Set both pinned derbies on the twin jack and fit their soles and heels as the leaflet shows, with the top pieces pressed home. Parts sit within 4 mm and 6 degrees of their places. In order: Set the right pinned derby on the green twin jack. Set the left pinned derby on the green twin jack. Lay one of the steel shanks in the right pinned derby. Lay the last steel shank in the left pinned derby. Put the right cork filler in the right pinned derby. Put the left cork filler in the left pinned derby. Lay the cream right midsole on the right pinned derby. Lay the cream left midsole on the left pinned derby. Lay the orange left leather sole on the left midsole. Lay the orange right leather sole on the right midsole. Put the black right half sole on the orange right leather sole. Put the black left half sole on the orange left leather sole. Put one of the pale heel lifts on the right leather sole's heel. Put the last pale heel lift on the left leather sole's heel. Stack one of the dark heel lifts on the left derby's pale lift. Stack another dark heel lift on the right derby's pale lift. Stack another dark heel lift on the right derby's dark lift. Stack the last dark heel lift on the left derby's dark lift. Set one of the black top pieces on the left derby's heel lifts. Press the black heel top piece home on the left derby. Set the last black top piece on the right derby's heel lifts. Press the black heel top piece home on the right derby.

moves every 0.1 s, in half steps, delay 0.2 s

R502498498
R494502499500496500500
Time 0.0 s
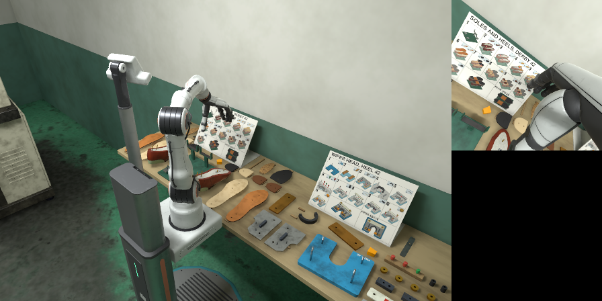C533 R486716645500600500569500573136t521485675i530648677m506649678r482650673l460647646e454643514

R482506498500490500500
R466512499500482500500
R454514500500474500500
R448518500500470500500
R448516500502470502500
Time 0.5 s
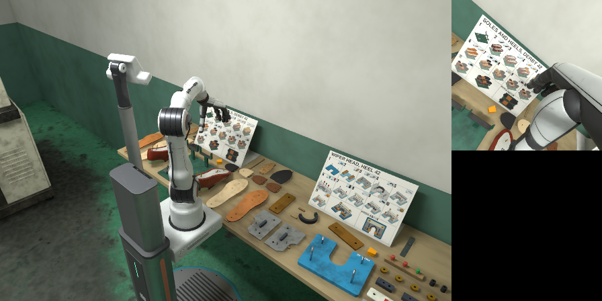C533 R480717645500600500561500579136t521485675i530648677m506649678r482650673l460647646e455643513

R448516500502470502500
R450516500500470502500
R448518500500468502500
R448520500500468502500
R448520500500470502500
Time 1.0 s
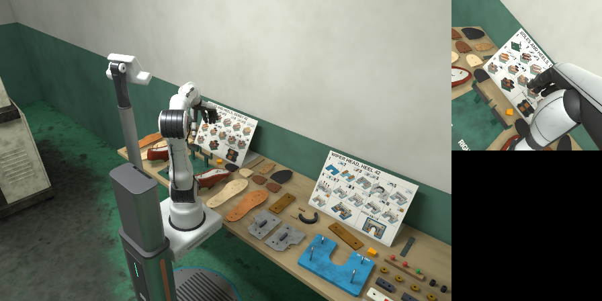C533 R466722645501600500536500593136t521485675i530648677m506649678r482650673l460647646e455644510

R446522501500470502500
R454516500500474504500
R466512499500480504500
R480506500502488502500
R492502499
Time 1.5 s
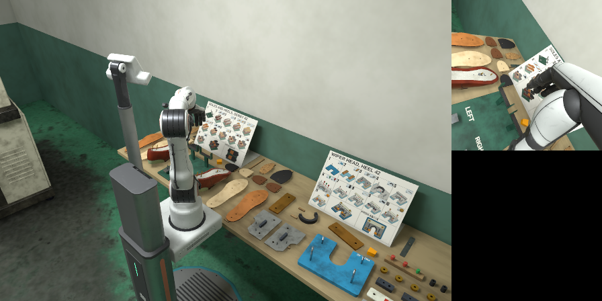C533 R452728646501600499510501600136t521485675i530648677m506649678r482650673l460647646e456644511

hold
hold
R502498498500500502500
hold
R504500498t500503501i500497501m500497500r500497500l500498501
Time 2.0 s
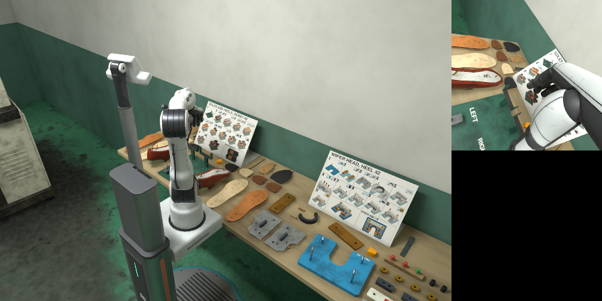C533 R450728646500600500506500600136t521485675i530648677m506649678r482650673l460647646e456644511

R509506491498494502500t500508501i500492501m500491500r500491500l500494503
R517512485497486506500t500511501i500489501m500488500r500488500l500492504
R526516476497480508500t500506500i500493500m500489500r500490500
R534518471497476510500t500504500i500497500m500495500r500495500
R536520471495474512500t500504501i500498500m500499500r500498500l500498501
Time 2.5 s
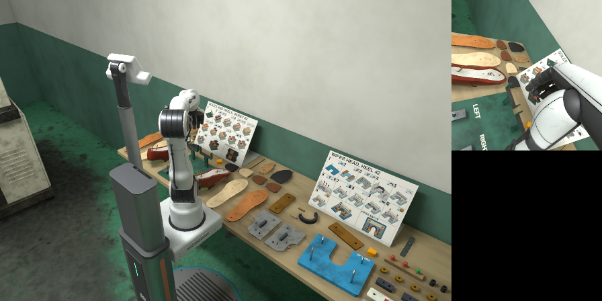C533 R452730644497600498499502600123t522494677i530638678m506639678r482639673l460640649e455644511

R534522473495474512500t500514502i500493501m500498500
R534524473495472510500t500502500i500499500m500499500l500502499
R536524473495472510500t500507500i500497500m500497500l500499501
R536524473495472512500t500494499i500502499m500501500
R536524471493474513500m500501500
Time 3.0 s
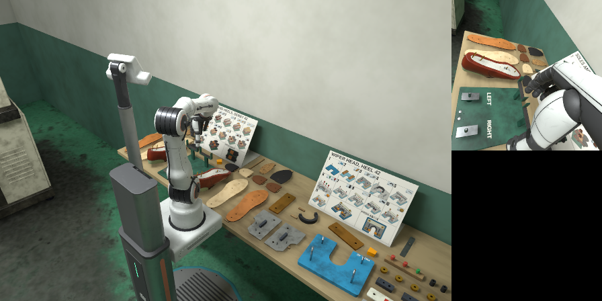C533 R461736636488599493473504596110t522502678i530634679m506635678r482636673l460639650e452643514

R535526469493474511500
R534526471493472511500
R534524471493472511500
R534524473493472511500
R534526471493472511500
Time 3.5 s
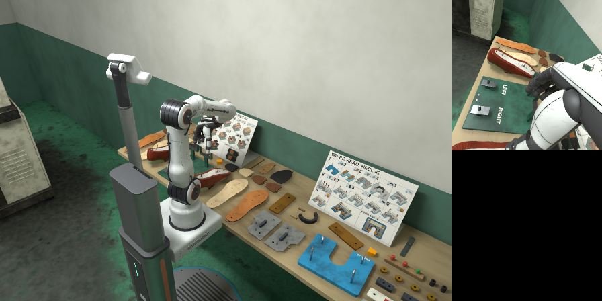C533 R469743628480597485449502586115t521498677i530635678m506635678r482636673l460637651e456642526

R532528473493474511500
R528534472493476509500
R524544470493480507500
R518554470
R514560471498496500500
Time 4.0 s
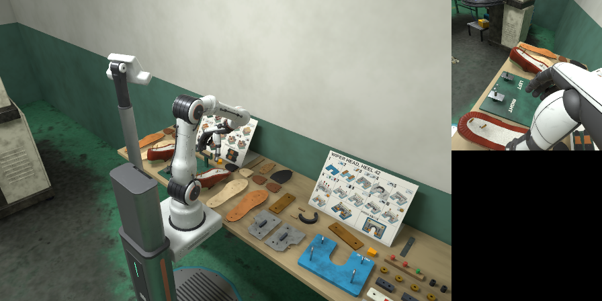C533 R477750621475594476430499571116t521498677i530635678m506635678r482636673l460637651e465644540

R506550473
R502536480
R501518488
hold
hold
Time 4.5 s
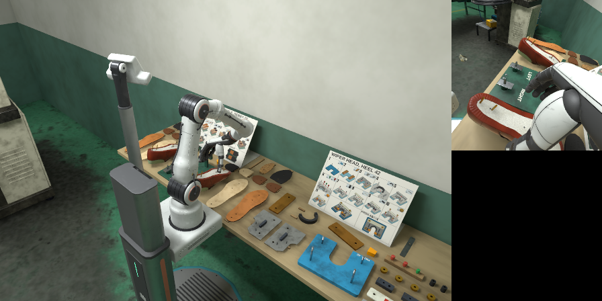C533 R479763615475593474427499569116t521498677i530635678m506635678r482636673l460637651e471646545

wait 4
R502498498
hold
hold
hold
R498506496
R496516494
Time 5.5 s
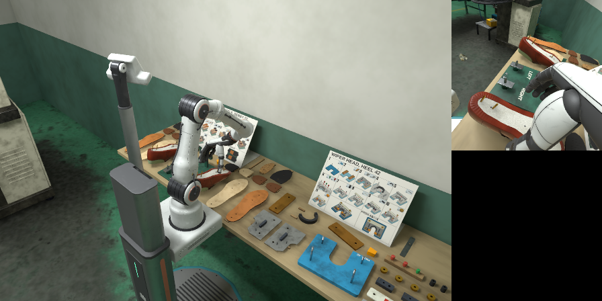C533 R480763614475593474427500569116t521498677i530635678m506635678r482636673l460637651e471646545

R495530490
R493538489
R491540489
R491540489500500500500
R491540487
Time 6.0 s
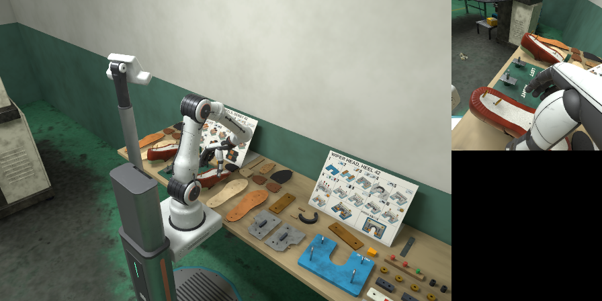C533 R478770613475593474427500569116t521498677i530635678m506635678r482636673l460637651e472646547

R491538487
R493530489
R495520492
R498510496
hold
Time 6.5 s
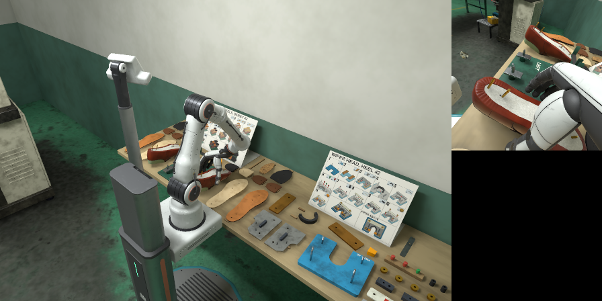C533 R476780610475593474427500569116t521498677i530635678m506635678r482636673l460637651e475648551

hold
hold
Rt500503500i500494500m500495500r500495500l501498501
hold
Rt500503500i500494500m500495500r500495500l501498501
Rt500503499i500494500m500495500r500495500l500496502
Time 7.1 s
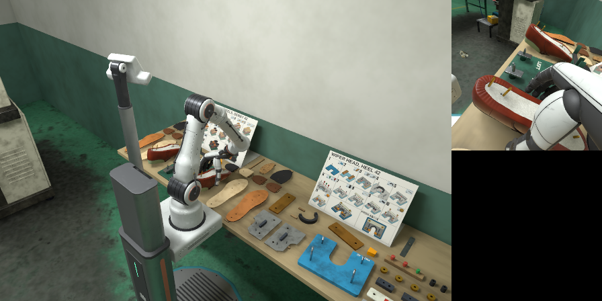C533 R476781610475593474427500569111t521500677i530632678m506633678r482634673l460636652e475648551

Ri500494500m500495500r500495500
Rt500504500i500494500m500495500r500495500l500496501
Rt500506500i500494500m500495500r500495500l500498501
Rt500506500i500494500m500495500r500495500l500494502
Rt500505500i500494500m500495500r500495500l500490501
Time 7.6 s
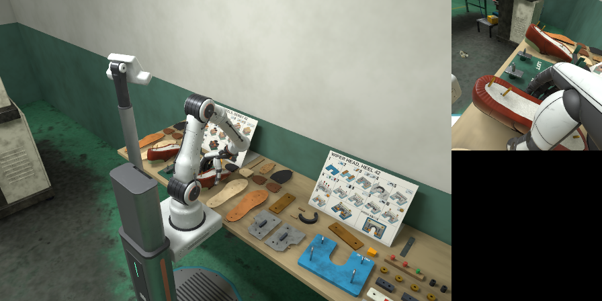C533 R476781610475593474427500569098t522505676i530623678m506625678r482626673l461630654e475648551

Rt500505500i500495500m500495500r500495500l500492501
Rt500505500i500495500m500495500r500495500l500496500
Rt500505500i500495500m500495500r500495500l500495500
Rt500505500i500495500m500495500r500495500l500495500
Rt500505500i500495500m500495500r500495500l500501500
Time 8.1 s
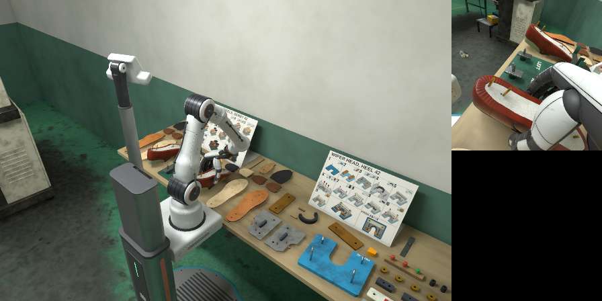C533 R476781610475593474427500569081t522513676i530614678m506618678r482618673l461621655e475648551

Rt500505500i500495500m500495500r500495500
Rt500505500i500495500m500495500r499500500
Rt500505500i500501500m500495500
Rt500504500m499500500r500501500
Rt500504500m500501500
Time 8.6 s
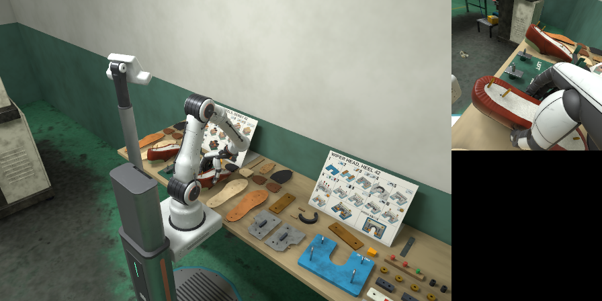C533 R476781610475593474427500569067t522520676i530608678m506611678r482614673l461621655e475648551

Rt500505500i500496500m500497499r501499500
Rt501518498i500488499m500492499r500497500
Rt502532493i500482497m500488497r500495499l500499500
Rt502536491i499481496m500488497r500495499
Rt502537491i499480496m500487497r500495499l500498500
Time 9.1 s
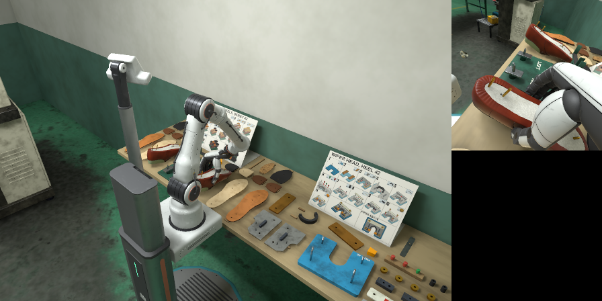C533 R476781610475593474427500569063t522525677i530608678m506610678r482613673l461621655e475648551

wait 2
Rl500499500
R500492498502500498500
R498480496504500496500
R496462496507502493500
R494448497511502491500
R492436499515500487500
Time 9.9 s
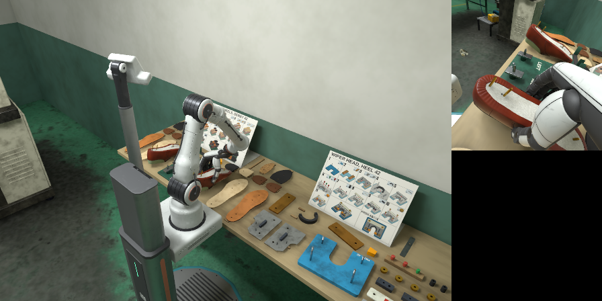C533 R476779610478594475427501568062t522525677i529607678m505610678r482613672l461618655e474647550

R488436499515500487500
R486440499515500487500
R486448499513500487500
R484450499513500487500
R482450500515500487500
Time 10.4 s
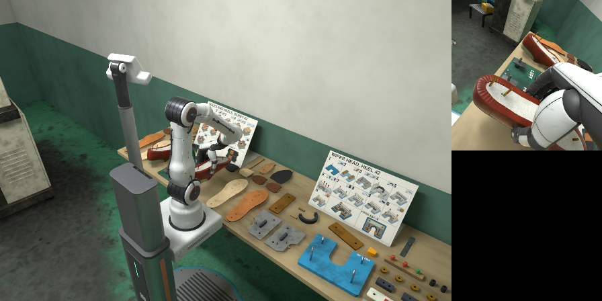C533 R473765610489599488428500569062t522525677i529607678m505610678r482613672l461618655e460643532

R478456504513500489500
R473466512509500491500
R468476521506498496500
R462482529
R461486535
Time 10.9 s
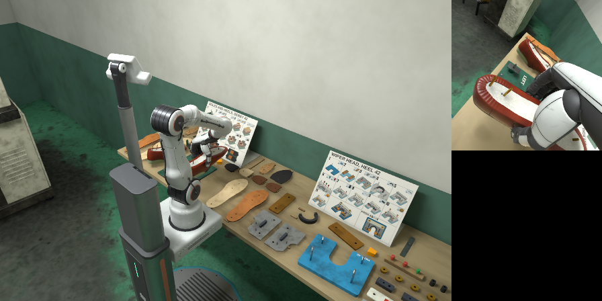C533 R468755613500600499428501569062t522525677i529607678m505610678r482612672l461618655e449643516

R461492537
R461492537
R461494535
R461496533
R463502533
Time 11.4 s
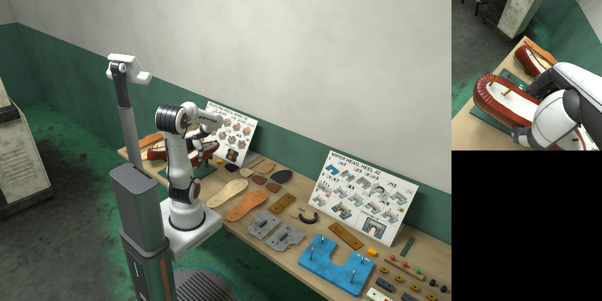C533 R457754623500600498427501569062t522525677i529607678m505610678r482612672l461618655e452643518

R470508527
R481512518t500536491m501487497r500495500l500499500
R491510509
hold
hold
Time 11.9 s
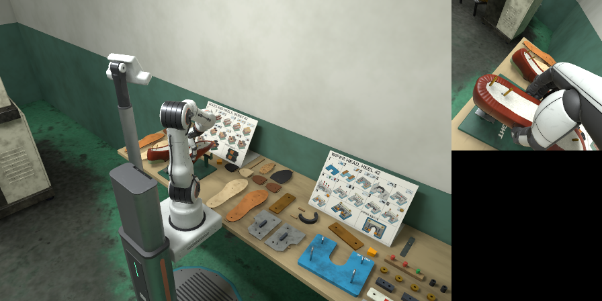C533 R448757631500600498427501569062t522525677i529607678m505610678r482612673l461618655e455642524

hold
hold
hold
R502494498502500498500
hold
R500498498502500498500
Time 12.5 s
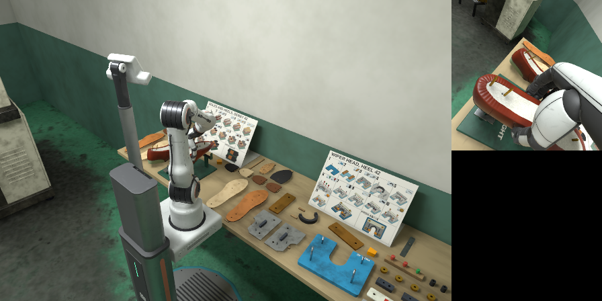C533 R448758631500600499427500569062t522525677i529607678m505610678r482612673l461617655e455642525

R500502498502500498500
R500508500504498496500
R500510500504496496500
R500508498504496496500
R500504498
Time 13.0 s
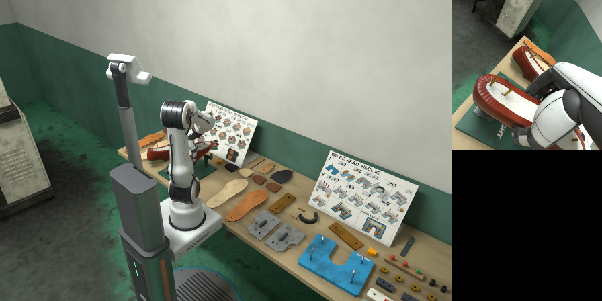C533 R448760631502600501427501568062t522525677i529607678m505610678r482612673l461617655e455642525

hold
Rt499536491i500480496l500499500
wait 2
R502496498
R500498498
R500502496
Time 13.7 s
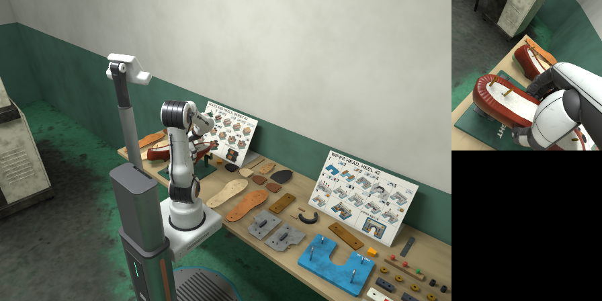C533 R448762631504600502426501567062t522525677i529607678m505610678r482612673l461617655e456642526

R500502496
R500502496
R500502498
R500502498
R502502498
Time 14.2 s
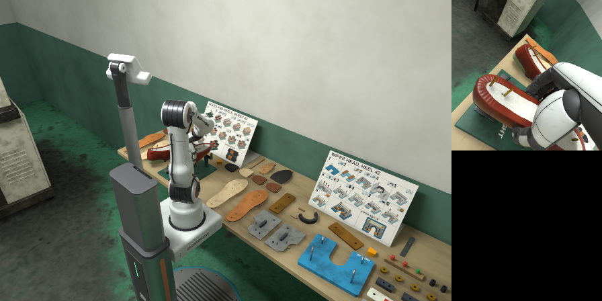C533 R448764631503600502426501567062t522525677i529607678m506610678r482612673l461617655e456642527

R502504498
R502504498
R500502496
R500500496
R500502496
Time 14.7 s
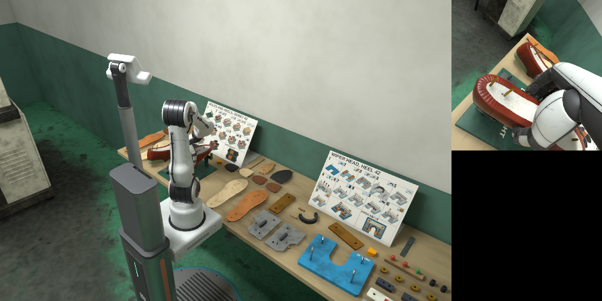C533 R448767631503600502426501567062t522525677i529607678m506610678r482612673l461617655e456642528

R502502498
R502502498
R502502496
R502502496
R502502498
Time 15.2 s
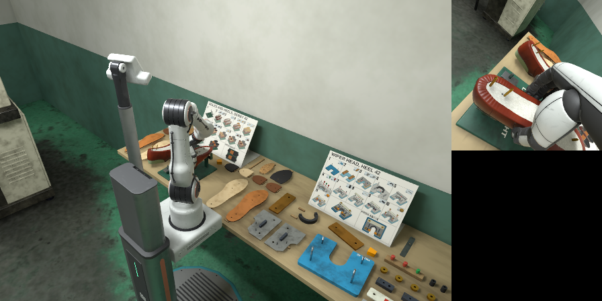C533 R448769631504600502426501567062t522525677i529607678m506610678r482612673l461617655e457642530

R502506498
R502494498
hold
hold
hold
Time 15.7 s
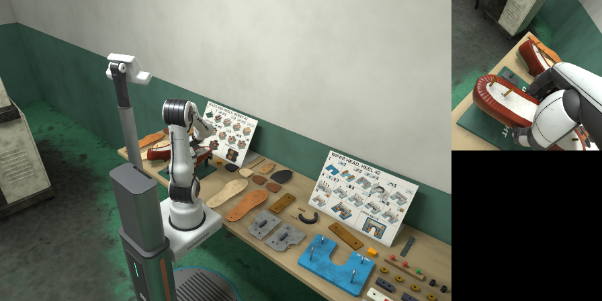C533 R448769631504600502426502567062t522525677i529607678m506610678r482612673l461617655e457642530

hold
hold
R502496498
R502498498
R502500498
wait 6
R502494498
hold
hold
hold
R502494498
hold
hold
hold
R500498498t499526495i500486498m500491498r501496499
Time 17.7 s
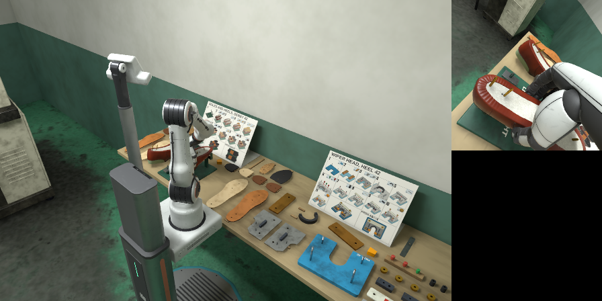C533 R448770631504600502426501567062t522525677i529607678m506610678r482612673l461617655e457642530

Rt499508499i500496500m500497500r500499500
Rt500499500i500501500m500501500r500501500l500501500
Rt500499500i500501500m500501500r500502500l500502500
Rt500499500i500502500m500502500r500502500l500503500
Rt500498500i500502500m500502500r500503500l500503500
Rt500493500i500506500m500506500r500506500l500505500
R502500498t500488500i500511500m500511500r500511500l500510499
Rt500485500i500516500m500515500r500514500l500513497
Rt500484500i500517500m500516499r500516500l500514495
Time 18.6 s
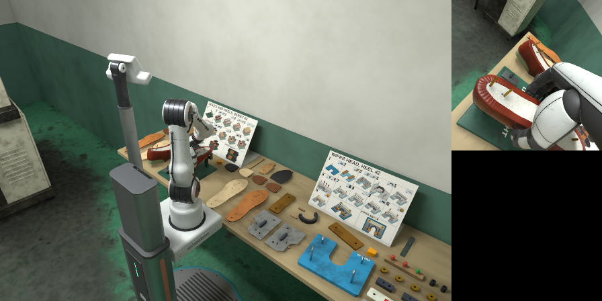C533 R448769631504600502426501567074t522519677i529613678m505615679r482618673l461623655e456642530

Rt500488500i500513500m500512499r500512500l500510496
Rm500506500r500505500l499505498
Rr500499500l499500500
Rl500497501
Rl500497501
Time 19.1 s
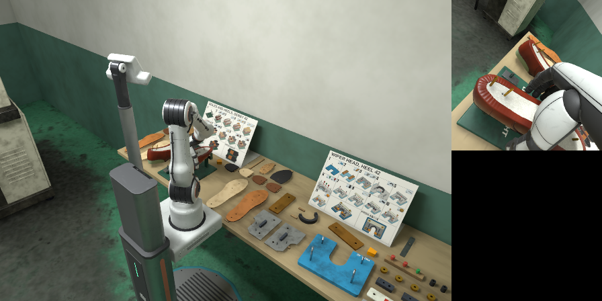C533 R448770631504600502426501567113t522499677i529633678m505634678r482635673l460638651e457642530

hold
Rl500498501
Rl500500501
hold
R500496498t500498500i500502500m500501500r500502500l500502499
R500484500498500502500
R500468502
R502448502496502504500
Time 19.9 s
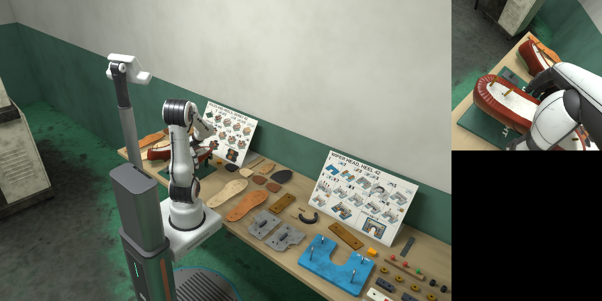C533 R448769631504600502426501567113t522499677i530634678m505634678r482634673l461635652e456642530

R502432500
R499432508496502504500
R490444521495502506500
R477466538491502509500
R464484551489500511500
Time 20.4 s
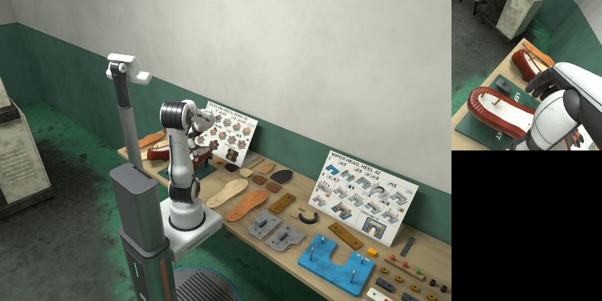C533 R447755632500600500427500568116t522497677i530635678m505635678r482636673l462634652e455642524

R457496560489500511500
R455500562489500511500
R453502560491500511500
R453502560491502513500
R453502562491502513500
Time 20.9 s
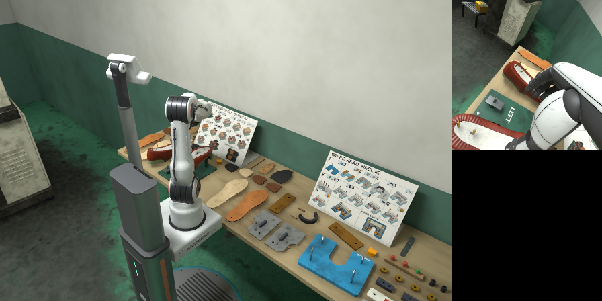C533 R437751645492599489427502568116t522497677i530635678m505635678r482636673l462634652e458643540

R453502564493500513500
R455502566493500513500
R457502564491502513500
R459504564491502513500
R463510563493502511500
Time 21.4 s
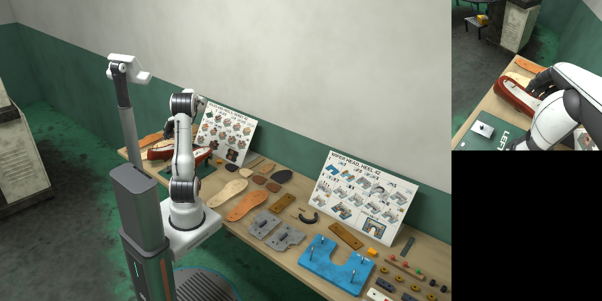C533 R424752662482596479427501568116t522497677i530635678m505635678r482636673l462634652e458650562

R469520561
R473532555
R475542542
R480548528
R485544511
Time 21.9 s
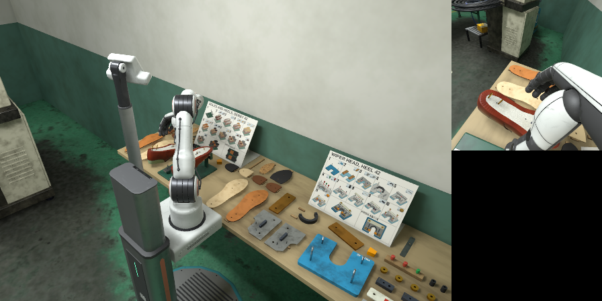C533 R414757679476593472427502568116t522497677i530635678m505635678r482636673l462634652e456660581

R488536499
R494518495
R498504496502500502500
hold
hold
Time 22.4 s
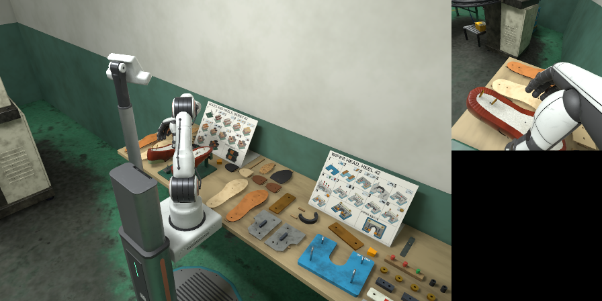C533 R410767682476593473427501569116t522497677i530635678m505635678r482636673l462634652e455665586

R498508494
R495518490
R491530487
R487538485502500500500
R487546483
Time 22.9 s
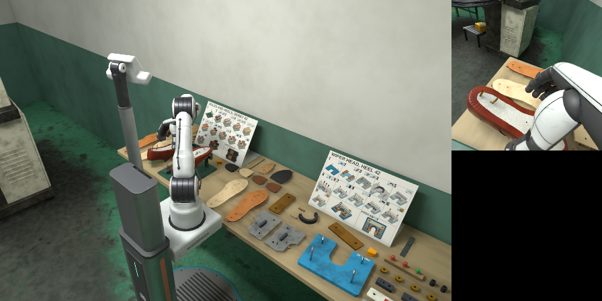C533 R409769682475593473427500568116t522497677i530635678m505635678r482636673l462634652e455665586

R489546483502502500500
R493536485
R495522488
hold
R500500496
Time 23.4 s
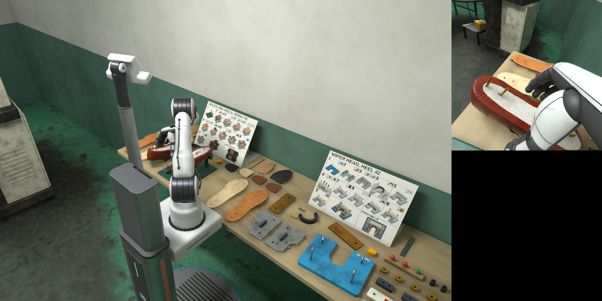C533 R406781678475593474428500569116t522497677i530635678m505635678r482636673l462634652e453667588

hold
R500498498
Rt500502500i500498500m500498500r500498500l499496502
Rt500504500i500496500m500496500r500496500l499494502
Rt500504500i500496500
Rt500504500i500496500m500496500r500496500l500496501
Rt499504500i500496500m500495500r500496500l500493501
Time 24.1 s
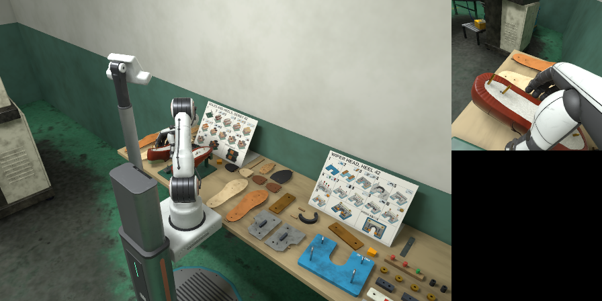C533 R406782678475593474428500569112t522499677i529633678m505633678r482634673l461630654e453667588

Rt499504500i500496500r500496500
Rt500504500i500496500m500495500r500496500l500495500
Rt500504500i500496500m500495500r500496500l500496500
Rt500504500i500496500m500495500r500496500l500496500
Rt500504500i500496500m500495500r500496500l500496500
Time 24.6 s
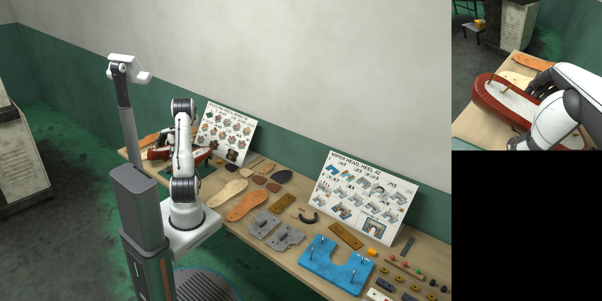C533 R406782678475593474428500569100t521505677i529627678m505626678r482628673l461621655e453667588

Rt500504500i500495500m500495500r500496500l500501500
Rt500504500i500495500m500495500r500495500
Rt500504500i500495500m500495500r500495500
Rt500504500i500495500m500494500r500495500
Rt500504500i501495500m500494500r500495500
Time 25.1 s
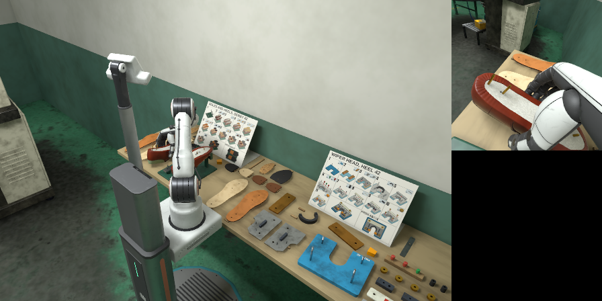C533 R405782678475593474427500569087t521511677i529620678m505618678r482622673l461619655e453667588

Rt500504500i501495500m500494500r500495500
Rt500504500i500495500m500494500r500495500
Rt500504500i500495500m500494500r500495500
Rt500504500i500495500m500494500r500495500
Rt500504500i500495500m500499499r500495500
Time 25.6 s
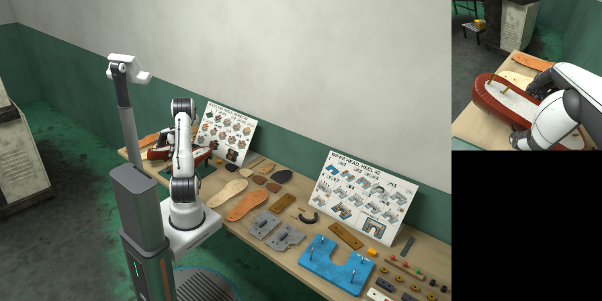C533 R406782678475593474428500569073t521517677i530612678m505609678r482614673l461620655e453667588

Rt500499500i500495500r500495500
Ri500495500r500500499
Rt500501500i500499500r500499499l500501500
Rt501516498i500494499m500496499r500498499l499500500
Rt502530495i499488497m500493498r500497500l500499500
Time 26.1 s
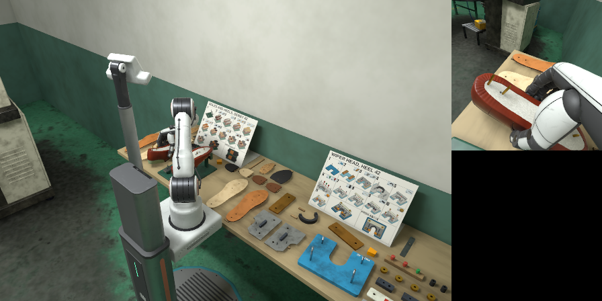C533 R405782678475593475427499569068t521518677i530605678m505608678r482609673l461620655e453667588

Rt503540492i499481496m501489498r500495500
Rt502537492l500499500
Rt502538492i500480496m501487498r500494499l500498500
Rm500487497
hold
Rl500499500
R500494496502500498500
R500484496504500496500
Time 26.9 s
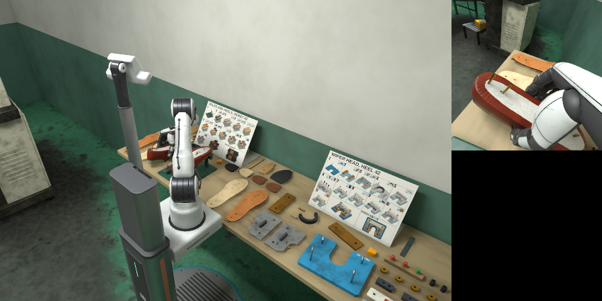C533 R406782678475593474427500569062t522522677i530604678m505607678r482609672l461618655e453667588

R498470494505500494500
R498452494509500491500
R497440490513500489500
R499434488515500487500
R499438486515500485500
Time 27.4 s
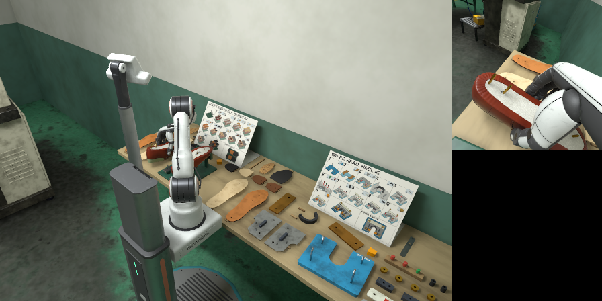C533 R405777677481596479427500569062t522522677i530604678m505606678r482609672l461617655e452663584

R499444484515498485500i499481496l500498500
R500450482515498485500
R502448482515498485500
R504448480515498487500
R510456477513498489500
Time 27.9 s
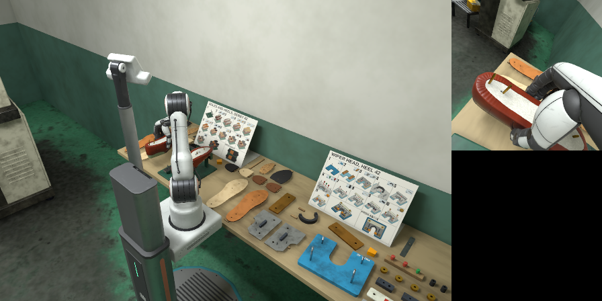C533 R406763674494600493427500569062t522522677i530604678m505606678r482609672l461616655e450653569

R518468470509498491500t500539491r501495499l500498500
R527478466503498494500
R535484461
R539490459
R540492456
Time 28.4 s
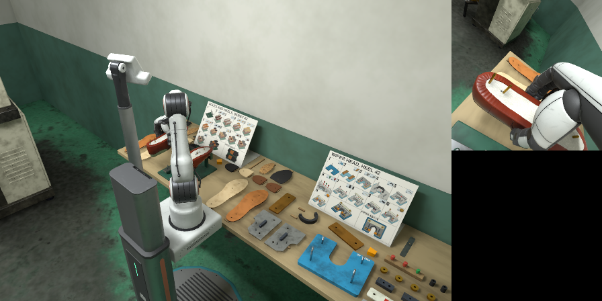C533 R411755668502600502426500568062t523522677i530604678m505606678r482609672l461615655e452647555

R542494456
R540496456
R539502461
R533508465t499539491l500498500
R524512474
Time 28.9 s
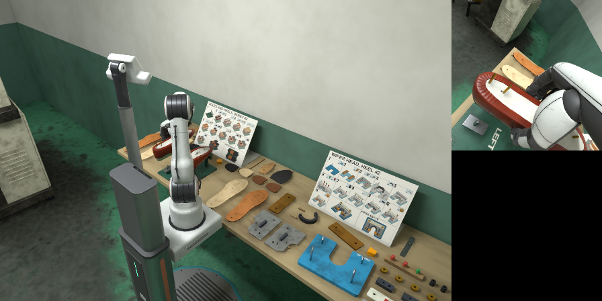C533 R422755656501600502426500568062t523522677i530604678m505606678r482609672l461615655e455644545

R517514483
R509506491
hold
hold
R500494498
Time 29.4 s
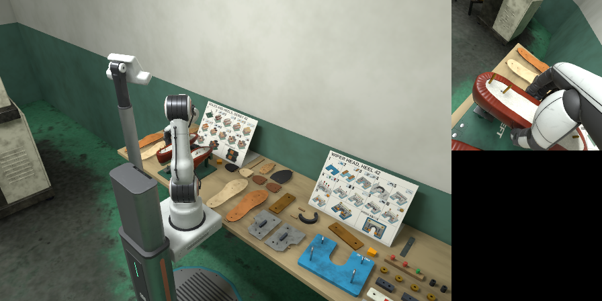C533 R427759652502600501426500568062t523522677i530604678m505606678r482609672l461615655e456644542

Rt498539491i500480496r500495500l501498500
hold
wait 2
R502498498
R502502498
R502504498
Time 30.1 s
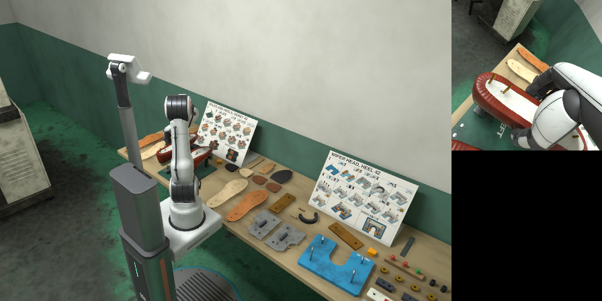C533 R427760652502600501426501568062t522522677i530604678m505606678r482608673l462615655e456644542

R502502498
R502502496
R502502496
R502502498
R502502498
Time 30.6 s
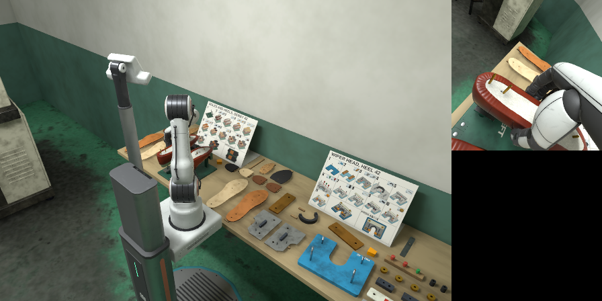C533 R427762651502600501426501568062t522522677i530604678m505606678r482608673l462615655e456644543

R500502498t497539491m501488497l499497501
R500502498
R502502498500498500500
R502502498l500499500
R502502498
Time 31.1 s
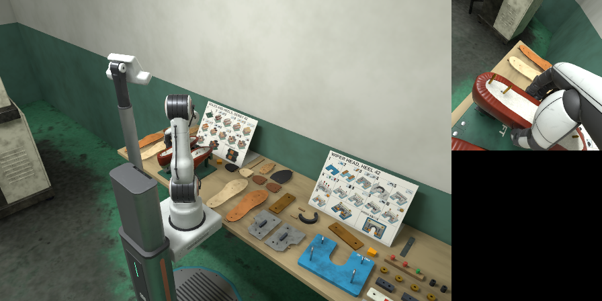C533 R427765652502600501426501567062t522521677i530604678m506606678r482609673l461615655e456644545

R502502498
R502502498
R500502498
R500502496
R500502498
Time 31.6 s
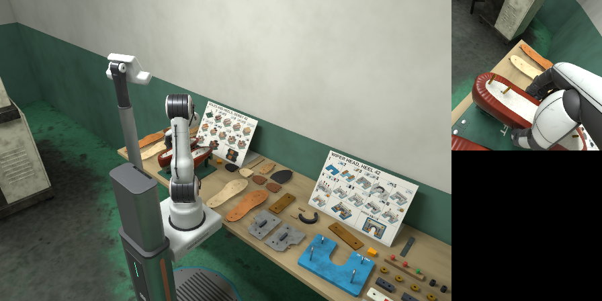C533 R427767652502600501426501567062t521521677i530604678m506606678r482609673l461616655e456645546

R500502498
R500500498
R500500498
R502500500
R502502498
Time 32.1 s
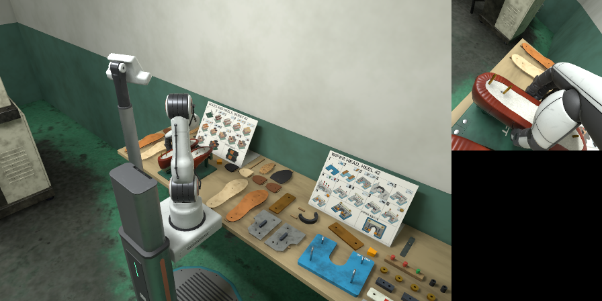C533 R427769652502600501426501567062t521521677i530604678m506606678r482609673l461616655e456645548

R502500498
R500502498
R500504498
R502494498
hold
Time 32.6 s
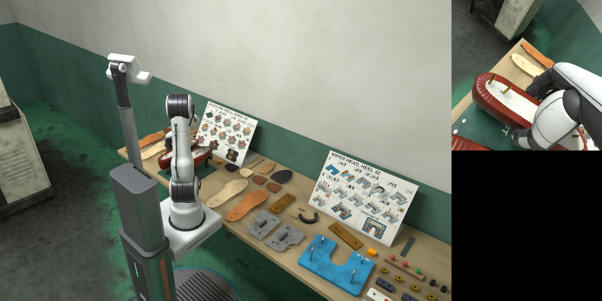C533 R427770652502600501426501567062t521521677i530603678m506606678r482609673l461616655e456645549

hold
R500494498
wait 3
R502496496
R502498496
R502500498
hold
hold
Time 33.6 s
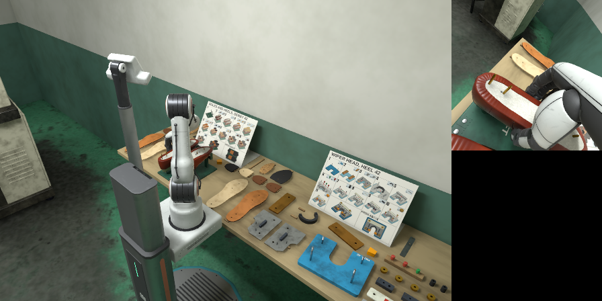C533 R427770652502600501426501567062t521521677i530604678m506606678r482609673l461616655e456645548

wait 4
R500498498
R500496498
hold
R502496496500502500500
hold
R502494496500502500500
hold
R502496498502502500500
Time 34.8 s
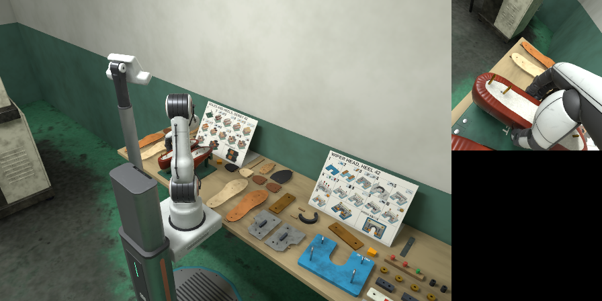C533 R427770652502600501426501568062t521521677i530604678m506606678r482609673l461616655e456645548

hold
R502498500
R500500500
hold
hold
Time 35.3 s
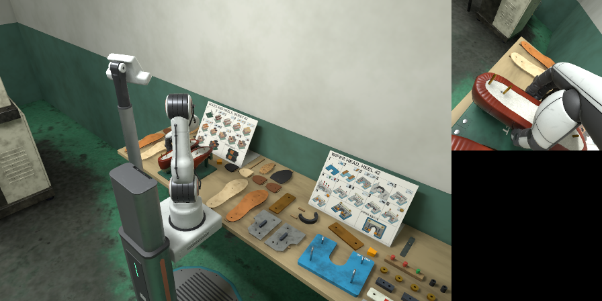C533 R427770651502600501427501568062t521521677i530603678m506606678r482609673l461616655e456645547

R502494498
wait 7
R500498498t499528495i500487497m500492498r500496499
Rt499508499i500496499m500497499r500499500l500499500
Rt500499500i500501500m500501500r500501500l500501500
Rt500499500i500502500m500502500r500502500l500502500
Rt500499500i500502500m500502500r500502500l500503500
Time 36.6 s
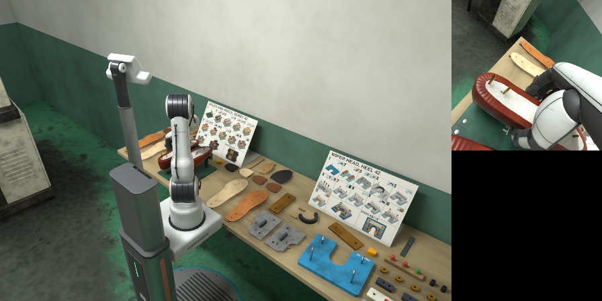C533 R427770651502600501427501569064t521520677i530604678m506607678r482609673l461616655e455645547

Rt500499500i500502500m500502500r500503500l500503500
Rt500496500i500508500m500506500r500506500l500506500
Rt500491500i500516500m500511500r500511500l500506501
Rt500491500i500515500m500512500r500511500l501506500
Rt500495500i500509500r500506500l501501500
Rt500499500i500502500l500502499
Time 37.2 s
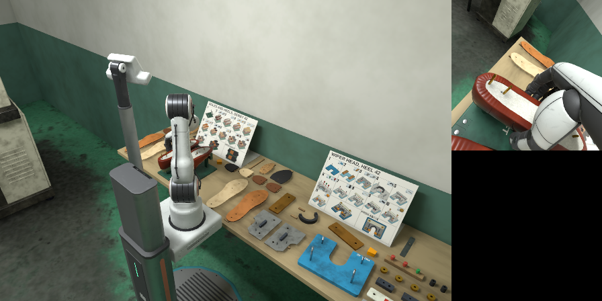C533 R427770651502600501427501569083t521513677i530617678m506617678r482619673l461625655e456645547

Rt500501500l499501500
Rl499500500
hold
hold
R502482500498500500500
R502460500498500502500
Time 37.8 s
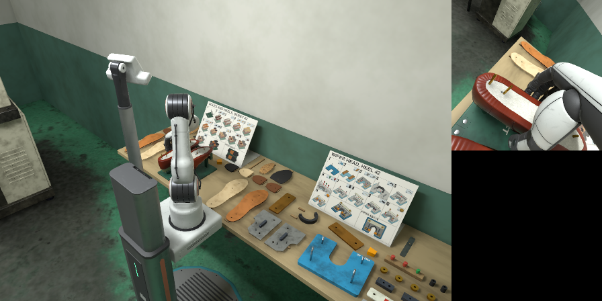C533 R427770651502600501427501569090t521510677i530622678m506622678r482623673l461626655e456645547

R504434498
R506418496498500502500
R515414491496500502500
R525422484496502502500
R538436473498504502500
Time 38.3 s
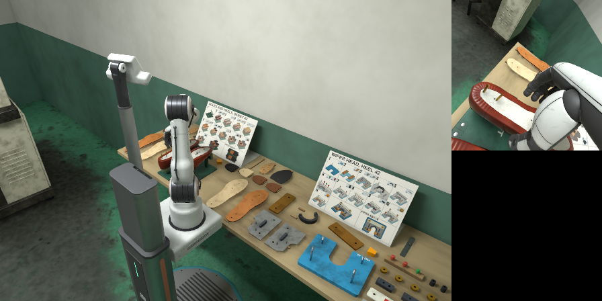C533 R428758651501600501427500568090t521511677i530622678m506622678r482623673l461626655e456643541

R551448466498504500500
R565458456498504500500
R572466450498506500500
R574470446498506498500
R574474446498506498500
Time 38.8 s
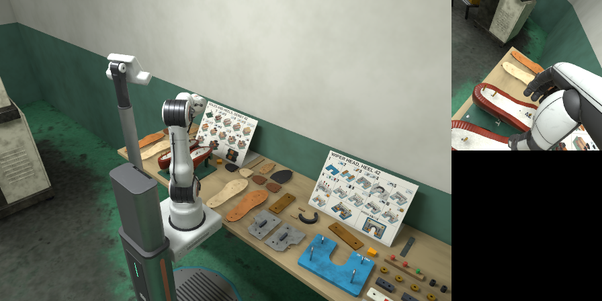C533 R439741644499600500429499571090t521511677i530622678m506622678r482623673l461626655e456642527

R573482444496506498500
R573488444496508498500
R571492442496508498500
R571496440496508498500
R573498438496508498500
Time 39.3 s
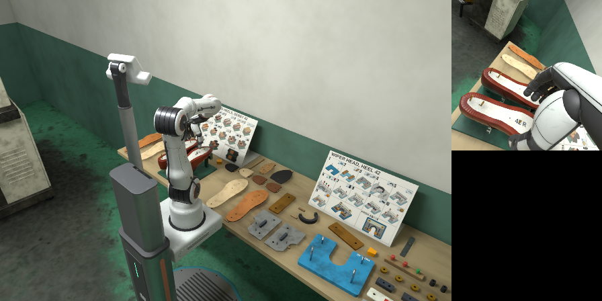C533 R458735629499600501434499575090t521511677i530622678m506622678r482623673l461626655e451644513

R575498435496508498500
R573498438496510498500
R573496440496510496500
R575498439496508496500
R573500440496508498500
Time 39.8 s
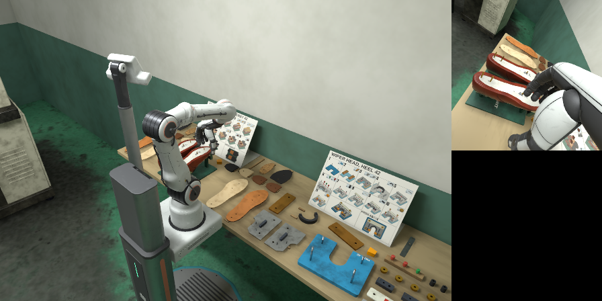C533 R477734613498600501441498580090t521511677i530622678m506622678r482623673l461626655e442645509

R573500440496508498500
R573500440496508498500
R575500437494508499500
R577500435494510499500
R577500433496510498500
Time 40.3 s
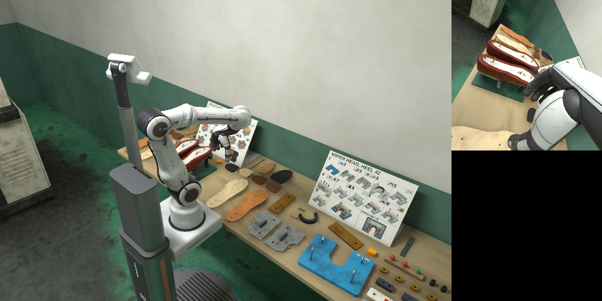C533 R497733597499600501447498585090t521511677i530622678m506622678r482623673l461626655e437645514

R575498435496508498500
R575500439496508498500
R573500444496508498500
R560502451496506500500
R543502462496504500500
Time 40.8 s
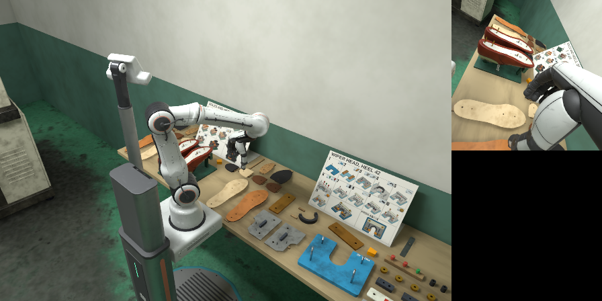C533 R517733580499600501455499589090t521511677i530622678m506622678r482623673l461626655e442644522

R524502480496504498500
hold
hold
hold
hold
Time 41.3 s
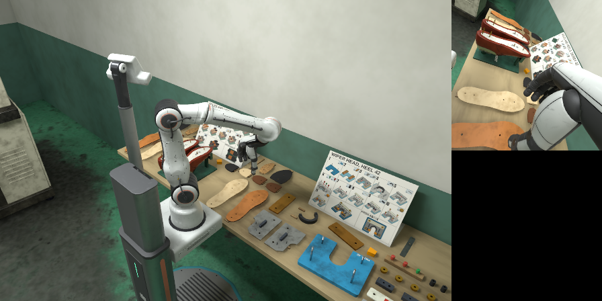C533 R527733572499600500459500591090t521511677i530622678m506622678r482623673l461626655e448643525

B500496500
B500490500
B500482500
B499475500
B499469500
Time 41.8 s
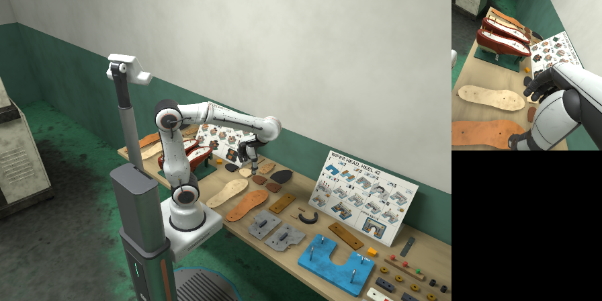C533 R528733571499600499459501591090t521511677i530622678m506622678r482623673l461626655e449643524

B499463500
B500456500
B500450499
B499445499
B499441500
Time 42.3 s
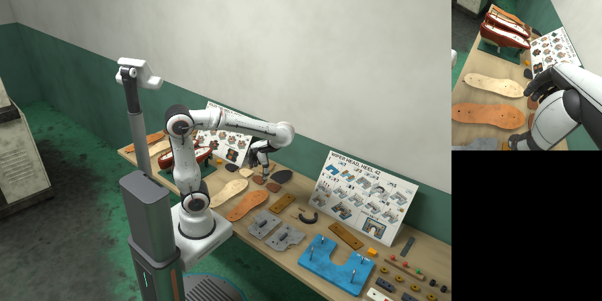C533 R541733558500600499459501591090t521511677i530622678m506622678r482623673l461626655e462643511

B499437500
B499434500
B499431500
B499429499
B498428499
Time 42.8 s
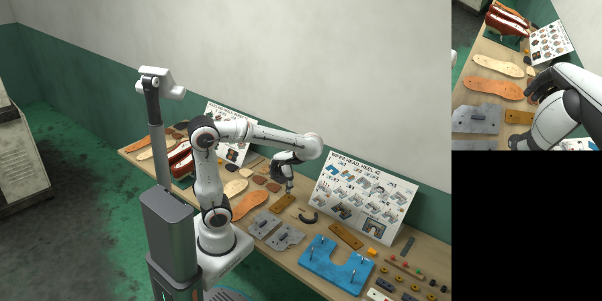C533 R564733535499600499459501591090t521511677i530622678m506622678r482623673l461626655e485643488

B498428500
R500498498 B499428500
B499429499
B499432499
B499434500
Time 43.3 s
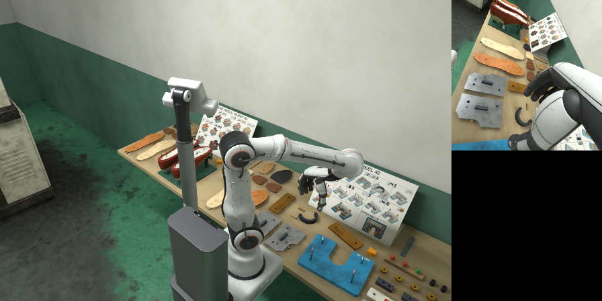C533 R592733507499600499459500591090t521511677i530622678m506622678r482623673l461626655e513643461

B499438500
B499441500
B499446500
B499451499
B499457499
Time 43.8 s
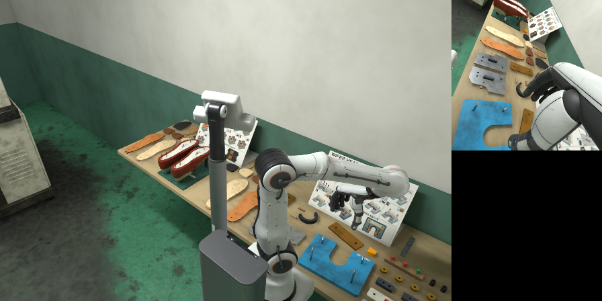C533 R618733482499600499459500591090t521511677i530622678m506622678r482623673l461626655e538643436

B500462500
B500469500
B500476500
B499484500
B500490500
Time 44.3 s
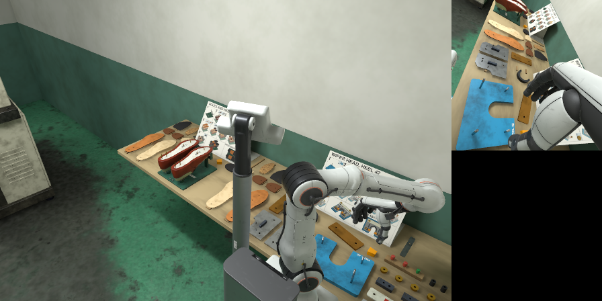C533 R634733466499600499459500591090t521511677i530622678m506622678r482623673l461626655e554643420

hold
hold
hold
hold
hold
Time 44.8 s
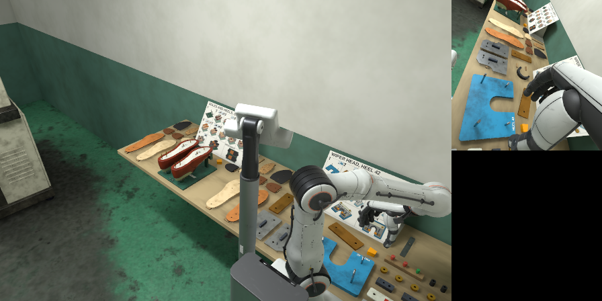C533 R637733463499600499459500591090t521511677i530622678m506622678r482623673l461626655e558643417

Ri500501500
Rt500495501i498506501m500486496r500495499
Rt500486501i495514501m501458476r500472489l502481502
Rt500479499i493517500m502446451r502442462l507447489
Rt500480497i493515498m503459441r503444436l510429453
Ri496512497m502480457r503466435l505453434
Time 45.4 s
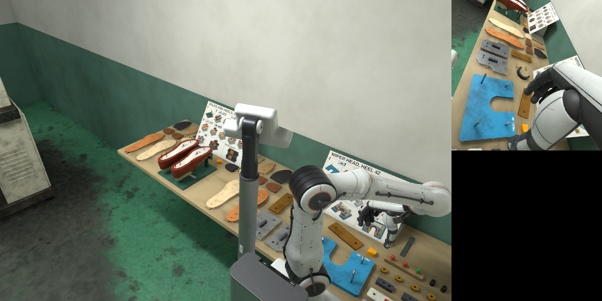C533 R637733463499600499459500591091t521505678i528629679m506604672r482614671l462622656e558643417

Rt500493499m501494480l502483447
Rm500498490r501499485l500502474
Rm500500494l501500495
Rr500500498l501500497
Rl501500497
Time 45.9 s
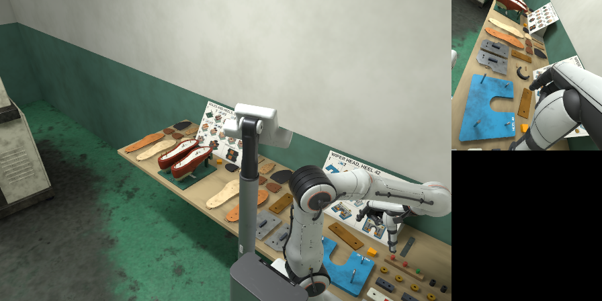C533 R637733463499600499459500591100t521484675i522648676m508562610r486557596l469554590e558643417

Rm500500499l501500498
Rl500501498
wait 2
R516508503500496500500t500501500i500495501
R533518505500492500500t500507502i500487502
R553528508500488500500t500512502i500482502
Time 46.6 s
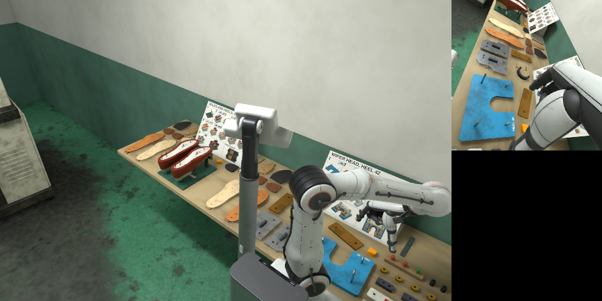C533 R637733463499600499459500591100t521484675i522648676m508562605r486557594l470555585e558643417

R565532511500484500500t500516501i500486501
R569536510502482500500i500488500
R569538508502482498500t500509499i500490499
R571536508500482498500t500510500i500490500
R571536510500482498500t500512500i500488498
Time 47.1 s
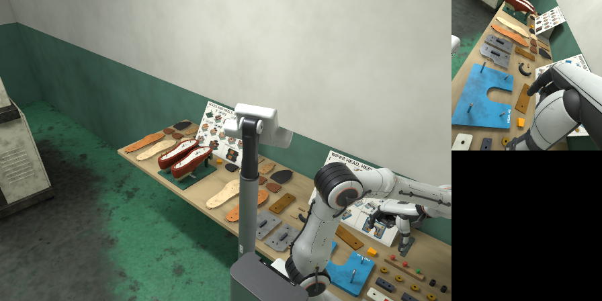C533 R651740465498600499448500586073t521501677i522628678m508562605r486557594l470555585e578643421

R569538514500484498500t500512500i500487491
R564538519502484496500t500511500i500488486
R558540525502486496500t500509496i502488481
R557542531500490496500t500510490i502490487
R553542538500490498500t501510482i502491493
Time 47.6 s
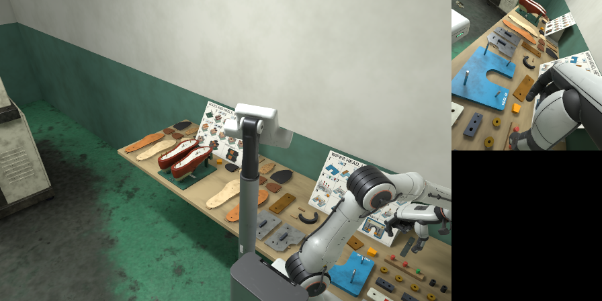C533 R670751469498600499435499576047t521516677i522607669m508562605r486557594l470555585e602651426

R548540540502490498500i500498498
R539534533502492496500t501508488i500497500
R528524524t501508495i500499500
R513510513502498496500t500504502i501494499m500500499r500500499l501500498
Rt500497500i500499500m500500501r500500501l501500500
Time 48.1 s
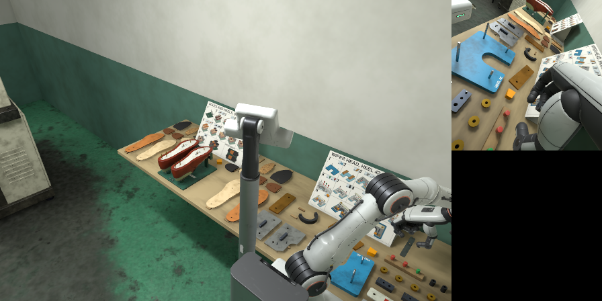C533 R684762478498600499428499569027t523531658i524596656m508562605r486557594l470555585e620662433

Rt501500498m500500501r500500501
Rm500500501r500500501
hold
Rt500505499i500497499r500500499l500500499
Rt501510497i502491496m500500496r500500496l500501497
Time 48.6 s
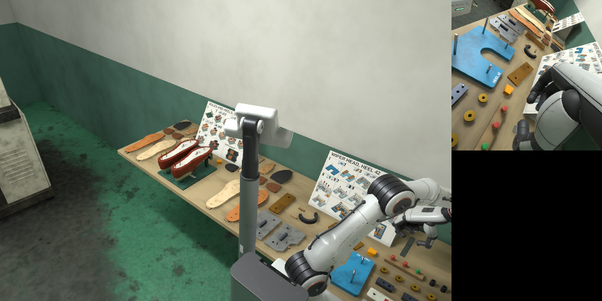C533 R686764480500600500427500569022t524535655i524595657m509561606r486557594l470555585e621664434

R498496500t500503500i500501500m500501500r500500499l500500499
Ri500503501r500500501l500500501
Ri499505502m500500502
Rm500500501
Rt500499500
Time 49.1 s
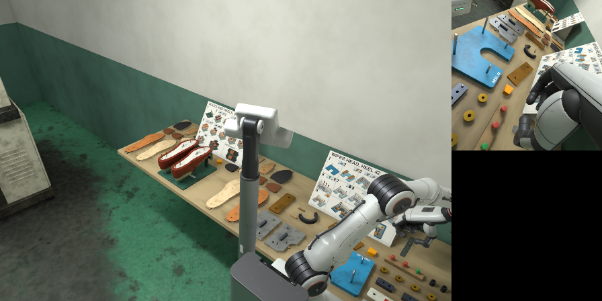C533 R686764480500600500427500569016t524541654i525593656m509562605r486557593l470555584e621664434

R500500498t500497500i499502500
R504504500498500498500
R510512501
R514516503498500498500
R520520502496500496500
R520518504496500494500
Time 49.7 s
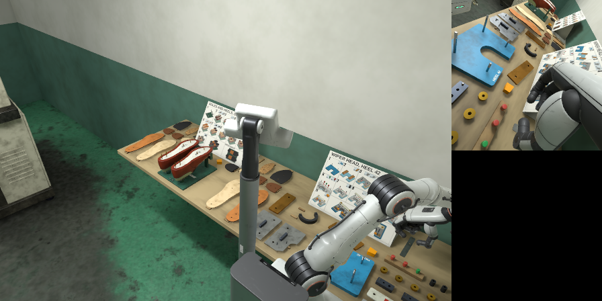C533 R688765480500600499427501569021t524537654i524596656m509562606r486557594l469555585e622665435

R520518504498500494500
R520518504498500494500
R521518506
R517518511
R515516515500500498500
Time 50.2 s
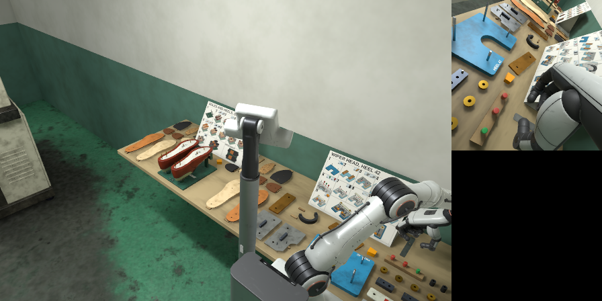C533 R694771481504600495427506569021t524537654i524596656m509562606r486557594l469555585e627669437

R515516517
R518516519
R516518519
R515516517
R515516515
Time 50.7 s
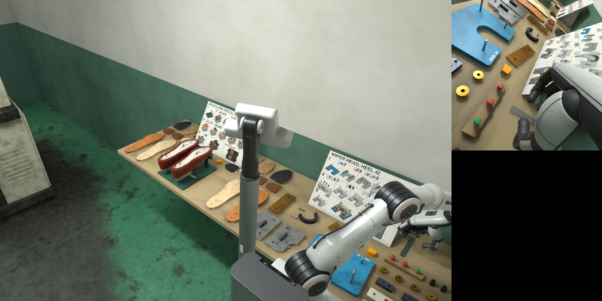C533 R699776486504600494427507568021t524537654i524596656m509562606r486557594l469555585e632675440

R515516515
R515518517
R516518519
R516518519
R516516519
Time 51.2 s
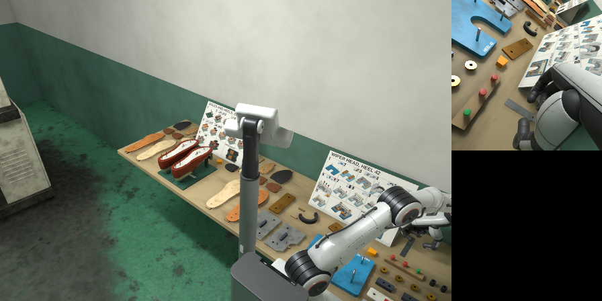C533 R704781490504600494428507569021t524537654i524596656m509562606r486557594l469555585e636682442

R515516517
R515518515
R513518515
R509518517502500500500
R503520514504500502500
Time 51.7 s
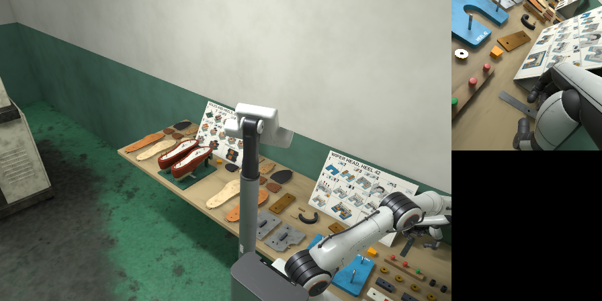C533 R709786495504600494427507568021t524537654i524596656m509562606r486557594l469555585e640691445

R495520512504500504500
R489518511506500503500
R485514511506500503500
R487508509506500503500
R489502507504500504500
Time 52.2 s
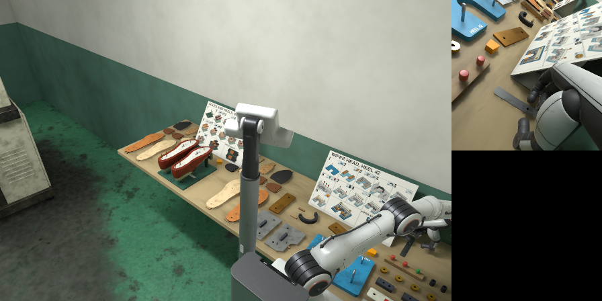C533 R709792499501600497427503569021t524537654i524596656m509562606r486557594l469555585e643698447

hold
hold
hold
R500500500502500500500
R502504502502500502500
R502506502502500502500
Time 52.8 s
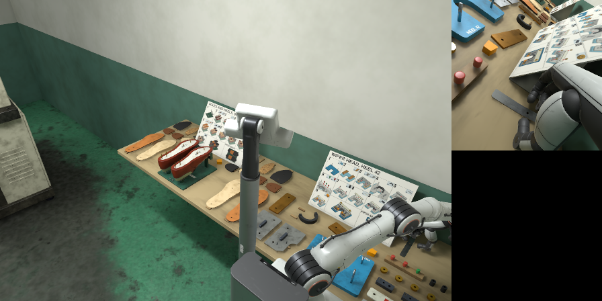C533 R707793501499600500427499569021t524537654i524596656m509562606r486557594l469555585e643698447

R500508504502500502500
R496504504
R494506504
R494502502
hold
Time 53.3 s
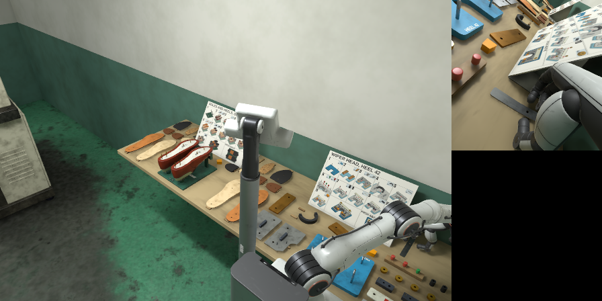C533 R708795502497600502427497569021t524537654i524596656m509562606r486557594l469555585e644701447

hold
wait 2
R498500498
R498502500
hold
R498500500
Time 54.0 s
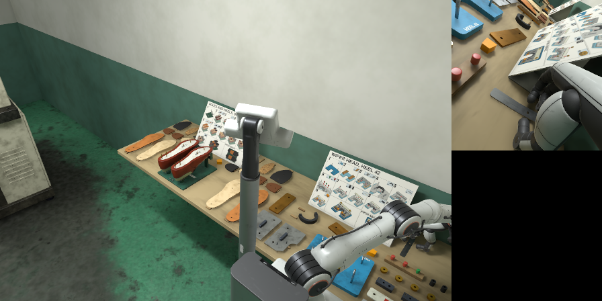C533 R707796503497600502427497569021t524537654i524596656m509562606r486557594l469555585e644701447

R498500498
R498502498
hold
R498502500
hold
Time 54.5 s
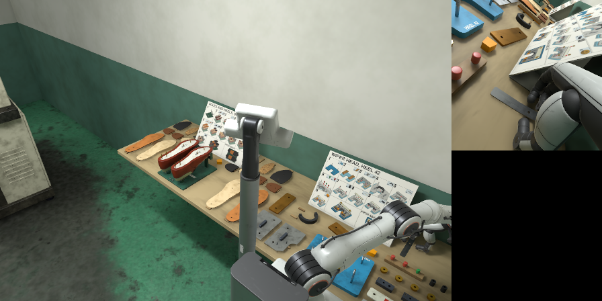C533 R707797503497600502427497569021t524537654i524596656m509562606r486557594l469555585e644702448

R498500500
R498500498
R498502498
hold
R498500500
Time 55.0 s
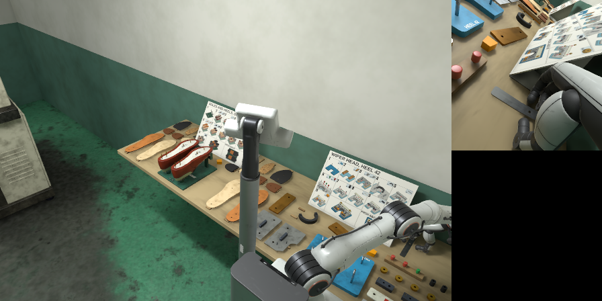C533 R707798503497600502427497569021t524537654i524596656m509562606r486557594l469555585e644702448

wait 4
R498500498
hold
R498502500
hold
R498502500
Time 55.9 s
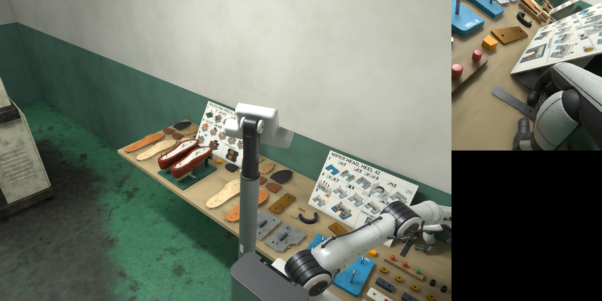C533 R707798503497600502427497569021t524537654i524596656m509562606r486557594l469555585e645702448

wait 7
Rt499500501
hold
hold
hold
Rt500503500i500497500
Rt500505500i500495500
Ri501495500
Ri501495500
Ri501495500
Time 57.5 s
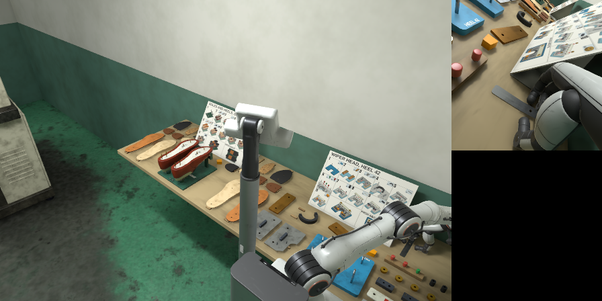C533 R707799503498600502427497569017t524540655i524593656m509562606r486557594l469555585e645702448

Rt500501500i500495500
Rt500502500i500495500
Rt500503500i500495500
Rt500504500i500495500
Rt500504500i500495500
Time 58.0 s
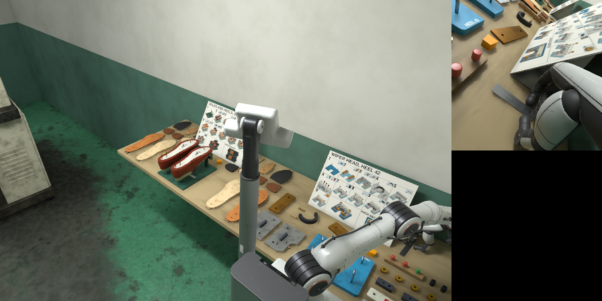C533 R707799503497600502427497569010t524543654i525587656m509562605r486557594l469555585e645703448

Rt500504500i500495500
Rt500504500i500501500
Rt500501499i500498499m500500499r500500499l501500499
Rt501503498i501496498m500500496r500500496l501501496
Rm500499495
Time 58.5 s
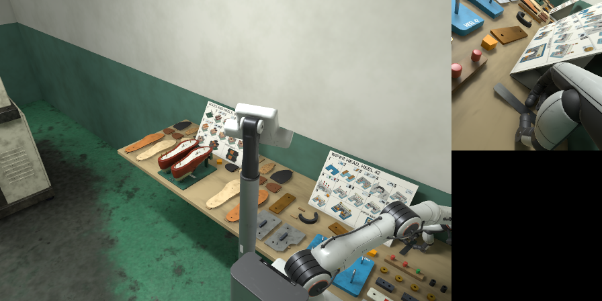C533 R707799503497600502427497569005t524547655i525584657m509562605r486557594l469555585e645703448

Rt501504498i501494498m500500495r500500496l501501496
Rm500500495r500500496l501501496
Rm500500496r500500496
Rm500500496r500501496l500501497
Rm500500496r500501496l500501497
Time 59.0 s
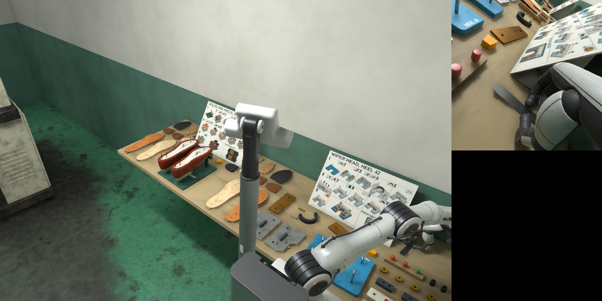C533 R707799503497600502427497569006t524546654i526583656m509562598r486557588l470557579e645703448

hold
Rm500500496r500501496l500501497
Rm500501496l500501497
R498498498
R500492498m500502498r499502498l500501498
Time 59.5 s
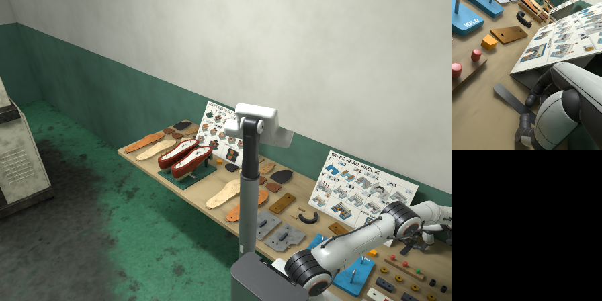C533 R707799503497600502427497569006t524546654i526583656m509562592r486558582l469559574e645703448

R502486496
R503482492
R505484492500500498500
R507486491
R507486491498500498500
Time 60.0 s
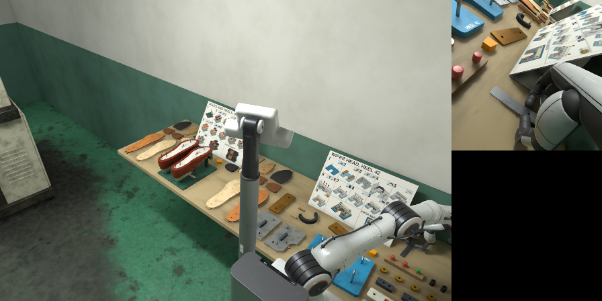C533 R708796502498600502427497569007t524546654i526583657m509564590r486560580l469560572e645702447

R505486490496500496500
R505486492496500494500
R505488492496500494500
R505490492496500496500
R502494496496500496500
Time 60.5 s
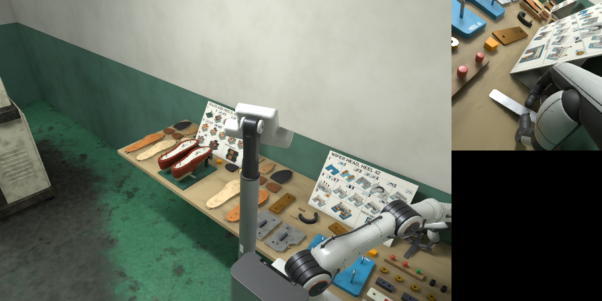C533 R710793500501600500427501569006t524546654i526583657m509564590r486560580l469560572e644700447

R500498498498500498500
hold
hold
hold
R496502502502500502500
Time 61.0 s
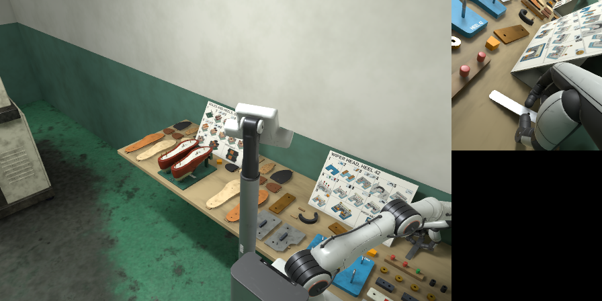C533 R711792499503600497427504569006t524546654i526583657m509564590r486560580l469560572e644699447

R494508504504500504500
R494512504504500504500
R494512504502500504500
R492510505502500504500
R492510505
R492510505502500500500
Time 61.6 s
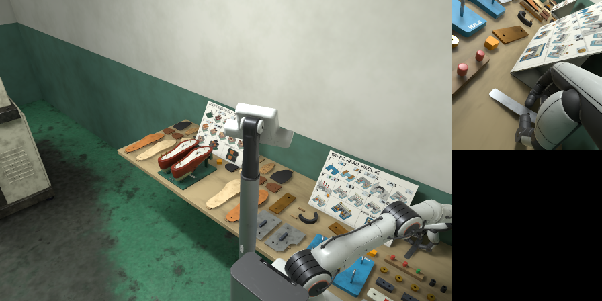C533 R710795500500600500427500569006t524546654i526583657m509564590r486560580l469560572e645702447

R492510505
R496506502
R498500500
R498498498
hold
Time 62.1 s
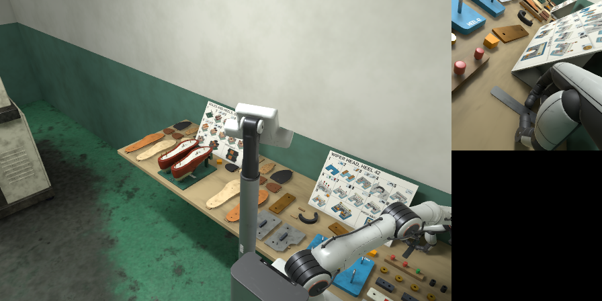C533 R709798501499600501427498569006t524546654i526583657m509564590r486560580l469560572e645703447

Rt500504499i500497499m500500499r500501499
Rt500501500i500499500m500500499r500501500
Rt500499500i500501500m500500501r500499500
Rt500498500m500500501r500499500
Rt500497500i500503500
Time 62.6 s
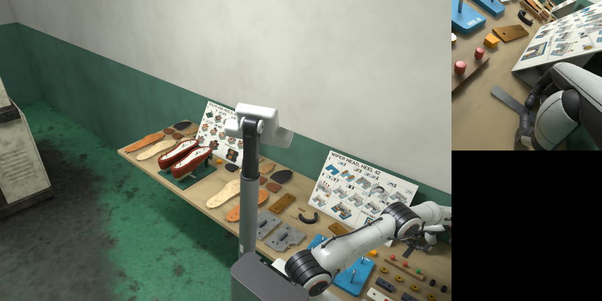C533 R709798501499600501427498569006t524546655i525583657m509564589r486561579l469560572e645703447

Rt500495500i499508500m500499504r500499503l501498503
Rt500493500i499511500m500498509r500499505l500498505
Rt500496500m500497511r500498511l501497508
Rm500499510l501498507
Rm500500506l500500504
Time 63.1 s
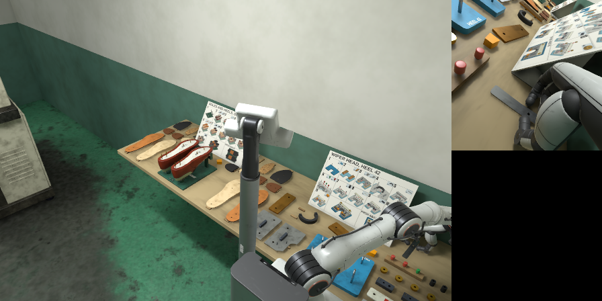C533 R709798501499600501427498569014t524541655i525590657m509563594r486559582l469558575e645703447

Rm500501504r500500503l500500502
Rr500500503l500500502
Rl501499503
hold
hold
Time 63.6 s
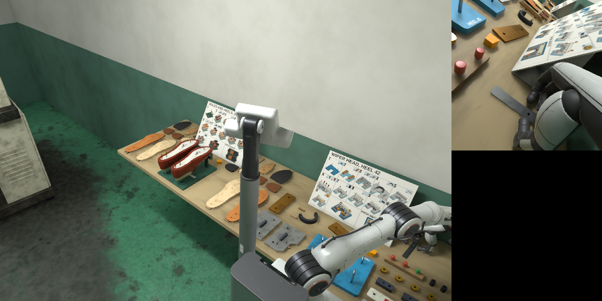C533 R709798501499600501427498569018t524539655i524595657m509562605r486557592l469556582e645703447

hold
R494498495
R489498491
R489498487
R489498487
R489498487
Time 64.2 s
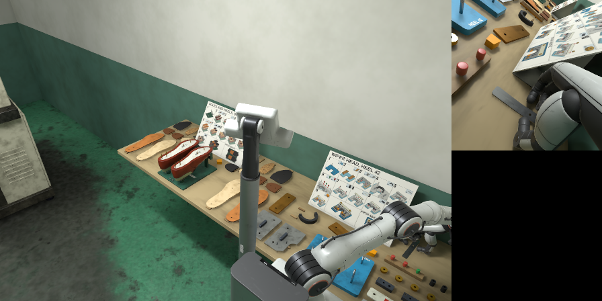C533 R708798500499600501427498569018t524539655i524595657m509562605r486557594l470556584e644701447

R489496489
hold
hold
hold
hold
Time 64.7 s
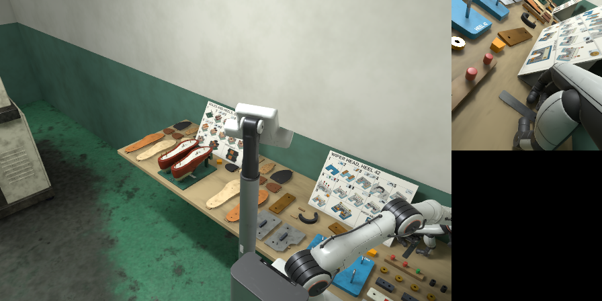C533 R706798498499600501427498569018t524539655i524595657m509562605r486557594l470556584e643697445

hold
R498500498
R498502498
hold
R498500500
R498502500
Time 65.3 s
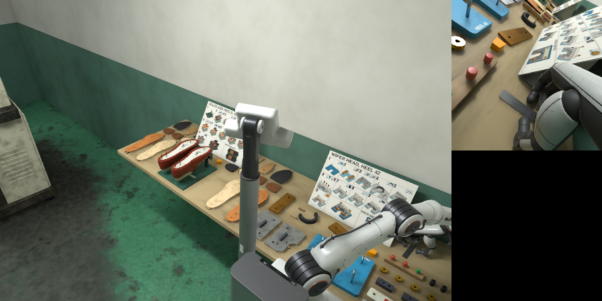C533 R706799498499600501427498569018t524539655i524595657m509562605r486557594l470556584e643697445

Ri499500500
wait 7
Rt500505500i500496500
hold
Ri500495500
Ri500496500
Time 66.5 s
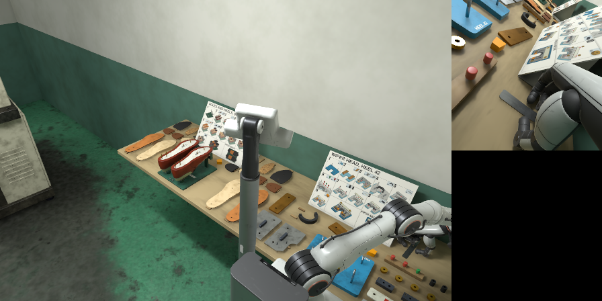C533 R706799498499600501427498569015t524541655i524593656m509562605r486557594l470556584e643698445

R498502498t500501500i500496501
Rt500502500i500496501
R498500498t500503500i500496501
R500500498500500500500t500503500i500495500
Rt500504500i500495500
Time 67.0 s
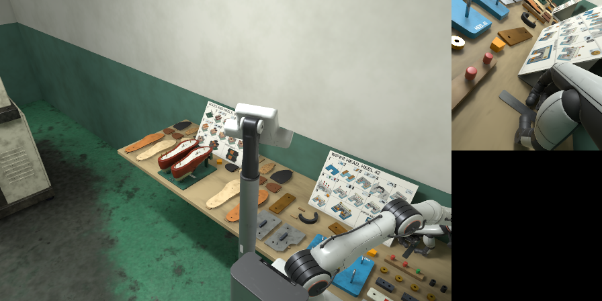C533 R706799498499600501427498569009t524545655i525587656m509562605r486557594l470556584e643698446

Ri500495500
R498502498t500500499i500499499
R498502498t501503498i501496498m500500498r500500498l500500498
Rt501507496i501493496m500499495r500500496l501500496
Rt501508496i501492496r500500496l501501496
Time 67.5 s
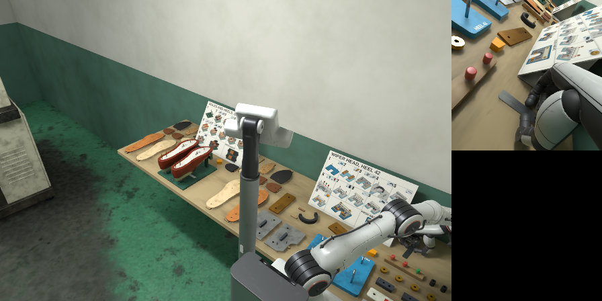C533 R706799498498600501427498569005t524547655i525584657m509562605r486557594l470556584e643698446

Rt501509496i501491496m500500495r500500496l501501496
Rm500500495r500500496l501501497
Rr500500496l500501497
Rm500500496r500501496l500501497
Rm500500496r500501496l500501497
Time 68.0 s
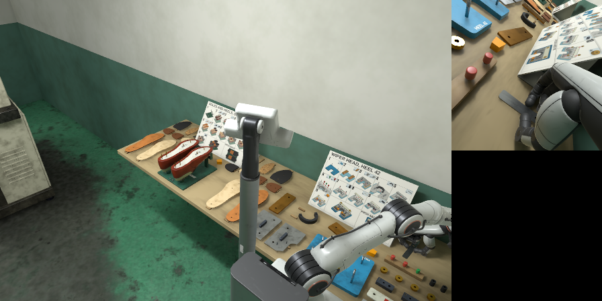C533 R706799498498600501427498569005t524547654i525584656m509562597r486557587l470557578e643698446

hold
Rm500501496r499501496l500501497
R498494498
R500488496
R502482496500500498500m500502498r500502498l500501499
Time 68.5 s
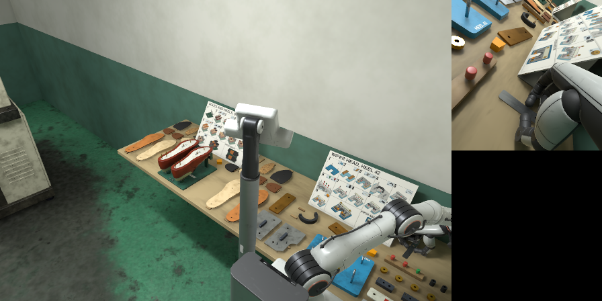C533 R706799498498600501427498569005t524547654i525584656m509562591r486558582l470559574e643698446

R503480494
R501482494498500496500
R501484492496500496500
R499484494496500496500
R499484492496500496500
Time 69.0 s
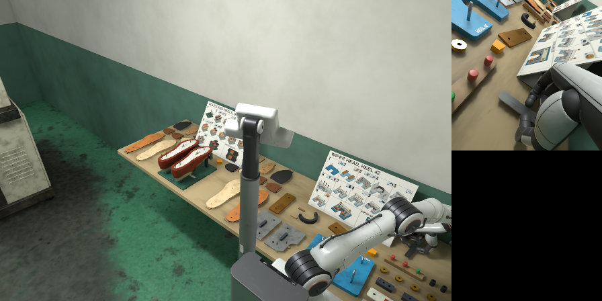C533 R707795496501600500427500569006t524547654i525584656m509564589r486560580l469560572e643695445

R497484492496500494500
R497482492496500494500
R498484494496500496500
hold
R500498498
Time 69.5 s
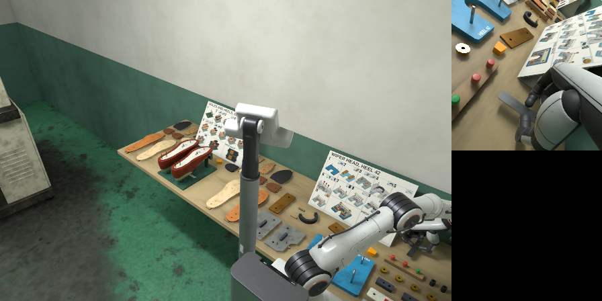C533 R707791494505600496428506569006t524547654i525584656m509564589r486560580l469560572e640690445

hold
hold
hold
R491488491
R485478483
R478466476
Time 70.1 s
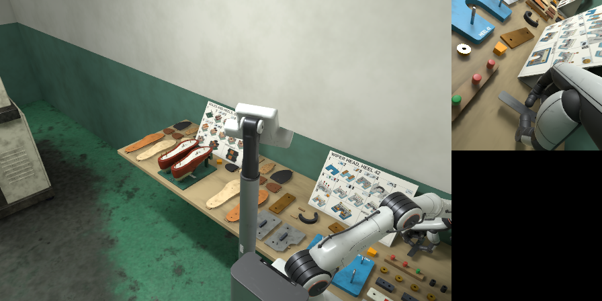C533 R707791494505600495428507569006t524547654i525584656m509564589r486560580l469560572e640690445

R472462472
R467460471
R465460469500500502500
R467460469
R467460471500502504500
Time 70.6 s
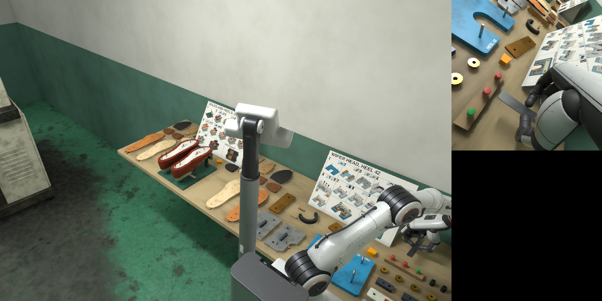C533 R702783488506600496428507569006t524547654i525584656m509564589r486560580l469560572e634679441

R466458475500504504500
R462456477500508504500
R460456483500514504500
R459458487502520504500
R457458490502522504500
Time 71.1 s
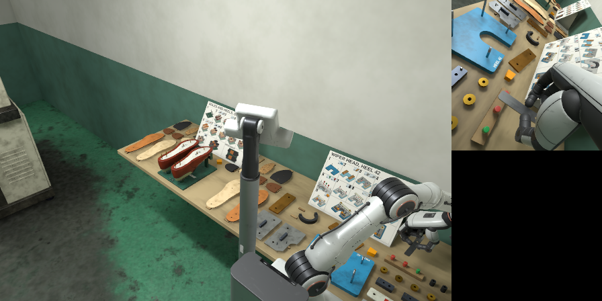C533 R693772480504600497430505571006t524547654i525584656m509564589r486560580l469560572e625667435

R457456490502520504500
R459458491502520504500
R459460491502522504500
R461466493502524504500
R466470499502524502500
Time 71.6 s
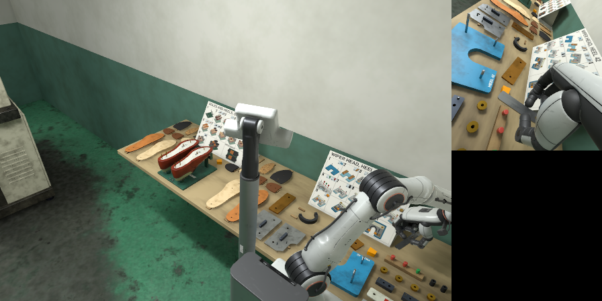C533 R682761478502600498445502583006t524547654i525584656m509564589r486560580l469560572e611656430

R470478507502526502500
R471482511500528502500
R469484515500528500500
R469482517500528498500
R469482515502530500500
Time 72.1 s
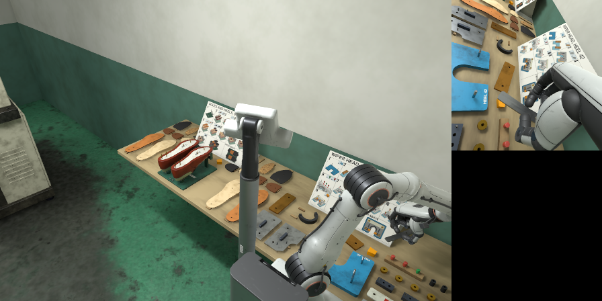C533 R673754478499600499467500594006t524547654i525584656m509564589r486560580l469560572e597648426

R469482513502530500500
R469482513500528498500
R469482515500528498500
R471484514502530500500
R471484514502530500500
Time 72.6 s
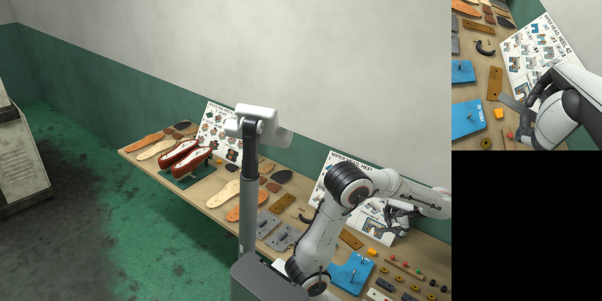C533 R665750483499600499494501600006t524547654i525584656m509564589r486560580l469560572e581644423

R471482514500528500500
R471482514500528498500
R471484514500528498500
R471484514502528500500
R471484514502528500500
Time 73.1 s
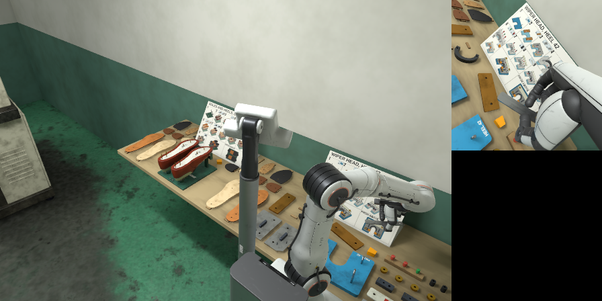C533 R657746487499600499523501597006t524547654i525584656m509564589r486560580l469560572e566642418

R471484514500530500500
R469484515498530500500
R471484514500528498500
R471484514500528498500
R471484514500530500500
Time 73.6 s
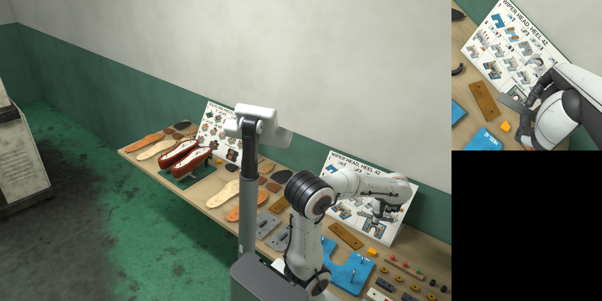C533 R649742491499600499549501587006t524547654i525584656m509564589r486560580l469560572e554643411

R471488512500530500500
R471490509500530500500
R470492505500528500500
R470494501500528500500
R472496498500530502500
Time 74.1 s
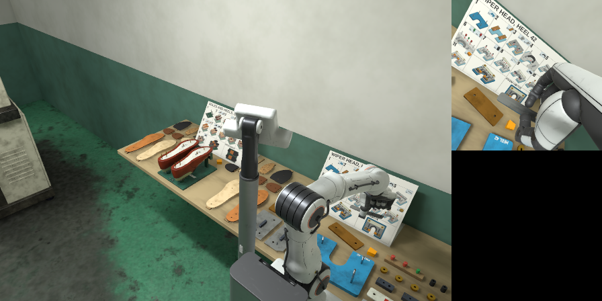C533 R642739494500600500571501570006t524547654i525584656m509564589r486560580l469560572e547646402

R472498498500530502500
R472500498498530500500
R472500498498530500500
R472500498498530502500
R472500498498530502500
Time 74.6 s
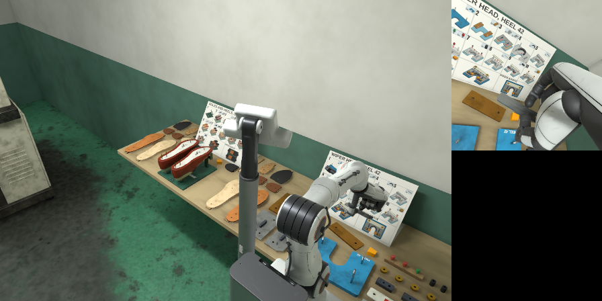C533 R634738494500600500588500548006t524547654i525584656m509564589r486560580l469560572e547648393

R472498498498530502500
R472498496498528502500
R472498496498528500500
R472500498498530500500
R470502499498530502500
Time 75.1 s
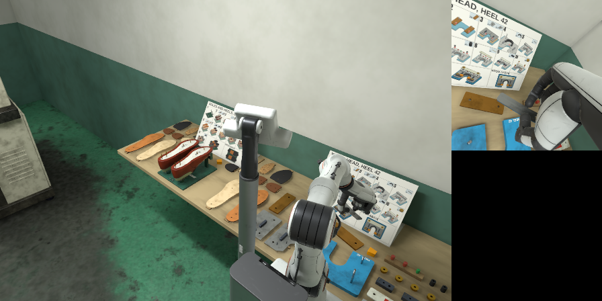C533 R626738494500600501598500522006t524547654i525584656m509564589r486560580l469560572e553648390

R470502499498530504500
R470500497498530504500
R470500497498530504500
R470502497498530504500
R470502497496530502500
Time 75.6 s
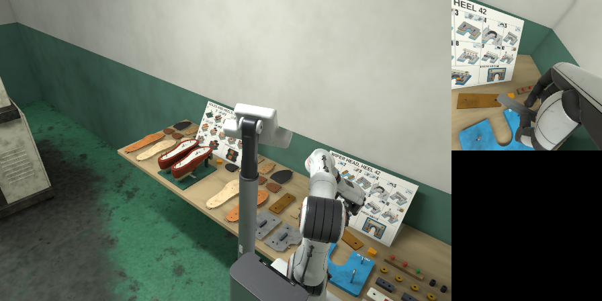C533 R618737493501600501600499494006t524547654i525584656m509564589r486560580l469560572e560646393

R470502497496528502500
R472502496498530504500
R471500494498530504500
R469500495498530504500
R470500499498530504500
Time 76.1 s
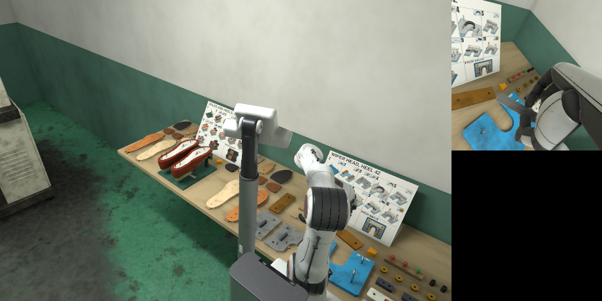C533 R610737493501600501594499466006t524547654i525584656m509564589r486560580l469560572e563644400

R472502498498530504500
R472502498498530504500
R472500496498528502500
R478498496498524502500
R484500497498516502500
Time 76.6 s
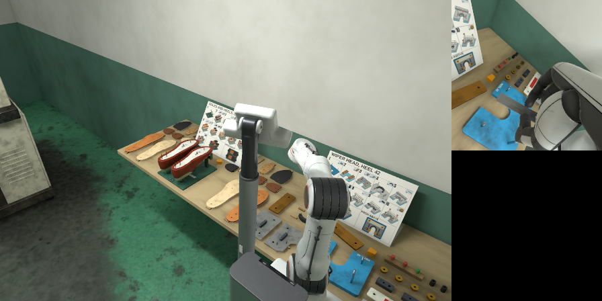C533 R602737492501600501581500441006t524547654i525584656m509564589r486560580l469560572e565643409

R492500499498508504500
hold
R500500498500500502500
hold
hold
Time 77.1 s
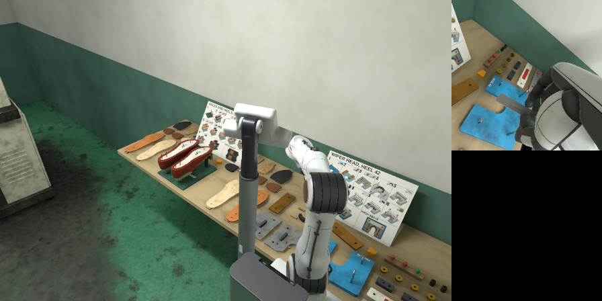C533 R598737492500600500573500431006t524547654i525584656m509564589r486560580l469560572e566643413

hold
hold
R502500498
R504500498
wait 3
B500501500
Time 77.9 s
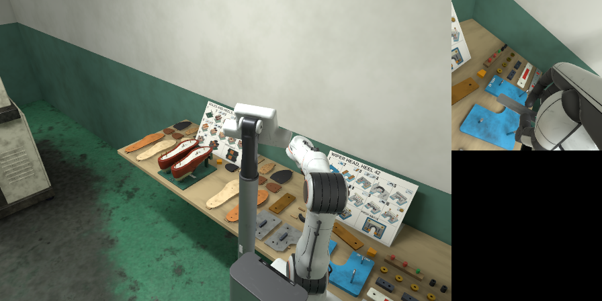C533 R599737492500600500573500431006t524547654i525584656m509564589r486560580l469560572e565643413

B500505500
B499511500
B499517500
R498500500 B499522500
R500500500500502498500 B499528500
B498533500
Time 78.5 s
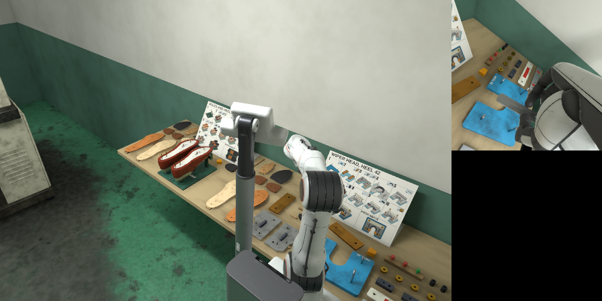C533 R595737495499600500573501431006t524547654i525584656m509564589r486560580l469560572e562643415

R498498500500500500500 B498538500
R500498500 B497543500
B497548500
B497552500
B497556501
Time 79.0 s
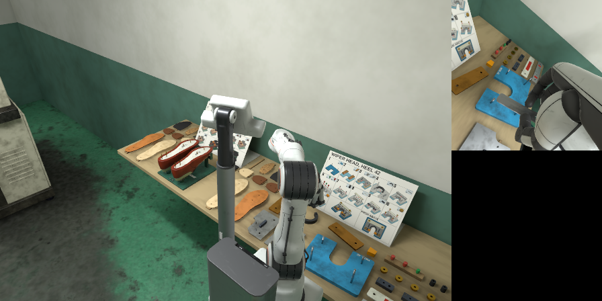C533 R581737507500600500572500431006t524547654i525584656m509564589r486560580l469560572e548643428

B497559501
B497563500
B497566500
B496568500
B496570500
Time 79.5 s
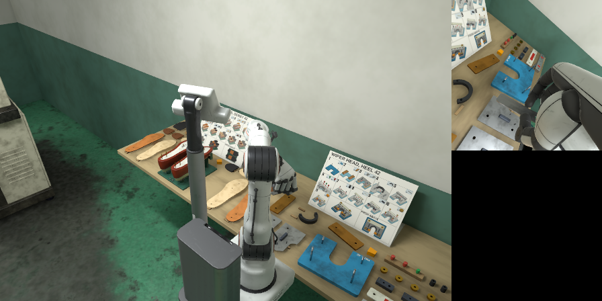C533 R558737528500600500573500431006t524547654i525584656m509564589r486560580l469560572e525643448

B496572500
B496573501
B496574501
B496574500
B496574500
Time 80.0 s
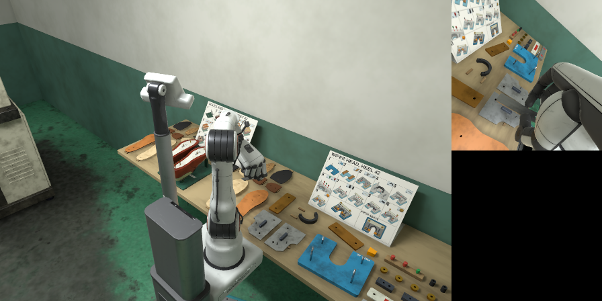C533 R528737553500600500573500431006t524547654i525584656m509564589r486560580l469560572e495643473

B496573500
B496572500
B496571500
B496568500
B497566500
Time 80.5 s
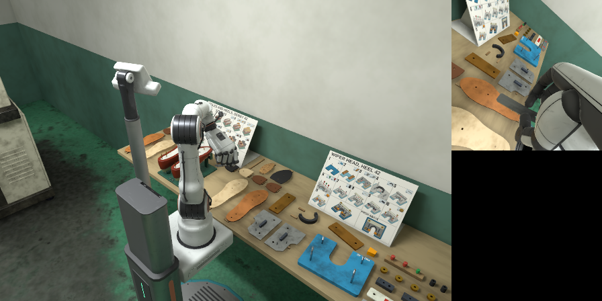C533 R498737579500600500573500431006t524547654i525584656m509564589r486560580l469560572e465643500

Rt500509497i502491495r499501499 B497564501
B497561501
B497557500
B497553500
B497548500
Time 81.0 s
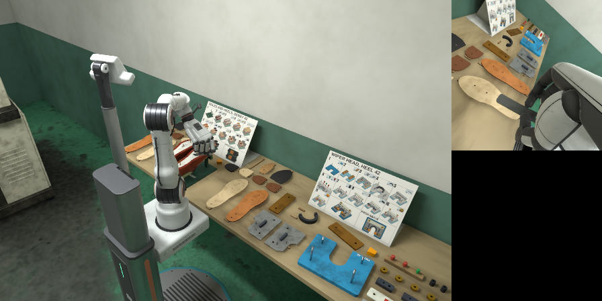C533 R471737602500600500573500431006t524546655i526583656m509564589r485561579l469560572e438643523

B497543500
B498539500
B498535500
B499529500
B499523500
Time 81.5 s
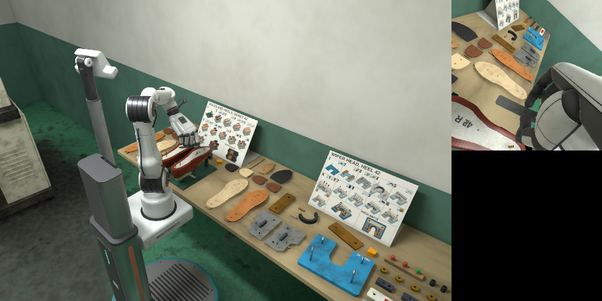C533 R451737619500600500573500431006t523546655i526583656m509564589r485561579l469560572e419643539

B499518500
B499512500
B499506500
Rt502510496i501492497r500501500
hold
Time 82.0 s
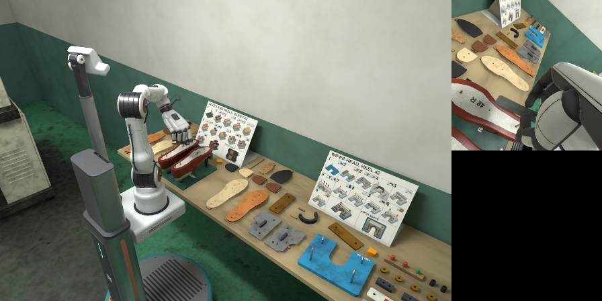C533 R442737627500600500573500431006t523546655i526583656m509564589r485561579l469560572e410643547

hold
hold
R502506496504500498500
R501514494507498493500
R501524490511498491500
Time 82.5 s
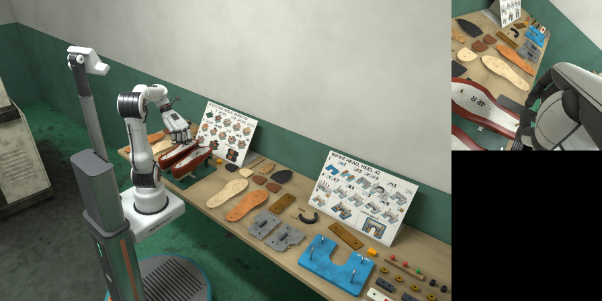C533 R442737627500600500573500431006t524547655i525583657m509564589r486561579l469560572e409643547

R501530488513496489500
R501532488515496487500
R499530488515496487500
R501530488515498487500
R501532488515498487500
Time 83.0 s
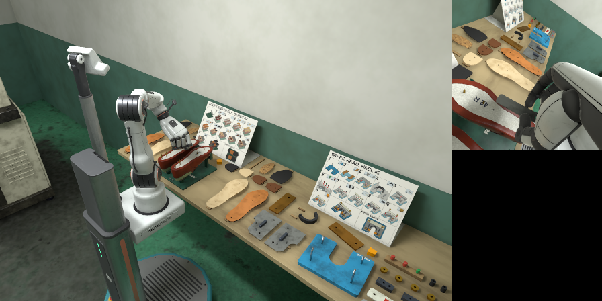C533 R443744625509599510575500433006t524547655i525583657m509564589r486561579l469560572e410643541

R501534490513496489500
R501532492511496491500
R501528494
R502522496
R502512498500500500500
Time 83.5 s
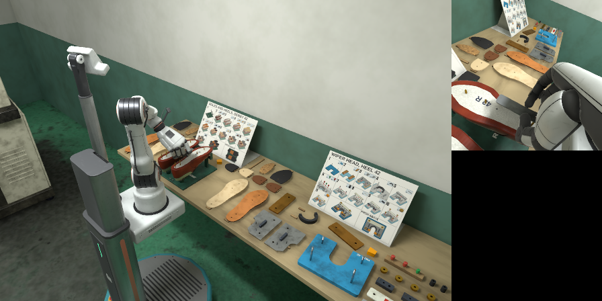C533 R443753624520595523577500436006t524547655i525583657m509564589r486561579l469560572e411644537

hold
hold
hold
R498500500
R496504498
R496506498
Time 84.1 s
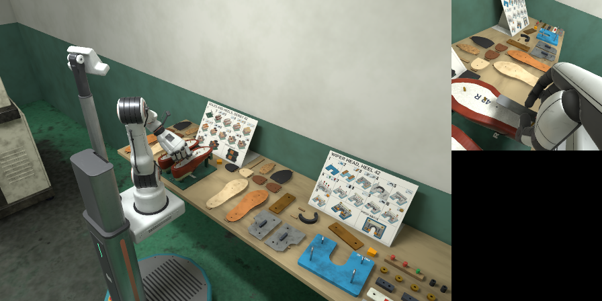C533 R443757623521595524577500436006t524547655i525583657m509564589r486561579l469560572e411644538

R498506498
R500504498
R500504498
R502506500
R502506500
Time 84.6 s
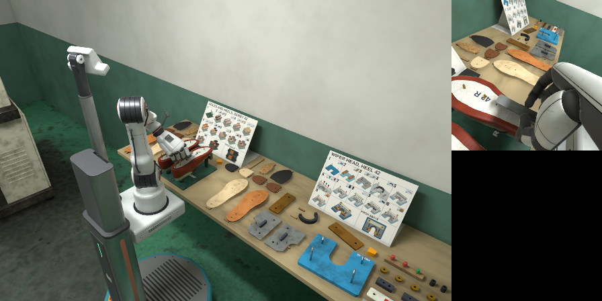C533 R443758623521595524577499436006t524547655i525583657m509564589r486561579l469560572e411643539

hold
hold
hold
R500500500
R502502500
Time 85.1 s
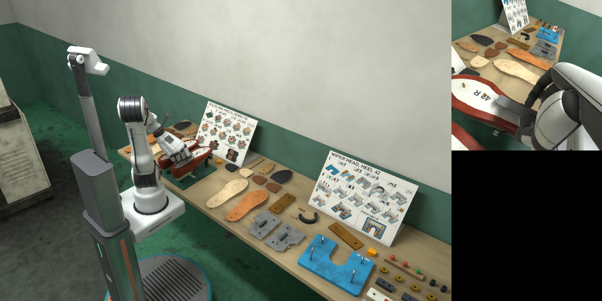C533 R443759623521595524577500436006t524547655i525583657m509564589r486561579l469560572e411643540

R502504498
R502504498
R500504500
R500504500
hold
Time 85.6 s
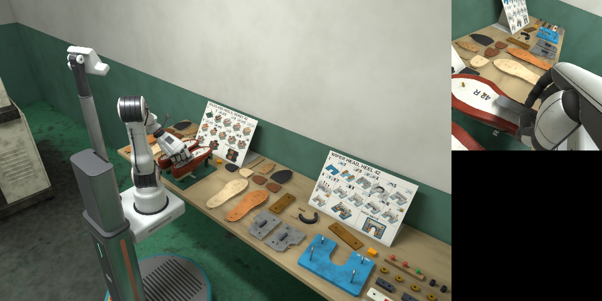C533 R443760623521595524577500436006t524547655i525583657m509564589r486561579l469560572e411643540

hold
R502498498
hold
Rt502510495i501492496
hold
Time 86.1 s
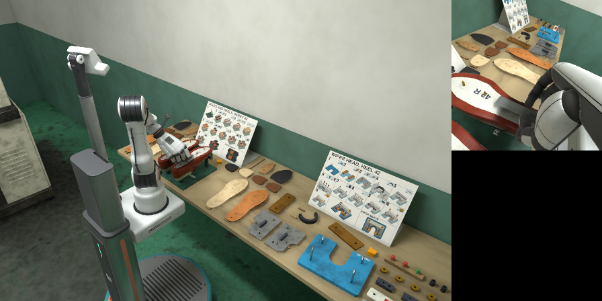C533 R443761623521595524577500436006t524547655i525583657m509564589r486561579l469560572e411643541

hold
R502502498
R502506498
R500508498
R500510498
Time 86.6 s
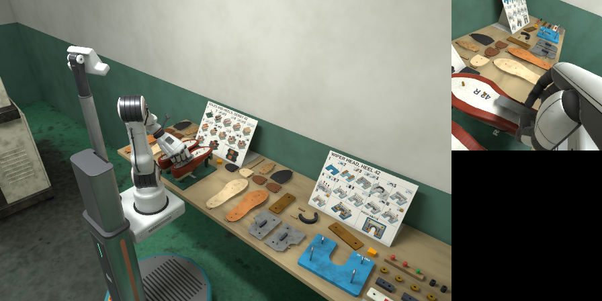C533 R443761623521595524577500436006t524547655i525584657m509564589r486561579l469560572e411643541

R500508500
R502508500
R502498498
R502498498
hold
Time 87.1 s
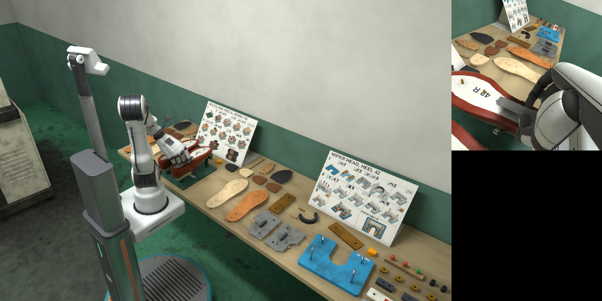C533 R443763623521595524577500436006t525547654i525584656m509564589r486561579l469560572e411643542

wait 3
R500500500
R500502500
R500504498
R500506498
R502498498
hold
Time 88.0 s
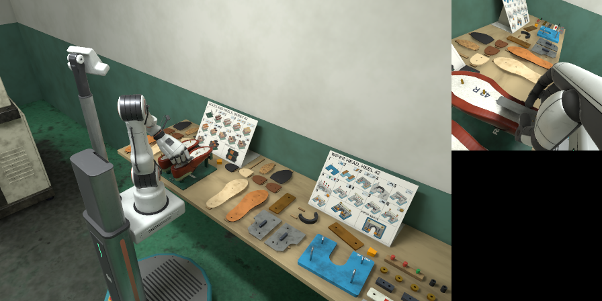C533 R443763623521595524577500436006t525547654i525584657m509564589r486561579l469560572e411643542

hold
R500500500
hold
hold
R500496498
R500494498t500508496
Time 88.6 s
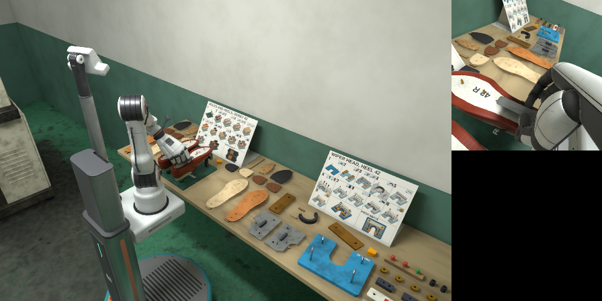C533 R443763623521595524577500436006t525547654i525584657m509564589r486561579l469560572e411643542

R500494498
R502492498
hold
hold
hold
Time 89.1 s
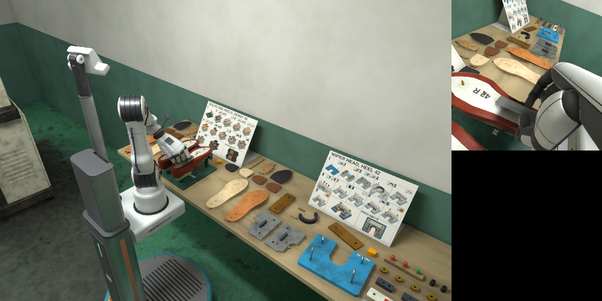C533 R443761623521595524577500436006t525547654i525584657m509564589r486561579l469560572e411643541

Rt500507498i501493497
Rt500502499i500498499
Rt500499500i500501500
Rt500498500i500502500
Rt500497500i500503500
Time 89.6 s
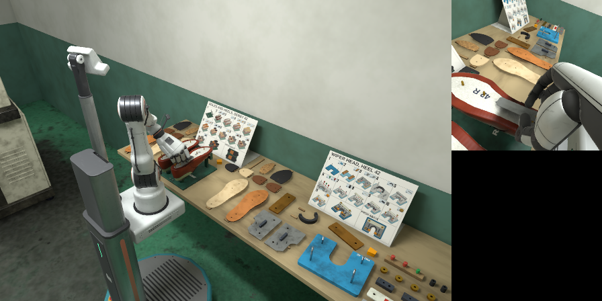C533 R443761623521595524577500436006t525547655i525584657m509564589r486561579l469560572e411643541

Rt500495500i499506500m500499504r500499502l500499502
Rt500492500i499509500m500499508r500500505l501497507
Rt500495500m500499508r500498505l500498505
Rm500500509r500497509l501498507
Rm499499508l500500504
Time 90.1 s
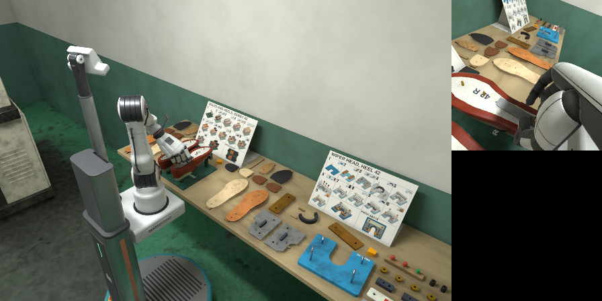C533 R443761623521595524577500436016t525540655i524592657m509563595r486560583l469558576e411643541

Rm499499507r500501505l501500502
Rr500500503l501500502
Rm500500502r500500503
Rr500499502l500500502
Ri500500499r500499502l500499502
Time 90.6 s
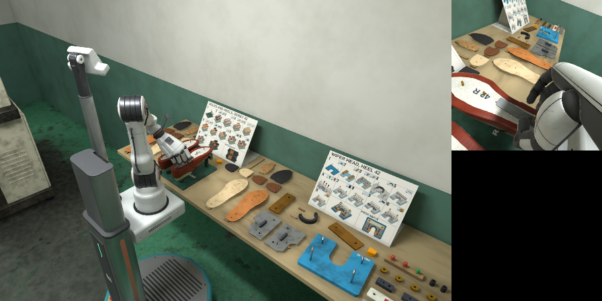C533 R443761623521595524577500436018t525539655i524595657m508562605r486558591l469557582e411643541

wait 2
R500488500
R502474500l501500501
R502462506498502500500
R505456512494502501500
R512466525486506499500
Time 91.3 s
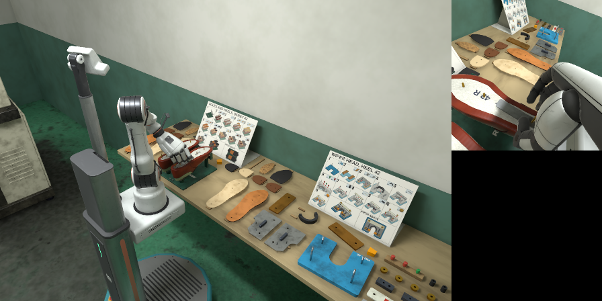C533 R443758623521595524577500436018t525539655i524595656m509562605r486557594l469556584e411643539

R519478539480508498500
R524484550476510496500
R524486552474510496500
R524488550474510496500
R524488548476510496500
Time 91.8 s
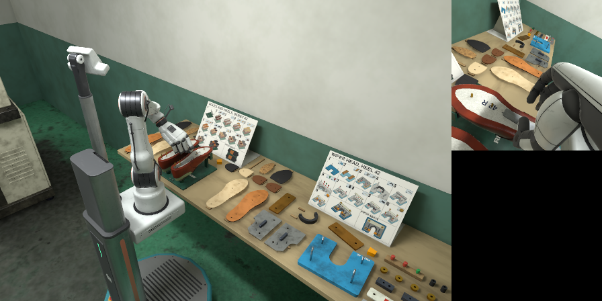C533 R446750630522597509573490432018t525539655i524595656m509562605r486557594l470556585e409642553

R526488548476510496500
R524488546476510496500
R521492536480508496500
R516496525488506497500
R509498511494502499500
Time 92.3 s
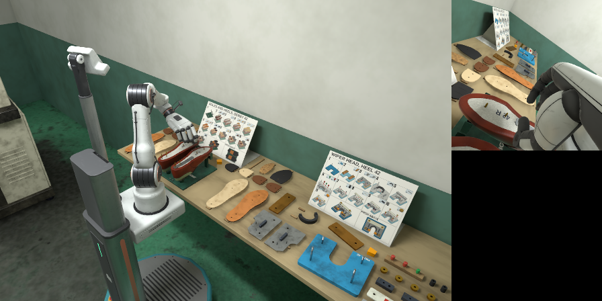C533 R452746642524596483565471430018t525539655i524595656m509562605r486557594l470556585e410647581

hold
hold
hold
hold
B500503500
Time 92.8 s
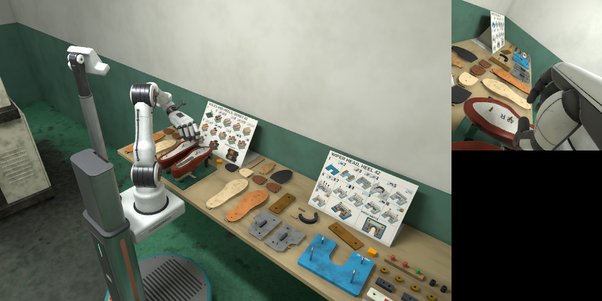C533 R454745645525594476563466431018t525539655i524595656m509562605r486557594l470556585e411650588

B501511500
B503523500
B505535500
B506546500
B506554500
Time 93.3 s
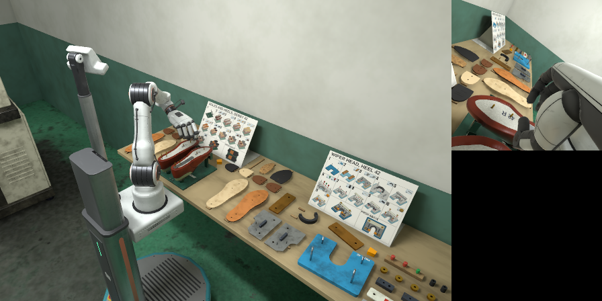C533 R452745648525594477563466431018t525539655i524595656m509562605r486557594l470556585e408650591

B507559500
B508563500
B508563500
B507562500
B507558500
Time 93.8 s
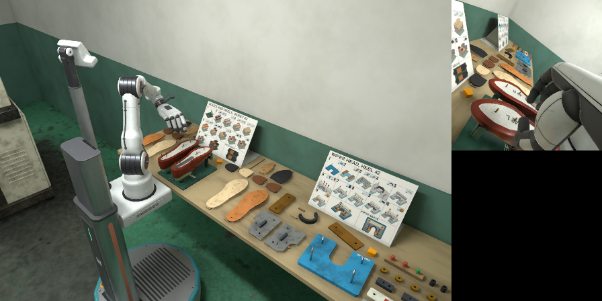C533 R433745672525594477563466431018t525539655i524595656m509562605r486557594l470556585e389650615

B506552500
B505543500
B504533500
B503521500
B501509500
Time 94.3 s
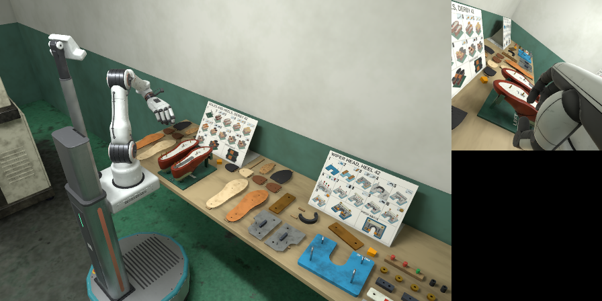C533 R413745695525594476563465431018t525539655i524595656m509562605r486557594l470556585e370650638

hold
hold
hold
hold
Rt504506502i502497501m500498500
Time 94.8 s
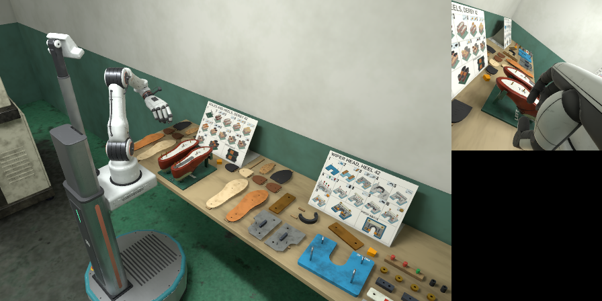C533 R410745699525594476563466431018t525539655i524595656m509562605r486557594l470556585e366650642

Rt502503504m500501504
Rt503510499m499501504
Rt501511498i501497501m499501504
Rt501511498i501497501m499501504
Rt501510499i501497501m500501504
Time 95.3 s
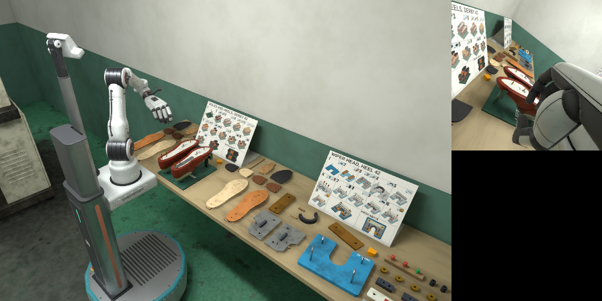C533 R410745699525594476563466431012t527544657i526592657m508562608r486557594l470556585e366650642

Rt501509499i501499501m500501504
Rt502508500i501500502m500501504
Rt502507500m500502504
Rt502506501i501501502m500502504
Rt501506501i501501502m500502504
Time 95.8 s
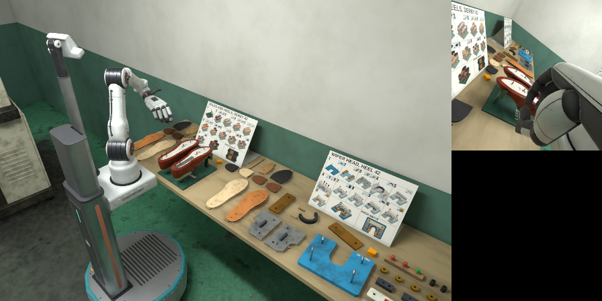C533 R410745699525594476563466431000t529560655i528590659m508563614r486557594l470556585e366650642

Rt501506501i501501502m500502504
Rt501506501i501501502m500502504
Rt501507500i500502502m500502504
R502498496t501508499i500502502m500502504
Rt501508498i500502501m500502504
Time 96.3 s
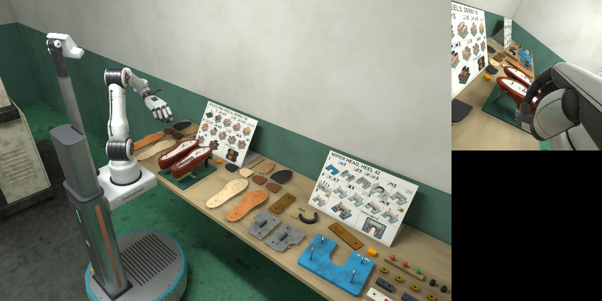C533 R410745699525594476563466431000t532569656i529591662m508567620r486557594l470556585e366650642

Rt501509498i500502502m500502504
Rt502509497m500503504
Rt502509497i500501501m500503504
Ri500501501m500503504
Rt501505498i500500501m499503504
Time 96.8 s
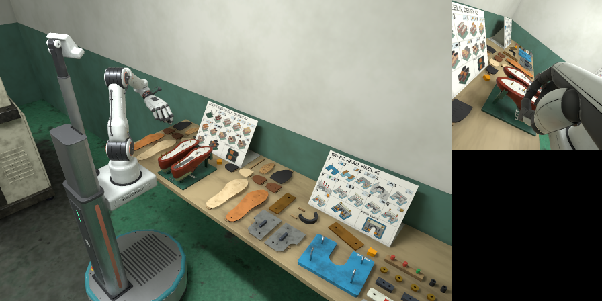C533 R410745699525594476563466431000t533579656i529596666m508570627r486557594l470556585e366650642

Ri500499501m499503504
Ri500499501m500503504
Rt501503499i500499501m500503504
Ri500500501m500503504
R502500500i500500501m500503504
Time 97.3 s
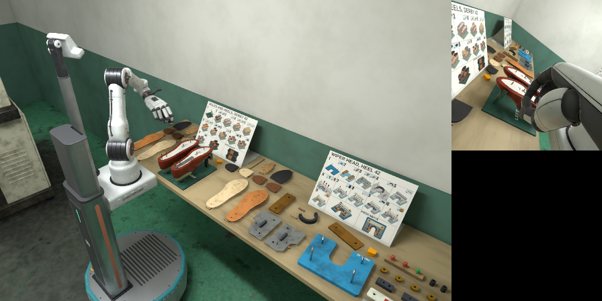C533 R410745699525594476563466431000t534583656i530599668m507575633r486557594l470556585e366650642

R507502509t500502499i500500501m500504504
R512506521i500500501m500504504
R515510535t500501500i500501501m500504504
R518510543t500501500i500501501m500504504
R520512544i500501501m500504503
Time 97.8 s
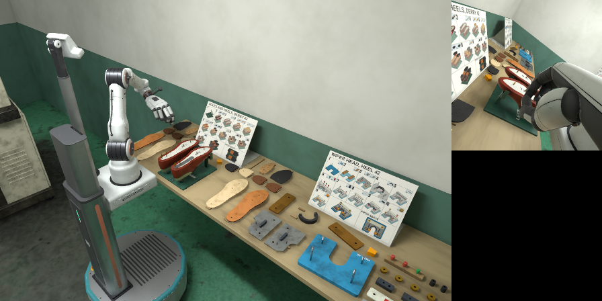C533 R411746702525594476563466431000t534584656i530601670m507580640r486557594l470556585e367651645

R520512542i500501501m500504503
R518512543i500501501m500504503
R517510541t498499503i500501501m500504503
R517510541t495502502i500502501m500504503
R517512541t495504501m499505503
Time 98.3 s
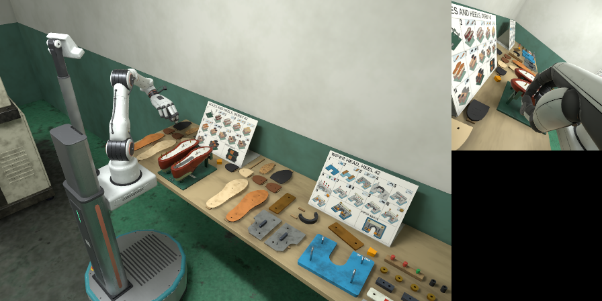C533 R416750714525594475563465431000t534586656i530603671m507586645r486557594l470556585e369657656

R517512541t497504500i500502501m499505503
R519512540t499501501m500505503
R521514538t499499502
R523516536t499497503i500501501m500502502
R523518536t499497503i500501501m500501502
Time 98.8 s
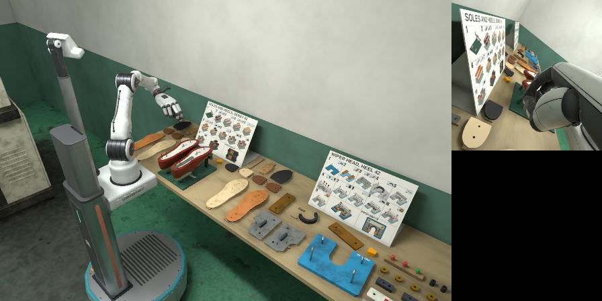C533 R421753726525594475563465431000t529588658i530605673m506593650r486557594l470556585e371665666

R523520534t499497503i500502501
R525522530t499496503i500502501m500501502
R526522528t499496503i500502501m500501502
R529524530t499496503i500502501
R529524532t499496503i500502501m500501502
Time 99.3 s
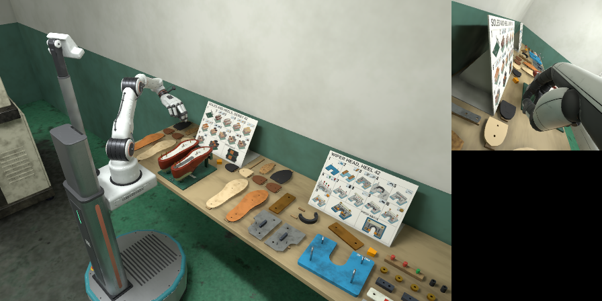C533 R427759736525594475563465431000t527584663i530607674m507596653r486557594l470556585e374675675

R527526532t499496503i500502501m500501502
R525526530i500502501
R526524528i500502501m500501502
R529524530i500502501m500501502
R529524530i500502501
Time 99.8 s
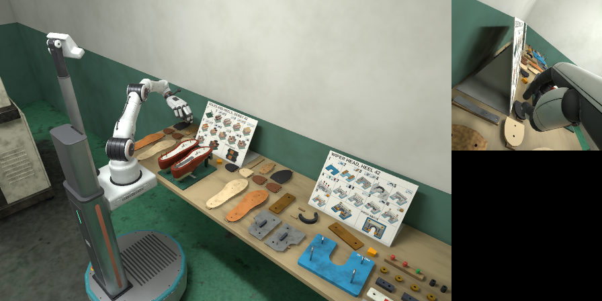C533 R435767745525594475563465431005t526578667i530611676m507597656r486557594l470556585e378687683

R524522528i500503501m500501502
R520516522
R511510513i500503501m500501502
R504502504i500503501m500501502
Rm500501502
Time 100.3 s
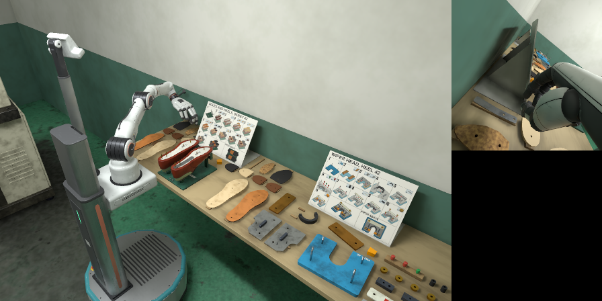C533 R441773753525594476563465431008t526577668i530615677m507599659r486557594l470556585e381702689

Rm500501502
Ri500501500m500502502
Rt498492504i500504500m500497501
Rm500505502
Rm500505502
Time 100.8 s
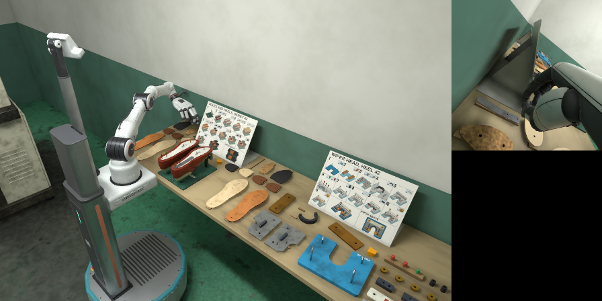C533 R442774754525594476563466431011t526577668i530618678m506601662r486557594l470556585e381703690

hold
Rm500503502
hold
Rm500502502
hold
Rm500502502
hold
Rm500502502
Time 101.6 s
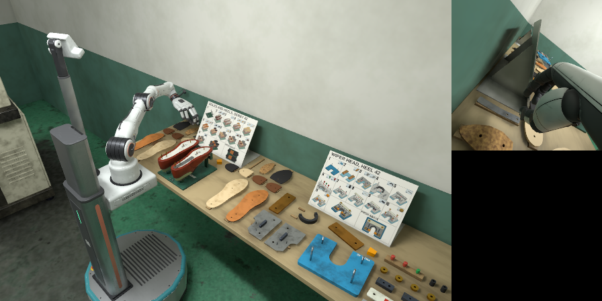C533 R442774754525594476563466431024t524569672i530622678m506608667r486557594l470556585e381703690

hold
Rm500502502
R502500498502500502500
R504504498504498504500m500502502
R508508497504498506500t500501500
R510510499507496507500m500502501
R510514499507496507500m500502501
R510514499509496509500m500502501
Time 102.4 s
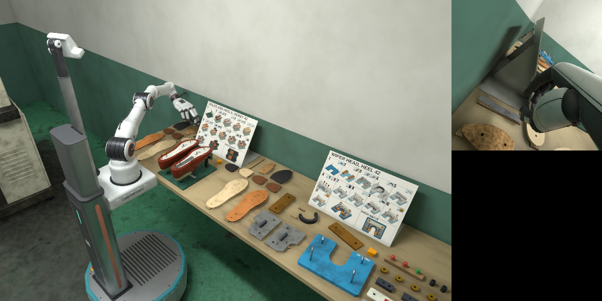C533 R443775754523595478565469431026t524569672i530622678m506612671r486557594l470556585e382702689

R510516501509494509500m500501501
R510512501509494509500m500501501
R510514499509496509500m500501501
R512514499509496509500m500502501
R510516497507496507500m500502501
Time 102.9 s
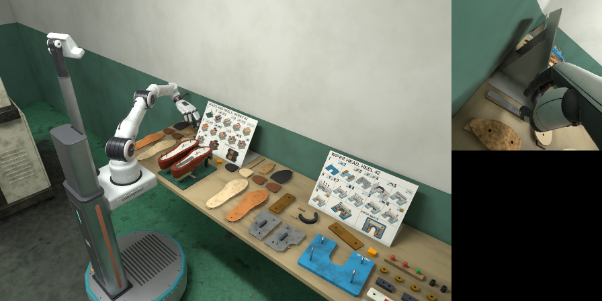C533 R445780756516598485570479432027t524570672i530622678m506614672r486557594l470556585e384698687

R504518496504498504500m500502501
R502522496502498502500m499501501
R502522496m499501501
R503520494m500501501
R509516489m500501501
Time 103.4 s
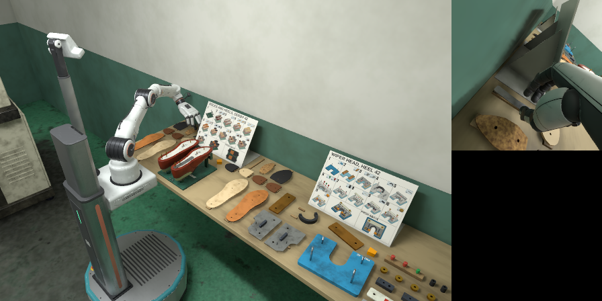C533 R447786756511599490573485433028t524570672i530622678m506617674r486557594l470556585e386696685

R513512487m500502501
R511506487m500502501
R507502489m500502501
R503498494
Rm500501501
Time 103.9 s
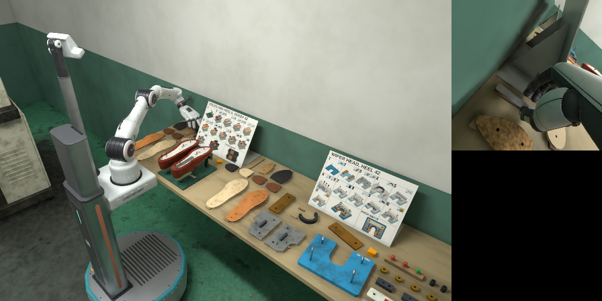C533 R449790754510599490573486433029t524570672i530622678m506619676r486557594l470556585e388696685

Rm500501501
Rm500502501
hold
Rm500501501
R500500496
R500502498
R500506498
R500508498
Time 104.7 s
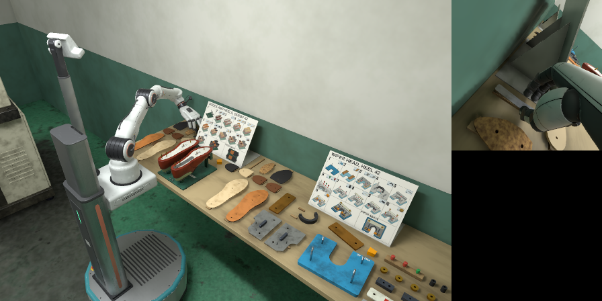C533 R449791753511599490573486433031t524570672i530622678m506622678r486557594l470556585e388695685

R500508498
R500506498
R498506498
R498506500
R500506500
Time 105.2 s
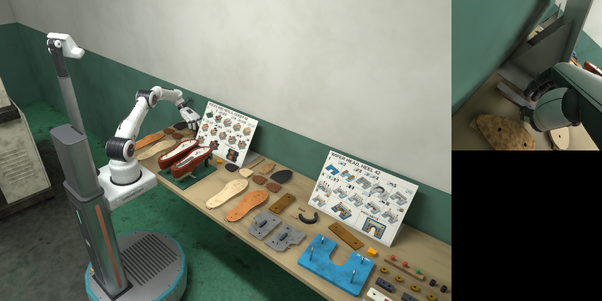C533 R449793754511599490573486433031t524570672i530622678m506622678r486557594l470556585e388697685

hold
R500498496t501497500
Rt501494501
Rt501494501
Rt501496501
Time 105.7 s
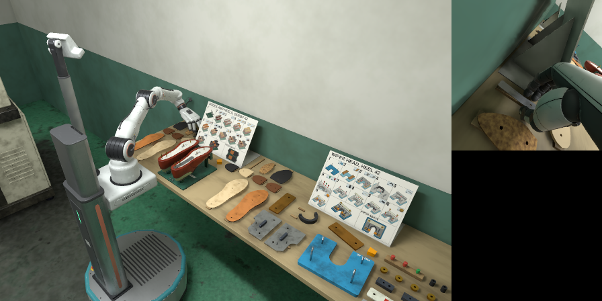C533 R449794754511599490573486433031t524570671i530622678m506622678r486557594l470556585e388698686

Rt500500499
Rt500505498
Rt500503499i500493500m500494500
Rt501510496m500495500
Rt501508497i500493500m500495500
Ri501494500m500495500
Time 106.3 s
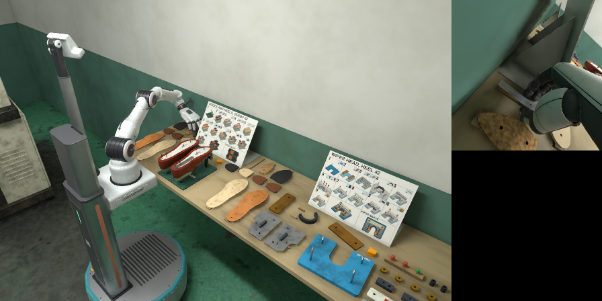C533 R449794754511599490573486433030t525570670i530621678m506621678r486557594l470556585e388697686

Ri500494500
Rt501504498i501493499m500495500
Ri500493499m500495500
Rt501505497i500493499m500495500
Ri500495500
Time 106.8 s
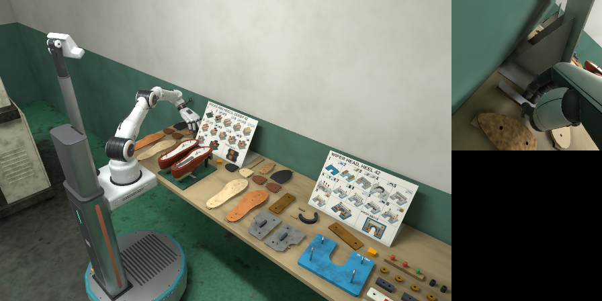C533 R449794754511599490573486433014t526577667i530612678m506613678r486557594l470556585e388697686

Rm499495500
hold
hold
R500492498
R500486498
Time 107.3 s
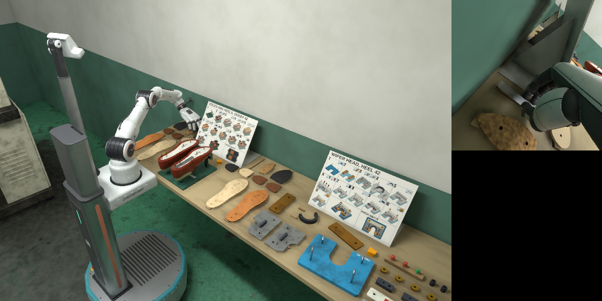C533 R449794754511599490573486433011t526578667i531611678m505610679r486557594l470556585e388697686

R498482500t500500501
R494486501t499499502i500497500
R492488505t499497502i500499500
R500498498
hold
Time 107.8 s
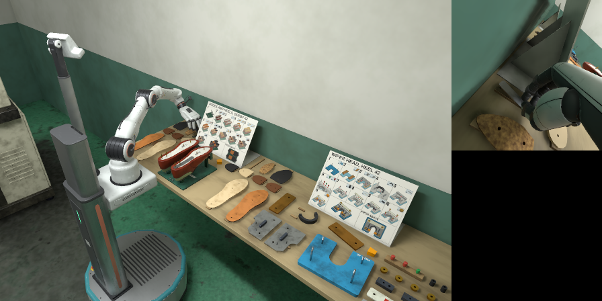C533 R448791754511599490573486433007t526578667i531606678m505606678r486557594l470556585e387696685

hold
hold
hold
Rt498492504i499505500m501504499
Rt498489505i499507501m501504500
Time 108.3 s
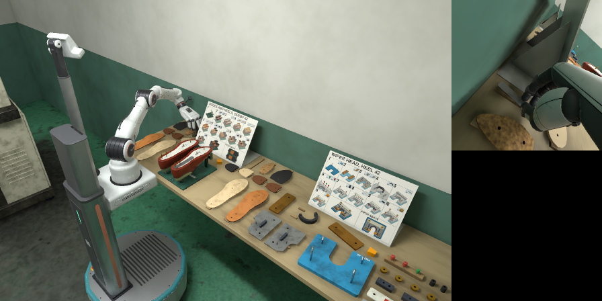C533 R448791754511599490573486433007t526578668i531606678m505606678r486557594l470556585e387697685

Ri499507500m501505500
Ri500507500m500506500
Rm500505500
Ri500506500m500505500
Rm500505500
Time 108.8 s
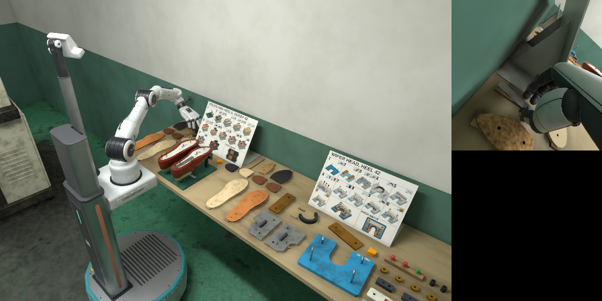C533 R448791754511599490573486433026t524567673i530615678m506613678r486557594l470556585e387697686

Ri500503500m500505500
Rt500501500
hold
hold
R499496494
R499496494502504500500
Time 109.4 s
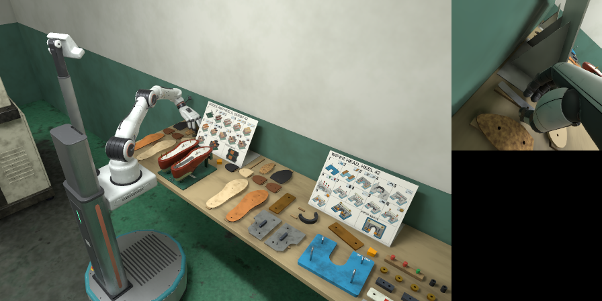C533 R448791754511599490573486433031t524567673i530620678m506620678r486557594l470556585e387697686

R498496494502506500500
R495496492502506502500
R493494491502506502500
R495492490502506500500
R495492490502508500500m500501500
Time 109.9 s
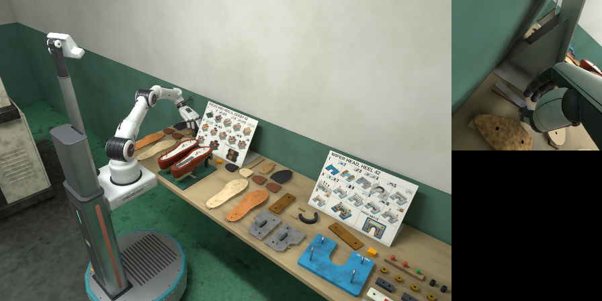C533 R447791753510599491570487430031t524567673i530620678m506620678r486557594l470556585e387696685

R495492490502508500500
R497494492m500502499
R497496492500504500500
R498496494
hold
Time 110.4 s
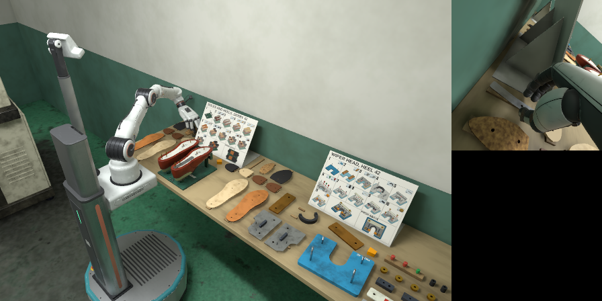C533 R446790752509599492567488426031t524567673i530620678m506621678r486557594l470556585e387694684

Rm500500501
Rm500499501
Rm500497501
Rm500498500
hold
Rm500501500
hold
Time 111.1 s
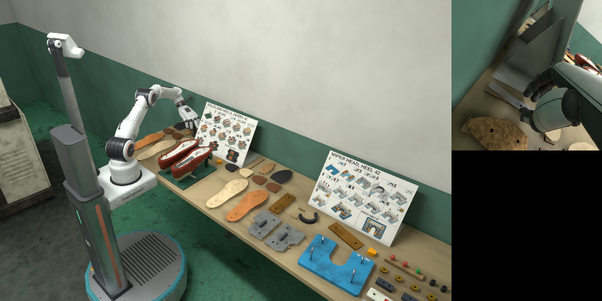C533 R446789752509599492566488426031t524567673i530620678m506619678r486557594l470556585e387694685

R502502498
R502506498
R502508496
R502508496
R502508496
R500508496
R500508496
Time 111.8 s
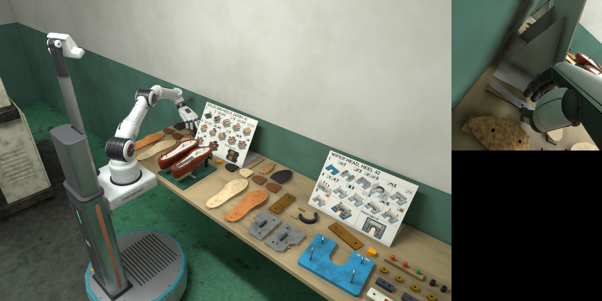C533 R446791751509599492566488426031t524567673i530620678m506620678r486557594l470556585e388695685

R500508496
R502504496
hold
hold
Rt500498500
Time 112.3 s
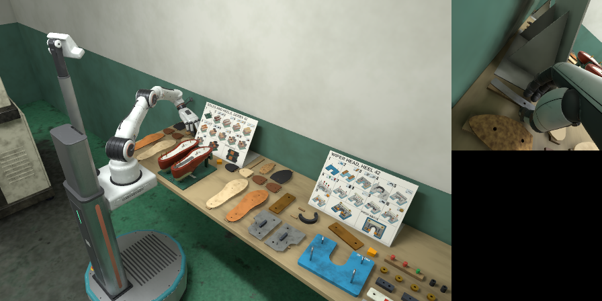C533 R447794751509599492566488426031t524567673i530620678m506620678r486557594l470556585e388696685

Rt499497500i500493500m500494500
Rt499496501i501496501m499497501
Rt500501499i501496501m499497501
Rt501504499i501496501m499497501
Rt501505498i500494500m500496501
Rt501503499i500494500m500496501
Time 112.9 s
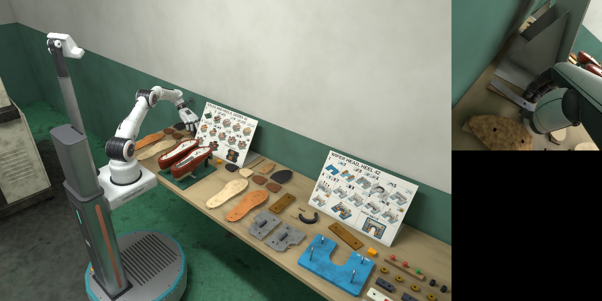C533 R447794751509599492566488426029t523565673i531616679m505617679r486557594l470556585e388696685

Rt500500501i500494500m500495500
Rt500499501i500494500m500495500
Rm500494500
Rt500499500m500495500
Rt499498500m501494499
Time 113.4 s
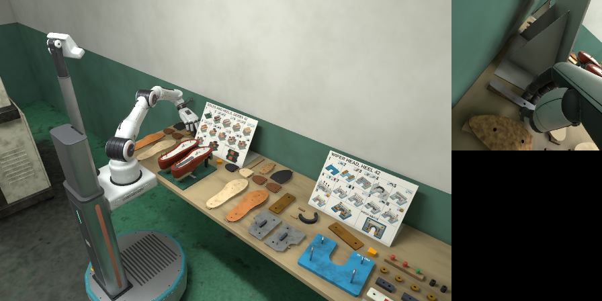C533 R447794751509599492566488426020t524568673i531608679m505610680r486557594l470556585e388696685

Rt499498500m501496499
hold
hold
Rt501503500
Rt501507498
Rt502510497
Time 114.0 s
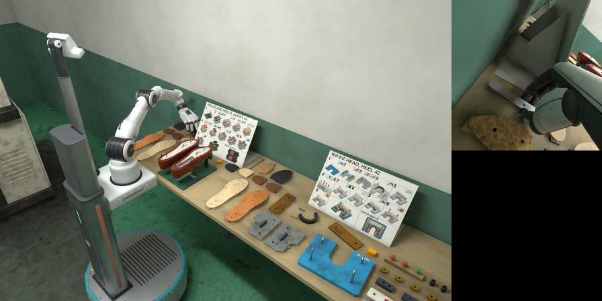C533 R447794751509599492566488426019t523565673i531606679m506605679r486557594l470556585e388696685

Rt502510496
Rt501508497
Rt500505498
Rt499502499
Rt498499499
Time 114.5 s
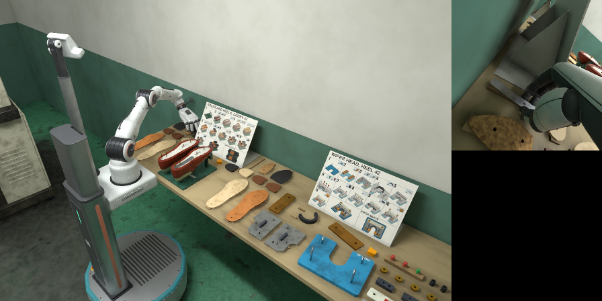C533 R447794751509599492566488426017t525569672i531608680m506606680r486557594l470556585e388696685

Rt497497500
Rt498500499i499493499m500494499
Rt500506497m499495500
Rt502512496
Rt503512496
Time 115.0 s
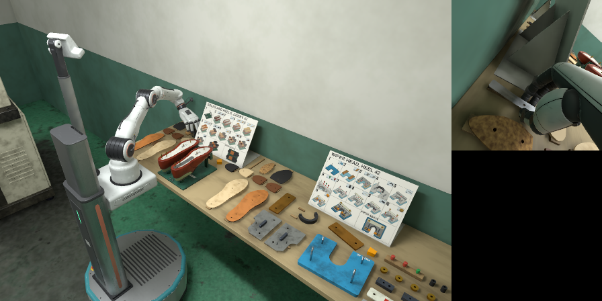C533 R447794751509599492566488426018t522565672i531605679m506605679r486557594l470556585e388696685

Rt503512496m500496499
Rt503512495
hold
hold
hold
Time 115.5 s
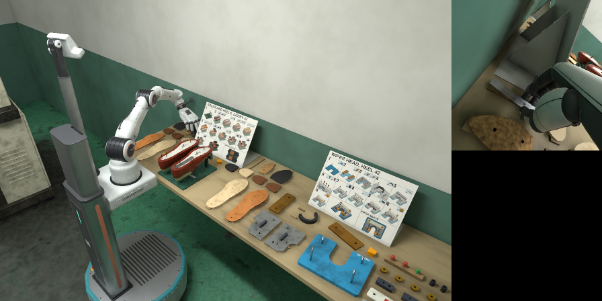C533 R447793751510599492566488426015t524569672i530607679m505605680r486557594l470556585e388696685

Rt499497501
Rt499495501
Rt498494501
Rt498496501i500498500
Rt499500500i500499500
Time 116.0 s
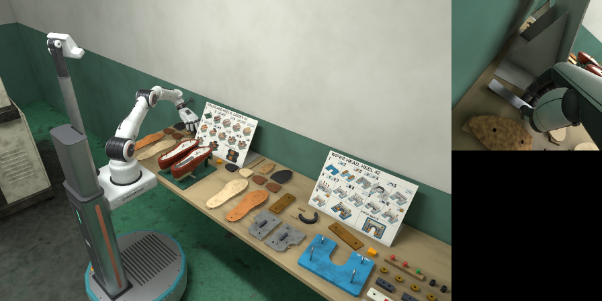C533 R447793751510599492566488426011t524571671i530602679m505604680r486557594l470556585e388696685

Rt501503500i500498500
Rt500498501i500505500m500505500
Rt500497502
Ri499505500
R500498498t500499501i500506500m500505500
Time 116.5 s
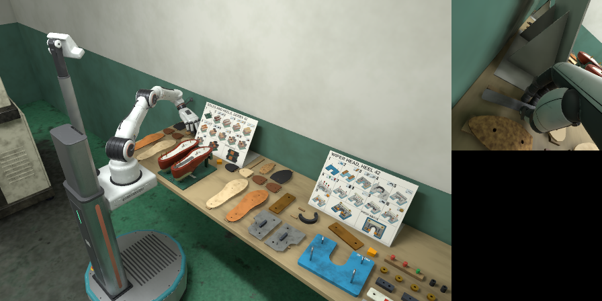C533 R447794751509599492566488426015t524569672i530604679m505606679r486557594l470556585e388696685

Rm500505500
Rt501500500m500503500
Rm500499500
Rt501499500m500499500
Rt501497500m500499500
Rt500499499
hold
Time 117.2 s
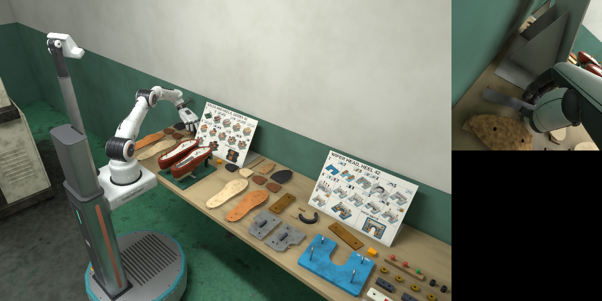C533 R447794751509599492566488426022t524568673i530611679m505611679r486557594l470556585e388696685

Rt499502499
Ri500501500m500501499
Rt500501500i500501499
R500494498m501502499
R500488498t500500501
R500482500i500501500
R500482500502498502500
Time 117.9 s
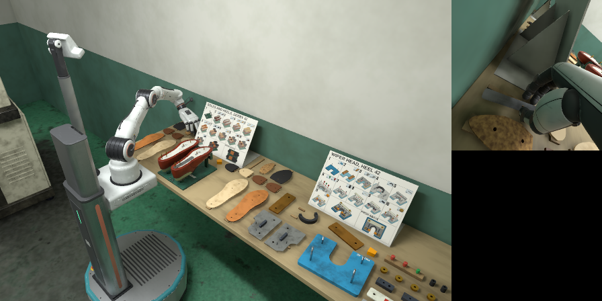C533 R447793751509599492566488426023t524568671i530612678m505612679r486557594l470556585e388696685

R498484502502496504500
R496484502504494506500
R494486504505492508500
R494488502505490508500
R492490501504490506500
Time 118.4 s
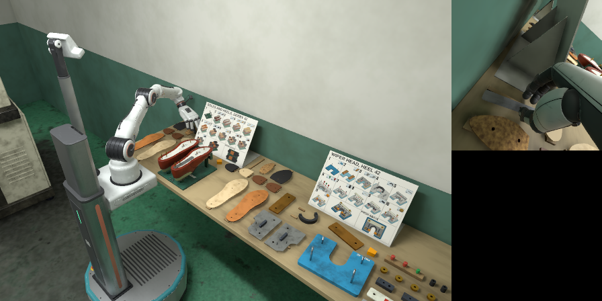C533 R446790752507600494568491427024t524568672i530613678m506613678r486557594l470556585e388693684

R490492499506490505500
R490492501504490506500
R490492501504490504500
R492494501504492504500
R494496499502494504500
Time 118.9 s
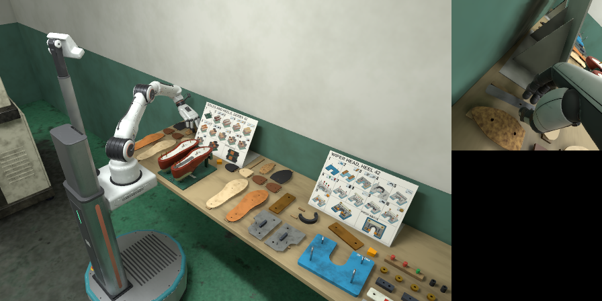C533 R444788754501600499575498434024t524568672i530613678m506613678r486557594l470556585e387687680

hold
hold
hold
Rt502509496
hold
hold
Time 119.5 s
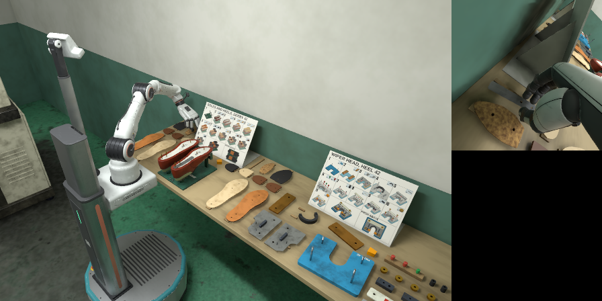C533 R442787754499600500578501437024t524568672i530613678m506613678r486557594l470556585e386684679

Rt501503498
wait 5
R498498498
R498500498
R498504500
R498506500
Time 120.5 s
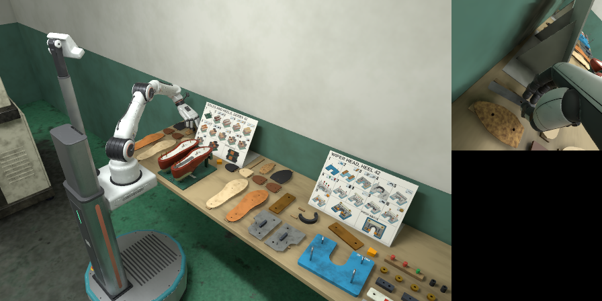C533 R442787754499600500578501437015t526577668i530613678m506613678r486557594l470556585e386684679

R498504498
R500502498
R500504498
R500506498
R500506498
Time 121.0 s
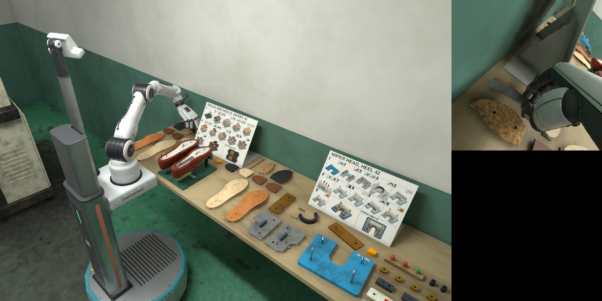C533 R442789755499600500578501437015t526577668i530613678m506613678r486557594l470556585e386685680

R500506498
R500506498i499501500
R500498498i499500500m500500499
hold
hold
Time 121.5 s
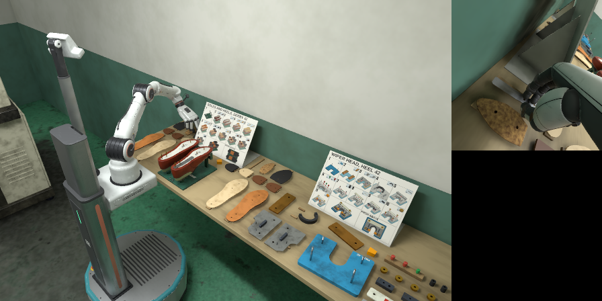C533 R442790755500600500578500437015t526577668i530613678m506613678r486557594l470556585e386686680

hold
Rm500500501
Ri501499500
hold
R500500496i502499500
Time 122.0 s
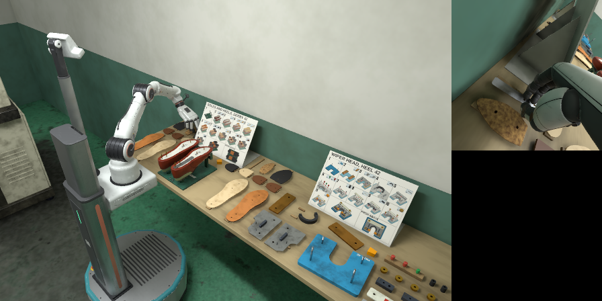C533 R442790755500600500578500437015t526577668i529613678m506613677r486557594l470556585e386686680

hold
R500502498
Ri499500500
Ri498500500m500500499
hold
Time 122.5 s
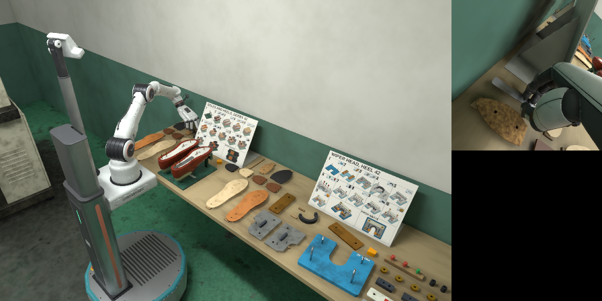C533 R442790755500600500578500437014t526577668i531613678m506613678r486557594l470556585e386686680

Ri498501500
Ri498501500
Rm500500501
hold
Ri501500501
R501500494i503500501
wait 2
Ri502502499
Ri501503499
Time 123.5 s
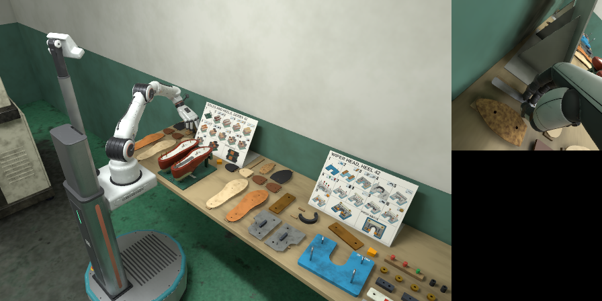C533 R442790755500600500578500437014t526577668i530612679m506613678r486557594l470556585e386685680

R502500496i499503499
Ri498502500
Ri498499500m500501500
R500500498m500502500
Rt502508496m500503500
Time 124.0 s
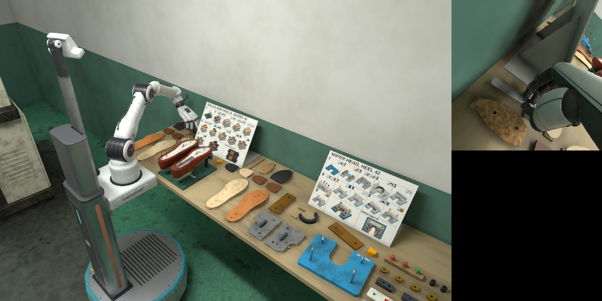C533 R442790754500600500578500437015t526577668i530615678m506612678r486557594l470556585e386685680

Rt502510494i500498500m499504501
Ri501497501m499504501
Rm499503501
Ri501496501m500502501
Ri501496500m501499501
Rm501498501
Ri500498499m501496500
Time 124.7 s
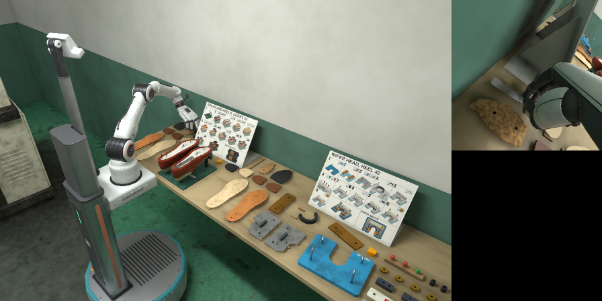C533 R442790754500600500578500437006t528587662i530614679m505615678r486557594l470556585e386685680

Ri499501499m501496499
Ri498503499
Ri499502500
Ri499502500m500500499
Ri500500501m499504500
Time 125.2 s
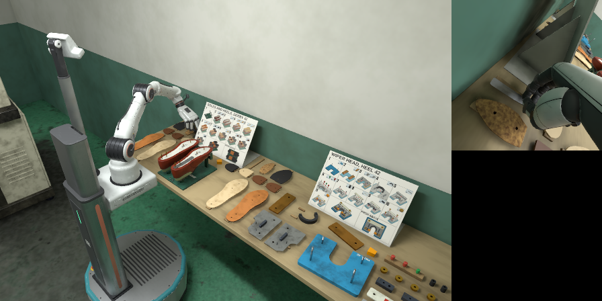C533 R442790754500600500578500437003t528587662i530612678m506611678r486557594l470556585e386686680

Ri501500501m498506501
Ri501498501
Ri501497500
Ri500499500
Ri500501499m500502501
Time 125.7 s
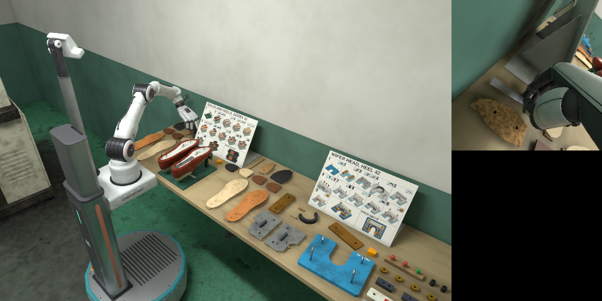C533 R442790755500600500578500437005t528587662i530613679m505613677r486557594l470556585e386685680

R500502498500498496500i499502499m501501501
R498504498495498492500m502501501
R496504500493498493500i499500500m502500501
R498504500493498493500i500499500
R498504500495498490500
R498502500495498490500m501501501
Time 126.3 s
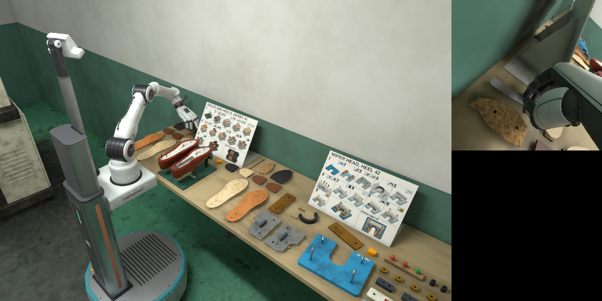C533 R442791754504600497578495438005t528587662i529614678m506613678r486557594l470556585e385687681

R496502498493498491500
R498504498493498491500
R498502500493498491500
R498502500493498491500m501500501
R496504498493498491500
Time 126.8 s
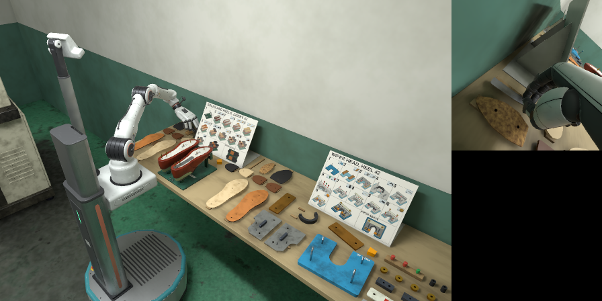C533 R442792754513599491578484440005t528587662i529613678m508613679r486557594l470556585e383691684

R498504498493498491500m502500501
R498502500493498491500
R498504498493498491500
R498504498493498491500m501500500
R498502498493498491500
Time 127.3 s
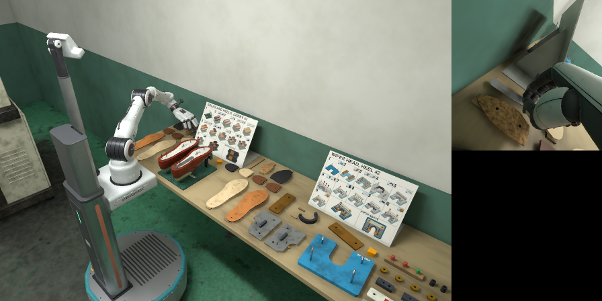C533 R441793754521596484578473443005t528587662i529613678m509613680r486557594l470556585e381697687

R498504498493500491500m501500501
R498508498493500491500m501500501
R500506498
R500504498500498498500m502500500
hold
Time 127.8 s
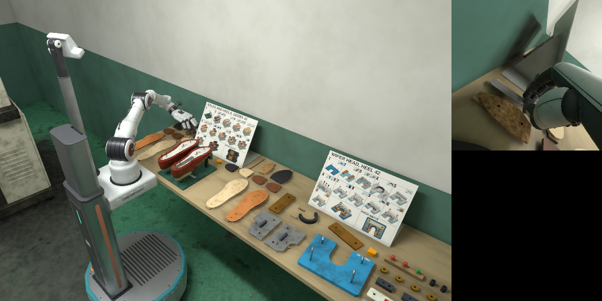C533 R441794754530593478575463446005t528587662i530613678m510614681r486557594l470556585e379703690

Rm501500500
Rm501500501
hold
Rm502500501
hold
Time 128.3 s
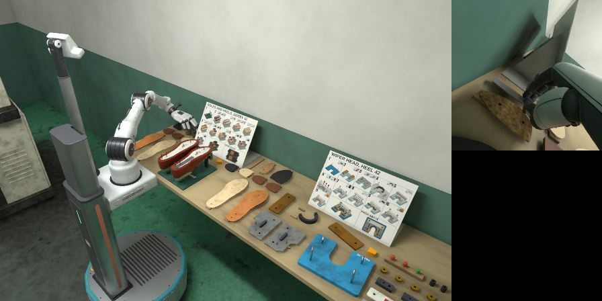C533 R441795754531592478575462446005t528587662i530613678m512614681r486557594l470556585e378703690

R502498496500500500500
R502500496498500502500
R500502498494500504500
R500502498493500507500m502500500
R502502498493500509500
R502500498495500508500m502500501
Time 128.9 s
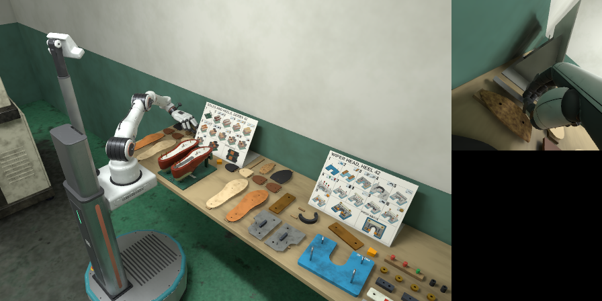C533 R441795754529592475576462448006t528587662i530613678m513615682r486557594l470556585e379705690

R500502498495500506500
R500502498493500507500
R502502498493500509500
R502502498493500509500
R502504496495500508500
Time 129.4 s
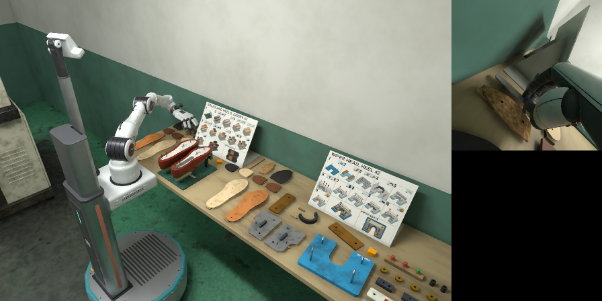C533 R441795754523592468578463450006t528587662i531613678m514615682r486557594l470556585e380710692

R502504496497500506500
R500502496
R500502496
hold
hold
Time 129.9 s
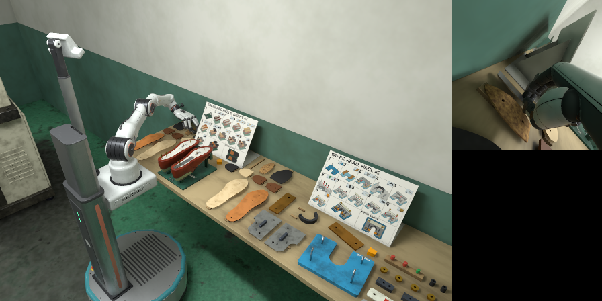C533 R441795754519591464580464452006t528587662i531613678m514616682r486557594l470556585e381714692

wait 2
R500502496500500502500
R502502496496500504500
R502504496495500506500
R502504498495500508500
R500502496497502508500m501500500
R500502496498502504500
R500504496
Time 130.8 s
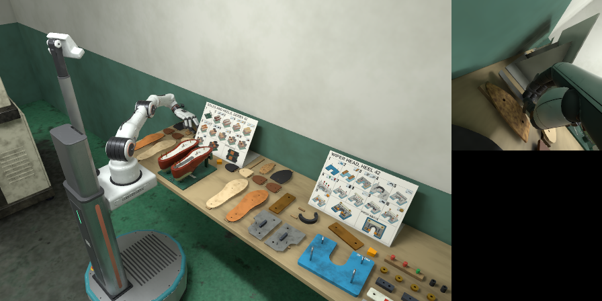C533 R441795754517591461581465453006t528587662i531613678m514616682r486557594l470556585e382718693

Ri498500501
R500502496i498499501
Ri497499501
Ri498499500
R500504496500500502500
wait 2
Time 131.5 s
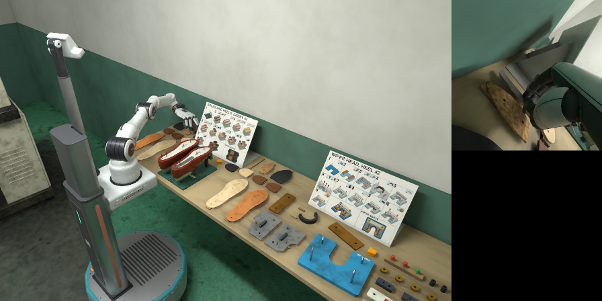C533 R441795754515590460581465453006t528587662i530613679m513616682r486557594l470556585e382720693

hold
R500502496500504502500
R502502496500506502500
R504504496500506502500
R504504496500506502500i499500500
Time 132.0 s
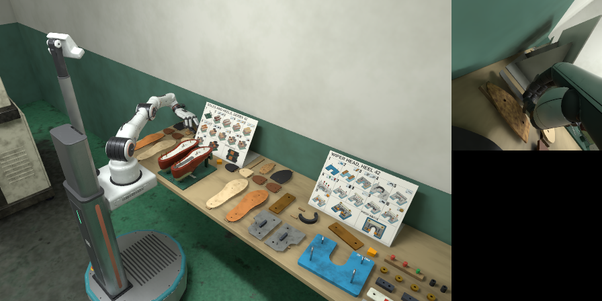C533 R441795754515590460581465452006t528587662i530612678m513616682r486557594l470556585e382721693

R502502496500506502500
R502504496500506502500
R503504494502506502500
R501506492
hold
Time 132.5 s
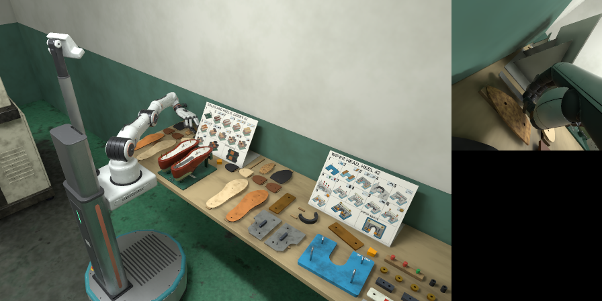C533 R442795755513590459578465448005t528587662i529612678m513616682r486557594l470556585e383732694

hold
Rm501499500e502528500
R499506494500502504500
R499504494
R501502494500502502500
hold
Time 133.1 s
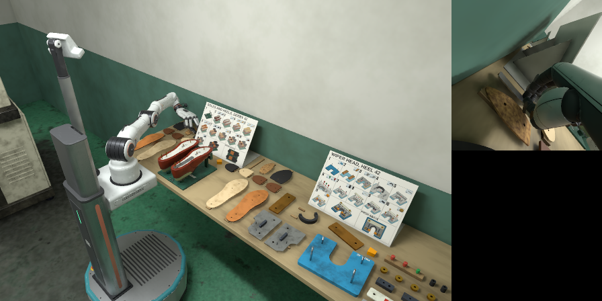C533 R442795754513591459578466447006t528587662i530612678m513616683r486557594l470556585e384734694

R501502494
hold
R501502494
R501502492
R501500492i500501500
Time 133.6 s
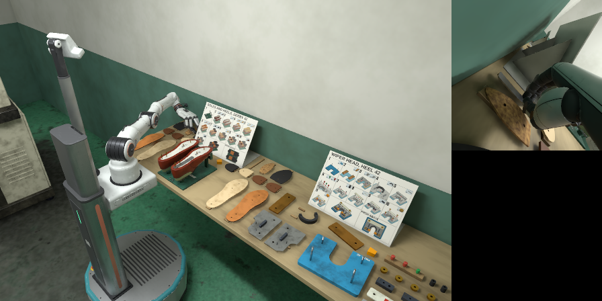C533 R442794754512590459577466447005t528587662i530611678m513616683r486557594l470556585e384735694

R501500494
R501502494
hold
R502500496
hold
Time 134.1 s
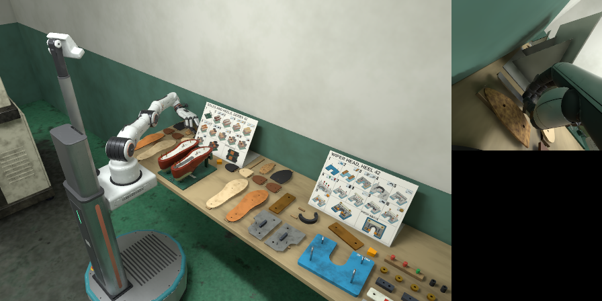C533 R443795753512590459577466447005t528587662i530611678m513616683r486557594l470556585e384732694

hold
R500498496
hold
R500496496i499501500
hold
R502494496
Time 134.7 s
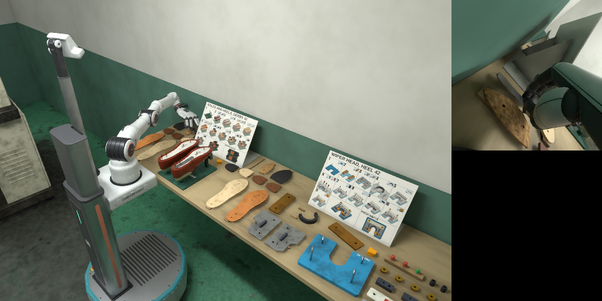C533 R443794753512590459577466447005t528587662i530611678m513616683r486557594l470556585e384732694

R502494496
R500494496
R500496496
R500494496
hold
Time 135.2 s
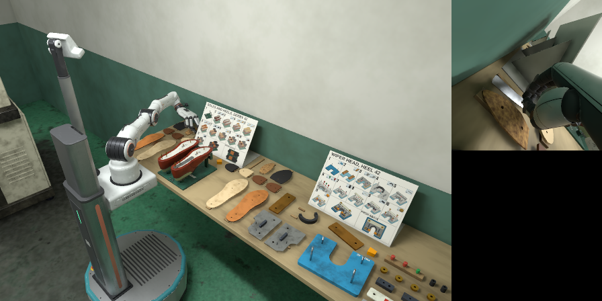C533 R443793753511591459577466447005t528587662i530611678m513616683r486557594l470556585e384731694

hold
hold
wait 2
R499496494
hold
hold
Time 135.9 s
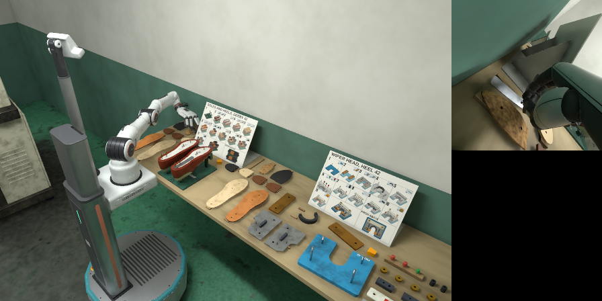C533 R443793753511591459578466447005t528587662i530611678m513616683r486557594l470556585e384730694

hold
R498494496
R500488496
R502484496502500500500
R503484494506500499500
R505486492510502499500
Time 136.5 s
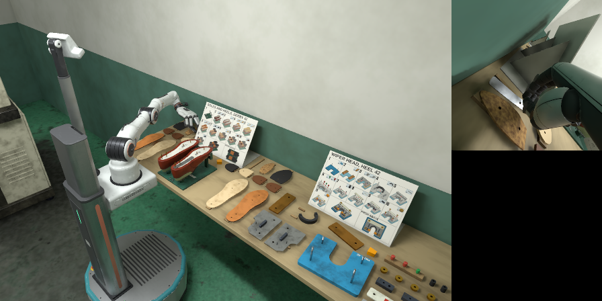C533 R443792753511591459578466447005t528587662i530611678m513616683r486557594l470556585e384728693

R505488490512502497500
R507492489514502497500
R505492490514502499500
R507490489514502499500
R507490491514502497500
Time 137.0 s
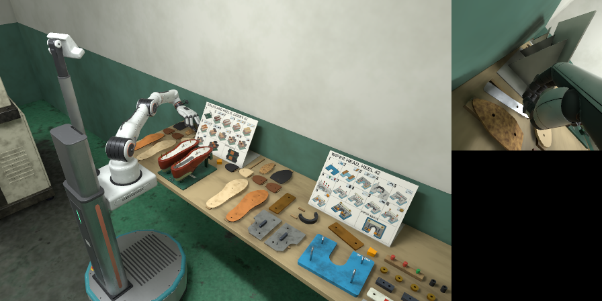C533 R444790752513593467576470443005t528587662i530611678m513616683r486557594l470556585e385712691

R505490492512502497500
R505492490512502497500
R507490489514502499500
R507490489514502499500
R505492492510502499500
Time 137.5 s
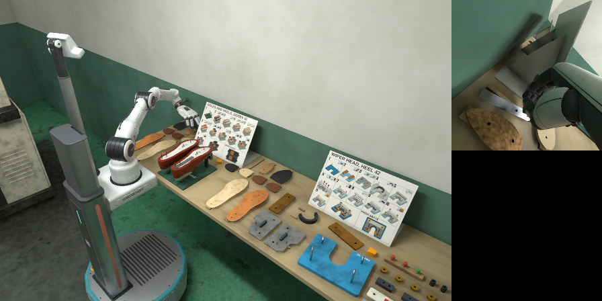C533 R446788751514596478575475438005t528587662i530611678m513616683r486557594l470556585e385699687

R501496494508502499500
R502496496
hold
hold
R500498496
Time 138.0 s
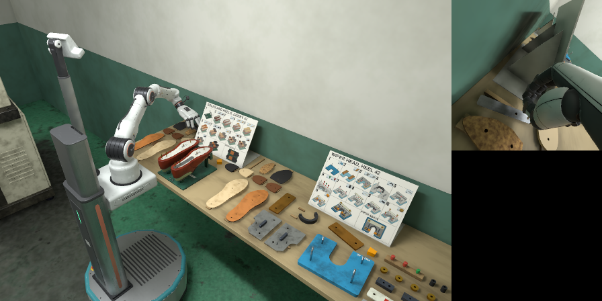C533 R447787750515598486574480435005t528587662i530611678m513616683r486557594l470556585e385692684

Rt497486508m497499499
Rt498485508m497493499
Rt498485508m497493499
Rt498484507m497494499
Rt497485505m497494499
Rt497487504m498494500
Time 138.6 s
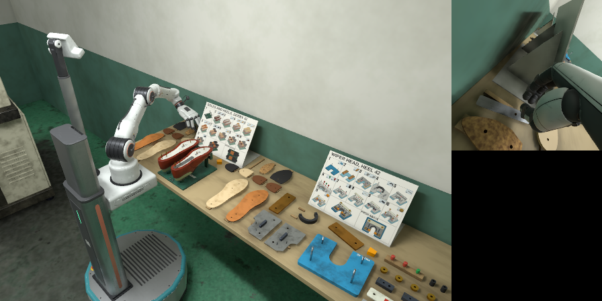C533 R447787750515598486574480435017t526573669i529611678m510611682r486557594l470556585e386692684

Rt498490502m498495500
Rt498489502m498495500
Rm498494499
Rm499494499
Rm499494499
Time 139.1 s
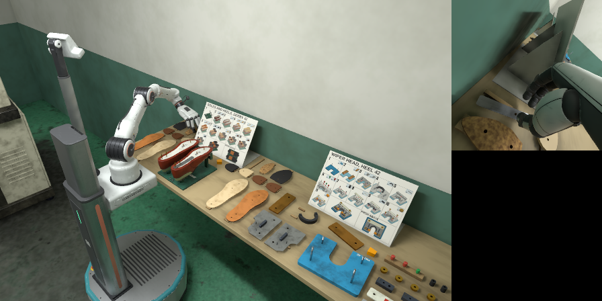C533 R447787750515598486574480435032t522554675i529612678m506603681r486557594l470556585e386692684

Rm500495499
Rm500495499
Rm500495499
R500500498m500495499
Rm500495499
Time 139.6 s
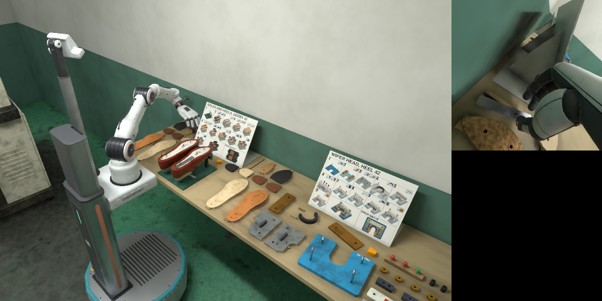C533 R447787750515598486574480435033t521549676i529612678m505594680r486557594l470556585e386692684

R500502496m500495499
R500502496m500495499
R500502496
R500502498
R500502498
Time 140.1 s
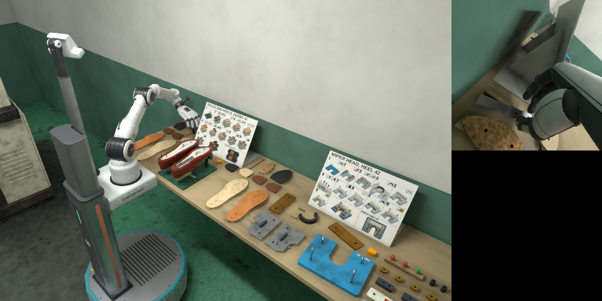C533 R447788750515598486574480435029t521549676i529612678m505586678r486557594l470556585e386692684

R502502496
R502502496
R502502498
hold
R500500498
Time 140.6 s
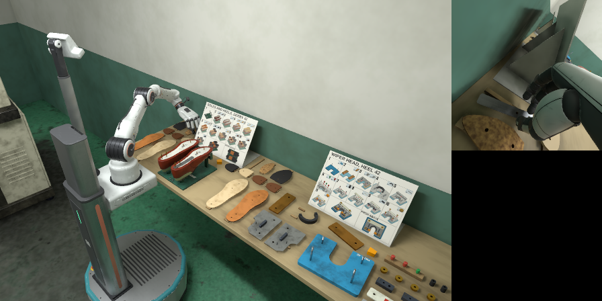C533 R448789750515598486574480435028t521549676i529612678m505585678r486557594l470556585e386693684

hold
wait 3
R500500496
R500502498
hold
R500500498
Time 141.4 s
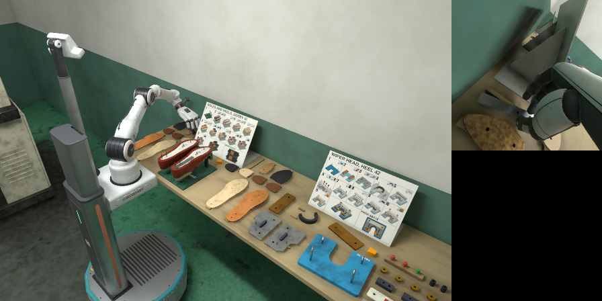C533 R447790750515598486574480435028t521549676i529612678m505585678r486557594l470556585e386693684

R500502496
hold
R502502498
R502502496m501500501
hold
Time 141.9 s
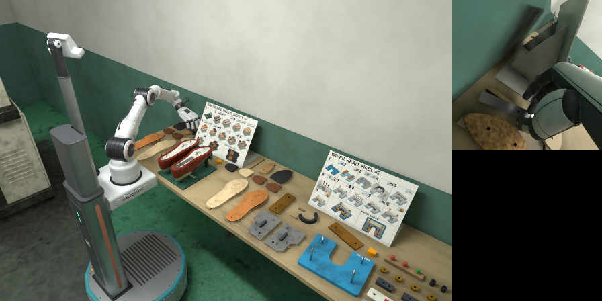C533 R447791750515598486574480435028t521549676i529612678m505584678r486557594l470556585e386693684

R500502496m501500501
R500502498
R500498498
Rm499501500
hold
Rm499501499
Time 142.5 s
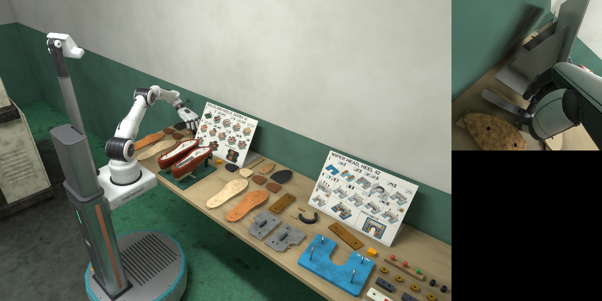C533 R448791750515598486574480435028t521549676i529612678m506584678r486557594l470556585e386694685

Rm499501499
hold
Rm500500501
Rm501499501
Rm501497501
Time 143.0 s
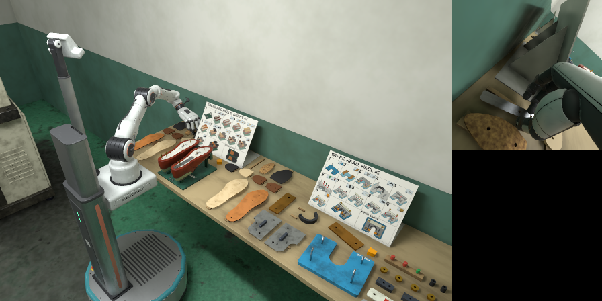C533 R448791750515598486574480435028t521549676i529612678m505585677r486557594l470556585e386694685

Rm501497500
Rm501498500
Rm501500500
Rm500502500
Rm499504500
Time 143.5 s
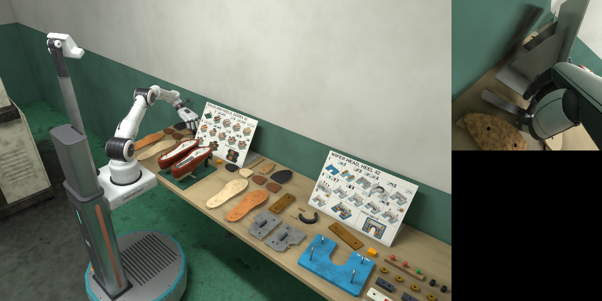C533 R448791750515598486574480435027t521549676i529612678m506582678r486557594l470556585e386694685

hold
Rm498504501
hold
hold
Rm501499501
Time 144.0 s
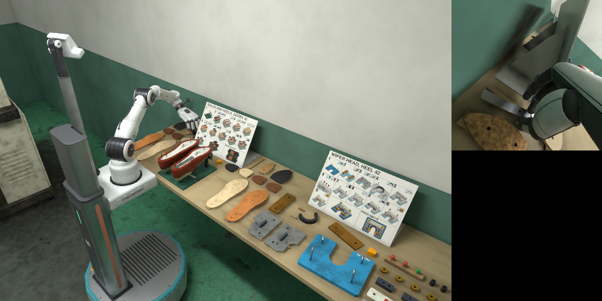C533 R448791750515598486574480435029t521549676i529612678m505586678r486557594l470556585e386694685

Rt500502500
Rt500506500m502496500
Rt500506500m501495499
Rm501495498
hold
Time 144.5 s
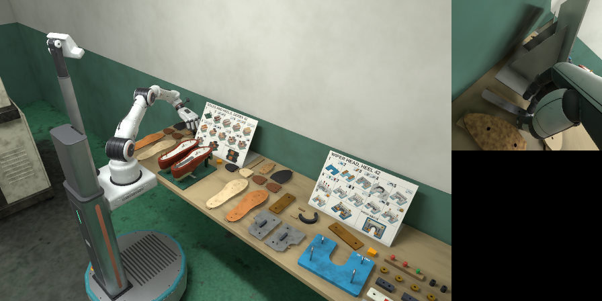C533 R448791750515598486574480435025t521552676i529612678m506585679r486557594l470556585e386694685

Rm500501499
Rm499504500
hold
Rm498506502
hold
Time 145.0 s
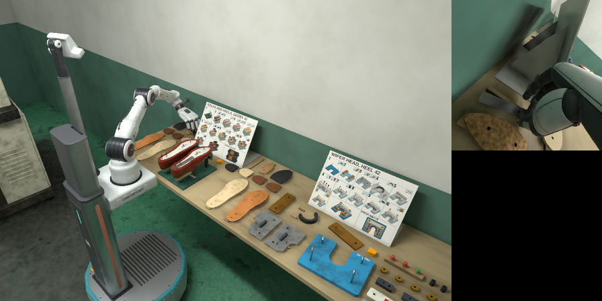C533 R448791750515598486574480435021t521555676i529612678m506582676r486557594l470556585e386694685

Rt500499500
Rm500501501
Rm501498501
Rm502497500
Rt500501500m502496500
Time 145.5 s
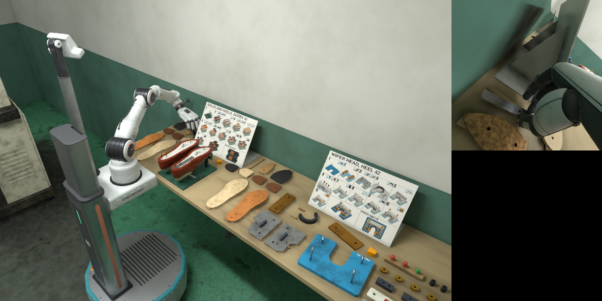C533 R448791750515598486574480435024t521554676i529612678m505587678r486557594l470556585e386694685

Rm501496499
Rm500496499
R498500498498500498500m499498498
R498500500498500496500m499500499
R496500500496500494500m499504500
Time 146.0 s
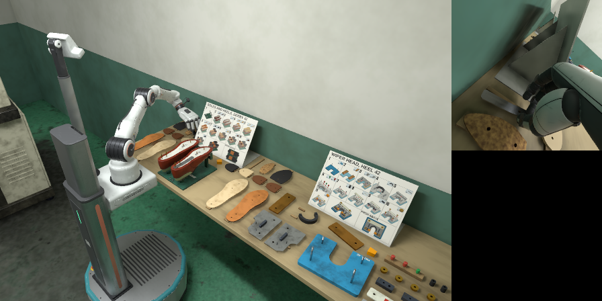C533 R448791750515598486574479435021t521555676i529612678m506582678r486557594l470556585e386694685

R498500498496500494500m499505501
R498500500496500494500m499506502
R498502500496500496500m500505502
R498502500496500496500m501503502
R498500500496500494500m501499501
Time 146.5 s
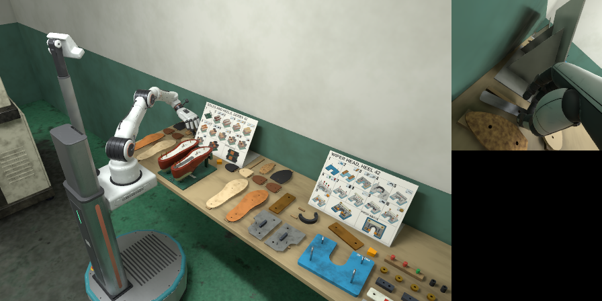C533 R447791750519596481572473437023t521555676i529612678m505586677r486557594l470556585e385697686

R496500500496500494500m501497500
R498500500496500494500m501496500
R498502498m501495499
Rm500495498
hold
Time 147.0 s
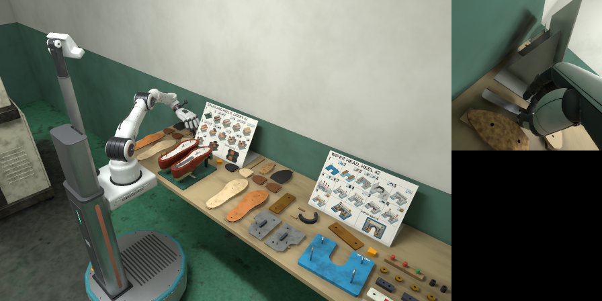C533 R447792751524594477571467438022t521555676i529612678m506585679r486557594l470556585e384702689

Rm499496498
hold
hold
R502498496t500501499
hold
R503498494
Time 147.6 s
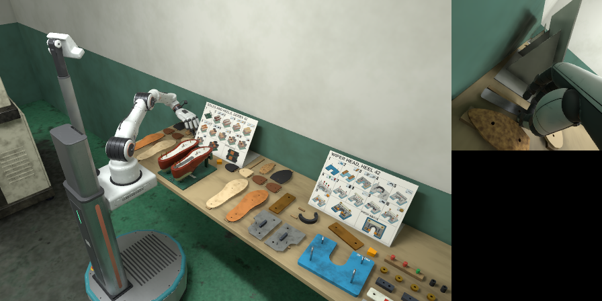C533 R447792751524594477571467438019t521555676i529612678m506580677r486557594l470556585e383702689

Rt500499500
Rt500498501
R502498496
hold
R504498496
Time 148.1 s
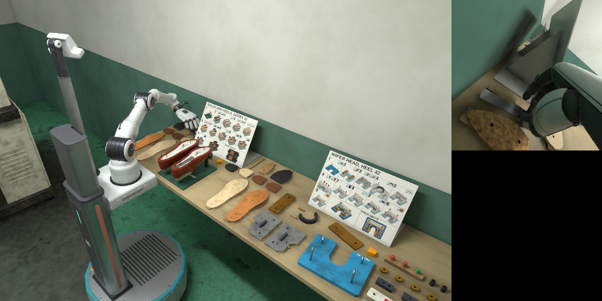C533 R447792750524594477571467438019t522555676i529612678m506579676r486557594l470556585e384702689

hold
hold
hold
R502498496
R503498494502500502500
hold
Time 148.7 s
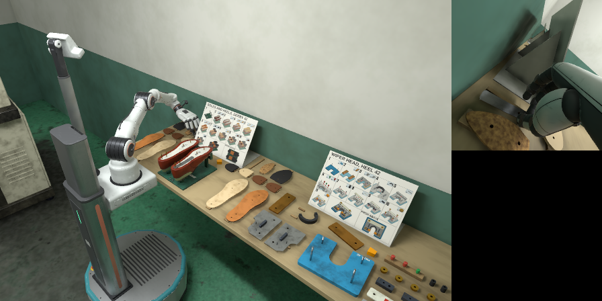C533 R448792750524594477571467438020t521554676i529612678m506579676r486557594l470556585e384702688

R503498494504500502500
R501498494504500504500
R503498494m500502501
R503498494502500504500
hold
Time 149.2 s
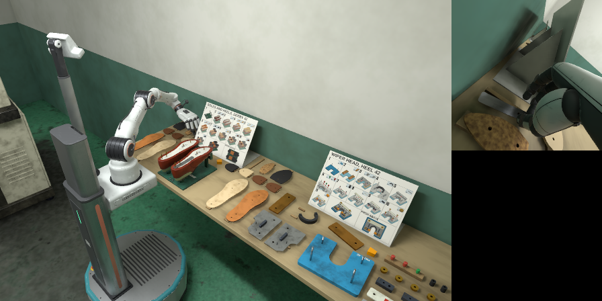C533 R448791749521596480572471437019t521554676i529612678m506578675r486557594l470556585e384699687

R504498496504500502500t500501500
R504498496504500502500
R505498494502500504500t500503499
R503498494502500504500t500502499
Rt500502499
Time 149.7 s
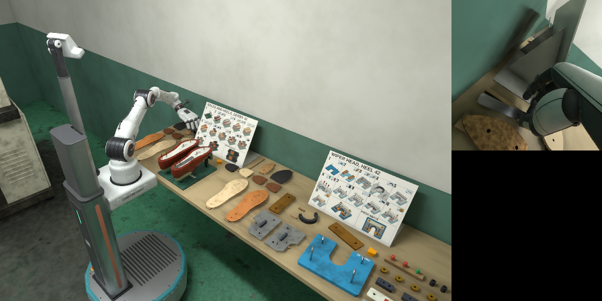C533 R449791749519596482572474436019t522555676i529612678m506578675r486557594l470556585e385696686

Rt500502499
Rt501503499
hold
hold
R502500496502500502500
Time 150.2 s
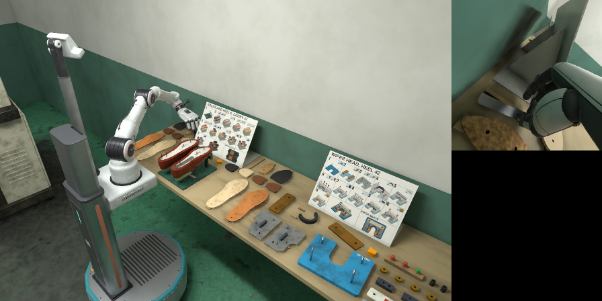C533 R449791749518597483573475436018t522556675i529612678m506578675r486557594l470556585e386695685

hold
R502500496504500504500
R500500498
R500500498504500504500
hold
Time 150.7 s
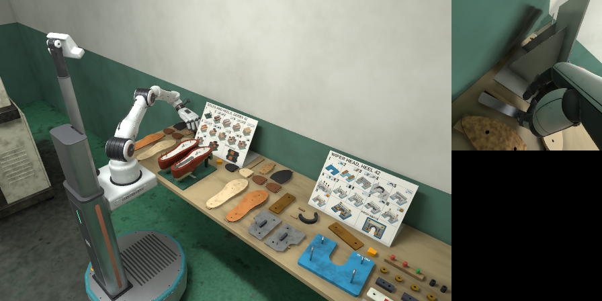C533 R449791749516598485573478436017t522557675i529612678m506579676r486557594l470556585e386694685

R500500496504500504500
hold
R500500498502500502500
R500500498
hold
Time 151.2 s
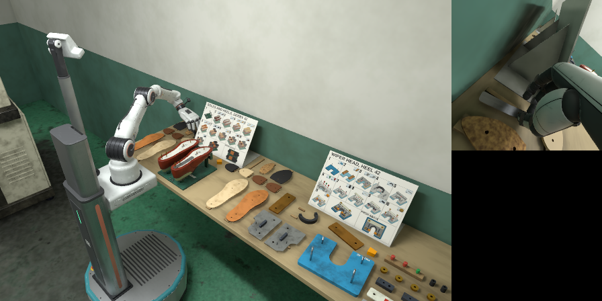C533 R449791749514598487574481435017t522558675i529612678m506580676r486557594l470556585e387692684

Rt499495502
Rt499493503
R500500498500502500500t499492503
R500500498500504500500t500494502
R502500498500504498500t501498500
R502500498500504498500t501501499
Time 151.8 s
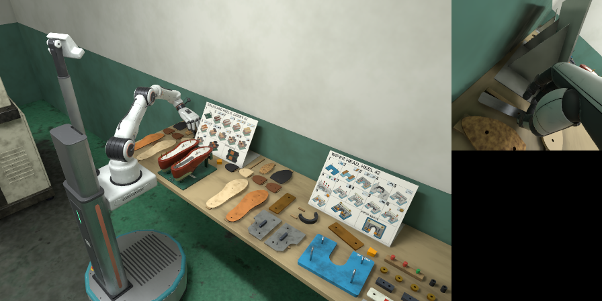C533 R449791749513598487573482435022t521552677i529612678m506580676r486557594l470556585e387692684

R500500498498504498500
R502500496498504498500t501505499
Rt501508498
R502500496500504500500t501510497
R502500496500504498500t500508498
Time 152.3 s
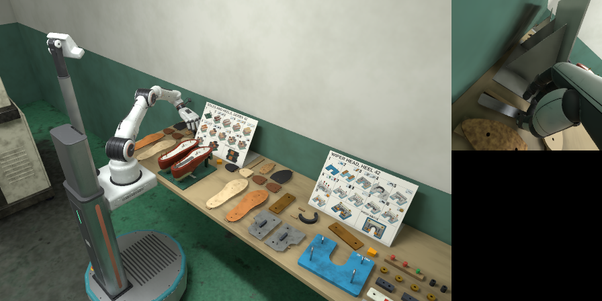C533 R449791749514598485571480432023t521551677i529612678m506579676r486557594l470556585e387695685

R502500496498504498500t499506498
R502502496498504498500t499504498
Rt498500499
R502500498500502500500
R500500498500502500500t500491503
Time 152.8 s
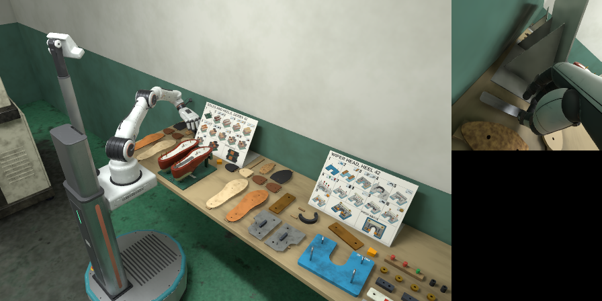C533 R449791748515598484568478430015t522560675i529612678m506580676r486557594l470556585e387697686

Rt501490504
Rt503489504
Rt503491503
R500500496500502498500t502497501
R502498496502504498500t500503499
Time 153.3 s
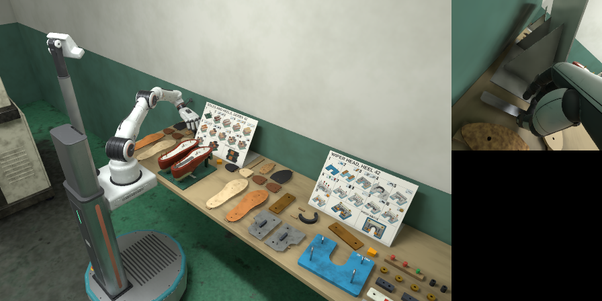C533 R449791748515597483567478429023t522551678i529612678m506580676r486557594l470556585e388698686

R502500498502504498500t497504499
R500498498500498500500t494505498
Rt496505498
hold
Rt502502499
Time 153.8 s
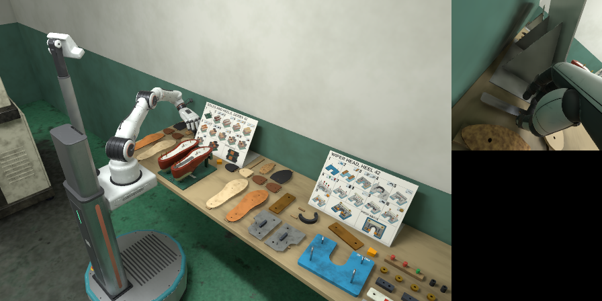C533 R450791748516597483566477428023t521551677i529612678m506580676r486557594l470556585e387699686

Rt502500500
Rt502499501
R500496496
hold
R502494496t501500500
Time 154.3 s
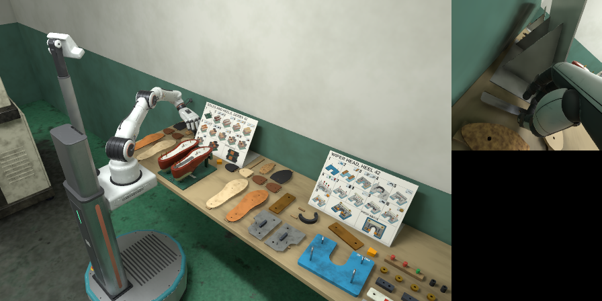C533 R449791748516597483567477429020t520555676i529612678m506580676r486557594l470556585e387698686

hold
R500494498
R500494498
hold
hold
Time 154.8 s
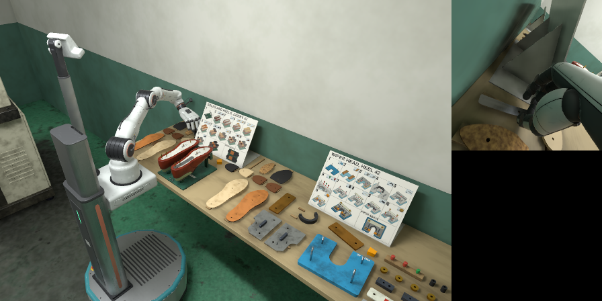C533 R449791748516597483567477429020t521554677i529612678m506580676r486557594l470556585e387698686

R500498500
R500498504
R502498506500498500500
R505498508500494500500
R507498507500492500500
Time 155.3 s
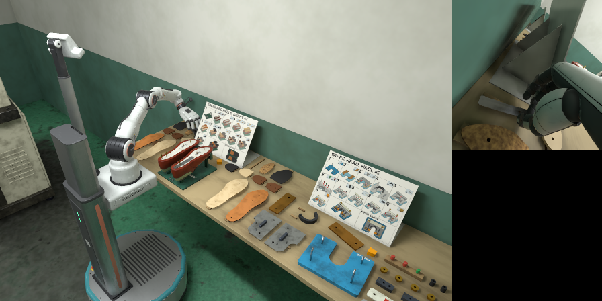C533 R450790749516597484567477429020t521554677i529612678m506580676r486557594l470556585e387699686

R507498507500490500500
R507500507502490500500
R507500509502490500500
R507498507502492500500
R507498507500492500500
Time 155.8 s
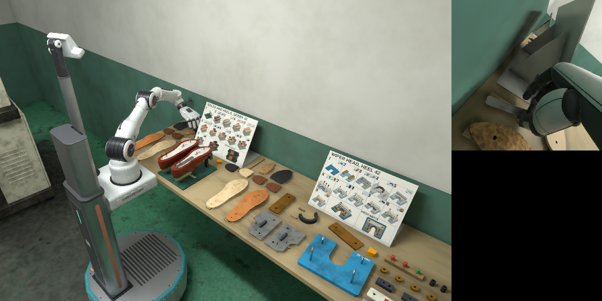C533 R451790752517597484572477434020t521554677i529612678m506580676r486557594l470556585e387699686

R507498507500490498500
R507500507502490498500
R504498506502492500500
R504498504
R502498502502498500500
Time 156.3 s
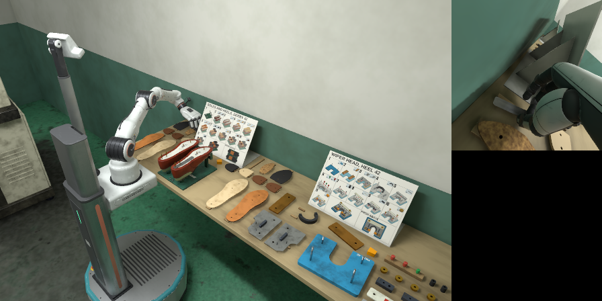C533 R453791755519597486577477441020t521554677i529612678m506580676r486557594l470556585e387698686

hold
hold
R502496496500500500500
hold
R504498496
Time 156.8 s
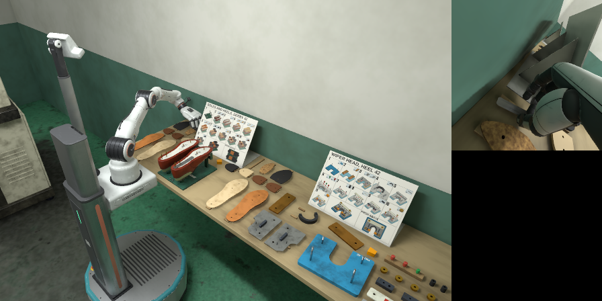C533 R454791756519597487578477442020t521554677i529612678m506580676r486557594l470556585e387698686

R504498496
R503498494
hold
R504498496
R506498496
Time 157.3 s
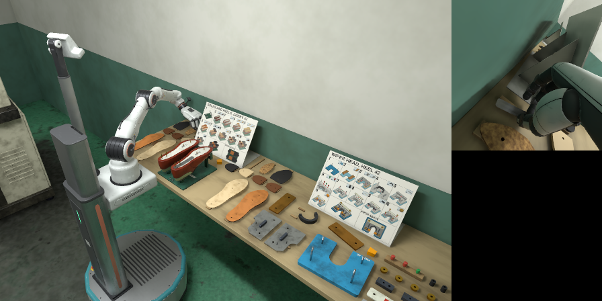C533 R455791755519597487578477442020t521554677i529612678m506580676r486557594l470556585e387697686

Rt500501500
Rt500502499
R502498496t500501499
Rt500500499
R504498496
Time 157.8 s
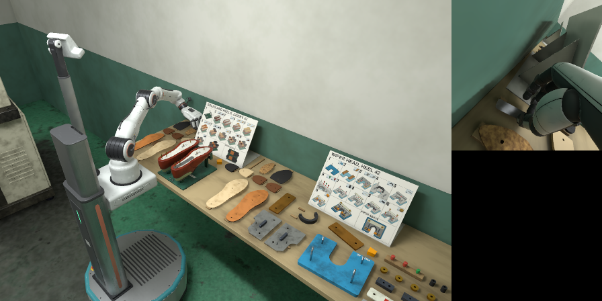C533 R455791755519597487578477442020t521555677i529612678m506580676r486557594l470556585e388697686

R504498496t500501500
hold
Rt501503500
R500500496t501504500
Rt502505499
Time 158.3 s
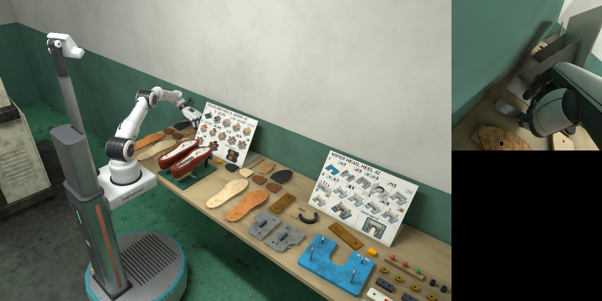C533 R456790754519597487578477442020t521555676i529612678m506580676r486557594l470556585e388697686

hold
R502500496t501503499
R504498496t500500499
R503498494t499496500
Rt498494500
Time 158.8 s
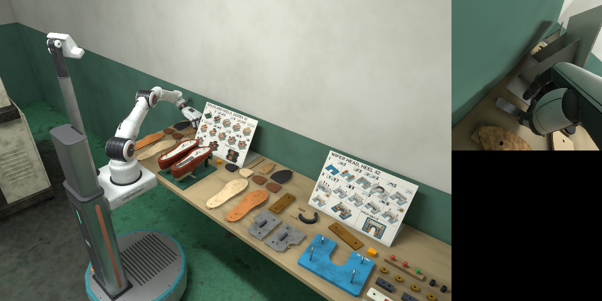C533 R456791754519597487578477442016t523559675i529612678m506580676r486557594l470556585e388697686

R502498496t497493501
R500498498t497494501
Rt498497501
Rt500498501
Rt498499501
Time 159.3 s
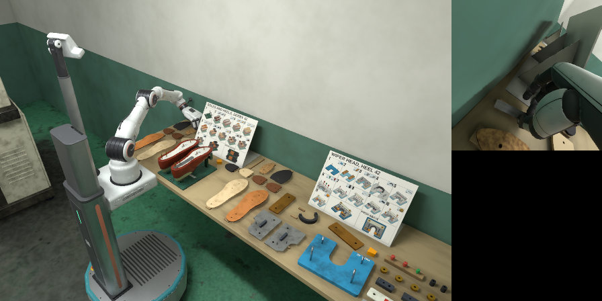C533 R457791754519597487578477442022t520552676i529612678m506580676r486557594l470556585e388697685

hold
Rt500494500i501496500m500505501
Rt503495500i502497501
Rt503495500i502497501m500505501
Rt502497500i501497501m500504501
hold
Ri500497501
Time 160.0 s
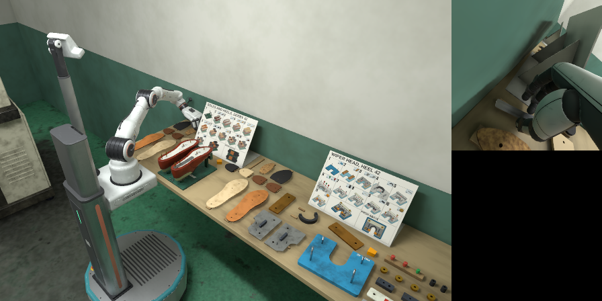C533 R456791754519597487578477442030t521545677i531609679m506585677r486557594l470556585e388697685

Ri500497501
Ri500496500
Ri499494500
Ri499494499
Ri500495500
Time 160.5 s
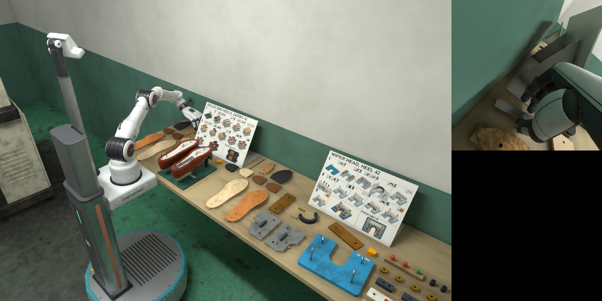C533 R456791754519597487578477442031t521544677i531604680m506587678r486557594l470556585e388697685

Ri500494499
Ri500495500
Ri499494499
Ri500495499
Ri500494499
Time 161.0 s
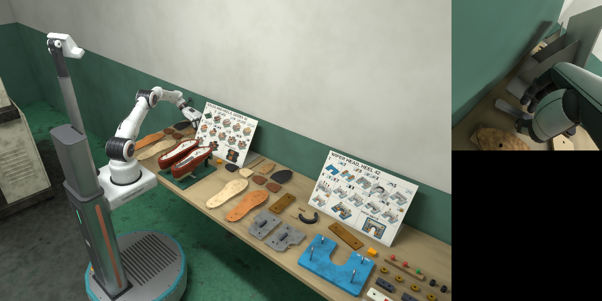C533 R456791754519597487578477442026t521544677i530595679m506587678r486557594l470556585e388697685

R500498496498498500500
R500498498498498498500
R498498498498498498500
hold
R500498498498498500500
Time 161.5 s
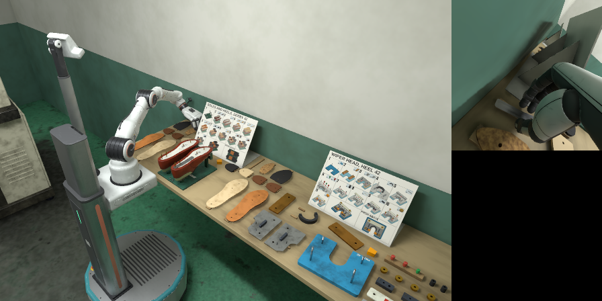C533 R456791754519597486579476443023t521544677i530588678m506588678r486557594l470556585e388697685

R502498500498498498500
hold
R500498498498498500500
R500498498498498500500
R500498498498498498500
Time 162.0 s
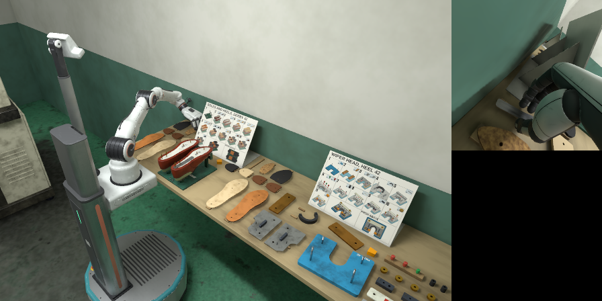C533 R456791754520597485579475445023t521544677i530588678m506588678r486557594l470556585e388698686

hold
R500498498
R500500498500498500500
hold
R500498498
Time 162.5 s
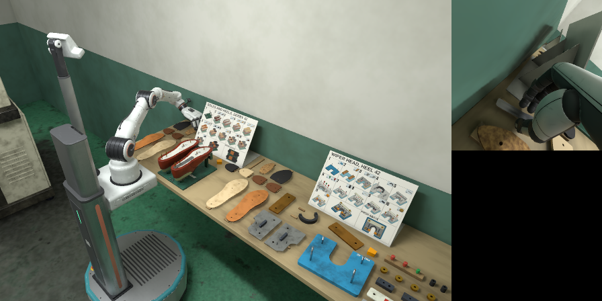C533 R456791754521596483580473446023t521544677i530588678m506588678r486557594l470556585e387698686

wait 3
R500498498
R500500498
hold
R500500498
R502500498t500499500
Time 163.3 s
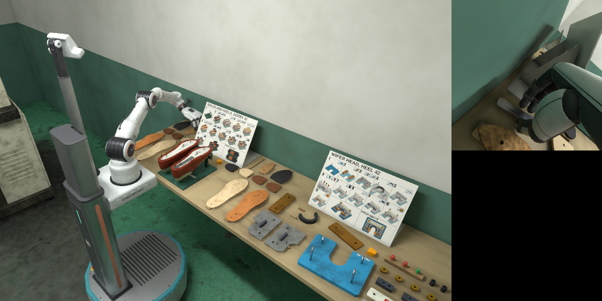C533 R456791755521596483580473447023t521544677i530588678m506588678r486557594l470556585e387699686

R502502498
Rt501498500
R500498498
Rt502497501
Rt502496501
R500498496
hold
Rt500498501
Rt499503501i500498500m500499500
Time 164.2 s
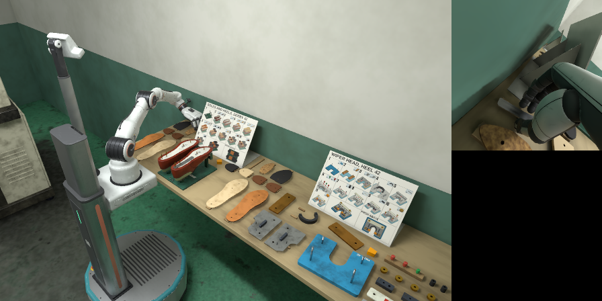C533 R457791755521596483580473447024t522542677i530588678m506588678r486557594l470556585e387699686

Rt497503501
Rt495504501i500499500
Rt495508499
Rt497510498
Rt500506498
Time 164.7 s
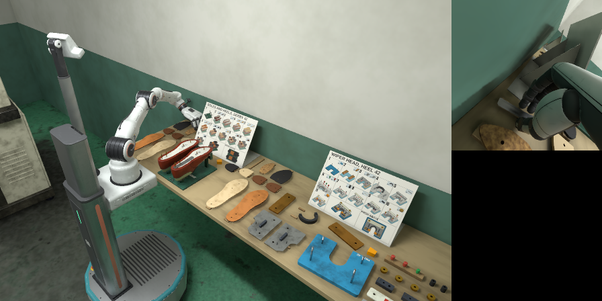C533 R456791755521596484580473447019t519546678i530586678m506587678r486557594l470556585e387699686

Rt504500499
Rt505496500
Rt503496501
Rt501497501
hold
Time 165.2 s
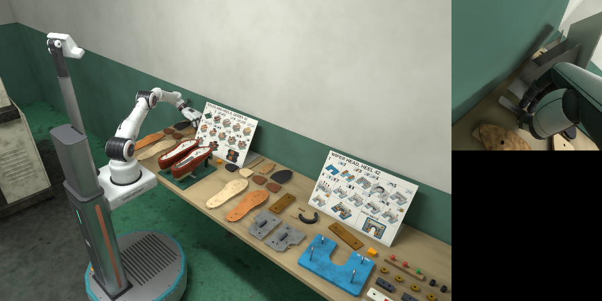C533 R456791755521596483580473447014t521551676i530586678m506587678r486557594l470556585e387699686

hold
R502498498
R502500496500500502500
R502500496502500504500
R502500496
R502500496502500504500
R500498498500500500500
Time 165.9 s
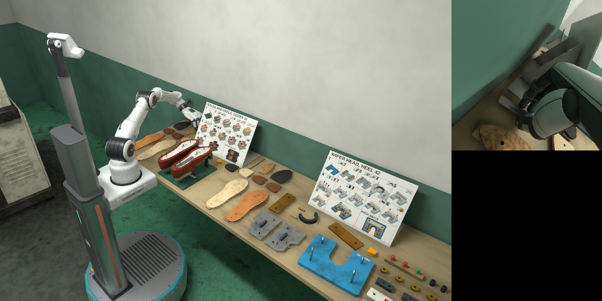C533 R457791755520597484581475447016t522549677i530586678m506587678r486557594l470556585e388698686

Rt499499500
R498498498500500500500
Rt499499499
hold
Rt500499500
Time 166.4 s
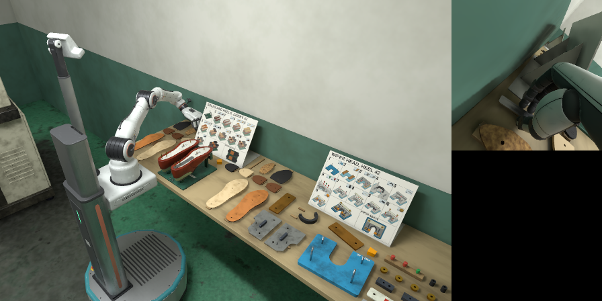C533 R457791755519597484581475447016t521549677i530586678m506587678r486557594l470556585e388698686

Rt501500501
R502498496
R502498496502500502500t501501500
R502498496502500504500
R502498496502500504500t501501500
hold
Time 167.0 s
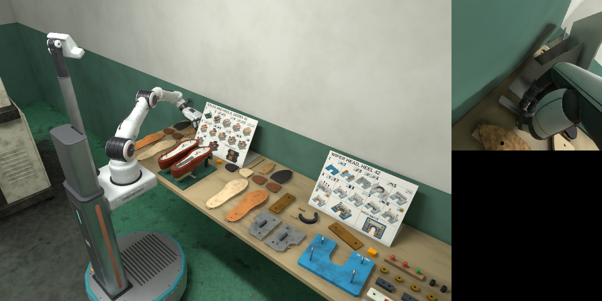C533 R457791755518597485581477447016t521549677i530586678m506587678r486557594l470556585e388698686

Rt500499500
hold
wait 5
Rt499507499i500496499m500496500
Rm500494498
Rt500507499i500496499m500494498
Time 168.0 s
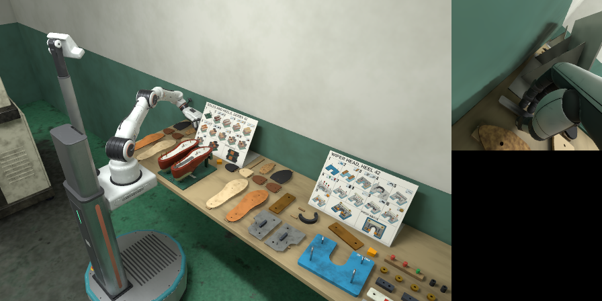C533 R457791754517598486582478446017t522548677i530586678m506587678r486557594l470556585e388697685

Rt501507499i500496499m500493497
hold
R500498498t500507499i500497500
R500498498t500508499
Rt500510498
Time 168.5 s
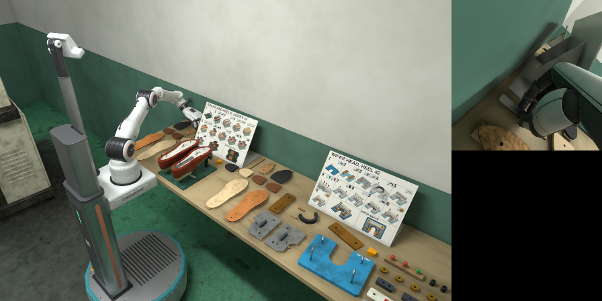C533 R457791754517598486582478446008t521554676i530582677m505583678r486557594l470556585e389697685

Rt500513496
hold
hold
Rt502502499
Rt504503499
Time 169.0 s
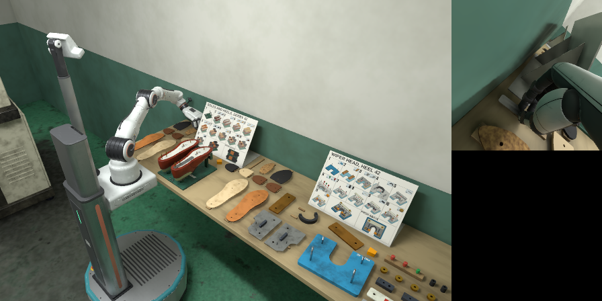C533 R457791755517598486582478446001t521560675i530582678m505584678r486557594l470556585e388697685

Rt505504498
R500500498t506507498
R500498498t507509497
Rt506511497
R500498496
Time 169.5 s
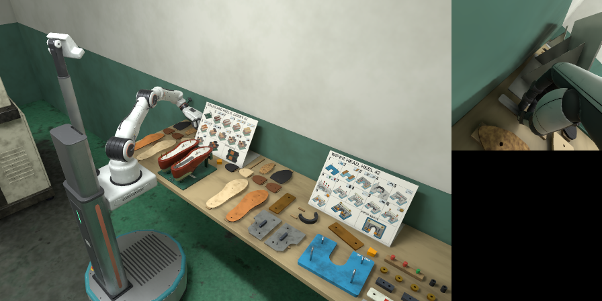C533 R457791755517598486582478446002t523559675i530582678m505583677r486557594l470556585e388697685

R500496496
hold
R500496498
hold
R498494498
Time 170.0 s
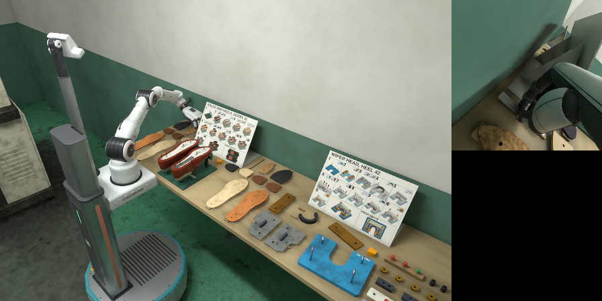C533 R457791755517598486582478446001t527560676i530583678m505583677r486557594l470556585e388696685

hold
R500496498
hold
hold
hold
hold
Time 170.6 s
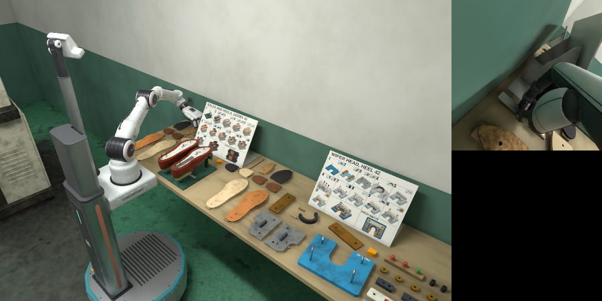C533 R457790755517598486582478446001t527560676i530583678m505583677r486557594l470556585e388696685

hold
R500494498
R498490498
R496486500
R494486501
R494484502
R494484502
R492486505
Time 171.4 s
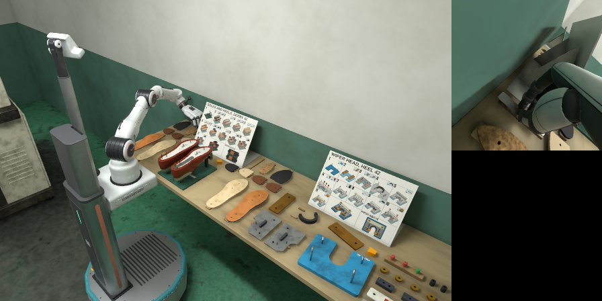C533 R456788755517598486581478446001t527560676i530583678m505583677r486557594l470556585e388696685

R490490505
R488490505
R488490505
R489490507
R489492507
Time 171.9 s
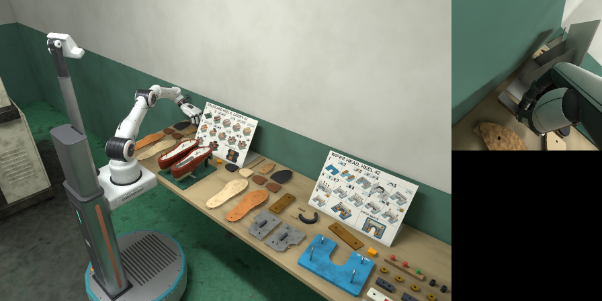C533 R453785757517598486581478446001t527560676i530583678m505583677r486557594l470556585e387696685

R488492505
R488490505
R486490505
R486490505
R490492503
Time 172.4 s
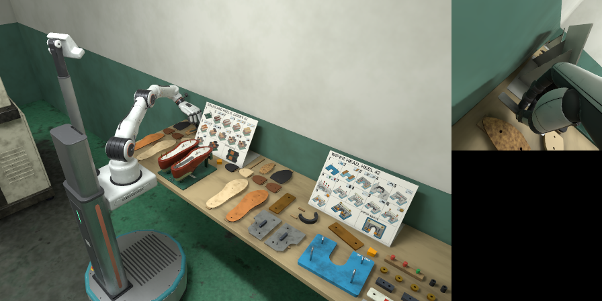C533 R450783760517598486581478446001t527560676i530583678m505583677r486557594l470556585e385697686

R494494501
hold
R500496498
R500496498
hold
R498496496
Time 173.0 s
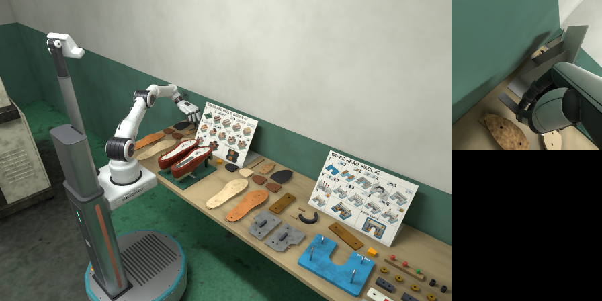C533 R448782761517598486581478446001t527560676i530583678m505583677r486557594l470556585e384698687

R493488491
R485478485
R476466476
R471458468
R469456465
R467458463
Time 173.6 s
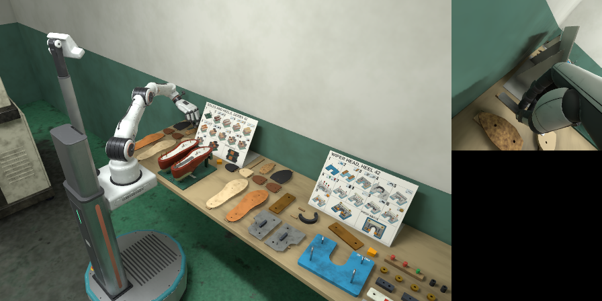C533 R445778758517598486582478447001t527560676i530583678m505583677r486557594l470556585e382692684

R465462461
R466466459
R466470457500502502500
R466474453502502502500
R464478451
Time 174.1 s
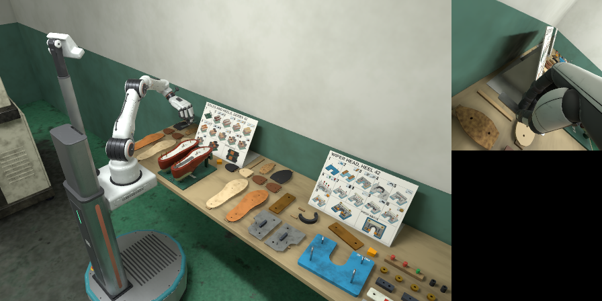C533 R436768749517598487582478447001t527560676i530583678m505583677r486557594l470556585e377676675

R462480449502500502500
R464480449502500502500
R466480449502502500500
R464480449502502502500
R464480449
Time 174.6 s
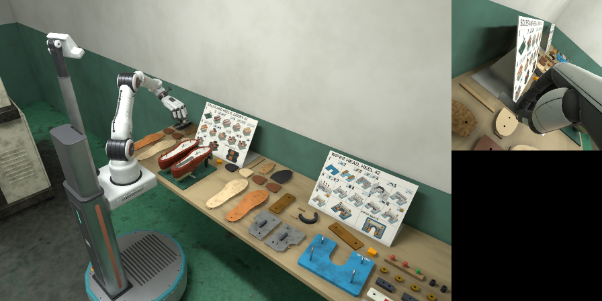C533 R426762736517598490582481446001t527560676i530583678m505583677r486557594l470556585e373663663

R463480447500500502500
R461482447502502502500
R461480447
R464482449500500500500
R463482447502500500500
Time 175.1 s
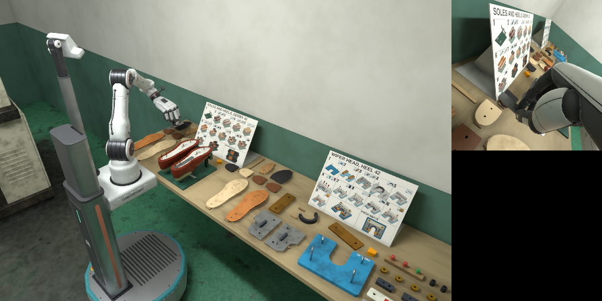C533 R416758723516599493582483445001t527560676i530583678m505583677r486557594l470556585e368653650

R465482447502502502500
R466482449502502502500
R466482449
R464482451500500502500
R466482453502500502500
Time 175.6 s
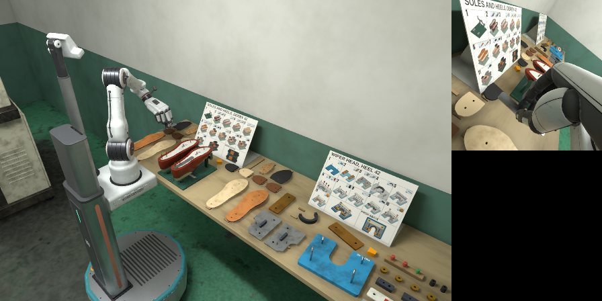C533 R406753710516599496581485444001t527560676i530583678m505583677r486557594l470556585e365647635

R464484453502502502500
R464484451502502502500
R464486451
R466484451500500502500
R466482451502500502500
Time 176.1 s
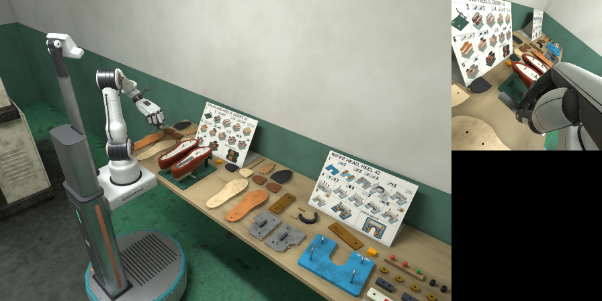C533 R396749697515599499581487443001t527560676i530583678m505583677r486557594l470556585e364643620

R466482449502502502500
R472486458
R482490473500500502500
R491496487
hold
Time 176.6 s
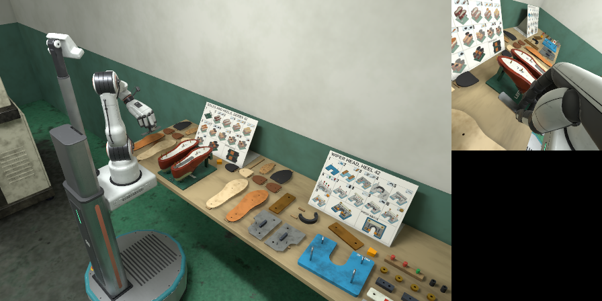C533 R386745684515599502581489443001t527560676i530583678m505583677r486557594l470556585e365642606

hold
hold
hold
hold
R502498500
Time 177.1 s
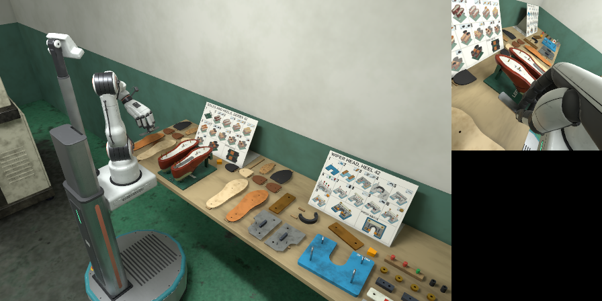C533 R385745683514599502582489443001t527560676i530583678m505583677r486557594l470556585e366642604

hold
R502500500
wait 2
R502498498
B500497500
B499487500
B499472500
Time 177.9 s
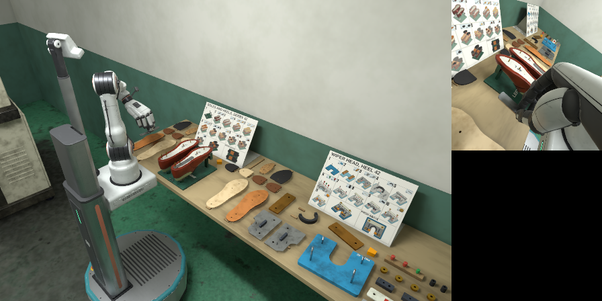C533 R385745683514599501582489443001t527560676i530583678m505583677r486557594l470556585e365642605

B498459500
B497449500
B497443500
B497440500
B497443500
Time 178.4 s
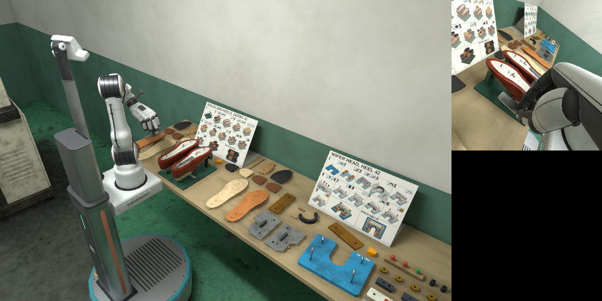C533 R397745671514599501581489443001t527560676i530583678m505582677r486557594l470556585e377642592

B498448500
B498457500
B498469500
B499483500
hold
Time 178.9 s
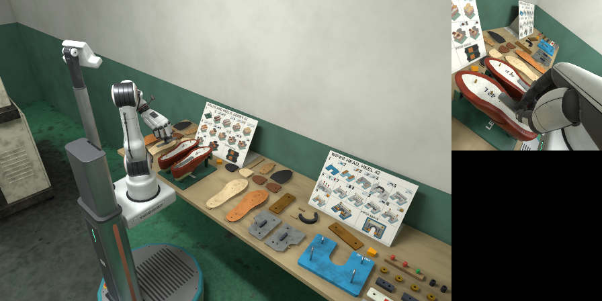C533 R417745649514599502582490443001t527560676i530583678m505583677r486557594l470556585e397642571

hold
hold
hold
hold
R502502498
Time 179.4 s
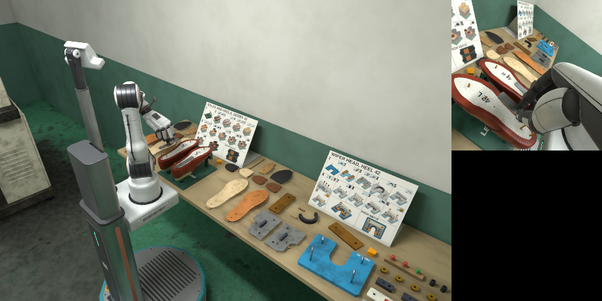C533 R419745647514599501582489443001t527560676i530583678m505583677r486557594l470556585e400642568

R502506496502498500500
R501510494
R499512492502498500500
R499514494502498500500
R499514494502498498500
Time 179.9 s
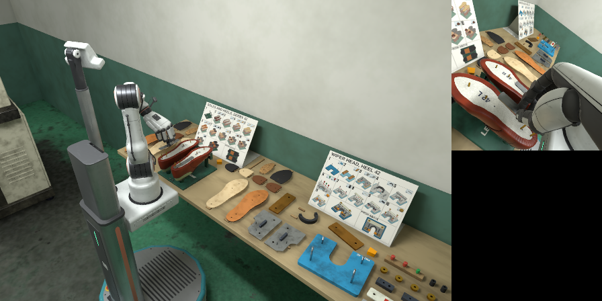C533 R420746646514599502582490444001t527560676i530583678m505583677r486557594l470556585e400642568

R501514492502496498500
R501514492502496500500
R501510492
R501508494502500500500
hold
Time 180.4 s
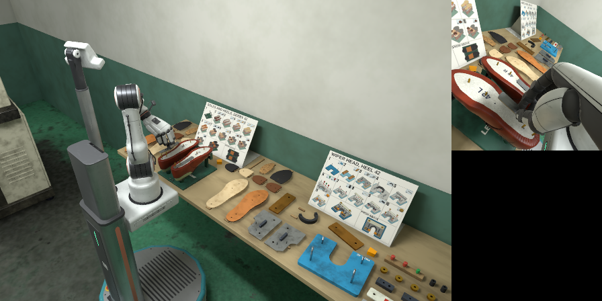C533 R419750645515599505583490446001t527560676i530583678m505583677r486557594l470556585e400642567

hold
hold
hold
R502500500
R502502500
R502504500
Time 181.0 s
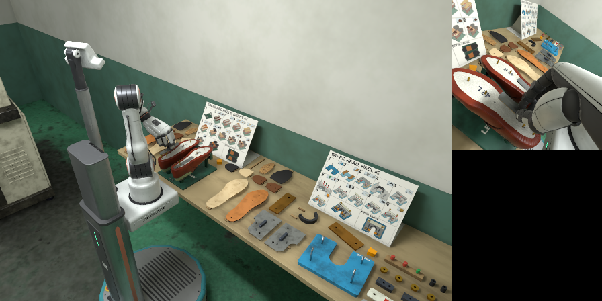C533 R419751644515599505583490446001t527560676i530583678m505583677r486557594l470556585e400642567

R502504498
R502504498
hold
R500504498
R500504498
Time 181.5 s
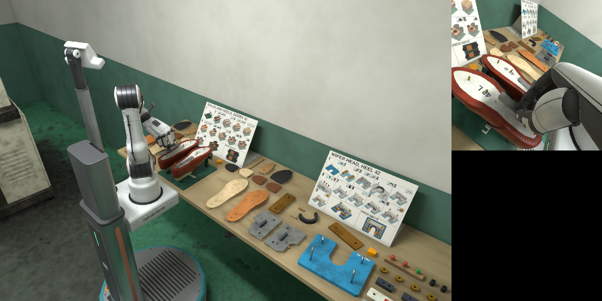C533 R420753644515599505583490446001t527560676i530583678m505583677r486557594l470556585e400642567

R502504500
R502504500
R500504498
R500502498
hold
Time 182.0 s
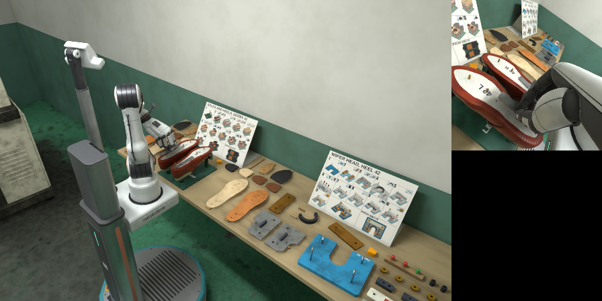C533 R420754645516599505583490446001t527560676i530583678m505583677r486557594l470556585e400642568

R502500498
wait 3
R502502498
R502506498
R502508500
R500506500
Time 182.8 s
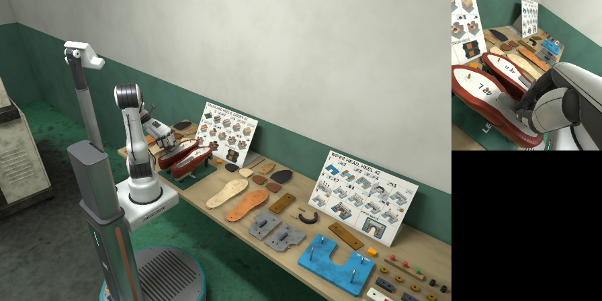C533 R420755644515599505583490446001t527560676i530583678m505583677r486557594l470556585e400642568

R500506500
R502506498
R502506498
R502506498
R500506498
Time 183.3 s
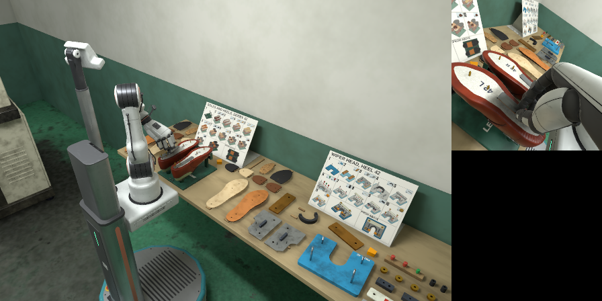C533 R420757644516599505583490446001t527560676i530583678m505583677r486557594l470556585e399642570

R502506498
R502506498
R502506500
R500506500
R500504498
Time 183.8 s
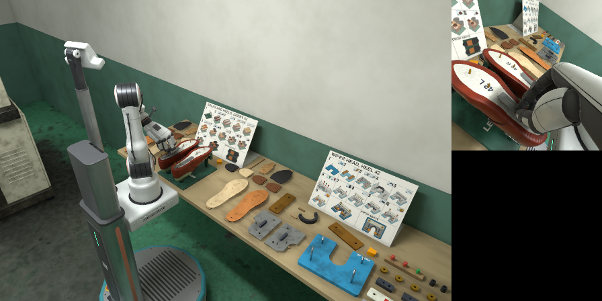C533 R420759644516599505583490446001t527560676i530583678m505583677r486557594l470556585e399642571

hold
hold
hold
Rt496496499i499503500m500503500
Rt497498498m501503500
Rm501504500
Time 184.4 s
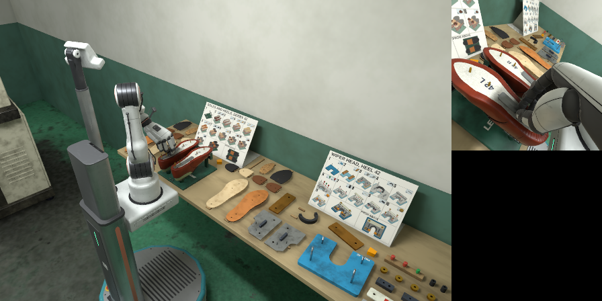C533 R419760644515599505583490446001t527560676i530583678m505583677r486557594l470556585e399642572

R502500498t498493500i500503500m501503500
Rt498490502i500503500m500503500
Rt498488502i500503500m500503499
Rt498488502i500503500m499504500
Ri500503500m500504500
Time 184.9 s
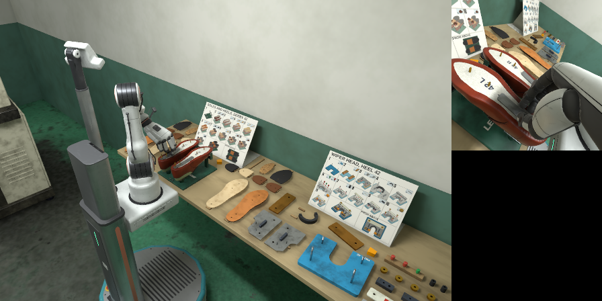C533 R419760644515599505583490446013t523553674i530587678m506587677r486557594l470556585e399642572

Ri500503500m500505501
Ri500503500m500505501
Ri500503500
Ri500503500
R502496500
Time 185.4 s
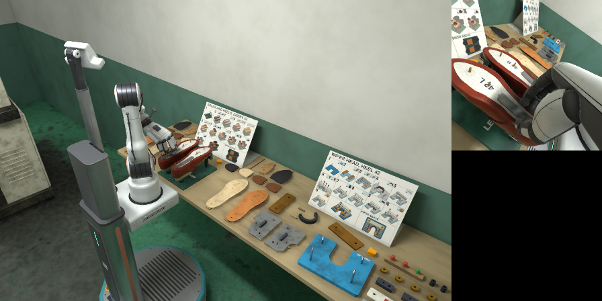C533 R419760644515599505583490446030t521542676i530592678m506594678r486557594l470556585e399642572

R502484500
R502468500
R503456508
R506452520
R509464537500504504500
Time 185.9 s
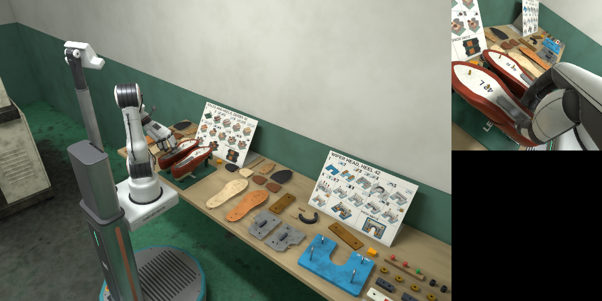C533 R420757644515599505583490446032t521541676i530595678m506595678r486557594l470556585e400642570

R511478553499508506500
R514490565499508506500
R516494569501508506500
R516498569501508506500
R514498569501508506500
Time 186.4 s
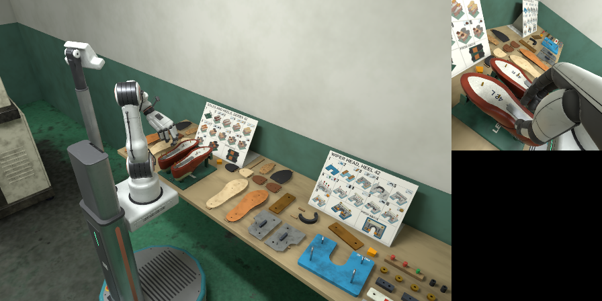C533 R421748656512599504581493442032t521541676i530595678m506595678r486557594l470556585e398643577

R514496569501508506500
R516496569502508506500
R518496571502508506500
R516496567502508506500
R513496555502506506500
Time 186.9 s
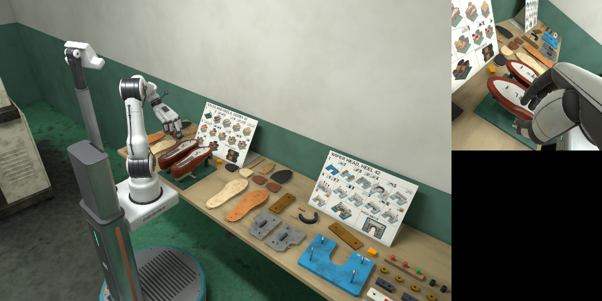C533 R425748675506600502577497436032t521541676i530595678m506595678r486557594l470556585e398646596

R509498539502504504500
R504498520
hold
hold
hold
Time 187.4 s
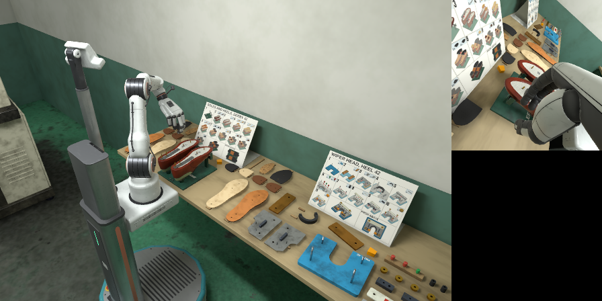C533 R427748689502600502573500432032t521541676i530595678m506595678r486557594l470556585e399651609

hold
hold
hold
R500498496
hold
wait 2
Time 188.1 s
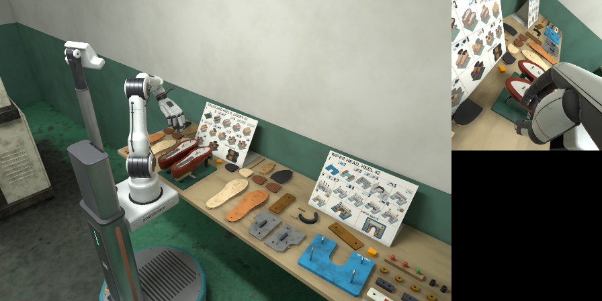C533 R427747689502600502573500432032t521541676i530595678m506595678r486557594l470556585e399651608

Rt500498500i500503500
Rt500487503i501516503m500508502
Rt499467503i503535503m501526503
Rt500454500i503541500m502542501
Rt501461498i503536496m503536500
Rt501472496m502529497
Ri501510498
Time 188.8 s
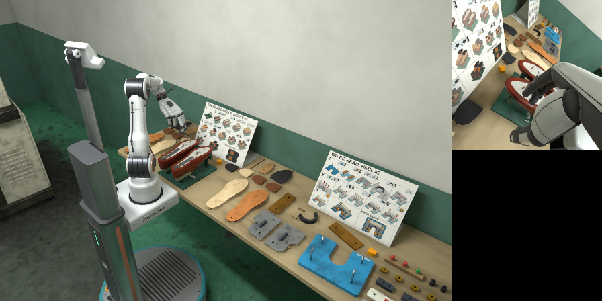C533 R427747689502600502573500432091t521512680i532628682m507620681r486557594l470556585e399651608

hold
hold
B500504500
B501515500
B501529500
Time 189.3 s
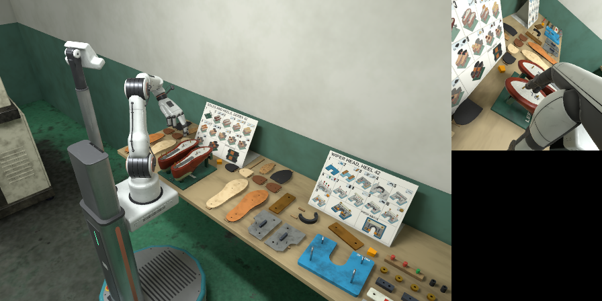C533 R427747689502600502573500432136t522484675i533644678m509649678r486557594l470556585e399651608

B502543500
B503552499
B503557499
B502557500
B502552500
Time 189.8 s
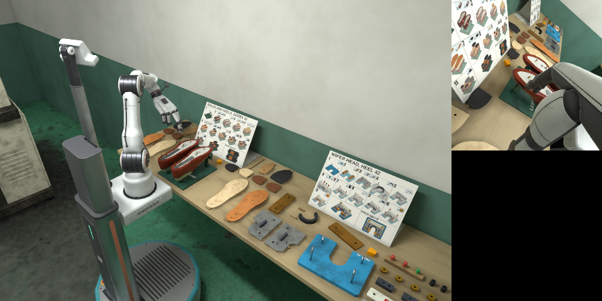C533 R415747701502600503573501432136t522484675i533644679m509649678r486557594l470556585e387651620

B502543500
B502530500
B501515500
hold
hold
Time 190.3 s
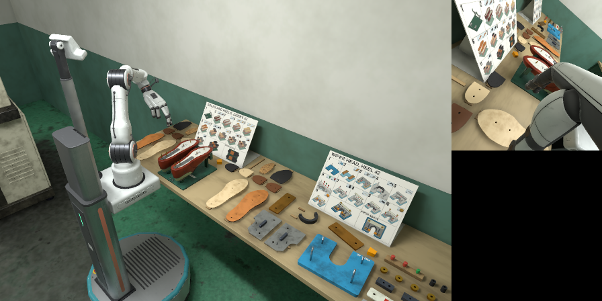C533 R397747720502600502573500432136t522484675i533644679m509649678r486557594l470556585e370651639

hold
hold
hold
hold
hold
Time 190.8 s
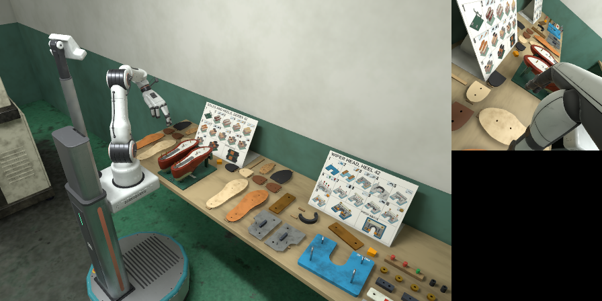C533 R397747720502600502573500432136t522484675i533644679m509649678r486557594l470556585e369651639

R511506507t499504501i500499500m500496500
R522516518t499509502i500494500m500491500
R533526529t500512501i500492499m500488500
R541532537t500513500m500488500
R544536540t500510500i501494499m500488500
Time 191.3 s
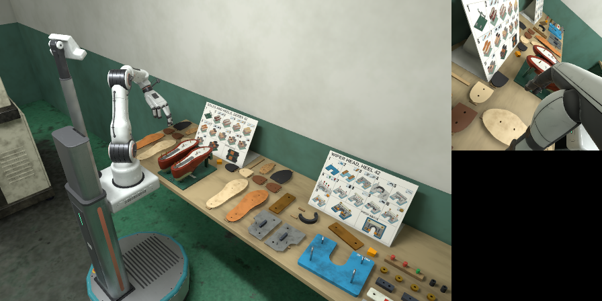C533 R400750723502600502573500432129t521490677i533638680m508643678r486557594l470556585e370652642

R544538540t500511500i501490500m500488500
R544538540t500513500i500488500m500488500
R544540540i500489500m501488500
R544538540t500510500i500490500m501490500
R546538540t500503500i500495500m500495500
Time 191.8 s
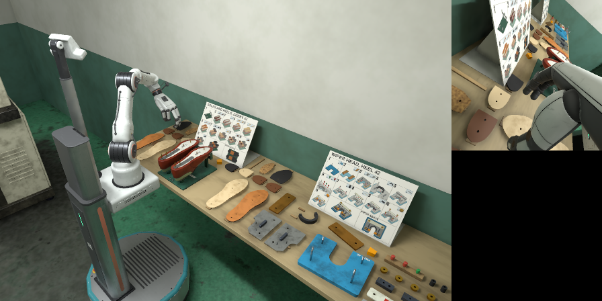C533 R412761735502600501573500431093t521510677i534624678m508623678r486557594l470556585e374660655

R546536542t500503500i500496500m500497500
R544536542t500499500i500500499
R542536543t500504500i500497500m500497500r500500498l500500499
R542536545t500501500i500499500m500499500r500501500l500499500
R542536545t500504500i500497501m500498500r500500499l500500499
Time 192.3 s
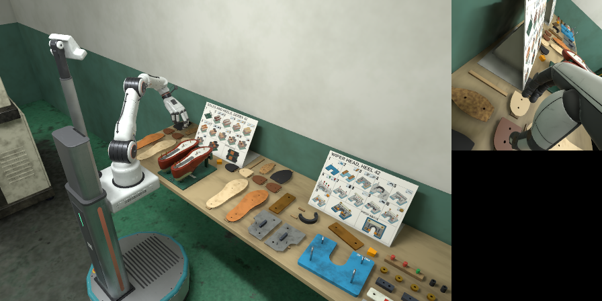C533 R424771747502600501573500431079t522515677i534616678m509615678r486557594l470556585e379672667

R542538543502502500500t500501500i500501500m500501500r500500501l500500501
R544538540i500501500
R544538540t500499500i500501500
R533530533
R522520524504498498500
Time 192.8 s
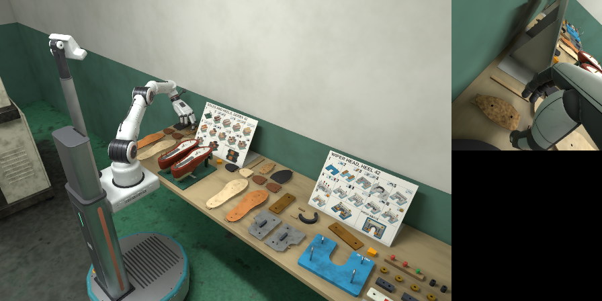C533 R436782759501600501572500431075t522518677i534615678m509615678r486557594l470556585e385689679

R511508513l500500499
hold
hold
R500496498502500500500l501500500
hold
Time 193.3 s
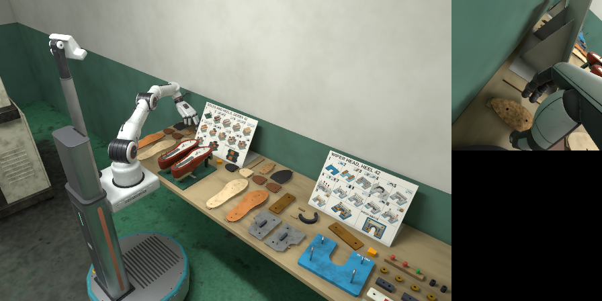C533 R440787764502600502573500431076t522518677i534615678m509615678r486557594l469556584e388700683

hold
R500500498
R500506498
R500514498498500498500
R502516498
R502514498
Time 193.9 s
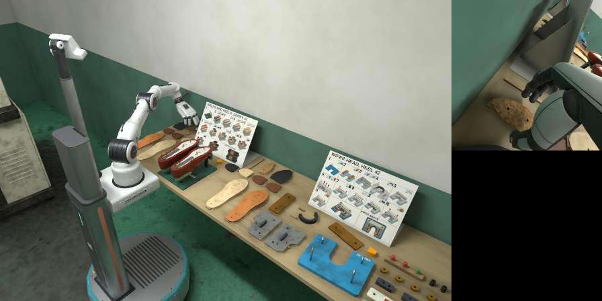C533 R440788764502600502573500431076t522518677i534615678m509615678r486557594l470556585e388700683

R502508498500500498500
R500504496
R500500496500500500500
hold
hold
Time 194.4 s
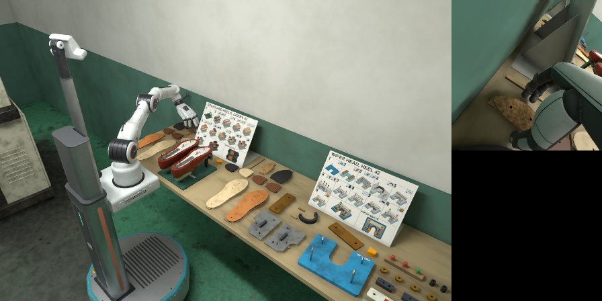C533 R440791764504600501572498431076t522518677i534615678m509615678r486557594l470556585e388703684

R500498498
hold
R500500498
R500502496
R500502496
R500500498
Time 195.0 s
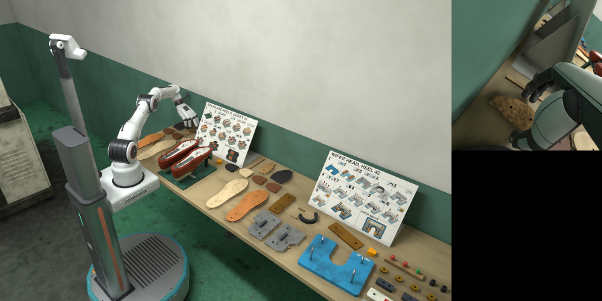C533 R440791764503600501572498431076t522518677i534615678m509615678r486557594l470556585e388703684

R500500498
R500502496
R500502496
R500502498
R500502498
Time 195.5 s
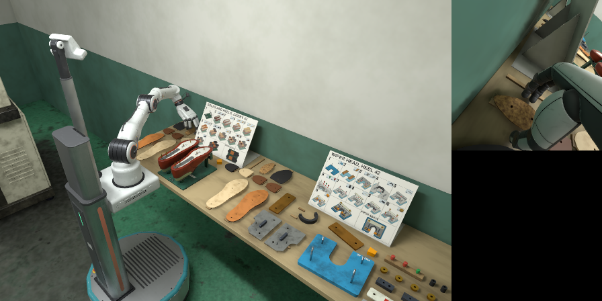C533 R440792764503600501572498431076t522518677i534615678m509615678r486557594l470556585e388704684

R500500496
hold
hold
hold
Rt500505500i500495500m500495500
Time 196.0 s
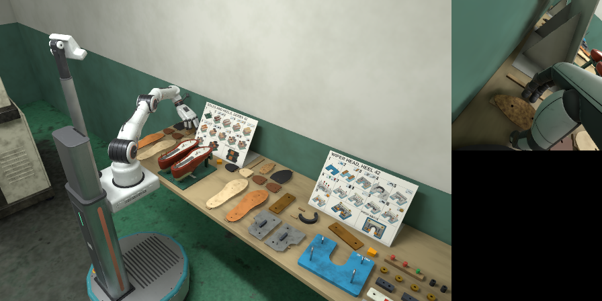C533 R440793764503600501572498431076t521518677i534615678m509615678r486557594l470556585e388704685

hold
Rt500505500i500495500m500495500
Rt500504500i500494500m500495500
Rt500504500i500494500m500495500
Rt500504500i500494500m500495500
Rt500504500i500494500m500495500
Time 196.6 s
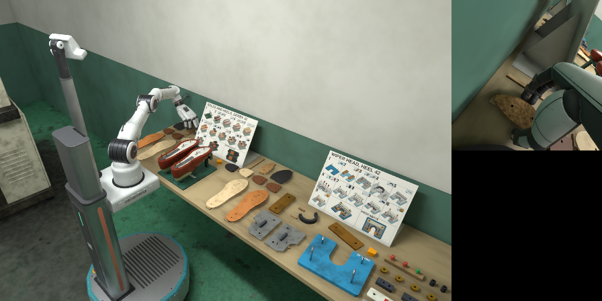C533 R440793764503600501572498431063t522524677i534608678m509608678r486557594l470556585e388704685

Rt500504500i500494500m500495500
Rt499500500i500498500m500495500
Rt500501500i500498500m500499500
Rt500508499i499495499m500497499r500500498l500500499
Rt501516497i499492498m500495498r500500496l500500496
Rt501520496i499491497m500492497r500500496l501500496
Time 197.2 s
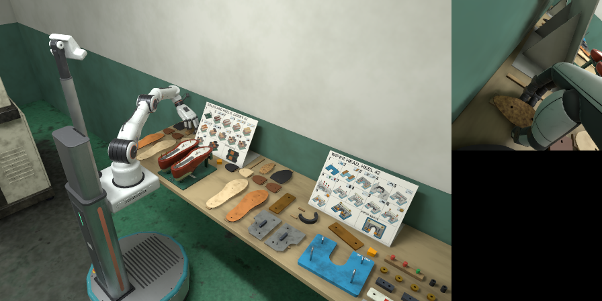C533 R440793764503600501572498431055t521525677i534602679m509602678r486557594l470556585e388704685

Ri499491498r500500496l501501496
Rt502519497i499489498m499491498r500500496l501501496
Rr500500496
Rr500501496l500501497
Ri499490498r500501496l500501497
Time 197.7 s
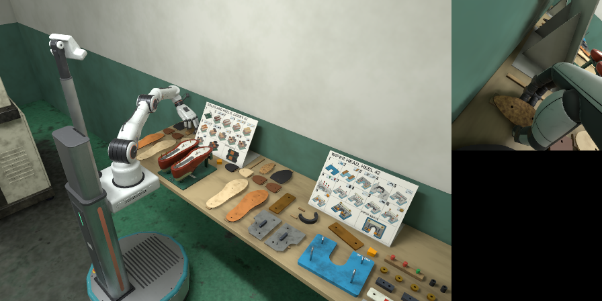C533 R440793764503600501572498431052t521528676i534601678m509601678r486557588l470556579e388704685

hold
Rr500501496l500501497
hold
R500490496
R500474496r499502498l500501498
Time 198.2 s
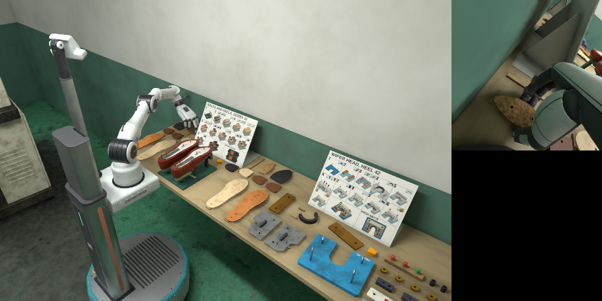C533 R440793764503600501572498431052t521528677i534600678m508601678r486558583l470558575e388704685

R493458489
R484448477
R475446466r500502499
R466450457
R464454453
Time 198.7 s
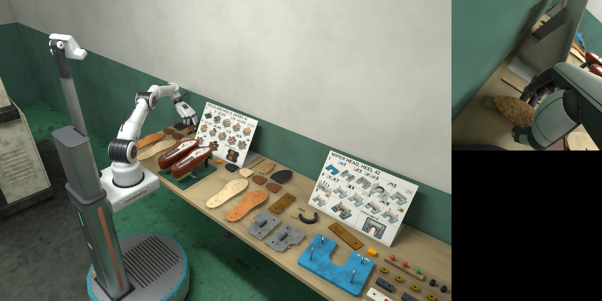C533 R438785762503600501573498431052t521528677i534600678m508601678r486560580l469559572e387697682

R462456453
R462456453
R464458451
R466458451
R468458451
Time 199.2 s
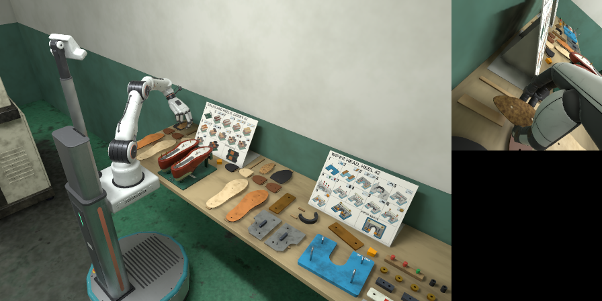C533 R429773750504600502573499431052t521528677i534600678m508601678r486561579l469559572e382677671

R475460446
R487466441
R499472438
R510478433
R516480430
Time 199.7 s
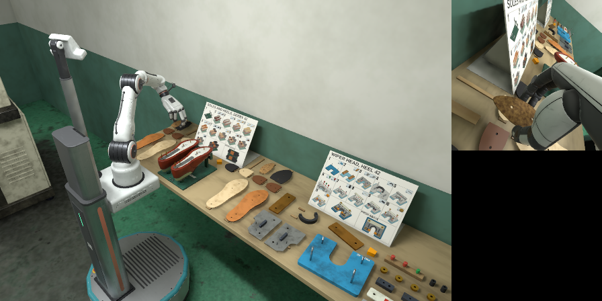C533 R422763736504600502573499431052t521528677i534600678m508601678r486561579l469559572e378663658

R518480430498502500500
R518480430
R518482428498502500500
R516484426
R516484428
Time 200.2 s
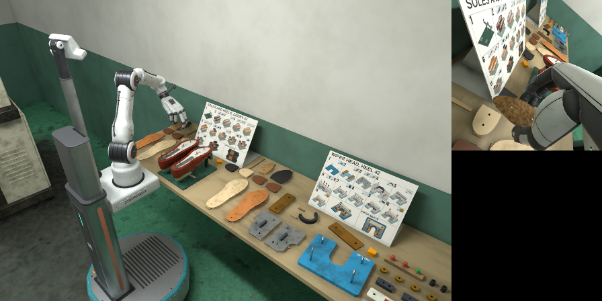C533 R425758718503600502572499431052t521528677i534600678m508601678r486561579l469559572e378653643

R518484430
R516482432498502498500
R514482431
R514482431498502500500
R516482430
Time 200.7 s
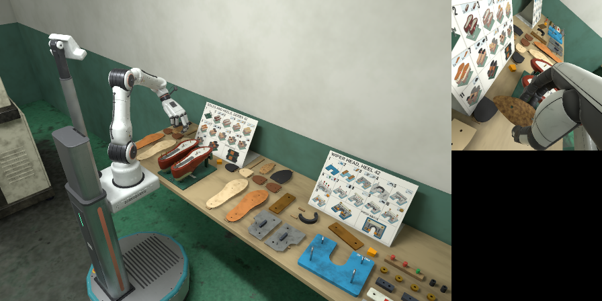C533 R430754700503600502572499430052t521528677i534600678m508601678r486561579l469559572e376646627

R518482432
R518486432
R521492436498502498500
R525504440
R531518445
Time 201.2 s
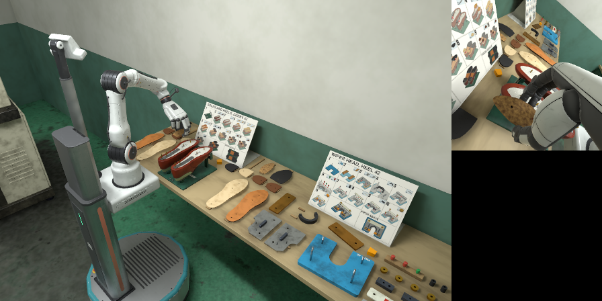C533 R434749681503600502571499430052t521528677i534600678m508601678r486561579l469559572e373643611

R530524453
R523524466
R514514481
R505506492
hold
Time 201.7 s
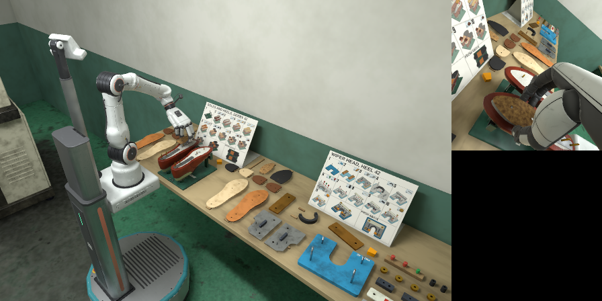C533 R441754668503600502571499430052t521528677i534600678m508601678r486561579l469559572e371642605

hold
hold
hold
hold
R502500496
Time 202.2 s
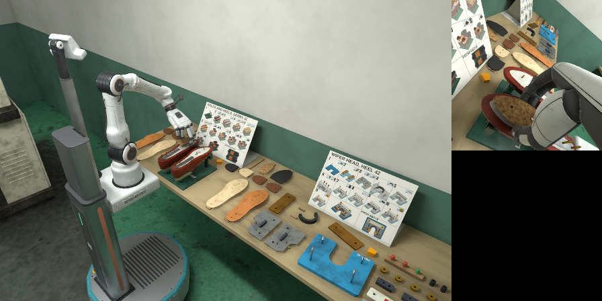C533 R442755667504600501571498429052t521528677i534600678m508601678r486561579l469559572e371642605

R504502496
R504504496
hold
R500502498
R500502498
R500504498
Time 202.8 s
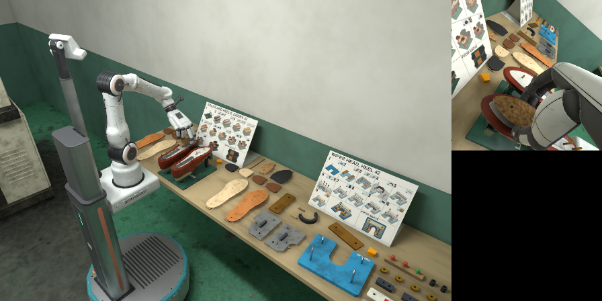C533 R443755666504600501571498429052t521528677i534600678m508601678r486561579l469559572e371642606

R500504498
R500504498
R500504498
R500504498
R502504500
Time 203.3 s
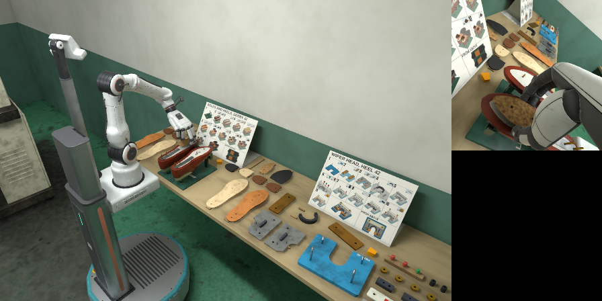C533 R443757666504600501571498429052t521528677i534600678m508601678r486561579l469559572e371642606

R502504500
R500504498
hold
R500500498
hold
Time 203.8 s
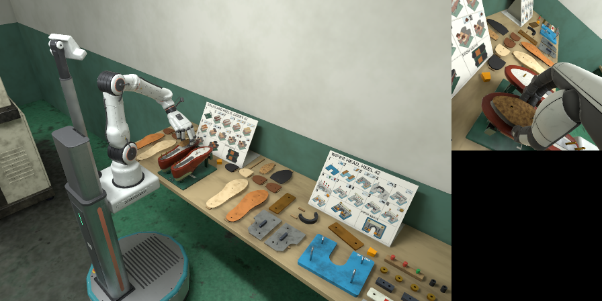C533 R443758666504600501571498430051t522528677i534600678m508601678r486561579l469559572e372642606

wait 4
Rt502517497i498491498m501492497
Rt501508499i499496499m500496499
Rt500499500i500501500m499500500
Rt500499500m499501500
Rt500498500i500502500m500502500
Rt500498500i500502500m500502500
Rt500496500i500504500m500504500
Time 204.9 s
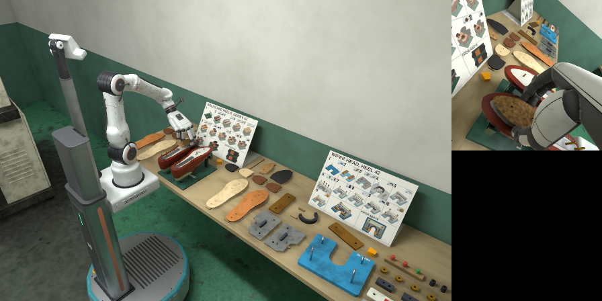C533 R443758666504600501571498429055t522526677i534602678m508602678r486561579l469559572e372643606

Rt500491500i500510500m500510500r500498506l501498505
Rt500490500r500498505l500498504
Rt500491500r500497510l501497508
Rt500499500m501502500r500499506l500499504
Rt500503500i500501500r500500505
Rt500504500r500500503l500500502
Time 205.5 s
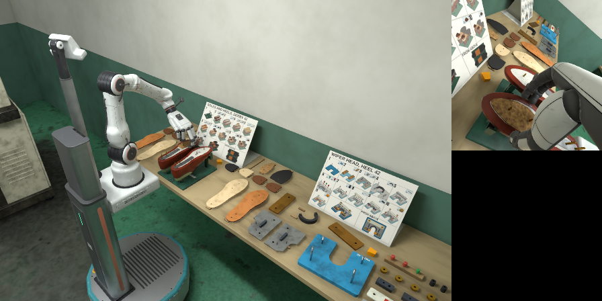C533 R443758666504600501571498429075t522516677i534612678m508612678r486559585l469557577e372643607

Rt500503500r500500503l501500502
Rl501500502
Rr500499502l500500502
Rl500500503
hold
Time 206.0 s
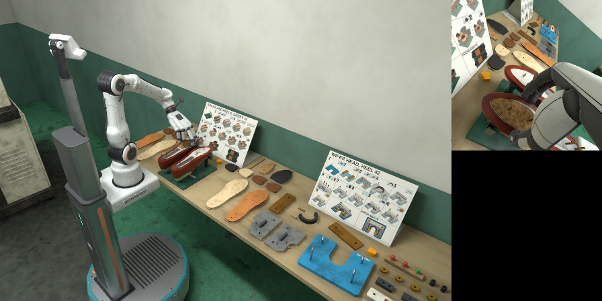C533 R443758666504600501571498429072t522519677i534613678m509613678r486558592l470556582e372643607

Rl501499502
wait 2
R500496500498500502500t500504500i500496500m500496500
R500496500498498504500t500510500i500490500m500490500
R500496500498498504500t500512500i500488500m500488500
R500496500498498502500t500511500i500489500m500489500
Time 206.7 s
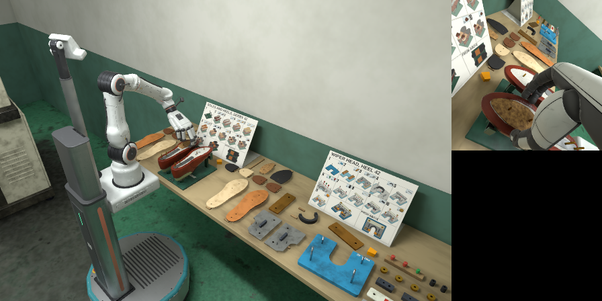C533 R443757667503600500571498430069t522521677i534611678m509611678r486557593l470555585e372643607

R500496502498500502500t500503500i500495500m500495500
R500498500t499502500i500497500m500497500
R500500498500500500500t499499500
Rt500504499i500497499m500497499r500500499l500500499
Rt500502500i500499500m500500499r500500501l500501500
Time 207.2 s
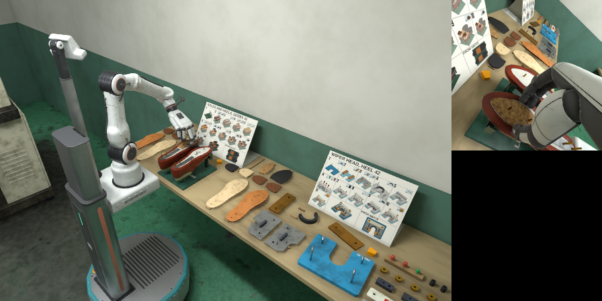C533 R443757667501600499572499430045t521532677i534599678m509599678r486557593l470555585e372643608

Rt500504500i500498500m500499500r499500500
Rt500508499i500497500m500497500r500501497l500501497
Rt500501500i500501500m500501501r499500500l500499500
Rt500498500r500500501
Rl500499502
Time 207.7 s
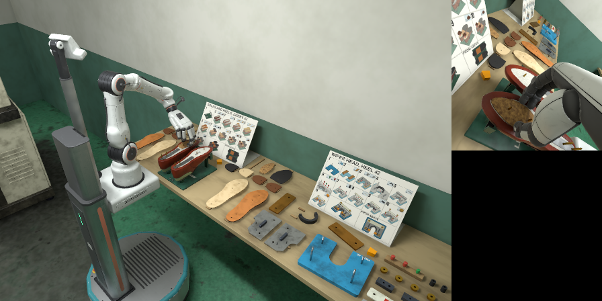C533 R442757667501600499572499430036t521538676i534595678m509596678r486557592l470556583e372643607

Rm500501500
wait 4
R500502498
hold
R500502498
R500502500
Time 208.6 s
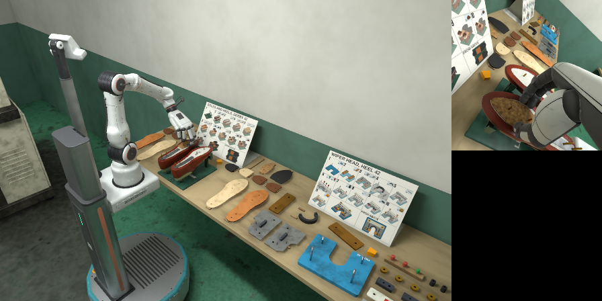C533 R442757667501600499572499430042t521535676i534598678m509598678r486557594l469555585e372643607

R500504500
hold
R500500498
hold
hold
Rt500499501
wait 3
R502500498500500502500
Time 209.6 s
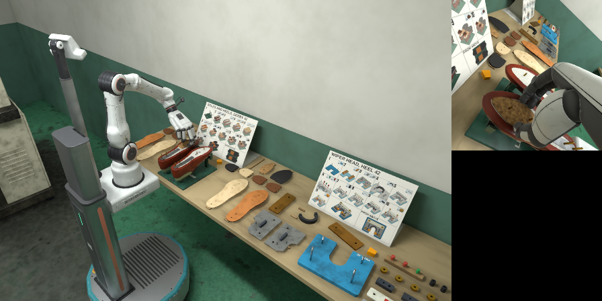C533 R442757667501600499572499430042t521535677i534598678m509598678r486557594l469555585e372643608

R502500498502500502500
hold
hold
R500502498500500500500t500504500i500497500m500497500
Rt500506500i500495500m500495500
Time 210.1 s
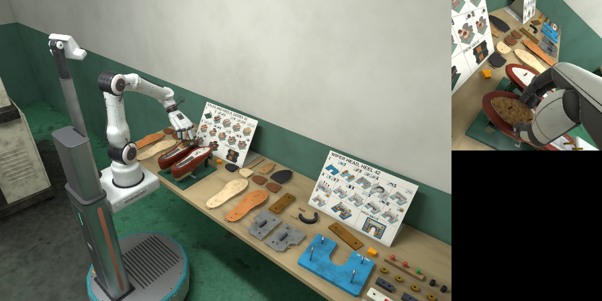C533 R443757667500600500572500430042t521535677i534598678m509598678r486557594l469555585e372643607

Rm500499500
Rt500507499i500495500
R500502500t500502499i500495500
Rt500503499i500499500m500498499
Rt501507498i499498499m500496499r500500498l501501498
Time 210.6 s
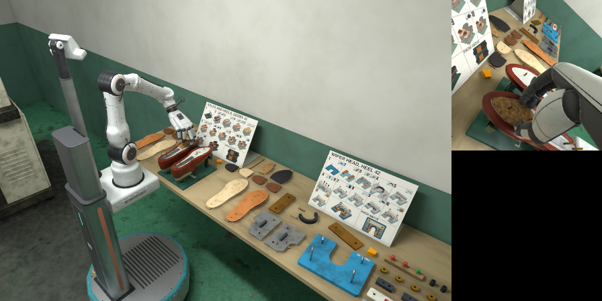C533 R442757667500600500572500430036t521538677i534593678m509598678r486557594l469555585e372643607

Rt501511498i499496499m500495499r500500496l501501496
R502500498i499496499r500500496
Rr500500496l501501496
Rr500500496l501501496
Rr500501496
Rr500501496l500501497
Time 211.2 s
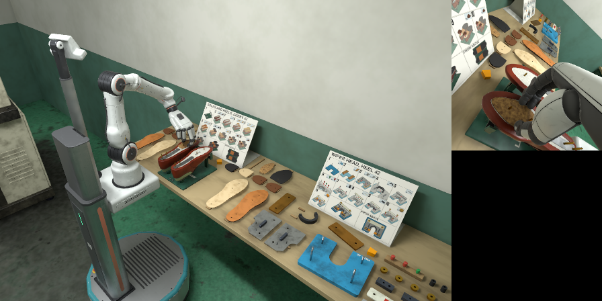C533 R443757667500600500572500430035t521539677i533593678m509597678r486557589l470557580e372643607

Rr500501496l500501497
hold
Rr500501496l500501497
R500498500
R500494500
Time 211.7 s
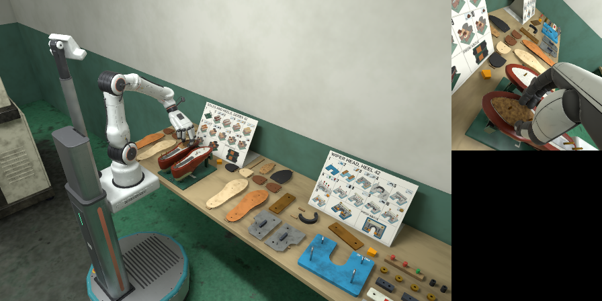C533 R443757667500600500572500430035t521539677i533593678m509597678r486558583l470558575e372643607

R500492500r499502498l500501498
R500492498
R500492498
R500492498
R500492498
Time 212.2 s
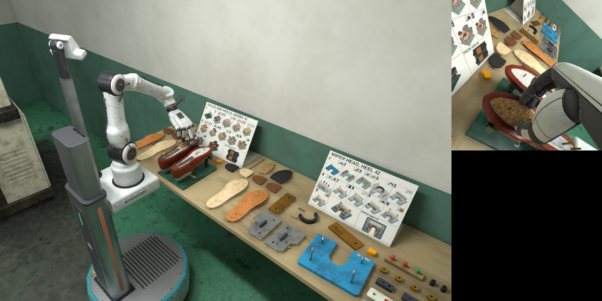C533 R443756667500600500572500430035t520539677i533593678m509597679r486560580l469560572e372643607

R500492498
R500492498
R500492500
R500492500
R500492500
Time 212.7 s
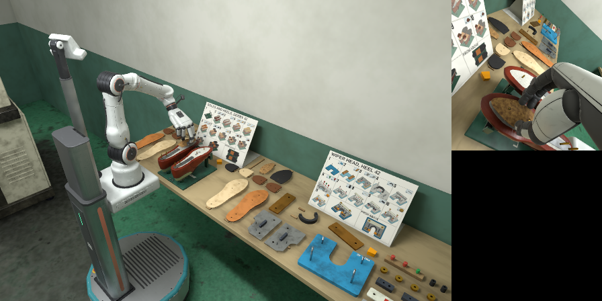C533 R442754667500600500572500430035t520539677i533593678m509598679r486560579l469560572e371642606

hold
hold
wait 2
R507494491
R515488485
R524488476
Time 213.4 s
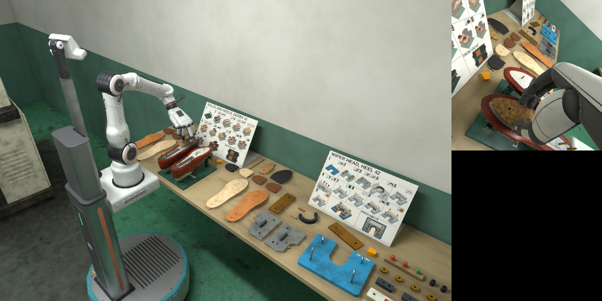C533 R442753667500600500572500430035t520539677i533593678m509598679r486560579l469560572e371642605

R530492471
R533494467
R533496465
R533498465
R533500467
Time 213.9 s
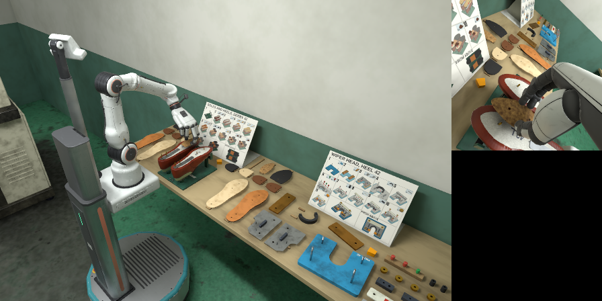C533 R449751661499600500572501430035t520539677i533593678m509598679r486560579l469560572e370642603

R533500467
R535500465
R533502467500498498500
R530504471
R522508478
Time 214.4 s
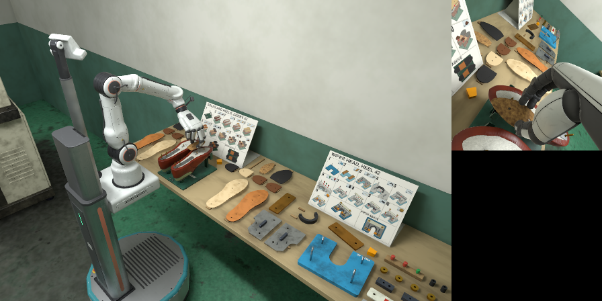C533 R458751652499600500572501430035t520539677i533593678m509598679r486560579l469560572e369642602

R517508485
R509506491
hold
hold
hold
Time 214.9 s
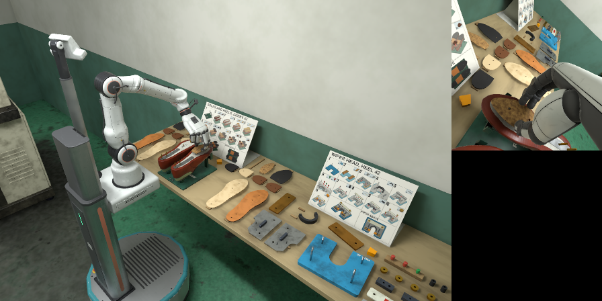C533 R464753647499600501572501431035t520539677i533593678m509598679r486560579l469560572e370642602

hold
hold
R500500500
hold
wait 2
R498500498500504500500
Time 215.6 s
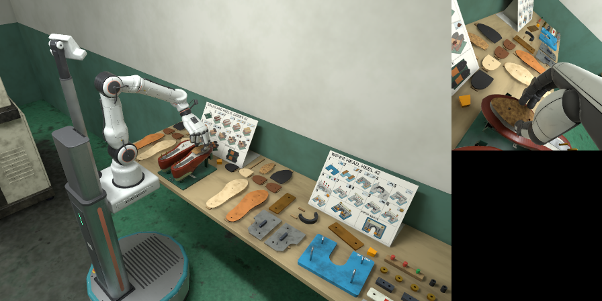C533 R464753647500600500572500431035t520539677i533593678m509598679r486560579l469560572e370642602

R496502496500506500500
hold
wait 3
R500502498
R500504498
R500506498
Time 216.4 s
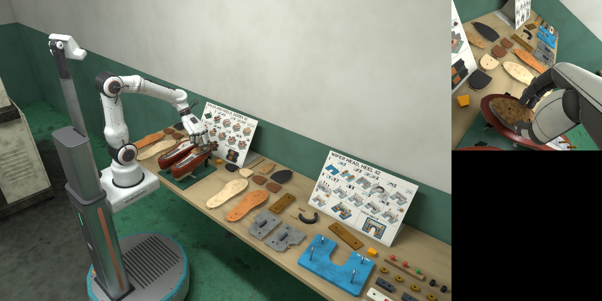C533 R464753646500600500571500429035t520539677i533593678m509598679r486560579l469560572e370642603

R500504498
R500502498
R500502498
R500504500
hold
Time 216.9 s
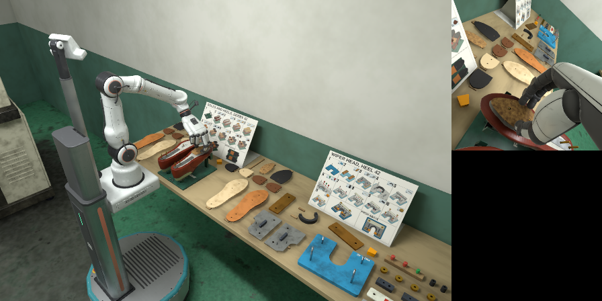C533 R464754646500600500571500429035t520539677i533593678m509598679r486560579l469560572e370642603

hold
R500500498
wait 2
R500500500
R500502500
R500506500
R500508498
R500506498
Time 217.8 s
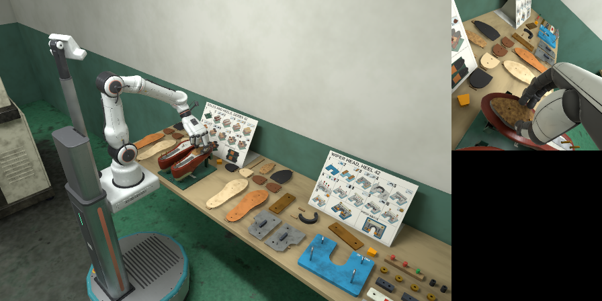C533 R464755646500600500571500429035t520539677i533593678m509598679r486560579l469560572e371642603

R500504498
R500504500
hold
hold
hold
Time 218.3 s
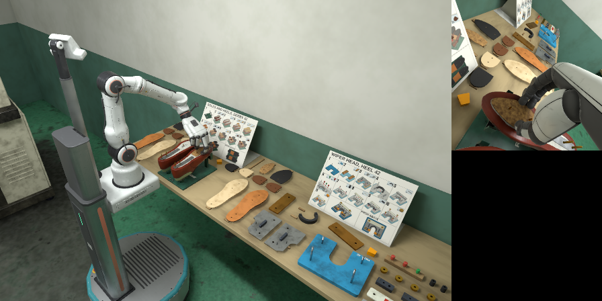C533 R464757646500600500571500429035t520539677i533593678m509598679r486560579l469560572e372642604

Rt502507498i500498499m499496498r500501501l501499501
Rt501496500i500508500m499505499r500499505l502497504
Rt501483500i500516500m500514499r500497512l501498507
Rt501479500i500521500m500517500r500499508l501498507
Rr500499504
Rr500500503l500499502
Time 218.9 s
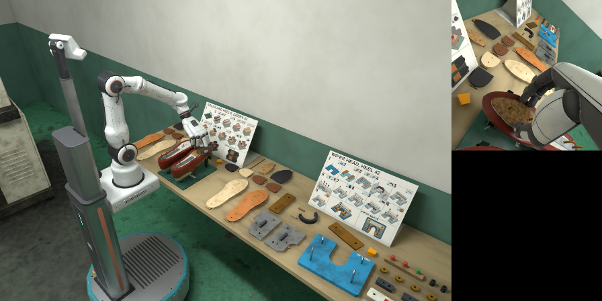C533 R464757646500600500571500429053t521530677i533604678m509606678r486558588l470557577e372642604

Rt500497500r500500503l500500502
Rr500500503l500500502
Rr500500502l500500502
Rr500499502l500500502
hold
Rl501499502
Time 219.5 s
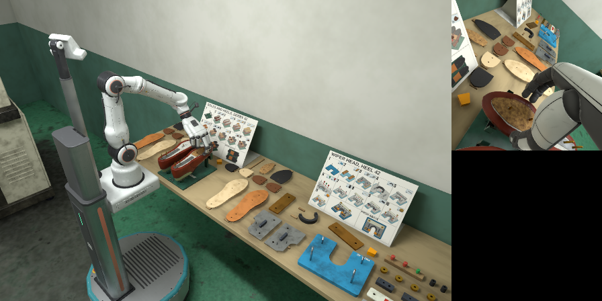C533 R464757646500600500571500429076t521517677i533615678m509615678r486557593l469556583e372642604

R498498498
R498496498
R500490498
R500480498
R500466498
R500454500
R500452500
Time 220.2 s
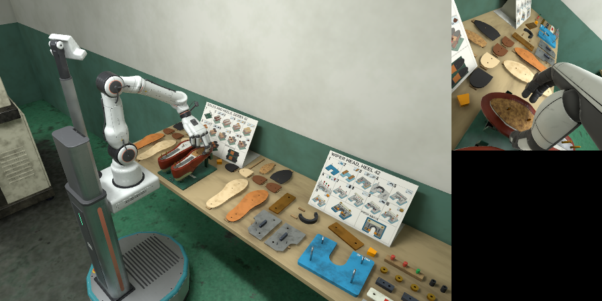C533 R464755646500600500571500429076t521517677i533615678m509615678r486557594l470555585e371642603

R500458500
R498472498
hold
hold
hold
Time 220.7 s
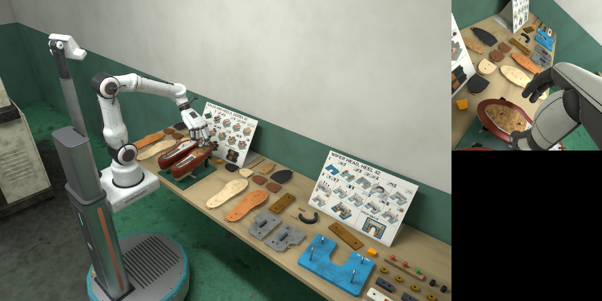C533 R464744646500600500571500429076t521517677i533615678m509615678r486557594l470555585e367642600

B500498500
B500491500
B499481500
B499471500
R504500496 B499463501
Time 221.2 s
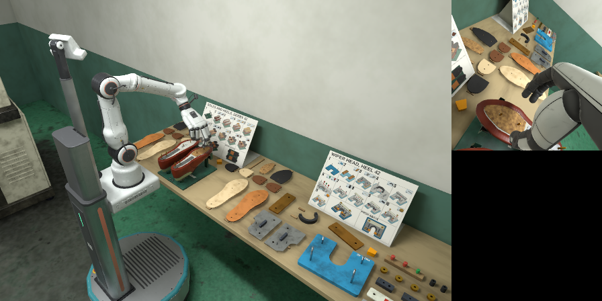C533 R464744645500600500571500429076t521517677i533615678m509615678r486557594l470555585e368642599

B499455501
B499447500
B498441500
B498437501
B498434501
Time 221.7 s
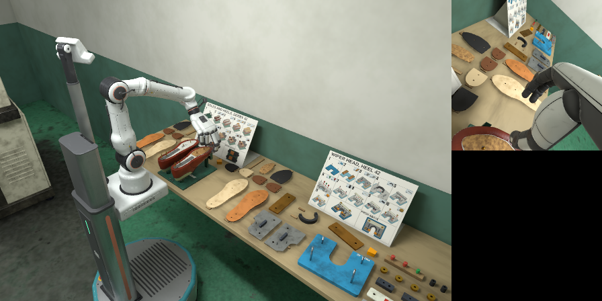C533 R480744630500600500571500429076t521517677i533615678m509615678r486557594l470555585e383642583

B498433501
B498431501
B498432500
B498435500
B498439501
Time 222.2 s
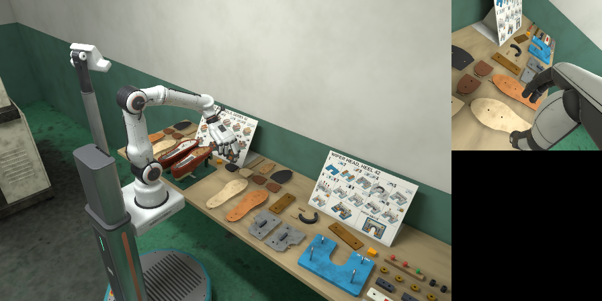C533 R505744605500600500571500430076t521517677i533615678m509615678r486557594l470555585e408642558

B498445501
B499451500
B499459500
B499467501
B499476501
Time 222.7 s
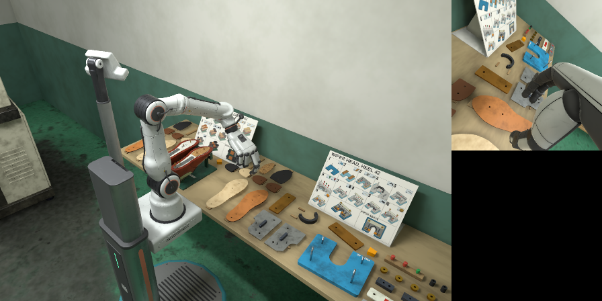C533 R527744582500600501571501430076t521517677i533615678m509615678r486557594l470555585e431642535

B500486500
hold
hold
hold
hold
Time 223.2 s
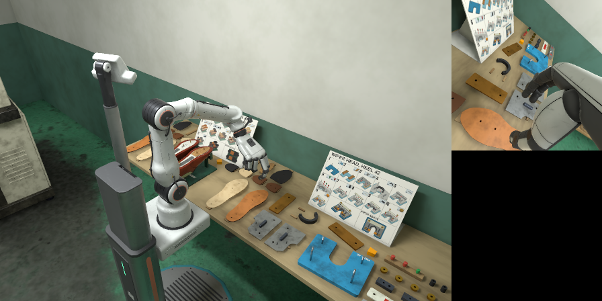C533 R535744574499600501571501430076t521517677i533615678m509615678r486557594l470555585e439642527

hold
R502500506500492500500
R503500512500484500500
R504500520500474500500
R506502526500468500500
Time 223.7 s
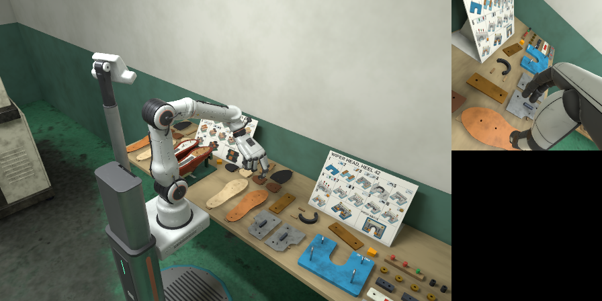C533 R535744575500600500573500431076t521517677i533615678m509615678r486557594l470555585e439642527

R506502528502464500500
R506502528502464500500
R506500528502464498500
R508500527502464498500
R508500527502464500500
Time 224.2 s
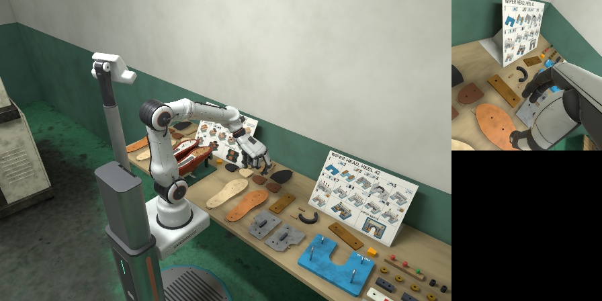C533 R537745582499600500589501455076t521517677i533615678m509615678r486557594l470555585e437643525

R508502527502464500500
R506502528502464498500
R506502526502464498500
R508502525502464500500
R508502525502464500500
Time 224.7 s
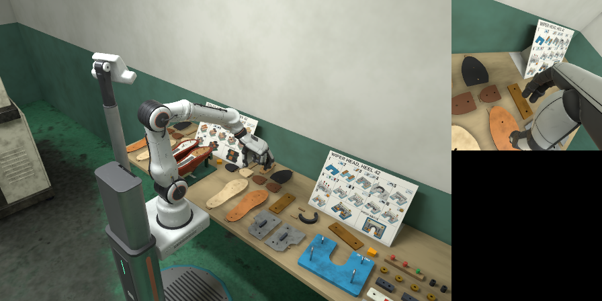C533 R539746590499600499599501488076t521517677i533615678m509615678r486557594l470555585e435643524

R508500527502464500500
R506500528504464500500
R506500528504464500500
R506502528502464498500
R508504527502464498500
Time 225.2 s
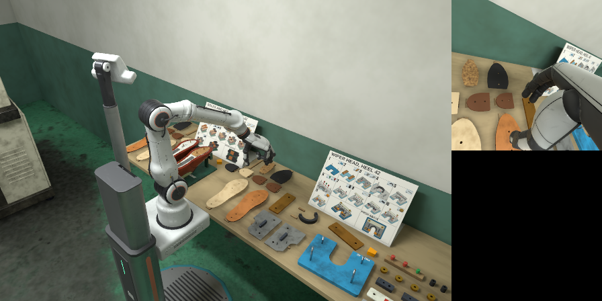C533 R541747597499600499597501522076t521517677i533615678m509615678r486557594l470555585e436643526

R508508525502464500500
R508508523502464500500
R508510523504464500500
R506514524504466500500
R508514523502466500500
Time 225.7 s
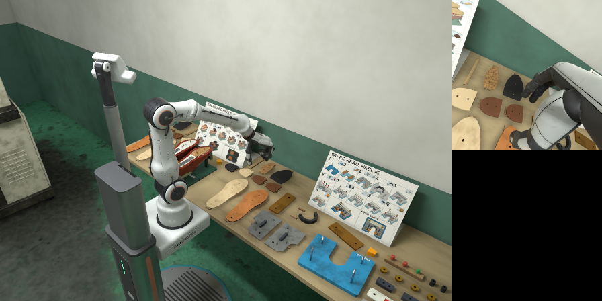C533 R543748605500600499584501554076t521517677i533615678m509615678r486557594l470555585e440642529

R508514525502464502500
R508514525502464502500
R506514524502464500500
R506512522504464500500
R508512523504464502500
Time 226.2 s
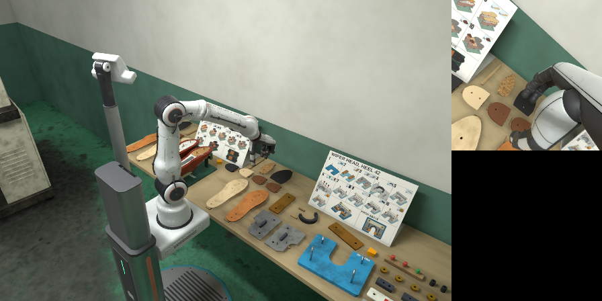C533 R545752612500600499561501579076t521517677i533615678m509615678r486557594l470555585e449643535

R508512523502464502500
R506514524502464500500
R504514524502464500500
R504514524502464502500
R506516524502466502500
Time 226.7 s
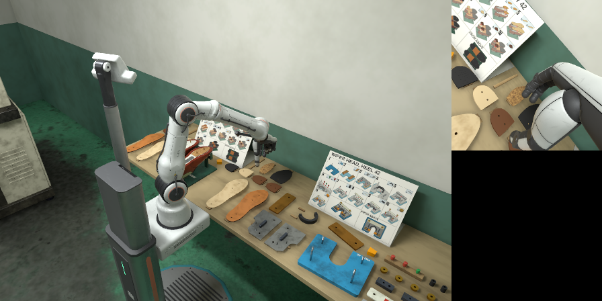C533 R547756619500600499531501595076t521517677i533615678m509615678r486557594l470555585e460645541

R506516522502466502500
R506516522502464502500
R506514524500464500500
R506514526500466500500
R508516525502466502500
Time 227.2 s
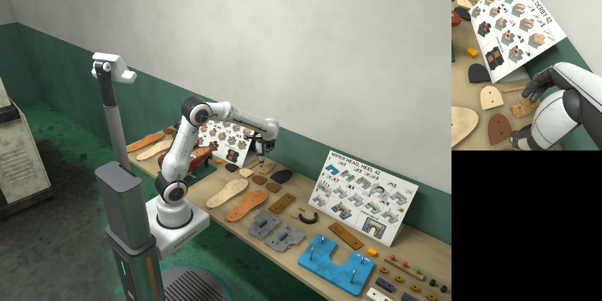C533 R548761625500600500497500600076t521517677i533615678m509615678r486557594l470555585e473650547

R512520525502464502500
R516526529502464502500
R519530535502464502500
R521534534500466502500
R521534532502466500500
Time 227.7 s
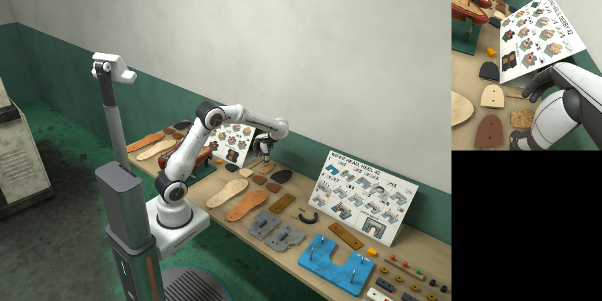C533 R552766633500600500463500593076t521517677i533615678m509615678r486557594l470555585e487660556

R521534532502466500500
R523536532502466500500
R523542532502472502500
R521546530502480502500
R516544525500490500500
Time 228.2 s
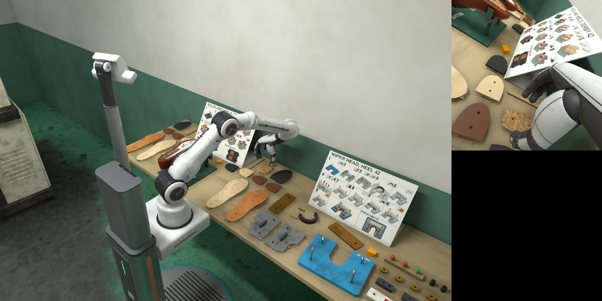C533 R558776643499600501434499575076t521517677i533615678m509615678r486557594l470555585e501678568

R511536517
R507520507
R502506500502500498500
hold
hold
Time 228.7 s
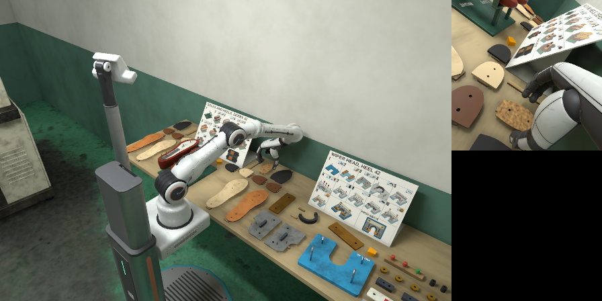C533 R562786649497600501427498569076t521517677i533615678m509615678r486557594l470555585e508693574

hold
hold
R498502500
R496506500
R496514500
R496518502
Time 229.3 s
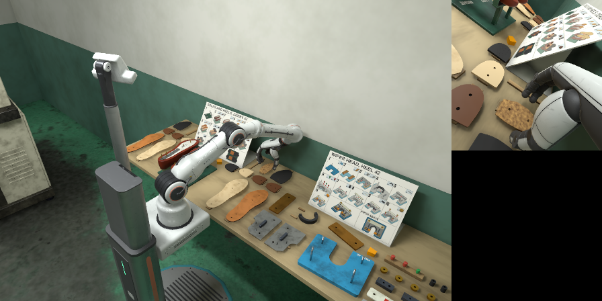C533 R562786649498600501427498569076t521517677i533615678m509615678r486557594l470555585e508693574

R496516502
R496510500
hold
hold
hold
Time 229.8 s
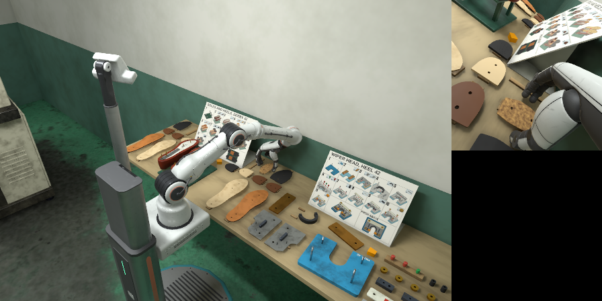C533 R561791649498600501427498569076t521517677i533615678m509615678r486557594l470555585e508694575

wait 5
R498500498
R498502498
R500502500
R500502500
hold
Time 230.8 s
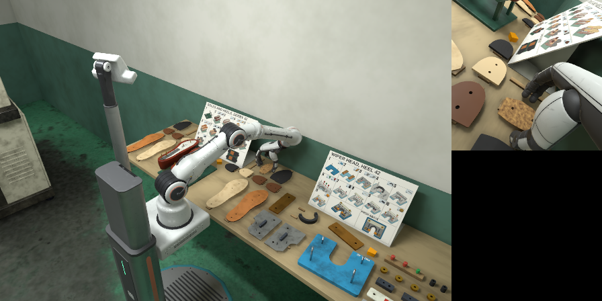C533 R561791649498600501427498569076t521517677i533615678m509615678r486557594l470555585e508694575

R498500498
R498500498
hold
hold
hold
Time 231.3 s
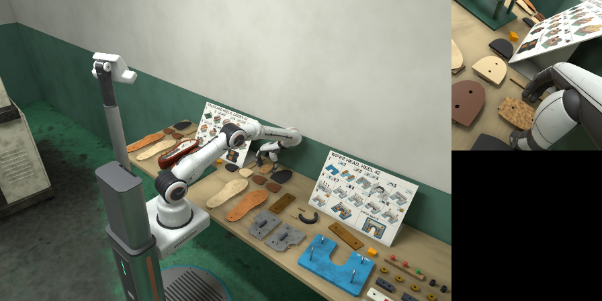C533 R561792649498600501427498569076t521517677i533615678m509615678r486557594l470555585e509695575

Rt500505500i500495500m500495500
hold
Rt500505500i500495500m500495500
Rt500504500i500495500m500495500
Rt500504500i500495500m500495500
Rt500504500i500495500m500495500
Rt500504500i500495500m500495500
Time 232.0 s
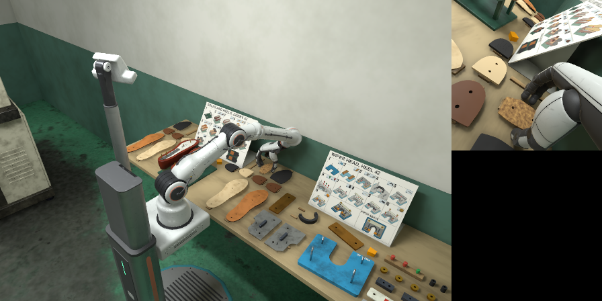C533 R561792649498600501427498569065t522523677i533609678m509609678r486557594l470555585e509695575

Rt500504500i500495500m500495500
Rt500504500i500495500m500495500
Rt500501500i500499500m500499500
Rt500508499i500498500m500497499r500500498l500500498
Rt501515497i500495499m500495498r500500496l500500496
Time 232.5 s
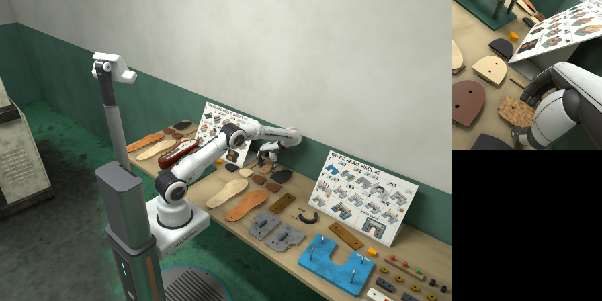C533 R561792649498600501427498569055t522526677i533602678m509602678r486557594l470555585e509695575

Rt501519496i499492498m500492497r500500496l501500496
Rr500500496l501501496
Rt501518497i499490498m500490497r500500496l501501496
Rr500500496
Rr500501496l500501497
Rr500501496l500501497
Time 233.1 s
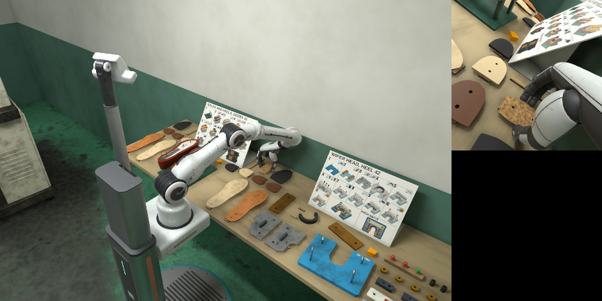C533 R561792649498600501427498569052t522529676i534602678m509602678r486557588l470556578e509695575

hold
Rr500501496l500501497
hold
R498490498
R498474498r499502498l500501499
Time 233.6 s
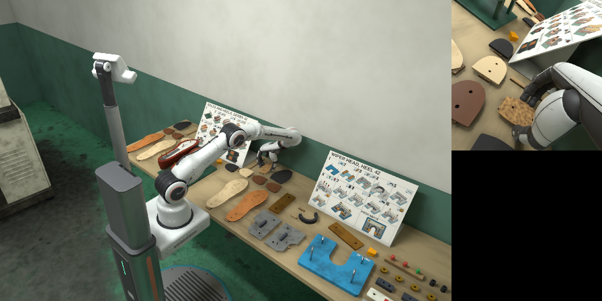C533 R561792649498600501427498569052t522529676i534602678m509602678r486558582l470558574e509695575

R489458491
R474448478
R459446467r500502499
R453448462
R446452458
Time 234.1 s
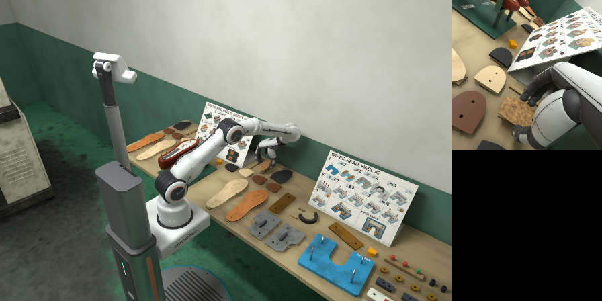C533 R558783647499600502427498569052t522529676i534602678m509602678r486560580l469559573e506688573

R446452456
R446452456
R448452458
R448452458
R448450458
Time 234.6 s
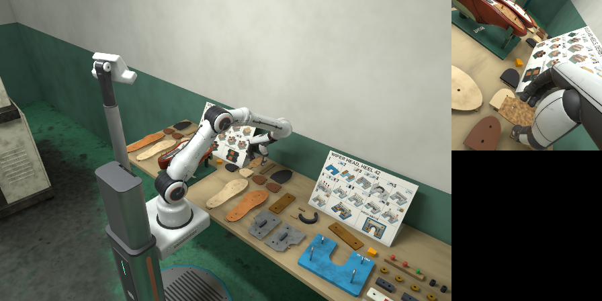C533 R544770636499600502427498569052t522529676i534602678m509602678r486561579l469559572e493668564

R446452460
R445456467
R440464483
R434472502
R427480514
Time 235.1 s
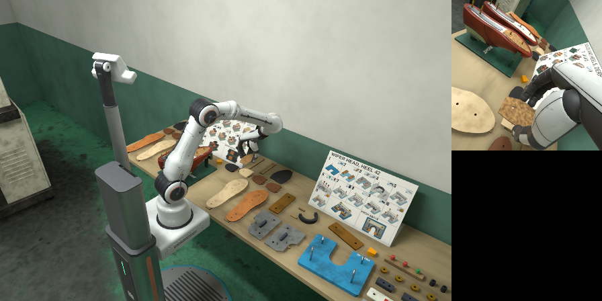C533 R529758626499600502427498569052t522529676i534602678m509602678r486561579l469559572e479655554

R424484523
R424484525
R426484526
R426484526
R426484526
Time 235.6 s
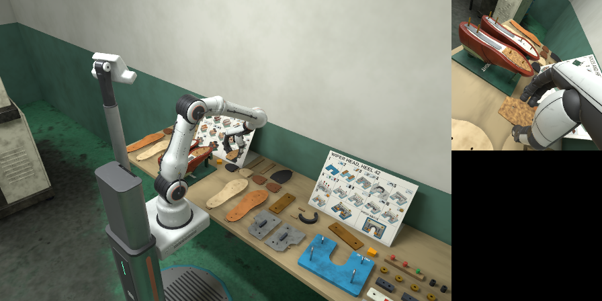C533 R510753631499600501427499569052t522529676i534602678m509602678r486561579l469559572e467649551

R426486526
R426486526
R426486526
R424486525
R426488526
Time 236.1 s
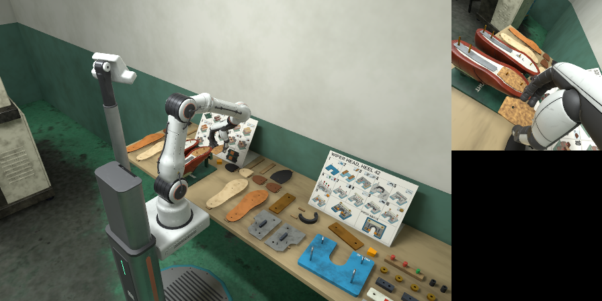C533 R490750639499600500427499569052t522529676i534602678m509602678r486561579l469559572e457646548

R428490528
R428492532
R433494538
R435496544502502502500
R436498546
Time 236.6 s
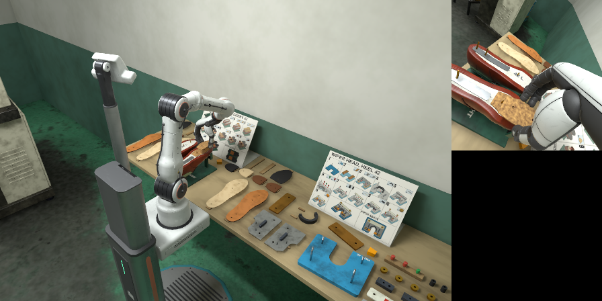C533 R470748648499600500427499569052t522529676i534602678m509602678r486561579l469559572e450644545

R435502544
R435504544
R437508543
R441516541
R455524534t502518497m499491498
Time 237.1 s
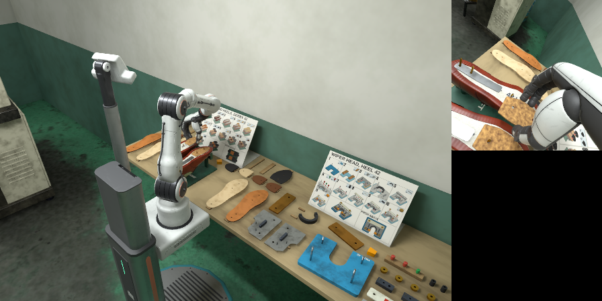C533 R452748660499600500428499569052t522529676i534602678m509602678r486561579l469559572e449645550

R472528524
R487522513
R496510504
hold
hold
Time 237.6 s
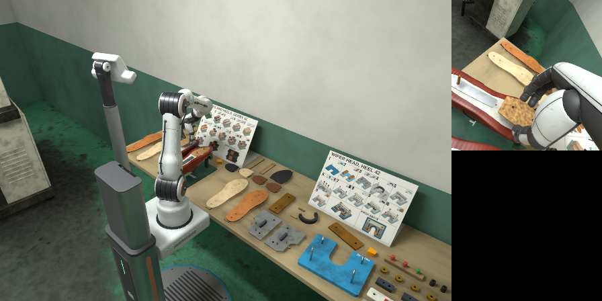C533 R442755668499600500428499569052t522529677i534602678m509601678r486561579l469559572e448647557

hold
hold
hold
R502498498
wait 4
R500502496500498500500
R500504496
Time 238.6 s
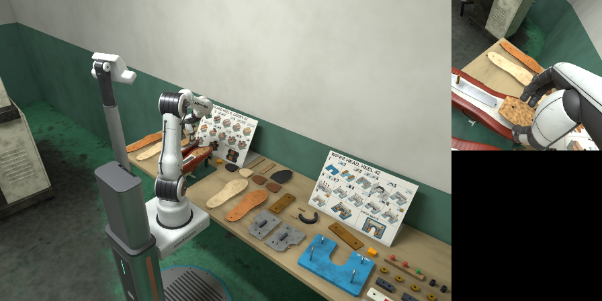C533 R443755668498600501428498569052t522529677i534602678m509601678r486561579l469559572e448647557

R500504496
R500504496
R502504498
R502504498
R502504498
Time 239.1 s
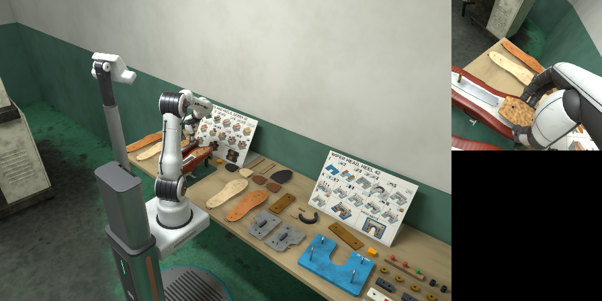C533 R442756667498600501427498569052t522529677i534602678m509601678r486561579l469559572e448647557

R500504498
R500504498
R500504496
R500506496
R500498498
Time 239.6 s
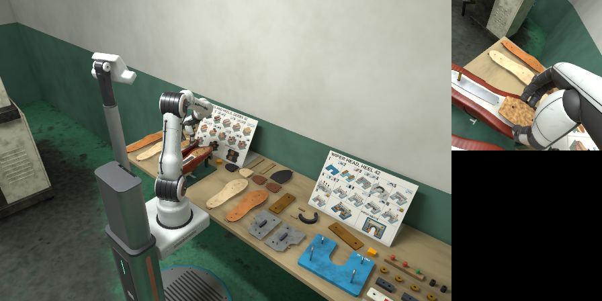C533 R443757668498600501427498569052t522528677i534602678m509601678r486561579l469559572e448647558

hold
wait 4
Rt500512498i499494499m500494498
Rt500503500i500499500m500499500
Rt500499500i500501500m500501500
Rt500499500i500502500m500501500
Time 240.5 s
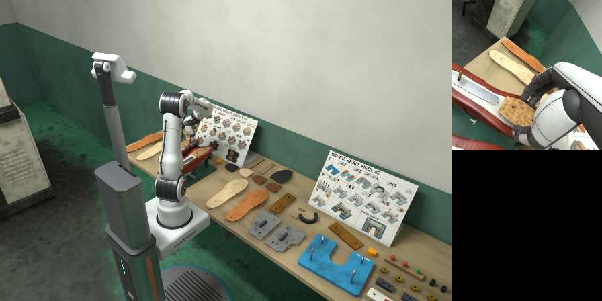C533 R443757668498600501427498569052t522528677i534602678m509601678r486561579l469559572e448647558

Rt500498500i500502500m500502500
Rt500498500i500502500m500502500
Rt500493500i500507500m500508500r500499502l500499502
Rt500490500i500509500m500509500r500499505l500499505
Rt500490500i500507500r500498505l500498504
Rt500495500r500497509l501498507
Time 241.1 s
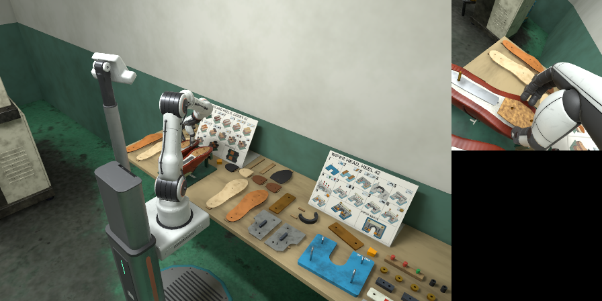C533 R443757668498600501427498569063t522524677i534608678m509608678r486560581l469559573e448647558

Rt500501500r500499506l501499505
Rt500503500r499501505
Rr500500503l500500502
Rr500500503l500500502
Rr500498503
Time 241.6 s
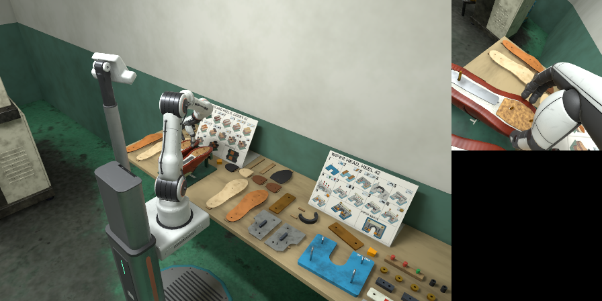C533 R443758668498600501427498569073t522519677i534613678m509613678r486559590l469557581e448647558

Rr500499502l501500502
Rl501499501
hold
Rl500499501
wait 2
R500480498t499497500i500504500m500504500
R498462498t499491500i500510500m500510500
R486456505t499489500i500512500m500512500
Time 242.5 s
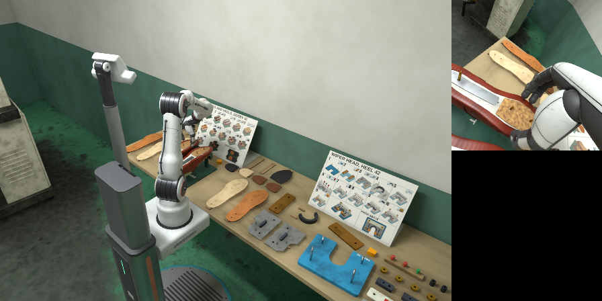C533 R443757667498600501427498569072t522519677i534613678m509613678r486557594l470555585e448647558

R471462514502498500500
R454478526502500498500
R443494533502500498500
R437504537504500498500
R437506541506500498500
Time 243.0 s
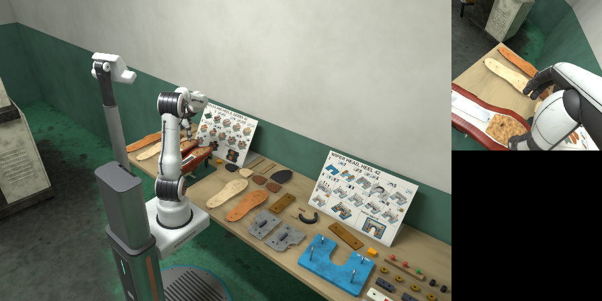C533 R435749672499600502427498568096t521508677i534625678m509625678r486557594l470555585e446647556

R433506540506500498500
R433506538506500498500
R431506540506500498500
R433510540506500498500
R435518538
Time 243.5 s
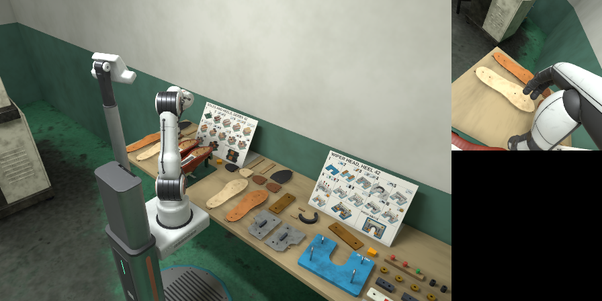C533 R417751684503600504427499568096t521508677i534625678m509625678r486557594l470555585e442649564

R439526535504500500500
R443536533
R444546531
R446552529
R450554526
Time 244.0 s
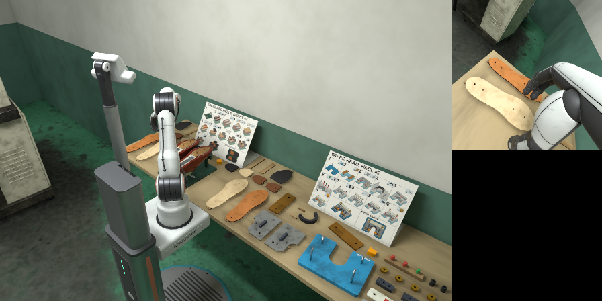C533 R400758694504600506427499568096t521508677i534625678m509625678r486557594l470555585e437655575

R454556524
R458558522
R469564515
R479566510
R490558503
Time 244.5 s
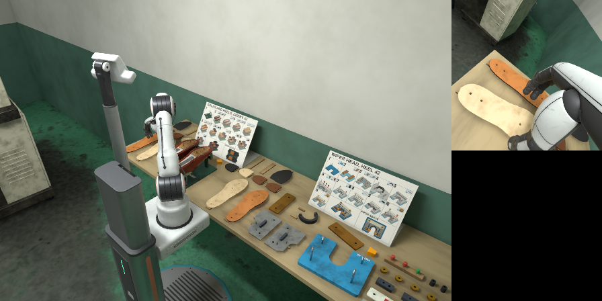C533 R387774702504600506427499568096t521508677i534625678m509625678r486557594l470555585e431663586

R498542500
R502522498
hold
hold
R502498498
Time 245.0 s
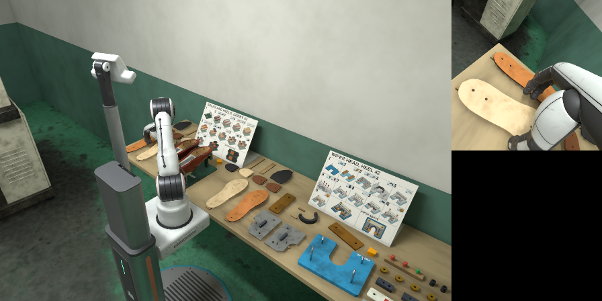C533 R385785703504600507427498568096t521508677i534625678m509625678r486557594l470555585e429669592

hold
R502502498
R502508498
R502514498500502500500
R502516498
R500516498
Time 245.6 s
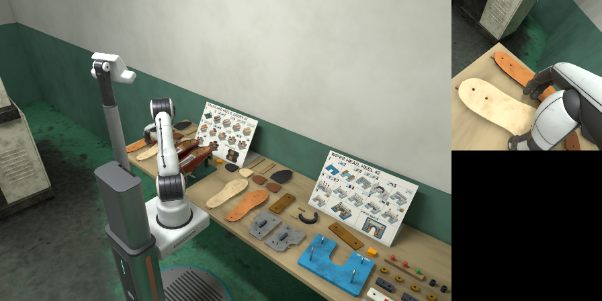C533 R385786703504600507427498568096t521508677i534625678m509625678r486557594l470555585e429669592

R500516498
R500514498
R500510496
hold
hold
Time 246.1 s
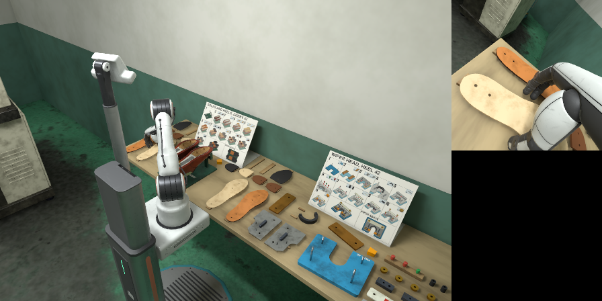C533 R385791703504600506427498569096t521508677i534625678m509625678r486557594l470555585e428671594

R502498498502502500500
R502498498
R500498498500500500500
hold
hold
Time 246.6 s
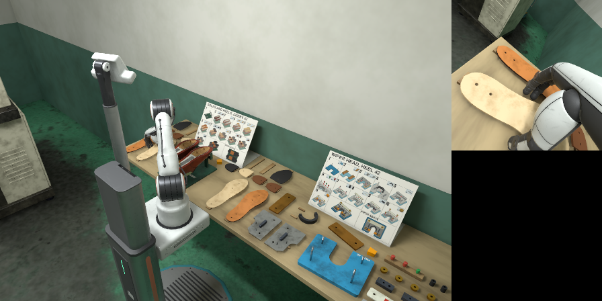C533 R386792703504600507428498569096t521508677i534625678m509625678r486557594l470555585e428671594

Rt501504500i500497500m500497500
Rt501506500i500495500m500495500
hold
Rt500505500i500495500m500495500
Rt500504500i500495500m500495500
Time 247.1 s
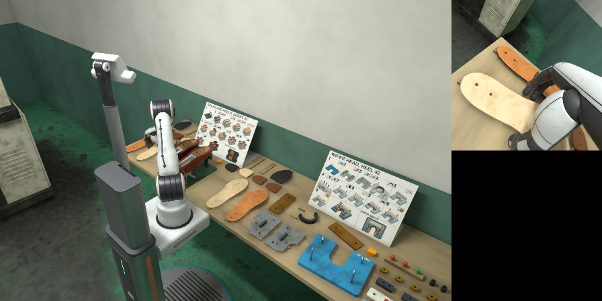C533 R385792703504600507428498569088t522512677i534622678m509622678r486557594l470555585e428671594

Rt500504500i500495500m500495500
Rt500504500i500495500m500495500
Rt500504500i500495500m500499500
Rt500499500i500495500
Ri500495500
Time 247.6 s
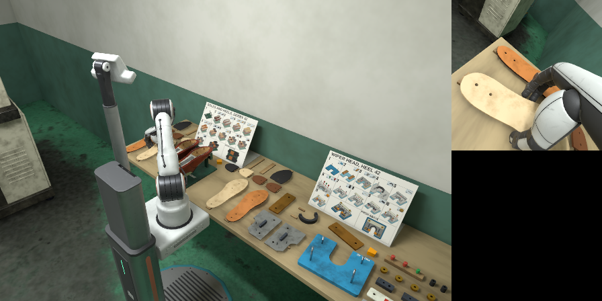C533 R385792703504600507428498569077t522517677i534614678m509616678r486557594l470555585e428671594

Ri500495500
Rt500509500i500497500m500496499r500500499l501500499
Rt501519498i499495499m500492498r500500496l501501496
Rt501526497i499492499m500489498
Rt501523497i499490499r500500496l501501496
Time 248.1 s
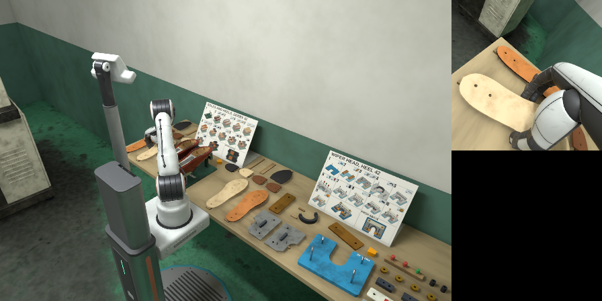C533 R385792703504600507428498569074t522517677i534610678m509615678r486557593l470555584e428671594

Rt501523497i499487499m500487498r500500496l501501496
Rt501523497r500500496
R502494498i499488498r500501496l500501497
R500482496r500501496l500500497
R500466496
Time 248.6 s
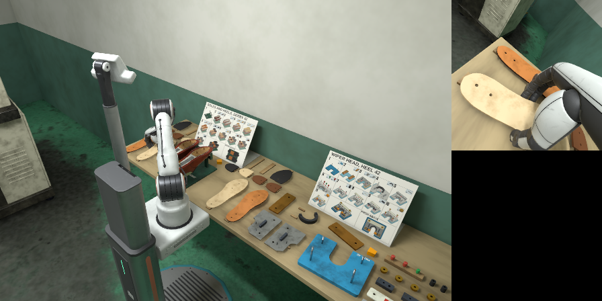C533 R385792703504600507428498569071t522519677i534610678m509614678r486557587l471557578e428671594

R501446494t501524497r500501496l500501497
R503432494
R509430487
R514436481r499502498l500501498
R522440472500500498500
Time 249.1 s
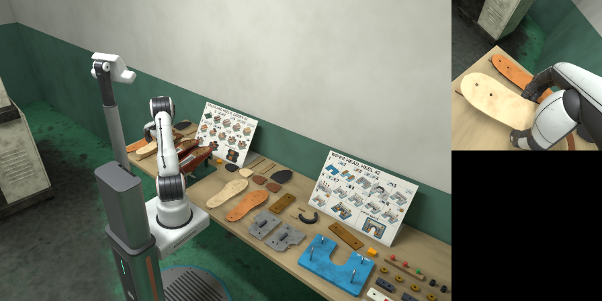C533 R386780702504600507428498569071t522519677i534609678m509614678r486558581l470558574e429666589

R527442468
R531444463r500502499
R531444463
R531444463500498498500
R533446463
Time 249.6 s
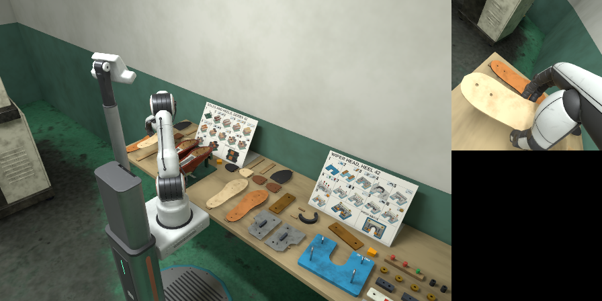C533 R392764694504600508428497569071t522519677i534609678m509614678r486561580l469559572e433657578

R533450461
R533452461500500498500
R537460459
R540468454
R544482452
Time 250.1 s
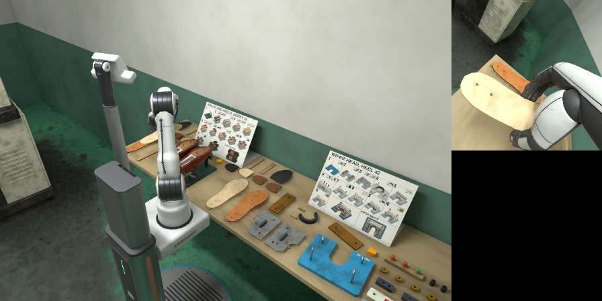C533 R401751684505599510428497569071t522519677i534609678m509614678r486561579l469559572e437650565

R548490450
R550496448
R550496448
R552496449
R554496449
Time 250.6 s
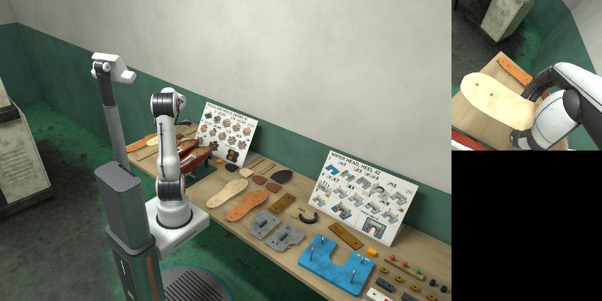C533 R414747672505599510428497569071t522519677i534609678m509614678r486561579l469559572e440645551

R554496447
R552496445
R552494445
R554494445
R554494447
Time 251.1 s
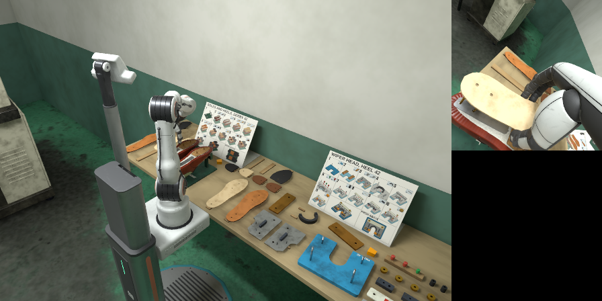C533 R428746658505599510428497569071t522519677i534609678m509614678r486561579l469559572e442643538

R552498447
R550504450
R550512450
R550520452
R546526454
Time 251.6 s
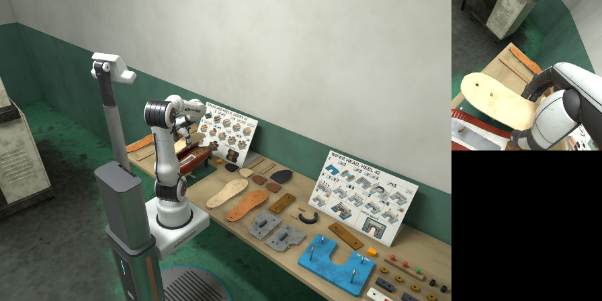C533 R441746644505599510428497569071t522519677i534609678m509614678r486561579l469559572e440642527

R535526463
R524522474
R513512487
hold
R502498498
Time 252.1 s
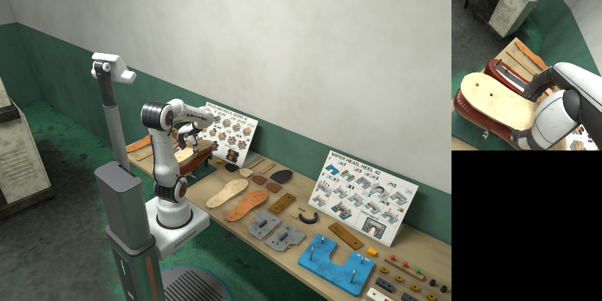C533 R450752635505599509428497569071t522519677i534609678m509614678r486561579l469559572e439643524

hold
Rt502524497m499488498
hold
R502500498500500498500
R502500498502500498500
R502498498504500498500
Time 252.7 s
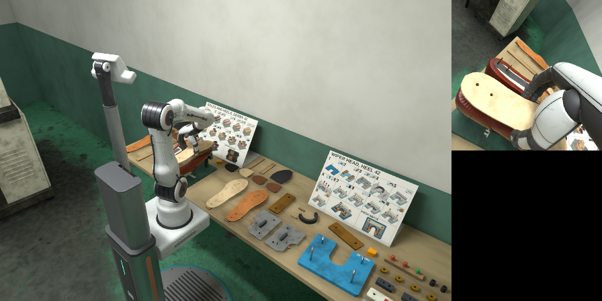C533 R451752634506599509427498569071t522519677i534609678m509614678r486561579l469559572e439643524

R502498498
R502498498502502498500
R502500500502502498500
hold
R500500500502500500500
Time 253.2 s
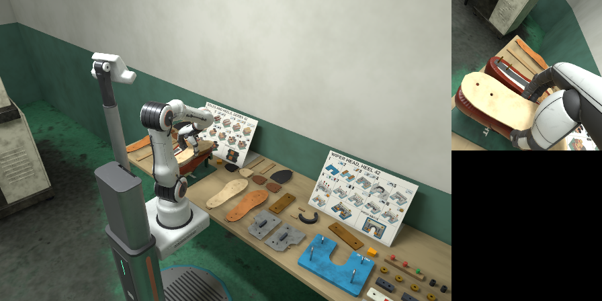C533 R451752634508599510428498569071t522519677i534609678m509614678r486561579l469559572e438643523

R500498498
hold
hold
hold
R500500498500498500500
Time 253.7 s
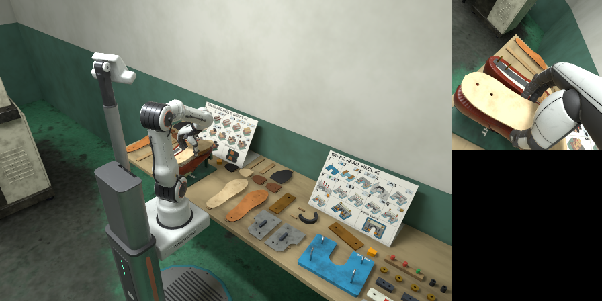C533 R451752635508599511428498569071t522519677i534609678m509614678r486561579l469559572e438643522

R500500496
R500502496
R500504498
R500506500
R500506500
R500506498
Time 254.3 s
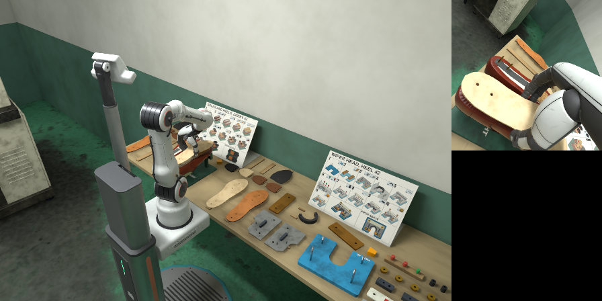C533 R451753634508599511427498569071t522519677i534609678m509614678r486561579l469559572e438643523

R502506498
R502506498
R502506498
R500506498
R500504498
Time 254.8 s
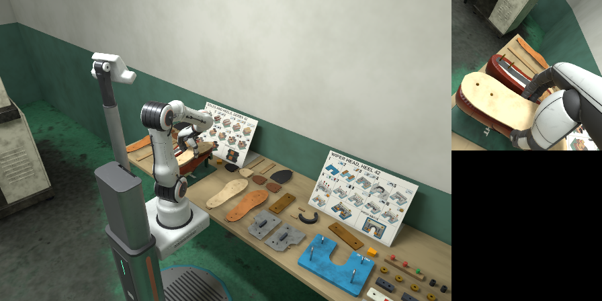C533 R451755634508599511428498569071t522519677i534609678m509614678r486561579l469559572e439643524

R502504498
R502504498
R502504498
hold
hold
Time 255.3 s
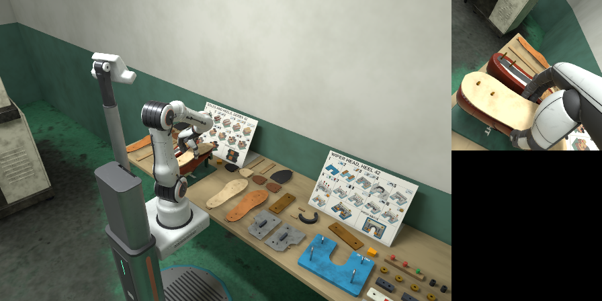C533 R451757634508599511427498569071t522519677i534609678m509614678r486561579l469559572e439643525

hold
R500500498
R500504498t500524497i500490499
R500506498
R502506498
R502504500
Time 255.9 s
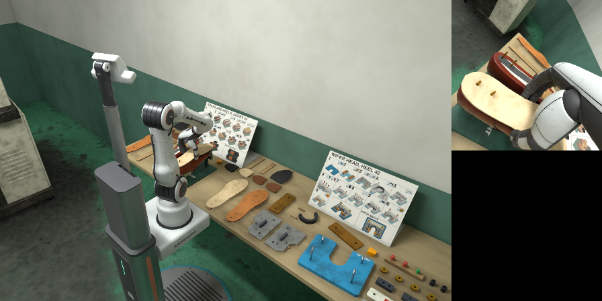C533 R451758634508599511428498569071t522519677i534609678m509614678r486561579l469559572e439643525

R502504500
R500504498
R500504498
R500504498
R502504498
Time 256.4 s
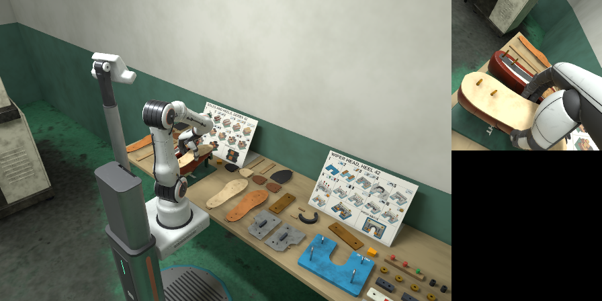C533 R451760634508599511428498569071t522520677i534609678m509614678r486561579l469559572e439642526

R502506498
R500506500
R500506498
R502498498
hold
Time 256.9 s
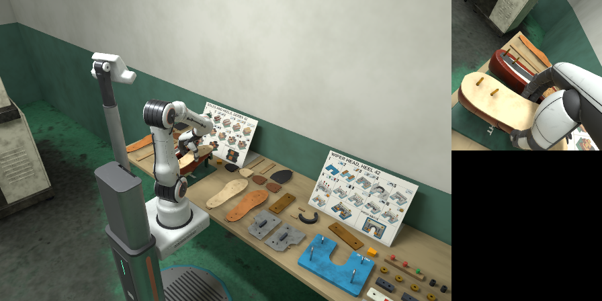C533 R451761634508599511428498569071t522519677i534609678m509614678r486561579l469559572e440642527

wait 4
R500500500t501518498i499492499m499491498
Rt500506500i500497500m500497500
Rt500499500i500501500m500501500
Rt500499500i500502500m500501500
Rt500499500i500502500m500502500
Rt500498500i500502500m500502500
Rt500496500i500506500m500505500r500499502l500499502
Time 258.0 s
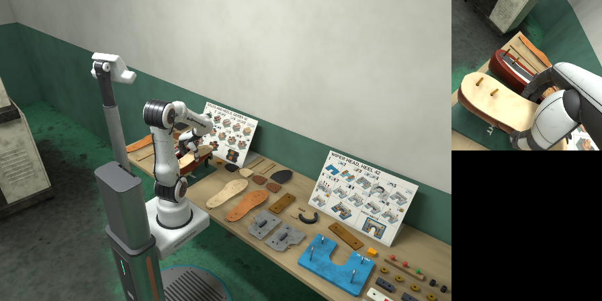C533 R451761635508599511427498569076t522517677i534612678m509616679r486561579l469559572e440642527

Ri500506500m500503500r500500505
Rt500499500m500501500r500498505l500499506
Rr500497509l502496506
Rl501498508
Rr499500505
Ri499500500r500500503l500501504
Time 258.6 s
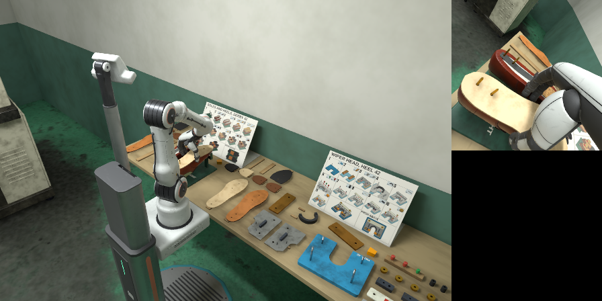C533 R451761635508599511427498569083t522514677i534618678m509619679r486558588l470556579e440642527

Rr500500503l500500503
hold
Rr500499502
Rl501500500
R500496498t499497500i500503500m500502500
R500482496t499495500i500505500m500504500
R502464496
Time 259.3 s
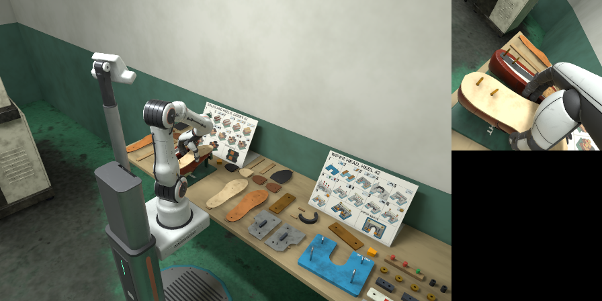C533 R451761635508599511427498569083t522514677i533618678m509619679r486557594l470556585e440642527

R509450491
R519448484t500499500
R536462475498500500500
R549480464496500502500
R558496455494500502500
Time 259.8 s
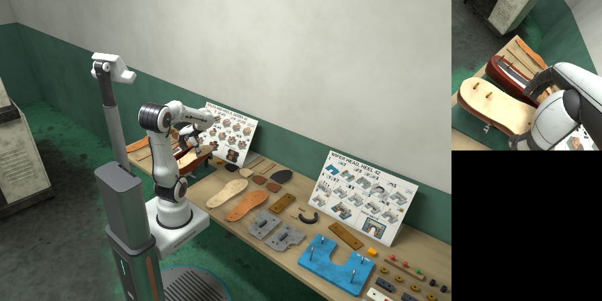C533 R453751632508599512427497569092t521510677i533623678m509623679r486557594l470556584e437643521

R562502451494500502500
R564506448494500502500
R566506446494500502500
R564512446492500503500
R562518449
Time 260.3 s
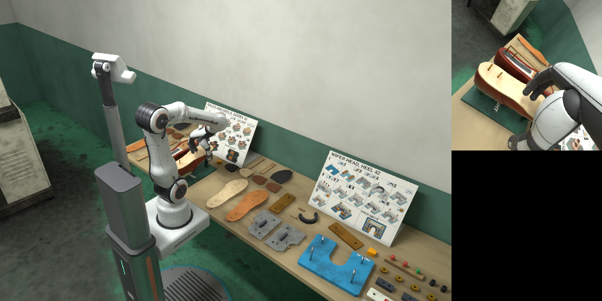C533 R469750620505599510427497569092t521509677i533623678m509623679r486557594l470556584e434643521

R556530451
R554540449
R554546453
R552548455
R553550457
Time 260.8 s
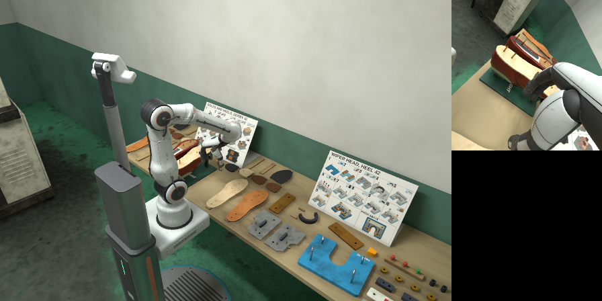C533 R485757606504600508428497569092t521509677i533623678m509623679r486557594l470556584e437642527

R551552458
R547552460
R543552464
R534560471
R522568480
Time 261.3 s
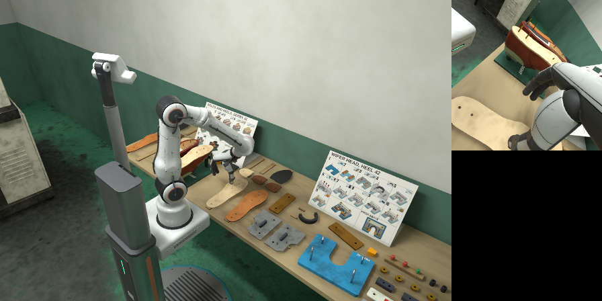C533 R498770595503600508428497569092t521509677i533623678m509623679r486557594l470556584e449643534

R509560489
R502546496
R498524498
hold
R500498498
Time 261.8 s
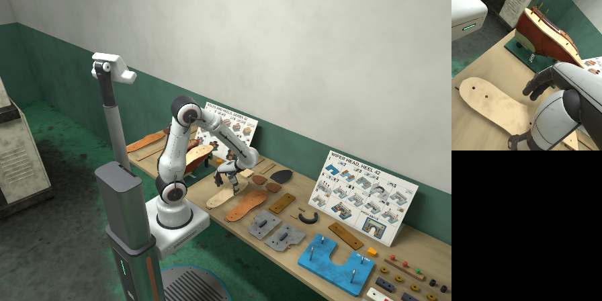C533 R502785592504600507428498569092t521509677i533623678m509623679r486557594l470556584e463646539

hold
hold
R500504500
R500508500
R500512500
R500516500498498500500
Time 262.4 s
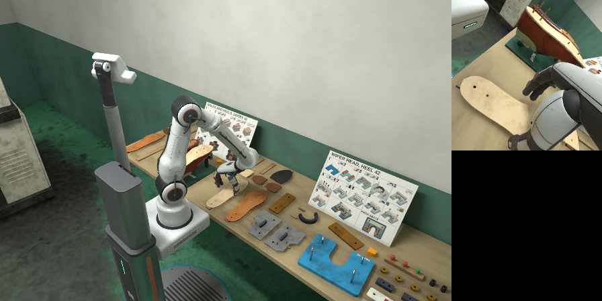C533 R502786592504600507428498569092t521509677i533623678m509623679r486557594l470556584e463646540

R498520498
R498520500500500500500
R500516500
R500510498
hold
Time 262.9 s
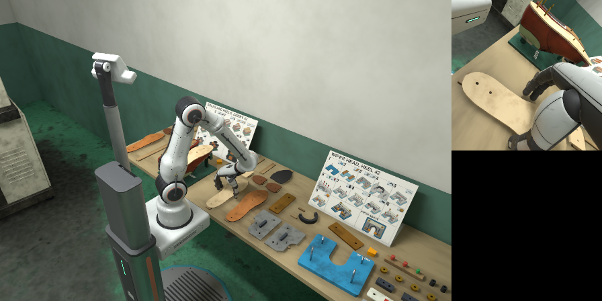C533 R502790592504600506427499568092t521509677i533623678m509623679r486557594l470556584e467647542

hold
hold
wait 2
R498500500
hold
hold
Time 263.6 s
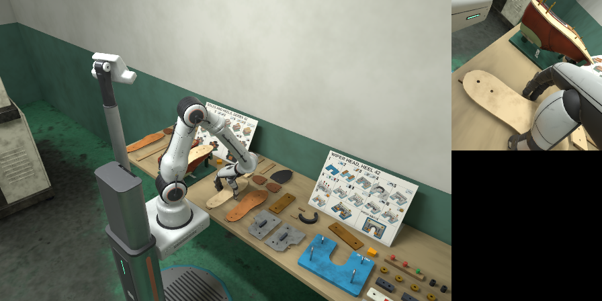C533 R502792592504600506427499569092t521509677i533623678m509623679r486557594l470556584e468647542

hold
Rt500504500i500495500m500495500
hold
Rt500504500m500495500
Rt500504500i500495500m500494500
Ri500495500
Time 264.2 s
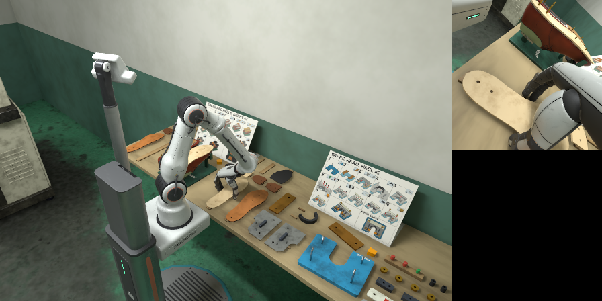C533 R502792592504600506427499568084t521513677i533618678m509618679r486557594l470556584e468647542

Rt500504500i500495500m500494499
Rt500499500i500495500m500500499
Ri500495500
Ri500495500
Ri500495500
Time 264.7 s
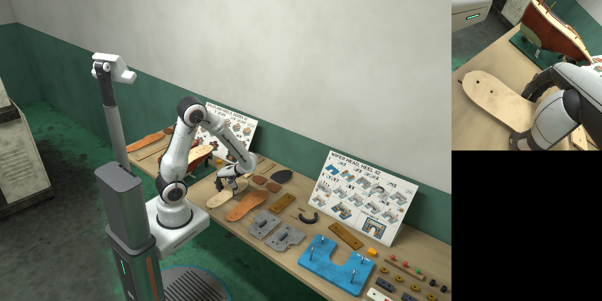C533 R502792592504600506427499568077t521514677i533611678m509614678r486557594l470556584e468648542

Rt500509499m500496499r500500498l500500499
Rt501520499i500493499m500491499r500500496l500500496
Rt502528497i499489498m500488498r500500496l501500496
Rr500500496l501501496
Rt502527496i499485497m499486497r500500496l501501496
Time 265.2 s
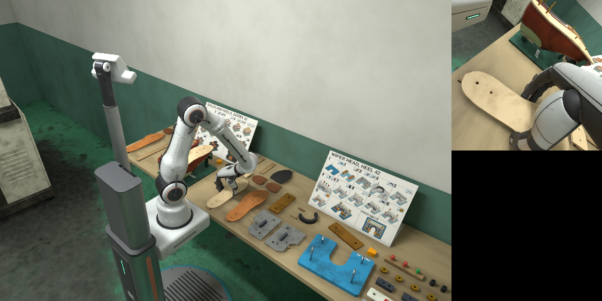C533 R502792592504600506427499569073t521516677i534609678m509613677r486557591l470556582e468648542

R500490500r500500496
R500476500r500501496l500501497
R498458500r500501496l500501497
R496440500
R492434503r499501496l500501497
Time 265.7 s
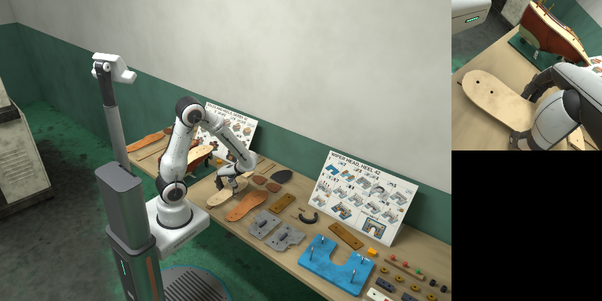C533 R502789592504600506427499568072t521516677i534607678m509612677r486557585l470557577e467647541

R485436509500500500500
R475438516
R470440523502500500500i498487498r500502498l500501498
R466442525
R464444523502500500500
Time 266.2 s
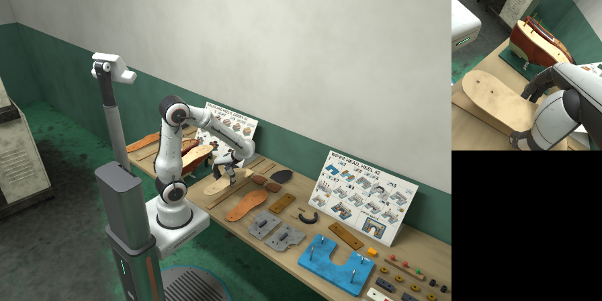C533 R498772595505600507427499569072t522516677i534607678m509612677r486558581l469559573e452643535

R464444523504500498500r499502499
R464442527
R465444531504502500500
R465450533
R461458533502500500500
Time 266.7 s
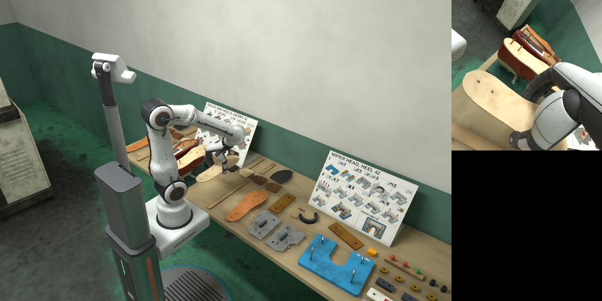C533 R488756602508599509427500569072t522517677i533608678m509612677r485561579l469560572e437642527

R457466536
R453478540
R450488544
R448494547
R448496547504500502500
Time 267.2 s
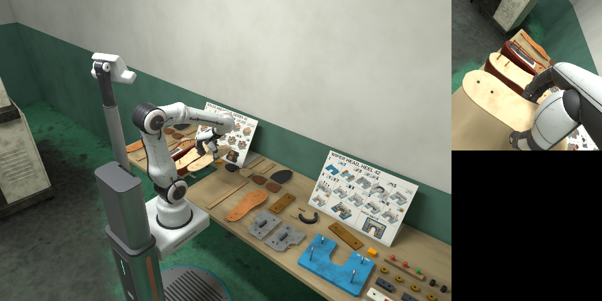C533 R477747613509599509428500569072t522517677i533608678m509612677r485561579l469560572e431643520

R448498547
R448498545
R448496547
R448496547t500527497
R448496547
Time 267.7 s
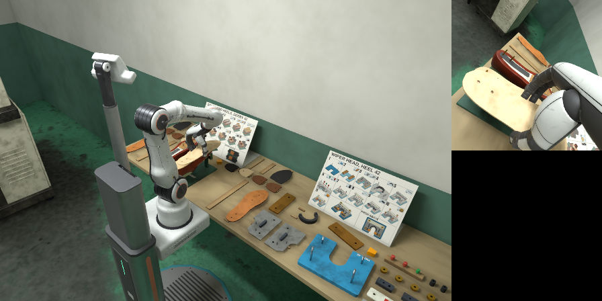C533 R462747626509599509428500569072t522517677i533608678m509612677r485561579l469560572e434643519

R450496544
R450496546
R448496547
R448500547
R452506544
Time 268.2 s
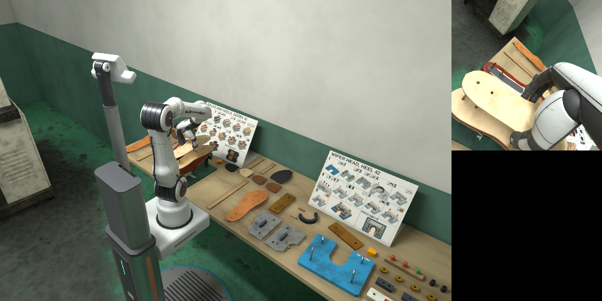C533 R448746639509599509428500569072t520517677i533608678m509612677r485561579l469560572e438643522

R454514546
R454520544
R461522537
R470520529
R481512518
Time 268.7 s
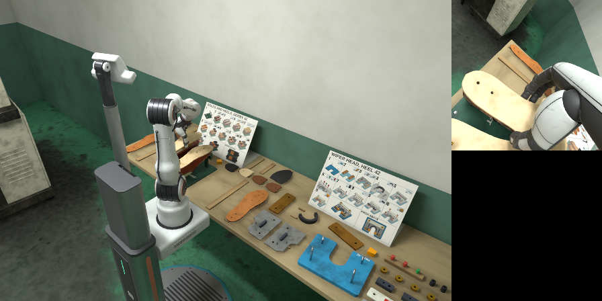C533 R434749651508599509428500569072t520517677i533608678m509612677r485561579l469560572e441642532

Rt502527496
hold
hold
hold
hold
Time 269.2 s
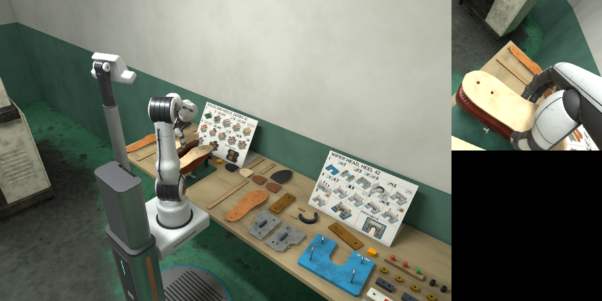C533 R431752655508599510428499569072t520517677i533608678m509612677r485561579l469560572e442643536

hold
R504498498
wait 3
R502500498
R500502496
R500502496502502498500
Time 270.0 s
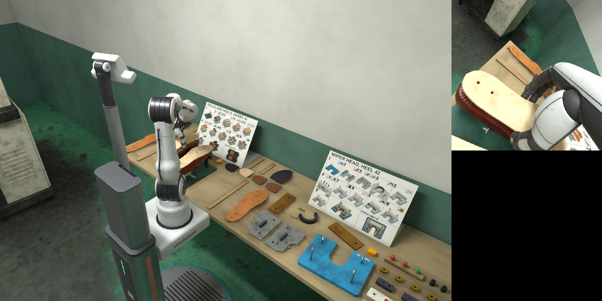C533 R431752655508599510428499569072t520517677i533608678m509612677r485561579l469560572e442643536

R498500498
Rt503527497
R502500498
R502500496
R502504496
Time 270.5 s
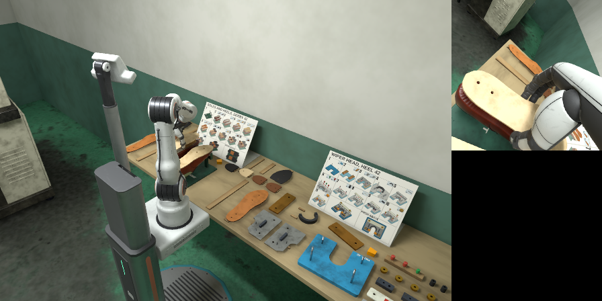C533 R430752655509599511428499570072t521517677i533608678m509612677r485561579l469560572e442643536

R500506498
R500506498
R500506498
R502506498
R502506498
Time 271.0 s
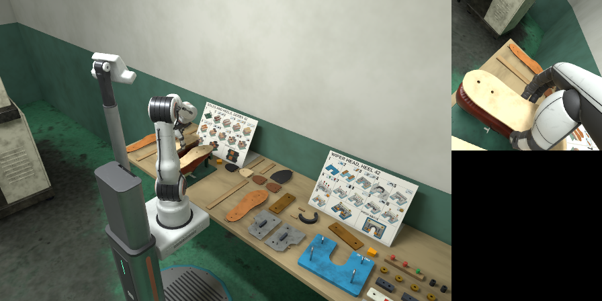C533 R430754655509599511428499570072t521517677i533608678m509612677r485561579l469560572e442643536

R502506498
R502506498
R500504498
R500504498
R502506498
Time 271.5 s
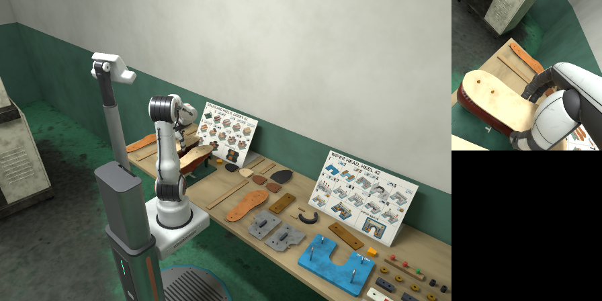C533 R430756655509599511428499570072t521517677i533608678m509612677r485561579l469560572e442643538

R502504498
R500500498500502500500
R500498498
hold
hold
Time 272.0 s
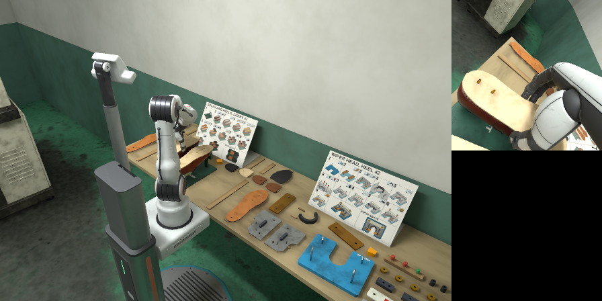C533 R430758655509599511429499570072t521517677i533608678m509612677r485561579l469560572e442643538

R502498498
R502500498
R502504498
R502504498
R502504498
R502504496
R502506496
R502506498
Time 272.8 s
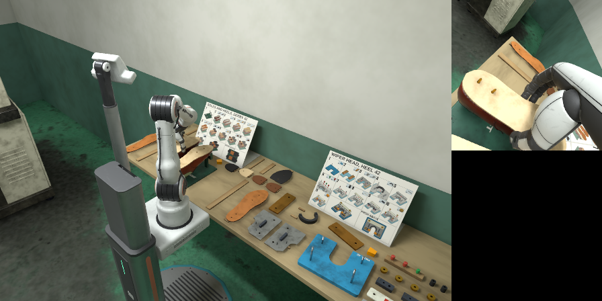C533 R431759655509599511429499570072t521517677i533608678m509612677r485561579l469560572e442643539

R502506498t501527496i500487498m500487497
R502504498
R500504498
R500504498
R500504498
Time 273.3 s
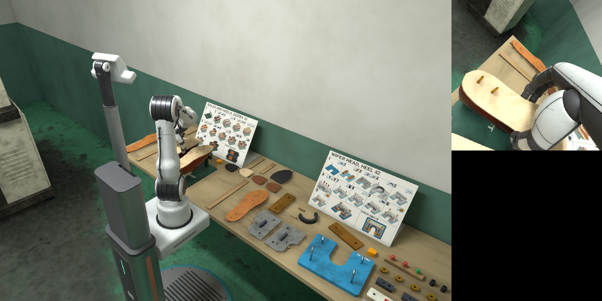C533 R431761655509599511429499570072t521517677i534607678m509612677r485561579l469560572e442643540

hold
R502498498
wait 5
Rt502525497i499488498m499488497
Rt501511499i499495499m500495499
Rt500499500i500501500m500501500
Rt500499500
Rt500499500i500502500m500502500
Rt500499500i500502500m500502500
Rt500497500i500504500m500504500
Ri500508500m500504500r500498506l501498505
Rt500499500r500498505
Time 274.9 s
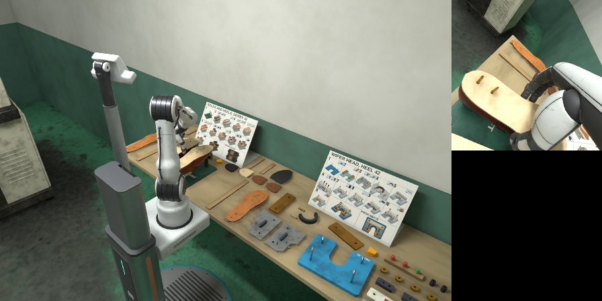C533 R431761655509599511429499570077t521514676i534610678m509614677r485561579l469560572e442643540

Rt500502500r500497510l501497508
Rr500500506l500499505
Rr500500505l500500504
Rr500500503l500500502
Rt500501500r500500503l500500502
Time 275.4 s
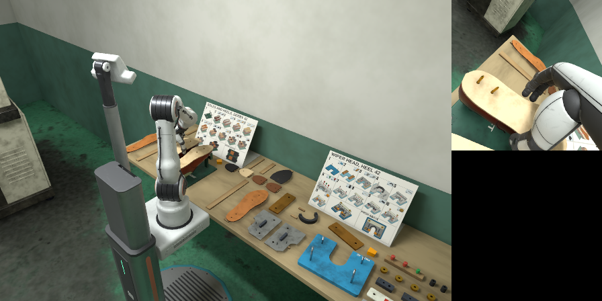C533 R431761655509599511429499570083t521513676i534618678m509618677r486558589l469556580e442643540

Rl500500502
Rr500499502l501500502
hold
Rt501500500i500502500m499501500r500499501l501499501
R502486496t500496500i500505500m499505500l500499501
R502470498l500499501
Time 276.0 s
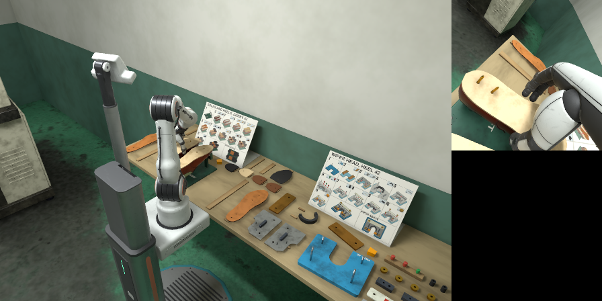C533 R431761655509599511429499570083t521514676i534618678m509618677r486557593l470557584e442643540

R496456504
R489450513
R476458526
R465472539498498502500
R456490550
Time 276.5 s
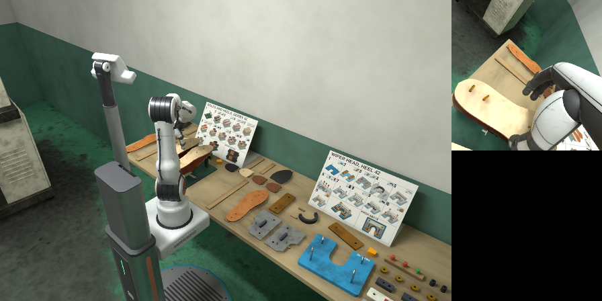C533 R429752657509599511429499570091t521510676i534622678m509623677r486557593l470555585e442643537

R449500557498498504500
R443504559
R443504561500500504500
R443504561500500504500
R445504561500498504500
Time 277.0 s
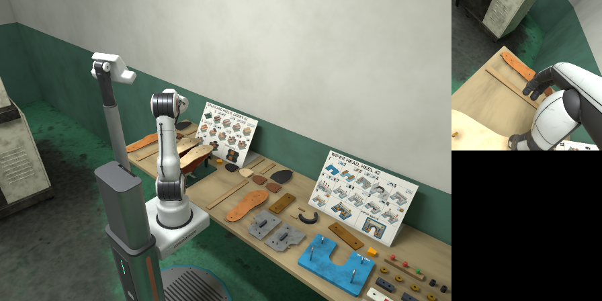C533 R415751672507599508428500569091t521510676i534622678m509623677r486557593l470555585e441645550

R445504559500498504500
R447504559
R445510559502500504500
R444518555
R444524553
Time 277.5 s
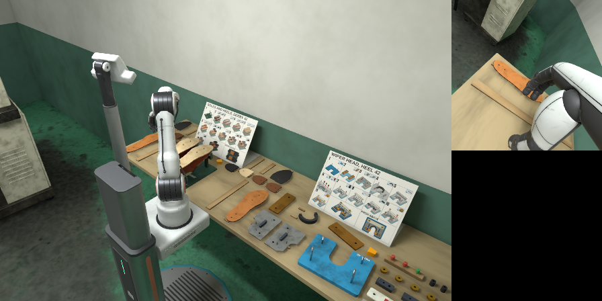C533 R400753688505600506427500569091t521510676i534623678m509623677r486557593l470555585e437651567

R446528553
R448532553
R448532551
R448532551
R446532551
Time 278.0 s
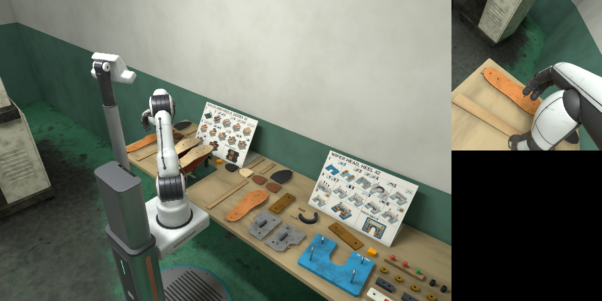C533 R385761703505600505427500569091t521510676i534623678m509623677r486557593l470555585e430661583

R448532551
R448530553
R450532550
R454536548
R463546539
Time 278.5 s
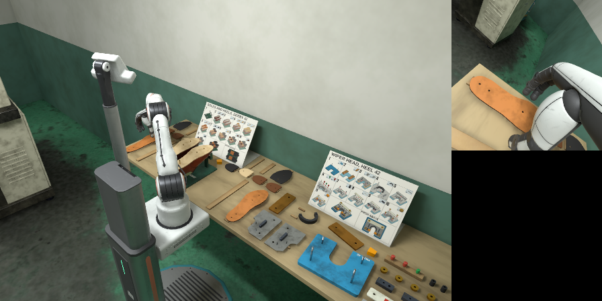C533 R370770718505600505427500569091t521510676i534623678m509623677r486557593l470555585e423676597

R474556526
R487556513
R496546502
R502526498
R502510498502500502500
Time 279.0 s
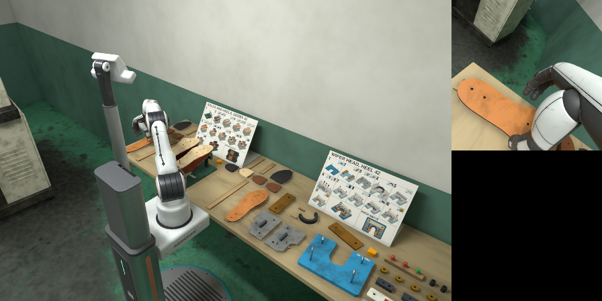C533 R363783726505600506427500569091t521510676i534623678m509623677r486557593l470555585e417693606

hold
hold
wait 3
R500496496
hold
hold
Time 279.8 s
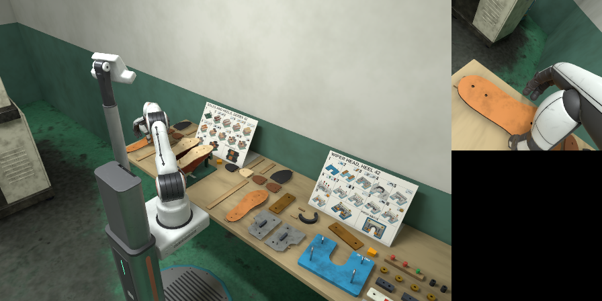C533 R363786726504600507427498569091t521510676i534623678m509623677r486557593l470555585e418693607

hold
R502500498
R502504496
R502510496
R502514496
R504516496
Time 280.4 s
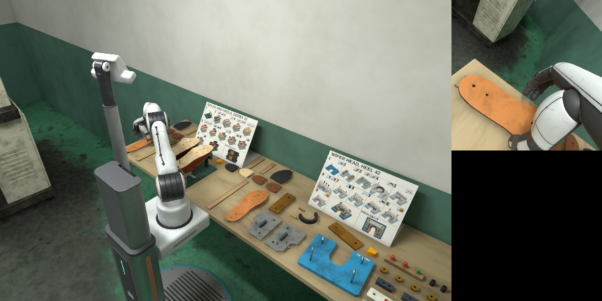C533 R363787725504600507427498569091t521510676i534623678m509623677r486557593l470555585e418693607

R504516496
R502512496
R500508496
R500502498500500500500
hold
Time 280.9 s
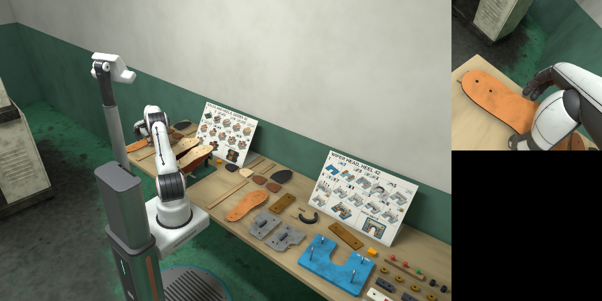C533 R363791725504600507427498569091t521510676i534623678m509623677r486557593l470555585e417694607

hold
hold
Rt500506500i500494500m500495500
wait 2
Rt500505500i500495500m500495500
Ri500495500
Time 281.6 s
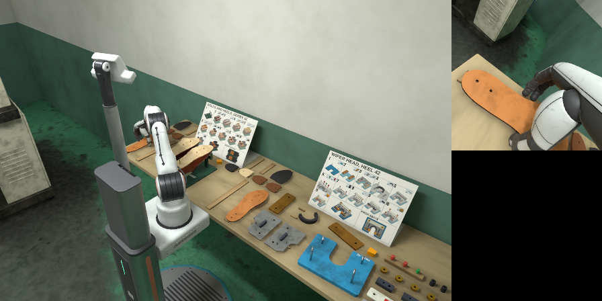C533 R363792725504600507427498569083t521514676i534618678m508619677r486557593l470555585e417695607

Rt500499500i500495500m500496500
Ri500495500m500501500
Ri500495500
Ri499500500
Rt501512500i499496500m500494500r500500499l500500499
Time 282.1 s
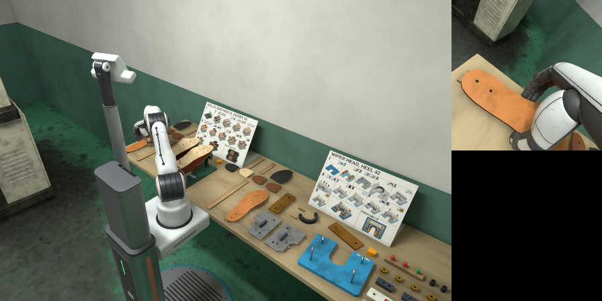C533 R363792725504600507427498569077t521515677i534612678m508616678r486557593l470555585e417695607

Rt502524498i499491499m500488499r500500496l501500496
Rt502533495i499486498m500485497l501501496
Ri499485498r500500496l501501496
Rt501532495i499483498m500484497r500500496l501501496
Rt501531495r500501496
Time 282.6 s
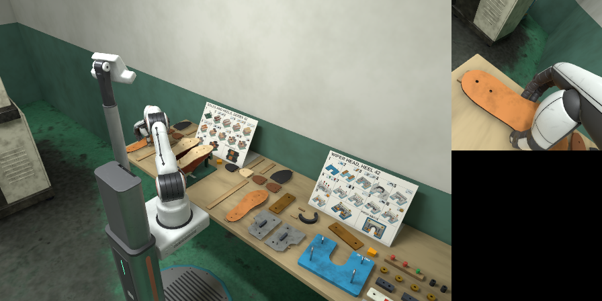C533 R363792725504600507427498569073t522518677i533610678m509615678r486557590l470556581e417695607

R502488498r500501496l500501497
R502474496r500501496l500501497
R503456494
R507442489r500501496l500501497
R516438481
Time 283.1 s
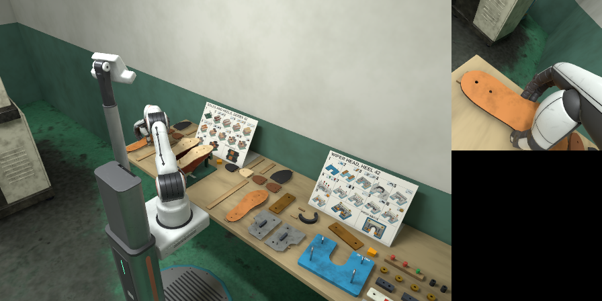C533 R363789725504600507427498569072t521518677i534610678m509615678r486558585l470557576e418694607

R524442472
R531452463500500498500t503531495r500502498l500501498
R538458457
R544460452500500498500
R544462450500500498500
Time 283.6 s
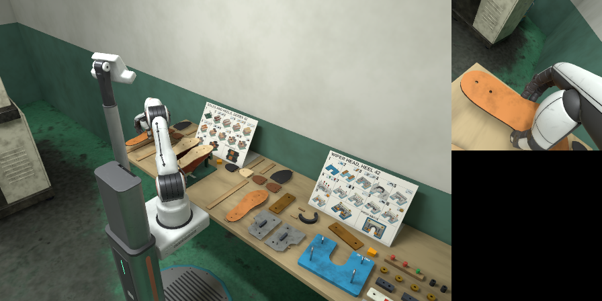C533 R368775720504600508427498569072t521518677i534610678m509615678r486559581l469559573e421681600

R544462450500500498500
R544464450
R544464450500500498500
R542464452
R542464452498500496500
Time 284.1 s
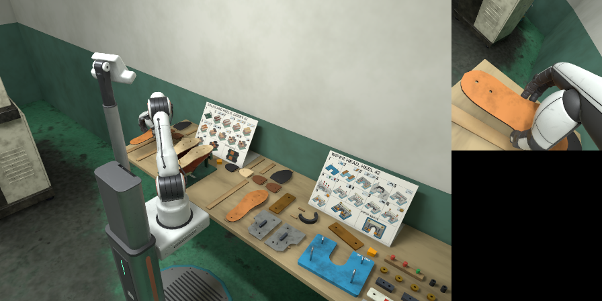C533 R380765707505599509428497569072t521518677i534610678m509615678r486560580l469559572e427665587

R542464450
R542464450500498498500
R546464452500498498500
R546464452
R546466450498500498500
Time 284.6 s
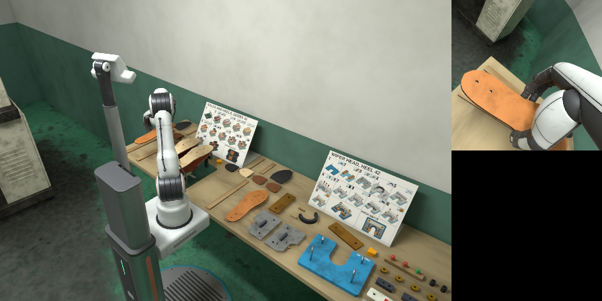C533 R392756695506599511427497569072t521518677i534610678m509615678r486560580l469559572e433654573

R548472446
R550480446498500498500
R552486445
R552492445498500498500
R551494443
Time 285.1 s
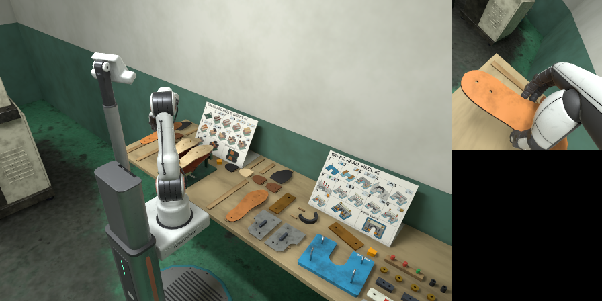C533 R405748681507599511427497569072t521518677i534610678m509614678r486560580l469559572e438647558

R552492445
R552492445
R552498445
R552508447
R550518448
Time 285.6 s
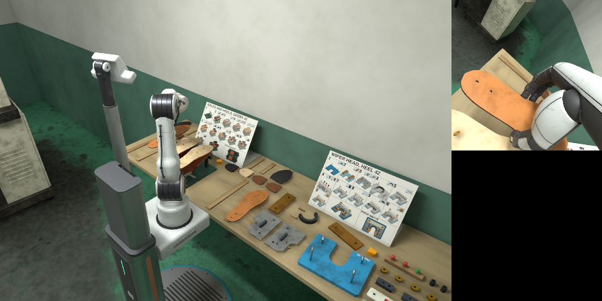C533 R418746667507599512427497569072t521518677i534609678m509614678r486560580l469559572e441644544

R544522454
R533518467
R521512482
hold
R504500498
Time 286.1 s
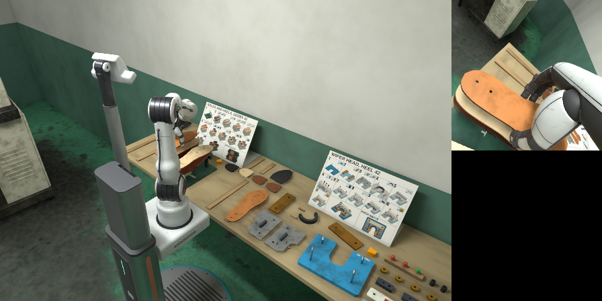C533 R430751655507599511427497569072t521518677i534609678m509614678r486560580l469559572e442643535

R502498498
hold
hold
R502500500500502500500
R502500502498502500500
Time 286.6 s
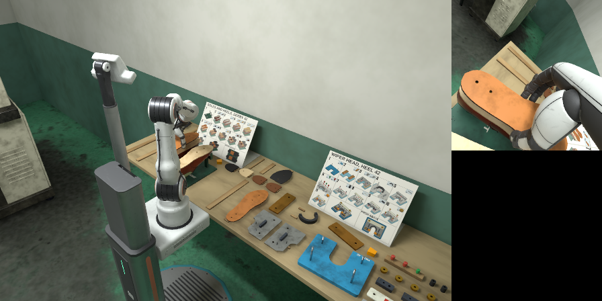C533 R431752654508599510427498569072t521518677i534609678m509614678r486560580l469559572e442643536

R502500504498502502500
R502498504
hold
R500500498
R500502498
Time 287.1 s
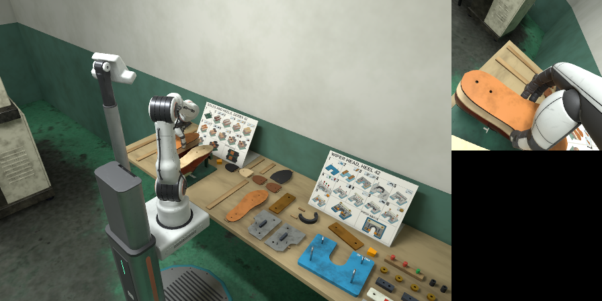C533 R432752655507599509428498570072t521518677i534609678m509614678r486560580l469559572e442643537

R502504498
R502506498
R502506498
R502504498
R502504498
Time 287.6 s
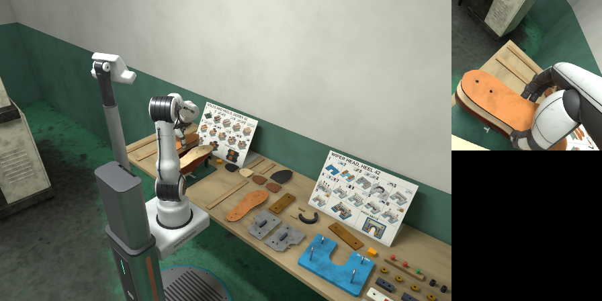C533 R431753655507599509428498570072t521518677i534609678m509614678r486560580l469559572e442643538

R502506498
R502506498
R502506498
R502506498
R502504498
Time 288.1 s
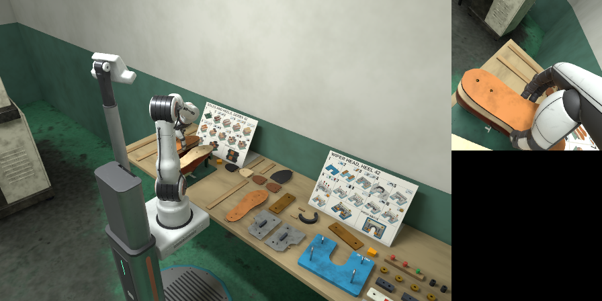C533 R431755655507599509428498570072t522518677i534609678m509614678r486560580l469559572e442643539

R502502498
hold
hold
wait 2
R500500498502500498500t501532495i499485497m498484496r499501499
hold
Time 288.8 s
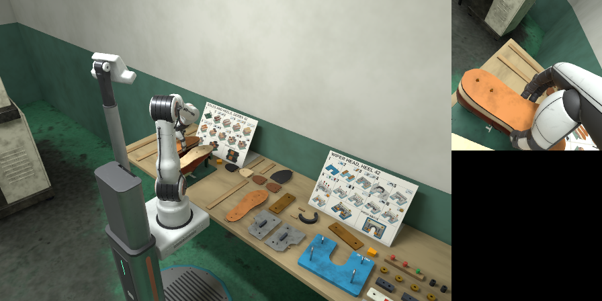C533 R432757655507599509428498570072t522518677i534609678m509614678r486560580l469559572e442643540

R500500498502500498500
R502502498
R502504498502500500500
R502504498
R502504498
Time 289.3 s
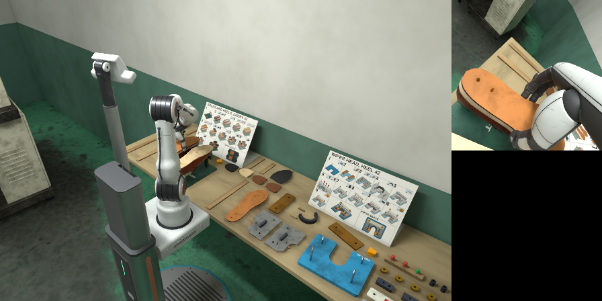C533 R431758655508599510428499570072t522518677i534609678m508614678r486561579l469559572e442643539

R502504498
R502504498
R502504498
R502504498
R500506498
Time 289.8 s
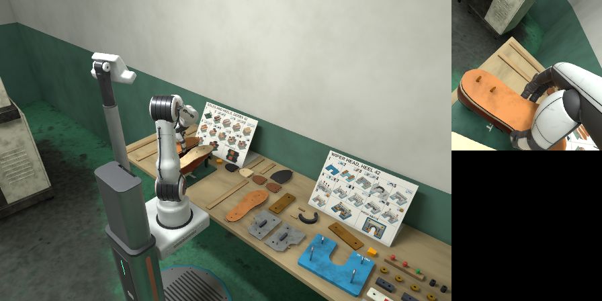C533 R431759655508599511428498570072t522518677i534609678m508614678r486561579l469559572e442643540

R500506498
R502506498
R502498498
hold
Rt500532495m500485497
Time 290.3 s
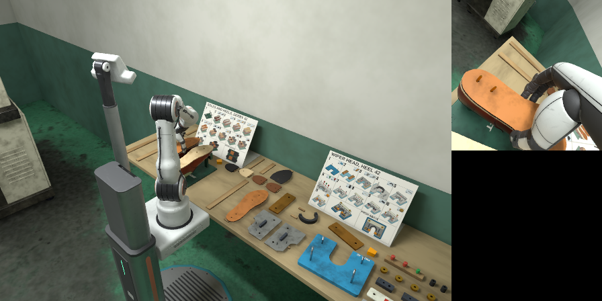C533 R431760655508599511428498570072t522518677i534609678m508614678r486561579l469559572e442643540

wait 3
Rt500516498i500493499m499492498
Rt501500500i499500500m500499500
Rt500499500i500501500m500501500
Rt500499500i500502500m500501500
Rt500499500i500502500m500502500
Rt500498500i500503500m500503500
Rt500497500i500507500m500505500r500498505l501498505
Rm500504500l500498504
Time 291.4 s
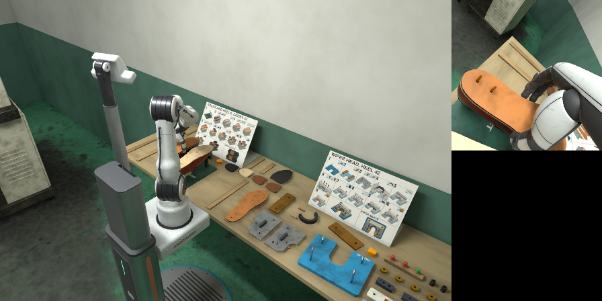C533 R431760655508599511428498570077t521515677i534612678m509616678r486561579l469559572e442643540

Rt500499500m500501500r500498510l501497508
Rt500501500m500499500r500499507l500499504
hold
Rm500499500r500500503l500500502
Rr500500503l501500502
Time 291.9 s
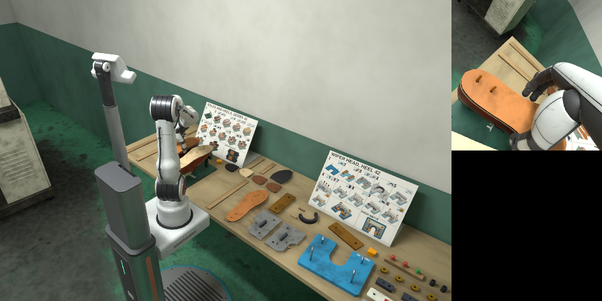C533 R431760655508599511428498570084t521513677i534618678m509620678r486558589l469556579e442643540

Rr500500503l501500502
Rl501500502
Rr500499502l500500502
Rr500499501l500500502
R500490498t500496500i500505500m500504500l500499502
R500474498
R505456494
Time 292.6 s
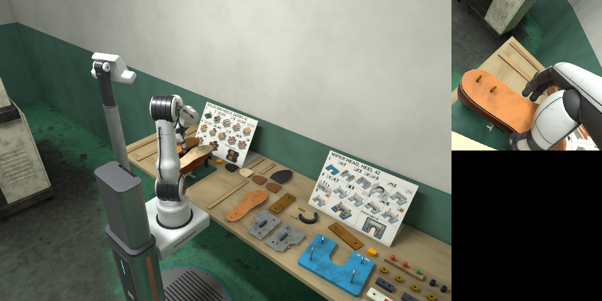C533 R431760655508599511428498570083t521514677i534618678m509619678r486557594l469556583e442643540

R513446487
R526454476
R541472464498500502500
R554488455496500502500
R562496449494500502500
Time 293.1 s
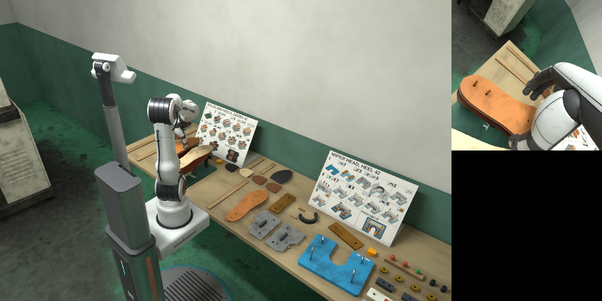C533 R434749652508599511428498570091t521510677i534623678m509623678r486557594l469555584e442642533

R566500444
R566502444496500502500
R566504446494498502500
R566504448
R558504453494500501500
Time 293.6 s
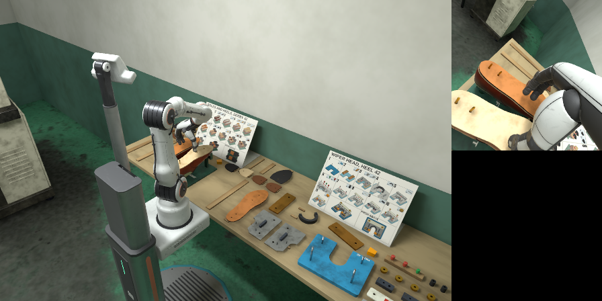C533 R449748639505599510428497569091t521510677i534623678m509623678r486557594l469555585e439643525

R545504462
R528504476
R513502489
R504500496
hold
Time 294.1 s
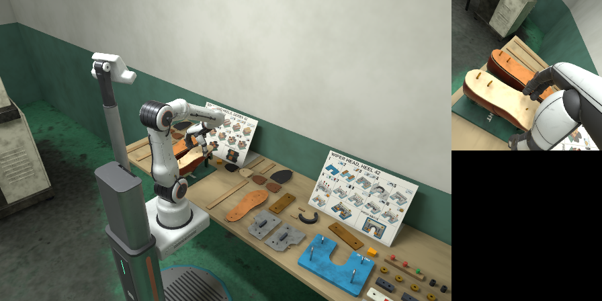C533 R462748629503600508428497569091t521510677i534623678m509623678r486557594l469555585e438643524

hold
hold
hold
R500502500
hold
hold
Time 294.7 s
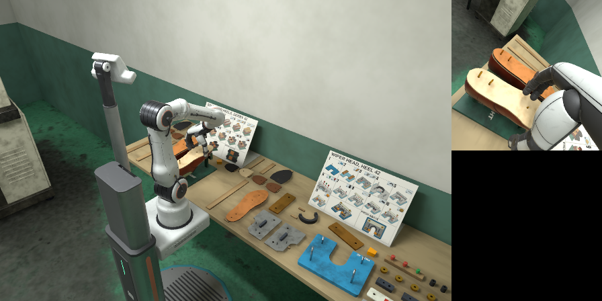C533 R463749628504600507428498569091t521510677i534623678m509623678r486557594l469555585e438643524

R502498498
hold
B500499500
B500490500
B500475500
B500462500
B500456500
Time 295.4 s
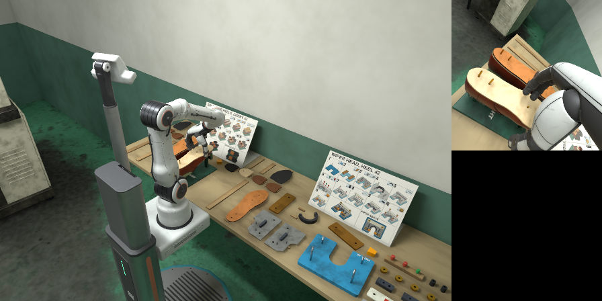C533 R463749628504600507428498569091t521510677i534623678m509623678r486557594l469555585e439643524

B500459501
B500472501
B500488500
hold
hold
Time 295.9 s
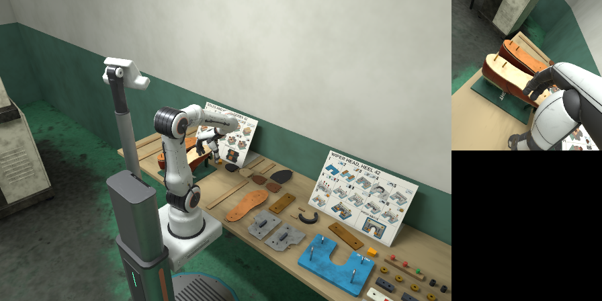C533 R479749613504600507428498569091t521510677i534623678m509623678r486557594l469555584e453643510

hold
hold
R513506487
R528512474
R543520460
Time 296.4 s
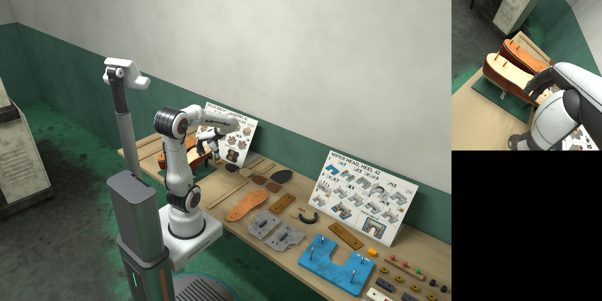C533 R479749614504600507428498569091t521510677i534623678m509623678r486557594l469555585e454643510

R556524451
R560530447
R560532445
R558530445
R557530443
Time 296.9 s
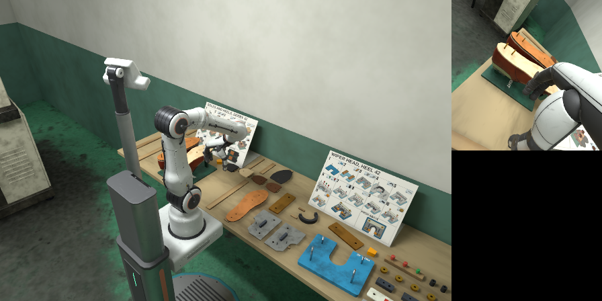C533 R490755603503600508428497569091t521510677i534623678m509623678r486557594l469555585e454642511

R557530443
R559530443
R560530445
R560532447
R560532445
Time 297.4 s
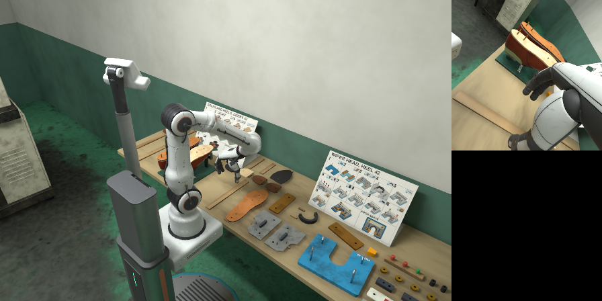C533 R506763588503600509428496569091t521510677i534623678m509623678r486557594l469555585e459642516

R558534445
R556536447496500498500
R548540452
R537550463
R524558476
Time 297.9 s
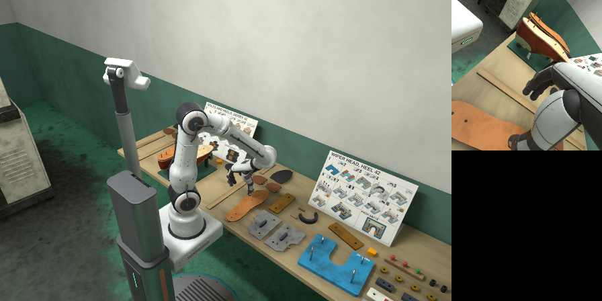C533 R521772574503600508428497569091t521510677i534623678m509623678r486557594l469555585e472644520

R511552489
R504540498
R500522500
hold
hold
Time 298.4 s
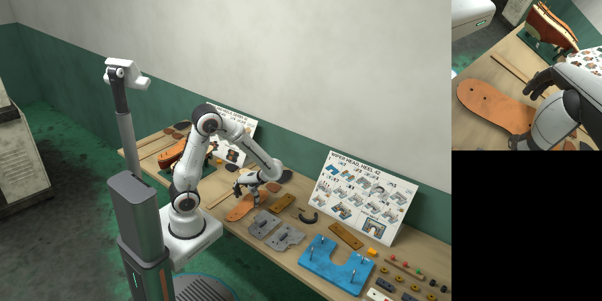C533 R527785568503600507428497569091t521510677i534623678m509623678r486557594l469555585e484647523

hold
hold
hold
R498498500
hold
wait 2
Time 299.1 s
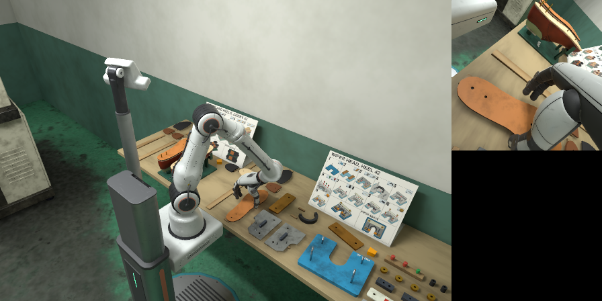C533 R527786568504600507428498569091t521510677i534623678m509623678r486557594l469555585e484647523

R500502500
R498506498
R498510498
R498514498500498500500
R500516500
R500518500
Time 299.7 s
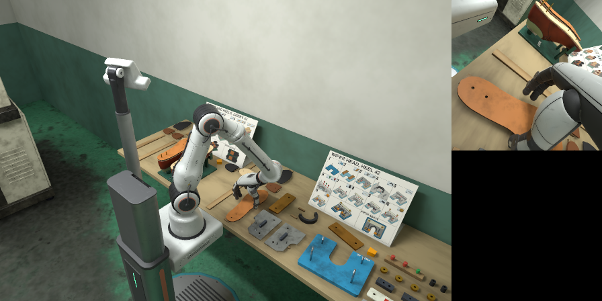C533 R527787568504600507428498569091t521510677i534623678m509623678r486557594l469555585e485647524

R500514500
R500508498
hold
R498500500
R498500500
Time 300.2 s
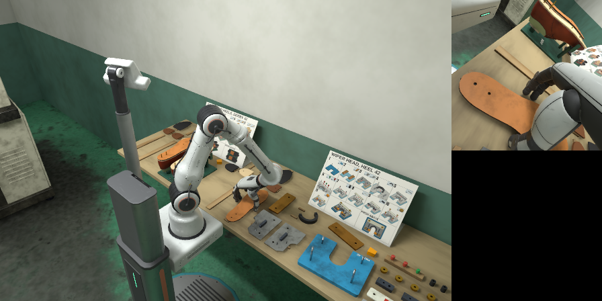C533 R527791568504600506427498568091t521510677i534623678m509623678r486557594l469555585e489649525

hold
Rt500503500i500496500m500497500
Rt500505500i500494500m500495500
Rt500505500i500494500m500495500
Rt500505500i500494500m500495500
Rt500504500i500494500m500495500
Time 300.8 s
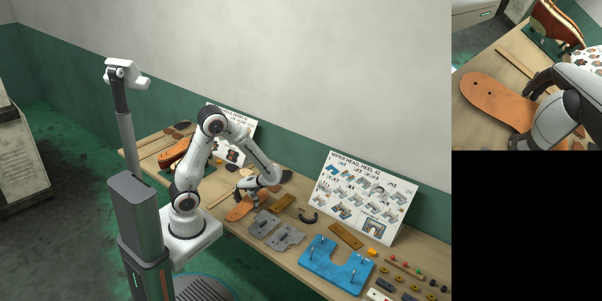C533 R527792568504600507427498568086t521512677i534620678m509620678r486557594l469555585e489649525

Rt500504500i500495500m500495500
Rt500499500i500495500m500501500
Ri500495500
Rt499500500i499500500m500499500
Rt500513499i499497500m500493499r500500498l501500499
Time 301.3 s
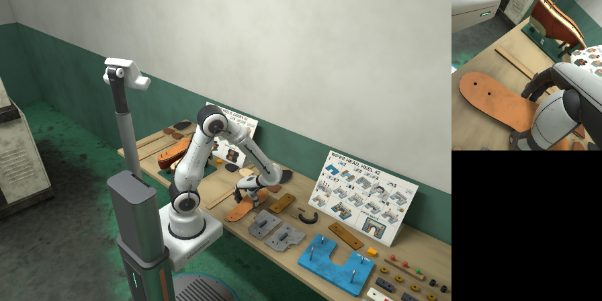C533 R527791568504600507427498568076t521516677i534612678m509616678r486557594l469555585e489649525

Rt501525497i499492499m500488498r500500496l501501496
Rt502532495i499486498m500485497r500500496
Rr500500496l501501496
Rt502531495i499483498m499482496r500500496l501501496
Rr500501496
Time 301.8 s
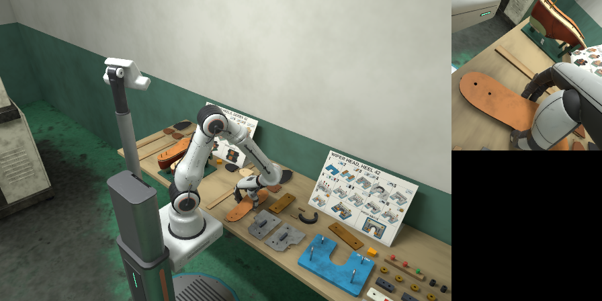C533 R527792568504600507427498569072t521519676i534611678m509615678r486557590l470556581e489649525

R500496500r500501496l500501497
R500482498r500501496l500501497
R498466500
R492448503i499485498m500484497r500501496l500501497
R487438509
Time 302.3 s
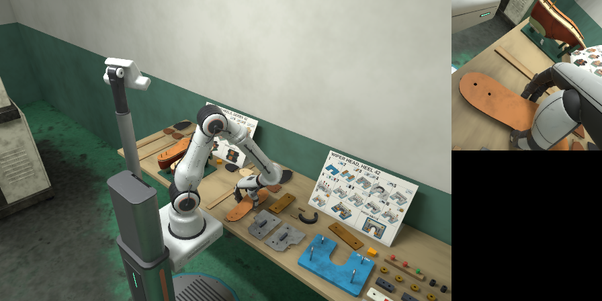C533 R527790568504600507427498569072t522519677i534610678m509614678r486558585l470558576e488648524

R477440518
R468450527500500500500r499502498l500501499
R457458536
R449464540502500500500
R449464540
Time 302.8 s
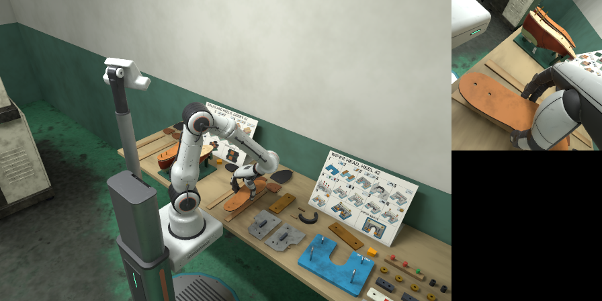C533 R522776572505600507427499569072t522519677i534610678m509614678r486559581l469559573e474644521

R451464540
R451464542
R449466542502500500500
R450466544
R452464544504500502500
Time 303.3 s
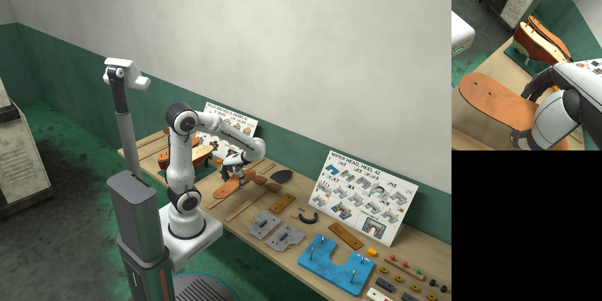C533 R509766584506600507427499569072t522519677i534610678m509614678r486560580l469560573e460642517

R452464544
R451466542504498500500
R453466542
R455466540
R453466542504500502500
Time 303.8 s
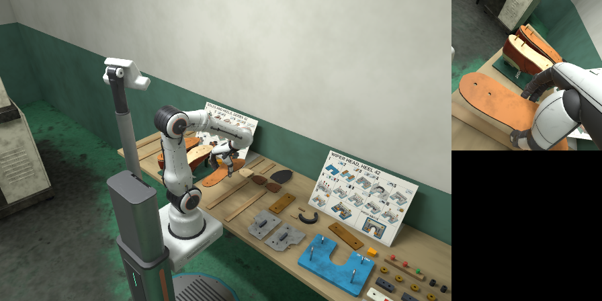C533 R495757596507600507427500568072t522519677i534610678m509614678r486560580l469560573e452643511

R449470542
R448476545
R446482549
R448490549
R448494547
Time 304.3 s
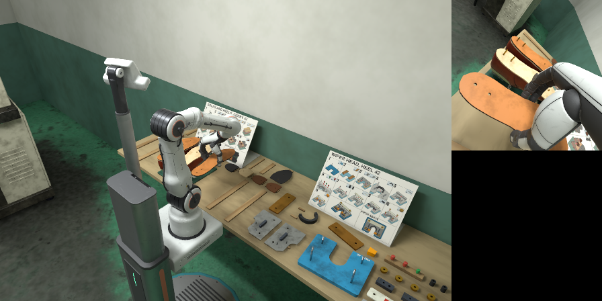C533 R482749608507599508427500568072t522519677i534610678m509614678r486560580l469560573e451643506

R448494547
R448492547
R446496547
R448500547
R448508545
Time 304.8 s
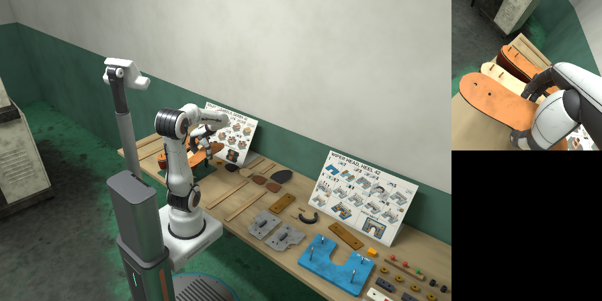C533 R467747621507599508427500568072t522519677i534610678m509614678r486560580l469560573e454643509

R451514542
R461516535
R474514526
R487506515
hold
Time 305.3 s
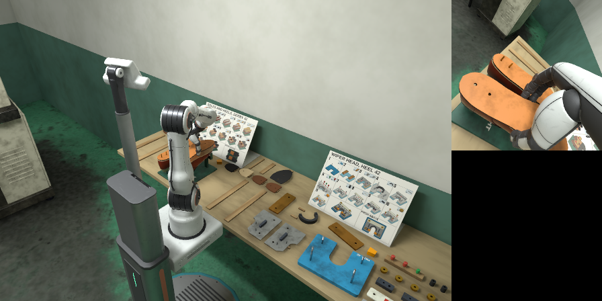C533 R453750633507599508427500568072t522519677i534610678m509614678r486560580l469560573e457642517

hold
hold
R502498498502500500500
hold
R502500498
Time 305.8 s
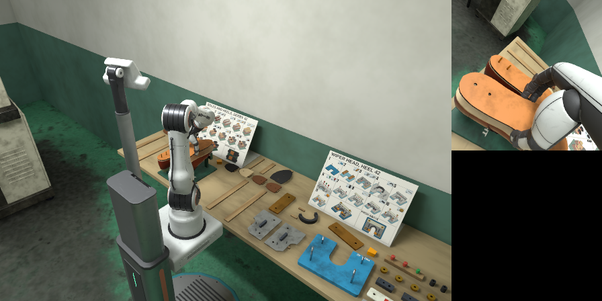C533 R451751635506599509427499568072t522519677i534610678m509614678r486560580l469560573e458642519

R502502500500502500500
R502502500
hold
R502500498
R502502498
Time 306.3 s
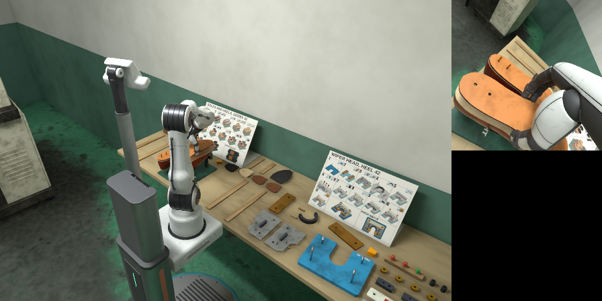C533 R451752635507599509427498569072t522519677i534610678m509614678r486560580l469560573e458642519

R502506498
R502506498
R500504498t503532495m499484496r500502499
R500504498
R500506498
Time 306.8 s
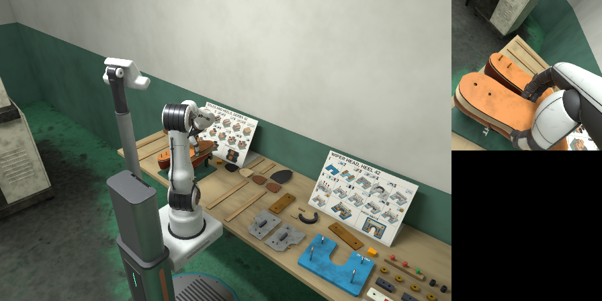C533 R452753635507599509427498569072t522519677i534610678m509614678r486560580l469560573e458642519

R500506498
R500506498
R502506496
R502506498
R502506498
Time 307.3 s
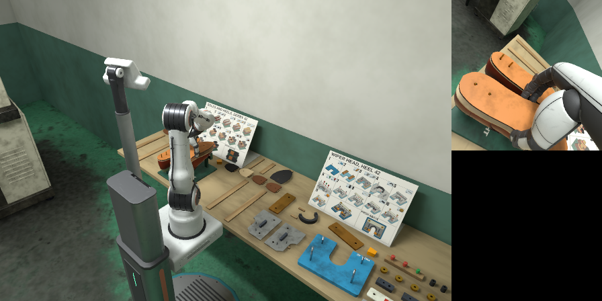C533 R451755635507599509427499568072t522519677i534609678m509614678r486561579l469560573e458643520

R500504498
hold
hold
hold
hold
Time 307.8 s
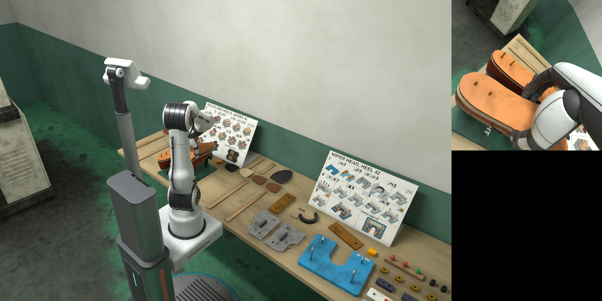C533 R451757635507599509427498568072t522519677i534609678m509614678r486561579l469560573e458643521

R502498498500502500500
R504498496
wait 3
R500498498
R500498500500498500500
R500500500
R500504498
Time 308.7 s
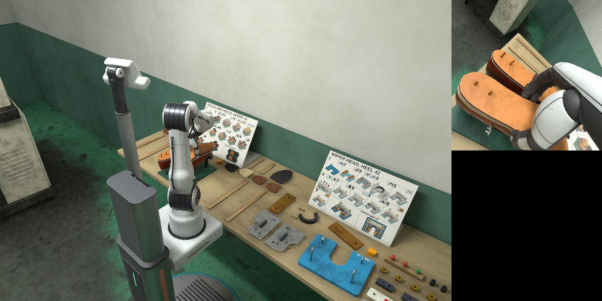C533 R452757635507599509428499569072t522519677i534609678m509614678r486561579l469560573e458643521

R500504498
R502504500
R502504500
R502506498
R502506498
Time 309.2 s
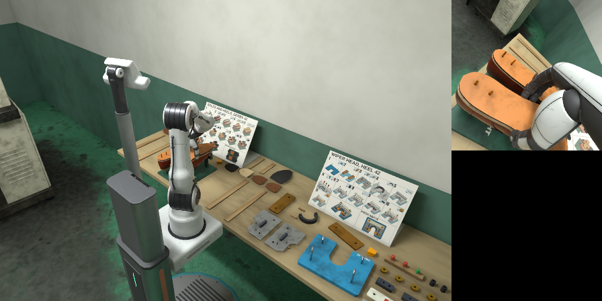C533 R451758635507599509427499568072t522519677i534609678m509614678r486561579l469560573e458643522

R502506498
R502504498t501532495m499484497
R502506498
hold
R502498498
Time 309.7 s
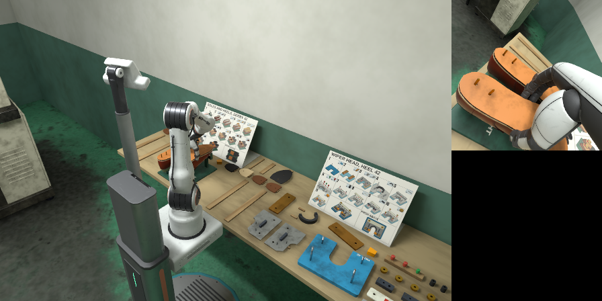C533 R451760635506599509427499569071t522519677i534609678m509614678r486561579l469560573e458643523

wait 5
Rt500522497i499490498m499489498
Rt500506500i500497500m500497500
Rt500499500i500501500m500501500
Rt500499500i500501500m500501500
Rt500499500i500502500m500502500
Rt500498500i500502500m500502500
Rt500497500i500503500m500503500
hold
Rt500499500i500504500m500501500r500499502l500499502
Rt499501500m500498500r500496505l501497504
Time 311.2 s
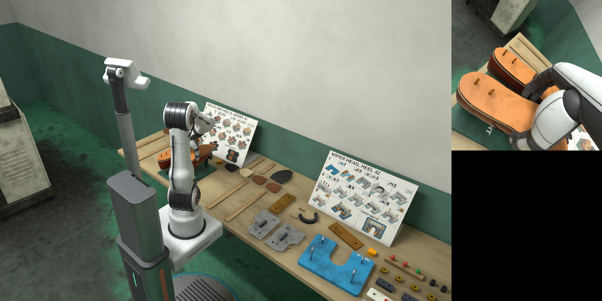C533 R452760635507599509427499569080t522515677i534613678m509618678r486561579l469560573e458643523

Rt499502500m500498500r500497510l501497508
Rr500500507l500499505
Rr500499504l500499503
Rr500500503l500500502
Rr500500503
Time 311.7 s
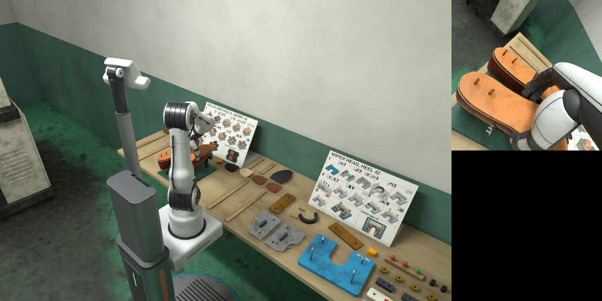C533 R451760635507599509427499568080t521515677i534617678m509617678r486559588l469557580e458643523

Rr500500503l501500502
R502490498r500499502l501500502
R502482498r500499502
R500472498l500499502
R500468498
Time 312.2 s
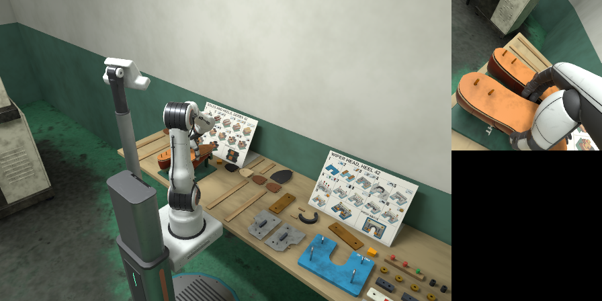C533 R452759635507599509427499568080t521516677i534617678m509617678r486557592l470556582e458643523

R500470498i499500500
R500480498
R500488498
Rr500500501
hold
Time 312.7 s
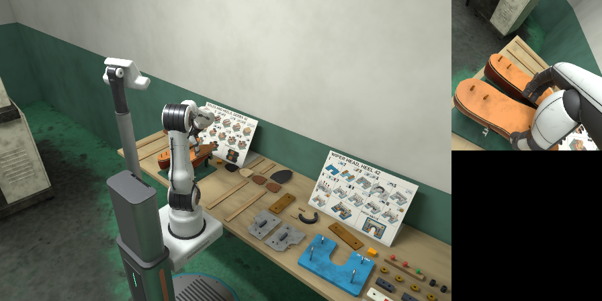C533 R451752635507599509427499568080t521516677i533617678m509617678r486557593l470555584e458642519

hold
R512486497t500497500i500504500m500504500
R524474496500502500500t500491500i500509500m500509500
R538474495500512502500t500487500i500513500m500513500
R548484494498524502500
R552492494498532502500
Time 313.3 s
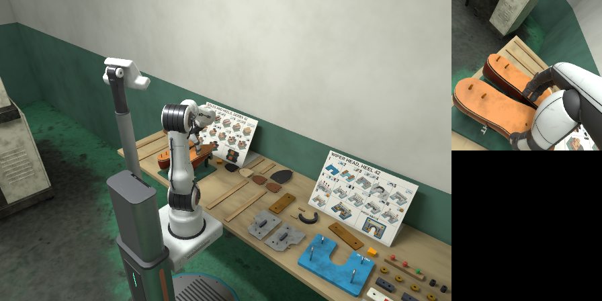C533 R454749635507599509428498569086t521513677i533620678m509620678r486557594l470555584e457642518

R552496494498536502500
R550498496498536502500
R552496498498536502500
R552498496498536502500
R554500495498536502500
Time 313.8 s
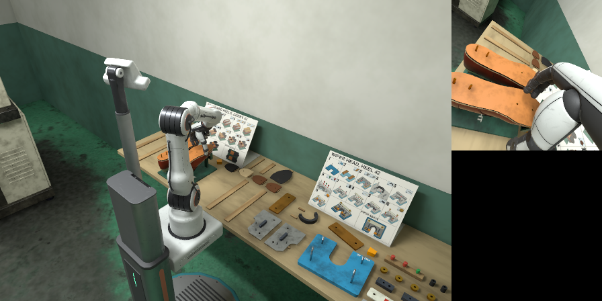C533 R467747634505600506450498587106t521503677i533630678m509630678r486557594l470555584e456642513

R554498493498536502500
R552498494500536502500
R552498496500536502500
R552498496498534500500
R552498498498534500500
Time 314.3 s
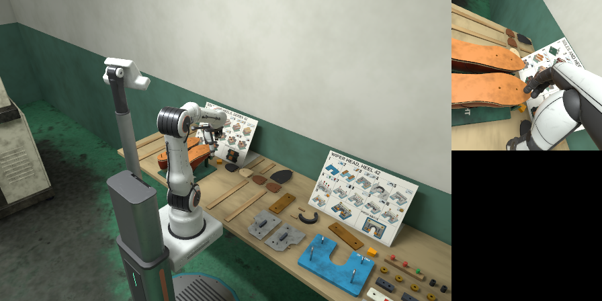C533 R481747633502600503483498598106t521502677i533630678m509630678r486557594l470555584e455642511

R552498496498536502500
R552498496498536502500
R550500494498536500500
R549504492498536498500
R547508490500536498500
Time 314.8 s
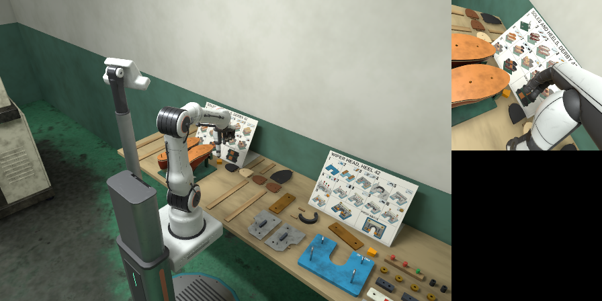C533 R495747632499600501516500599106t521502677i533630678m509630678r486557594l470555584e455642511

R547510488500536498500
R545510488500536496500
R545510488500534496500
R545510488500534498500
R545510488498536498500
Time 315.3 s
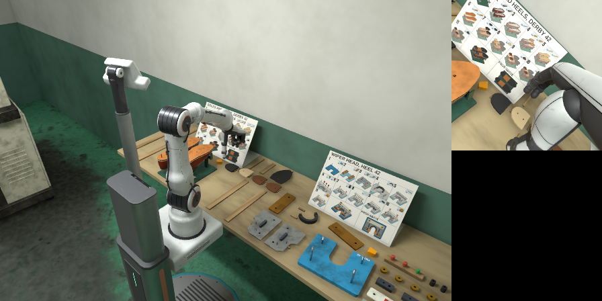C533 R508749630499600500549500587106t521502677i533630678m509630678r486557594l470555584e456642513

R545510488498536496500
R545510488498536496500
R547510488500536496500
R547508488500536496500
R545508486500536498500
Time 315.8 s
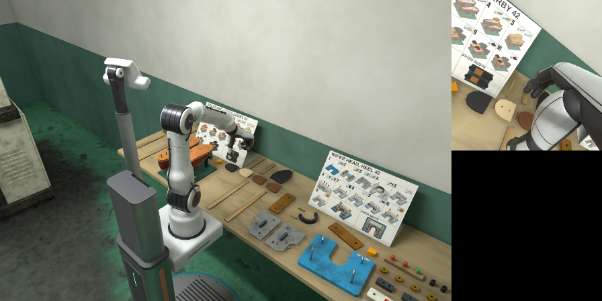C533 R520752627499600500575501566106t521502677i533630678m509630678r486557594l470555584e458642517

R545508488498536498500
R547510488498536498500
R545510490498536498500
R545510488500536498500
R545510486500536498500
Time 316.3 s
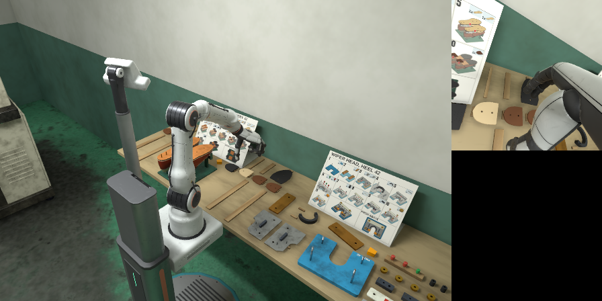C533 R533754624499600501593501537106t521502677i533630678m509630678r486557594l470555584e462643524

R545510486498536498500
R543510486498536498500
R543512488498536498500
R545518492500536498500
R548522494500536498500
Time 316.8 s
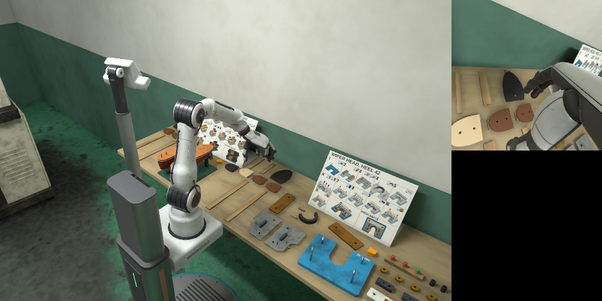C533 R545757621499600501600501504106t521502677i533630678m509630678r486557594l470555584e467645534

R548528498498536498500
R548534502498536498500
R550538504498536498500
R552538502500534498500
R552538502500534498500
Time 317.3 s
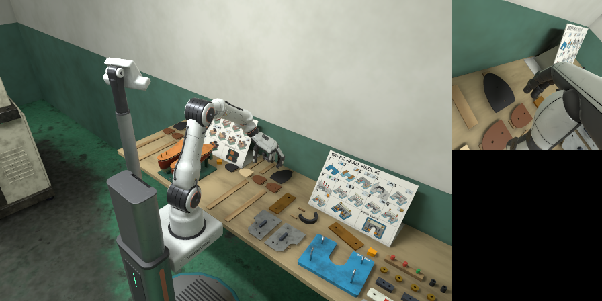C533 R558764620500600500595500469106t521502677i533630678m509630678r486557594l470555584e477651548

R549542504500534498500
R541548505500526498500
R532552501500518498500
R520550502
R510542503500502498500
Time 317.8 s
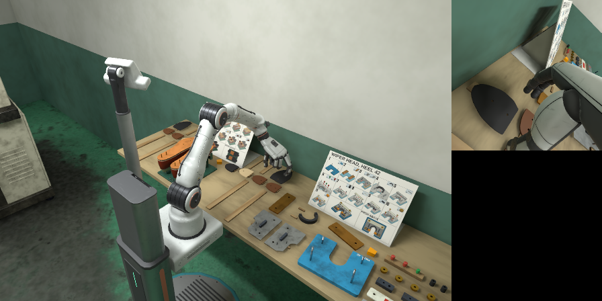C533 R572776621500600499581499441106t521502677i533630678m509630678r486557594l470555584e489663562

R502522500
hold
R498498498502500500500
R500498498
hold
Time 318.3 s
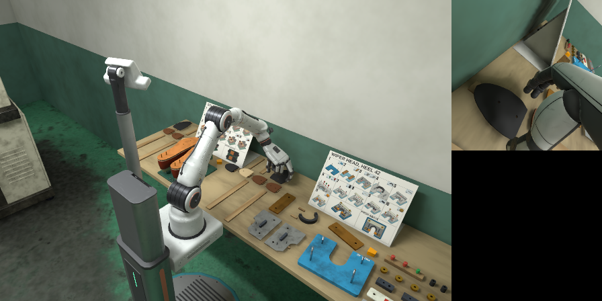C533 R575785622501600499578498438106t521502677i533630678m509630678r486557594l470555584e493669566

R500498498t500497500i500503500m500503500
R500502500500496500500t500495500i500505500m500505500
R502506500500494500500
R502510500500492500500
R504512502500490500500
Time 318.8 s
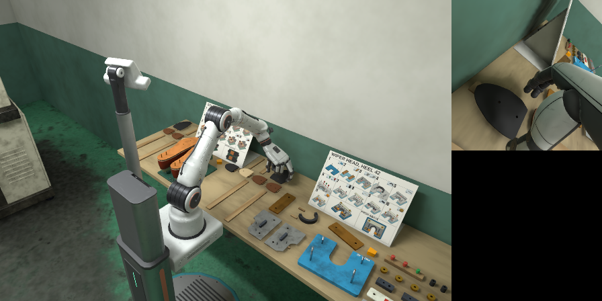C533 R575785622501600499579499439112t521500677i533633678m509633678r486557594l470555584e493669566

R504514502500488500500
R502516502502488500500
R500512500502490500500
R502506500500492498500
hold
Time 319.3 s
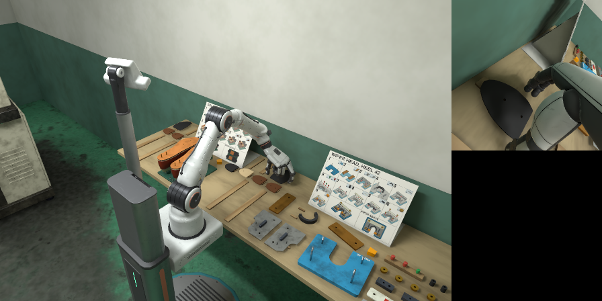C533 R576790623500600499585499447116t521497677i533635678m509635678r486557594l470555584e494669567

hold
hold
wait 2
R500502498
R500504498
hold
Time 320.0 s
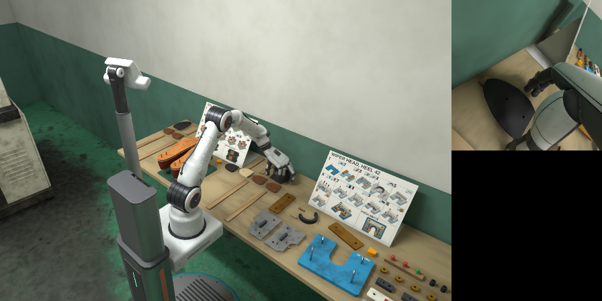C533 R576791623501600499586498450116t521497677i533635678m509635678r486557594l470555584e494669566

R500502498
hold
R500502498
R500502498
R500502498
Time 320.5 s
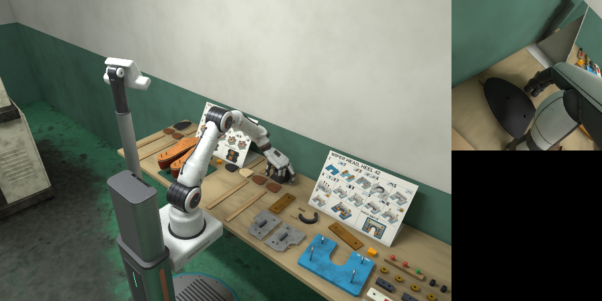C533 R576792623501600499586498450116t521497677i533635678m509635678r486557594l470555584e494670567

R500502498
hold
R500500498
hold
hold
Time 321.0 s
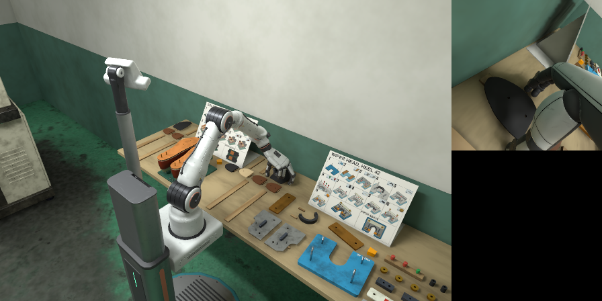C533 R576793623501600499586498450116t521497677i533635678m509635678r486557594l470555584e494670567

Rt500505500i500495500m500495500
hold
Ri500495500
Rt500504500i500495500m500495500
Rt500504500i500495500m500495500
Rt500504500i500495500m500495500
Rt500504500i500495500m500495500
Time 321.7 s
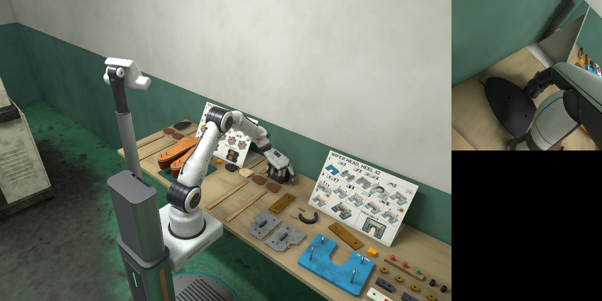C533 R576793623501600499586498450105t522503677i533629678m509629678r486557594l470555584e494670567

Rt500499500i501500500m500495500
Ri500501500m500495500
Rm500495500
Rm500495500
Rm500495500
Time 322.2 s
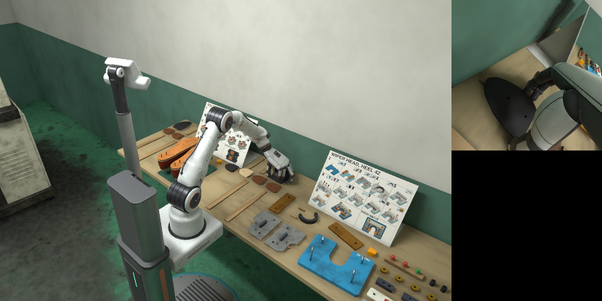C533 R576793623501600499586498450098t521505677i534626678m509621678r486557594l470555584e494670567

Ri500499500m500499500
Rt500509500i500496500m500497499r500500498l501500499
Rt500517500i500492500m500494498r500500496l501501496
Rt501522500i500490500m500491498r500500496
Rm500490498r500500496l501501496
Rt501521499i499488500m500488498r500500496l501501497
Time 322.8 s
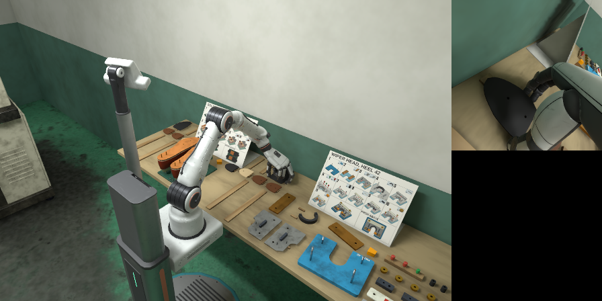C533 R576793623501600499586498450093t521506677i533624678m509617678r486557592l470556583e494670567

Rt500519499i499488500m500488499r500500496l501501497
Rt500519499i499488500r500501496l500501497
Rr500501496l500500497
Rt501520499r500501496l500500497
Rr500501496l500501497
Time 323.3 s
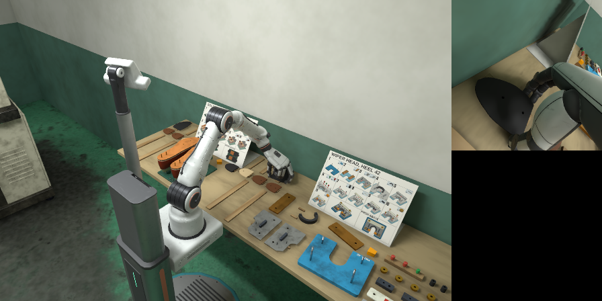C533 R576793623501600499586499450085t522510677i534621678m509613678r486557586l471557577e494670567

hold
Rr499501498l500501498
Rr499502498l500501499
hold
hold
hold
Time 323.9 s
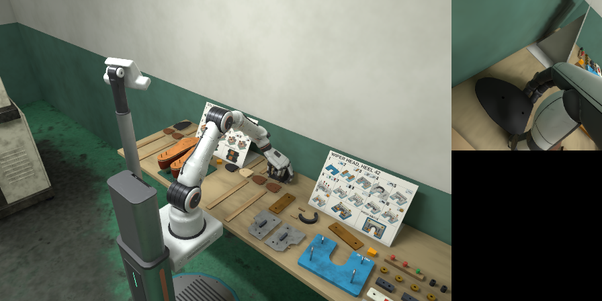C533 R576793623501600499586499450085t522510677i534621678m509613678r486560580l469559572e494670567

R498500498
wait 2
R500498496500500500500
Rt500510500i499495500m500495499
R500498498t500501500i500501500m500500501
Rt500499500m500501500
Rt500499500i500502500m500502500
Rt500498500i500502500m500502499
Rt500498500i500503500m500503500
Rt500492500i500508500m500512500r500500504l500498504
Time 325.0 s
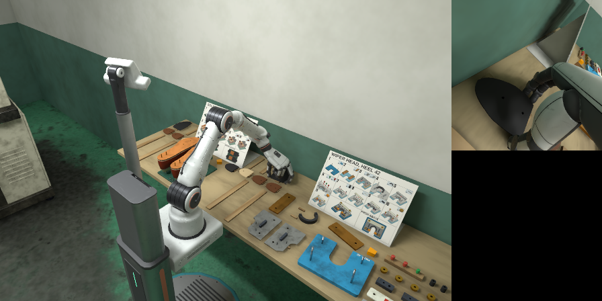C533 R576793623501600499586499450090t522508677i534623678m509615678r486560580l469559572e494670567

Rt500487500i500513500m500519500r500498505
Rt500490500i500510500m500517500r500496506l501497508
Rt500496500r500498507l501499505
Rt500501500r500499506l500500505
Rr500501505l500500502
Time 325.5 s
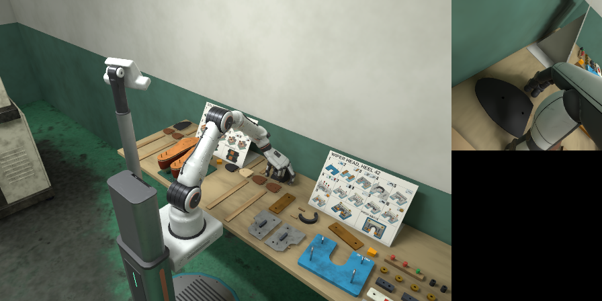C533 R576793623501600499586499450119t521495677i534636678m509635678r486557586l469556578e494670567

Rr500500503l500500502
Rr500500503l501500502
Rl501500502
hold
Rl500499501
Rl500499501
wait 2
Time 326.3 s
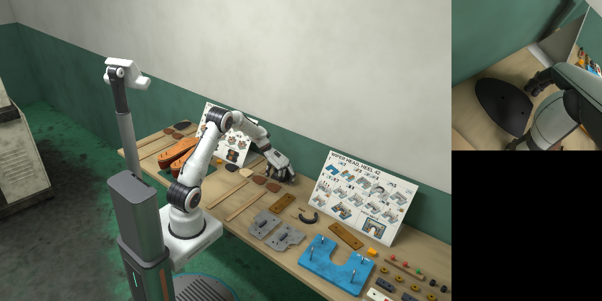C533 R576793623501600499586499450118t521497677i534636678m509636678r486557594l470555584e494670567

R502498502500502500500
R504498506500504500500
R505498508502506500500
R505498508502508500500
R505496510500508500500
R507496511500506500500
R507500509500506500500
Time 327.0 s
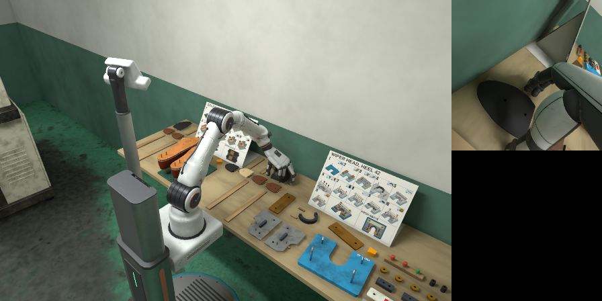C533 R577793625501600500584499446118t521497677i534636678m509636678r486557594l470555585e495672569

R507500507500506500500
R505500508
R502498504
hold
hold
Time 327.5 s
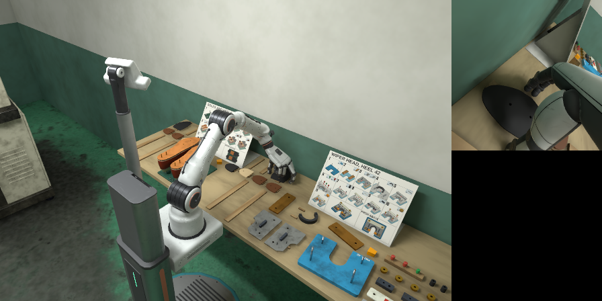C533 R579793628501600499581499441118t521497677i534636678m509636678r486557594l470555585e497676572

hold
Rt500502500i500498500m500498500
Rt500508500i500493500m500492500
Rt500511500i500489500m500488500
Rt500511500i500489500m500488500
Rt500510500i500489500m500488500
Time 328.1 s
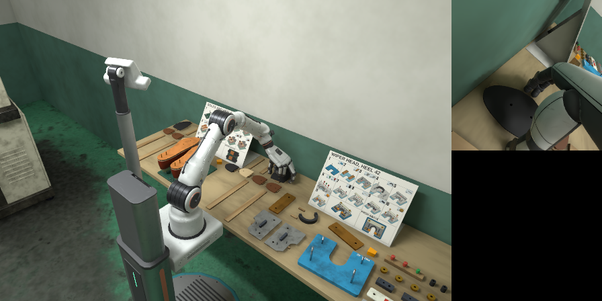C533 R579793628501600499581499442108t522502677i534632678m509631678r486557594l470555585e497676572

Rt500510500i500489500m500488500
Rt500501500i499500500m500499500
Rt500509500i499499500m500498499r500500497l501501498
Rt500518500i499497500m500495499r500500496l501501496
Rt500520500i500493500m500492499r500500496
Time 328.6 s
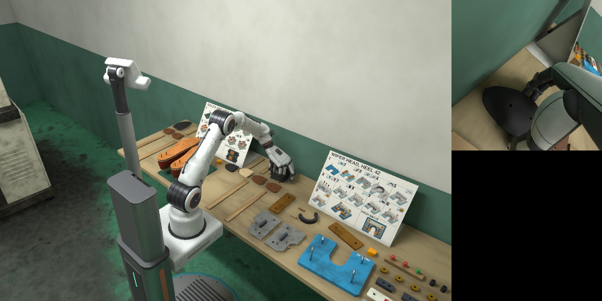C533 R579793628501600499581499442092t522507677i534621678m509621679r486557594l470555585e497676572

Rt501520499i500490499m500489498r500500496l501501496
Rt501519499r500500496l501501497
Rr500501496l501501497
Rr500501496l500501497
hold
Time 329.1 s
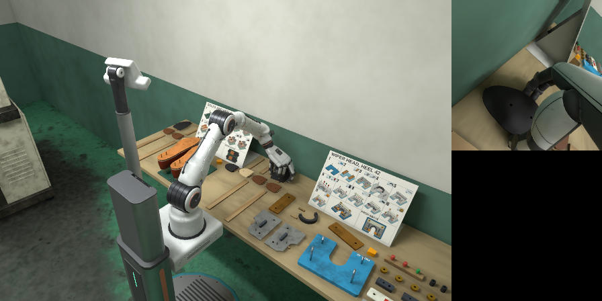C533 R579793628501600499581499442090t521510677i534621678m509621678r486557587l470557579e497676572

R500498498i499492500m500490499r500501496l500500497
Rr500501496l500501497
hold
Rr499502498l500501498
hold
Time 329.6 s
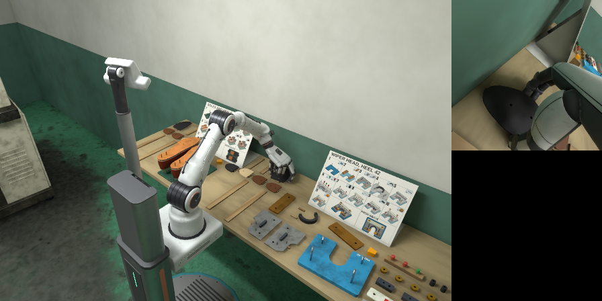C533 R579793628501600499581499442090t521510677i534621678m509621678r486558581l470558574e497676572

R500498498
R500496498r500502499l500500499
R500484498
R498466498
R492450499
R482440500
R472436498500502500500
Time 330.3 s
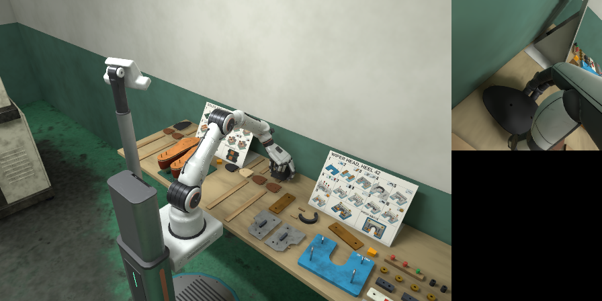C533 R579788628501600500581499442090t521510677i534621678m509621678r486561579l469559572e496674571

R463438495
R460440497
R458440500
R458440500
R458442500
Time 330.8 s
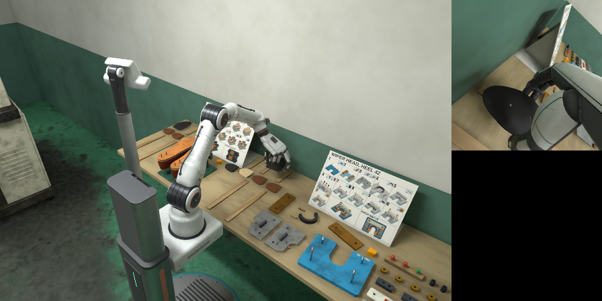C533 R570772628502600500581499441090t521510677i534621678m509621678r486561579l469559572e489666565

R454448500
R448454500
R442462499500502502500
R438468501500504502500
R436476499498506502500
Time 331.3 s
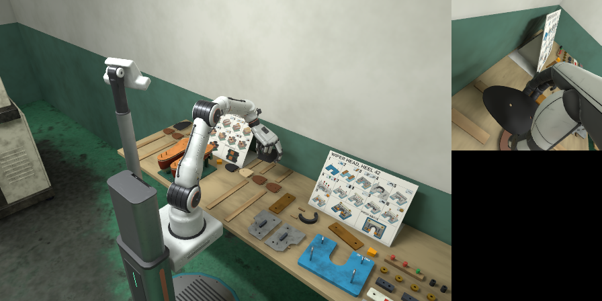C533 R557758629502600500581499441090t521510677i534621678m509621678r486561579l469559572e481658560

R433480496
R431482496500504502500
R432480500500506502500
R432482500500506502500
R430482500500504502500
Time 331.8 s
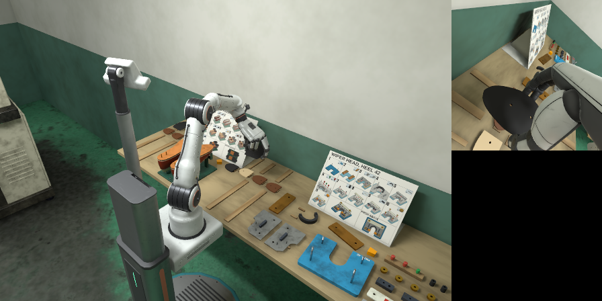C533 R539752629501600500578499437090t521510677i534621678m509621678r486561579l469559572e474654555

R430480498498504502500
R432480498498506502500
R432484498500506502500
R432486500500504502500
R432488502500504502500
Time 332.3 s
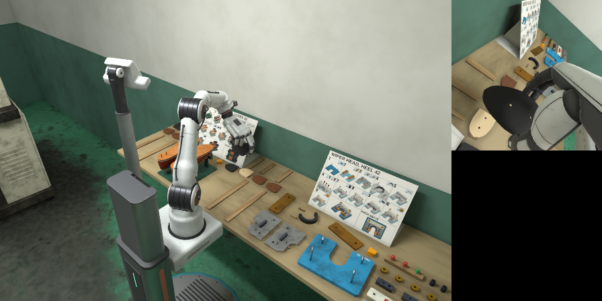C533 R520747629501600500574499433090t521510677i534621678m509621678r486561579l469559572e467651553

R434492506498504502500
R433494512
R433498518
R433500520
R434502522
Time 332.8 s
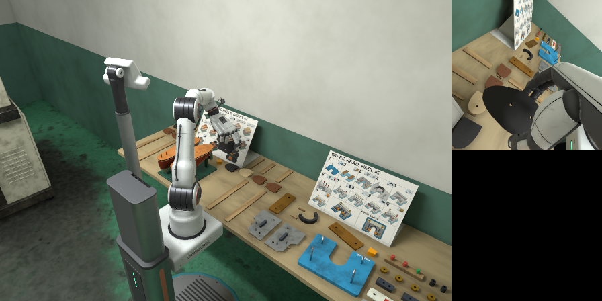C533 R502744631501600499573499431090t521510677i534621678m509621678r486561579l469559572e462651552

R434502522
R434500522
R434498522
R434500522
R438506521
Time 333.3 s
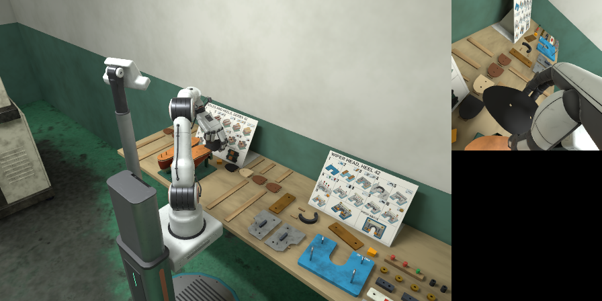C533 R483745638501600499573498431090t521510677i534621678m509621678r486561579l469559572e457653557

R440510521
R446518521
R453526518
R467528513
R481526508
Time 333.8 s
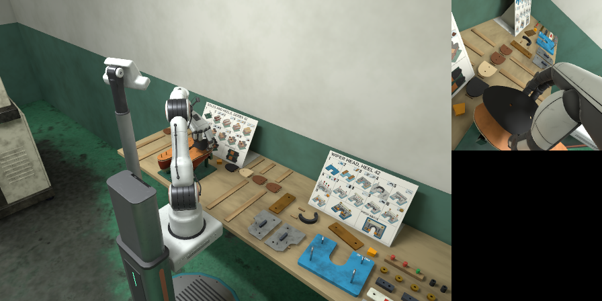C533 R467748644501600499573498431090t521510677i534621678m509621678r486561579l469559572e451658564

R494516502
hold
hold
R500498498502500500500
R500498498
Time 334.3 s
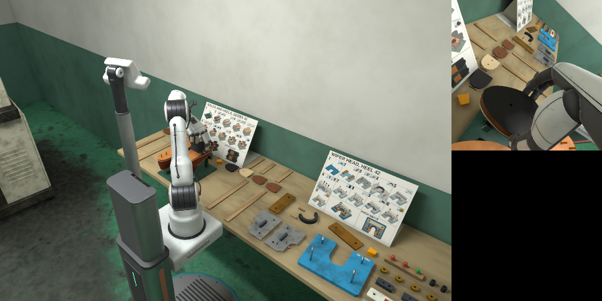C533 R463753646501600499573499431090t521510677i534621678m509621678r486561579l469559572e449660568

hold
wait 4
R502498496
hold
hold
hold
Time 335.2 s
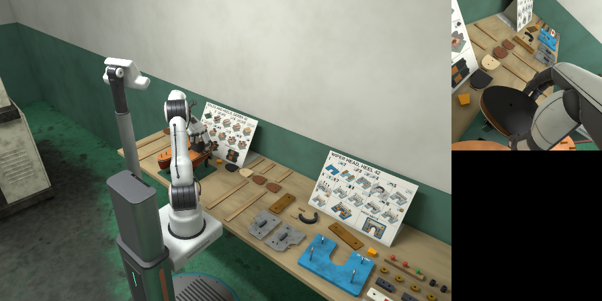C533 R463753646501600500573499431090t521510677i534621678m509621678r486561579l469559572e449660567

hold
R502500496502500502500
R502504496
R502504496502500502500
R500502496502500502500
R500502496502500504500
R500502496
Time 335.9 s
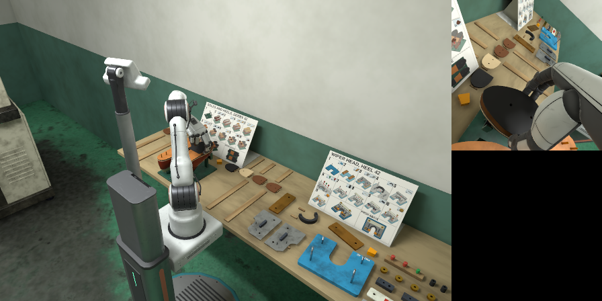C533 R463754646500600501573501431090t521510677i534621678m509621678r486561579l469559572e450659567

R502502498
R500502498
R500504496
R500504496
R502502498
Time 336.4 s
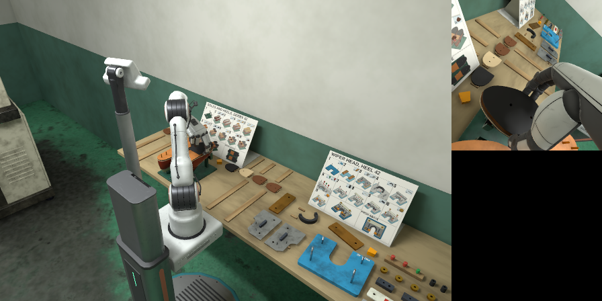C533 R463755646498600502573503431090t521510677i534621678m509621678r486561579l469559572e450659566

R502502498
R500504498
hold
hold
R500502498t501514499i500493500m499492499
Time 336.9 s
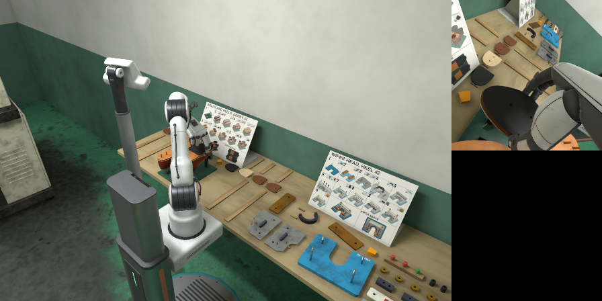C533 R463757646498600501573502431090t522511677i534621678m509621678r486561579l469559572e450659566

Rt500505500i500498500m500497500
Rt500499500i500501500m500501500
R500500498t500499500i500501500
Rt500498500i500502500m500502500
Rt500497500i500503500m500503500
Rt500494500i500506500m500505500r500499502l500499502
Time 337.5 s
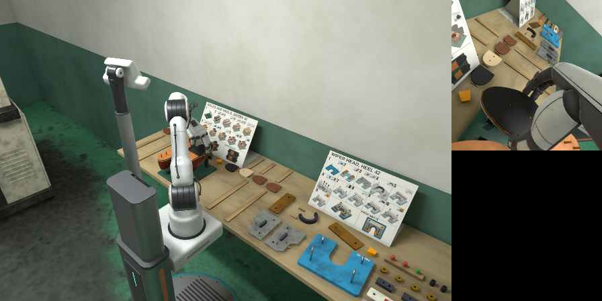C533 R463757646498600501573502431092t522510677i534623678m509623678r486562579l469559572e450659566

Rt500493500i500504500r500500505
Rt500493500r500498506l500499506
Rt500493499r500496510l500498506
Rr500496509l500499507
Rr500498507l501499506
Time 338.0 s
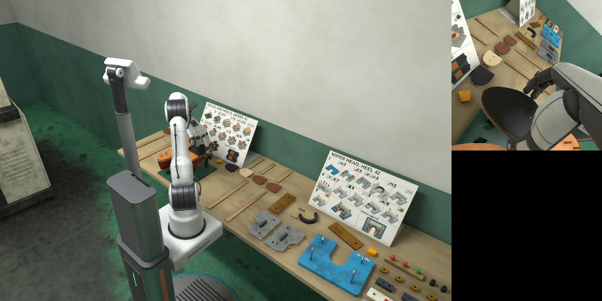C533 R463757646498600502573503431101t522506677i534628678m509628678r486560585l469558576e450659566

Rt499495500l501499505
hold
Rr500500501
hold
hold
R500492496
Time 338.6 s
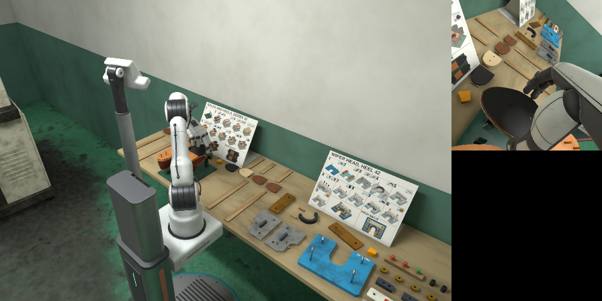C533 R463757646498600502573503431102t521504677i534628678m509628678r486557594l470556584e450659566

R502484496
R502474496
R502466496
R504464500t500503500
R508470505500500498500t500504500
R513476511t500504500
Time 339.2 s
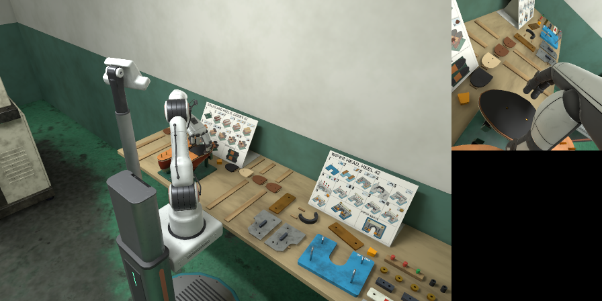C533 R463752645498600502573503431107t521500677i534628678m509628678r486557594l470556584e450658565

R515478513498500496500
R515482511
R511486509t500501500
hold
hold
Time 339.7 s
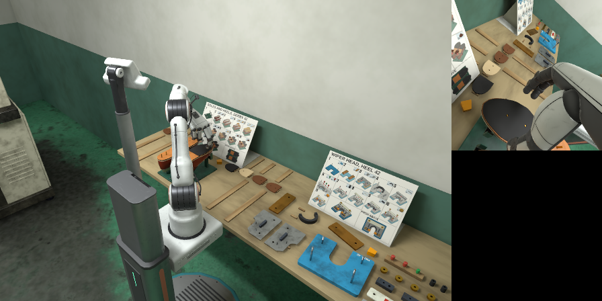C533 R466745648500600501573501431103t521504677i534628678m509628678r486557594l470556584e451659566

hold
hold
hold
B500504500
B500510500
B500518500
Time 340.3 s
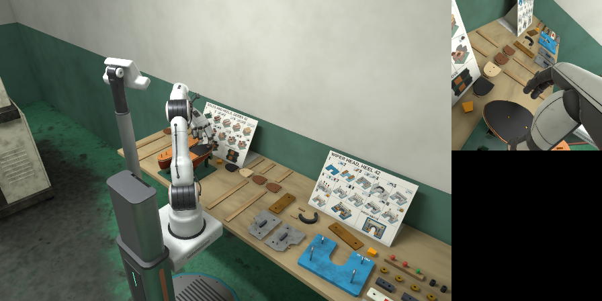C533 R467745649500600501573500431102t521505677i534628678m509628678r486557594l470556584e451659567

B500525500
B500532500
B500538500
B501544499
B501550499
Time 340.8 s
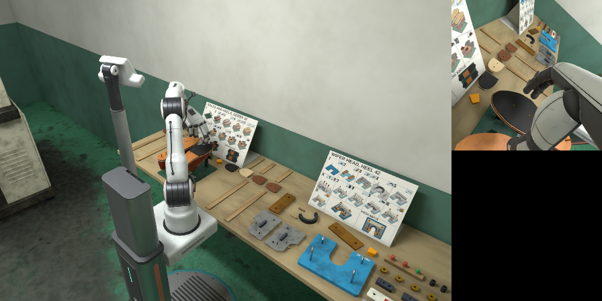C533 R459745656500600501573501431102t521505677i534628678m509628678r486557594l470556584e443660574

B500555500
R500498498 B500559500
B501563499
B501567499
B500569500
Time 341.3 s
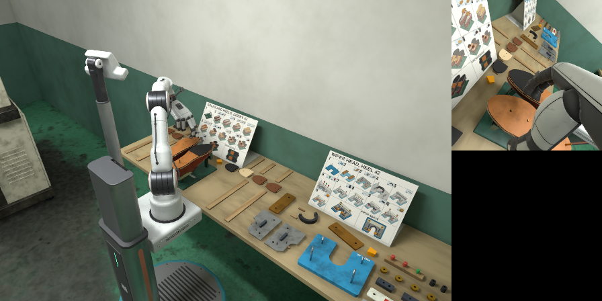C533 R439745676500600501573501431102t521505677i534628678m509628678r486557594l470556584e423660594

B500570500
B501572499
B501573499
B501573500
B500571500
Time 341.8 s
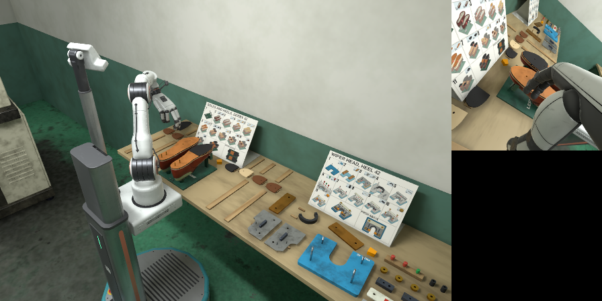C533 R413744702500600501572501431102t521505677i534628678m509628678r486557594l470556584e396659620

B500568500
B500565499
B501562499
B501559500
B500554500
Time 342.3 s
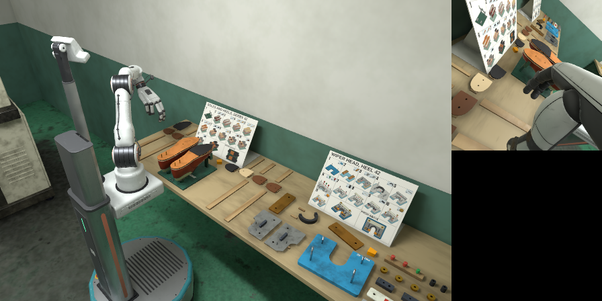C533 R386745728500600501572500431102t521505677i534628678m509628678r486557594l470556584e369659646

B500548499
B500542500
B500536500
B500530500
B501523500
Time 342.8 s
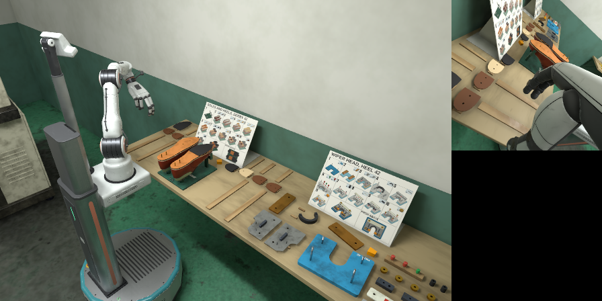C533 R366745748500600501572500431102t521505677i534628678m509628678r486557594l470556584e349659666

B501515500
B500508500
hold
hold
hold
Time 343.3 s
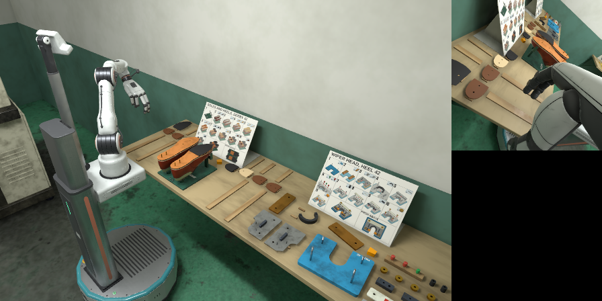C533 R358745756500600501572500431102t521505677i534628678m509628678r486557594l470556584e341659673

hold
R514504503t500498500i499502500m500503500
R531510509t500492500i499508500m500508500
R550518518i500508500
R560522525
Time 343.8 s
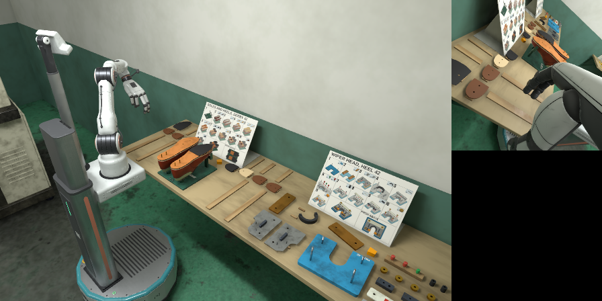C533 R359745756500600501572500431103t521504677i534628678m509628678r486557594l470556584e341660674

R566526526m500502500
R566524526
R566524526
R566524526500498498500
R564526525
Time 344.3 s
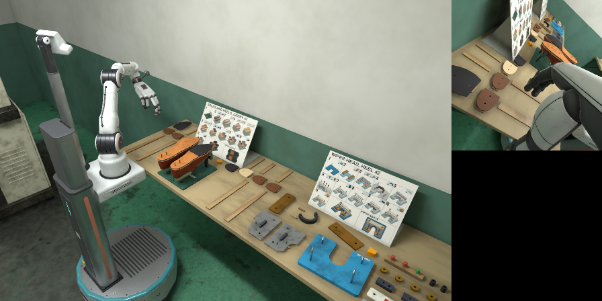C533 R374751763500600500572500431118t521496677i534636678m509636678r486557594l470556584e347665681

R562526525502500498500
R564524525
R564524525
R562526523
R560532523
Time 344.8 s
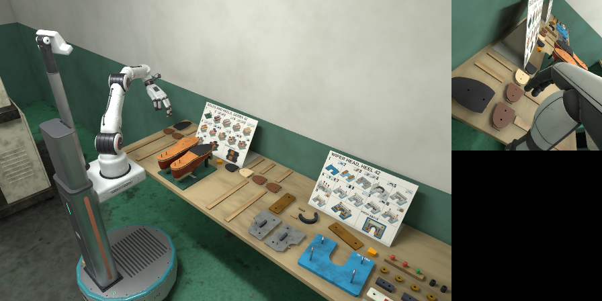C533 R392759770500600499572499431118t521496677i534636678m509636678r486557594l470556584e354675689

R556538523502498498500
R552544524
R546550522
R542554519
R531558515
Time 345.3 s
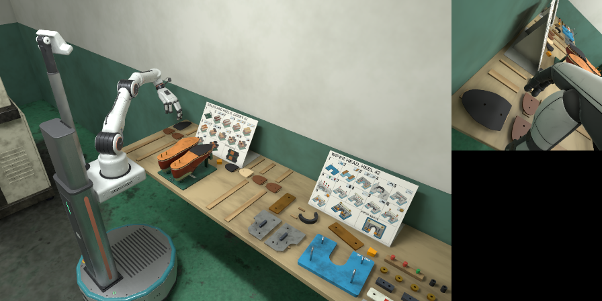C533 R408769777500600499573499431118t521496677i534636678m509636678r486557594l470556584e361687697

R523562512
R513554507
R506538501
R500518498
hold
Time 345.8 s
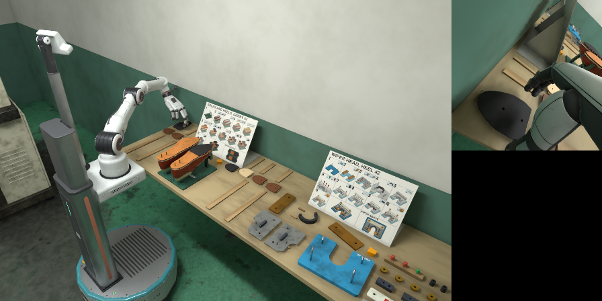C533 R416785782501600499573499431118t521496677i534636678m509636678r486557594l470556584e365701703

hold
hold
hold
hold
R502502498500502500500
R504506498
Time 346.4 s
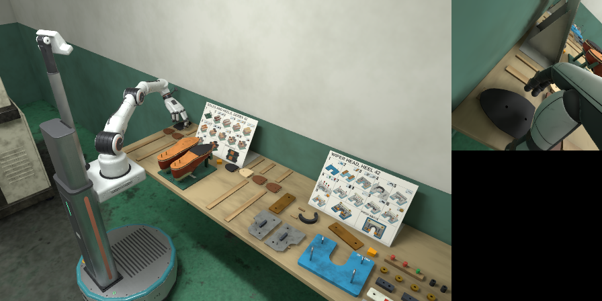C533 R416788782501600500573499432118t521496677i534636678m509636678r486557594l470556584e365701703

R506510496
R506508496
R504508498500502500500
R502508498
R502508496
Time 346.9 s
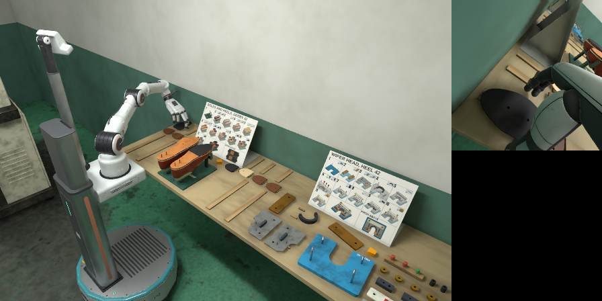C533 R417790782501600499572499431118t521496677i534636678m509636678r486557594l470556584e366703703

R502506496
R500506498
hold
hold
hold
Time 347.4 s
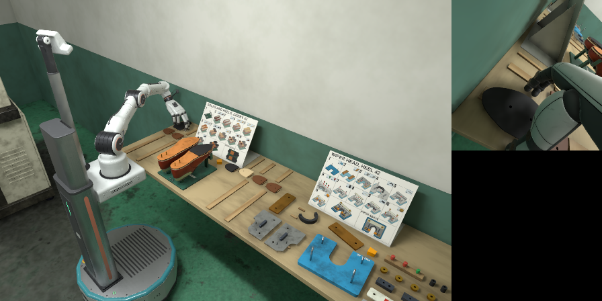C533 R418793782501600499572499430118t521496677i534636678m509636678r486557594l470556584e366705704

hold
R500500496t500502500i500497500m500498500
Rt500508500i500492500m500493500
Rt500512500i500487500m500488500
Rt500512500i500487500m500488500
Rt500512500i500487500m500488500
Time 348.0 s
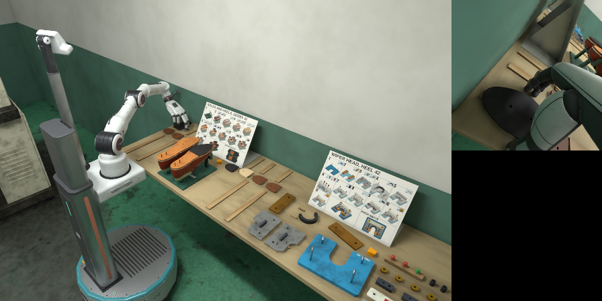C533 R418793782501600499572499430109t521501677i534631678m509632678r486557594l470556584e366705704

Rt500511500i500494500m500489500
Rt500501500i500499500m501500500
Rt501508500i499497500m500499499r500500498l500500499
Rt501516500i499493500m500495499r500500496l500500496
Rt501521500i499491500m500491499r500500496l501501496
Rr500500496l501501496
Rt501521499i499489500m500490499r500500496l501501496
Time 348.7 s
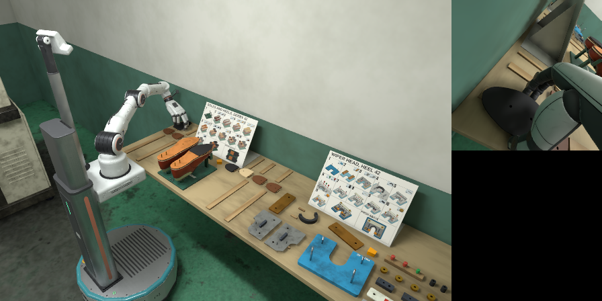C533 R417793782501600499572499430091t521509676i534620678m509622678r486557592l470556583e366704704

R500498496r500501496
R500484496r500501496l500501497
R498468494r500501496l500501497
R495450486
R494442476r500501496l500501497
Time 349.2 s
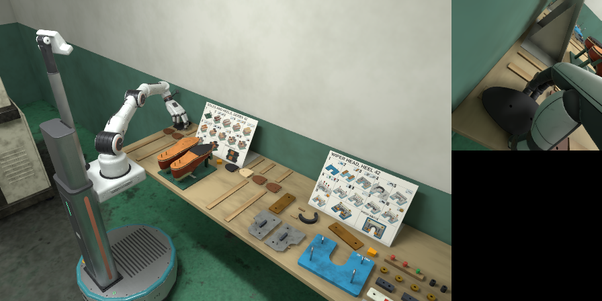C533 R418792782501600499572499430090t521510677i534620678m509621678r486558586l470557577e366704704

R491440465
R488446453
R485450447r499502498l500501499
R487452445
R485454445
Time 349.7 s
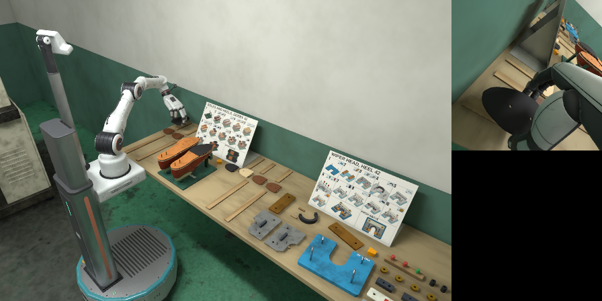C533 R415778775501600500572499430090t522510677i534620678m509621678r486558581l470559573e364688697

R485454445
R487454443
R489454443
R493458440
R499462440
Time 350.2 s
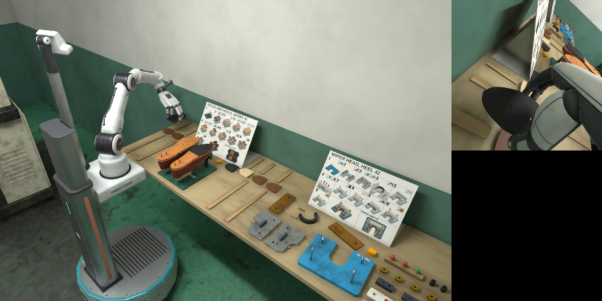C533 R412766761501600500572500431090t522510677i534620678m509621678r486560580l469560572e361670684

R505468437498500500500
R507472435
R510476431498500500500
R512476429
R514478429498500500500
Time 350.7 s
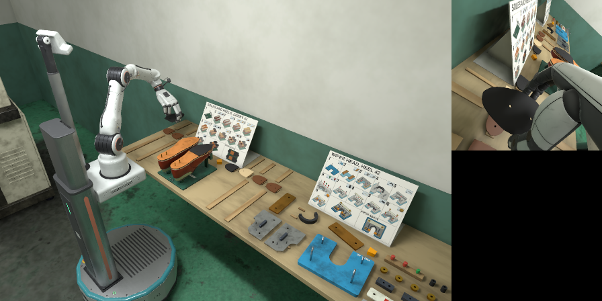C533 R411757745501600501572500431090t522510677i534620678m509621678r486560580l469560572e359658669

R516478430498498500500
R516478428
R514478429
R514476431
R514476433
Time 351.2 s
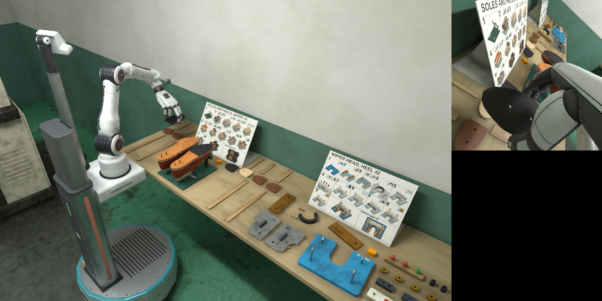C533 R415752726501600500573500432090t522510677i534620678m509621678r486560580l469560572e357649653

R514478433498498498500
R514482431
R518486430
R522490432
R529494435
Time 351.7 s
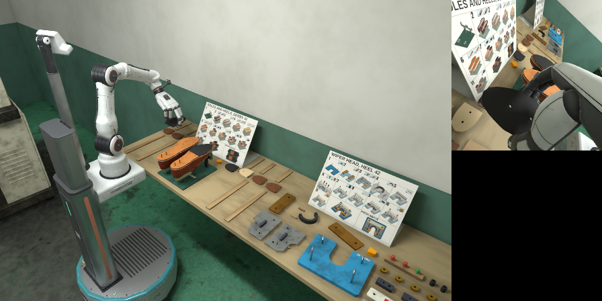C533 R419746708501600500574500433090t522510677i534620678m509621678r486560580l469560572e353644637

R533498437
R537500437
R537500437
R537498437
R537500439
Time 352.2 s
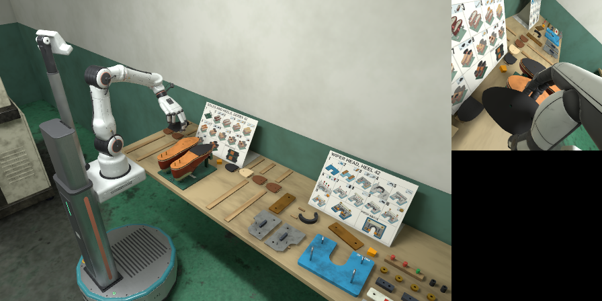C533 R427745690501600500574500433089t522510677i534620678m509621678r486560580l469560572e349643626

R537502439
R533508441t500520499i500489499m499490499r500501499
R532516447
R528526455
R520530470
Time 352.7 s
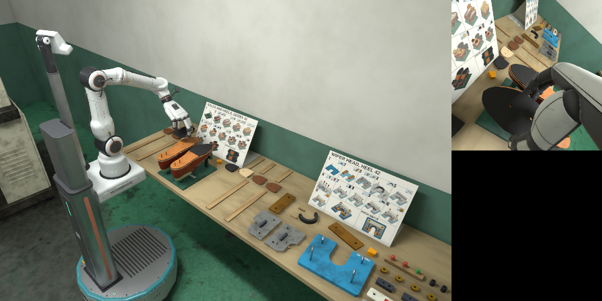C533 R437746674500600500574500433089t521510677i534620678m509621678r486560580l469560572e346642620

R511530483
R505518494
hold
hold
R500498500500500500500
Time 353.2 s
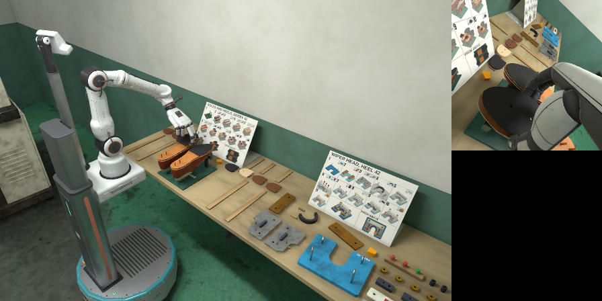C533 R441753666501600500574499433089t521510677i534620678m508621678r486561579l469560572e347642621

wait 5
R500500500
hold
hold
hold
R500500498
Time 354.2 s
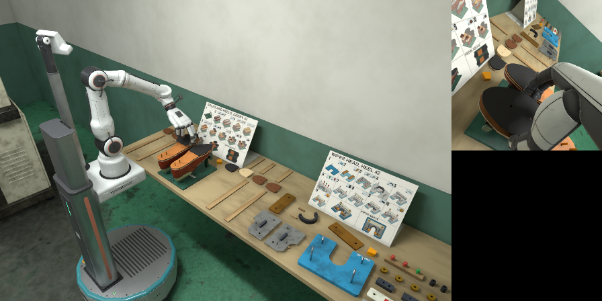C533 R442753667501600500574499433089t521510677i534620678m508621678r486561579l469560572e347642622

R500504498
R500506498
R500504498
R500504498
R500504498
R500504498
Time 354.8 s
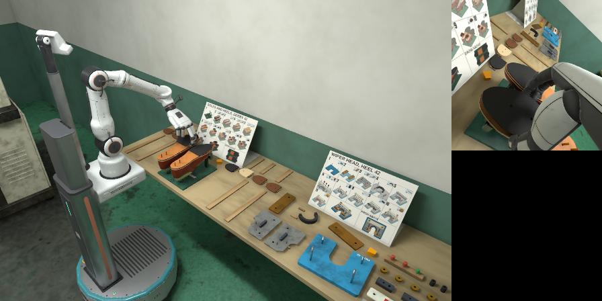C533 R442755666501600500574499433089t521510677i534620678m508621678r486561579l469560572e347642622

R500504498
R500504498
R500504500
R500504500
R500504500
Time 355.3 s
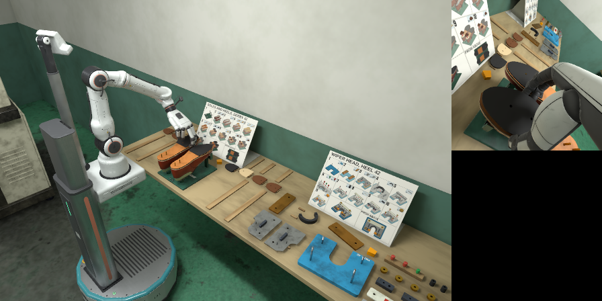C533 R442756666501600500574499433089t521510677i534620678m508621678r486561579l469560572e348642623

R500504498
hold
R500498500
hold
hold
hold
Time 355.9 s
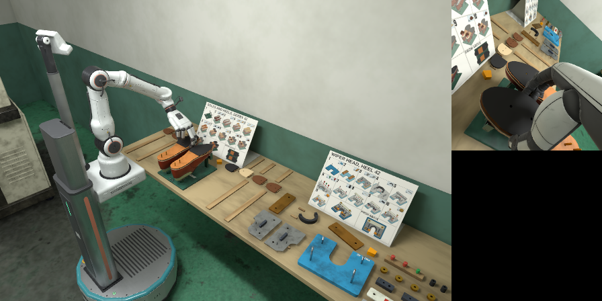C533 R442756666501600500574499433089t521510677i534619678m508621678r486561579l469560572e348642623

Rt502520499m500491499
hold
R500500498
R500502498
hold
R500504498
hold
R498504498
hold
hold
R500500500
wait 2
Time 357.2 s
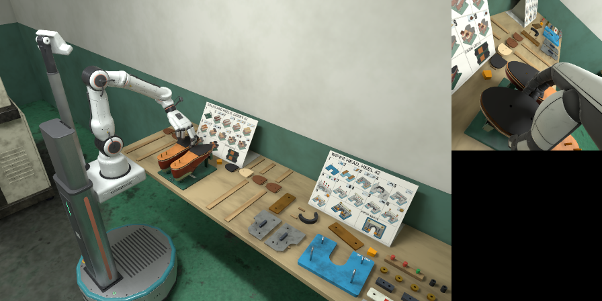C533 R442757666501600500574499433088t521510677i534619678m508621678r486561579l469560572e348642623

R500500498
hold
R500500500
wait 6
Rt502520499i498489500
Rt501511500i499494500m500495500
R500502498t500501500i500499500m500499500
Rt500499500i501501500m500501500
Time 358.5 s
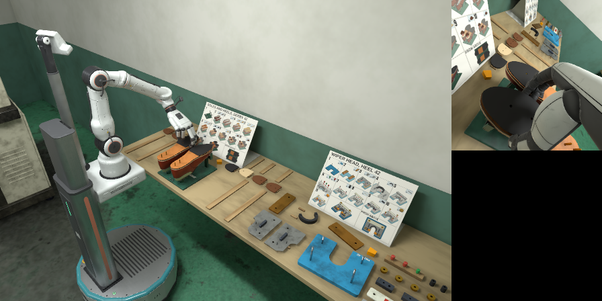C533 R442757666501600500574499433088t521510677i534620678m508620678r486561579l469560572e348642623

R500502498t500499500i500501500m500502500
Rt500498500i500502500m500502500
Rt500498500i500503500m500503500
Rt500496500i500506500m500504500r500498503l500499502
Rt500498500r500497509l501497507
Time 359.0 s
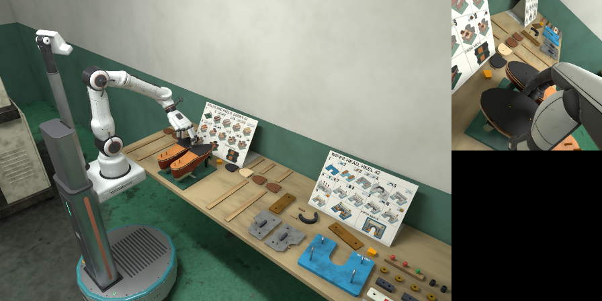C533 R442757666501600500574499433094t521507676i534622678m508623678r486561579l469560572e348642623

Rt500499500i499503500m500503500r500499507l500498505
Rt500501500i499500500m501503500r500499504l501498507
R500500498m501503500r500500503l501499506
Rm501504500
Rr500500503l500500503
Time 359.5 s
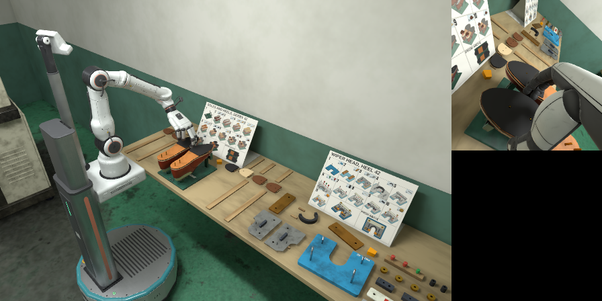C533 R442757666501600500574499433099t521505676i534627678m509625678r486558587l469557580e348642623

Rr500500503l500499502
Rm500504500r500500503
Rr500500503
Rr500499502
R500498500498500498500m500504500
R498498500494500495500
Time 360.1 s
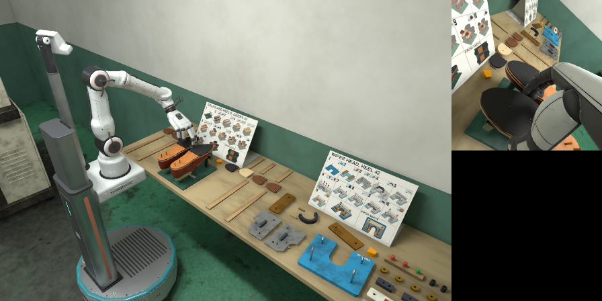C533 R441757666501600500574499433099t521506677i533627678m509626678r486558592l470555585e348642623

R496496502491500491500m499504501
R494496504489500489500m499501500
R494496504489500487500m500498500
R494498504489500489500m500497500
R494496504489500489500m500497500
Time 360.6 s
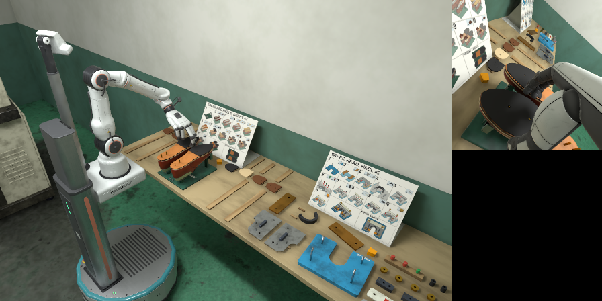C533 R441756667507599493573490433101t521506677i533627678m509630678r486557594l470555585e349642624

R496496504489500489500
R496498502491500491500
hold
hold
hold
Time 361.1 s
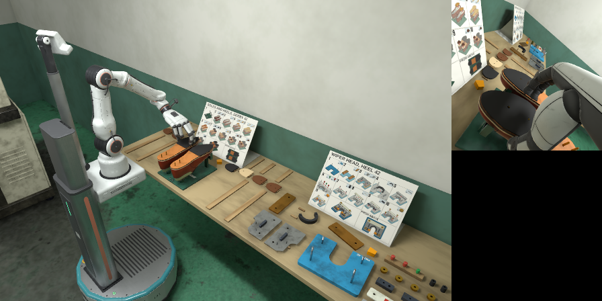C533 R441755667518597483571475435100t521506677i533627678m509627678r486557594l470555585e351643628

R502498498
R504498496
hold
R502500496
R504498496
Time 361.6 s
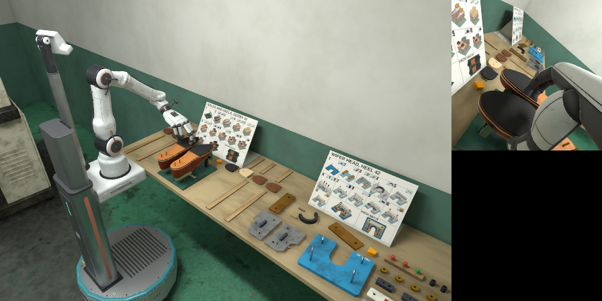C533 R441755667518597483571475435100t521506677i533627678m509627678r486557594l470555585e351643628

R504498496
hold
Rt501502500
R502500498
hold
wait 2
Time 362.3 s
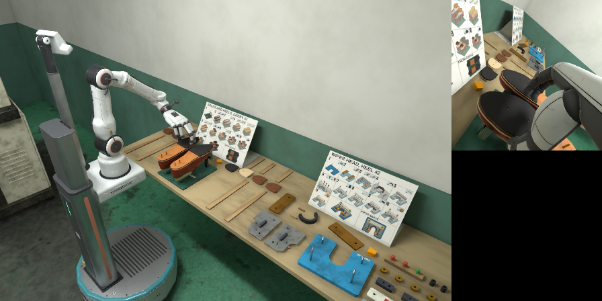C533 R442755666518597483572475435100t521505676i533627678m509627678r486557594l470555585e351643627

hold
R502500496t500502501
hold
R502500496
R502500496t501503500
R502500496
R502500496
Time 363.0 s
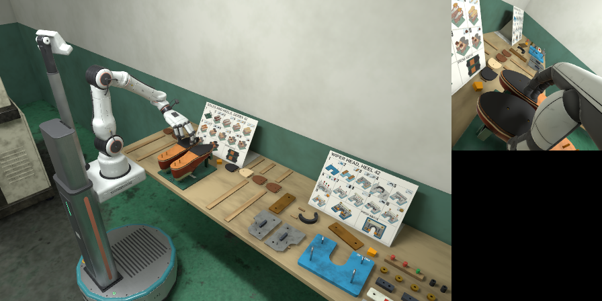C533 R442755666518597483572475435100t521505677i533627678m509627678r486557594l470555585e351643627

Rt500503500
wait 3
R502500498
Rt499502500
R504500496
hold
R502500496
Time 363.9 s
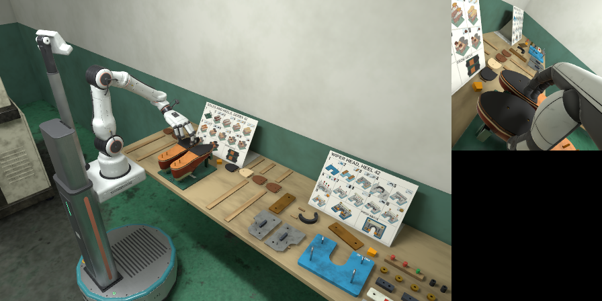C533 R442755666518597483571475435099t522506677i533627678m509627678r486557594l470555585e351643627

hold
Rt499503500
hold
hold
R502500496
R504500496t499504500
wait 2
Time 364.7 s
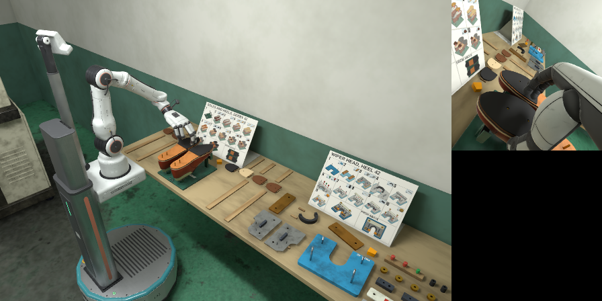C533 R443755665518597483571475434101t521505676i533627678m509627678r486557594l470555585e351643627

Rt499506500
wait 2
R500500498t499507501
R498500500
R496500500
R496500500
R496500500
R498500500
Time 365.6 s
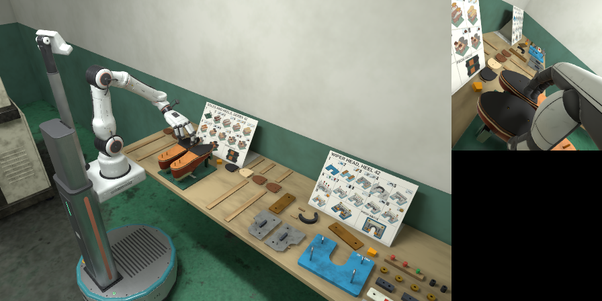C533 R443755666518597483571475435099t521507677i533627678m509627678r486557594l470555585e351643627

R498500502
R498500502
Rt500501500
hold
Rt500499499
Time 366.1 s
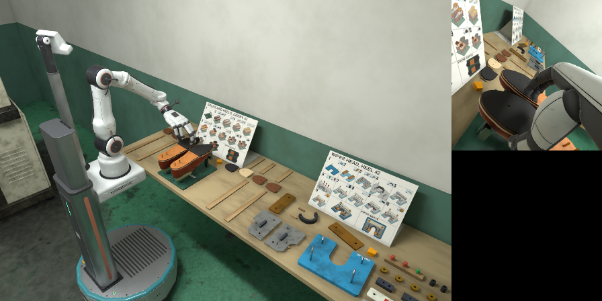C533 R442755666518597483571475435096t521510677i533627678m509627678r486557594l470555585e351643628

hold
R498498500t500498499
R496490502t500498500
R495482506
R497474512504500504500
R499470514509502509500
R503470514513502513500
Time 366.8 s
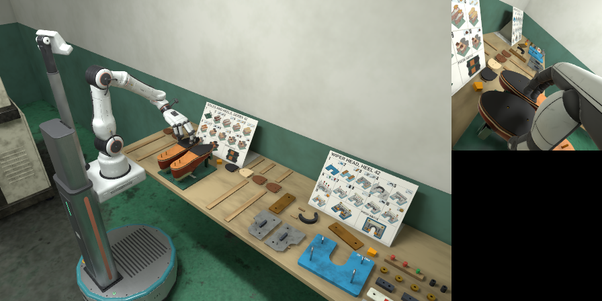C533 R441753667518597483571475435098t521507676i533627678m509627678r486557594l470555585e351643627

R507472513515502515500
R509470513515502515500
R509470513513500515500
R507476511511500511500
R505482508509500507500
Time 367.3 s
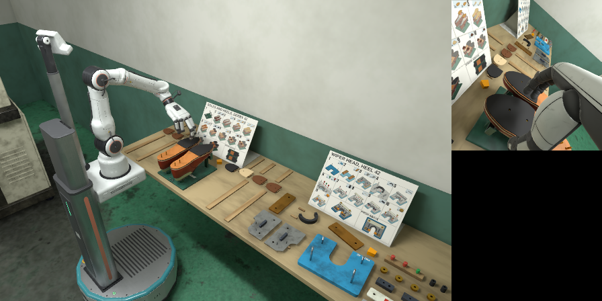C533 R442746672507600494572491431099t521507676i533627678m509627678r486557594l470555585e348642623

R502490504504500504500
hold
hold
B499497500
B495490500
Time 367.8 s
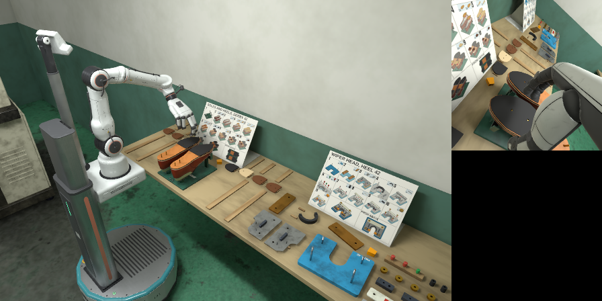C533 R442742674500600500573500431099t521507676i533627678m509627678r486557594l470555585e348642623

B490479500
B486467500
R501498494 B482457501
B478450501
B476445501
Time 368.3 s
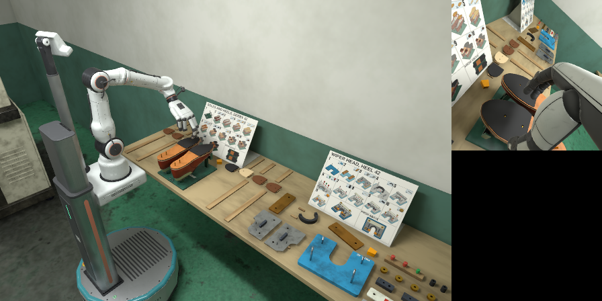C533 R446742666501600500572499431099t521507676i533627678m509627678r486557594l470555585e352642615

B474442500
B474441500
B475442501
B477447501
B479454500
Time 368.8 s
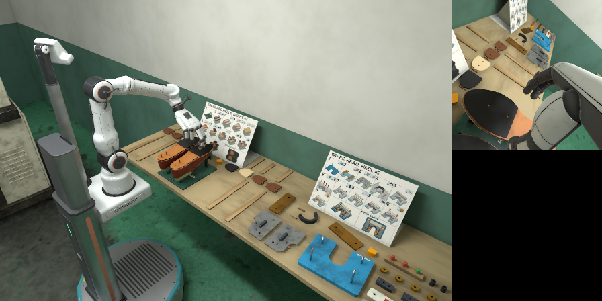C533 R458742636501600500573500431099t521507676i533627678m509627678r486557594l470555585e364642584

B483462500
B488471501
B493482501
B497493500
hold
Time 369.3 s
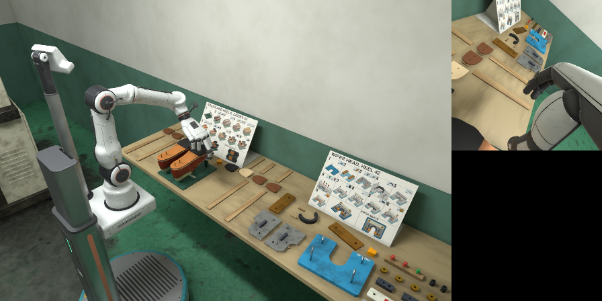C533 R468742612500600501573500432099t521507676i533627678m509627678r486557594l470555585e374642561

hold
hold
hold
R510500503500492500500t501504500i500496500m500497500
R523500508500484500500i500498500m500499500
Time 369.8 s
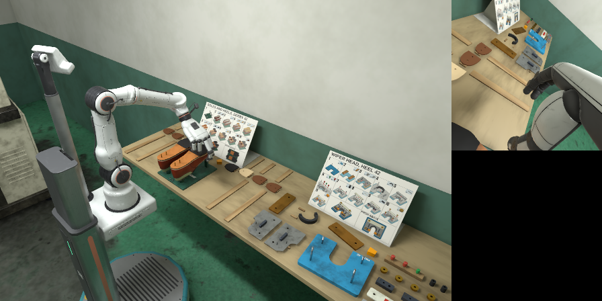C533 R469742611501600500573500431099t521507676i533627678m509627678r486557594l470555585e375642559

R533500511500476500500t501510501i500495501m500496500r500501497l500501497
R540500517500470500500t500501500i500499500m501500500r500501500l500501500
R544500518502466500500t500506500i500495500m500496500r500500499l500500499
R548500520502466500500t500497500i500499500m500499500r500500502l500500502
R548498518502466498500
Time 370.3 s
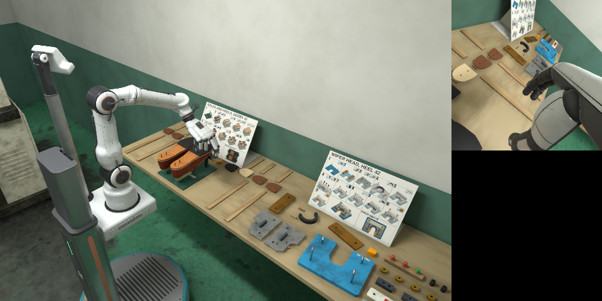C533 R475742614500600500584500445088t522514677i533622678m509624678r486558592l470556583e376642560

R546498520502466498500r500500501l500500501
R546498520502466498500t500498500i500501500
R548498520502466498500
R548498520502466498500
R546498518502466498500
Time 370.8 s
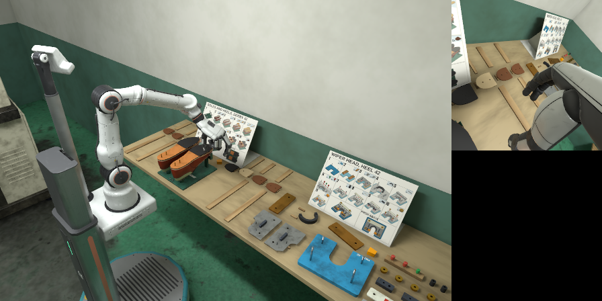C533 R488743620499600500597501475089t522511677i533622678m509622678r486557594l470556585e380643563

R546496518502466498500
R544496518502466498500
R546498518504466498500
R546498520504466498500
R546496520502466498500
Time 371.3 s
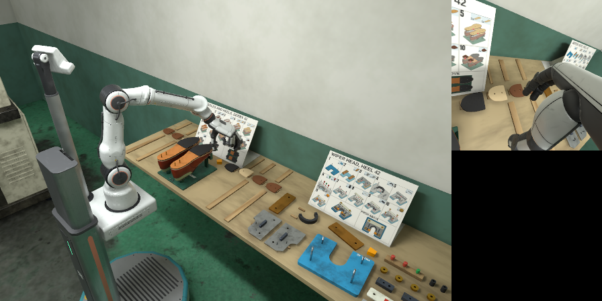C533 R501743625498600499600502507090t521511677i533622678m509622678r486557594l470556585e387644566

R546496520502466500500
R548498518502466500500
R546500520504466498500
R546500520504466498500
R546500520504466500500
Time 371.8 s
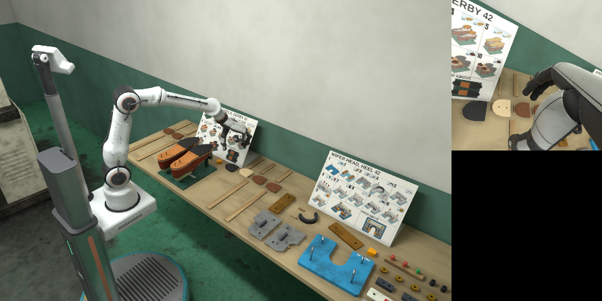C533 R514743631498600498592503539090t521511677i533622678m509622678r486557594l470556585e398647570

R546500520504466500500
R546500520504468500500
R535498515504474500500
R525498510502480498500
R512496505502490498500
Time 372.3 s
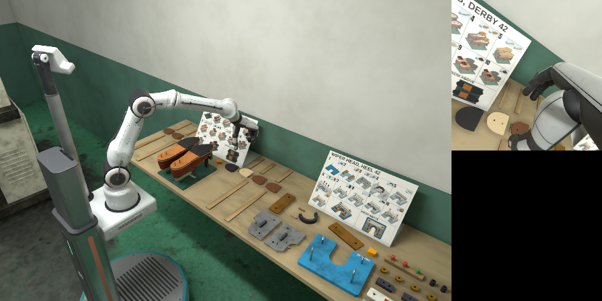C533 R527743637498600499575502566090t521511677i533622678m509622678r486557594l470556585e413654574

hold
R496498500502500500500
hold
hold
hold
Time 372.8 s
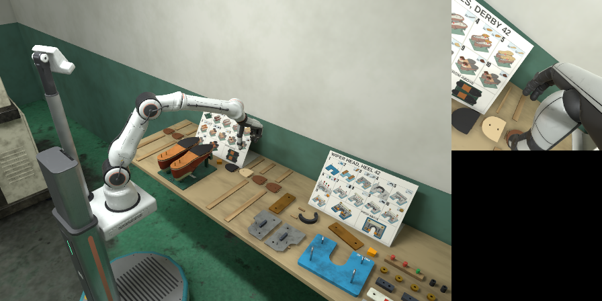C533 R530743638499600499568501573090t521511677i533622678m509622678r486557594l470556585e418656575

R498498498
hold
hold
R498498498
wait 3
R498500498
R498508498e500512500
R498520498e500526500
R498534500e500538500
R498542500e502542502
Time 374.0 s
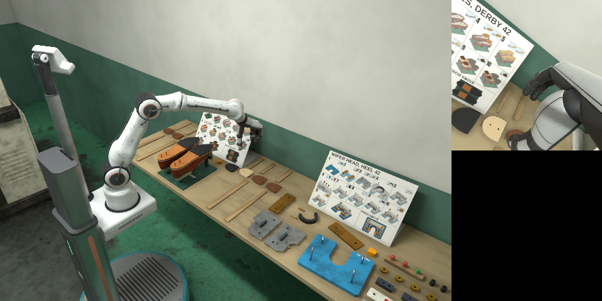C533 R530744638499600499569501573090t521511677i533622678m509622678r486557594l470556585e417657574

R498552500e502544502
R498550498e502544502
R498544498e500544500
R498538498e500542500
R498538498e500542500
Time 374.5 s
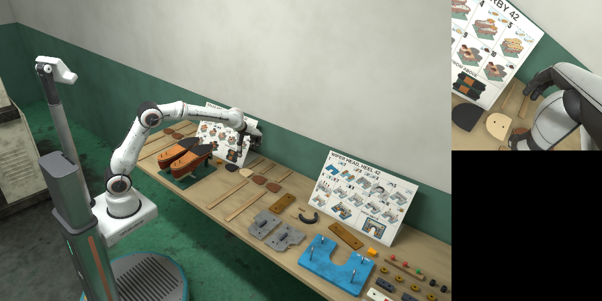C533 R530757638499600499569501573090t521511677i533622678m509622678r486557594l470556585e418668575

R498540500e500542500
R498540500e500542500
R498540498e500542500
R498538498e500542500
R498540498e500542500
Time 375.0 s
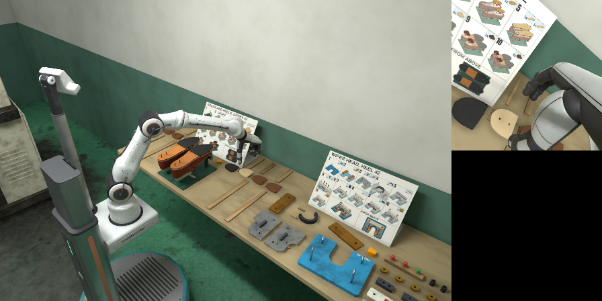C533 R530768638499600500569501573090t521511677i533622678m509622678r486557594l470556585e418680575

R498540500e500542500
R498540500e500542500
R498538500e500542500
R498536498e500542500
R498526498e498540500
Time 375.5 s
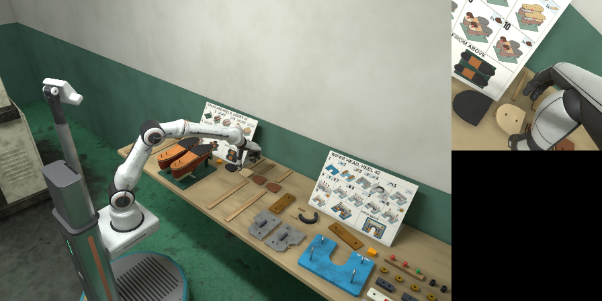C533 R530780638499600499569501573090t521511677i533622678m509622678r486557594l470556585e418691575

R498514498e498528500
R500504500
hold
hold
R498500498
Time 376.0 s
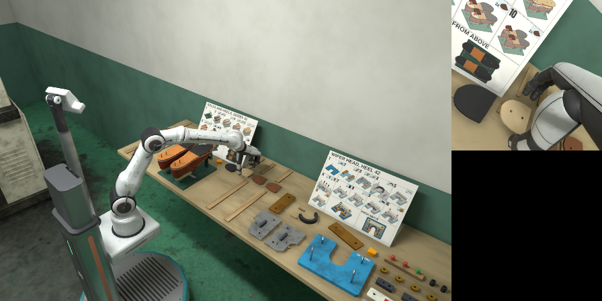C533 R530786638499600500569501573090t521511677i533622678m509622678r486557594l470556585e417699574

hold
hold
R500502496
R502506496502500498500
R501510494
R501508494502500498500
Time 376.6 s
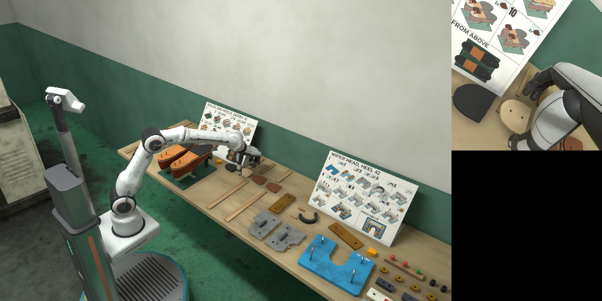C533 R530787638499600500569501573090t521511677i533622678m509622678r486557594l470556585e417699574

R503508494
R504508496502502498500
R502510496
R498510498
R498510498
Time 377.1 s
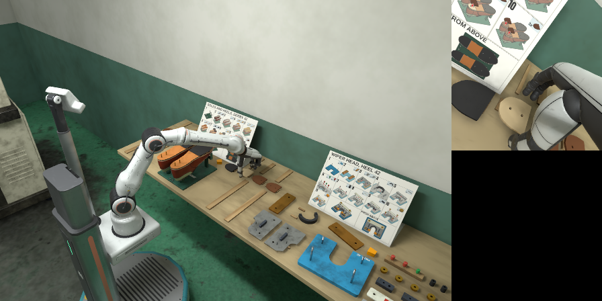C533 R532789637501600501569499572090t521511677i533622678m509622678r486557594l470556585e418699574

R498510500
R498510498
R498508498
R498504498
hold
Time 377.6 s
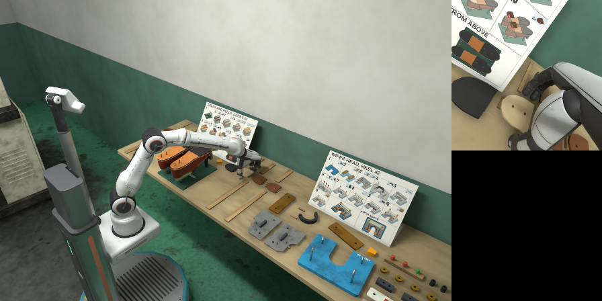C533 R532793637501600501569499572090t521511677i533622678m509622678r486557594l470556585e418700574

hold
R498500500t500503500i500497500m500496500
R498500502t500509500i500491500m500490500
Rt500511500i500489500m500488500
Rt500511500i500489500m500488500
Rt500511500i500488500m500488500
Rt500510500i500494500m500495500
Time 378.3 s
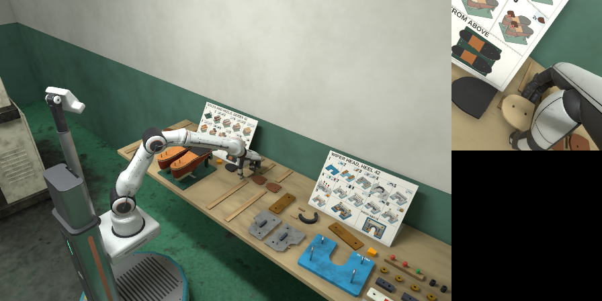C533 R532793637500600501569499572074t521517677i533613678m509612678r486557594l470556585e419700574

Rt500499500i500499500m500499500
Rt501507499i500498499m500498499r500500498l500500498
Rt501514498i499494499m500493498r500500496l501500496
Rt501520497i499491498m500491497r500500496
Rr500500496l501501496
Rt501521497i499489498m500489497r500500496l501501496
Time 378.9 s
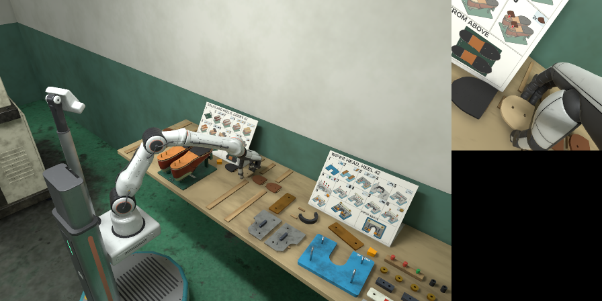C533 R532793637500600501569499572066t521520677i534607678m509607678r486557591l470556582e419700574

R500496500r500500496
R500482498m500490498r500501496l500501497
R500464498i499490499r500501496l500500497
R489446493500496500500
R479440488500492500500r500501496l500501497
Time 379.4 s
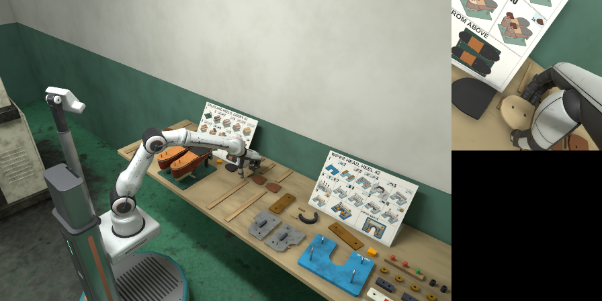C533 R532791637501600501569499572065t521520676i534606678m509606678r486558585l471557577e418700574

R464442483500484500500
R454446480500478500500
R450450476500476502500r499502498l499501499
R448452474500476502500
R443452473500474502500
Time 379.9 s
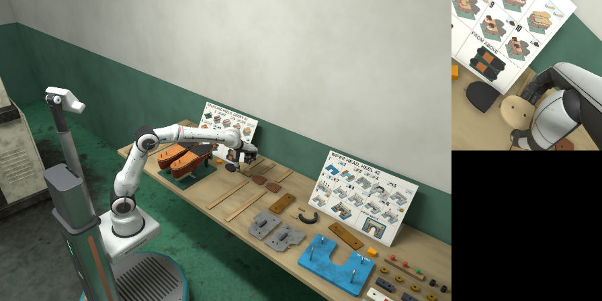C533 R524776633502600501559498581065t521520676i534607678m509607678r486559581l470558573e411695570

R440450473500474502500
R440456473500476504500
R440460473498476504500
R436464477498472504500
R432462482498468504500
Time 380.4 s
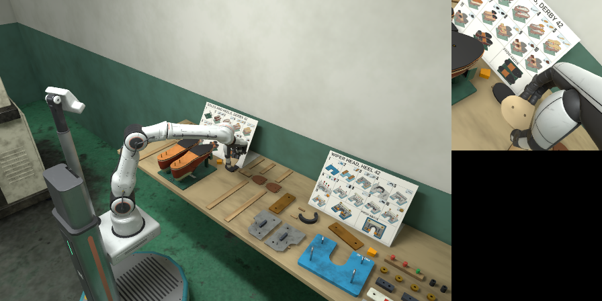C533 R509764626502600502539498592065t521520676i534607678m509607678r486560580l469559573e401690565

R431466488498468504500
R429468494498466504500
R430470498500466504500
R432472498500466504500
R431474496498466504500
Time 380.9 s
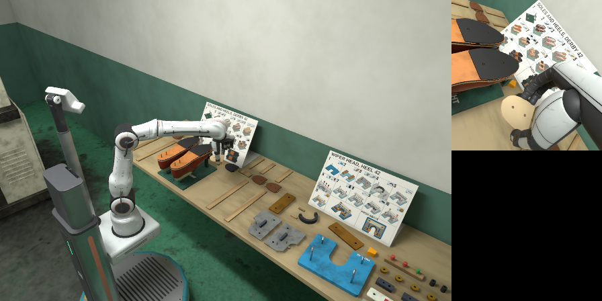C533 R490755623501600502510498599065t521520676i534607678m509607678r485560580l469559573e392687562

R431474496498466504500
R431474496498464504500
R431474496498464504500
R433478496498466504500
R433482496498466504500
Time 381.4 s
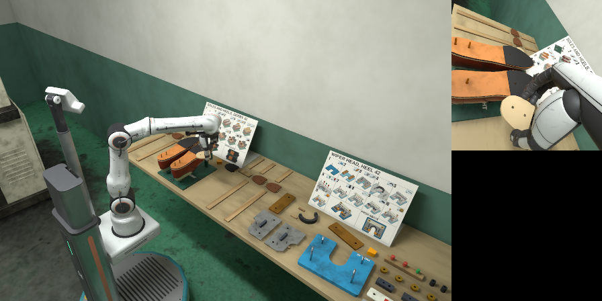C533 R472748621501600502478499598065t521520676i534606678m509607678r485560580l469559573e385686561

R437490495498466504500
R439496495498466504500
R441502495498466504500
R442502497498466504500
R442504497498464504500
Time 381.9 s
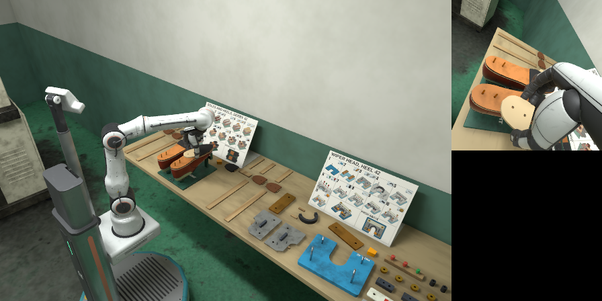C533 R455745620501600502449499586065t521520676i534606678m509607678r485560580l469559573e379686559

R443506495498466504500
R448514496498472504500
R455524496498478502500
R470530499498486502500
R482530500
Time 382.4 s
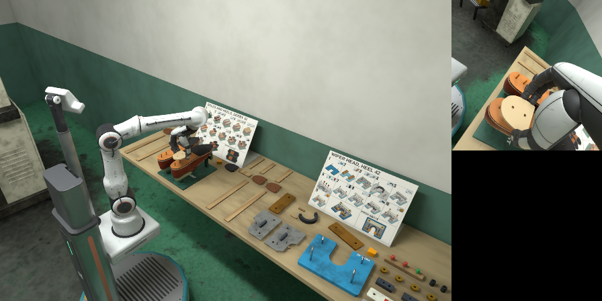C533 R440747619500600501426499567065t521520676i534607678m509607678r485560580l469559573e375685558

R492520499
hold
hold
hold
R500500500
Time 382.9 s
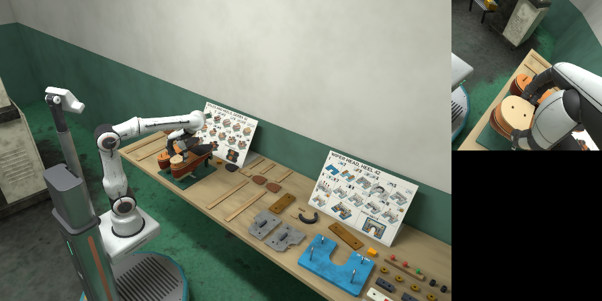C533 R437752619499600500423499564065t521520676i534606678m509607678r485560580l469559573e373685557

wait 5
R500500500
hold
hold
hold
R500500498
R500504496500502500500
R499506494
R500508496
R500510498
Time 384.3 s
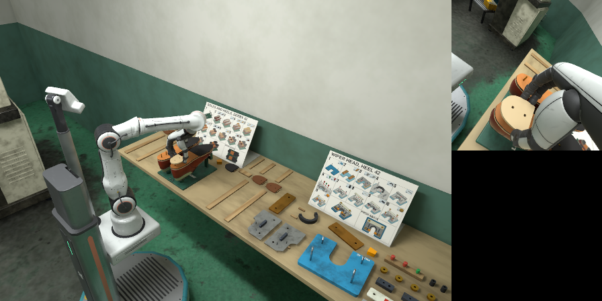C533 R437753619499600500424499565065t521520676i534606678m509607678r485560580l469559573e373685557

R500510500
R500510500
R500510500
R500510498
R500510498t502520498m499489498r500501499
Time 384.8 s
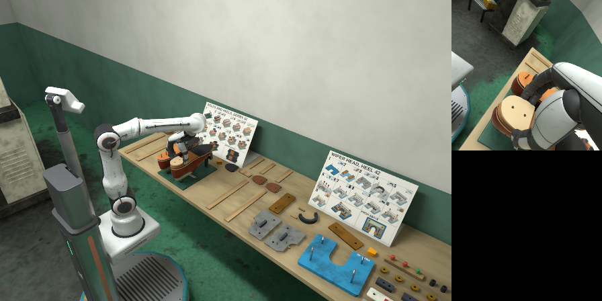C533 R437756619499600500424499565065t521520676i534607678m509607678r485560580l469559573e373685557

R500510498
R500510498
R500510498
R500508498
R500508498
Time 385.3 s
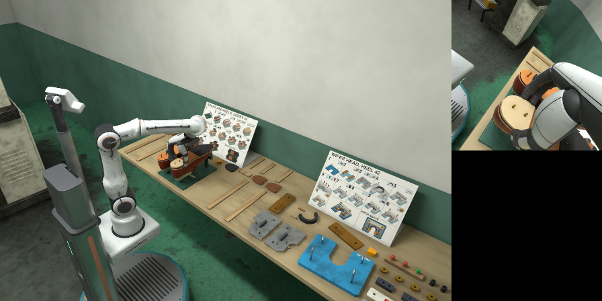C533 R437759618499600500424499565065t522520677i533607678m508606678r486561579l469559573e373685557

R500498500
hold
hold
R500500498
hold
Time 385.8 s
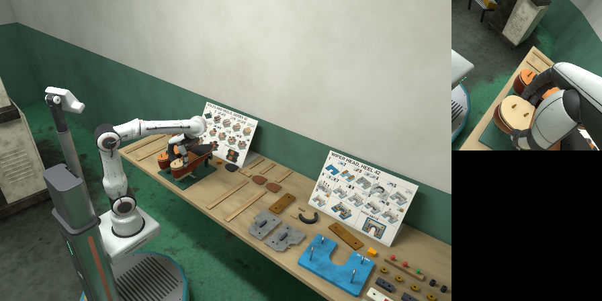C533 R437760619499600500424499565065t522520677i533606678m508606678r486561579l469559573e373685557

hold
Rt500516498i500492499m500492498
Rt500505500i500497500m500497500
Rt500499500i500501500m500501500
Rt500499500i500501500m500501500
Rt500498500i500502500m500502500
Rt500498500i500502500m500502500
Rt500495500i500507500m500507500r500499502l500499502
Rt500493500i500511500m500512500l500500504
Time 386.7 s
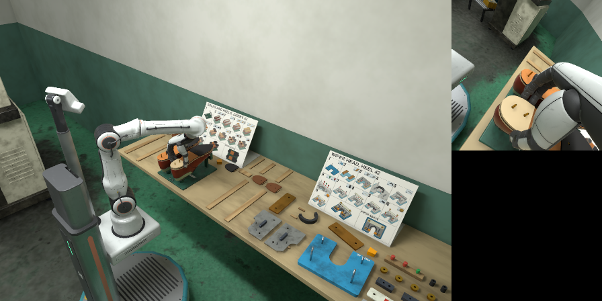C533 R437760618499600500424499565070t522518677i534609678m508608678r486561579l469559573e373685557

Rt500496500r500497509l500499505
Rt500499500m500505500r500498505l502496505
Rr500496506l502497506
Rr500498505l501500504
Rl500501504
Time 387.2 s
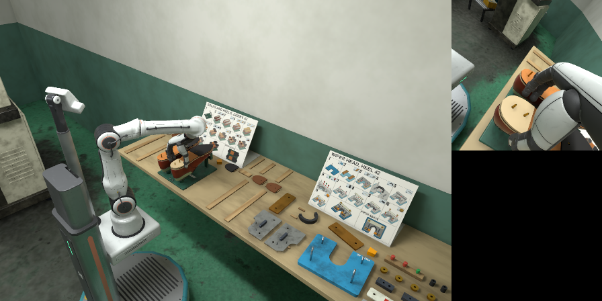C533 R437760618499600500424499565086t522512677i534620678m509620678r486558586l469556579e373685557

Rr500500503l500500503
Rr500501502
R500496500r500501502
R500482500r500501502
R498466500
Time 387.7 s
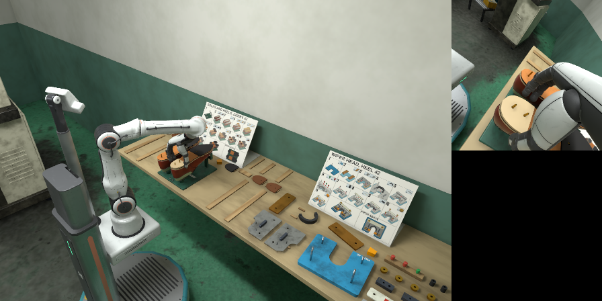C533 R437760618499600500424499565086t522513677i534620678m509620679r486556592l469556584e373685557

R497452510500502500500
R494446523500506500500
R489454541500516500500
R487466557500526500500
R486476567500528500500
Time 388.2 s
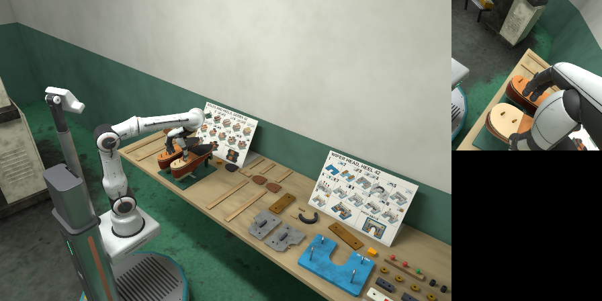C533 R436749622499600500426499568086t522513677i534620678m509620679r486557594l469556584e372685557

R484482574502530500500
R484488576504530498500
R482490574504530498500
R486494573504532498500
R488500573506534498500
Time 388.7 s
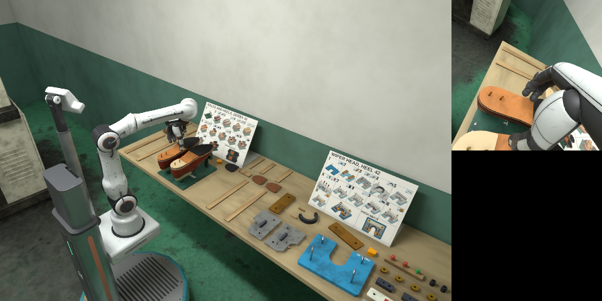C533 R432744641499600498447501585086t522513677i534620678m509620679r486557594l469556584e371685556

R488506575506534498500
R486508575506534498500
R484508574506534498500
R484508572504532498500
R486508571504532498500
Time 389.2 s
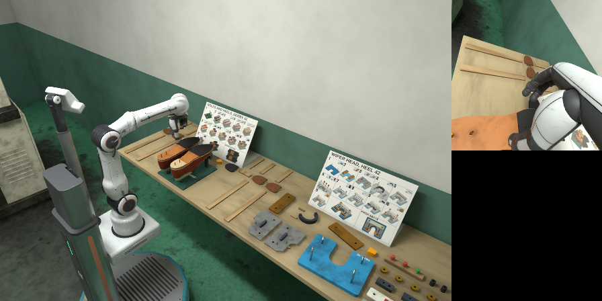C533 R428745662499600498476501597086t522513677i534620678m509620679r486557594l469556584e372685556

R488510575506534498500
R488512575506534498500
R486510575504534498500
R486508573504534498500
R488508571504532498500
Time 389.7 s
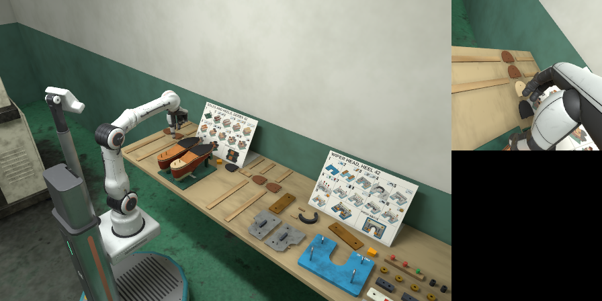C533 R425747683499600499508501600086t522513677i534620678m509620679r486557594l470556584e375685560

R490512571504532498500
R496518571504534498500
R504526568504532498500
R509534563504528498500
R517542563502526498500
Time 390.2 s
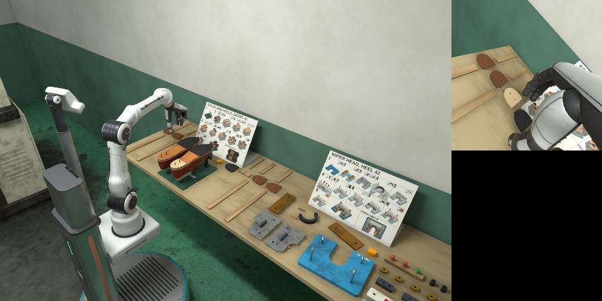C533 R422751702500600499538501592086t522513677i534620678m509620679r486557594l470556584e379687571

R523544560502526498500
R525548558504528498500
R523548556504526498500
R520552550502524498500
R519558540502520498500
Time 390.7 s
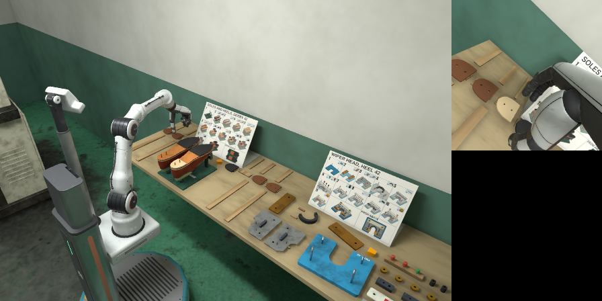C533 R427763720500600500560500580086t522513677i534620678m509620679r486557594l470556584e382692589

R518566527
R516570519
R511562509
R508546503
R504522500
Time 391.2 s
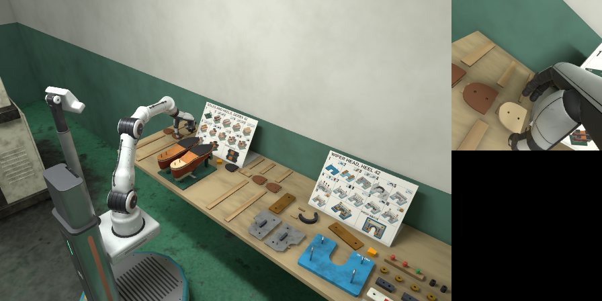C533 R432780729500600500569500573086t522513677i534620678m509620679r486557594l470556584e385698602

R502508498
hold
hold
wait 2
R502496496
hold
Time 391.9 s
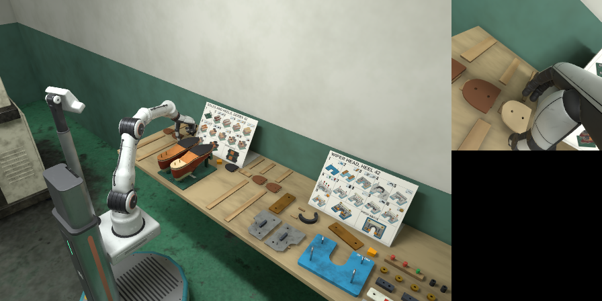C533 R433785729501600501569499573086t522513677i534620678m509620679r486557594l470556584e386699603

hold
R500498496
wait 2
R500504498
R500508498
R502510496
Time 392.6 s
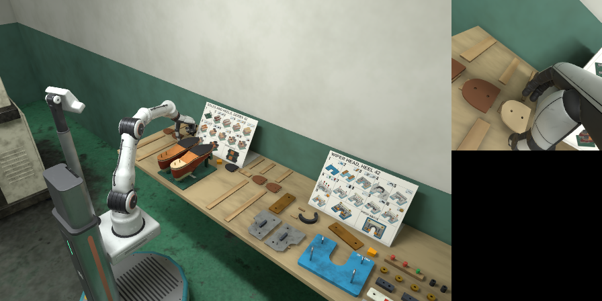C533 R433784729501600501569499573086t522513677i534620678m509620679r486557594l470556584e386699603

R502508496
R500508496
R500508496
R500510498
R502510498500502502500
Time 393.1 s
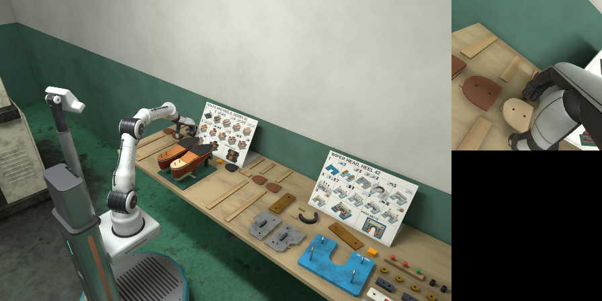C533 R433788729501600501569499573086t522513677i534620678m509620679r486557594l470556584e386699604

R500510498
R500508498500500500500
R500508496
R500508496
R500506496
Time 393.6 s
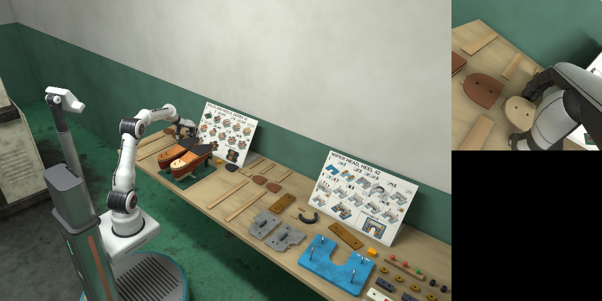C533 R433791729500600500569500572086t522513677i534620678m509620679r486557594l470556584e386700605

R498504496
R496502494
Rm501500500
R498500496m501500499
hold
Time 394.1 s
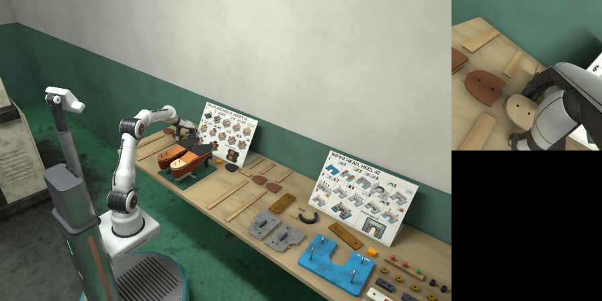C533 R432793728500600500569499572086t522513677i534620678m509619678r486557594l470556584e386700604

hold
Rt500501500
Rt500502500i500498500m500497501
R502496500t500508500i500492500m500492501
Rt500512500i500489500m500488500
R502496500t500511500i500488500m500487500
Rt500510500i500488500m500489500
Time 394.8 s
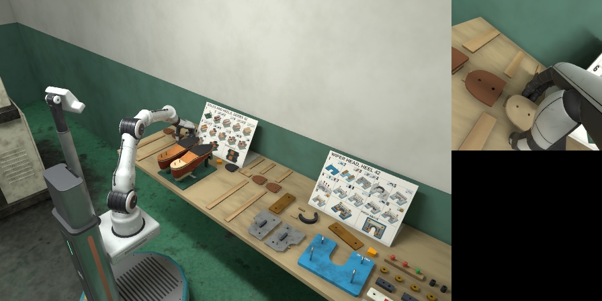C533 R432793729500600500569499572076t522517677i534615678m509615678r486557594l470556584e386700605

Rt500499500i500499500m499499500
Rt500507499i499499499m499498498r500500499l501500499
Rt501516497i499496498m499495497r500500496l501501496
Rt501521497i499492498m500491497
Rt501518497r500500496l501501496
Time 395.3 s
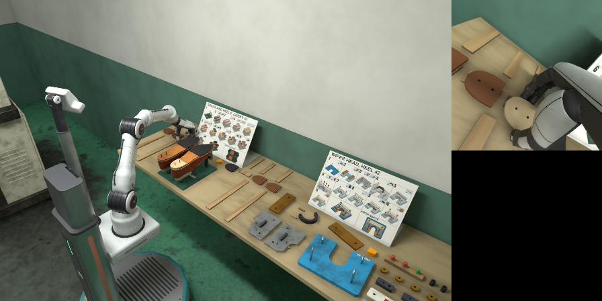C533 R432793729500600500569499572066t522521677i534608678m509609678r486557593l470556584e386700605

Rt501519498i499489499m500489498r500500496l501501497
Ri499490499r500500496l500501497
Rr500501496l500501497
R500496498t501520497r500501496l500501497
R500482496
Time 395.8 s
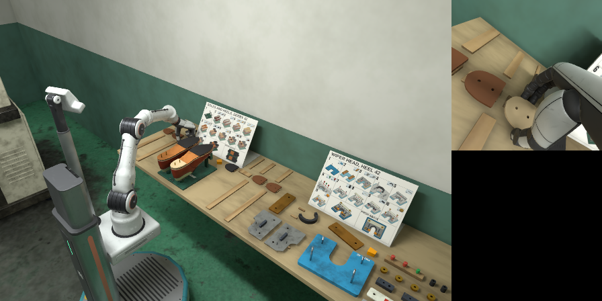C533 R432793729500600500569499572064t522522677i534607678m509608678r486557586l470557578e386700605

R498464494r500501496l500501497
R491444487500498500500
R486434479500494500500
R482436471500486500500r499502498l500501498
R479440464500480500500
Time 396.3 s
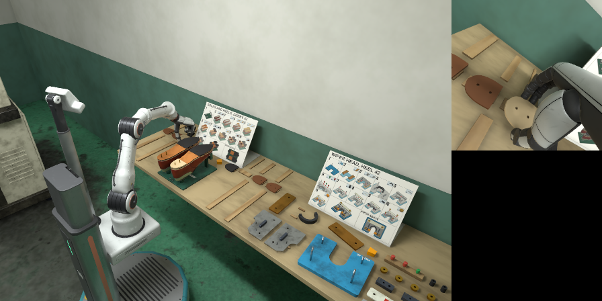C533 R431784727500600501568499573064t522522677i534607678m509608678r486558581l469559573e385698602

R476442458500478500500
R476442454498478502500
R474444454498478502500
R474444456500478502500
R476444454500478502500
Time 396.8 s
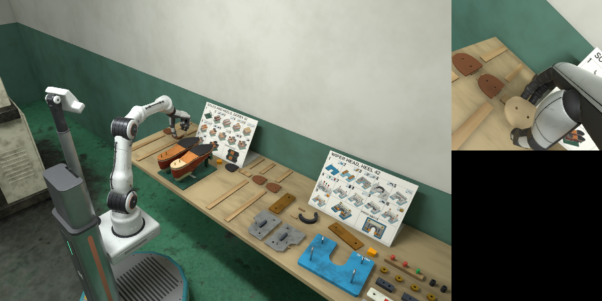C533 R425768717501600501554499584064t522522677i534607678m509608678r486560580l469560572e382692589

R480446452498478502500
R482456449498476500500
R485466447498474502500
R489474443498472502500
R493478436498470502500
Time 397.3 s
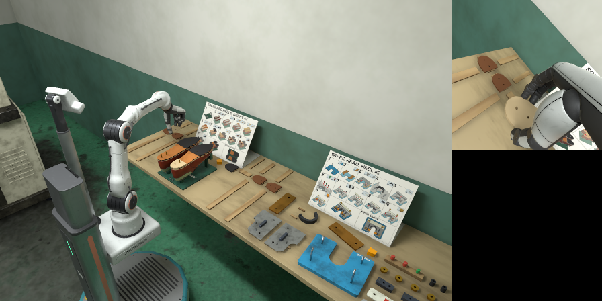C533 R419755705501600501534498594064t522522677i534607678m509608678r486560580l469560572e379687574

R493480436498470502500
R495480436498470502500
R495480438498470502500
R493480438498470502500
R491480439498470502500
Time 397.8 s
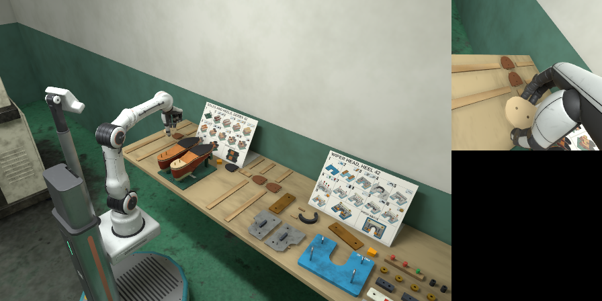C533 R416750689501600501506499600064t522522677i534607678m509608678r486560580l469560572e375685562

R491482441498470502500
R493484440498470502500
R495486440496470500500
R497488440496470500500
R501492442496470502500
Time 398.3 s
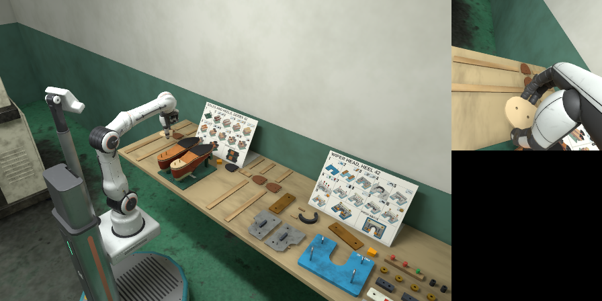C533 R414745673500600502478498598064t522522677i534607678m509608678r486560580l469560572e371685554

R501496446496470502500
R502502448496470502500
R502506450496470502500t500520497r500501499
R502506450496470502500
R502506450496468500500
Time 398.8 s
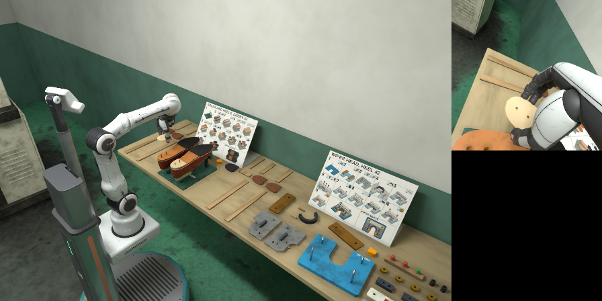C533 R413744658500600502451498587064t522522677i534607678m509608678r486560580l469560572e368686551

R502506452496470500500
R502506452496470502500
R500508454496470502500
R502518456496474500500
R503528460494480501500
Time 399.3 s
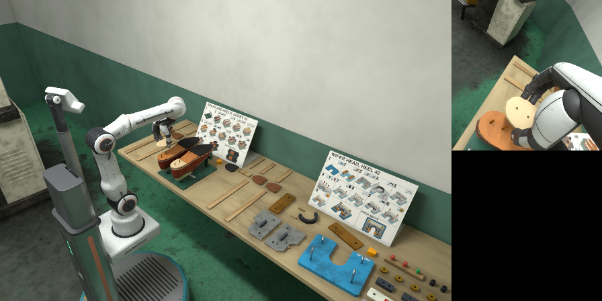C533 R413745645500600503428498570064t521523677i533607678m509608678r486561579l469560572e367686551

R504534472
R503532484
R501522492
hold
hold
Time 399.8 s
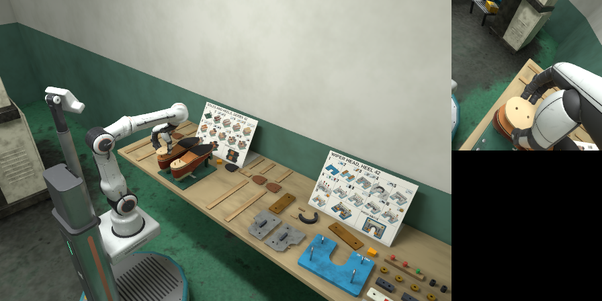C533 R413753638500600501421499561064t521523677i533607678m509608678r486561579l469560572e367686552

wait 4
R500500500
hold
hold
hold
R502500498
R502502500500502500500
R502506500
R500508498
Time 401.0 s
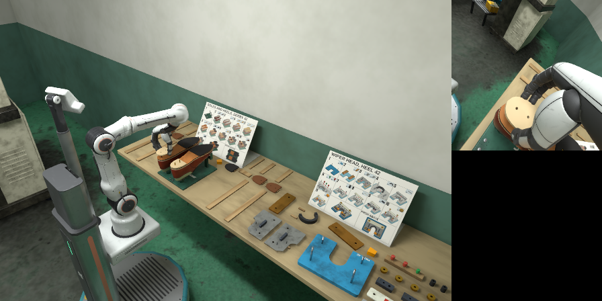C533 R414753638500600500421500561064t521523677i533607678m509608678r486561579l469560572e367686552

R502508498
R502508498
R500508498
R500508498t502520497
R500508498
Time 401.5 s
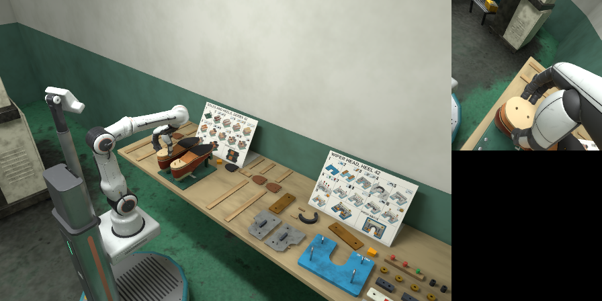C533 R414755638500600500421500562064t521523677i534607678m509608678r486561579l469560572e367686552

R500508498
R500508498
R500508500
R500508500
R500508498
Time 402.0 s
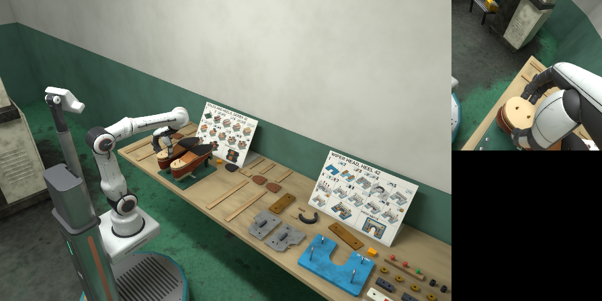C533 R414758637500600500421500562064t521523677i534607678m509608678r486561579l469560572e367686552

R500506496
hold
hold
Rt501515498i499493499m500492498
Rt500505500i500498500m500497500
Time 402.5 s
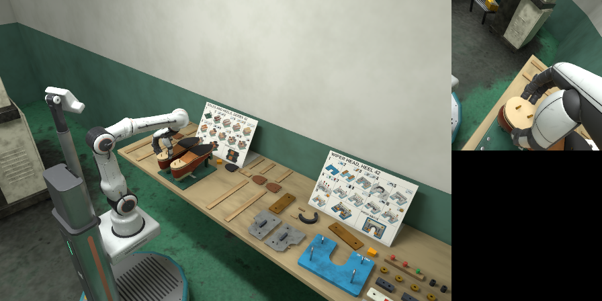C533 R414760637500600500421500562066t521521677i534608678m509609678r486561579l469560572e367686552

Rt500499500i500501500m500501500
Rt500499500i500501500m500501500
Rt500499500i500502500m500502500
Rt500498500i500502500m500502500
Rt500495500i500506500m500506500r500499502l500499502
Rt500491500i500510500m500509500l501496504
Rt500494500r500499507l500498506
Rr500499505l501497508
Rr500498509l501499507
Rl501499505
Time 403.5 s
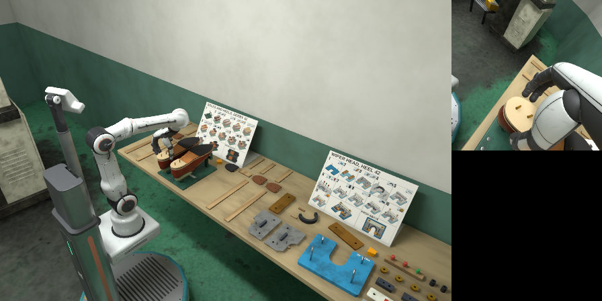C533 R414760637500600500421500562084t521513677i534618678m509618678r486559582l469557575e367686552

Rr500499507
Rr500500503l501500502
Rt500501500r500500502
Rr500500501
Rl500500501
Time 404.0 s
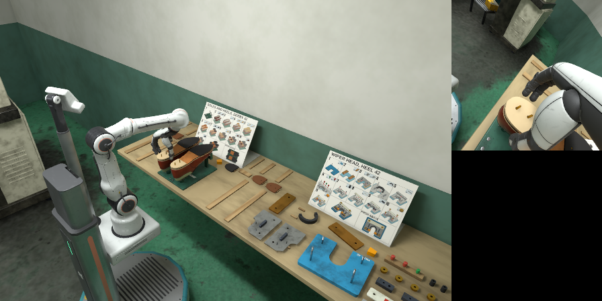C533 R414760637500600500421500562085t521513677i534619678m509619678r486557593l470556584e367686552

R500496500
R500482502
R500466504
R501452510500502500500
R498448518500506500500
R495458535500516500500
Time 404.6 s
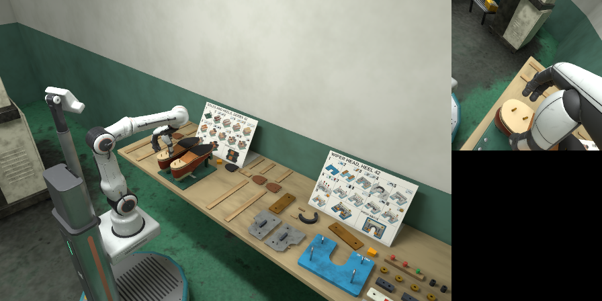C533 R414755638500600500421500562085t521513677i534619678m509619678r486557594l470556585e367686552

R490474549500524500500
R489486559502528500500
R485490563502530500500
R485492565502532500500
R487494565504532500500
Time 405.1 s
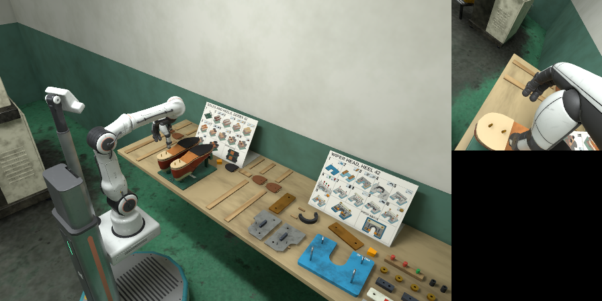C533 R412747650500600499435501576085t521513677i534620678m509619678r486557594l470556585e368686552

R489496563506530499500
R491498561504530500500
R493502561504532500500
R495508561506530498500
R495512561506530498500
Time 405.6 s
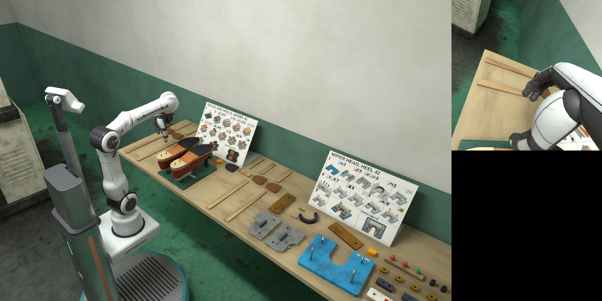C533 R409746668499600498459501591085t521513677i534620678m509619678r486557594l470556585e371685554

R497514560504530500500
R499514558504530500500
R499516560504532498500
R497516560504532498500
R497516558504530498500
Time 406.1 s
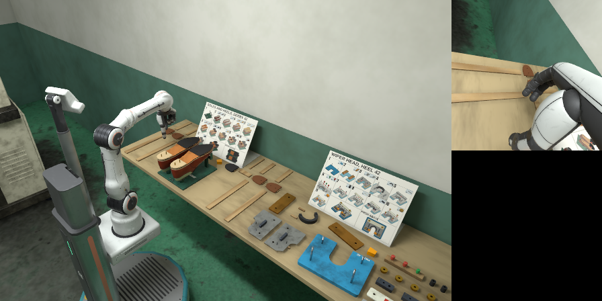C533 R408749685499600499487501599085t521513677i534620678m509619678r486557594l470556585e374685559

R499516560504530498500
R499514560504530498500
R499514558502530498500
R497512556502530498500
R499514558504530498500
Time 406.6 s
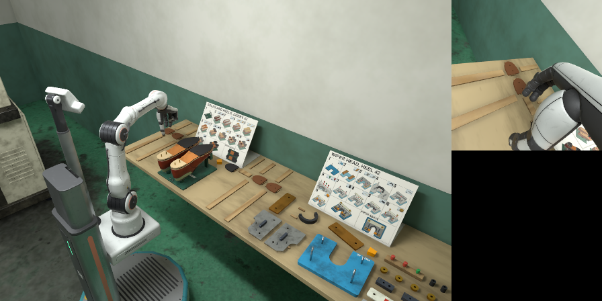C533 R407754702499600499516501599085t521513677i534620678m509619678r486557594l470556585e377686569

R501518560504530498500
R505522562502528498500
R509526563502526498500
R515532563504524498500
R517538563504524500500
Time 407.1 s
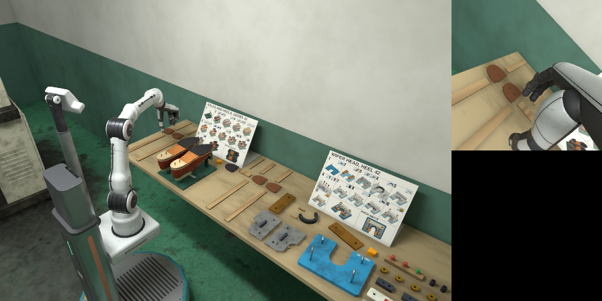C533 R407759719500600499542501591085t521513677i534620678m509619678r486557594l470556585e378689583

R519540563502524498500
R519540563502522498500
R517542559502522498500
R519546553502522498500
R518552543502516498500
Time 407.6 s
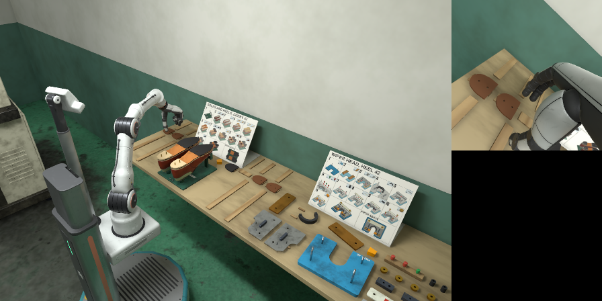C533 R412769736500600500561500579085t521513677i534620678m509619678r486557594l470556585e380698603

R515558533
R512550519504502498500
R509540509
R506520501
hold
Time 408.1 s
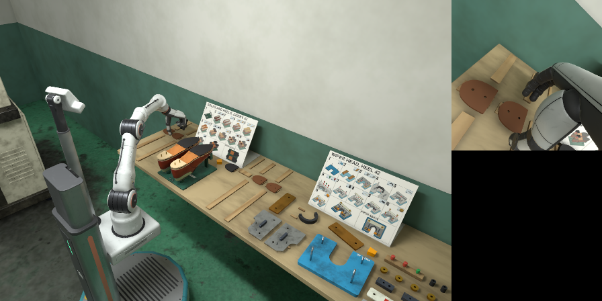C533 R416783746500600501569499572085t521513677i534620678m509619678r486557594l470556585e381708616

hold
R500498498500500500500
hold
hold
R500496496
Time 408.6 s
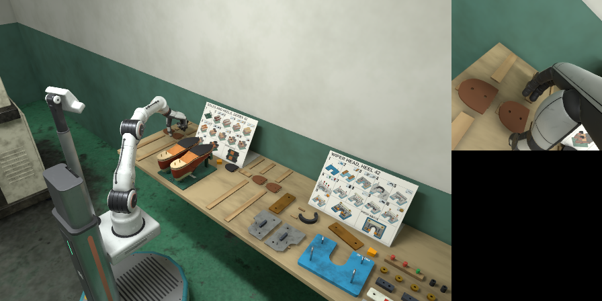C533 R416785747501600501569499573085t521513677i534620678m509619678r486557594l470556585e382708617

hold
R500500496
R502504498
R502508498
R502510496
R502510496
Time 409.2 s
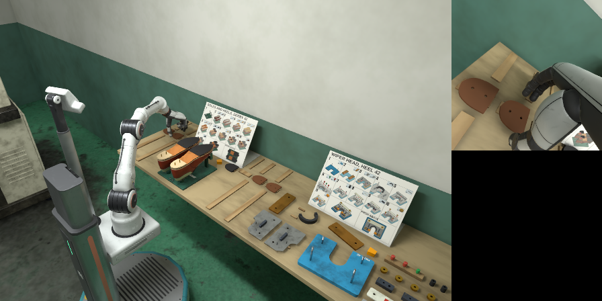C533 R416786747501600501569499573085t521513677i534620678m509619678r486557594l470556585e382709617

R504508496
R502508496
R500508498
R500510498
R500510498
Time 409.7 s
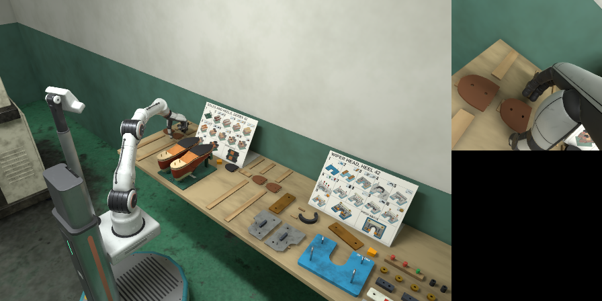C533 R417789746501600501569499573085t521513677i534620678m509619678r486557594l470556585e382709617

R500510498
R500508498
R500508498
hold
hold
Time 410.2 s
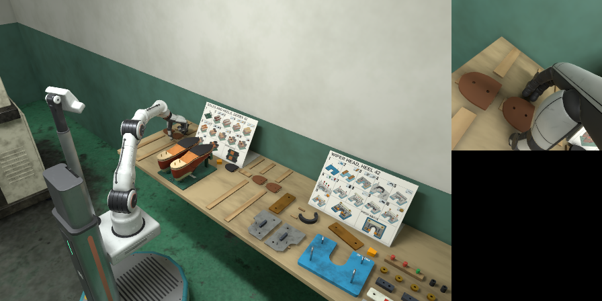C533 R417792747501600501569499573085t521513677i534620678m509619678r486557594l470556585e382709617

hold
hold
hold
R500496496
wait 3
Rt500504500i500495500m500495500
Rt500509500i500490500m500490500
Rt500511500i500488500m500488500
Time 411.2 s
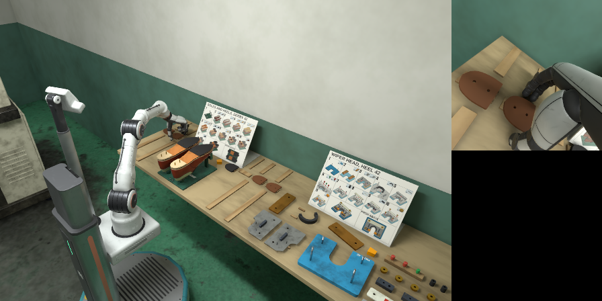C533 R417793746501600501569499573085t521513677i534620678m509619678r486557594l470556585e382709617

Rt500511500i500488500m500487500
Rt500510500i500490500m500494500
Rt500501500i500500499m500499499
Rt501509498i499498499m500497498r500500497l500500498
Rt502516497i499495499m500493497r500500496l501500496
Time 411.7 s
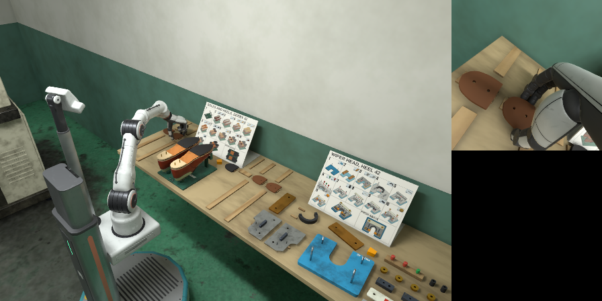C533 R417793746501600501569499573064t521522677i534607678m509607679r486557594l470556585e382709617

Rt501519497i499492499m500491498r500500496
Rt501519498i499490499m500489498r500500496l501501496
Ri499489499r500500496l501501496
Rr500500496
Rt501519497i499491499r500501496l500501497
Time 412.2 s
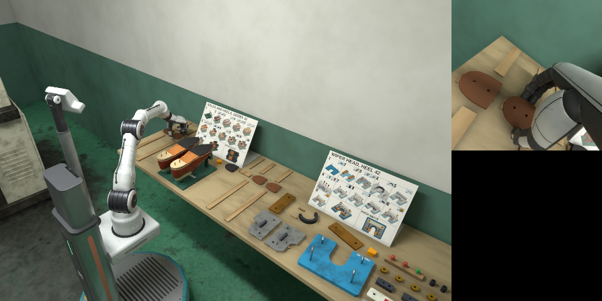C533 R417793746501600501569499573063t522524676i533607678m509608678r486557589l470556580e382709617

Rt501520497r500501496l500501497
hold
Rr499501496l500501497
hold
hold
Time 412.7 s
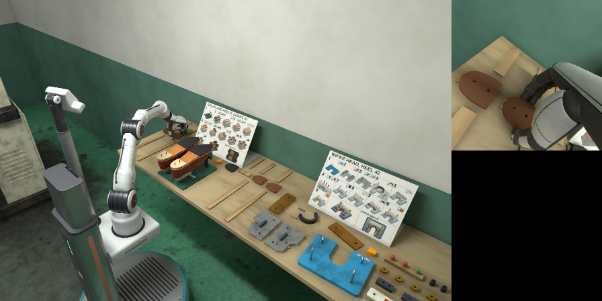C533 R417793746501600501569499573063t522523677i533606678m509607678r486558583l470558575e382709617

R502482496r500502498l500501499
R502464496
R497444486500496500500
R492438473500492500500
R488438459500488500500
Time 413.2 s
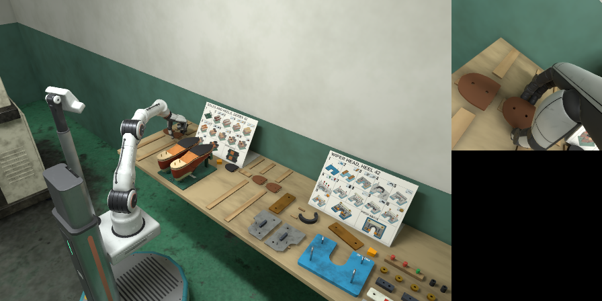C533 R417789746501600501569499573063t522523677i533606678m509607678r486560580l469559573e382709617

R488446449500482500500
R485450443500480502500
R483448441498480502500
R481446439498480500500
R481448439498480500500
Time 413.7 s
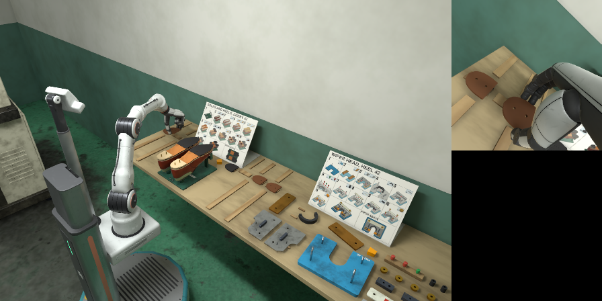C533 R414775736501600502559498581063t522523677i533606678m509607678r486560580l469559572e381698603

R481450439498480502500
R483452439498480502500
R487456437498478502500
R490460435498474502500
R498468432498472502500
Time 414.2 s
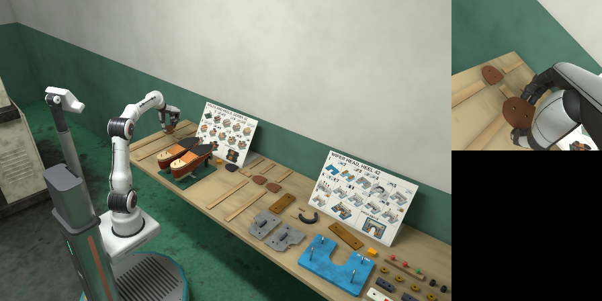C533 R409761720501600502542498591063t522523677i533606678m509607678r486560580l469559572e379690585

R504476429498470502500
R506480427498468502500
R504480427498468502500
R504478427498470502500
R504478429498470502500
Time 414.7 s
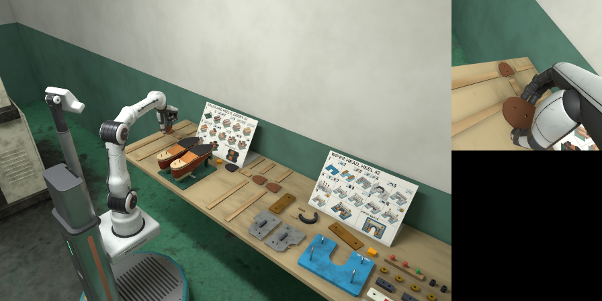C533 R408754702500600502517498599063t522523677i533606678m509607678r486560580l469559572e376686568

R506476427498468500500
R508476427498468500500
R508478427496468502500
R508480429496468502500
R506484431496468502500
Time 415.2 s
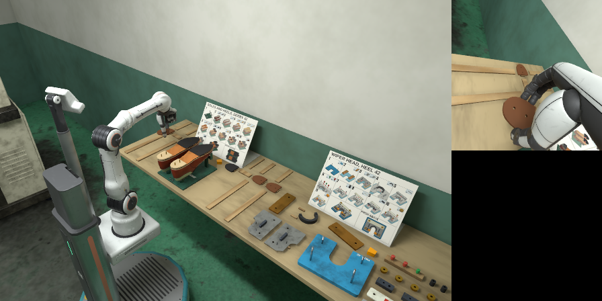C533 R409748682501600502487498599062t522523677i533606678m509607678r486560580l469559572e372685556

R504486431496468502500
R508492433496468502500
R513496435496468500500
R513502437496468500500
R513504439496470502500
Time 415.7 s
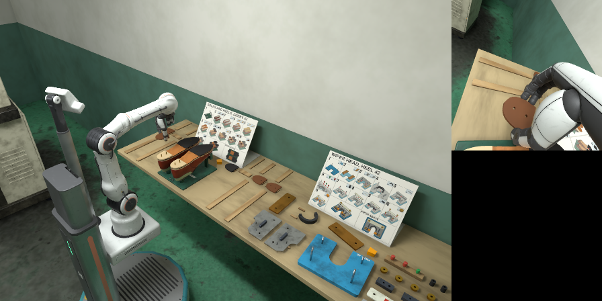C533 R411744664500600503458498591062t522523677i533606678m509607678r486560580l469559572e368686551

R515506437494470502500
R513508437494468502500
R509516443496472500500
R508526451496480500500
R505534465494488502500
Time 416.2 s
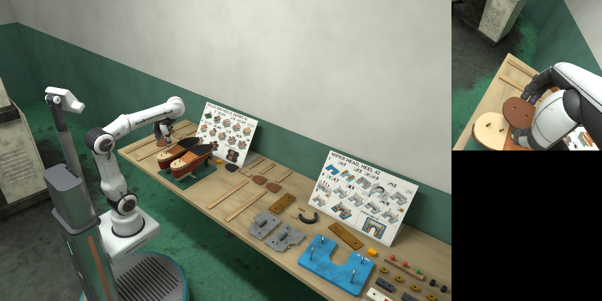C533 R414745647500600503434498575062t522523677i533606678m509607678r486560580l469559572e367686551

R502534480
R501522492
Rt500520497i500491499m499490498r499501499
hold
hold
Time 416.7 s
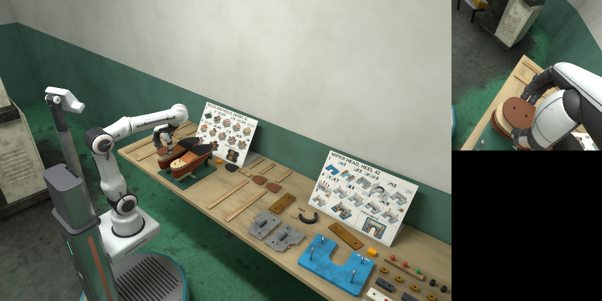C533 R415753639499600501427498568062t522523677i533606678m509607678r486560580l469559572e366686551

hold
hold
hold
R502500500
hold
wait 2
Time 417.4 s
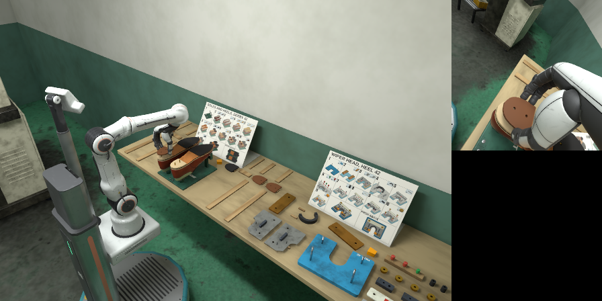C533 R415753639499600500427499568062t521523677i534606678m509607678r485561579l469560572e366686551

R500500498
R499504494500504500500
R498506494
R498506496
R500508498
R502508500
R500508500
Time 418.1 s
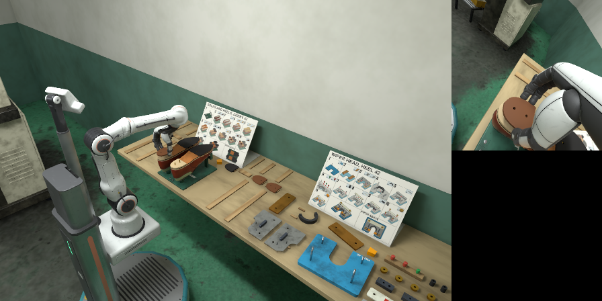C533 R414754639499600500428499569062t521523677i534606678m509607678r485561579l469560572e366686551

R500508498
R500508498
R500508498
R500508498
R500508498t502520497i499491498r500501500
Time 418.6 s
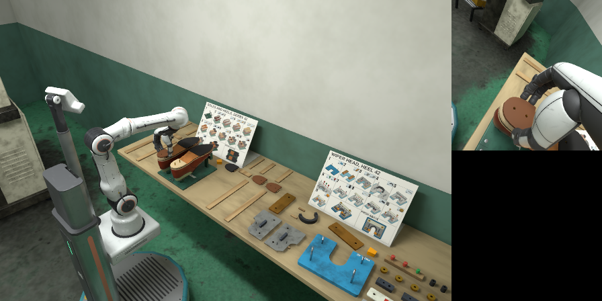C533 R414757639499600500428499569062t521523677i534606678m509607678r485561579l469560572e366686551

R500506498
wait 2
Rt501510499i499496500m500495499
Rt500499500i500500501m500499500
Ri500501500m500501500
Rt500499500i500501500m500502500
R502500500t500499500i500502499m500503500
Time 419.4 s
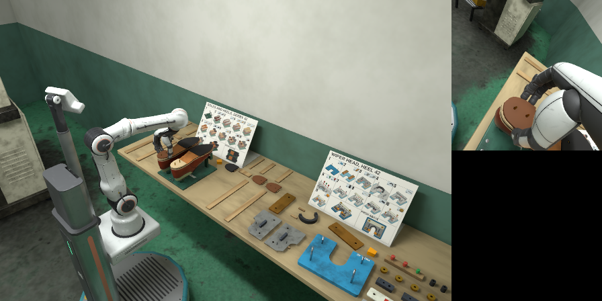C533 R414758638499600500428499569064t521521677i534607679m509607679r486561579l469560572e366686551

Rt500498500i500503500m500503500
Rt500492500i500510500m500509500r500497504l501497503
Rt500491500i500511500m500510500r500496505l500498504
Rt500494500r500497509l501497508
Rr500499506l500500505
Rt501501500m500500499l501499503
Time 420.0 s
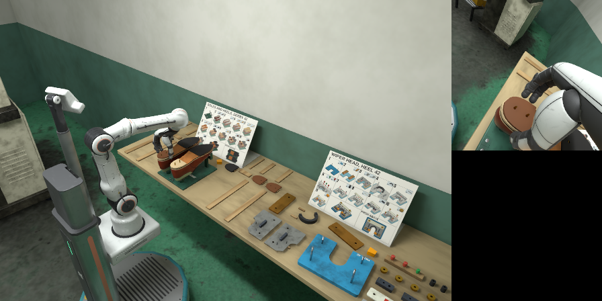C533 R415759638499600500428499569081t521515677i534616678m509617679r486558583l469557575e366686551

Rr500500503l500500502
Rr500500503l500500502
Rr500500503l500500502
Rr500500503l501500502
Rl501500502
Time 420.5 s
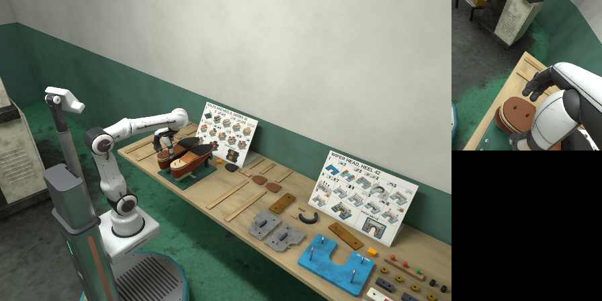C533 R414758638499600500428499569085t521513677i534620678m509619678r486557591l469556582e366686551

Rr500500502l501500502
R500490498l500499502
R500474498l500499501
R508458497500502498500
R519448492500504500500
R537454485500508500500
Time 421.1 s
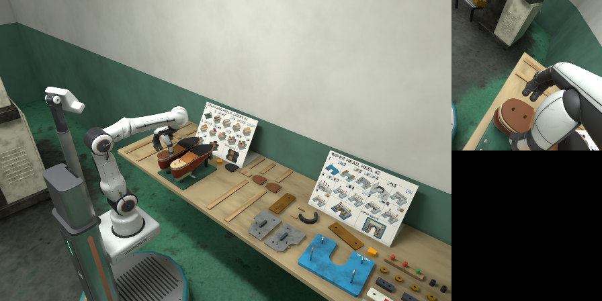C533 R415755638499600500428499569085t521513677i534620678m509619678r486557594l470555585e366686551

R554468477500516500500
R566482470498522500500
R573488466498524500500
R575492464498524498500
R573494466498524498500
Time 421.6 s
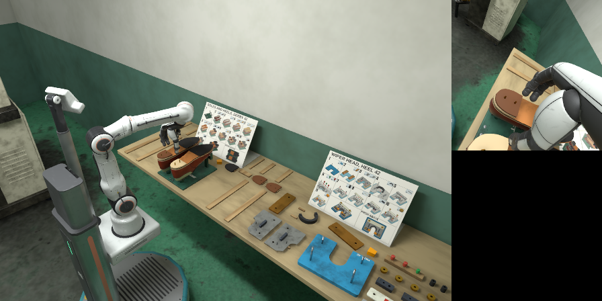C533 R428745633499600501438499578085t522513677i534620678m509619678r486557594l470555585e366686553

R576496469498526498500
R578502473498526498500
R580508477498528496500
R581512481498530496500
R577514483500530498500
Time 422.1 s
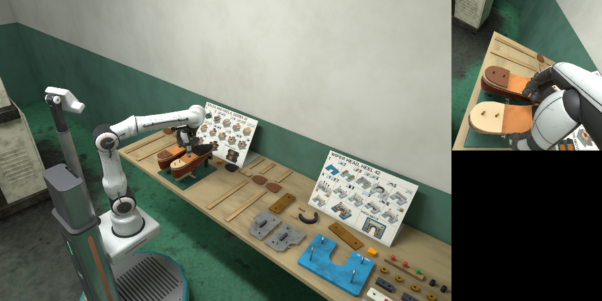C533 R448744625499600500458499591085t522513677i534620678m509619678r486557594l470555585e372685557

R577512483500530498500
R579514481500530496500
R579516481500530496500
R581518481500530496500
R583516483500530496500
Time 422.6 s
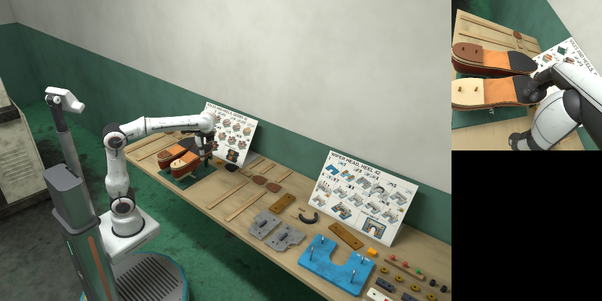C533 R470748620498600500485500599085t522513677i534620678m509619678r486557594l470555585e380686559

R581514485500530496500
R577516487500530496500
R578520491502530496500
R578524497502528496500
R577528504500526496500
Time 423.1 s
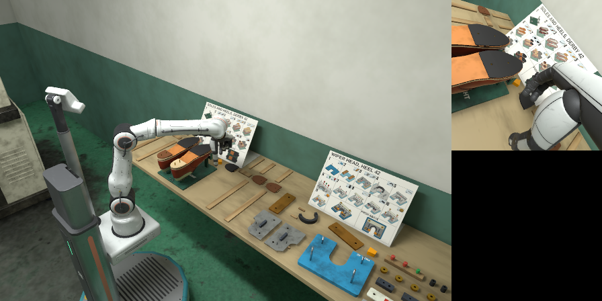C533 R491752616498600499514501599085t522513677i534620678m509619678r486557594l470555585e391687561

R577530506500526496500
R577530506502526496500
R575530504502526496500
R575530504500526496500
R575530506500526496500
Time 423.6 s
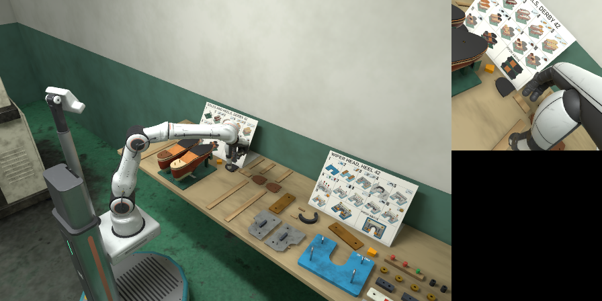C533 R513760617498600500537501593085t522513677i534620678m509619678r486557594l470555585e403691564

R575530506502526496500
R577532504502526496500
R575534504500526496500
R573538506500526496500
R563544507501520494500
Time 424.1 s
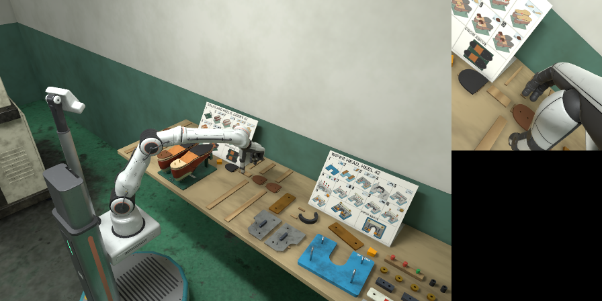C533 R533769618498600500559501581085t522513677i534620678m509619678r486557594l470555585e417697566

R551554508499512494500
R537556509500506496500
R523548508
R510532505
R502514504
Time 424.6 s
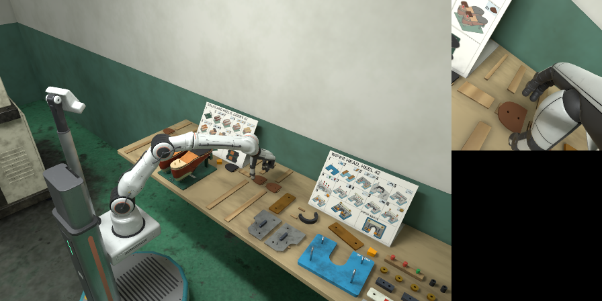C533 R548782620499600500569501573085t522513677i534620678m509619678r486557594l470555585e428706570

hold
hold
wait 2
R496496500
hold
hold
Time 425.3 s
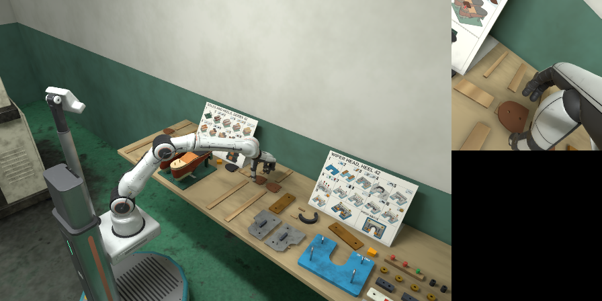C533 R549785621500600500569500573085t522513677i534620678m509619678r486557594l470555585e430707570

hold
R498500498
R498504498
R498508498
R498510500
R498508500
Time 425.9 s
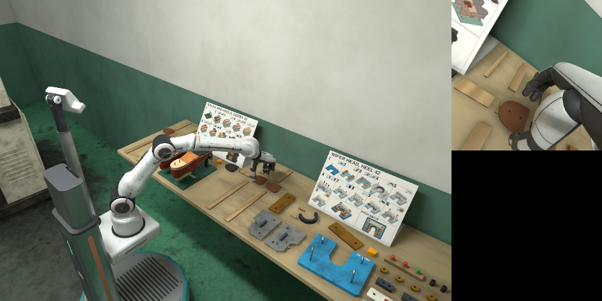C533 R549786621500600500569500573085t522513677i534620678m509619678r486557594l470555585e429707570

R498508500502500498500
R500508498
R500510498
R500510500
R498510500
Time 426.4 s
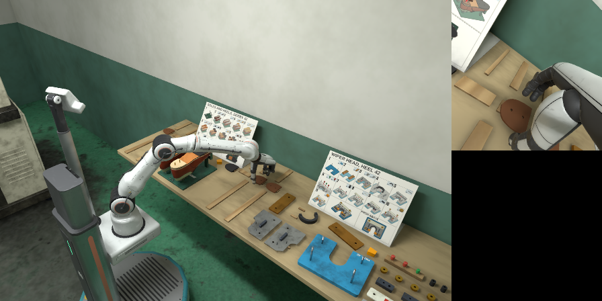C533 R549789621501600501569499573085t522513677i534620678m509619678r486557594l470555585e430707570

R496508500
R496510498
R498508498
R498504498
hold
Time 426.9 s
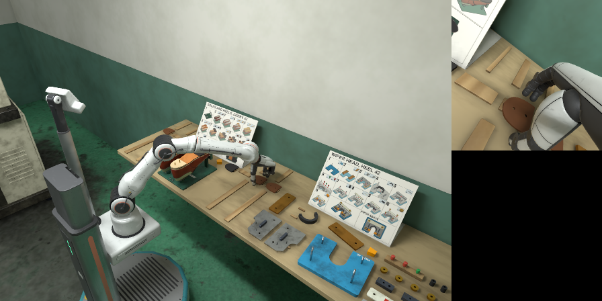C533 R549792621501600501569499573085t522513677i534620678m509619678r486557594l470555585e430707570

hold
Rt500501500i500498500m500499500
Rt500507500i500492500m500493500
Rt500512500i500488500m500488500
Rt500511500i500488500m500488500
Rt500510500i500488500m500488500
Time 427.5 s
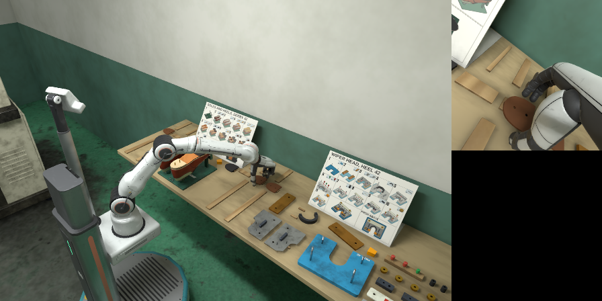C533 R549792621501600501569499573077t522517677i534615678m509615678r486557594l470555585e430707570

Rt500500499i499500500m500499500
Rt500508499i499499500m500498499r500500497l501501498
Rt501517497i499497499m500496498r500500496l501501496
Rt501519498i499493499m500493498r500500496
Rt501519497i499490498m500489497r500500496l501501496
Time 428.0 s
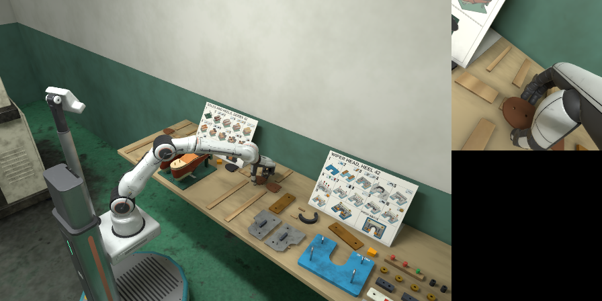C533 R549792621501600501569499573064t522523676i533608678m509609678r486557592l470556584e430707570

Ri499489499r500500496l501501497
Rm500489498r500501496l500501497
Rr500501496l500500497
Rr500501496l500500497
Rr500501496l500501497
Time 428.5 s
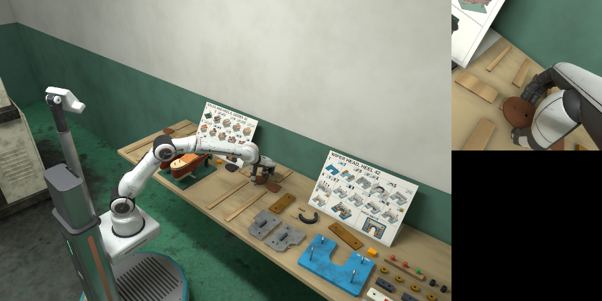C533 R549792621501600501569499573062t522524676i533607678m509608678r486558586l470557578e430707570

hold
Rr499501497l500501497
hold
Rr499502498l500501498
hold
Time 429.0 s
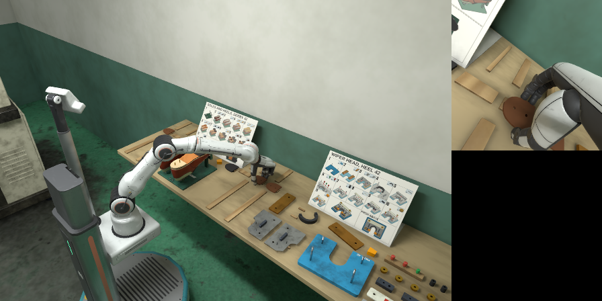C533 R549792621501600501569498573062t522524676i534607678m509608678r486559581l469559574e430707570

R498486500
R498470500
R490454499500498500500
R478444496500496500500
R461444493500490500500
R447452492500484500500
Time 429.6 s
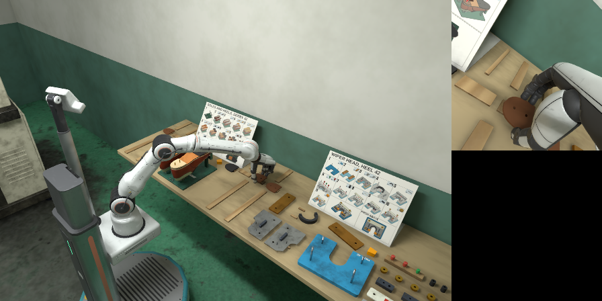C533 R548787621501600501568499573062t522524676i534607678m509608678r485560580l469559572e429706570

R439460493500480502500
R437462493498480502500
R437464491498480502500
R435462489500478502500
R435462487500480502500
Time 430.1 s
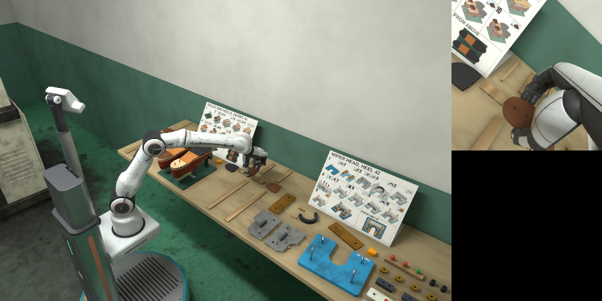C533 R535775619502600501558498582062t522524676i534607678m509608678r485560580l469559572e418698567

R433462488500480502500
R435464487500480504500
R435464489498480504500
R433464494498478504500
R430466498500474504500
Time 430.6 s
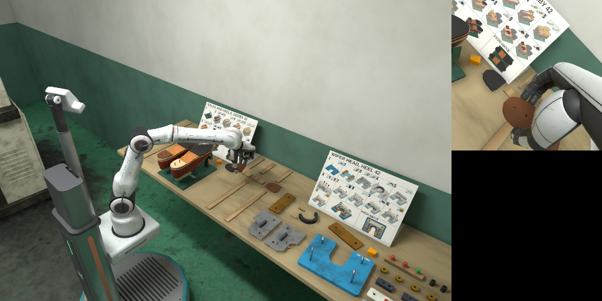C533 R518765616502600502541498591062t522524676i534607678m509608678r485560580l469559572e406692563

R430470500500472504500
R430472500498470502500
R430474502498470502500
R430474502498470504500
R430474504500470504500
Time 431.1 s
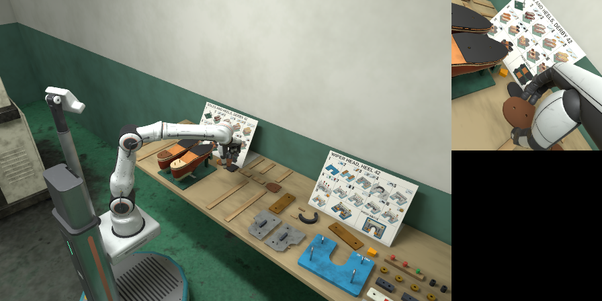C533 R500757615502600501518498598062t522524676i534607678m509608678r485560580l469559572e396688562

R430476504500470504500
R432478502498470504500
R432478502498468504500
R428476502498468504500
R426478502498470504500
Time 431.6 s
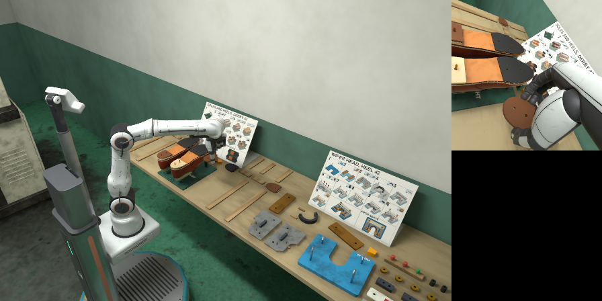C533 R481750616502600501491499600062t522524676i534607678m509608678r485560580l469559572e387687560

R430482502500470504500
R434486504500470504500
R440494503498470504500
R442498503498468504500
R444502501498468504500
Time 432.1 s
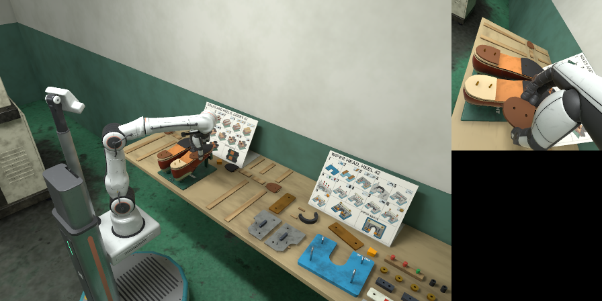C533 R462745617501600502463499593062t522524676i534607678m509608678r485560580l469559572e379686559

R444502501498470504500
R444504503498470504500
R446508503498470504500
R450514500500474502500
R454524500500480502500
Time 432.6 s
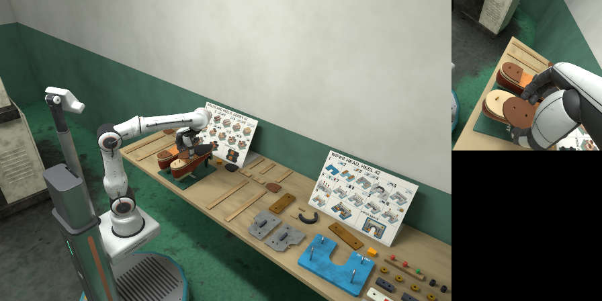C533 R447746617500600501438499578062t522524676i534607678m509608678r485560580l469559572e374685558

R466532501498488504500
R480534502
R492522501
R498508498
R500500498502500500500
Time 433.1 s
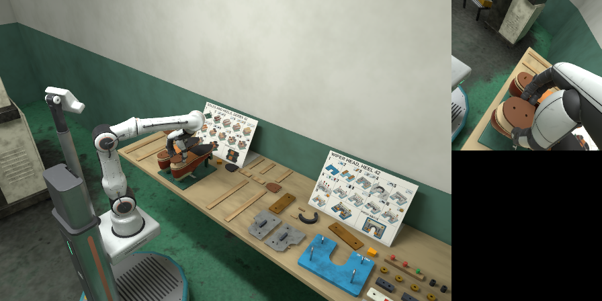C533 R436752618499600500426499568062t522524676i534607678m509608678r485560580l469559572e371685556

hold
hold
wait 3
R502500498
hold
hold
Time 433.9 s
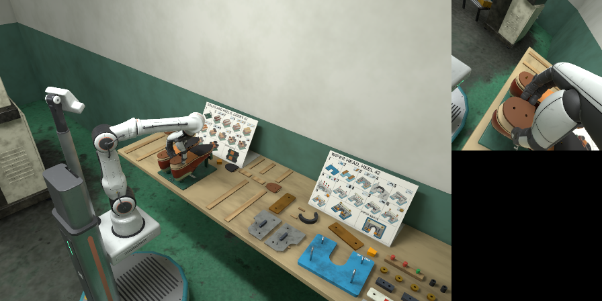C533 R436753618499600501427499568062t522524676i534607678m509608678r485560580l469559572e370685556

Rt500519498i500491498m499489497r500501499
hold
hold
hold
R500500500
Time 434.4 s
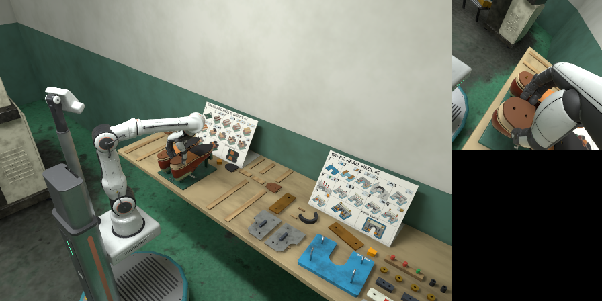C533 R436753617499600501427499568062t521523677i534606678m508608678r486561579l469559572e371685556

R500504500
R500506500
R500506498
R500506498
R500506498
R500508500
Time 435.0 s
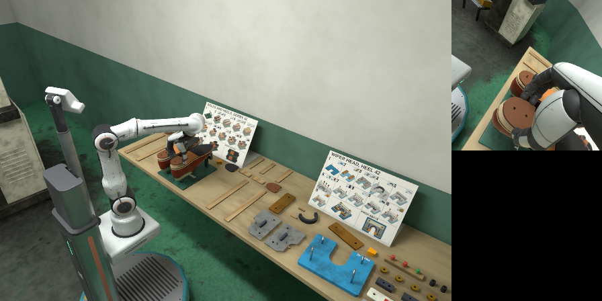C533 R436755618499600501427499568062t521523677i534606678m508608678r486561579l469559572e371685556

R500508500
R500506500
R500506500
R500506500
hold
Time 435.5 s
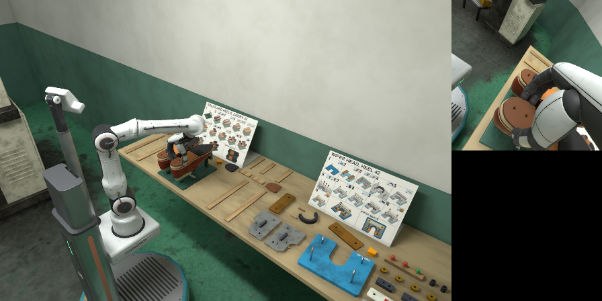C533 R436757617499600501427499568062t521523677i534606678m508608678r486561579l469559572e371685556

hold
R500502498t501517498i499493499m500492498
Rt500507499i500497499m500496499
Rt500499500i500501500m500501500
R500500500t500499500i500501500m500501500
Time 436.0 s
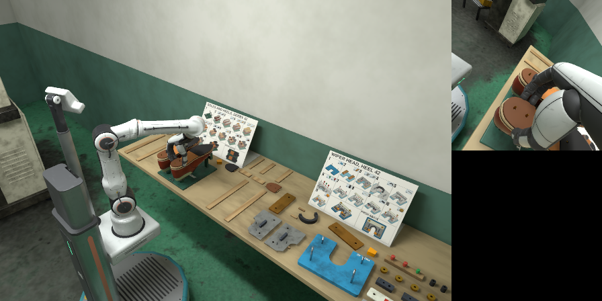C533 R436758617499600501427499568063t521523677i534606678m509608678r486561579l469559572e371685556

Rt500498500i500502500m500502500
Rt500498500i500502500m500502500
Rt500496500i500505500m500504500r500500501l500500501
Rt500492500i500510500m500509500r500499502l500499502
Rr500497509l501497507
Rt500496500i499506500m500506500r500498506l502495507
Rl501498507
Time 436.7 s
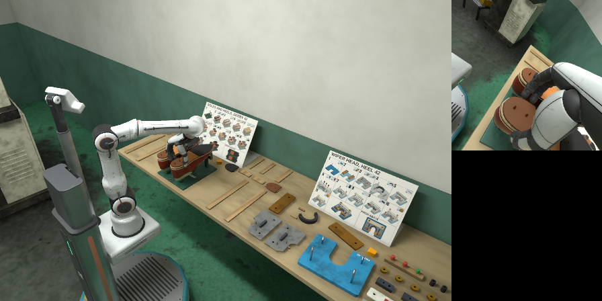C533 R436758618499600501427499568079t521516677i534615678m509616678r486560581l468559574e371685556

R500496498r500498505l500500504
R500482498l500501504
R502464498r500498504
R512454495500504500500r500500503l501500502
R527454492498510500500r500501502
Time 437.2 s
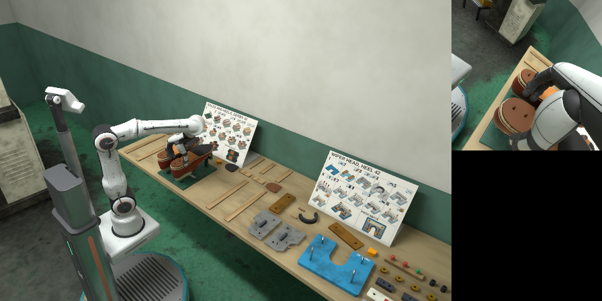C533 R436756617499600501426499568085t521513677i533619678m509619678r486556591l469556583e371685556

R545468486498518500500r500501502
R559484483498526500500
R569494480498530500500
R573500480498532498500
R572504478498532498500
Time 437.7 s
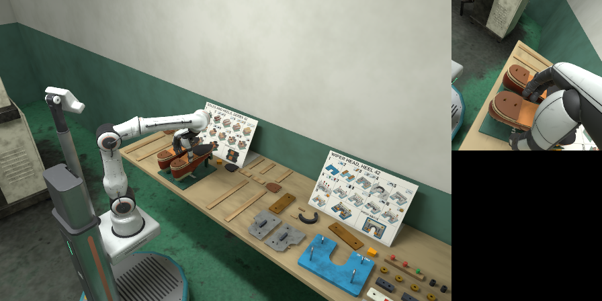C533 R447747614499600500438499579085t521513677i533619678m509619678r486557594l470556584e374685558

R572504478500532498500
R575510482500532496500
R579514483500530496500
R581518485500530496500
R581518485500532496500
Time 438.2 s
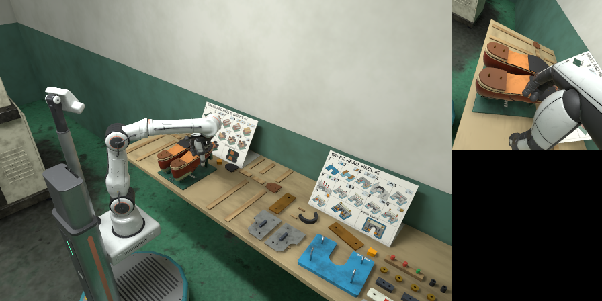C533 R467749609498600499464500593085t521513677i533619678m509619678r486557594l470556584e383686559

R579518485500532496500
R581518485500532496500
R581518487502532496500
R581518485502532496500
R579518485500530496500
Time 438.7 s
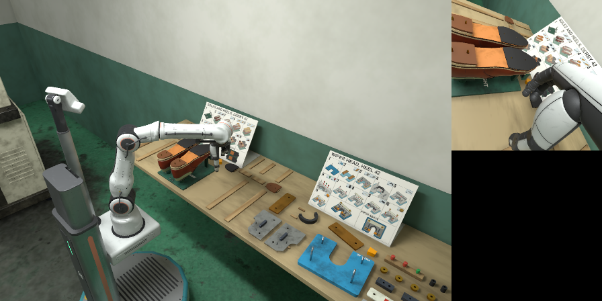C533 R490753605498600499493501600085t521513677i533619678m509619678r486557594l470556584e395688560

R581518485500530496500
R581518487500532496500
R581516489500532496500
R582518493501530494500
R580522493501528494500
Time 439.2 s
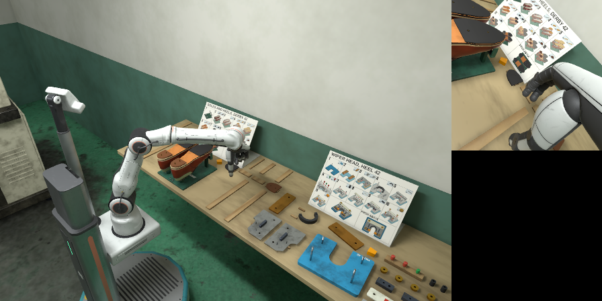C533 R512759601497600499522501598085t521513677i533619678m509619678r486557594l470556584e407692560

R580526495500526496500
R582528501500524496500
R583528503500522496500
R581528503501522494500
R581528503501524494500
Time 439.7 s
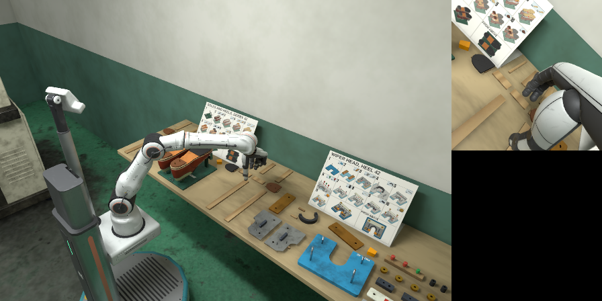C533 R535765601497600500545501589085t521513677i533619678m509619678r486557594l470556584e421699561

R581528503500524496500
R577528504500524496500
R573530504501522494500
R561538505501518494500
R550548504500512496500
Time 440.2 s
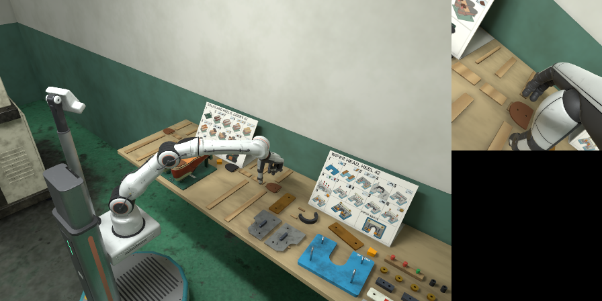C533 R556773601498600500563501578085t521513677i533619678m509619678r486557594l470556584e436712563

R535548505
R522538504
R508520503
hold
hold
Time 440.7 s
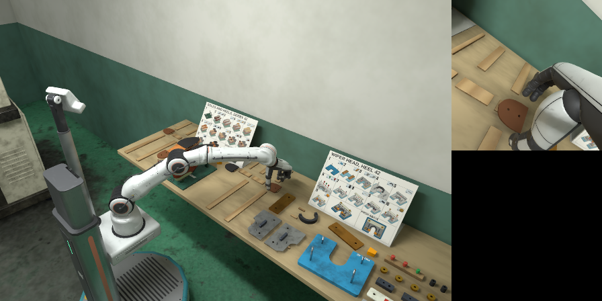C533 R567785602499600501568500573085t521513677i533619678m509619678r486557594l470556584e445723564

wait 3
R498498500
hold
R496496502
hold
hold
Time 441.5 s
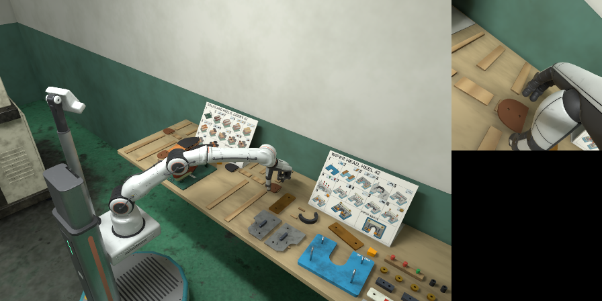C533 R567785602500600501568500573085t521513677i533619678m509619678r486557594l470556584e445722564

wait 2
R498502500
R498508500
R498510500
R498508500
R498508500
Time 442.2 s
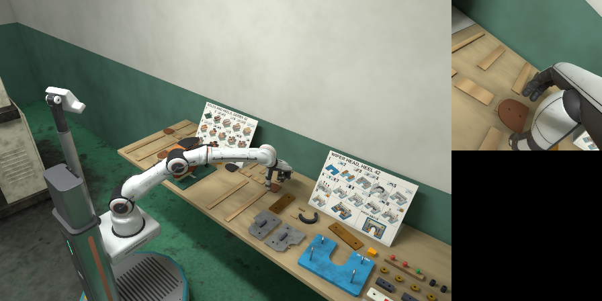C533 R567786602500600501568500573085t521513677i533619678m509619678r486557594l470556584e445722564

R498510500
R498510500
R498508500
R498508500
R498508500
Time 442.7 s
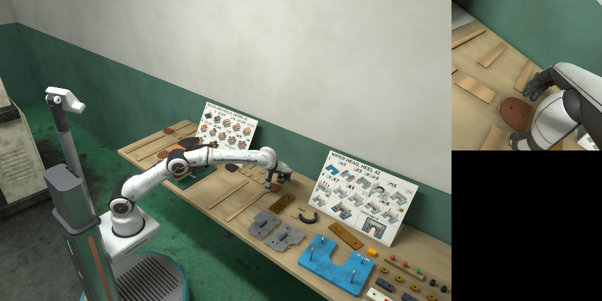C533 R567789603500600501568500573085t521513677i533619678m509619678r486557594l470556584e445723564

R498508500
R498508500
hold
hold
hold
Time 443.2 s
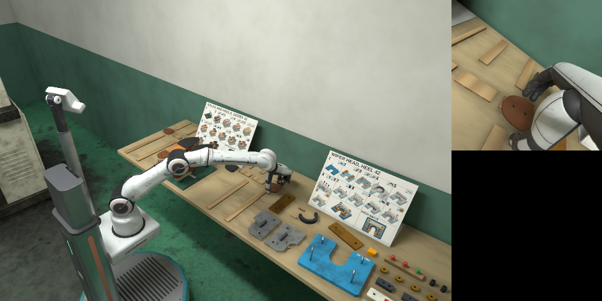C533 R567792603500600501568500573085t521513677i533619678m509619678r486557594l470556584e446723564

hold
R498498502t500501500i500498500m500498500
R500498504t500507500i500492500m500493500
Rt500511500i500488500m500488500
Rt500511500i500488500m500488500
Rt500510500i500489500m500488500
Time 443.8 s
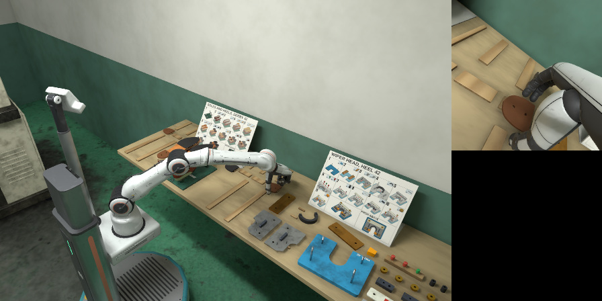C533 R568793603500600501568500573081t521515677i533617678m509617678r486557594l470556584e446723565

Rt500499500i500501500m501500500
Rt501507499i500499500m500499499r500500498l500500499
Rt501515498i499496499m500496498r500500496l500500496
Rt501519497i499492499m499492498r500500496l501500496
Rr500500496l501501496
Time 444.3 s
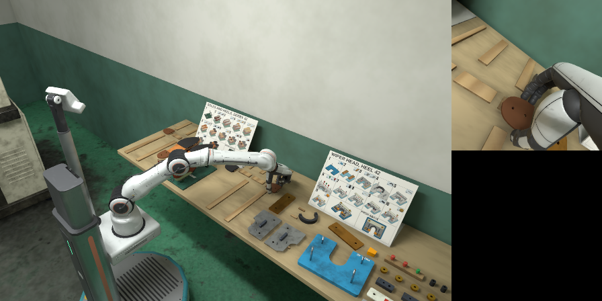C533 R568793603500600501568500573066t521521677i534608678m509608678r486557593l470556584e446724565

Rt501519497i499489499m500489498r500500496l501501497
Rr500501496l501501497
R498494500r500501496l500501497
R498478500r500501496l500501497
R494462501
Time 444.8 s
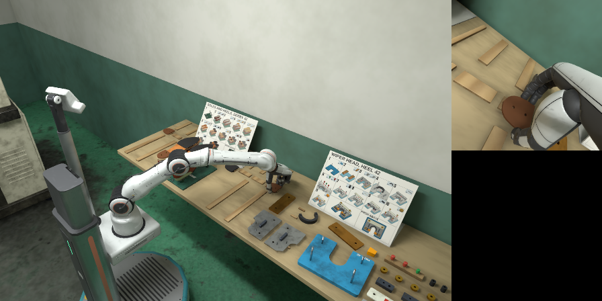C533 R568793603500600501568500573063t521524677i533607678m509608678r486557587l470557578e446724565

R482448500502496500500r500501496l500501497
R466446499500492500500
R450450500500488500500
R436456505500484500500r499502498l500501498
R428462504500482500500
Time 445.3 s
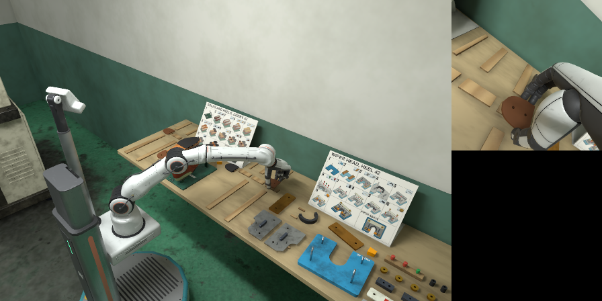C533 R565783603500600501566499575063t521523677i533607678m509608678r486558581l469559574e443720564

R426464504500480502500
R426466502500480502500
R426466500500480502500
R424464500500480504500
R424464502500480504500
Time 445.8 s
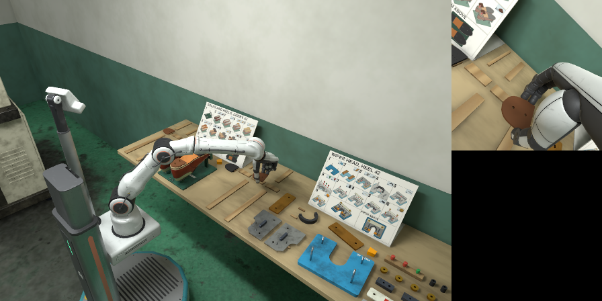C533 R547773604501600501553498585063t521523677i533607678m509608678r486560579l469560572e429706563

R424466502498480504500
R424466502498480504500
R422466505500480504500
R420468505500478502500
R420470507500474502500
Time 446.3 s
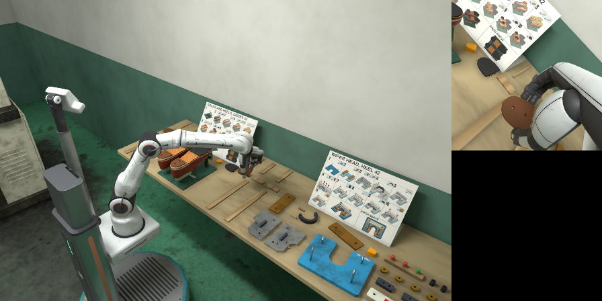C533 R527764604501600501537499593063t521523677i533607678m509608678r486560579l469560572e416696561

R420470509500470504500
R423474513498470504500
R421476515498470504500
R421476515498470504500
R423476513500470504500
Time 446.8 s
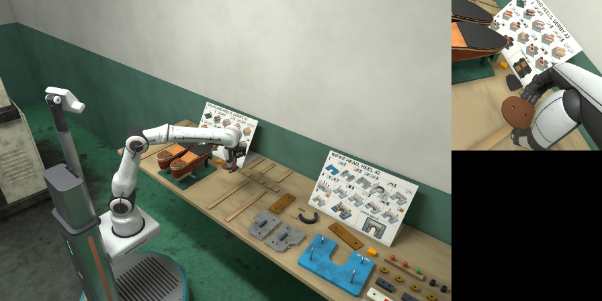C533 R506757607502600501513499599063t521523677i533607678m509608678r486560579l469560572e403690561

R421476511500470504500
R420478509498470504500
R421478511498470504500
R423480511500470504500
R425478510500470504500
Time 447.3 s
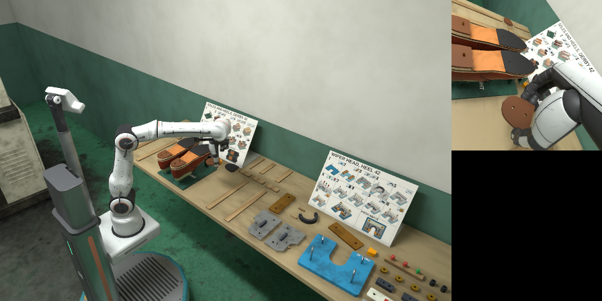C533 R485751610501600501486499599063t521523677i533607678m509608678r486560579l469560572e392687560

R427480512498470504500
R427484512498470504500
R427490512499470506500
R427494514498470504500
R429500516498468504500
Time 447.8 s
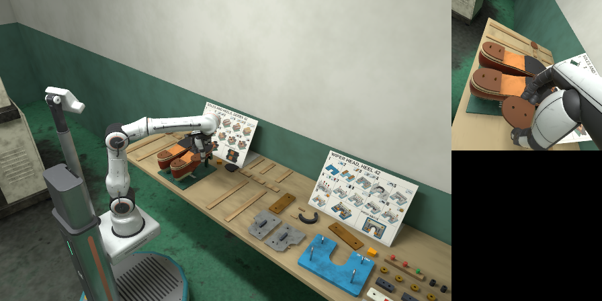C533 R464746613501600501459500591063t521523677i533607678m509608678r486560579l469560572e382686559

R431502516500468504500
R435508514500470504500
R439516511498474504500
R447524509498478504500
R462530505500486502500
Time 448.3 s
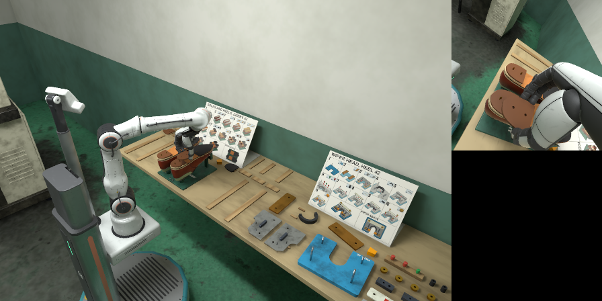C533 R445746617500600501434500576063t521523677i533607678m509608678r486560579l469560572e374685558

R480530502
R492518501
hold
R500500500500500502500
hold
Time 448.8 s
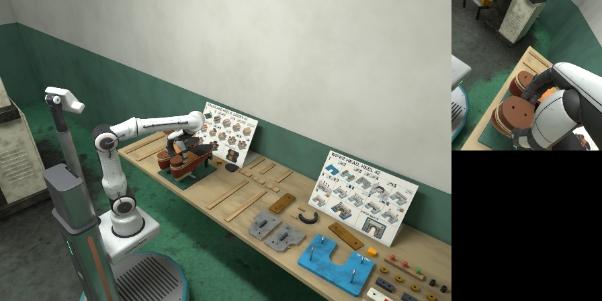C533 R437753618500600500427500568063t521523677i533607678m509608678r486560579l469560572e371685556

hold
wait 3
R502500498
hold
hold
hold
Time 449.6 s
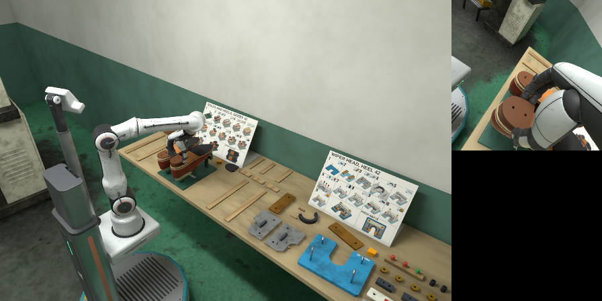C533 R437753618499600500427499568063t521523677i533607678m509608678r486560579l469560572e371685557

R498500498
R498502500500502500500
R498506500
R498508500
R498508500
R500506500
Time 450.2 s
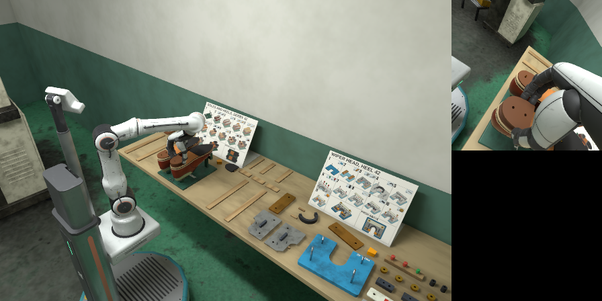C533 R437754618499600500427499569063t521523677i533607678m509608678r486560579l469560572e371685556

R500506500
R500506498
R500506498
R500506500
R500504502
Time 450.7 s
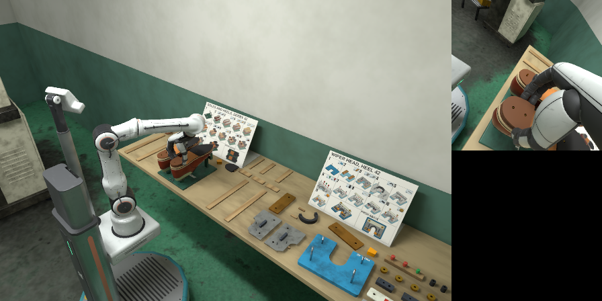C533 R437756618499600500427499569063t521523677i533607678m509608678r486560579l469560572e371685557

R500502500
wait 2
Rt500510499i500495499m500495499r500501500
Rt500499500i500499500m500499500r500500499
Ri500501500m500501500r500499500
Rt500499500i500502500m500502500r500499500
Rt500499500i500503500m500503500
Rt500498500i500503500m500503500r500501500
Rt500492500i500509500m500508500r500499503l501498505
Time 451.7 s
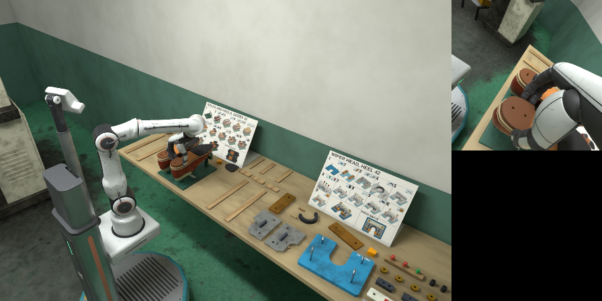C533 R437757618499600500427499569067t521521677i534609678m509609678r486559579l469560572e371685557

Ri500510500m500509500r500498508l500498504
Rt500495500r500498507l501497508
Rl500499504
Rr500501505
Rr500501505l500500502
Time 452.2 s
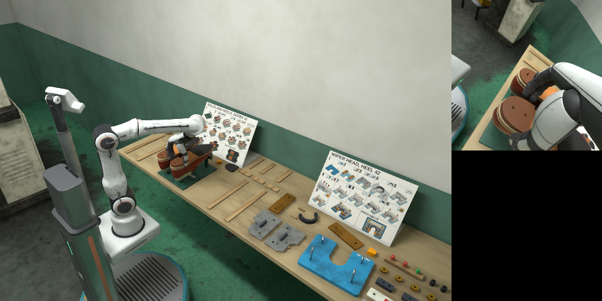C533 R437757618499600500427499569085t521513677i534619678m509619678r486557587l469557578e371685557

hold
Rr500500503l501500502
Rr500499502l501500502
Rl500500502
Rl500500502
R500490500l500499502
R500472500
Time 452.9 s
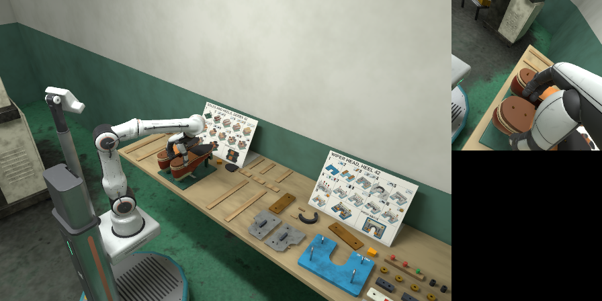C533 R437757618499600500427499569085t521513677i534620678m509620678r486557593l470557582e371685557

R495458506500502500500l501499501
R486452521500506500500
R473460540500512500500
R465474555500518500500
R457484566500522500500
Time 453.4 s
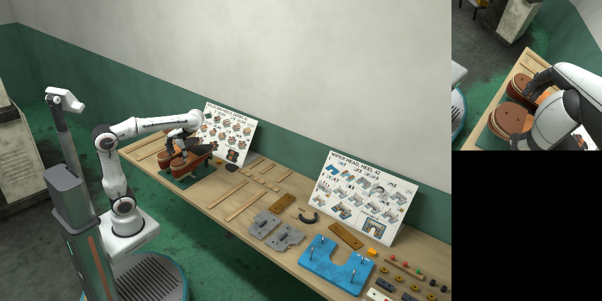C533 R435749621499600500429499570085t521513677i534620678m509620678r486557593l470555585e370685556

R454490568502522498500
R452492570504524498500
R454490572504524500500
R458494576504526500500
R462502577504528500500
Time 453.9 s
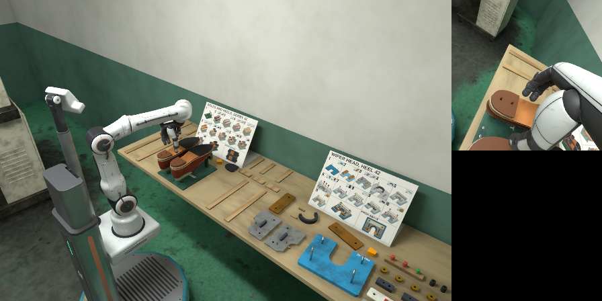C533 R424745638500600498444501583085t521513677i534620678m509620678r486557593l470555585e366686552

R462508577506530499500
R464514577506530499500
R466514577506532498500
R468516577506532498500
R466514577506532499500
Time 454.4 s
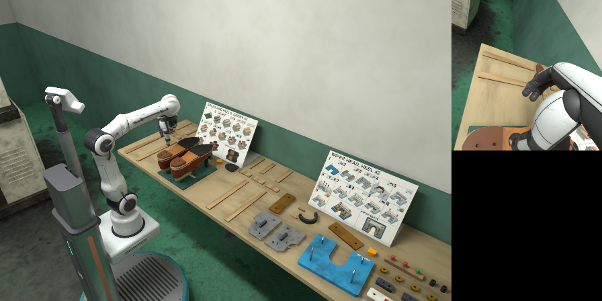C533 R414746659499600497467502594085t521513677i534620678m509620678r486557593l470555585e367686549

R466512577506532499500
R466510577506530498500
R466510577506530498500
R464512577504532500500
R466514577504532500500
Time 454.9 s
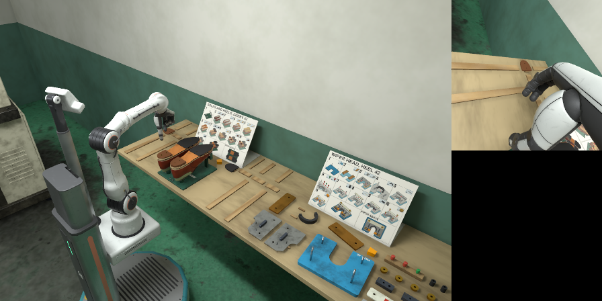C533 R405749681500600498496502600085t521513677i534620678m509620678r486557593l470555585e371685553

R469514579504530500500
R473514581504530498500
R477516582504530498500
R481522580504530500500
R489526579504530500500
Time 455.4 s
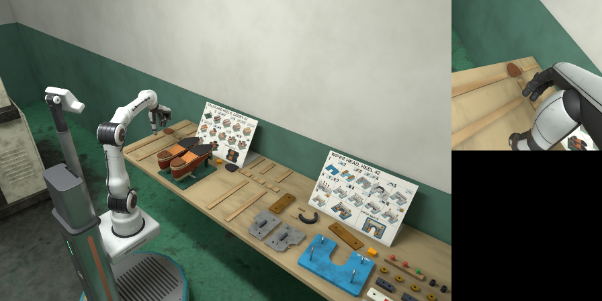C533 R396753702499600499526501597085t521513677i534620678m509620678r486557593l470555585e375686568

R497530579502528498500
R501530578502526498500
R503530580504526498500
R503530580504528498500
R505532580502528500500
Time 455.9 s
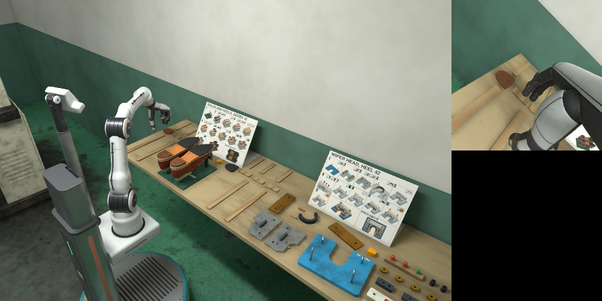C533 R393760724500600499551501586085t521513677i534620678m509620678r486557593l470555585e375692590

R505532580502526500500
R505532578502526498500
R502528570502524498500
R501524560502520498500
R504520550502518498500
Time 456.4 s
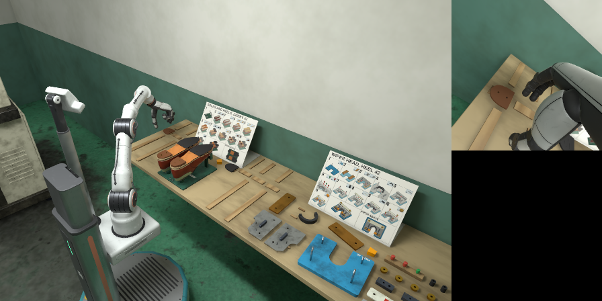C533 R394768747500600500571500570085t521513677i534620678m509620678r486557593l470555585e374708616

R504528546502516498500
R506544542502510500500
R507552536502506500500
R508546523
R505534512
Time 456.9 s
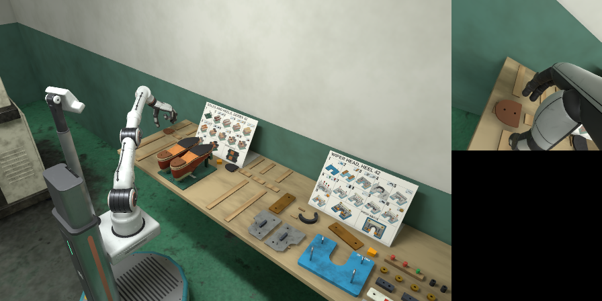C533 R395777761500600500582500558085t521513677i534620678m509620678r486557593l470555585e372733636

R502516504
hold
hold
hold
hold
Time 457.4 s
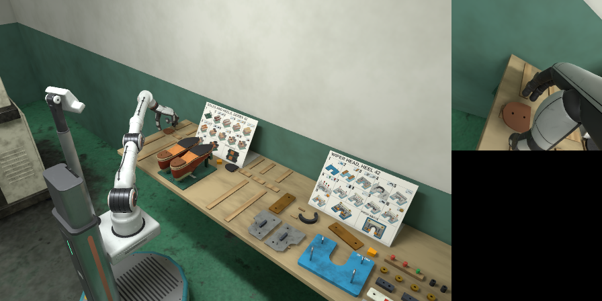C533 R396785765501600500583499557085t521513677i534620678m509620678r486557593l470555585e372742640

hold
R499496494
hold
hold
hold
hold
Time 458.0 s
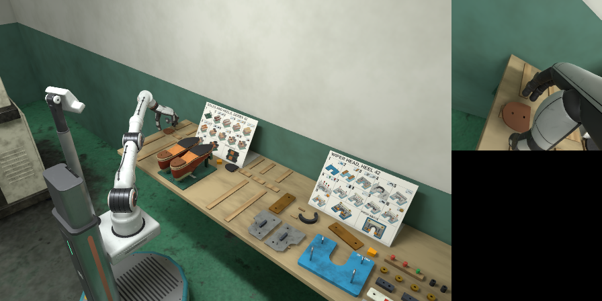C533 R396785765501600501582499557085t521513677i534620678m509620678r486557593l470555585e372740640

R500502496
R500508496
R500510498
R500508498
R500510496
R500508496
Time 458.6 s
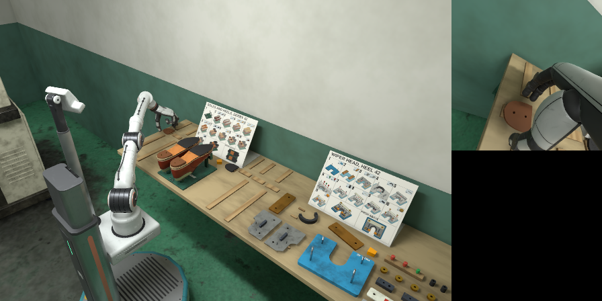C533 R396787765501600501582499557085t521513677i534620678m509620678r486557593l470555585e372740639

R500508498
R500510498
R500510498
R502508496
R502508496
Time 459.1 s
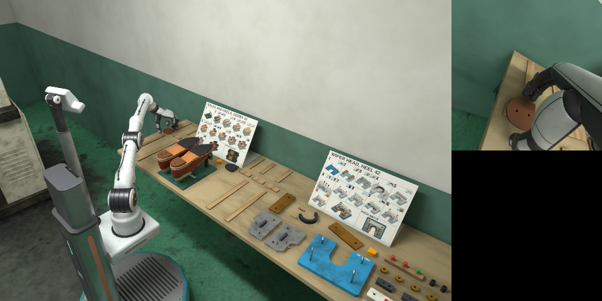C533 R396790765500600500582499557085t521513677i534620678m509620678r486557593l470555585e372738639

R502506496
hold
R500498496
hold
hold
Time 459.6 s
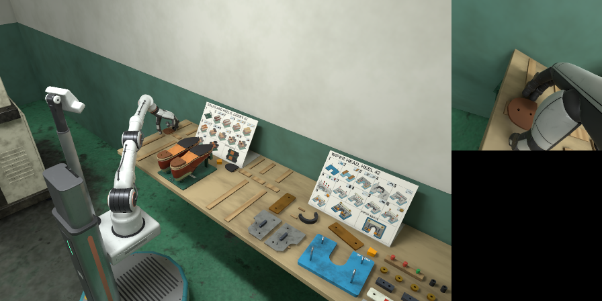C533 R396792765501600501582499557085t521513677i534620678m509620678r486557593l470555585e372737638

hold
R498498496
R496498494
R494498495
R496498494
R498500494
hold
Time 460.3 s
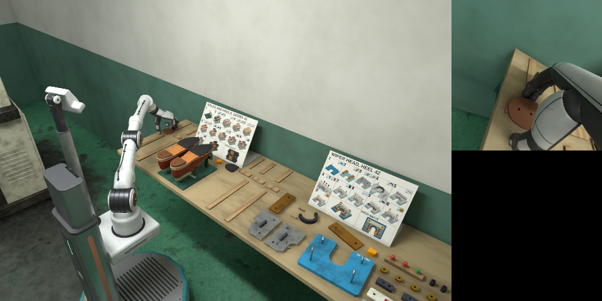C533 R395792765501600501582499557085t521513677i534620678m509620678r486557593l470555585e372736638

hold
hold
Rt500505500i500495500m500494500
Rt500511500i500489500m500489500
Rt500512500i500489500m500488500
Rt500511500i500488500m500487500
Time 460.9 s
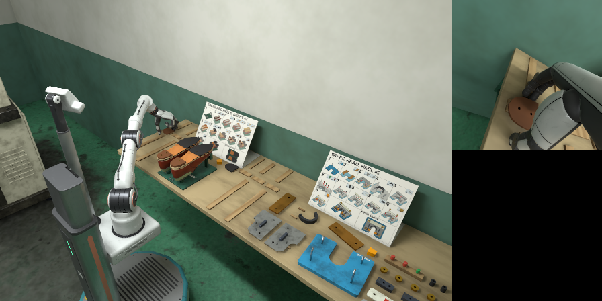C533 R395793764501600501582499557084t521514677i534619678m509619678r486557593l470555585e372735637

Rt500503500i500494500m500499500
Rt500497500i500494500
Rt500503499i500498499m500496498
Rt501511499i499495499m500491498r500500497l500501497
Rt501519498i499494499m499489498r500500496l501500496
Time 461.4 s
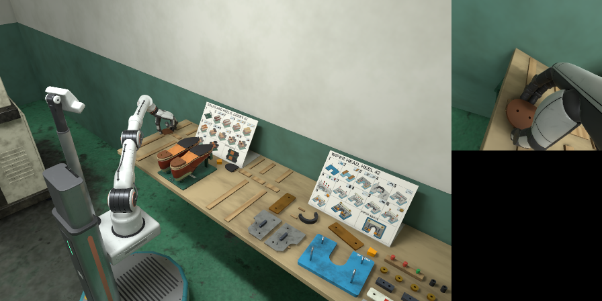C533 R395793764500600501582499557064t521522677i534605678m509609679r486557593l470555585e372735637

Rt501521497i499493499r500500496l501501496
Rt501521497i499491499m499489498r500500496l501501496
Rr500500496
Rm500488497r500500496l500501497
Rr500501496l500501497
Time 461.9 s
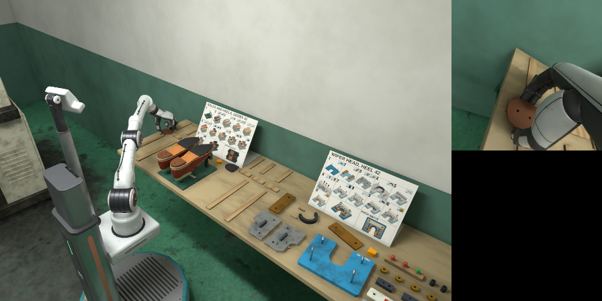C533 R395793764500600501582499557061t522523677i533604678m508607678r486557589l470556580e372735637

hold
Rt500520497r499501496l500501497
hold
R500488496r499501497l500501497
R500470496
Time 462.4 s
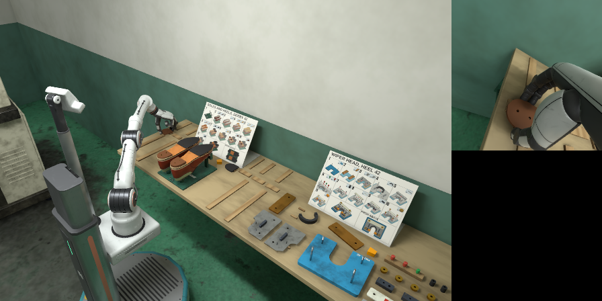C533 R395793764500600501582499557061t522523677i533603678m509607678r486558583l470558575e372735637

R501452486500496500500r500502498l500501498
R501444468500490500500
R502440450500484500500
R499444438500478500500r499502499
R500452432500474500500
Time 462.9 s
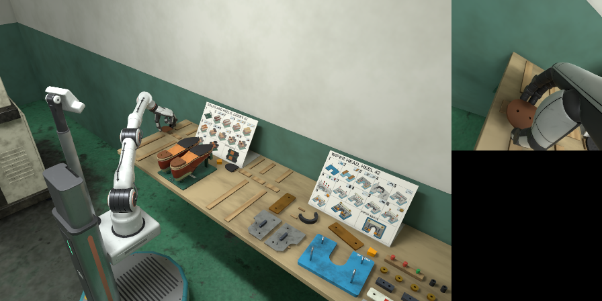C533 R395785762501600501580499559061t521523677i533603678m509607678r486560580l469560572e372729634

R500454428500472500500
R500454426500472502500
R500454426500472502500
R500454428498474500500
R498454428498474500500
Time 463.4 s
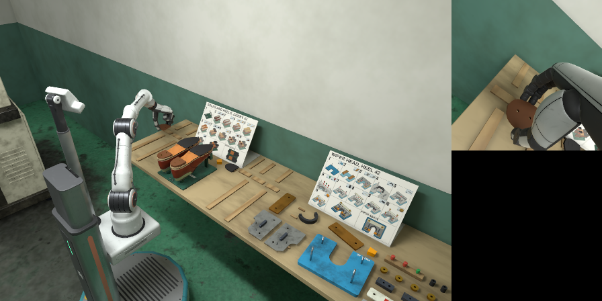C533 R395772744501600501564498577061t521523677i533603678m509607678r485561579l469560572e374703611

R498456426498472502500
R504460425498472502500
R510464425498472502500
R514468423498470502500
R515472422498470500500
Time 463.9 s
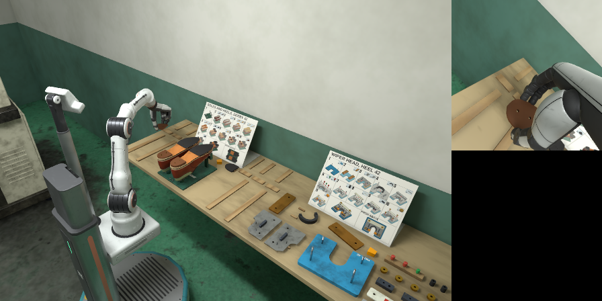C533 R395761724501600502541498591061t521523677i533603678m509607678r485561579l469560572e376691588

R517478422498470500500
R519480422498468502500
R519480422498468502500
R517478422498468502500
R517478422496468502500
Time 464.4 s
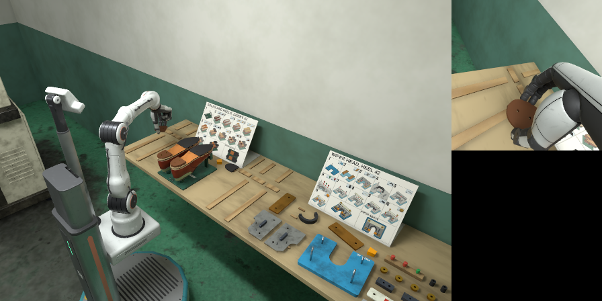C533 R399754704501600502513498599061t521523677i533603678m509607678r485561579l469560572e376686568

R517476422496468502500
R517478422496470502500
R517478422498470500500
R519480422496468500500t499520497
R519484422496468502500
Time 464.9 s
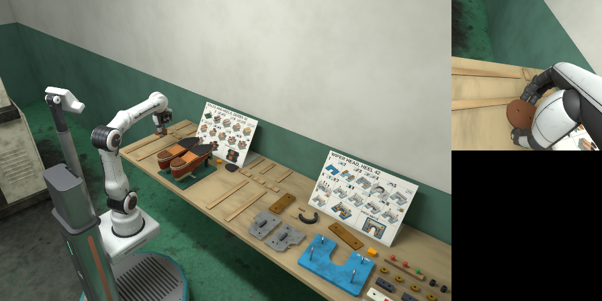C533 R403749683500600502484498599061t521523677i533603678m509607678r485561579l469560572e372685555

R517488422496468502500
R517492422496468502500
R516496424494468501500
R518500424494468501500
R518504424494468502500
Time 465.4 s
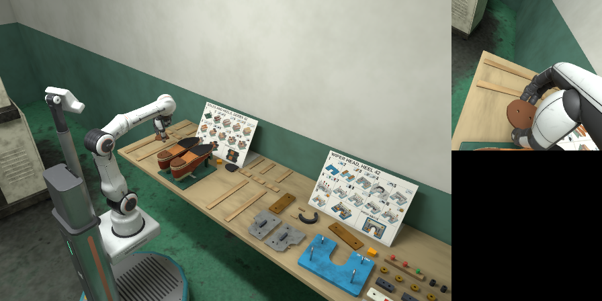C533 R408745662500600504455497589060t520523677i533603678m509607678r485561579l469560572e367686548

R518508428494470502500
R517516434494474501500
R512524447494480501500
R507530465
R505526484494496502500
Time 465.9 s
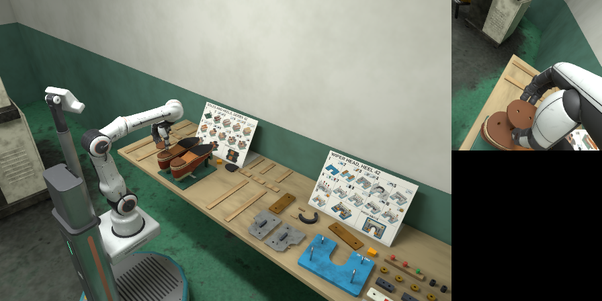C533 R412748642500600503432498574060t520523677i533603678m509607678r485561579l469560572e363686548

R503514494t502520497
hold
hold
hold
hold
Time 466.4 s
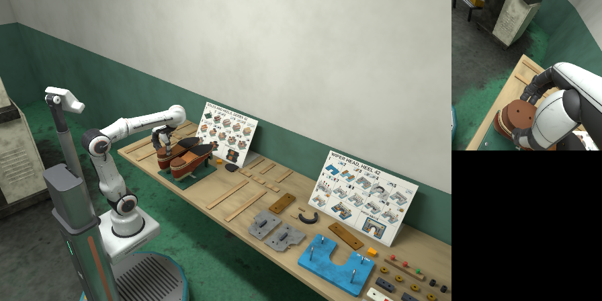C533 R413753637499600501429499570060t520523677i533603678m509607678r485561579l469560572e363686549

hold
hold
R500500500
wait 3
R500500498500502500500
R502502496
R501504494500502500500
R499506494500502500500
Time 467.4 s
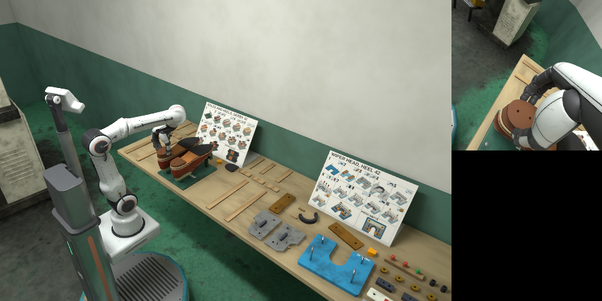C533 R412753638499600500429499570060t521523677i533603678m509607678r485561579l469560572e363686549

R500508496
R500508498
R500508500
R500508500
R502508498
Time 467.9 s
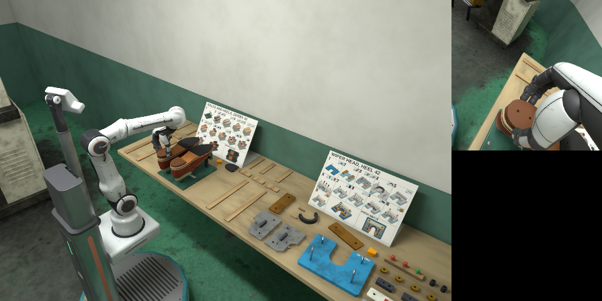C533 R413755637499600500430499571060t521523677i533603678m509607678r485561579l469560572e363686548

R502508498
R500506498
hold
R500500500
hold
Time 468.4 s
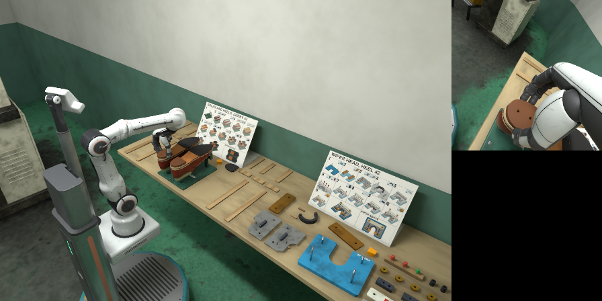C533 R413757637499600500430499571060t521523677i533603678m509607678r485561579l469560572e363686548

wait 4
Rt501515498i500494499m500491498
R500500498t500505500i500498500m500497500
Rt500499500i500501500m500501500
Rt500499500m500501500
Rt500499500i500502500m500502500
Rt500498500i500503500m500502500
Rt500495500i500508500m500506500r500499502l500499502
Rt500490500i500514500m500510500
Rt501492500i500513500m500510500r500497509l501497507
Rt501496500i500508500r500498506l502496506
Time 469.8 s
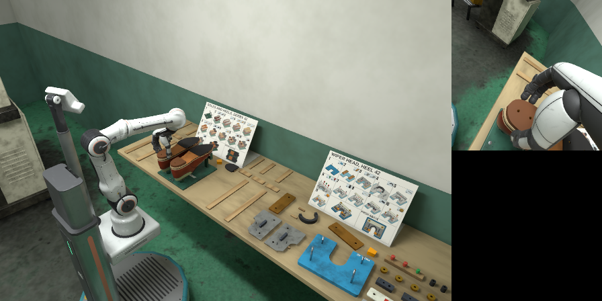C533 R413757637499600500430499571072t521518677i534610678m509612679r485560580l468559573e363686548

Rr501496507l501498507
Rr501498505l500500504
Rl500501504
Rr500500503
Rr499501502l501500502
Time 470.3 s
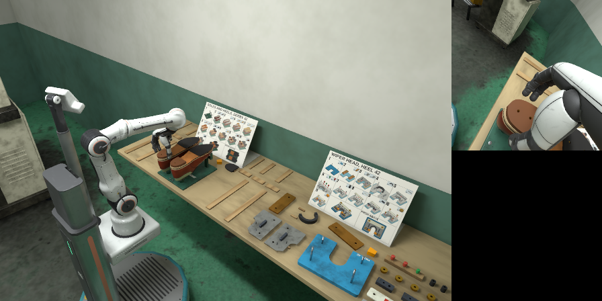C533 R413757637499600500430499571087t521512677i534620678m509621678r486556590l469556581e363686548

Rr499501502l501499501
Rl501499501
R502496498r500501501l500499501
R500480498
R500464500
R500454504500506500500
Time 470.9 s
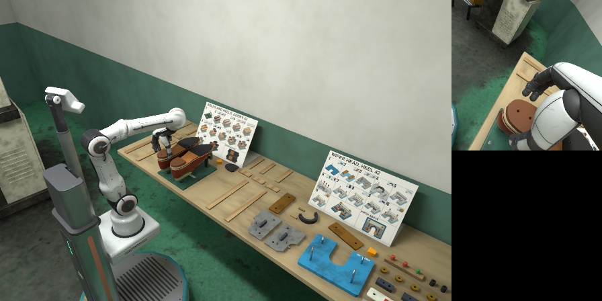C533 R413756637499600500430499571087t521512677i534620678m509621678r486557593l470555585e363686548

R501452512500512500500
R504464520500522500500
R506482526500530500500
R509492529500534500500
R509494529502534500500
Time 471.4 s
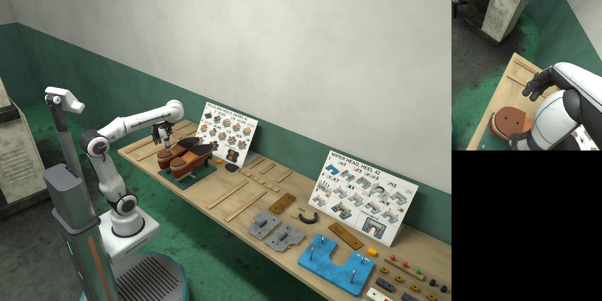C533 R413746640499600500439499579087t522512677i534620678m509621678r486557594l470555585e362687547

R509494529502534498500
R509494529502534498500
R507494532502534498500
R509496531502534498500
R509496531502534498500
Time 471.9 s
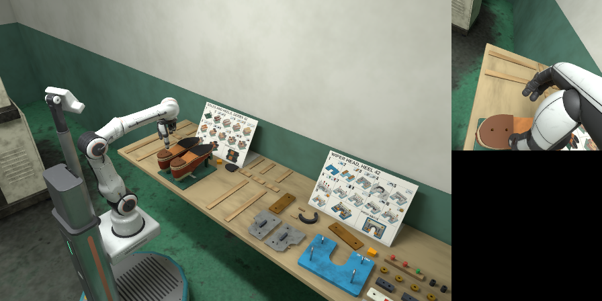C533 R415744648499600499467501594087t522512677i534620678m509621678r486557594l470555585e361687545

R509496531502534498500
R507494532504532498500
R507496532504534498500
R507498534502534498500
R507500536502534498500
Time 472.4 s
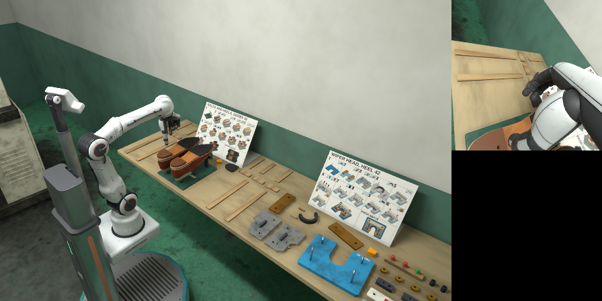C533 R417743657499600499498501600087t522512677i534620678m509621678r486557594l470555585e362687543

R507502536502534498500
R507502534502532498500
R507502534502532498500
R507502534502534498500
R505502536502534498500
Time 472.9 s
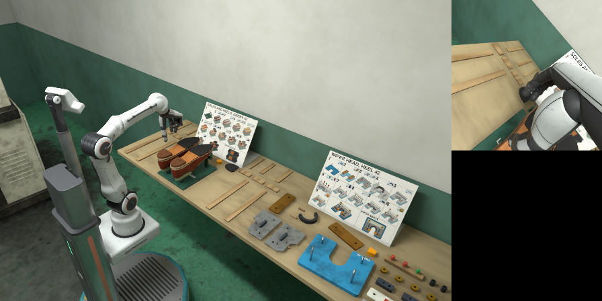C533 R419744667499600499530502595087t522512677i534620678m509621678r486557594l470555585e365687544

R505502536502532498500
R507502536502532498500
R507502536502534498500
R507502536502534500500
R507502534500532500500
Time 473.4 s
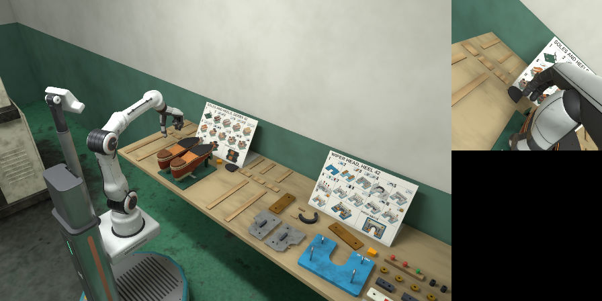C533 R421744677499600500559501581087t522512677i534620678m509621678r486557594l470555585e370686549

R507502534500532498500
R507500534500532498500
R509502533500532500500
R511506533500534500500
R515514531500532498500
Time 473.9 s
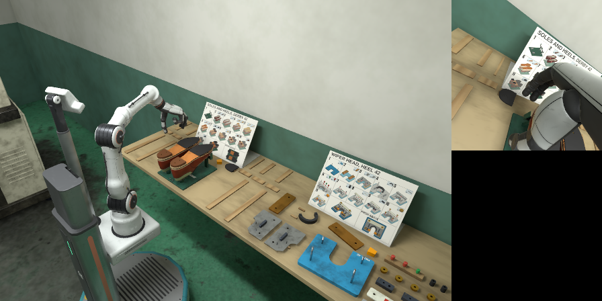C533 R423745687499600500581500558087t522512677i534620678m509621678r486557594l470555585e374685561

R517520531500532498500
R518526529500532500500
R519528531500532500500
R520528528500532500500
R520528526500534500500
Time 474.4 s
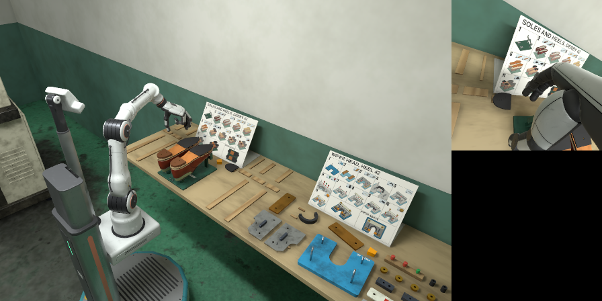C533 R427750696500600501595500530087t522512677i534620678m509621678r486557594l470555585e377688577

R522528524500534500500
R522530526498532498500
R522532526498532498500
R520532526500532500500
R520534522500532500500
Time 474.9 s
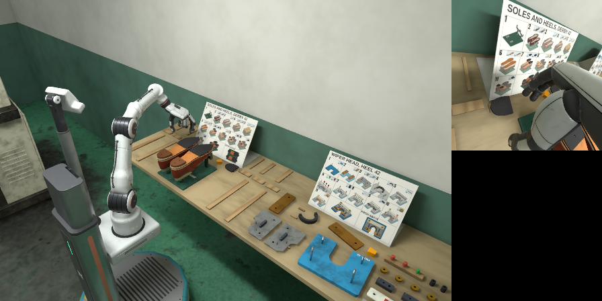C533 R433758704500600500600500498087t522512677i534620678m509621678r486557594l470555585e380694596

R522536518500532500500
R521540512500532500500
R521542508500532500500
R520542504500532500500
R520542502500534500500
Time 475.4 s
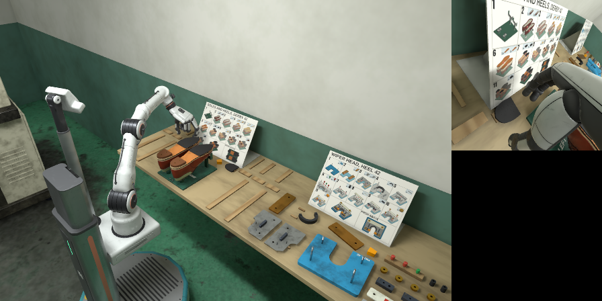C533 R438769710500600500594500467087t522512677i534620678m509621678r486557594l470555585e384706613

R518540502500534500500
R518536502500532500500
R516532499498532500500
R514530497498532500500
R512524495500526498500
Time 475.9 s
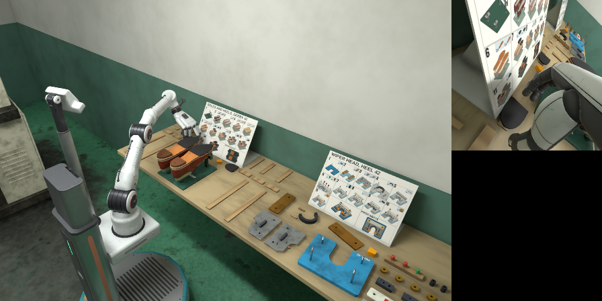C533 R444780711500600500579500439087t522512677i534620678m509621678r486557594l470555585e389719625

R508516495500518500500
R504506496
R502502496498502500500
hold
R498500498500500500500
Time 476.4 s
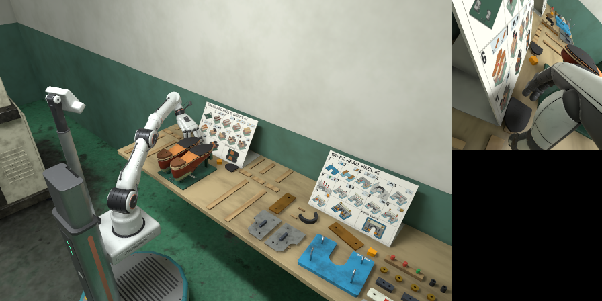C533 R446785711501600500567500426087t522512677i534620678m509621678r486557594l470555585e393731633

hold
R500498496
hold
hold
hold
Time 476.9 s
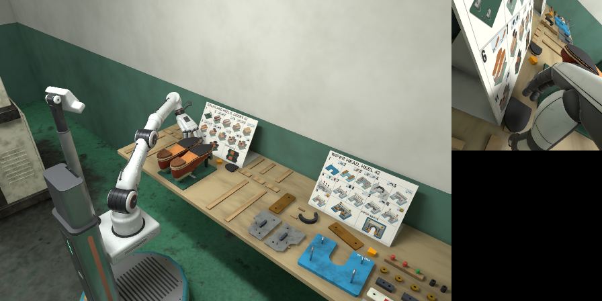C533 R446785711501600500567499426087t522512677i534620678m509621678r486557594l470555585e393732633

hold
hold
R500498496
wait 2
R500500496
R501504494
R503508494
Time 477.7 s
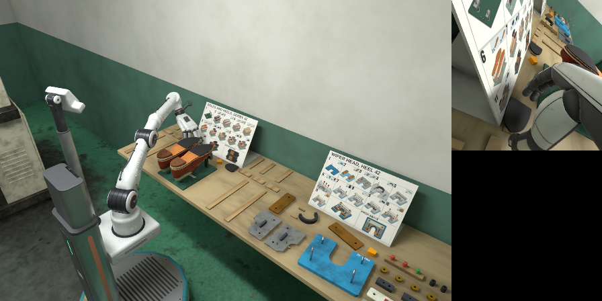C533 R446785710501600500567499426087t522512677i534620678m509621678r486557594l470555585e393731633

R504508496
R502508496
R501508494
R502508496
R502508496
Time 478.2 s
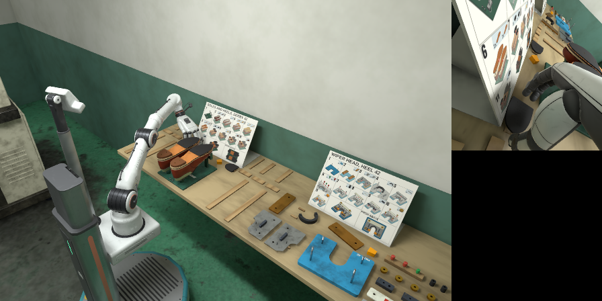C533 R446788710500600499567499426087t522512677i534620678m509621678r486557594l470555585e393730632

R500510496
R500508496
R500508498
R500510498
R500508496
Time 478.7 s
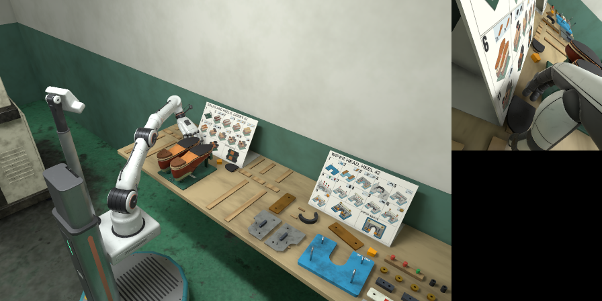C533 R446790710501600499567499426087t522512677i534620678m509621678r486557594l470555585e393729631

R500502496
hold
hold
R500500498t500504500i500497500m500495500
R498500500t500509500i500491500m500489500
Rt500511500i500489500m500488500
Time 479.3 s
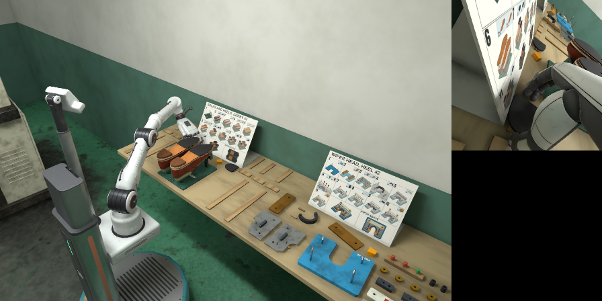C533 R446792710501600500567499426087t521512677i534620678m509621678r486557594l470555585e393729631

Rt500511500i500489500m500488500
Rt500502500i500500499m500498499
Rt501509499i500498499m500496498r500500497l501501497
Rt501517498i499495499m500493497r500500496l501501496
Rt501519497i499492499m500491497r500500496
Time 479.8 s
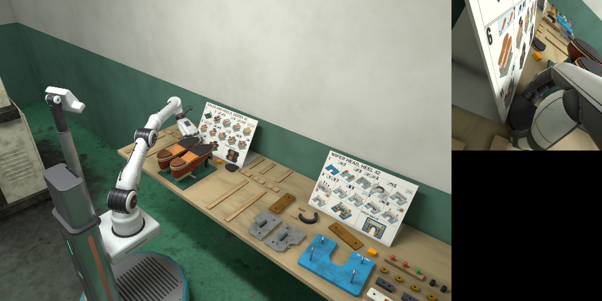C533 R446792710501600499567499426073t521518677i534612678m509611679r486557594l470555585e393729632

Rt501520497i499490499m500488497r500500496l501501496
Ri499489499m500488498r500500496
Rr500501496l501501497
Rr500501496l500501497
R500494496
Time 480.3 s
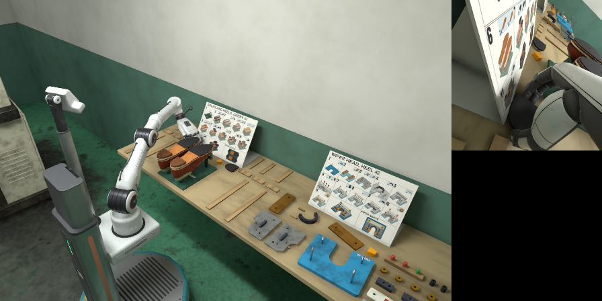C533 R446792710501600499567499426070t522520676i533612678m509611678r486557587l470557579e393730632

R498482494t500520498i500491499r500501496l500501497
R496468494500498500500
R492454495500492500500r499501497l500501497
R487448493500484500500
R486450495500476500500r499502498l500501498
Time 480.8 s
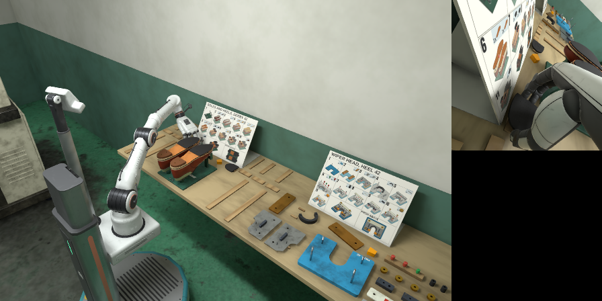C533 R445788709501600499568499427070t521520677i534611678m509611678r486558582l470559575e393728631

R484456495500472500500
R484462495500470500500
R482462496502470500500
R483464493502470500500
R485464491500470500500
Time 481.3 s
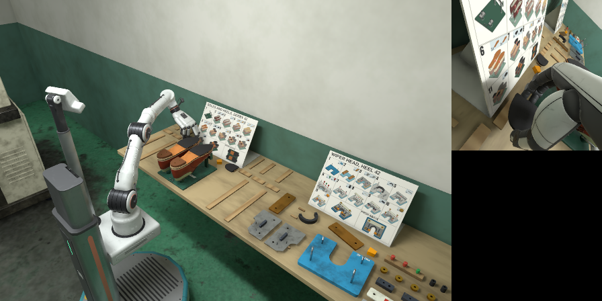C533 R441776709501600499584499446070t521520677i534611678m509611678r485560580l469560572e388717623

R487462489500470500500
R487462491502470500500
R487462489502470500500
R487466487502470500500
R486468481500470500500
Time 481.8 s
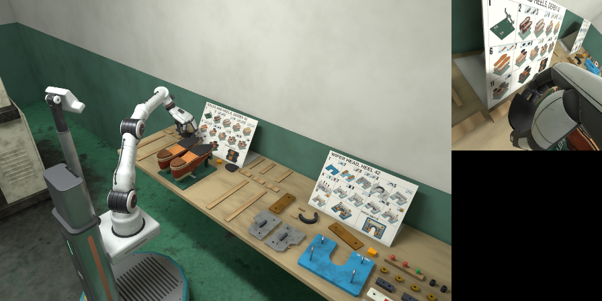C533 R437767707500600500596499472070t521520677i534611678m509611678r485560580l469560572e384705612

R486468475500470500500
R487468467502470500500
R489468461502470500500
R490470457502470500500
R490470459500470500500
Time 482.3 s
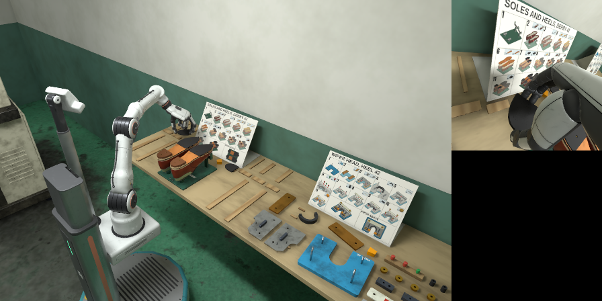C533 R434759701501600500600499501070t521520677i534611678m509611678r485560580l469560572e381695597

R490470457500470500500t502520497i499491499r500501499
R492470456500470500500
R492470456502470500500
R490472457500470500500
R490476451500472500500
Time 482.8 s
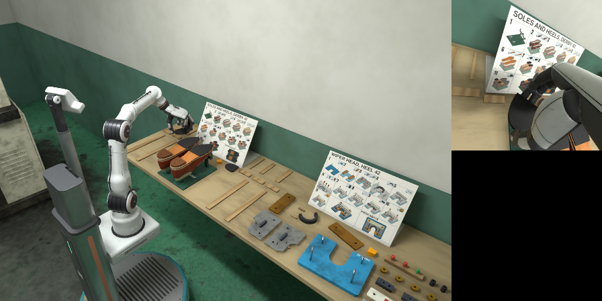C533 R431752691501600500595499530070t522520676i534611678m509611678r486561579l469560572e377688577

R493480444500472502500
R497486436500474502500
R498492430500476500500
R498496424500476500500
R499496420500476502500
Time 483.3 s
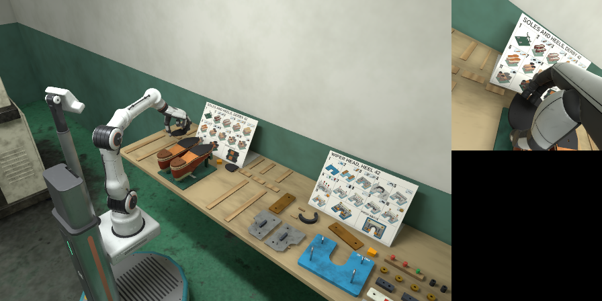C533 R429747676501600500584499554070t522520676i534611678m509610678r486561579l469560572e373685557

R501496420500478502500
R502496424500478500500
R499496440500482500500
R498498458498486500500
R500500478
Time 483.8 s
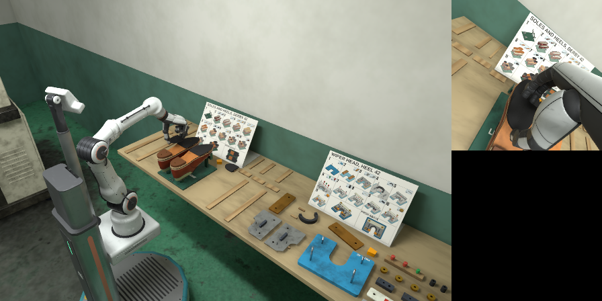C533 R429746656501600501570498572069t522520676i534611678m509609678r486561579l469560572e363688537

hold
hold
hold
Rt500519498m499491498
hold
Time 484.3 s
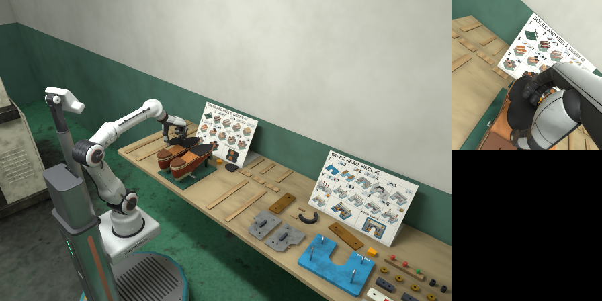C533 R429746652500600501566499575069t522520676i534611678m509609678r486561579l469560572e360690533

hold
R500500500
hold
R502500500
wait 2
B496500500
B483500500
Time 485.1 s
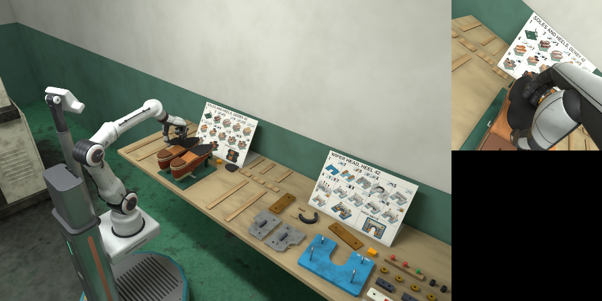C533 R429746652500600500566499575069t522520676i534611678m509609678r486561579l469560572e360690534

B467500500
B456500500
B456500501
B465500501
B480500500
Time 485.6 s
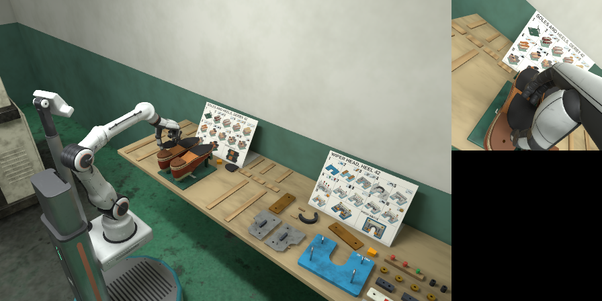C533 R419746641500600500566500575069t522520676i534611678m509609678r486561579l469560572e351690525

hold
hold
hold
hold
hold
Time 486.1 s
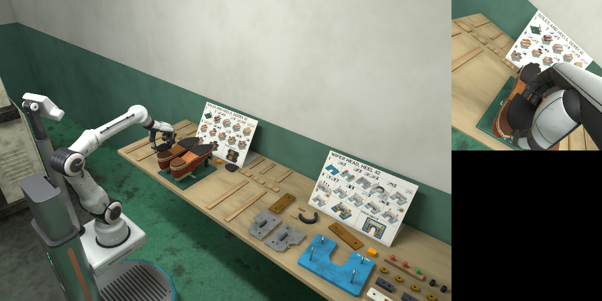C533 R414747636501600500566499575069t522520676i534611678m509609678r486561579l469560572e345690518

R500504498
R500510498
R500514498
R500516500
R500516500
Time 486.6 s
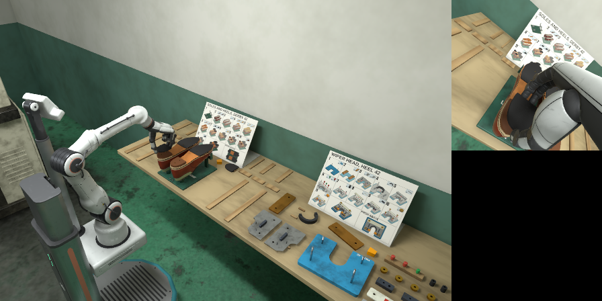C533 R414748636500600500566500575069t522520676i534611678m509609678r486561579l469560572e345690518

R500518498
R500514498
R500510498
hold
hold
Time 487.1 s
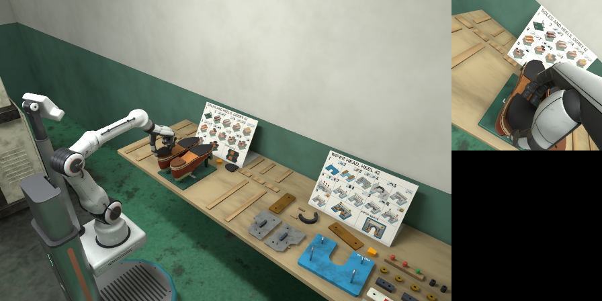C533 R413752636500600500566499575069t522520676i534611678m509609678r486561579l469560572e345690517

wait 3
R502500500500498500500
R506502499500494500500
R506504499500494500500t499520498m500491498
R504504498
hold
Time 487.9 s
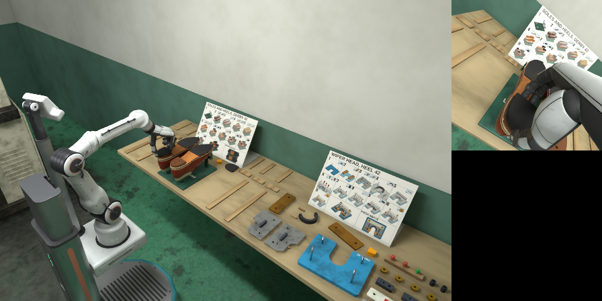C533 R414753636500600500565500576069t522520676i534611678m509609678r486561579l469560572e344690518

R500502498
R500504500
R502504500t502519497
R502506500
hold
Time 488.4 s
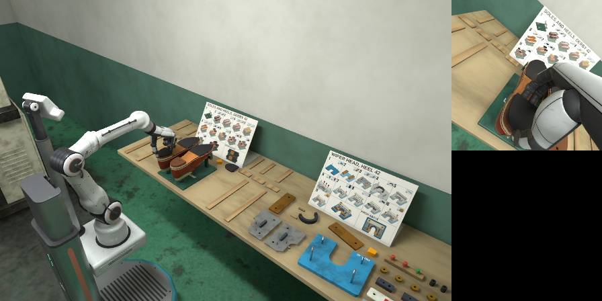C533 R414754636501600500564499577069t520520677i534611678m509610678r486561579l469560572e344690518

R502498500
hold
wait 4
R500500498
R500502498
hold
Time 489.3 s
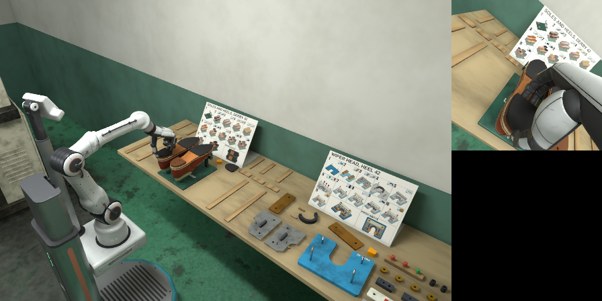C533 R414755636501600500564499577069t521520676i534611678m509609678r486561579l469560572e344690518

R500504500
hold
hold
Rt502520498i499491499
hold
hold
R500500500
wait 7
Rt502514499i499493500m500494499
Rt500504500i500498500m500498500
Rt500499500i500501500m500501500
Rt500499500i500501500m500501500
Rt500499500i500502500m500502500
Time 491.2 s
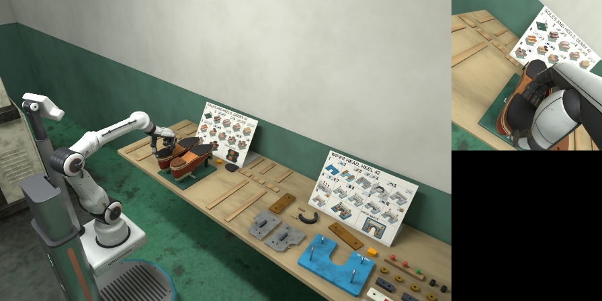C533 R414755636501600500564499577071t521519677i533612678m509610678r486561579l469560572e344690518

Rt500498500i500503500m500503500
Rt500494500i500506500m500508500r500499502l500499502
Rt500493500i500506500m500509500r500499505l501498505
Rt500496500m500506500r500498505l502495506
Rr500498509l500499505
Rt500501500r500499506l500500505
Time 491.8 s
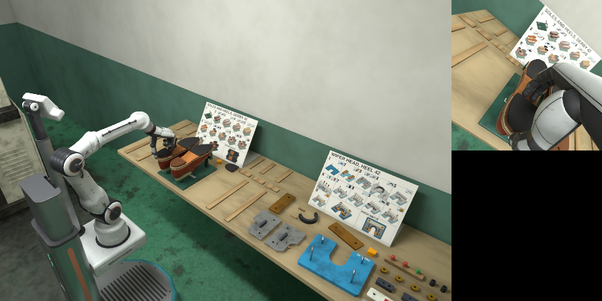C533 R414755636501600500564499577086t521512677i533619678m509619678r486560583l469558575e344690518

Rr500500505l500500504
Rr500500503l501500502
Rr500500503l500500502
Rl500500502
R502494498r500499502
R502484498
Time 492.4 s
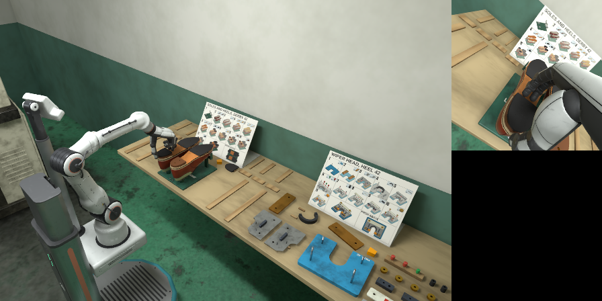C533 R414755636501600500564499577086t521513677i533620678m509620678r486558592l469557582e344690518

R500474498l501499501
R500468498
R502470498
R502482500
R500494500
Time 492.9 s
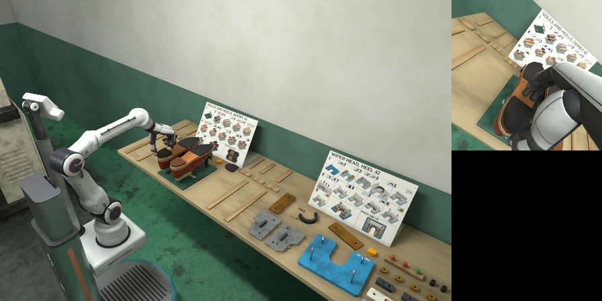C533 R414749636501600501564499577086t521513677i533620678m509620678r486557594l470555584e344690518

hold
hold
Rt501501500i500502500
Rt527508501i501516499m500508501r500500503
Rt563545490i502541490m500530501r499502529l500498509
Rt577579467i504568472m499564491r494545571l494513544
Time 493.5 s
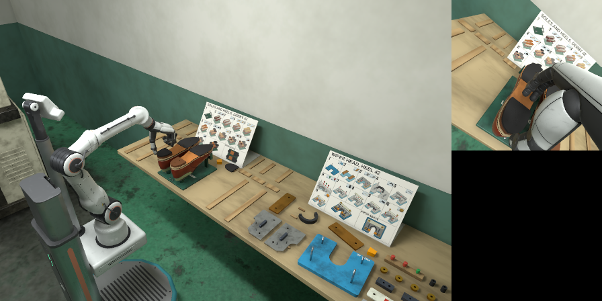C533 R414748636501600500564499577086t522513677i534621678m509620678r486557594l470555584e344690518

Rt550603443i503564464m498581472r489619561l482566562
Rt495597436m497563468r490643513l469607534
Rt478561458i500515486m498532476r495598481l474602494
Rt482525482l488554478
Rt497498502i494484516m499488510r501499500l501514490
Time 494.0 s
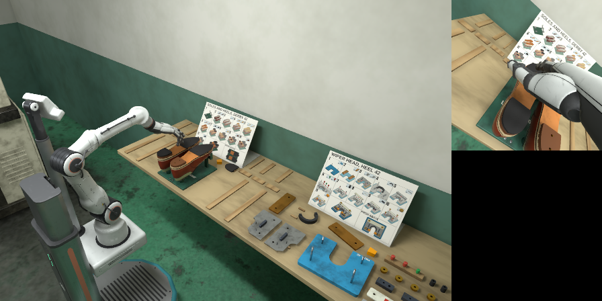C533 R414748636501600500564499577052t594632616i538700642m507711652r475684657l445637646e344690518

Rt496477516i487441538m499433531r502457522l504491508
Rt483458519i486396539m500370506r506396514l512444521
Rt466442510i493394521m503367451r509370461l522398494
Rt455439492i500423500m504417434r508406427l523403452
Rt467461490i503461493m503475455r505463440l508444443
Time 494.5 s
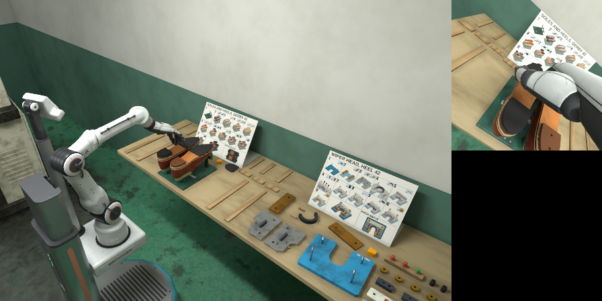C533 R414748636500600500564500577000t572616625i523624682m505612672r479622670l449633646e344690518

Rt481481494i501487497r501496478l507487460
Rt494495497i501493498m500500492r500500492l505500487
Rt498497498i499501500r500501494l502501494
R498504498t498497498i500498499
R496508496t498498499
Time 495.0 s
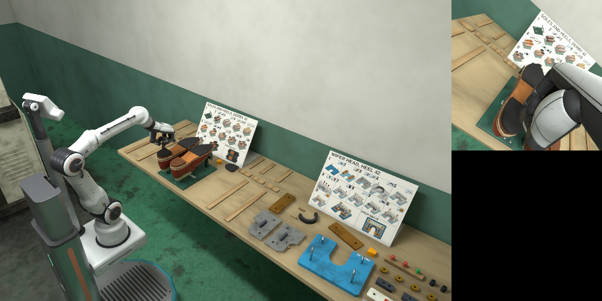C533 R414748636501600500564499577000t533565616i524570677m509562609r486557597l468554586e344690518

R496510496t498499499i500501500
R498508498
R500506500i500502501
R500506500
R500506500
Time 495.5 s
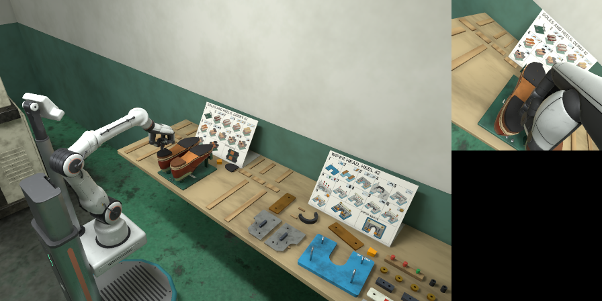C533 R413750636501600500564499577000t530562614i525565676m509562606r486557594l469555585e344690517

R500506500
R502506498
R502506498
R500506498
hold
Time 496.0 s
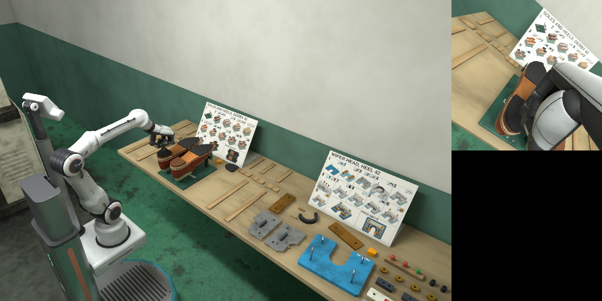C533 R413752636501600500564499577000t530562614i525567676m509562606r486557594l469555585e344690517

R500500500i499502501
hold
hold
Ri500501500
Ri499500500
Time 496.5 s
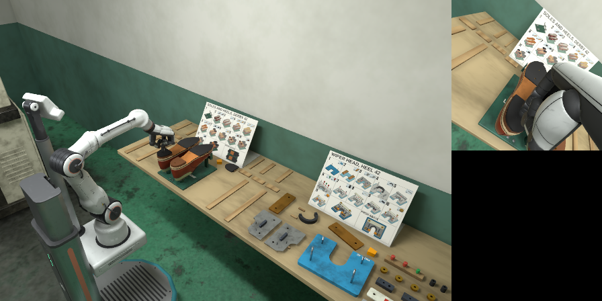C533 R413752636501600500564499577000t530562614i525567676m509562606r486557594l469555585e344690517

Ri500499500
hold
R500504498i499502501
R500510498i499503501
R500516498
R500520498
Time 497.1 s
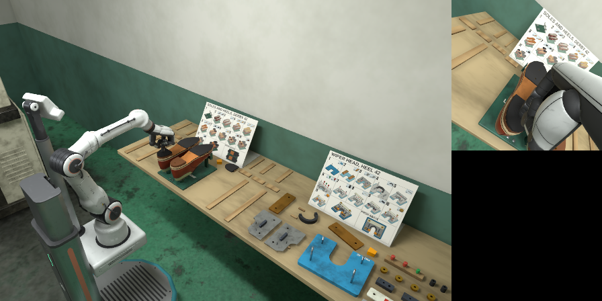C533 R413752636501600501564499577000t530562614i525566676m509562606r486557594l469555585e344690517

R500524498i499504501
R500526498i499505502
R500528498i499507502
R498528498i499507502
R498530496i499506502
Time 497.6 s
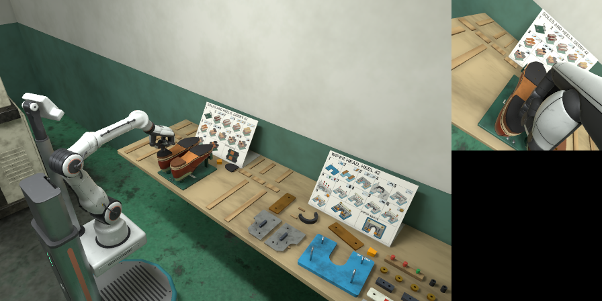C533 R414752636501600502564498577000t530562614i525564676m509562606r486557594l469555585e344690517

Ri499505502
R498532496
hold
R498530496i498510503
Ri498511503
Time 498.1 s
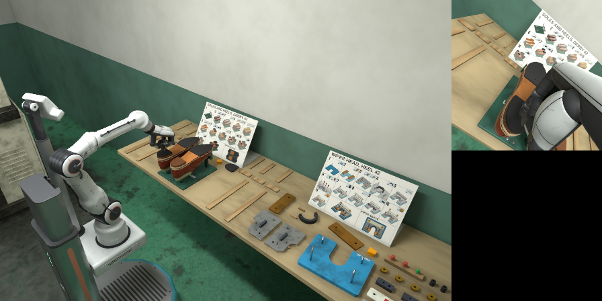C533 R414752636501600502564497577000t530562614i525564675m509562606r486557594l469555585e344690517

Ri498511503
R498530498
Rt500501500
Ri498511503
R502502502500500500500i498512503
R500508500498500500500
R500518498496500500500i498513503
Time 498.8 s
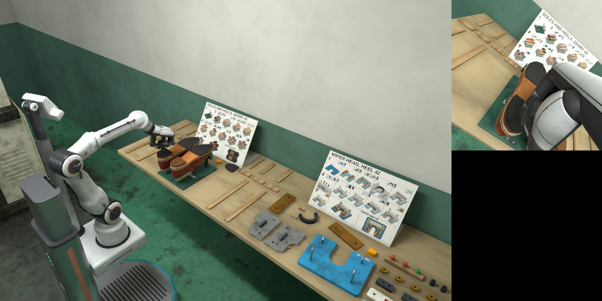C533 R413752636501600502564498577000t530562614i525564676m509562606r486557594l469555585e344690517

R498516496i498511503
R500512498
R500506498
R500502498i498508502
R500502498i499507502
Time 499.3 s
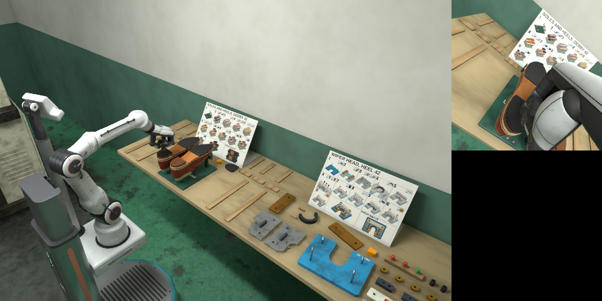C533 R413752636501600502564498577000t530563614i524570677m509562606r486557594l469555585e344690517

Ri499505501
Ri499504501
Ri499505501
Ri499502501
R502500500i500501500
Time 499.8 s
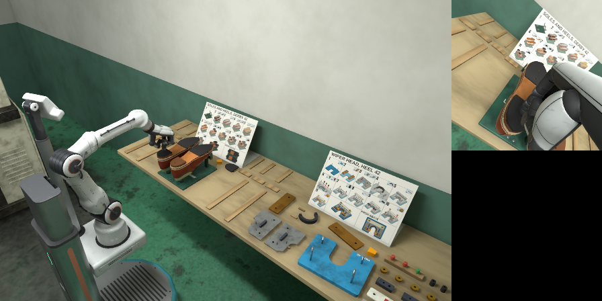C533 R413752636501600501564499577000t530563614i524573678m509562606r486557594l469555585e344690517

R502498502500502500500i499500500
R502492502500506500500i500499500
R500486502500510502500i500498500
R498486502500508502500i501495499
R500490502500506500500
hold
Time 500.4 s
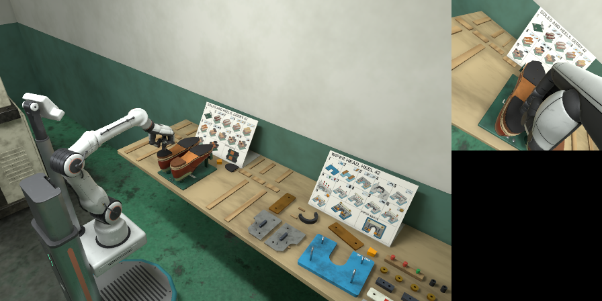C533 R413750636500600501567499574000t530563614i524573678m509562606r486557594l469555585e345690517

R500498500
Ri500501500
hold
hold
Rt500501507i499511504m500500503
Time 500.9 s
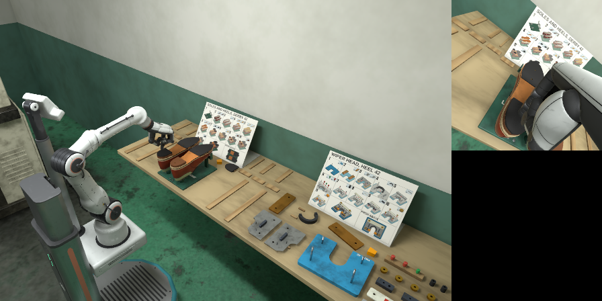C533 R413749637500600501569499572000t530563614i525567676m509562606r486557594l469555585e345690517

Rt498495533i498527507m499502524
Rt495466558i502561506m498529556
Rt493433554i507569499m499561564l501500500
Rt494429529i507549497m501575547
Rt497456505i507526495m502560517l501500500
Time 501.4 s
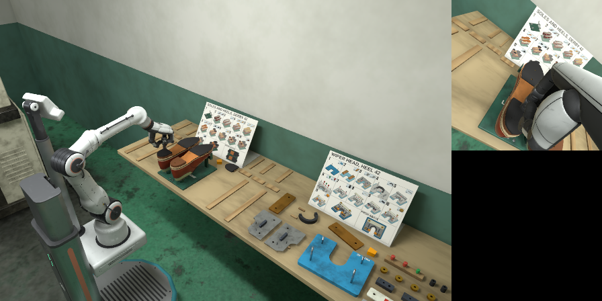C533 R413749637500600501569499572001t528557647i524593682m508565633r486557594l469555585e345690517

Rt499482497i504514496m502532502
Rt499493498m501513498
hold
hold
hold
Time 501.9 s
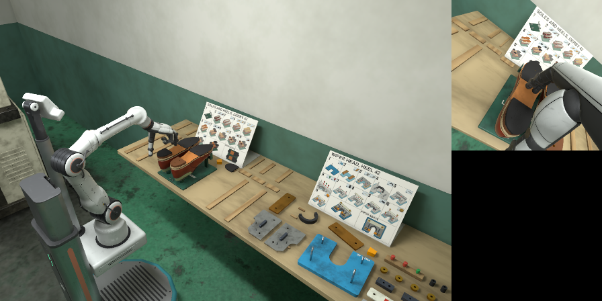C533 R413749637500600501569499572136t522487676i533648677m509648678r486557594l469555585e345690517

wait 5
Rt500509501i500493501m500495500
Rt500514501i500487501m500489500
R502502500t500516501i500486501m500487501
R500504500t500513500i500488500m500487500
R500506500t500513500i500488500m500488500
R500508500t500507500i500489500m500488500
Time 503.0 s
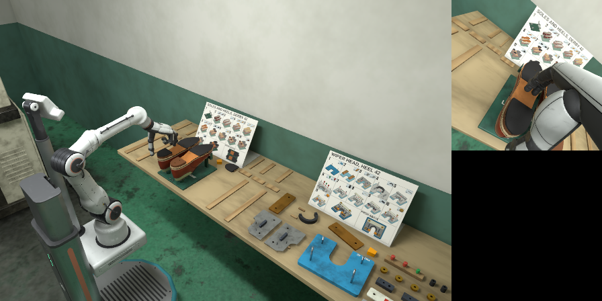C533 R413749637500600501569499572115t521500676i533635678m509637678r486557594l470555585e345690517

R502510500t500505500i500499500m500499500
R502510500t500510500i500499500m500498500r500500498l501500498
R500510498t500502500i500498500m500497500r500500499l501500500
R500508498t500504500m500496500
R500508498t500496500m500496500r500500501l500500501
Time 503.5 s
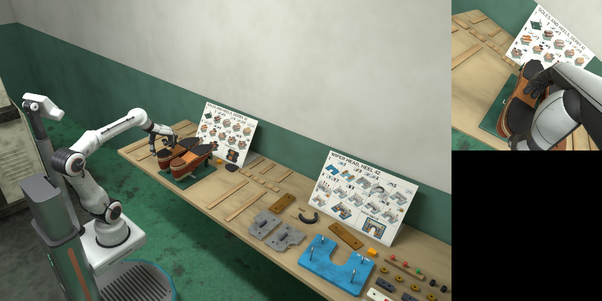C533 R413752637500600501569500572092t521513676i533626678m509627678r486557593l470555584e345689518

R500510500
R500510500
hold
hold
hold
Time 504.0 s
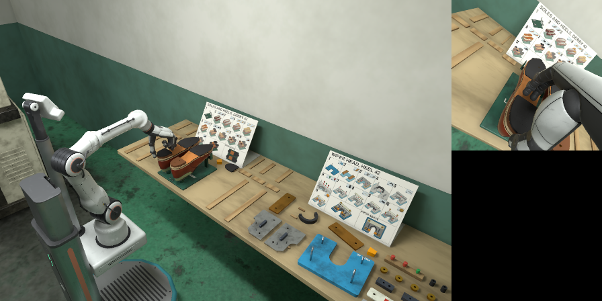C533 R413754637500600501569500572090t521511676i533622678m509622678r486557594l470555585e345690517

R502500498t500504500i500497500m500496500
R504502496t500510500i500491500m500491500
Rt500512500i500488500m500488500
Rt500511500i500488500m500488500
Rt500499500i500501500m500501500
Rt500505500i500500499m500500499r500500498l500500499
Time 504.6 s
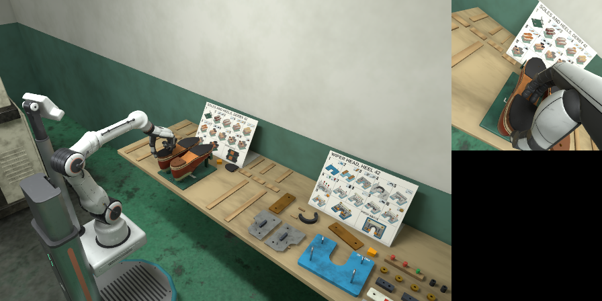C533 R413755636500600501569499572073t521518677i533613678m509613678r486557594l470555585e345690517

Rt501511499i500498499m500498499r500500496l501500496
Rt501515499i500494500m500494499r500500496l501501496
Rr500500496l502501496
Rt500516499i499492500m500492499r500500496l501501496
Rt500516498r500500496
Rr500501496l500500497
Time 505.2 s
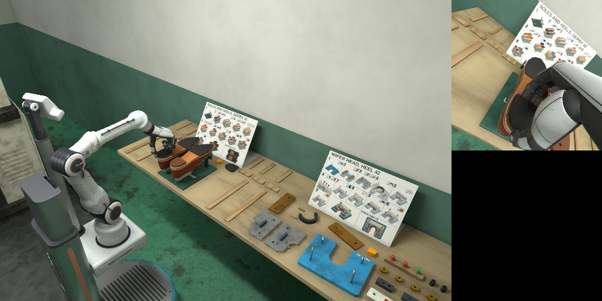C533 R413755636500600501569499572071t522520677i534612678m509612678r486557590l470556580e345690517

Rr500501496l500501497
Rr499501496l500501497
hold
Rr499501497l500501498
R502498500
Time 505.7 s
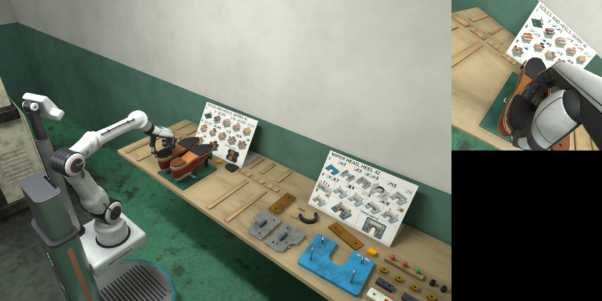C533 R413755636500600501569499572070t522520677i533612678m509611678r486558583l470557575e345690517

hold
R502496500i500493499r500502498l500501499
hold
R500496500
R500500500
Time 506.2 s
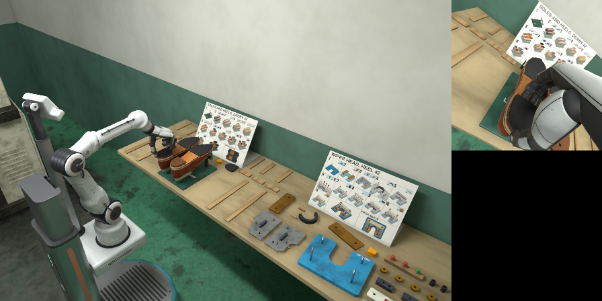C533 R413754636500600501569500572070t522520677i533611678m509611678r486559580l469559573e345690517

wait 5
Rt500508499i500497499m500497499
Rt500499500i500499500m500499500
Ri500501500m500501500
Rt500499500i500502500m500502500
Rt500499500i500502500m500503500
Rt500498500i500503500m500503500
Rt500493500i500507500m500507500r500500504l501498503
Rt500495500i500506500r500498505l501497505
Rt500497500r500496506l501497508
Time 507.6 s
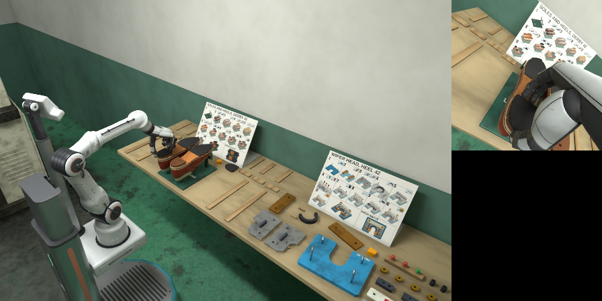C533 R413754637500600501569499572076t522517677i534614678m509614678r486560579l469559572e345690517

Rr500499506l500499505
Rr500500506l500500505
Rr500500506
Rl501500502
Rr500500503l501500502
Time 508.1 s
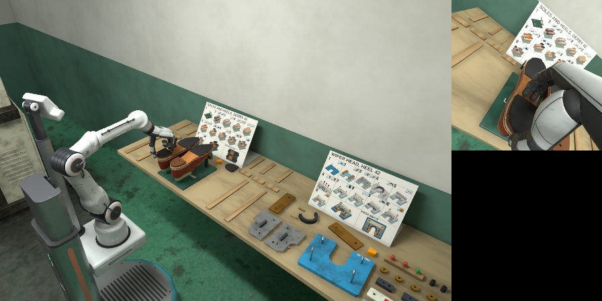C533 R413755637500600501569499572086t522512677i534620678m509620678r486558588l469556581e345690517

Rr500500502
R502490498l500499502
R502472498
R512460495500502500500
R529458491500504500500
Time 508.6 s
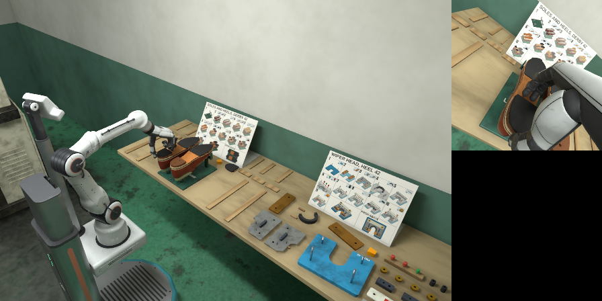C533 R413754637500600501569499572086t522512677i534620678m509620678r486557594l470556584e345690517

R549468488498508502500
R567480482498510502500
R581490481500512500500
R585494481500514498500
R585496485500516498500
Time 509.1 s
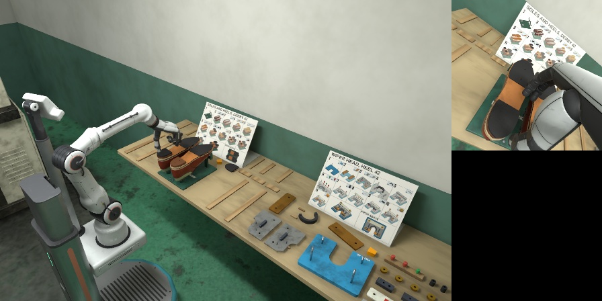C533 R423745634499600500573501569086t522512677i534620678m509620678r486557594l469555585e345688522

R585498489500522498500
R586500493500528498500
R586504497500530498500
R586506499500530498500
R584506501500530496500
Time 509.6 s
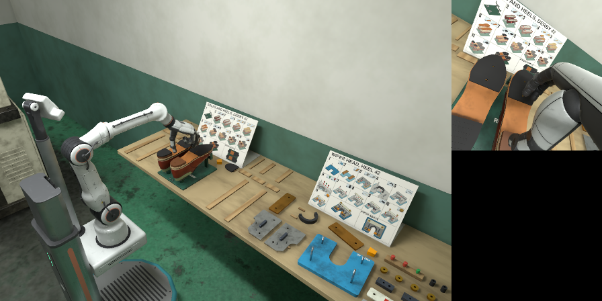C533 R446744630498600501584501554086t522512677i534620678m509620678r486557594l469555585e350686533

R583506503500530496500
R583506503500530496500
R583508505500530496500
R577512508500530498500
R571518512500532498500
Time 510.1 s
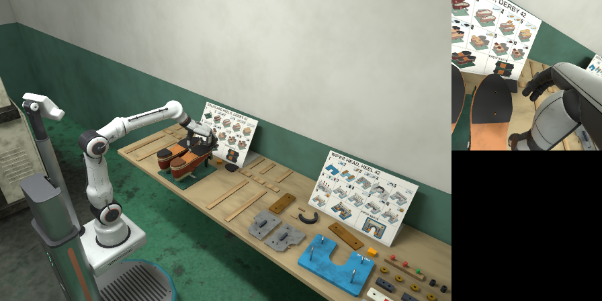C533 R469746631499600501596501529086t522512677i534620678m509620678r486557594l469555585e363686546

R563526515498532496500
R556532519498530496500
R550534522500530498500
R548536524500532498500
R550538524500532498500
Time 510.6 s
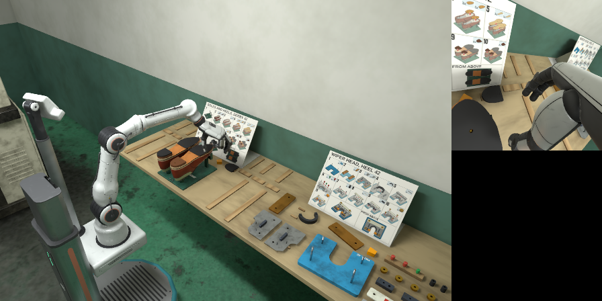C533 R488752634499600500600501500086t522512677i534620678m509620678r486557594l469555585e379690560

R548538524500530498500
R544536524500530498500
R534538525500530498500
R528542528500530498500
R523546530500530498500
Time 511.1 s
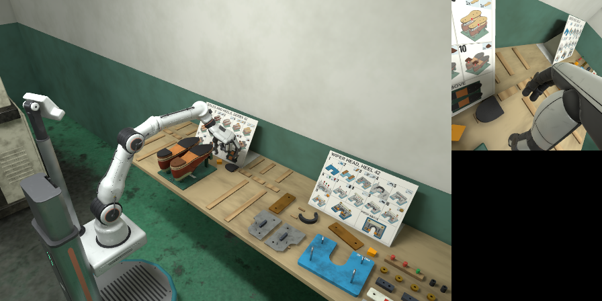C533 R502762641499600501595501470086t522512677i534620678m509620678r486557594l469555585e393700575

R517550533500530498500
R511552533500530500500
R509552529500530500500
R508550521498526498500
R503544512498520498500
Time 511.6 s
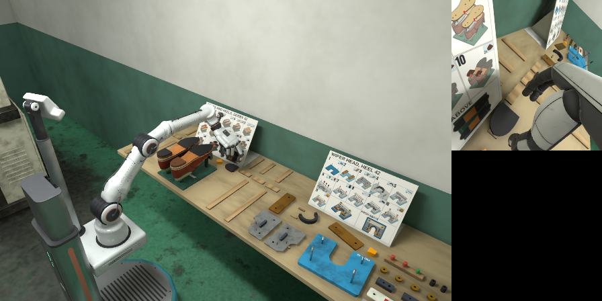C533 R507775650500600501583500444086t522512677i534620678m509620678r486557594l469555585e405716590

R501528506500512500500
R500510500
hold
hold
hold
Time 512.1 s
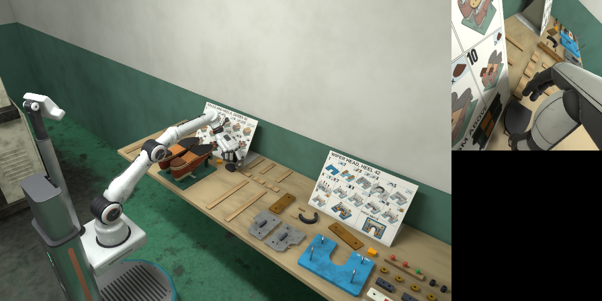C533 R509785653501600500572499431086t522512677i534620678m509620678r486557594l469555585e410729597

hold
R498498496
hold
R498496498
hold
hold
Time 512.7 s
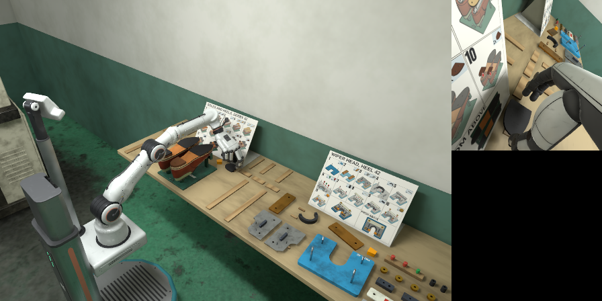C533 R509785653501600500573500431086t522512677i534620678m509620678r486557594l469555585e410728597

Rt500503500i500498500m500498500
R498502498t500504500
R496506500t500502500i500498500
R494508501t500504500i500498500m500498500l501500499
R494508501t499500500i500499500m500499500l501500500
R494510501
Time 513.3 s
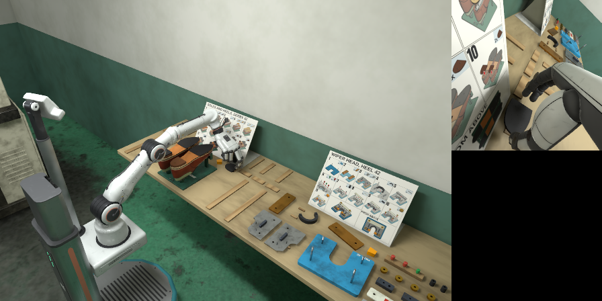C533 R508786653501600500573500431082t522515677i534618678m509618678r486557594l469555585e410728597

R494510502
R496508500t500499500
R498508498
R500510498
R500510498
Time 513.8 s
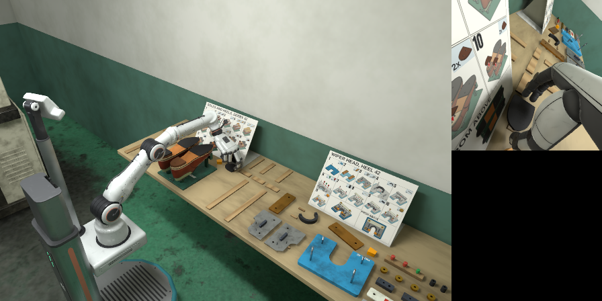C533 R507789654501600500573499431081t521515677i534617678m509618678r486557594l470555585e409727597

R498510498
R498508498
R498508498
hold
hold
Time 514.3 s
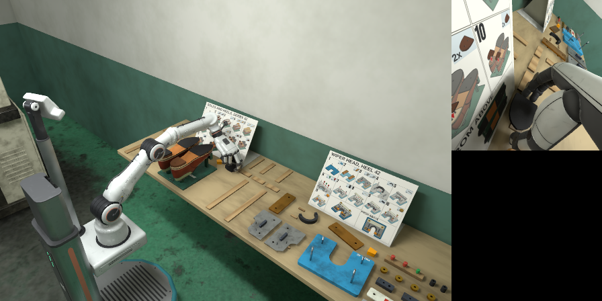C533 R507791654501600500573499431081t521515677i534618678m509618678r486557594l470555585e409727597

hold
Rt500501500
R500500498t500506500
R502500498t500512500
Rt500512500
Rt500499500i500499500m500499500
Rt501502499i500495500m500495499r500500498l500501498
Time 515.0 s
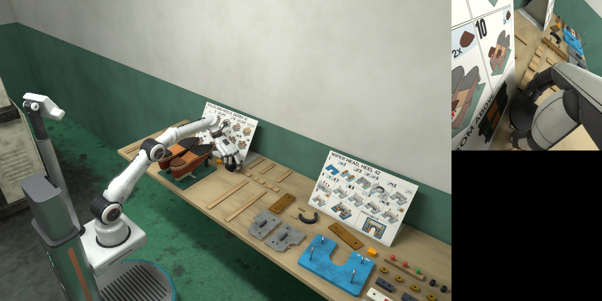C533 R507792654501600500573499431076t521520677i534618678m509618678r486557594l470555585e409727597

Rt501503499r500500496l500500497
R500498498t501507499i500494500m500494499r500500496l500500496
Rt500509500i499494500r500500496l500500496
Rt500510500i499494500m500494500r500500496l501501496
Rt500511499i499493500m500494500r500501496
Rt500513498i500492499m500493499r500501497l500501497
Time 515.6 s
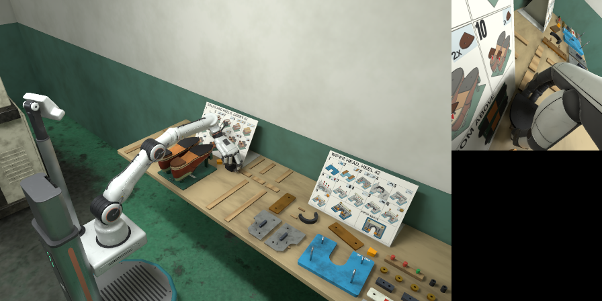C533 R507792654501600500573499431072t522522676i534615678m509615677r486557589l470556580e409727597

Rt500514498m500492499r500501497
Rt500515498i500491499r499501497l500501498
hold
Rt501517497m499491498r499501497l500501498
R498498498
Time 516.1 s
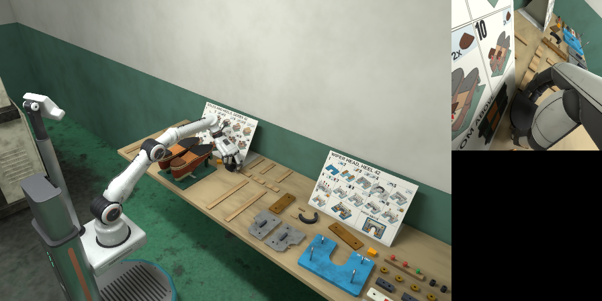C533 R507792654501600500573499431070t521523677i534614678m509615678r486558584l470557576e409727597

R498494498t501519497i499490499m499490498r500502497l500501498
R500490498
R500486498
R500476496
R499464494500498500500r500501499l500501499
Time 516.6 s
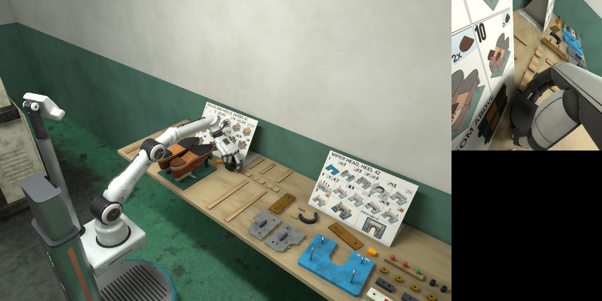C533 R507791654501600500573500431070t521523676i534614678m509615678r486560581l469559573e409727597

R499450486500490500500
R498442476500480500500
R495440470500472500500
R493444470500470500500
R491450471500470500500
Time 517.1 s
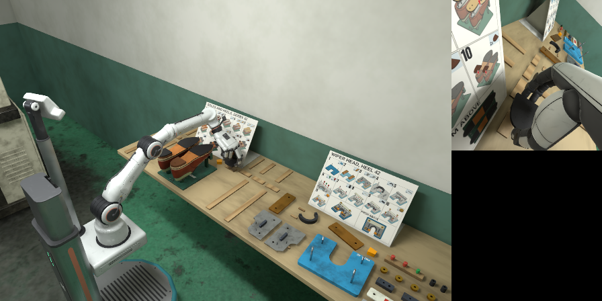C533 R507780650500600500580499439070t521523676i534614678m509615678r486561580l468560572e407721593

R489452469502470500500
R485452469502472498500
R484454471500472498500
R477456470500470500500
R471460468502470500500
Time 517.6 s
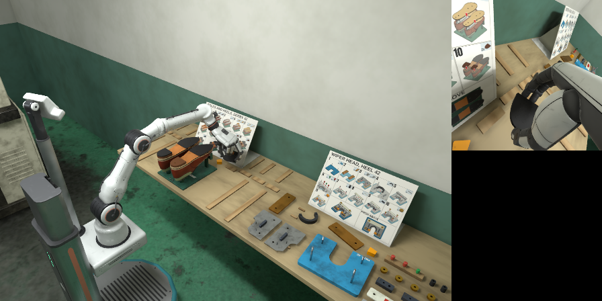C533 R505767643501600500594499465070t521523676i534614678m509615678r486561580l468560572e398704580

R461460469502470500500
R456464474500472500500
R454466474500472500500
R453468472500470500500
R453468470500470502500
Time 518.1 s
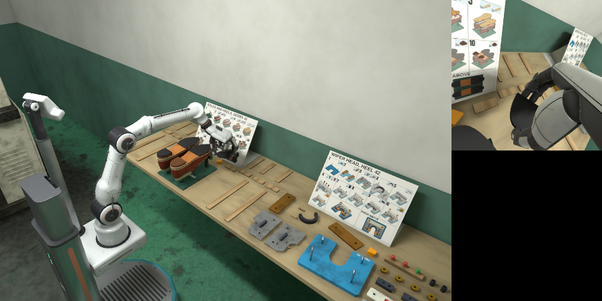C533 R495757635501600500600499492070t521523676i534614678m509615678r486561580l468560572e385693566

R451468472500470502500
R449472472500472502500
R447476472502472502500
R442484477502472502500
R434488478500472500500
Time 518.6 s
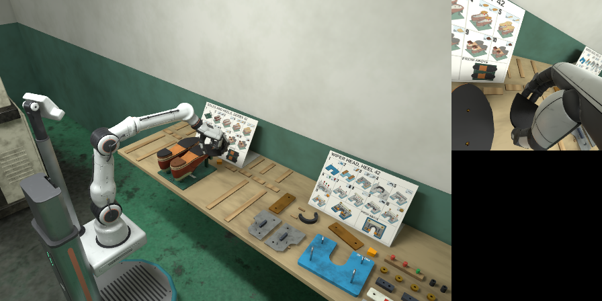C533 R482749628501600500598499521070t521523676i534614678m509615678r486561580l468560572e371687552

R430492478500472500500
R430492478500472502500
R430494478500472504500
R430496480500474504500
R428496482500472502500
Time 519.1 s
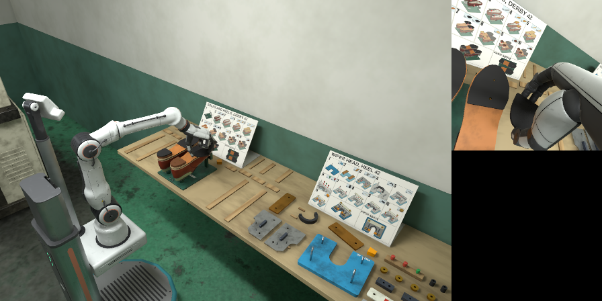C533 R464747623502600501588498547070t521523676i534614678m509615678r486561580l468560572e356685540

R428496482500472502500
R428498482500476502500
R432500482500480504500
R434508483498484504500
R442518483498488504500
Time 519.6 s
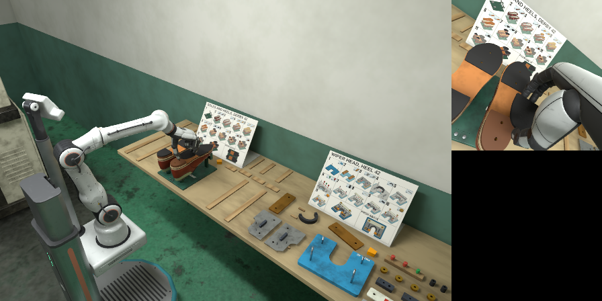C533 R445747618502600501574498567069t521523676i534614678m509615678r486561580l468560572e342688529

R461526489
R481528494500498502500
R496518498t502518497i498491499m500490498
hold
hold
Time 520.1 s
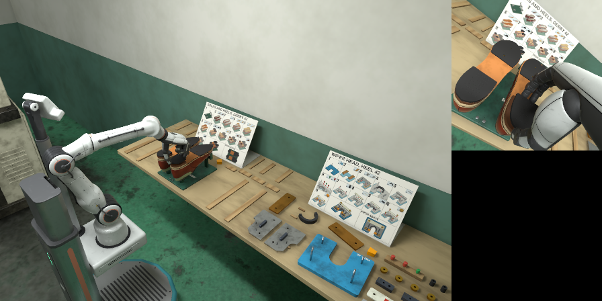C533 R434752615501600501569499572069t521523676i534614678m509615678r486561580l468560572e334691522

R500498500500500502500
hold
hold
R500500498
hold
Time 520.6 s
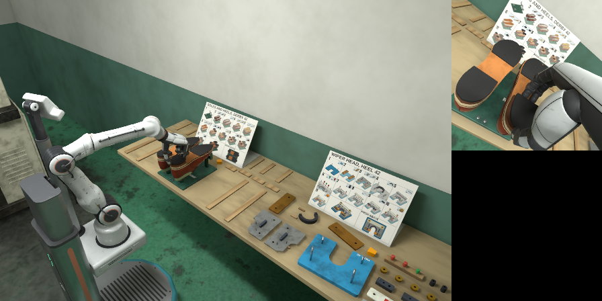C533 R434752615500600501569499572069t521523676i533614678m509614678r486561580l468560572e334691522

R500500500
R500504502500502500500t501515498i500491500m500491499
R500506502
R500500500500500500500t501516498m500491499
Rt502517497
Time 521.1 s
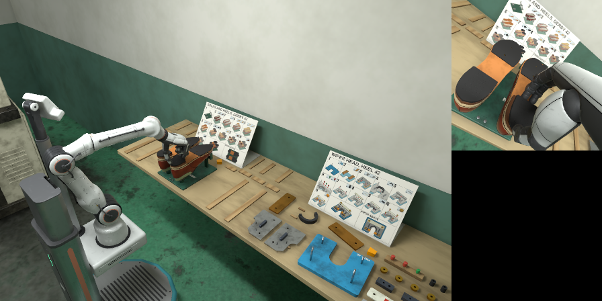C533 R434752615500600501570499572059t521529676i533608678m509610677r486561580l468560572e334691522

hold
hold
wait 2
R502502504496502500500
R504502506494504501500t503513498i500495499m499493499
R504502506492504501500t503510498i500496499m499495499
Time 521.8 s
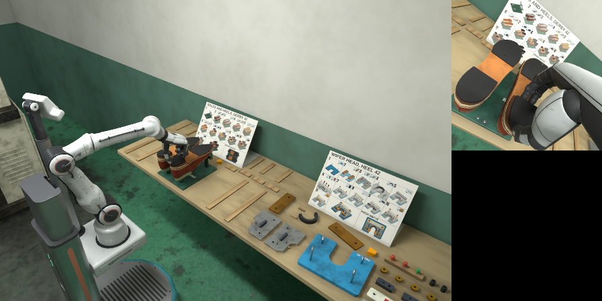C533 R434752615500600501570500572058t521529676i533608678m509609677r486561580l468560572e334691522

R502502506492504501500t501509499
R503502508492504501500t500507499i500498500m500497500
R505502508492504501500t500507499m500498500
R503502508492504501500t501506499i500499500
R503502508494504501500
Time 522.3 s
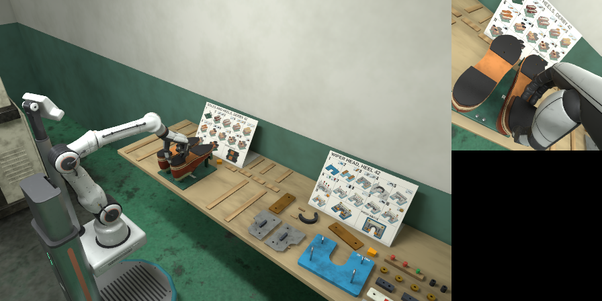C533 R435752616499600493573506569059t521527677i533606678m509608677r486561580l468560572e339689524

Rm500499500r500500501l501499501
Rt501506500i501500500
R500502500500500500500t501505500r500499502l501499502
hold
Rt501506499i499498500m500497500
R502502502500500502500r500500501l501499501
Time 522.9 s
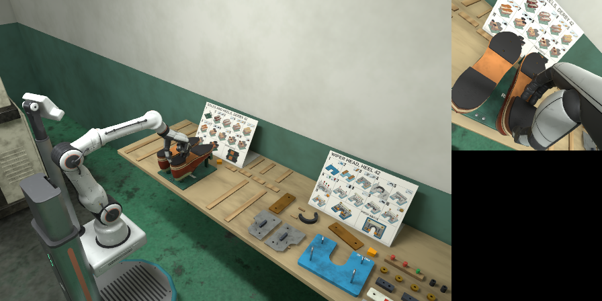C533 R435753617498599489574509567059t521527677i534607678m509608678r486560581l469559574e342688525

R502502504498500502500
Ri500499500
R500504504498498502500
hold
R502502502
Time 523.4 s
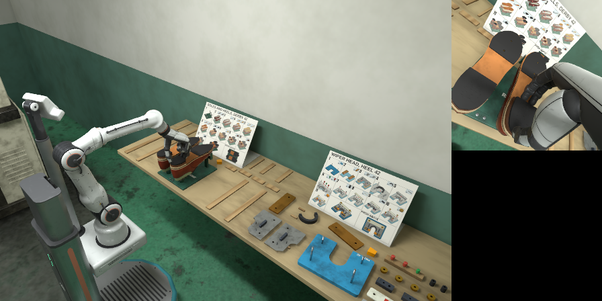C533 R435753617497599487574511567059t520526677i533606678m509607678r486560583l469558575e343688526

R502502502500500500500
hold
Rt501504500i500498500r499500501l500500501
hold
hold
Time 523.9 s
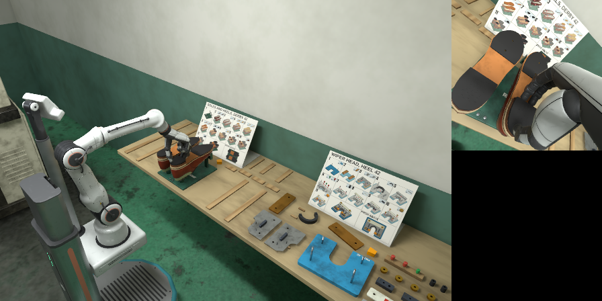C533 R435753618496599486573512567053t521531676i533605678m509606678r486560583l469558575e344688527

R502498498i500498500m500498500l501500500
R502496500i500499500l501500501
R500496500t500501500r500499502
Rr500499503l501499502
Rt500499500r500499503l501499503
Rt500495500r500499507l500498506
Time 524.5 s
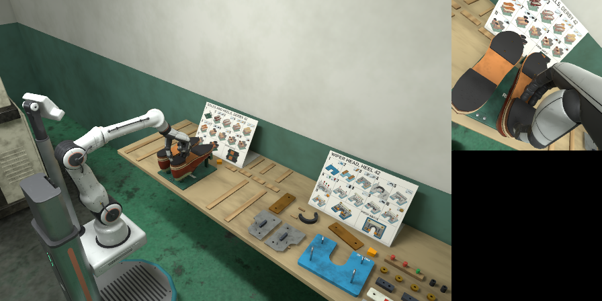C533 R435753618496599486573512567050t522533676i533604678m509605678r485559585l469558577e344688527

Rt500494500i500502500m501501500r500499507l500499506
R500496498t500489501i500507500m501508500r501498505l500499505
R500492498t500486500i500513500m501515499r500500502
R502488496502500500500t500489500m500512499r500500501
R501486494504498500500i500506500m499505500
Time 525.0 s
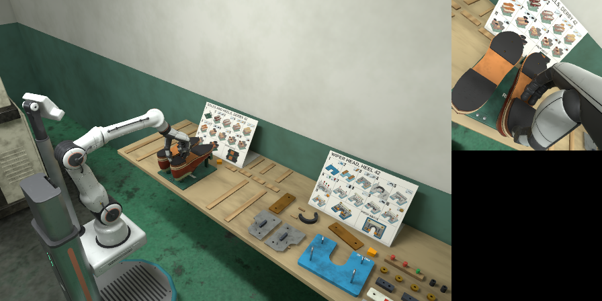C533 R435752618496599487573512567063t521525677i533609678m509609678r486557593l469555584e344688527

R499488492506498499500
R499490492508496497500
R501492492510496497500
R501492490510496497500
R499494490510496497500
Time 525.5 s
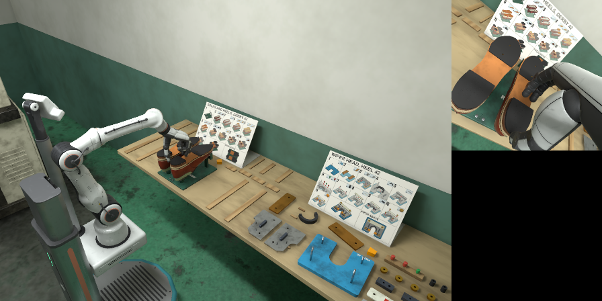C533 R435749617498600492572507569080t521516676i533617678m509618678r486557594l469555585e341688526

R501494490510496497500
R501496492508498499500
R501496494506498499500
hold
hold
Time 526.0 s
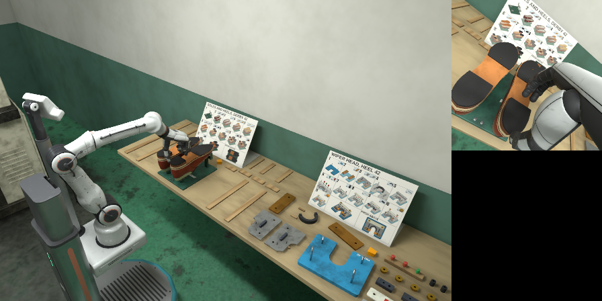C533 R436748615500600500570500572080t521516676i533617678m509618678r486557594l469555585e336690524

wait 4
R500502500
hold
hold
hold
Rt506503501i501505500m500501500
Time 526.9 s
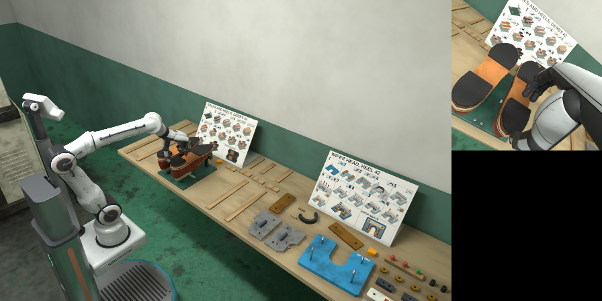C533 R435748615500600501569500572080t521516676i533617678m509618678r486557594l469555585e335690524

Rt540523499i501522498m500517502r500499507l501500502
Rt571557482i503552487m500549499r498513549l500500520
Rt571587456i503567473m499577484r491572576l489532557
Rt531600437i503560465m498576469r490634546l475591553
Rt487581444m498550469r492627503l473611518
Rt477545468i501514486r497573475l481581485
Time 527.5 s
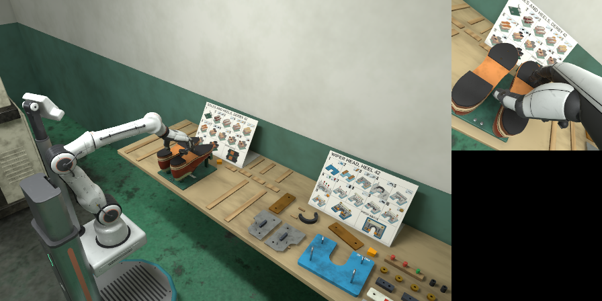C533 R435748615500600501569500572075t602584650i537678660m508682672r481593663l467566627e335690524

Rt488512493i498499501m499505496r500520485l494530483
Rt498490508i490468526m498471521r501493505l498504497
Rt491469518i485422541m498402529r503439523l502476514
Rt474450516i490385531m501358484r508378497l516416510
Rt457438502i497399510m504383442r509377445l524396474
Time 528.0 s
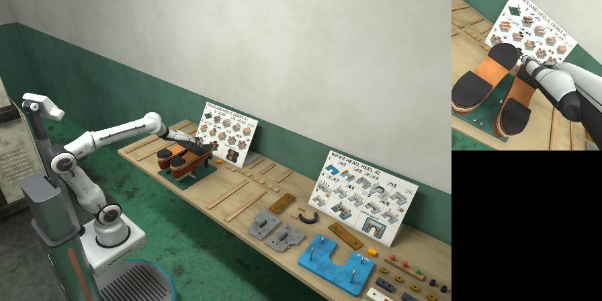C533 R436748615500600501569500572031t584639614i532684657m505699662r476691652l442665630e335690524

Rt458446491i501443496m503444437r507425430l521420443
Rt473468492i500484497m501488468l513470450
Ri500495499m501497490l505496479
Rt493498495m500500493r500500492l501500492
R502502498t497499496i500497499r500501493
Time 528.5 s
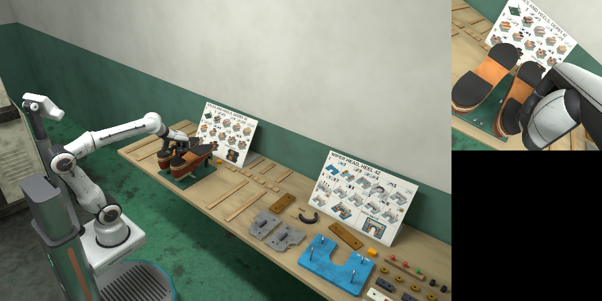C533 R435748615500600501569499572000t535564619i524571678m508562612r486556601l468555591e335690523

R500504496l500500495
R499508494t499499498m500500499l500500498
R499508494
R500508496
R500506498
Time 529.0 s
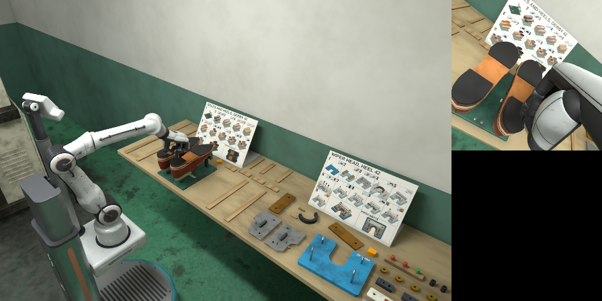C533 R436749614500600501569500572000t530563614i524568677m509562606r486557594l468555585e335690523

R500506500
R500506500
R500508498
R500506498
R500506500
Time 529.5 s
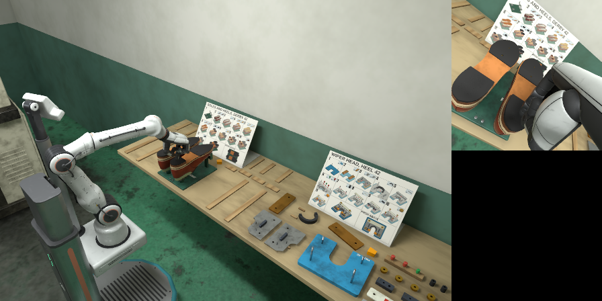C533 R435751614500600501569500572000t530563614i524568677m509562606r486557594l468555584e334690523

R500506500
R500500500
hold
hold
hold
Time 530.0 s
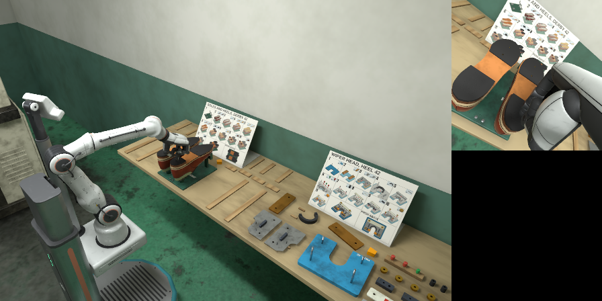C533 R435752614500600501569500572000t530563614i524568677m509562606r486557594l468555584e334691523

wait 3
R502502498
R500508498
R500514498
R500518498
R500524498
R498526498i500502501
R498528498i499504501
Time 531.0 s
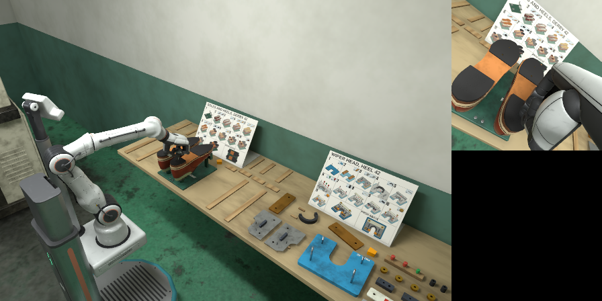C533 R436752614501600502569499572000t530563614i525566676m509562606r486557594l468555584e334691523

R498530496
hold
R498530496
hold
R498532498i499506502
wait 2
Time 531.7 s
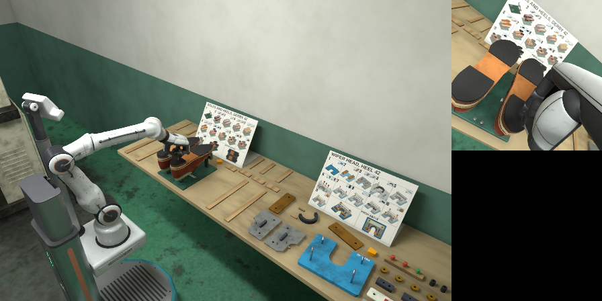C533 R436752614501600503569497572000t530562614i525564675m509562606r486557594l468555584e334691523

R496532496i499507502
hold
Ri499508503
hold
Ri498509503
R498536498i498510503
R498540498i498511503
R498542496
R496544496
hold
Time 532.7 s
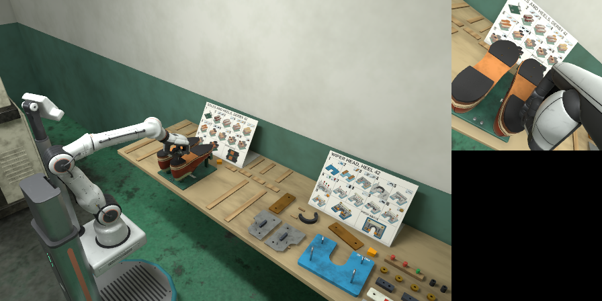C533 R436752614501600503569497572000t530562614i525564676m509562606r486557594l468555584e334691523

R498544498i498512504
Ri498513504
hold
R496546496i497515504
hold
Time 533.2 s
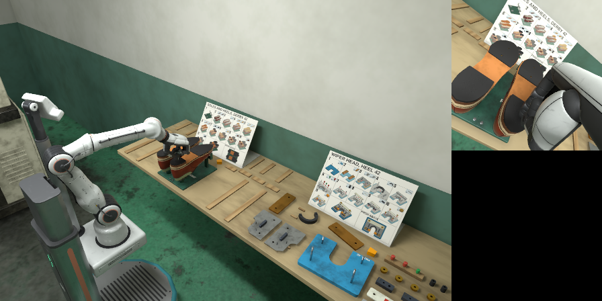C533 R436752614501600503569497572000t530562614i525564676m509562606r486557594l468555584e334691523

Ri497516504
Ri497518505
Ri497520506
R498544496i496522506
R498538496i497514505
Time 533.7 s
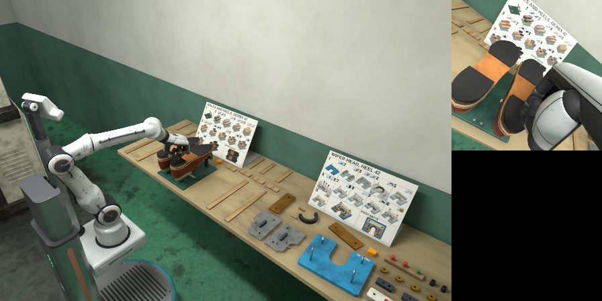C533 R436752614501600503569497572000t530562614i525566675m509562606r486557594l468555584e333691523

R500532498i497518505
R500526498i497519505
R500520498i497518505
R502514500
R502510500
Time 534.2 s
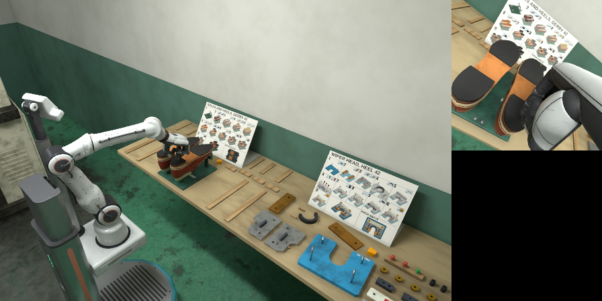C533 R435752614501600502569498572000t530562614i524569677m509562606r486557594l468555584e333691523

R502504500i498513503
R502500502
R501496506i499505501
R497492506i500501500
R495488506i501493499
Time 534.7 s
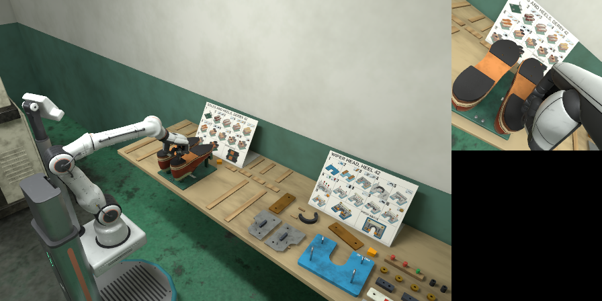C533 R435751614500600501569499572000t530562614i523580680m509562606r486557594l468555584e334691523

R496490504i502489498
hold
Ri501492498
Ri500496499
hold
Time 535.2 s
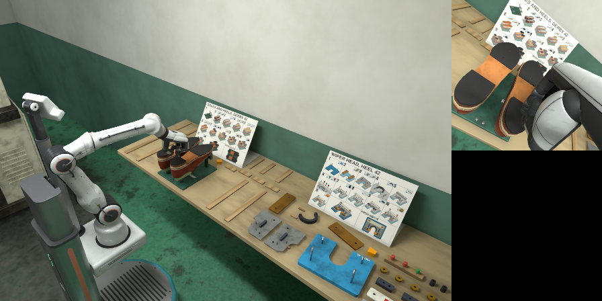C533 R434749615500600501569500572000t530562614i524572678m509562606r486557594l468555584e335690523

Rt500501504i500504501m500500501
Rt499498525i499519505m499502519
Rt495474554i500554506m498517548l501500500
Rt492434557i505565502m499560566
Rt493429536i509559496m500574550l502501500
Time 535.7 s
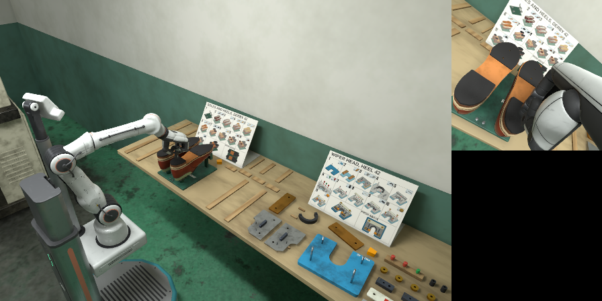C533 R434749615500600501569500572000t530563620i524572678m508562610r486557594l468555584e335690523

Rt496447509i505528496m501562523
Ri505520495m502532502
Rt500492498m502517500
Rt500497499m501509500
hold
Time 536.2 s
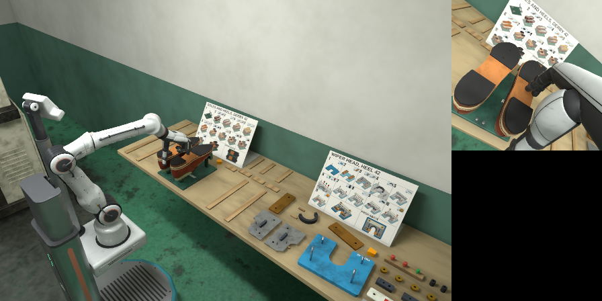C533 R434749615500600501569500572132t521487676i531641679m508640678r486557594l470556584e335690523

Ri501502499m500499500
Rt500506501i501496500m500493500
R498502500t500511502i501491500m500488500
R498504500t500516501i500494499m500487500
R498504500t500513500i500497498m500488500
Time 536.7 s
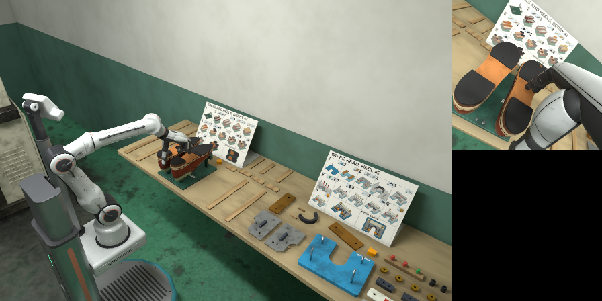C533 R434749615500600501569500572136t521485675i533641679m509647678r486557594l470556584e335690523

R500506500t500510499i500495498m500488500
R500510498t500510500i500490499m500488500
R500512498t500506500i500489500m500495500
R502510500t500506500i500494500m500496500
R502508502
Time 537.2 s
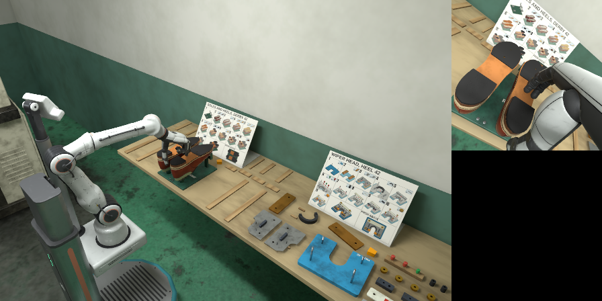C533 R434751615500600501569500572101t522505676i534630678m509626678r486557594l470556584e335691522

R500508500t500509500i500497500m500495500r500500498l500500498
R498510500t500503500m500499500r499500500l500499500
R500510500t500499500i500499500l500500501
R502508498r500500501
hold
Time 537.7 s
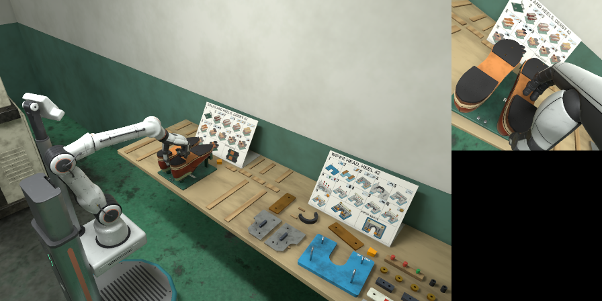C533 R434754616500600501569500572085t522515676i533622678m509621678r486557593l470556583e335691522

hold
Rt500501500i500499500
R500500502t500507500i500493500m500494500
Rt500513500i500488500m500488500
Rt500513500i500488500m500488500
Rt500511500i500489500m500488500
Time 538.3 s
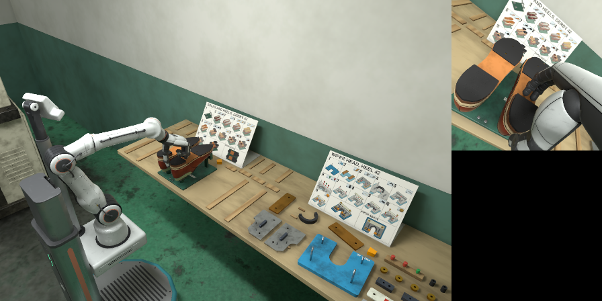C533 R434755616500600501569500572086t522513676i533620678m509621678r486557594l470556585e335691523

Rt500502500i500501500m500501500l501500499
R500500500t500508499i500498500m500499499r500500496l501500496
Rt500514498i499496499m500497498
Ri499494499r500500496l501501496
Rt500516498i499491499m500492499r500500496l501501496
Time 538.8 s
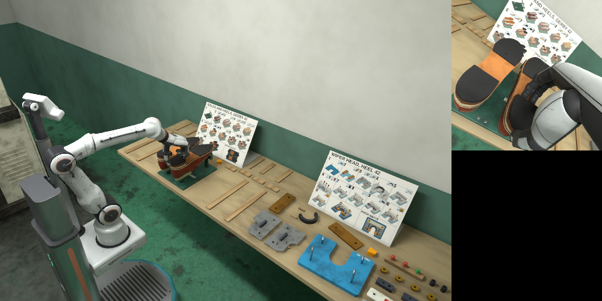C533 R434755616500600501569500572072t522520677i534613678m509613678r486557592l470556583e335690523

Rr500500496
Rr500501496l500501497
Rr500501496l500501497
hold
Rr499501496l500501497
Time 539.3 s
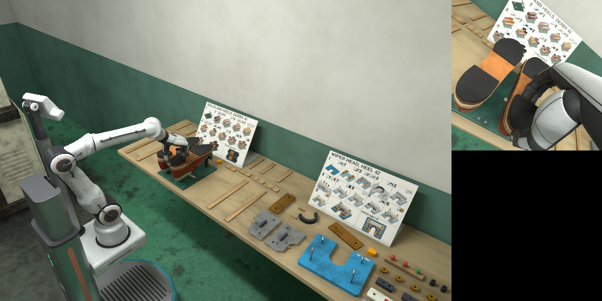C533 R434755616500600501569500572070t522520676i533612678m509612678r486558586l470557577e335690523

hold
Rr499501497l500501497
R502498500
Rr500502498
R500496500
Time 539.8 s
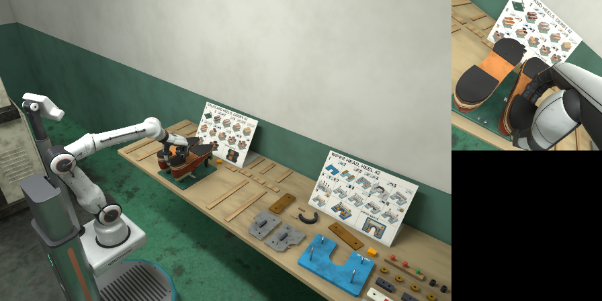C533 R434755616500600501569500572070t522520676i533612678m509612678r486559581l469559573e335690523

hold
R500496498
R500500500
R500500500
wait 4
Rt500509499i500496499m500496499
Rt500501500i500499500m500499500
Rt500499500i500501500m500501500
Rt500498500i500502500m500502500
Rt500498500i500502500m500502500
Rt500498500i500503500m500503500
Rt500493500i500507500m500508500r500498503l501498503
Rt500488500i500512500m500512500r500498509l501497508
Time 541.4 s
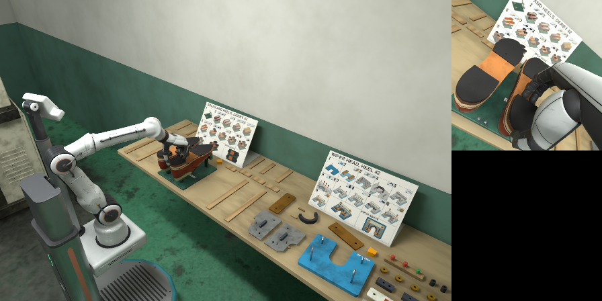C533 R434754616500600501569500572075t522518676i533614678m509614678r486560579l469559572e335690523

Rm500511500l500499506
Rr500499505l500499503
Ri500502500m500502500r500500503l500500502
Rr500500503l500500502
Rr500500503l500501504
Rr500500503l500500502
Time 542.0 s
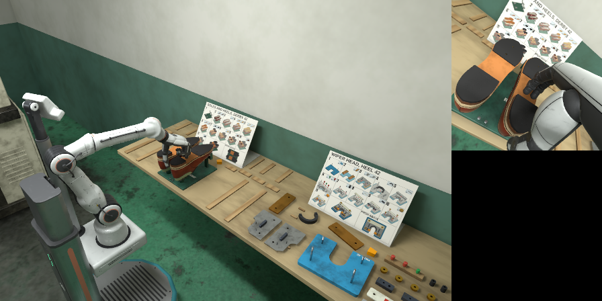C533 R434755616500600501569500572100t522506676i534626678m509627678r486557588l469556579e335690523

Rr500500503l500500502
Rl501499501
Rl501499501
R500492500t500496500i500505500m500504500l501499501
R500478500t500490500i500510500m500510500l500499501
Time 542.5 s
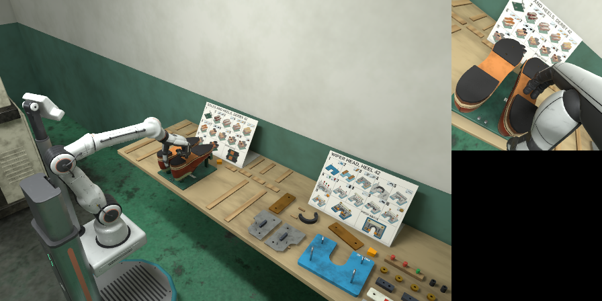C533 R434755616500600501569500572100t522505676i534627678m509627678r486558593l469556583e335690523

R504462500t500485501i500510501m500515500
R514448497t500483499i500511501m500517500
R525444492i500508500m500513499
R535450485i500507499
R542456480i500505499m500502500
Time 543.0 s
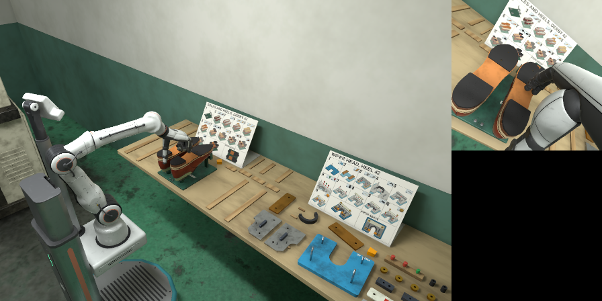C533 R436745616500600501569499572135t522487676i534642679m509645678r486558594l470555584e335690523

R550460478i500507498
R554462475
R554468473498502500500
R554472469
R555476465
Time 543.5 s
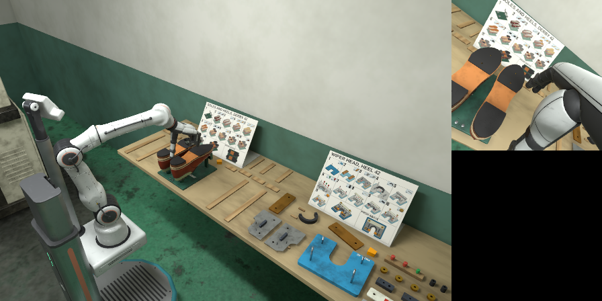C533 R448734610500600501569500572136t522485675i534649677m509649678r486558594l470555584e340688531

R555480463
R555482463
R553482461
R555482459
R549484464
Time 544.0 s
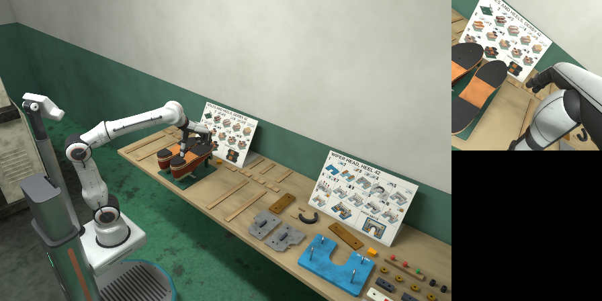C533 R463728601499600500570500572136t522485675i534649677m509649678r486558594l470555584e349686538

R540488471500500500500
R524492480
R511496491
hold
hold
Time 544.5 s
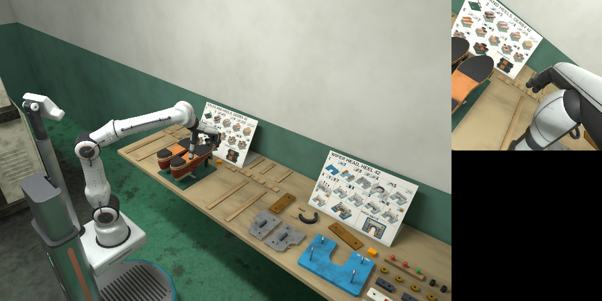C533 R474725593499600501569500572136t522485675i534649677m509649678r486558594l470555584e357685541

hold
hold
hold
hold
hold
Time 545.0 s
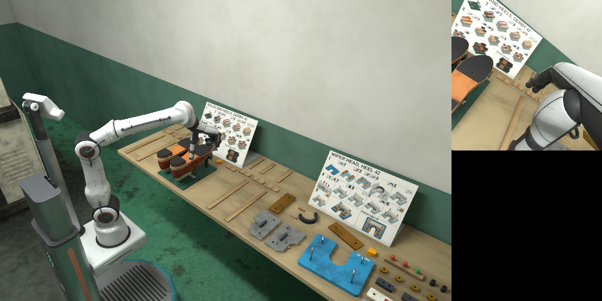C533 R474725593499600500570500572136t522485675i534649677m509649678r486558594l470555584e358685541

hold
hold
hold
hold
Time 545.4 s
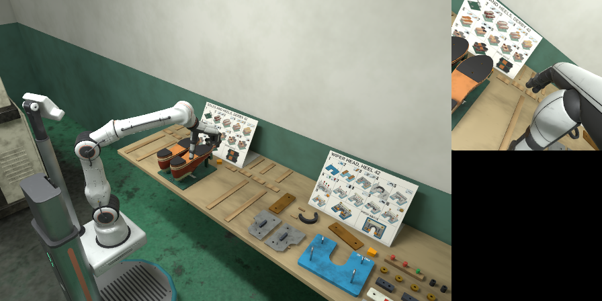C533 R474725593499600500570500572136t522485675i534649677m509649678r486558594l470555584e358685541

hold
hold
hold
hold
hold
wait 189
done
